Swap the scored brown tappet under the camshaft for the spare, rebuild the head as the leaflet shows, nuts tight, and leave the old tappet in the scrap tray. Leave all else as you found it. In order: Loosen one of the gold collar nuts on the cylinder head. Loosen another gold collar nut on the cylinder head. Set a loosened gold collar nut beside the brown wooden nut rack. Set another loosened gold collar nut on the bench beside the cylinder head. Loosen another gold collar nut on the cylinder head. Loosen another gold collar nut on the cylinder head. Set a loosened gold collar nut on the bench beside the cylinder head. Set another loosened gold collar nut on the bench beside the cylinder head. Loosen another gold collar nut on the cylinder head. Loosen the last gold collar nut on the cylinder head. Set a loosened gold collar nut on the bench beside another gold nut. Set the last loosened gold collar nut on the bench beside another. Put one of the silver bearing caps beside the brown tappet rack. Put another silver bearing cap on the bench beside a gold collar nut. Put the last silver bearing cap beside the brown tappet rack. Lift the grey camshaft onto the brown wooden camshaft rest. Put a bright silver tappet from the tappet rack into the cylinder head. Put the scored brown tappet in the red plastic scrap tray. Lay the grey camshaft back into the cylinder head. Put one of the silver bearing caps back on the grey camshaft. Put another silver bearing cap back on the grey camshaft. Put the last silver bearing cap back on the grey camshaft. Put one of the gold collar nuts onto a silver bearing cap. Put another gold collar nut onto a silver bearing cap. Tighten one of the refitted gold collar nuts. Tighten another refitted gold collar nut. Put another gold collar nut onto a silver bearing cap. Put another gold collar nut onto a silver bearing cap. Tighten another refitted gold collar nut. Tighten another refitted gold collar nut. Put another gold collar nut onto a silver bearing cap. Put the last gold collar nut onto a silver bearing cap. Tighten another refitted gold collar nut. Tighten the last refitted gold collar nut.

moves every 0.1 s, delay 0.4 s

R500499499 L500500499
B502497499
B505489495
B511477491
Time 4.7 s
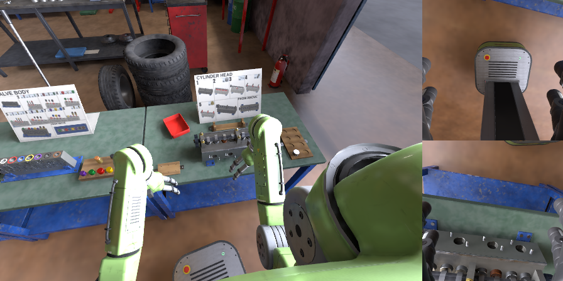C554 R541662333500600501406500466126t518426647i518574647m482574647r482426647e543627261 L450662305500600500594500534126t518574647i518426647m482426647r482574647e450621232

B516466486
B521456482
B524448479
B527441477
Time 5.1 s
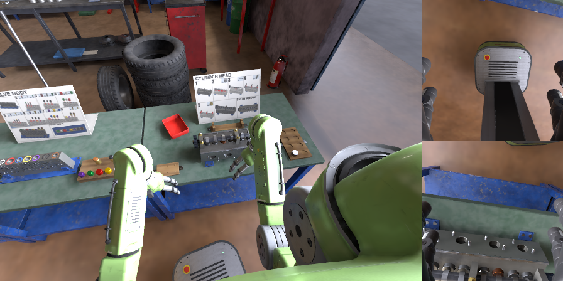C554 R542662334500600501406500466126t518426647i518574647m482574647r482426647e544627262 L451663306500600500594500534126t518574647i518426647m482426647r482574647e451621233

B529438475
B529438474
B528441475
B525444477
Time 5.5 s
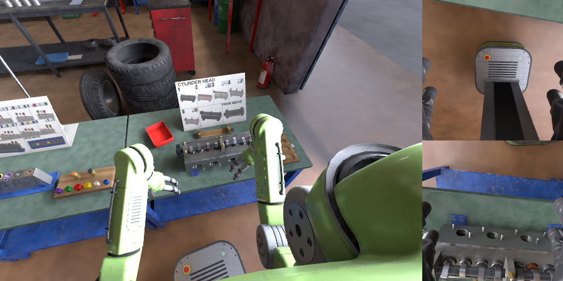C554 R542662334500600501406500466126t518426647i518574647m482574647r482426647e541627260 L451663306500600500594500534126t518574647i518426647m482426647r482574647e448621230

B523451480
B519459484
B515469488
B509480492
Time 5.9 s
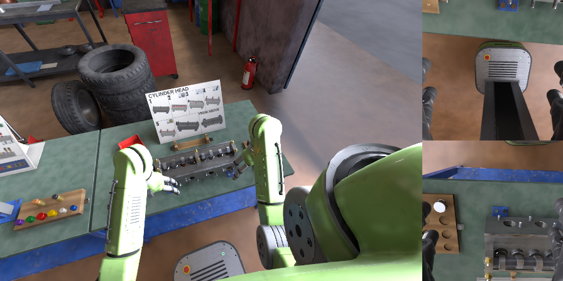C554 R541663333499600500406500466126t518426647i518574647m482574647r482426647e540627258 L450663305500600500594500534126t518574647i518426647m482426647r482574647e447621228

hold
L497499496
hold
R499499498
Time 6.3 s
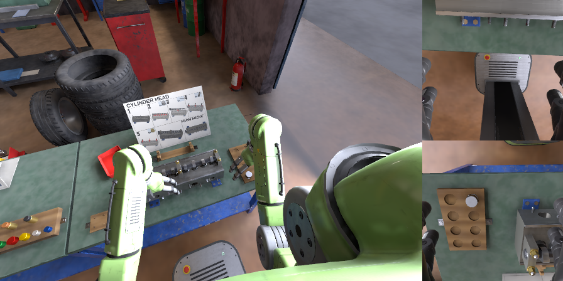C554 R540663332499600500406499466126t518426647i518574647m482574647r482426647e541627259 L449663304499600500594501534126t518574647i518426647m482426647r482574647e448621229

hold
hold
hold
hold
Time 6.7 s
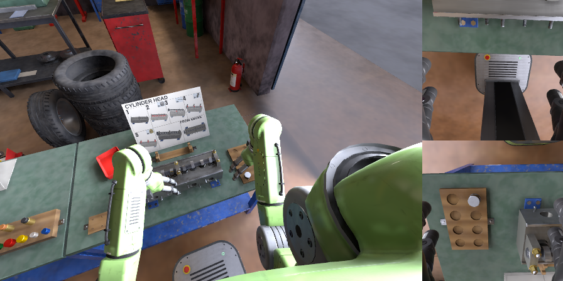C554 R541662333500600501406500466126t518426647i518574647m482574647r482426647e544627262 L450662305500600500594500534126t518574647i518426647m482426647r482574647e451621232

hold
hold
R499500498 L499500498
R500505499e500506500 L500505499e500506500
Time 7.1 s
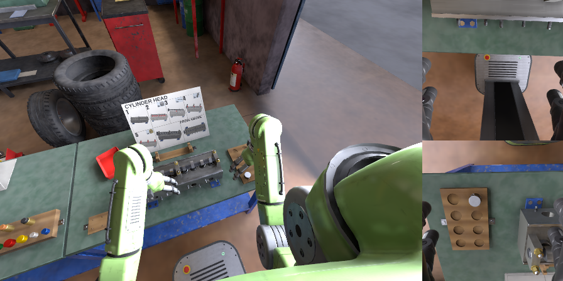C554 R541663333499600500406500466126t518426647i518574647m482574647r482426647e543627261 L450662305500600500594500534126t518574647i518426647m482426647r482574647e450621232

R501513500e500514500 L501514500e500514500
R501522500e500521500 L501522500e500521500
R500526500e500525500 L500526499e500525500
R499527499e500527499 L500527499e500526499
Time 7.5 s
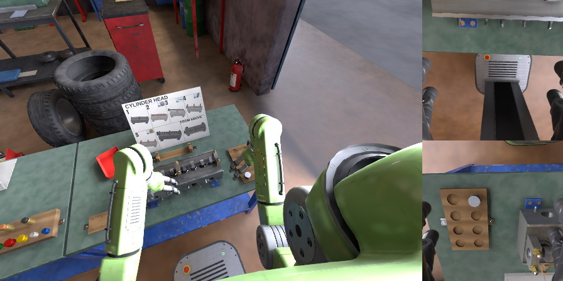C554 R541663334500600501406500466126t518426647i518574647m482574647r482426647e543627262 L450663305500600500594500534126t518574647i518426647m482426647r482574647e450621232

R500524499e500525500 L500524499e500525500
R500518498e500520500 L500517499e500520501
R500509498e500511500 L500509499e500513501
Le500505500
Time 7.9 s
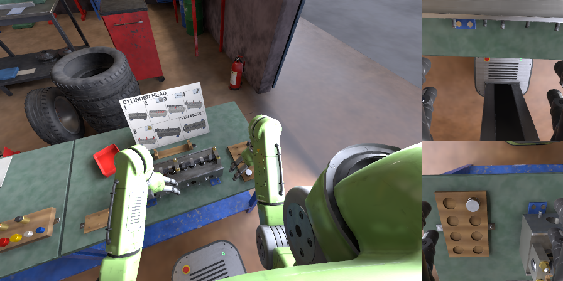C554 R541664334499600500406500466126t518426647i518574647m482574647r482426647e543626261 L450664305500600500594500534126t518574647i518426647m482426647r482574647e450620232

hold
hold
hold
R486499506500505500500t500502500i500499500m500499500r500501500 L495498503500496500500t500498500i500502500m500502500r500498500
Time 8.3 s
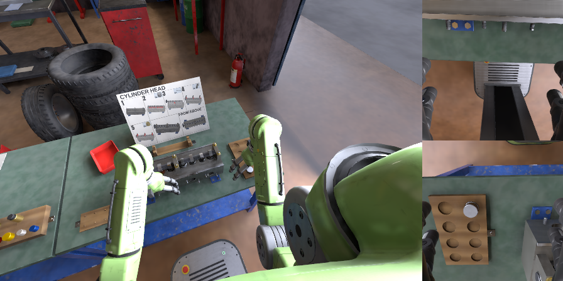C554 R541663333500600501406500466126t518426647i518574647m482574647r482426647e543627261 L450663305500600500594500534126t518574647i518426647m482426647r482574647e450621232

R470497511500510500500t500507500i500493500m500493500r500507500 L490496507500491500500t500493500i500507500m500507500r500493500
R455494510500516500500t500512500i500488500m500488500r500512500 L484493513500486500500t500488500i500512500m500512500r500488500
R446491503500520500500t500511500i500489500m500489500r500511500 L479492517500481500500t500489500i500511500m500511500r500489500
R442489495500522501500t500508499i500490499m500490499r500510499 L475490521500477500500t500492500i500511500m500511500r500489500
R442489489501523501500t500506500i500489500m500489500r500511500 L473489523501475500500t500494500i500511500m500511500r500489500
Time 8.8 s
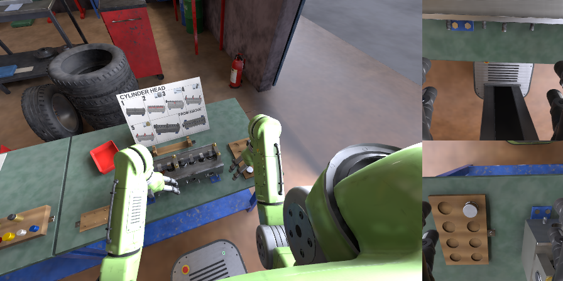C554 R539663334499600500405500469126t518427647i518573647m482573647r482427647e543628263 L449663306500600500594500535126t518573647i518427647m482427647r482573647e450622233

R441488491501523501500t500505500i500489500m500489500r500511500 L472488524501475501500t500495500i500511500m500511500r500489500
R438488495500523501500t500506500i500488500m500488500r500512500 L473488524501475501500t500495500i500511500m500511500r500489500
R438488499500523501500t500507500i500489500m500489500r500511500 L472488524500474501500t500493500i500511500m500511500r500489500
R438490499500523502500t500508500i500489500m500489500r500512500 L473488524500475500500t500492500i500511500m500511500r500489500
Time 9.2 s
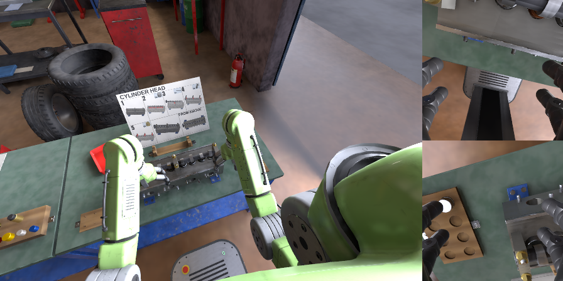C554 R519660336501600500400501494103t518440647i518559647m482559647r482440647e541625268 L442660312500600499582500557103t518560647i518440647m482440647r482560647e449620240

R439491499500523502500t500508500i500488500m500488500r500512500 L476490521501478500500t500491500i500511500m500511500r500488500
R441491499500523502500t500509500i500488500m500488500r500512500 L480491517501481501500t500491500i500512500m500512500r500488500
R448491499500520501500t500509500i500488500m500488500r500512500 L486495511501485501500t500491500i500512500m500512500r500488500
R459493499501516501500t500509500i500488500m500488500r500512500 L491499507501488500500t500491500i500512500m500512500r500488500
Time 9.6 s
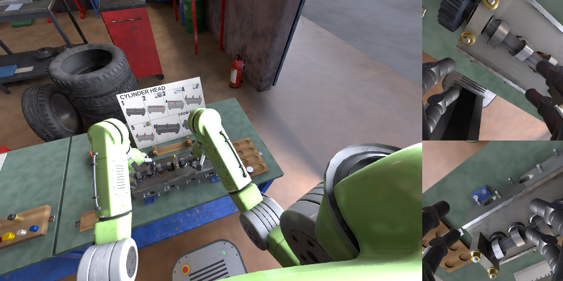C554 R494656334501600501403501526082t518448647i518545647m482545647r482455647e533620275 L431655323500600500556500583083t518553647i518454647m482454647r482546647e445617253

R474500499501512501500t500512500i500487500m500487500r500512500 L495504504501490500500t500489500i500513500m500513500r500487500
R486507500500509502500t500512500i500494500m500494500r500506500 L497505502500492501500t500488500i500506500m500506500r500494500
R495507500500506502500t500512500i500495500m500495500r500505500 L499504500500495501500t500487500i500506500m500506500r500495500
Rt500506499i500498499m500498499r500502499 Lt500493499i500502499m500502499r500498499
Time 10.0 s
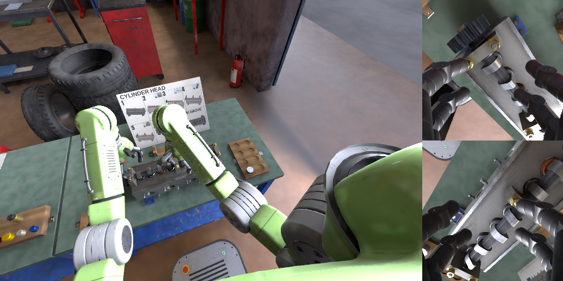C554 R471652334501600500416501555057t518459647i518532647m482532647r482469647e521617283 L423652330500600500531501595057t518541647i518468647m482468647r482532647e442615261

Rt500508497i500484495m500484495r500516495 Lt500491497i500516495m500516495r500484495
Rt500502500i500499500m500499500r500501500 Lt500497500i500501500m500501500r500499500
Rt500503501 Lt500496500i500505499m500505499r500495499
Lt500488496i500514494m500514494r500486494
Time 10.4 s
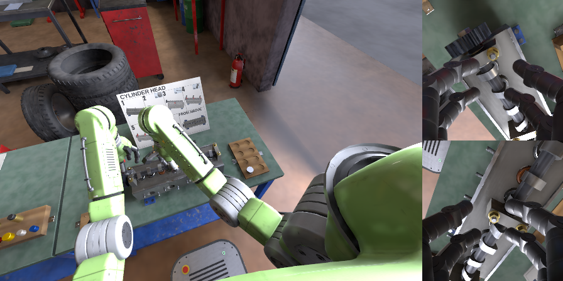C554 R463654334501600500425500566032t518473647i518521647m482521647r482479647e516619285 L421654332500600500520500598032t518527647i518478647m482478647r482521647e441617263

Rt500506498i500491497m500491497r500509497 L501499499t500499500i500496501m500496501r500504501
R502499499t500501500i500501500m500501500r500499500
L502499499t500506503
hold
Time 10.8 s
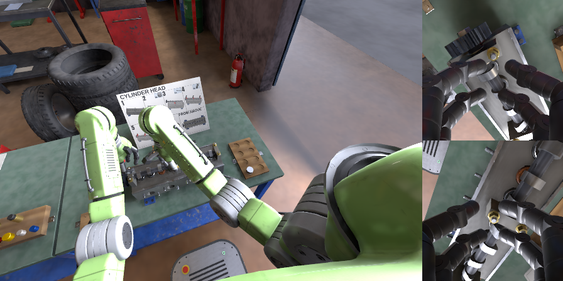C554 R463654334500600501425499566021t518479646i518516646m482516646r482484646e516619285 L421654332500600500519500598019t518520646i518485645m482485645r482515645e441617262

hold
hold
hold
hold
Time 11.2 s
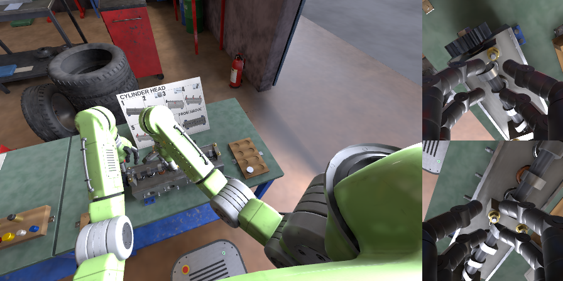C554 R463654334500600501425500566019t518481646i518516646m482516646r482484646e516619285 L421654332500600500519500598019t518518646i518483646m482483646r482517646e441617262

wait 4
R499508499 L500507499500499500500
R497517499500499499500e499508500 L500515500500498500500e500507499
R497521499e501507498 L499519501500498500500
R498518498e502506498 L499517501501498500500e500505501
R500512498e502505498 L500511500e500506499
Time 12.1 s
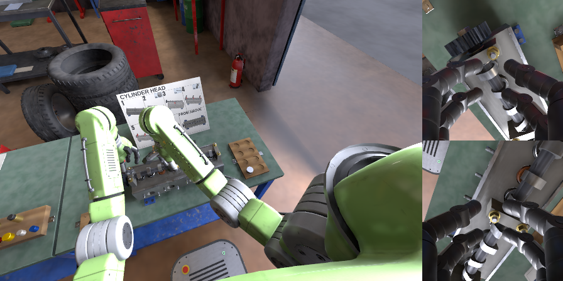C554 R463654334500600501425500566022t518481646i518519646m482519646r482481646e516619285 L421654332500600500519500598021t518519647i518482646m482482646r482519646e441617262

Le500504500
hold
hold
R502499499500499501500t500502500i500498500m500498500r500502500 L501500498500499500500t500497500i500502500m500502500r500498500
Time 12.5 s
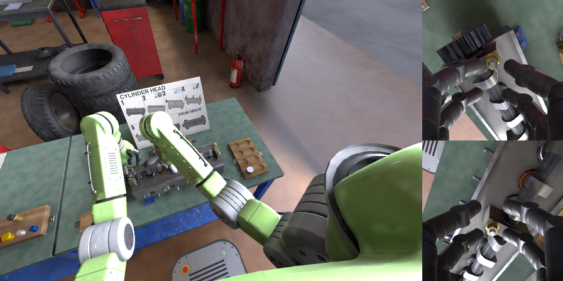C554 R462661333501600500424501565022t518481646i518519646m482519646r482481646e516622285 L421661332500600499517501599021t518519647i518481646m482481646r482519646e441620262

R502499499500498501500t500504500i500496500m500496500r500504500 L501500498t500495500i500504500m500504500r500496500
Rt500504500i500495500m500495500r500504500 Lt500495500i500505500m500505500r500495500
R501499499500498500500t500504500i500495500m500495500r500504500 Lt500495500i500505500m500505500r500495500
Rt500504500i500495500m500495500r500504500 L501499499500499500500t500495500i500505500m500505500r500495500
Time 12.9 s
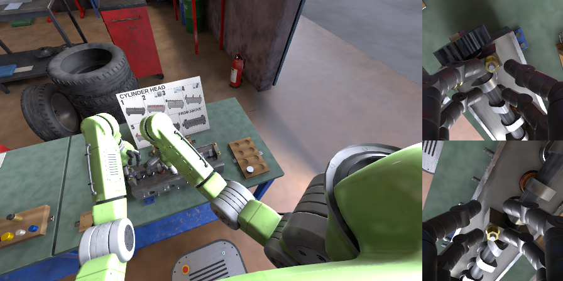C554 R462662333501600501424500565022t518481646i518519646m482519646r482481646e516622285 L421661332500600500516500599021t518519647i518481646m482481646r482519646e441620262

Rt500504500i500495500m500495500r500504500 Lt500499500i500505500m500505500r500495500
R501500499501499500500t500504500i500495500m500500499r500505500 L501499499500498500500i500500499m500505500r500495500
R501500499500498500500t500504500i500495500m500501500r500499500 Lt500500499i500500499m500505500r500495500
R501500499500498500500t500504500i500495500r500500499 L500499500500498500500m500505500r500495500
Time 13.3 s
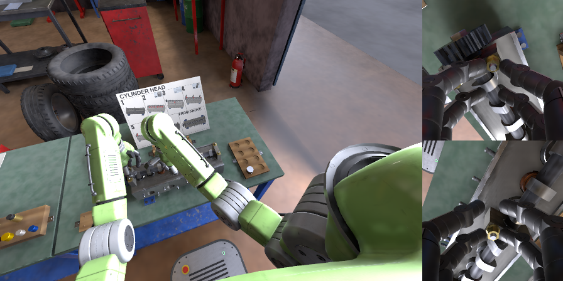C554 R462662333500600501423500563013t518485646i518514646m482514646r482485646e517622284 L421661332500600500515500599012t518514647i518486647m482486646r482514646e441621261

R501499500500498500500t500504500i500496500 L500499500t500496499i500503499m500502499r500498499
R501499499500497500500t500501500i500499499m500498499r500502499 L500499500500497500500t500491497i500511496m500509495r500491495
R502499499500495500500t500503498i500494497m500492497r500508498 L501499500500495500500t500487494i500518492m500516491r500484491
R502499498500491500500t500508496i500487494m500486495r500514495 L501499500500490500500t500486494i500520491m500517491r500483491
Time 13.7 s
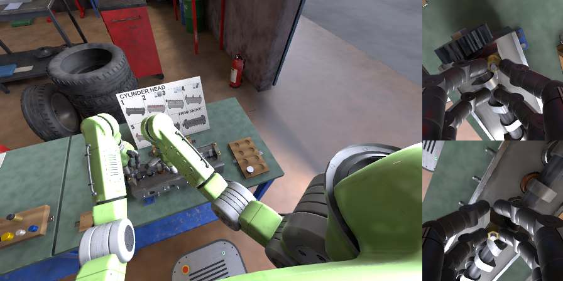C554 R462662333500600501421500562002t518491646i518508647m482514647r482487647e517622284 L421661332500600500513500599011t518514647i518486646m482492647r482508647e441621261

R503499498500484500500t500512494i500481490m500480491r500520491 L500499501500484500500t500486494i500520491m500517491r500483491
R505499498500474500500t500512494r500520491 L500499503500475500500
R507499498500464500500 L500499505500465500500e498500507
R508499498501454500500 L498499506500454500500e498500508
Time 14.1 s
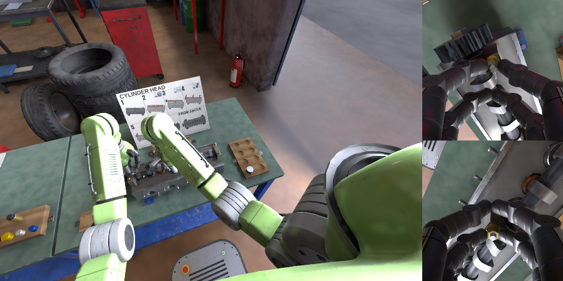C554 R463662333500600501419500558000t518493646i518506646m482513646r482487646e517622284 L421661332500600500509500600008t518512647i518488646m482494645r482506645e441621262

R509499499501447500500 L497499506500447500500e497500509
R509499501500441500500 L495499506500441500500e496503510
R509498503500438500500e502494500 L493499505500438500500e496500508
R508498505500437500500 L492500503500437500500e496500506
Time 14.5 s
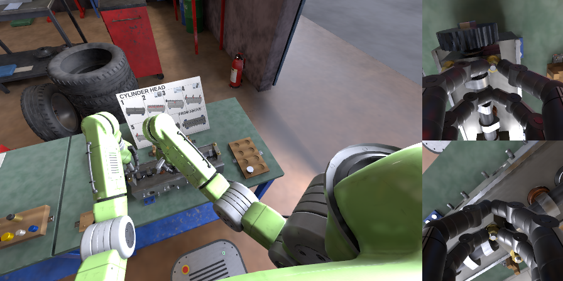C554 R464662333500600500404500527000t518494646i518504646m482512646r482489646e518621283 L421662334500600500476500597007t518512646i518488646m482495645r482505645e440622264

R507499506500437500500e501496501 L492500501500437500500e496500504
R505499507501436500500e500498502 L491499499500436500500e496501502
R503499508501436500500e500502502 L492499496500436500500e496500500
R501498509500437500500e498502503 L492499495500437500500e497499499
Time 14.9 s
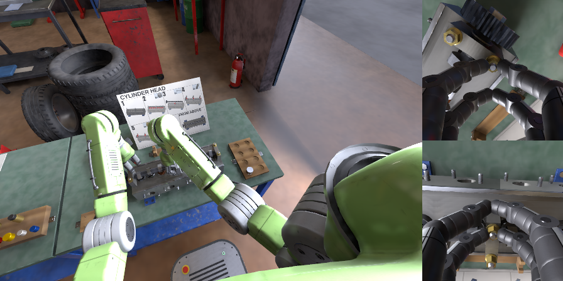C554 R467663334499600500413500450000t518494646i518504646m482512646r482488646e521618281 L419663338501600500413501550007t518512647i518488646m482495645r482505645e439623267

R499498509500437500500e497502506 L494499493500437500500e498499497
R497499508500437500500e496502505 L495499491500437500500e499500496
R496499507501441500500e496502505 L497499491500441500500e499500495
R497499504501461500500 L499499493500461500500
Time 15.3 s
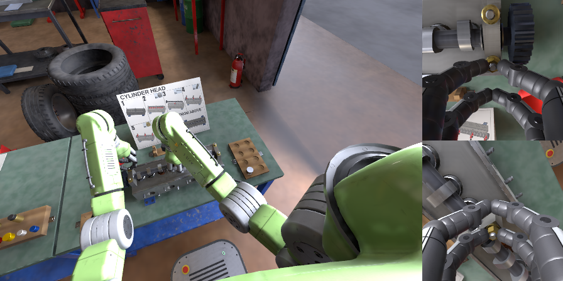C554 R469663337499600500485500401000t518494646i518504646m482512646r482488646e522618282 L415663338501600500407501464007t518512647i518488646m482495645r482505645e437623267

Re500472500
R500499500500497500500 L501499499500497500500
R501499499
L501499499
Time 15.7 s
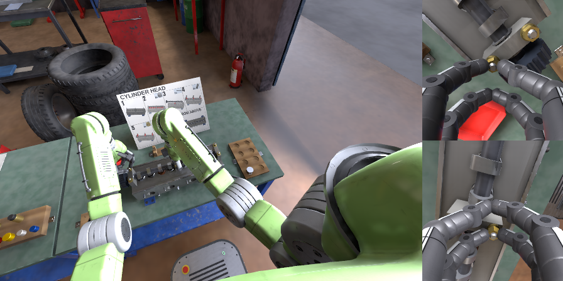C554 R468663341499600499566500425000t518494646i518504646m482512646r482489646e520618285 L411662336500600500468501405007t518512647i518488646m482495645r482505645e437623265

Rt500511494i500483491r500518491 Lt500489495i500515494m500513494r500487494
R501499499500501500500t500506496i500490494m500486494r500513494 L501499499500501500500t500496498i500505498m500504498r500496498
R501499499500503500500t500497499i500503499m500497498r500503498 L502499499500503500500t500501500i500499500m500499500r500501500
R502499498500507500500t500490501i500512501m500504500r500495500 L502499500500507500500t500501500i500499500m500499500r500501500
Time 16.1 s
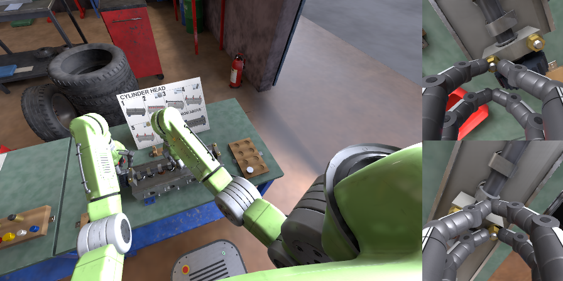C554 R467663341500600499576500435000t518494646i518504646m482512646r482489646e519617286 L411662335500600500482501402007t518512647i518488646m482495645r482505645e437623265

R503499498500513500500m500504500r500494500 L502500501500513500500t500502500i500499500m500498500r500502500
R504499496500527500500m500504500 L502499503500527500500t500502500i500498500m500498500r500502500
R504499494500541500500i500504501 L504499505500542500500t500505500i500496500m500494500r500506500
R504500491500553500500i500502500m500501500 L506499506500553500500t500503500i500496500m500492501r500507501
R503500490500560500500r500500501 L508500505500559501500i500498500r500507501
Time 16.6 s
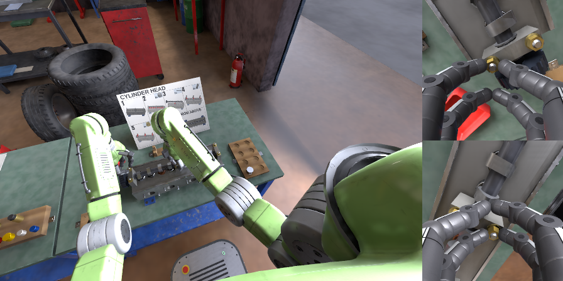C554 R467663341500600499573500432002t518490645i518508645m482514646r482487646e519618286 L411662335501600500477500403011t518513647i518486647m482493646r482507646e437623265

R501500489500563500500r500501500e501507496 L508499504501563501500i500501500e502496501
R499499490500563500500r500501500 L510499502501564500500i500501500m500498500
R496499490500563500500 L510499499500563500500
R494500491500563500500 L510499497500563500500m500499500r500501500
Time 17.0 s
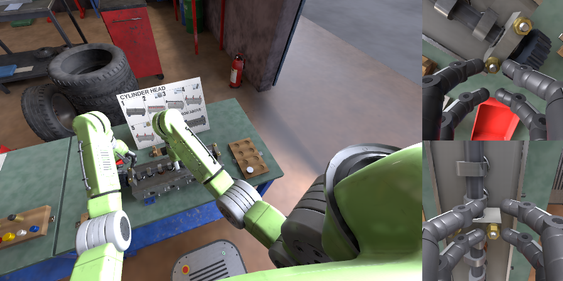C554 R469663339499600500529500404017t518484646i518516647m482517646r482482646e520621284 L413663337501600500431500427018t518517647i518483647m482488646r482512646e437620266

R493500493500564500500 L509499496500563500500e504485493
R492500495499563501500 L509499494500563500500
R491500497500563501500 L507499492500563500500
R491501499500563500500 L506499491500563500500
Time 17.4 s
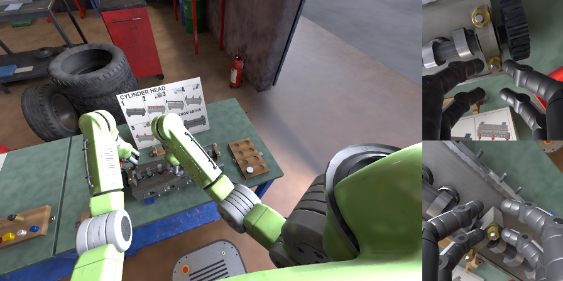C554 R469663335499600501444500417017t518483646i518517646m482517646r482483647e520624283 L417663338500600500400500507018t518517647i518483647m482484646r482516647e438618266

R492499501500563500500 L503499490500563500500
R493499502500559501500 L501499490500559500500
R496499501500538501500 L501500493500538500500
R499499500500516501500 L501499497500516500500
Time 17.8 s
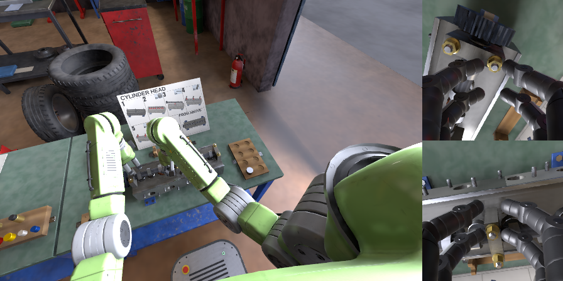C554 R466664333500600501400500492017t518483646i518517646m482517646r482483647e518629284 L421663335500600500443500582018t518517647i518483647m482484646r482517647e440614262

hold
R501499500500500500500
hold
hold
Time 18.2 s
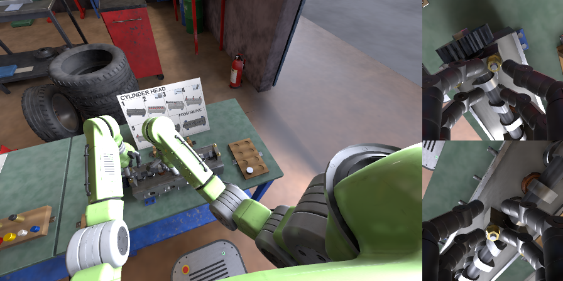C554 R462664333500600501422500563017t518483646i518517646m482517646r482483647e515630285 L421663332500600500516500599018t518517647i518483647m482484646r482517647e442611259

hold
hold
hold
R501499498
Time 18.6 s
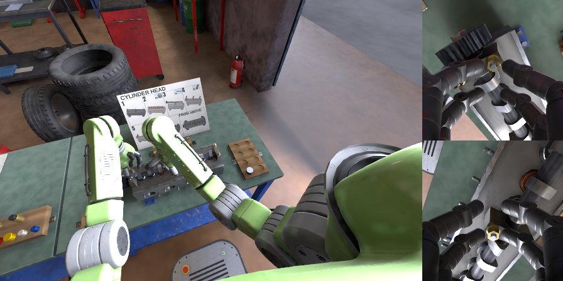C554 R462664333500600501424500565017t518483646i518517646m482517646r482483647e515629285 L421663331500600500519500598018t518517647i518483647m482484646r482517647e441611259

hold
R501499499
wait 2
R500499500500504500500t500505500i500495500m500496500r500505500 L500500498500504500500t500495500i500505500m500505500r500495500
R500499500500507500500 L500500498500508500500
R500499500500506500500t500505500i500495500m500496500r500505500 Lt500495500i500505500m500505500r500495500
R500499500500502500500t500505500i500495500m500496500r500505500 L501500499t500500499i500505500m500505500r500495500
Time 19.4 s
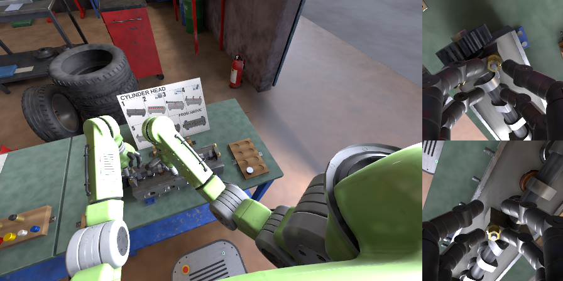C554 R462664333500600501424500565017t518483646i518517646m482517646r482483647e515629285 L421663332500600500519500598018t518517647i518483647m482484646r482517647e441611259

R501499499500499500500t500505500i500495500m500498500r500501500 L501500499500499500500i500501500m500505500r500495500
R501499499500498500500t500505500i500495500m500501500r500500499 L501500500m500505500r500495500
Rt500504500i500495500e503493498 L501500500501498500500m500505500r500495500
R501499499500498500500t500501500i500498499m500496499r500505499 L501499500501498500500t500497499i500507497m500504498r500496498
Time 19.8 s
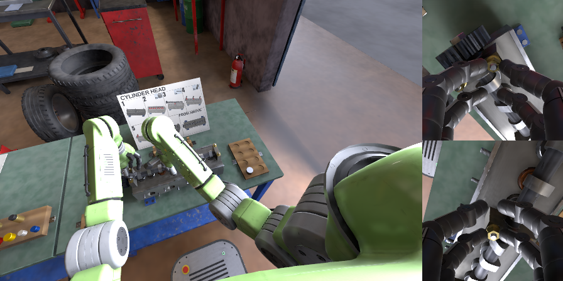C554 R462664334500600501429500570008t518488646i518513646m482514646r482487647e515629286 L421663331500600500526500597011t518514647i518487647m482488647r482513647e441611259

R501499499501497500500t500505497i500492496m500490496r500511496 L501499500500497500500t500492497i500515494m500511494r500489494
R501499499500495500500t500509495i500486492m500483493r500518493 L501499500500495500500t500487495i500522490m500517490r500483490
R502499498500488500500t500512493i500482490m500480491r500522490 L501499502500488500500m500517491r500483491
R504499498500480501500 L501499503500480500500t500487495i500521490r500483491
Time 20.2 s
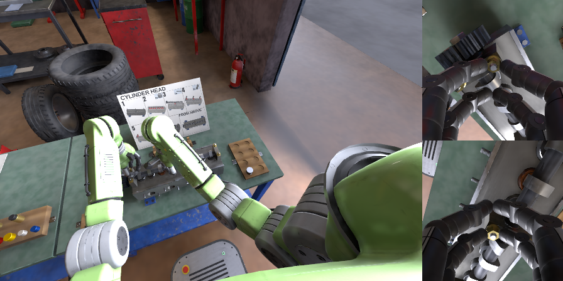C554 R462664334501600500428500569000t518494647i518508647m482514647r482486647e515629286 L421664332500600500524500597012t518514646i518487647m482493647r482507647e441611259

R505499497500470501500r500521490 L501499504500470500500
R507499497500461500500 L500499505500460500500
R508499498501450500500 L498499507500450500500
R510499499501442500500 L496499507500442500500
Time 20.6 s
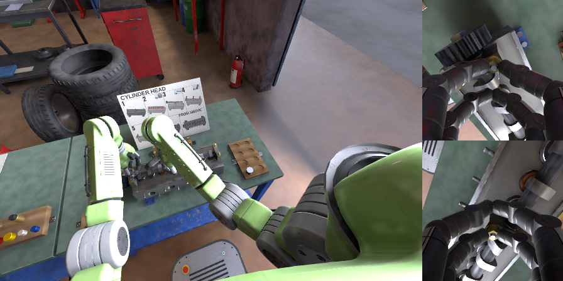C554 R462664333501600501422500562000t518495646i518506645m482512646r482488647e515628285 L421664332500600500515500599008t518513646i518489647m482495645r482506645e441612259

R510499501500438500500 L494499506500438500500
R509499503500436499500 L493499505500436500500
R508499505500436499500 L492499503500437500500
R507499506501437500500 L491499501500437500500
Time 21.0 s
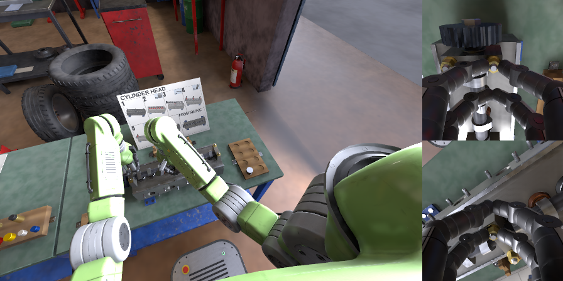C554 R465664333499600501401499514000t518495645i518506645m482512646r482489647e518627283 L421664335501600500462500593007t518512646i518489647m482495645r482506645e441614262

R505499507501437500500 L491499499500437500500
R503499508501437500500 L492499497499436500500
R501499509500437500500 L492499495499436500500
R499498508500437500500 L493499493500437500500
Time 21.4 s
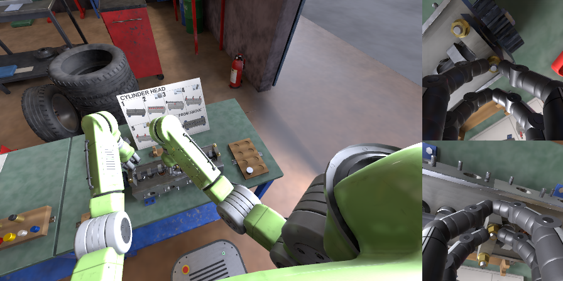C554 R468664334499600500427500432000t518495645i518506645m482512646r482489646e520623282 L418664338501600500404501530007t518513646i518489647m482495645r482506645e439617265

R497498508501436500500 L494499490500437500500
R496498506501441500500 L496499489500441500500e499506496
R497498503501462500500 L498499492500462500500
R499499500500484500500 L500500496500485500500
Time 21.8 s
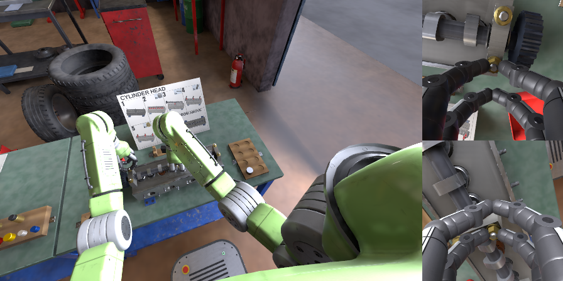C554 R469664338499600499507500400000t518495645i518506645m482512646r482489646e521619283 L414663338501600500417500444007t518513646i518489647m482495645r482506645e437621266

hold
L501499498
hold
hold
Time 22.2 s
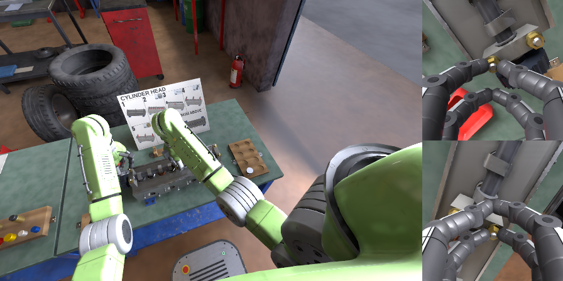C554 R468664341500600499574499433000t518495645i518506645m482512646r482489646e520615284 L411664335500600501479501402007t518512646i518489647m482495645r482506645e437625264

R501498498501501501500 Lt501491496i499516493m500513494r500487494
R501498498501503501500t500505497i500490495m500486494r500514494 L501499499500503500500t500497499i500506498m500504498r500495498
R501498498500507500500t500495500i500502499m500496498r500503498 L501499499500507500500t500501500i500499500m500499500r500501500
R502499497500512500500t500489501i500510501m500504500r500495500 L501499500500514500500t500501500i500499500m500499500r500501500
R503499496500527500500t500490501i500511502m500505500r500495500 L502500502500528500500t500502500i500499500m500499500r500502500
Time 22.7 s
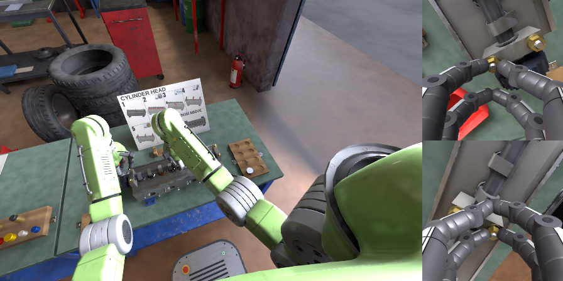C554 R467664341500600499576499435000t518495645i518506645m482512646r482489646e520615285 L411664335500600501482501402007t518512646i518489647m482495645r482506645e437625264

R504499494500542500500m500505500r500495500 L504500505500542500500t500503500i500499500m500498500r500502500
R503499492500554500500m500502501r500497500 L506500506500554500500t500504500i500497499m500496500r500504500
R502499491500559500500r500499500 L507499506500560501500t500501500
R501500490499562500500 L508498504501562501500
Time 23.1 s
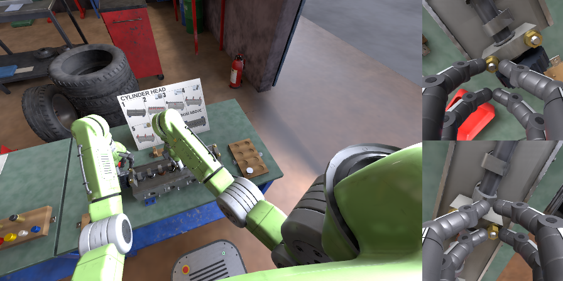C554 R468664340499600500567500425007t518487646i518511645m482514646r482486647e520615284 L411664335501600500468501405012t518513646i518486648m482493646r482507646e437625265

R499500490499563500500 L510499502501563500500
R497500490500564500500 L510499500500564500500
R495500491500563500500 L510499498500564500500m500496500r500504500
R493500493500563500500e495506501 L509499496501563500500t500501500m500495500r500505500
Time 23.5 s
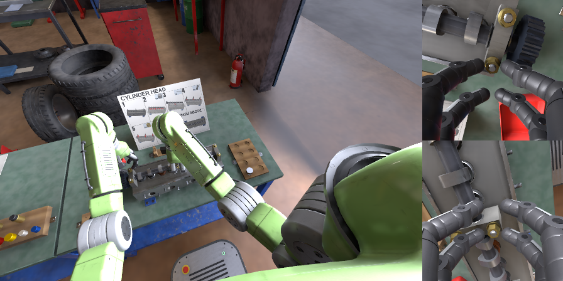C554 R469664338499600500496500400017t518483646i518517647m482517647r482482647e521619283 L414664338500600500412500453016t518515646i518483647m482489646r482511646e437621266

R492499495500563501500e495500502 L509499494501563500500i500501500e503496495
R492499497500564501500 L508498492500563500500m500497501
R492500499500563500500 L505499491500563500500
R492499501500563500500 L503499490500563500500
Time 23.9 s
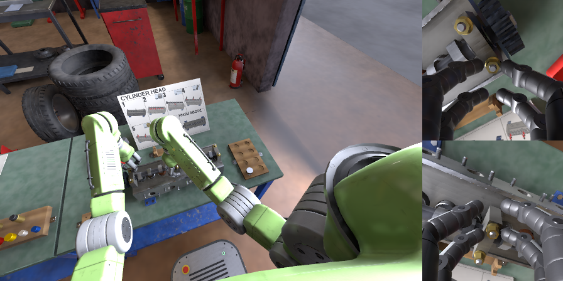C554 R468664334499600501420500440017t518483646i518517647m482517647r482482647e521624282 L418664338501600500408501540017t518516646i518482647m482487646r482513646e439618265

R492500503500559501500 L501500491500559500500
R495500502500539501500 L501500494500539500500
hold
hold
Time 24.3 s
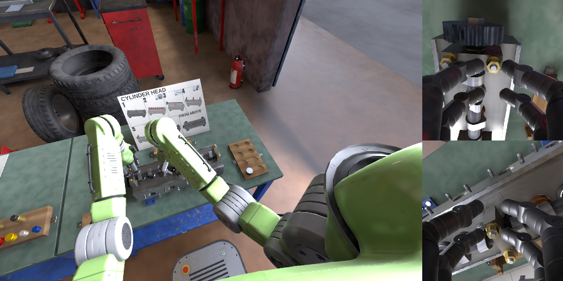C554 R464665333500600501403500525017t518483646i518517647m482517647r482482647e518627283 L421665334500600500474500596017t518517646i518483647m482483647r482516646e440617262

hold
R501499499500501500500t500505500i500494500m500494499r500505500 L501499498501503500500t500496500i500505500m500505500r500496500
R501499499500502500500 L501499498501507501500
Rt500505500i500494500m500494500r500505500 L502500498t500496501i500505500m500506500
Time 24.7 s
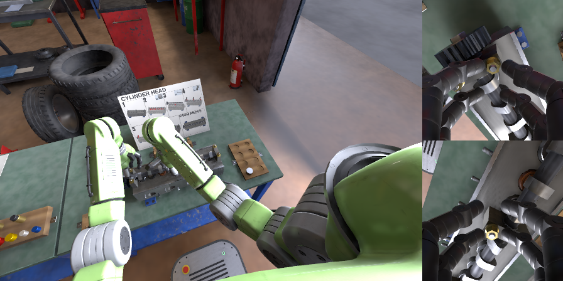C554 R462665334500600501424500565017t518483646i518517647m482517647r482482647e516629285 L421665332500600500519500598017t518517646i518483647m482483647r482516646e441615259

Rt500505500i500494500m500498500r500505500e501496500 L502500499500501500500m500506500r500496501e501501500
R502500499500499500500i500494500m500500499r500501500 Lt500501500i500501500m500506500r500496501
R502500499500498500500t500505500i500494499m500500499 L501499499500498500500m500506499r500495500
Rt500505500r500500499 Lr500494499
R501498499500498500500t500502498i500495497m500493498r500507497 L501499500500498500500t500497499i500504499m500502499r500498499
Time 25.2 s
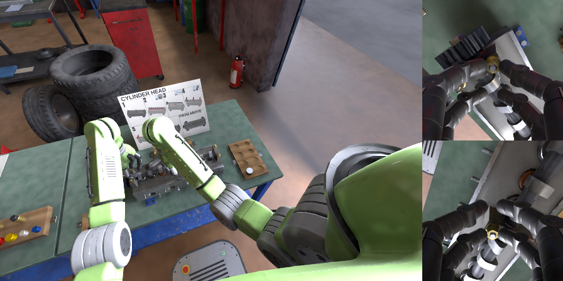C554 R462665334500600501425500567007t518488646i518511647m482513647r482486647e516629285 L421665331500600500525500597011t518513647i518487647m482488647r482513646e441615259

R501499498500497500500t500506496i500488494m500486495r500514494 L501499500500497500500t500492497i500511495m500508496r500492496
R501499498500495500500t500511494i500482490m500480491r500521491 L501499500500495500500t500487495i500518492m500515492r500485492
R502499498500489500500t500512494i500481490m500479490r500521490 L502499501500488500500t500486494i500522490m500519490r500481490
R503499497500482500500 L502499502500480500500i500521490r500482491
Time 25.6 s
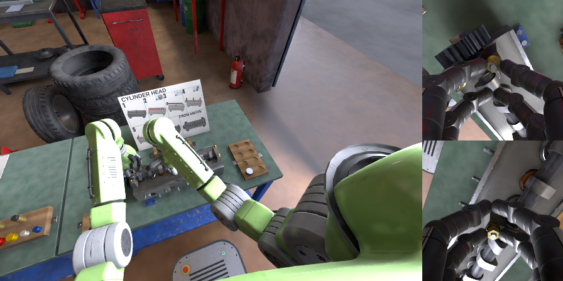C554 R462666334500600501424500565000t518493647i518507647m482514647r482486647e516628285 L421666331500600500523500597012t518515647i518487647m482494647r482508647e441616259

R505499497500473500500m500480491 L501499504500470500500m500517491
R506499497500464500500 L501499505500461500500
R508499498500453500500r500520491 L499498506500451500500
R510498499500443500500 L497498507500442500500
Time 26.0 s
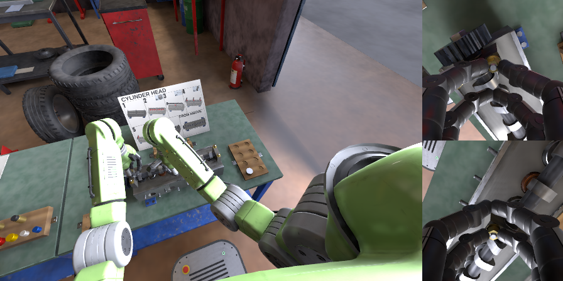C554 R463666333500600501419500559000t518494646i518505646m482512646r482489646e516628284 L421666332500600500514500599008t518512646i518488647m482496645r482506645e441616259

R510498500500438500500 L495499506500438500500
R510499502500437500500 L493499505500437500500
R509499504500437500500 L492499503500437500500
R508499506500437500500 L491499501500436500500
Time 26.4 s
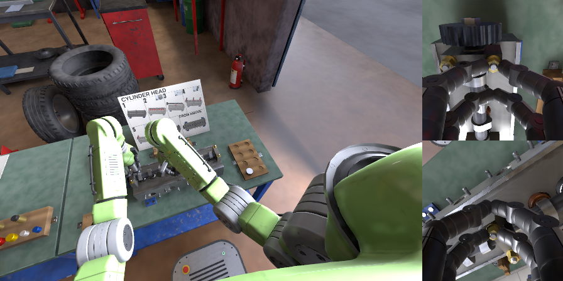C554 R465666333500600501401500513000t518494646i518504646m482512646r482489646e518627283 L421666334500600500462500593007t518512646i518489646m482496645r482506645e441618262

R506499507501437500500 L491499499500436500500
R504499507501437500500 L491499497500437500500
R502499508500436500500 L492499494500437500500
R500499508500436500500 L493499492500437500500
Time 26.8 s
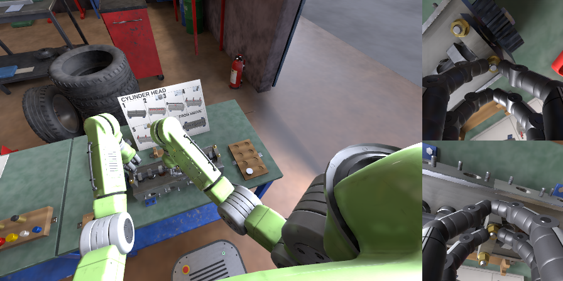C554 R468666334499600500427500432000t518494646i518504646m482512646r482489646e521623281 L418666338500600500405500530007t518512646i518489646m482496645r482506645e439621265

R498499508500437500500 L495499491500437500500
R497499506501441500500 L497499490500441500500
R498500503501461500500 L499499493500461500500
Rr500521490 L501499496
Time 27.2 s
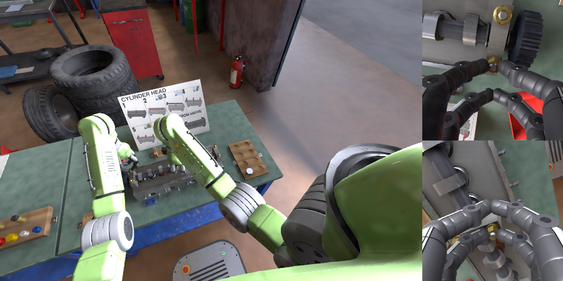C554 R469666338499600499507500400000t518494646i518504646m482512646r482488647e522619282 L414666338500600500417501444007t518512646i518489646m482496645r482506645e437625266

R501499499
hold
Ri500483491 Lt501490496i500515494m500513494r500487494
Rt500506496i500489494m500486493r500515493 Lt500496498i500505498m500505498r500495498
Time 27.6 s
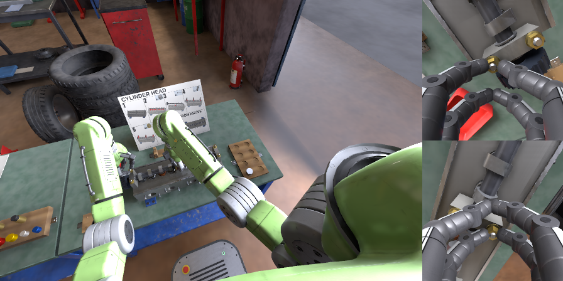C554 R468666341500600499574500433000t518494646i518504646m482512646r482488647e521615284 L411666335500600501479501402007t518512646i518489646m482496645r482506645e437628265

R502499499500502500500t500497500i500502499m500497498r500504498 L502499499500503500500t500501500i500499500m500499500r500501500
R502499498500506500500t500490501i500511501m500504500r500496500 L502499500500507500500i500499500m500499500r500501500
R502499498500513501500t500491501i500512501m500505500r500495500 L502499501500513500500t500502500i500499500m500498500r500502500
R503500496500527501500m500505501r500495500 L503499504500527500500t500503500i500499500m500498500r500502500
R504500494500542500500r500497500 L504499505500542500500t500505500i500496499m500494500r500506500
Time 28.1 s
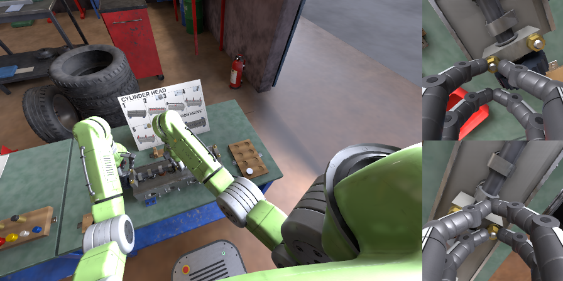C554 R468666341500600500576500434000t518493645i518504645m482512646r482488647e520615284 L411666335500600501481501402009t518512646i518487647m482495646r482507646e437628265

R504500491499554500500m500501500r500499500 L505498506500554501500t500503500m500491500r500507500
R503499490499560500500 L507498505500560501500t501501500i500498500
R501499489500562500500r500501500 L509499504500563500500
R499499490500563500500 L510499502500563500500m500497500
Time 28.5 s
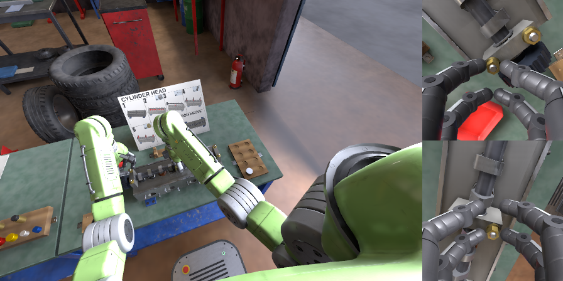C554 R468666340499600500555500416016t518484646i518516646m482517647r482483647e521616284 L412666336501600500455501411014t518515646i518485647m482493646r482510646e437627266

R497500490500563500500 L510499499501563500500m500498501r500501501
R495500491499564500500 L510499497501563500500
R493500493499563500500 L509499496500563500500
R492499496500563500500 L509499495500563500500
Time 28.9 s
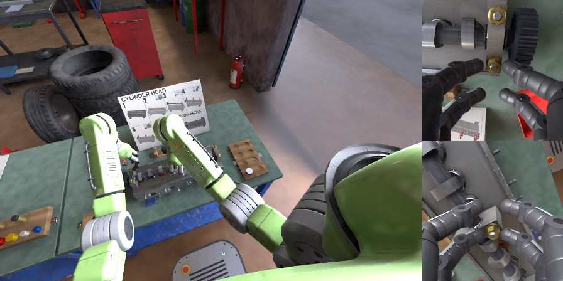C554 R469666336499600500474500403017t518483646i518517646m482517646r482483647e522621282 L416666338500600500403500474018t518517646i518483647m482485646r482516646e437624267

R491499498500563500500 L507499493500564500500
R491499499500563500500 L506500491500563500500e504486489
R491500501500564500500 L503500489500563501500
R492499502500559501500 L502499490500559500500
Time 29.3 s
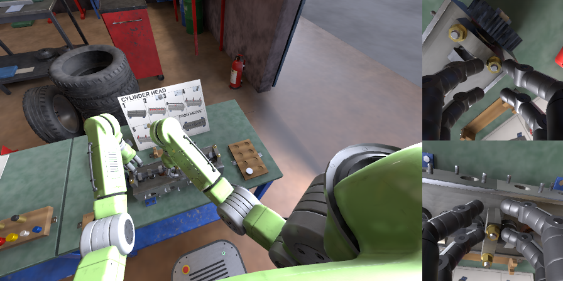C554 R467666333499600501409500459017t518483646i518517646m482517646r482483647e521625282 L420666337500600500419500559018t519517646i518483647m482483647r482517647e439621265

R496500501500538501500 L501500493500539500500
R499499500500516500500
R501499500500503500500
hold
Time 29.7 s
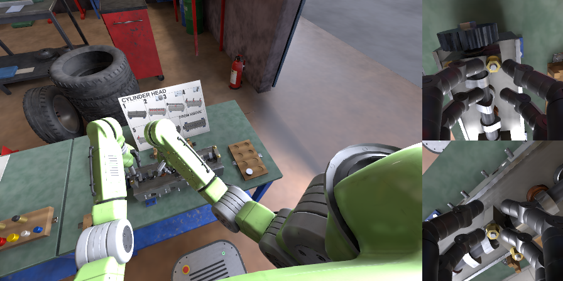C554 R463667333501600501411500546017t518483646i518517646m482517646r482483647e517629284 L421667333500600500495500600018t519517646i518483647m482483647r482517647e441618261

R501499499
hold
R500499499500501500500t500504500i500496500m500496500r500505500 L501499499500503500500t500495500i500506500m500505500r500494500
R500500500500505500500 L501499498500507500500
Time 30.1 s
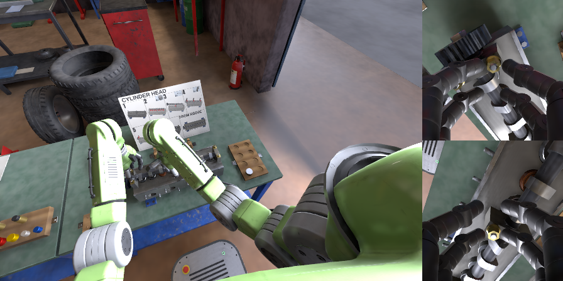C554 R462667333500600501425500566017t518483646i518517646m482517646r482483647e516630285 L421667332500600500519500598018t519517646i518483647m482483647r482517647e441617259

R500500500500505500500t500504500i500496500m500495500r500505500 L501499498500507500500t500495500i500506500m500506500r500494500
Rt500504500i500495500m500495500r500505500 Lt499500500i500501500m500506500r500494500
R501499499t500504500m500500501r500501499 L500500499500500500500i500501499m500506500r500494500
R502499499500499500500t500504500i500495500m500501500r500500499 L500500499500498500500m500506500r500494500
R502499499500498500500t500504500i500495500 Lt501497499i500505498m500503498r500496498
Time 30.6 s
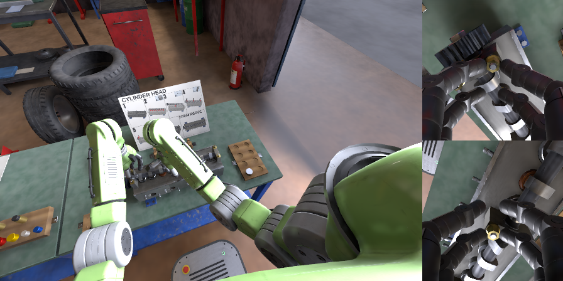C554 R462667334500600501426500567012t518486646i518514646m482515646r482486647e515631285 L421667332500600500523500597011t519514647i518486647m482486647r482513647e441616259

Rt500504500i500495500e503494498 L501499499500498500500t501491497i500512496m500510495r500490495
R501500499500498500500t500501499i500498499m500495498r500503499 L501499500500498500500t501486495i500519492m500516491r500484491
R501499499500496501500t500504498i500492496m500488496r500510497 L501499500501496500500t500485494i500521491m500518491r500482490
R502499499500491501500t500509495i500486492m500482492r500516493 L501499501501492500500i500521490r500482490
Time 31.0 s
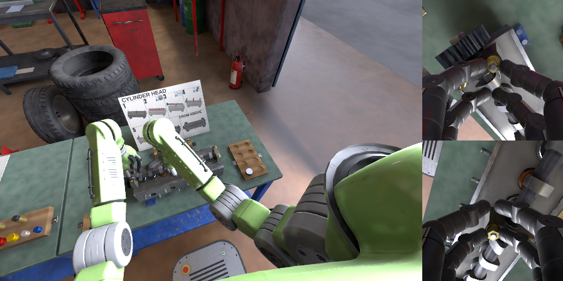C554 R462667334500600501427500569002t518491646i518509646m482514647r482487647e515631285 L421667331500600500525500597011t518514647i518487647m482492647r482507647e441616259

R503499498500485500500t500512494i500483490m500479490r500519491 L501499502500484500500m500518491
R504499497501476500500r500519491 L501499503500475500500
R505499497501467500500 L501499504500465500500
R507499497500456500500i500484492m500480491 L499499506500455500500
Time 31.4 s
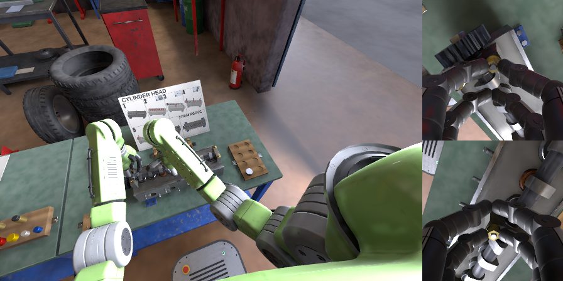C554 R462667333500600500425500566000t518493646i518506646m482513647r482488646e516630285 L421667332500600500521500598007t519512647i518488647m482494646r482505646e441617259

R509499497500446500500 L497499507500446500500
R510499499500439500500 L495498507500440500500
R510499501501437500500 L493499506500437500500
R509499503501437500500 L492499505500436500500
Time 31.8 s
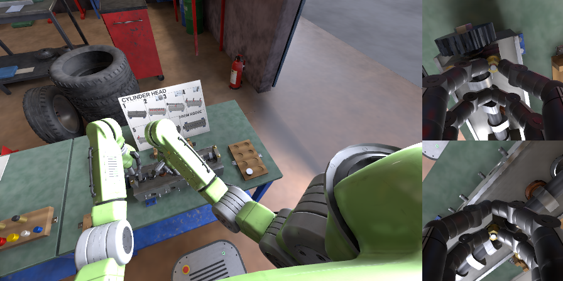C554 R464667333500600501408499539000t518494645i518505645m482512646r482489646e518629283 L421667333500600500488500599007t518512647i518489647m482494646r482505646e441618260

R508499505501437499500 L491499502500436500500
R506499507500437499500 L491499500500437500500
R505499508500437500500 L492499498500437500500
R503499508500437500500 L492499496500437500500
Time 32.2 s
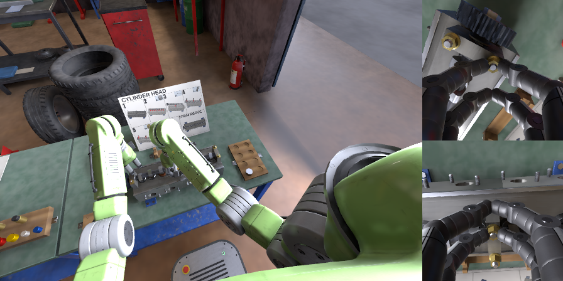C554 R467667333499600501408499460000t518494645i518505645m482512646r482489646e520627282 L419667337500600500420500560007t518512647i518488647m482494646r482505646e439621264

R500499508501436500500 L493499494500437500500
R498498508501436500500 L495499492500437500500
R496498507501437500500 L496499491500437500500
R496498505501450500500 L498499492500450500500
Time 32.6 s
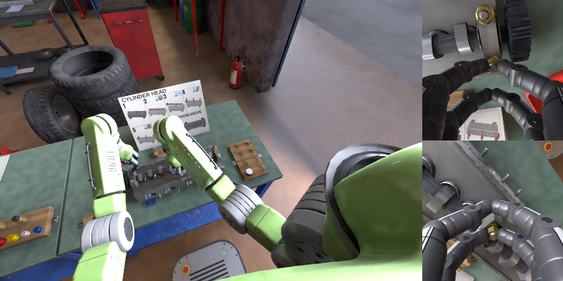C554 R469667337499600500474499404000t518494645i518505645m482512646r482489646e522623282 L415667339500600500403500474007t518512647i518489647m482494646r482505646e438624266

R498499501500474501500 L500499495500474500500
R500499499500492501500 L501499498500492500500
R501499499
hold
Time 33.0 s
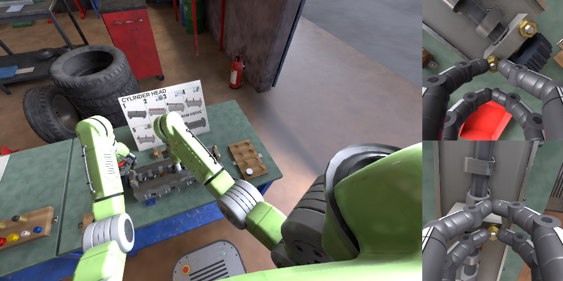C554 R468667340500600499559500419000t518494645i518505645m482512646r482488646e521618284 L412667336500600501459500409007t518512647i518489647m482494646r482505646e437627265

R501499499500501500500t500509495i500487493m500482492r500517492 L501499499500501500500t500493497i500510496m500509496r500491496
R501499499500502500500t500501498i500496497m500491496r500508496 L502499499500502500500t500501500i500501500m500501500r500499500
R502499498500505500500t500492501i500508501m500501500r500498500 L502499499500505500500i500499500m500499500r500501500
R502499498500508500500t500489501i500512501m500505500r500495500 L502500500500508500500t500501500i500499500m500499500r500501500
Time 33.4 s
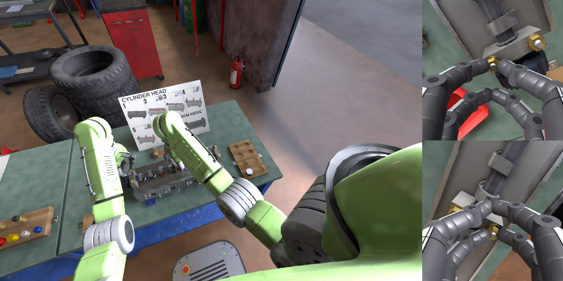C554 R467667341499600499576500435000t518494645i518505645m482512646r482488646e520617285 L411667335500600500482500402007t518512647i518489647m482494646r482505646e437628265

R503499497500519500500i500511502m500505500r500495501 L502500502500519500500t500502499i500498499m500498499r500502499
R504499495500535500500 L502499504500535500500t500503500i500498500m500498500r500502500
R504500493500549500500 L504499506500549500500t500505500i500495500m500493500r500509500
R503500491500557500500 L506499506500557500500t500502500i500497500m500493501
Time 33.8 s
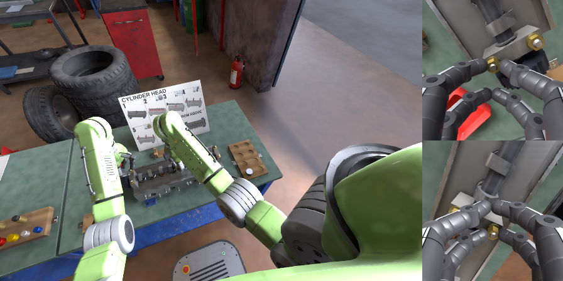C554 R468667341499600499573500432003t518490646i518508645m482513646r482486646e520617285 L411667335500600500477500403011t518514647i518487647m482492646r482507646e437628265

R502499490500561500500r500500499 L508499505500561500500m500494501
R500499489500563500500m500499500 L509499503501563500500r500504500
R498499490499563500500 L509499500501563500500m500498500
R495499491499563500500 L510499499501563500500
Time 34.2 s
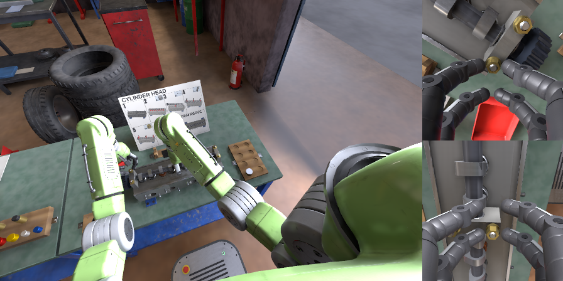C554 R469667339499600500529500404018t518483646i518517647m482517646r482483647e521620284 L413667338501600500431500428018t518517647i518483647m482488646r482512646e437626266

R494499493500563500500 L509499497500563501500
R493499494500563500500 L509499495500564501500
R492500496500563500500 L508499493500564500500
R491500498500563500500 L508499491500563500500
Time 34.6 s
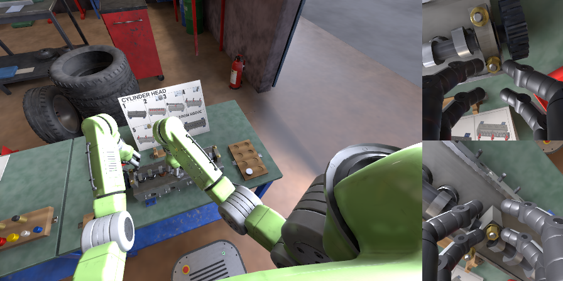C554 R469666335499600500444500417018t518483646i518517647m482517646r482483646e521624282 L417667338501600500400501507019t518517646i518483647m482484647r482517646e438623266

R491500500500564500500 L505499490500563500500
R492499502500564501500 L503500489500563500500
R494499502500550501500 L501500491500550500500
R497499501500526501500 L501499495500526500500
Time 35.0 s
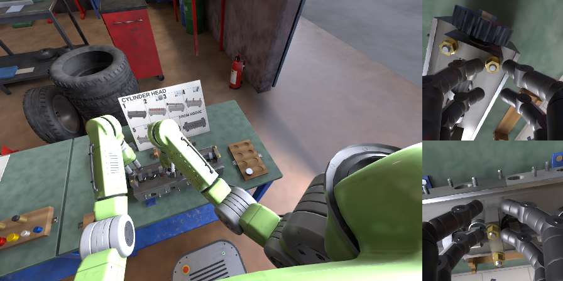C554 R466667333500600501400500491018t518483646i518517647m482517646r482483646e519628282 L420667336500600500444500583019t518517646i518483647m482483647r482517646e440621264

Re502484499 Le500493499
hold
Re503483498
hold
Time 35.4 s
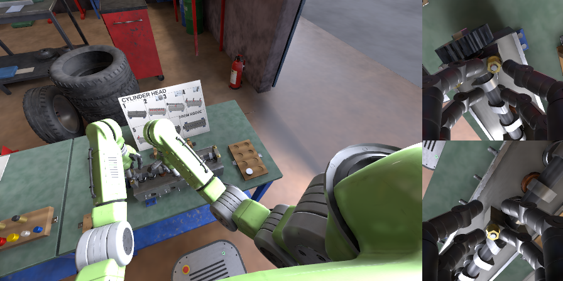C554 R462667333500600501423500564018t518483646i518517647m482517646r482483646e516631285 L421667332500600500517500599019t518517646i518483647m482483647r482517646e441618260

R501499499500501500500t500504500i500495500m500495500r500504500 L500499499500501500500t500495500i500505500m500505500r500496500
R501499500500503500500 L500499499500504500500
R501500500500504500500t500504501i500495500m500495500r500504501 L500499499500504500500t500495500i500505500m500505500
R501500500500502500500t500504501i500495500m500500499r500504501 Lt501500500i500505500m500505500r500496501
R501499499500499500500t500505500i500495500m500501500r500504500 Lt500501500i500501500m500505500r500496501
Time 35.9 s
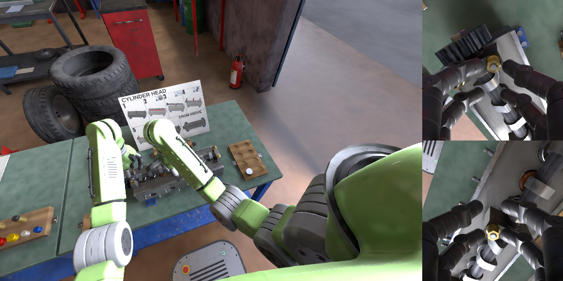C554 R462667333500600501424499565018t518483646i518517647m482517646r482483646e516631285 L421667332500600500519500598019t518517646i518483647m482483647r482517646e441617259

R502499499t500506500i500495500r500501500 L501500499500498500500m500505500r500495500
R501499499500498500500t500506500i500494500r500500499 Lm500505500r500494500
Rt500501499i500498499m500497499r500504499 L501500500501498500500m500504500r500494500
R501499500500498500500t500504497i500493496m500491496r500510496 L501499500501498500500t500496499i500506498m500504498r500496498
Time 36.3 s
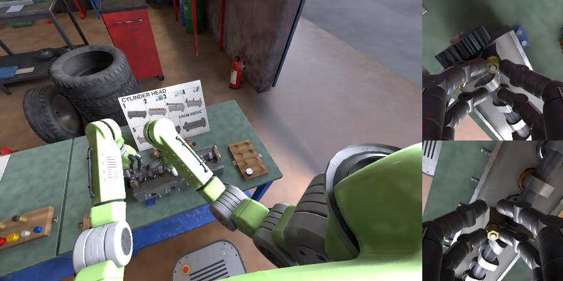C554 R462667334500600501427499568008t518488647i518511647m482514647r482486647e516632285 L421667332500600500523500597011t518514647i518487647m482489647r482513646e441616259

R501499499500497500500t500509495i500486492m500484493r500517493 L501499500500497500500t500491496i500514494m500511494r500490494
R502499499500492500500t500512494i500482490m500480491r500522490 L501499500500492500500t500487494i500520491m500517490r500483490
R502499498500485500500i500483491r500521490 L502499501500485500500t500486494i500521490m500518490r500482490
R504499497500476500500 L502498503500476500500
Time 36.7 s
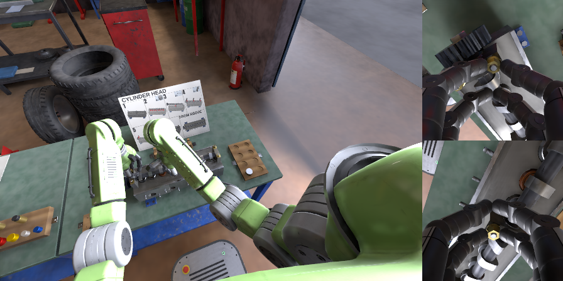C554 R462667334500600501425500566000t518493647i518507647m482515647r482487647e515631285 L421667332500600500521500598012t518515647i518487647m482494647r482508647e441617259

R506499497500468500500 L501498504500468500500
R507499497500457500500 L500498505500457501500
R509499498501447500500 L498498507500446501500
R510499500501440500500 L496498508500440500500
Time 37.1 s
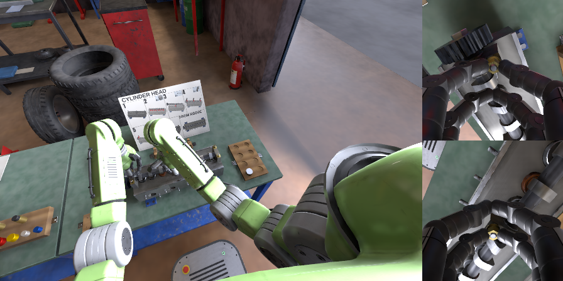C554 R463667333500600500418500557000t518494646i518505645m482512646r482488647e516631285 L421667332500600500509500600008t518513646i518489646m482496645r482506646e441617259

R510499502500437500500 L494498507500437500500
R509499504500436500500 L492498505500437500500
R508499506500437500500 L491498503500437500500
R507499507500437500500 L491498501500437500500
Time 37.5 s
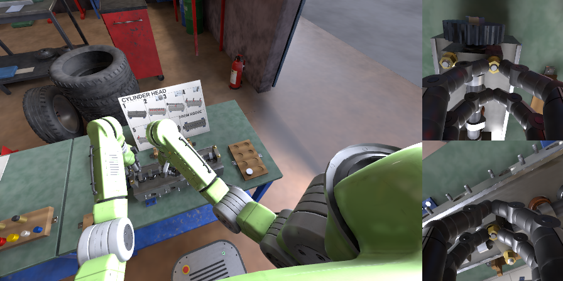C554 R465667333500600501400500503000t518494646i518505645m482512646r482489647e518629283 L421667335500600500453500588007t518513646i518489646m482496645r482506646e441619262

R505499508500437500500 L491499498500437500500
R503499508501437500500 L492499496500436500500
R501499508501437500500 L492499494500436500500
R499499508501436500500 L494499492500437500500
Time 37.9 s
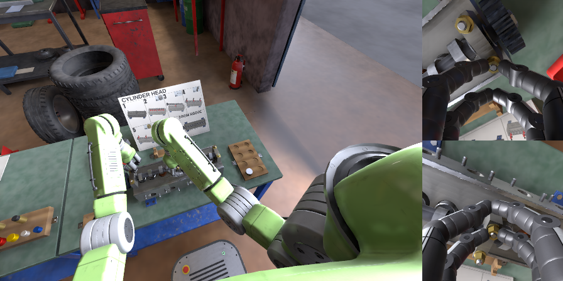C554 R469667335499600500435499424000t518494646i518505645m482512646r482489646e521626282 L418667338501600500402501519007t518512646i518489647m482496645r482506646e438622266

R497499507500436500500 L495498491500437500500
R497499505500450500500 L497498492499450500500
R499499502500474500500 L499498495499474500500
Re502482498 L501498498
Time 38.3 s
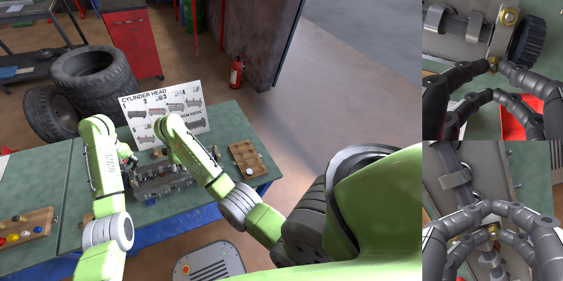C554 R469667339499600499518500402000t518494646i518505645m482512646r482489646e521622283 L413667338501600500424501435007t518512646i518489647m482496645r482506646e437626266

Re503484498
hold
L501498499500500500500
hold
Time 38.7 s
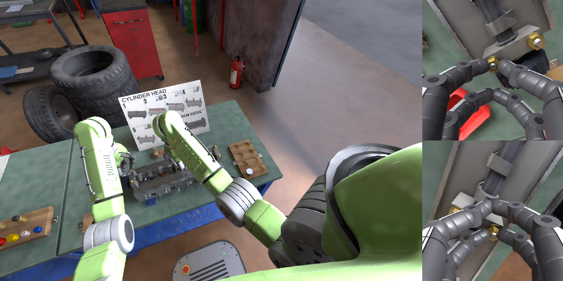C554 R468667341500600499576499435000t518494646i518505645m482512646r482489646e520618285 L411667335500600500481500402007t518512646i518489647m482496645r482506646e437628265

Re501495499
hold
hold
hold
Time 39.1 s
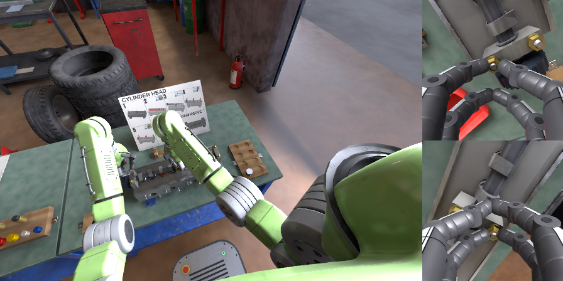C554 R467667341500600499576499435000t518494646i518505645m482512646r482489646e520615285 L411667335500600500482500402007t518512646i518489647m482496645r482506646e437628265

R502499499500501500500t500509495i500486492m500483492r500518491 L501499499500501500500t500493497i500510496m500509496r500491496
R502499498500503500500t500501498i500496497m500492496r500509496 L501499499500503500500t500499500i500501500m500501500r500499500
R503500498500507500500t500492500i500508500m500501499r500498499 L502498500500507500500t500501500i500499500m500499500r500501500
R503500497500513500500t500490501i500512502m500505501r500495500 L502499501500512500500t500502500i500499500m500499500r500501500
R504500495500527500500m500505501r500495500 L503499503500527500500t500502499i500499499m500498499r500502499
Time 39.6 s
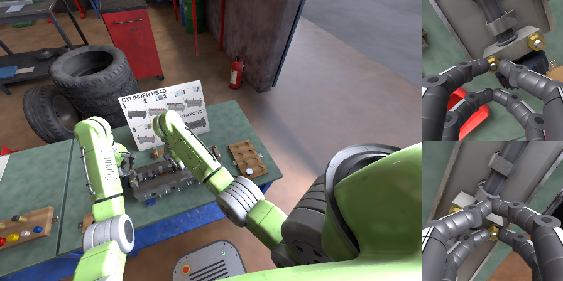C554 R468667341500600499576499435000t518494646i518505645m482512646r482489646e520615285 L411667335500600500481500402007t518512646i518489647m482496645r482506646e437628265

R504499493500542500500r500496500 L504499504500542500500t500503499i500498499m500498499r500502499
R504499492500554500500r500499500 L506499505501554500500t500504500i500496499m500491500r500507500
R502500491500560500500 L507500505501559500500t500503501i500497500m500491501r500507501
R500500489500562500500 L509499503500562500500t500500501r500506501
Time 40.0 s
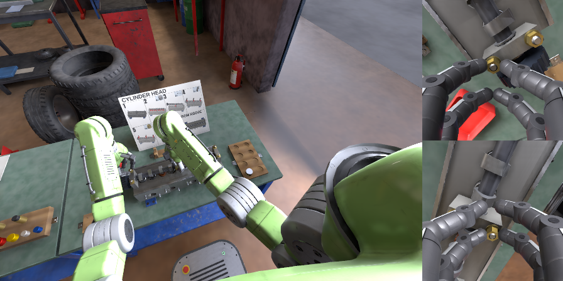C554 R468667341500600499567499426011t518486646i518513646m482515646r482485646e520615285 L411667336500600500468500405012t518515647i518487647m482494646r482508646e437628266

R499500489500563500500 L510499502500563501500m500496501
R497500490500563500500 L510499500500563500500
R495500492500563500500 L510500498500563500500
R493499494500563500500 L510499496500563500500
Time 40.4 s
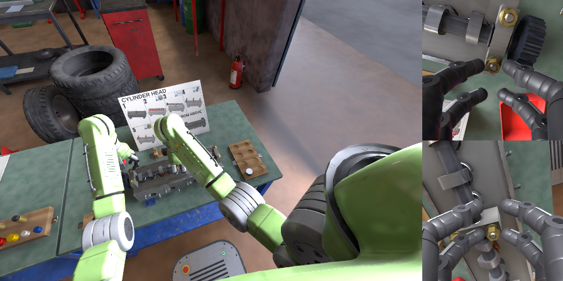C554 R469667338499600500496500400017t518484646i518517647m482517647r482483646e522620283 L414667338501600500412501453018t518517646i518483646m482486646r482515646e437625267

R492499495499564500500 L510499494501564500500
R491499497500563500500 L507499492501563500500
R491500499500563500500 L505500491500563500500
R491499502500563500500 L503499490500563500500
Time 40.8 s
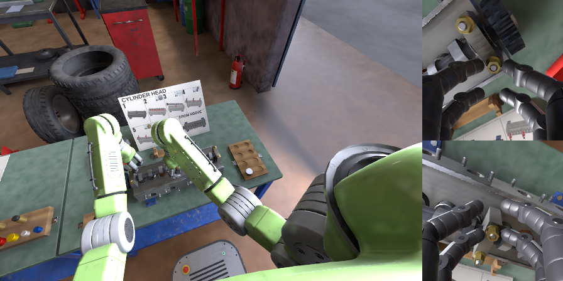C554 R468667334499600501420500440017t518484646i518517647m482517647r482483646e521625281 L419667338500600500408500540018t518517647i518483647m482483647r482516646e439622266

R493499503500560501500 L502499491500560500500
R496499502500539501500 L501499493500539500500
hold
R501499500500502500500 L501499499
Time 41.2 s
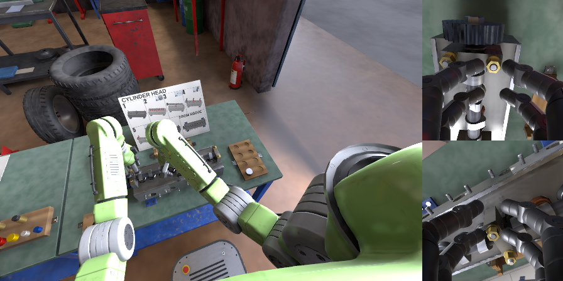C554 R464667333500600501403500525017t518484646i518517647m482517647r482483646e518628283 L421667334500600500473500596018t518517647i518483647m482483647r482516646e441620262

hold
R501499499
Rt500502500i500497500m500497500r500502500 L501499499500501501500t500496500i500503500m500503500r500498500
R501499499500501500500t500504500i500495500m500495500r500505500 L500500498500504501500t500494500i500505500m500505500r500496500
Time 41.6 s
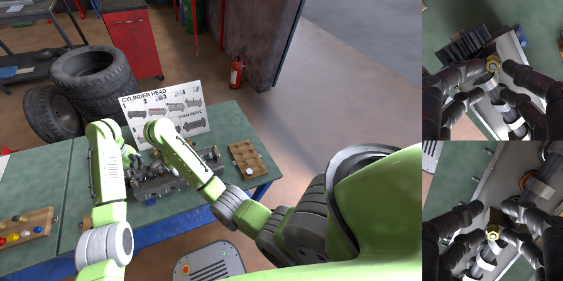C554 R462667334500600500424500565017t518484646i518517647m482517647r482483646e516630285 L421667332500600500519500598018t518517647i518483647m482483647r482516646e441618259

R501500500500503500500t500504500i500494500m500495500 L500500498500507500500t500494500m500505500r500496500
Rt500504500i500494500m500495500r500505500 Lt500494500i500505500m500505500r500495500
R501500499500500500500t500504500i500494500m500499500r500505500 L500499499500501500500t500499499i500501500m500505500r500495500
R501499499500498500500t500504501i500494500r500500499 Lm500505500r500495500
Rt500504500i500495499m500500499r500500499e502495498 L501500499500498500500i500500499m500506500r500495500
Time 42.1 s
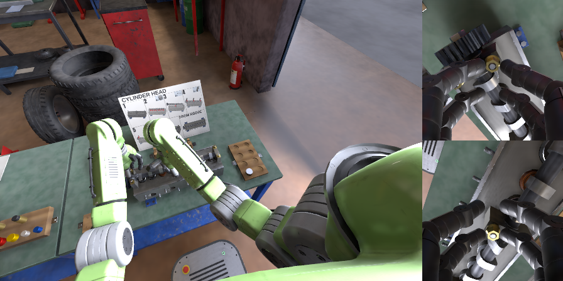C554 R462667334500600500424500565013t518485646i518515647m482515647r482485647e516630285 L421667332500600500521500598013t518514647i518485647m482485647r482515646e441618259

R501499499501498500500t500505500 Lr500495500
Rt500502499i500496498m500494498r500506499 L501499499500498500500t500496498i500506498m500504498r500497498
R501499499500497500500t500506497i500490495m500488496r500512496 L501499499500497500500t500491496i500513495m500511494r500490494
R501499499500495500500t500510494i500483491m500481492r500518492 L501499500500494500500t500486494i500520492m500517490r500483491
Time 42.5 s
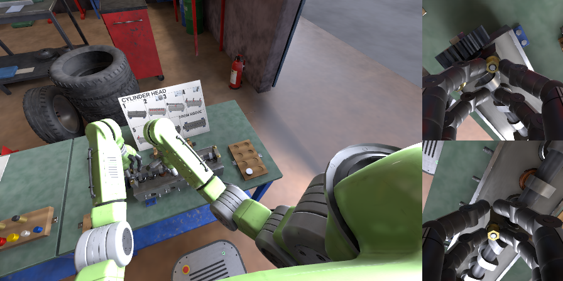C554 R462667334500600500425500566001t518491647i518508647m482514647r482487647e516630285 L421667332500600500525500597011t518513647i518486647m482491647r482509647e441618259

R502498498500489500500t500512493i500481489m500479490r500521490 L501499501500488500500t500485494i500520491m500518490r500482491
R503498497500482501500i500481490 L501498502500480500500
R504498496500473501500 L501498503501470501500
R506498496500464500500m500480491 L500499505501461501500
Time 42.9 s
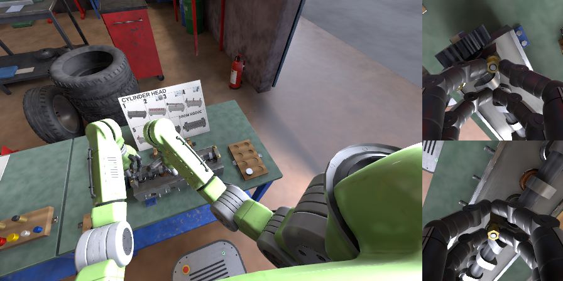C554 R463667334501600501423500564000t518493647i518505646m482513646r482488647e516629285 L421667332500600500521500598009t518512646i518488646m482495646r482507646e441618259

R508499497500452500500i500482491 L498499506500451500500
R510499498500443500500 L496499507500442499500
R510499500501439500500 L495499506500438500500
R510499502501437500500 L494498505500437500500
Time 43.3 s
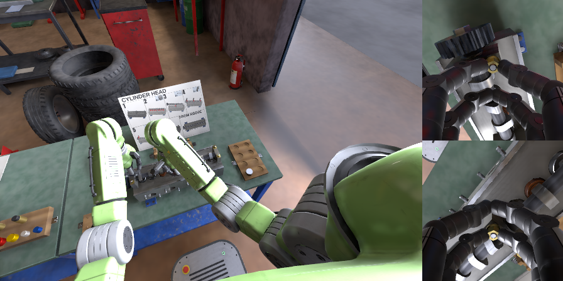C554 R464667333500600501410499544000t518494646i518504645m482512646r482489646e517629283 L421667333500600500495500600007t518512647i518488646m482495646r482506645e441619260

R509498504500437499500 L493498503500437500500
R508498505500436499500 L493498501500436500500
R506499506501437500500 L492499499500436500500
R504499507501437500500 L492499497500437500500
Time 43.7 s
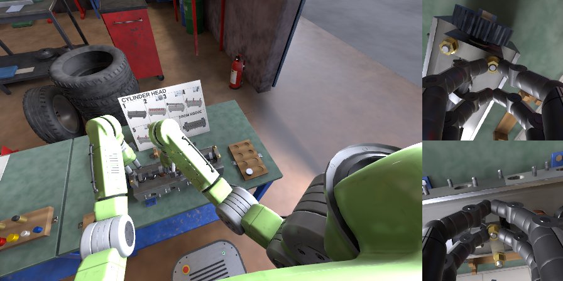C554 R467667333499600501404499470000t518493646i518504646m482513647r482489646e520627282 L420667336500600500427500568007t518511647i518488646m482495646r482506645e440622264

R502499508500436500500 L493499494500437500500
R500499508500436500500 L494499493500437500500
R498499508500437500500 L496499491500436500500
R497499507501441500500 L497499491500441500500
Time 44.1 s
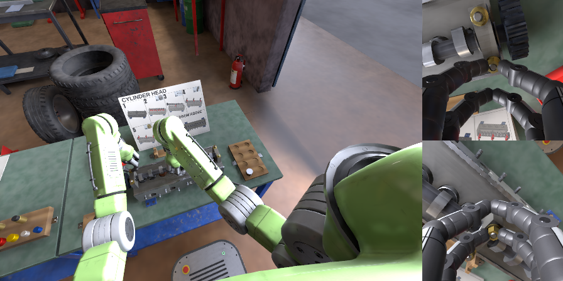C554 R470667336499600500463500407000t518493646i518504646m482512647r482489646e522623282 L416667338500600500401500485007t518512647i518488646m482495646r482506645e438624266

R499499504501461501500 L499499493500461500500
Re500487501 L501499497e500496499
R502499499500497500500
R502499499
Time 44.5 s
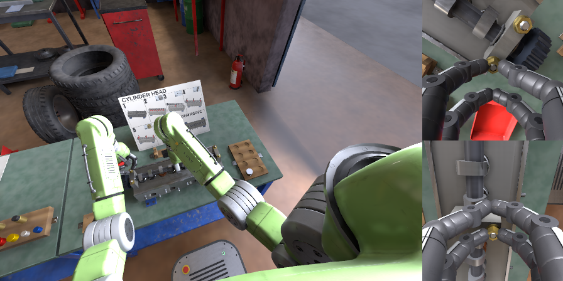C554 R469667340500600499549499413000t518493646i518504646m482512646r482488646e521618284 L412667336500600500449500414007t518512647i518488646m482495646r482506645e437628266

hold
R501499499500500500500 L502499499
hold
hold
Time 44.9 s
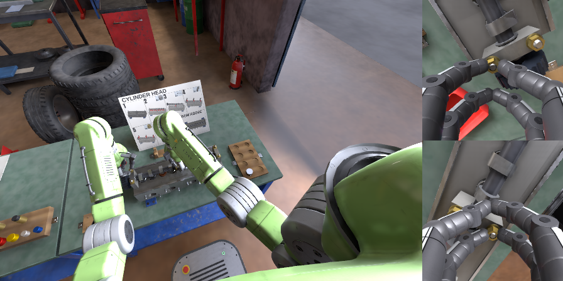C554 R468667341500600499576500435000t518493646i518504646m482511646r482488647e521615285 L411667335500600500481500402007t518512647i518488646m482495646r482506645e437628265

hold
R502499500500502500500 L502499499500501500500t501488494i499516493m500515492r500486493
R503499500500503500500t500508496i500487493m500485493r500516493 L501499500500502500500t500495498i500507497m500506497r500494497
R503499499500506500500t500499499i500500498m500495497r500506497 L501499500500505500500t500501500i500499500m500499500r500501500
R503499498501511500500t500491501i500511501m500504500r500497500 L502499501500510500500t500501500m500499500
R504499497500523500500t500491501i500513501m500505500r500495500 L503499503500522501500t500502500i500499500m500499500r500501500
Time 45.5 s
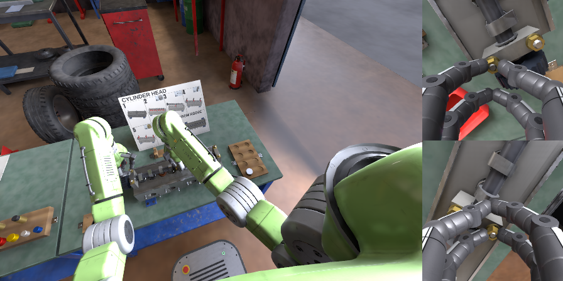C554 R467667341500600499576499435000t518493646i518504646m482511646r482488647e520615285 L411667335500600500481500402007t518512647i518488646m482495646r482506645e437628265

R505500495500535501500m500505500 L503499505500535501500t500502500i500498500m500498500r500502500
R504500493500544501500 L505499505500545500500t500504500i500496500m500495500r500505500
R503500491500550500500m500501500r500499500 L506499505500550500500t500504499m500491500r500507500
R501499491500556500500 L508499504500556500500i500499500r500507501
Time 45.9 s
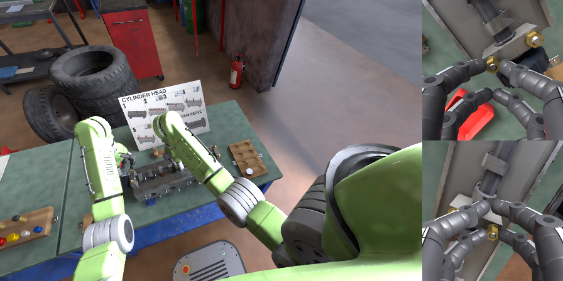C554 R468667341500600500568500427005t518488646i518509646m482514646r482486647e521615284 L411667336500600500471500404011t518514647i518486647m482493646r482508646e437628265

R500499490500560500500 L510499503500560500500t501500500
R499499491499562500500 L511499501500563500500
R497499491499563500500 L510499499500563500500m500499500
R494500492500564500500 L509499497500563500500t500499500r500501500
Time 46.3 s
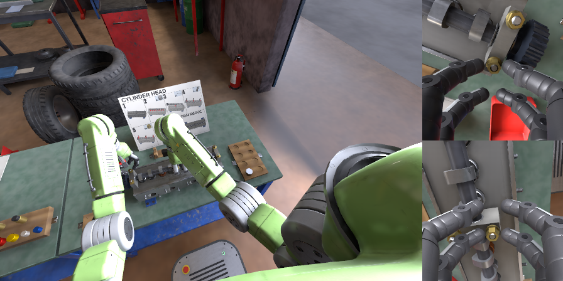C554 R469667338499600500510500401017t518483647i518517646m482517646r482483647e522619283 L414667338500600500419500441019t518518646i518483647m482487646r482513646e437625267

R493500494500559500500 L509500495500559500500
R496499496500538500500 L506499496501539500500
R499499498499516500500
L500499499500502500500
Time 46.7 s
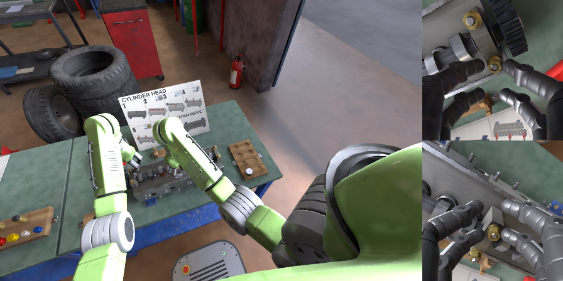C554 R469667334499600500430500429018t518483647i518517646m482517646r482483647e522624282 L418667338500600499403500525018t519518647i518484647m482484646r482516647e439622266

hold
L500499500500500500500
R500499499t500503500i500498500m500498500r500503500 Lt500497500i500503500m500502500r500497500
R499499499501502500500t500505500i500495500m500496500r500505500 L501499499500504500500t500495500i500505500m500504500r500495500
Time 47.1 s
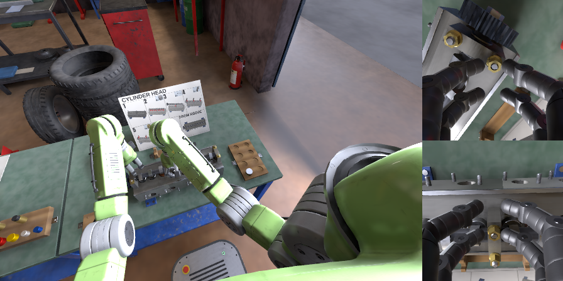C554 R467667333500600501405500468018t518483647i518517646m482517646r482483647e520626282 L420667337500600500424500565017t519517647i518484647m482484646r482517647e440621264

R499499499501504500500t500505500m500496500r500505500 L501500498500506500500t500495500i500505500r500495500
Rt500505500i500495500m500496500r500505500 Lt500495500i500505500m500504500r500495500
R500499499500500500500t500505500i500495500m500501500r500505500 Lt500500499i500501500m500504501r500495500
Rt500505500i500495500m500501500r500501500 Lt500501499i500500499m500504500r500495500
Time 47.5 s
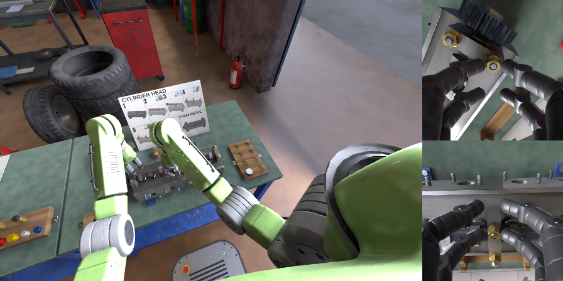C554 R467667333500600500405500467015t518485647i518516646m482516646r482484647e520626282 L420667337500600500425500566014t519515647i518485647m482485646r482516647e440621264

R501500499500498501500t500505500i500495500 L501500499500499500500m500505500r500495500
Ri500495500 L500499499500498500500m500506500r500495500
R501500499500498500500t500502499i500497499m500496499r500507498 L500499499500498500500i500501500m500503500r500499500
R501499499500498500500t500506496i500491495m500490496r500513495 L500499499500497500500t500495498i500508497m500507496r500493496
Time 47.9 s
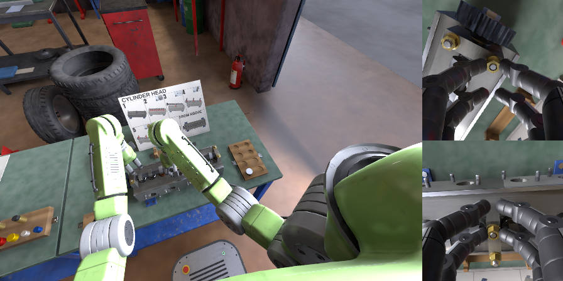C554 R467666333500600501405500470002t518492647i518510647m482515647r482487648e520626282 L420667337500600500428500569011t519514647i518487647m482489647r482510647e440621264

R501499499500496500500t500510494i500485491m500483493r500519491 L500499500500496500500t500490496i500516494m500513492r500485492
R501499499500492500500t500513493i500482490m500481491r500522489 L499499500500492500500t500486494i500520491m500518490r500481489
R502499500500487500500t500512494 L499499500500487501500m500517491
R502499500500481500500 L498498501500480501500m500517491
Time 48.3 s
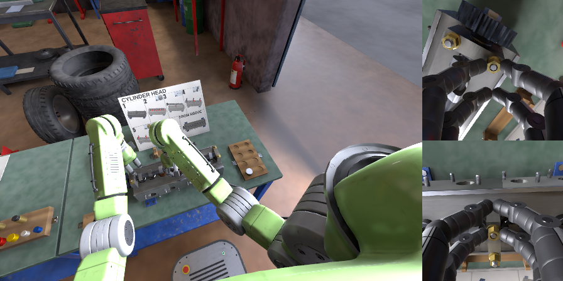C554 R467667333499600501405500468000t518494647i518507647m482514646r482488647e520626282 L420667337500600500426500568012t519514646i518487647m482493647r482507647e440621264

R503498501500473500500 L497498502500472500500
R505498503500459500500r500521490 L495498501501458500500
R506499505500446500500 L492500500501445500500
R505500507500438500500 L491500498500438500500
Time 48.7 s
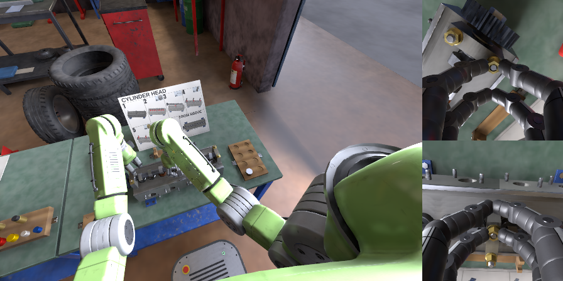C554 R467667333499600500410500455000t518495646i518506645m482513646r482489647e520626282 L419667337500600500418500557008t519512646i518489646m482494645r482505645e439621264

R503500508501437500500 L491499496500437500500
R501499508501437500500 L492499494500437500500
R500499508500436500500 L493499493500437500500
R498498507500436500500 L495498491500437500500
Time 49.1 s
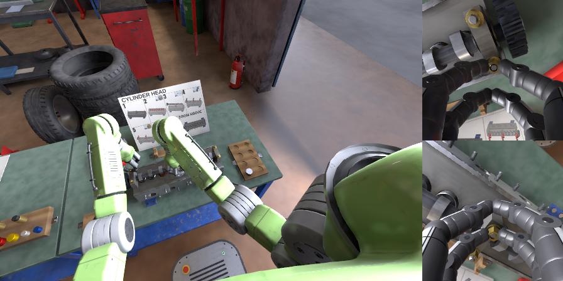C554 R469666336499600500453500412000t518495646i518506645m482513646r482489647e521623282 L417667338500600500400500496007t519513646i518489646m482494645r482505645e438623266

R497496506500441500500 L496496491500441500500
R498489503501462501500 L498490494500461500500
R500482500501487501500 L500484497500485500500
R501478498500511500500 L498479498500503500500
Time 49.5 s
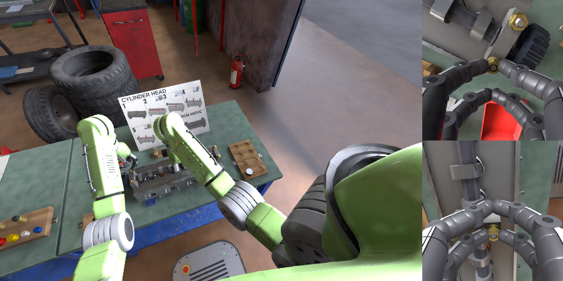C554 R469667339500600499540499408000t518495646i518506645m482513646r482489647e521619283 L412666337500600500440500420007t519512646i518489646m482494645r482505645e437626266

R501476496500527500500 L493480496500510500500
R501477492500541500500 L482488494500514500500
R502481487500551500500 L470500490500516500500
R504491480500555500500 L455510486500520500500
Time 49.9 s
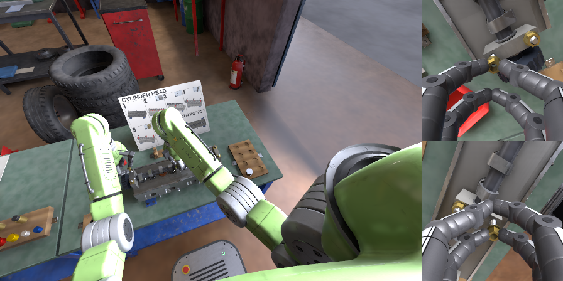C554 R468662341499600500574500433000t518495646i518506645m482513646r482489647e520615285 L411662335500600500481500402007t519512646i518489646m482494645r482505645e437627266

R505503474499556500500 L444517483500523500500
R507516469499556500500 L440523481500524500500
R509525467499557500500 L442528482500525501500
R509531466499556500500 L451537484500526501500
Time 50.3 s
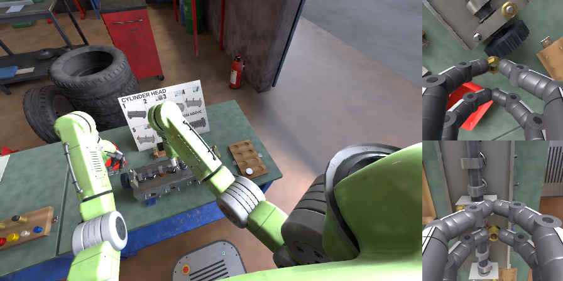C554 R468653337499600501523501403000t518495646i518506645m482513646r482489647e520613284 L402659333500600500461500408007t519512646i518489646m482494645r482505645e433623266

R508534467499555500500 L463545488501527501500
R508540470499549500500 L479555492501527501500
R508546474499540500500 L490560495501526502500
R505554481499523500500 L498555498501522502500
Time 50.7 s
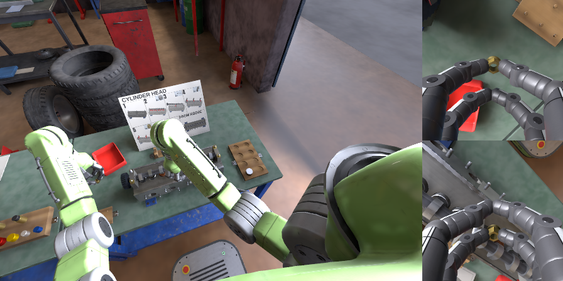C554 R472660325499600501446500416000t518495646i518506645m482513646r482489647e525622277 L378670326501600499432500426007t519512646i518489646m482494645r482505645e424624265

R503560488499509500500 L501544499501517501500
R502559494 L502530500501510501500
R501551498 L502519501
R501536500 L502509501
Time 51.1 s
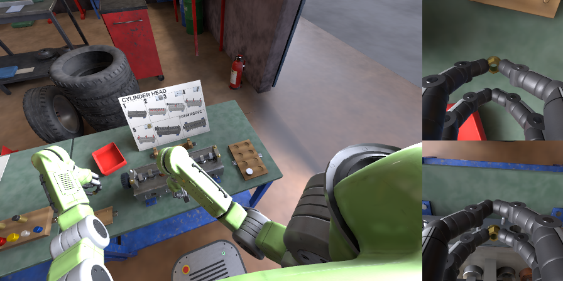C554 R474677314499600501407500464000t518495646i518506645m482513646r482489647e532637269 L370692323501600499410500456007t519512646i518489646m482494645r482505645e420628264

R502522500 L502502500
R502511500
hold
hold
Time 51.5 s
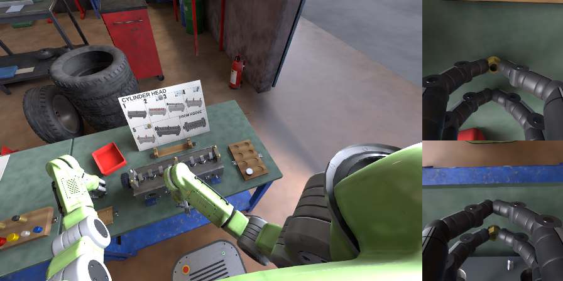C554 R474700311500600500406500467000t518495646i518506645m482513646r482489647e535644266 L370704323500600499406500467007t519512646i518489646m482494645r482505645e419629264

R501499499
Rt500511494m500482492 Lt500491496i500514494m500513493r500486493
R501499500500501500500t500505496i500490494m500488494r500514493 L501498500500501500500t500497499i500505498m500505498r500495498
Rt500494500i500503499m500498499r500502498 Lt500501500i500499500m500499500r500501500
Rt500487501i500512501m500505501r500493500 Lt500501500i500499500m500499500r500501500
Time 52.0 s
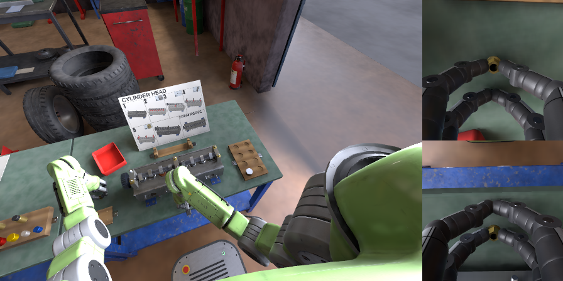C554 R474704312499600501406500467000t518495646i518506645m482513646r482489647e536645266 L370704323500600500406500467007t519512646i518489646m482494645r482505645e419630264

R501499499500499500500t500488501i500513502m500506501r500491500 Lt500502500i500498500m500498500r500502500
Rt500492501m500506501r500492500 Lt500502500i500498500m500498500r500502500
R501499500m500503500r500496500 Lt500505500i500495500m500493500r500507500
Rr500499500 L500498499m500491500r500510500
R501497500 L500496499t500502500m500492500r500509500
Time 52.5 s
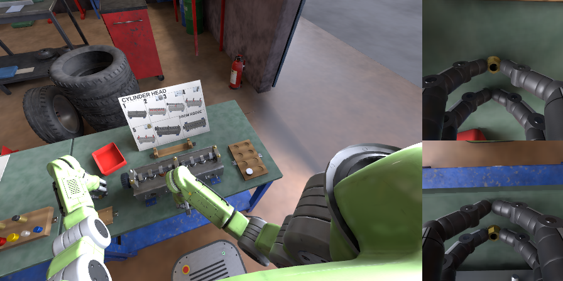C554 R474704312500600501405500468004t518489646i518509645m482514646r482487646e536645266 L370704323500600500405500468011t519514646i518487646m482492646r482507646e419629264

R501485500 L501485500500502500500i500498500
R501470500 L501471499500505500500m500497501r500503501
R501452501 L502453499500512500500
R502441502 L504441499500519500500
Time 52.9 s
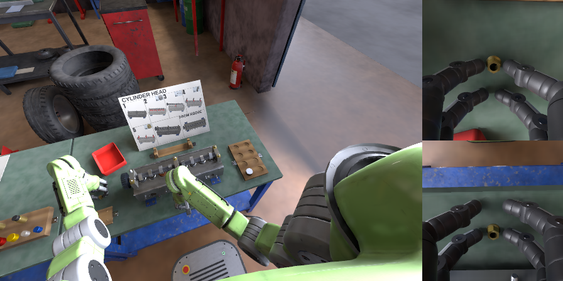C554 R474704312500600500406500467021t518481647i518519647m482519646r482480646e536645266 L370704323500600500405500468020t519519646i518483646m482487646r482512646e419629264

R506438509500503500500 L512437499500524500500
R513444518500507500500 L522442498499526500500
R522455534500516499500 L538451498499526500500
R529466546499525499500 L550459497499526499500
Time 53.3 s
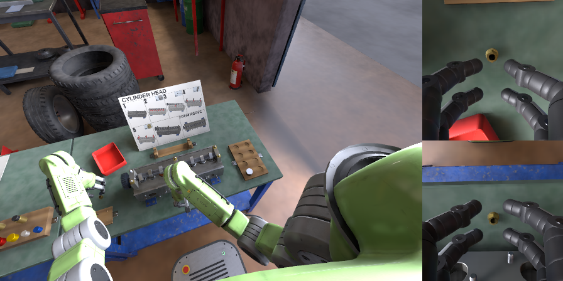C554 R475693312499600501406500467021t518481647i518519647m482519646r482480646e535644266 L371694323500600500403500475022t519519646i518481646m482481647r482518647e420629263

R534475554499529499500 L560468496499526499500
R536479556500530500500 L564473496499525499500
R537480558501529500500 L565477495498523499500
R538480560501529499500 L561480494498522499500
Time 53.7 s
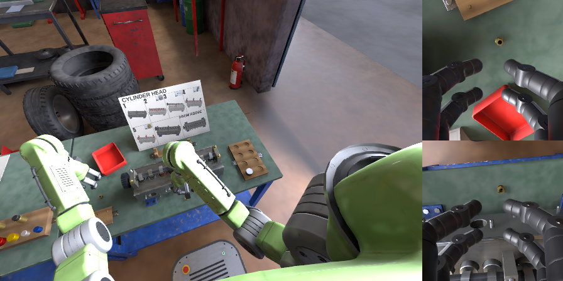C554 R479670320499600501403499477022t518481647i518519647m482519646r482480646e532636271 L379670322499600501400499510022t519519646i518481646m482481647r482519647e425625261

R537481559501528499500 L547489494499519499500
R534483555501527499500 L532499495499516499500
R527490544501523500500 L518512497499512499500
R519499531501519500500 L508519499499508499500
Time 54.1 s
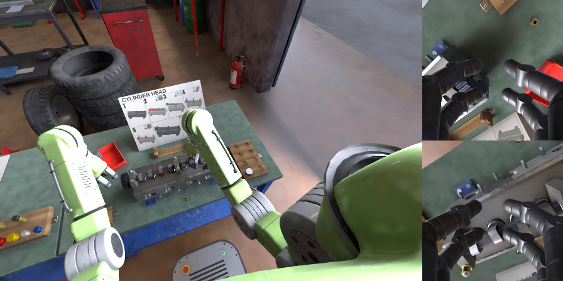C554 R492661342499600500402499518022t518481647i518519647m482519646r482480646e530627281 L403658320499600501410499543022t519519646i518481646m482481647r482519647e436622255

R511512516501514499500 L503516499500504499500
R505519507502511499500
R502515500
R501505499501502500500 L500498498500500500500
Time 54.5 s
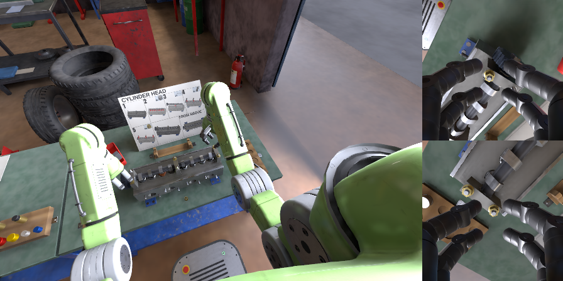C554 R506655364500600500415500552022t518481647i518519647m482519646r482480646e530620297 L417657318499600500422499562022t519519646i518481646m482481647r482519647e442621250

L500499498
hold
hold
hold
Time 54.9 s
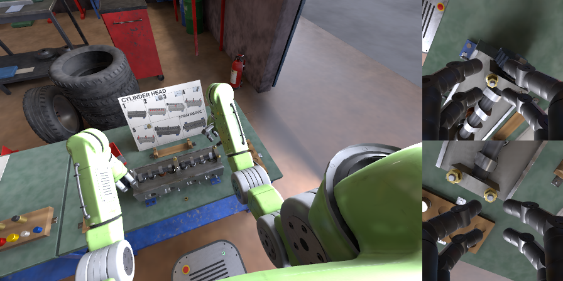C554 R509661368500600501424500565022t518481647i518519647m482519646r482480646e531625299 L418661318500600500424500565022t519519646i518481646m482481647r482519647e442623249

hold
R500499499 L500499499
hold
hold
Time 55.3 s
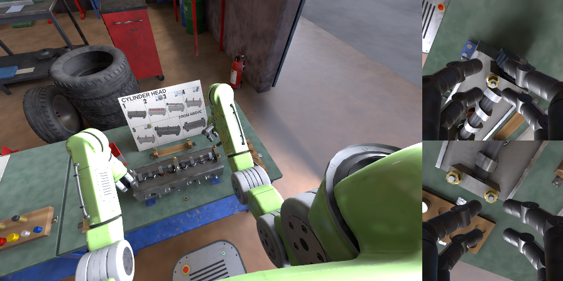C554 R509661369500600501424500565022t518481647i518519647m482519646r482480646e530625300 L418661318500600500424500565022t519519646i518481646m482481647r482519647e442623249

R500506497 L500505499500501500500
R500512496500499500500 L500511499e500502499
R500515496e501506495 L500514499
R500513498 L500512498
R500508498 L500507498
hold
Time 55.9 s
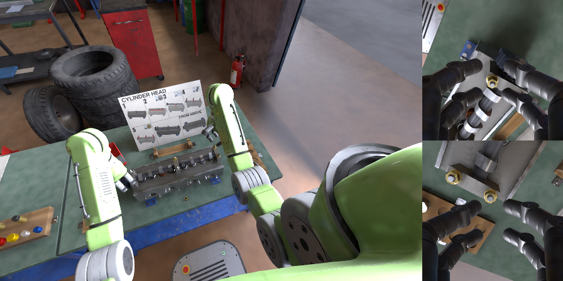C554 R509662368500600501424500565022t518481647i518519647m482519646r482480646e531626300 L418662318500600500424500566022t519519646i518481646m482481647r482519647e442624249

L500500499
Lt500501501
Rt500503500i500497500m500498500r500502500 Lt500499501i500502500m500503500r500497500
R501499500500499500500t500505500i500495500m500496500r500504500 Lt500497501i500504500m500505500r500494500
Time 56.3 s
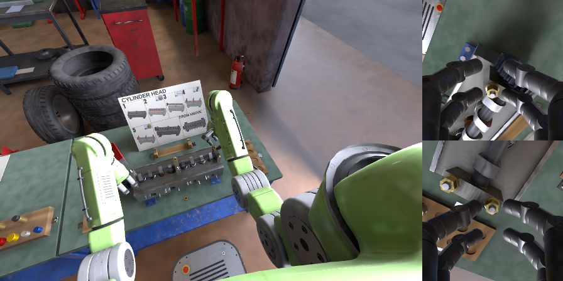C554 R508668368500600500424500564022t518481647i518519647m482519646r482480646e531628298 L418667318500600500425500566021t519518646i518481646m482481647r482519647e442625248

Rt500505500i500495500m500496500r500504500 L501500500500499500500t500496500i500504500m500505500
Rt500505500i500495500m500496500r500504500 Lt500495500i500505500m500505500r500494500
R500500499501499500500t500505500i500495500m500496500r500504500 L500500499500498500500t500495500i500505500m500505500r500494500
Rt500500499i500495500m500496500r500504500 Lt500495500i500505500m500501500r500499500
R500499499500498500500t500500499i500500499m500495500r500504500 L501500499500498500500t500495500i500505500
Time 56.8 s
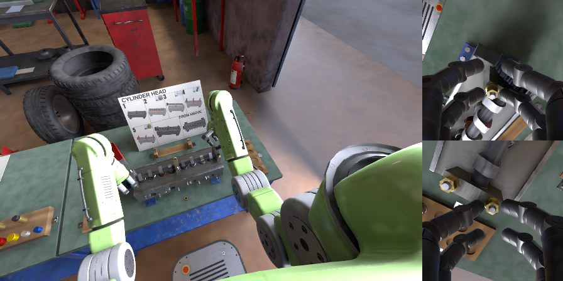C554 R509667368500600501423500564015t518485647i518516647m482517646r482483646e531628298 L418667318500600500425500566016t519516647i518484646m482484647r482515647e442625248

Rm500495500r500504500 L501500499t500495500i500505500
R500499499500499500500m500495500r500504500 L501499499500499500500t500495500i500505500r500499499
R500499498500499500500t500499500m500495500r500505500 L500499498500498500500t500499500i500503500m500502499r500497499
R500499498500498500500m500495500r500505500 Lt500497498i500505497m500508497r500491497
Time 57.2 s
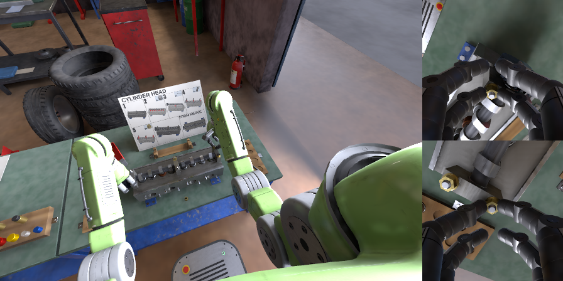C554 R508668368500600501422499563008t518487646i518512647m482512646r482487646e531628298 L418667318500600500423500564004t519509647i518489646m482486647r482513648e442626248

R500499499500497500500m500499500r500502500 L500500499500497500500t500492496i500512494m500515494r500485494
R500500499500495500500t500505498i500493497m500493496r500507496 L501500499500495500500t500487493i500518490m500521490r500479490
R499499500500490500500t500510496i500485494m500486492r500514492 L502499498500490500500m500521490r500479489
R498499500500484500500t500513495i500480492m500481490r500518490 L502499497500484500500r500479490
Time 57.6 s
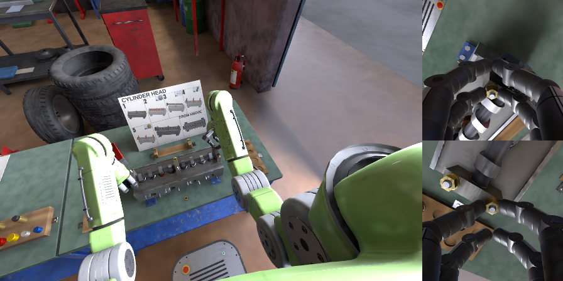C554 R508667368500600501421500561012t518486646i518514646m482507647r482492647e531628298 L418667318500600500422500562000t519506647i518492647m482486647r482513647e442626248

R497499501500474500500i500481492 L504499497500474500500
R496499501500464500500 L505498496500464500500
R494499500500454501500 L507499497500454500500
R492499499501447500500 L509499499500446500500
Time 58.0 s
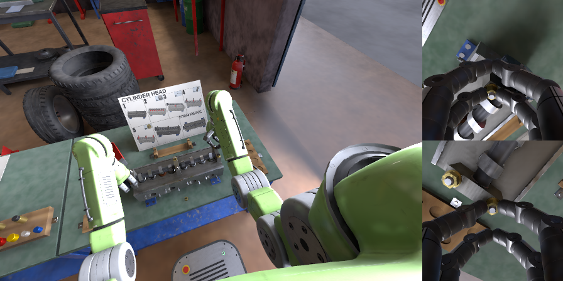C554 R508668368500600501415500553008t518488646i518512646m482505646r482494645e531628298 L418668318500600499416500554000t519505646i518494646m482488646r482511647e443626248

R491499498501441500500 L510499501500441500500
R491499496500438500500 L509499503500438500500
R493499493500437500500 L508499505501437500500
R494499491500437500500 L507499507501437500500
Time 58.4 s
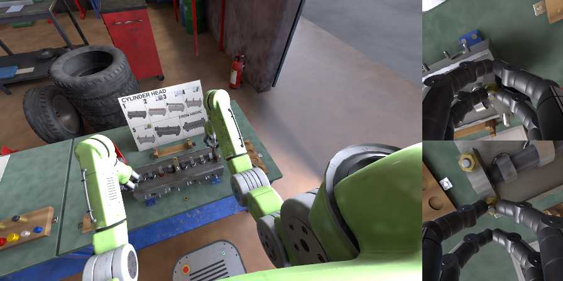C554 R506668369499600501400499501008t519488646i518512646m482505646r482494645e530626298 L420668318500600499400500502000t519505646i518494646m482488646r482511647e443629248

R496499490500437500500 L505499507500437500500
R497499489500437500500 L503499508500437499500
R499499489500437500500t500513494i500483492 L500499509500437500500
R501500489500437500500 L499498509501436500500r500479490
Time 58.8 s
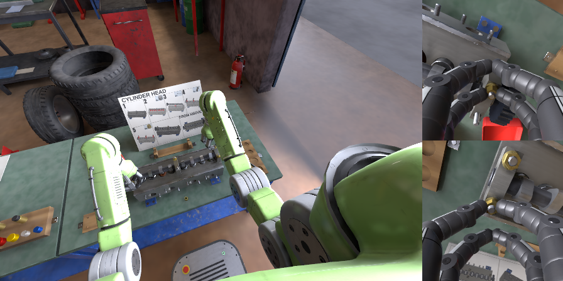C554 R502667368499600501435500424008t519488646i518511646m482505646r482494645e529623297 L423667320500600500434500425000t519505646i518494646m482488646r482511647e443632249

R503500490500437500500 L496498509501437500500
R504499491500441500500 L495499508501441500500
R503499494500461500500 L496499504500462500500
L498499501500484500500
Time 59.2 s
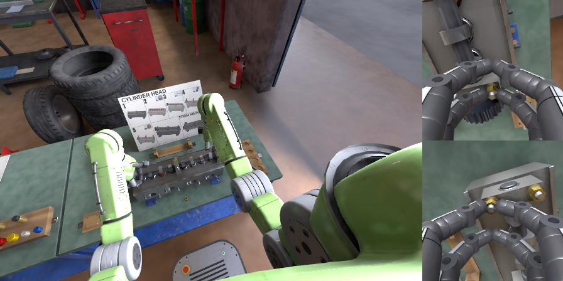C554 R501667364499600500518500402008t519487646i518511646m482505646r482494645e529621294 L423667323500600499517499402000t519504646i518494646m482488646r482512647e443632253

hold
hold
Rt500510496i500487495m500487494r500513494 L500499499501502500500m500519491r500479490
R500499499500503500500t500503499i500496499m500495498r500505498 L500499499501503500500t500494496i500511494m500514494r500485493
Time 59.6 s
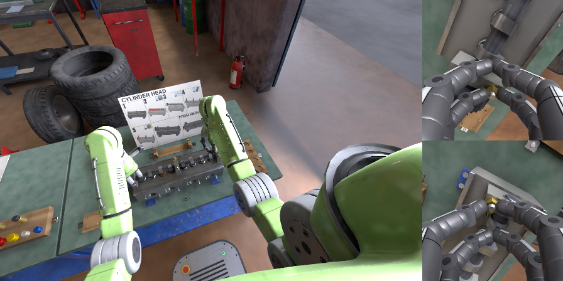C554 R502667362499600500576500435008t519488646i518511646m482505646r482494645e531618290 L421667325500600499575499434000t519504646i518494646m482489646r482512647e442632256

R499499499500507500500t500499500i500501500m500501500r500499500 L501499499500507500500t500505499i500499499m500503498r500496497
R499499500500514500500t500499500r500499500 L502499498500513500500t500511501i500490501m500495500r500504499
R498499502500528500500t500499500i500502500m500502500r500498500 L503499495500528500500t500510501i500489501m500494500r500504499
R497499505500542500500t500498500i500502500m500502500r500498500 L504499493500542500500t500507501m500494501r500504500
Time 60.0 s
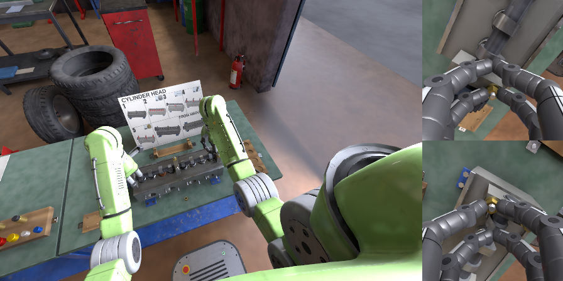C554 R502667361499600500576500435008t519488646i518512646m482505646r482494646e531618290 L422667325500600500575500434000t519505646i518494646m482489646r482512647e442632256

R497499507500554500500t500497500i500503500m500503500r500497500 L503499491500554500500i500496501m500497501
R498499508500560500500t500497499 L502500490500560500500r500501500
R500499508500563500500t500499500m500504500r500496500 L500500490500563500500m500501500
R502499508500563500500t500501500m500507500r500494500 L499499490500563500500
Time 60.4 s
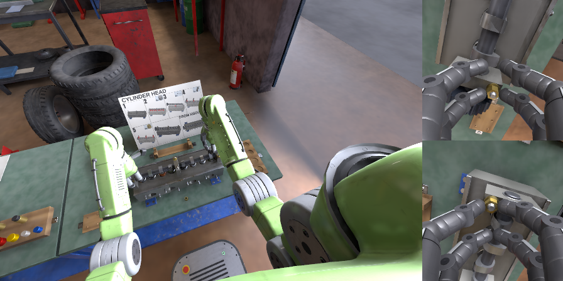C554 R501667362499600500555500416013t519485647i518514646m482507646r482492646e531619291 L423667324501600500554500416014t519515646i518486646m482484646r482516646e443632255

R505499508500563500500 L496499491500563500500
R506499507500563500500 L494499491500563500500
R507499506500564500500t499500500i500501500 L493499493500563500500
R508499504501564500500m500501500 L492500494500563500500
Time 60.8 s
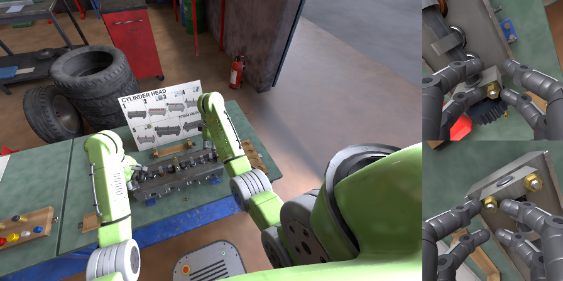C554 R501667366499600500474500403018t519482646i518516646m482511646r482488646e529622295 L423667322500600500473500404018t519517646i518483647m482483647r482517646e444629251

R510499501501563500500 L492500497500563500500
R510500499500563501500 L491501499500563500500r500501501
R509500497500563501500 L491500501500563500500
R509500496500559500500 L491500502500560500500r500502502
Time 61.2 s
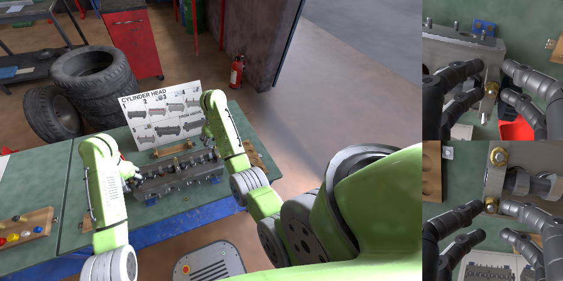C554 R504667369500600500408500460017t519483646i518517646m482516646r482484646e529624298 L422667319501600500408500460018t519517646i518483647m482483647r482517646e444625247

R506500496500538500500 L495500502501539500500
R502499498499516500500 L498499500501516500500r500501500
hold
hold
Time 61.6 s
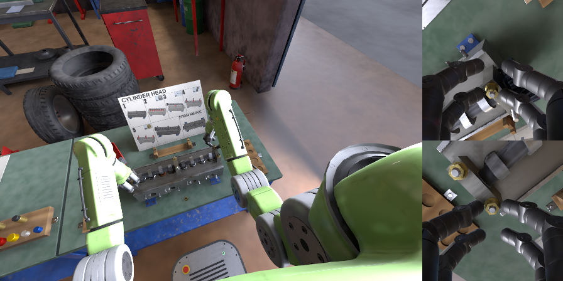C554 R508667368500600502411499546018t518483646i518517646m482516646r482484646e530628299 L419667318500600499411501546018t519517646i518483647m482483647r482516646e443621247

R501500499500503500500t500502500i500498500m500498500r500501500 L501500499500502500500t500498501i500503500m500503500r500497500
R502500499501507500500t500505500i500496500m500496500r500504500 L501500500500504500500t500496501i500506500m500505500r500495500
Lt500496500m500505500r500495500
Rt500505500i500496500m500496500r500504500 Lt500495500i500506500m500506500r500495500
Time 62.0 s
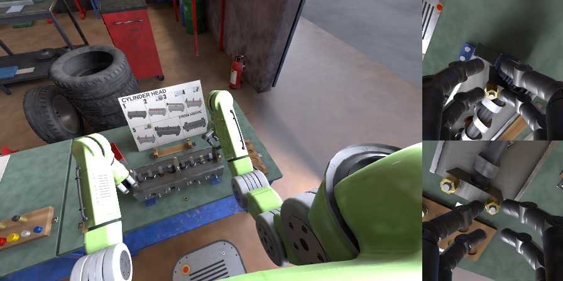C554 R509667368500600501425500566018t518483646i518517646m482516646r482484646e531629298 L418667318500600500425500566017t519516646i518483647m482483647r482517647e443619247

R500500499500499500500t500499500i500501500m500496500r500504500 L500499499500499501500t500495500i500506500m500501500r500495500
Ri500501500m500496501r500504501 Lt500495500i500506500m500500499r500500499
R500500499500498500500m500496501r500504501 L501499499500498500500t500495500i500505500r500500499
R500499499500498500500m500495500r500505500 Lt500497498i500505497m500509497r500492497
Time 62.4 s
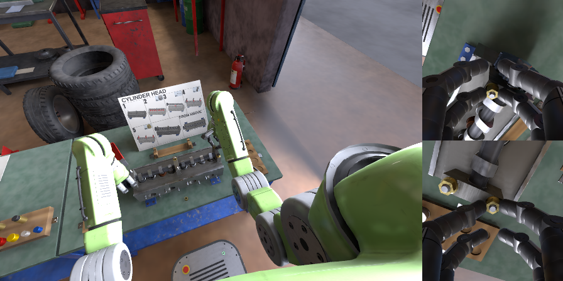C554 R509667367500600501429499570011t518487647i518514646m482513646r482487646e531630298 L418667318500600500427500569008t519512647i518488647m482486647r482514647e443619247

R500499499500497500500t500501500i500499500m500498499r500502499 L501499498500497500500t500493496i500511494m500516495r500485495
R500499499500495500500t500506498i500491497m500492496r500508496 L501499498500495500500t500489494i500518490m500522491r500479491
R499499500500488500500t500502500i500498500m500497500r500503500 L501500498500488500500t500489494i500518490m500522490r500478490
R498499501500479500500t500501499i500498499m500498499r500502499 L502500497500481500500
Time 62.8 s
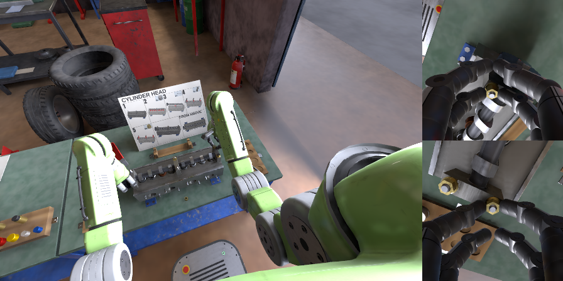C554 R509668367500600501428499569013t518486647i518515647m482509647r482491647e531630298 L418667318500600500426500567000t519507647i518493648m482486647r482513647e443619247

R496498502500469500500t500506498i500490496m500490496r500509496 L504499497500471500500
R494499501500461500500t500512495i500482492m500483491r500517491 L506500497500462500500i500517491
R492499500501450500500t500513494i500480491m500481490r500519490 L508500497500451500500
R491498499501442500500t500513494m500481490 L509499498500443500500
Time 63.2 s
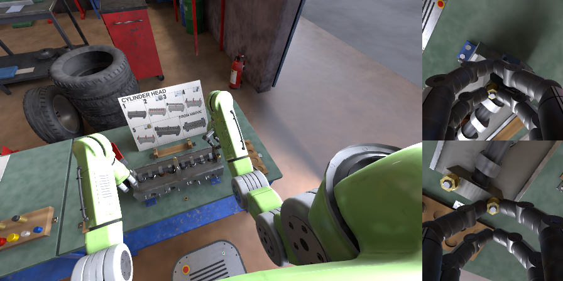C554 R509668368500600501420499560011t518487647i518514647m482507647r482493647e531630298 L418667318500600500418500558000t519506646i518495646m482488647r482512647e443620247

R491499497500438500500 L509499500500438500500
R491499495500437500500 L509500502500437500500
R492498493500436500500 L508500504500436500500
R494498491500436500500 L507500506500437500500
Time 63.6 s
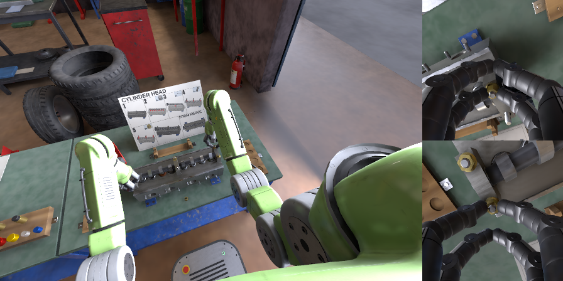C554 R506668369500600501400500503008t518488646i518512646m482505646r482495646e530628299 L421667318500600500400500503000t519506645i518495646m482489647r482512647e444623246

R496499490500437500500 L506500507500437500500
R498499489500437500500 L504500508501437500500
R500499489500437500500 L502500508501437500500
R502499489500437500500 L500499509501437499500m500521490
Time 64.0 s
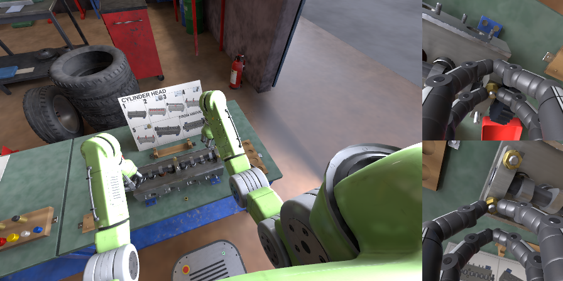C554 R502667368499600500435500424008t518488646i518512646m482505646r482495646e529625298 L423667320500600500435500424000t519506645i518495646m482488647r482512647e444628248

R504499490501437500500 L498499508500437499500
R505498491501441500500 L496499507500441500500
R504498494500462499500 L498499504500462500500
R502499497500485499500 L500499501501484500500
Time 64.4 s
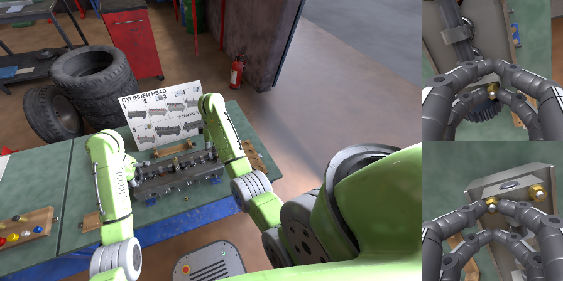C554 R501667364499600500519500402008t518488646i518512646m482505646r482495646e530622294 L423667323499600500518500402000t519506645i518495646m482489647r482512647e444632252

hold
R501498499500500500500
Re500491500 Le500485497
hold
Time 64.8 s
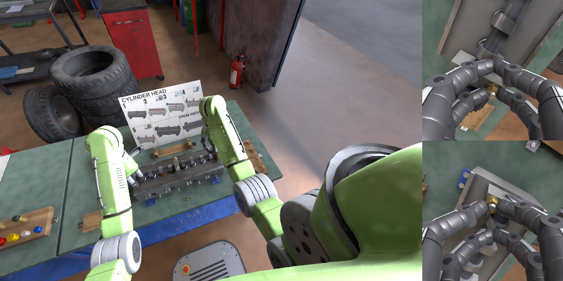C554 R502667362500600500576500435008t518488646i518512646m482505646r482495646e531620291 L422667325500600499575500434000t519506645i518495646m482488647r482512647e442632256

hold
hold
L501499499500500500500
hold
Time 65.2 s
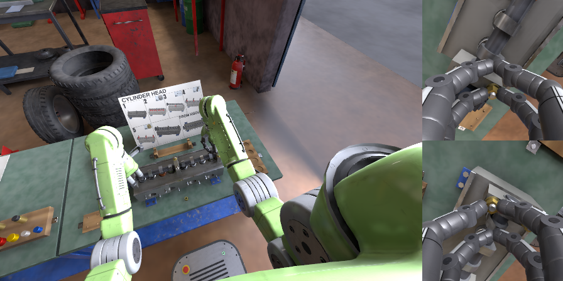C554 R502667361500600499576500435008t518488646i518512646m482505646r482495646e531618290 L422667325500600500576500435000t519506645i518495646m482489647r482512647e442632256

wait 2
R501499499500501500500t500512495i500485494m500484492r500516492 L501499499500502500500
R500499499500503500500t500505498i500494498m500493497r500507497 L502500499500504500500t500493496i500512493m500517492r500483492
R500499500500507500500t500499500i500501500m500501500r500499500 L502500498500508500500t500502499i500500498m500506497r500494497
R499499500500512500500t500499500 L503500497500514500500t500509501i500490501m500496500r500503500
R498499502500527500500t500498500i500501500m500501500r500499500 L504500496500528499500t500510502i500488502m500495500r500505500
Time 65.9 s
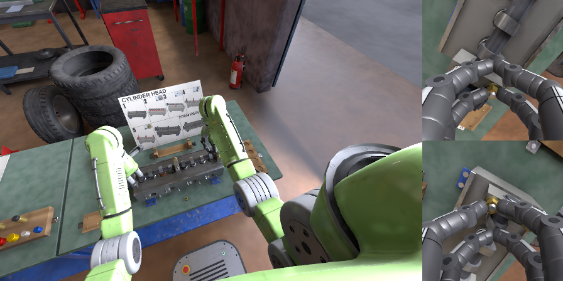C554 R502667361500600500576500435008t518488646i518512646m482505646r482495646e531617290 L422667325500600500577500436000t519506645i518495646m482489647r482512647e442632256

R498499505500542500500t500498500i500502500m500502500r500498500 L504500494500543499500i500490502m500495500r500506500
R498500506500554500500t500496500i500504500m500504500r500496500 L503499491501554500500r500504500
R498499507501560500500t500496500i500504500m500509500r500492500 L502499489501560500500t500501500m500499500r500501500
R500499508501563500500t500498500i500502500r500492500 L501499489500563500500
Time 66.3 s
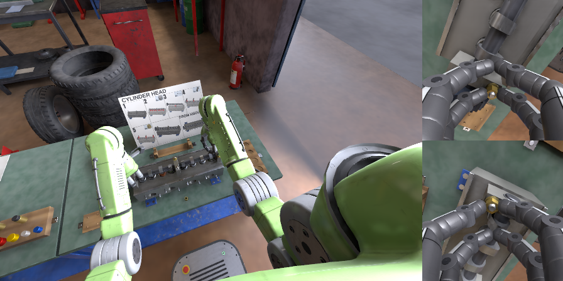C554 R502667362500600499570500428011t518486647i518513646m482507646r482493646e531618291 L422667325500600500570500429000t519509645i518493645m482487647r482513647e443632255

R502498508500563501500t500501500 L498500489499563500500
R505499508500563501500 L496500490500563500500m500501500
R506499507500563500500 L494499492500563500500
R507500505500563500500 L493499494500564500500
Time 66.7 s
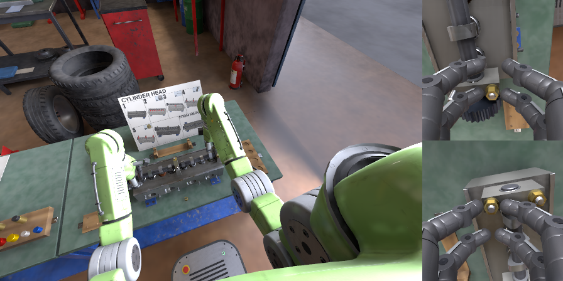C554 R501667364499600500507500400018t518482647i518517646m482511646r482489646e530620294 L424667322500600501507501400017t519517647i518483647m482482647r482518647e444630251

R508500503500563500500 L492499495500563500500
R510500501500564500500 L491500497500563500500
R510499500500563500500 L491499499500563501500
R510500498500563500500 L491499502500564501500
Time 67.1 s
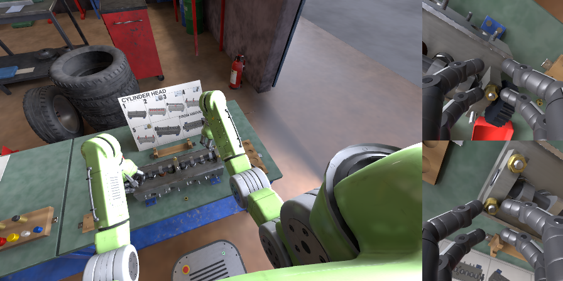C554 R503667368499600501427500432018t518483647i518517646m482516647r482483646e529623297 L423667319500600500427500432018t519517647i518483647m482483647r482517647e444627247

R508500497500559500500 L491500503500559500500r500502501
R505500497500538500500 L494499502500538500500
R502499498500515500500 L498499500501516500500
R501499498500503500500 Le500483498
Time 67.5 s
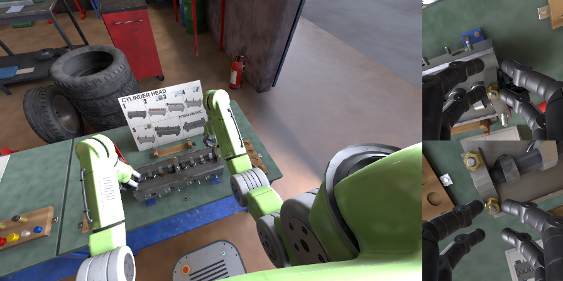C554 R507667369500600501401500514018t518483647i518517646m482517647r482483646e530627299 L420667318500600500401500514018t519517647i518483647m482483647r482515646e444622246

Le500484499
Lt499502500e500483500
hold
R500500499500500500500t500503500i500498500m500497500r500502500 L501499500500500500500t500497500i500503500m500503500r500496500
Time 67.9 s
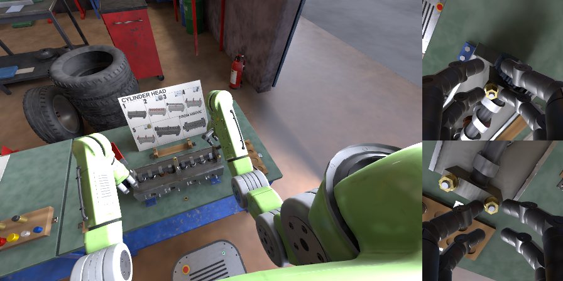C554 R509667368500600501424500565018t518483647i518517646m482517647r482483646e531629298 L418667318500600500424500565017t519516647i518483647m482483647r482517647e443619247

R501500499500506500500t500505500i500496500m500495500r500504500 L500499500500502500500t500496501i500506500m500506500r500494500
R502499499500510500500t500505500i500496500m500495500 L500499500500503500500t500496501r500494500
R502499499500508500500t500505500i500496500m500495500r500504500 Lt500495500i500506500m500506500r500494500
Rt500500499i500496500m500495500r500504500 L501499499500500500500t500494499i500506499m500501499r500498499
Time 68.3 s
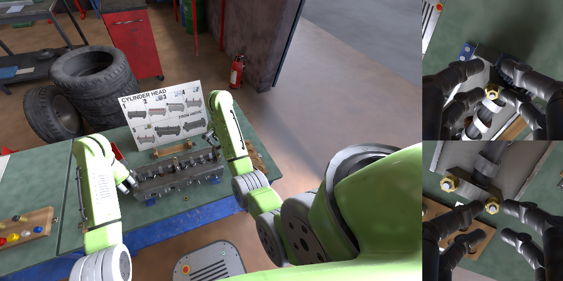C554 R509667368500600501424500565018t518483647i518517646m482517647r482483646e531629298 L418667318500600500424500565017t518516646i518483647m482483647r482517647e443619247

R500499499500499500500i500501500m500495500r500504500 L501500499500499500500t500494500i500506500r500499499
Rm500495500r500504500 L501500499500498500500t500495500i500505500
R500499499500498501500m500495500r500504500 Lt500498499i500504498m500509498r500491497
Rt500499500m500497500r500505500 L500499498500498500500t500494496i500511494m500516495r500484494
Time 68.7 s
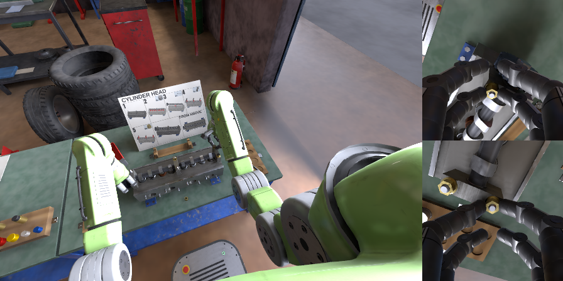C554 R509667368501600501431500572011t518487647i518514647m482511647r482487646e531629298 L418667318500600500426500567007t518512647i518489647m482487648r482513648e443618247

R500499499500497500500i500499500m500499499r500503500 L501499498500497500500t500489493i500517490m500522490r500478490
R499499499500494500500t500505498i500492497m500491496r500507496 L501500498500495500500i500517490m500522489r500477489
R498499500500487500500t500511496i500484494m500484492r500514492 L502500498500489500500t500489494i500516491
R498499500501479500500t500514495i500480491m500479489r500519490 L502499497500482500500
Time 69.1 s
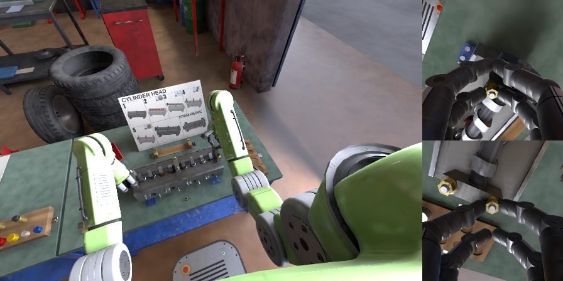C554 R509667367500600501430500571012t518486646i518515647m482506647r482491647e531629298 L418667318500600500425500566000t518507647i518493647m482487647r482513647e443619247

R497499501501468500500t500512495 L504499497500472500500
R495499501500458500500t500512495 L505499497500463500500
R493499501500448500500 L507499497500452500500
R491498500500441500500 L509499498500443500500
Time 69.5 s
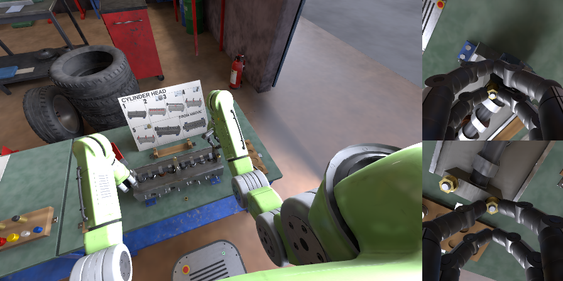C554 R509667368500600500423500564009t518488646i518513646m482505646r482493646e531629298 L418667318500600500420500559000t518506646i518495645m482489647r482512647e443619247

R491498497500438500500 L510499500500438500500
R491499495501437500500 L509499502500437500500
R492499494501436500500 L508499504500437500500
R494499492500436500500 L507500506500437500500
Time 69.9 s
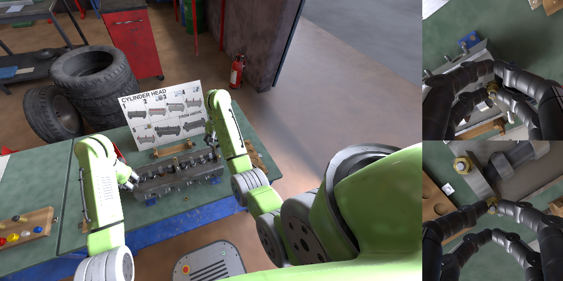C554 R507667369500600501401499513008t518488646i518512646m482504646r482493646e530627299 L420667318500600500401500513000t518506645i518495645m482488647r482512647e444622246

R496499491500437500500 L505500507500437500500
R497499490500437500500 L504499508500436500500
R500499489500437500500 L502499508501436500500
R502499489500437500500 L500499508501437500500
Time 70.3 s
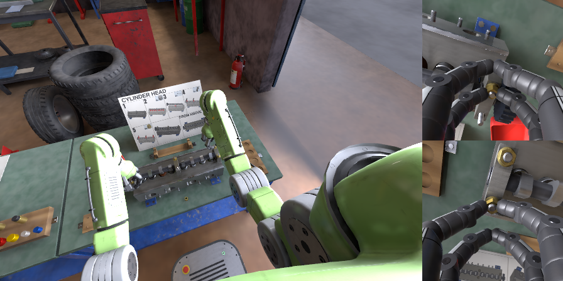C554 R503667368499600501427500432008t518488646i518512646m482504646r482493646e529624298 L423667319500600500427500432000t518506645i518495645m482488647r482512647e444627247

R505499490500437500500 L498499508501437500500
R506499491500441500500 L496499507500441500500
R505499495500461500500 L497499504500462500500
R503499498500484500500 L499499501500484500500
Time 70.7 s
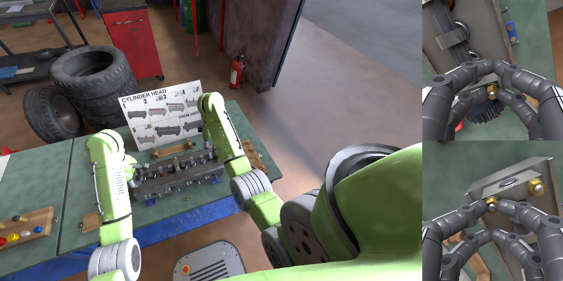C554 R501667365499600500507500400008t518488646i518512646m482504646r482493646e529621294 L424667323500600500508500400000t518506645i518495645m482489647r482512647e444631252

R501499499 L501499500501497500500
hold
hold
hold
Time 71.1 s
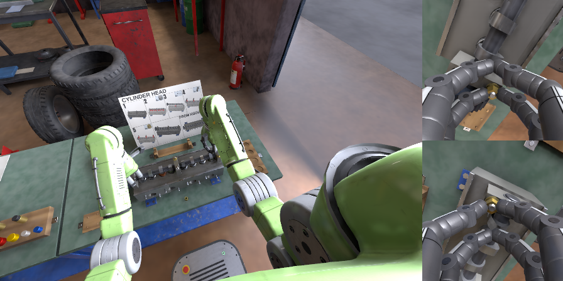C554 R502667362499600499575500433008t518488646i518512646m482504646r482493646e531619291 L422667325500600499574500433000t518506645i518495645m482489647r482512647e442632256

hold
hold
R502499499
hold
hold
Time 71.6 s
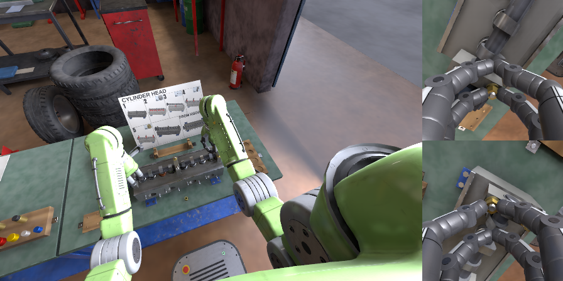C554 R502667362500600499576500435008t518488646i518512646m482504646r482493646e531619291 L422667325500600500576500435000t518506645i518495645m482489647r482512647e442632256

R501499499500501500500t500510495i500487494m500485492r500514493 L501499499500502500500m500521490
R501499500500503500500t500503499i500496499m500495498r500505498 L502499499500503500500t500495497i500509495m500515493r500484493
R500500500500506500500t500499500i500501500m500501500r500499500 L502499499500507500500t500504499i500497499m500504497r500496497
R500500501500512500500t500499500i500501500m500501500r500499500 L502499498500513500500t500510501i500489501m500496500r500504499
R498500502500527500500t500498500i500501500m500502500r500499500 L503499496500527500500t500510502i500488502m500495500r500505500
R497499504500542500500t500498500i500502500m500502500r500498500 L504499494500542500500i500491502m500495500r500505500
R497499506500554500500t500496500i500504500m500505500r500494500 L504500492500554500500m500497500r500503500
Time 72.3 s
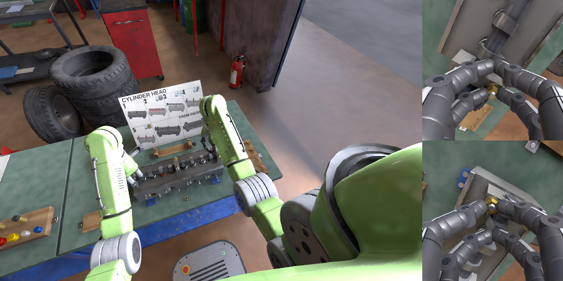C554 R502667362499600499575500434008t518487646i518512646m482504646r482493646e531619291 L422667325500600500575500434000t518506645i518495645m482488647r482512647e442632256

R498499508500560500500i500505500m500510500r500493500 L503500490500560500500m500499500r500501500
R500499508500563500500t500498500i500503500r500494500 L500499489500563500500
R502498508500563500500t500501500i500500501 L498499489500563500500
R504499508500563500500i500499500 L496499490500563500500
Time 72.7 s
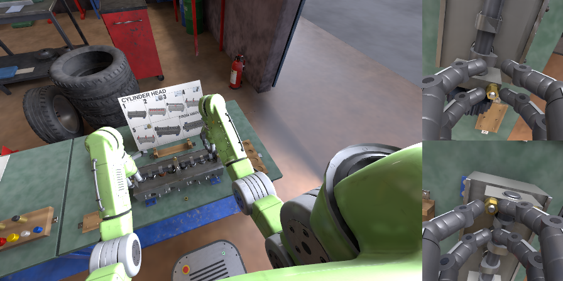C554 R501667363499600499547500412013t518484647i518514646m482507647r482491646e530620292 L423667324500600500547500412016t518516647i518484646m482484647r482516647e443631254

R506500507500563500500 L495500491500563500500
R507500505500563500500 L494500493500563500500
R509499503500563500500 L493500495500563500500
R510498501500564500500 L491499497500563500500
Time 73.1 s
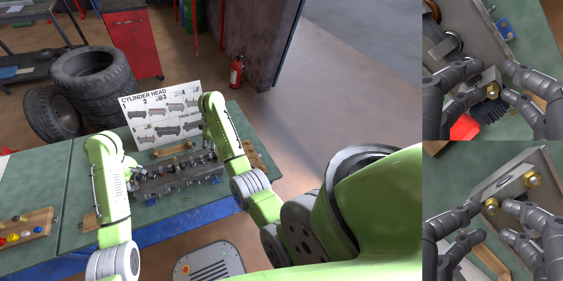C554 R502667367499600500464499407020t518482647i518518646m482516647r482484646e529623296 L424667321500600500463500407018t518517647i518483647m482483647r482518647e444628249

R510499500500563500500 L491499499500563500500
R510500498500563500500 L491499501500564501500
R509500496500559500500 L491500502500559501500
R506500496500539500500 L494500502500539500500
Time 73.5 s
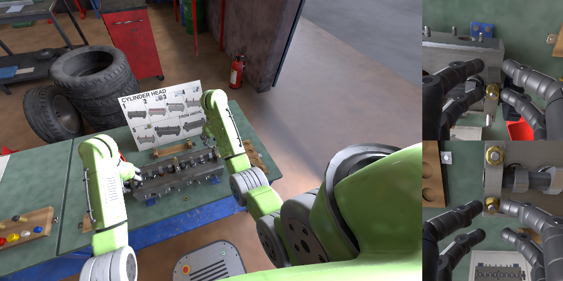C554 R505667369499600500405499470018t518483647i518516646m482517647r482484646e529626299 L422667318500600500405501470018t518517647i518483647m482483647r482517646e444624246

hold
hold
R500499499500500500500e500493500 Lt500501500e502486497
Le502485497
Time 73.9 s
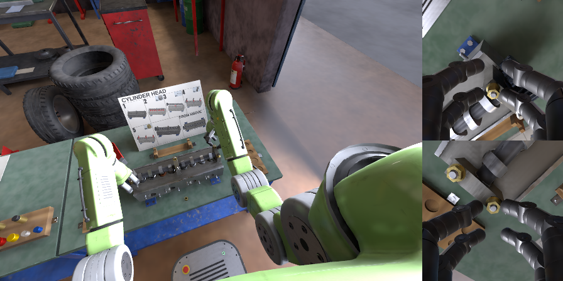C554 R509667368500600501416499554018t518483647i518516646m482517647r482484646e531629299 L419667318500600499416500554018t518517647i518483647m482483647r482517646e443620247

R500499499
hold
Lt500501500
Rt500503500i500498500m500497500r500502500 Lt500497500i500503500m500503500r500497500
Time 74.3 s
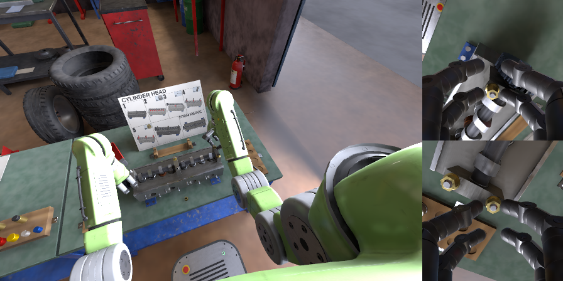C554 R509667368500600501424500565018t518483647i518516646m482517647r482484646e531629298 L418667318500600499424501565017t518516647i518483647m482483647r482517646e443618247

R500499499500503500500t500505500i500496500m500495500r500504500 L500499499501503500500t500495500i500505500m500505500r500495500
R500499499500506500500t500505500m500495500r500504500 L500499499501504500500i500505500m500505500
Rt500505500i500496500m500494500r500504500 Lt500495500i500505500m500505500r500495500
R500499498500501500500t500500499i500496500m500494500r500504500 Lt500495500i500505500m500505500r500499500
R500499499500499500500t500500499i500501500m500494499r500504500 L500499499500499500500t500495500i500505500m500500499r500500499
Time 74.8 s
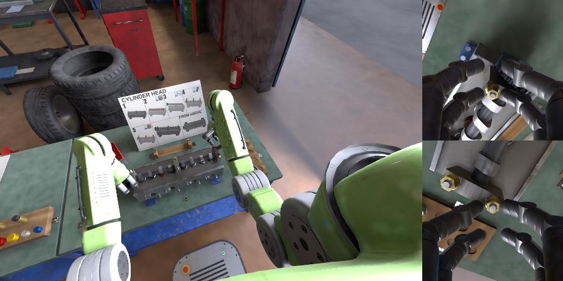C554 R509667368500600501424499565017t518484647i518516646m482516647r482484646e531629298 L418667318500600499424501565016t518516647i518484647m482483647r482517647e443616247

Rm500494499r500505500 Lt500495500i500505500m500500499r500500499
R500499499500498500500m500496500r500505500 L500500499500498501500t500499500i500502499m500504499r500496499
R500499499r500505500 Lt500496497i500507496m500511496r500490496
R500499499500497500500t500503499i500494498m500496498r500505498 L501499499500497500500t500491495i500514492m500518493r500483493
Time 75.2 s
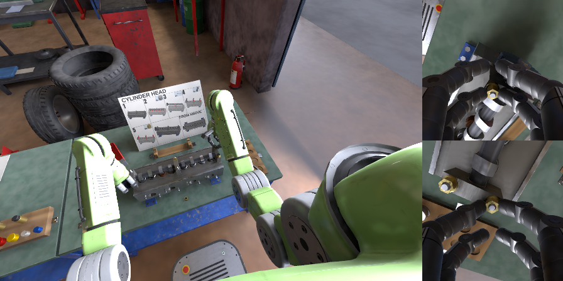C554 R509667368500600501428500569010t518487647i518513647m482510647r482489646e531629298 L418667318500600500426500568004t518509647i518490647m482487647r482514647e443616246

R500500499500495500500t500508497i500487495m500488494r500511494 L501499499500495500500t500488494i500518491m500522490r500479491
R499500500500488500500t500513494i500481491m500481489r500518489 L501499498500489500500t500489494i500517491
R498499501500480500500t500513494i500481491r500518490 L502499498500481500500r500480491
R496499502501471500500i500481492m500481490 L504499497500472500500
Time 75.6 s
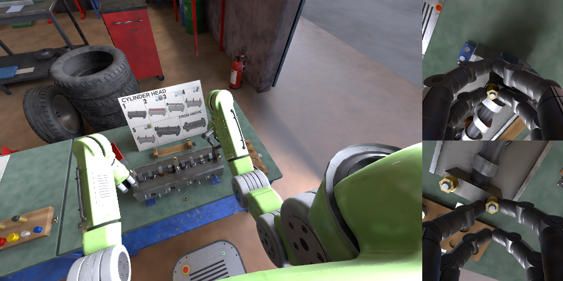C554 R509667368500600501426500567012t518486646i518514647m482506647r482492647e531628298 L418667318500600500425500566000t518506646i518493646m482488647r482513646e443617246

R495499501501462500500 L505499497500463500500
R493499501500451500500 L508499497500452500500
R492499500500442500500 L509499498500443500500
R492499498500438500500 L510499500501438500500
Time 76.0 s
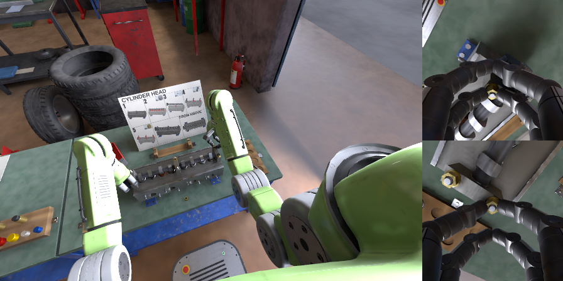C554 R508667368500600500416500555008t518488646i518512646m482504646r482494646e531628299 L418667318500600500416500554000t518505645i518494645m482488647r482512646e443617246

R492499496501437500500 L509499502501436500500
R493499494500436500500 L508499504500436499500
R495499492500436500500 L507499506500437499500
R496499491500436500500 L506499507500437500500
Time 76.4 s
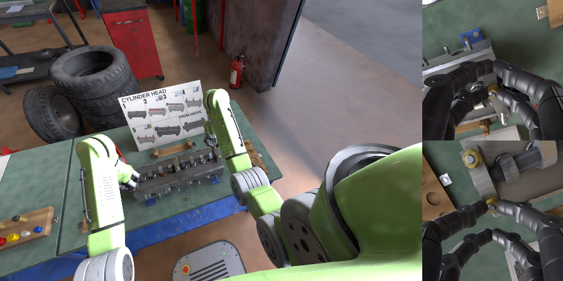C554 R506667369500600500400500492008t518488646i518512646m482504646r482494646e530625299 L421667318500600500400500493000t518505645i518494645m482489647r482512646e444621246

R498499490501437500500 L504499508500437500500
R500499489500437500500 L501499509500437500500
R503500489500437500500 L499499509501437500500
R505500490500437500500 L498499508501437500500
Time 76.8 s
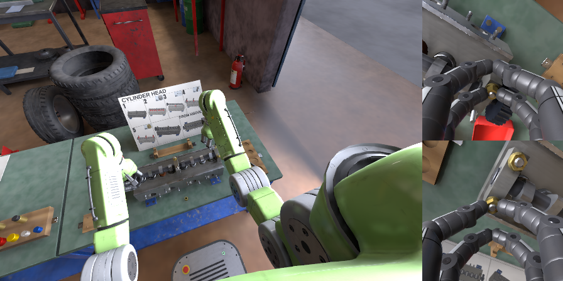C554 R502667368499600500444499417008t518489646i518512646m482504646r482494646e529622297 L423667320500600500443500418000t518505645i518495645m482488647r482512646e444626248

R506499491500441500500 L496499507501440500500
R505499494500461500500 L497499504500461500500
R503500497500484500500 L500499501500484500500
hold
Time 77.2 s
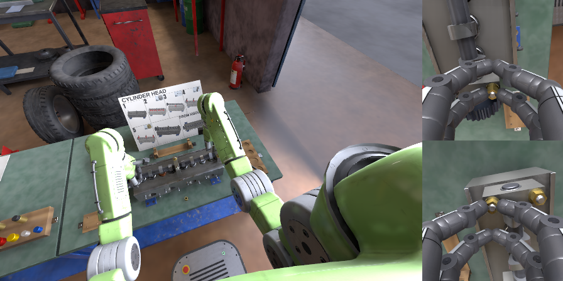C554 R501667364499600500529500404007t518488646i518512646m482504646r482494646e530620293 L423667324500600500529500404000t518505645i518494645m482489647r482512646e443630253

L501499499
Rt500509496i500486494m500486493r500514493
R501499500500501500500t500503499i500495498m500495498r500505498 L501499499500502500500t500495497i500510495m500515493r500486494
R500499500500503500500t500499500i500501500m500501500r500499500 L502499499500503500500t500504500i500498499m500503498r500496498
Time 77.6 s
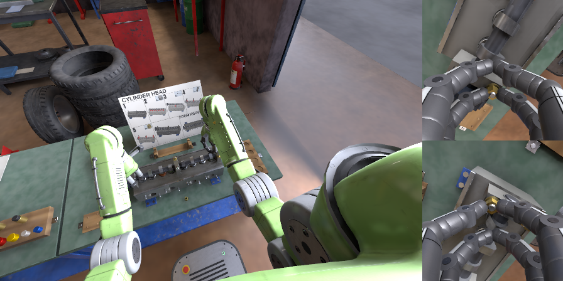C554 R502667362500600499576500435007t518488646i518512646m482504646r482494646e531618290 L422667325500600500576500435000t518505645i518495645m482489647r482512646e442632256

R500499500500506500500t500499500i500501500m500501500r500499500 L502499498500507500500t500511501i500490501m500495500r500504500
R500499501500512500500t500498500i500502500m500502500r500499500 L502499498500513500500i500489502m500495500r500505500
R499499503500527500500t500498500i500502500m500502500r500498500 L503499496500527500500t500507501m500495500r500505500
R497500505500542500500t500497500i500504500m500503500r500497500 L504499494500541500500m500498500
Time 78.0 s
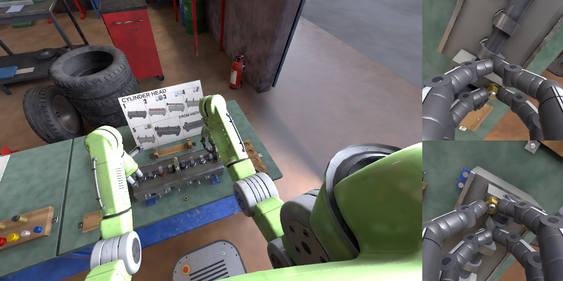C554 R502667362500600499575500434009t518487646i518512646m482505646r482493646e531618291 L422667325500600500575500434000t518506645i518495645m482488647r482512646e442632256

R496499507500554500500i500502500 L503500492500553500500i500498500r500501500
R497499508500560500500m500507500r500494500 L502499490500560500500
R500499508501563500500t500501500m500508500r500494500 L500499489500563500500
R503500508501563500500t500501500 L498499489500563500500
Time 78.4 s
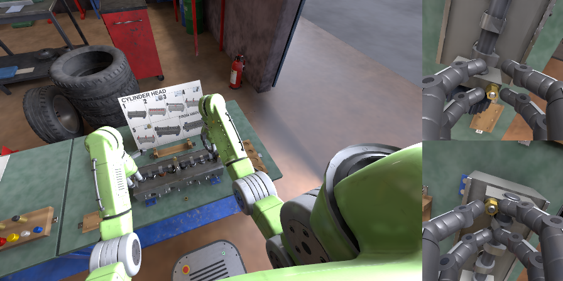C554 R502667363500600499555499416014t518484646i518515646m482508646r482491646e530619292 L423667324500600500555500416016t518516646i518484647m482483647r482517646e443631255

R505500507500563500500i500501500 L496500490500563500500
R506499506500563500500 L495500491500563500500
R507499504500564500500 L493499493500564500500
R509500503501563500500 L491499495500563501500
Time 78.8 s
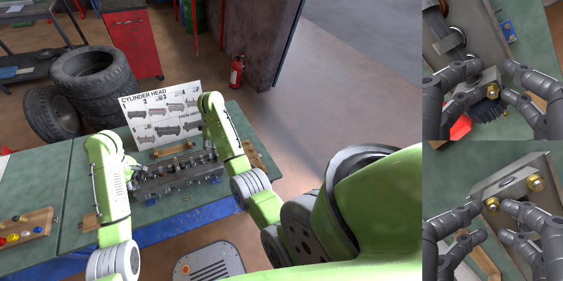C554 R501667366500600500474500403017t518483646i518516646m482514646r482485646e529621296 L424667321500600500474500403018t518517647i518483647m482483647r482518646e444629250

R510499501500563500500 L491499497500563501500
R510499500500563500500 L491499499500563501500
R509499498500563500500 L491500502500563500500
R508499496500559500500 L492500503500559500500
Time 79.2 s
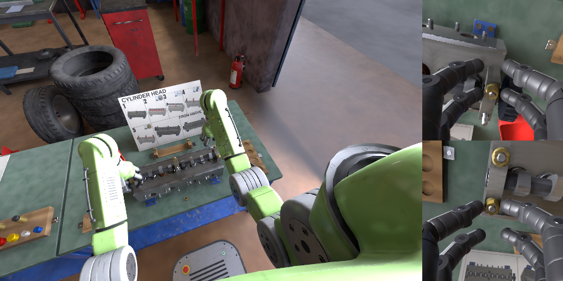C554 R504667369500600500408500460017t518484646i518517646m482517646r482484646e529625298 L422667318501600500408501460018t518517647i518483647m482483647r482518646e444625247

R505499496500539500500 L495500502500539500500
R502499498e502498498 Le500482499
hold
R501499499
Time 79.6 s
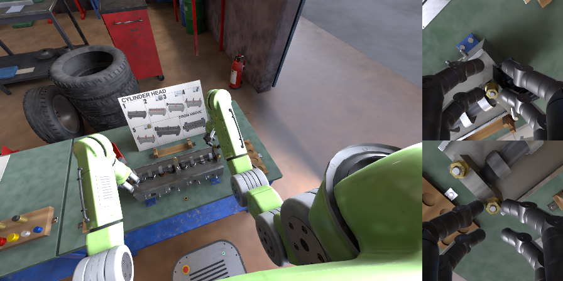C554 R508667368500600501411500546018t518484646i518517646m482517646r482484646e530628299 L419667318500600500411500546018t518517647i518483647m482483647r482517646e443621247

R501500499500500500500 L500499499
hold
R500499499
hold
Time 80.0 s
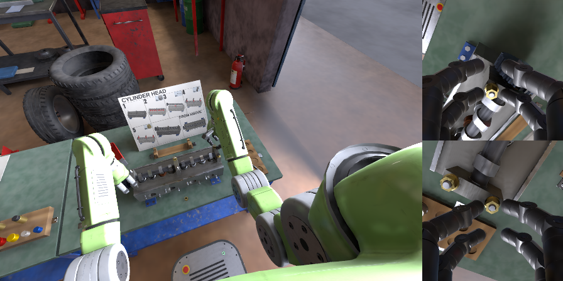C554 R509667368500600501424500565018t518484646i518517646m482517646r482484646e531629298 L418667318500600500424500565018t518517646i518483647m482483647r482517646e443615247

Rt500502500i500497500m500497500r500502500 L501499498500501500500t500498500i500503500m500503500r500498500
R500500498500502500500t500504500i500495500m500495500r500504500 L501500498500503500500t500495500i500505500m500505500r500496500
R500500498500504500500t500504500 L500500498500505500500i500505500m500505500r500496500
Rt500504500i500495500m500495500r500504500 L500500499t500495500i500505500m500505500r500496500
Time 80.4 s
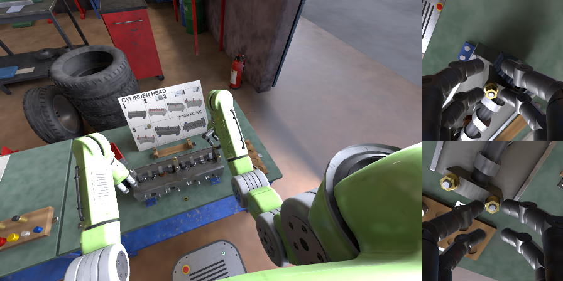C554 R509667368500600501424500565018t518484646i518517646m482517646r482484646e531629298 L418667318500600500424500565018t518517646i518483647m482483647r482517646e443615247

Rt500499500i500501500m500495500r500504500 Lt500495500i500505500m500505500r500501500
R501499500501499500500t500499500i500501500m500495500r500504500 L501500499500499500500t500495500i500505500m500501500r500501500
R501499500501498500500m500495500r500504500 L500500498500498500500t500495500i500505500
Rm500495500r500504500 Lt500499500i500501500m500503499r500499500
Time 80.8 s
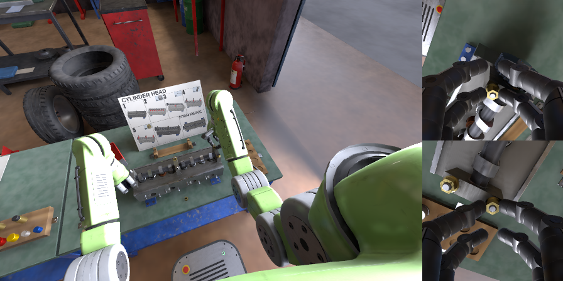C554 R509667368500600500426500568011t518487646i518514647m482513647r482487646e531629298 L418667318500600500427500568009t518512646i518487647m482487647r482514647e443615246

R499499499500498500500r500505500 L500499499501498501500t500497498i500506497m500509496r500493497
R499499499500497500500t500503499i500495498m500496498r500503498 L501499500501497501500t500493496i500512494m500516494r500486495
R499499500500495500500t500508497i500487495m500489494r500511495 L501499499500495500500t500488493i500518490m500522489r500480491
R499499500500489500500t500513495i500481492m500482490r500517491 L502499499500488500500
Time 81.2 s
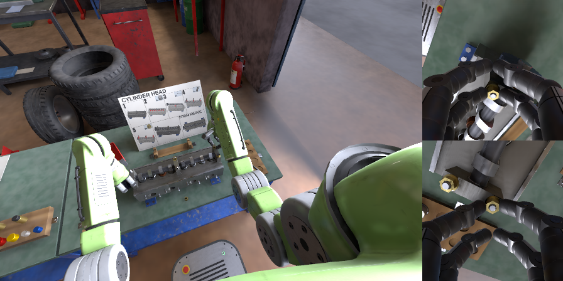C554 R509667368500600501426499567013t518486647i518515647m482507647r482491646e531629298 L418667318500600500426501567000t518507647i518492647m482487647r482515647e443615246

R498499501500481500500t500514494i500480491m500481489r500519490 L503499498500481500500
R497499501500472500500m500481490 L504499497500472500500t500490495m500521490
R496499501500463500500 L506499497500463500500
R493499500500452500500 L508499498500451500500
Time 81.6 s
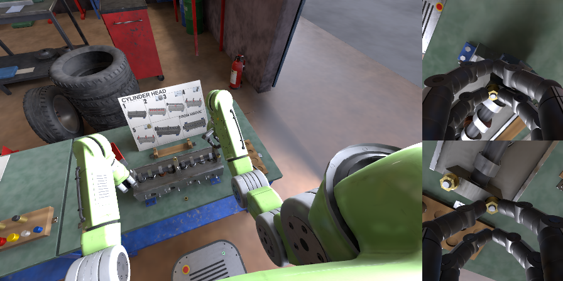C554 R509667368500600501422500562009t518487646i518512646m482505646r482493646e531629299 L418667318500600500422500563000t518505645i518494645m482489647r482513646e443615246

R492499499500442500500 L509499499501442500500
R491499497500438500500 L509499501501438500500
R492499496500437500500 L509499503500437500500
R493499494500437500500 L507499505500436499500
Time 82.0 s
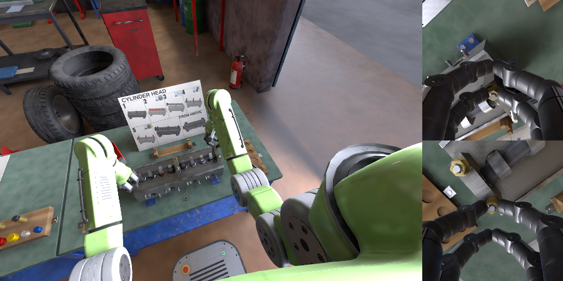C554 R507667369500600501403500523008t518488646i518512646m482504646r482494646e530627299 L420667317500600500403500524000t518505645i518495645m482489647r482513646e444618245

R494499492500437500500 L506499506500436500500
R497499490500436500500 L505499507500436500500
R499499490500436500500 L503499508500437500500
R500499489500437500500 L501499508501437500500
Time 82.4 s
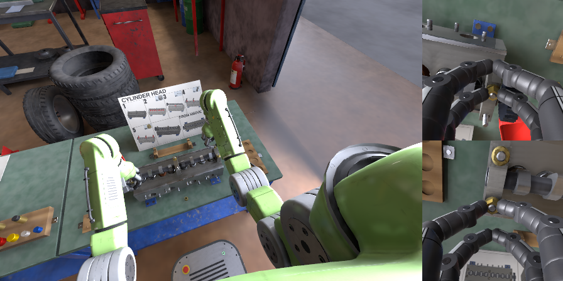C554 R503667369499600500419500441007t518488646i518512646m482504646r482494646e529624298 L423667319500600500419500441000t518505645i518495645m482489647r482513646e444623246

R502499489500437500500 L499499508501437500500
R505499490500437500500 L497499507500436500500
R506499491500441500500 L495499506500441500500
R505499494500461500500 L497499503500461500500
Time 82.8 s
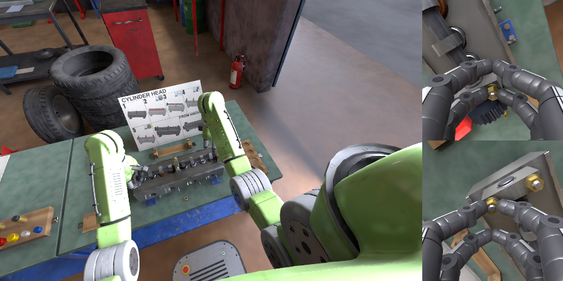C554 R501667365499600500496500400007t518488646i518512646m482504646r482494646e529622295 L424667322500600500495500400000t518505645i518495645m482489647r482513646e444627250

Re501493498 Le500492498
L500499498
hold
hold
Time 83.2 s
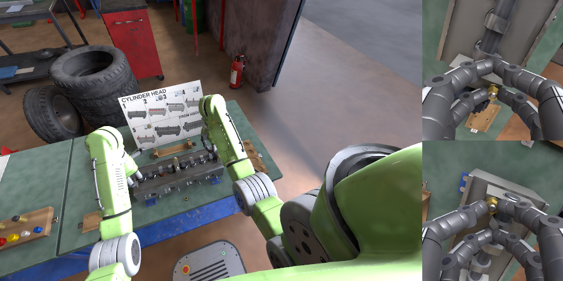C554 R502667362500600499572500431007t518488646i518512646m482504646r482494646e531619291 L422667325500600500571500430000t518505645i518495645m482489647r482513646e443631255

R501499499t500510496i500486494m500486493r500514493 L501499498500501500500r500482492
R501499499501503500500t500503499i500495498m500495498r500505498 L501499498500503500500t500495497i500510495m500515493r500487495
R500499500501507500500t500499500i500501500m500501500r500499500 L502500498500507500500t500504500i500498499m500503497r500497498
R499499501500513500500t500499500i500501500m500501500r500499500 L503500497500513500500t500511501i500490501m500495499r500503500
R498499502500527500500t500499500i500502500m500501500r500498500 L503499495500527500500i500489502m500494500r500504501
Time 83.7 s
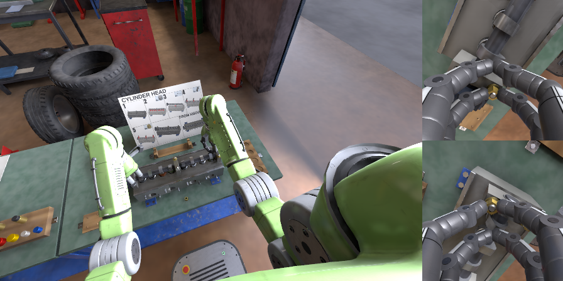C554 R502667361500600499576500435007t518488646i518512646m482504646r482494646e531617290 L422667325500600500576500435000t518505645i518495645m482489647r482512646e442631255

R497499504500542500500t500498500i500502500m500502500r500498500 L504499493500542500500t500507501m500495500r500505501
R497500506500553501500t500496500i500504500m500506500r500494500 L503499492500554500500r500503501
R498500508500559501500t500496499i500503500m500509500r500493500 L502500491500560500500i500498500m500499500r500501500
R500499509500563500500t500498499m500508500 L501500490500562500500m500501500
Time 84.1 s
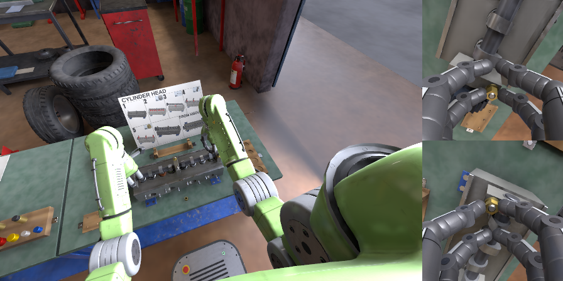C554 R502667362500600500566500425011t518486647i518513646m482506646r482492646e531618291 L422667325500600500566500425007t518513646i518490645m482485646r482514646e443631255

R502499509500563500500t500501500r500496500 L499500489500563500500
R504499508500563500500m500503500 L497500490500563500500
R506500506500563500500 L495500491500563500500
R507499504500564500500 L493499493500563501500
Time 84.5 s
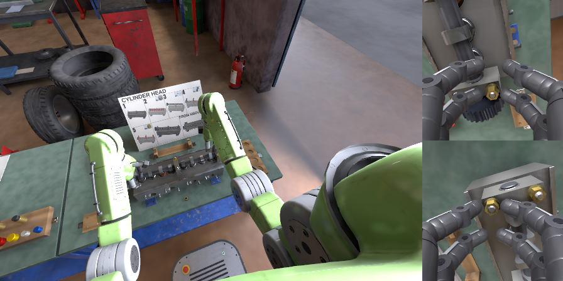C554 R501667365499600500497500400019t518482646i518517646m482513646r482486646e530620294 L424667322500600500496500400017t518517646i518483647m482482646r482517647e444629251

R509499503500563500500 L492499495500563501500
R510499501500563500500 L491499497500564500500
R510499500500563500500 L491499498500564500500
R509500497500563500500 L491499501500563501500
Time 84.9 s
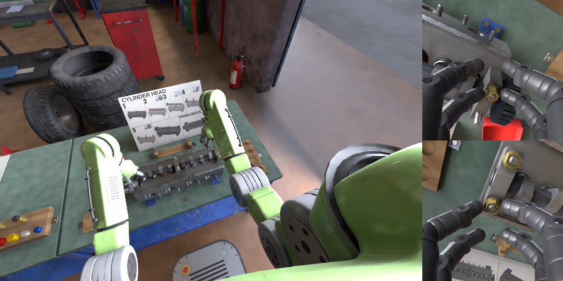C554 R503667368500600500420500440018t518483647i518517646m482517646r482483646e529623298 L423667319500600500420500441018t518517646i518483647m482483646r482517647e444626247

R509500496500559500500 L492499502500559501500
R506500496500539500500 L495499502500538500500
R502499498500516500500 L498499500500515500500
R500499499 L500499499
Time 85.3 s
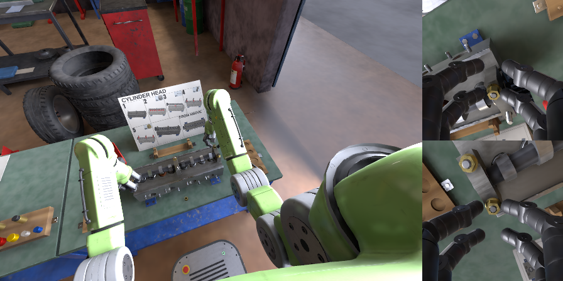C554 R507667369500600501403500525018t518483647i518517646m482517646r482483646e530627299 L420667318500600500403500526018t518517646i518483647m482483646r482517646e444621246

hold
hold
hold
R501499499500503500500t500505500i500495500m500496500r500504500 L500500500500503500500t500496500i500505500m500504500r500495500
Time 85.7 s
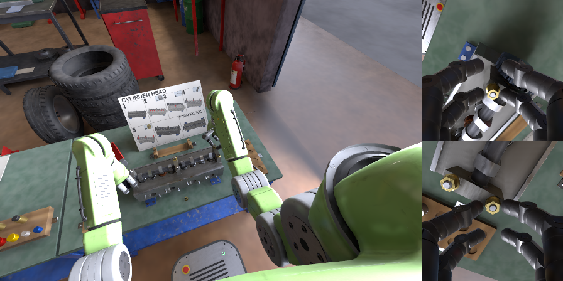C554 R509667368500600501424500566018t518483647i518517646m482517646r482483646e531629298 L418667318500600500424500565018t518517646i518483647m482483646r482517646e443618247

R501499498500506500500 L500500500500504500500
Rt500505500m500496500r500504500 Lt500496500i500505500m500504500r500495500
R500499499i500499500m500496500r500504500 Lt500496500i500505500m500504500r500501500
R500499500501499500500t501500500m500496501r500504501 L500499499500499500500t500496500i500505500m500504500r500501500
R500499500501498500500m500496500r500504500 L500499499500498500500t500496500i500505500m500499500
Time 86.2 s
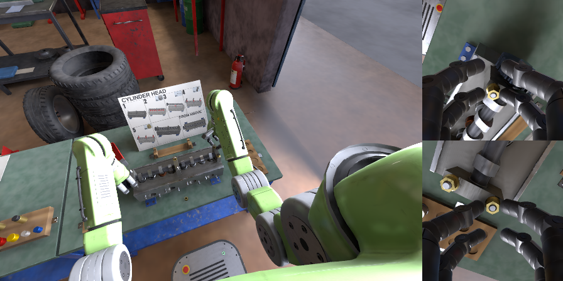C554 R509667368500600501426500567013t518486647i518515646m482515646r482485646e531629298 L418667318500600500426500567014t518515646i518485647m482485646r482515647e443618247

R500499499500498500500m500495500r500505500 Lt500496500i500506500m500499500e501487498
R500499499500498500500m500494500r500506500 L500500499500498500500t500496501
R500499499500497500500t500502499i500498499m500499499r500501499 L500500498500497500500t500499500i500502499m500502499r500498499
R500499499500495500500t500507497i500491496m500493496r500507496 L501499498501495500500t500496498i500508496m500509497r500491497
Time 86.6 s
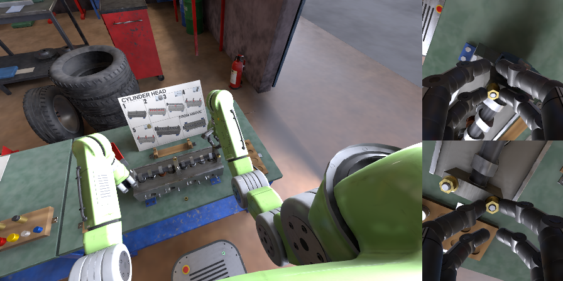C554 R509667368500600501427499569011t518487647i518514647m482511647r482489647e531629298 L418667318500600500426500567003t518510646i518491647m482488647r482515647e443618247

R499499500500488500500t500512495i500484493m500486492r500514492 L502499498501489500500t500490495i500515492m500516494r500484494
R498499501500480500500t500515494i500480491m500482491r500518491 L503499498500481500500t500486493i500521489m500522491r500478491
R496499501500471500500m500483491 L504499497500472500500m500521490
R495499501500462500500 L505499497500464500500
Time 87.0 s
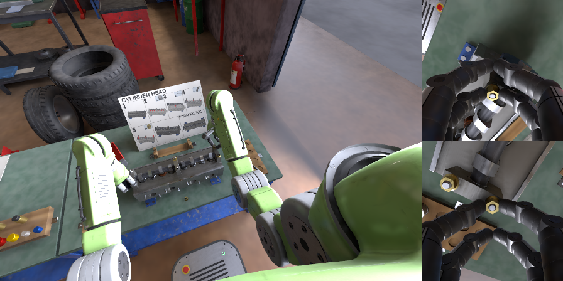C554 R509667368500600501425500566011t519487647i518514647m482507647r482493646e531629298 L418667318500600500424500564000t518507647i518494647m482487647r482514647e443617247

R493499501500451500500 L507499497500452500500
R491499499500442500500 L509499498500443500500
R491499497500438500500 L509499500500438500500
R492499495500437500500 L509499502500437500500
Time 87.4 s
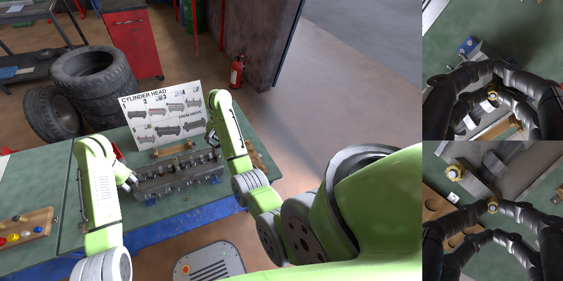C554 R508667369500600501408500539007t519489646i518512646m482505645r482495645e531628299 L419667318500600500408500538000t519506646i518496646m482489646r482512647e444618246

R493500493500437500500 L507499504500436500500
R494500491500437500500 L506499505501436500500r500480490
R496499490500437500500 L504499507501437500500m500521490
R498499489500437500500 L503499508500437500500
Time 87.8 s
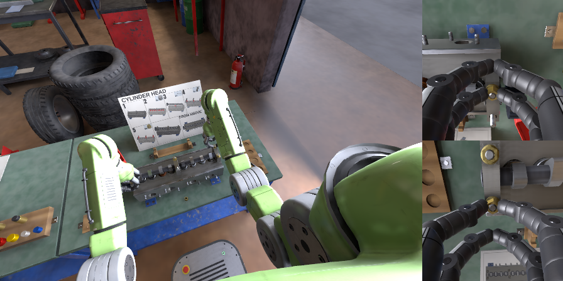C554 R504667369500600500408500460007t519489646i518513646m482505645r482495645e529625299 L422667318500600500408500460000t519506646i518496646m482489646r482512647e444623245

R500499489500437500500 L501499508500436499500
R503499490500437500500 L499499508501437500500
R505499490500436500500 L497500508501437500500
R507499491500441500500 L496500507500441500500
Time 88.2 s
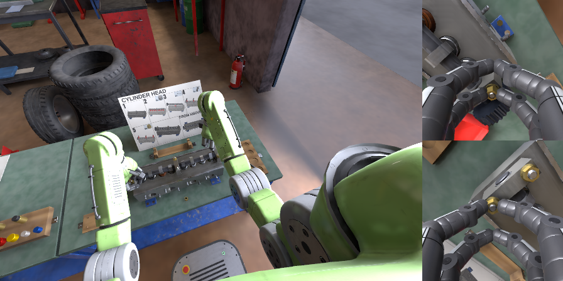C554 R501667366499600500474500403007t519489647i518513646m482505645r482495645e529622296 L424667321500600500473500404000t518506646i518496646m482488647r482512646e444627248

R506499494500462500500 L497499504500461500500
R503499498500484500500 L499500501500484500500
R502499499
Re500494500 Le502486494
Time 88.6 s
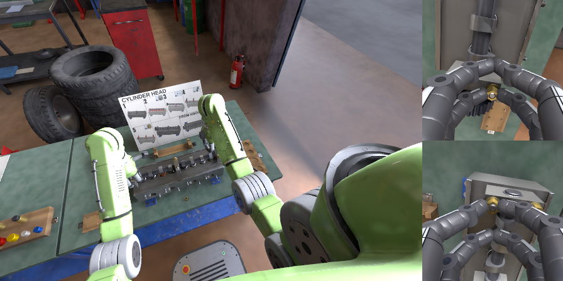C554 R501667363499600500559500419007t519489647i518512646m482505645r482495645e530620292 L423667325500600500558500418000t519506646i518496646m482488646r482512646e443631254

hold
hold
Le502486494
hold
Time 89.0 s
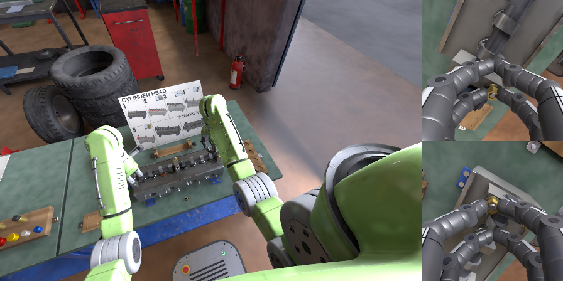C554 R502667362499600499577500436007t519488647i518512646m482505645r482495645e531619291 L422667325500600500576500435000t519506646i518496646m482488646r482512646e442632256

hold
R501499500500502500500t500511495i500486494m500487494r500512494 L501499499500501500500r500480491
R501499500500503500500t500504498i500495498m500496498r500504498 L501499499500503500500t500493496i500512494m500515494r500486494
R501499500500506500500t500499500i500501500m500501500r500499500 L501499498501506500500t500503499i500498498m500504498r500497498
R500500500501511500500t500499500i500501500m500501500r500499500 L502499498501510500500t500510500i500489500m500496500r500504500
R499500502500523500500t500499500i500502500m500502500r500499500 L503499496500522500500t500509501i500488501m500495500r500505500
R498500503500535500500t500498500i500502500m500502500r500498500 L504499495500535500500t500507501m500495500r500505501
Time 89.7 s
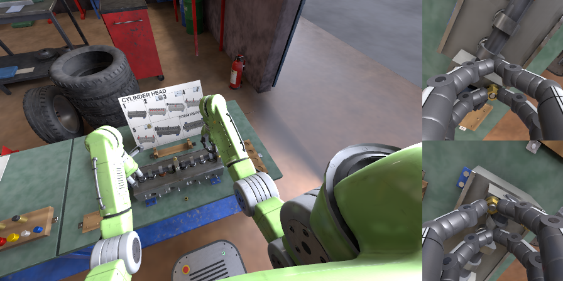C554 R502667362499600499576500435008t519488647i518512646m482505645r482495645e531617291 L422667325500600500575500434000t519506646i518496646m482488646r482512646e442632256

R498499505500545500500t500496500i500505500m500506500r500494500 L503499493500545500500r500503500
R498499506500550500500t500496499i500504500m500507500r500492500 L502499492500550500500m500499500r500501500
R499499507500556500500t500498499i500502500m500507501r500493501 L501499490500555500500
R501499508500560500500t500500499i500499500 L500500490500560500500r500499500
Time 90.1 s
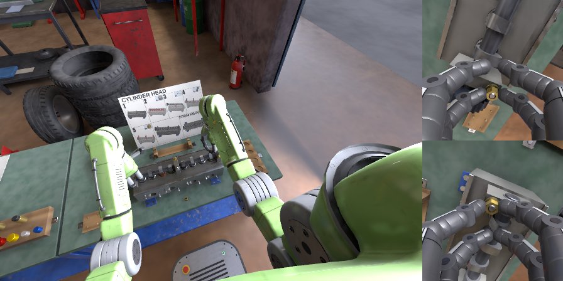C554 R502667362499600500564500423012t519486647i518514646m482508646r482493646e531618291 L422667325500600500564500423010t518514646i518488646m482485646r482515646e443632255

R502499508500563500500t500501500i500499500 L498500490500563500500
R504499508500563500500r500499500 L496499491500563500500
R506499506500563500500m500501500r500499500 L494499492500563501500
R508499504500559500500 L494500493500559501500
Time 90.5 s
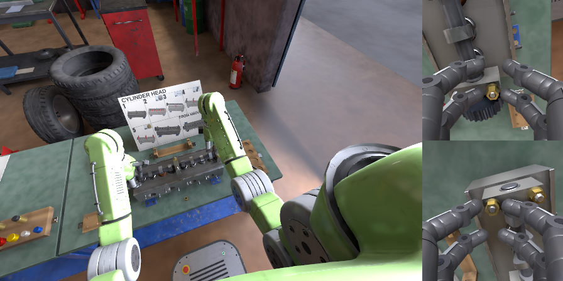C554 R501667365499600500500500400020t519482647i518518646m482514646r482486646e529620294 L424667322500600500499500400017t518517647i518484647m482483647r482518646e444630251

R506499502501539500500 L496500496500538500500
L498499498500515500500
L500499499
hold
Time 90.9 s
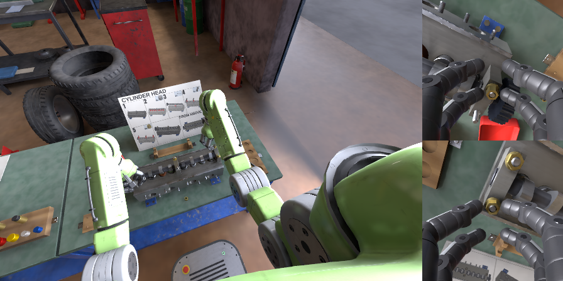C554 R503667368499600500422500437018t519483646i518517646m482516647r482484646e529623298 L423667319500600501422501437017t518517647i518484647m482483647r482517646e444626247

L501499499500500500500
hold
hold
L500500499
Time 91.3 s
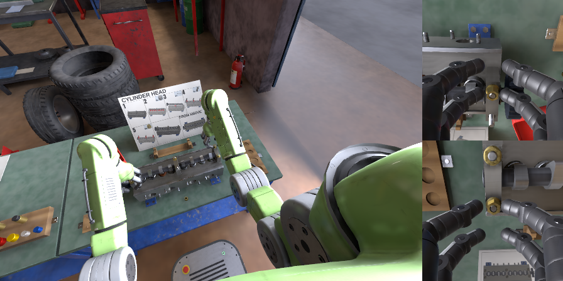C554 R505667369500600501406500467018t519483646i518517646m482517647r482483646e529625298 L422667318500600500406500467017t518517647i518484647m482483647r482517646e444625246

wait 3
R500499499500504500500t500505500i500496500m500495500r500505500 L501499499500496500500t500495500i500505500m500505500r500495500
R500499499499506500500 L501499499500493500500
Rt500505500i500496500m500495500r500505500 L501499499500494500500t500495500i500505500m500505500r500495500
R500499499t499500500i500496500m500495500r500505500 L500499499500497500500t500495500i500506500m500505500r500501500
R499500499500499500500i500495500m500495500r500505500 L500499499500498500500t500495500i500505500m500501500r500501500
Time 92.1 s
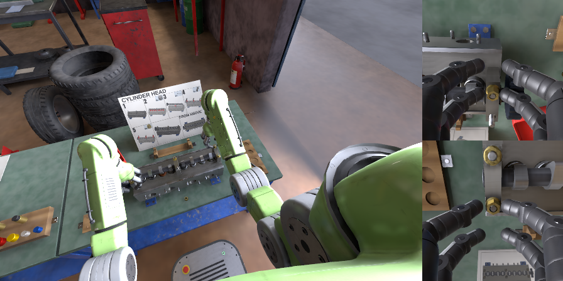C554 R505667369500600501406500466018t519483646i518517646m482517647r482483646e529625298 L422667318500600500406500467017t518517647i518484647m482483647r482517646e444625246

Ri500501500m500495500r500505500 Lt500495500i500506500
R500500499501498500500t500501500i500501500m500495500r500505500 L500500499500498500500t500499500i500502499m500503499r500498499
R500499499t501504498i500494498m500496498r500504498 L500500499500498500500t500497498i500506497m500509497r500492497
R500499499500498500500t501509496i500486494m500489494r500510494 L500499500500496500500t500492495i500512493m500516493r500486494
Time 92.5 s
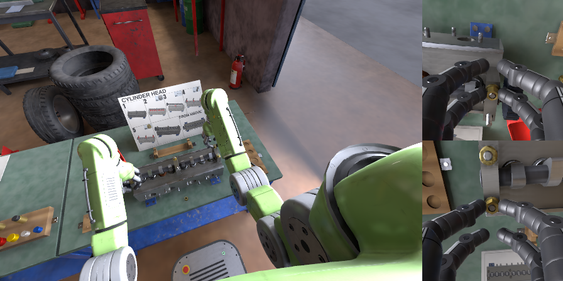C554 R505667369500600500404500472011t519487647i518513647m482511647r482489647e529625299 L422667318500600500408500460005t518511647i518489647m482487647r482514647e444625246

R499499499500496501500t500514494i500479491m500483490r500517490 L501499500500493501500t500488493i500518490m500522489r500480491
R499499499500492500500t500514494i500480491m500483491r500517491 L502499501500485501500
R499499498500487500500 L503499502500474500500m500521490
R498499498500480500500 L504499504500461500500
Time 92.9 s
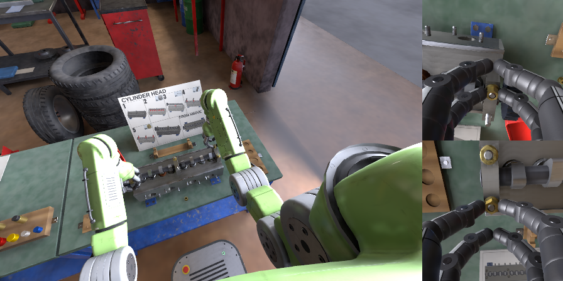C554 R504667369500600501405500469011t518486647i518513647m482507647r482493647e529625299 L422667318500600500409500458000t518507647i518494646m482487647r482514646e444625246

R497499497500473500500 L505499505500451500500
R495499495500459500500 L504499507501443500500
R494499492500446500500 L502499508501439500500
R495499491500438500500 L500499509500437500500
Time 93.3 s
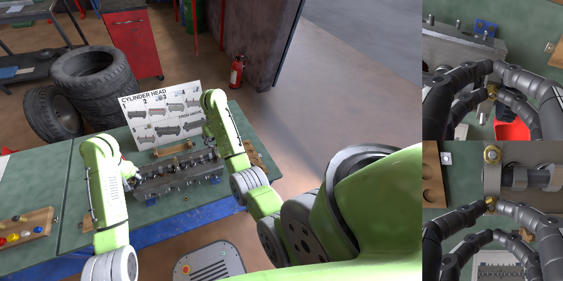C554 R504667369500600501409500459007t519488646i518511646m482505645r482495645e529624299 L423667319500600500420500440000t518506645i518495645m482489646r482512646e444626247

R497499490500436500500 L498499508500436500500
R499499490500437500500 L496499507501437500500
R501499490500437500500 L495496506501441500500
R504498490501437500500 L497490504500461500500
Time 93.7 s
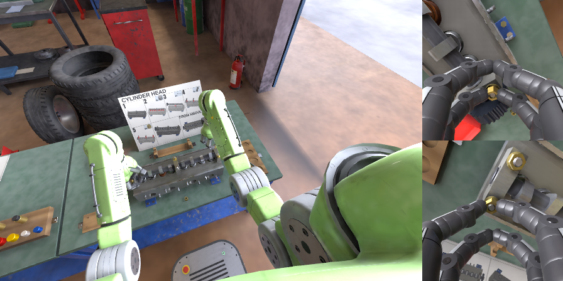C554 R502667368499600500443500418007t519488646i518511646m482505645r482495645e529623297 L424667322500600500484500401000t518506645i518495645m482489646r482512646e444630251

R505496491500440500500i501479490 L499484500500486500500
R504490495500461500500 L501478497501508500500
R501484497500487500500 L502475495501521500500
R500481497500511501500 L504481488500529500500
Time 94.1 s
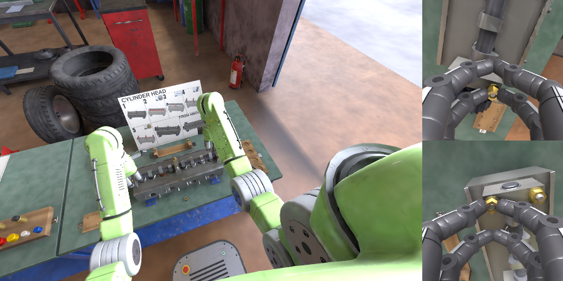C554 R501667364499600499529499404007t519488646i518511647m482505645r482495645e529620293 L422666325500600500565500424000t518506645i518495645m482489646r482512646e442632255

R499482493500527500500 L506492480499534500500
R499489484500541500500 L510508467499541500500
R497496473500549500500 L513521456500545500500
R496506464499553500500 L515532451500549500500
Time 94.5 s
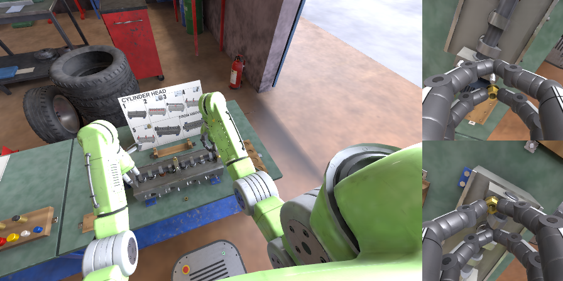C554 R502663362500600499575500434007t519488646i518511647m482505645r482495645e531616291 L422658325500600501566501425000t518506645i518495645m482489646r482512646e442624255

R496511460499555500500 L515538454499551500500
R497516458499556500500i501479490 L512545463499552500500
R497518459499557500500i501479490 L508551472499552500500
R497521461499557500500i501479490 L505557482499551500500
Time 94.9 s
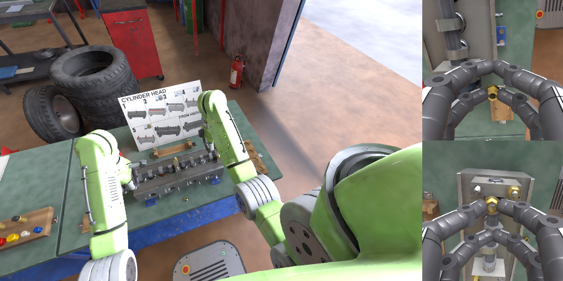C554 R501659356499600500533500406007t519488646i518511647m482505645r482495645e532618287 L426660313500600501516501401000t518506645i518495645m482489646r482512646e446624242

R498523463499556500500i502479490 L503560490500549500500
R498529467499550500500i502479490 L502553496501542500500
R498535472499541500500i502479490 L501541498501533500500
R498548479499524500500i502479490 L500528500501519500500
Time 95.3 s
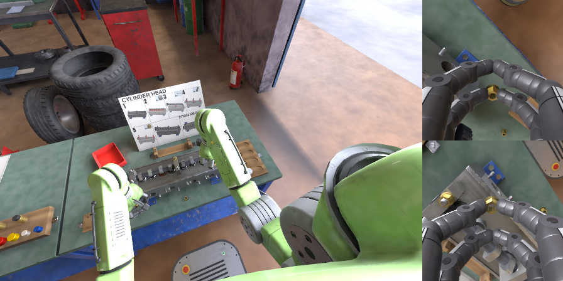C554 R500664340499600501457500410007t519488646i518511647m482505645r482495645e535627276 L431678299500600500446500416000t518506645i518495645m482489646r482512646e451631225

R499558485i502479490 L500518501
R500558492i502479490 L500509500
R501550496500500501500i502479490e507494490 Le499480503
R501535499i502479490e504488494 Le499479503
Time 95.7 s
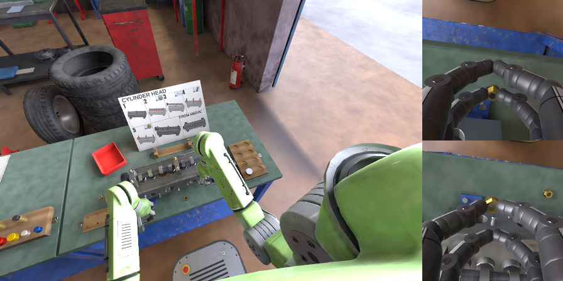C554 R499676327500600501409500459007t519488646i518511647m482505645r482495645e540639266 L433700296500600500408500461000t518506645i518495645m482489646r482512646e452635221

R501522498t499512495i502479490
R500509499501500501500i502479490
R500504499i502479490
Ri502480490
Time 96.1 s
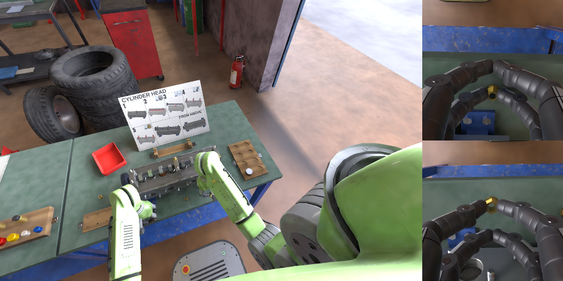C554 R499698323500600500406500467007t519488646i518511647m482505645r482495645e543644260 L432705296500600500405500467000t518506645i518495645m482489646r482512646e452637220

Ri502480490
Rt500510496i502485493m500487494r500512494 Lt500490495i500516492
R501499499500501500500t500503499i501495498m500496498r500504498 L500499499500501500500t500495497i500509495m500514494r500487494
R501499500t500499500i500501500m500501500r500499500 Lt500505500i500496499m500502498r500498498
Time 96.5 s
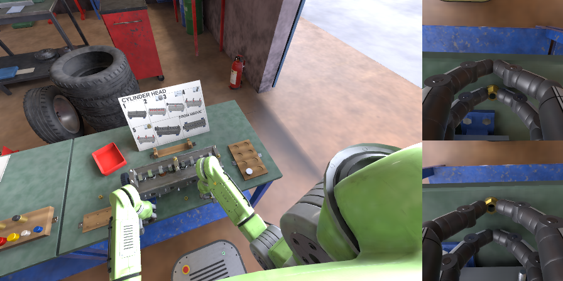C554 R499704323499600500406500467007t518487646i518511646m482505645r482495645e543642260 L432704296500600500406500467000t518506645i518495645m482489646r482512646e452637221

Rt500499500i500501500m500501500r500499500 Lt500512501i500487501m500493500r500506500
R500499500500499500500t500498500i500502500m500502500r500499500 Lt500512502i500487502m500492500r500507501
Rt500498500i500502500m500502500r500498500 L500499500500499500500i500490502m500492500r500507501
Rt500495500i500505500m500507500r500493500 Lm500497501r500503501
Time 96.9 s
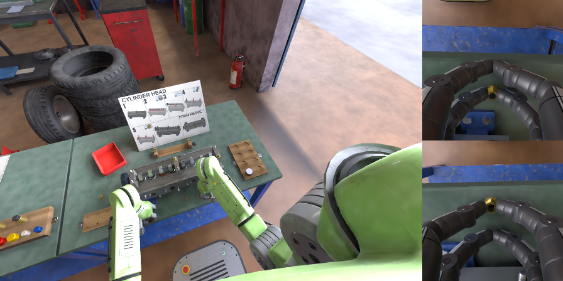C554 R499704323499600500405500467008t518487647i518511647m482506645r482494645e544642260 L432704296500600500405500467000t518506645i518495645m482489646r482512646e452637221

Ri500505500m500510501r500490501 L500498499
R500497499t501498500r500491501 L500496499500501501500m500501500r500499500
R500486499 L500485499500506501500
R499473500m500503500 L500472500500514500500
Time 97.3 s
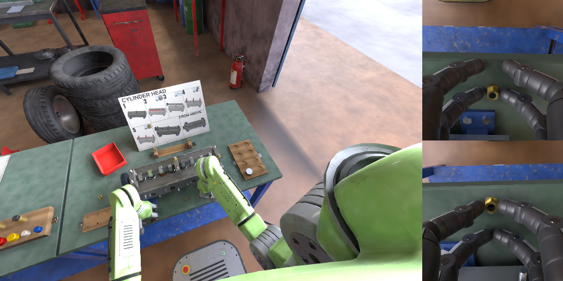C554 R499704323499600500406500467013t518484647i518514647m482508646r482492646e543642260 L432704296500600500405500467019t518518647i518483646m482481646r482519646e452637221

R500456499 L501457502500530500500
R500444500r500499500 L503448504499545500500
R503440506500502500500 L509447511499554500500
R505443514500507500500 L514452520499557500500
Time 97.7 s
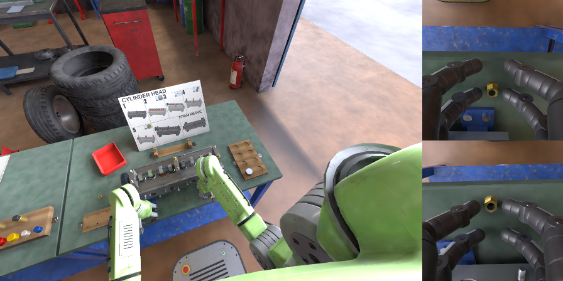C554 R499702323499600500406499467022t518481647i518518647m482517647r482482647e543642260 L432702296500600500405500470022t518519647i518481646m482481647r482519647e452636221

R506454520499524499500 L520460531499558500500
R505465525499542499500 L524465539499557500500
R506474530499552500500 L528472546500557500500
R507477534500553500500 L530476550500557499500
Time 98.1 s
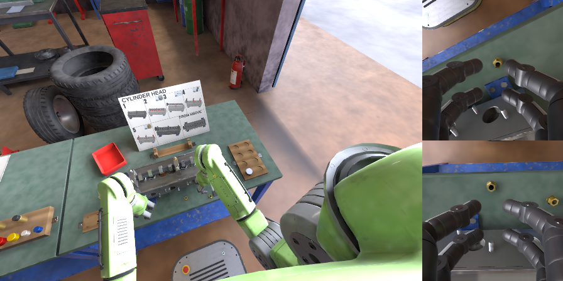C554 R499682324499600501405499468022t519481647i518519647m482519647r482481647e542637262 L434683298500600500403500525022t518519647i518481646m482481646r482519647e451630223

R508480536500553500500 L531479552500557499500
R509481535500552500500 L532478552501557499500
R509485531500549500500 L532477552501556499500
R508491525501543499500 L530478549501555500500
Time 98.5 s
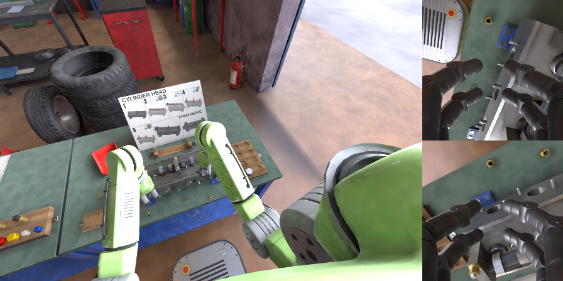C554 R501666333499600501401499517022t519481647i518519647m482519647r482481647e537631271 L443668312499600499451500587022t518519647i518481646m482481646r482519647e449621237

R505502514501532499500 L523486539501548500500
R502510505501520500500 L516497527501540499500
R500509500501510501500 L508511513501530499500
L503518504502521499500
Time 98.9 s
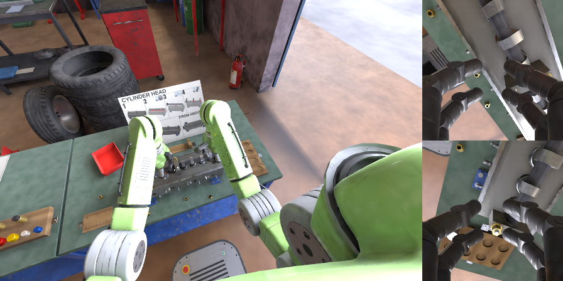C554 R504659347500600500438500578022t519481647i518519647m482519647r482481647e534624282 L455660332500600499528501596022t518519647i518481646m482481646r482519647e452611258

L500515499502511499500
hold
Re501479496 L499501499e499497500
Re501479496 L499500499500500500500
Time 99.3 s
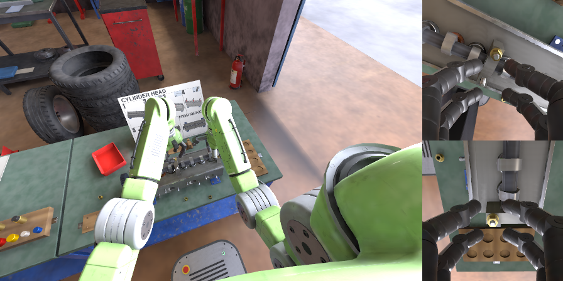C554 R505661351500600500467500594022t519481647i518519647m482519647r482481647e533626284 L462658345499600498577502564022t518519647i518481646m482481646r482519647e455604270

hold
hold
L500500499
hold
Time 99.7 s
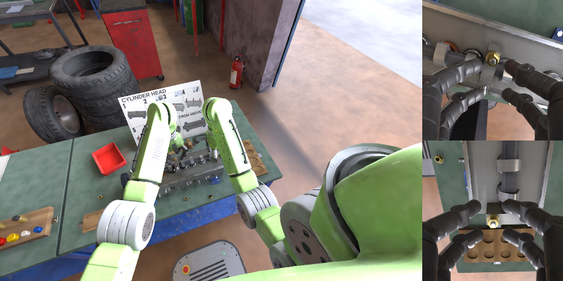C554 R506661351500600501467499594022t519481647i518519647m482519647r482481647e533627285 L462662345500600500583500556022t518519647i518481646m482481646r482519647e455606270

R500500498500496499500 L500500499500495500500
R500501497500489499500 L501500499500485500500
R501503496500481500500 L503501500501473500500
R502504495500474500500 L505503502501461500500
R502504495500471500500 L505504502500455500500
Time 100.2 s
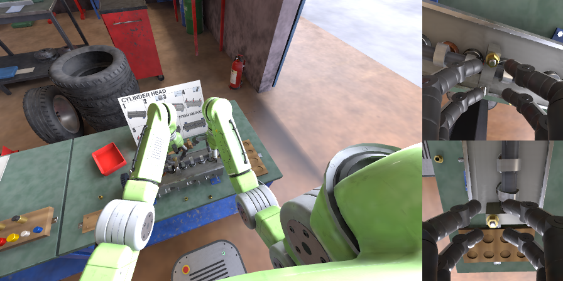C554 R505661351500600501467499594022t519481647i518519647m482519647r482481647e533627285 L462662345500600500583501556022t518519647i518481646m482481646r482519647e455605269

R501505496500472500500 L504504502500456500500
R501507497500479500500 L503506501500466500500
R501511497 L502509501501479500500
R501510497500497500500 L502509501501491500500
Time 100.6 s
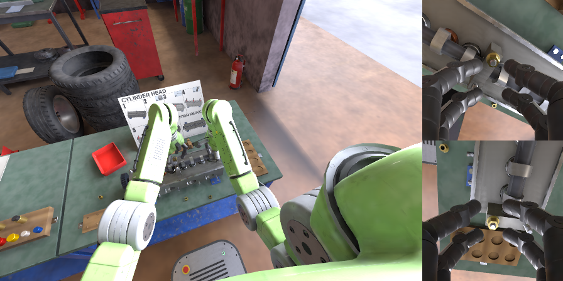C554 R506663350501600501445500584022t519481647i518519647m482519647r482481647e533627283 L464663346500600500559500581022t518519647i518481646m482481646r482519647e455608270

R500505498 L501506499500497500500
hold
hold
hold
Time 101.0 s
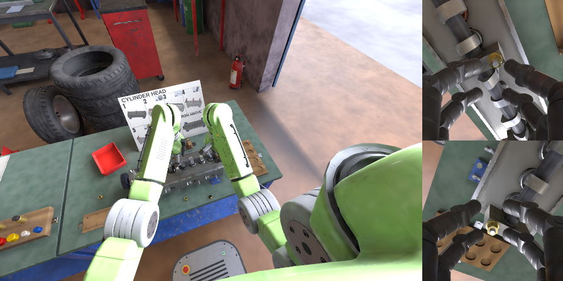C554 R507666349500600501423500564022t519481647i518519647m482519647r482481647e534628282 L465665347500600500514500599022t518519647i518481646m482481646r482519647e456611271

hold
R500500499500499500500t500504500i500497500m500497500r500503500 L499499499500504500500t500496500i500502500m500502500r500497500
Rt500506500i500494500m500495500r500505500 L499500499500506499500t500494500i500505500m500504500r500495500
R500500499500499500500t500506500r500505500 Lt500494500m500504500r500495500
R500499499500499500500t500506500i500494500m500495500r500505500 Lt500494500i500505500m500504500r500495500
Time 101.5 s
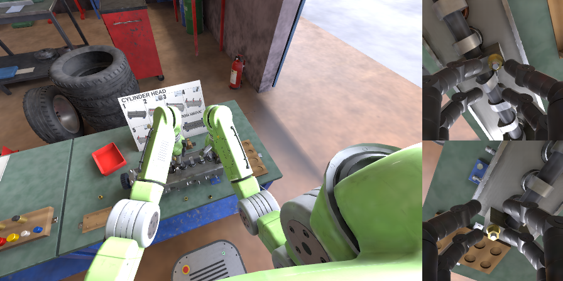C554 R507667349500600501423500564022t519481647i518519647m482519647r482481647e534629281 L466667347499600500511500599022t518519647i518481646m482481646r482519647e456612271

Rt500506500i500494500m500495500r500505500 Lt500499499i500505500m500505500r500495500
R500499499500499499500t500506500i500494500m500495500r500505500 L500499498500499500500t500500499i500505500r500495500
R500500499500498499500t500506500i500494500m500500499r500500499 L500499498500498500500i500500499m500505500r500495500
R500500499500498500500t500502499i500497499m500497499r500503499 Li500499500m500505500r500495500
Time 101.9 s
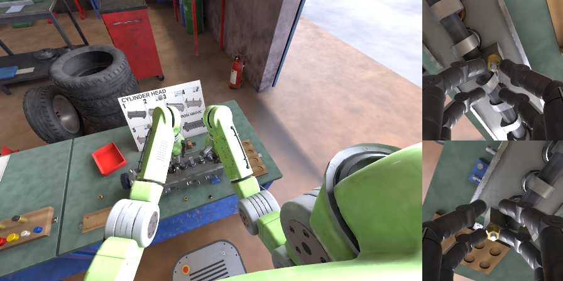C554 R507668349500600500422500563010t519487647i518514647m482515647r482485647e534629281 L465667347500600500516500599012t518514647i518485647m482485646r482515647e456612271

Rt500505497i500492496m500491496r500509496 L500499499501498500500m500505500r500495500
R501499499500498500500t500510494i500484492m500482493r500518493 Lm500505500r500496500
R501499498500497500500t500513493i500481490m500479490r500522490 L500499499500497500500t500496498i500505498m500504498r500496498
R501499498501495500500 L500500499500496500500t500491496i500513495m500511494r500489494
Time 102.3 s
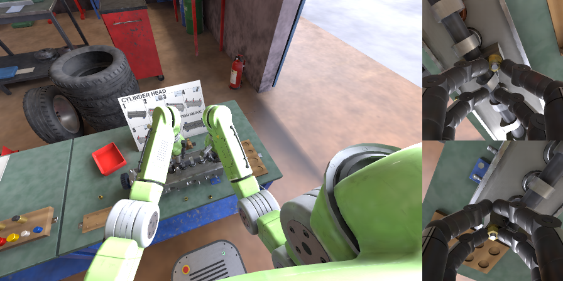C554 R507668349501600500421501561000t519494647i518508647m482512647r482487647e534628282 L466667347500600500515500599011t518515647i518488647m482490647r482509647e456612271

R501499498501490500500 L500500500500492500500t500486494i500519491m500517490r500482489
R502499497500483500500 L499499501500488500500t500486494i500518491m500518490r500482490
R503499497500472500500 L499499502500480500500m500517491
R505499497500461500500m500478490 L499499504500472500500i500517492
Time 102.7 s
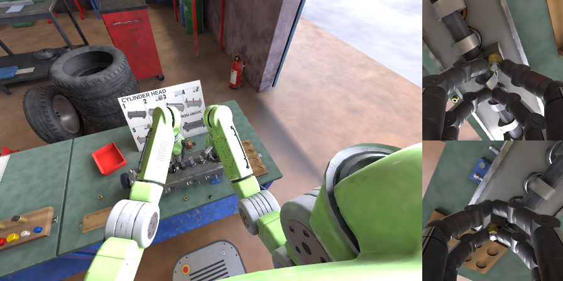C554 R507668349501600500419500559000t519495646i518506646m482511646r482490646e534628281 L466667347500600500512500599010t518514646i518488646m482493647r482506647e456612271

R507499498500450500500 L498498505500464500500
R508499499500443500500 L497498505500457500500
R508500501500438500500 L495498505500448500500
R508500503500437500500 L493498505500441500500
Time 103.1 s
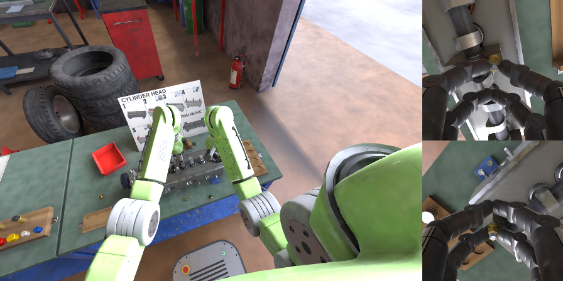C554 R508668348500600501405500532000t519495646i518506646m482512647r482488647e535628280 L466667348500600500490500599008t518513646i518490646m482494645r482505646e456613272

R507500505500437499500 L491498504500438500500
R505500506500437499500 L490498502500437500500
R504500507500436500500 L490499499500436500500
R502500508500436500500 L490499497500436500500
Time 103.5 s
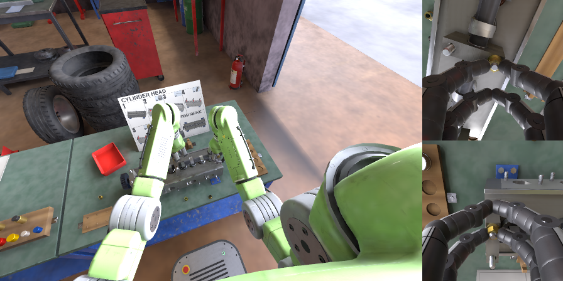C554 R512668349499600500412499453000t519495646i518506646m482512647r482489647e536624278 L465667352500600500432500573008t518513646i518490646m482494645r482505646e455614275

R500500508500437500500 L491499495500437500500
R498499508501437500500 L491499492500437500500
R496499507501437500500 L493500490499436499500
R494500506501437500500 L494501489499436499500
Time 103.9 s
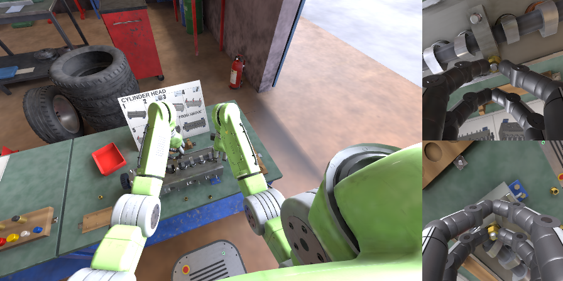C554 R514668352499600499482499402000t519495646i518506646m482512647r482489647e537620279 L461667354500600500400500493008t518513646i518490646m482494645r482505646e454617277

R492500505500437500500 L497501489499437500500i500519491
R492499503500441500500 L498501488500441500500
R494500501500461500500 L500501491500462500500
L501501495499484500500
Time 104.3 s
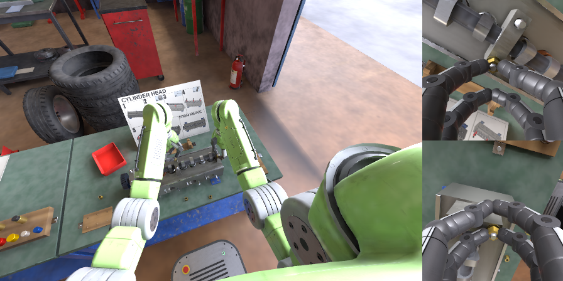C554 R512667356500600499565499424000t519495646i518506646m482512647r482489647e536615282 L457667352500600501443501418007t518512646i518489646m482494645r482505646e453621276

hold
R500500499501500500500
hold
hold
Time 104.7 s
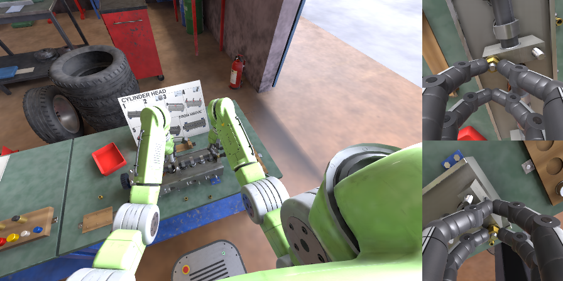C554 R510668357501600498598499481000t519495646i518506646m482512647r482489647e535612285 L455667349500600501507501400007t518511646i518488646m482494645r482505646e453625273

R500500499500502500500t500512494 L501500498500502499500t500492497i499515494m500513494r500487494
R501500499500503500500t500507496i500488494m500484493r500516493 L500500498500503500500t500497499i500505498m500505498r500495498
R501500499500505500500t500496499i500501498m500496497r500504497 L501501498500506500500t500501500i500499500m500499500r500501500
R502499499500508500500t500489501i500510501m500504500r500495500 L501501499500510500500t500501500i500499500m500499500
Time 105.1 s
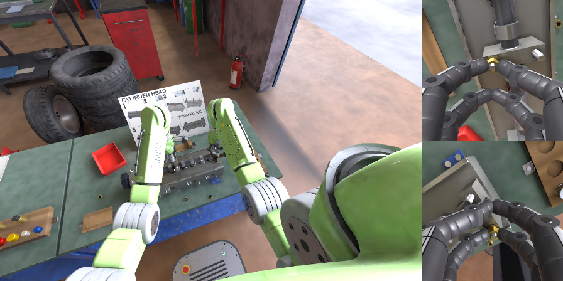C554 R510667357501600499598499482000t519495646i518506646m482512647r482489647e535612284 L455667349500600500508500400007t518511646i518488646m482494645r482505646e453625274

R503499498501518500500t500490501i500511501m500505500r500494500 L501500501500519500500t500502500i500499500m500498500r500501500
R504499497501528500500t500493501m500505500r500495500 L501499503500528500500t500503500i500499500m500498500r500502500
R505500496500536500500m500503500 L502499504500536500500t500503500i500497500m500497500r500503500
R505499495500542500500t500499500m500501500r500499500 L502499504500542500500t500501500
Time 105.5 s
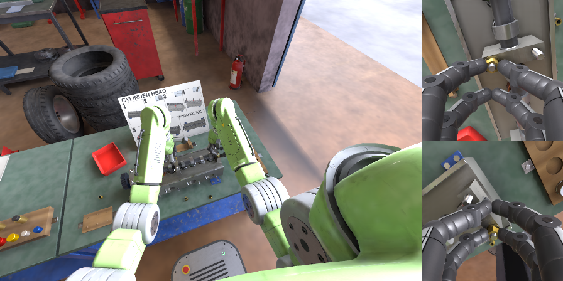C554 R510668357501600499597499477000t519492645i518506645m482513647r482488647e535612284 L456667349500600500503500400011t518512646i518486647m482493646r482506646e453625274

R505499494500550500500 L503498505500550500500t500499500m500498500r500503500
R504499492500558500500m500499500r500501500 L505499505500558500500t500500501i500500499m500495500r500507500
R503499490500562500500 L507499505501562500500m500494500
R501499489500563499500 L508499503501563500500t500502500i500501500r500505500
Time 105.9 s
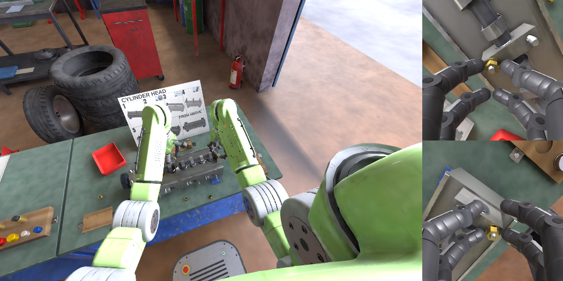C554 R512668357500600499580499439017t519484646i518516646m482518647r482482647e535614283 L456667351500600500462500408016t518516646i518483647m482490646r482509646e453623275

R499500489500563499500 L509498500500563500500
R497500489500563500500 L510499498500563500500
R496500490500564500500 L509500496500564500500r500501500
R494499492500564500500 L509500494500564500500
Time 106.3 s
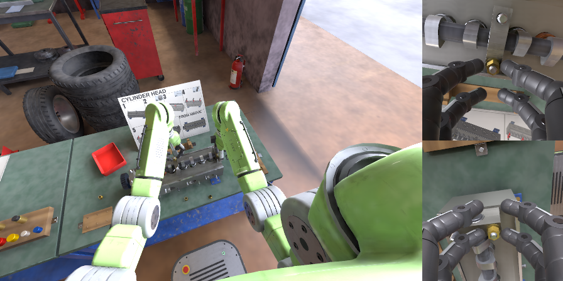C554 R514667354499600500511500401017t519483646i518517647m482517647r482483647e536618281 L460667353500600500407500464017t518516647i518483646m482485646r482515646e454620277

R492499494500563500500 L507499493500563500500
R491499496500563500500 L505499492500563500500
R491500497500563500500 L503499491500563500500
R490499499500563500500 L502500490500563500500
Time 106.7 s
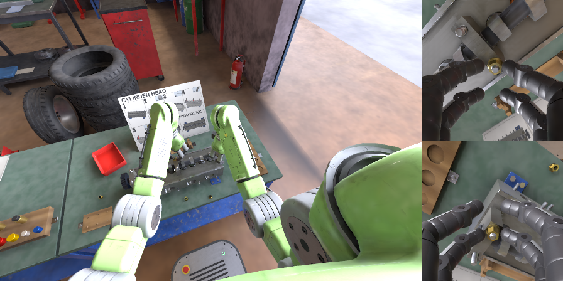C554 R513667350500600500429500430017t519483646i518517647m482517647r482483647e537623279 L464667352500600500414500550018t518517646i518483647m482483646r482516646e455617276

R490499501500563500500 L500500489500563500500
R491499504500563500500 L497500490500564500500
R493500506500563500500 L495500490500563500500
R494500506501559500500 L494500491500559500500
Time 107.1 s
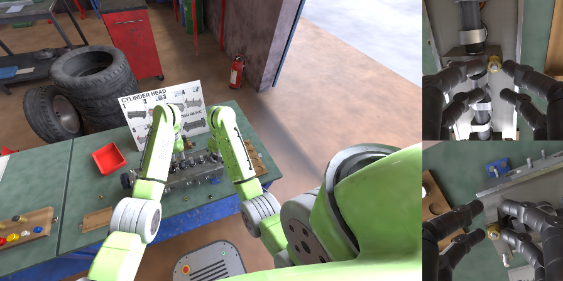C554 R510668348500600501401500511017t519483646i518517647m482517647r482483647e536628280 L466667348500600500485500599018t518517646i518483647m482483646r482517646e456615274

R497499503501538500500 L495501493500538500500m500495502
R499499500500516500500 L497501496500516500500m500492503
Lm500494502
Re503482494 L500499498500500500500m500496502e500487501
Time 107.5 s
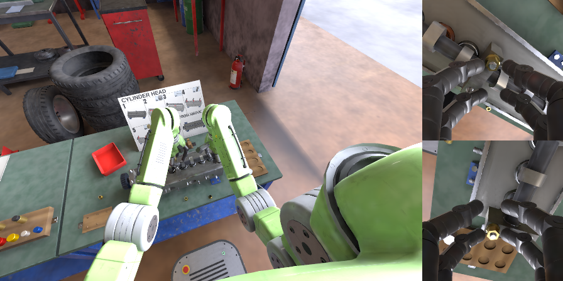C554 R506668350501600500446501584017t519483646i518517647m482517647r482483647e533632284 L464667345500600500567500574018t518517646i518483647m482488644r482517646e455613270

R500499499 Lm500500501
Re503482494 Lm500502499
Re503483494 Lm500502499
hold
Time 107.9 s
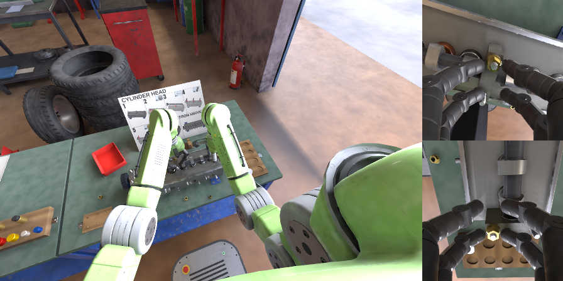C554 R506668351501600500468501595017t519483646i518517647m482517647r482483647e533632285 L463667344500600500583500556018t518517646i518483647m482482647r482517646e455612268

hold
R500499499501503500500t500503500i500497500m500497500r500503500 L499499499500504500500t500498500i500503500m500503500r500498500
R500498499501505500500t500505500i500495500m500495500r500505500 L499500499500508500500t500496500i500505500m500506500r500496500
Rm500495500r500505500 L499499499i500505500
R499499499t500505500i500495500m500495500r500505500 Lt500496501i500505500m500506500r500496501
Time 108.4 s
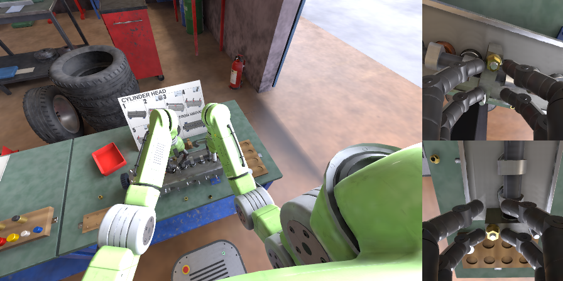C554 R505668351501600500467501594017t519483646i518517647m482517647r482483647e533632285 L463667344500600500583500556018t518517646i518483647m482482647r482517646e455609268

R499500499500499500500t500505500i500495500m500500499r500501500 L500499499500499500500t500496501i500500499m500506500r500496501
R500500499500498500500t500505500i500495500m500500499 Lt500501500i500500499m500506500r500495500
Rt500505500i500495500r500500499 L500500499500498500500m500506499r500494499
R500499499500498500500t500501500i500499500m500498500r500504499 L500500499500498500500r500494500
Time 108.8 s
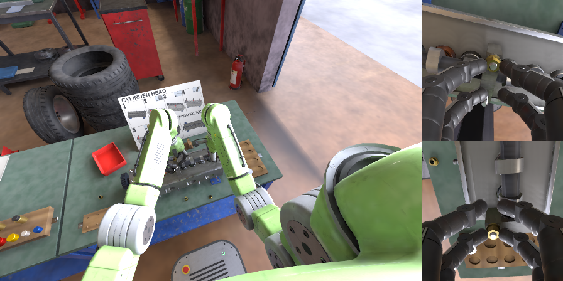C554 R505667351501600501471500596008t519488646i518512647m482514647r482487647e533633285 L462667344500600500587500550011t518514646i518487647m482487647r482513646e455609268

R500499499500496500500t500503498i500494497m500492498r500509497 L501499499500496500500t500494498i500505498m500504498r500496498
R500499498500493500500t500507495i500487493m500486494r500516493 L501498500500493500500t500490497i500510496m500509495r500491495
R501499497500485500500t500512494i500482490m500480491r500522490 L502498501501484500500m500509496r500492496
R502499495500475500500t500511494m500481491 L503498502501474500500t500491497i500511496m500510495r500491495
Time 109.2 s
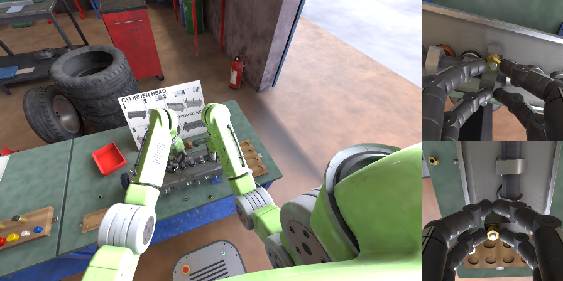C554 R505668351501600500470500595000t519494647i518508647m482514647r482486647e533633285 L462667344500600500586500552012t518514647i518486647m482494647r482508647e455609268

R503498494500462500500 L504499503500460500500i500513495m500511495r500489495
R505498493500452500500r500521490 L504499505500450500500t501490496i500514494m500512494r500488494
R507498494500444500500 L503499507500442500500t501491496i500512495m500510495r500490495
R508499495500439500500 L501499507500439500500t500490495i500513494m500512494r500488494
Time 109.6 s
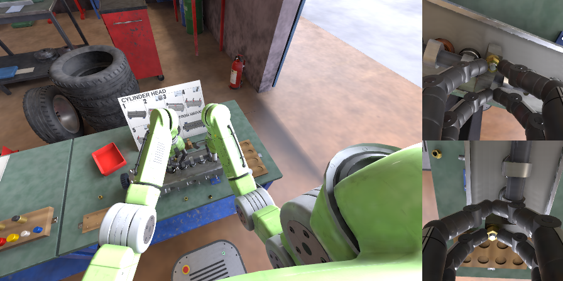C554 R506668350501600500455500589000t519495645i518505645m482511646r482488647e533632284 L463667344500600500576500565009t518512647i518487646m482495646r482507646e455609268

R509498497500437500500 L499499507500437500500t500488495i500515494m500514493r500487494
R510498498500437500500 L497499507500436500500t500487494i500517493m500516492r500485492
R510499501500437500500 L495499506500436500500t500485493i500518492m500518491r500483491
R509499503500437500500 L494499505500436500500
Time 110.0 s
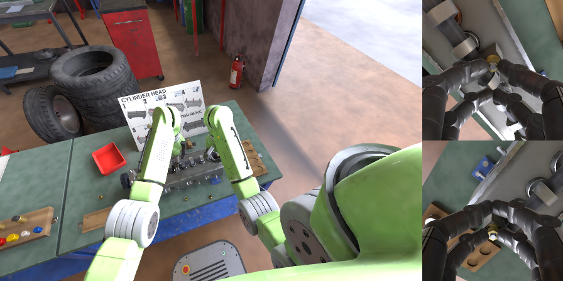C554 R508667348500600501408500539000t519495645i518506645m482512646r482488647e534630281 L465667347500600500514500599008t518512647i518488646m482495646r482506646e456612271

R507498505501437500500 L492499504500437500500
R506498506501437500500 L491499502500437500500t501485493
R504498507501436500500 L490499499500436500500
R502499507501436499500 L490499497500436500500
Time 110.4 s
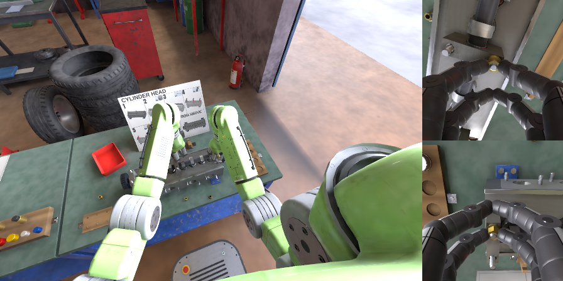C554 R512667349499600500412499453000t519495645i518506645m482512646r482489646e536626279 L465667351500600500432500573007t518512647i518489646m482496645r482506645e456614275

R500498507501437499500 L491499495500436500500
R498498507500437500500 L492499493500436500500
R496498506500437500500 L493499491500437500500
R494498505500437500500 L495499489500437499500
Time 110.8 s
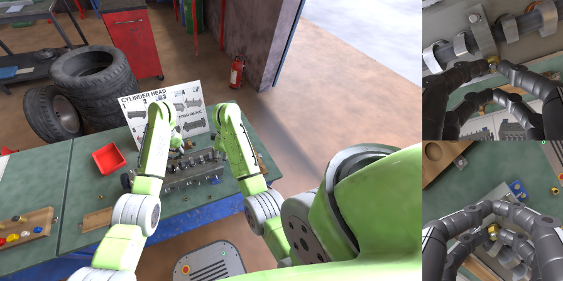C554 R514667352499600500481499402000t519495645i518506645m482512646r482489646e537622279 L461667354500600500400500493007t518512647i518489646m482496646r482506645e454617277

R493498504500437500500 L497499488500437499500
R492499502500440501500 L499499489500441500500
R495499500500461501500 L501499492499461500500
hold
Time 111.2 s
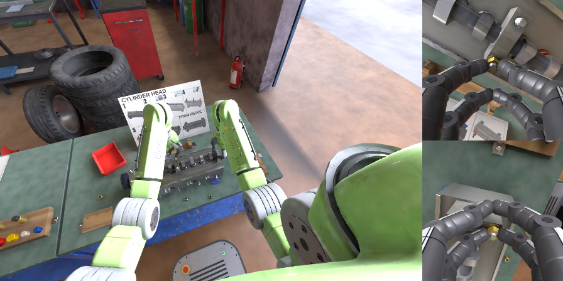C554 R513667356500600499565499424000t519495645i518506645m482512646r482489646e536617282 L457667352500600501443500418007t518512647i518488646m482496646r482506645e453621276

hold
R501499498501500500500
hold
R500499499500500500500
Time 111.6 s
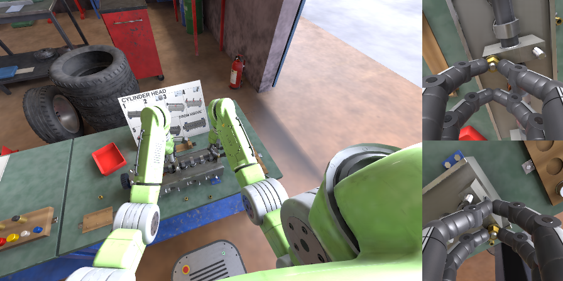C554 R510667357500600499598499481000t519495645i518506645m482512646r482489646e535613284 L455667349500600500507500400007t518511646i518488646m482496646r482506645e453625274

hold
hold
L500499499500500500500
hold
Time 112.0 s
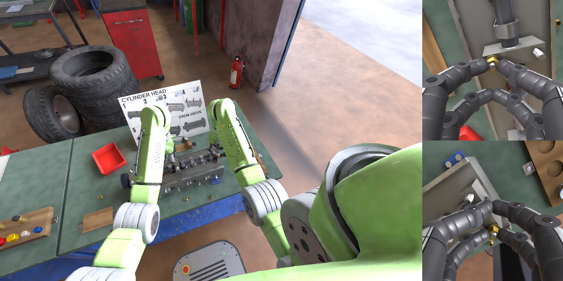C554 R510667357501600500598499482000t519495645i518506645m482512646r482489646e535613284 L455667349500600500508500400007t518511646i518488646m482496646r482506645e453625274

hold
hold
L500499499500500500500
hold
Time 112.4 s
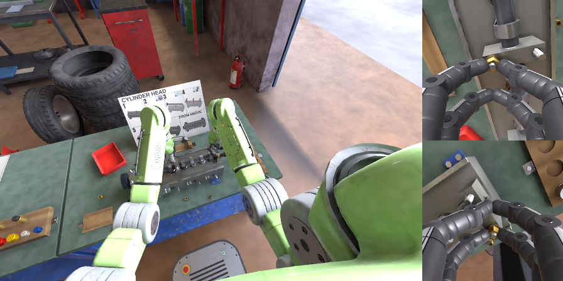C554 R510667357500600499598499481000t519495645i518506645m482512646r482489646e535613284 L455667349500600500508500400007t518512646i518488646m482496646r482506645e453625274

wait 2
Lt500486494i500518492m500516491r500484492
R501499499500501500500t500508496i500487493m500483492r500517492 L501499499500501500500t500493497i500509496m500508496r500492496
R501499499500502500500t500500499i500497497m500492496r500508496 L501500499501503500500t500501500i500500501m500500501r500500501
R501499499500505500500t500491501i500508501m500502500r500498500 L501500499501506499500i500499500m500499500r500501500
R501499498500508500500t500489501i500511501m500505500r500495500 L501499500500509499500t500501500i500498500m500499500r500501500
R503499498500518500500i500510502m500505500r500495500 L500499501500518500500t500502500i500498499m500498499r500502499
R504500497500528500500r500496500 L500500503500528500500t500503499i500497499m500497499r500503499
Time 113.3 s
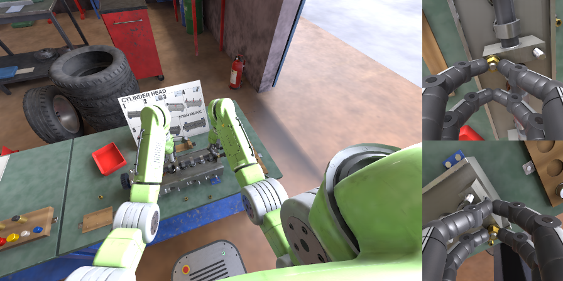C554 R510667357500600499598499480000t519494645i518506645m482512646r482488647e535613284 L455667349500600500507500400008t518512647i518488646m482495646r482507646e453625274

R505500497500536500500m500501500r500498500 L501500504500536500500t500504500i500496500m500491500r500507500
R505499496500541500500 L502499505500541500500t500502500m500491501r500507501
R505499493500550500500 L504499505500550500500i500499500
R505500490500558500500 L506499505500558500500i500501500
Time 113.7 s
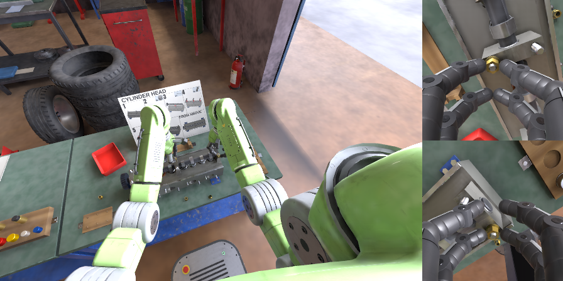C554 R510667357500600499593500463016t519484646i518515646m482517646r482484647e535614284 L455667350500600500487500401013t518514647i518485646m482493646r482509646e452625274

R503500489500562500500 L507499504501562500500m500498500
R501498489500563500500 L508499502501563500500r500501500
R499498489500563500500 L509499500500563500500
R497499490500563500500 L510499499500563500500
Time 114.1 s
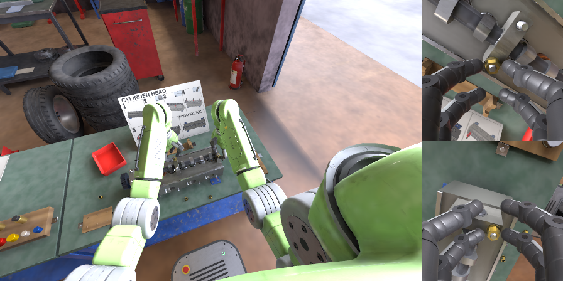C554 R513667355499600499552500415018t519483646i518517647m482517646r482483647e536617283 L457667353500600500431500428019t518517646i518482646m482484646r482516646e453622276

R494500491499563500500 L509499497500563500500
R493500492499563500500 L509500495501563500500
R492500494500563500500 L507499493501563500500
R491500495500564500500 L505499491500563500500
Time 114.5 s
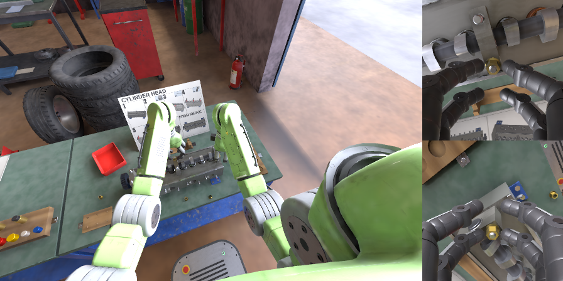C554 R514667352499600501467500406018t519483646i518517647m482517646r482483647e537622280 L461667354500600500400500508018t518517647i518483646m482483646r482517646e454619277

R490500497500564500500 L503499490500563500500
R489500499500563500500 L502500489500564500500
R489500502500563500500 L500499489500564500500
R491499504500563501500 L498499489500563500500
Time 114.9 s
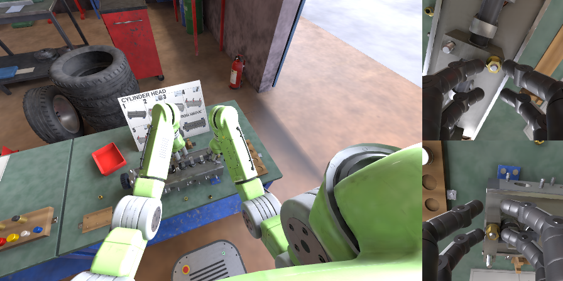C554 R511667349500600501406500467018t519483646i518517647m482517646r482483647e536627279 L465667351500600500444500583018t518517647i518483646m482483646r482517646e456617275

R493498506500563501500 L495499490500563500500
R495499506500559500500 L494499492500559500500
R497499504500539500500 L495501494500539500500
L497501496500516500500m500494502
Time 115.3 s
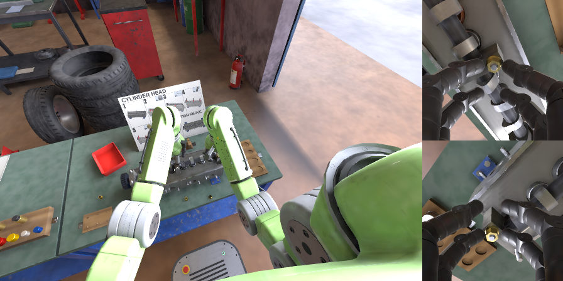C554 R507668349501600501415500553018t519483646i518517647m482517646r482483647e534632282 L465667347500600500529500596018t518517647i518483646m482483646r482517646e456615272

Lm500496502
L500499499m500498501
R501499499500500500500t500502500i500497500m500498500r500503500 Lt500497500i500502500m500502500r500498500
R501499499500504500500t500504500i500495500m500496500r500505500 L500499499500501500500t500495500i500504500m500506499r500495500
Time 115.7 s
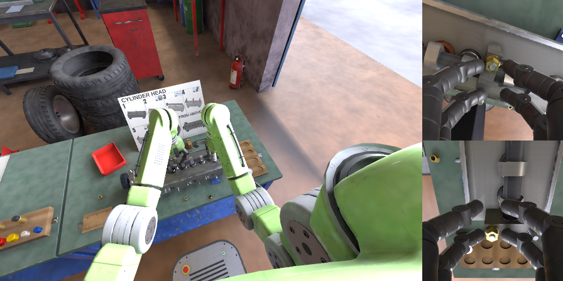C554 R505667351501600500467500594018t519483646i518517647m482517646r482483647e532633285 L463667344500600500583500556018t518517647i518483646m482484646r482517646e455612268

R500499499500508500500t500504500i500495500r500505500 Lt500495500i500504500
R500499499t500504500i500495500m500496500r500505500 Lt500495500i500504500m500505500r500495500
Rt500504500i500495500m500496500r500505500 Lt501500500i500504500m500505500r500495500
R500499498500499500500t500504500i500495500m500501500r500501500 L500500499500499500500i500499500m500505500r500495500
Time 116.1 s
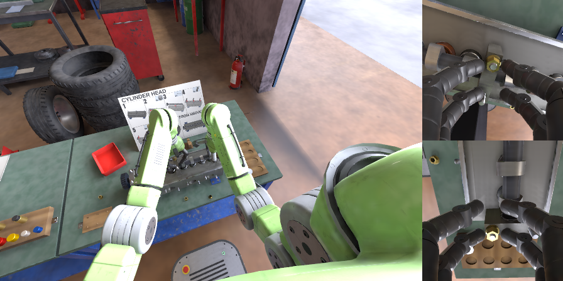C554 R505667351501600500468500595015t519484646i518515647m482516646r482484647e533633285 L463667344500600500583500556015t518515647i518484646m482483647r482516646e455613268

R499499498500498500500t500504500i500495500m500501500r500500499 L500500499500498500500t500501499i500499500m500505500r500495500
Rt500504500i500495500r500500499 Lm500505500r500495500
R500499500500498500500t500504501 L500499499500498500500t500498499i500502499m500501499r500499499
R501499499500496500500t500501499i500497498m500496499r500504499 L500499499500497500500t500494498i500508497m500506497r500494497
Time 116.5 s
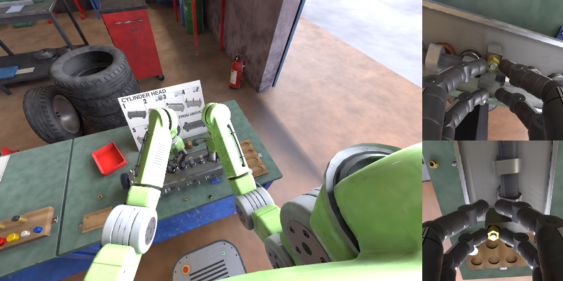C554 R505667351501600500474500597004t519490646i518509647m482514647r482487647e533632285 L463667344500600500583500555011t519514647i518487647m482489647r482510647e455612268

R501499498500493500500t500505497i500490495m500490496r500511496 L501500499500494500500t500492498i500510497m500508496r500492496
R501499497500484500500t500509494i500484491m500484493r500518492 L502500500500485500500i500509497
R502499496501474500500t500512493i500481489m500481491r500521490 L502499501500475500500
R503499494501460500500t500512494 L503499503500464500500t500492497i500510496m500509496r500491496
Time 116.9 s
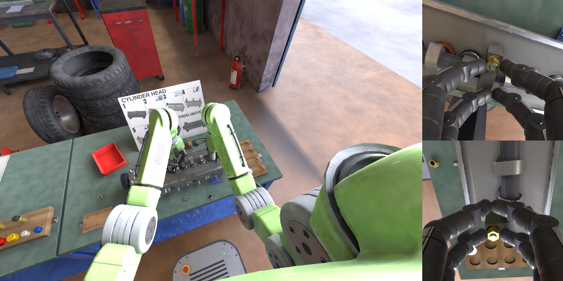C554 R505667351501600500471500596000t519493647i518506648m482515647r482486647e533632285 L463667344500600500582500558011t519514646i518486646m482492647r482507646e455612269

R505499493500449500500 L503499505500454500500t500491496i500512495m500511495r500489495
R507499494500442500500r500520491 L502500507500445500500t500490495i500513494m500512494r500488494
R508499495500439500500 L501500508500440500500t500489495i500515494m500514493r500487493
R509499497500437500500 L499499508500437501500t500487495i500516493m500516492r500485492
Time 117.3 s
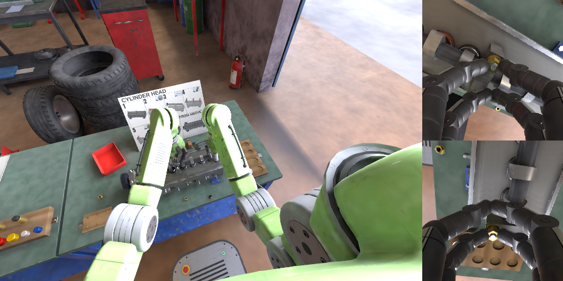C554 R506667350500600501446500584000t519494645i518504646m482512646r482488646e533632284 L464667345500600500565500576009t518513647i518488646m482493646r482505646e455613269

R509499499500437499500 L497499508500436500500t500486494i500518492m500517491r500483491
R509499501501437500500 L495499507501436500500
R508499503501436500500 L494498506501437500500
R507499504500436500500 L492499504500437500500
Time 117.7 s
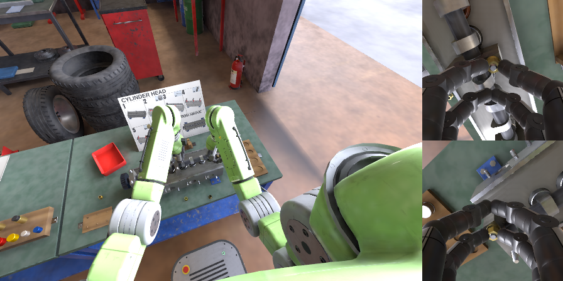C554 R509667348500600501402499518000t519494645i518504646m482512646r482489646e535629280 L465667349500600500492500600008t518512646i518488646m482494646r482505645e455615273

R505499505500437499500 L491499502500437500500
R503499507500437500500 L490499500500436500500
R502499507500437500500 L490499498500436500500
R500498507501437500500 L491500495500437500500
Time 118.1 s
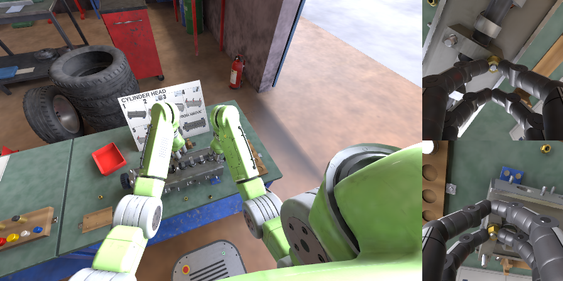C554 R513667350499600500425500434000t519494645i518504646m482512646r482489646e537625278 L464667353500600500418500557008t518512646i518488646m482494645r482505645e455618276

R497499507501437500500 L492499493500437500500
R495499506501436500500 L493499492500437500500
R494498506500436500500 L495499490500437500500
R492499504500437500500e497485506 L497499489500437500500
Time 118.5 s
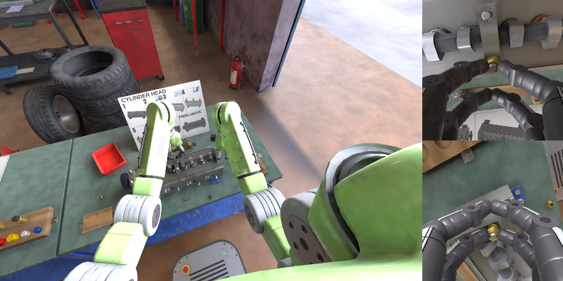C554 R514667353499600499503499400000t519494645i518504646m482512646r482488646e537620280 L460667354500600500404500471007t518512646i518488646m482494645r482505645e454621277

R492499502500441500500e497491505 L499500489500440500500
R495499500501461500500e498498503 L500500492500461500500e500503496
L501499496500484500500
L501499498
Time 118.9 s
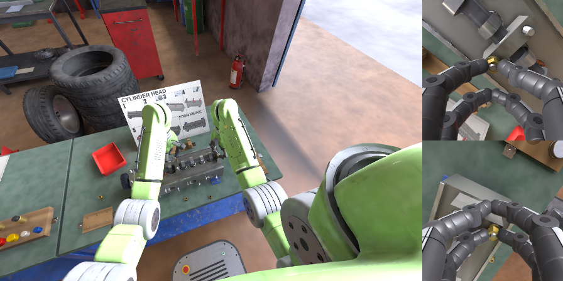C554 R512667356500600499580499440000t519494645i518504646m482512646r482489646e536616283 L456667351500600500463500407007t518512646i518488646m482494645r482505645e453624276

R501499498500500500500 Li499519491
Li499519491
Li499519491
Rt500511495i500483491 Lt501490496i499514494m500513494r500487494
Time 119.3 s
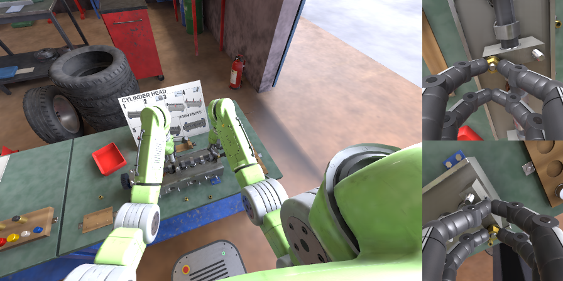C554 R510667357501600499598499482000t519494645i518504646m482512646r482489646e535613284 L456667349500600500509500400007t518511646i518488646m482494645r482505645e453626274

R501499498500502500500t500506497i500489494m500487495r500514494 L501499498500502500500t500497499i500505498m500505498r500496498
R501500498500503500500t500497500i500502499m500497499r500503498 L501499498500503500500t500501500i500499500m500499500r500501500
R501499498500505500500t500490501i500512501m500504501r500496500 L501499499500505500500t500501500i500499500m500499500r500501500
R501499498500509500500i500512501m500505501r500495500 L500499500500509500500t500502500i500499500m500498500r500501500
R503500497500518500500m500505501r500495500 L500499502500519500500t500503500i500499500m500498500r500502500
R504500497500528500500m500503500r500497500 L500499503500528500500t500504500i500497500m500494500r500506500
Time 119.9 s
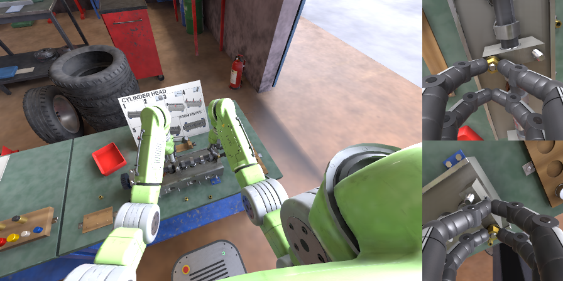C554 R510667357500600499598499481000t519493646i518504646m482512646r482488647e535613284 L456667349500600500508500400008t518512646i518487646m482494646r482505646e453626274

R505500496500536500500m500501500r500499500 L501499504500536500500t500502500i500496499m500493500r500508500
R505499495500542500500 L501500505500542500500t500501500i500498500m500494501r500508501
R505499492500550500500 L503500506501550500500i500501500m500496501
R504499491500558500500 L506499506501558500500i500501500
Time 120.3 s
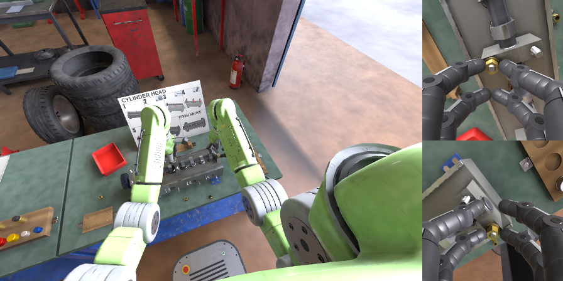C554 R510667357500600499595500468015t519484647i518515646m482516647r482484647e535614284 L456667350500600500493500400013t518514646i518485647m482491646r482507646e453626275

R503500490500562500500 L508499504500562500500
R502499490500563500500 L508498502500563500500m500499500
R499499490500563500500 L509499500500563500500
R497499490500563500500 L509500499500563500500
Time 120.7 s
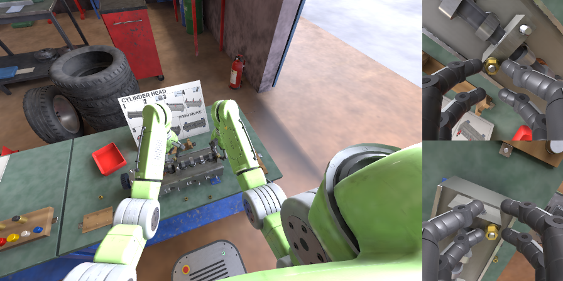C554 R513667355500600499561500421017t519483647i518517646m482518647r482482647e536618282 L457667352500600500439500420018t518516647i518482647m482485647r482516646e453623276

R495499491499563500500 L509500496500563500500
R494499493499563500500 L508499494500563500500
R492499494500564500500 L507499493500564500500
R490499495500563500500 L505499492500563500500
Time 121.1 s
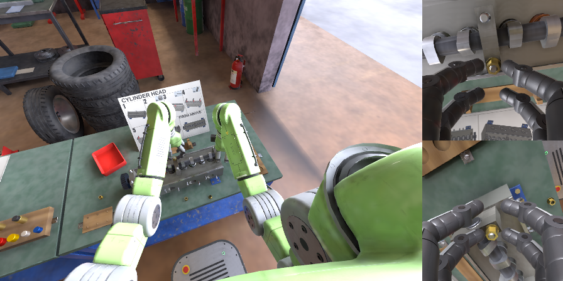C554 R514667352499600501478500403017t519483647i518517646m482518647r482482647e537623279 L461667354500600500400500497017t518516647i518483646m482483647r482516647e454620277

R489499497500563500500 L504499490500563499500
R490499500500563500500 L502499489500563499500
R491500502500563501500 L500500489500564500500
R492499504500563501500 L498499490500564500500
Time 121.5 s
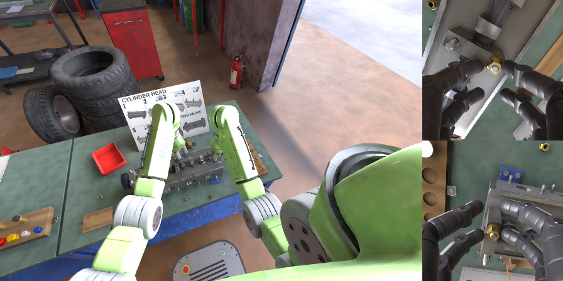C554 R512667349500600501410500457017t519483647i518517646m482518647r482482647e536627279 L465667351499600500435500576017t518516647i518483646m482483647r482516647e456618276

R493499505500563500500 L496499491500563500500
R495499506500559500500 L494499492500559500500
R497500503500539500500 L495501493500539500500
Lm500494502
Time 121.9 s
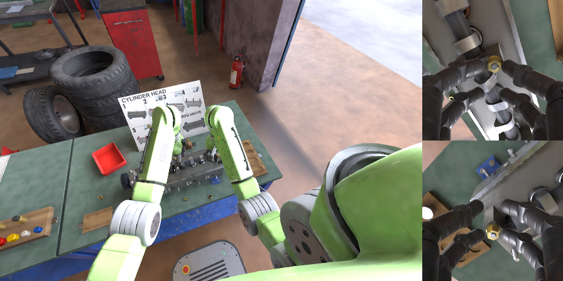C554 R508667349500600501410500543017t519483647i518517646m482518647r482482647e534632282 L465667347500600500518500598018t518517647i518483646m482483647r482516647e456616272

Lm500495501
Lm500496501
hold
R500499499 Lm500501500
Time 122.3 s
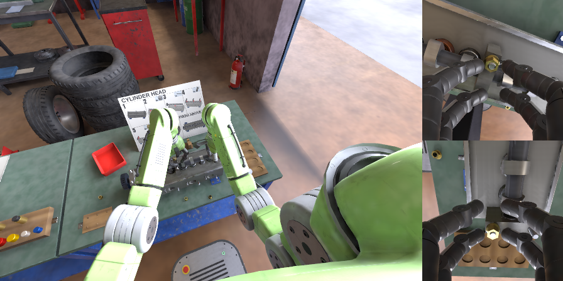C554 R505667351501600500465500594017t519483647i518517646m482518647r482482647e533632285 L463667344500600500581500558018t518517647i518483646m482486646r482516647e455614268

R500499500500502500500t500505500i500495500m500495500r500505500 L499499500500503500500t500495500i500505500m500506500r500495500
R500499500500505500500 L498500500500507500500
R500500500t500505500i500495500m500495500r500505500 L498499500500508500500t500495500m500506499r500495500
Rt500505500i500495500m500494500r500505500 L499499499t501500500i500501500m500507499r500494500
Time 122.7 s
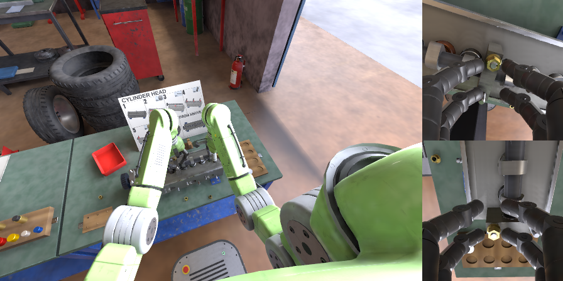C554 R505667351501600500467500594017t519483647i518517646m482518647r482482647e533632285 L463667344500600500582500557018t518517647i518483646m482481647r482516647e455614269

Rt500505500i500495500m500499500r500501500e501497498 L500499499500500500500r500495500
R500499498501499501500t500505500i500495500m500500499 Lm500505500r500494500
R500500498500498500500t500504500i500495500r500500499 L500500499501498500500m500505501r500495500
R499499499500498500500t500502499i500497499m500493498r500505498 Lm500502500r500499499
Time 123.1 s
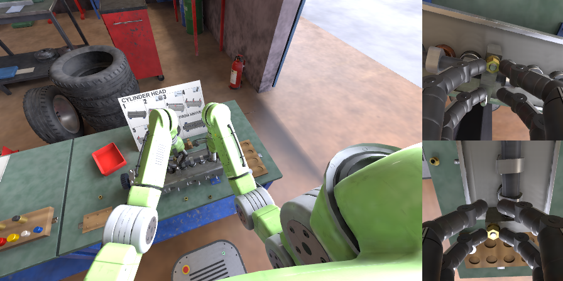C554 R505667351501600500471500596008t519488647i518512647m482514647r482487647e533632285 L462667344500600500586500550011t518513647i518486647m482487647r482512647e455613269

R499499499500498500500t500505497i500491496m500486496r500511496 L500500499500497500500t500494498i500509497m500507496r500492496
R500499498500496500500t500510494i500485491m500480492r500518492 L500499499500495500500t500489495i500516493m500514492r500485492
R501499497500489500500t500512494i500482490m500478490r500521491 L501499500500489500500t500486493i500521490m500518489r500480489
R501499496500480500500t500511494 L503499501500480500500m500517491
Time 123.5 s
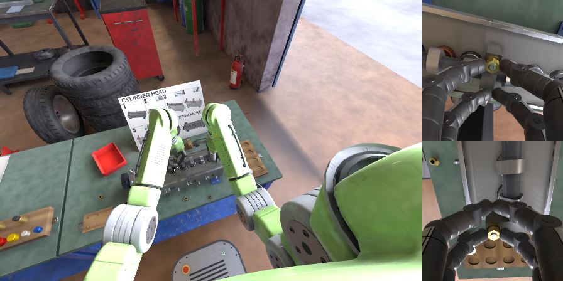C554 R505667351500600500470500595000t519494647i518508647m482514647r482487647e533632284 L462667344500600500586500551012t519514647i518486647m482492647r482506647e455614269

R502499494501468500500t500511494r500521491 L504498502500467500500i500519491m500517491
R503499493500457500500 L504498504500454500500
R505499493500448500500 L503498507500445500500
R507499494500441500500 L502499508500440500500
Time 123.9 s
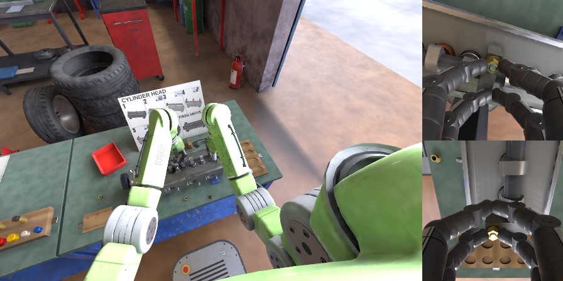C554 R505667350500600500462500593000t519495646i518506646m482512647r482488646e533632284 L463668344500600500582500558008t519512646i518488646m482494646r482505646e455614269

R509499496500438500500r500521490 L500499508501437501500
R509499498500437500500 L498498508501436501500
R509500500501437500500 L496498507501436500500
R509499502501436500500 L494498506500437500500
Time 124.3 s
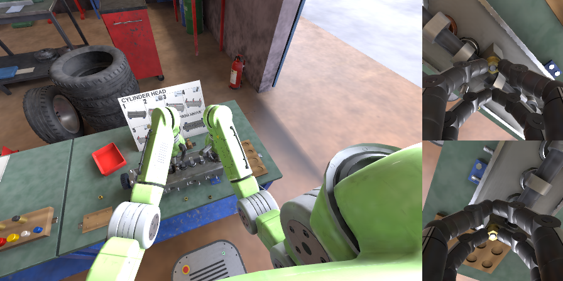C554 R507667349500600501419500558000t519495645i518506646m482512647r482488647e534630281 L465667346500600499536501593007t519511646i518488646m482494645r482505646e455616271

R508499504500437499500 L493498505500437500500
R507499506500436499500 L492499504500436500500
R505499507501436500500 L491499502501436500500
R503499507501437500500 L490499499500437500500
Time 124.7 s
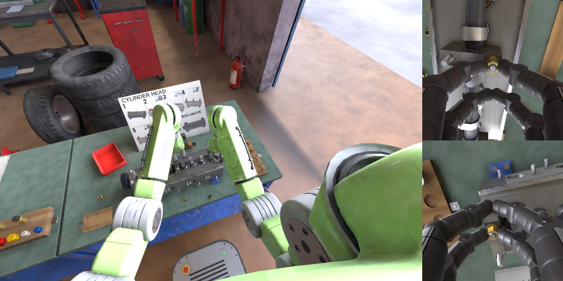C554 R511667349499600501403499474000t519495645i518506646m482512647r482488647e536626279 L465667351500600500450500586007t519512646i518488646m482494645r482505646e456618275

R501499507501437500500 L491499497500437500500
R499499508501437500500 L491499495500436500500
R497499507501437500500 L493498493500437500500
R495499506501437500500 L494498492500437500500
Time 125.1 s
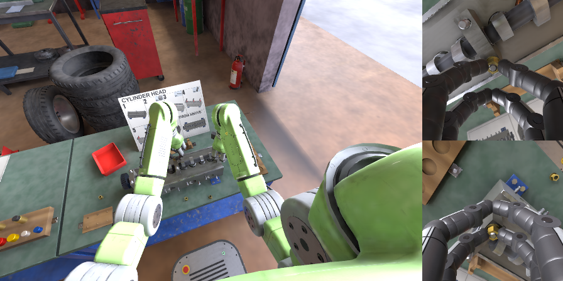C554 R514667352499600500461499408000t519495645i518506646m482512647r482488647e537621279 L462667354500600500401500515007t519512646i518488646m482494645r482505646e455620278

R493500505501437500500 L496498490500437500500
R492500504500437500500 L498498489500437500500
R493499502500450500500 L499499491500450500500
R496499500501473500500 L500499495500474500500
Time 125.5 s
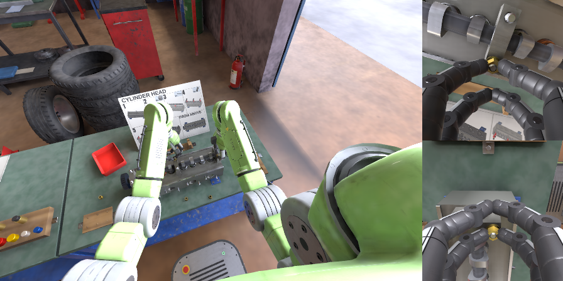C554 R513667355499600499546500411000t519495645i518506646m482512647r482488647e536617282 L458667353500600500426500432007t519512646i518488646m482494645r482505646e453624277

L501499498500492500500
hold
hold
hold
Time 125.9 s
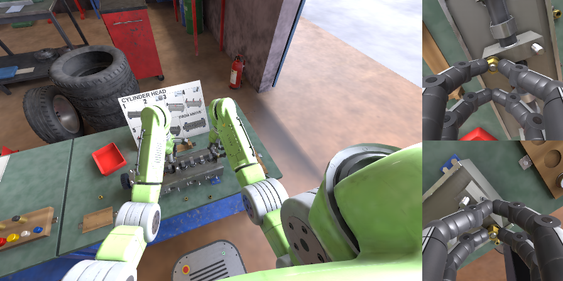C554 R510667357500600498597500475000t519495645i518506646m482512647r482488647e535613284 L455667349500600500501500400007t519512646i518488646m482494645r482505646e453627275

R500500499500502500500t500509495i500486492m500481491r500518491 L500498499500502500500t500493497i500510496m500509496r500490495
R500499499500503500500t500501498i500496496m500490495r500509495 L500498499500503500500t500499500i500501500m500501500r500499500
R501499499500505500500t500492501i500507500m500501499r500498499 L500499500500505499500t500501500i500499500m500499500r500501500
R502499498500508500500t500489501i500511501m500505499r500495500 L500499500500509499500t500502500i500499500m500499500r500502500
R503499498500518500500i500510502m500505500r500495501 L500499501500519500500t500502499i500498499m500498499r500502499
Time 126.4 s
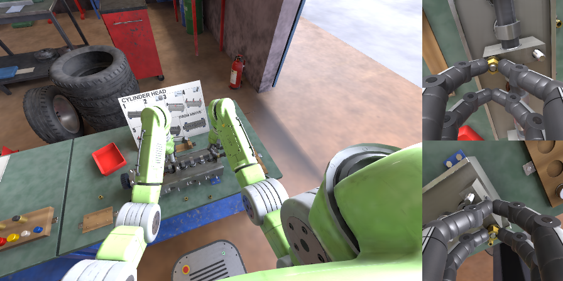C554 R510667357500600500598500482000t519495645i518506646m482512647r482488647e535613284 L455667349500600500508500400007t519512646i518488646m482494645r482505646e453627275

R504499497500528500500r500496500 L500499503500528500500t500502500i500498500m500498500r500502500
R504499497500536500500r500498500 L501499504500536500500t500502500i500497500m500497500r500503500
R505500495500542500500m500501500 L502499504500541500500t500501500m500497500r500503500
R505500493500550500500m500499500 L504499505500550500500i500499500m500494500r500507500
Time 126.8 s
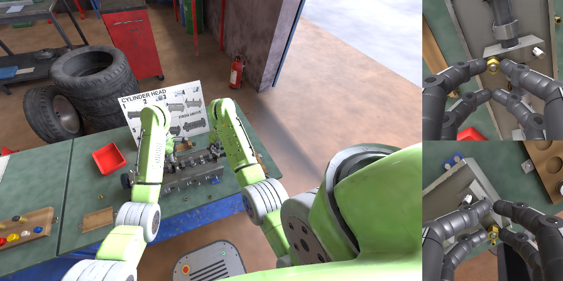C554 R510667357500600499597500475007t519488646i518511645m482514646r482486646e535613284 L455667350500600500501500400012t519514646i518486647m482492646r482507646e453627275

R505499491500558500500m500499500r500501500 L506499505501558500500m500494500r500507500
R503499490500562500500 L508499504501562500500t500501501m500495501
R502499489500563500500 L509500502500563500500r500503501
R499499489499563500500 L509499501500564500500
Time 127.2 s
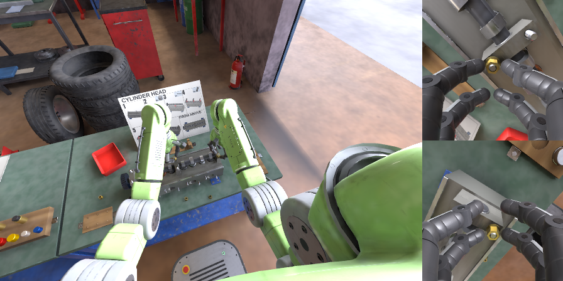C554 R512667356499600499575500433017t519483646i518516646m482518647r482482646e536616283 L456667352500600500455500411016t519516646i518483646m482490646r482510646e453625277

R497499490499563500500 L509499499500564500500
R494500491499563500500 L509499497500563500500
R493500492500563500500 L508500495500563500500
R492499494500564500500 L506499493500563500500
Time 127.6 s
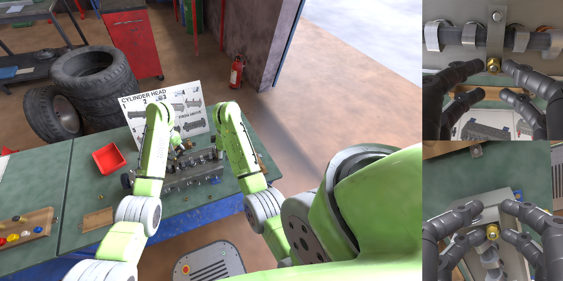C554 R514667353499600500500500400017t519483646i518517646m482517647r482483646e537621280 L460667354500600500403500474018t519517647i518483646m482484646r482516646e454622278

R491499495499563500500 L505500491500563500500
R491499498499563500500 L503499490500563500500
R491500500500563500500 L502500489500563500500
R491500502500563500500 L500499489500563500500
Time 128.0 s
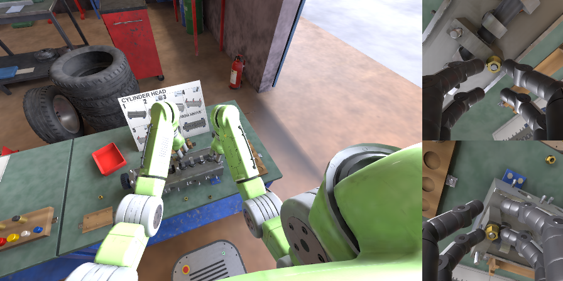C554 R512667350499600501422500438017t519483646i518517646m482517647r482483646e536626279 L464667353500600500420500560018t519517647i518483646m482484647r482517647e456620277

R491500503500563500500 L498499489500564499500
R493499505500563500500 L495499490500564500500
R495499506500559500500 L493500492500559500500
R497499504500539501500 L495500494500538500500
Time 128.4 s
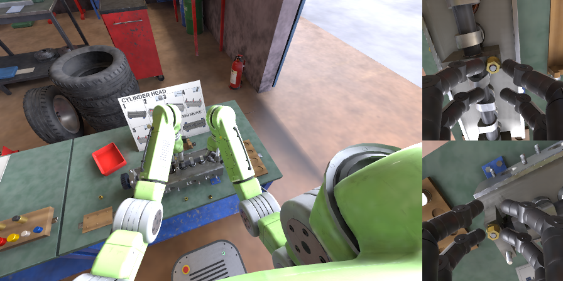C554 R509667348500600501402500522017t519483646i518517646m482517647r482483646e535630281 L465667348499600500496500600018t519517647i518483646m482484647r482517647e456618274

L498501496500515500500m500495502
L499499498500503500500
Lm500499500
hold
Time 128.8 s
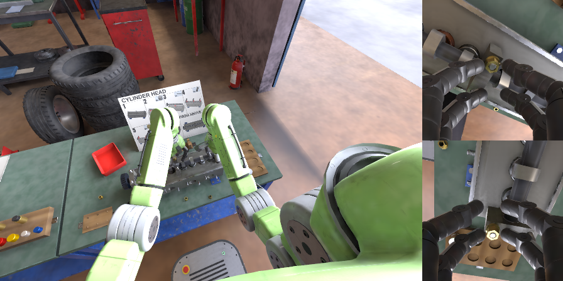C554 R506667350501600500454500589017t519483646i518517646m482517647r482483646e533632284 L463667345500600500574500567018t519517647i518483646m482487645r482517647e455616269

R500500499500500500500t500502500i500498500m500497500r500502500 Lt500497500i500502501m500504500r500497500
R500499499500502499500t500504500i500496500m500495500r500504500 L500500499500501500500t500494500i500504500m500505500r500494500
R500499499500503499500i500496500m500495500r500504500 L500500499500503500500i500505500m500505500
Rt500504500i500495500m500495500r500504500 L500499499500502500500t500499500i500506500m500506500r500494500
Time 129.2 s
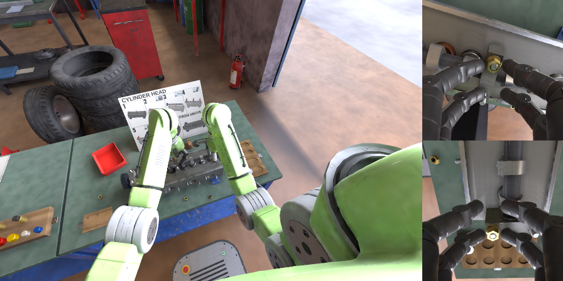C554 R505667351500600500467500594017t519483646i518517646m482517647r482483646e533633285 L462667344500600500583500556018t519517647i518483646m482483647r482517647e455616269

R500499498500500500500t500504500i500495500m500499500r500502500 L500499499500500500500i500501500m500506500r500494500
R500499498500499500500t500504500i500495500m500500499r500499500 L500499499500498500500m500506500r500494500
R500500498500498500500t500504500i500495500m500500499 Lt500498499i500503499r500497499
Rt500504500i500495500 L501499499500499500500t500493497i500511496m500507496r500493496
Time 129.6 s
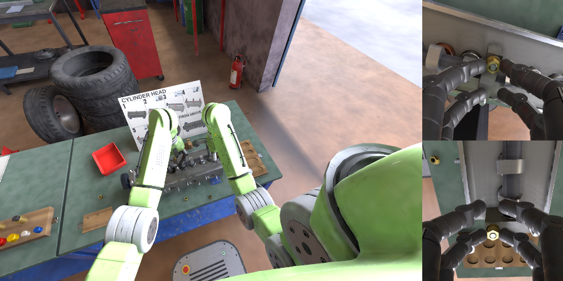C554 R505667351501600500469500595011t519487646i518514646m482514647r482486646e533632285 L462667344500600500584500554011t519513647i518486647m482487647r482513647e455616269

R500499499500498500500t500504500i500496500 L501499499500498500500t500488495i500518492m500514492r500486492
R500498499500497500500t500501500i500497499m500496499r500504499 L501499499500496500500t500485494i500522490m500518490r500482490
R500499498501494500500t500505497i500491495m500490496r500511496 L501499500500493500500
R501499497501485500500t500509494i500484491m500483493r500517493 L502499501500486500500
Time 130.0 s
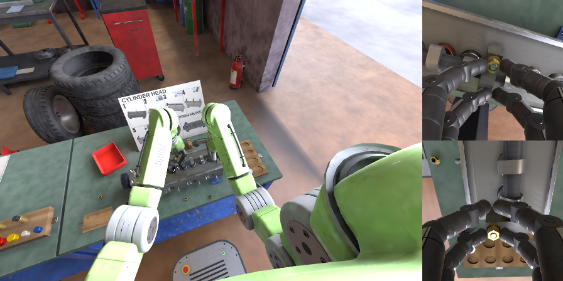C554 R505667351501600500468500595001t519492646i518508647m482514647r482486647e533632285 L463667344500600500583500555011t519514647i518486647m482493647r482507647e455615269

R502499495500475500500t500512493i500482490m500481491r500520491 L503499501501476500500t500487494
R503498494500463500500m500481491r500519491 L503499503501463500500
R505499494500454500500 L503499505500453500500
R507499494500445500500 L503499507500445500500
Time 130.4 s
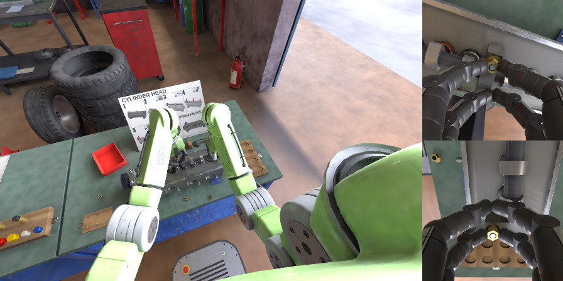C554 R505667351501600500464500593000t519493646i518506646m482513646r482487646e533632284 L463667344500600499580500560007t519511646i518488647m482495645r482505645e455616269

R509498495500440500500 L502499508500440500500
R509499497500437500500 L499499508500437500500
R510499499500437500500 L497499508500436500500
R509498500500437500500 L496499507500436501500
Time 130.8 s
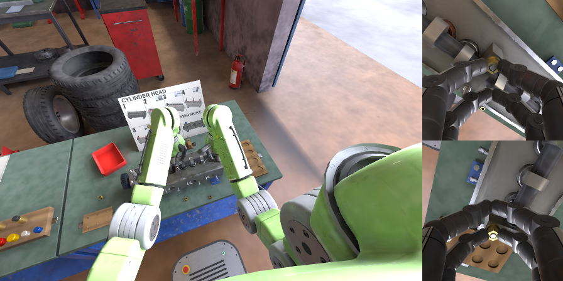C554 R507667349500600501425500566000t519494645i518505646m482512646r482488646e534631282 L465667346500600500544500590007t519511646i518488647m482495645r482505645e455617271

R509498502501437499500 L494499506500437501500
R507499505501436500500 L493499505501437500500
R506499506501437500500 L491499503501437500500
R504499507500437500500 L491500501501437500500
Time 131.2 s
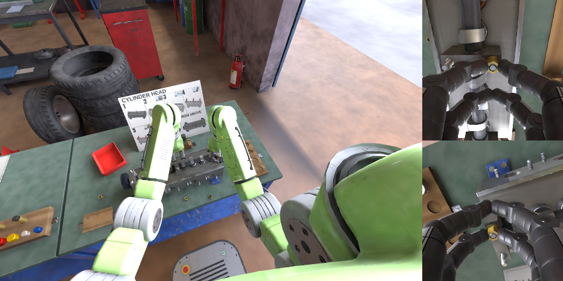C554 R511667348499600500401499485000t519494645i518505646m482512646r482489646e536627279 L465667350500600499460501592007t518511646i518488647m482495645r482505645e456619276

R502499508501437499500 L491500499500437500500
R500499509501436500500 L491500496500436500500
R497498508500437500500 L491500494500436500500
R496498508500437500500 L492500493500436500500
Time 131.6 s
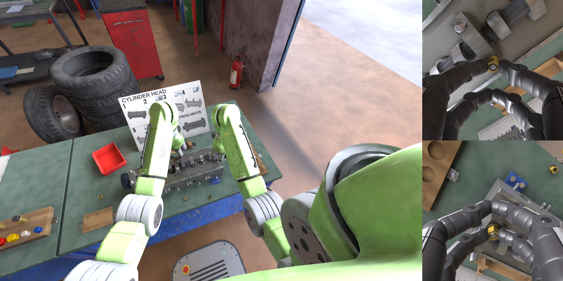C554 R513667351499600500450499413000t519494645i518505646m482512646r482488646e537623279 L463667354500600500403500526007t519512647i518488647m482495645r482505645e455621278

R494498506501437500500 L494500491500437500500
R493498505501436500500 L496498490500437500500
R492496503501440500500 L498496490500441500500
R495491501500462500500 L499490493500461500500
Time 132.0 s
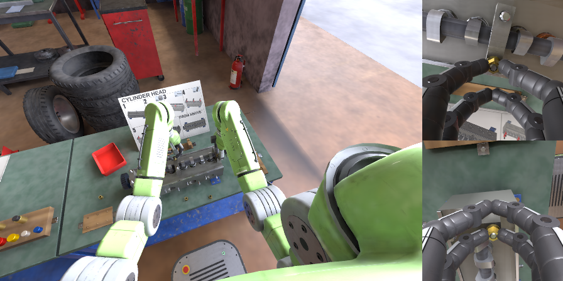C554 R513667355499600499536499407000t519494645i518505646m482512646r482488646e536618282 L458667354500600500419500441007t519512647i518489647m482495645r482505645e454624278

R498484498500487500500 L500484496500486500500
R501476496500509500500 L500479495500508500500
R501471494500523501500 L500479489500522500500
R501469487500535500500 L501486476500531500500
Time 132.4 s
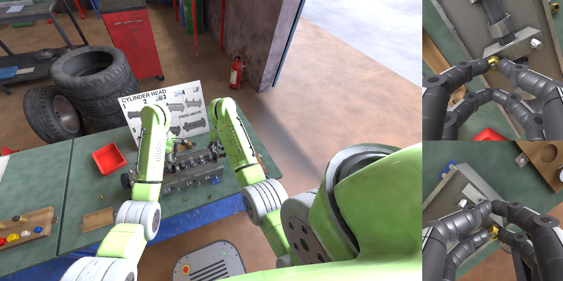C554 R510666357500600499595499468000t519494645i518505646m482512646r482488646e535613284 L455667350500600500494500400007t519512647i518489647m482495645r482505645e453627276

R502472477500543500500 L502497462499537500500
R503484463500548500500 L504507446499544500500
R504497452500550500500 L506513435499550500500
R504513447499552500500 L506519434500554501500
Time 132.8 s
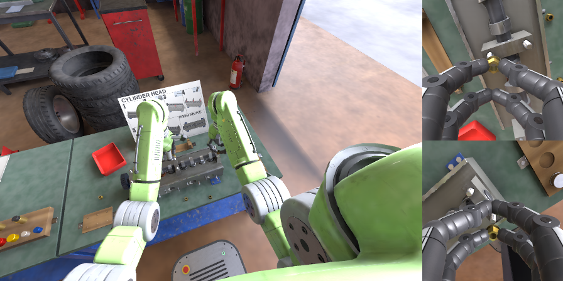C554 R510658356500600499594500467000t519494645i518505646m482512646r482488646e535610284 L455659348500600501493501400007t519512647i518489647m482495645r482505645e452624274

R504525448498553500500 L505526441499553501500
R503538456498553500500 L503537455499539500500
R503546467498553500500 L502548469498521500500
R501555480499553500500 L501559484499508500500
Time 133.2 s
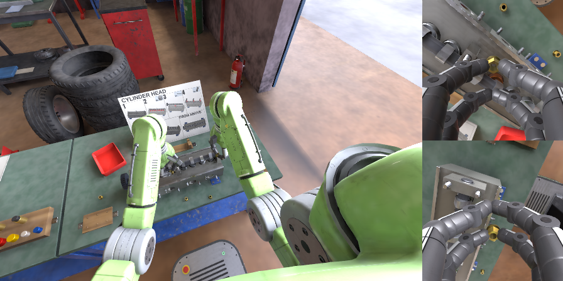C554 R511651344499600501555501417000t519494645i518505646m482512646r482488646e538611273 L458661329500600501439501421007t519512647i518489647m482495645r482505645e452626255

R499560489499553500500 L501565494
R499564495499553500500 L501561498
R500564498500552500500 L500550499
R501556499500544500500 L500534499
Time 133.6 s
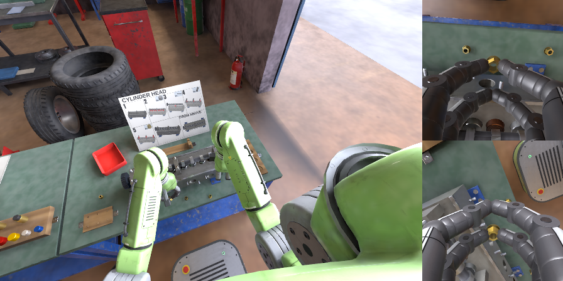C554 R513664327499600501484501401000t519494645i518505646m482512646r482488646e543625260 L459675310500600501406500465007t519512647i518489647m482495645r482505645e451634236

R501544499500535501500 L500522499
R501530498501521501500 L500510499
R501520498 L500503499
R501510499
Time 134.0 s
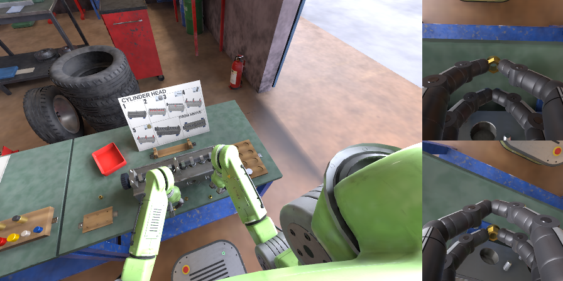C554 R513690324500600500422500438000t519494645i518505646m482512646r482488646e546640255 L460699308500600499406500467007t519512647i518489647m482495645r482505645e451641231

R501503499500500500500
hold
hold
hold
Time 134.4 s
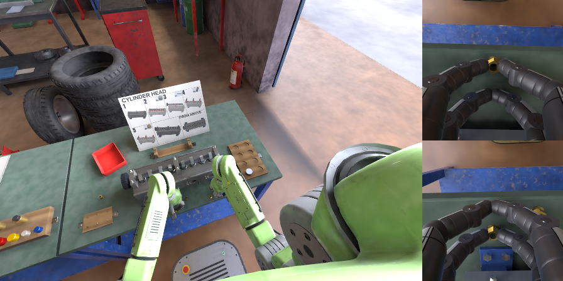C554 R513704324500600501406500467000t519494645i518505646m482512646r482488646e546643254 L459705308500600500406500467007t519512647i518489647m482495645r482505645e451642231

Rt500511495r500518492 L500500499500501500500t500489495i500515494m500513494r500487494
R500499499500501500500t500505497i500490494m500487494r500512494 L500499499t500496498i500505498m500504498r500496498
Rt500495500i500504499m500498499r500501499 Lt500501500i500499500m500499500r500501500
R500499499500500500500t500488501i500513501m500506500r500494500 L501499499500499500500t500501500m500499500r500501500
Ri500514502m500507501r500493501 Lt500502500i500499500m500498500r500502500
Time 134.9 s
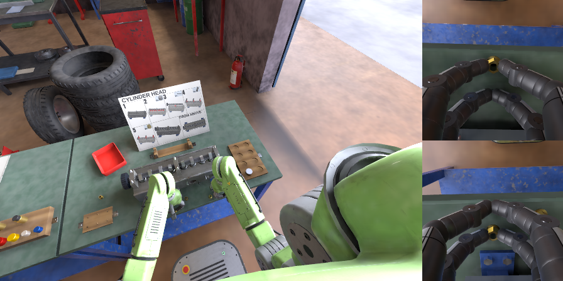C554 R514705324500600501406500467000t519494645i518505646m482512646r482488646e546643254 L460705308500600500406500467007t519512647i518489647m482495645r482505645e451642231

R500499499t500492501m500507501r500493501 Lt500502500i500498500m500498500r500502500
R500498499m500504501r500497501 Lt500505500i500495500m500493500r500507500
R500496499t500499500m500501500r500499500 L500497499t500505500i500494500m500490501r500510501
R500487499 L500486499t500502500
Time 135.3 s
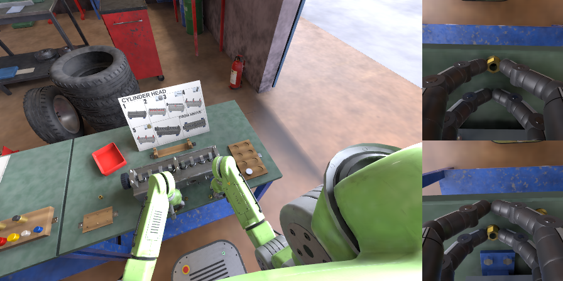C554 R513705324500600500405500468004t519489646i518508645m482514646r482486646e546643254 L460705308500600500406500467011t519514647i518487647m482493646r482507646e451642231

R500479499 L500476499i500498500
R500482499 L500481499m500497500r500503500
hold
R500499499
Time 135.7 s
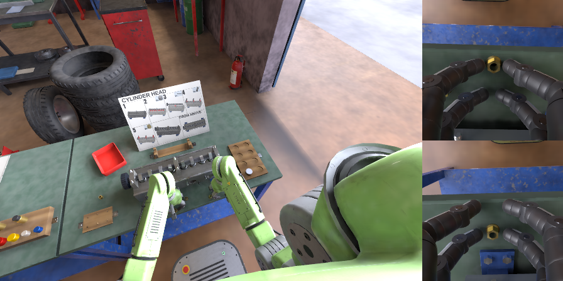C554 R513704323500600500405500468022t519481646i518519647m482520647r482480647e546643254 L460704308500600500406500467020t519519647i518483647m482487646r482513646e451642231

hold
hold
hold
R500485499500491500500t500494500i500506500m500506500r500494500 L499482499t500505500i500495500m500495500r500505500
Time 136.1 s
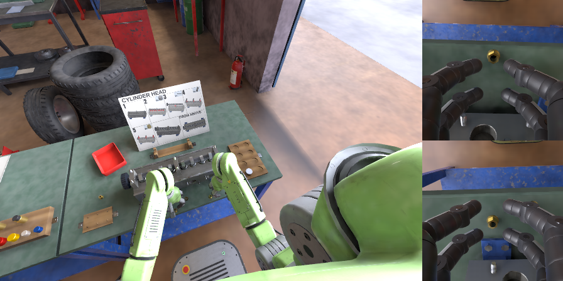C554 R513698323500600501405500467022t519481646i518519647m482519647r482481647e546642254 L460698308500600500406500467022t519519647i518481647m482481647r482519646e451641231

R500468499500481500500t500489500i500512500m500511500r500489500 L498464499t500511500i500490500m500490500r500510500
R499449500501470500500t500484500i500516500m500516500r500484500 L494446503t500515500i500485500m500485500r500515500
R499439501500463500500t500483500i500518500m500517500r500483500 L488438508500504500500t500517500i500483500m500483500r500517500
R497437508500458500500t500483500i500518500m500518500r500482500 L477439515500522500500t500517500i500482500m500482500r500518500
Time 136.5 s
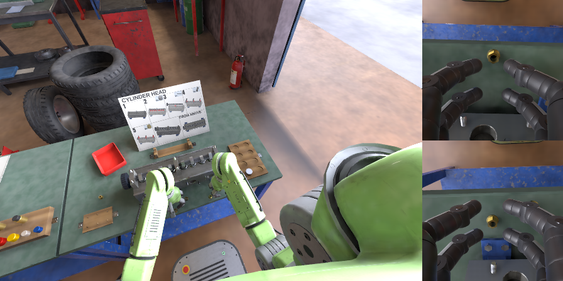C554 R513698323500600500405500467022t519481646i518519647m482519647r482481647e546642254 L460698308500600500406500467022t519519647i518481647m482481647r482519646e451641231

R494444517500457500500t500485500i500517500m500517500r500483500 L466448521499542500500t500517500i500482500m500482500r500518500
R491455531500456499500t500490500 L454456527499553501500i500488499
R488464544499456499500 L448462530500556501500
R485475555500457499500 L446467530500555501500
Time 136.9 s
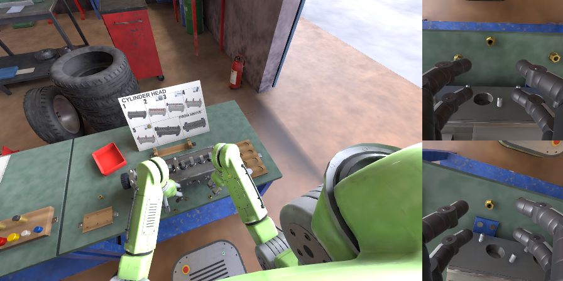C554 R513680324499600501424500435054t519464647i518534647m482534647r482466647e545637256 L457679310500600501405500469052t519534647i518467647m482467647r482533647e451636235

R484484558500460500500 L449472528500553501500
R486492550501467500500 L461487521500548501500
R490498536501474501500 L475504513501541501500
R495507519502482501500 L488519505501532501500
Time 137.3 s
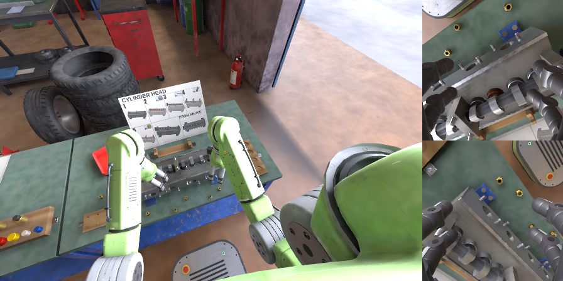C554 R509661336499600500475500403085t519449647i518551647m482550647r482450647e539624269 L441660320500600500406500534085t519551647i518450647m482450647r482550647e448621247

R498514506502489501500 L495523500501523501500
R500512499502495500500 L499516499501512500500
R500505499501498500500 L500506499501504500500
Re502488497 Le501493499
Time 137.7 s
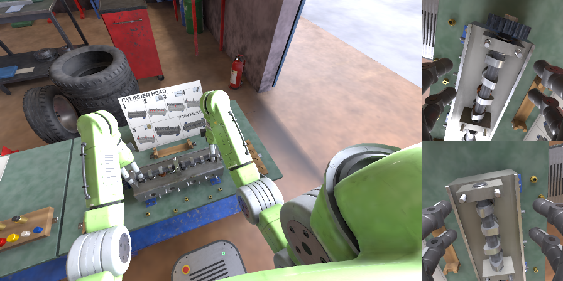C554 R504657355500600498523498403086t519449647i518551647m482551647r482449647e532616286 L425655327500600499448501585086t519551647i518449646m482449647r482551647e443612255

Re502488497
hold
hold
hold
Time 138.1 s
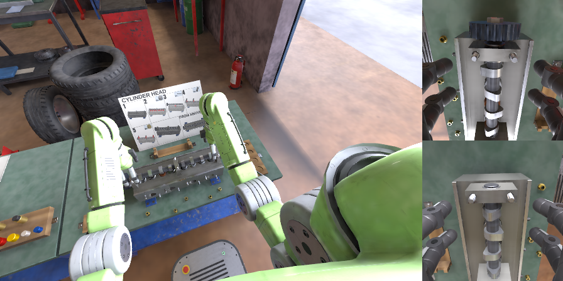C554 R503661358500600500533500406086t519449647i518551647m482551647r482449647e532618288 L423661328500600500467500594086t519551647i518449646m482449647r482551647e442614256

hold
R500509499 L501510499
R500520499 L500520500
R500525499 L500526500
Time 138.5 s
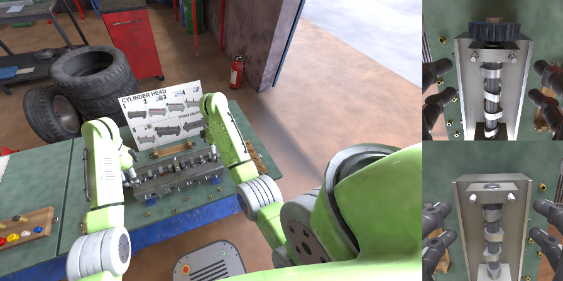C554 R503661358500600500533500406086t519449647i518551647m482551647r482449647e532616287 L423661328500600500467500594086t519551647i518449646m482449647r482551647e442612255

R500522499 L500523500
R500513499 L500515499
hold
hold
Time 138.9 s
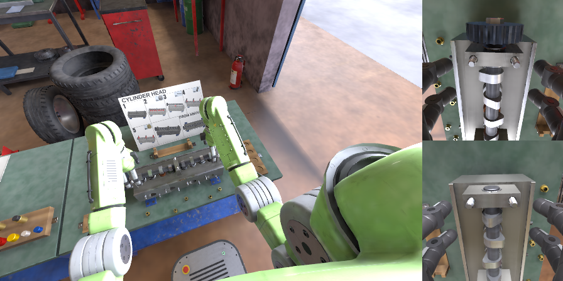C554 R503667358500600499533500406086t519449647i518551647m482551647r482449647e532618287 L423667329500600500467500594086t519551647i518449646m482449647r482551647e442615256

hold
hold
hold
R500501499500500501500t500508500i500495500m500495500r500505500 L501500500500501500500t500493500i500506500m500505500r500495500
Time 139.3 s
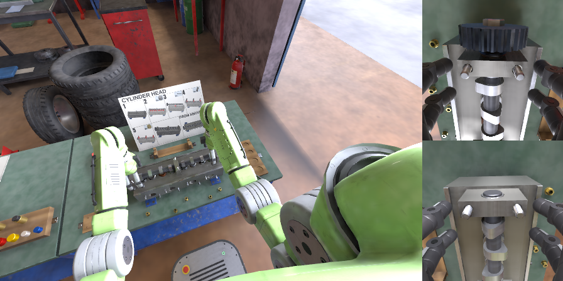C554 R503671358500600500533500406086t519449647i518551647m482551647r482449647e532621287 L423672328500600500467500594086t519551647i518449646m482449647r482551647e443618255

R500502499t500514500i500490500m500489500r500511500 Lt500487500i500512500m500511500r500489500
R500501499i500489500m500489500r500512500 Li500512500m500511500r500488500
Rt500506500i500489500m500489500r500512500 Li500512500m500512500r500488500
Rt500492500i500493500m500488500r500512500 Lt500508500i500499500m500512500r500489500
Rt500502499i500496499m500497499r500502499 L500499499t500504500i500505500m500503500r500497500
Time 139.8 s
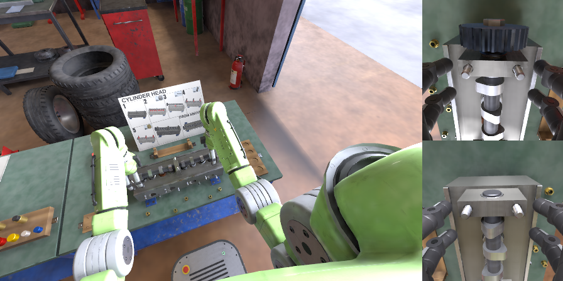C554 R503671358499600500533500406083t519451647i518550647m482550647r482450647e532621287 L423672329500600500467500595083t519550647i518450646m482450647r482550647e443618255

Rt500508499i500492499m500495499r500504499 Lt500498499i500511499m500504499r500495499
Rt500513499i500487498m500493498r500507498 Lt500492499i500515498m500507498r500493498
Rt500510499i500486498
Rt500513498i500482497m500491498r500509498 Lt500489499i500520497m500511498r500489498
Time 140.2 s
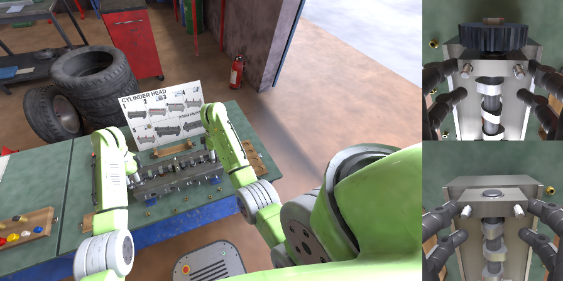C554 R503672358499600499533500406068t519458647i518541647m482536647r482464647e532621286 L423672329500600500468500595068t519543647i518459647m482464647r482535647e443618255

Rm500494499r500506499
Ri500483498
Rt500512499m500499500
R500498499 L500497500
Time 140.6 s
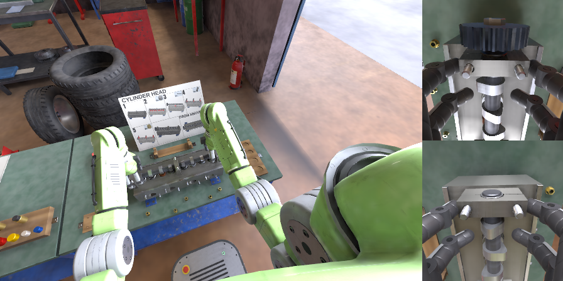C554 R503672358499600500533500406065t519459647i518541647m482529645r482471645e532621287 L423672329500600500468500595066t519542647i518461646m482471645r482528645e442618255

R500490499 L500490500
R500482499 L499481499
R500477498 L499475500
R501477498 L499473500
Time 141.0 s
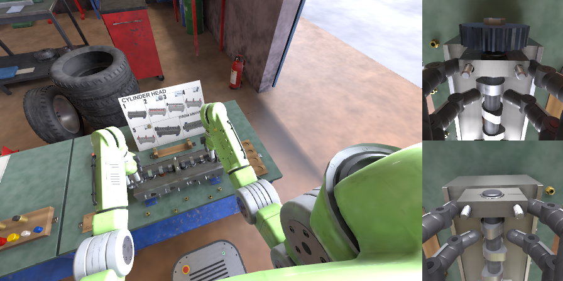C554 R503672358499600500533500406065t519460646i518541647m482523644r482477644e532621287 L423672329500600500468500595065t519542647i518461646m482479644r482521644e442618255

R502478501 L496471500
R503481507 L492470499
R508487520 L482476498
R514494532 L471486497
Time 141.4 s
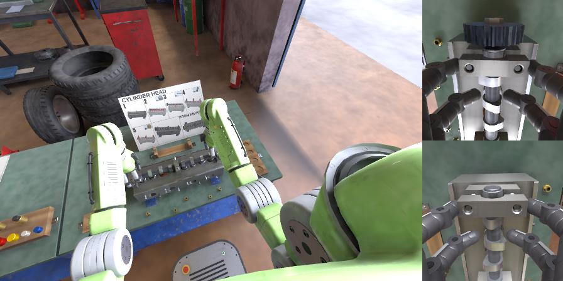C554 R503666358499600500533500406065t519460647i518541647m482523644r482477644e532619287 L423666328500600500468500595065t519542647i518461647m482479644r482520644e442615255

R519501543 L456499496
R521507548 L446511495
R518517543 L448524496
R514527533 L457534497
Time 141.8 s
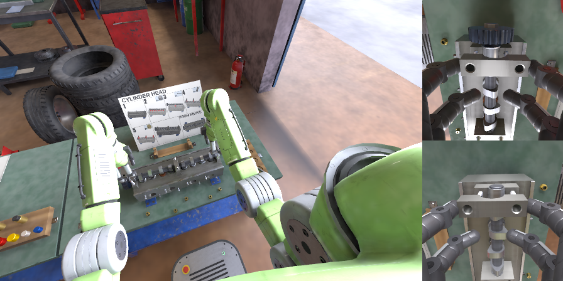C554 R504659361499600500533500406065t519460647i518540647m482523644r482477644e532614291 L419655329500600500468500595065t519542647i518462647m482479644r482520644e441609257

R510541519 L471548498
R506553509e501516506 L483558499
R503562503e501510501 L494565499e498524501
R500563500 L500564499501499501500
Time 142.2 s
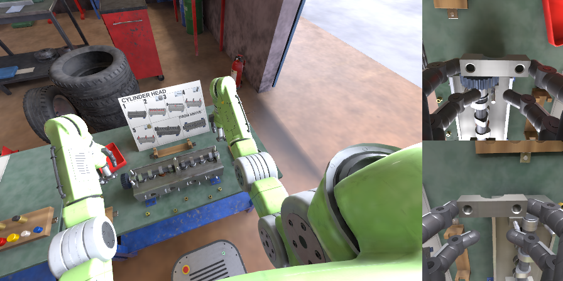C554 R512662379499600498533499406065t519460647i518540647m482523644r482477644e532611305 L400659327501600500468501595065t519542647i518462647m482479644r482520644e433609260

R498553500 L502555499
R498544498 L503547498
R498530499 L502533499
R499521498 L502521499
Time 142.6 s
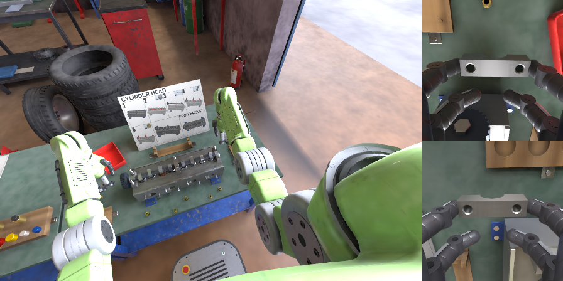C554 R515681385499600498533499406065t519460647i518540647m482523644r482477644e532614310 L391680327501600499468502595065t519542647i518462647m482479644r482520644e429617261

R500510498 L502509499
hold
L501499499501500501500
hold
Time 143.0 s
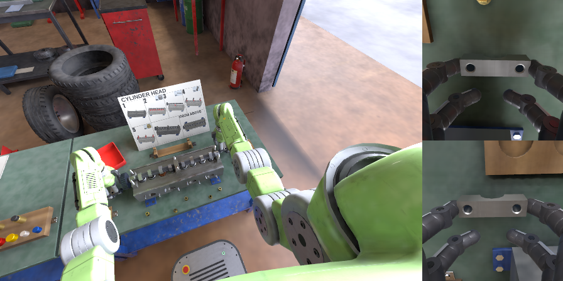C554 R514700385499600499533499406065t519460647i518540647m482523644r482477644e532618312 L391700326501600499467501594065t519542647i518462647m482479644r482520644e429623262

R500499499
Rt500509499i500487498
R500499499500501500500t500503500i500496500
Rt500499500i500501500r500499500
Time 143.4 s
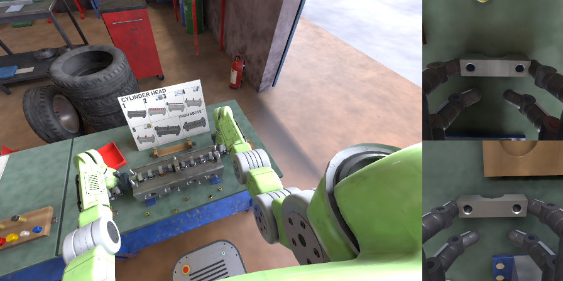C554 R514703385499600499533500406065t519460647i518540647m482523644r482477644e531619312 L391702327500600500467500594065t519542647i518462647m482479644r482520644e429624262

Rt500499500i500501500m500502500r500498500
Rt500498500i500501500m500503500r500497500
R501499499500499500500t500498500i500502500m500504500r500497500
R501496499t500494500i500505500m500508501r500492501
R500485499t500490500i500510500m500520502r500480502
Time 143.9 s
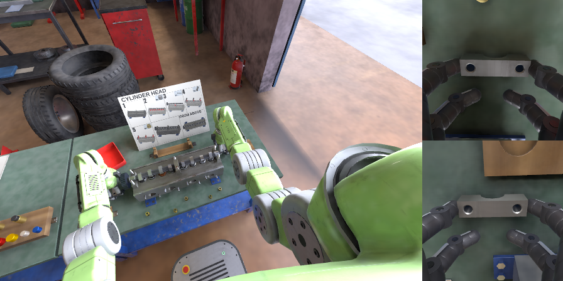C554 R514703385499600500532500405068t519458647i518542647m482523644r482477644e531619312 L391703327500600500467500594065t519542647i518462647m482479644r482520644e430624262

R500471498t500490500i500510500m500522502r500477502
R500453498t500495500i500506500m500517501e501496494 Le499498502
R500439498t500501499i500500499r500491500
R500430498t500502500i500498500
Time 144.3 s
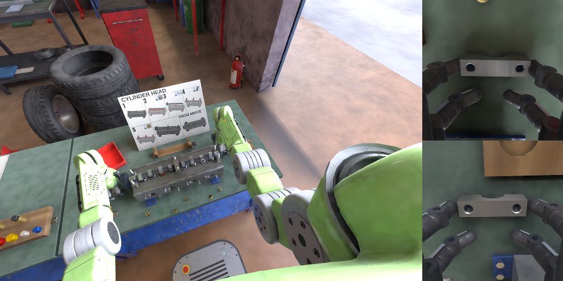C554 R514702385499600499533500406076t519454647i518546647m482530645r482471645e531619312 L391703327500600500467500594065t519542647i518462647m482479644r482520644e429624262

R498430496
R491438491m500501500
R482450485
R470467475
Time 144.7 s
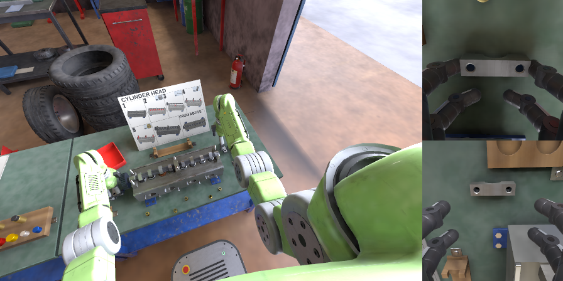C554 R514682385499600501533501406088t519448647i518552647m482550647r482450646e532618309 L391703327500600500467500594065t519542647i518462647m482479644r482520644e429624262

R460480467
R451492460
R446498456
R444502453
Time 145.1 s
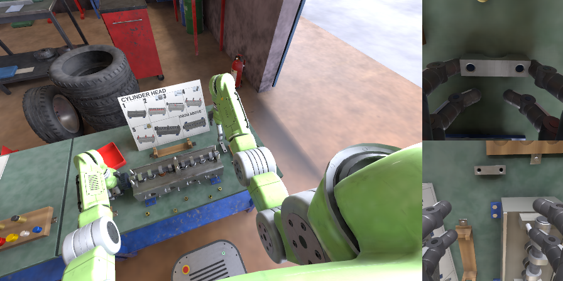C554 R509658381498600501533501406086t519449647i518551647m482551647r482450646e531609307 L391703327500600500467500594065t519542647i518462647m482479644r482520644e429624262

R444502453
R443501454
R443501455
R452502463
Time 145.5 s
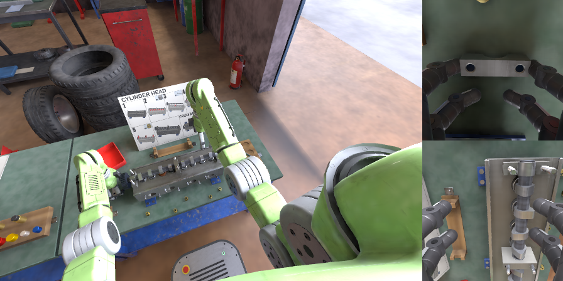C554 R489655365499600500533501406086t519449647i518551647m482551647r482450646e525610298 L391703327500600500467500594065t519542647i518462647m482479644r482520644e430624262

R465505473
R480510485
R492515492
R499512497
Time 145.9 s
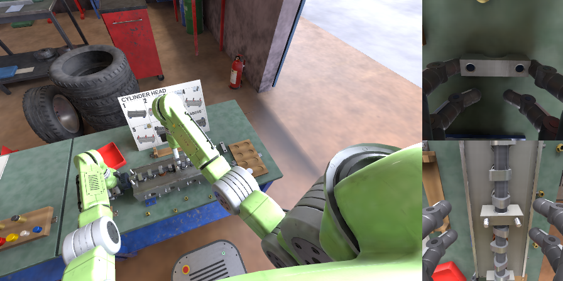C554 R466656347499600500533500406086t519449647i518551647m482551647r482450646e517612291 L391703327500600500467500594065t519542647i518462647m482479644r482520644e430624262

hold
hold
hold
hold
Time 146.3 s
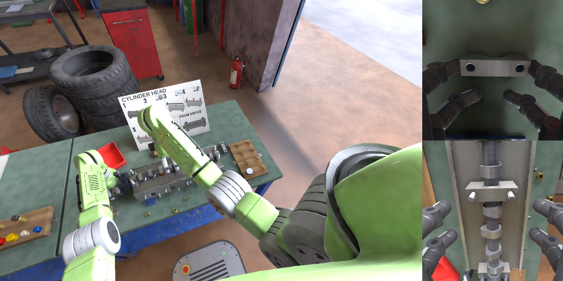C554 R458661342499600499533500406086t519449647i518551647m482551647r482450646e513614289 L392703327500600500467500594065t519542647i518462647m482479644r482520644e430624262

hold
R502500500
hold
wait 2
R502508499500501500500
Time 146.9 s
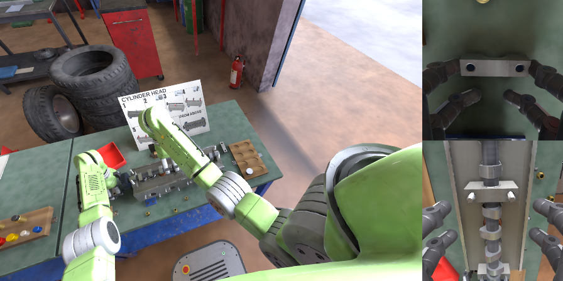C554 R458661342499600499533500406086t519449647i518551647m482551647r482450646e513615289 L392703327500600500467500594065t519542647i518462647m482479644r482520644e430624262

R502517500
R502522500
R501519500
R501512500
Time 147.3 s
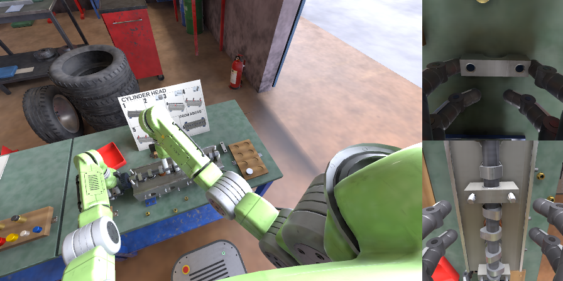C554 R458662342499600499533500406086t519449647i518551647m482551647r482450646e513615289 L391703327500600500467500594065t519542647i518462647m482479644r482520644e430624262

R501504499501500500500
hold
hold
R501500499500501500500t500503500i500498500m500497500r500503500
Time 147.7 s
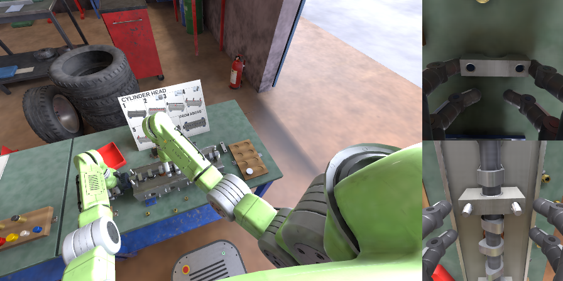C554 R459670342499600499532499405086t519449647i518551647m482551647r482450646e514619289 L392703327500600500467500594065t519542647i518462647m482479644r482520644e430624262

Rt500509500i500492500m500492500r500509500
Rt500512500i500489500m500488500r500513500
Ri500489500m500488500r500512500
R501499500500499500500t500506500i500488500m500488500r500512500
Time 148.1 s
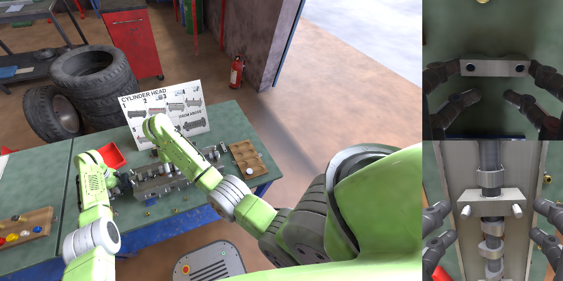C554 R458670342499600500532500405086t519449647i518551647m482551647r482450646e514620288 L391703327500600500467500594065t519542647i518462647m482479644r482520644e430624262

Rt500492499i500500499m500495500r500505500
Rm500495500r500505500
Rt500503500i500497500r500502500
Rt500511500i500490500m500492499r500507499
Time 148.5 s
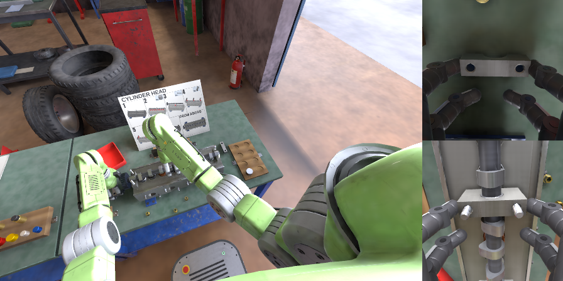C554 R458671342499600500531500405067t519458647i518542647m482538647r482463646e514620288 L392703327500600500467500594065t519542647i518462647m482479644r482520644e430624262

Rt500515499i500485498m500488497r500512497
Ri500484498
Rt500512498i500482497m500491498r500509498
hold
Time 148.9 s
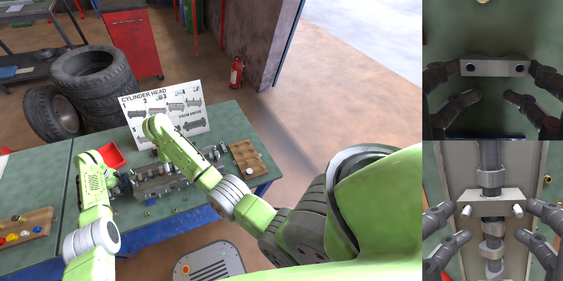C554 R458671342500600500532500405069t519456647i518541647m482532647r482468646e514620289 L391703327500600500467500594065t519542647i518462647m482479644r482520644e430624262

R501498499
R501490499
R501481500
R501475500
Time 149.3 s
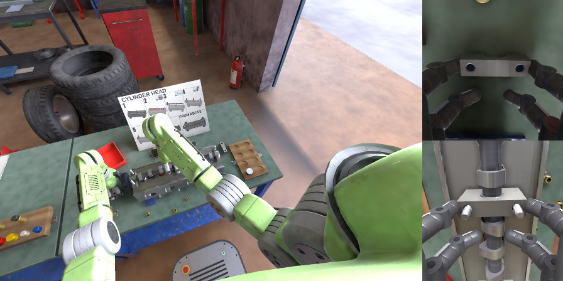C554 R458671342500600500532500405065t519459646i518540647m482520644r482480644e514620289 L391703327500600500467500594065t519542647i518462647m482479644r482520644e430624262

R502475500
R506478500
R513482502
R529489505
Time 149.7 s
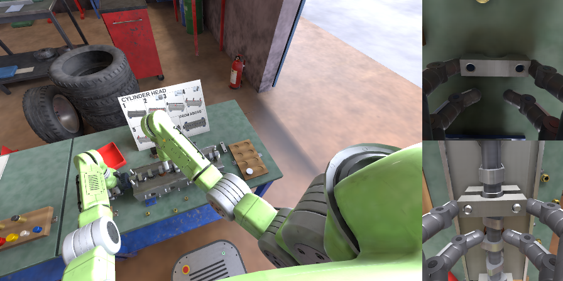C554 R458666342499600500532500405065t519460646i518540647m482518644r482482643e513618289 L392703327500600500467500594065t519542647i518462647m482479644r482520644e430624262

R546495509
R560498511
R567497512
R570497514
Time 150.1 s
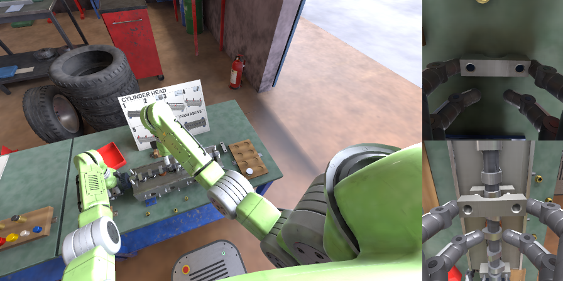C554 R462658343499600500532500405065t519459646i518540647m482518644r482482643e514614289 L392703327500600500467500594065t519542647i518462647m482479644r482520644e430624262

R570498515e526495494
R569501514
R567504512
R559513509
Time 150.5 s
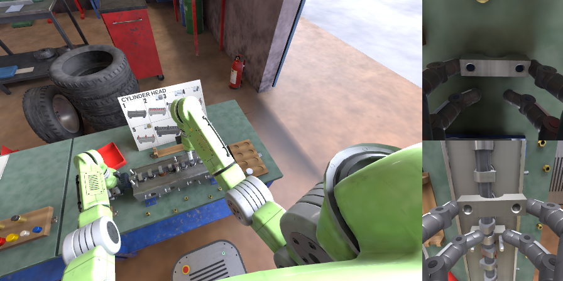C554 R485656348499600500532500405065t519459646i518540647m482518644r482482643e525615285 L391703327500600500467500594065t519542647i518462647m482479644r482520644e429624262

R546524507
R531541505
R518554503
R508563501
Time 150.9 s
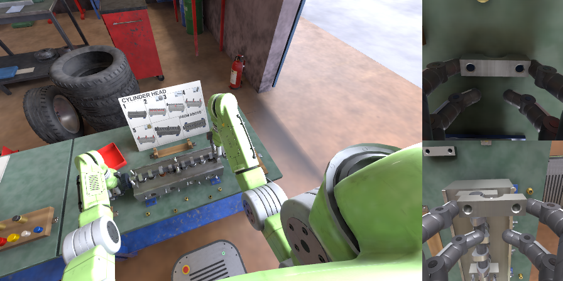C554 R513658353498600500532500405065t519459646i518540647m482518644r482482643e536615282 L391704327500600500467500594065t519542647i518462647m482479644r482520644e429624262

R502566500e501522497
R500560499
R499549498
R500533498
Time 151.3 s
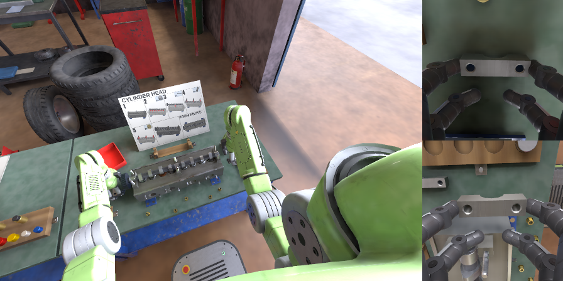C554 R524676356499600499532499405065t519459646i518540647m482518644r482482643e539622280 L391704327500600500467500594065t519542647i518462647m482479644r482520644e429624262

R500521499
R500510499
hold
hold
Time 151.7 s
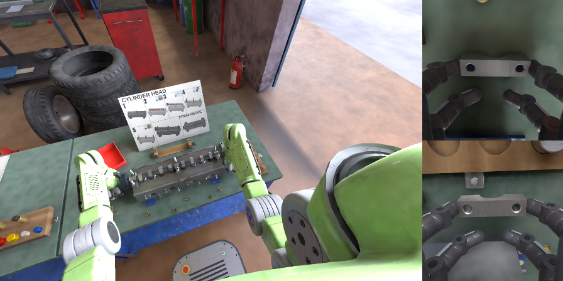C554 R524699355500600499532499405065t519459646i518540647m482518644r482482643e539629280 L391703327500600500467500594065t519542647i518462647m482479644r482520644e429624262

hold
hold
Rt500508499i500487498 L501499499500501500500t500492499i500514498
Rt500503500i500496500 Lt500497500i500505500
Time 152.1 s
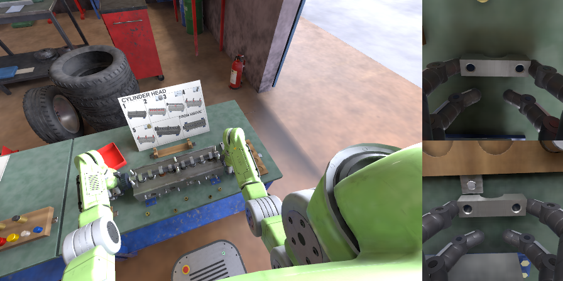C554 R524703355500600500532500405065t519459646i518540647m482518644r482482643e539631280 L391703327500600500467500594065t519542647i518462647m482479644r482520644e429624262

Rt500499500i500501500m500501500r500499500 Lt500501500i500499500m500499500r500501500
Rt500499500i500501500m500502500r500498500 L500499500500499500500t500501500i500499500m500498500r500502500
R501498500t500498500i500501500m500503500r500497500 Lt500502500i500498500m500497500r500503500
R500496500t500498500i500502500m500503500r500497500 L500496499t500502500i500498500m500497500r500503500
R500483500t500495500i500506500m500508501r500492501 L501484499t500505500i500495500m500492501r500508501
R500472499t500490500i500510500m500521502r500479502 L501472499t500510500i500490500m500480502r500520502
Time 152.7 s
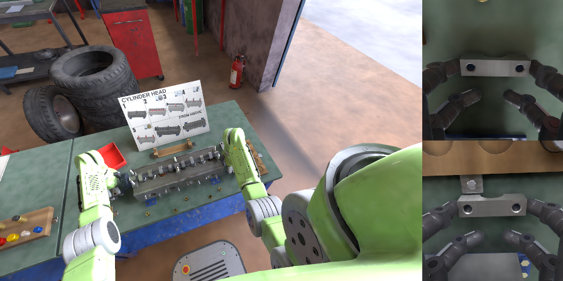C554 R524703355499600500532500405067t519458646i518541647m482518644r482482643e539631279 L391703327500600500468500595067t519544647i518461647m482479644r482520644e429624262

R500476499t500489500i500511500m500527503r500473503 L501477500t500510500i500490500m500476502r500525502
Rt500494500i500507500m500522502r500478502 L501490499t500505500i500494499m500481501r500520501
Rt500499500i500501499 Lt500499500m500489500
Rt500503500i500498500r500495500 Lt500496500
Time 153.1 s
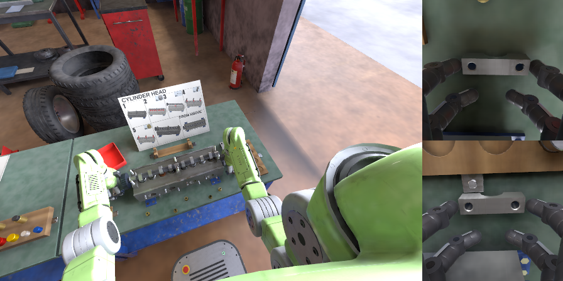C554 R524700355500600500532500405073t519455646i518544647m482522644r482478644e540630279 L391701327500600500467500594073t519547647i518458647m482475644r482525644e429623262

R501500500i500497500 Lt500496500r500502500
Rm500501500
R501490499t500508500i500495500m500495500r500506500 L501491498t500492500i500507500m500506500r500493500
R501476499t500513500i500490500m500489500r500511500 L501476498t500487500i500512500m500512500r500487500
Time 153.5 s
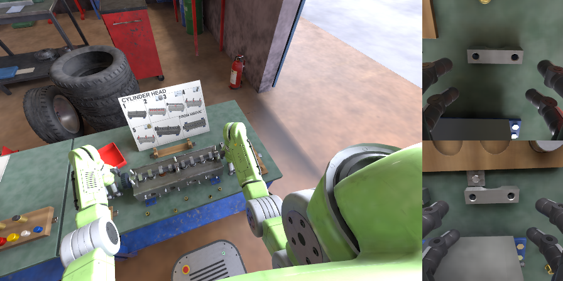C554 R524694356499600500532500405092t519446647i518554647m482549647r482451647e539629279 L391695327500600500467500594090t519555647i518449646m482451646r482549646e430622262

R501457499500499500500i500488500m500489500r500512500 L500457499i500513500m500513500r500487500
R501441498i500488500m500489500r500512500 L500442499i500513500m500512500r500488500
R495435498t500505500i500488500m500490500r500510500 L502434499t500496500i500506500m500505500r500495500
R486440497i500495500m500495500r500505500 L505434500t500496500i500505500m500505500r500495500
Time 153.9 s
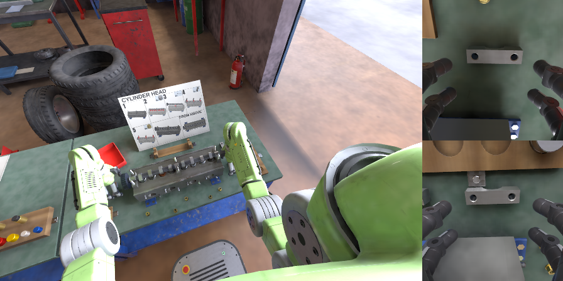C554 R524693355500600500532500405084t519450647i518550647m482549647r482451647e540628279 L392694327500600500467500594083t519549647i518450646m482451646r482549646e430621261

R472451497t500505500i500495500m500495500r500504500 L514444503t500495500i500504500m500504500r500496500
R456463496t500505500 L526458504t500495500m500504500
R445476496t500503500i500495499m500495499r500505499 L540475506i500504500m500504500r500496500
R441487496t500510498i500485496m500484496r500515496 L553490508t500489498i500515497m500516497r500485497
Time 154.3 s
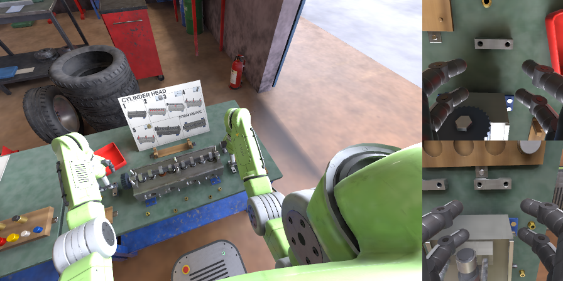C554 R523672355499600500533501406058t519462647i518536647m482536647r482465647e539621279 L392673327499600501467499594057t519538647i518465646m482465646r482535646e430615260

R449499496t500501500i500499500m500500499r500499500 L563501511t500497500i500503500m500504500r500496500
R463510497i500504501m500504501 L569506512t500501500i500497501m500497501r500504501
R479519498r500492502 L571508512
R490525499 L570509511
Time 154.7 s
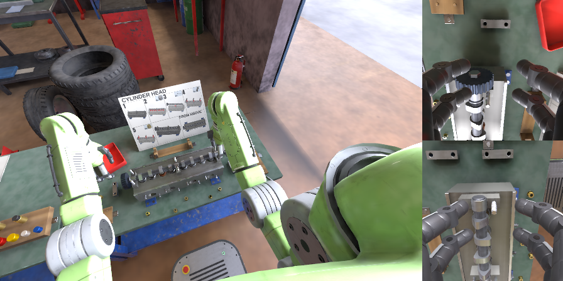C554 R507657354500600500533500406047t519468647i518531647m482531647r482469647e534614284 L401655329499600501467499594048t519532647i518469646m482469647r482531646e434608261

R497521499r500499500 L560510509i500498500m500498500
R500511499m500501500 L543510506
L524513503
L509518501
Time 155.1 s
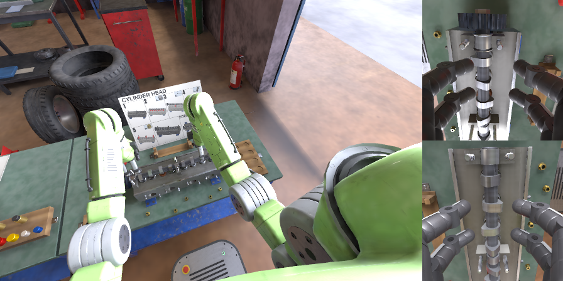C554 R491659353500600499533499406044t519469646i518530646m482529646r482470647e528615288 L428657334499600500467500594043t519530646i518471646m482471647r482529647e444611260

L502517499
hold
hold
hold
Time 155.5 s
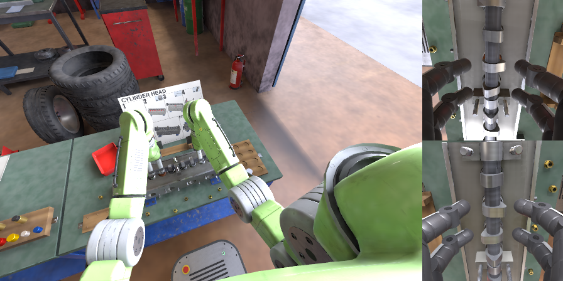C554 R490665353500600499533500406046t519469647i518531646m482531647r482469647e527619287 L446662337499600500467500594045t519531646i518469647m482469647r482531647e449614261

R500510499 L500509499
R500520499 L499519499
R499526499 L499524498500500499500
R499523499 L499520499
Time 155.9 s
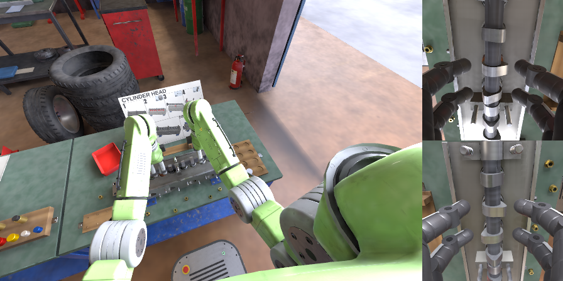C554 R490665353500600500533500406046t519469647i518531646m482531647r482469647e528619287 L447666337500600500467500594045t519531646i518469647m482469647r482531647e449616261

R500515499 L500512499
hold
hold
hold
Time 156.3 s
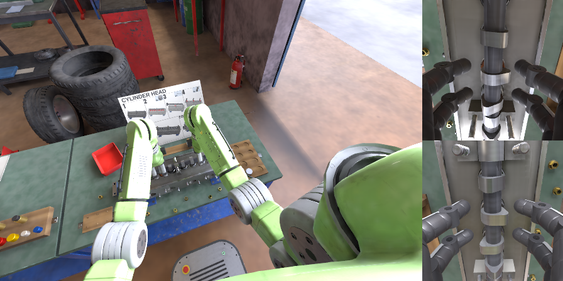C554 R490672354500600499533499406046t519469647i518531646m482531647r482469647e528622287 L446672337500600500467500594045t519531646i518469647m482469647r482531647e449619261

hold
hold
hold
R499499499
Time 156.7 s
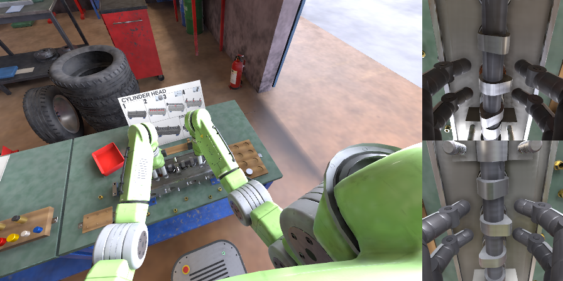C554 R490676353500600499533500406046t519469647i518531646m482531647r482469647e528624286 L447676337500600500467500594045t519531646i518469647m482469647r482531647e449621260

hold
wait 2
R501500499t500505500i500495500m500495500r500505500 L500500499500501500500t500495500i500505500m500505500r500495500
R501500498500501500500
Rt500505500m500495500r500505500 Li500505500m500505500r500494500
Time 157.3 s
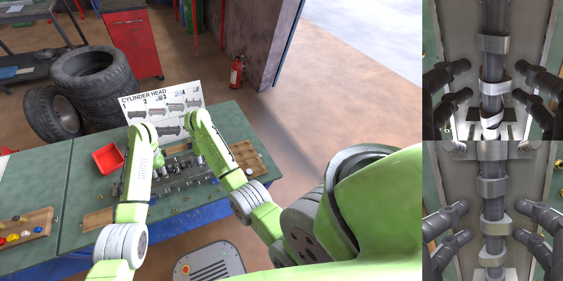C554 R490676353500600500533500406046t519469647i518531646m482531647r482469647e528624287 L447676337500600500467500594045t519531646i518469647m482469647r482531647e449621260

R500499499500499500500t500505500i500495500m500495500r500505500 L500499499501499500500t500496500i500505500m500505500r500494500
Rt500505500m500495500r500505500 Lt500496500i500505500m500505500r500494500
Rt500505500i500496500m500495500r500505500 Lt500496500i500505500m500505500r500494500
Rt500505500i500496500m500495500r500505500 L500500499t500496500i500505500m500505500r500494500
Rt500505500i500496500m500495500r500505500 Lt500496500i500505500m500505500r500494500
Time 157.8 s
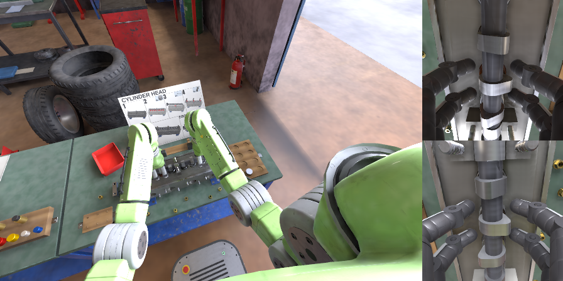C554 R490676353500600499532500405035t519475647i518526646m482526647r482474647e528624286 L447676337500600500468500595035t519526646i518474647m482474647r482525647e449621260

Rt500505500i500496500m500495500r500505500 Lt500496500i500505500m500505500r500494500
Rt500505500i500496500m500495500r500505500 Lt500496500i500505500m500505500r500497500
Rt500499500i500496500m500499500r500505500 Lt500496501i500501500m500501500r500500499
Rt500501499i500499500m500498499r500501499 Lt499500500i500502499m500503499r500497499
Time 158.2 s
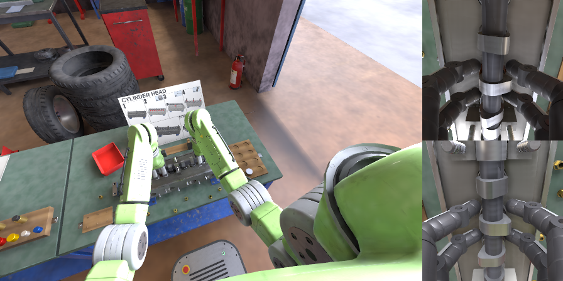C554 R490676353500600499533500406024t519481646i518521646m482520647r482480647e528624287 L446676337500600500467500594024t519520646i518480647m482480647r482518647e449621260

Rt500515494i500481492m500479491r500520491 Lt500487494i500521491m500522490r500477490
Rt500528486i500464480m500462478r500537479 Lt500474485i500538478m500538477r500460476
Rt500535478i500454468m500453466r500546466 Lt500466479i500547467m500547466r500451464
Rr500545467 Lt500468480r500453465
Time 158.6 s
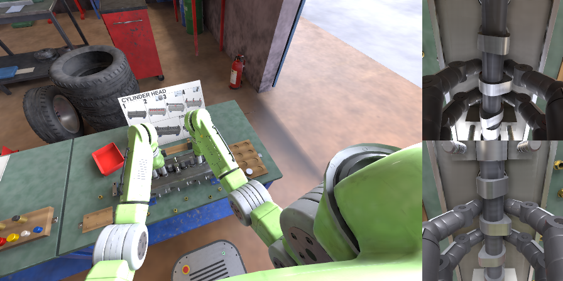C554 R490676353500600499533500406019t519483647i518518647m482518647r482483647e528624286 L446676337500600500467500594018t519517647i518482647m482482647r482517647e449621260

Rt500533479r500544468 L501497499500500501500
R501497498 Lr500454466
R501495498 L501494498
R501491498 L501490498
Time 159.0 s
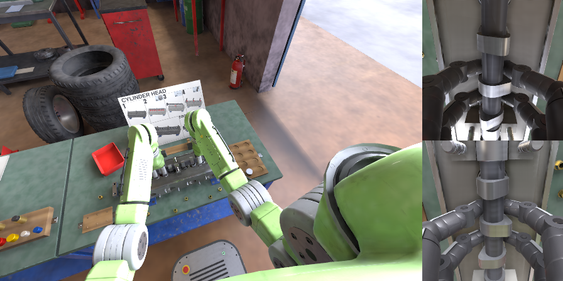C554 R490676353500600499533499406013t519487646i518516646m482516646r482486645e528624286 L447676336501600500467500594013t518514645i518485646m482485646r482514646e449621260

R501484498 L501483498
R501477499 L501475498
R502472500 L500468500
R502468502500501501500 L499459503
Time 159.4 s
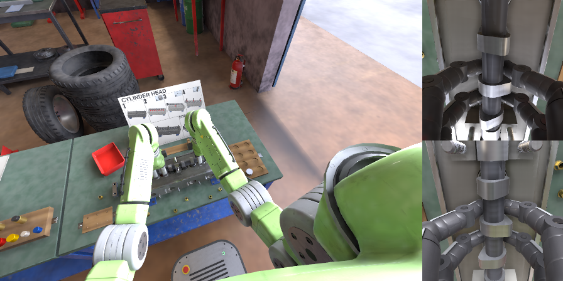C554 R490676353500600499534499406013t519487645i518516646m482516646r482486645e528624285 L447676336500600500467500594013t518514645i518485646m482485646r482514646e449621259

R502470510501501501500 L498461511501500501500
R500477522503501502500 L497469522503500502500e499482520
R499488535505500502500e493490523 L497482535505500502500e499487527
R498496548507500502500 L495488548507500503500
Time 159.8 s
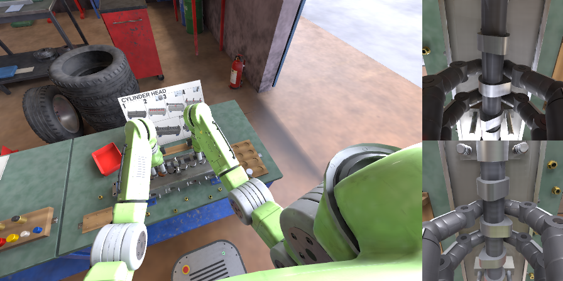C554 R490667353500600500534500406013t519487645i518516645m482516646r482487645e528621286 L447668336501600500467500594013t518514645i518485646m482485646r482514646e449618259

R497500556508501503500 L495493556508501503500
R497501559509501503500 L495494560509501503500
R498504556510500503500 L496498557510500503500
R498511550510500504500 L497505550511500504500
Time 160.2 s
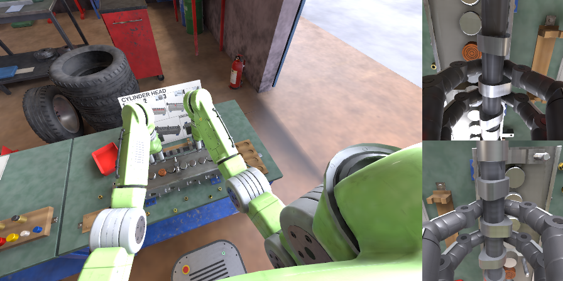C554 R489659364498600504533505406013t519487645i518516646m482516646r482487645e526615292 L446659347499600505467495594013t518514645i518485646m482485646r482514646e449612267

R498523537509501504500e498500515 L497517537510500503500e500497521
R499534524509501503500e500499508 L497528524509500503500e500503513
R499541511507500502500e500499502 L497536512508500502500e500509505
R500544504506500502500e501523499 L498539504507500502500
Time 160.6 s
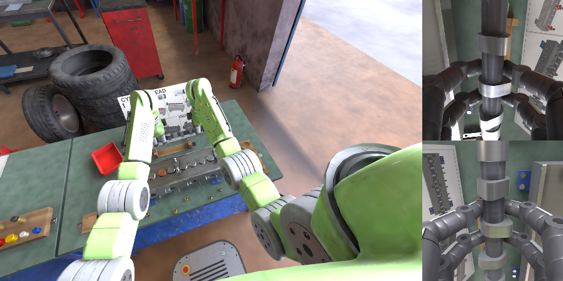C554 R487662387494599514533516407013t519487645i518516645m482516646r482487645e523613304 L444662370495599514468485593013t518514645i518485646m482485646r482514646e449608282

R500542500506500502500e502528497 L499537500506500502500e500512499
R501540499505501502500t500531481i500455468r500543469 L500533498505500502500
R501528500 L500522499505500501500
R502522497502500501500 L499515498
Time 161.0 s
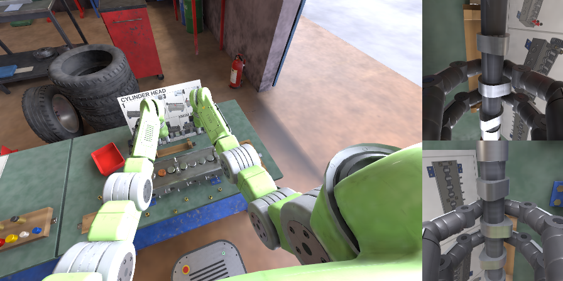C554 R486677397491597523532525409013t519487645i518516645m482516646r482487645e522612309 L443677380492597523468475592013t518514645i518485646m482485646r482514646e449609288

R502514497 L499509499
R501512496 L499505499
R501508497 L499501499e499492509
R501503498 L500496499
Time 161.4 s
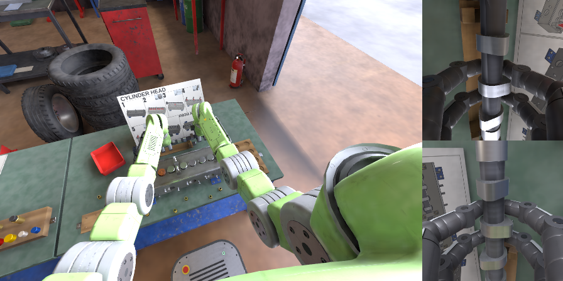C554 R486691397489596527532529410012t519487645i518516645m482516646r482487645e523619308 L443691380490595528468470590013t518514645i518485646m482485646r482514646e450613286

hold
hold
L500493497500500500500
hold
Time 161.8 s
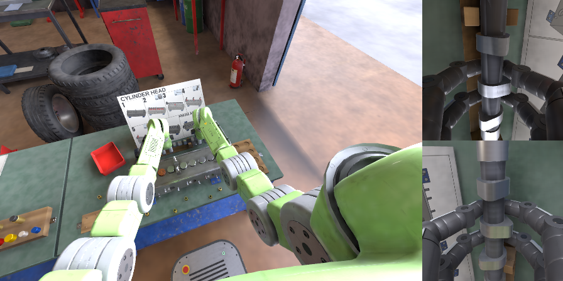C554 R486696397489595528532530410012t519487645i518516645m482515646r482487645e523621308 L443697381490595529469470590013t518514645i518485646m482485646r482513646e450614288

hold
hold
R501499497500501500500t500527484i500460474m500458473r500538475 L500494498501501500500t500473484i500541473m500541473r500459472
R501500497t500512495i500481492m500480492r500518492 L500500498t500488495i500519492m500520492r500481492
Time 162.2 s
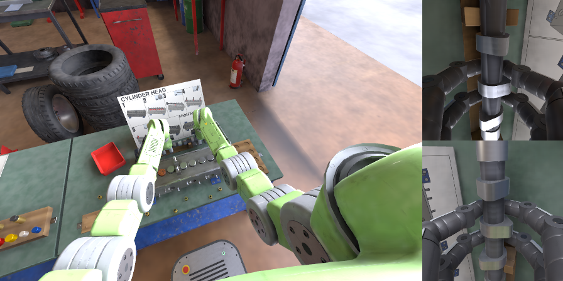C554 R486696397489595528532530410012t519487645i518516645m482516646r482487645e523621308 L443697381490595529469470590013t518514645i518485646m482485646r482513646e450614288

Rt500499500i500500501m500500501r500500501 Lt500501500i500500501m500500501r500500501
Ri500501500m500501500r500499500 L500500497500500500500t500501500i500499500m500499500r500501500
R500501498500500500500t500499500i500502500m500502500 Lt500501499i500499499m500499499r500501499
R500499498t500500499i500502499m500502499r500500499 L500499498t500501499i500499499m500499499r500501499
R500488498t500497500i500504500m500504500r500497500 L500488497t500504500i500496500m500496500r500504500
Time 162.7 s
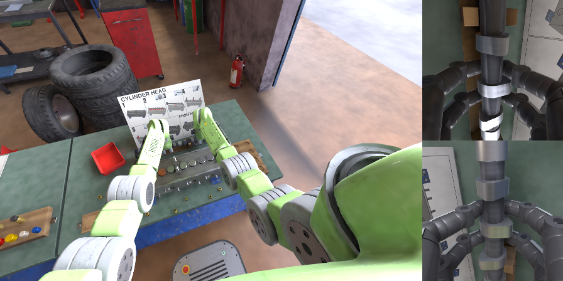C554 R486696398489595529531531410014t519486646i518516646m482516646r482486646e522621309 L442697381490595530469469590014t518514645i518484646m482484646r482514646e449614289

R500475497t500489500i500510500m500510500r500488500 L500474496t500512501i500489500m500489500r500513500
R500461497499500501500t500485500i500512501m500512500r500485500 L499457495499500496500t500513501i500486499m500486499r500514500
R501452497496499502500t500490500r500489500 L500448491497501492500t500509501i500490500m500490500
R503443498494499503500m500505500 L502445482495501489500t500504501i500496500m500496500
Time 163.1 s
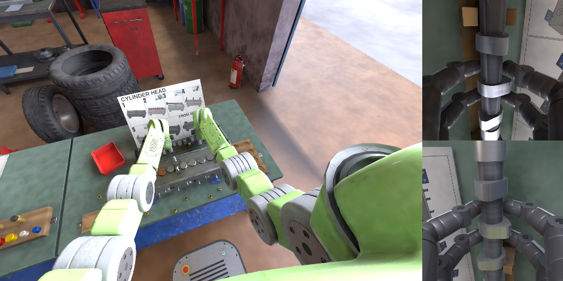C554 R486696397489595528531530410019t519483646i518518646m482518646r482483646e522621308 L442696381490595529469469590020t518517645i518481646m482481646r482516646e449614289

R506441497492499504500 L505449470494502487500
R515448490492499505500t500500501 L507457454494502486500i500501500m500501500
R525459482492499505500 L510465441494502485500
R537474471491499505500 L512472433493502486500
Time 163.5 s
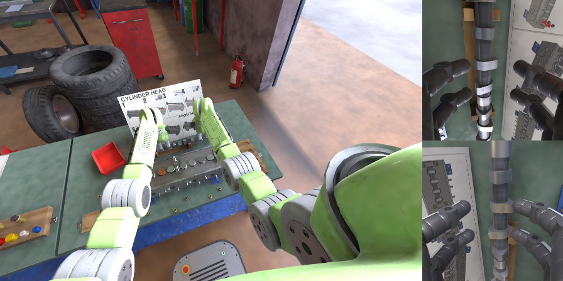C554 R486680397487596526531529409044t519469646i518530647m482530646r482470646e523619308 L442678380497596528468473591046t518530646i518468646m482468646r482530646e448612286

R545485464491498504500 L514475433493502486500
R551495459491498504500 L512484443494502488500
R552500458491499504500 L509493457495502490500
R551502456491499504500e514503486 L506506474495502491500e498499486
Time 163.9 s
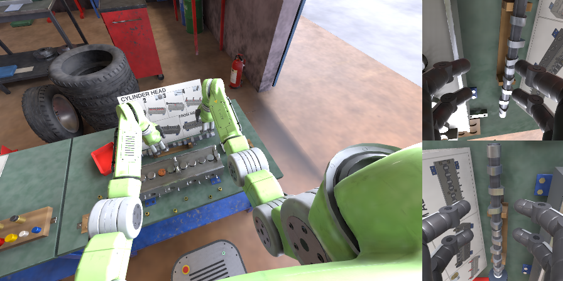C554 R493662391480597516530521407045t519469647i518531647m482531646r482469646e528613308 L446661360516596522466485593046t518531647i518469646m482469646r482531646e445613273

R549501454491499504500 L503516486495502493500
R550499454492499505500 L501514494497501496500
R552500455492498505500 L500506497
R548504461491498504500
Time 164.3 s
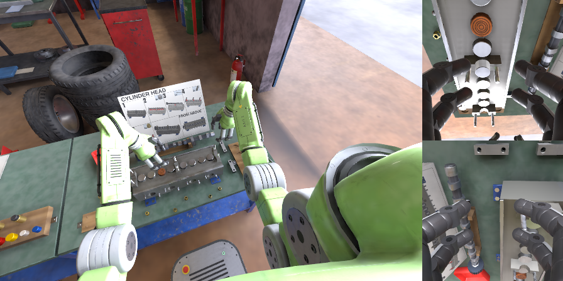C554 R513660376474596505531513406045t519469647i518531647m482531646r482469646e537616299 L450655340530594516466495594046t518531647i518469646m482469646r482531646e444615258

R541513466491498504500
R531527474
R523539481496499501500
R513551488
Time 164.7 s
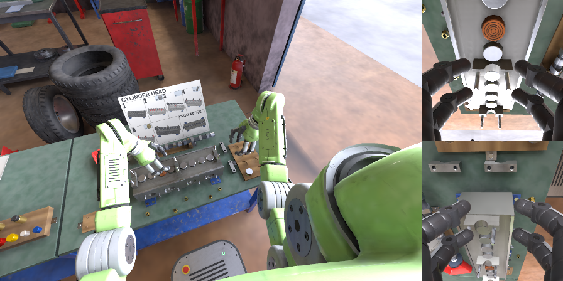C554 R533660357467594495532506405045t519469647i518531647m482531646r482469646e545617285 L451660338535593513467500595046t518531647i518469646m482469646r482531646e444616256

R507556494
R502550498
R500536500
R499518500
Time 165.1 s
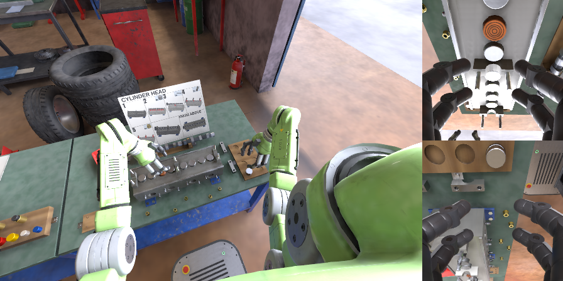C554 R544672348463592487533500406045t519469647i518531647m482531646r482469646e548618281 L451660338535593512467500595046t518531647i518469646m482469646r482531646e444616257

R499506499
hold
hold
R500499499 Lt500501500
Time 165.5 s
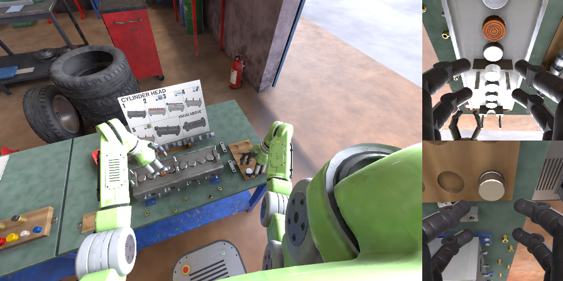C554 R545691347463592486534499406045t519469647i518531647m482531646r482469646e549626280 L451660338535593512467500595046t518531647i518469646m482469646r482531646e444616256

Lt500507502i500494502m500494502r500506502
Lt500520504i500480504m500480504r500520504
Lt500533502i500467502m500467502r500534502
Lt500531499i500465498m500465498r500535498
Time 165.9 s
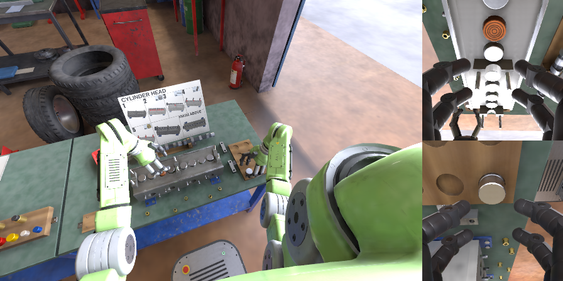C554 R545691347464592487533499406045t519469647i518531647m482531646r482469646e549627280 L451660338535593512467500595046t518531647i518469646m482469646r482531646e444616256

Lt500522496
Lt500511497r500511497
hold
hold
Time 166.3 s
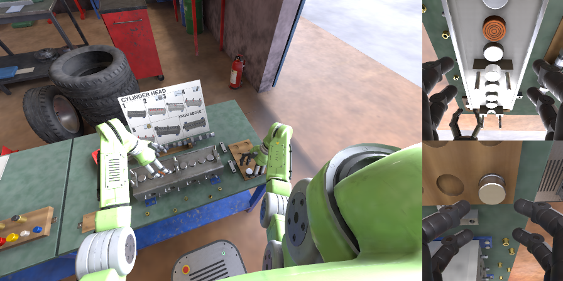C554 R545692347464592487533500406045t519469647i518531647m482531646r482469646e548627280 L451660338535593512467500595099t518558650i518443650m482443650r482557650e444616256

hold
R500506499 L500502499t500494500i500502500m500502500r500498500
R499512499501501500500 L500504499t500489500i500508500m500508500r500492500
R499515499 L500507499t500489500i500511500m500511500r500489500
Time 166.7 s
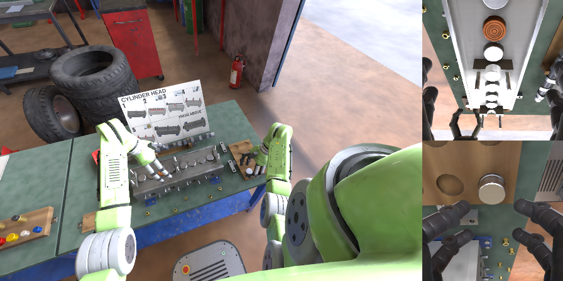C554 R545692347464592487533500406045t519469647i518531647m482531646r482469646e548627280 L451660338535593512467500595126t518574647i518427647m482427647r482573647e444616256

R499513499 L500507500t500491499i500510499m500510499r500490499
R500508499 L500509499t500494499i500509499m500509499r500490499
L500511499t500495499i500510499m500510499r500489499
L500513499t500495500i500511500m500511500r500488500
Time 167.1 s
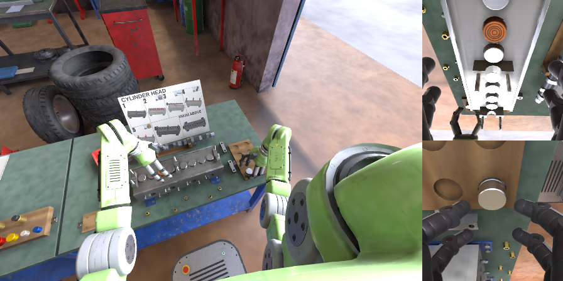C554 R545695347464592487533500405045t519469647i518531647m482531646r482469646e548628280 L451662338535593512467500595117t518565647i518432648m482433648r482568647e444617256

L500514499t500494500i500512500m500512500r500487499
L500514499t500493501i500512496m500512496r500487494
L500514499500500499500t500492500i500512491m500512491r500487489
L500513499t500492499i500513485m500513485r500488486
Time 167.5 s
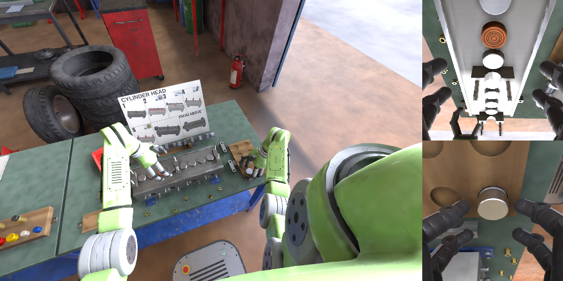C554 R545698347464592488533500405045t519469647i518531647m482531646r482469646e548629280 L451666338535593512467500595095t518557646i518445646m482446646r482554646e444618256

L499511499t500492495i500511488m500511488r500495492
L499508500t500491492i500503493m500503493r500497495
L500507500t500490489i500502498m500502498r500498498
L500506499t500489491i500502499m500502499r500500499
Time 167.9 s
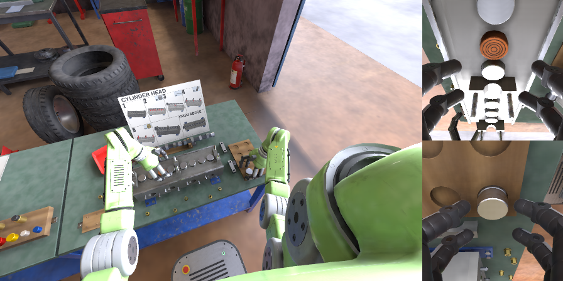C554 R545698347464592488532500405045t519469647i518531647m482531646r482469646e548629280 L451672338536593512468500595070t518548647i518462640m482462640r482536638e444620256

L500504499t500489498i500511496m500511496r500491497
Lt500505504i500501500m500501500r500499500
Lt500503500
Lt500500494r500503501
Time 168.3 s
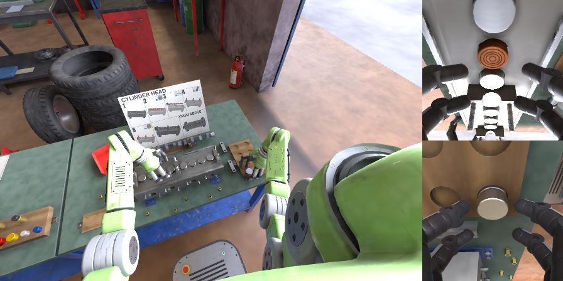C554 R545698347464592488532500405045t519469647i518531647m482531646r482469646e548629280 L451676339536593512467500595049t518535636i518469631m482469631r482531631e444622256

Lt500495495i500505498m500505498r500494497
Lt500500498i500499500m500499500r500501500
L500501498t500499499i500503499m500503499r500496499
L500502497i500496501m500496501r500503501
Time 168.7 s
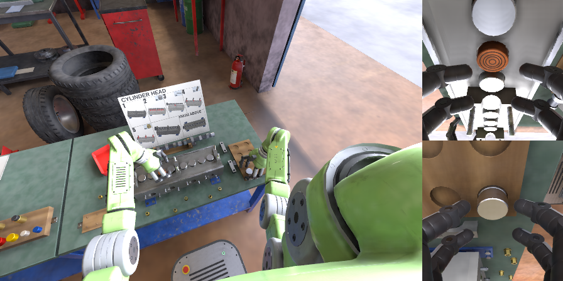C554 R545698347464592488532500405045t519469647i518531647m482531646r482469646e548629280 L451677339536593512467500595045t518533636i518472630m482472630r482529631e444622256

L500504498
L500505499i500497501r500503501
L500505499
L499504499
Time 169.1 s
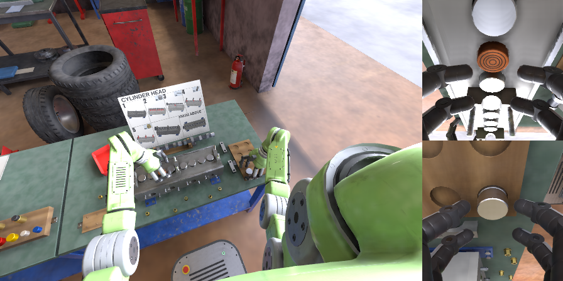C554 R545698347464592488533500405045t519469647i518531647m482531646r482469646e548629280 L451677338536593512467500595041t518530632i518474630m482474630r482526630e444622256

L499504499
L499505499
L500505498
L500505498
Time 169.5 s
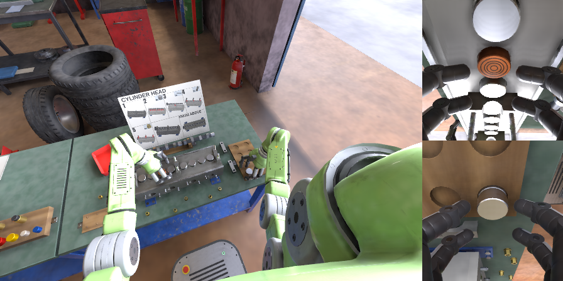C554 R545698347464592488532500405045t519469647i518531647m482531646r482469646e548629280 L451679338536593512468500595043t518529631i518471631m482471630r482529630e444623256

L500499499
hold
hold
hold
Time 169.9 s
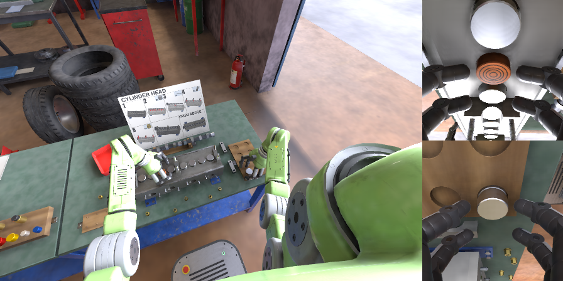C554 R545698347464592488532500405045t519469647i518531647m482531646r482469646e548629280 L451681338536593512467500595043t518529631i518471630m482471630r482529631e444623256

hold
hold
Rt500503500i500498500m500498500r500502500 L500501498500500501500t500496500i500502500m500502500r500498500
R500499499500501500500t500506500i500495500m500496500r500504500 Lt500493500i500505500m500505500r500495500
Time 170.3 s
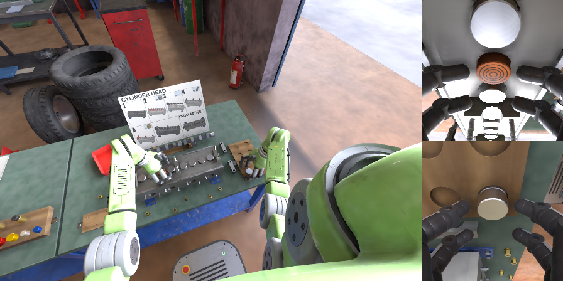C554 R545698347464592488532500405045t519469647i518531647m482531646r482469646e548629280 L451681338536593512467500595043t518529631i518470631m482470630r482529631e444623256

Rm500496500r500504500 L500501498
R500499499500499500500t500506500i500495500m500496500r500504500 Li500505500m500505500r500495500
Rt500506500i500495500m500496500r500504500 Lt500503499i500505500m500505500r500495500
Rt500506500i500495500m500496500r500504500 Li500505500m500505500r500495500
Rt500501500i500499500m500496501r500504501 Lt500503500i500500501m500505500r500495500
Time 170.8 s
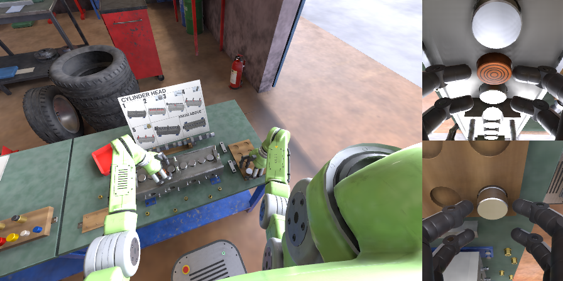C554 R545698347464592488532500405038t519474647i518528647m482528646r482471646e548629280 L451681338535593512467500595035t518525631i518473630m482473630r482526630e444623256

Rm500496500r500504500 Lm500505500r500495500
Rm500495500r500505500 Lm500504500r500495500
R500500500m500494500r500505500 Lm500504500r500495500
Rr500505500 Lm500504500r500495500
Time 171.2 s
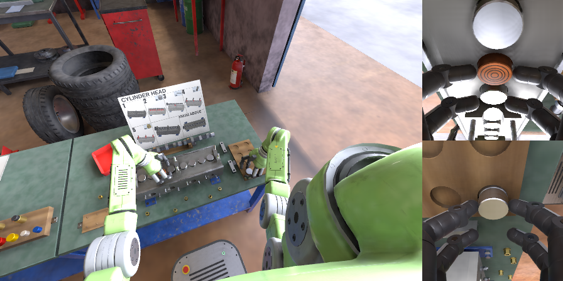C554 R545698347464592488533500406030t519478647i518524647m482524646r482476646e548629280 L451681338535593512467500595033t518526630i518477630m482479630r482520630e444623256

Rm500495500r500505500 Lm500504500r500495500
Rm500495500r500505500 Lm500504500r500495500
Rm500495500r500505500 Lm500504500r500495500
Rm500495500r500505500 Lm500504500r500495500
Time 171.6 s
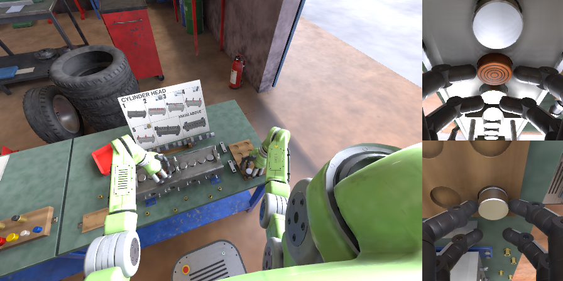C554 R545698348464592487533500406031t519478647i518525647m482518647r482481647e548629280 L451681338535593512467500595034t518527630i518477630m482484630r482515630e444623256

Rm500494500r500505500 Lm500505500r500495500
Rm500494500r500505500 Lm500505500r500496500
Rm500494500r500505500 Lm500505500
Rr500505500 Lt500493499i500503499m500502498r500497498
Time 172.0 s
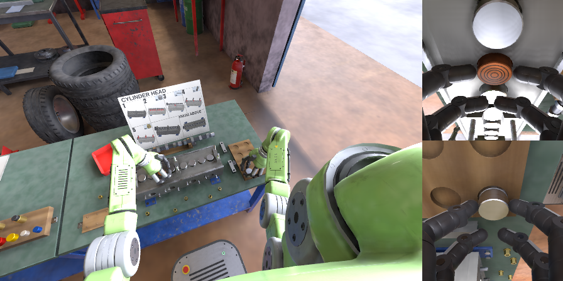C554 R545698348464592487533500406031t519478647i518525647m482512647r482487647e548629281 L451681338535593512467500595034t518527630i518477630m482489630r482509631e444623256

Rt500506498i500493498m500495497r500505497 Lt500489498i500509497m500507495r500492494
Rt500511497i500486496m500488494r500511494 Lt500487496i500514494m500511492r500487491
Rt500509497i500488497m500490495r500509495 Lt500489496i500514494m500512492r500487491
Ri500488496m500490495r500510495 Lt500488495i500516493m500514492r500485491
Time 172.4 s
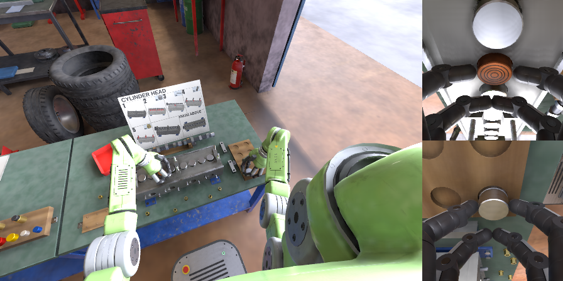C554 R545698348464592487533500406031t519478647i518525647m482506647r482492647e548629281 L451681338535593512467500595034t518526630i518477630m482493631r482506631e444623256

Rt500508497i500487496
Rm500489495
Rt500509497i500486496r500511495
Rm500488494
Rt500510497i500485496r500512495
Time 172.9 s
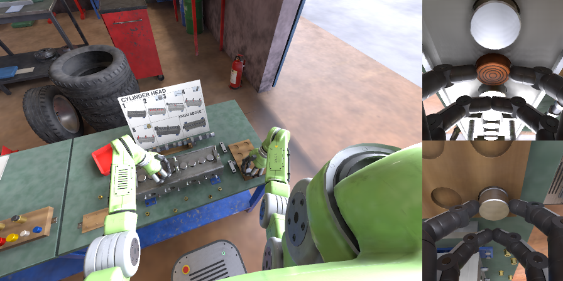C554 R545698347464592487533500406028t519480647i518524646m482505646r482494646e549629280 L451681338535593512468500595027t518521630i518478630m482494629r482504630e444623255

hold
Ri500484495m500487493r500513494
Rt500511496
Rm500486493
Ri500483494r500514493
R500495498t500512496i500482494m500485493r500515493 L500497498
R500487498m500485492 L501490498
R500474499r500515492 L501481499500497500500
R499460498t500513495i500481494m500484492r500516492 L501474499499492502500
R499447499t500514495i500480493m500483491r500517491 L496469499496483505500t500491496i500511496m500510495r500490494
R497438499t500515494i500477492m500481489r500519490 L488465501494473508500t500490496i500512495m500511494r500489493
R491438500t500517494i500476491m500479488r500521489 L475471505494465509500t500489495i500514494m500512493r500487492
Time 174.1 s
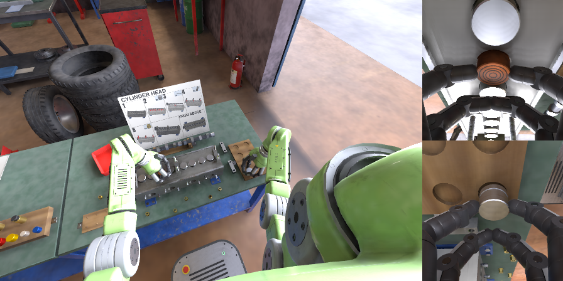C554 R545695347464592488533500406027t519480647i518523646m482505646r482494646e549629279 L451679338535593512467500595027t518521631i518479630m482493630r482504630e444623255

R482446500t500517493 L461483511495461510500i500516493m500514492r500486491
R469459498 L448496515497459510500
R455471496 L439505517500458510500
R444482494 L435510518503457509500i500516492
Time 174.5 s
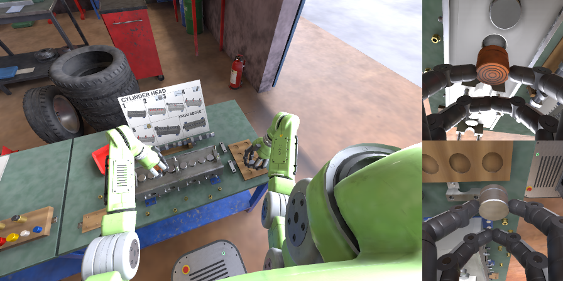C554 R545673347464593489533501405027t519480647i518523646m482504646r482494646e548622279 L448667339523596515442501581027t518521631i518478631m482493630r482504630e445620255

R438489492 L434512520505457509500
R434493491 L434512519508457509500
R433493491 L434512518511457510500
R433493491 L434512517514458509500
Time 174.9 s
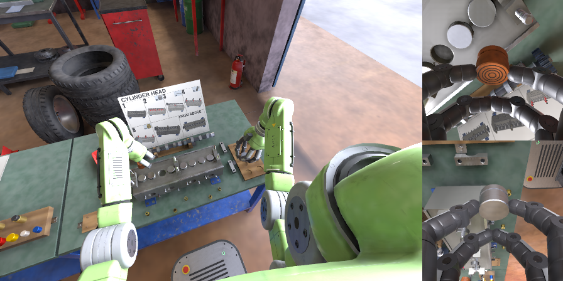C554 R531658347464593488533500406027t519480646i518523646m482504646r482494646e546615278 L426666346500598519407493536027t518521631i518478631m482494630r482504630e443619259

R432495491 L433512517517459509500
R432496492 L435513517519461508500
R432496491e477505514 L437513516520463507500
R433496491 L447515513521467507500e486497515
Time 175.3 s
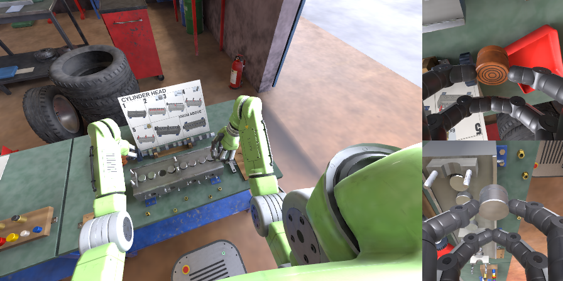C554 R504655344465593488533500406027t519480646i518523646m482504646r482494646e541619278 L399671355476594522405482476027t518521631i518478631m482494630r482504630e438622266

R432497491 L462519510519473506500
R435497493 L478521506516480505500
R441504493 L491524502511487503500
R451511495 L499519500506494502500
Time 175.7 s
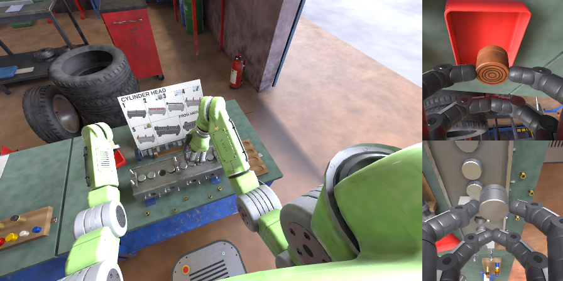C554 R477652340465593487533500406027t519480646i518523646m482504646r482494646e533621282 L371675362454585526434486426027t518521631i518478631m482494630r482504630e431622273

R463522495 L501509499503498501500
R477530496
R488533497
R496530498 L502498499
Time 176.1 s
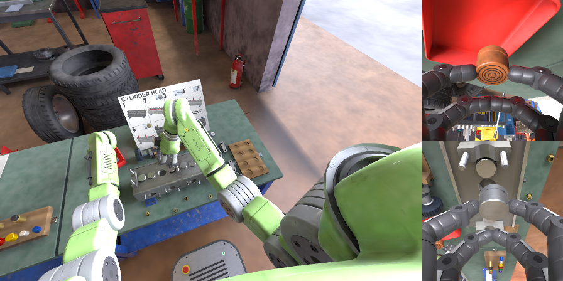C554 R452654338465593487533499406027t519480646i518523646m482504646r482494646e521621288 L363685364443577527456499410027t518521631i518478631m482494630r482504630e429622276

R500526499
R501518500
hold
R501501500
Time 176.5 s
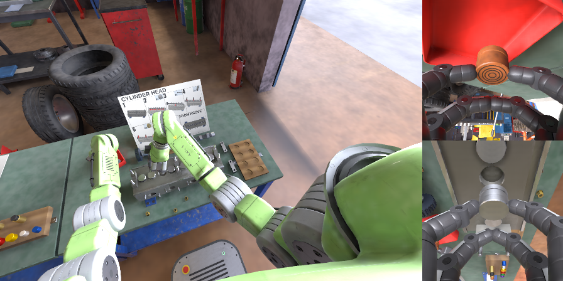C554 R442666336465593487533499406027t519480646i518523646m482504646r482494646e516624289 L363686364442576528457500410027t518521631i518478631m482494630r482504630e429623276

hold
hold
hold
hold
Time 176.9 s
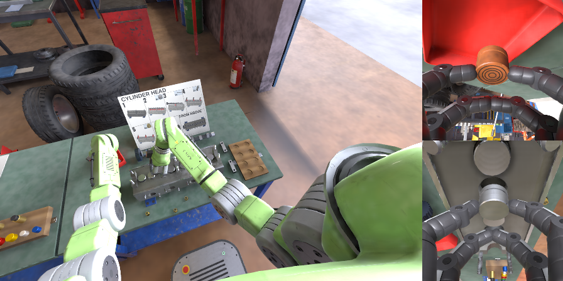C554 R442672337464592487533500406027t519480646i518523646m482504646r482494646e517627288 L363686364442576528457500410027t518521631i518478631m482494630r482504630e429623276

R502499499
L502498499
R502499500
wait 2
R501500499 L502509500
R501500500 L504518501
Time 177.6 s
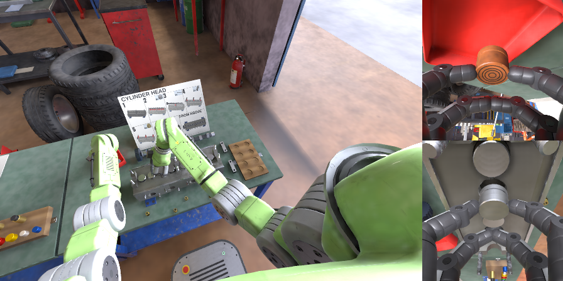C554 R442672336464592487533500406027t519480646i518523646m482504646r482494646e517627288 L363686364442577528457500410027t518521631i518478631m482494630r482504630e429623276

L505522501
R500500500 L503518501
L502515501
L501512501
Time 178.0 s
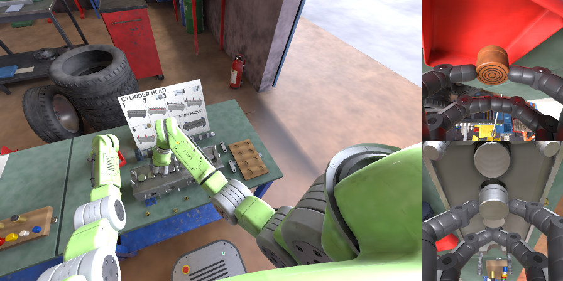C554 R443672337464592488533500406027t519480646i518523646m482504646r482494646e517627288 L363689365442577528457500410027t518521631i518478630m482494630r482504630e429623277

L502507500
hold
hold
hold
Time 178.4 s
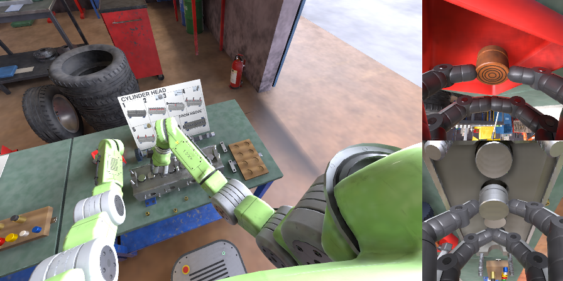C554 R442672337464592488533500406027t519480646i518523646m482504646r482494646e517627288 L364696366442576528457500410027t518521631i518478630m482494630r482504630e429622279

hold
hold
R502500499
R502502499
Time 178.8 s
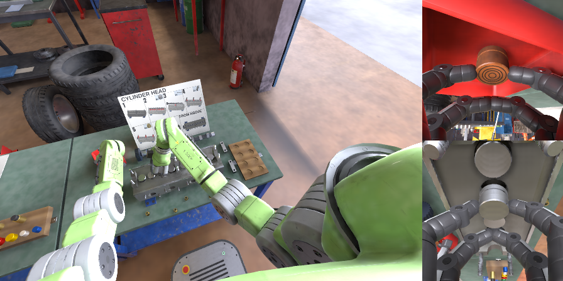C554 R442672337464592488533500406027t519480646i518523646m482504646r482494646e517627288 L364698366442576528457500410027t518521631i518478630m482494630r482504630e428621281

R502504499
R501505499
R500504499
R500503499
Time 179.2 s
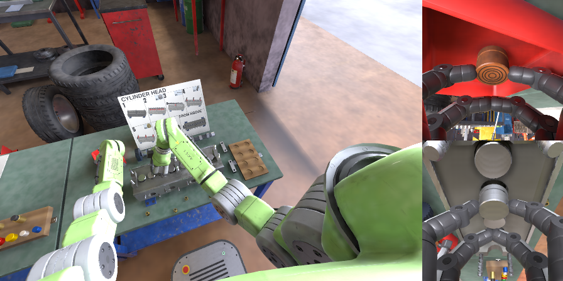C554 R443673337464592488533500406027t519480646i518523646m482504646r482494646e517627288 L364698366442577528457500410027t518521631i518478630m482494630r482504630e428621281

R501503499
R501503499
hold
hold
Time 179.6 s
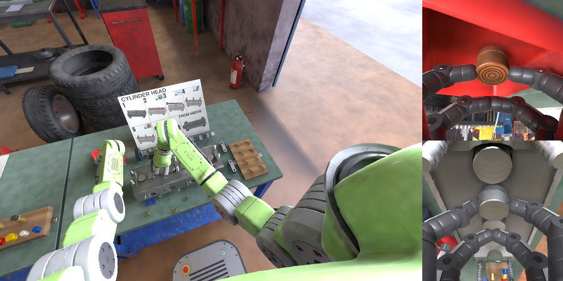C554 R442675337464592487533500406027t519480646i518523646m482504646r482494646e517628288 L364698366442577528457500410027t518521631i518478630m482494630r482504630e428621281

Rt499516494i501476491
hold
Rt500508497i501487496m500489495r500511495 Lt500494497i499508497m500507496r500492496
R501499499500501500500t501500500i500499500m500499500r500501500 L501499498499501500500t500500499i500501500m500501500r500499500
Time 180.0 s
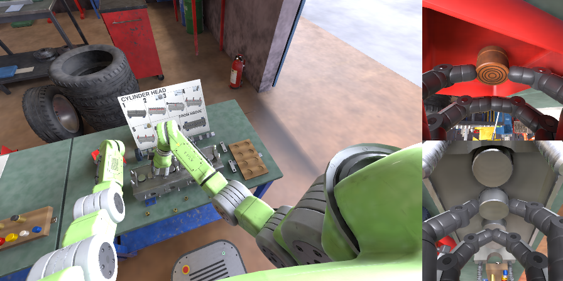C554 R442676337464592488533500406027t519480646i518523646m482504646r482494646e517628288 L364698366442577528457500410027t518521631i518478630m482494630r482504630e428621281

Rt501499500i500501500m500501500r500499500 Lt500501500i500499500m500499500r500501500
Rt500499500i500502500m500501500r500499500 L500499499500500500500t500502500i500499500m500499500r500501500
R501499500500499500500t500499499i500502499m500502499r500498499 L500498499t500502500i500498500m500498499r500502499
Rt500498500i500502500r500498500 Lt500503499m500498499r500502499
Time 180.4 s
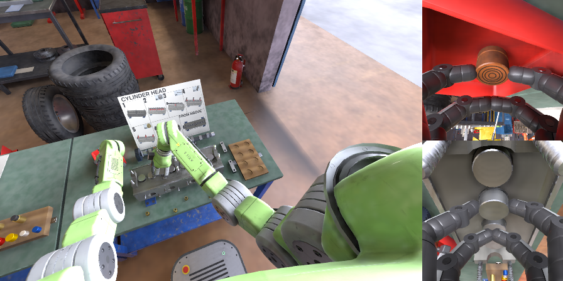C554 R442676337464592488533500406028t518480647i518523646m482505646r482494646e517628288 L364698366442577528457500410027t518521631i518478631m482493630r482504631e428621281

Rt500492500i500507500m500513500r500487500 L501491499t500506500i500492500m500488500r500512500
R501499499t500488500i500511500m500523501r500479501 L501479499t500509501i500488505m500481500r500522500
R501495499t500492500i500509500r500481500 L502473498496506501500t500505501i500491503
R501489498t500498500i500503500m500513500r500488500 L503475497488518502500t500500501i500497500m500490500
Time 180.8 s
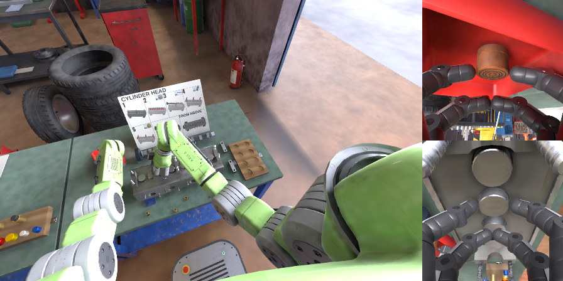C554 R443676337464592487533500406032t519478646i518526646m482507646r482491646e517628288 L364698366442577528456500410032t518524631i518476631m482491630r482506631e428621281

R501485498t499502500i500499500 L506479496480530503500t500498500i500502497
R500484499i500497500 L511483493475539503500t500498499i500504497
R501488500t500501500i500496500 L516486492474544503500i500504498
R501493500 L519487491475547504500
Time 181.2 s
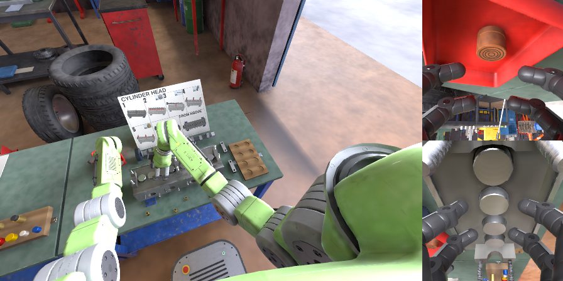C554 R443675337464592487533500406052t519467647i518535646m482527647r482472646e517628288 L364690366444578528451496413050t518531631i518465634m482474630r482526631e429622278

L519488490477549504500
L519489489479550504500i500501500
L518490489481551504500i500501500
L519490490483551504500
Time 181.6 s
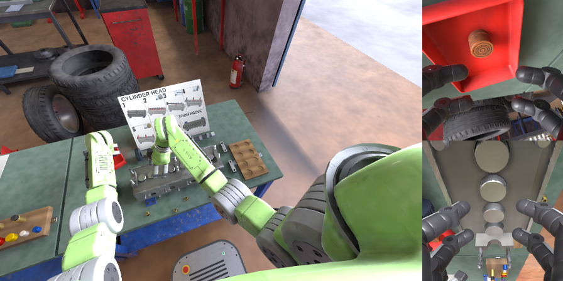C554 R443669337464592488533500406047t518469647i518532647m482531646r482469646e517626288 L370684363456585529415470458044t518529630i518469631m482472630r482529631e429621275

L518490491485552504500
L518490491487552504500
L516491491490546504500
L513492492494536503500
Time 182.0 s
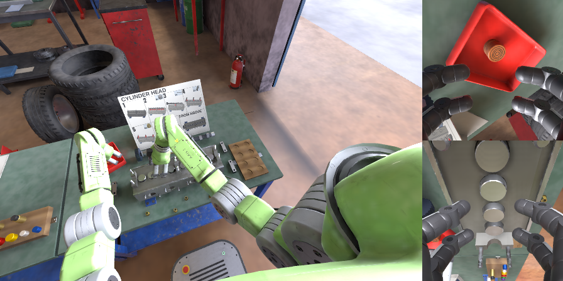C554 R442669337464592487533500406046t519469647i518531647m482531646r482469646e517626288 L378681359471591530413462532042t518529630i518471631m482472630r482529631e429619270

L509495495497523501500
L505498497499511500500
hold
hold
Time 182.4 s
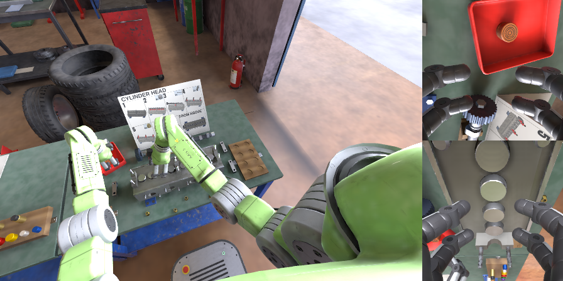C554 R443669337464592487533500406046t519469647i518531647m482531646r482469646e517626288 L385677355486595529456468584042t518529630i518471631m482472630r482529631e429616268

R501499499
Lt500502502i500498502m500498502r500502502
Lt500510509i500489510m500488510r500511510
Lt500523515i500473516m500472516r500528516
Lt500538513i500467513m500466513r500533513
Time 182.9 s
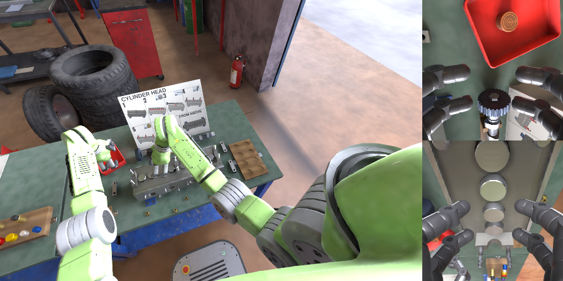C554 R443669337464592487533500406046t519469647i518531647m482531646r482469646e517626288 L387676354490595529469469590042t518529630i518471631m482472630r482529631e429616267

Lt501529507i500473506m500472506r500528506
Lt501518500i500481500m500481500r500519500
Lt500508498
Lt500505499
Lm500499500r500501500
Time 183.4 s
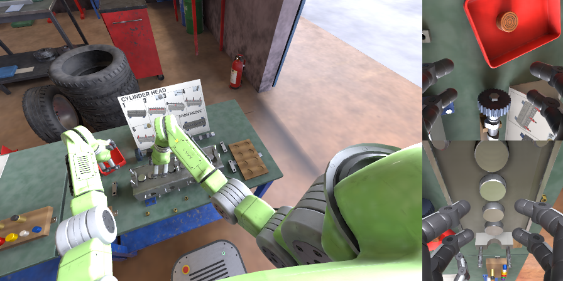C554 R443669337464592487533500406046t519469647i518531647m482531646r482469646e517626288 L387676354490595529469469590093t518554646i518445646m482445646r482555646e429616267

hold
L501498499t500498500i500501500m500502500r500499500
R501490501501501499500 L502491500t500492500i500507500m500508500r500493500
R502476503503501498500 L505481500t500487500i500512500m500513500r500488500
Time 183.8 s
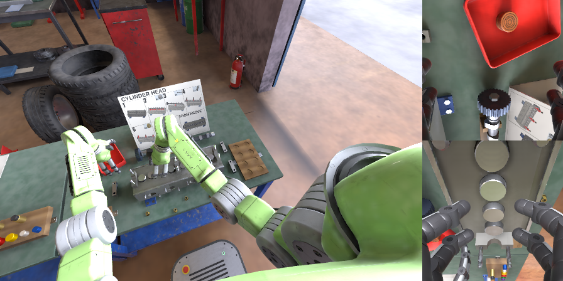C554 R443669337464592487533500406046t519469647i518531647m482531646r482469646e517626288 L387677354490595529469469590126t518574646i518426646m482426646r482574646e429616267

R507467509505501497500 L512476504t500489500i500512500m500512500r500488500
R514467518506500496500 L522480509t500492500i500512500m500512500r500488500
R524476531507501496500 L535491517499500500500t500495500i500512500m500512500r500488500
R532489543507501495500 L547502523t500496500i500512500m500513500r500488500
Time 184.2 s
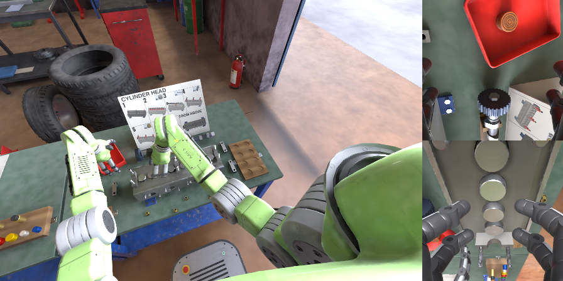C554 R443668337464593488533500405046t519469647i518531647m482531646r482469646e517626288 L387676354490595529469469590126t519571647i518428647m482429646r482572647e429615267

R538500551507501495500 L556508528t500495500i500512500m500512500r500488500
R540504555508501495500 L560510529t500493500i500512500m500512500r500488500
R541506555509501495500 L561510529t500491500i500512500m500512500r500488500
R542506554509501495500 L561511527t500491500i500512500m500512500r500488500e522493521
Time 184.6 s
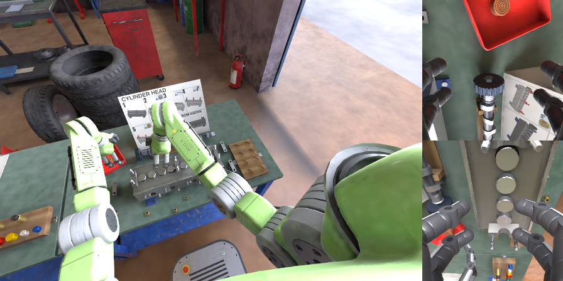C554 R448656345469595496532507405046t519469647i518531647m482531646r482469646e516621292 L395668358490595529469469590098t519558647i518444647m482445646r482555647e432613270

R542507553509502495500 L558509526t500490500i500506500m500505500r500494500
R542510553509502495500 L553508525t500491500i500505500m500505500r500495500
R536518548509501495500 L541512520t500490500i500504500r500496500
R529526540509501495500 L528519513t500499500i500502500m500502500r500498500
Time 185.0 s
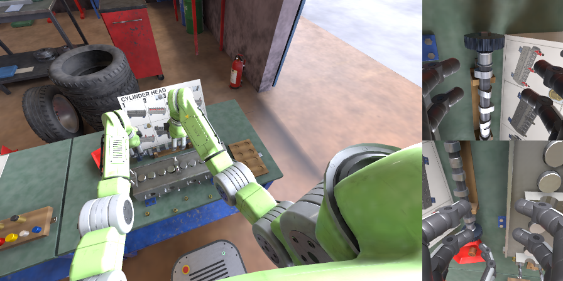C554 R463657366475597506531514406046t519469647i518531647m482531646r482469646e518618299 L418673369490595528469470590075t518550647i518459647m482460646r482541647e440613276

R519538527509502495500 L515524505t500490498i500518496m500517496r500482496
R511548516509502495500 L505524501t500497500i500501500m500501500r500499500
R505547506507501496500 L500517498t500495500
R501538501 L499507498
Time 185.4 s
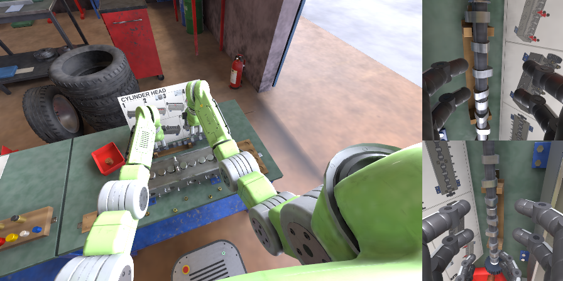C554 R480662389482597517531522407046t519469647i518531647m482531646r482469646e522617308 L439677380489595528469470590055t518538647i518467647m482467647r482533647e448610285

R498522499503500500500
R498510498 L500500498i500499500r500501500
hold
hold
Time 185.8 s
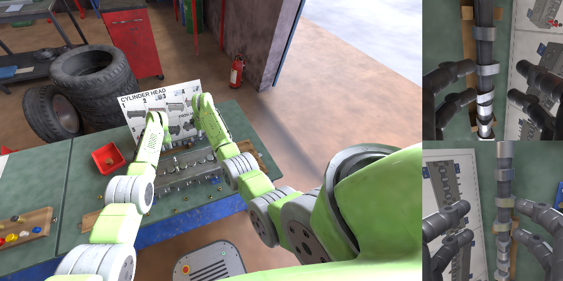C554 R486680397489596526531529409046t519469647i518531647m482531646r482469646e523621308 L443687381490595528469470590044t518532646i518472646m482472646r482528646e450611287

L500499499
hold
hold
R499499498
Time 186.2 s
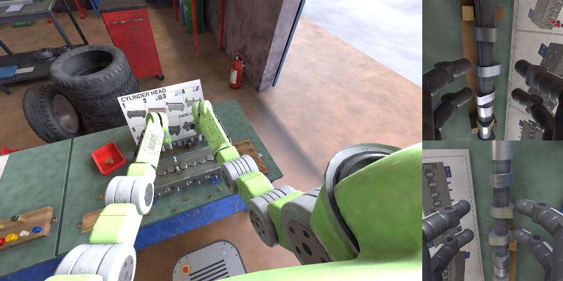C554 R486686398489595529531531410046t519469647i518531647m482531646r482469646e523623307 L443687381490595529469470590046t518531646i518469647m482469646r482531647e450612287

hold
R499498498
hold
hold
R500509499 L499509499
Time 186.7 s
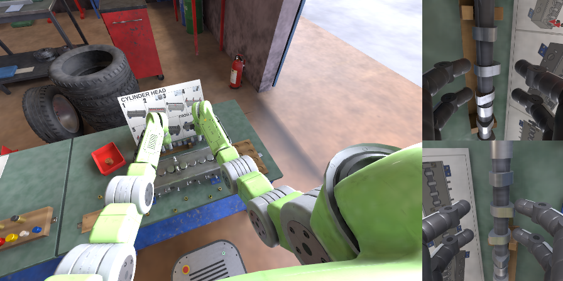C554 R486686397489595529531531410046t519469647i518531647m482531646r482469646e523623307 L443687381490595529469470590046t518531646i518469647m482469646r482531647e450612288

R500519500 L498518499
R501524499 L498523499
R501520499 L498520499
R501512498 L499512498501500500500
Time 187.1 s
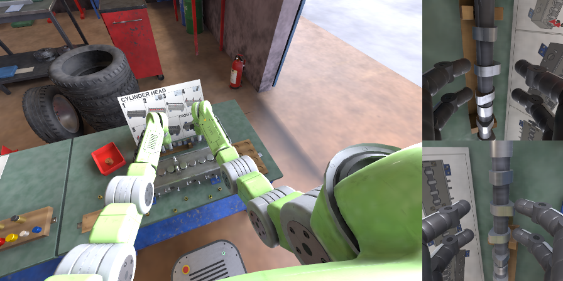C554 R485686397489595529531531410046t519469647i518531647m482531646r482469646e523623307 L443687381490595529469470590046t518531646i518469647m482469646r482531647e450612288

R500504498
hold
hold
hold
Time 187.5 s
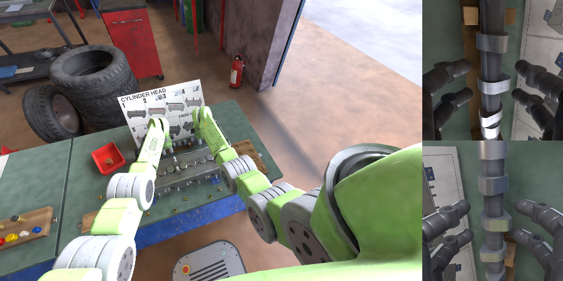C554 R486695397489595529531530410046t519469647i518531647m482531646r482469646e522624308 L442697381490595528469470590046t518531646i518469647m482469646r482531647e449612290

hold
L499500499
hold
L499499498
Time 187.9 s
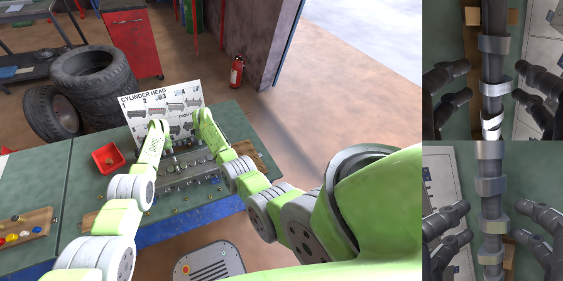C554 R486695397489595529531531410046t519469647i518531647m482531646r482469646e522624308 L442697381490595529469469590046t518531646i518469647m482469646r482531647e449613290

hold
hold
hold
R501499500t500505500i500495500m500495500r500505500 Lt500495500i500505500m500505500r500495500
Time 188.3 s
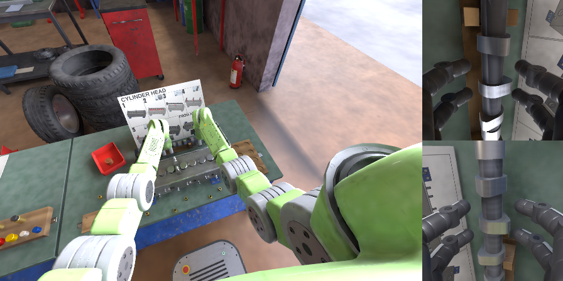C554 R486696397489595529531531410046t519469647i518531647m482531646r482469646e522624308 L442697381490595529469469590046t518531646i518469647m482469646r482531647e449613290

L501498498
Rt500505500i500495500r500505500 Lt500495500i500505500m500505500r500495500
Rt500505500i500495500m500496500r500505500 Lt500495500i500505500m500505500r500495500
Rt500505500i500495500m500496500r500504500 L500498499t500495500i500505500m500505500r500495500
Rt500505500i500495500m500496500r500504500 Lt500495500i500505500m500505500r500495500
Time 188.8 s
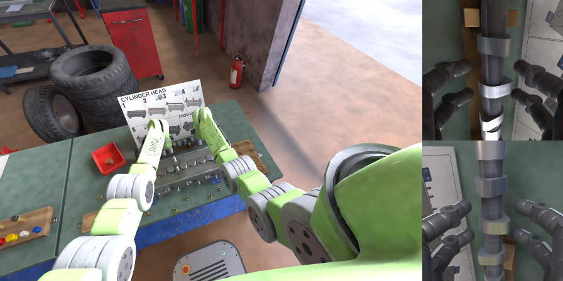C554 R486696398489595529531531410041t519472647i518529647m482529646r482471646e522624308 L442697381490595529469469590041t518528646i518471647m482471646r482529647e449613290

Rt500505500i500495500m500496500r500504500 Lt500495500i500505500m500505500r500495500
Rt500505500i500495500m500496500r500504500 Lt500496500i500505500m500505500r500495500
Rt500505500i500495500m500496500r500504500 L500499498t500495500i500505500m500505500r500495500
Rt500505500i500495500m500496500r500504500 Lt500496500i500505500m500505500r500495500
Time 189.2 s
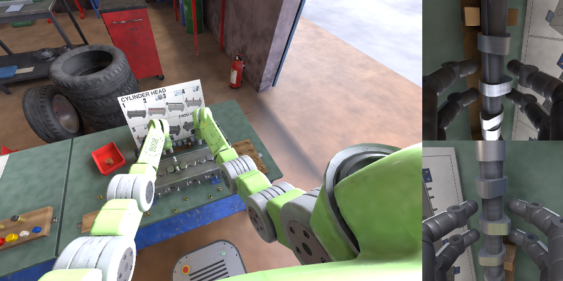C554 R486696398489595529531531410029t519478647i518523647m482523646r482477646e523624308 L442697381490595529469469590029t518522646i518477647m482477646r482523647e449613289

Rt500500499i500499500m500496500r500504500 Lt500501500i500505500m500499500r500495500
Rt500499499i500500499m500501500r500504500 Lt500494498i500510497m500509497r500491497
Rt500508497i500489496m500491497r500508497 Lt500479491i500528486m500529486r500472486
Rt500523491i500470486m500472487r500527487 Lt500468482i500543471m500543472r500457471
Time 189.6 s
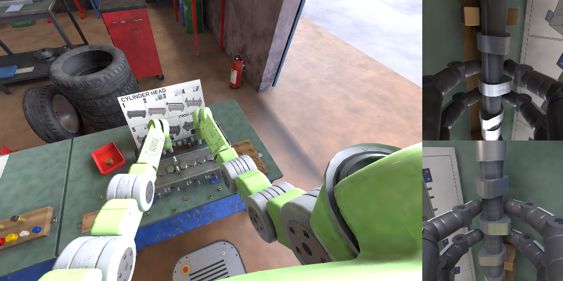C554 R486696398489595529531531410019t519483647i518518647m482519646r482482646e523624308 L442697381490595529469469590018t518517647i518482647m482482647r482517647e449613289

Rt500533482i500456472m500457473r500542472 Lt500466478i500546466m500546467r500454466
Rt500535478i500452466m500454467r500545467
Rr500544468 Lt500468479m500545468
Rm500455468 Lt500468480r500456468
R501497498500500500500r500543469 L500496497
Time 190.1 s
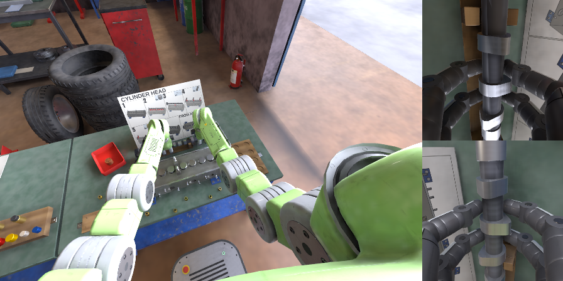C554 R486696397489595529531531410016t519485646i518517646m482517646r482485646e523624308 L442697381490595529469469590013t518515646i518485646m482485646r482515646e449613289

R501496497 L500495496
hold
R501496498 L500494497
hold
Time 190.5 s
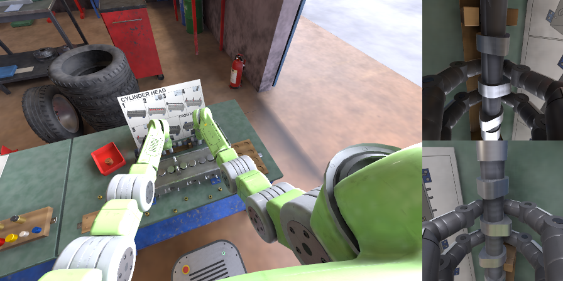C554 R486696397489595529531531410014t519486646i518516646m482516646r482486645e523624307 L442697381490595529469469590012t518514645i518485646m482485646r482514645e450613289

hold
R501492498 L500489497
R501487498 L500483497
R502479498 L500474498
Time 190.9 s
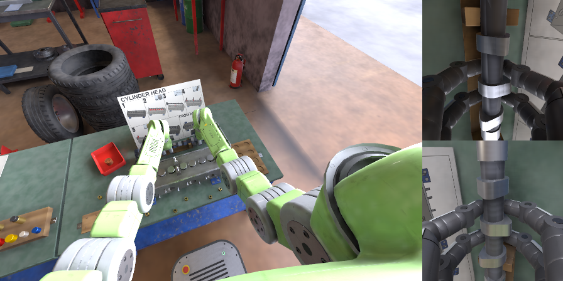C554 R486696396489595528531530410014t519486646i518516646m482516646r482486645e523624306 L443697380490595529469470590012t518514645i518485646m482485646r482514645e450613288

R503471498500500500500 L500464498500500500500
R503460498498500500500 L500451500499500500500
R503451500497501499500 L500438501498500500500
R502443501496501499500 L499430501497500500500
R501442497495501499500e497483511 L499429497496500499500e498469509
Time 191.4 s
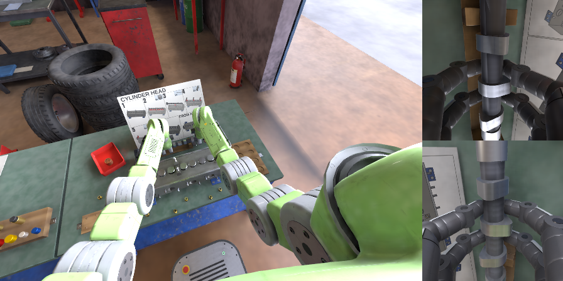C554 R486693396490595528532530410014t519486645i518516646m482517646r482486645e524624305 L443695379491596528469470590013t519513645i518485646m482485646r482514645e450614285

R501448487494500498500r500542471e497489510 L500438487495500498500e498473503
R501458474493500497500e496495507 L501447475494500498500e498480494
R502471459492501497500e496498503 L502462459493500498500e498491482
R504481447492501497500 L503472448493500497500
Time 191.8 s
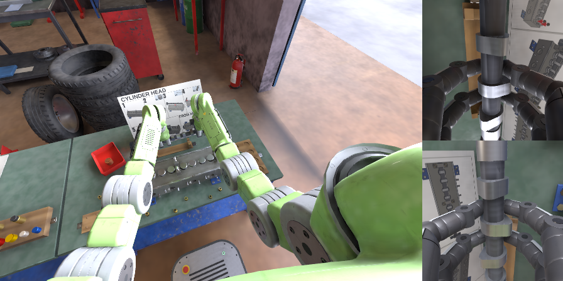C554 R487675396491596525532527409014t519487645i518516646m482516646r482487645e523620308 L443676380491596525468474591012t518513645i518485646m482485646r482514646e450608286

R505490440492501497500 L505482440492500497500
R506494439492500497500 L505487440492500497500
R506497444491500497500 L505489444492500497500
R506502450492501497500 L504493451493500497500
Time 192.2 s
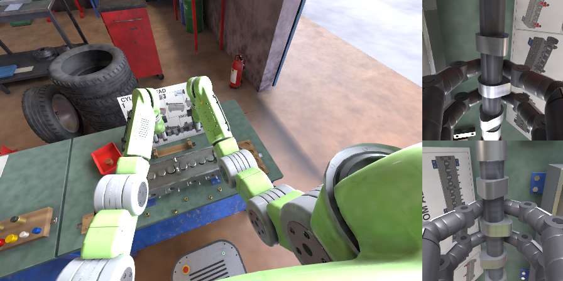C554 R487659387493599516533517407013t519487645i518516646m482516645r482487645e522619307 L444659370494598516468482593012t519513645i518485646m482485646r482514646e449603281

R506511462493501497500 L503501464494500498500
R505518473 L502510476
R504523486 L501514488
R503524494 L500515495499500500500
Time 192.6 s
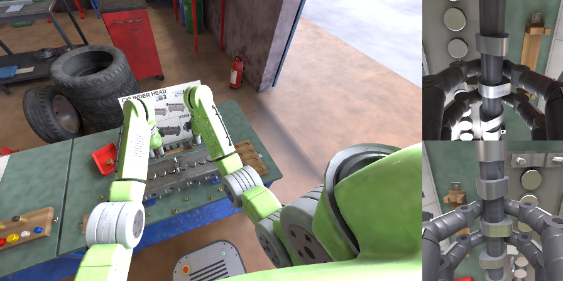C554 R489657365497600506533507406013t519487645i518516646m482516646r482487645e524623296 L446658347498600506467494594012t519513645i518485646m482485646r482514646e449607267

R502521498 L500512499
R502517499 L500509500
R503510498 L500501500
hold
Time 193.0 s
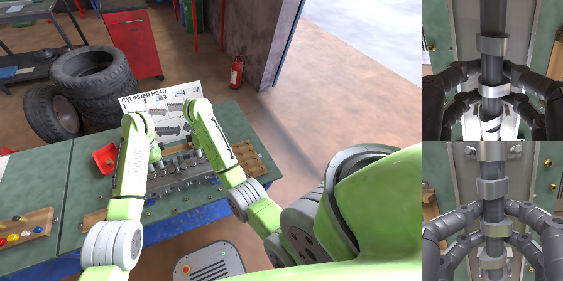C554 R490664353499600500533501406013t519487645i518516646m482516645r482487645e527626288 L447664336500600500467500594012t518513645i518485646m482485646r482514646e449610259

hold
R502498499
hold
R501500500i500453465r500541472 L498492502
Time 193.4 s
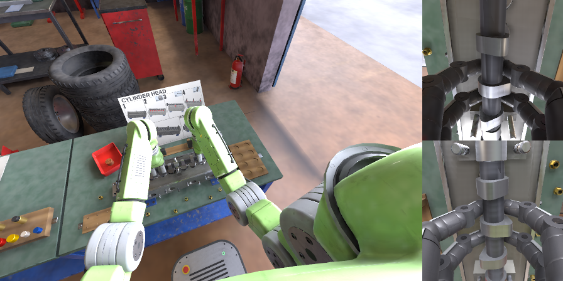C554 R490672352499600499533500406013t519487645i518516646m482516645r482487645e528630287 L447671335500600499467501594012t518513645i518485646m482485646r482514645e450614258

R500501500 L497494504
R501502500 L498495503
R502503500 L499496502
R502504499 L499498500
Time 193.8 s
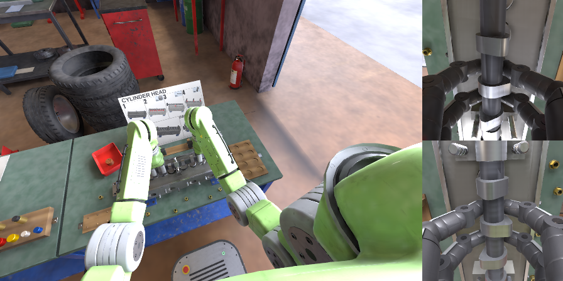C554 R490672352499600500533500406013t519487645i518516646m482516645r482487645e528630287 L447671335500600499467501594012t518513645i518485646m482485646r482514646e449614259

R502504498500500500500 L499498500
R502503498 L499497500
R502503499 L499497500
R502502499 L499496501
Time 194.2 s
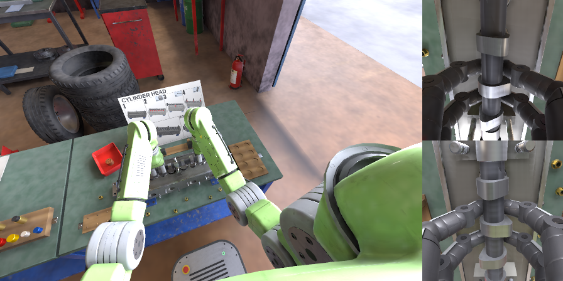C554 R490673353499600500533500406013t519487645i518516646m482516645r482487645e528631287 L447673336500600499467501594012t518513645i518485646m482485646r482514645e449614259

R502501499 L499495500
L499493500
hold
hold
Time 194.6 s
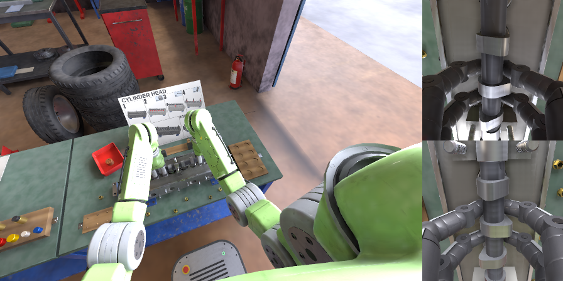C554 R490675353500600499533499406013t519487645i518516646m482516645r482487645e528632287 L447676336500600499467501594012t518513645i518485646m482485646r482513645e449615259

R502498499500501500500t500518491i500472486m500474487r500523489 L499498500501500500500t500483492i500526487m500526487r500475487
R502499499t500499500i500499500m500499500r500501500 L499499500501501500500t500499500i500501500m500501500r500499500
Ri500501500m500501500r500499500 Lt500501500i500499500m500499500r500501500
R501499499500499500500t500499500i500501500m500501500 L499499499500499501500t500502500r500501500
Rt500500499i500501499m500501499r500500499 Lt500502499i500500499m500499499r500501499
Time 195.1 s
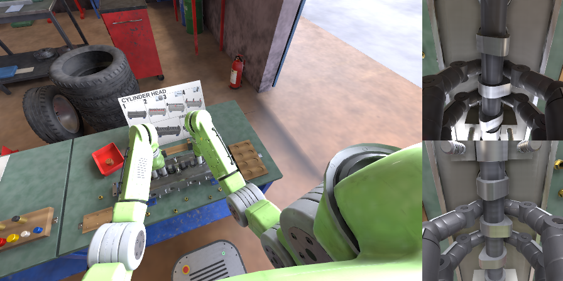C554 R490676353499600499533500406013t519487645i518516646m482516645r482487645e528632287 L447677336500600499467501594012t518513645i518485646m482485646r482513645e449616259

R501498499t500499499i500502499m500502499r500499499 L500498499t500502500i500499500m500499500r500502500
R501491498t500491500i500509500m500509500r500491500 L500490499t500509500i500491500m500492500r500510500
R500483498t500484501i500514501m500513501r500484501 L500482499t500513501i500485500m500486500r500514501
R500477498t500487501i500510501m500510501 L501477498t500511501i500488500m500488500
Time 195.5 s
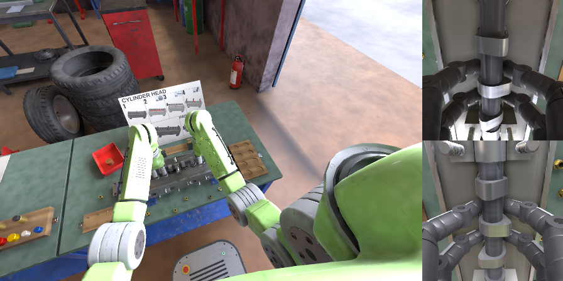C554 R490676353499600499533500405019t519483646i518518646m482518646r482483646e527632288 L446677337500600500468500595018t518516646i518482647m482482647r482516646e449616260

R501478499t500494500r500493500 L501478497i500494499m500494500
R501486499r500499500 L501485498t500503500i500499500r500503500
R500494499t500501500 L500493499
R500499499
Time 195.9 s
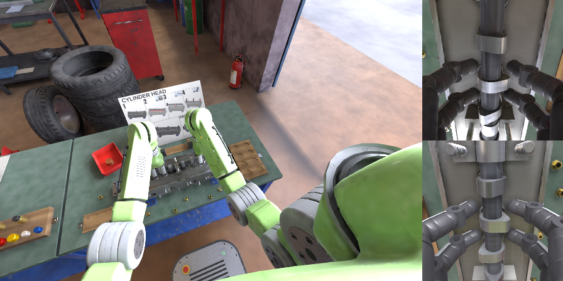C554 R490673353499600500533500406035t519474646i518526646m482526646r482475646e527631288 L446673337500600500467500594034t518524646i518474647m482475646r482524646e449615260

hold
hold
hold
R500500499 L500500499
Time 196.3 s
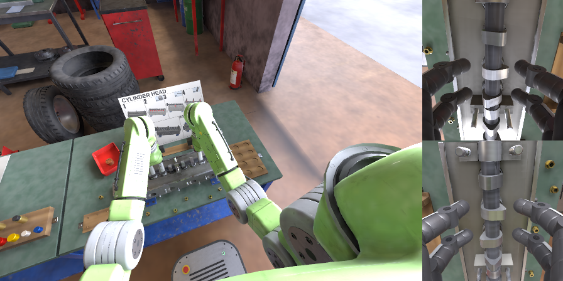C554 R490667353499600499533500406046t519468646i518530647m482531646r482469646e527628289 L446667337500600500467500594046t518531646i518468647m482469646r482530647e449612260

R500501500 L500501500
hold
hold
L501500499
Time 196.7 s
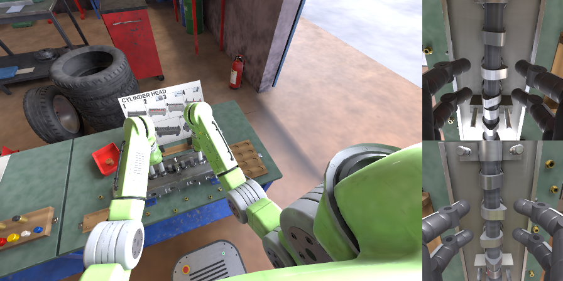C554 R490667353500600499533499406045t519469646i518530647m482531646r482469646e527628289 L446667337500600500467500594046t518531646i518469647m482469646r482531647e449612260

hold
R502497499t500496500i500505500m500505500r500496500 L499496498t500504500i500496500m500496500r500505500
R506490499t500490500i500510500m500510500r500490500 L495487498t500510500i500491500m500490500r500510500
R514485500t500485500i500515500m500515500r500485500 L487479497t500515500i500486500m500485500r500515500
R530483501t500484500i500516500m500516500r500484500 L472480494t500516500i500484500m500484500r500516500
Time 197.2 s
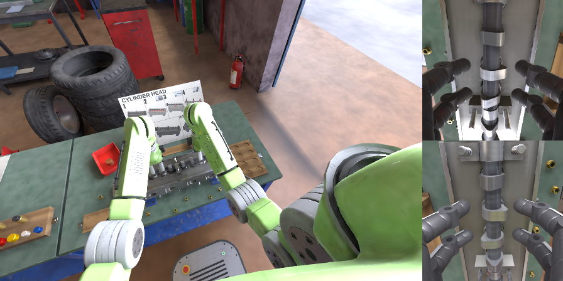C554 R490668353500600499533499406045t519469646i518530647m482531646r482469646e527628289 L446668337500600500467500594046t518531646i518469647m482469646r482531647e449612261

R545485502i500512500 L455486491
R555486502 L440490488t500505500
R556491502 L431491486
R548503503 L427492485
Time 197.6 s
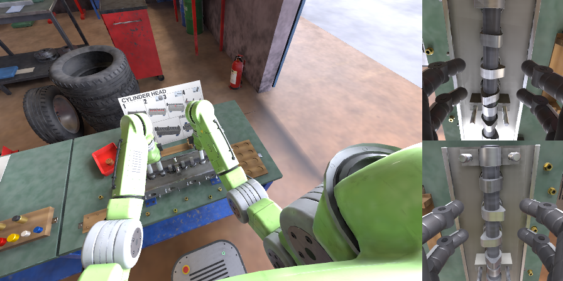C554 R493665354499600499533500406064t519459646i518539647m482539647r482460646e528627289 L444664337500600500467500594064t518541646i518461647m482460647r482539647e448611260

R534518502r500499500 L430495486
R522536501 L439504488
R513549500 L452517491
R506558500 L469534493
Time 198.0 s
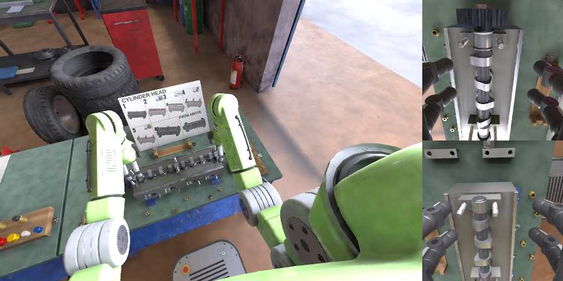C554 R513659355499600500533500406086t519449646i518551647m482550647r482450646e535623285 L421659333500600500467500594085t518551646i518450647m482450647r482550647e441608260

R503558499 L482548495
R501547498501501500500 L493560497
R500531498 L498562499
R500514499 L501553499
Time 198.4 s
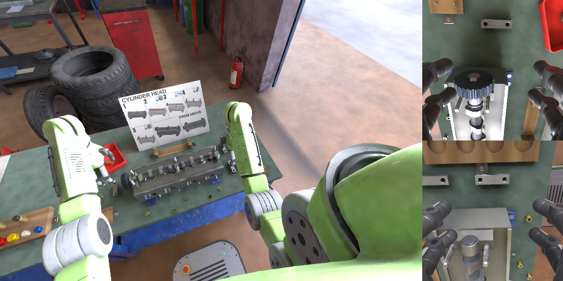C554 R524672356499600499533499406086t519449646i518551647m482550646r482449646e539630283 L396661328501600500467500594086t518551646i518449647m482449647r482550647e432607261

R500504499 L501537499
L501518499
L502506499
hold
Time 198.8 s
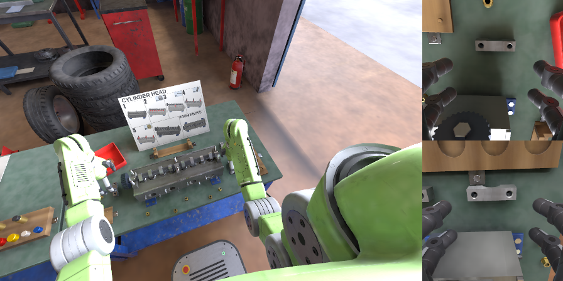C554 R524692355500600499532499405086t519449646i518551647m482551646r482449646e539638280 L391683327501600499467501594086t518551646i518449647m482449647r482551647e429616261

R501500499
L501499500
hold
R500500500
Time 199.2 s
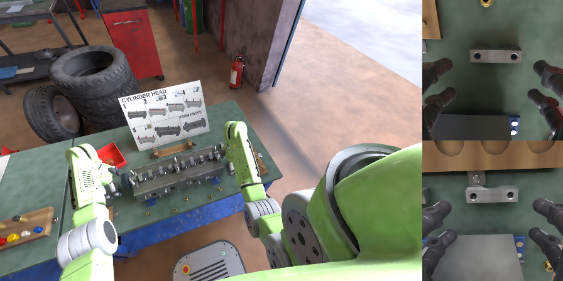C554 R524693355500600499532499405086t519449646i518551647m482551646r482449646e540638280 L391693327500600499467501594086t518551646i518449647m482449647r482551647e430620261

hold
hold
R501510499
R501521499
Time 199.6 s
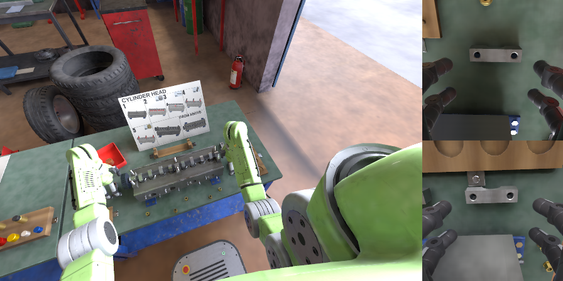C554 R524693355499600499532500405086t519449646i518551647m482551646r482449646e539638280 L391693327500600500467500594086t518551646i518449647m482449647r482551647e430620261

R500526498
R500523499
R500514499501499500500
R501505499
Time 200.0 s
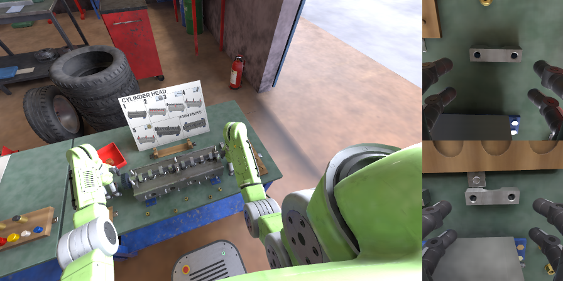C554 R524696356500600499532499405086t519449646i518551647m482551646r482449646e539638280 L391693327500600500467500594086t518551646i518449647m482449647r482551647e430620261

hold
hold
hold
hold
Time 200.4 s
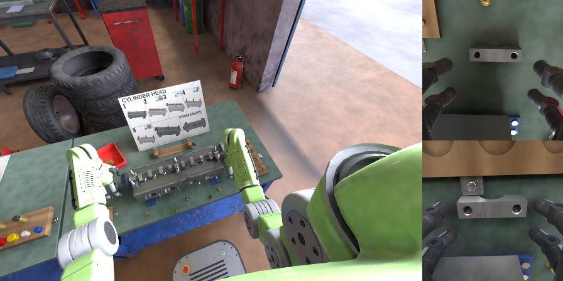C554 R524704355500600499533499406086t519449646i518551647m482551646r482449646e539640279 L391693327500600500467500594086t518551646i518449647m482449647r482551647e430620261

R500499500
hold
R500498499
hold
R500499499
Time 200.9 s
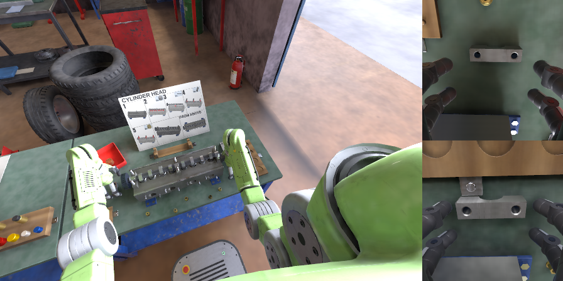C554 R524704355500600500533500406086t519449646i518551647m482551646r482449646e540640279 L391693327500600500467500594086t518551646i518449647m482449647r482551647e430620261

hold
R500500500500501500500t500506500i500495500m500494500r500506500
Rt500512500i500490500m500489500r500512500
Rt500511500i500489500m500488500r500512500
R500499499t500507500i500489500m500488500r500512500
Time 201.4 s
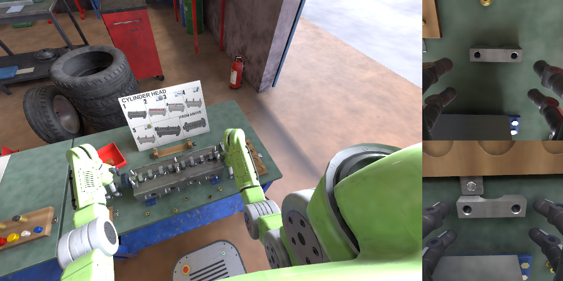C554 R524704355500600500533500406086t519449646i518551647m482551646r482449646e540640279 L391693327500600500467500594086t518551646i518449647m482449647r482551647e430620261

Rt500495500i500498500m500493500r500507500
Rt500497500i500495499
Rt500503500i500490499m500493499r500507499
Rt500513499i500480497m500485497r500515497
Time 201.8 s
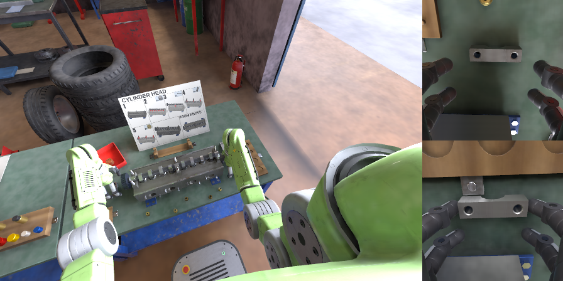C554 R524704356500600500532500405068t519459647i518543647m482540646r482460646e539640279 L391693327500600500467500594086t518551646i518449647m482449647r482551647e430620261

Ri500483497
Rt500514498i500481497m500489498r500511498
hold
hold
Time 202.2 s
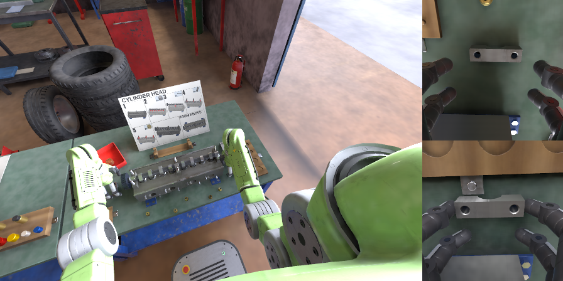C554 R524704356500600500532500405066t519456647i518539647m482532646r482468646e539640279 L391693327500600500467500594086t518551646i518449647m482449647r482551647e430620261

hold
hold
R500494499
R500484499
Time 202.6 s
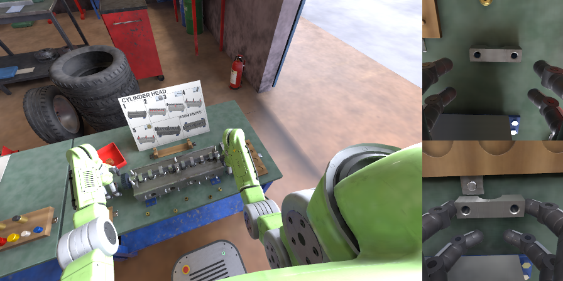C554 R524704356500600500532500405065t519458646i518538647m482518644r482482643e539640279 L391693327500600500467500594086t518551646i518449647m482449647r482551647e430620261

R500468499
R500451500
R499439500
R499434499
R494437497
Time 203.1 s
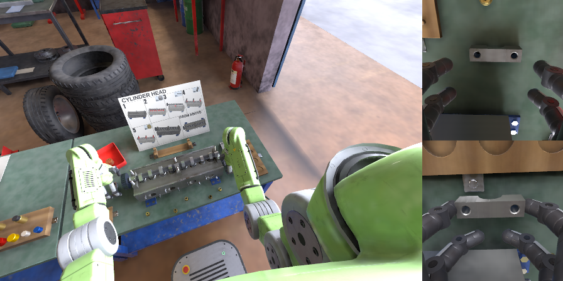C554 R524700355500600500532500405065t519458646i518538647m482518643r482482643e539640279 L391693327500600500467500594086t518551646i518449647m482449647r482551647e430620261

R486444496
R472455494499499500500
R458468491
R446481488
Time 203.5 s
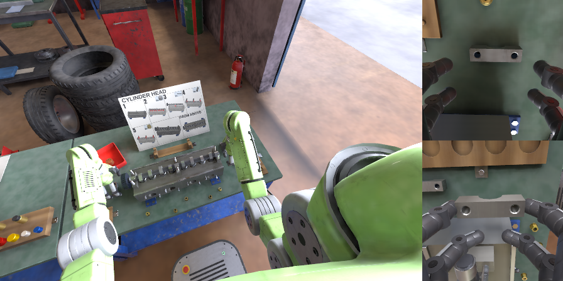C554 R523675355499600501532501405065t519458646i518538647m482518643r482482643e539634281 L391693327500600500467500594086t518551646i518449647m482449647r482551647e430620261

R438490486
R434495485
R433497485
R434498485
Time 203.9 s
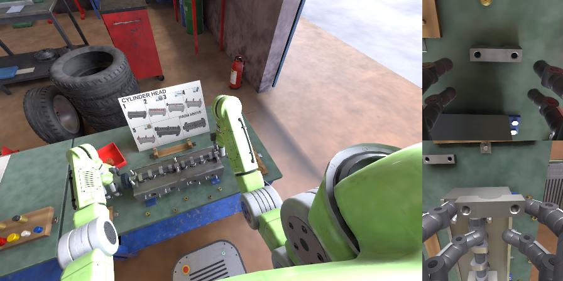C554 R510659353500600500533500406065t519458646i518538647m482518643r482482643e536625284 L391693327500600500467500594086t518551646i518449647m482449647r482551647e430620261

R434498484
R440499485
R452500489
R468505493
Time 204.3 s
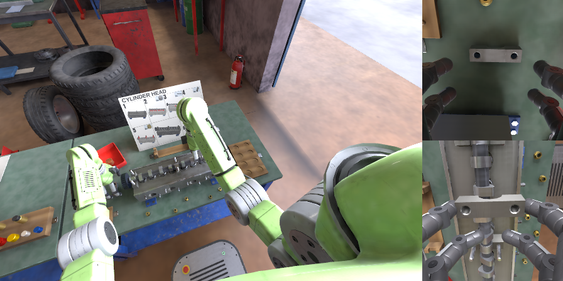C554 R484657347500600500533500406064t519458646i518538647m482518643r482482643e526623287 L391693327500600500467500594086t518551646i518449647m482449647r482551647e430620261

R484511496
R496512498
hold
hold
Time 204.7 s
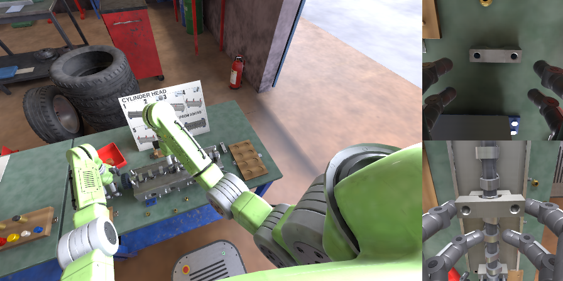C554 R461658342501600500533499406064t519458646i518538647m482518643r482482643e514622291 L392693327500600500467500594086t518551646i518449647m482449647r482551647e430620261

hold
hold
hold
Rt500512499i500482497m500501500r500499500
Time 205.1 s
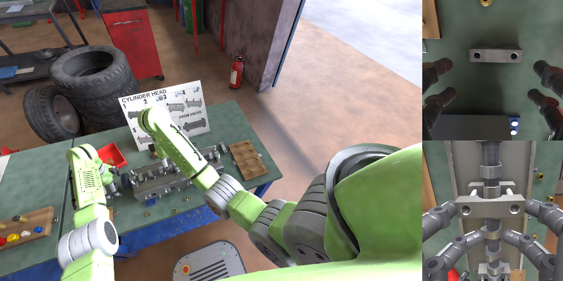C554 R458661342500600500533500406064t519458646i518538647m482518643r482482643e511625291 L392693327500600500467500594086t518551646i518449647m482449647r482551647e430620261

R502500499500500501500t500511499i500483497m500503501r500497501
R502502499499500502500t500510499i500485498m500504501r500496501
R502504499t500509499m500504501r500496501
R501504499i500486498m500503501
R501505499i500487498r500498500
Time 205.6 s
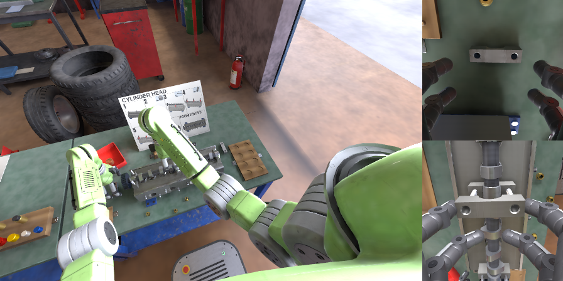C554 R458661342499600500533500406065t519458646i518538647m482518644r482482643e511625291 L392693327500600500467500594086t518551646i518449647m482449647r482551647e430620261

R501505499m500502500
R501505499t500508499r500498500
R501505500
R502505500
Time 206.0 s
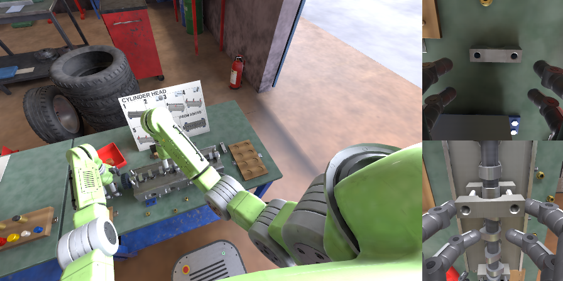C554 R458663342498600499533500406065t519457646i518538647m482522645r482478644e512626291 L391693327500600500467500594086t518551646i518449647m482449647r482551647e430620261

R501505499
R501504499
R501505500
R501505500
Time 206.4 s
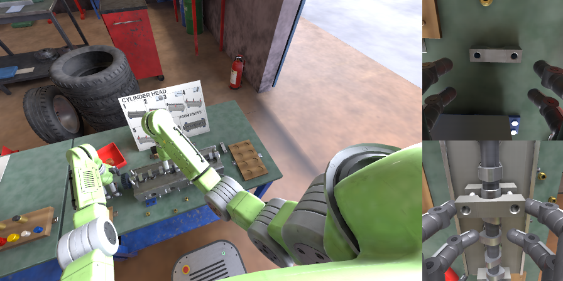C554 R459666342498600499533499406065t519457646i518538647m482524645r482476644e512627291 L391693327500600500467500594086t518551646i518449647m482449647r482551647e430620261

R501505499
R502505499
R502505499
R502505500t500508500r500500501
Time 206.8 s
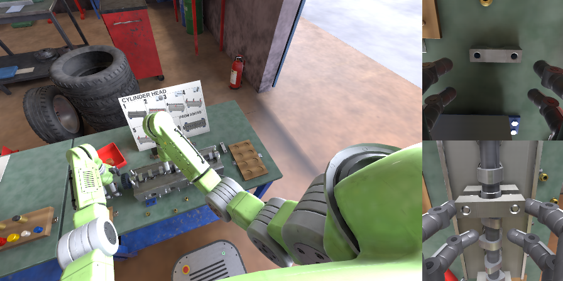C554 R458668342498600499533499406065t519457646i518539647m482524645r482476644e512629290 L392693327500600500467500594086t518551646i518449647m482449647r482551647e430620261

R501505500
R501504500
R501503499
hold
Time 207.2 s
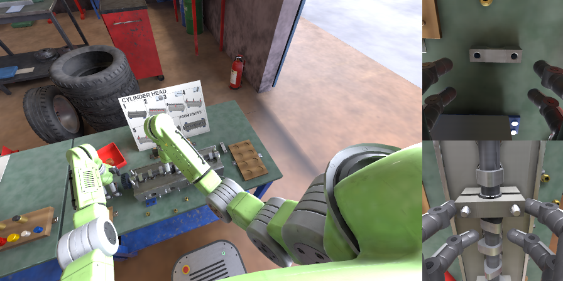C554 R459671342498600499533500406065t519457646i518539647m482524645r482476644e513630290 L392693327500600500467500594086t518551646i518449647m482449647r482551647e430620261

hold
R501500500500501500500t500507500i500489499
Rt500503500i500495500
Rt500499500i500501500
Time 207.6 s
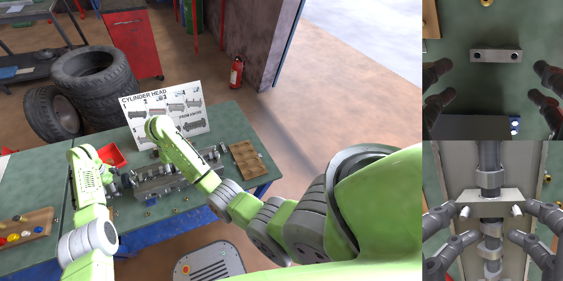C554 R459672342498600499533500406065t519458647i518539647m482524645r482476645e513630290 L391693327500600500467500594086t518551646i518449647m482449647r482551647e430620261

R501500499500499501500m500501500r500499500
Rt500498500i500501500m500503500r500497500
R501497499t500498500i500502500m500503500r500496500
R501485499500500500500t500495500i500504500m500506500r500494500
R502474500t500491500i500509500m500517501r500483501
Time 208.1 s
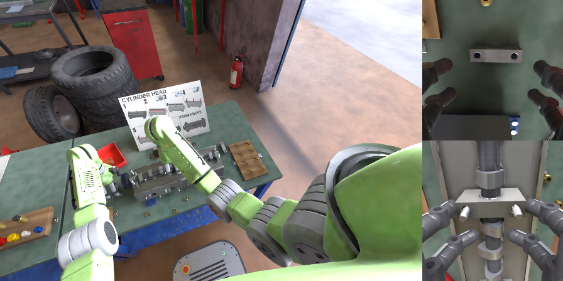C554 R459672342498600499532500405068t519457647i518540647m482524645r482476645e513630290 L392693327500600500467500594086t518551646i518449647m482449647r482551647e430620261

R507470504t500490500i500510500m500522502r500478501
R515474510t500495500i500506500m500518502
R528482522t499500500m500510500r500490500
R541489532500500499500t500503500m500504500
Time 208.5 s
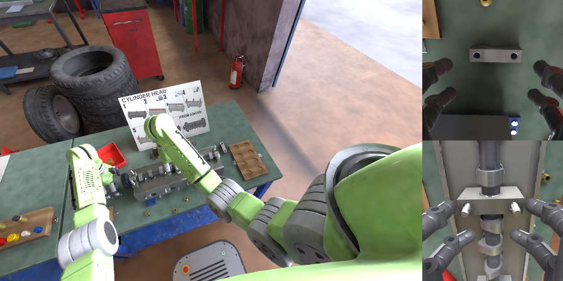C554 R459669342497600499533500406075t519452647i518543647m482529645r482470646e513630290 L392693327500600500467500594086t518551646i518449647m482449647r482551647e430620261

R551494539t500503500
R555495542m500501500
R557496542
R557496542
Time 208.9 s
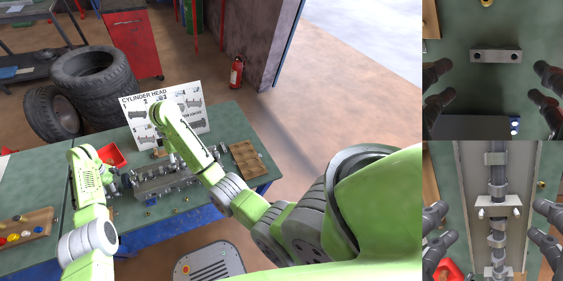C554 R466660348497600499533500406088t518446647i518551647m482549647r482450647e514625293 L392693327500600500467500594086t518551646i518449647m482449647r482551647e430620262

R556496541
R554498539501500499500
R547507535
R538519529
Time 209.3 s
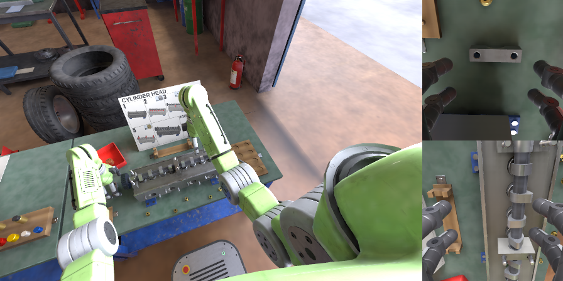C554 R488658365498600499533499406086t519449647i518551647m482550647r482450647e522622299 L391693327500600500467500594086t518551646i518449647m482449647r482551647e430620261

R525535519501500499500
R515548510
R508559503
R504562500
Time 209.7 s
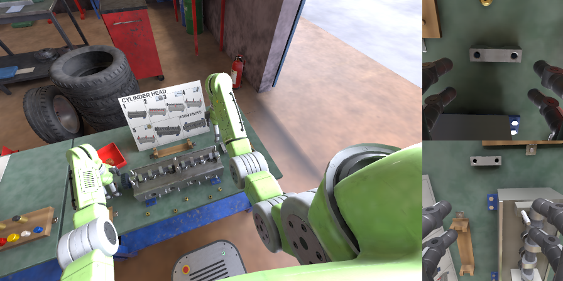C554 R509660381498600498533499406086t519449647i518551647m482551647r482450647e529619309 L391693327500600500467500594086t518551646i518449647m482449647r482551647e430620261

R501554498
R499540498
R498521499
hold
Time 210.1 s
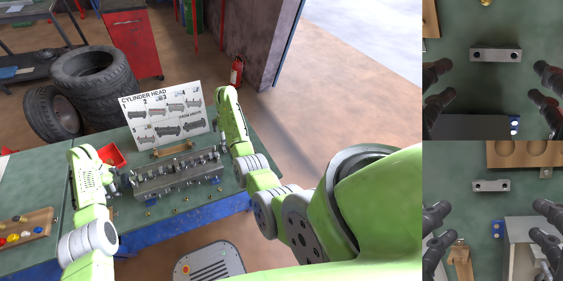C554 R515680385499600498533498406086t519449647i518551647m482551647r482450647e532624311 L391693327500600500467500594086t518551646i518449647m482449647r482551647e430620261

hold
hold
hold
hold
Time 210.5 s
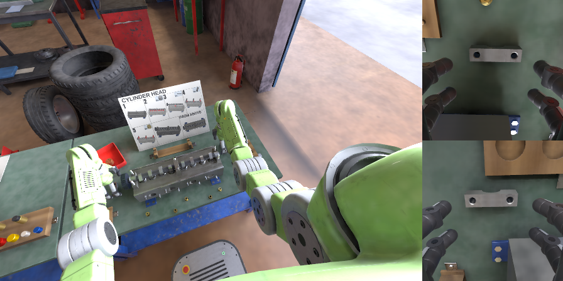C554 R515694385499600499533499406086t519449647i518551647m482551647r482450647e532627310 L391693326500600500467500594086t518551646i518449647m482449647r482551647e430620261

R499509499501501499500 L500510501
R497519499 L499520502
R497523499500501500500 L499525502
R499520500 L499522501
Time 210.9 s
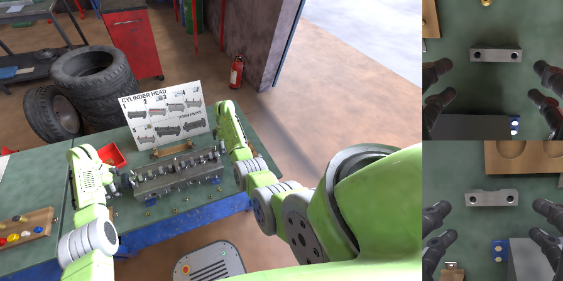C554 R515694385499600499533500406086t519449647i518551647m482551647r482450647e532628309 L391693327500600500467500594086t518551646i518449647m482449647r482551647e430620261

R500512499 L500514499
hold
R501499498 L501499498
R501499498
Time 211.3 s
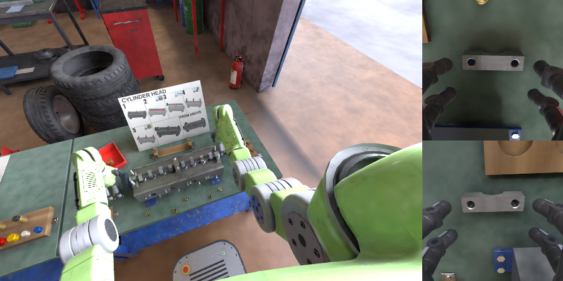C554 R514701385500600499532499405086t519449647i518551647m482551647r482450647e532628310 L391701328500600499467501594086t518551646i518449647m482449647r482551647e429621263

hold
hold
L500500500
L500500500
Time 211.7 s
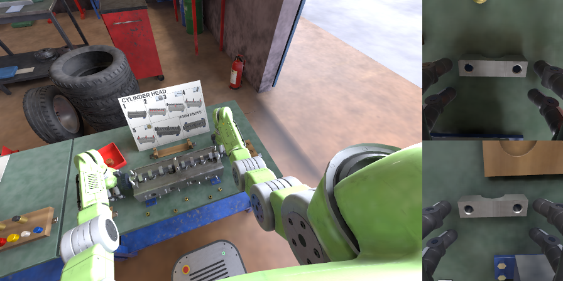C554 R514703385499600500532500405086t519449647i518551647m482551647r482450647e532628310 L391703327500600500467500594086t518551646i518449647m482449647r482551647e429622263

hold
hold
Rt500503500i500498500m500498500r500503500 Lt500494500i500502500m500503500r500497500
R501499498500501500500t500509500i500492500m500492500r500508500 Lt500489500i500508500m500509500r500492500
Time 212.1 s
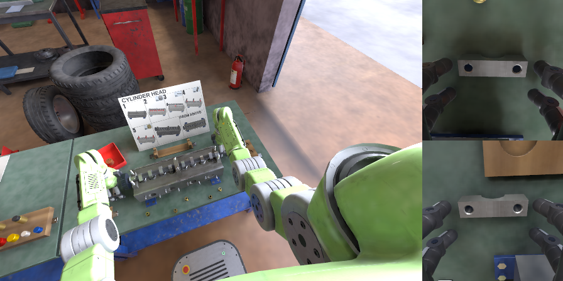C554 R514703385499600500532500405086t519449647i518551647m482551647r482450647e532628310 L391704327500600500467500594086t518551646i518449647m482449647r482551647e429622263

Rt500512500i500489500m500488500r500512500 L501500499t500487500i500511500m500512500r500488500
R500500499500499500500i500489500m500488500r500512500 Lt500492500i500511500m500512500r500488500
Rt500506500i500488500m500488500r500512500 Lt500495500i500512500m500512500r500488500
R500499499t500494500i500497500m500498500r500501500 Lt500499500i500503500m500502500r500498500
Rt500499500i500492499m500495499r500504499 Lt500494499i500508499m500505499r500495499
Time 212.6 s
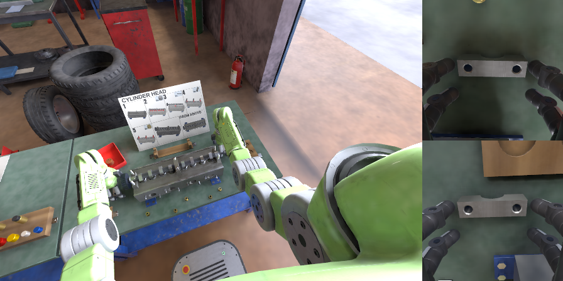C554 R514703385499600500531500405076t519455647i518546647m482546647r482454647e532628310 L391704328500600500467500594073t518543647i518454647m482455647r482546647e429622263

Rt500506499i500488498m500491498r500509498 Lt500489498i500514498m500509498r500491498
Rt500510499i500488498m500489498r500512498 Lt500488498i500515498m500511498r500489498
Rt500515498i500484497m500487497r500514497 Lt500485498i500519497m500511498r500489498
Rt500516498i500483497m500490498r500511498
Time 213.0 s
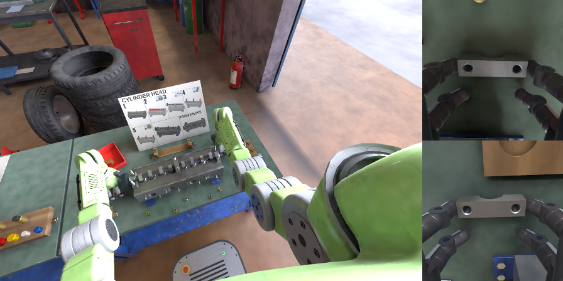C554 R514703385500600500532500405068t519456647i518540647m482536647r482464647e532628310 L391704328500600500467500594067t518541647i518458647m482465647r482535647e429622263

Ri500482497m500493499 Lt500486498
Rt500513499r500503500 Li500520497r500499500
R501497499 L501498499
R501489499 L501490499
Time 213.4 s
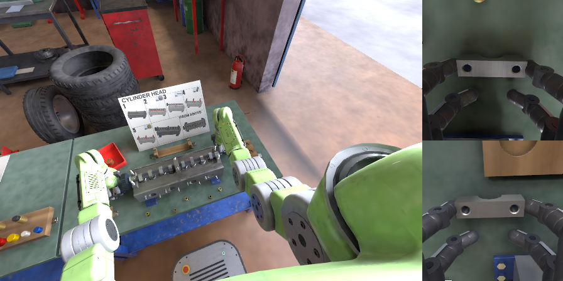C554 R514704385499600500532500405065t519457646i518538646m482523644r482478644e532628310 L391704327500600500467500594065t518539646i518458647m482477644r482523644e429622263

R501478499 L500478499
R500463498 L499462499
R500450497 L499450498
R500441498 L500440499
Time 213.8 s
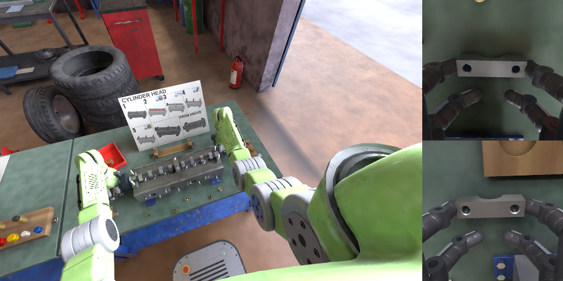C554 R514703385499600500532500405065t519458646i518538646m482518643r482482643e532628310 L391703327500600500467500594064t518539646i518458647m482479644r482522644e429622263

R500438498 L501437499
R498441494 L507439500
R495448487 L515447499
R491459478 L526458500
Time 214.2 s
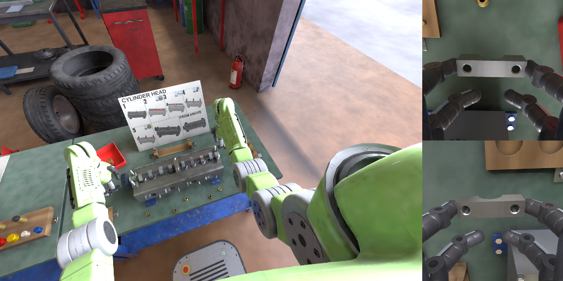C554 R514687385499600500532501405065t519458647i518538646m482518643r482482644e532628308 L391687327499600500467499594064t518539646i518458647m482479644r482522644e430619261

R488470468 L538469500
R483482455 L551481501
R481490447499499500500 L558490501
R482497452 L551497500
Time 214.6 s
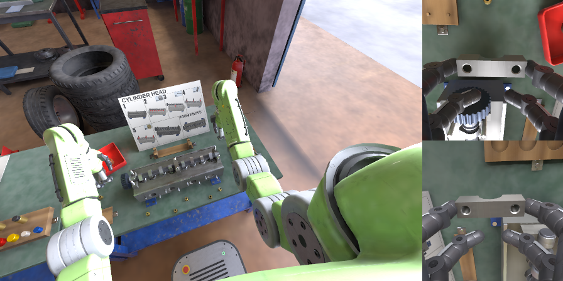C554 R513664382499600501532501405065t519458647i518538646m482518643r482482644e532623308 L395664327499600501467499594064t518539646i518458647m482479644r482522644e431611260

R487502465 L538503499500500499500
R492509481 L521510500
R495514492 L510515500
R497511499 L503510501
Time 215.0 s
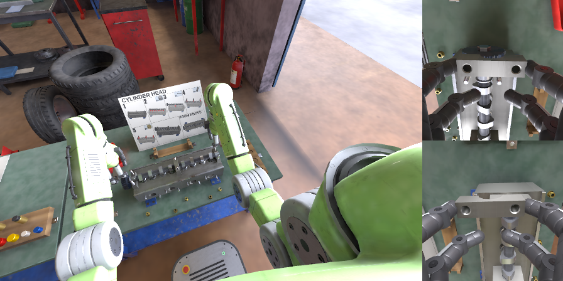C554 R506658364499600501533501405065t519458647i518538646m482518643r482482644e531623297 L415657328499600500467499594064t518539646i518458647m482479644r482522644e439609257

L501504499
R501499498e502478494 Le499494501
Re502475494
hold
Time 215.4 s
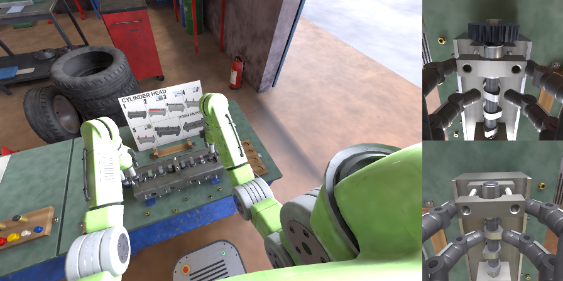C554 R503662357499600500533500406065t519458647i518538646m482518643r482482644e531626290 L423662329500600500467500594064t518539646i518458647m482479644r482522644e442612256

L500499499
Rm500501500r500499500 Lt500487498i500519497m500499500r500501500
R501501501499500501500t500511499i500484498m500503501r500497501 L500501501t500489499i500517498m500497501r500502501
Rt500510499i500486498m500504501r500496501 L501501501500500501500i500515498m500496501r500504501
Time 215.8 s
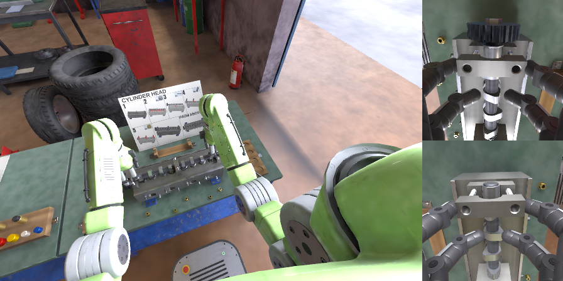C554 R503662357499600500533500406065t519458647i518538646m482518643r482482644e532621288 L423662328500600500467500594064t518539646i518458647m482479644r482522644e442612255

R502502499499500501500i500486499m500504501r500496501 L501502500t500490499m500496501r500504501
R502504499t500509500i500487499m500503501 L501503499i500514499m500497501
R501505499r500498501 L501505499t500491499m500497501
R500505499t500508499m500502500r500498500 L500505499i500513498r500502500
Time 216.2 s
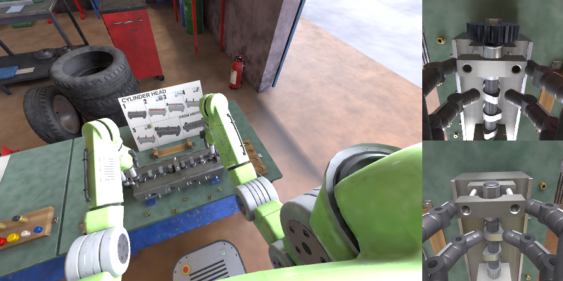C554 R503662357498600499533499406065t519458647i518539646m482519644r482481644e532621288 L423662328500600500467500594065t518539647i518458647m482477644r482523645e442612255

R500505500i500487498 L500505499
R501505500 L500505499
R501504500 L501505499i500513499
R501504499 L501504499
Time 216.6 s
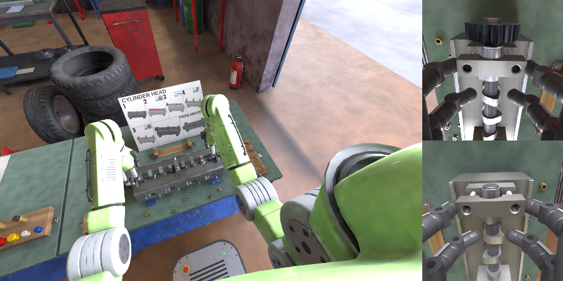C554 R503664358498600498533499406065t519458647i518539647m482523645r482478645e532622289 L423664329499600500467500594065t518539647i518458647m482474645r482526645e442613256

R501504499 L501505499
R501504499 L500505499
R500504499 L500505499
R500505499 L500504499
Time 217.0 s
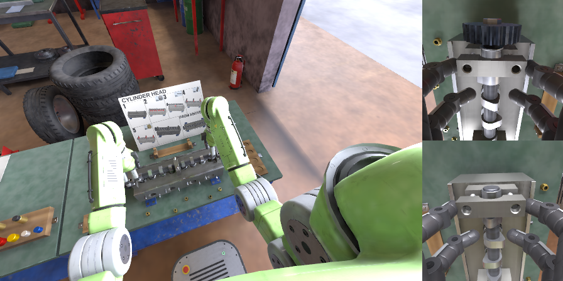C554 R503666358498600498533499405065t519458646i518539647m482524645r482477645e532623289 L423666329499600500467500594065t518539647i518458647m482473646r482527645e443614255

R500505499 L501504499
R501504499 L501504499
R501504499 L501505499
R501504500i500488499m500501501r500499501 L501505499i500513499m500499500r500501500
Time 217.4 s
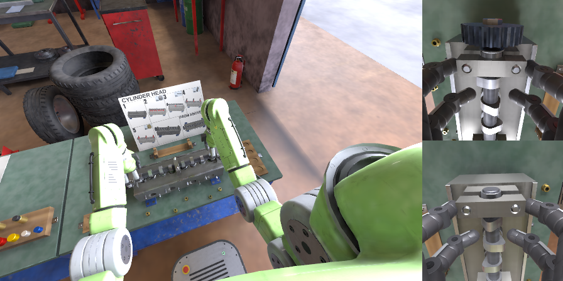C554 R503668358498600498533499406065t519458646i518539647m482524645r482476645e532624288 L423669329499600500467500594065t518539647i518458647m482473646r482527645e443615255

R501504500 L501504500
R501502500 L501502500
hold
hold
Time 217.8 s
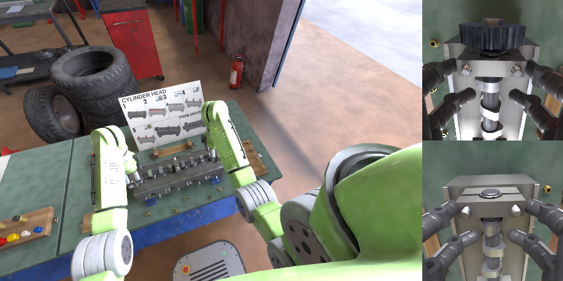C554 R503671358498600498533499406065t519458646i518539647m482524645r482476645e532625288 L423671329499600500467500594065t518539647i518458647m482473646r482527645e443616255

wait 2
R500500499500501500500t500504500i500493500 L501499499500501500500t500496500i500507500
Rt500499500i500499500 Lt500501500i500501500
Ri500501500m500501500r500499500 Li500499500m500499500r500501500
R501499499500499500500t500499500i500502500m500502500r500498500 Lt500501500i500498500m500498500r500502500
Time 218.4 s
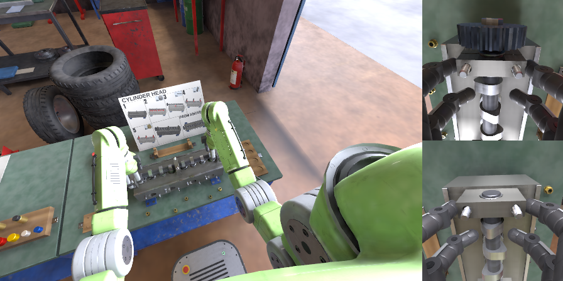C554 R503671358498600498533499405065t519458646i518540647m482525646r482475646e532625288 L423672329499600500467500594065t518539647i518458647m482472646r482528645e443616255

Rt500498500i500502500m500503500r500497500 L500499499500499500500t500502500i500498500m500497500r500503500
R501497499t500497500i500503500m500504500r500496500 L500498499t500503500i500497500m500496500r500504500
R500491499t500492500i500508500m500514501r500486501 L501491498t500508500i500492500m500486501r500514501
R500483498t500489500i500511499m500522501r500477501 L501484499t500511500i500489500m500480501r500519501
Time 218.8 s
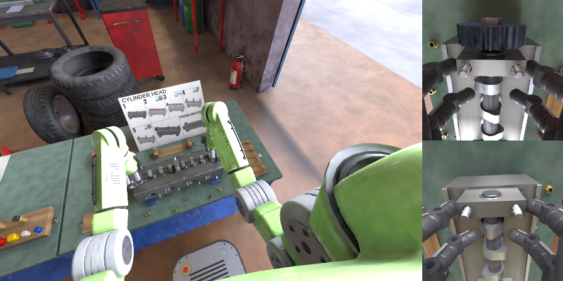C554 R503672358498600498532499405068t519457646i518541647m482525646r482475646e532626288 L423672329499600500468500595068t518540647i518456647m482472646r482529645e443616255

R500479498t500493500i500508499m500520500 L500479499t500507500i500492500r500516501
R500480499t500498500i500502499m500512500r500488500 L500480499i500498500
R500487500t500502500 L500486499i500502500r500504500
Rt500503500i500499500 Li500504500m500498500
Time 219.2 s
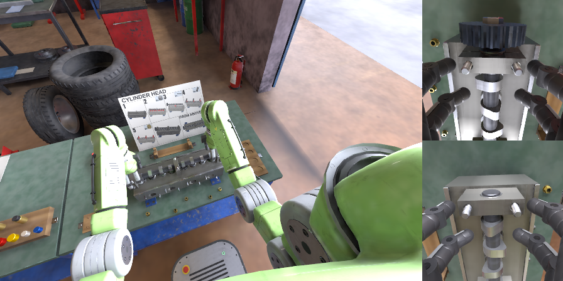C554 R503669358498600498532499405080t519451646i518547647m482535646r482466646e532625288 L423670329499600500467500594080t518546647i518450647m482463646r482538646e443616255

R501499499
hold
R501498498500501500500t500504500i500496500m500498500r500502500 L501498499500498500500t500497500m500503500r500497500
R501494494500506500500t500509500i500491500m500492500r500508500 L503488498500488500500t500491500i500507500m500508500r500491500
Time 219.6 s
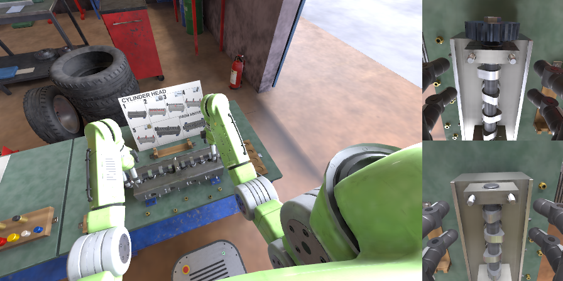C554 R503663358498600498533499405088t519447646i518551646m482550647r482450647e532621289 L423663329499600500467500594089t518551647i518447647m482450647r482550647e442613256

R502489487500513500500t500512500i500488500m500488500r500511500 L506480495500477500500t500488500i500511500m500512500r500488500
R507490473500521500500i500488500m500488500r500512500 L514481490500467500500i500511500m500512500r500488500
R512494459500528500500t500506500i500488500m500488500r500512500 L524490484500461500500t500495500i500511500m500512500r500488500
R516498446500535499500t500506500i500488500m500488500r500512500 L538504475500454500500t500495500i500512500m500512500r500488500
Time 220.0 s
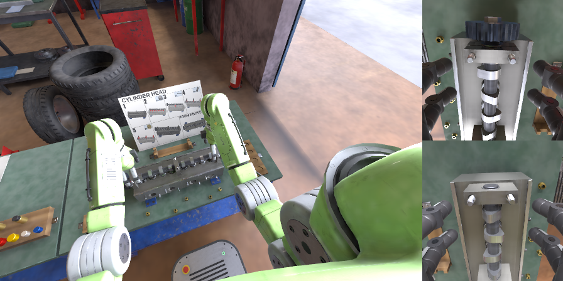C554 R503662357498600498531499405082t519451646i518549646m482550647r482451647e532621289 L423663329499600500465500594084t518550647i518449647m482451647r482549647e443612256

R517502441499539499500t500510500i500488500m500488500r500512500 L549516469500448500500t500491500i500512500m500512500r500488500
R516513448499540499500t500512500i500488500m500488500r500512500 L554524466500444499500t500488500i500513500m500512500r500488500
R513525460499540499500t500512500i500495500m500494500r500506500 L553528469500445499500t500488500i500512500m500506500r500495500
R508541474498541499500t500505500i500495500m500494500r500506500e514516470 L546536473499451499500i500506500m500506500r500495500e507528473
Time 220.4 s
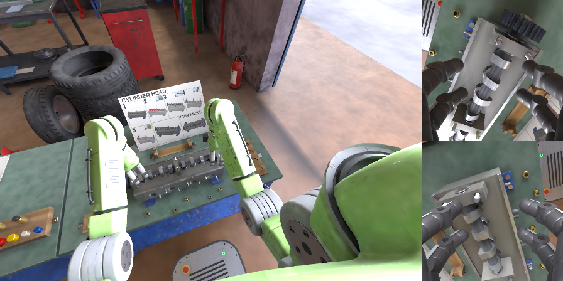C554 R507659345497600500499500400056t519462647i518534646m482535647r482465647e535622280 L430657325499600500425499566060t518539647i518463647m482465647r482534647e445612252

R504552484498542499500t500505500i500497500e512508475 L538544479499460499500t500494500i500504500r500497500e504526476
R501560492499541500500t500503499i500494499m500494498r500506498 L526554486500476498500t500496499i500506498m500506499r500495499
R501560496500538500500t500511497i500485495m500484495r500516495 L515561492t500491497i500514495m500513496r500487496
R500550499501528500500t500501499i500498499m500497499r500503499 L506553496500498499500t500499500i500500499m500499500r500499500
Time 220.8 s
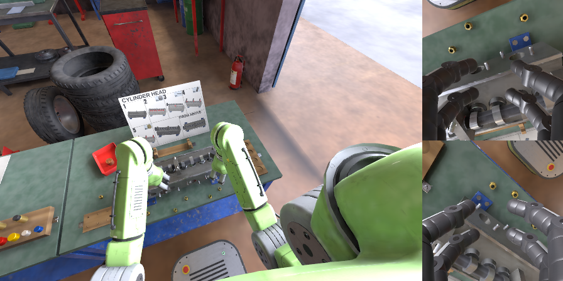C554 R513666327498600501446500416031t519476647i518523646m482523647r482477647e542630263 L451667314499600501400499496032t518525647i518477647m482477647r482523647e450624241

R499537500501518500500t500499501i500504501m500504501r500496501 L501540497i500496501m500496501r500503501
R498519500501509500500t500496502m500508503r500492503 L499521498
Ri500504502
L500500499
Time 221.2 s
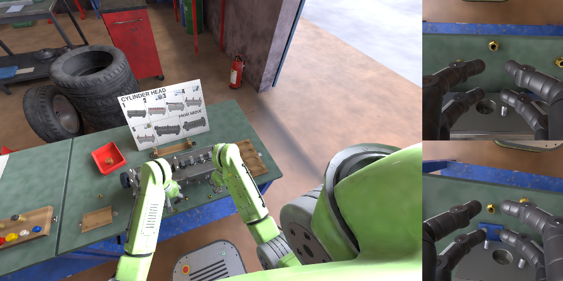C554 R514688323500600500410500457013t519484645i518513644m482513644r482487644e546635255 L460687309500600500406500467014t518517645i518487644m482486645r482514645e451633233

Rm500501500r500499500
R500501500 L500501499
R500508500 L500508500
R501516500500501501500 L499516500
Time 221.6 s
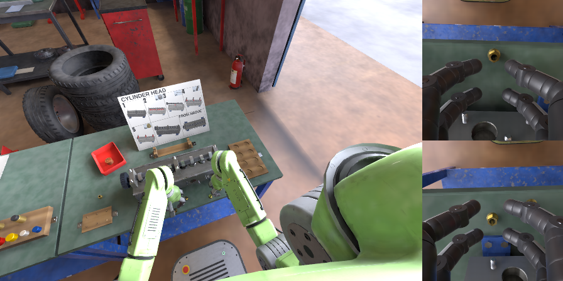C554 R513695323500600500405500467024t519480647i518520646m482519647r482481647e546638254 L460695308500600499406500467023t518520647i518481646m482480647r482519646e451637231

R501520499 L499520500
R501518499 L499518500
R501511499501501500500 L499511499
L500504499501500500500
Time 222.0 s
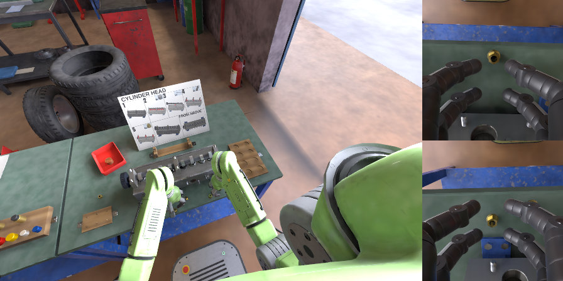C554 R513697324500600500405500467024t519480647i518520647m482520647r482480647e546638254 L460697308500600499406500467023t518520647i518481646m482480647r482520646e451637231

hold
hold
L500500499
hold
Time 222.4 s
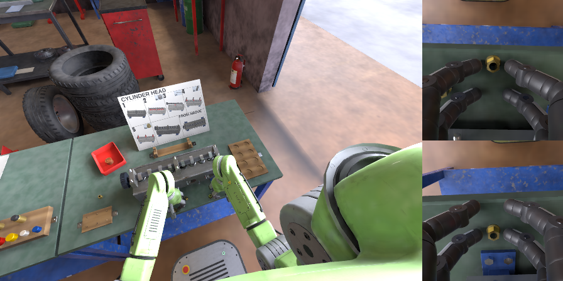C554 R514703324499600501405500469024t519480647i518520647m482520647r482480647e546640254 L459703308500600500406500467023t518520647i518481646m482480647r482520646e451639231

R500499499500499500500t500505500i500495500m500495500r500505500 L500500499500501500500t500495500i500504500m500505500r500496500
R500499498500498500500 L501499499500503500500
Rt500505500i500495500m500495500r500505500 L501499499500504500500t500495500r500496500
R500499499500499500500t500505500i500495500m500495500r500505500 Lt500495500i500504500m500505500r500496500
Rt500505500i500495500m500495500r500505500 Lt500495500m500505500r500496500
Rt500505500i500495500m500495500r500505500 Lt500495500i500504500m500505500r500495500
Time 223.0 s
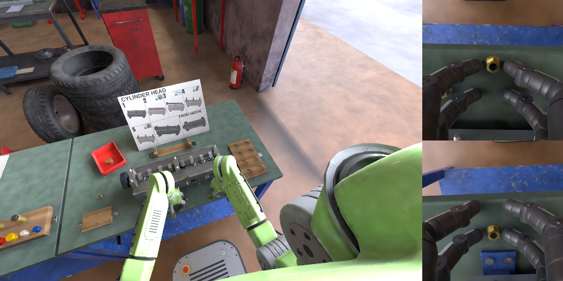C554 R514703324499600501405499468019t519482647i518518647m482518647r482482647e546640254 L460703308500600500405500468019t518517647i518482646m482482647r482518646e451639231

Rt500505500i500494500m500499500r500500499 Lt500500499i500499500m500505500r500495500
Rt500505500i500494500m500500499r500500499 Lt500501499m500505500r500495500
Rt500505500i500494500 Lm500505500r500495500
Rt500502498i500495497m500492497r500508497 Lm500505500r500495500
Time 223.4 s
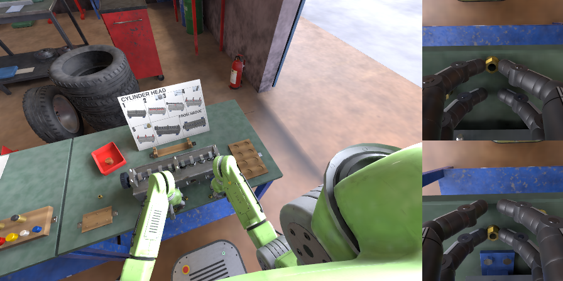C554 R514703323499600501406499467007t519489647i518512647m482513647r482487647e546640253 L460703308500600500404500471011t518512647i518485646m482488647r482513646e451639231

Rt500506496i500489494m500485495r500515495 Lt500498500i500504499m500503499r500497499
Rt500511493i500483490m500479491r500521491 Lt500492497i500512496m500510495r500490495
Rt500512494i500483491m500478490r500521491 L500500499t500487494i500519492m500517490r500483490
Ri500484491 Lt500487494i500519492m500519490r500481490
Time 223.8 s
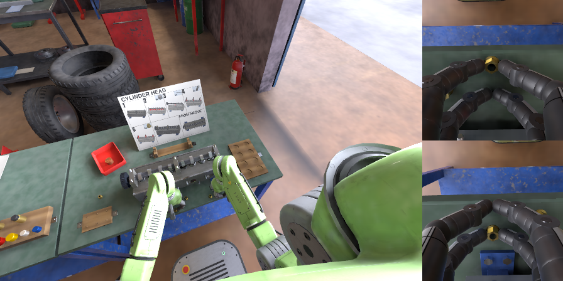C554 R514703323499600501406499467000t519494647i518507648m482514647r482486647e546640253 L460703308500600500404500471012t518513646i518484646m482493647r482508647e451639231

Rm500479490
hold
Rr500521490
R500495499500498500500 L500494499
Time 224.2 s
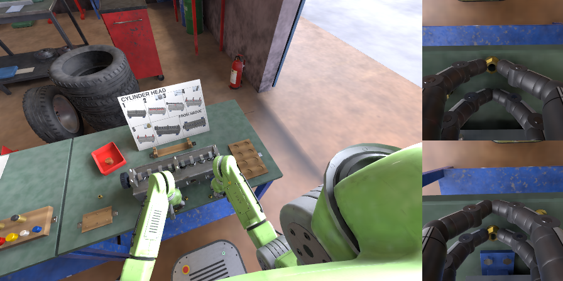C554 R514703323499600501406499467000t519494645i518505646m482512647r482488646e546640253 L460703308500600500404500471008t518511646i518487646m482495646r482506646e451639231

R500486499500495500500 L500484500
R500472499500485500500 L499469500
R501460498500470500500 L500452499
R502450498500457500500 L500440500
R502445498500449499500 L499435504
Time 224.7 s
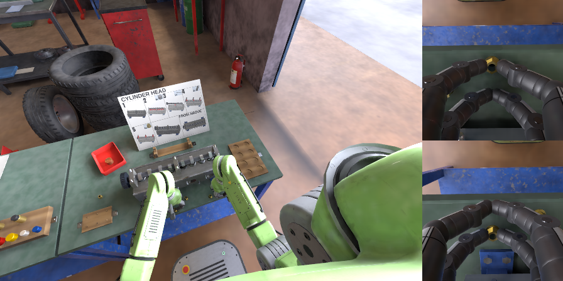C554 R514702323499600501406499465000t519494645i518505645m482511647r482488646e546640253 L460702308500600500404500471007t518511646i518487646m482495646r482506646e451638231

R501443501500446499500 L498438514499493500500
R499445505500446499500 L498446525499480500500
R498451513499446500500 L498457539499465500500
R497460523499446499500 L497469552500453500500
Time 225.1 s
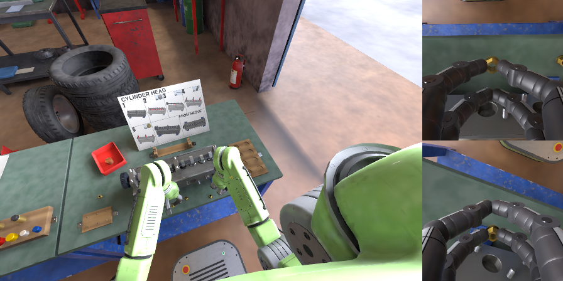C554 R514685323499600501431500428000t519494645i518505645m482511647r482488646e546636254 L460682309500600501404500471007t518511646i518487646m482495646r482506646e451634231

R496469533500446499500 L496478561500448500500
R495477542500446500500 L494482564500447500500
R496484548500446500500 L494488557500451500500
R497490552501448500500 L496498542501459500500
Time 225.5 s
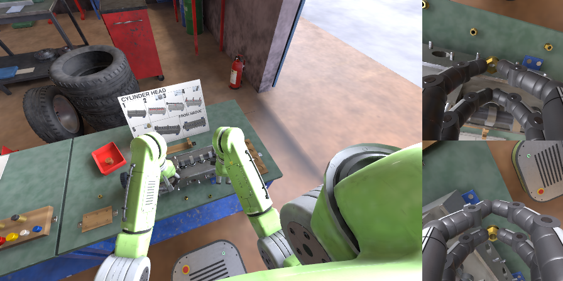C554 R513664327499600500500500400000t519494645i518505645m482511647r482488646e544624258 L458662321500600500420500440007t518511646i518487646m482495646r482506646e452625245

R497497546501452501500 L499509524502469500500
R497505534501458501500 L499516509502478500500
R498513519502466500500 L499516501502486500500
R498517508502477500500
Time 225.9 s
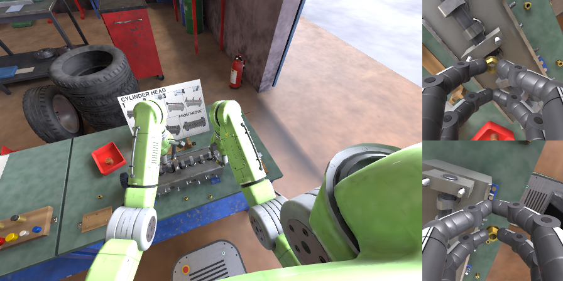C554 R511655344500600498569499427000t519494645i518505645m482511647r482488646e539613272 L456656345500600498478498402007t518511646i518487646m482495646r482506646e453620270

R499514501501487500500
R499507499501494501500 L500499498
R500502499
Re499511503 L500500499e499482495
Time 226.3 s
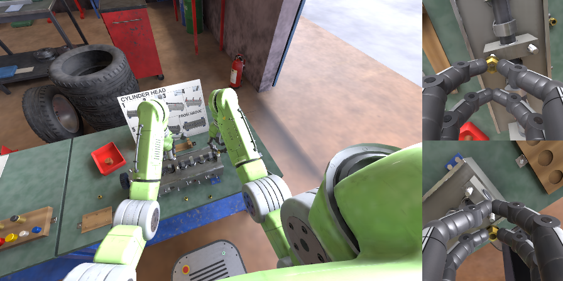C554 R510658357500600498596499474000t519494645i518505645m482511647r482488646e535609284 L455662349500600500507500400007t518511646i518487646m482495646r482506646e453624275

Re498510504 Le500473493
hold
hold
hold
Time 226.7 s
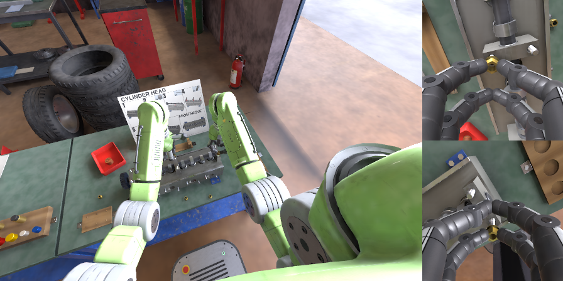C554 R510661357499600499598500482000t519494645i518505645m482511647r482488646e535610285 L455662349500600500507500400007t518511646i518487646m482495646r482506646e453625275

hold
hold
R499500500 L499500499
R498501500 L499501498
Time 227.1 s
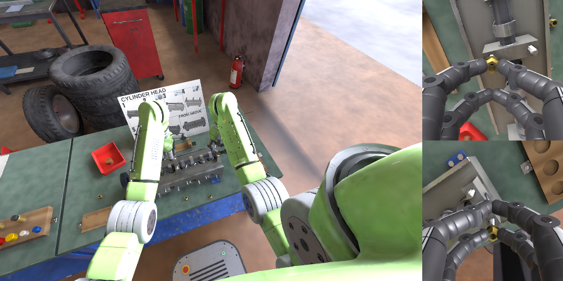C554 R510661357500600499598500482000t519494645i518505645m482511647r482488646e535612285 L455662349500600500507500400007t518511646i518487646m482495646r482506646e452618274

R498503499 L499503498
R499504499 L500504498
R500504499 L500505499
R500504499 L500505499
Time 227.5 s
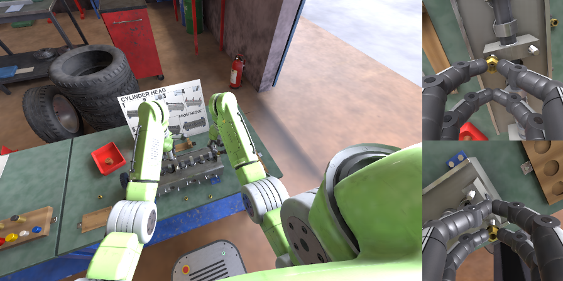C554 R510661357499600499598500481000t519494645i518505645m482511647r482488646e535612285 L455662349500600500507500400007t518511646i518487646m482495646r482506646e452618273

R500504499 L500505499
R499503499
R500503499
hold
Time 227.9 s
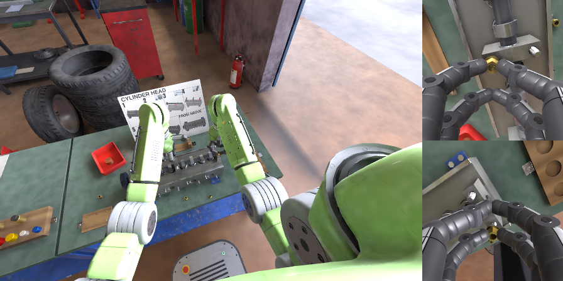C554 R510663358500600499598500482000t519494645i518505645m482511647r482488646e535613285 L455664349500600500507500400007t518511646i518487646m482495646r482506646e452619273

hold
hold
hold
L499499498
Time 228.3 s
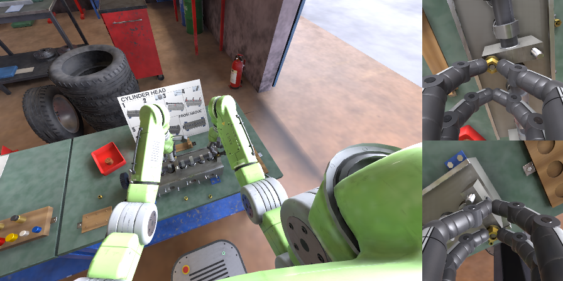C554 R510665358499600499598500482000t519494645i518505645m482512647r482488646e535614285 L455665349500600501507501400007t518511646i518487646m482495646r482506646e452620273

R499499498
L499499498
hold
hold
R500501498500504499500 L500501500500503500500
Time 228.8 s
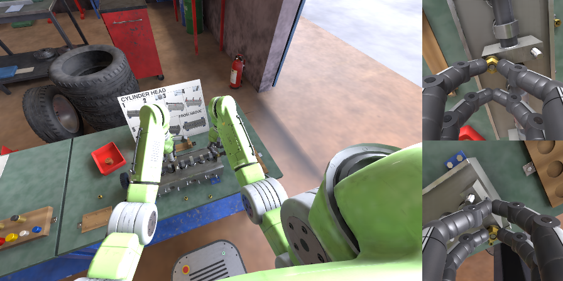C554 R510665358499600499598500482000t519494645i518505645m482512647r482488646e535614285 L455665349500600501507501400007t518511646i518487646m482495646r482506646e452620273

R501502497500509499500 L500502501500508500500
R502502497500517500500 L500502502500516500500
R503501497500526500500 L501500503500525500500
R504501496500536500500 L501500504500536500500
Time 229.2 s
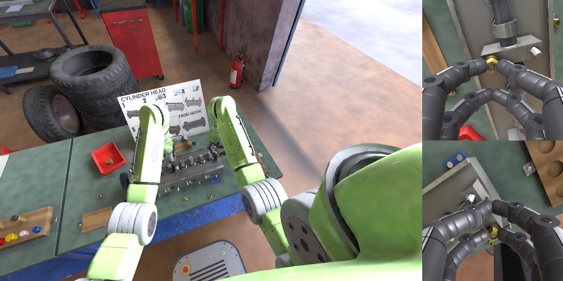C554 R509665357499600499598500482000t519494645i518505645m482512647r482488646e535614285 L455665349500600501507501400007t518511646i518487646m482495646r482506646e452620273

R504501494500545500500 L503500506500545500500
R505500492500554500500 L504500506500553500500
R504500490500561500500 L506500505500560500500
R502501489500564500500 L508500504500563500500
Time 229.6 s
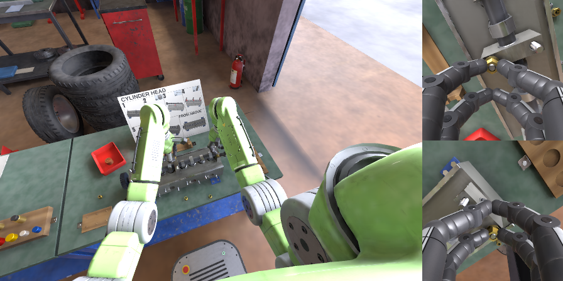C554 R511666357500600500592500460000t519494645i518505645m482512647r482488646e535615284 L455666350500600500485500401007t518511646i518487646m482495646r482506646e452619274

R500500488500564500500 L509499503500563500500e504488504
R498500488500564500500 L510500501500563499500e504488501
R496500490499564500500 L510500499500563499500e504490499
R494500491499564500500 L510500496501564500500e504491497
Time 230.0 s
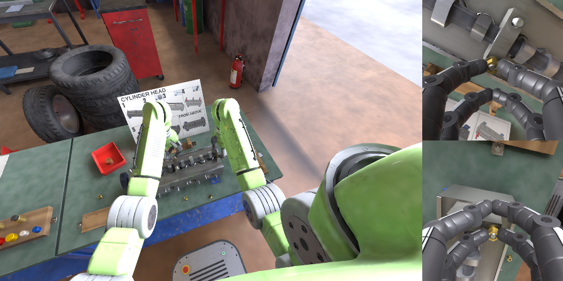C554 R513666355500600500543500410000t519494645i518505645m482512647r482489646e536619282 L457666353500600500424500435007t518511646i518487646m482495646r482506646e453616276

R492500492500564500500e498505499 L509500494501564500500e503496497
R490501493500564500500e498502498 L508500492500563500500e502492494
R489501495500564500500 L506499491500563500500
R489500498500564500500 L504500490500563500500
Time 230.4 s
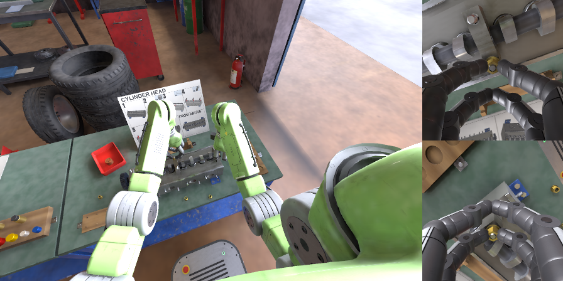C554 R513666351500600501457500410000t519494645i518505645m482512647r482488646e536624280 L462666354500600499402500518007t518511646i518488646m482495646r482506646e454611277

R490499500500564500500 L501500489500564500500
R490499502500564501500 L499499489500563500500
R491500504500564501500 L497499489500563500500
R493499506500564500500 L495499490500563500500
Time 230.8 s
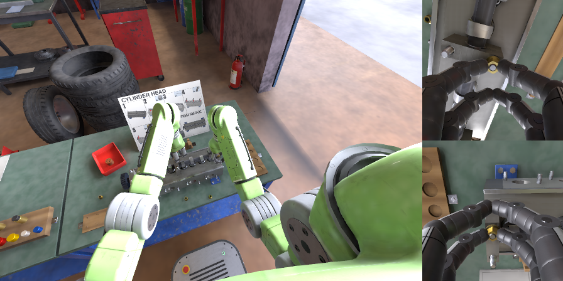C554 R510667349500600501403500477000t519494645i518505645m482511646r482488646e536628279 L465667351500600500453500588007t519511646i518488646m482495646r482506646e455609275

R495499506500559500500 L494499491500559500500
R497500504501538500500 L496499494500539500500
R499499501501516500500
hold
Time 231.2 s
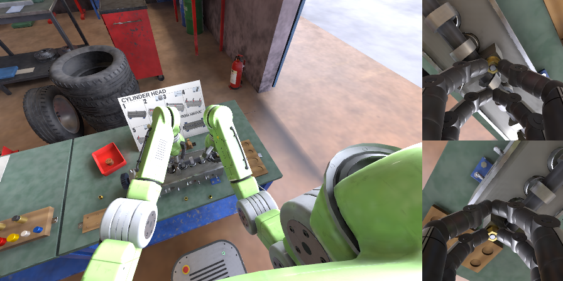C554 R507667349500600501422500562000t519494645i518505645m482511646r482488646e534632283 L465667346500600500539500592007t519511646i518488646m482495646r482506646e455607270

hold
R500499498500498500500 L500498499500499500500t500490495i500513494m500514493r500487493
R500498498500497500500t500506497i500490495m500485494r500515494 L500498499500498500500t500496499i500505499m500505498r500495498
R500498498500495500500t500496500i500502499m500497498r500504498 L500498499500495500500t500501500i500499500m500499500r500501500
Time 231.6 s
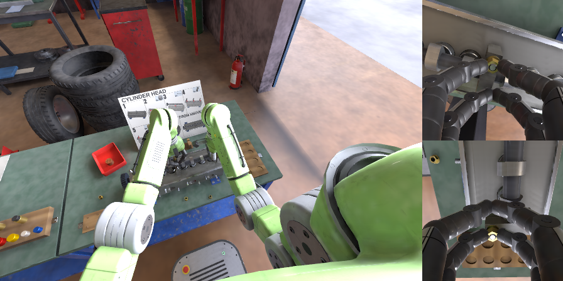C554 R505667351501600501468500595000t519494645i518505645m482511646r482488646e533632285 L463667344500600500583500556007t519511646i518488646m482495646r482506646e455606268

R501498497500491500500t500490501i500511501m500504500r500496500 L501498500500491500500t500501500i500499500r500501500
R501499496500482500500t500490501i500511501m500505500r500495500 L502499501500482500500t500502500i500498500m500498500r500501500
R502500495500472500500m500505500r500495500 L503499502500472500500t500502500i500498500m500498500r500502500
R503500494500464500500m500503500r500497500 L503499503500464500500t500504500i500496500m500496500r500504500
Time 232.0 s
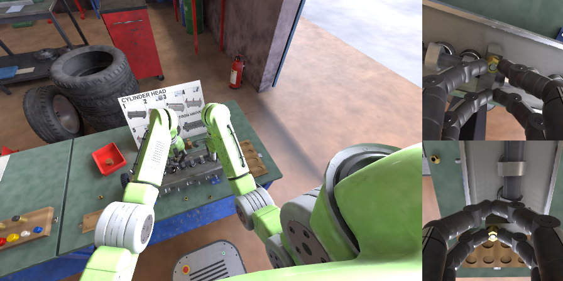C554 R505667351501600501466500594000t519494645i518505645m482512647r482488646e533632285 L463667344500600500582500557008t519512646i518487646m482495646r482506646e455605268

R505499495500458500500m500501500r500499500 L503500504500458500500t500502500
R506499495500450500500 L503499506500450500500i500499500m500492500r500506500
R508499495500442500500 L502500507500442500500i500501500r500506500
R509499497500438500500 L499499509500438500500
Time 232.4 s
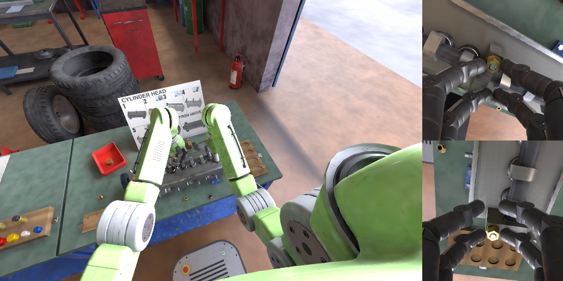C554 R506667350501600501445500583015t519484646i518515646m482516647r482484646e533631283 L464667345500600500566500575013t519515647i518485646m482492646r482508646e455606269

R510499499500437500500 L497500509500437500500
R509499501500437500500 L495499508500437500500
R508499503500437500500 L493500506500437500500
R507499505500437499500 L491499504500437500500
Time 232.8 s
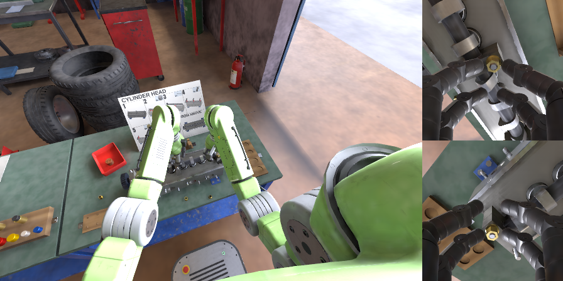C554 R508667348500600501404500529017t519483646i518516646m482518647r482483646e535629280 L465667348500600500503500600018t519517647i518483646m482486646r482514646e456609272

R506500506500437499500 L490499502500437500500
R504499508501437500500 L490500500500437500500
R502500508501437500500 L491500499500437500500
R500499508500437500500 L491500496500436500500
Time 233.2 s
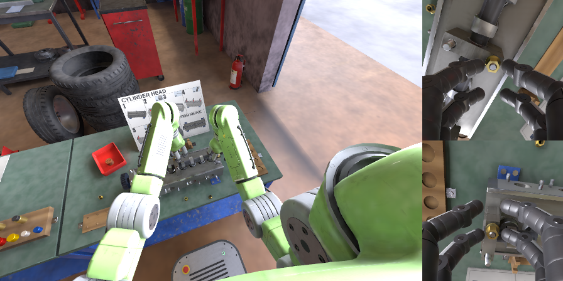C554 R512667349499600500417499444017t519483646i518516646m482518647r482483646e536625279 L464667352500600500424501565017t519517647i518483646m482484646r482517646e455612276

R498499507500437500500 L491499495500436501500
R496499507501436500500 L492500492500437500500
R494500506501436500500 L494499491500437500500
R492499505500437500500 L496500490500437500500
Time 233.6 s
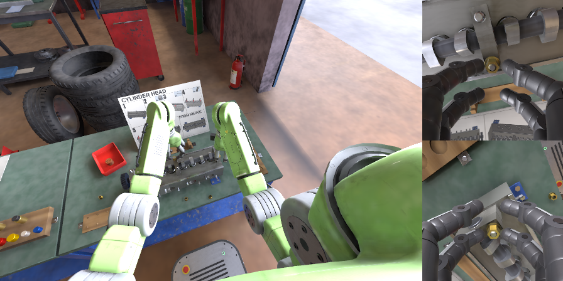C554 R514667353499600500492500400017t519483646i518517646m482518647r482483646e536620281 L460667354501600500402501482017t519517647i518483646m482484646r482517646e454616277

R492499503500441500500 L498499490500441500500
R495499501500462501500 L499500493499461500500
R498499500500484501500 Le499495498
hold
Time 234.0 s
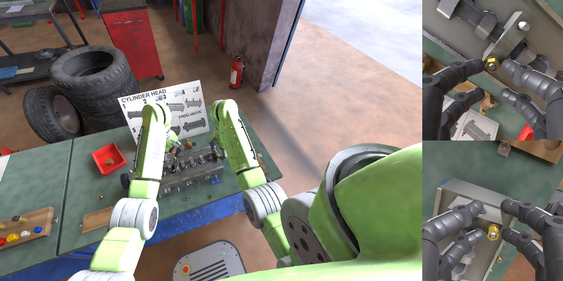C554 R512667356500600499573499432017t519483646i518517646m482518647r482483646e536616283 L456667352500600500453500412017t519517647i518483646m482484646r482517646e453620275

Rt500497501
R500499499501501500500t500500501i500498500m500497500r500502500 L499499499501500500500t500497500i500502500m500502500r500498500
Rt500503501i500496500m500495500r500505500 L499499498501497500500t500495500i500504500m500504500r500496500
R499499500500502500500i500496500m500495500 L500499498500494500500t500495500i500504500m500504500
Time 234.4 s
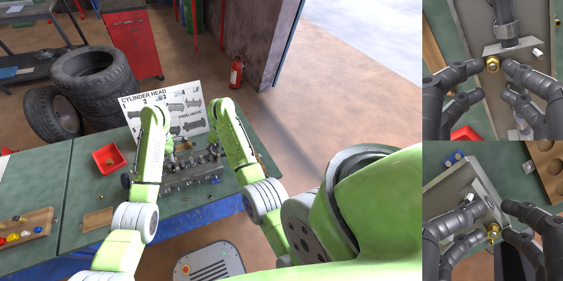C554 R509667357500600499598500481015t518485646i518517646m482518647r482483646e535613285 L455667349500600500508500400017t519517647i518483646m482484646r482517646e452623274

Rt500505500i500496500m500495500r500505500 L501499498500496500500t500495500i500505500m500504500r500496500
R500499499t500505500i500495500m500499500r500505500 Lt500500499i500499500m500504500r500496500
Rt500505500r500505500 L500499499500501499500t500500499m500504500r500496500
R500500499501501500500t500505500i500495500r500500499 L500499499500502499500i500500499m500504500r500496500
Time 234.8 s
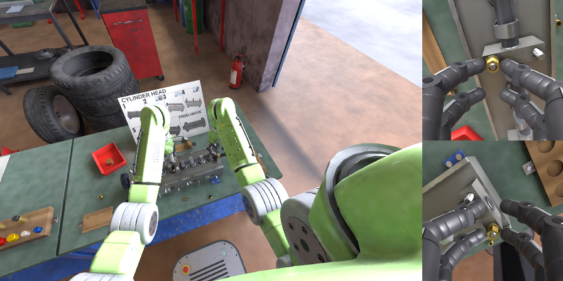C554 R510667357500600499598500481013t518486646i518515646m482515647r482484647e535613284 L455667349500600500509500400013t519514647i518485646m482485646r482515646e452623273

Rt500504500i500495500m500499499r500500499 L500499499500502500500m500505500r500496500
R501500498500502500500i500495500 L500499499500502500500m500505500r500496500
R501499498500504500500t500503498i500495497m500492497r500508498 L500499499500503500500r500496500
R501499498500506500500t500508496i500489494m500485495r500515495 L500499500501507500500t500495498i500507498m500506497r500494497
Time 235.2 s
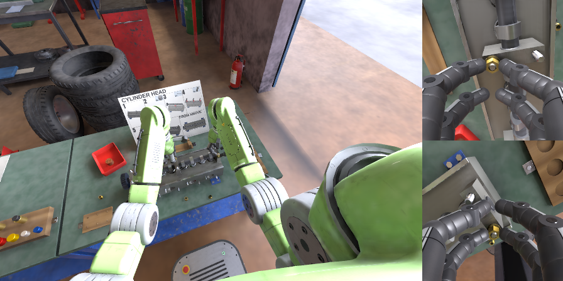C554 R509667357500600499598500480001t518492647i518510646m482515648r482488647e535613285 L455667349500600500512500401012t519513647i518485647m482490646r482511646e452623273

R502499498500514500500t500513493i500483490m500479491r500521491 L500499501501516500500t500490496i500514494m500513493r500487493
R504499497500523500500t500513493i500482490m500479490r500521490 L500499503500526500500t500486494i500519491m500518489r500482490
R505499496500535500500r500521490 L501499504500538500500
R505499495500545500500 L503499506500548500500i500519492m500518491
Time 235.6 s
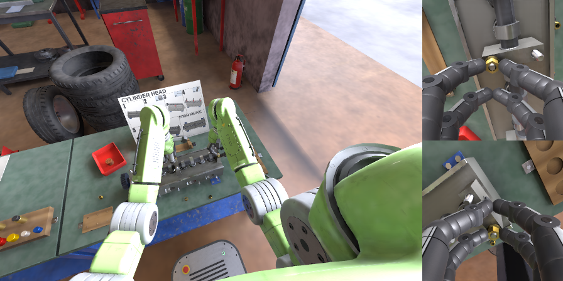C554 R510667357500600499597500477000t518494647i518507647m482514647r482488647e535613284 L455667349501600500509500400012t519513646i518485646m482494647r482507647e452623273

R505499493500554500500 L505499506501557500500m500517491
R505499491500560500500 L507499506501561500500i500518492
R503499490500563500500 L508499504501563500500
R501499489500563500500 L509499503500563500500
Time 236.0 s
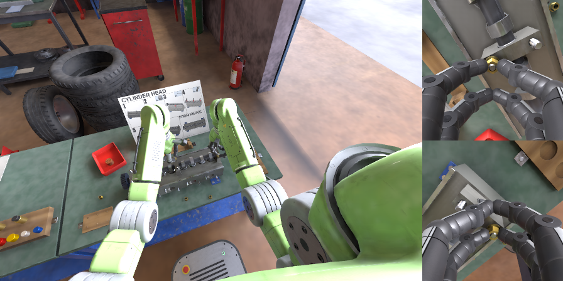C554 R511667357500600499586500448000t518496646i518506646m482512646r482489647e536615283 L456667351501600500474500403008t519511646i518487646m482495645r482506646e453621274

R499499489500563500500 L510499500500563500500
R496499489499564500500 L510499498500564500500
R494499490499563500500 L510499496501563500500
R493499491500563500500 L509499494501563500500
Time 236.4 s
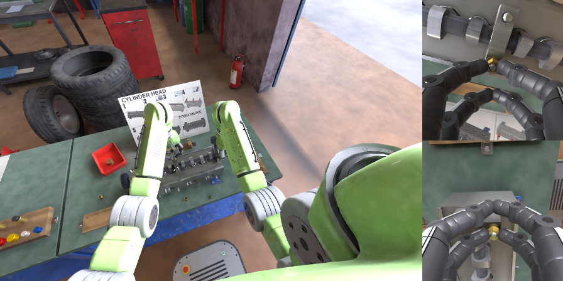C554 R514667354499600500521500402000t518496646i518506646m482513646r482489647e537620281 L459667354500600500411500454007t519511646i518488646m482495646r482506646e453618276

R491499493500563500500 L508499491500563500500
R490499495500563501500 L506499490500563500500
R490499497500563501500 L504499489500563500500
R489499499500563501500m500480491 L502499489500564500500
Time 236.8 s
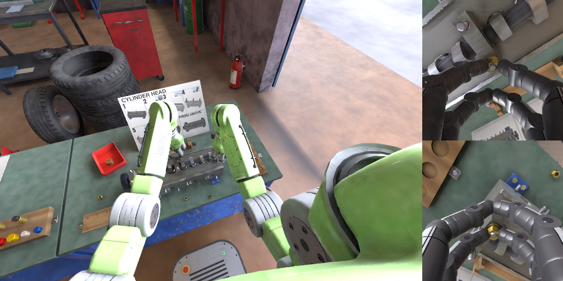C554 R513667350500600501437500422000t518496646i518506646m482512646r482489647e536625279 L463667353500600500409500540007t519512646i518488646m482495646r482506646e455614276

R490499501500563500500 L500499489500563500500
R491498503500563500500 L498499489500563500500
R492499506500563500500 L495500490500563500500
R494499506501559501500 L495500491500560500500
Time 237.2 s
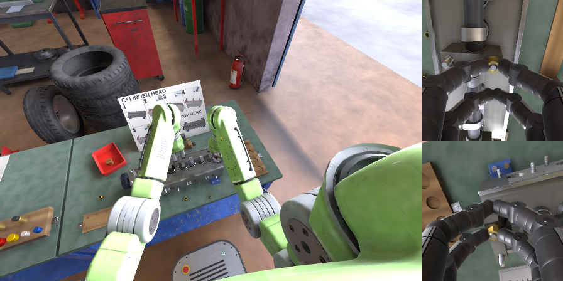C554 R510667348500600501400500500000t518496646i518506646m482512646r482489647e535629279 L465667349500600500474500597008t519512646i518488646m482495646r482506646e456613273

R496498504501539501500 L496499494500539500500
L498499497500516500500
R500499499500503500500 L500499498
hold
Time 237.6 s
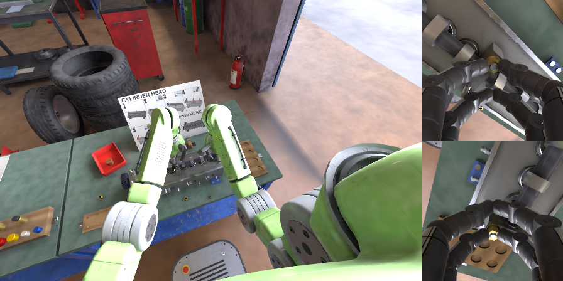C554 R506667349501600500437500578000t518496646i518506646m482512646r482489647e533632283 L464667345500600500559500581007t519512646i518488646m482495646r482506646e455610269

hold
R500498498500498500500i500483491 L500499499500498500500t499490496i500513495m500513494r500487494
R500498498500497500500t500506496i500489494m500486494r500515493 L500499499500497500500t500496499i500505499m500505498r500495498
R500499498500495500500t500495499i500501499m500496498r500504497 L501499499500495500500t500501500i500499500m500499500r500501500
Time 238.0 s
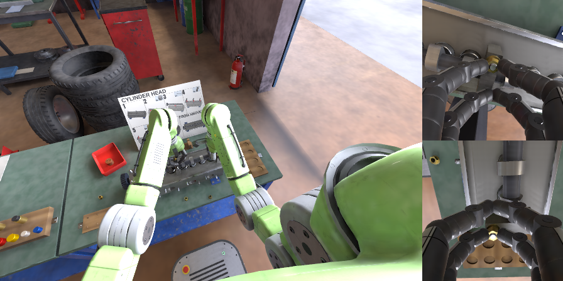C554 R505667351501600501468500595000t518496646i518506646m482512646r482489647e533632285 L463667344500600500583499555007t519512646i518488646m482495646r482506646e455609268

R500499498500491500500t500488501i500510501m500504500r500495500 L501499499500491500500t500501500m500499500r500501500
R501499497500481500500t500489501i500511501m500505500r500495500 L501499500500481500500t500502499i500499499m500499499r500502499
R502499495501472500500m500505500r500495500 L502499502500472500500t500502500i500498500m500498500r500502500
R504499494500464500500m500502500 L503500503500464500500t500504500i500496500m500496500r500504500
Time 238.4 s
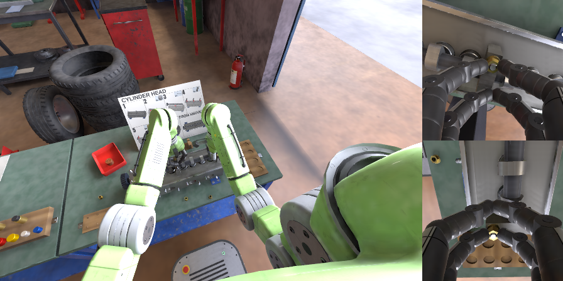C554 R505667350501600500466500594000t518495646i518506646m482512647r482489647e533632284 L463667344500600500582499557008t519512646i518488646m482495646r482506646e455609268

R505499494500459500500r500499500 L503500504500458500500i500498500r500503500
R506500495500450500500 L502499506500450500500i500501500
R507500495500442500500 L501499508500442500500t500499500i500501500m500494500r500505500
R508500497500438500500 L500499509500438500500i500500501r500505501
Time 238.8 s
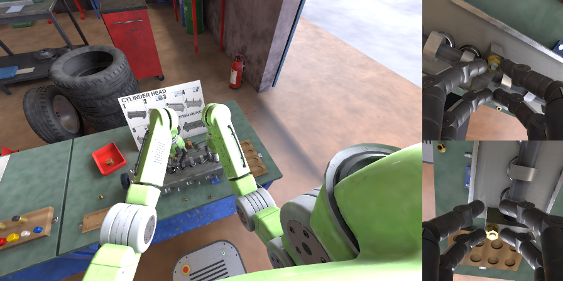C554 R506667350501600501444500583016t518484647i518516646m482517647r482484647e533631283 L464667345500600500566500575013t519515646i518486646m482493646r482509646e455610269

R509499499500437500500 L498499508500437500500t500499500m500495501
R509499501500436499500 L495499508500436500500i500499500
R509499503500436499500 L493500507500436500500r500501500
R508499505500437500500 L492500504500437500500m500499500r500501500
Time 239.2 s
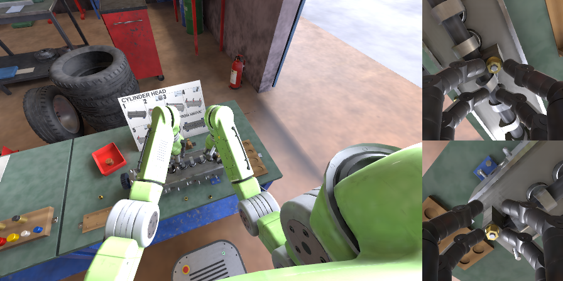C554 R508667348500600501404500529018t518483647i518517646m482517647r482482647e535629280 L465667348500600500503500600017t519518647i518485646m482489646r482512646e456613272

R506499506500437500500 L491499502500437500500
R504499507501437500500 L491498500500437500500
R502499507501437500500 L491498499500437500500
R500499508501437500500 L491499496500437500500
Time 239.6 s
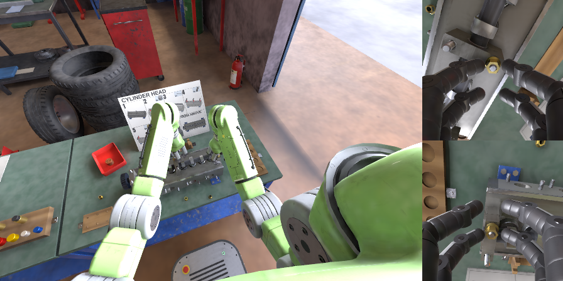C554 R512667350500600500418500443018t518483647i518517646m482517647r482483647e536625279 L464667352500600500424500565017t519517647i518484646m482484647r482516646e455615276

R498499508500437500500 L491500494500437500500
R496499507500437500500 L492500492500436500500
R494499506501437500500 L494499492500437500500
R492499505501436500500 L496499490500437500500
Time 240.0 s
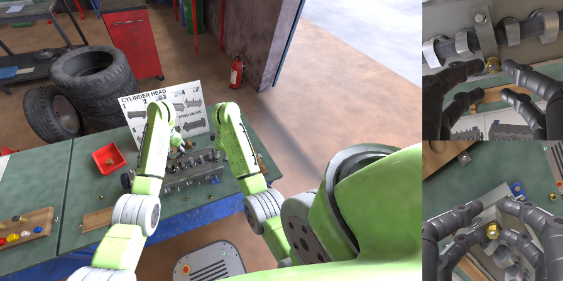C554 R513667353499600500492500400018t518483647i518517646m482517647r482483647e537620280 L460667354500600500402500482017t519517647i518483646m482483647r482517646e454618277

R492499503501441500500 L497499490500441500500
R495498501501462500500 L498500493500461500500
R498499499500485500500
R499499499500497500500
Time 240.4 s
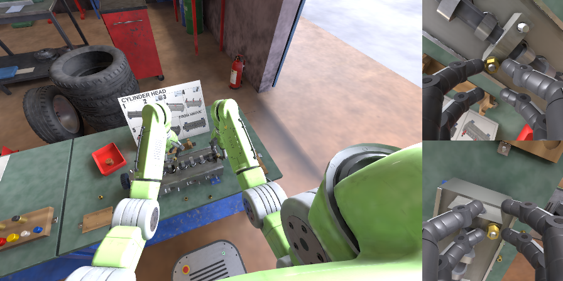C554 R512667356500600499573500431018t518483647i518517646m482517647r482483647e536616283 L456667352500600500453500412017t519517647i518483646m482483647r482517647e453623275

Rt500498501
Rt500497501 L500500499500500500500
hold
hold
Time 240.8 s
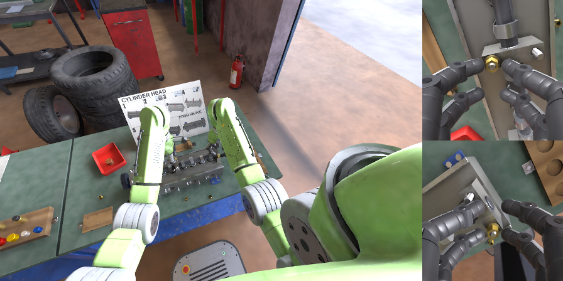C554 R509667357500600499598500481017t518485646i518517646m482517647r482483647e535613284 L455667349500600501507500400017t519517647i518483646m482483647r482517647e452625274

R500500500500498500500t500500501i500498500m500497500r500503500 L500499498500496500500t500497500i500502500m500503500r500497500
R499501500500497500500t500503501i500496500m500495500r500505500 L500499498500492500500t500495500i500504500m500505500r500495500
Rt500504501m500495500r500505500 L500500498500493500500t500495500m500505500
R500501499t500504500i500496500m500495500r500505500 L500500499500498500500t500495500i500504500m500505500r500495500
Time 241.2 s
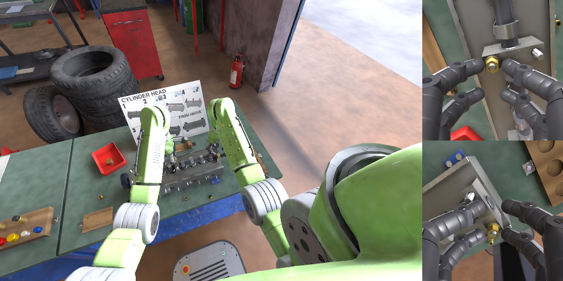C554 R509667357500600499598500481016t518485646i518517646m482517647r482483647e535613284 L455667349500600500507500400017t519517647i518483646m482483647r482517647e452625274

R501500499500501500500t500505500i500496501m500500499r500505500 Lt499500500i500499500m500505500r500495500
Rt500505500i500496501r500501500 L500499499500502500500m500505500r500495500
R500499499500502500500t500505500i500495500m500500499 Lt500500499m500505500r500495500
R500499499500502500500t500504500i500494499 L500499499500502500500t500498499i500502499m500502499r500499499
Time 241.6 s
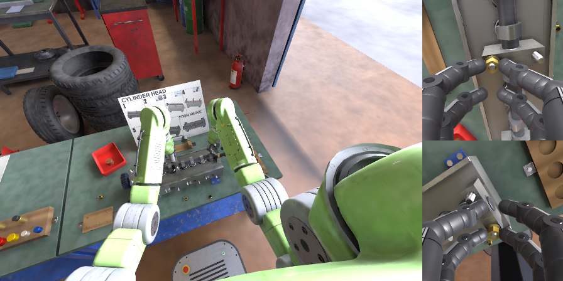C554 R509667357500600499599500484010t518488647i518514646m482514647r482487647e535613284 L455667349500600500515500401011t519512647i518486647m482488647r482512647e452626274

R501499499500503500500t500501499i500497498r500504498 L500499499500503500500t500492497i500510497m500508496r500493496
R501499498500506500500t500505497i500492496m500492497r500511496 L500499500500507500500t500488495i500517493m500514492r500486492
R502499498501515500500t500510495i500485493m500485494r500518493 L500499501500516500500t500486493i500520491m500518490r500482490
R503499497501525500500t500513493i500481490m500481491r500522489 L501499503500527500500t500486494m500517491r500483491
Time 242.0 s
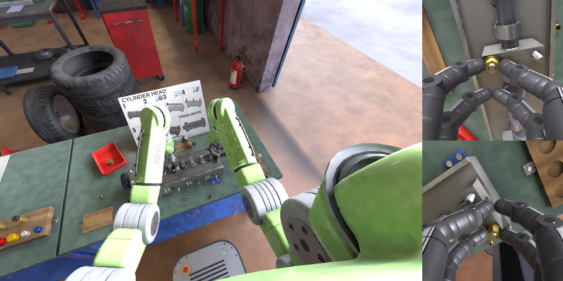C554 R510667357500600499598500482000t518494647i518509647m482515646r482487647e535613284 L455667349500600500513500401012t518513647i518485647m482493647r482507647e453626274

R505499496500537500500i500482491r500521490 L502499505501540500500t500487494
R507499495500547500500m500481492 L503498506501551499500
R507499493500556500500 L505498507500558499500
R506499491500561500500 L507499506500561500500
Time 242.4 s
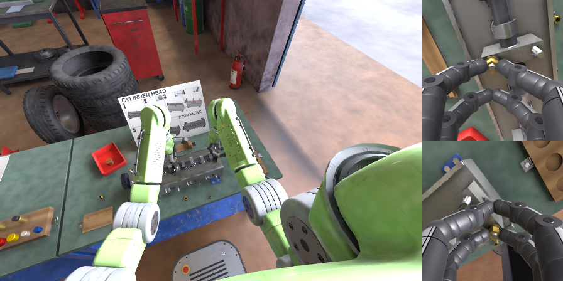C554 R510667357500600500595500468000t518496646i518507646m482514646r482489647e535614284 L455667349500600500497500400008t518511646i518487646m482495645r482506645e453625274

R504500489500563500500 L509499504501563500500
R502499488500563500500 L510499502501564500500
R499499488499563500500 L510499500500563500500
R497499489499563501500 L510499498500563500500
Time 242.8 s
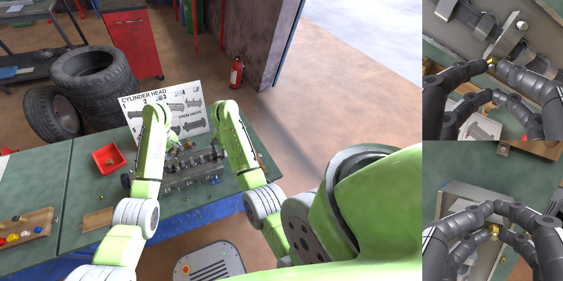C554 R513667355500600500552500415000t518496646i518507646m482513646r482490647e536617282 L457667353501600499431500427007t518511646i518487646m482495645r482506645e453622276

R495499490500563501500 L510499496500563500500
R493499491500563500500 L509499494500564500500
R492499493500563500500 L508500492500564500500
R490499495500563500500 L506499490500563499500
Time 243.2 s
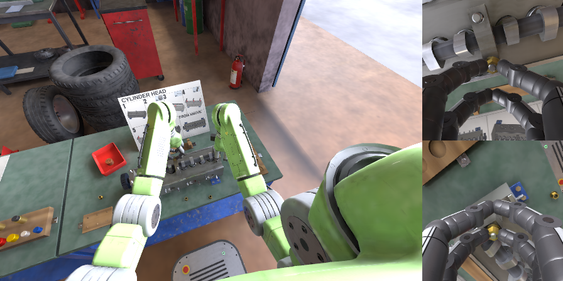C554 R514667352500600500466500406000t518496646i518507646m482512646r482489647e537622279 L461667353500600500400500508007t518511646i518488646m482495645r482506645e454619277

R489498497500563501500 L504499489500563499500
R489498500500563501500 L502499489500563500500
R490498502500563501500 L500499489500563500500
R491498504500563500500 L498499489500563500500
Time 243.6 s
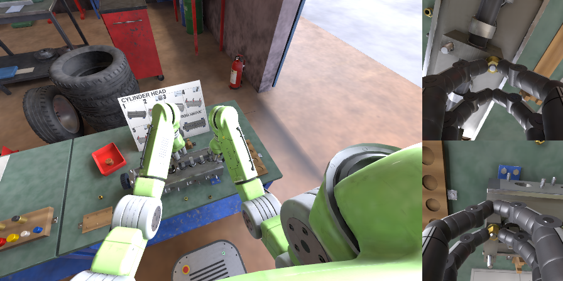C554 R511667349500600501406500467000t518496646i518507646m482513646r482489647e536627279 L465667351500600500444500583007t518511646i518488646m482495645r482506645e456617276

R492498506500563500500 L495499490500563500500
R493498506500559501500 L494499491500559500500
R496498504501539501500 L495499494500539500500t500486494i500517493
Re501482498 L498499497500516500500e499485498
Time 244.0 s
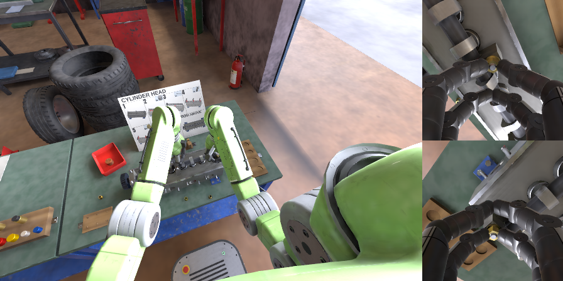C554 R507667349500600501415500553000t518496646i518507646m482513646r482489647e534631281 L465667347500600500529500596007t518511646i518488646m482495645r482506645e456615272

R499498499500502500500
hold
hold
R500499499501498500500t501511494 L500499498500499500500t500490495i500514494m500512494r500488494
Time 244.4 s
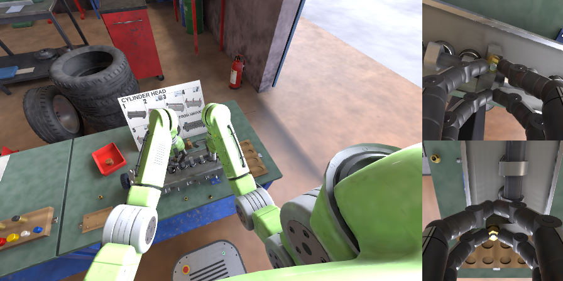C554 R505667351501600501467500594000t518496646i518507646m482512646r482489647e533633285 L463667344500600500583500556007t519511646i518488646m482495645r482506645e455613269

R500499499501497500500t501505496i500489494m500487494r500515492 L500499498500497500500t500496498i500505498m500504498r500496498
R500499499500495500500t500495499i500501498m500497498r500503497 L500499499500495500500t500501500i500499500m500499500r500501500
R500499498500491500500t500488501i500509501m500504500r500495499 L501499499500491500500t500501500m500499500r500501500
R501499497500481500500i500511502m500505501r500495500 L502499500500482500500t500501500i500498500m500498500r500501500
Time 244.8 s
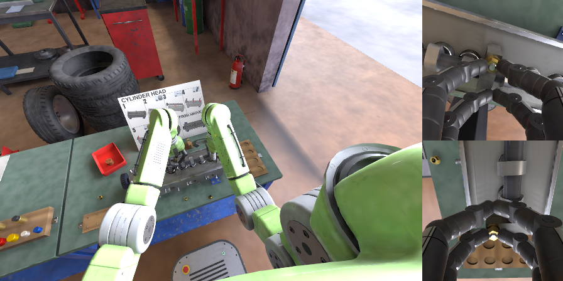C554 R505667351501600500468500595000t518496646i518507646m482512646r482489647e532632285 L463667344500600500583500556008t519511646i518487646m482495645r482506645e455609268

R502499495501471500500m500505501r500496500 L503499502500472500500t500502500i500498500m500498500r500502500
R503499494500464500500m500502501 L503500503500464500500t500504500i500496500m500496500r500504500
R505499493500458499500r500499500 L503500505501458500500i500498500
R507499494500450499500t500499500 L502499506500450500500i500500499m500496500r500504500
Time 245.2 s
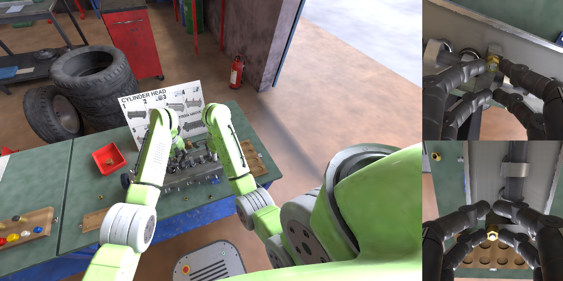C554 R505667350500600500459500591007t518488646i518511645m482514646r482485646e533632284 L463667344500600500577500564011t519513647i518486646m482493645r482508645e455610269

R508500495500442500500 L501499508500442500500t500500499i500501500m500495501r500505501
R509500497500438500500 L500499508500438500500t500499500m500495501
R509500499500437500500 L498500507500437500500i500500501m500496501r500504501
R509500501500437500500 L495499507500437500500
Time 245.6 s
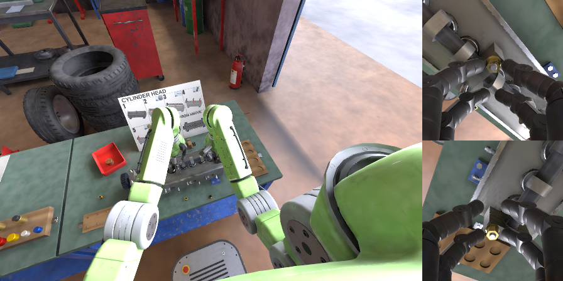C554 R507667349500600501418500557017t518484646i518517647m482517647r482483646e534631282 L465667346500600500534500594018t519517647i518483646m482490645r482511645e455612271

R508499503500437500500 L493498506500436500500m500498500
R507499505500437500500 L492498504500436500500m500499500
R505499506501436500500 L492499503500437500500t500501500
R504499507501437500500 L491500501500437500500
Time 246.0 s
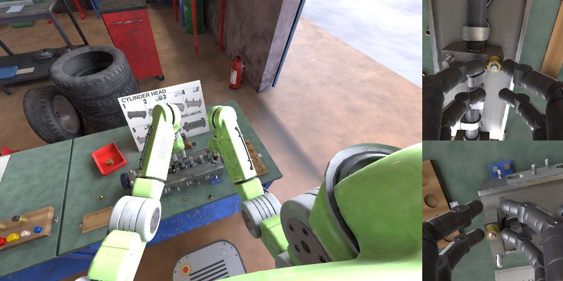C554 R511667349499600501403499474018t518483646i518517647m482517647r482483646e536627279 L465667351500600500450501587017t519516647i518483647m482485646r482516646e456614274

R503499508501437499500 L491500499500437500500
R500499508501437499500 L490500496500437500500
R498499507500437500500 L491500495500437500500
R496499507500436500500 L492500493500436500500
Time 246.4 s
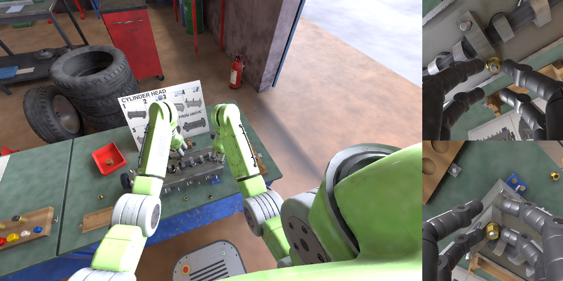C554 R513667352499600500460499408018t518483646i518517647m482517647r482483646e537623279 L462667354501600500401501515017t519517647i518483647m482483646r482517646e455617277

R494499507500436500500 L494500492500437500500
R492499505501437500500 L495500491500437500500
R492499503501441500500 L497499491500441500500
R495499501501462500500 L499499493499461500500
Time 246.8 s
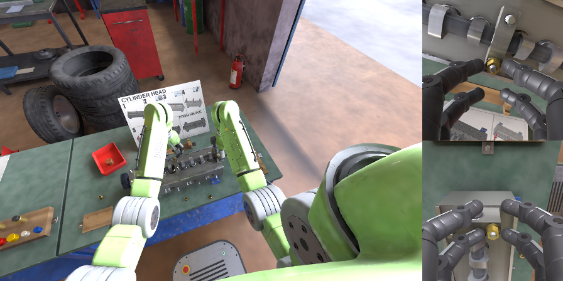C554 R513667355500600499546499411018t518483646i518517647m482517647r482483646e536618282 L458667353501600500426501433018t519517647i518483647m482483646r482517646e453621277

R497499500500484501500
hold
Rt500496502
Rt500495502 Le499495498
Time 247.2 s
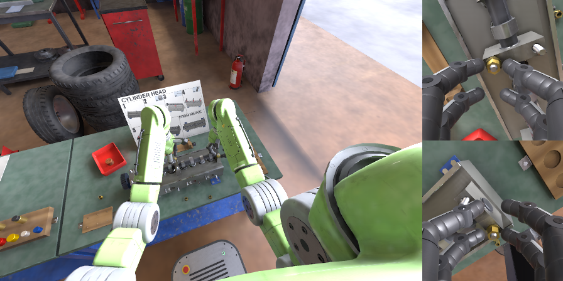C554 R510667357501600499597499476015t518486645i518517647m482517647r482483646e535614284 L455667350500600501501501400018t519517647i518483647m482483646r482517646e452625274

Rt500494502
R499500499500500500500t500502502i500495500m500494500r500504500 L499499498501498500500t500495500i500506500m500504500r500496500
R499500499500497500500t500502501 L499499498501495500500
Rt500503501i500495500m500494500r500505500 L499499498500495500500t500495500i500506500m500505500r500495500
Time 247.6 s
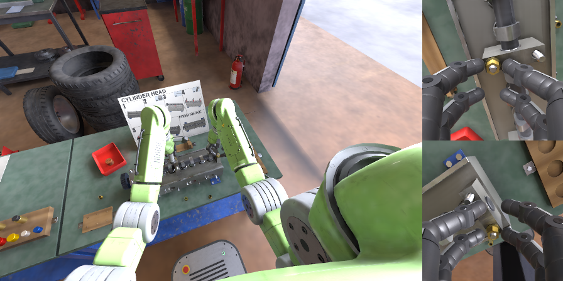C554 R509667357500600499598500482014t518487645i518517647m482517647r482483646e535613285 L455667350500600500507500400018t519517647i518483647m482483646r482517646e452625275

Rt500505500i500495500m500499499r500505500 Lt500499500i500501499m500505500r500495500
R500499499t500505500i500495500r500505500 L499499498500500500500m500505500r500495500
R500499499500501500500t500505500i500495500r500499500 L499500498500501500500m500505500r500495500
R500499498500502499500t500504500i500494500r500499500 L500499499500502500500m500505500r500495500
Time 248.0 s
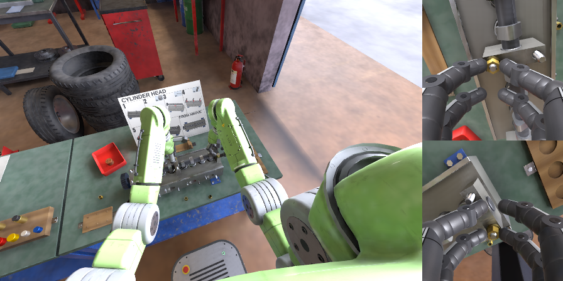C554 R509667357500600499599500485009t518488647i518513647m482514647r482486646e535613285 L455667349500600501511500401011t519514647i518487647m482486646r482514646e452625274

Rt500502499i500496498m500495498r500506498 L500499499t500498500m500502500r500498500
R501498498500503500500t500506497i500490495m500488496r500513496 L500499499500502500500t500493498i500509497m500506497r500494497
R501498499500505500500t500510494i500484491m500482493r500519492 L500499499500504500500t500488495i500516494m500513493r500487493
R502499499501511500500t500512493i500482490m500480491r500521490 L500499500500511500500t500485493i500521491m500518490r500482490
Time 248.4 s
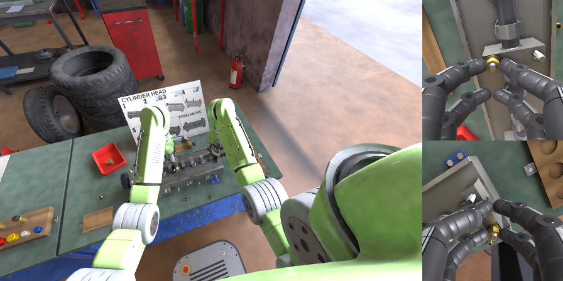C554 R509667357500600499599500484000t518494647i518508647m482514647r482487647e535613284 L455667349500600500512500401011t519513647i518486647m482492647r482508647e452625274

R502499498501519500500 L500499502501520500500
R504499497500531500500m500480491 L500499504501532500500i500521490m500518491r500482491
R506499496500543500500 L502498505500544500500
R506499494500553500500 L503499506500554500500
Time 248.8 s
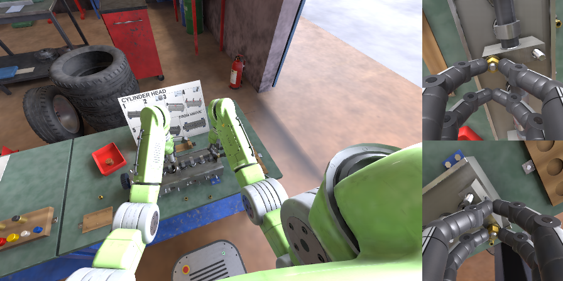C554 R510667357500600499598499478000t518495646i518506646m482513646r482489647e535613284 L455667349500600500506500400008t519512647i518488647m482494646r482506646e452625274

R506499492500559500500 L505499506500560500500
R504499490500562500500 L507499505500562500500
R502499489500563500500 L509499503501563500500
R500499489500563500500 L509499501501563500500
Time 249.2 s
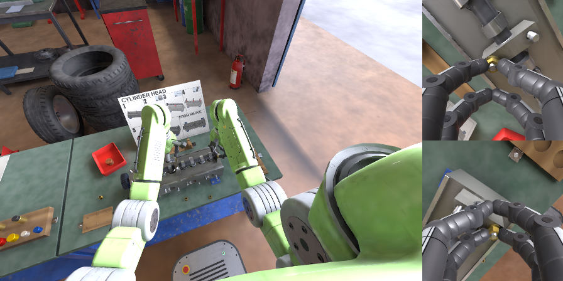C554 R512667356500600500576500435000t518495646i518506646m482513646r482489647e535616283 L456667352500600500458500409007t519511647i518488646m482495645r482505645e453623275

R498499489500563500500 L509499499500563500500
R496499490500563500500 L509499496500563500500
R494499491500563501500 L509499494500564500500
R492498492500563501500 L507499492500564500500
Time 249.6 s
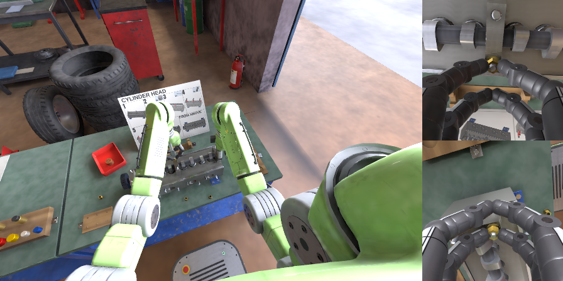C554 R514667353499600500499500400000t518495646i518506646m482512646r482489647e536621280 L460667354500600500403500475007t519512647i518488646m482495646r482505646e454619277

R491499494499563500500 L506499491500563500500
R490499496499563500500 L504499490500563500500
R489499498500563500500 L502499489500563500500
R489499500500563500500 L500499489500563500500
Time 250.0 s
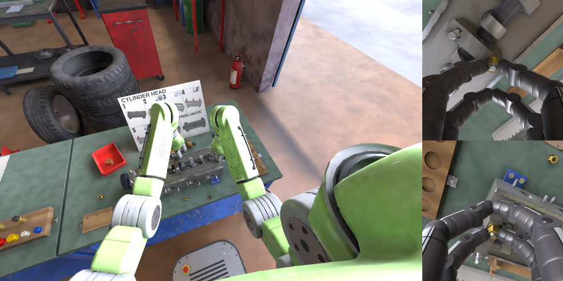C554 R512667349499600501422500438000t518495646i518506646m482512646r482489647e536626278 L464667352500600500420500560007t519512647i518488646m482495646r482505646e455617276

R490499502500563501500 L498498489500563500500
R492499504500563501500m500481491 L496498490500563500500
R493499506501563500500 L494499491500563500500
R495499505500550500500 L494499493500550500500
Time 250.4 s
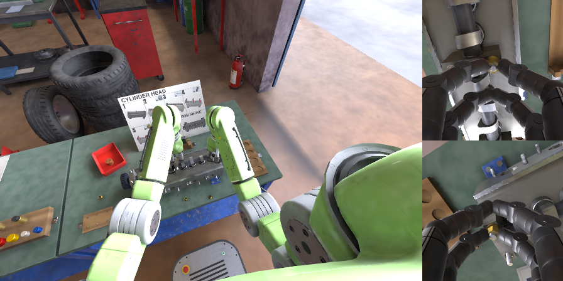C554 R509668348501600501402500522000t518495646i518506646m482512646r482488647e535630280 L465667348500600500496500600007t519512647i518488646m482495646r482505646e455615273

R497499502500526500500 L496499496500527500500
R499499500 L498499498
R499499499501501500500
hold
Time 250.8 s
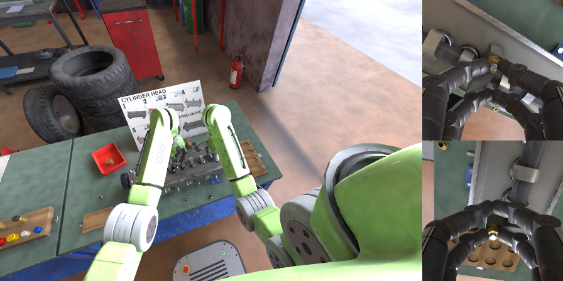C554 R505668350501600501455500589000t518495646i518506646m482512646r482488647e533633284 L463667345500600500574500567007t519512647i518488646m482495646r482505646e455613269

hold
R499499499500499500500
hold
hold
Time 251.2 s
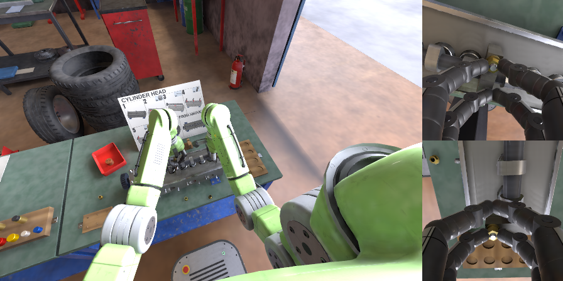C554 R505668351501600501468500595000t518495646i518506646m482512646r482488647e532633285 L462667344500600500583500556007t519512647i518488646m482495646r482505646e454612268

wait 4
R499499499500499500500t500509495i500485492m500483492r500519491 L498499499500499500500t500492497i500510496m500509496r500491496
R499499499500497500500t500501498i500495496m500492496r500509495 L499498499500498500500t501500500i500501500m500501500r500499500
R500499498500495500500t500491500i500507500m500501499r500499499 L499499499501495500500t500501500i500499500m500499500r500501500
R500499498500491500500t500489501i500511501m500505500r500495500 L500499499501491500500t500501500i500498500m500499500r500501500
R501499496500482500500m500505501r500495500 L501500500500482500500t500501499i500498499m500498499r500502499
R502499495500472500500m500504501r500496500 L502499501500472500500t500502499i500497499m500498499r500502499
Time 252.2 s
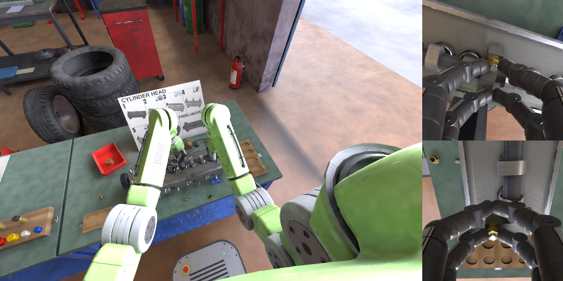C554 R505668351501600500467500594000t518495646i518506646m482512646r482488647e532633285 L462667344500600500582500557008t519512647i518488646m482494646r482506646e454612269

R503499494500464500500r500498500 L503499503500464500500t500504499i500496500m500491500r500508500
R505499495500458500500m500501500r500500501 L504499504500459500500t499503499i500498501m500489501r500508501
R506499495500449500500m500499500r500501500 L503500506500450500500m500492501
R508500495500442500500 L502500508500442500500t500499500m500497500
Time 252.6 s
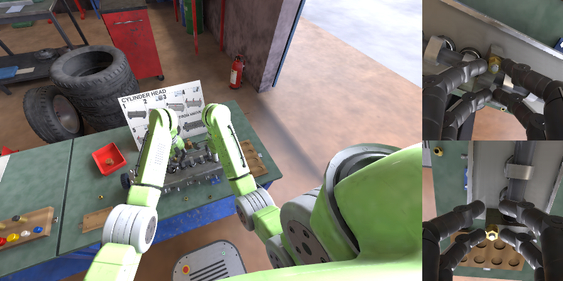C554 R506668350501600500450500587015t518484646i518515646m482516646r482483647e533632284 L463667345500600500570500571013t519516647i518486646m482492646r482508646e455613269

R509500496500438500500 L500500508500438500500r500502500
R510500498500437500500 L498499508500437500500
R509499501500437500500 L495499507500436500500t500499500
R509499503501437500500m500501500 L494498507501436500500
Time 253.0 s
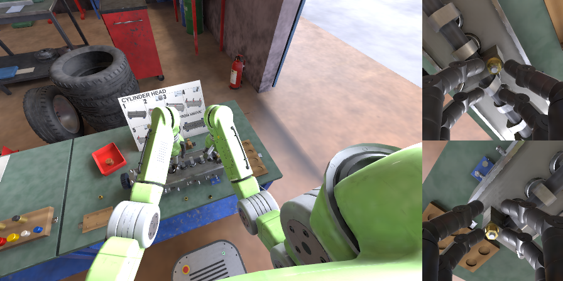C554 R508667349500600501408500539017t518483646i518517646m482517647r482483647e534630282 L465667347500600500514500599020t518519646i518483647m482483646r482515646e455615271

R507499504501437500500 L493499505501437500500
R506500505501437499500 L491499503500437500500
R504499507500437499500 L490499500500436499500m500500501
R502499509500437500500 L490499498500436499500
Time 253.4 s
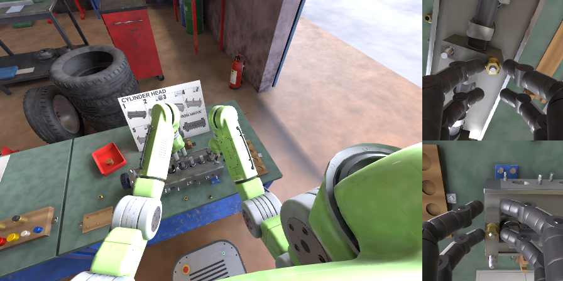C554 R512667349499600500412499453017t518483646i518517646m482516647r482483647e536626279 L464667352500600500432500573018t519517646i518483647m482483646r482517646e455617276

R499499509500436500500 L491499496500437500500
R498499508501436500500 L491499495500437500500
R496498507501437500500 L493499493500437500500
R494498506501437500500 L494499491500437500500
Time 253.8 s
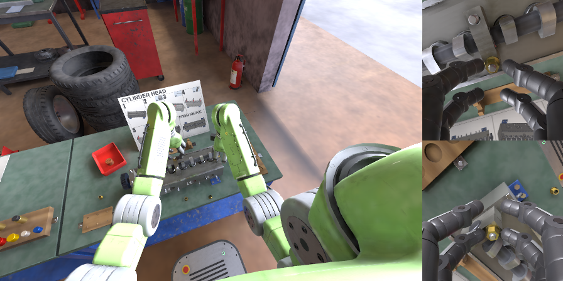C554 R514668352499600500481499402017t518483646i518517646m482517647r482483647e537622280 L461667354501600500400501493017t519517646i518484647m482483646r482517646e454619277

R492498505501437500500 L495499490500437500500
R492499503500441500500 L497499490500441500500
R495500501500462500500 L499499493500462500500
R498499500500484500500 L499500497500484500500
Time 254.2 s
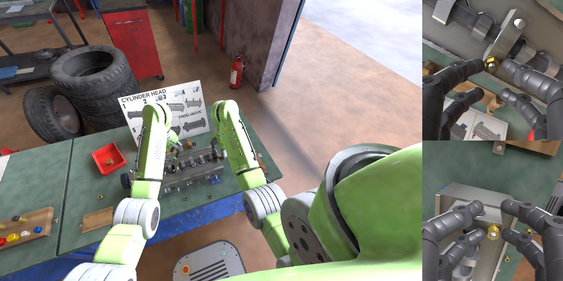C554 R512667356500600499565500424017t518483646i518517646m482517647r482483647e536617282 L457667352500600500443501418017t519517646i518483647m482483647r482517646e453623276

Rt500496501 L499500499
hold
Rt501500501i500498500m500497500r500503500 Lt500498501i500504500m500503500r500498501
R499499499501498500500t501502501i500496500m500495500r500505500 L500499499500497500500t500496501i500506500m500506500r500496501
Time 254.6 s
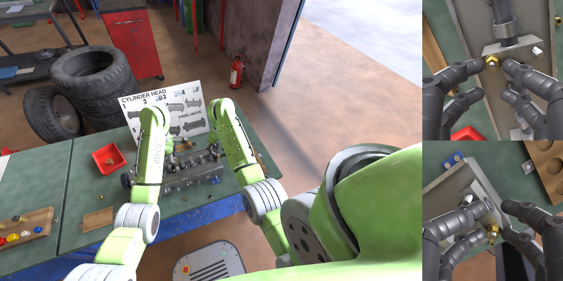C554 R510667357500600499598499481014t518486645i518517646m482517647r482483647e535614285 L455667349500600501507501400017t519517646i518483647m482483647r482517646e452627274

R499499499501496500500t500503501i500496500m500495500r500505500 L500499498499494500500t500495500i500506500r500495500
Rt500504501i500496500m500495500r500505500 L500500498499495500500t500494500i500501500m500506500r500494500
R499500499500500501500t500504500i500496500m500499499r500501499 Lt500499499m500506499r500494499
R500500499500502500500t500505500i500496500m500499499r500500499 L500499499500501500500i500501499m500506500r500494500
R500499499500502500500t500505500i500495500 L500499499m500505500r500494500
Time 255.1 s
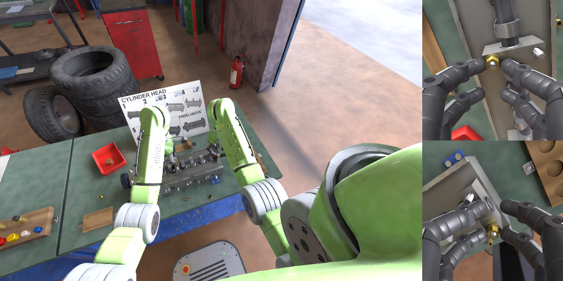C554 R509667357500600499599500483012t518487646i518515646m482515647r482485647e535614284 L455667349500600501509501400013t519515647i518486647m482485647r482516647e452627274

R500499499500502500500t500504500i500495500m500499500 L500499499501502500500t500498500i500503499m500501500r500499500
R500499499500502500500i500495500 L500499498501502500500t500493498i500510496m500507496r500493496
R501499498500503500500t500502498i500497498m500496498r500503499 L500499498500504500500t500488495i500518492m500514492r500486492
R501499498500506500500t500507496i500491495m500489495r500509496 L500500499500507500500t500486494i500522490m500518490r500482490
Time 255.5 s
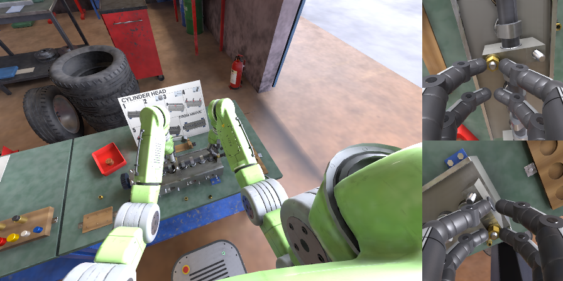C554 R509667357500600500599500484002t518492647i518510646m482514647r482487647e535614284 L455667349500600500513500401011t519513647i518486648m482492647r482509647e452626275

R502500498500515500500t500512494i500485491m500483492r500516493 L500499501500516499500
R504499497500526500500t500513493i500482490m500480491r500519491 L501499503500526499500i500522490
R505499496500538500500i500482491r500518492 L502499505500539500500m500517491r500483491
R506499495500548500500 L503499506500550500500t500487494
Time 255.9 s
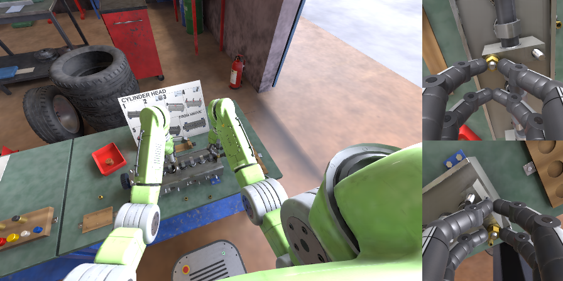C554 R509667357500600499598500481000t518494647i518508647m482514647r482487646e535614284 L455667349500600500510500400008t519511646i518487647m482495646r482506646e452627274

R506499493500556500500t500512494 L505499506500558500500
R505499491500561500500 L507499505501562500500
R503499490500563500500 L508499503501563500500
R501499489500564500500 L509499501500564500500
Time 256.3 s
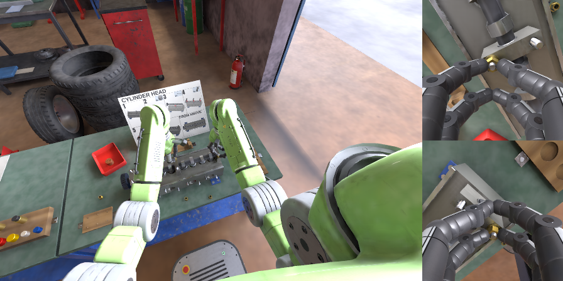C554 R511667357500600499586500450000t518496646i518507646m482512646r482489645e536616283 L456667351500600500475500403007t519511646i518488647m482495645r482506645e453625275

R499499489500563500500 L510499499500564500500
R497499489500563500500 L510499497500564500500
R495499490500563500500 L509499495500564500500
R493499492500564501500 L508500493500564500500
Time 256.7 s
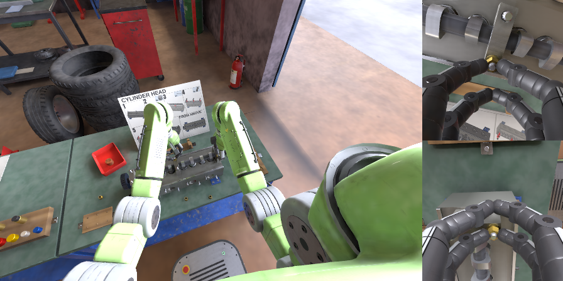C554 R513668354499600500521500402000t518496646i518507646m482512646r482489645e536620281 L458667353500600500411500454007t519511646i518488647m482495645r482506645e453622277

R491499493500564501500 L507499492500564500500
R490498495499563500500 L505499490500563500500
R490499498499563500500 L502500489500563500500
R490499500500559500500 L500500489500559500500
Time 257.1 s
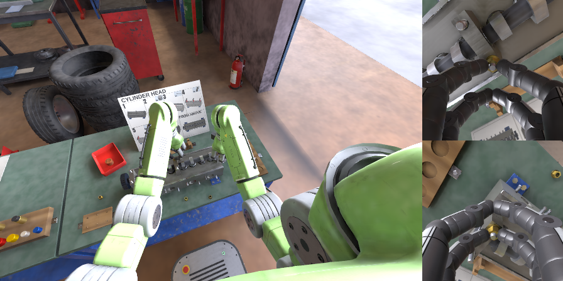C554 R513668350499600501437500422000t518496646i518507646m482512646r482489645e537625278 L463667353500600500409500541007t519511646i518488647m482495645r482506645e455619277

R494499500500539500500 L499499492500539500500
L499499496500517500500
R499499499500503501500e502486496 Le499489501
hold
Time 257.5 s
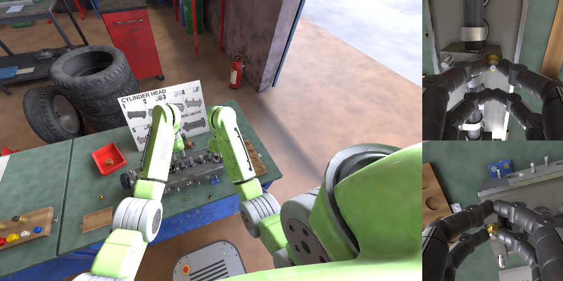C554 R510668348500600501400500500000t518496646i518507646m482512646r482489646e535630280 L465667349500600500474500597007t519512647i518488647m482495645r482506645e455618274

Le499492502
hold
R499499499500500500500
L499499499500500500500
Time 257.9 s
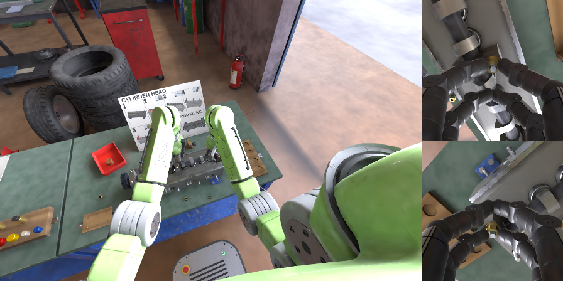C554 R508667349500600501406500534000t518496646i518507646m482512646r482488646e535629280 L465667347500600500509500600008t520512647i518488647m482495645r482506645e456616272

hold
hold
R500499499500500500500
hold
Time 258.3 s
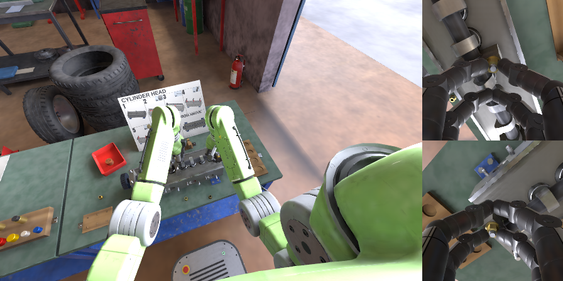C554 R508667349500600501406500535000t518496646i518507646m482511646r482488646e535628280 L465667347500600500509500600008t520512647i518488647m482495645r482506645e455616272

R499499498
hold
Li501520491r500484492
R499499496t500509495i500486492m500486493r500514493 Lt499493497i501510496m500508496r500492496
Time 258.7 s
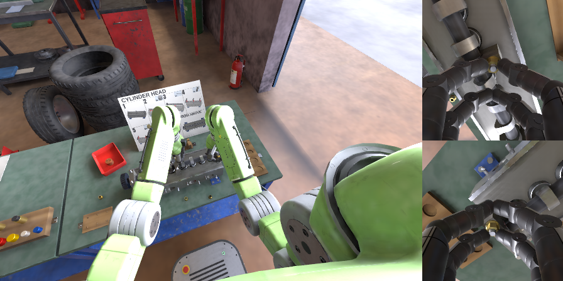C554 R508667350500600501407500536000t518496646i518507646m482510645r482490645e535628281 L465667348500600500509500600008t520512647i518488647m482495645r482506645e455616272

R498499494t500498499i500497498m500496498r500504498 L500499498500501500500t500501500i500501500m500500501r500500501
R498499494500498500500t500487501i500510501m500507501r500493501 Li500499500m500499500r500501500
Rt500485501i500513501m500509501r500491501 L500499498500500500500t500502500i500499500m500499500r500501500
R498492495500496500500m500509501r500491501 L500491497500498500500t500502500i500499499m500498499r500502499
R499481497500495500500 L499480497500496500500t500503499i500497499m500497499r500503499
R498481493500491500500m500502500r500498500 L497476495501491500500t499507499i500494499m500489500r500511500
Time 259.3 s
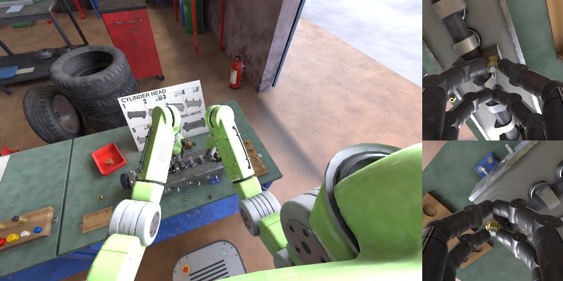C554 R508667349500600501407500536000t518494646i518507645m482512646r482489646e535628280 L465667347500600500509500600011t519513647i518486648m482494646r482507646e456615272

R495490485500486500500 L494479490500484500500t499505500i500495500m500489501
R489505469500476500500m500499500r500501500 L488489479500476500500m500491501r500508501
R483516454500467500500 L481500468500471500500
R482528448499464500500 L474511457499467500500t500499500
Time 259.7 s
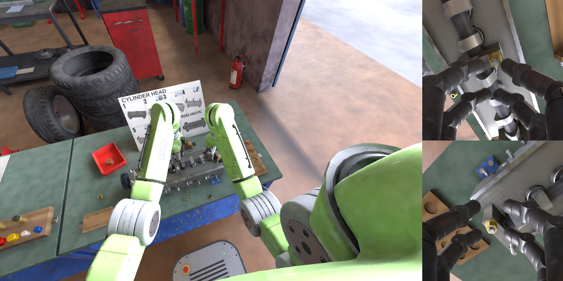C554 R508663348500600502405499531023t518480647i518519646m482521647r482479647e535626280 L465662347500600500505500600016t519516646i518484647m482491645r482510645e456614273

R483538452499466500500 L470515450499463500500m500499500r500501500
R488550466500476500500 L467518446499460500500
R494559480500488500500 L468519445499459500500
R498557492 L468520445498458500500
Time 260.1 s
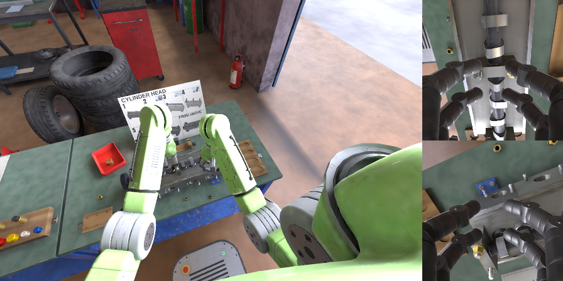C554 R503666334499600502400499495023t518480647i518519646m482520647r482480647e537626271 L460659338500600501471499596024t519521647i518480647m482481646r482519646e453615265

R499545498 L468521446498458500500
R500527500 L470526450499457500500
R501511500 L474534455499456500500
L480543465498457501500
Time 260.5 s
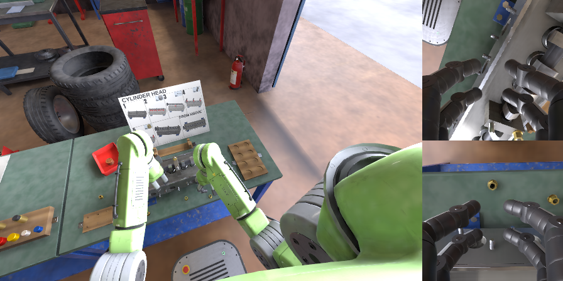C554 R499687323500600501406500466023t518480647i518519646m482520647r482480647e542634262 L447666318500600501425500566024t519520646i518480647m482480646r482520646e450625247

L486549475498458501500
R500500500 L492546487499466501500
L497538495500477500500
L500524499501488500500
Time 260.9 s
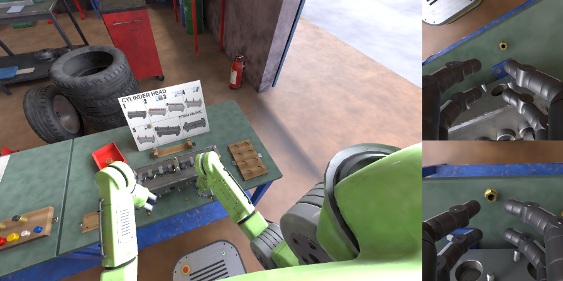C554 R499697323500600501406500467023t518480647i518519646m482520647r482480647e543638260 L435678300501600501401501511024t519520646i518480647m482480646r482520646e450633228

L501510499
hold
L501499499500500500500
hold
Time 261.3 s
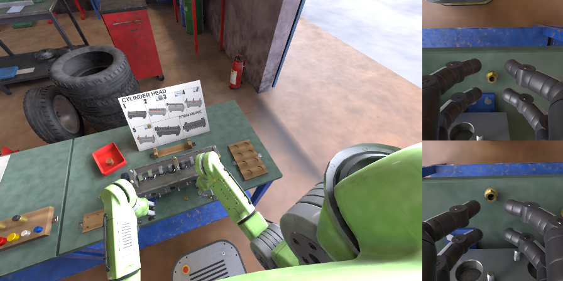C554 R499697323499600501406500467023t518480647i518519646m482520647r482480647e543638260 L432695295501600499405501469024t519520646i518480647m482480646r482520646e452640221

hold
hold
hold
R501500500 L501500500
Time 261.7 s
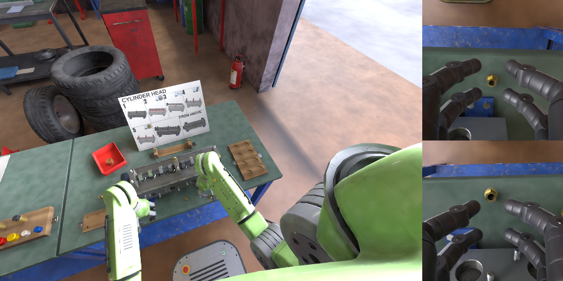C554 R499697323499600501406500467023t518480647i518519646m482520647r482480647e543638261 L432697295501600500406501467024t519520646i518480647m482480646r482520646e452641221

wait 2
R500500499 L500501499
R500507498 L500507499500501500500
R501514498500499500500 L500515499500503501500
R501518498500498500500 L499519500500504501500
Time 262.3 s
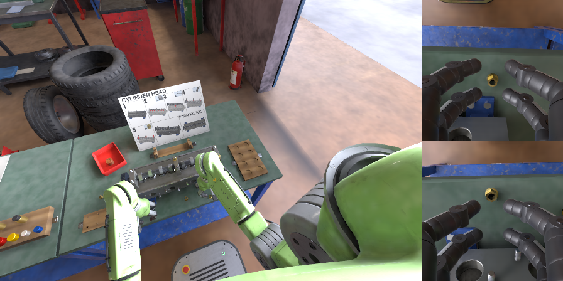C554 R499697323499600501406500467023t518480647i518519646m482520647r482480647e543638261 L432697296501600500406501467024t519520646i518480647m482480646r482520646e452641221

R501516498 L499517500
R501510498 L500510500501502500500
hold
hold
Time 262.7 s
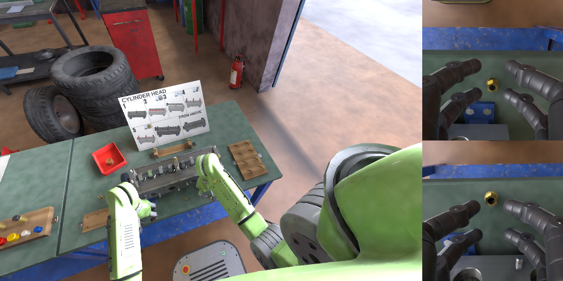C554 R499701323500600501406500466023t518480647i518519646m482520647r482480647e543639260 L432701296500600500405500470024t519520646i518480647m482480646r482520646e452641221

L500500499500500500500
hold
hold
R500499499500498500500t500503500i500498500m500497500r500503500 L500499499500502500500t500497500i500503500m500502500r500498500
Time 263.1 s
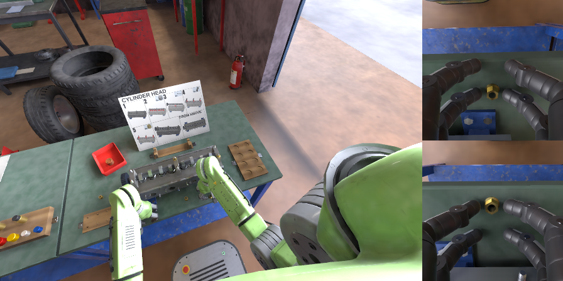C554 R499704323500600501406500465023t518480647i518519646m482520647r482480647e543640260 L432705296500600500404500472023t519520646i518480647m482480646r482520646e452642221

R500499499500497500500t500505500i500496500m500495500r500505500 L500499499500504500500t500495500i500505500m500505500r500496500
Rt500505500m500495500r500505500 L500499499500504500500i500505500r500496500
Rt500505500i500496500m500495500r500505500 Lt500495500i500505500m500505500r500496500
Rt500505500i500496500m500495500r500505500 Lt500495500i500505500m500505500r500496500
Rt500505500i500496500m500495500r500505500 Lt500495500i500505500m500505500r500496500
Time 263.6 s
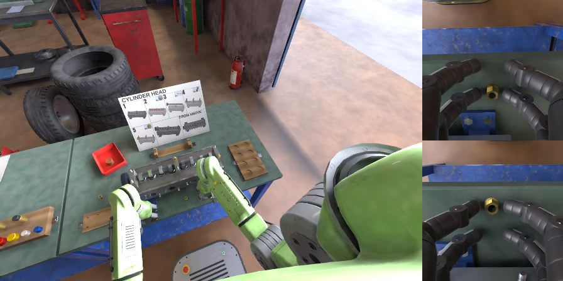C554 R499704323499600501406500465023t518481647i518519646m482519647r482481647e543640260 L432704296500600500404500473023t519519646i518480647m482481646r482519646e452642221

Rt500501500i500499500m500495500r500505500 Lt500495500i500505500m500505500r500496500
Ri500501500m500495500r500506500 Lt500495500i500505500m500500499r500501500
Rm500495500r500506500 Lt500495500i500505500m500500499r500501500
Rt500502499i500498499m500498499r500502499 Lt500500499i500501499m500503499r500498499
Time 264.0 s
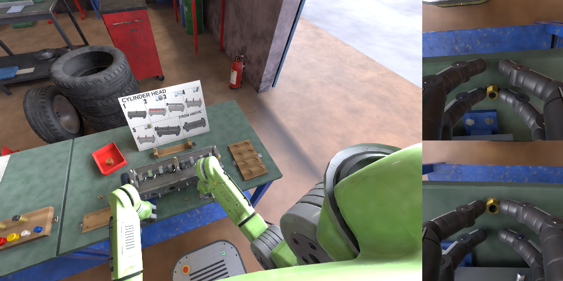C554 R499704323499600501407500463012t518487647i518515646m482513647r482487647e544640260 L432704296500600500403500476010t519512647i518487647m482486647r482515646e452642221

Rt500507497i500490496m500492496r500507496 L500500500t500497498i500506497m500509497r500491497
Rt500512495i500483493m500485492r500514492 Lt500493496i500512494m500515494r500485494
Rt500514493i500479491m500482490r500518490 Lt500488494i500518490m500521490r500479490
Rt500514494i500480492m500483491 Li500517491
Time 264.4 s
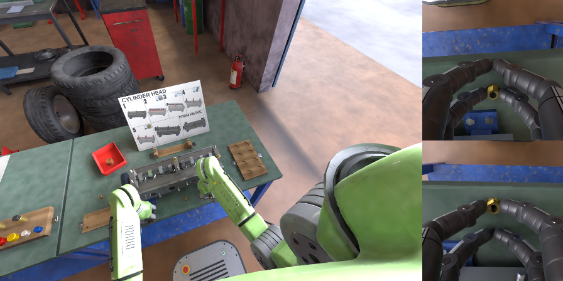C554 R499704323499600501407500463012t518488647i518516647m482508647r482493647e544640260 L432704296500600500403500476000t519506647i518492647m482487647r482515647e452642221

hold
Rt500513494 Lr500480491
R501498499 L501498499500499500500
R501488499 L501490499500497500500
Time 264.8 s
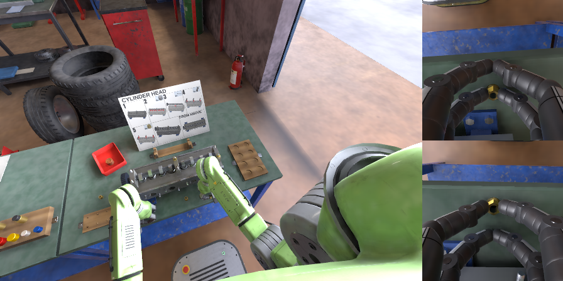C554 R499704323499600501407500463008t518490646i518513646m482506645r482495645e544640260 L432704296500600500403500476000t519506645i518494645m482489646r482513646e452642221

R501476499 L501479499500492500500
R501458500 L500464499500477500500
R501445502 L500453499500463500500
R502438510500499500500 L500445500500453500500
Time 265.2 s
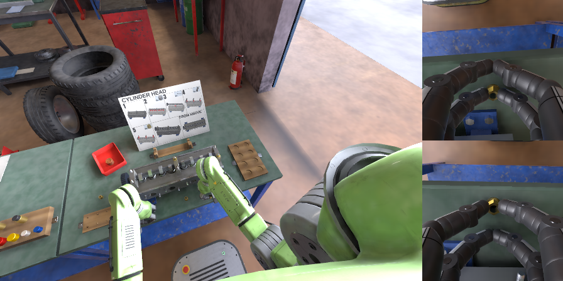C554 R499704323499600501407500463007t518490646i518513646m482505645r482495645e544640260 L432704296500600500403500476000t519505645i518495645m482489646r482513646e452642221

R503440517500494500500 L500443503500448500500
R503452523499476499500 L498447511500446500500
R503465526499457499500 L495454520499446500500
R504474532500446499500 L491462530499445499500
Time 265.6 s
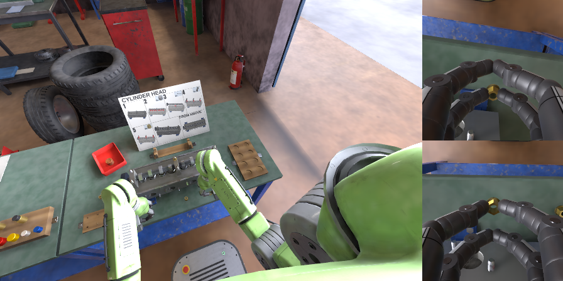C554 R499689323499600501407500463007t518490646i518513646m482505645r482495645e543636260 L432691296500600500414500449000t519505645i518495645m482489646r482513646e452640221

R504478536500444500500 L489470537500446499500
R503480539501443500500 L487478545500447500500
R503481540501443500500 L486483549500449500500
R503482541501443500500 L488490543501456500500
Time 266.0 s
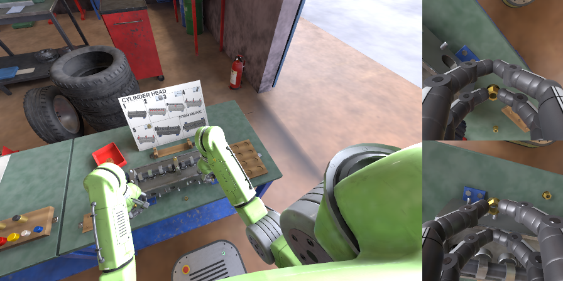C554 R500669332499600500423499436007t518490646i518513646m482505645r482495645e539627268 L430670300500600501471500404000t519505645i518495645m482489646r482513646e450635230

R504484540501444500500 L491496531501466501500
R503493531501447500500 L495505516501477501500
R502504520502453500500 L498510506501485500500
R501512509502465500500 L500509500501492500500
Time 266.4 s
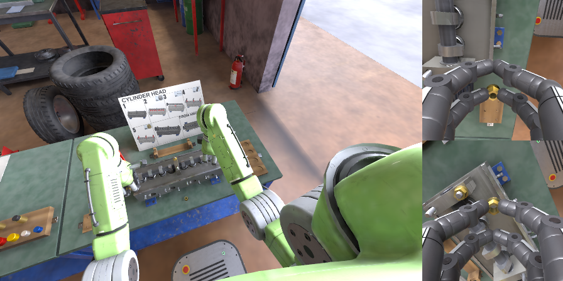C554 R501661347499600499492499400007t518490646i518513646m482505645r482495645e534617280 L424660317500600499544499410000t519505645i518495645m482489646r482513646e444625248

R501515502501478500500e500501501 Le502486493
R501511499501490500500
Le502482493
Le502482493
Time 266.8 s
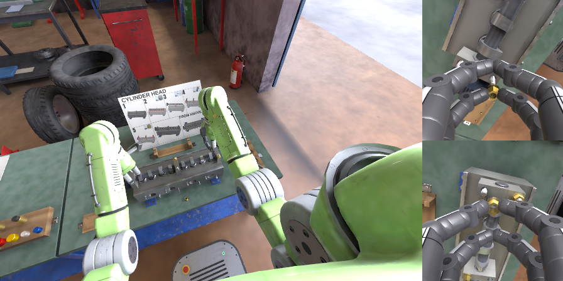C554 R502658360500600499561499421007t518490646i518513646m482505645r482495645e531610289 L422662325500600499574499433000t519505645i518495645m482489646r482513646e442626255

Le502482493
hold
hold
hold
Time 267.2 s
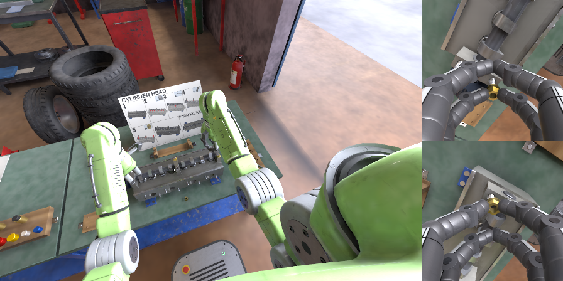C554 R502663361500600499576500435007t518490646i518513646m482505645r482495645e531610290 L422663325500600500576500435000t519505645i518495645m482489646r482513646e442628256

R500500500 L500500499
R499501501 L500501499
R499503501 L500503499
R499504500 L500504499
R500505499 L500504499
R500504499 L500504499
R500504498 L500504499
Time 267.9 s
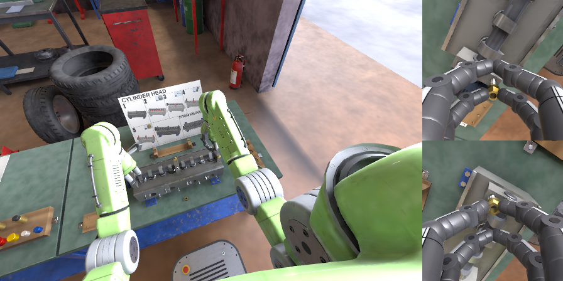C554 R502663362500600500576500435007t518490646i518513646m482505645r482495645e531610290 L422663325500600500576500435000t519505645i518495645m482489646r482513646e442628256

R500504499 L500504499
R500504499 L500503499
hold
hold
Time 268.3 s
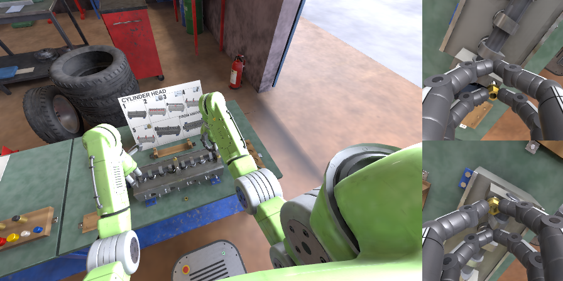C554 R502665362500600500576500434007t518490646i518513646m482505645r482495645e531611290 L422665325500600500576500435000t519505645i518495645m482489646r482513646e442629256

hold
hold
hold
R500499498
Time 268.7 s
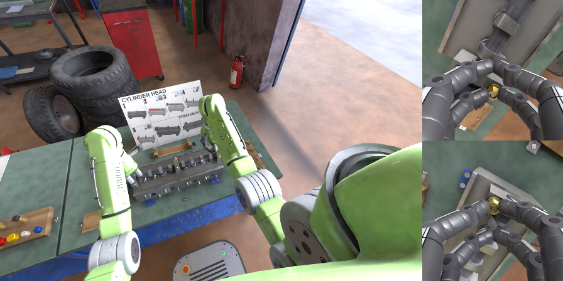C554 R502667362500600500576500434007t518490646i518513646m482505645r482495645e531612290 L421667325500600500576500435000t519505645i518495645m482489646r482513646e442630256

Le501496498
hold
hold
hold
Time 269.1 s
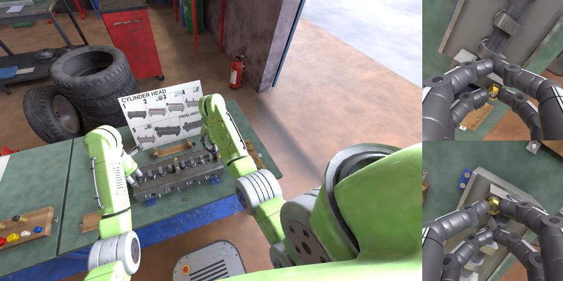C554 R502667362500600500576500434007t518490646i518513646m482505645r482495645e531612290 L421667325500600500576500435000t519505645i518495645m482489646r482513646e442630256

R500501498500502500500 L501500498501503500500
R500502498499506500500 L502502497501507500500
R499502499499513500500 L503502496500513500500
R498500499500519500500 L503500495500519500500
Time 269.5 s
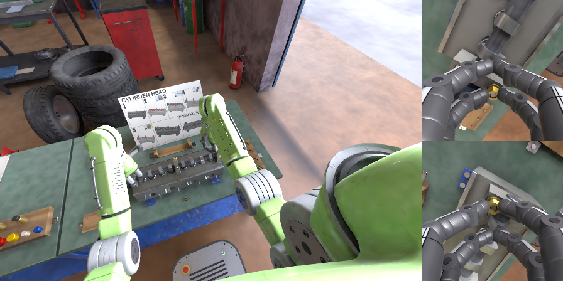C554 R502666362500600500576500434007t518490646i518513646m482505645r482495645e531612290 L421667325500600500576500435000t519505645i518495645m482489646r482513646e442630255

R497500500500527500500 L503500495500527500500
R497501502500535500500 L503500494500534500500
R497501504500547500500 L503500491500546500500
R497500506500557500500 L502500489500557500500
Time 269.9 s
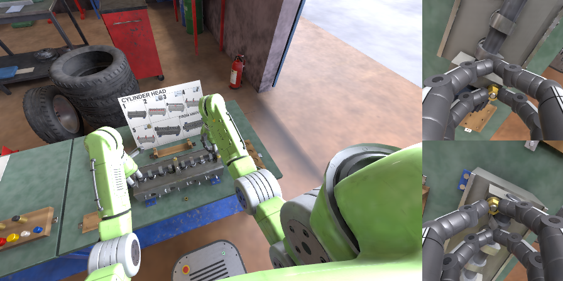C554 R502667362500600499570500428007t518490646i518513646m482505645r482495645e531612290 L422667325500600501569501428000t519505645i518495645m482489646r482512646e443630254

R499500507500563501500 L500500489500562500500
R501500507500564501500 L498500489499563500500
R504500506500564500500 L496500490499563500500
R505500506500564500500 L494500491500563500500
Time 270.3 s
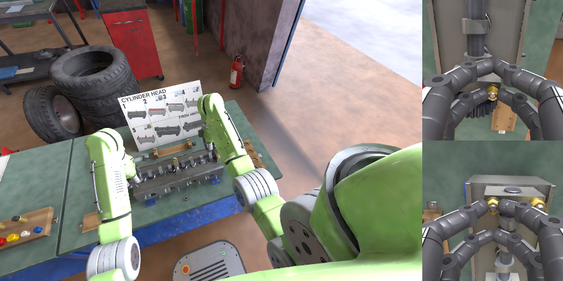C554 R501667364500600500529500404007t518489646i518513646m482505645r482495645e530615292 L423667323500600501528501404000t519505645i518495645m482489646r482512646e443629252

R506500504500564500500 L492500493500563500500
R508500502500564500500 L491500494500563501500
R509501501500564500500 L490500497500563501500
R509501499500565500500 L490500499500563500500
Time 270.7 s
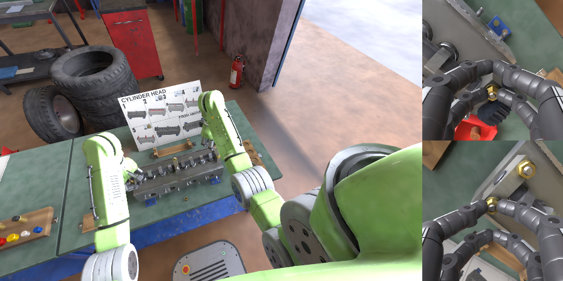C554 R502667367499600500445500417007t518489646i518512646m482505645r482495645e529618296 L423667320500600500443500418000t519505645i518495645m482489646r482512646e444625247

R508500497500564500500 L490500501500563500500
R508500496500560500500 L491500502500559501500
R505500497500539500500 L494500502500539501500
R502500498500517500500
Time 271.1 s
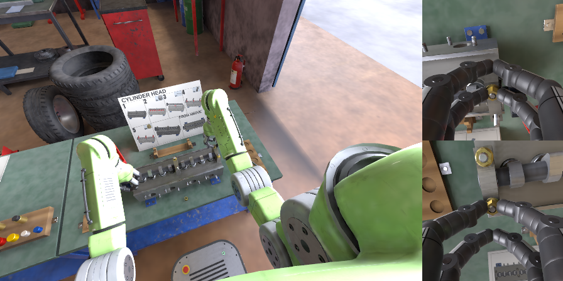C554 R505667369500600501400500491007t518489646i518512646m482505645r482495645e530622298 L421667318500600500400500492000t519505645i518495645m482489646r482512646e444622245

R500500499
hold
Rt500511496i500487494m500488494r500513494 L500500499m500520491
R500499499500499500500t500504498i500495498m500496498r500504498 L500499499500499500500t500494497i500510495m500514494r500486494
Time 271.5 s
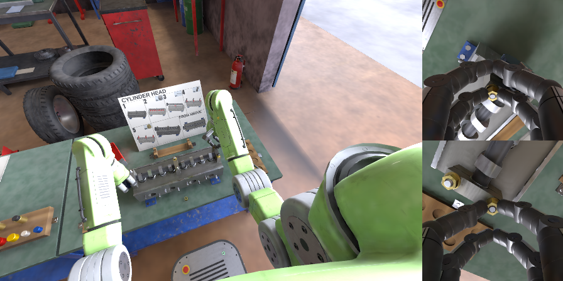C554 R508667368500600501422500563007t518489646i518512646m482505645r482495645e531626298 L418667318500600500423500564000t519505645i518495645m482489646r482512646e443618247

R499498499500497500500t500499500i500501500m500501500r500499500 L500498499500498500500t500504500i500498499m500503498r500497498
R499498500500493500500t500499500i500501500m500501500r500499500 L501498498500494500500t500511501i500490501m500495500r500504500
R498498500500488500500t500498500i500501500m500501500r500498500 L502498498500487500500i500489501m500495500r500505500
R496498500500474500500t500498500i500502500m500502500r500498500 L505499497500473500500t500507501i500491502m500495500r500505501
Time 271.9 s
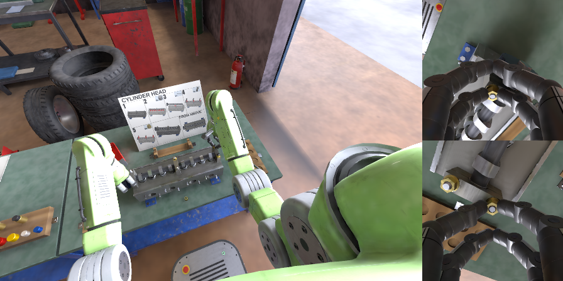C554 R508667368500600500424500565008t518488647i518512646m482506645r482495645e531626298 L418667318500600500424500565000t519505645i518495645m482489646r482512646e443618247

R494499501501458500500t500496499i500504500m500506500r500494500 L507499496501458500500r500502501
R493499502501446500500m500508500r500492500 L509500497500446500500m500499500
R491500500500440501500t500499500i500501500m500507501r500493501 L510499498500440500500
R491499498500438500500 L509500501500438500500
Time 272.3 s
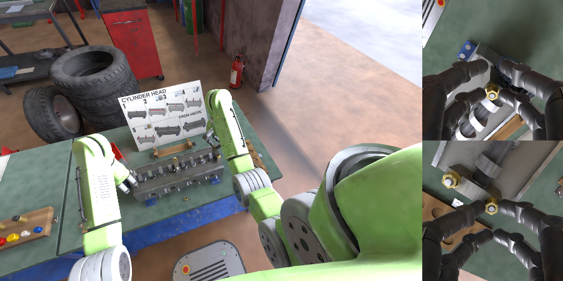C554 R508667368500600500416500555012t518485647i518514646m482508646r482492646e531625298 L418667318500600500416500555014t519515646i518486646m482484646r482516646e443618246

R491499496500437500500 L508500503500437500500
R492499494500437500500m500501500r500499500 L508500505500437499500
R494499492500437500500m500501500r500499500 L507499506501437499500
R496499490500437500500i500501500 L506499507501437500500
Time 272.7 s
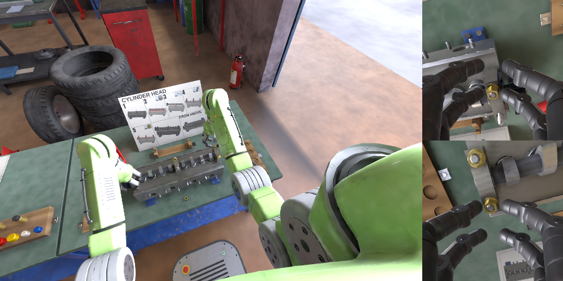C554 R505667369499600500402499481018t518482646i518517646m482515646r482485646e530622298 L421667318499600500402499481018t519517647i518483647m482482646r482517647e444622246

R497499490500436501500 L504499508500437500500
R499499490500436501500 L501499509500437499500
R502499490500437500500 L499499509500437500500
R504500490500437500500 L497499508500437500500
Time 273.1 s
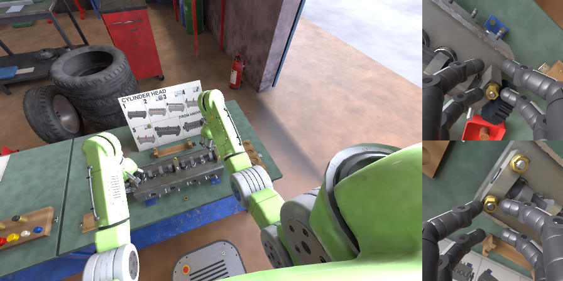C554 R501667367499600500453500412017t518483647i518516646m482517646r482484647e529619297 L424667320500600501453500412018t519517647i518483647m482482646r482517647e444627248

R504500491500441500500 L496499506501441500500
R503499494500462500500 L496499503501462500500
R502499497500484500500 L498499500501484500500
hold
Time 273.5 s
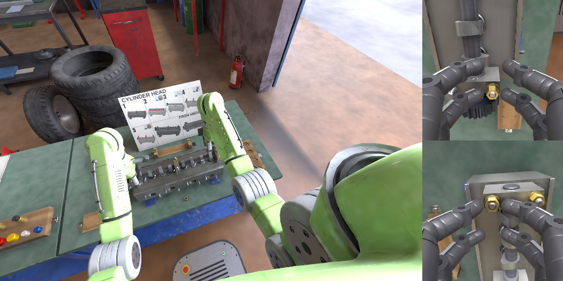C554 R501666363500600499540500408018t518483647i518517646m482517646r482483647e530616293 L423667324500600500539500408018t519517647i518483647m482483646r482517647e443631253

Re501491499 L501500499500500500500e501484495
R500499499
L501499499
Re501495499
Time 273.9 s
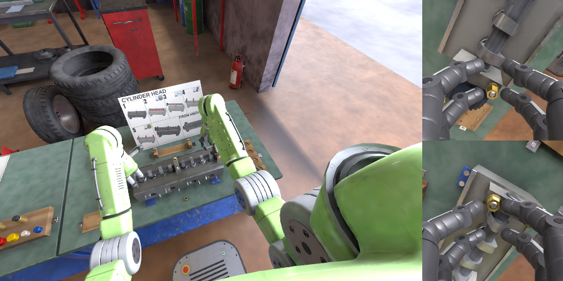C554 R502667361500600499576499435018t518483647i518517646m482517646r482483647e531614290 L422667325500600501576501435018t519517647i518483647m482483646r482517647e442632256

hold
hold
R501501499500501500500t500503500i500498500m500497500r500503500 L499499500500498500500t500497500i500503500m500502500r500497500
R502501499t500505500i500495500m500495500r500505500 L499499500500497500500t500495500i500505500m500504500r500495500
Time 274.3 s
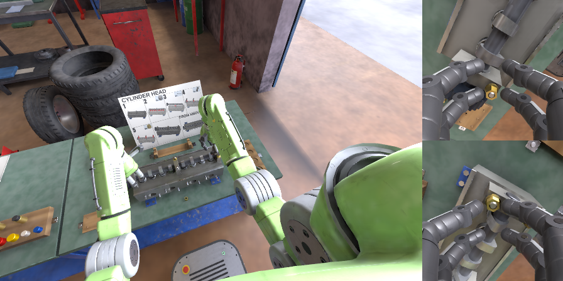C554 R501666361500600499576499435018t518483647i518517646m482517646r482483647e531613290 L422667325500600500576500435018t519517647i518483647m482483646r482517647e443628254

R502500499501501500500t500505500r500505500 Lt500495500i500505500m500504500r500494500
R501499500501501500500t500505500i500495500m500495500r500505500 Lt500495500i500505500m500504500r500494500
Rt500500499i500495500m500495500r500505500 L500500499500501500500t500495500i500505500m500504500r500499499
R500500499500501500500t500500499i500500499m500495500r500505500 L500500499t500495500i500505500m500504500r500500499
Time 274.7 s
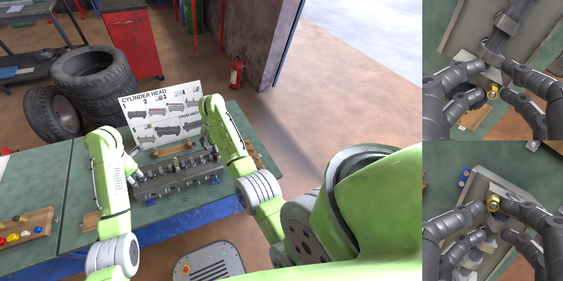C554 R502667361500600499576499434016t518485647i518516646m482516647r482484647e531612290 L422667325500600500577500436015t519515647i518484647m482483646r482516647e443628254

R500500499500502500500i500500499m500495500r500505500 L500500499500502500500t500495500i500506500m500499500
R500500499500502500500i500498499m500497500r500503500 Lt500499499i500503498m500503498r500495498
R500499499500503500500t500506498i500490497m500493497r500507497 L501500498500503500500t500496497i500508495m500509496r500488496
R500499499500505500500t500511496i500483494m500487493r500514493 L501499498500505500500t500491495i500514492m500516493r500481493
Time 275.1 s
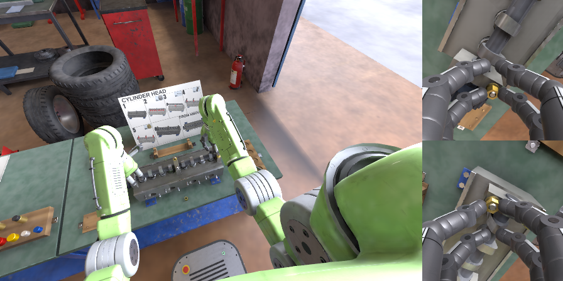C554 R502667362500600500575500434011t518487647i518513647m482510647r482491647e531613290 L421667325500600500577500436002t519509647i518491647m482487647r482514647e442628255

R499499500500510500500t500514494i500479491m500482490r500518490 L502499497501511500500t500488494i500517491m500520491r500478490
R499500501500517500500 L502499497501519500500
R498500502500526500500t500514494i500480491m500483491 L503499495500528500500
R498499504500534500500r500517491 L503499494500537500500
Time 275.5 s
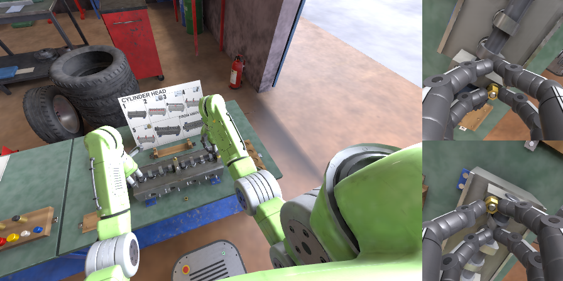C554 R502667362500600499572500431009t518487646i518512646m482506646r482494646e531613290 L422667325500600500575500434000t519506646i518494645m482488646r482513646e442628254

R498499506500546500500 L503500492500548501500
R499499508501556500500 L502500490500557501500
R501500508501562500500 L500500490500562500500
R502500508500563500500 L498500490499563500500
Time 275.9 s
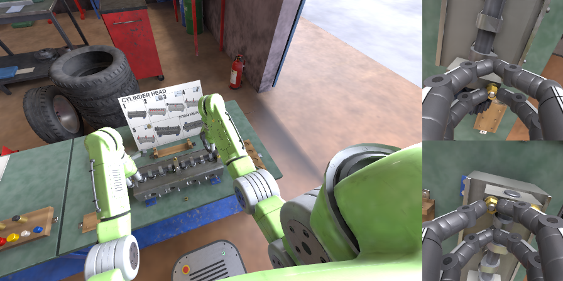C554 R501667363500600499550499413007t518488646i518511646m482505646r482495646e531614291 L423667324500600500551500414000t519505645i518495645m482488646r482511646e443628253

R504499507500564500500 L496499490500563500500
R507499506500564500500 L495499492500564500500
R508500505500563500500 L494499493500564501500
R509500503500563500500 L493499495500563501500
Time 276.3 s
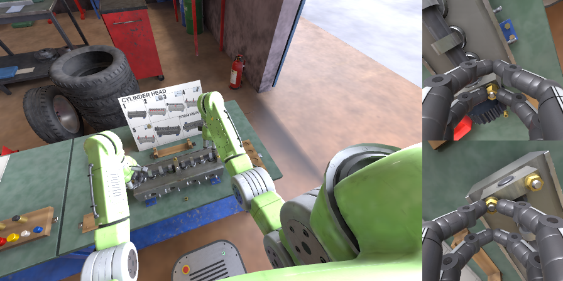C554 R501667366499600500474500403007t518488646i518511646m482505646r482495646e529617294 L424667321500600501474501403000t519505645i518495645m482488646r482511646e444625249

R510500501500564500500 L492499497500563501500
R510500499500563500500 L491499499500563500500
R510500496500563500500 L491499501500564500500
R509499495500559500500 L492499503500560501500
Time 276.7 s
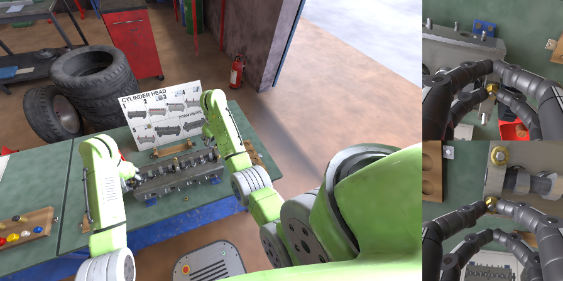C554 R504667369500600500408500460007t518488646i518511646m482505646r482495646e530620297 L422667318500600501408500460000t519505645i518495645m482488646r482512646e445621245

R506499496500539500500 L495499502500539501500
Re502495497
hold
R501499498500500500500
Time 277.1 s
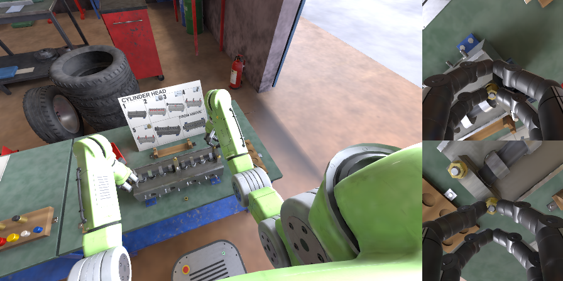C554 R508667368500600501411500546007t518488646i518511647m482505646r482495646e531624298 L419667318501600500411501546000t519505645i518495645m482488646r482511646e444617245

hold
Rt501510495i499484493m500487493r500513493 Lt500490495r500481491
R500499499500498500500t500503499i500494498m500495498r500505498 Lt500495497i500510495m500514494r500486494
R499499499500497500500t500499500i500500499m500501500r500499500 L501499499500498500500t500504500i500498499m500503498r500497498
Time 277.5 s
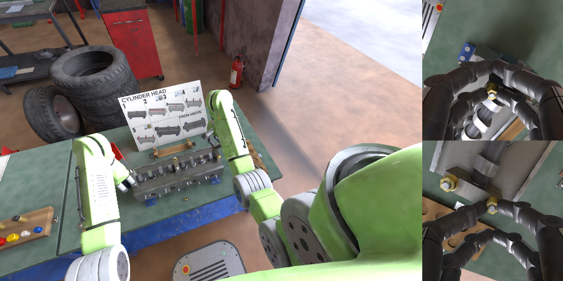C554 R509667368500600501424500566007t518488646i518512647m482505646r482495646e531625297 L418667318500600500424500565000t519505645i518495645m482488646r482511646e443615246

R499499499500493500500t500498500i500501500m500501500r500499500 L501499498500494500500t500510501i500489501m500496500r500505500
R499499500501487500500t500498500i500501500m500502500r500498500 L502500497500487500500t500510501i500489502m500495500r500505500
R497499501501473500500t500498500i500502500m500502500r500498500 L504500497501473500500i500491502m500495501r500505500
R494499502500458500500t500496500i500504500m500506500r500494500 L507499497501458500500m500498501
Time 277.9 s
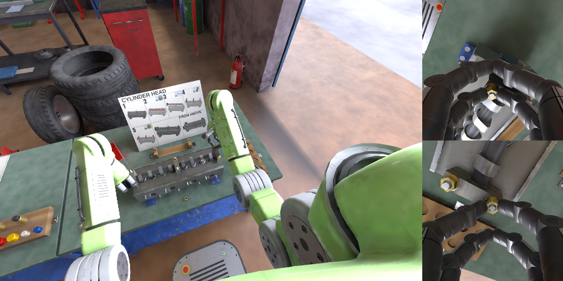C554 R509667368500600500424500565009t518488647i518512647m482506646r482494646e531625297 L418667318500600500424500565000t519506645i518495645m482488646r482512646e443615246

R492499501500446500500t500498500m500508500r500492500 L509499497500446500500r500501500
R491499500500440500500i500502500 L509500498500440499500
R491500498500437500500 L509501500500438499500
R491499495500437500500m500502501r500498501 L508500502500437499500
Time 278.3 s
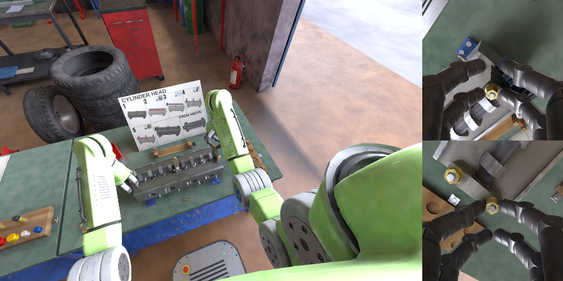C554 R508667368500600501409499542014t518485647i518515647m482509646r482492646e531624297 L419667318500600500409500542016t519517646i518484646m482483647r482517646e444617246

R492499493501437500500 L507499504500437500500
R493499492501437500500r500499500 L507499506500436500500
R496500491500436500500 L506499508500437500500
R498499490500436500500t501500500 L504499508500437499500
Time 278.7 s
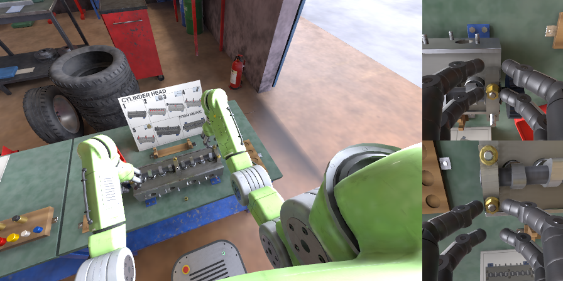C554 R504667369499600500408499460018t518483647i518517647m482516646r482484646e530621298 L422667318500600500408500461018t519517646i518483647m482483647r482517646e444622245

R500499490500437500500 L501499509500437499500
R502499489500437500500 L499499509500436500500
R504499489500437500500 L497499508500437500500
R505499490500441500500 L496499506501441500500
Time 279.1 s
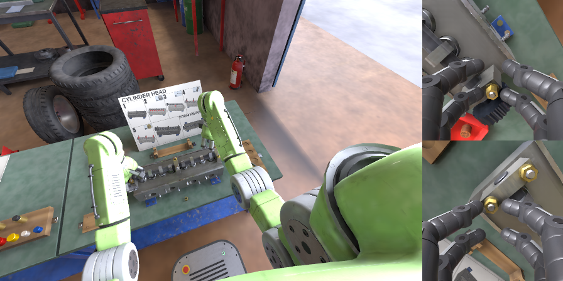C554 R501667366499600500474500403018t518483647i518517647m482517647r482483646e529618296 L424667322500600500473500404018t519517646i518483647m482483647r482517646e444626249

R504499494500462500500 L497499503501462500500
R502500497500484500500 L499499500500484500500
hold
Re500490500 Le502490496
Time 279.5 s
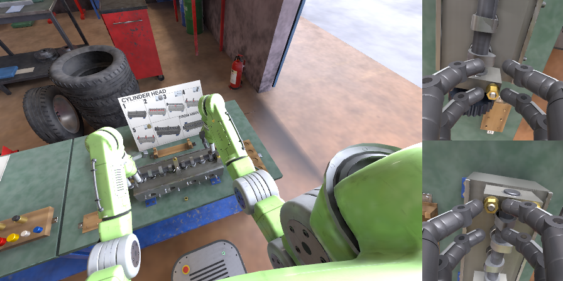C554 R502667362499600500558500419018t519483647i518517647m482517647r482483646e531615291 L422667325500600500558500419018t519517646i518483647m482483647r482517646e443630254

hold
R500499499
hold
Rt500503500i500496500m500496500r500502500 Lt500498500i500503500m500504499r500498500
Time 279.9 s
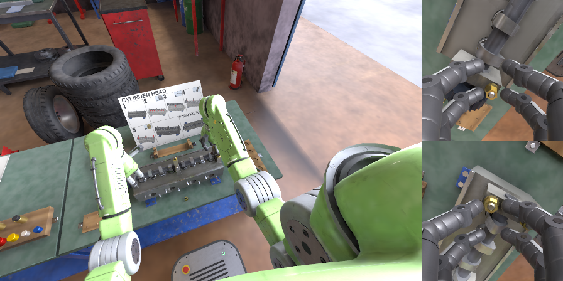C554 R502667361500600499576500435018t519483647i518517647m482517647r482483646e531614290 L422667325500600500576500435018t519517646i518483647m482483647r482517646e442631255

R501500499500497500500t500505500i500494500m500494500r500504500 L500500500501498500500t500496500i500505500m500506499r500496500
R501500499500494500500t500505500i500494500m500494500r500504500 L499500500501495501500t500496500i500505500m500506500r500496500
Ri500494499m500494499r500505500 Lt500496500i500505500m500505500r500496500
R501499499500499500500t500500499i500499499m500494499r500505500 L500499499500499500500t500496500i500505500m500499500r500499500
R501499499500502500500m500495500r500505500 L501499498500501500500t500496500i500505500r500501500
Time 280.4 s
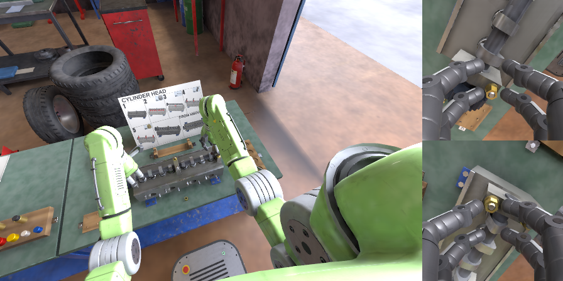C554 R502667361500600499576500435017t519484647i518517647m482516647r482484646e531612290 L422667325500600500576500435017t519517646i518484647m482483647r482517646e442631255

Rm500495500r500505500 L501499498500502500500t500496500i500505500
R500500499500502500500m500497500r500505500 L501499499500502500500t500496500i500505500
Rt500502500i500496499m500497499r500503499 L501500499500502500500t500496500
R500499499500503500500t500507498i500489496m500490495r500510495 L501500499500503500500t500498499i500504498m500505499r500496499
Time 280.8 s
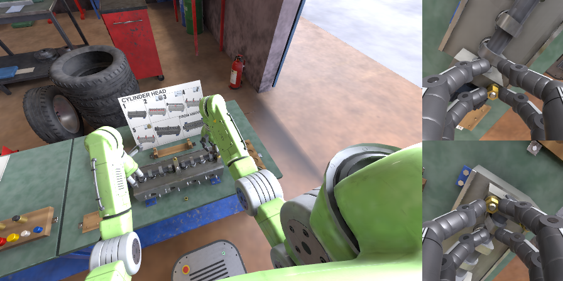C554 R502667361500600499579500439010t519486647i518513647m482509646r482489646e531612290 L421667325500600501578501438005t519511646i518490647m482487647r482514647e442632255

R499499500500505500500t500512495i500482492m500483491r500516491 L501499498500505500500t500494497i500511495m500512496r500488496
R499499501501512500500t500513494i500481491m500481489r500518490 L501499497500511500500t500489494i500518490m500518492r500482492
R498499501501519500500t500514494i500480490m500480489r500518490 L502499496500519500500t500486493i500520489m500521490r500480491
R497499502500529500500t500513495m500481490 L503499495500529500500i500520489
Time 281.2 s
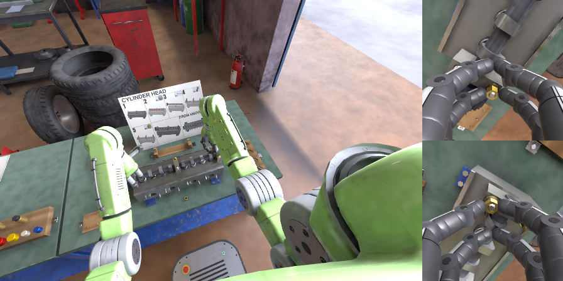C554 R502667361500600499577500437011t519486646i518513647m482506647r482492647e531612290 L422667325500600501577501436000t519507647i518494647m482486647r482515647e442632255

R497499504500538500500i500480491 L503499494500538500500t500487494
R498499507500549500500t500513494 L503499492500548500500
R499499508500558500500 L502499491500557500500
R501498509500562500500 L500499490500562501500
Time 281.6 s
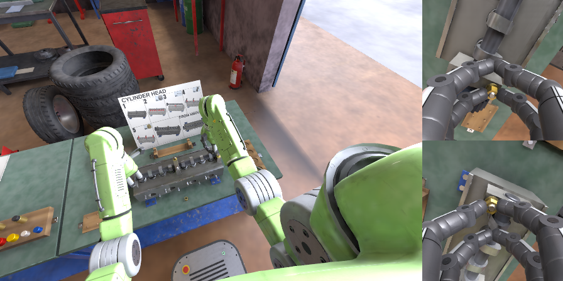C554 R502667362500600500566500425008t519488646i518511646m482504646r482494646e531613290 L422667325500600501566501425000t519506646i518496646m482488646r482512646e443631254

R503498509501563500500 L498499490500563501500
R505499508501563500500 L496499490500563501500
R507499507500564500500 L494499491499563500500
R508499505500563500500 L493499493499563501500
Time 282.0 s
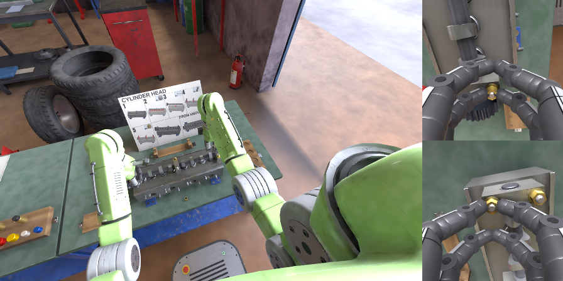C554 R501667365499600499507499400007t519488646i518512646m482504646r482494646e530615293 L424667323500600501507501400000t519506646i518496646m482488646r482512646e444629251

R509499503500563500500 L492499495500564501500
R510498501500563500500 L491499497500563500500
R510499499500564500500 L490499499500563500500
R510499497500563500500 L491499501500563501500
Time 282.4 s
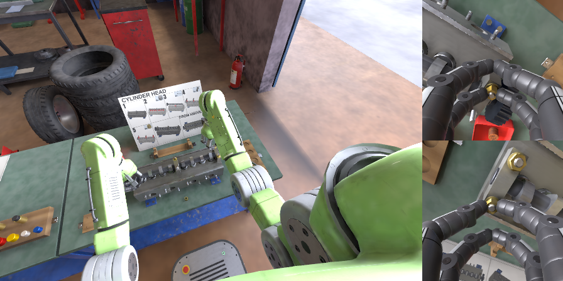C554 R503667368499600500427500432008t519488646i518512647m482504646r482494646e529619297 L423667319500600501427501432000t519506646i518496646m482488646r482512646e444626247

R509499495500559500500 L492498503501560501500
R505499496500538500500 L495498502500539500500
R502499497500516500500 L498498500500516500500
Re499494501 Le501483498
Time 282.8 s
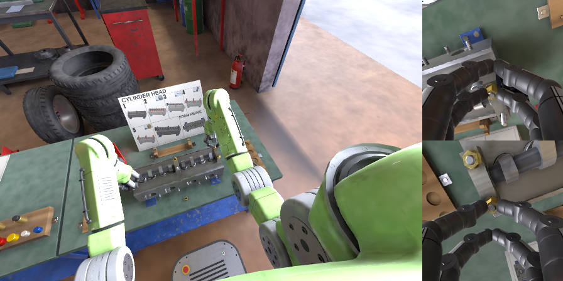C554 R507667369500600501401499515008t519488646i518512647m482504646r482494646e530623298 L420667318501600500401501514000t519506646i518496646m482488646r482512646e444622246

hold
hold
L500499499
Rt500509496i500484493m500485493r500514493 Lt500488494i500519490m500520491
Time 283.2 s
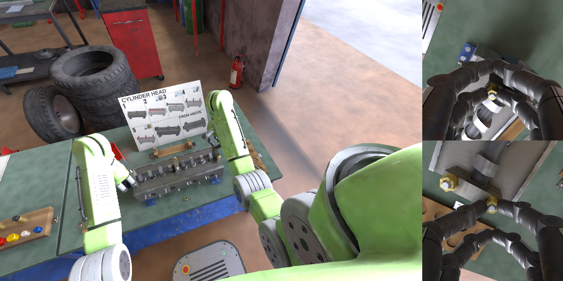C554 R509667368500600501425499566007t519488646i518511647m482504646r482494646e531626297 L418667318500600499425501566000t519506646i518496646m482488646r482512646e443619247

R500499499500499500500t500503499i500495498m500495498r500505498 L500499499501499500500t500493496i500512493m500514494r500487494
R500499499500497500500t500499500i500501500m500501500r500499500 L500499498501497500500t500503499i500498498m500504498r500497498
R500499499500493500500t500499500i500501500r500499500 L501499498500493500500t500510500i500489500m500496500r500504500
R499499500500487500500t500499500i500502500m500502500r500499500 L502499498500487500500t500510501i500488501m500495500r500505501
R496499501500473500500t500498500i500502500m500502500r500498500 L504499497500473500500m500495500r500505501
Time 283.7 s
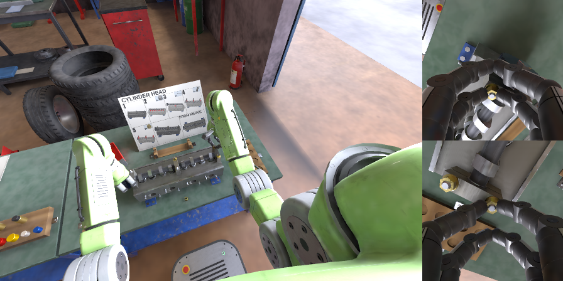C554 R509667368500600501425499566008t519488646i518512647m482505646r482494646e531625297 L418667318500600500425500566000t519506646i518496646m482488646r482512646e443615246

R494499502500458500500t500496500i500504500m500506500r500494500 L506500496500458500500m500498501
R492499501500447500500t500496500i500503500m500509500r500493500 L508500497500447500500m500499500r500501500
R491499500500441500500t500498500m500508500r500494500 L509500498500441500500m500501500
R490499498500437500500t500501500r500496500 L509500500500437499500
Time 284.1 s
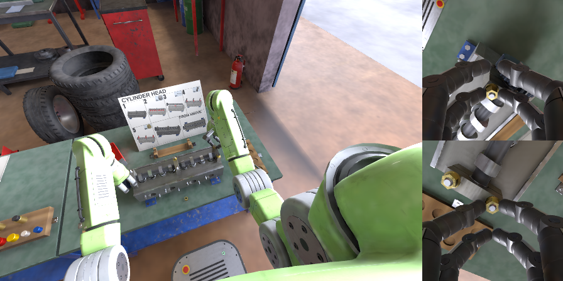C554 R508667368500600501419499558012t519486646i518514647m482507646r482492646e531624297 L418667318500600500419500558011t519514646i518488646m482485646r482515646e443615246

R491500496501437500500t500501500 L509500502500436499500
R492500494501437500500 L508500504500436499500
R494499492500437500500 L507500505500437500500
R496498491500436500500 L505500506500437500500
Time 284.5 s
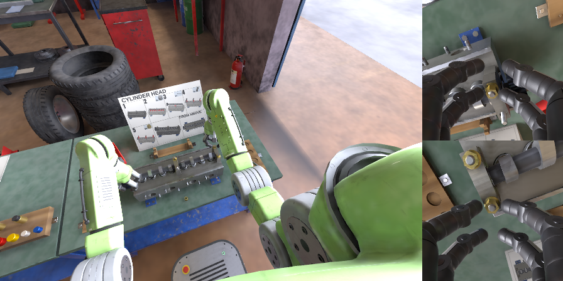C554 R505667369499600500400499493019t519482647i518517647m482514646r482486646e530621298 L421667318499600500400499493018t519517647i518483647m482483647r482516646e444619245

R498499490500436500500 L503500508500437500500
R500499489500437500500 L501500509501437499500
R501499489500437500500 L500499509501437500500
R503499490500437500500 L498499508501437500500
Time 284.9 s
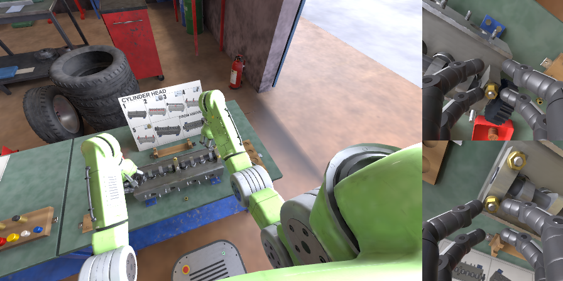C554 R502667368499600500443500418018t519483646i518517647m482516646r482484646e529618296 L423667320500600500443500418018t519517647i518483647m482483647r482517647e444624247

R505499491500441500500 L496499507500441500500
R504500494500462500500 L496499504500461500500
R502500497500484500500 L499499501501484500500
R500499499
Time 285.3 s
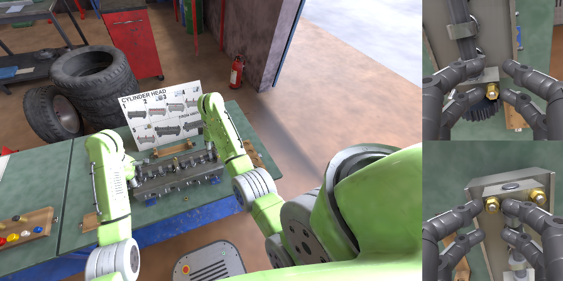C554 R501667364499600499529500404018t519483646i518517647m482516646r482483646e530616293 L423667323500600500529500404018t519517647i518483647m482483647r482517647e443629252

Re500491501 Le500493499
hold
hold
hold
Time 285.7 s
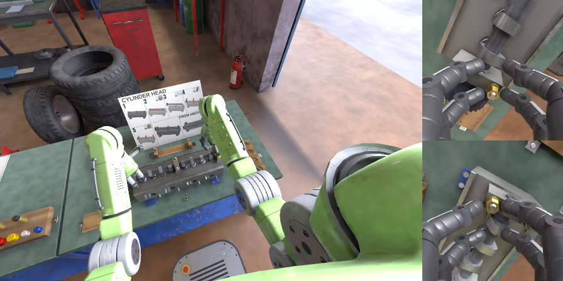C554 R502667362500600499576500435018t519483646i518517647m482516646r482483646e531614290 L422667325500600500576501435018t519517647i518483647m482483647r482517647e442631255

Rt500503500i500496499m500498500r500502500 L499499499500496500500t500497500i500503500m500503500r500497500
R501500499500499500500t500505500i500494499m500495500r500504500 L499499500500493500500t500495500i500505500m500505500r500495500
Lt500495500i500505500m500505500r500495500
R501500499500500500500t500505500i500495500m500495500r500504500 L501498499500499500500t500495500i500505500m500505500r500495500
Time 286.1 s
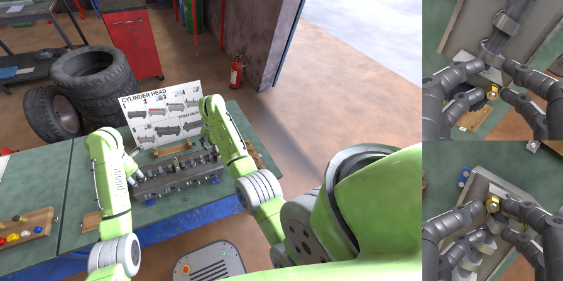C554 R502667362500600499576500435018t519483646i518517647m482516646r482483646e531612290 L422667325500600501576501435018t519517647i518483647m482483647r482517647e443630255

R501499499500501500500t499500500i500501500m500495500r500504500 L501498498500501500500t500495500i500505500m500501500r500500499
R500499499500502500500t500499500m500495500r500504500 L500499498500502500500t500495500i500505500r500500499
Rm500495500r500504500 L500499499500502500500t500495500i500505500m500501499
R501500499501502500500m500495500r500504501 L500499499500502500500t500499499i500502499m500505498r500497499
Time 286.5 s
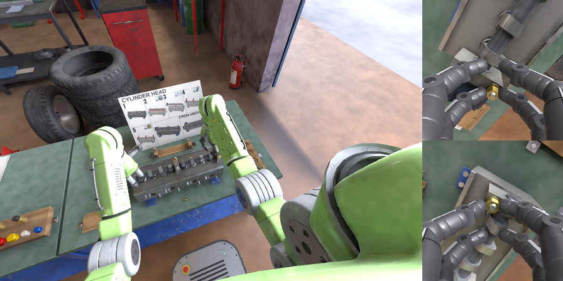C554 R502667362500600499576500435011t519487647i518514646m482513647r482486646e531612290 L421667325500600501580501439010t519513647i518487647m482487647r482514647e442630255

R501500499501503500500r500504500 L501499499500503500500t500496497i500507496m500511496r500491497
R500499499500505500500t500502499i500498499m500498499r500501499 L501500498500505500500t500491495i500514493m500517493r500484494
R499499500500510500500t500508497i500491497m500491496r500508496 L502499497500512500500t500488494i500518491m500521490r500479491
R498499501500518500500t500513495i500484494m500484492r500515492 L503499496500520500500i500517491r500480491
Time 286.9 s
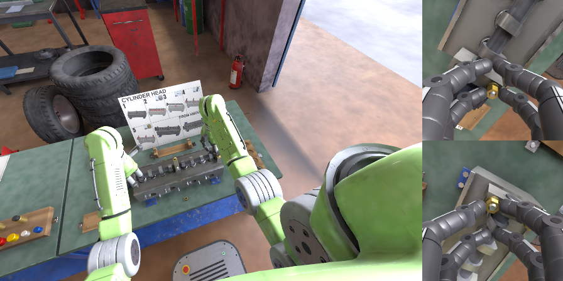C554 R502667362500600499575499434013t518486647i518515647m482507647r482491646e531612290 L421667325500600501578501438000t519507647i518492647m482487647r482514647e442630255

R498500502500527500500t500515494i500481492m500481489r500519490 L504499495500530500500
R498500503500535501500 L504499493500539500500
R498499505500547501500m500482490 L503499491500549500500
R499499507500557500500 L503499490500557500500
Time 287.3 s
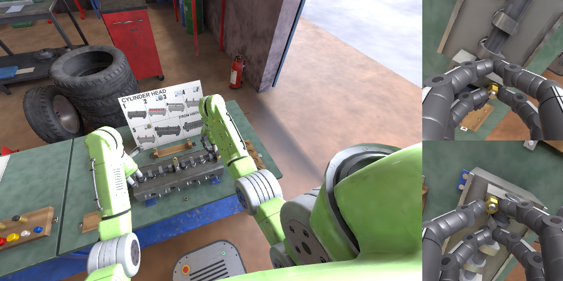C554 R502667362500600499570500428010t518487647i518513646m482505647r482492646e531612290 L422667325500600501573500431000t519506645i518495645m482489647r482512646e443630254

R501499508500562500500i500482492 L501499490500562500500
R503499508500563500500 L498499490500563500500
R505499507500563500500 L496498490500563501500
R507499506500564500500 L495499491500563501500
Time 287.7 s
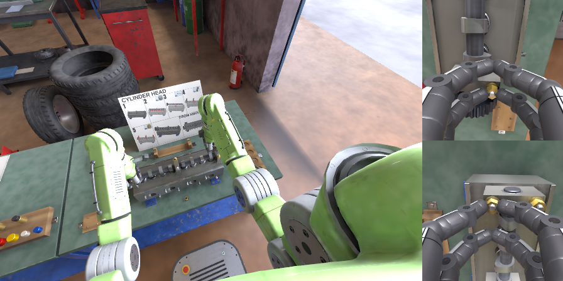C554 R501667364499600500528500404008t518488646i518512646m482504646r482493646e530614292 L423667323500600501528501404000t519506645i518495645m482488647r482512646e444628251

R508499504500564500500 L493499493500563501500
R509499503500563500500 L492499494500564500500
R510499501500563500500 L491499496500564501500
R510499499500563500500 L490499498500563501500
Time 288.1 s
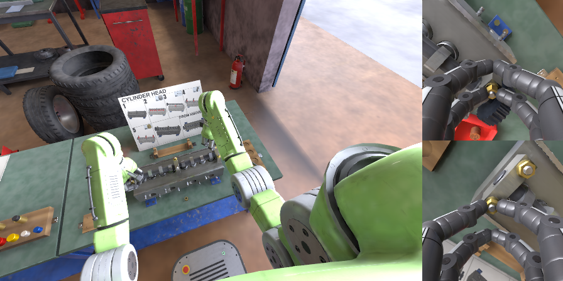C554 R502667367499600500444500417008t518488647i518512646m482504646r482493646e530618296 L423667320501600501443501418000t519506645i518495645m482488647r482512646e444625247

R510500497500564500500 L490499500500563501500
R509500495500559500500 L491498502500559500500
R506500496500538500500 L494498501500539500500
R503500498500516500500
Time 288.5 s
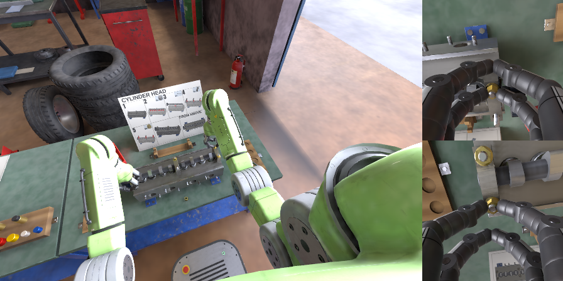C554 R506667369499600501400499492008t518489646i518512646m482504646r482493646e530622298 L421667318501600500400501493000t519506645i518495645m482488647r482512646e444621245

Re500495500 Le501493498
Le501494498
R500499499
hold
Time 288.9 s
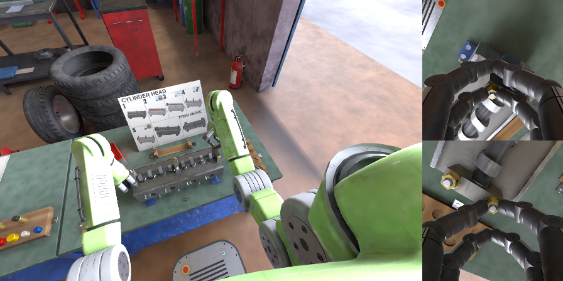C554 R509667368500600501423499564007t518489646i518512646m482504646r482493646e531625297 L418667318501600500423501564000t519506645i518495645m482488647r482512646e443617246

L500499499500500500500
hold
hold
hold
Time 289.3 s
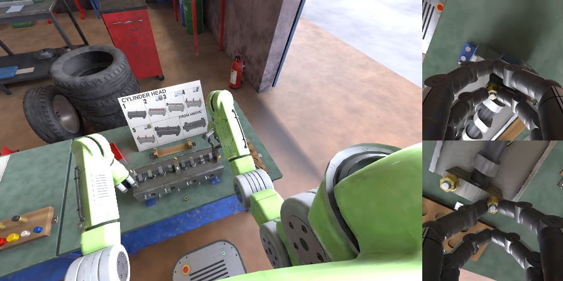C554 R509667368500600501425499566007t519489646i518512646m482504646r482493646e532624297 L418667318501600500425501566000t519506645i518495645m482488647r482512646e443616246

L500499499500500500500
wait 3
Rt500512494m500483491r500518491
R500499499500499500500t500506497i500491496m500492496r500509496 L500499498500498500500t500492496i500513493m500518492r500484493
R499498499500497499500t500499500i500500501m500500501r500500501 L500499498501496501500t500500498i500503497m500508496r500493496
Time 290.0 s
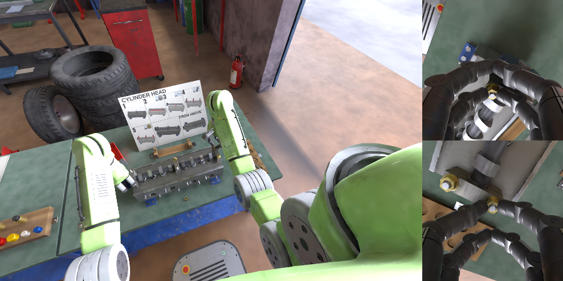C554 R509667368500600501425499566007t519489646i518512646m482504646r482493646e531624297 L418667318501600499425501566000t519506645i518495645m482489647r482512646e443615247

R499498500500493499500i500501500m500501500r500499500 L501500498501493501500t500509501i500492501m500498500r500502500
R499499500500488500500t500499500i500502500m500501500r500498500 L502500497500488500500t500511502i500488502m500495500r500505501
R497499501500473500500t500499500i500502499m500501499r500498499 L504499496500473500500t500508502m500495500r500505501
R494499502500458500500t500497499i500503499m500503499r500497499 L506499496500458500500i500494501
R491499501500446500500t500496500i500505500m500510500r500493500 L509500497500446500500t500501500m500499500
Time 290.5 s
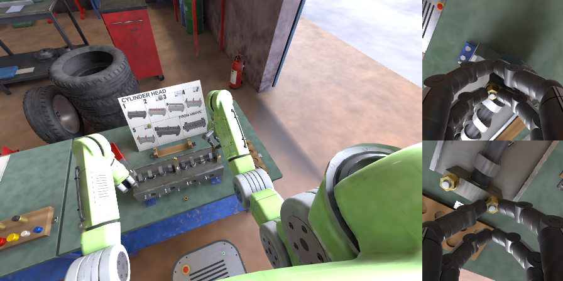C554 R509667368501600501423500563010t519487647i518513647m482505647r482492647e531624297 L418667318500600500423500564000t519507645i518494645m482488647r482512646e443616246

R491499500500441500500i500503501 L509500498500440500500r500501500
R491499497500438500500i500501501m500508501 L509501500500437500500
R491499495500437500500t500501500i500499500 L509500502500437499500
R492500493500436501500t500501500 L508500504500437499500
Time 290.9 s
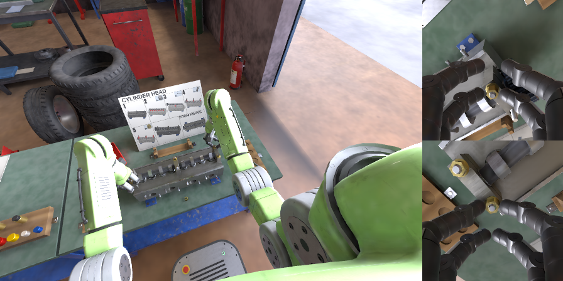C554 R507667369500600500403500524015t519485646i518516646m482507646r482489646e531622298 L420667318500600500403500525017t519516647i518484647m482483647r482516646e444618245

R494500492500437501500i500499500r500499500 L506499506500437500500
R496499491500437500500 L505499508500437500500
R498499490501437500500 L504498508500437500500
R500499489500436500500 L501499508501436500500
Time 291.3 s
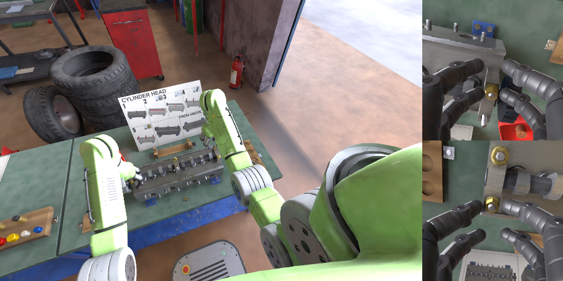C554 R503667368500600500419500441019t519483647i518518647m482516647r482484646e529619297 L423667319500600500419500441017t519517647i518483647m482483647r482517646e444623246

R502499489500437500500 L499499508501437500500
R503498490500437500500 L497500508500437500500
R504499492500441500500 L495499507500441500500
R504499495500461500500 L496499504501461500500
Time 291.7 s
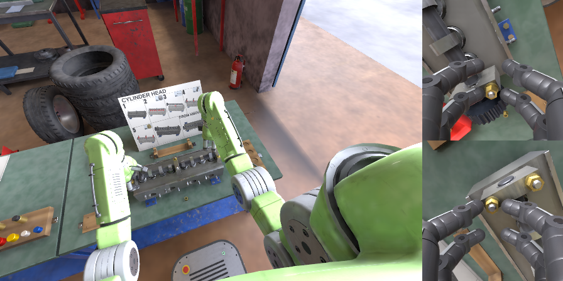C554 R501667365499600500495500400018t519484647i518517647m482517647r482483646e530616294 L424667322500600500495500400017t519517647i518483647m482483647r482517647e444627250

Re501492499 Le499492500
Le500489498
Le500488498
R500500499 L501499499500500500500
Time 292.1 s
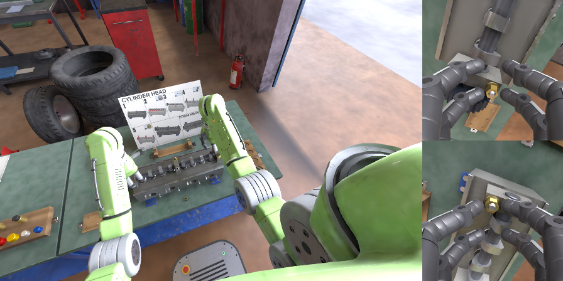C554 R502667362500600499572500430018t519484647i518517647m482517647r482483646e531613290 L422667325500600500572500430017t519517647i518483647m482483647r482517647e443631255

hold
R500500499500499500500t500503500i500497500m500497500r500502500 Lt500497500i500503500m500503500r500497500
R501500499500496500500t500505500i500495500m500495500r500504500 L500500499500498500500t500494500i500505500m500505500r500495500
R501500498500494500500t500505500i500495500m500495500r500504500 L500500499500497500500i500505500m500505500r500495500
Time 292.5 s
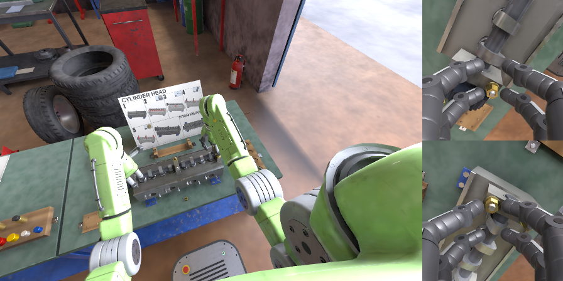C554 R502667362499600499576500434018t519484647i518517647m482517647r482483646e531611290 L422667325500600501576500435017t519517647i518483647m482483647r482517647e442632255

Rt500505500i500495500m500495500r500504500 Lt500494500i500505500m500505500r500495500
Rt500500499i500499500m500495500r500504500 Lt500494500i500505500m500500499r500499500
R500500499500501500500t500499499i500500499m500494499r500504500 L501499499500501500500t500494500i500505500
R500500499500502500500m500494499r500505500 Li500506500
R500500499500502500500m500495500r500505500 L500499499500502500500t500498499i500503499m500505499r500495499
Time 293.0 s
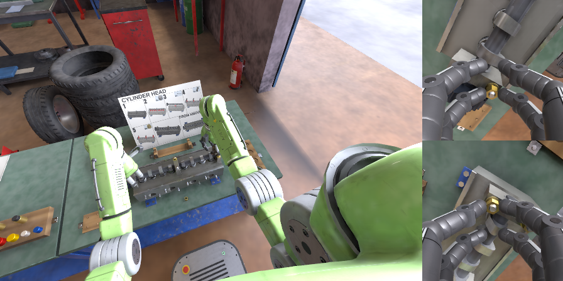C554 R502667362500600499578500438011t519487647i518514647m482513647r482486646e531611290 L422667325500600500577500436009t519512647i518487647m482486647r482513647e442632255

R501500499500502500500r500505500 L500499499500502500500t500494497i500509496m500511497r500489496
R501499499500503500500t500502500i500497499m500497499r500503499 L501499499500503500500t500490494i500515491m500518493r500482492
R500499500500505500500t500507497i500489496m500490494r500510494 L501499499500505500500t500487493i500518490m500520491r500479490
R499499500500512500500t500512494i500483492m500483490r500517490 L502499498500511500500
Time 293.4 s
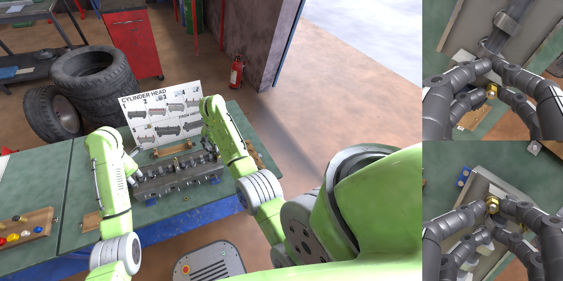C554 R502667361500600499578500438012t519486646i518514647m482507646r482491646e531611290 L422667325500600500577500436000t519506647i518492647m482485646r482513647e442632255

R498499501501520500500t500513494i500482492m500482490r500519490 L503499498500518500500m500520491
R497499503501529500500i500482492 L503499496500528500500
R497499504500538500500r500518491 L503499494500537500500
R497499506500549500500 L503499492500548500500
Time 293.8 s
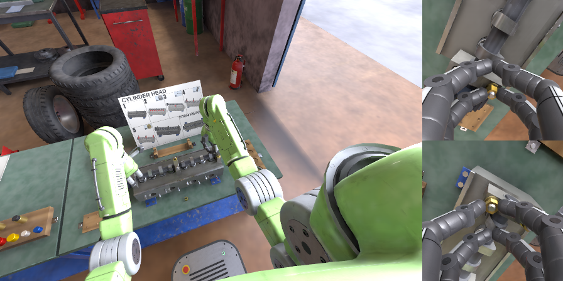C554 R502667362500600499576500434010t519487646i518513646m482505646r482493646e531612290 L422667325500600500574500433000t519504646i518494646m482488646r482512647e442632255

R498499508500558500500 L502499491500557500500
R500499508500562500500 L500499491500562500500
R502499508500563500500 L498499491500563500500
R504499508501563500500 L496499491500563500500
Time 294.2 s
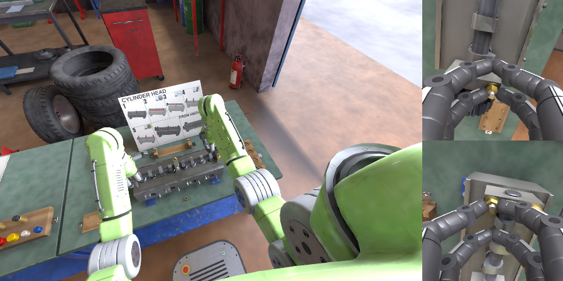C554 R501668363499600499545500411008t519488646i518512645m482504646r482494646e530613291 L423667324500600500545500411000t519504646i518494646m482488646r482512647e443630253

R506499507501563500500 L495499491500563500500m500519491
R508499505500563500500 L493499493500564500500
R509499503500563500500 L492499495500564500500
R510499501500564500500 L491499497500563500500
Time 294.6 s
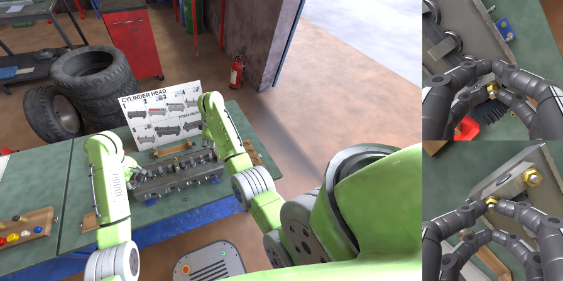C554 R501668367499600500463499407008t519488646i518511645m482504646r482494646e529617295 L424667321500600500463500407000t519504646i518494646m482489646r482512647e444628249

R510499499500564500500 L491499499500563500500
R510499497500563500500 L492499501501563501500
R509500496500559500500 L493499502501559500500
R506500496500538500500 L496499502500539500500
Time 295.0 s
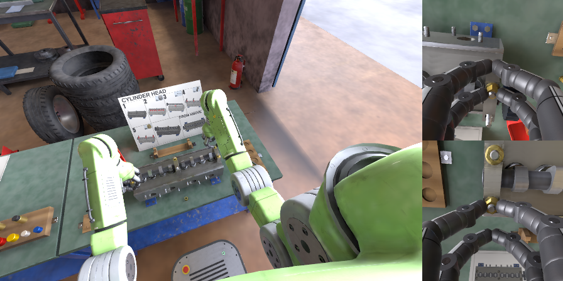C554 R504668369500600501405500470008t518488646i518511645m482504646r482494646e530621298 L422667318501600500404501471000t519504646i518494646m482488646r482512647e444624246

R502499498500516500500
Re500495500 Le501484497
hold
L501499499501500500500
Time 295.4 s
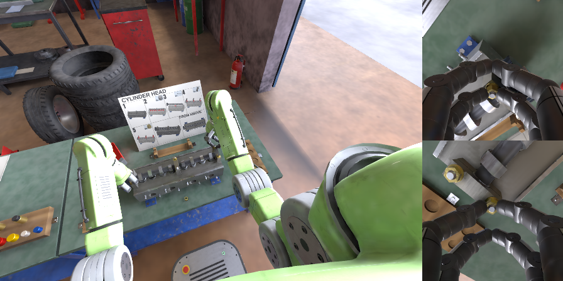C554 R508668368500600501416500554008t518488646i518511646m482504646r482494646e531625297 L418667318500600500416500554000t519504646i518494646m482488646r482512647e443619247

hold
hold
R500499499500499500500t500510496i500487494m500487493r500514493 L501499499500499500500t500489494
R500499499500497500500t500503499i500495498m500495498r500505498 L501499499500497500500t500494496i500511494m500513494r500485493
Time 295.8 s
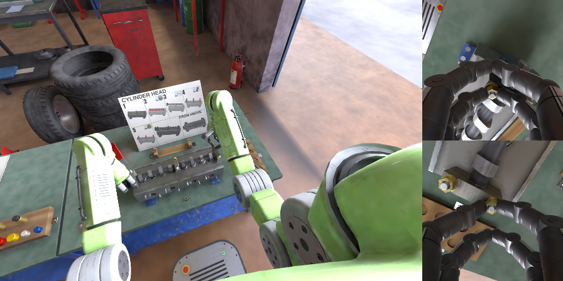C554 R509668368500600501425500566008t519488646i518511646m482504646r482494646e531624297 L418667318500600499424501565000t519504646i518494646m482488646r482512647e443617247

R500499499500493500500t500499500i500501500m500501500r500499500 L501499498500494500500t500504499i500499498m500503498r500496497
R499499499500487500500t500499500i500501500m500501500r500499500 L502499497500488500500t500511501i500490501m500496500r500504500
R497499500500473500500t500498500i500501500m500502500r500498500 L504499497500473500500t500511501i500489501m500495500r500505500
R494499501500459500500t500498500i500502500m500502500r500498500 L506499496500458500500m500495500r500505500
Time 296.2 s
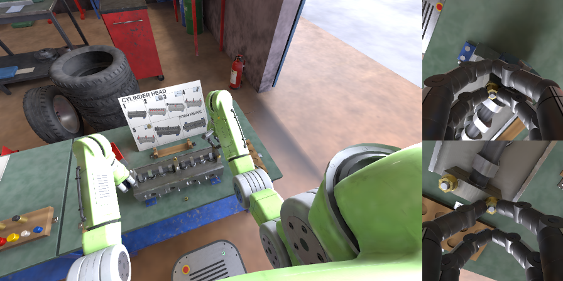C554 R509668368501600501424500565008t518487646i518511646m482504646r482493646e531624297 L418667318500600500424500565000t519504646i518494646m482488646r482512647e443617247

R492499501500447500500t500497500i500503500m500503500r500497500 L507499497500446500500m500497500r500503500
R491499501500440500500t500499500 L509500498500440500500m500499500r500501500
R491499498500437500500t500501500i500501500m500503500r500497500 L509500501500437500500
R491499496500437500500t500501500m500507500r500495500 L509500503500437500500
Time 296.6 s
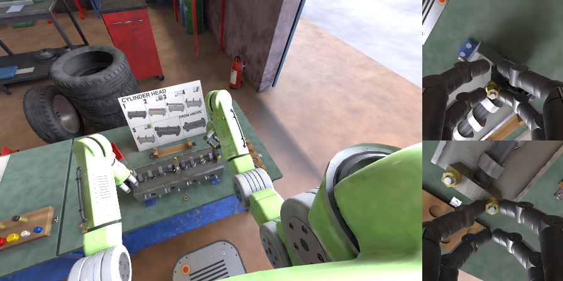C554 R508668368500600501413500548012t519486646i518514646m482506646r482491646e531623297 L419667318500600500413500549011t519514646i518487646m482485646r482515647e443618246

R492500494500437500500t500499500m500507500 L507500505500437500500
R493500492500437500500t500499500r500496500 L507500505500437499500
R495499490500437500500i500501500 L506499507500437499500
R498499489500437500500 L504499508500437500500
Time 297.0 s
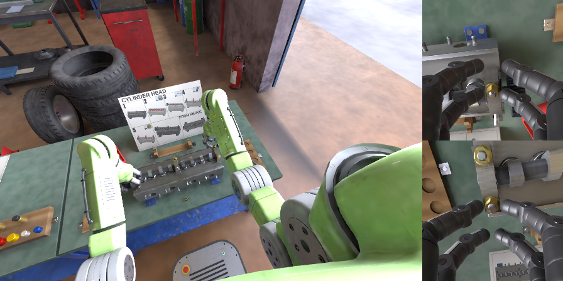C554 R504667369500600500404500470016t518484646i518516646m482509646r482488646e529620298 L422667318500600500404500471018t519517646i518483646m482483646r482517646e444623246

R500499489500436501500 L501499509500436500500
R502500490500436500500m500501500 L499499508500437500500
R504500490500437500500 L497499507500437500500
R505500491500441500500 L496499506501441500500
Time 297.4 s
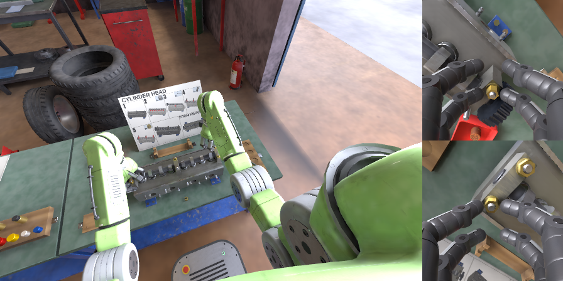C554 R501668367500600500463500407017t519483646i518516646m482516646r482484646e529617295 L424667321500600500463500407018t519517646i518483646m482483646r482517646e444627249

R504499494500462500500m500501501 L497499503501462500500
R502499497500484500500 L499499500500484500500
L500499499500497500500
hold
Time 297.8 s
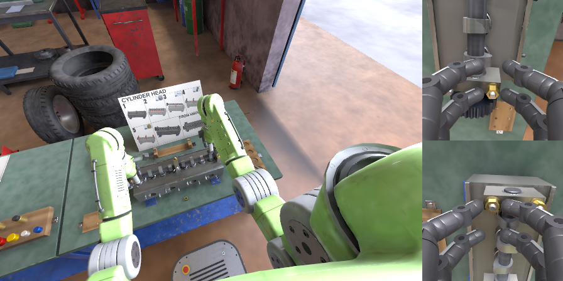C554 R501668363500600500549500413018t518483646i518517646m482516646r482483646e530614291 L423667324500600500549500413018t519517646i518483646m482483646r482517646e443631254

hold
R501498499500498500500t500502501i500498501m500497500r500502501 L500500499500498500500t500498500i500502500m500502500r500498500
R501498499500496500500t500504501i500496501m500494500r500504501 L499500499500495500500t500495500i500504500m500504500r500496500
Rt500505500i500496500r500504500 Lm500504500r500496500
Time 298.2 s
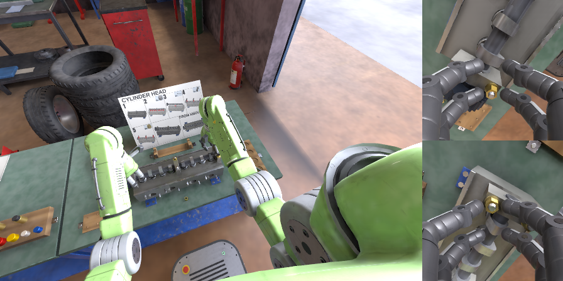C554 R502668361500600499576500435018t518483646i518517646m482518647r482483646e531613290 L422667325500600500576500435018t519517646i518483646m482483646r482517646e442632256

Rt500506500i500494500m500494500r500506500 L500499499500500500500t500495500i500504500m500504500r500495500
R501499500500501500500t500501500i500494500m500494500r500506500 Lt500495500i500504500m500504500r500495500
R501499500500502500500t500501499i500499500m500494500r500505500 L500499499500502500500t500495500i500504500m500505500r500501500
R501499499500502500500m500494500r500506500 Lt500495500i500504500m500499500r500501499
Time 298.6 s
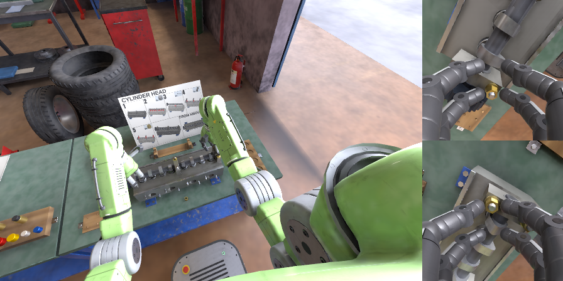C554 R502667361500600499578500437015t519485647i518516647m482515647r482485647e531613290 L422667325500600500578500437014t519515646i518484646m482484646r482515646e442632256

R500499499500502500500t500506498i500493497m500496498r500504498 L500500500500502500500t500496500i500504500r500500499
R500499499500503500500t500511496i500485494m500490494r500510494 L501500499500503500500t500497500i500504500
R500499500501505500500t500516494i500479491m500483491r500517491 L501499498500505500500i500505500r500499500
R500499500501511500500t500516492i500477489m500482490r500518490 L502499497501511500500t500498499i500503499m500504499r500496499
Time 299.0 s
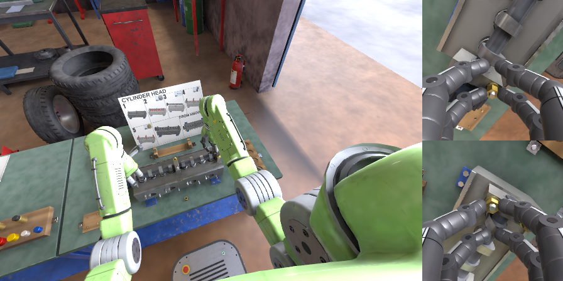C554 R502667362500600499577500437010t518486648i518513648m482508647r482491647e531613290 L421667325500600500578500437003t519508646i518489646m482487647r482513647e442632256

R499499501500519500500t500516493r500517491 L502499497501519500500t500493496i500509495m500511496r500490496
R498499503500529500500 L503499496500529500500t500489494i500516492m500517493r500483493
R497499504500537500500 L503500494500538500500t500487493i500519490m500519491r500481491
R498499506500548500500 L503500491500549500500i500518490
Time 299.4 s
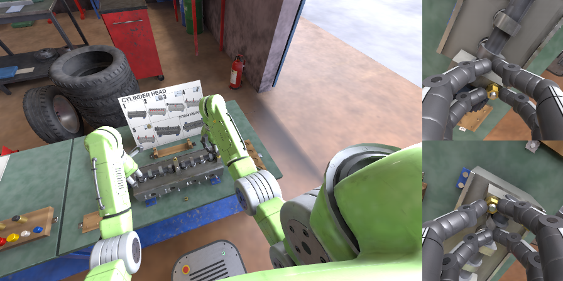C554 R502667362500600499574500433008t518488647i518512647m482505646r482494645e531613290 L422667325500600500575500434000t519505647i518492647m482486647r482515647e442632256

R499499508500557500500 L502499490500558500500
R501499508500563500500 L500499489500562500500
R503499508501564500500 L499499489500563500500
R505499507501563500500 L497499490500563501500
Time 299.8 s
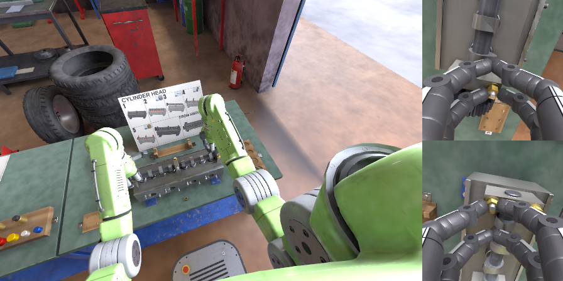C554 R501667363499600499545500411007t518488647i518512647m482505645r482494645e530615292 L423668324500600500545500411000t519504646i518493646m482489646r482513646e443631254

R507499506500563500500 L495499491500563501500
R508499505500563500500 L493499493500563500500
R509499503500563500500 L492499494500563500500
R510499501500563500500 L491499496500563500500
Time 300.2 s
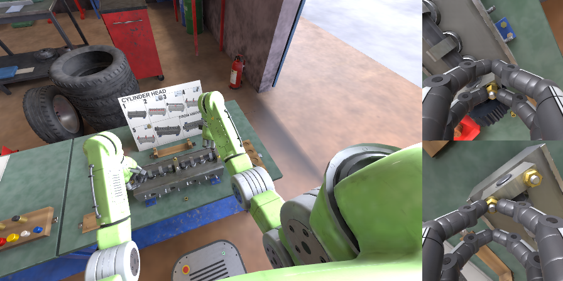C554 R502667367499600500463500407007t518489647i518512647m482505645r482494645e529618295 L424668321501600500463500407000t519504646i518493646m482488646r482512646e444629249

R510499499500564500500 L491499498500564501500
R510499497500564500500 L491499500500564501500
R509499495500559500500 L492499502500559500500
R505499496500538500500 L495499501500538500500
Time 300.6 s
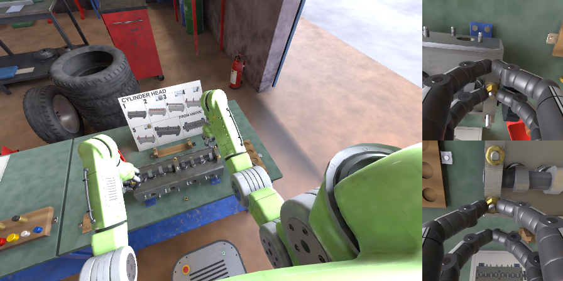C554 R505667369500600501405500470007t518489647i518512647m482505645r482494645e530622297 L422668318501600500404501471000t519504646i518493646m482488646r482512646e444625246

L498499500501516500500
hold
R500499499500500500500
hold
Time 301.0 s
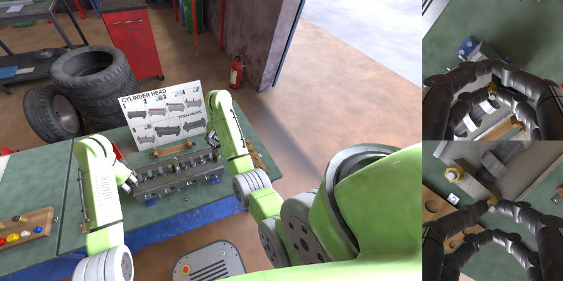C554 R508667368500600501416500555007t518489647i518512647m482505645r482494645e531626297 L418668318500600499416501555000t519504646i518493646m482489646r482512646e443620247

hold
R500498499500499500500t500512495i499483493m500487494r500513494 L500499498500498500500i500517491
R500498499500497500500t500504498i500494498m500495498r500505498 L500499499500497500500t500494496i500511494m500513494r500487494
R500499500500494500500t500499500i500501500m500501500r500499500 L501499498500494500500t500505499i500499498m500503498r500497498
R499499500500490500500t500499500m500501500r500499500 L501498498500489500500t500512501i500491501m500496501r500504501
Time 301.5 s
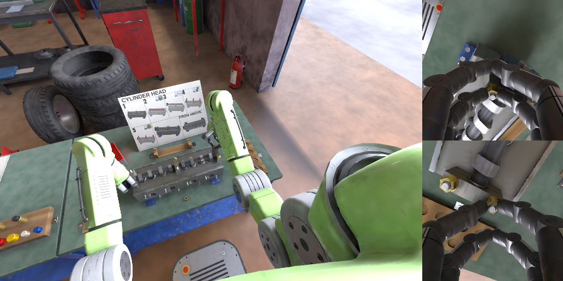C554 R509667368500600501425500566007t518489647i518512647m482505645r482494645e531626297 L418668318500600500425500566000t519504646i518493646m482489646r482512646e443620247

R498499500500478500500t500498500i500501500m500502500r500498500 L503499497500477500500t500511501i500490501m500495500r500505501
R496500501500465500500t500498500i500502500m500502500r500498500 L505499497500465500500m500495501r500504501
R494500501500455500500t500495499i500505499m500507500r500494500 L507499497500456500500
R492499500500450500500t500497499m500508500r500493500 L507500497500450500500m500499500
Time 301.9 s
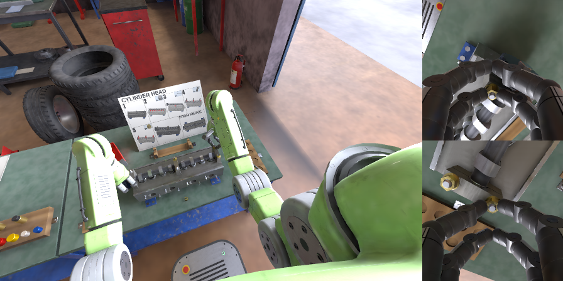C554 R509667368500600501422500562010t518487647i518513648m482506646r482493646e531626297 L418668318500600500423500563000t519506645i518493645m482488646r482513646e443620247

R491499499500445500500i500502499m500507500 L508500498500444500500r500503501
R490499497500440500500r500496501 L509500500500439500500
R491499495501437500500i500499500m500503501 L509500503500437499500r500503501
R493499494501436500500 L507500505500436499500r500503501
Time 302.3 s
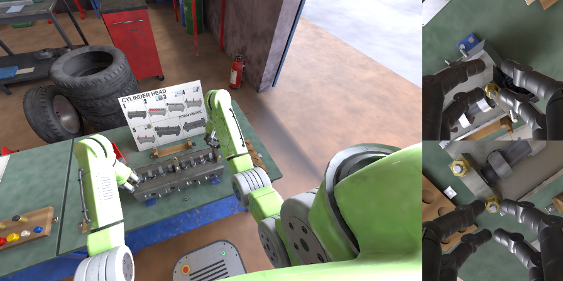C554 R507667369500600500403500523016t518484647i518516648m482509646r482490646e530624298 L419667318500600500403500524017t519516646i518484646m482483647r482515646e443622246

R495500492500437500500r500499500 L506500507500436500500r500501500
R496500491499441500500 L505500507500441500500r500499499
R498500493500462500500 L503500504500462500500
R500499497500484500500 L501499501r500499500
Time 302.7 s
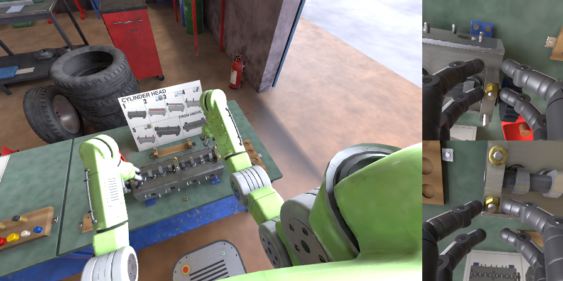C554 R503667369500600501417500444019t518483646i518518647m482516646r482484646e529621298 L422667319500600500417500445017t519517646i518483646m482483646r482517647e444627247

hold
L500499499500500499500
Le501487496
R500499499 Le501488496
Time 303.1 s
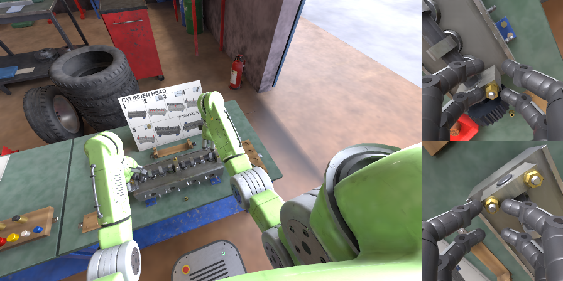C554 R501668366500600500479500402019t518483646i518517647m482517647r482483647e529619295 L424668321500600500479500402017t519517646i518483646m482483646r482517646e444631250

hold
hold
R500500498500499500500t500502500i500497500m500496500r500503500 L501499499501497501500t500498500i500502500m500502500r500497500
R500500498500498500500t500505500i500495500m500494500r500505500 L501498500501495501500t500496500i500504500m500505500r500495500
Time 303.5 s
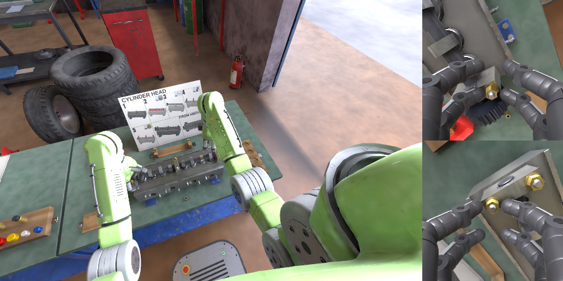C554 R501667366500600500481500402019t518483646i518517647m482517647r482483647e529619295 L424668322501600500481500402017t519517646i518483646m482483646r482517647e444631251

Ri500495500 Lt500496500r500495500
Rt500505500i500495500m500494500r500505500 L501499499500500500500t500496500i500504500m500505500r500495500
R500499499500501501500t500499500i500497500m500494500r500505500 Lt500496500i500504500m500501500r500499500
R500499499500502501500t500499500i500500499m500494500r500505500 L501500499500502500500t500496500i500504500m500500499
Ri500500499m500495499r500505500 Lt500496500i500504500m500500499r500500499
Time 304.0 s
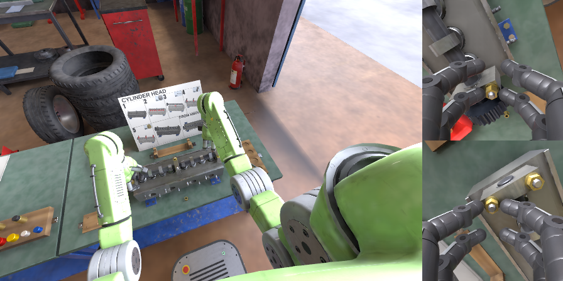C554 R501668366500600500483500402014t518485646i518515647m482514647r482485647e529619295 L424667322500600501484501401014t519515646i518485646m482484646r482515647e444631250

R501499499501502500500t500501499i500498499m500498499 L500500499500502500500t500496500i500504500
R501499499501502500500t500506498i500490497m500492496r500507497 L500499499500502500500t500496500i500504500
R501499499500503500500t500511495i500483493m500485492r500514492 L500499498500504500500i500504500m500499500
R501499500500507500500t500515494i500479490m500480489r500518489 L500499498500508500500t500498499i500504498m500505499r500494498
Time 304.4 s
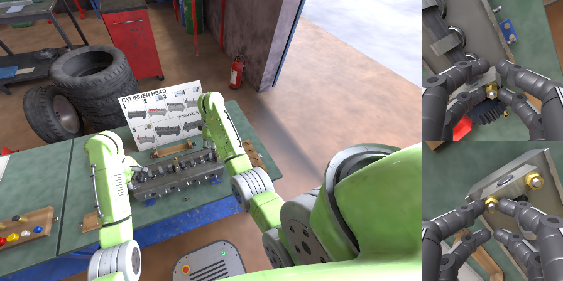C554 R501667366499600500482499402012t518485647i518513647m482507647r482491647e529619295 L424667322500600501484501401004t519509646i518490646m482486647r482513647e444631250

R501499501500512500500 L500499497500513500500t500493496i500511494m500512496r500487495
R502499502500519500500i500481491r500517491 L499498496500519500500t500488493i500517490m500518492r500481491
R502499503500526500500t500513494 L498499496500527500500i500518491m500518492r500480491
R504499505500540500500 L497499495500541500500i500517491
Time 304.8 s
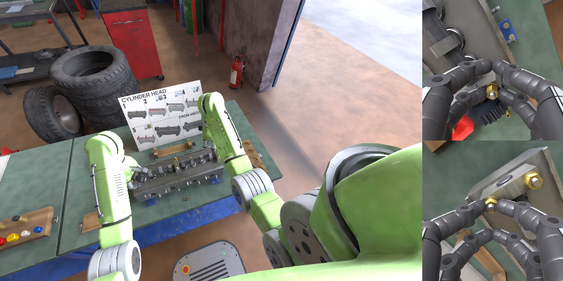C554 R501667366499600500479500402009t518487646i518511646m482505646r482494646e529619295 L424667322500600500480500402000t519506647i518492647m482486646r482514647e444631250

R506499506500554500500 L495498493500554500500
R508499505500561500500 L493498494500562500500
R509500504500559500500 L492499495500559501500m500518492
R507500502500539500500 L495499497501538501500
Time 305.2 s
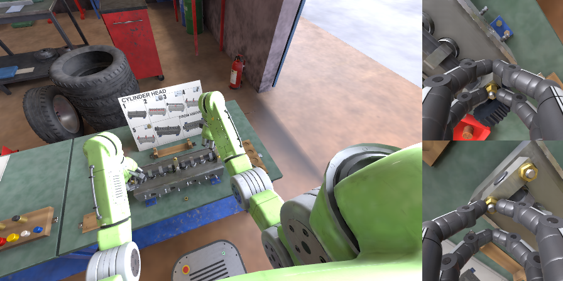C554 R502667367499600500455500411007t518488646i518511646m482505646r482494645e529620296 L424667321500600500455500411000t519505646i518494645m482488646r482512646e444630249

L499499498500516500500
Le502483496
hold
R501499499500500500500 L501499499500500500500
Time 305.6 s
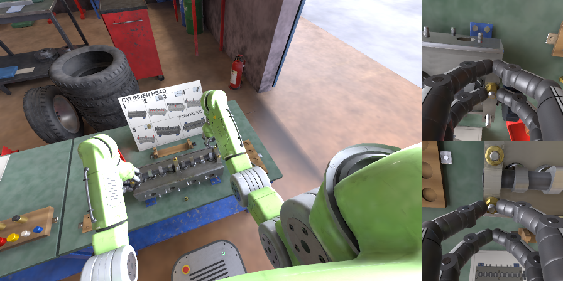C554 R505668369499600501405500469008t517488646i518511646m482505646r482494645e530623298 L422667318500600500405500469000t519505646i518494645m482487646r482512646e444626247

hold
Lm500518491
hold
Ri499479490 Lt500490495i500515493m500513494r500486494
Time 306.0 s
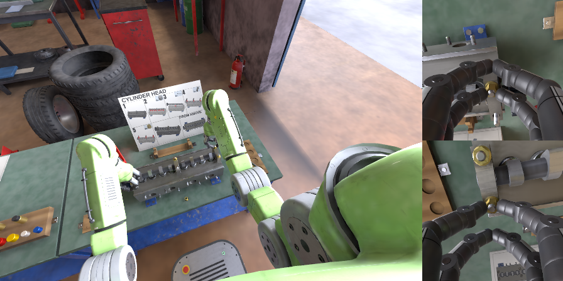C554 R505668369499600501402499483008t517488646i518512646m482505646r482494645e530624298 L421667318500600500401500483000t519505646i518494645m482487646r482511646e444625247

Li500516492m500514494r500485493
Rt501509496i499484493m500486493r500513494 Lt500489494m500515493
Rt500503499i500494498m500495498r500505498 L502502496t500495497i500510495m500509496r500491496
R500498498t500499500i500501500m500501500r500499500 L502502495t500506500i500496499m500498500r500502500
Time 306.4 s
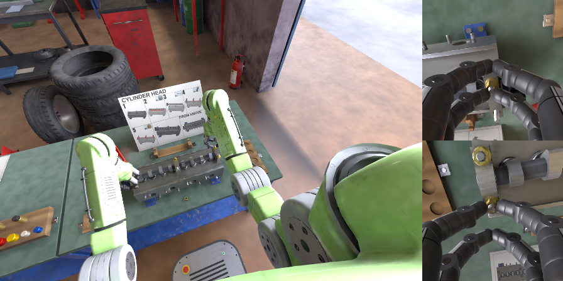C554 R505668369499600501401499483008t517488646i518512646m482505646r482494645e530624298 L421666319500600501401500484000t519505646i518494646m482490645r482509645e444625247

Rt500499500i500501500m500501500 Lt500514501i500487501m500491501r500510501
R500496498t500498500i500501500m500502500r500499500 L502500495499498500500t500513501i500486502m500489502r500512502
R500486498t500498500i500502500m500502500r500498500 L501489498m500490502r500511502
R499475498500499500500t500495500i500505500m500507500r500493500 L499476501m500495501r500505501
R496470494500498500500t501494500i500505500m500512500r500490500 L491474501500499500500i500498500m500499500r500501500
R492473487500498500500t501497500r500491500 L480481501500498500500m500501500
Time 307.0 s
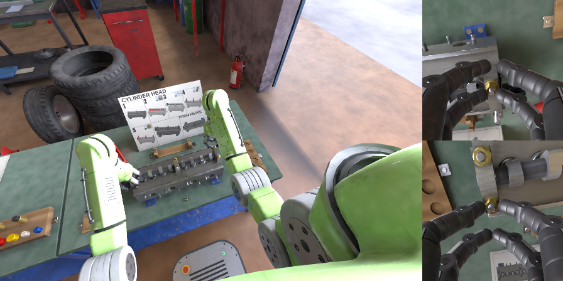C554 R505667369499600501401499483013t517486646i518514647m482507646r482492646e530624298 L421667318500600500401500484011t519514646i518487646m482485645r482514646e444625246

R487486475500498500500 L462492501500497500500r500499500
R482499464500497499500r500497500 L447502502500497500500
R476512454499497499500m500502500 L436507504500496500500
R472519447499497500500 L431509507500496500500
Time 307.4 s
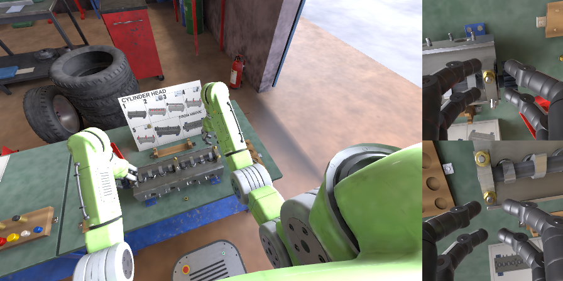C554 R504658368499600501402499481022t518480646i518518647m482515646r482485646e529620298 L419659318500600500402500482023t519520647i518480647m482479647r482521647e443621248

R471523443499497500500 L432513507501496501500
R471524440499497500500 L438520505501496501500
R470524440499497500500 L451532503501496502500
R470525442499497501500 L465544502501496502500
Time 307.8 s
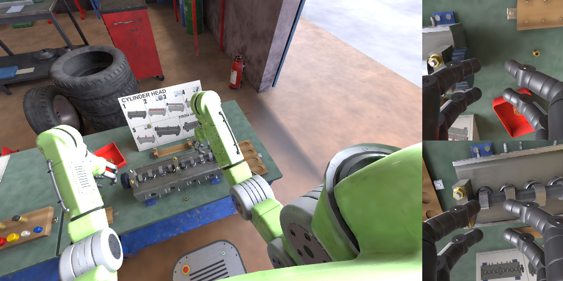C554 R496658353500600501402500478023t518480647i518519647m482520646r482481646e529621289 L397660320501600500403501477024t519520647i518480647m482480647r482520647e435619255

R473530449499496501500 L481557500501496502500
R477538457499496500500 L492563499501496501500
R483547469499497500500 L500555499
R489552480499497501500 L502540499
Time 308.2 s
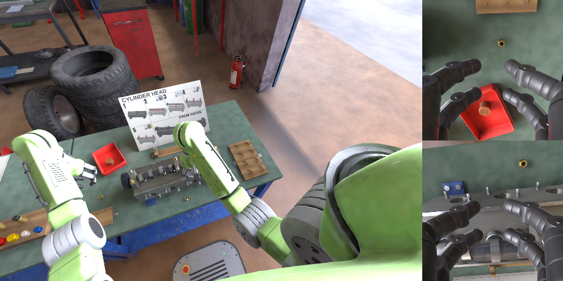C554 R484668329500600502404500474023t518480647i518519647m482520646r482481646e531629275 L374670323501600499404501472024t519520647i518480647m482480647r482520647e422619263

R495546490 L503521499502499502500
R499533496500499502500 L503507499
R500517498e504488497 Le500492500
R501507499e502483498 Le498490502
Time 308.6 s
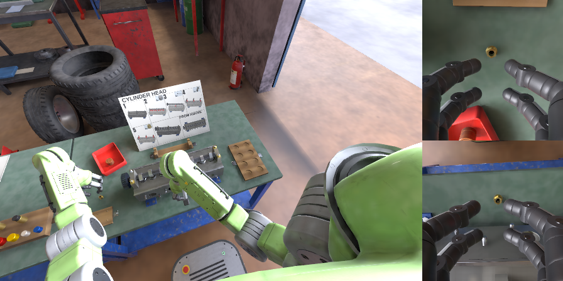C554 R475684314501600501405501469023t518480647i518519647m482520646r482481646e533638268 L370693323501600499405501468024t519520647i518480647m482480647r482520647e419625264

Le498491503
hold
L501500500
Le498492503
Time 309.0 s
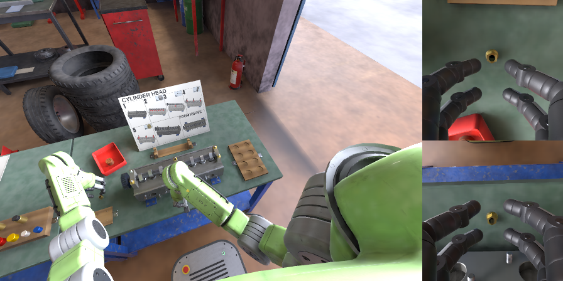C554 R474696312500600501405500468023t518480647i518519647m482520646r482481646e535640266 L370697322500600500405500468024t519520647i518480647m482480647r482520647e420627263

R501499499
R501503499 L501502500500500500500
R502511498 L501510501
R502518498 L501516502
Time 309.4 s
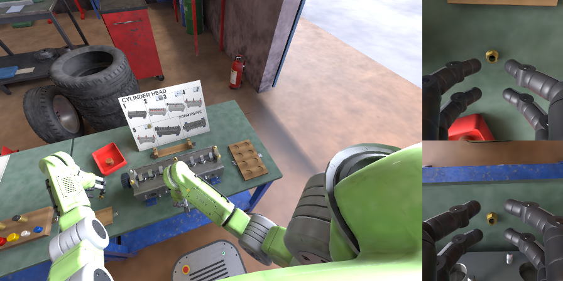C554 R474696312499600501405500468023t518480647i518519647m482520646r482481646e536637266 L370697323500600500405500467024t519520647i518480647m482480647r482520647e420626263

R503519498 L501517501
R503514499500500500500 L501512501500501500500
R502506499
hold
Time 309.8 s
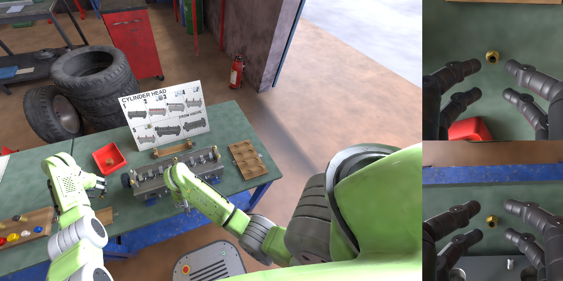C554 R474699312499600501405500468023t518480647i518519647m482520646r482481646e536638266 L370700323500600500405500467024t519520647i518480647m482480647r482520647e419626264

hold
hold
hold
R501500500
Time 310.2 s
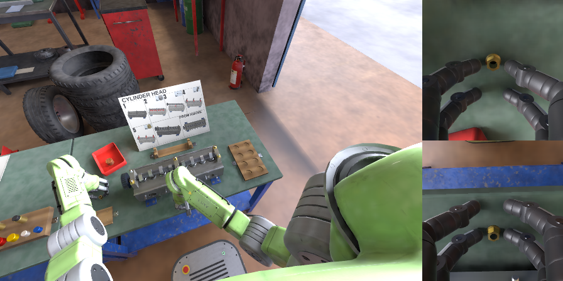C554 R475704311500600501405500468023t518480647i518519647m482520646r482481646e536639265 L370704323500600500405500468024t519520647i518480647m482480647r482520647e419626265

R502500501
L502499500
hold
hold
hold
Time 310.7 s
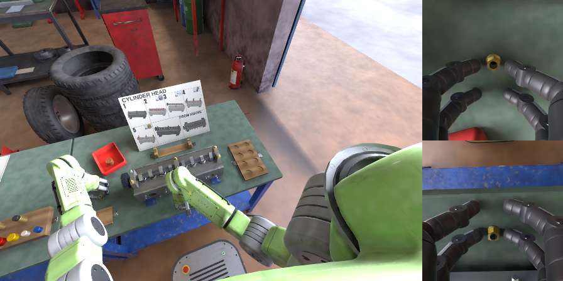C554 R475704312500600501405500468023t518480647i518519647m482520646r482481646e536639265 L370704323500600500405500468024t519520647i518480647m482480647r482520647e419626265

Rt500505500i500494499m500496500r500504500 L501499498t500495500i500505500m500505500r500495500
R500500500 L500499498500501500500
Rt500505500m500496500 Lt500495500i500505500m500505500r500494500
Rt500505500i500495500m500496500r500504500 Lt500495500i500506500m500505500r500494500
R501500500500499500500t500505500m500496500 Lt500495500i500505500m500505500r500494500
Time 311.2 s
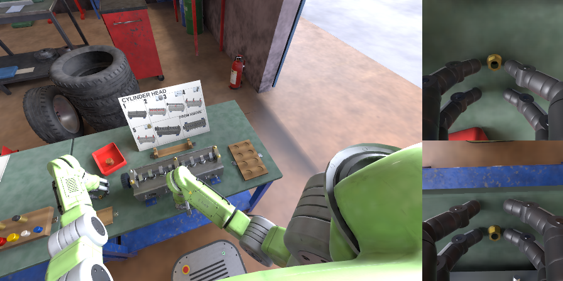C554 R475704312500600501405500468023t518480646i518519647m482520646r482481646e536639265 L370704324500600500405500468024t519520647i518480647m482480647r482520647e419626265

Rt500505500i500496500m500496500r500504500 Lt500495500i500506500m500505500r500494500
Rt500505500i500495500m500496500r500504500 Lt500501500i500501500m500505500r500494500
Rt500505500m500501500r500499500 Li500500499m500505500r500494500
Rt500505500i500495500m500501500 Lm500506500
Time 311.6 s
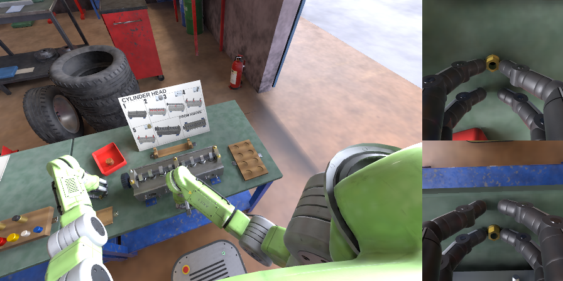C554 R475704312500600501405500468009t518487647i518513646m482515646r482485646e536639266 L370704323500600500405500469011t519513647i518486647m482486647r482513647e419626265

Rt500501499i500497499m500496499r500504499 Lt500494498i500508497m500505498r500495497
Rt500506497i500490495m500487496r500513496 Lt500488496i500516494m500511494r500488493
R501500499t500511494i500483491m500480492r500520492 Lt500484493i500522490m500518489r500482489
Rt500513493i500481490m500479490r500521490 Li500522490r500482490
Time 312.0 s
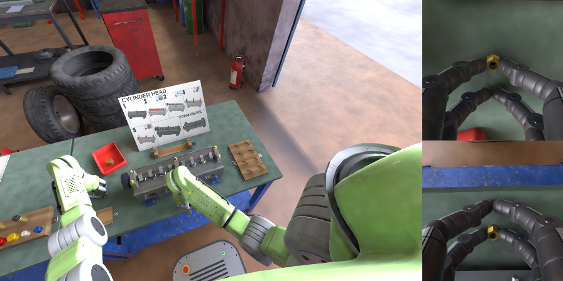C554 R474704312500600501406500467000t518494647i518508647m482514647r482486647e536639266 L370704323500600500405500469012t519514647i518486647m482492647r482506647e418626265

Rr500520491 Li500522490
hold
hold
R501488499m500480491 L501489499500499500500
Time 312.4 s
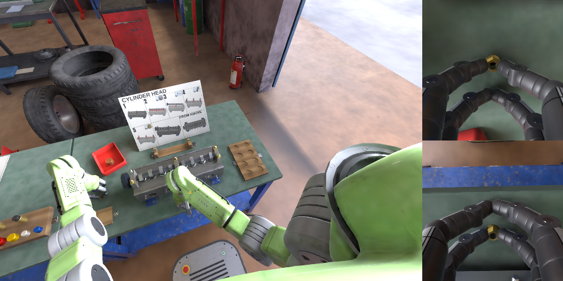C554 R475704312500600501406500467000t518495646i518506646m482512646r482488646e536639266 L370704323500600500405500469007t519511647i518488647m482494646r482505646e419626265

R501476499 L501478499500496500500
R501458499 L504461500500489501500
R501446500 L509451501500482500500
R499436506500499500500 L520443505500476500500
R497435513500495499500 L532444507500473500500
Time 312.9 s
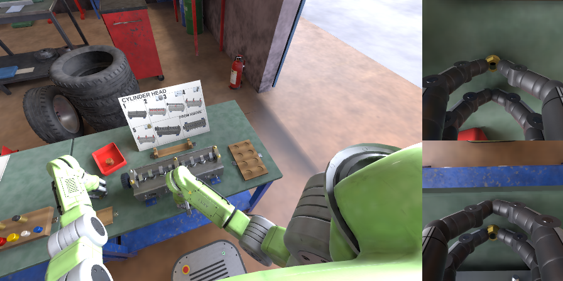C554 R475703312500600501406500467000t518495646i518506646m482512646r482488646e536639265 L370703323501600500405500469007t519511647i518488647m482494646r482505646e419626264

R496443520500476499500 L543449511499473499500
R496455524499457499500 L550455514499474499500
R495462529499446499500 L553458516499474499500
R494464532500444500500 L553460516499474499500
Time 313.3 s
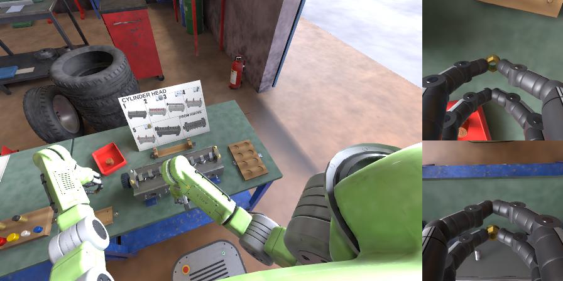C554 R474683313499600501406499466000t518495646i518506646m482512646r482488646e535634266 L373685324500600501414500448007t519511647i518488647m482494646r482505646e422624263

R494468533501443500500 L549466514500476499500
R494474532501443500500 L544474512500478499500
R494485529501443500500 L534491508499480499500
R495497523500443500500 L523506506499482499500
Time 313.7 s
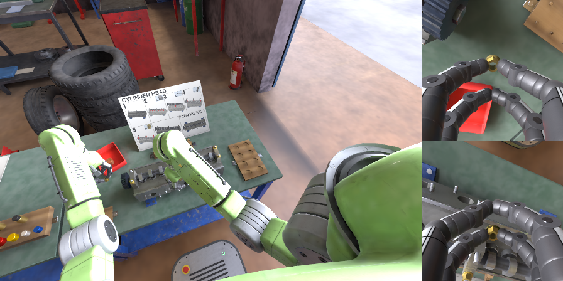C554 R472663322499600500434500425000t518495646i518506646m482512646r482488646e528622274 L391666329499600501439500421007t519511647i518488647m482494646r482505646e430622263

R497511517500445500500 L512518503500487499500
R498520511501449501500 L505520502500491499500
R499523505501462501500 L503514500
R500520500501477501500e501502499 Le502492496
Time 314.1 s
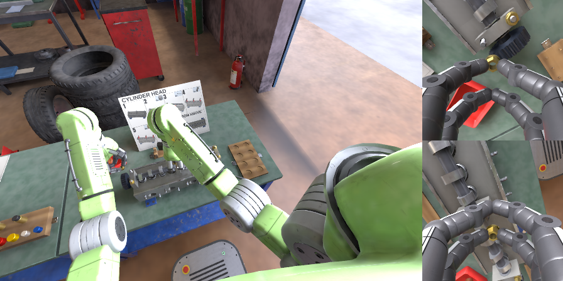C554 R469653336499600500507500400000t518495646i518506646m482512646r482488646e521610282 L408656334499600500467500406007t519511647i518488647m482494646r482505646e435619265

R501512499501489500500
hold
Le501491497
hold
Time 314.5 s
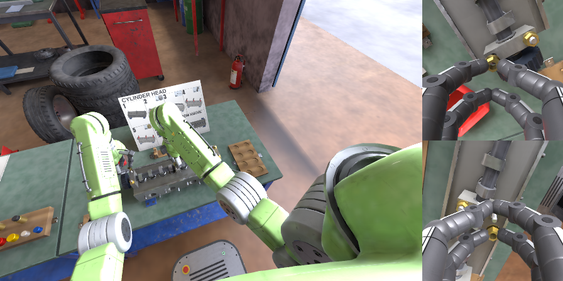C554 R467659341500600499569499428000t518495646i518506646m482512646r482488646e520609285 L411663335500600500481500402007t519511647i518488647m482494646r482505646e437623265

Le501494498
hold
hold
hold
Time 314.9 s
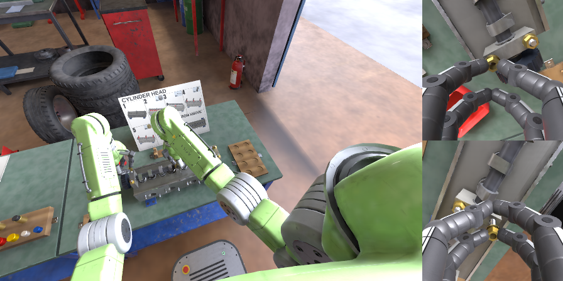C554 R467662341500600499576499435000t518495646i518506646m482512646r482488646e520608285 L412663335500600500481500402007t519511647i518488647m482494646r482505646e437622265

hold
R501500499 L500500499
R501501499 L499500499
R501502498 L498501499
R501504498 L498503499
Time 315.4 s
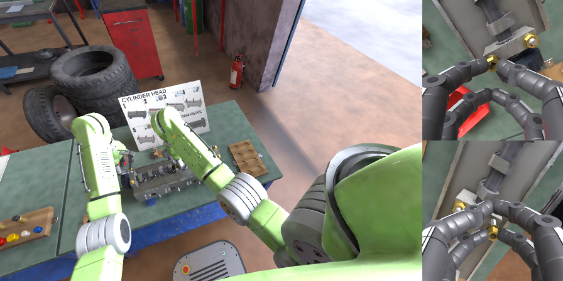C554 R467663341500600500576500435000t518495646i518506646m482512646r482488646e520608285 L412663335500600500481500402007t519511647i518488647m482494646r482505646e437621265

R501505499 L498504499
R501505499 L499504499
R501504499 L500504499
R501504499 L501504499
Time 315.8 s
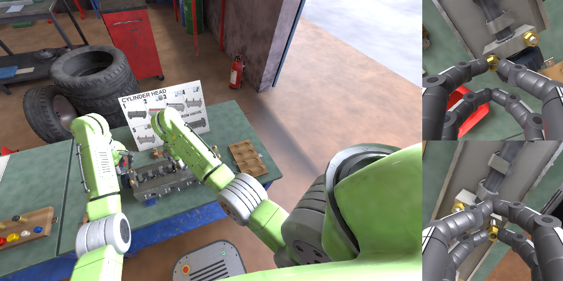C554 R467663341500600500576500435000t518495646i518506646m482512646r482488646e520609284 L411663335500600500481500402007t519511647i518488647m482494646r482505646e437622265

R501504499 L501503499
R501503499 L500502499
hold
hold
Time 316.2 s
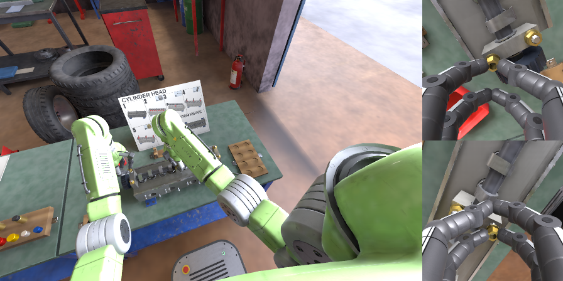C554 R467665341500600499576500435000t518495646i518506646m482512646r482488646e520610284 L410665335500600500481500402007t519511647i518488647m482494646r482505646e436623265

hold
hold
R501501498500503501500 L501501499501502501500
R501503498500507501500 L502502499501506501500
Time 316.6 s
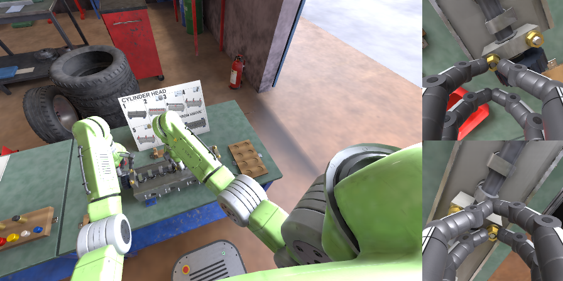C554 R467667341500600500576500435000t518495646i518506646m482511646r482488646e520610284 L410666335501600500481500402007t519511647i518488647m482494646r482505646e436623264

R502502497499513500500 L503501500500512500500
R502501497499519500500 L502501502500519500500
R503502496500526500500 L502501503500527500500
R503502494500534500500 L504501503500535500500
R503502492500547499500 L506500504500546500500
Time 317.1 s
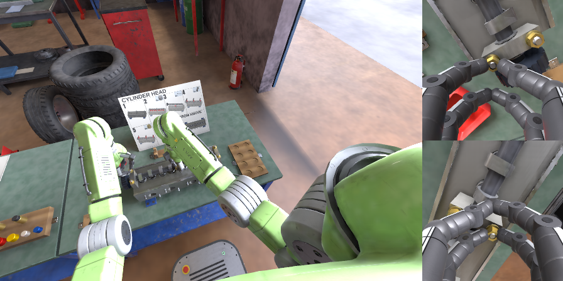C554 R467667341499600500573500431000t518495646i518506646m482511646r482488646e521611284 L411667335500600501477501403007t519511647i518488647m482494646r482505646e437624264

R502502490499557499500 L507500505500557501500
R500502489500562500500 L509500503500563501500
R499501489500564500500 L510500501500564500500
R497501490499564499500 L510500499500564500500
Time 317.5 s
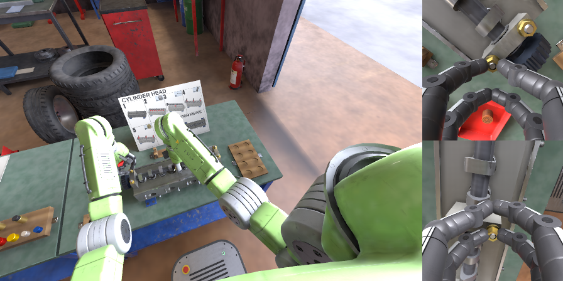C554 R468667340499600500545500411000t518495646i518506646m482511646r482488646e522613283 L412667337500600501445501417007t519511646i518488647m482494646r482505646e437622265

R494501491499564499500 L510500497500564500500
R493501492499564500500 L509500495500564501500
R492501494500564500500 L508501493500564501500
R491501497499564500500 L506500491500564500500
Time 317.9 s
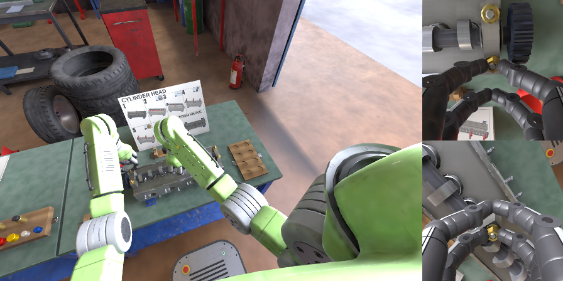C554 R469667336498600501464500407000t518495646i518506646m482511646r482488646e522618281 L415667339500600501401500485007t518511646i518488647m482494646r482505646e438619265

R491501499499564500500 L504500490499563500500
R491501501499564500500 L502501489500563500500
R492501502500560500500 L500501489500560501500
R496501501500539500500 L499500492500539501500
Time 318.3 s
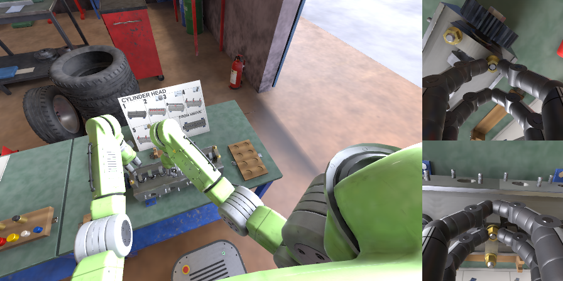C554 R466667333499600501405499470000t518495646i518506646m482512646r482488646e521623281 L420667337500600501426499568007t518511646i518488647m482494646r482505646e440616263

R499501500 L499500496500516500500
R501501499499503500500
L499500498500500500500
Re501495499 Le499490501
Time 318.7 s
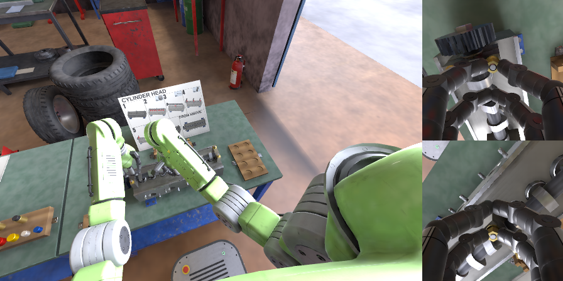C554 R463667333500600501416499554000t518495646i518506646m482512646r482489646e517626284 L421667333500600501504499600007t518511646i518488647m482494646r482505646e441614259

R501501499500500500500
Le499492502
hold
hold
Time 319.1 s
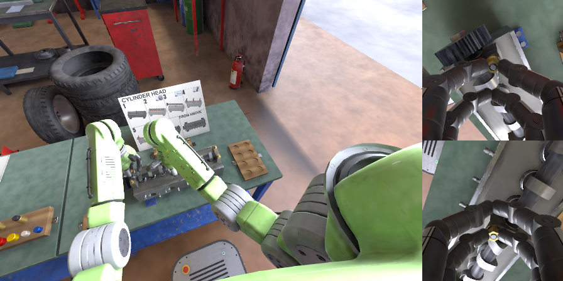C554 R462667333500600500424500565000t518495646i518506646m482512646r482489646e517627284 L421667332500600501519499598007t518512647i518489647m482494646r482505646e441613258

R501500499500499500500 L499499499500499500500t500489496i500516493m500513494r500487494
R501499499500498500500t500506497i500489495m500485494r500514494 L499499499500497500500t500496499i500506498m500505498r500495498
R501499499500494500500t500496500i500501499m500496498r500503498 L499499500500493500500t500501500i500499500m500499500r500501500
R502499498500488500500t500489501i500510501m500504500r500495500 L500499501500487500500m500499500r500501500
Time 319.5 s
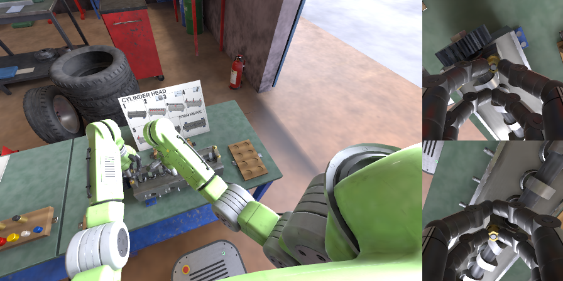C554 R462667334500600501424499565000t518495646i518506646m482512646r482489646e517625284 L420667332500600501519499598007t518512647i518489647m482494646r482505646e441611258

R504499497500473500500t500489501i500511501m500505500r500494500 L500499503500473500500t500501500i500498500m500499500r500502500
R506499497500458500500m500505500 L500499505500458500500t500502499i500498499m500498499r500502499
R509500497500446500500m500502500 L498499507500446500500t500504499i500495500m500494500r500506500
R510500498500440500500r500499500 L497499507500440500500t500504499i500496500m500492500r500509500
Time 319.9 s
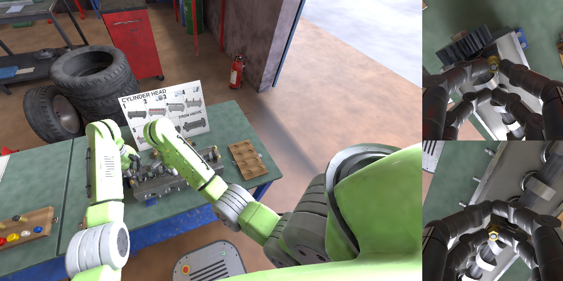C554 R462667333500600501422500563000t518494646i518506645m482513647r482488646e517625284 L420667332500600501515500599009t518513647i518488647m482493646r482506646e441611258

R510499500500437500500 L494498506500437500500t500502500i500498500r500508501
R510499503501437500500r500501500 L493499505500437500500t500499500m500496501
R509500505501437500500 L492499504500437500500
R507500506500437500500 L492499502501437500500
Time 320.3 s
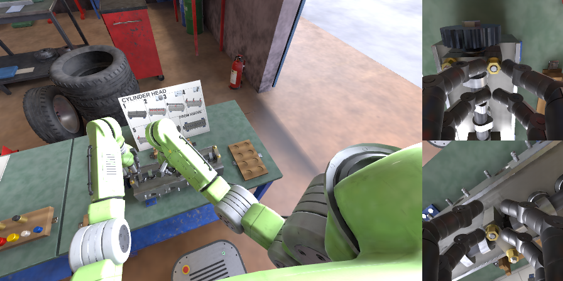C554 R465667333500600501401499514017t518483647i518516646m482518647r482483646e519624282 L421667334500600500463500593015t518516647i518485646m482490646r482509646e441614261

R505499507500437500500 L491499499501436500500
R503499507500437500500 L492499497500437500500
R501499508501436500500 L492499495500437500500
R499499508501436500500 L493500493500437500500
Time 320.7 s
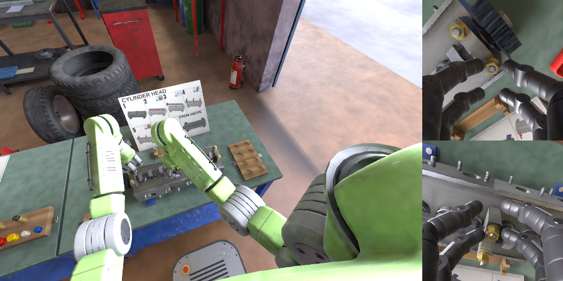C554 R468667334499600501426500432018t518483647i518517647m482517647r482483646e522621281 L418667338500600500405500530018t518517646i518483647m482483647r482516646e439617265

R498499508501437500500 L494500492500437500500
R497499507500441500500 L496499491500441500500
R498499504500462500500 L498499494500461500500
R499500501500484501500
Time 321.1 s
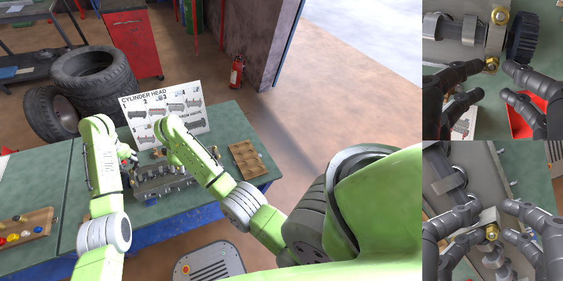C554 R469667338499600499507499400018t518483647i518517647m482517647r482483646e522616282 L413666338500600500417500444018t518517646i518483647m482483647r482516646e437621265

Re501494500 Le501494499
hold
R502499499501501500500
R501499499
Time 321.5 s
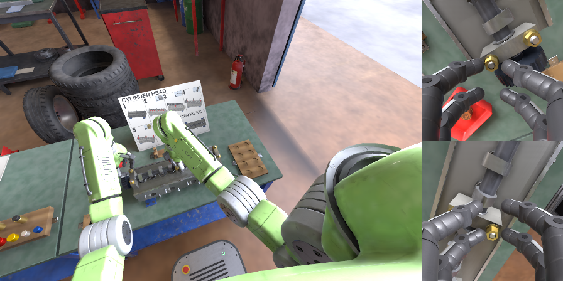C554 R467667341500600499574499433018t518483647i518517647m482517647r482483646e520612284 L411666335500600500479500402018t518517646i518483647m482483647r482516646e437625264

hold
hold
hold
R501500499500499500500t500506500i500495500m500495500r500504500 L502500499501499500500t500496500i500505500m500506500r500495500
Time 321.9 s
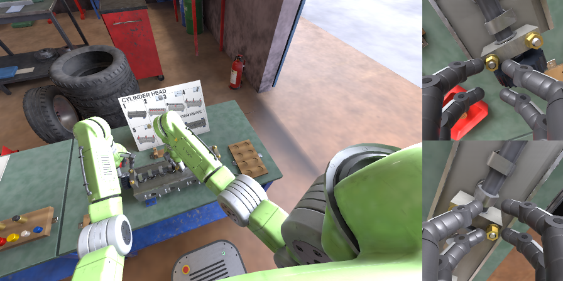C554 R467667341499600499576500435018t518483647i518517647m482517647r482483646e521611284 L411666335500600500481500402018t518517646i518483647m482483647r482516646e437624264

R501499500500498500500 L502501499
R501499499t500506500i500495500m500495500r500504500 Lt500496500i500505500m500506500r500495500
R501499499500500500500t500506500i500495500m500495500r500505500 L501500499500501500500t500496500i500501500m500506500r500495500
R501500499500501500500t500505500i500495500m500499500r500500499 Lt500501500m500506500r500495500
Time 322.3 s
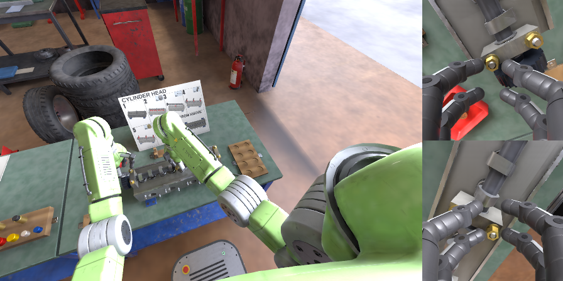C554 R467667341499600499576500435018t518483647i518517647m482517647r482483646e521611284 L411666335500600500481500402017t518517646i518483647m482483647r482516647e437624264

R501500499500502500500t500506500i500495500r500500499 L501500499500501500500t500501500m500506500r500495500
R501500499500502500500i500495500 L501500500500502500500r500495500
R501499499500502500500t500502499i500497499m500495498r500505499 L501499500t500494498i500508497m500507496r500494497
R501499499500503500500t500506496i500491495m500488495r500511496 L501499500500503500500t500489496i500516494m500514492r500487493
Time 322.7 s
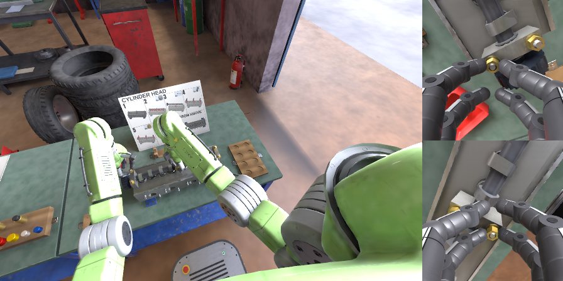C554 R467667341499600499576500435003t518491647i518511647m482513647r482486647e521611284 L411667335500600501481501402010t518513647i518486647m482491647r482510647e437624264

R501499499500505500500t500510494i500484491m500482492r500517493 L501499499500505500500t500485493i500521490m500519488r500482489
R502499498500510500500t500512493i500482490m500479490r500520491 L501499500500511500500t500486494m500518490
R503498497500518500500 L502499501500517500500m500518490
R503498496500527500500 L503498503500526500500
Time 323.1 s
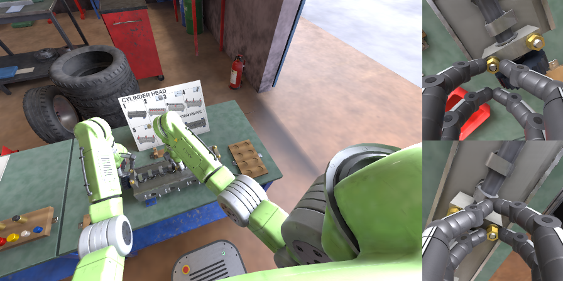C554 R467667341499600499575500433000t518494647i518508647m482513647r482486646e521611284 L411667335500600501479501402009t518513646i518487647m482495647r482507647e437624264

R503499495500535500500 L504498504500535500500
R503499493500547500500 L505499504500547500500
R502499491500557500500 L507498504500557501500
R500498490500562500500 L509498503501562501500
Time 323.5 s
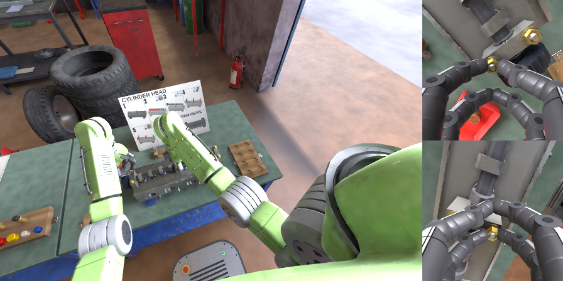C554 R468667340499600499561499420000t518496646i518506646m482511646r482488646e521612284 L412667336500600500462500408007t518511646i518488646m482496646r482506645e437624264

R498498490500563500500 L510499502501563500500
R496498491500564500500 L510499500500563500500
R495498492500564500500 L510499497500563500500
R493498493500563500500 L509498495500563500500
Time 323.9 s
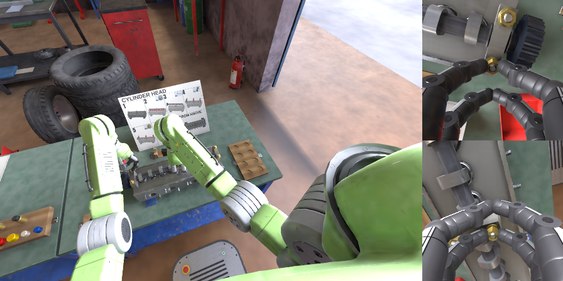C554 R469667337499600500496500400000t518496646i518506646m482512646r482488646e522615282 L414667338500600500411500454007t518511646i518488646m482496646r482506645e438621265

R492499495500563500500 L509498494500564500500
R491498497500563500500 L508499492500564501500
R491498498500564500500 L506499491500563501500
R492499500500564500500 L503499490500563500500
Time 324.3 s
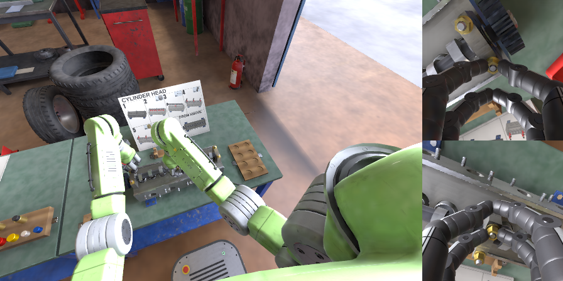C554 R468667334499600500419500441000t518496646i518506646m482511646r482488646e522620281 L419667337500600501408500540007t518512646i518488646m482496646r482506645e439618264

R493499502500559501500 L502499490500559500500
R496499501500538501500 L501499493500539500500
R499499500500516500500
Re501493499 Le499489501
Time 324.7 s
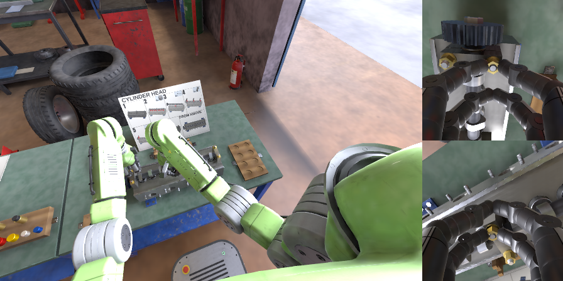C554 R464667333501600500403500526000t518496646i518506646m482511646r482488646e519624282 L421667334500600500473500596007t518512646i518488646m482496646r482506645e441615261

hold
R501499498
hold
Lt500490496i500515494m500514494r500487494
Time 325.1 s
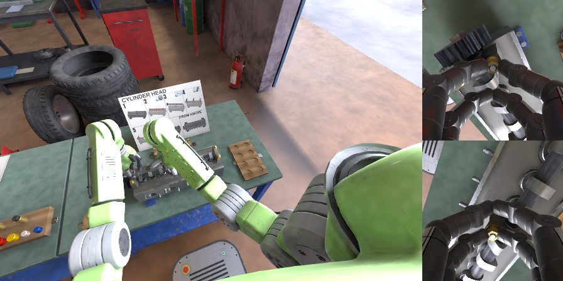C554 R462667333501600500425500566000t518496646i518506646m482511646r482488646e517627284 L421667332500600500519500598007t518512646i518488646m482496646r482506645e441614258

R501499498500498500500t500506496i500489494m500486493r500513494 Lt500497499i500505498m500505498r500495498
R501499498500497500500t500495500i500501499m500497498r500503499 L501499499500498501500t500501500i500499500m500499500r500501500
R502499498500494500500t500489501i500510501m500504500r500496500 L501499499500494501500t500501500r500501500
R503498498501488500500t500489501i500511501m500505500r500495500 L500499500500488500500t500502500i500499500m500499500r500501500
R505499497501473500500m500505500r500495500 L500499503500473500500t500502500i500498500m500498500r500502500
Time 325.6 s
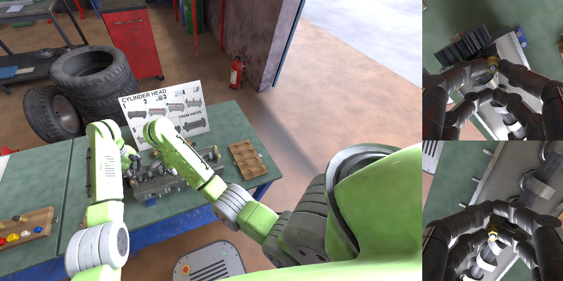C554 R462667333501600500425500566000t518496646i518506646m482511646r482488646e517626284 L421667332500600500518500598008t518512646i518488646m482495646r482506646e442611258

R507499496500458500500m500503500r500497500 L500499506500458500500t500504500i500496500m500494500r500506500
R509500497500446500500m500501500r500499500 L499499508500446500500t500504499i500497500m500491500r500507500
R510499500500440500500 L497499508501440500500t500502499m500492500r500506500
R510500501500438500500 L495499507501438500500t500499500
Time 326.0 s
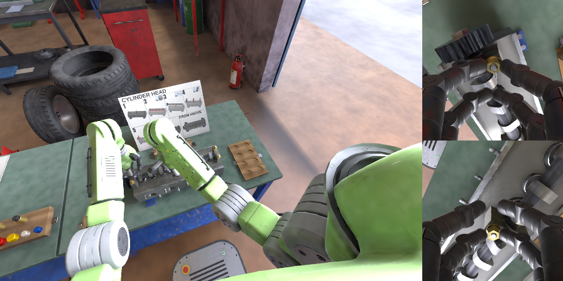C554 R463667333500600501416500555014t518484646i518514646m482516646r482484646e517626284 L421667332500600500506500600012t518515647i518486647m482493646r482508646e441611259

R510500503500437500500 L494499505500437500500m500497500r500502500
R509500504500437500500 L492499503500437500500
R507499505500437500500 L491499501500437500500
R505499507500437500500 L491499499500437500500
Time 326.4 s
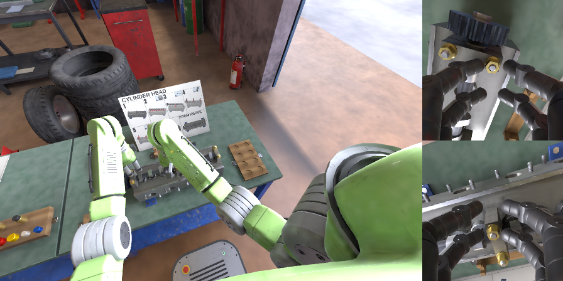C554 R466667333500600501402500481018t518483646i518517646m482518646r482482646e520624282 L420667336500600500435500576019t518518646i518483647m482485646r482515646e440614262

R504500508500436500500 L491499497500436500500
R502499509500436500500 L491500495501436500500
R500499509501437500500 L492500494501437500500
R497498508501437501500 L495500492500437500500t500501500
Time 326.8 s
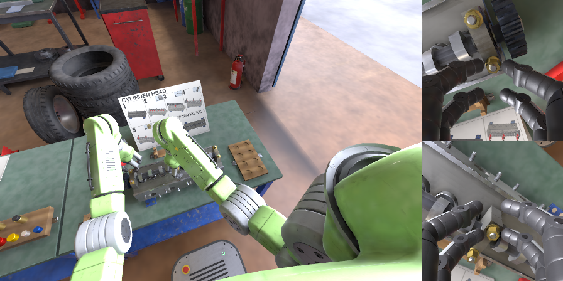C554 R469667335499600500453499412018t518483646i518517646m482518646r482482646e522620281 L416667338500600500400500497018t518517647i518483647m482483646r482516646e439618265

R496499507500441500500 L496499491500441499500
R497499504500461500500 L498499494500461500500
hold
L501499499500498500500
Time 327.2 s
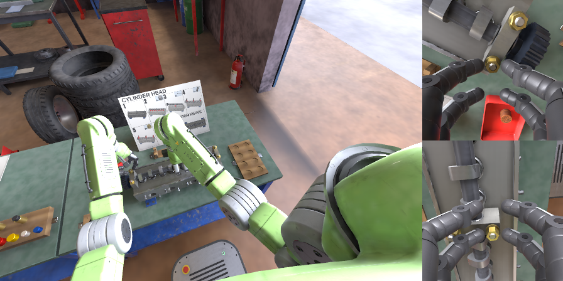C554 R469667339500600499539499408018t518483646i518517646m482518646r482482646e522616283 L412667337500600501440500420017t518516646i518483647m482483646r482516646e437622265

hold
hold
hold
R500499500500497500500t500504500i500496500m500495500r500504500 L501499499500497500500t500495500i500505500m500504500r500496500
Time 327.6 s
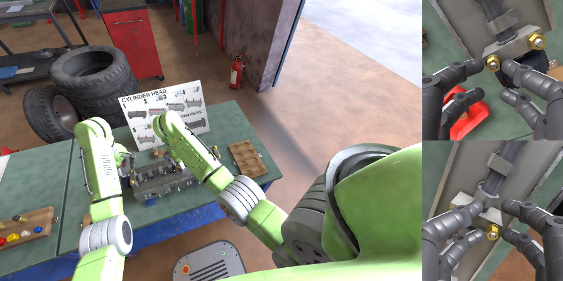C554 R468667341500600499576499435018t518483646i518517646m482518646r482482646e520613285 L411667335500600500482500402018t518517647i518483647m482483646r482516646e437625264

R499499500501495500500 L501499498500494500500
Rt500504500r500504500 Lt500495500i500505500m500504500
Rt500504500i500496500m500495500r500504500 Lt500501500i500505500m500504500r500496500
R501500499500501501500t500504500i500496500m500500499r500504500 L501500499500501500500t500501500i500501500m500504501r500496501
R501500499t500504500i500496500m500500499r500501500e500491501 L501500499500502500500m500504500e500494501
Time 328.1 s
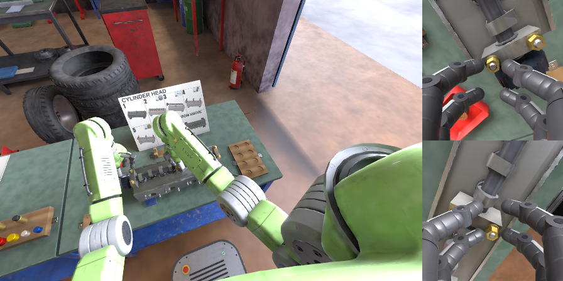C554 R467667341500600499576499435017t518484646i518516646m482517646r482483646e520613285 L411667335500600501483501402016t518516647i518484647m482484646r482516646e437625264

R501500499500502500500t500504500i500496500r500499500 Lm500505500r500495500
R501500498500502500500t500504500i500496500m500501500 L501499499500502500500m500506500r500494500
R501499498500503500500t500504500i500496500 L501499499500503500500t500497499i500505498m500503499r500497499
R501499498500505500500t501500500i500499500m500499500r500501500 L501499500500505500500t500492497i500513495m500509495r500491495
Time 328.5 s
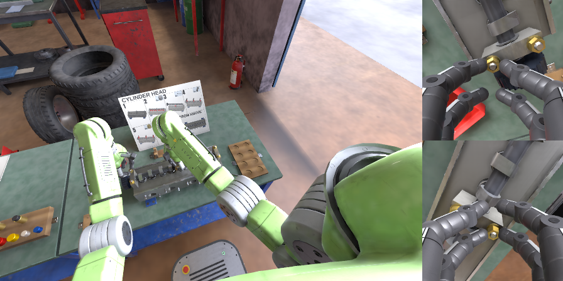C554 R467667341500600500578500438006t518489646i518511646m482514647r482487647e520613285 L411667335500600501486501401011t518514647i518487648m482489647r482511646e437625264

R502499498500512500500t500504498i500494497m500493498r500508497 L501499501500512501500t500487495i500520491m500516491r500484491
R503500497500519500500t500509496i500487494m500486495r500515494 L502498502500520501500t500487494i500522489m500517490r500482490
R504500496500528500500t500514493i500481490m500480491r500521490 L503498503500529500500t500487494i500522490m500517491
R504499495500537500500r500520491 L504498504500538500500t500487494
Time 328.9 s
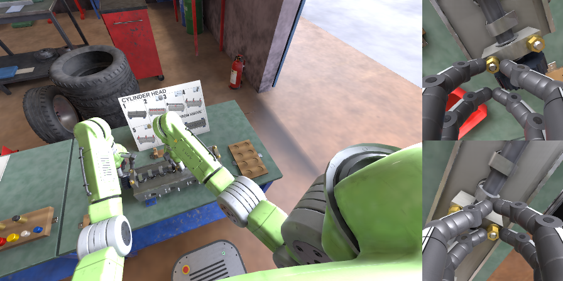C554 R467667341499600499576500435000t518494647i518508647m482515646r482486647e520613284 L411667335500600500483500401011t518514647i518486647m482493647r482507647e437623264

R504499492500549500500 L505498505500549500500
R503499490500558500500t500512494 L508499505500558500500
R502499489500562500500 L509499503500562500500
R499499489500563500500 L510498501500564500500
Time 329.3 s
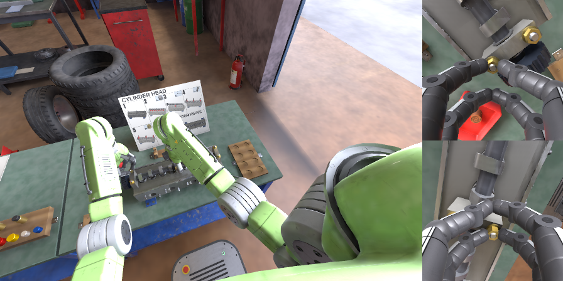C554 R468667340499600499557500418000t518495646i518506646m482513646r482488646e521615283 L412667336500600500458500409007t518512646i518488647m482495645r482505645e437622264

R497499489499563500500 L510499499500564500500
R495499490499563500500 L510499498500563500500
R494499492500563500500m500482492 L509499496500563500500
R492499494500563500500 L508499494500563500500
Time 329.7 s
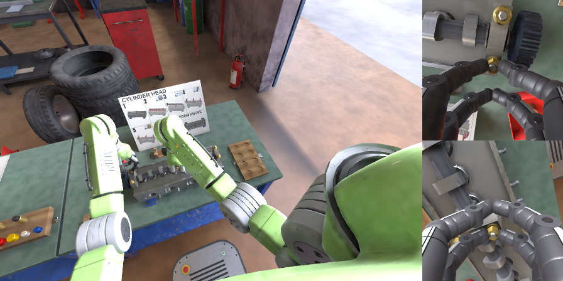C554 R469667337499600500485500401000t518495646i518506646m482512646r482489646e522619281 L415667338500600500407500464007t518512646i518488647m482495645r482505645e438619265

R491499496500563501500 L507499492500564500500
R491499499500563501500 L506499491500564500500
R491499501500564500500 L503499490500563500500
R492499502500560500500 L501499490500559500500
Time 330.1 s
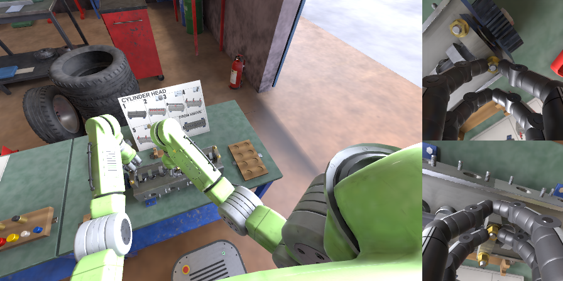C554 R468667333500600501413500450000t518495646i518506646m482512646r482489646e521624281 L419667337500600500413500550007t518512646i518488647m482495645r482505645e440616263

R495499502500538501500 L500499493500538500500
R498499500500515501500 L501499497500516500500
hold
R500499499500500500500
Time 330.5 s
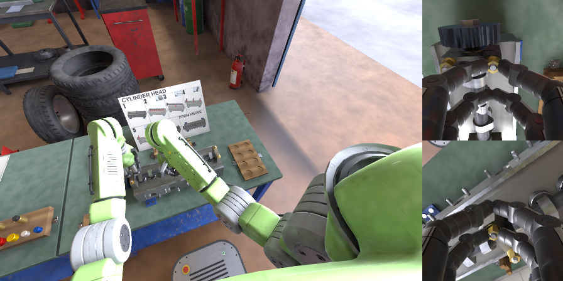C554 R464667333500600501407500536000t518495646i518506646m482512646r482489646e518627283 L421667333500600500485500599007t518512646i518488647m482495645r482505645e441614260

Lt500490496i500516493m500513494r500487494
R500499499500499500500t500506496i500489494m500487494r500514494 L501499499500499500500t500497499i500506498m500505498r500495498
R501499498500497500500t500496499i500501498m500497498r500503498 L501499500500498500500t500501500i500499500m500499500r500501500
R501499498500493500500t500489501i500510501m500504501r500495501 L501499500500494500500t500501500i500499500m500499500r500501500
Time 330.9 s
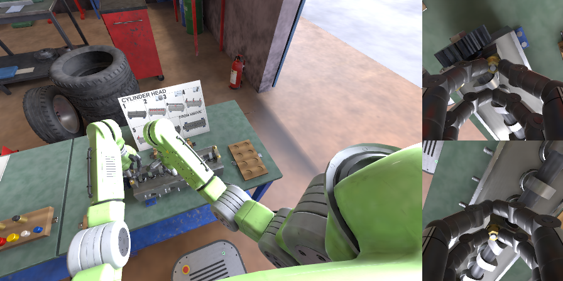C554 R462667334500600501425500566000t518495646i518506646m482512646r482489646e516629284 L421667332500600500519500598007t518512646i518488647m482495645r482505645e441612259

R502499498500487500500t500489501i500511501m500505500r500495500 L501499501500487500500t500502500i500499500m500498500r500502500
R504499497500473500500i500509502m500504501r500495500 L500499503500473500500t500502500i500498500r500502500
R507499497500458500500r500497500 L500499506500458500500t500504500i500496500m500494500r500506500
R509499498500446500500r500499500 L498499507500446500500t500503500i500497499m500492500r500508500
R510499499500440500500m500499500 L497499507501440500500t500501500
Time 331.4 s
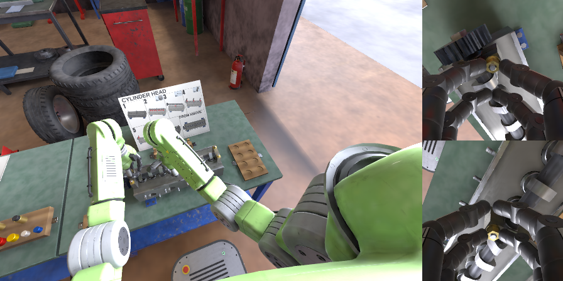C554 R462667333500600500421500561007t518488646i518511645m482514646r482486646e516628284 L421667332500600500513500599011t518514647i518486647m482493646r482507646e441612259

R510499500500437500500m500499500 L495499506501438500500m500495501
R510500502500437500500 L493499505500437500500r500502501
R508499505500437500500 L492499503500437500500
R507500506500437500500 L492499502500437500500
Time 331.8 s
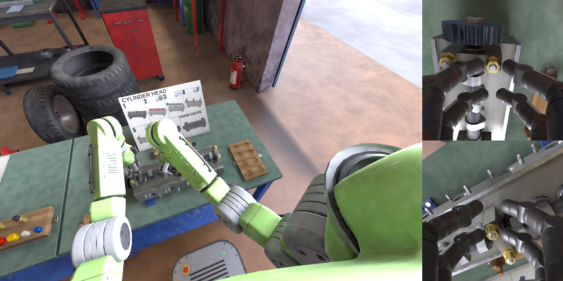C554 R465667333500600501400500504018t518483646i518517647m482518647r482483646e518627283 L421667335500600500453500588018t518517647i518483647m482487646r482513646e441615262

R506500507500436500500 L492499499500436500500
R504500508501437500500 L491499497500437500500
R501499509501437500500 L492500495500437500500
R499499509500437500500 L493500494500437500500
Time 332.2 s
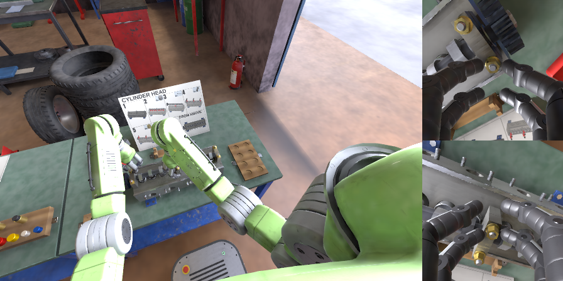C554 R468667335499600500434499424018t518483646i518517647m482517647r482483646e521624282 L417667338500600500402500519018t518517647i518483647m482483647r482517647e439618265

R498499508500437500500 L495500492500437500500
R497499506500441500500 L496499491500441500500
R498499504501461501500 L498499493500461500500
R499499501501484501500
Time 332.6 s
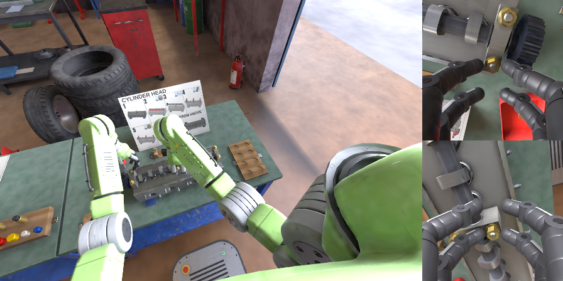C554 R469667339499600500518500402018t518483646i518517647m482517647r482483646e521620283 L413667338500600500424500435018t518516647i518483647m482483647r482517647e437622265

hold
hold
L501500500500500500500
Re499494502 Le499496501
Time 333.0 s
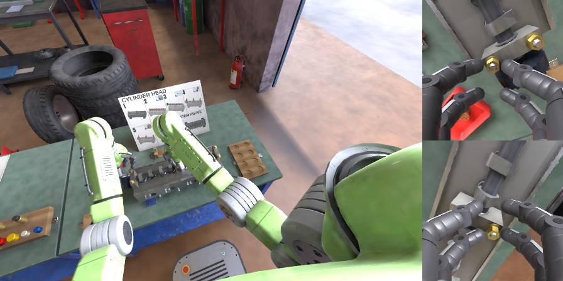C554 R467667341500600499576500435018t518483646i518517647m482517647r482483646e520615285 L411667335500600500481500402018t518516647i518483647m482483647r482517647e437626264

L501499499
hold
R501499499500498500500t500505500i500495500m500495500r500504500 L501499498500499500500t500495500i500505500m500505500r500494500
R500499500500494500500 L501499498500497500500
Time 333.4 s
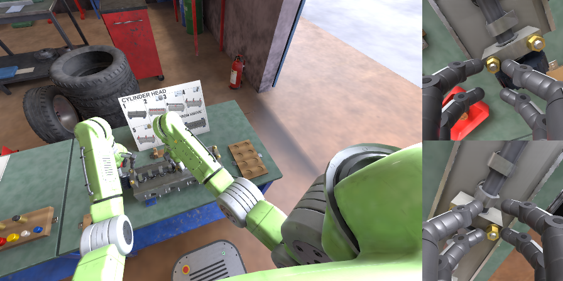C554 R467667341499600500576500435018t518483646i518517647m482517647r482483646e520616285 L411667335500600500481500402018t518516647i518483647m482483647r482517647e437626264

R500499500500493500500t500505500i500495500m500494500r500505500 Lt500495500i500505500m500505500r500494500
R500499500500497500500t500505500i500495500m500497500r500505500 Lt500499500i500502500m500505500r500494500
R501499499t500505500i500495500m500499499r500505500 L501499499500501500500i500500499m500505500r500494500
R501499499500502500500t500505500i500494500r500499500 Lm500506500r500494500
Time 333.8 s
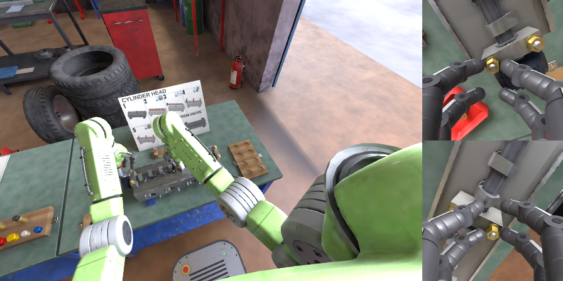C554 R467667341500600499577500436013t518485646i518515647m482515647r482484646e520615285 L411667335500600500482500402013t518514647i518485647m482485647r482514647e437625264

Rt500505500i500494500m500499499r500499499 L501500499500501500500m500506500
R501500499500501500500t500501499i500497498m500494498r500506498 L500499500500502500500t500494497i500509497m500507496r500493496
R501499498500502500500t500505497i500491495m500488496r500513496 L500499500500503500500t500489495i500516494m500513492r500486491
R501499499500504500500t500509494i500485491m500481492r500519492 L500499500500503500500t500485493i500521491m500518489r500480488
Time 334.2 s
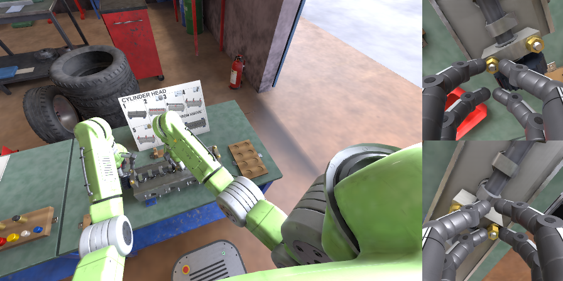C554 R467667341500600499580500439001t518492646i518509647m482514647r482487647e520614285 L411667335500600500483500401011t518513647i518485647m482491647r482507647e437625264

R502499498500509500500t500512494i500483490m500479490r500522490 L501499500500507500500t500486494
R503499498500516500500i500483491m500479490 L501498501500515500500
R503499496500525500500 L502498502501524500500r500482491
R503499495500534500500 L503498504501532500500
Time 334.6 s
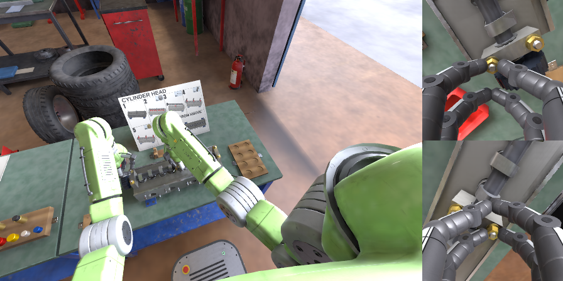C554 R467667341500600499578500437000t518494646i518506646m482512647r482488647e520615285 L411667335500600500480500402008t518511646i518487646m482494646r482505646e437625264

R503499493500545500500 L505499505500542500500
R503499491500555500500 L507499505500553501500
R502499490500561500500 L508499504500560500500
R500499490500562500500 L510499503500563500500
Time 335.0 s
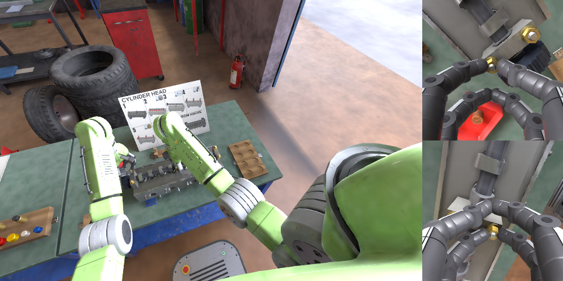C554 R468667340500600499558500419000t518494645i518505645m482512647r482489647e521616284 L412667336500600500457500410007t519511646i518487646m482494645r482504646e437624264

R497499490500563500500 L511499501500563500500
R496498491500564500500 L511499499500563500500
R494498492500563500500 L510499497500563500500
R493499494500563500500 L510499495500563500500
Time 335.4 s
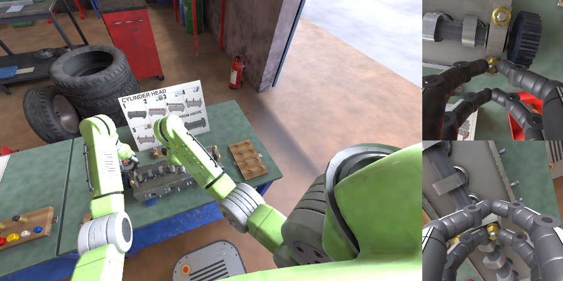C554 R469667337499600500485500401000t518494645i518505645m482512647r482489647e522620282 L415667338500600500407500464007t519511646i518488646m482494645r482504646e438621265

R492499496500563501500 L509499492500563500500
R491499497500563501500 L507499491500563500500
R492499500500563501500 L505499490500563500500
R492499502500563500500 L503499490500563500500
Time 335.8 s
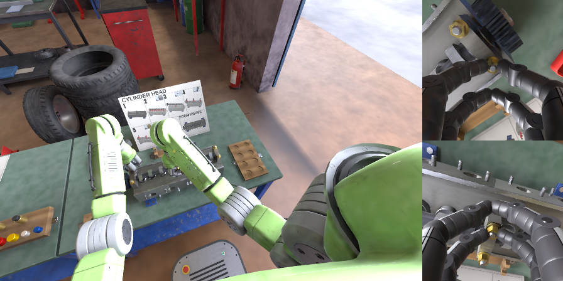C554 R467667334500600501413500450000t518494645i518505645m482512647r482488647e521625281 L419667337500600500414500550007t519511647i518488646m482494645r482504646e440618264

R494499502500550500500 L502499492500550500500
R497499501500526500500 L501498495500526500500
R500499500500508501500 L501498498499508500500
Re502493499 Le500492501
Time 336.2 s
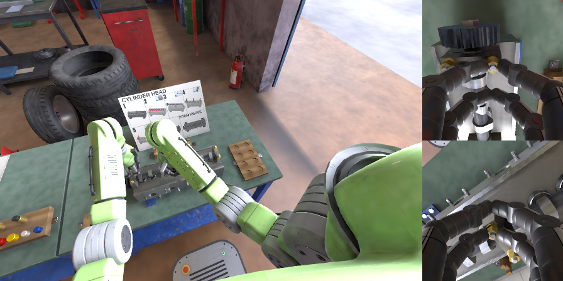C554 R464667333500600501407500536000t518494645i518505645m482512647r482488647e518628283 L421667333500600500485500599007t519512647i518488646m482494645r482504646e441616260

hold
hold
hold
R501499499500498500500t500509496i500486493m500482492r500519491 L501499499501498500500t500493497i500510496m500509496r500491495
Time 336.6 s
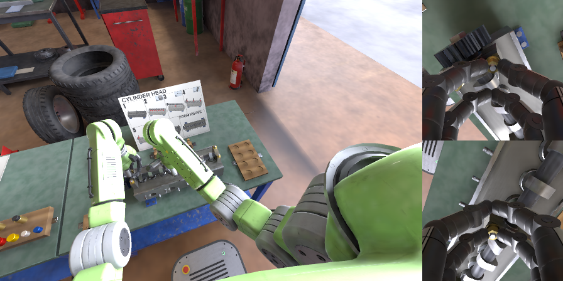C554 R462667334500600500425500566000t518494645i518505645m482512647r482488647e516630285 L421667332500600500520500598007t519511647i518488646m482494645r482504646e442614258

R501499499500497500500t500501498i500496497m500491495r500510495 L501498499501497500500t500501500i500501500m500501500r500499500
R502499498500493500500t500492501i500508501m500501499r500499499 L501498499500494500500i500499500m500499500r500501500
R502499497500488500500t500489501i500512501m500505500r500495500 L501499501500488500500t500501500i500498500m500499500r500501500
R504499497500473500500m500505500r500495500 L501499504500473500500t500501499m500498499r500502499
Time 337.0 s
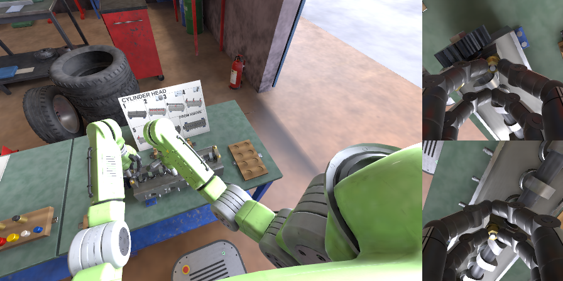C554 R462667334500600500425500566000t518494645i518505645m482512647r482488647e517628284 L421667332500600500519500598007t519511647i518488646m482494645r482504646e442613259

R507500497500458500500i500506501r500496500 L500499506500458500500t500502500i500497500m500498500r500502500
R509500497500446500500r500498500 L498500507500446500500t500504500i500495500m500493500r500509500
R510500498500440500500 L496500507500440500500m500493501r500509501
R510499501500438500500m500499500 L495499506500437500500t500501499i500498500
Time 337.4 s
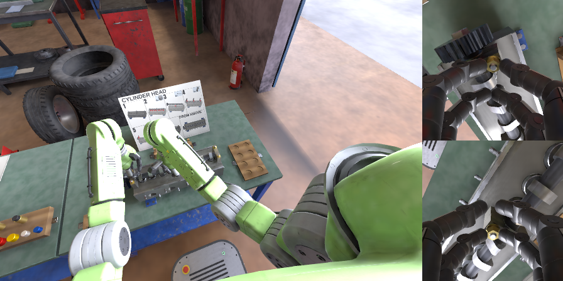C554 R463667333500600500416500555012t518485646i518513646m482515646r482485647e517628284 L421667332500600500506500600012t519514647i518486646m482492646r482507646e441614259

R510499503500437500500m500499500r500501500 L493499505500437500500t500500499i500501500m500497500
R509499505500437500500 L493499503500437500500t500499500i500502500m500498500r500502500
R507499506500437500500 L492499501500437500500
R505499507500437500500 L491499499500437500500
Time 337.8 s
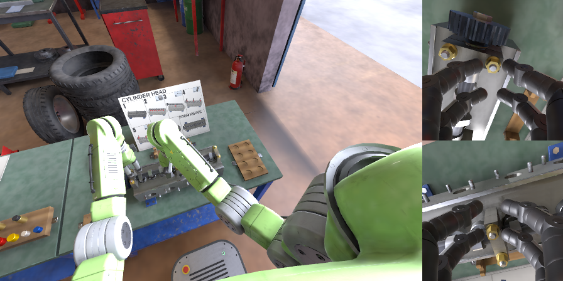C554 R466667333500600500402500481018t518483646i518517647m482518646r482482647e519626282 L420667336500600500435500576020t519518647i518481646m482486646r482514646e440616262

R503499508500437500500 L491499497500437500500
R502499508501436500500 L492499494500436500500
R500499508501437501500 L493500493500437500500t500501500
R498499508500437500500 L494500492500437500500
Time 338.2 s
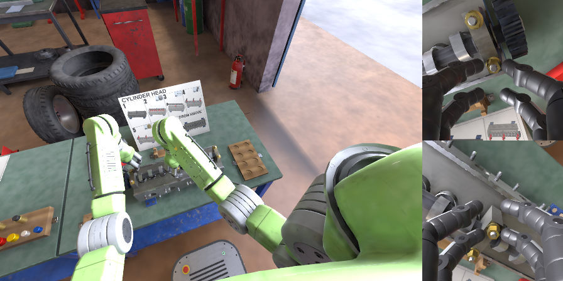C554 R469667336499600500452499412018t518483646i518517647m482517646r482483647e521622282 L417667338500600500400500497018t519517646i518483646m482483646r482517647e439620265

R496499507500441500500 L496500491500441500500
R497499504500461500500 L498500494500461500500
Re500493500 Le499496499
L501499499
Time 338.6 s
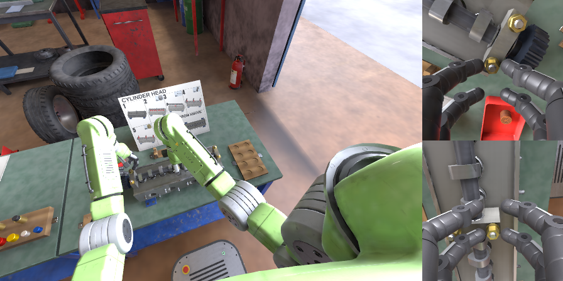C554 R469667339499600499539500408018t518483646i518517647m482517646r482483647e521618283 L412667337500600500440500420017t519516646i518483646m482483646r482517647e437624265

hold
L501499499500500500500
R500499499500499501500t500502500i500497500m500498500r500503500 L501499499t500498500i500502500m500502500r500498500
R500499499500497501500t500505500i500495500m500496500r500505500 L501499499500498500500t500495500i500504500m500504500r500496500
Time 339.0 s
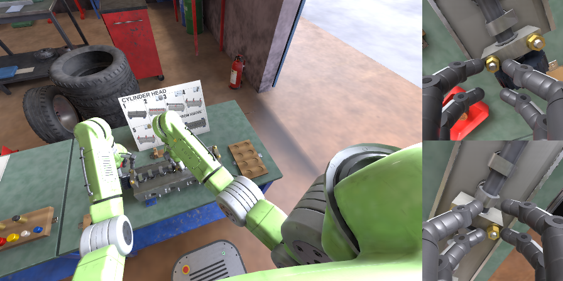C554 R468667341500600499576499435018t518483646i518517647m482517646r482483647e520614285 L411667335500600500481500402018t519517646i518483646m482483646r482517646e437626264

R500499499501496500500i500495500m500496500r500505500 L501499499500497500500i500505500m500504500r500496500
Rt500505500i500495500m500496500r500505500 Lt500495500i500505500m500504500r500496500
R501500499500500500500t500505500i500495500m500501500r500500499 Lt500498500i500499500m500504500r500496500
Rt500505500i500495500m500501500r500500499 L501499500500501500500t500501500i500499500m500504500r500496500
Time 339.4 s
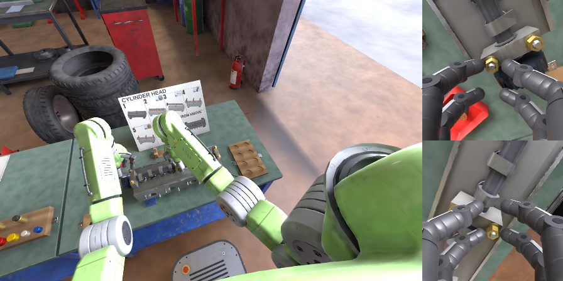C554 R467667341499600499576500435015t518484646i518515647m482516646r482485647e520614285 L411667335500600500481500402016t519516646i518484646m482484646r482515646e437625264

R501500498500501500500t500505500i500495500 Lm500505500r500495500
R501500499500502500500t500505500i500495500 L501499500500502500500m500505500r500495500
Rt500502498i500495497m500494498r500506498 Lm500505500r500495500
R502499499500503500500t500506496i500489494m500487495r500512495 L501499500500503501500t500496498i500506498m500504498r500496498
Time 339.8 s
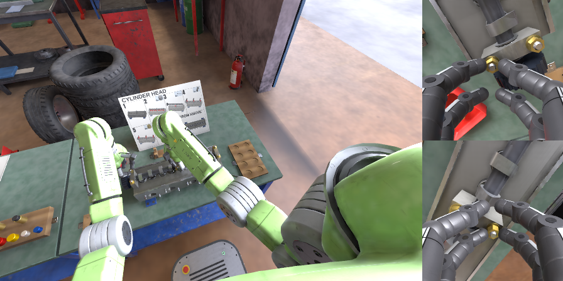C554 R467667341500600499578500437003t518491646i518509647m482514647r482487647e520614285 L411667335500600500484500401011t519512647i518485647m482489646r482511646e437625264

R502499498500505500500t500511494i500482490m500481492r500519492 L501499500500505501500t500490496i500514495m500511494r500489494
R502499497500511500500t500512494i500483490m500481491r500519491 L501499501500511500500t500486494i500520491m500518490r500482490
R503499497500519500500i500483491 L501498502500519500500t500485494i500520491m500518490r500482490
R504499495500528500500 L502498503501528500500i500519491
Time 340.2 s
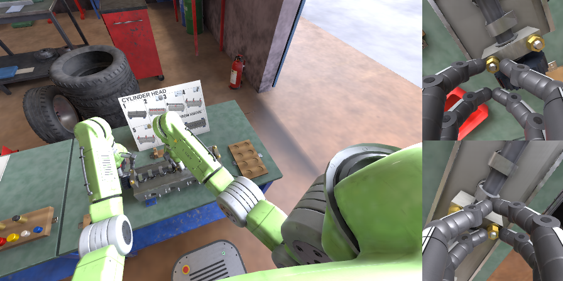C554 R467667341500600499576500435000t518493646i518506646m482513646r482487646e520614285 L411667335500600500482500402013t519514647i518485647m482493647r482507647e437625264

R504499494500537500500 L504498504501537500500
R504499492500548500500 L506499505500548500500
R503498490500557500500 L507499505500557500500
R501499489500562500500m500483492 L509499503500562500500
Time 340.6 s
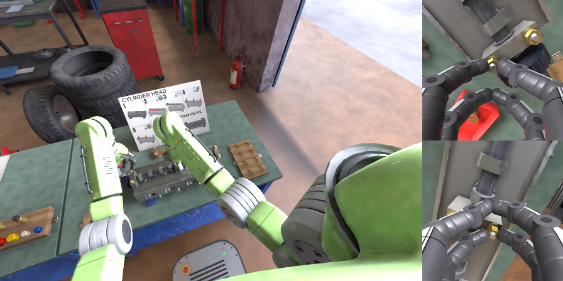C554 R468667340500600499562500421000t518494645i518505645m482512646r482488646e521615284 L412667336500600500462500407007t519512646i518488646m482494645r482505645e437624264

R499499489500563501500 L510499501500563500500
R497499490500563501500 L511499499500563500500
R495499491499563500500 L511499497500563500500
R493499493499563500500 L510499495500563500500
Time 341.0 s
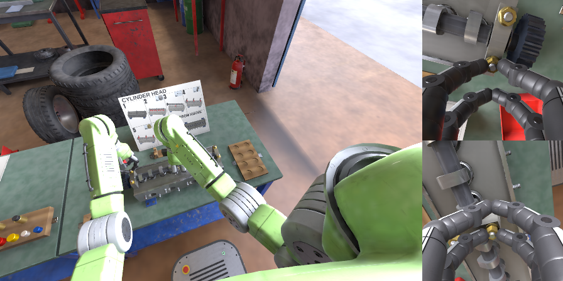C554 R469667337499600500496500400000t518494645i518505645m482511646r482488646e522619282 L414667338500600500411500454007t519511646i518488646m482494645r482505645e438621265

R492499495500564500500 L509499493500563500500
R491499497500563500500 L508499491500563500500
R491499499500563501500 L506499490500564500500
R491498501500563501500 L504499489500563500500
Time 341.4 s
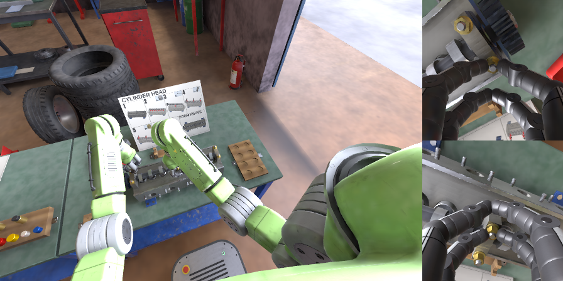C554 R468667334499600501420500440000t518494645i518505645m482511646r482488646e522624281 L419667337500600500408500540007t519511646i518488646m482494645r482505645e439618264

R492498502500559501500 L503499490500559500500
R495498502500539500500 L502499493500538500500
L501499496500516500500
Re501493500 Le499492502
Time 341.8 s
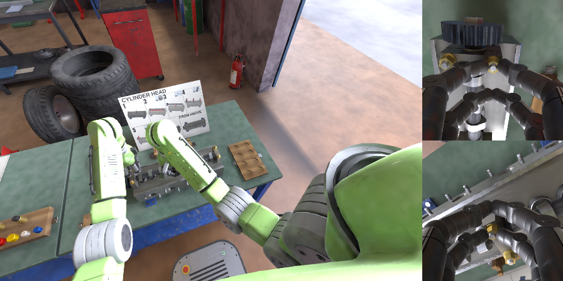C554 R464667333500600501403500525000t518494645i518505645m482511646r482488646e518628283 L421667334500600500474500597007t519512647i518488646m482494645r482505645e441616261

hold
hold
hold
R500499498t500510495 L501499499500498500500t499489495i500514494m500513493r500487493
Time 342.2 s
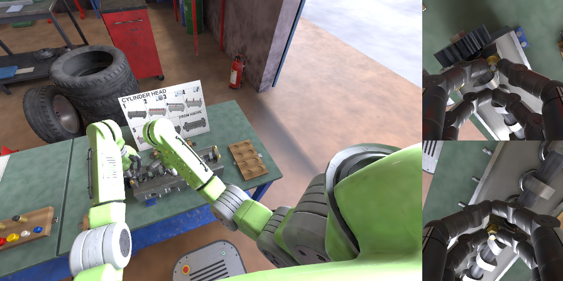C554 R462667333501600501425500566000t518494646i518505645m482511646r482488646e516629285 L421667331500600500520500598007t519512646i518488646m482494645r482505645e442614258

R501499498500497500500t500506496i500490494m500488494r500513494 L501499499500496500500t500496498i500505498m500505498r500495498
R502499498500493500500t500496500i500502499m500498499r500503499 L502499499500493500500t500501500i500499500m500499500r500501500
R502499497500487500500t500490501i500511501m500505501r500496501 L502499500500488500500t500501500i500499500m500499500r500501500
R504499496500473500500t500490502i500512502m500505501r500495501 L501499503500473500500t500501500i500498500m500498500r500502500
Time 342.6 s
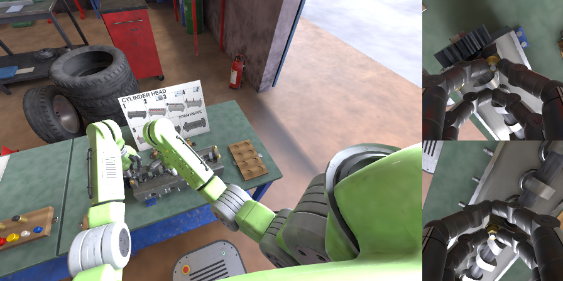C554 R462667333500600501424500565000t518494646i518505645m482511646r482488646e516628284 L421667331500600500520500598007t519512646i518488646m482494645r482505645e442613258

R507499496500458500500t500493501m500505501 L499499506500458500500t500502500i500498500m500498500r500502500
R509500498500446500500m500503500 L498499507500446500500t500504500i500495500m500494500r500506500
R510500499500440500500m500501500 L497499507500440500500t500504499i500497500m500493500r500508500
R510500501500437500500 L495499507500437500500i500499500m500493500
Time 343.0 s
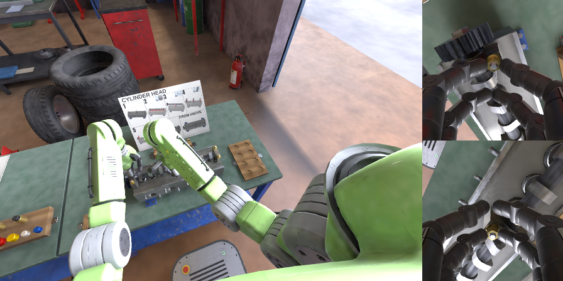C554 R463667333500600501416500555007t518487646i518510645m482514646r482485646e517628284 L421667332500600500506500600011t519514647i518487646m482492646r482507646e442614258

R510499503500437500500 L493499505500437500500t500499500m500496501r500505501
R509499505500437500500r500501500 L492499503500437500500
R508499506501437500500 L491499501500437500500
R506500507501437500500 L491499499500437500500m500499500
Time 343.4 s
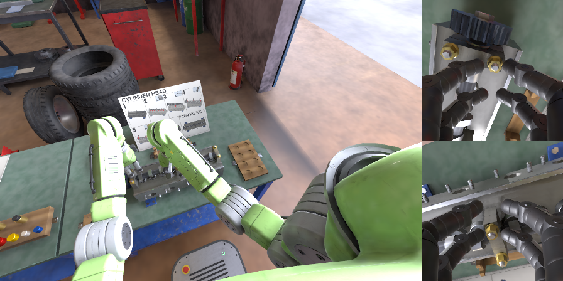C554 R466667333499600501402500481018t518483647i518517647m482517647r482483647e519626282 L420667336500600500435500576019t519518646i518483646m482487646r482513646e441616262

R503500507500437500500 L491499497500437500500
R501499508500437500500 L492500496500437500500t499500500
R499499509501437500500 L492500494500437500500
R497499508501436500500 L494499492500436501500
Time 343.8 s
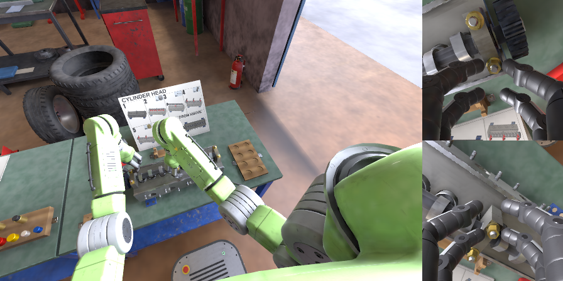C554 R469667336499600500453500412018t518483647i518517647m482517647r482483647e522622282 L417667338500600500400500497017t519517647i518483646m482484647r482517647e439620265

R496499507501441500500 L496499491500441500500t500501500
R498498504500462500500 L498500494500462500500
R500499501500484500500 L499500497500484500500
Re501494499 L501499499e500494500
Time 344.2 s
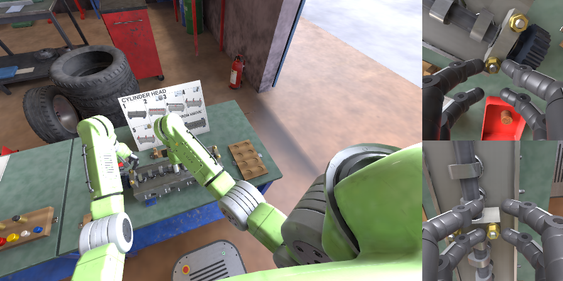C554 R468667339499600499539500408018t518483647i518517647m482517647r482483647e521618283 L412667337500600500440500420017t518516647i518483646m482483647r482517647e437623265

hold
hold
hold
R501499499500498501500t500503500i500497500m500497500r500503500 L501499499500497500500t500497500i500502500m500503500r500498500
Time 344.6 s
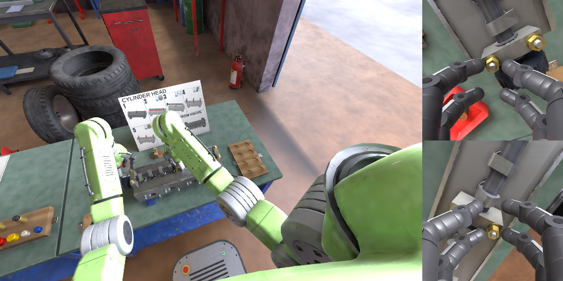C554 R467667341500600499576499435018t518483647i518517647m482517647r482483647e520615285 L411667335500600500482500402017t518517646i518483646m482483647r482516647e437626264

R500499499500496501500t500505500i500494500m500495500r500506500 L500499498500493500500t500495500i500504500m500505500r500495500
Rt500505500m500495500 Li500504500m500505500
Rt500505500i500494500m500495500r500506500 L501499498500499500500t500495500i500504500m500505500r500495500
R501500499500501500500t500505500i500494500m500499500r500501499 Lt501500500i500499500m500505500r500495500
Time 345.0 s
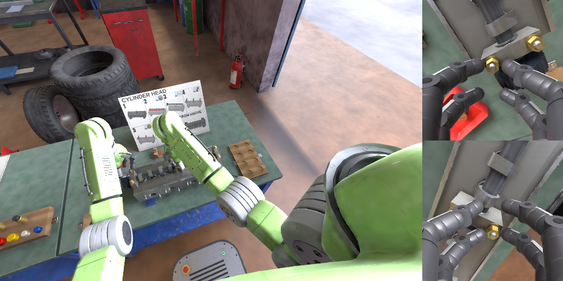C554 R467667341500600499576500435018t518483647i518517647m482517647r482484647e520614285 L411667335500600500482500402017t518517646i518484646m482483647r482516646e437625264

Rt500505500i500494500 L501500499500502500500t500501500m500505500r500495500
R501500499500502500500t500505500i500494499m500500499 Lm500505500r500495500
R501499499500502500500t500501499i500497498m500496498r500505498 L501499500500502500500t500499500i500501500m500503500r500498500
R501499499500503500500t500504497i500492495m500489496r500511496 L501498500500503500500t500493498i500509497m500507497r500493497
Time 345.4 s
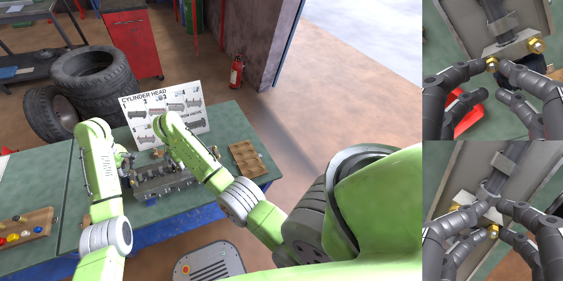C554 R467667341499600499578500438005t518489647i518510647m482514647r482487648e520614284 L411667335500600500487500401010t518512647i518486647m482489647r482510647e437625264

R502499499500505500500t500509495i500485492m500482493r500518493 L501498500500505500500t500488495i500517493m500514492r500486492
R502499498500511500500t500512493i500482490m500479490r500521490 L501499501500512500500t500485493i500521490m500519489r500481489
R503499497500519500500t500512494i500483491 L502498503500520500500i500520491r500482490
R504499495500529500500 L503498504501530500500
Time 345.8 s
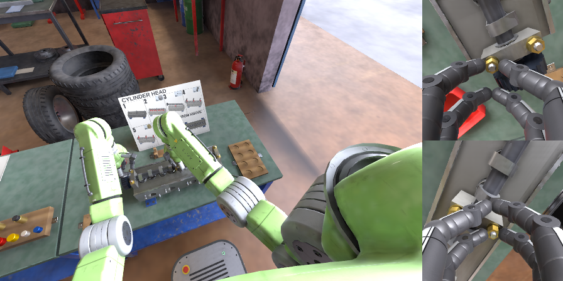C554 R467667341499600499576500436000t518493647i518506646m482514647r482487647e520614284 L411667335500600500485500401012t518513647i518485647m482493647r482507647e437625264

R504499494500538500500 L504498505501539500500
R503499492500549500500m500480491 L506498505500550500500
R502499491500557500500 L508498505500558500500
R501499490500562500500 L510498504500562500500
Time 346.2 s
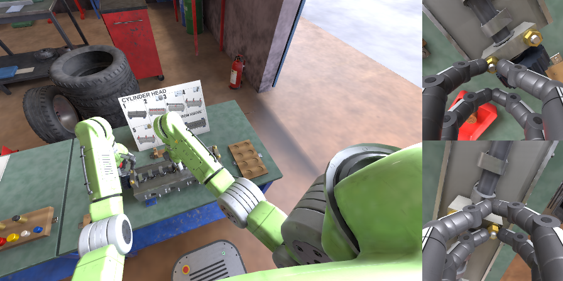C554 R468667340499600499562500422000t518494645i518505645m482512646r482489646e521615284 L412667336500600499464500407007t518511646i518488646m482494645r482505645e437624264

R499499490499563500500 L511498502501563500500
R497499490499563500500 L512498499500563500500
R495499491500563500500 L512498497500563500500
R493499492500563500500 L511499495500563500500
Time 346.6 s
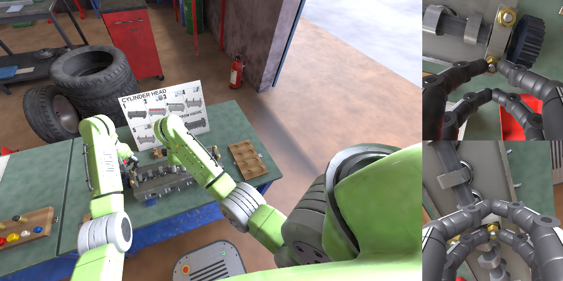C554 R469667337499600500496500400000t518494645i518505645m482512646r482489646e522619282 L414667338500600500411500454007t518511646i518488646m482494645r482505645e438621265

R492499494500564501500 L510499493500564500500
R491499496500563501500r500521490 L508498492500563500500
R491499498500563501500 L506498491500563500500
R492499501499563501500 L504498490500563500500
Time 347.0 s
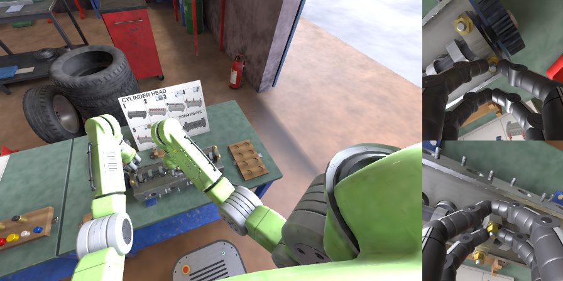C554 R468667334500600501419500441000t518494645i518505645m482512646r482488646e522624281 L419667337500600500408500540007t519512647i518488646m482494645r482505645e440618264

R492499502499559501500 L502498489500559500500
R495499501500539500500 L501498492499539500500
hold
hold
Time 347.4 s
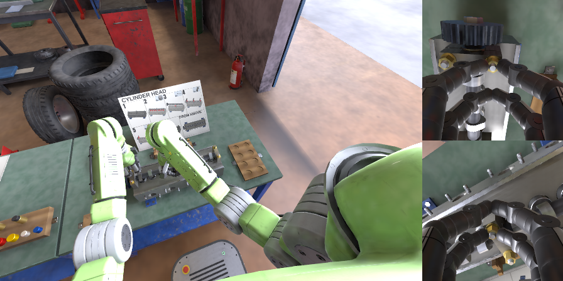C554 R464667333500600501403499526000t518494645i518505645m482511646r482488646e519628282 L421667334500600500474500597007t519511646i518488646m482494645r482505645e441616261

hold
R501499498t500509496i500486493m500482492r500519492 Lt500492497i500509496m500509496r500491496
R501499498500497500500t500501499i500496497m500491496r500510496 L501498499501497500500t500499500i500500501m500501500r500499500
R502499498500494500500t500492500i500508500m500502499r500499499 L501498500501494500500t500501500i500499500m500499500r500501500
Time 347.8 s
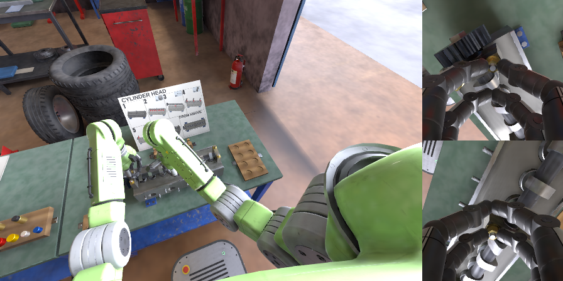C554 R462667333500600501425500566000t518494645i518505645m482512646r482488646e516629284 L421667331500600500519500598007t519512646i518488646m482494645r482505645e442614258

R502499497500488500500t500490501i500512501m500505500r500495500 L501499501500489500500t500502500i500499500m500499500r500501500
R504500497500477500500i500511502m500505500r500495500 L501499503500477500500t500502499i500498499m500498499r500502499
R506500497500465500500r500495500 L501500504500465500500t500502499i500498499m500498499r500502499
R508500498500455500500r500498500 L499500506500456500500t500504500i500496500m500492500r500508500
R509499498500449500500m500500501 L498499507500450500500i500497500r500508501
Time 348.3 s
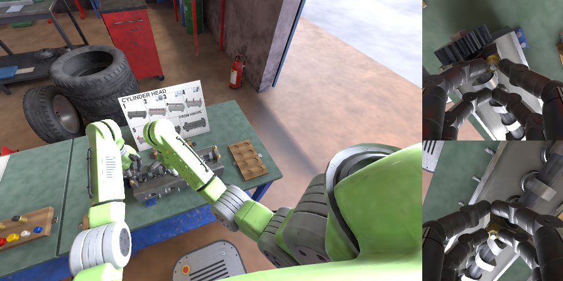C554 R462667333500600501422500562002t518489645i518508645m482514646r482487646e516629284 L421667332500600500514500599011t519513647i518486647m482493646r482507646e441614258

R510499500500444500500r500501500 L496499506500444500500t500501500i500499500m500494501r500507501
R510499501500440500500m500499500 L495500505500439500500m500497501
R509499503500437500500 L494500504500437500500
R508499505500437500500 L492499503500437500500
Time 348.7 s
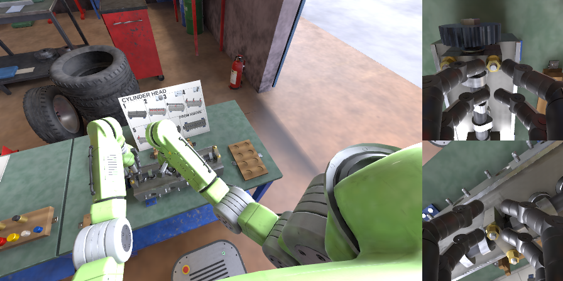C554 R465667333500600501401500515017t518484646i518517647m482518646r482482646e518628283 L421667335500600500464500593018t519517647i518483646m482488646r482511646e441616261

R507500507501437500500 L491498501500437500500m500499500
R505500507501441500500 L491498499500441500500
R503499504501461500500 L494499499500461500500
Re500486500 Le499493500
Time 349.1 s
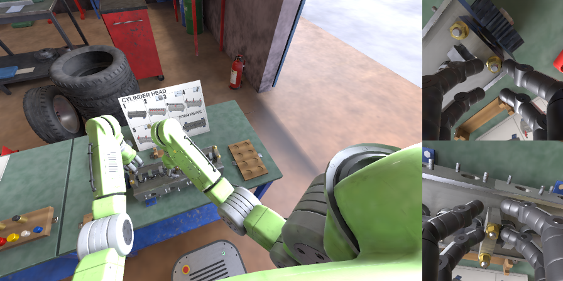C554 R468667334499600500424499435017t518483647i518517647m482517647r482483646e521625282 L419667338500600500406500534019t519517646i518483646m482484647r482516646e439619264

Re500489500
R501500499500500500500
hold
Rt500503500i500497500m500497500r500502500 L501499499500499500500t500498500i500502500m500503500r500498500
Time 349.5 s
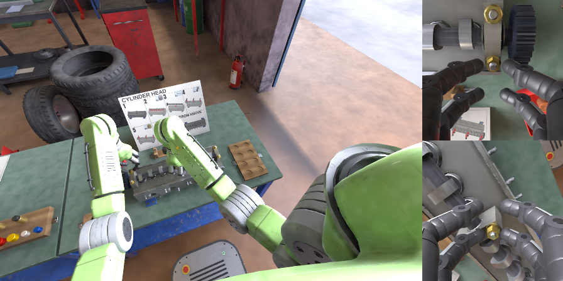C554 R469667337499600500481500402017t518483647i518517647m482517647r482483646e522622282 L415667339500600500405500468018t519517646i518483646m482483647r482516646e438622266

R500499499500501500500t500505500i500495500m500495500r500504500 L500499499500495500500t500496500i500504500m500505500r500495500
R500499499500502500500t500505500i500495500m500495500r500504500 L499499499500491500500t500496500m500505500
R500499499500502500500t500505500i500495500m500495500r500505500 Lt500496500i500504500m500505500r500495500
R500499498500502500500t500505500i500495500m500499500r500502500 L501500499t500501500i500504500m500505500r500495500
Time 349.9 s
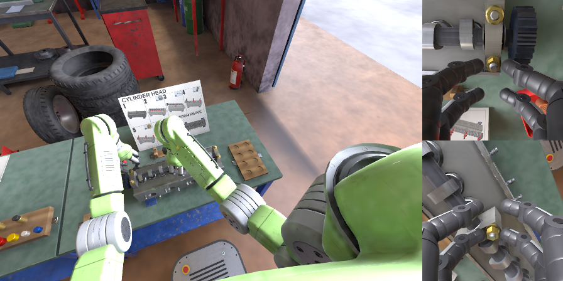C554 R469667337499600500481500402017t518484647i518517647m482517647r482483646e522621282 L415667339500600500405500468018t519517646i518483646m482483647r482516646e438620266

Rt500505500i500495500r500499500 L502500498500501501500i500504500m500505500r500495500
R501500499500501500500t500505500i500495500m500500499r500500499 Li500499500m500505500r500495500
R501500499500502500500t500501500i500498499m500496499r500504499 L501500499500502500500t500499500i500501500m500503500r500497500
Rt500504497i500493496m500490496r500511496 Lt500494498i500508497m500507497r500494497
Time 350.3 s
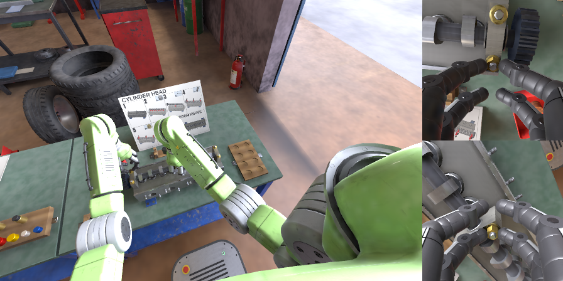C554 R469667337499600500479500402005t518490647i518511647m482513647r482486647e522621282 L415667338500600500409500460011t519513647i518486646m482489647r482511647e438620266

R500499499500504500500t500509495i500486493m500483493r500517494 L501500499500503500500t500488495i500516493m500514492r500486492
R500499498500507500500t500512493i500482490m500479490r500521490 L501499499500504500500t500486494i500521491m500519490r500482490
R500499497500517500500t500511494m500479490 L502499499500509500500i500520491
R499499495500528500500i500483491 L502499499500515500500m500517491
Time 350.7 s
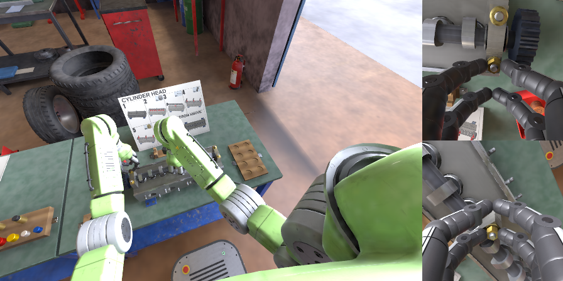C554 R469667337499600500477500403000t518494647i518508647m482513647r482486647e522621282 L415667338500600500408500461011t519515647i518487647m482493647r482507647e438620265

R497499493500543500500r500520491 L504498499500522500500
R495499492500554500500 L505498499500530500500
R493499493500560500500 L507499499500543500500
R493499494500558500500 L508499497500555500500
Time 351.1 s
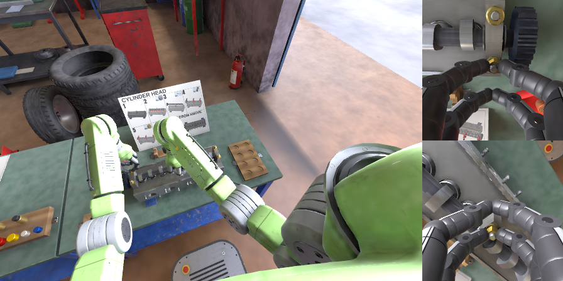C554 R469667336499600500461499408000t518495645i518506645m482511647r482488646e522622282 L415667338500600500405500470007t519513646i518489646m482495646r482505645e438620265

R495500496500539500500 L509499495500562500500
L508499494500560500500
L505499496500539500500
hold
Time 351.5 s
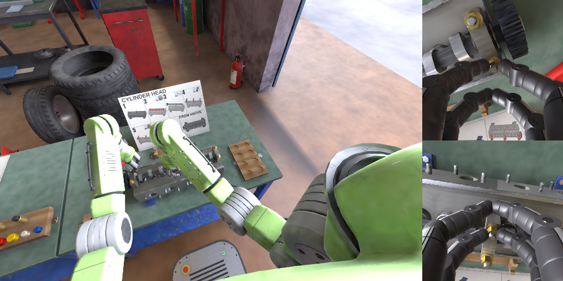C554 R467667333500600501408500460000t518495645i518506645m482511646r482487646e521625281 L418667338500600500402500519007t519513646i518489646m482495646r482505645e439618265

L502499500
L502499501500500500500
hold
hold
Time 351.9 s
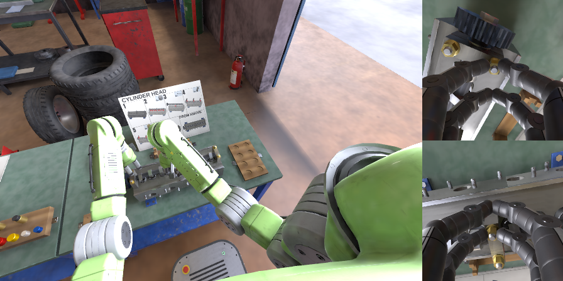C554 R466668333500600501402500482000t518495645i518506645m482511646r482487647e520627282 L420667336500600499435500576007t520512646i518489646m482495646r482505645e440616263

L501499500500500500500
hold
hold
L502499500
Lt499490496i501516493m500515493r500485493
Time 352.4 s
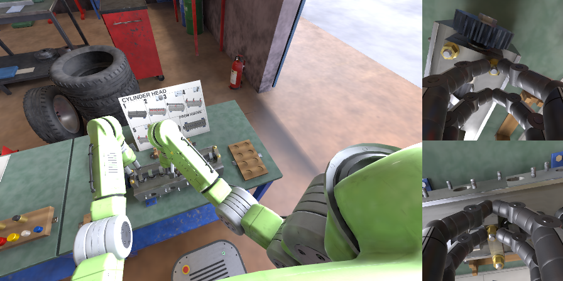C554 R466668333500600501402500482000t518495645i518506645m482511646r482487647e520627282 L420667336499600499436500577006t519512646i518490646m482495646r482505645e440616263

R501499500500501500500t500506497i500488494m500485493r500517493 L503499501t500496498i500507497m500506497r500494497
R502498500t500496499i500501498m500496497r500506497 L504498502501500500500t500501500i500499500m500499500r500501500
Rt500488501i500511501m500506500r500496500 Li500499500m500499500r500501500
R501497500t500488501i500513502m500507500r500494500 L503497501501499499500t500501500i500499500m500499500r500501500
R501487500i500511502m500507500r500494500 L502487501t500502500i500499500m500498500r500502500
R502475499r500497500 L502474500t500504500i500497500m500495500r500505500
R502477498m500501500 L501476499t499506500i500495499m500490500r500510500
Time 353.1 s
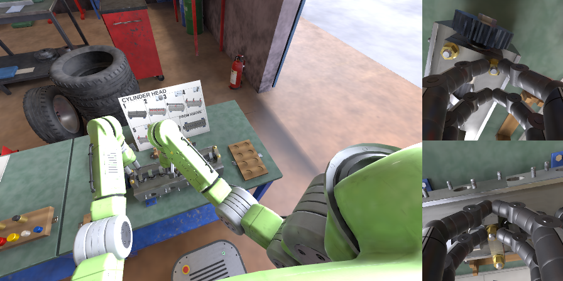C554 R466667333500600501401500483000t518493645i518506645m482512647r482486647e520627282 L420667336499600499437500577008t519513646i518488647m482494646r482506646e441616263

L501488498t499503500m500491500
Li500497500m500493500r500507501
hold
hold
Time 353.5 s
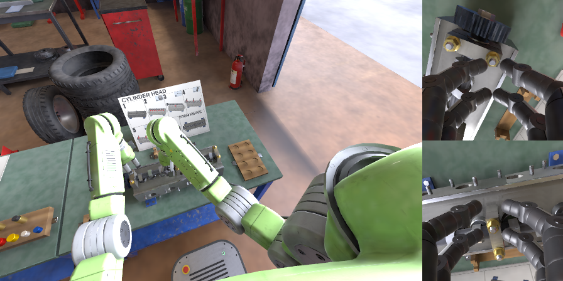C554 R466663333500600501401500483020t518482646i518518646m482519646r482481647e519624282 L420662336500600500436500577014t519516646i518486647m482491646r482509646e440614263

hold
hold
L501499498
L500499498
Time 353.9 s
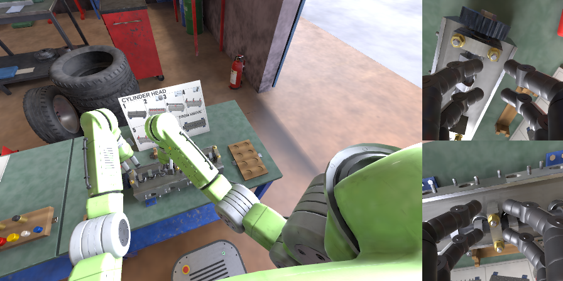C554 R466660333500600501401500483021t518481646i518519646m482519646r482481647e519622283 L420659336500600500436500577021t518519646i518482646m482482646r482518647e440612263

hold
hold
L501500499
R505499501500499500500t500495500i500505500m500505500r500495500 L497499496500496501500t500505500i500495500m500495500r500505500
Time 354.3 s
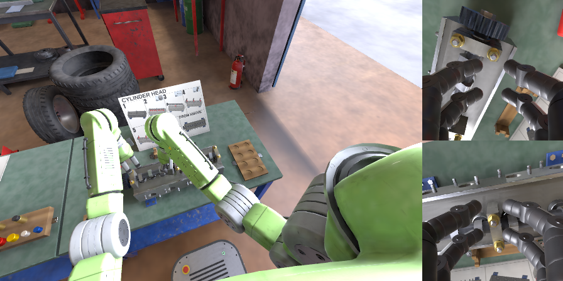C554 R466660332500600501401500483021t518481646i518519646m482519646r482481647e519622282 L420660336500600500436500577022t518519646i518481647m482481646r482519647e440612263

R518498505t500489500i500511500m500511500r500490500 L487497488500488500500t500510500i500489500m500489500r500511500
R533497511500498500500t500485500i500515500m500515500r500485500 L475494479500478500500t500515500i500485500m500485500r500515500
R546496517500498500500t500483500i500518500m500517500r500483500 L464491469500468500500t500517500i500482500m500483500r500518500
R555495520500497500500t500483500i500518500m500518500r500482500 L456489463500461500500t500517500i500482500m500482500r500518500
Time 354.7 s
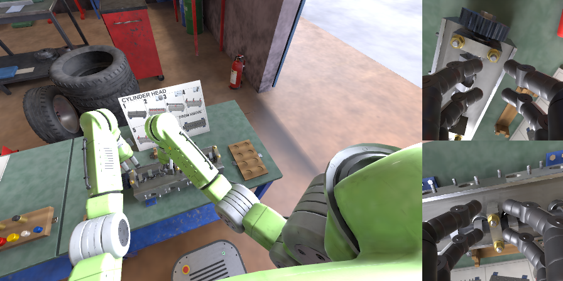C554 R466660333500600501401500483021t518481646i518519646m482519646r482481647e519622283 L420660336500600500436500577022t518519646i518481647m482481646r482519647e440612263

R560495521500497500500t500486500i500515500m500515500r500485500 L451489460499457500500t500514500i500485500m500485500r500515500
R561495522500497500500t500492500 L450490460499457500500t500508500
R562495523500497499500 L450491461499457500500
R562495523501497499500 L454491465499461500500
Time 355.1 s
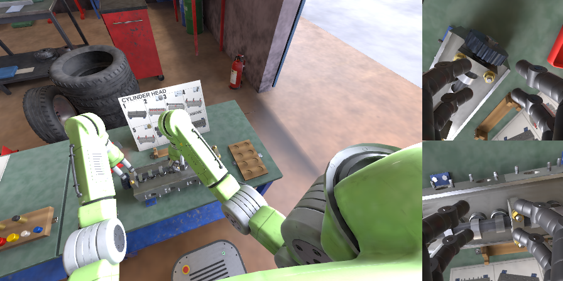C554 R478659337499600500402500481052t518466646i518533647m482533647r482467647e525622281 L411658329500600500417500556052t518534646i518467647m482467646r482533647e438613258

R563494523501497499500 L463492472499469501500
R563494523500496499500 L475494480499480501500
R563494523500496499500 L489497490499490501500
R563494523500497499500 L498498496
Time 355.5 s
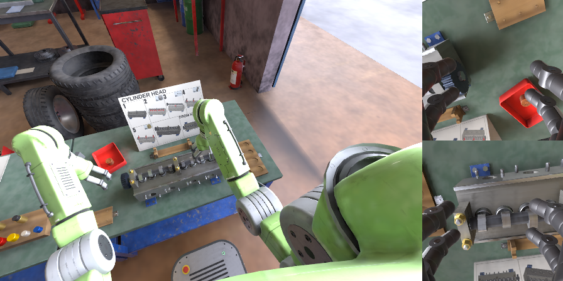C554 R502657346498600500403498476079t518452646i518548647m482547647r482452647e534620281 L390654314501600501400501499079t518548646i518453647m482453646r482547647e432614253

R563494521501497499500 L501499499
R559494518
R546494514501498498500
R530495510
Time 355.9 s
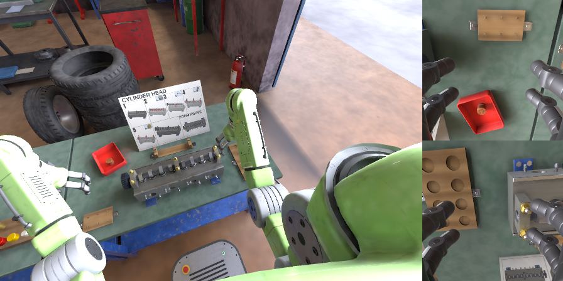C554 R527655356498600500404498471080t518452646i518548647m482548647r482452647e540617284 L379651306500600500405500468080t518548646i518452647m482452646r482548647e428613251

R514497505500499499500
hold
hold
hold
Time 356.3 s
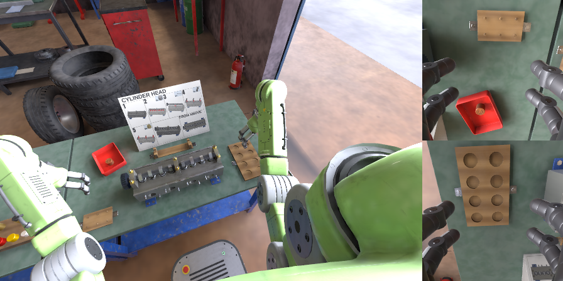C554 R550653363499600500405499468080t518452646i518548647m482548647r482452647e545613289 L379651305500600500406500467080t518548646i518452647m482452646r482548647e428613251

hold
hold
hold
hold
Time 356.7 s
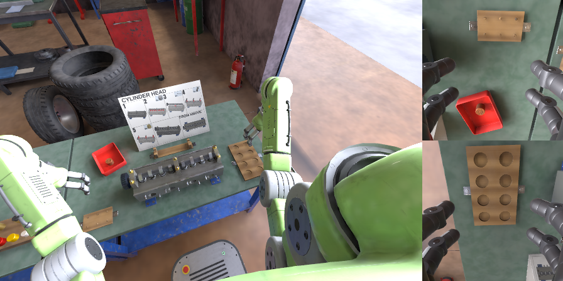C554 R553652365499600500405499467080t518452646i518548647m482548647r482452647e546612291 L379651305500600499405499467080t518548646i518452647m482452646r482548647e428613251

hold
R501499499
hold
hold
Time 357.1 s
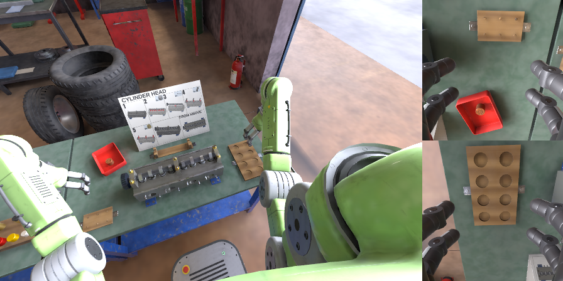C554 R553652365499600500405500467080t518452646i518548647m482548647r482452647e546612291 L379651305500600499405499467080t518548646i518452647m482452646r482548647e428613251

hold
hold
hold
hold
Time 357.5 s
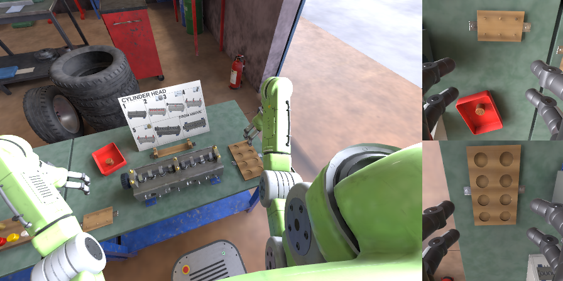C554 R554652365499600500405500467080t518452646i518548647m482548647r482452647e546612291 L379651305500600499405499467080t518548646i518452647m482452646r482548647e428613251

done
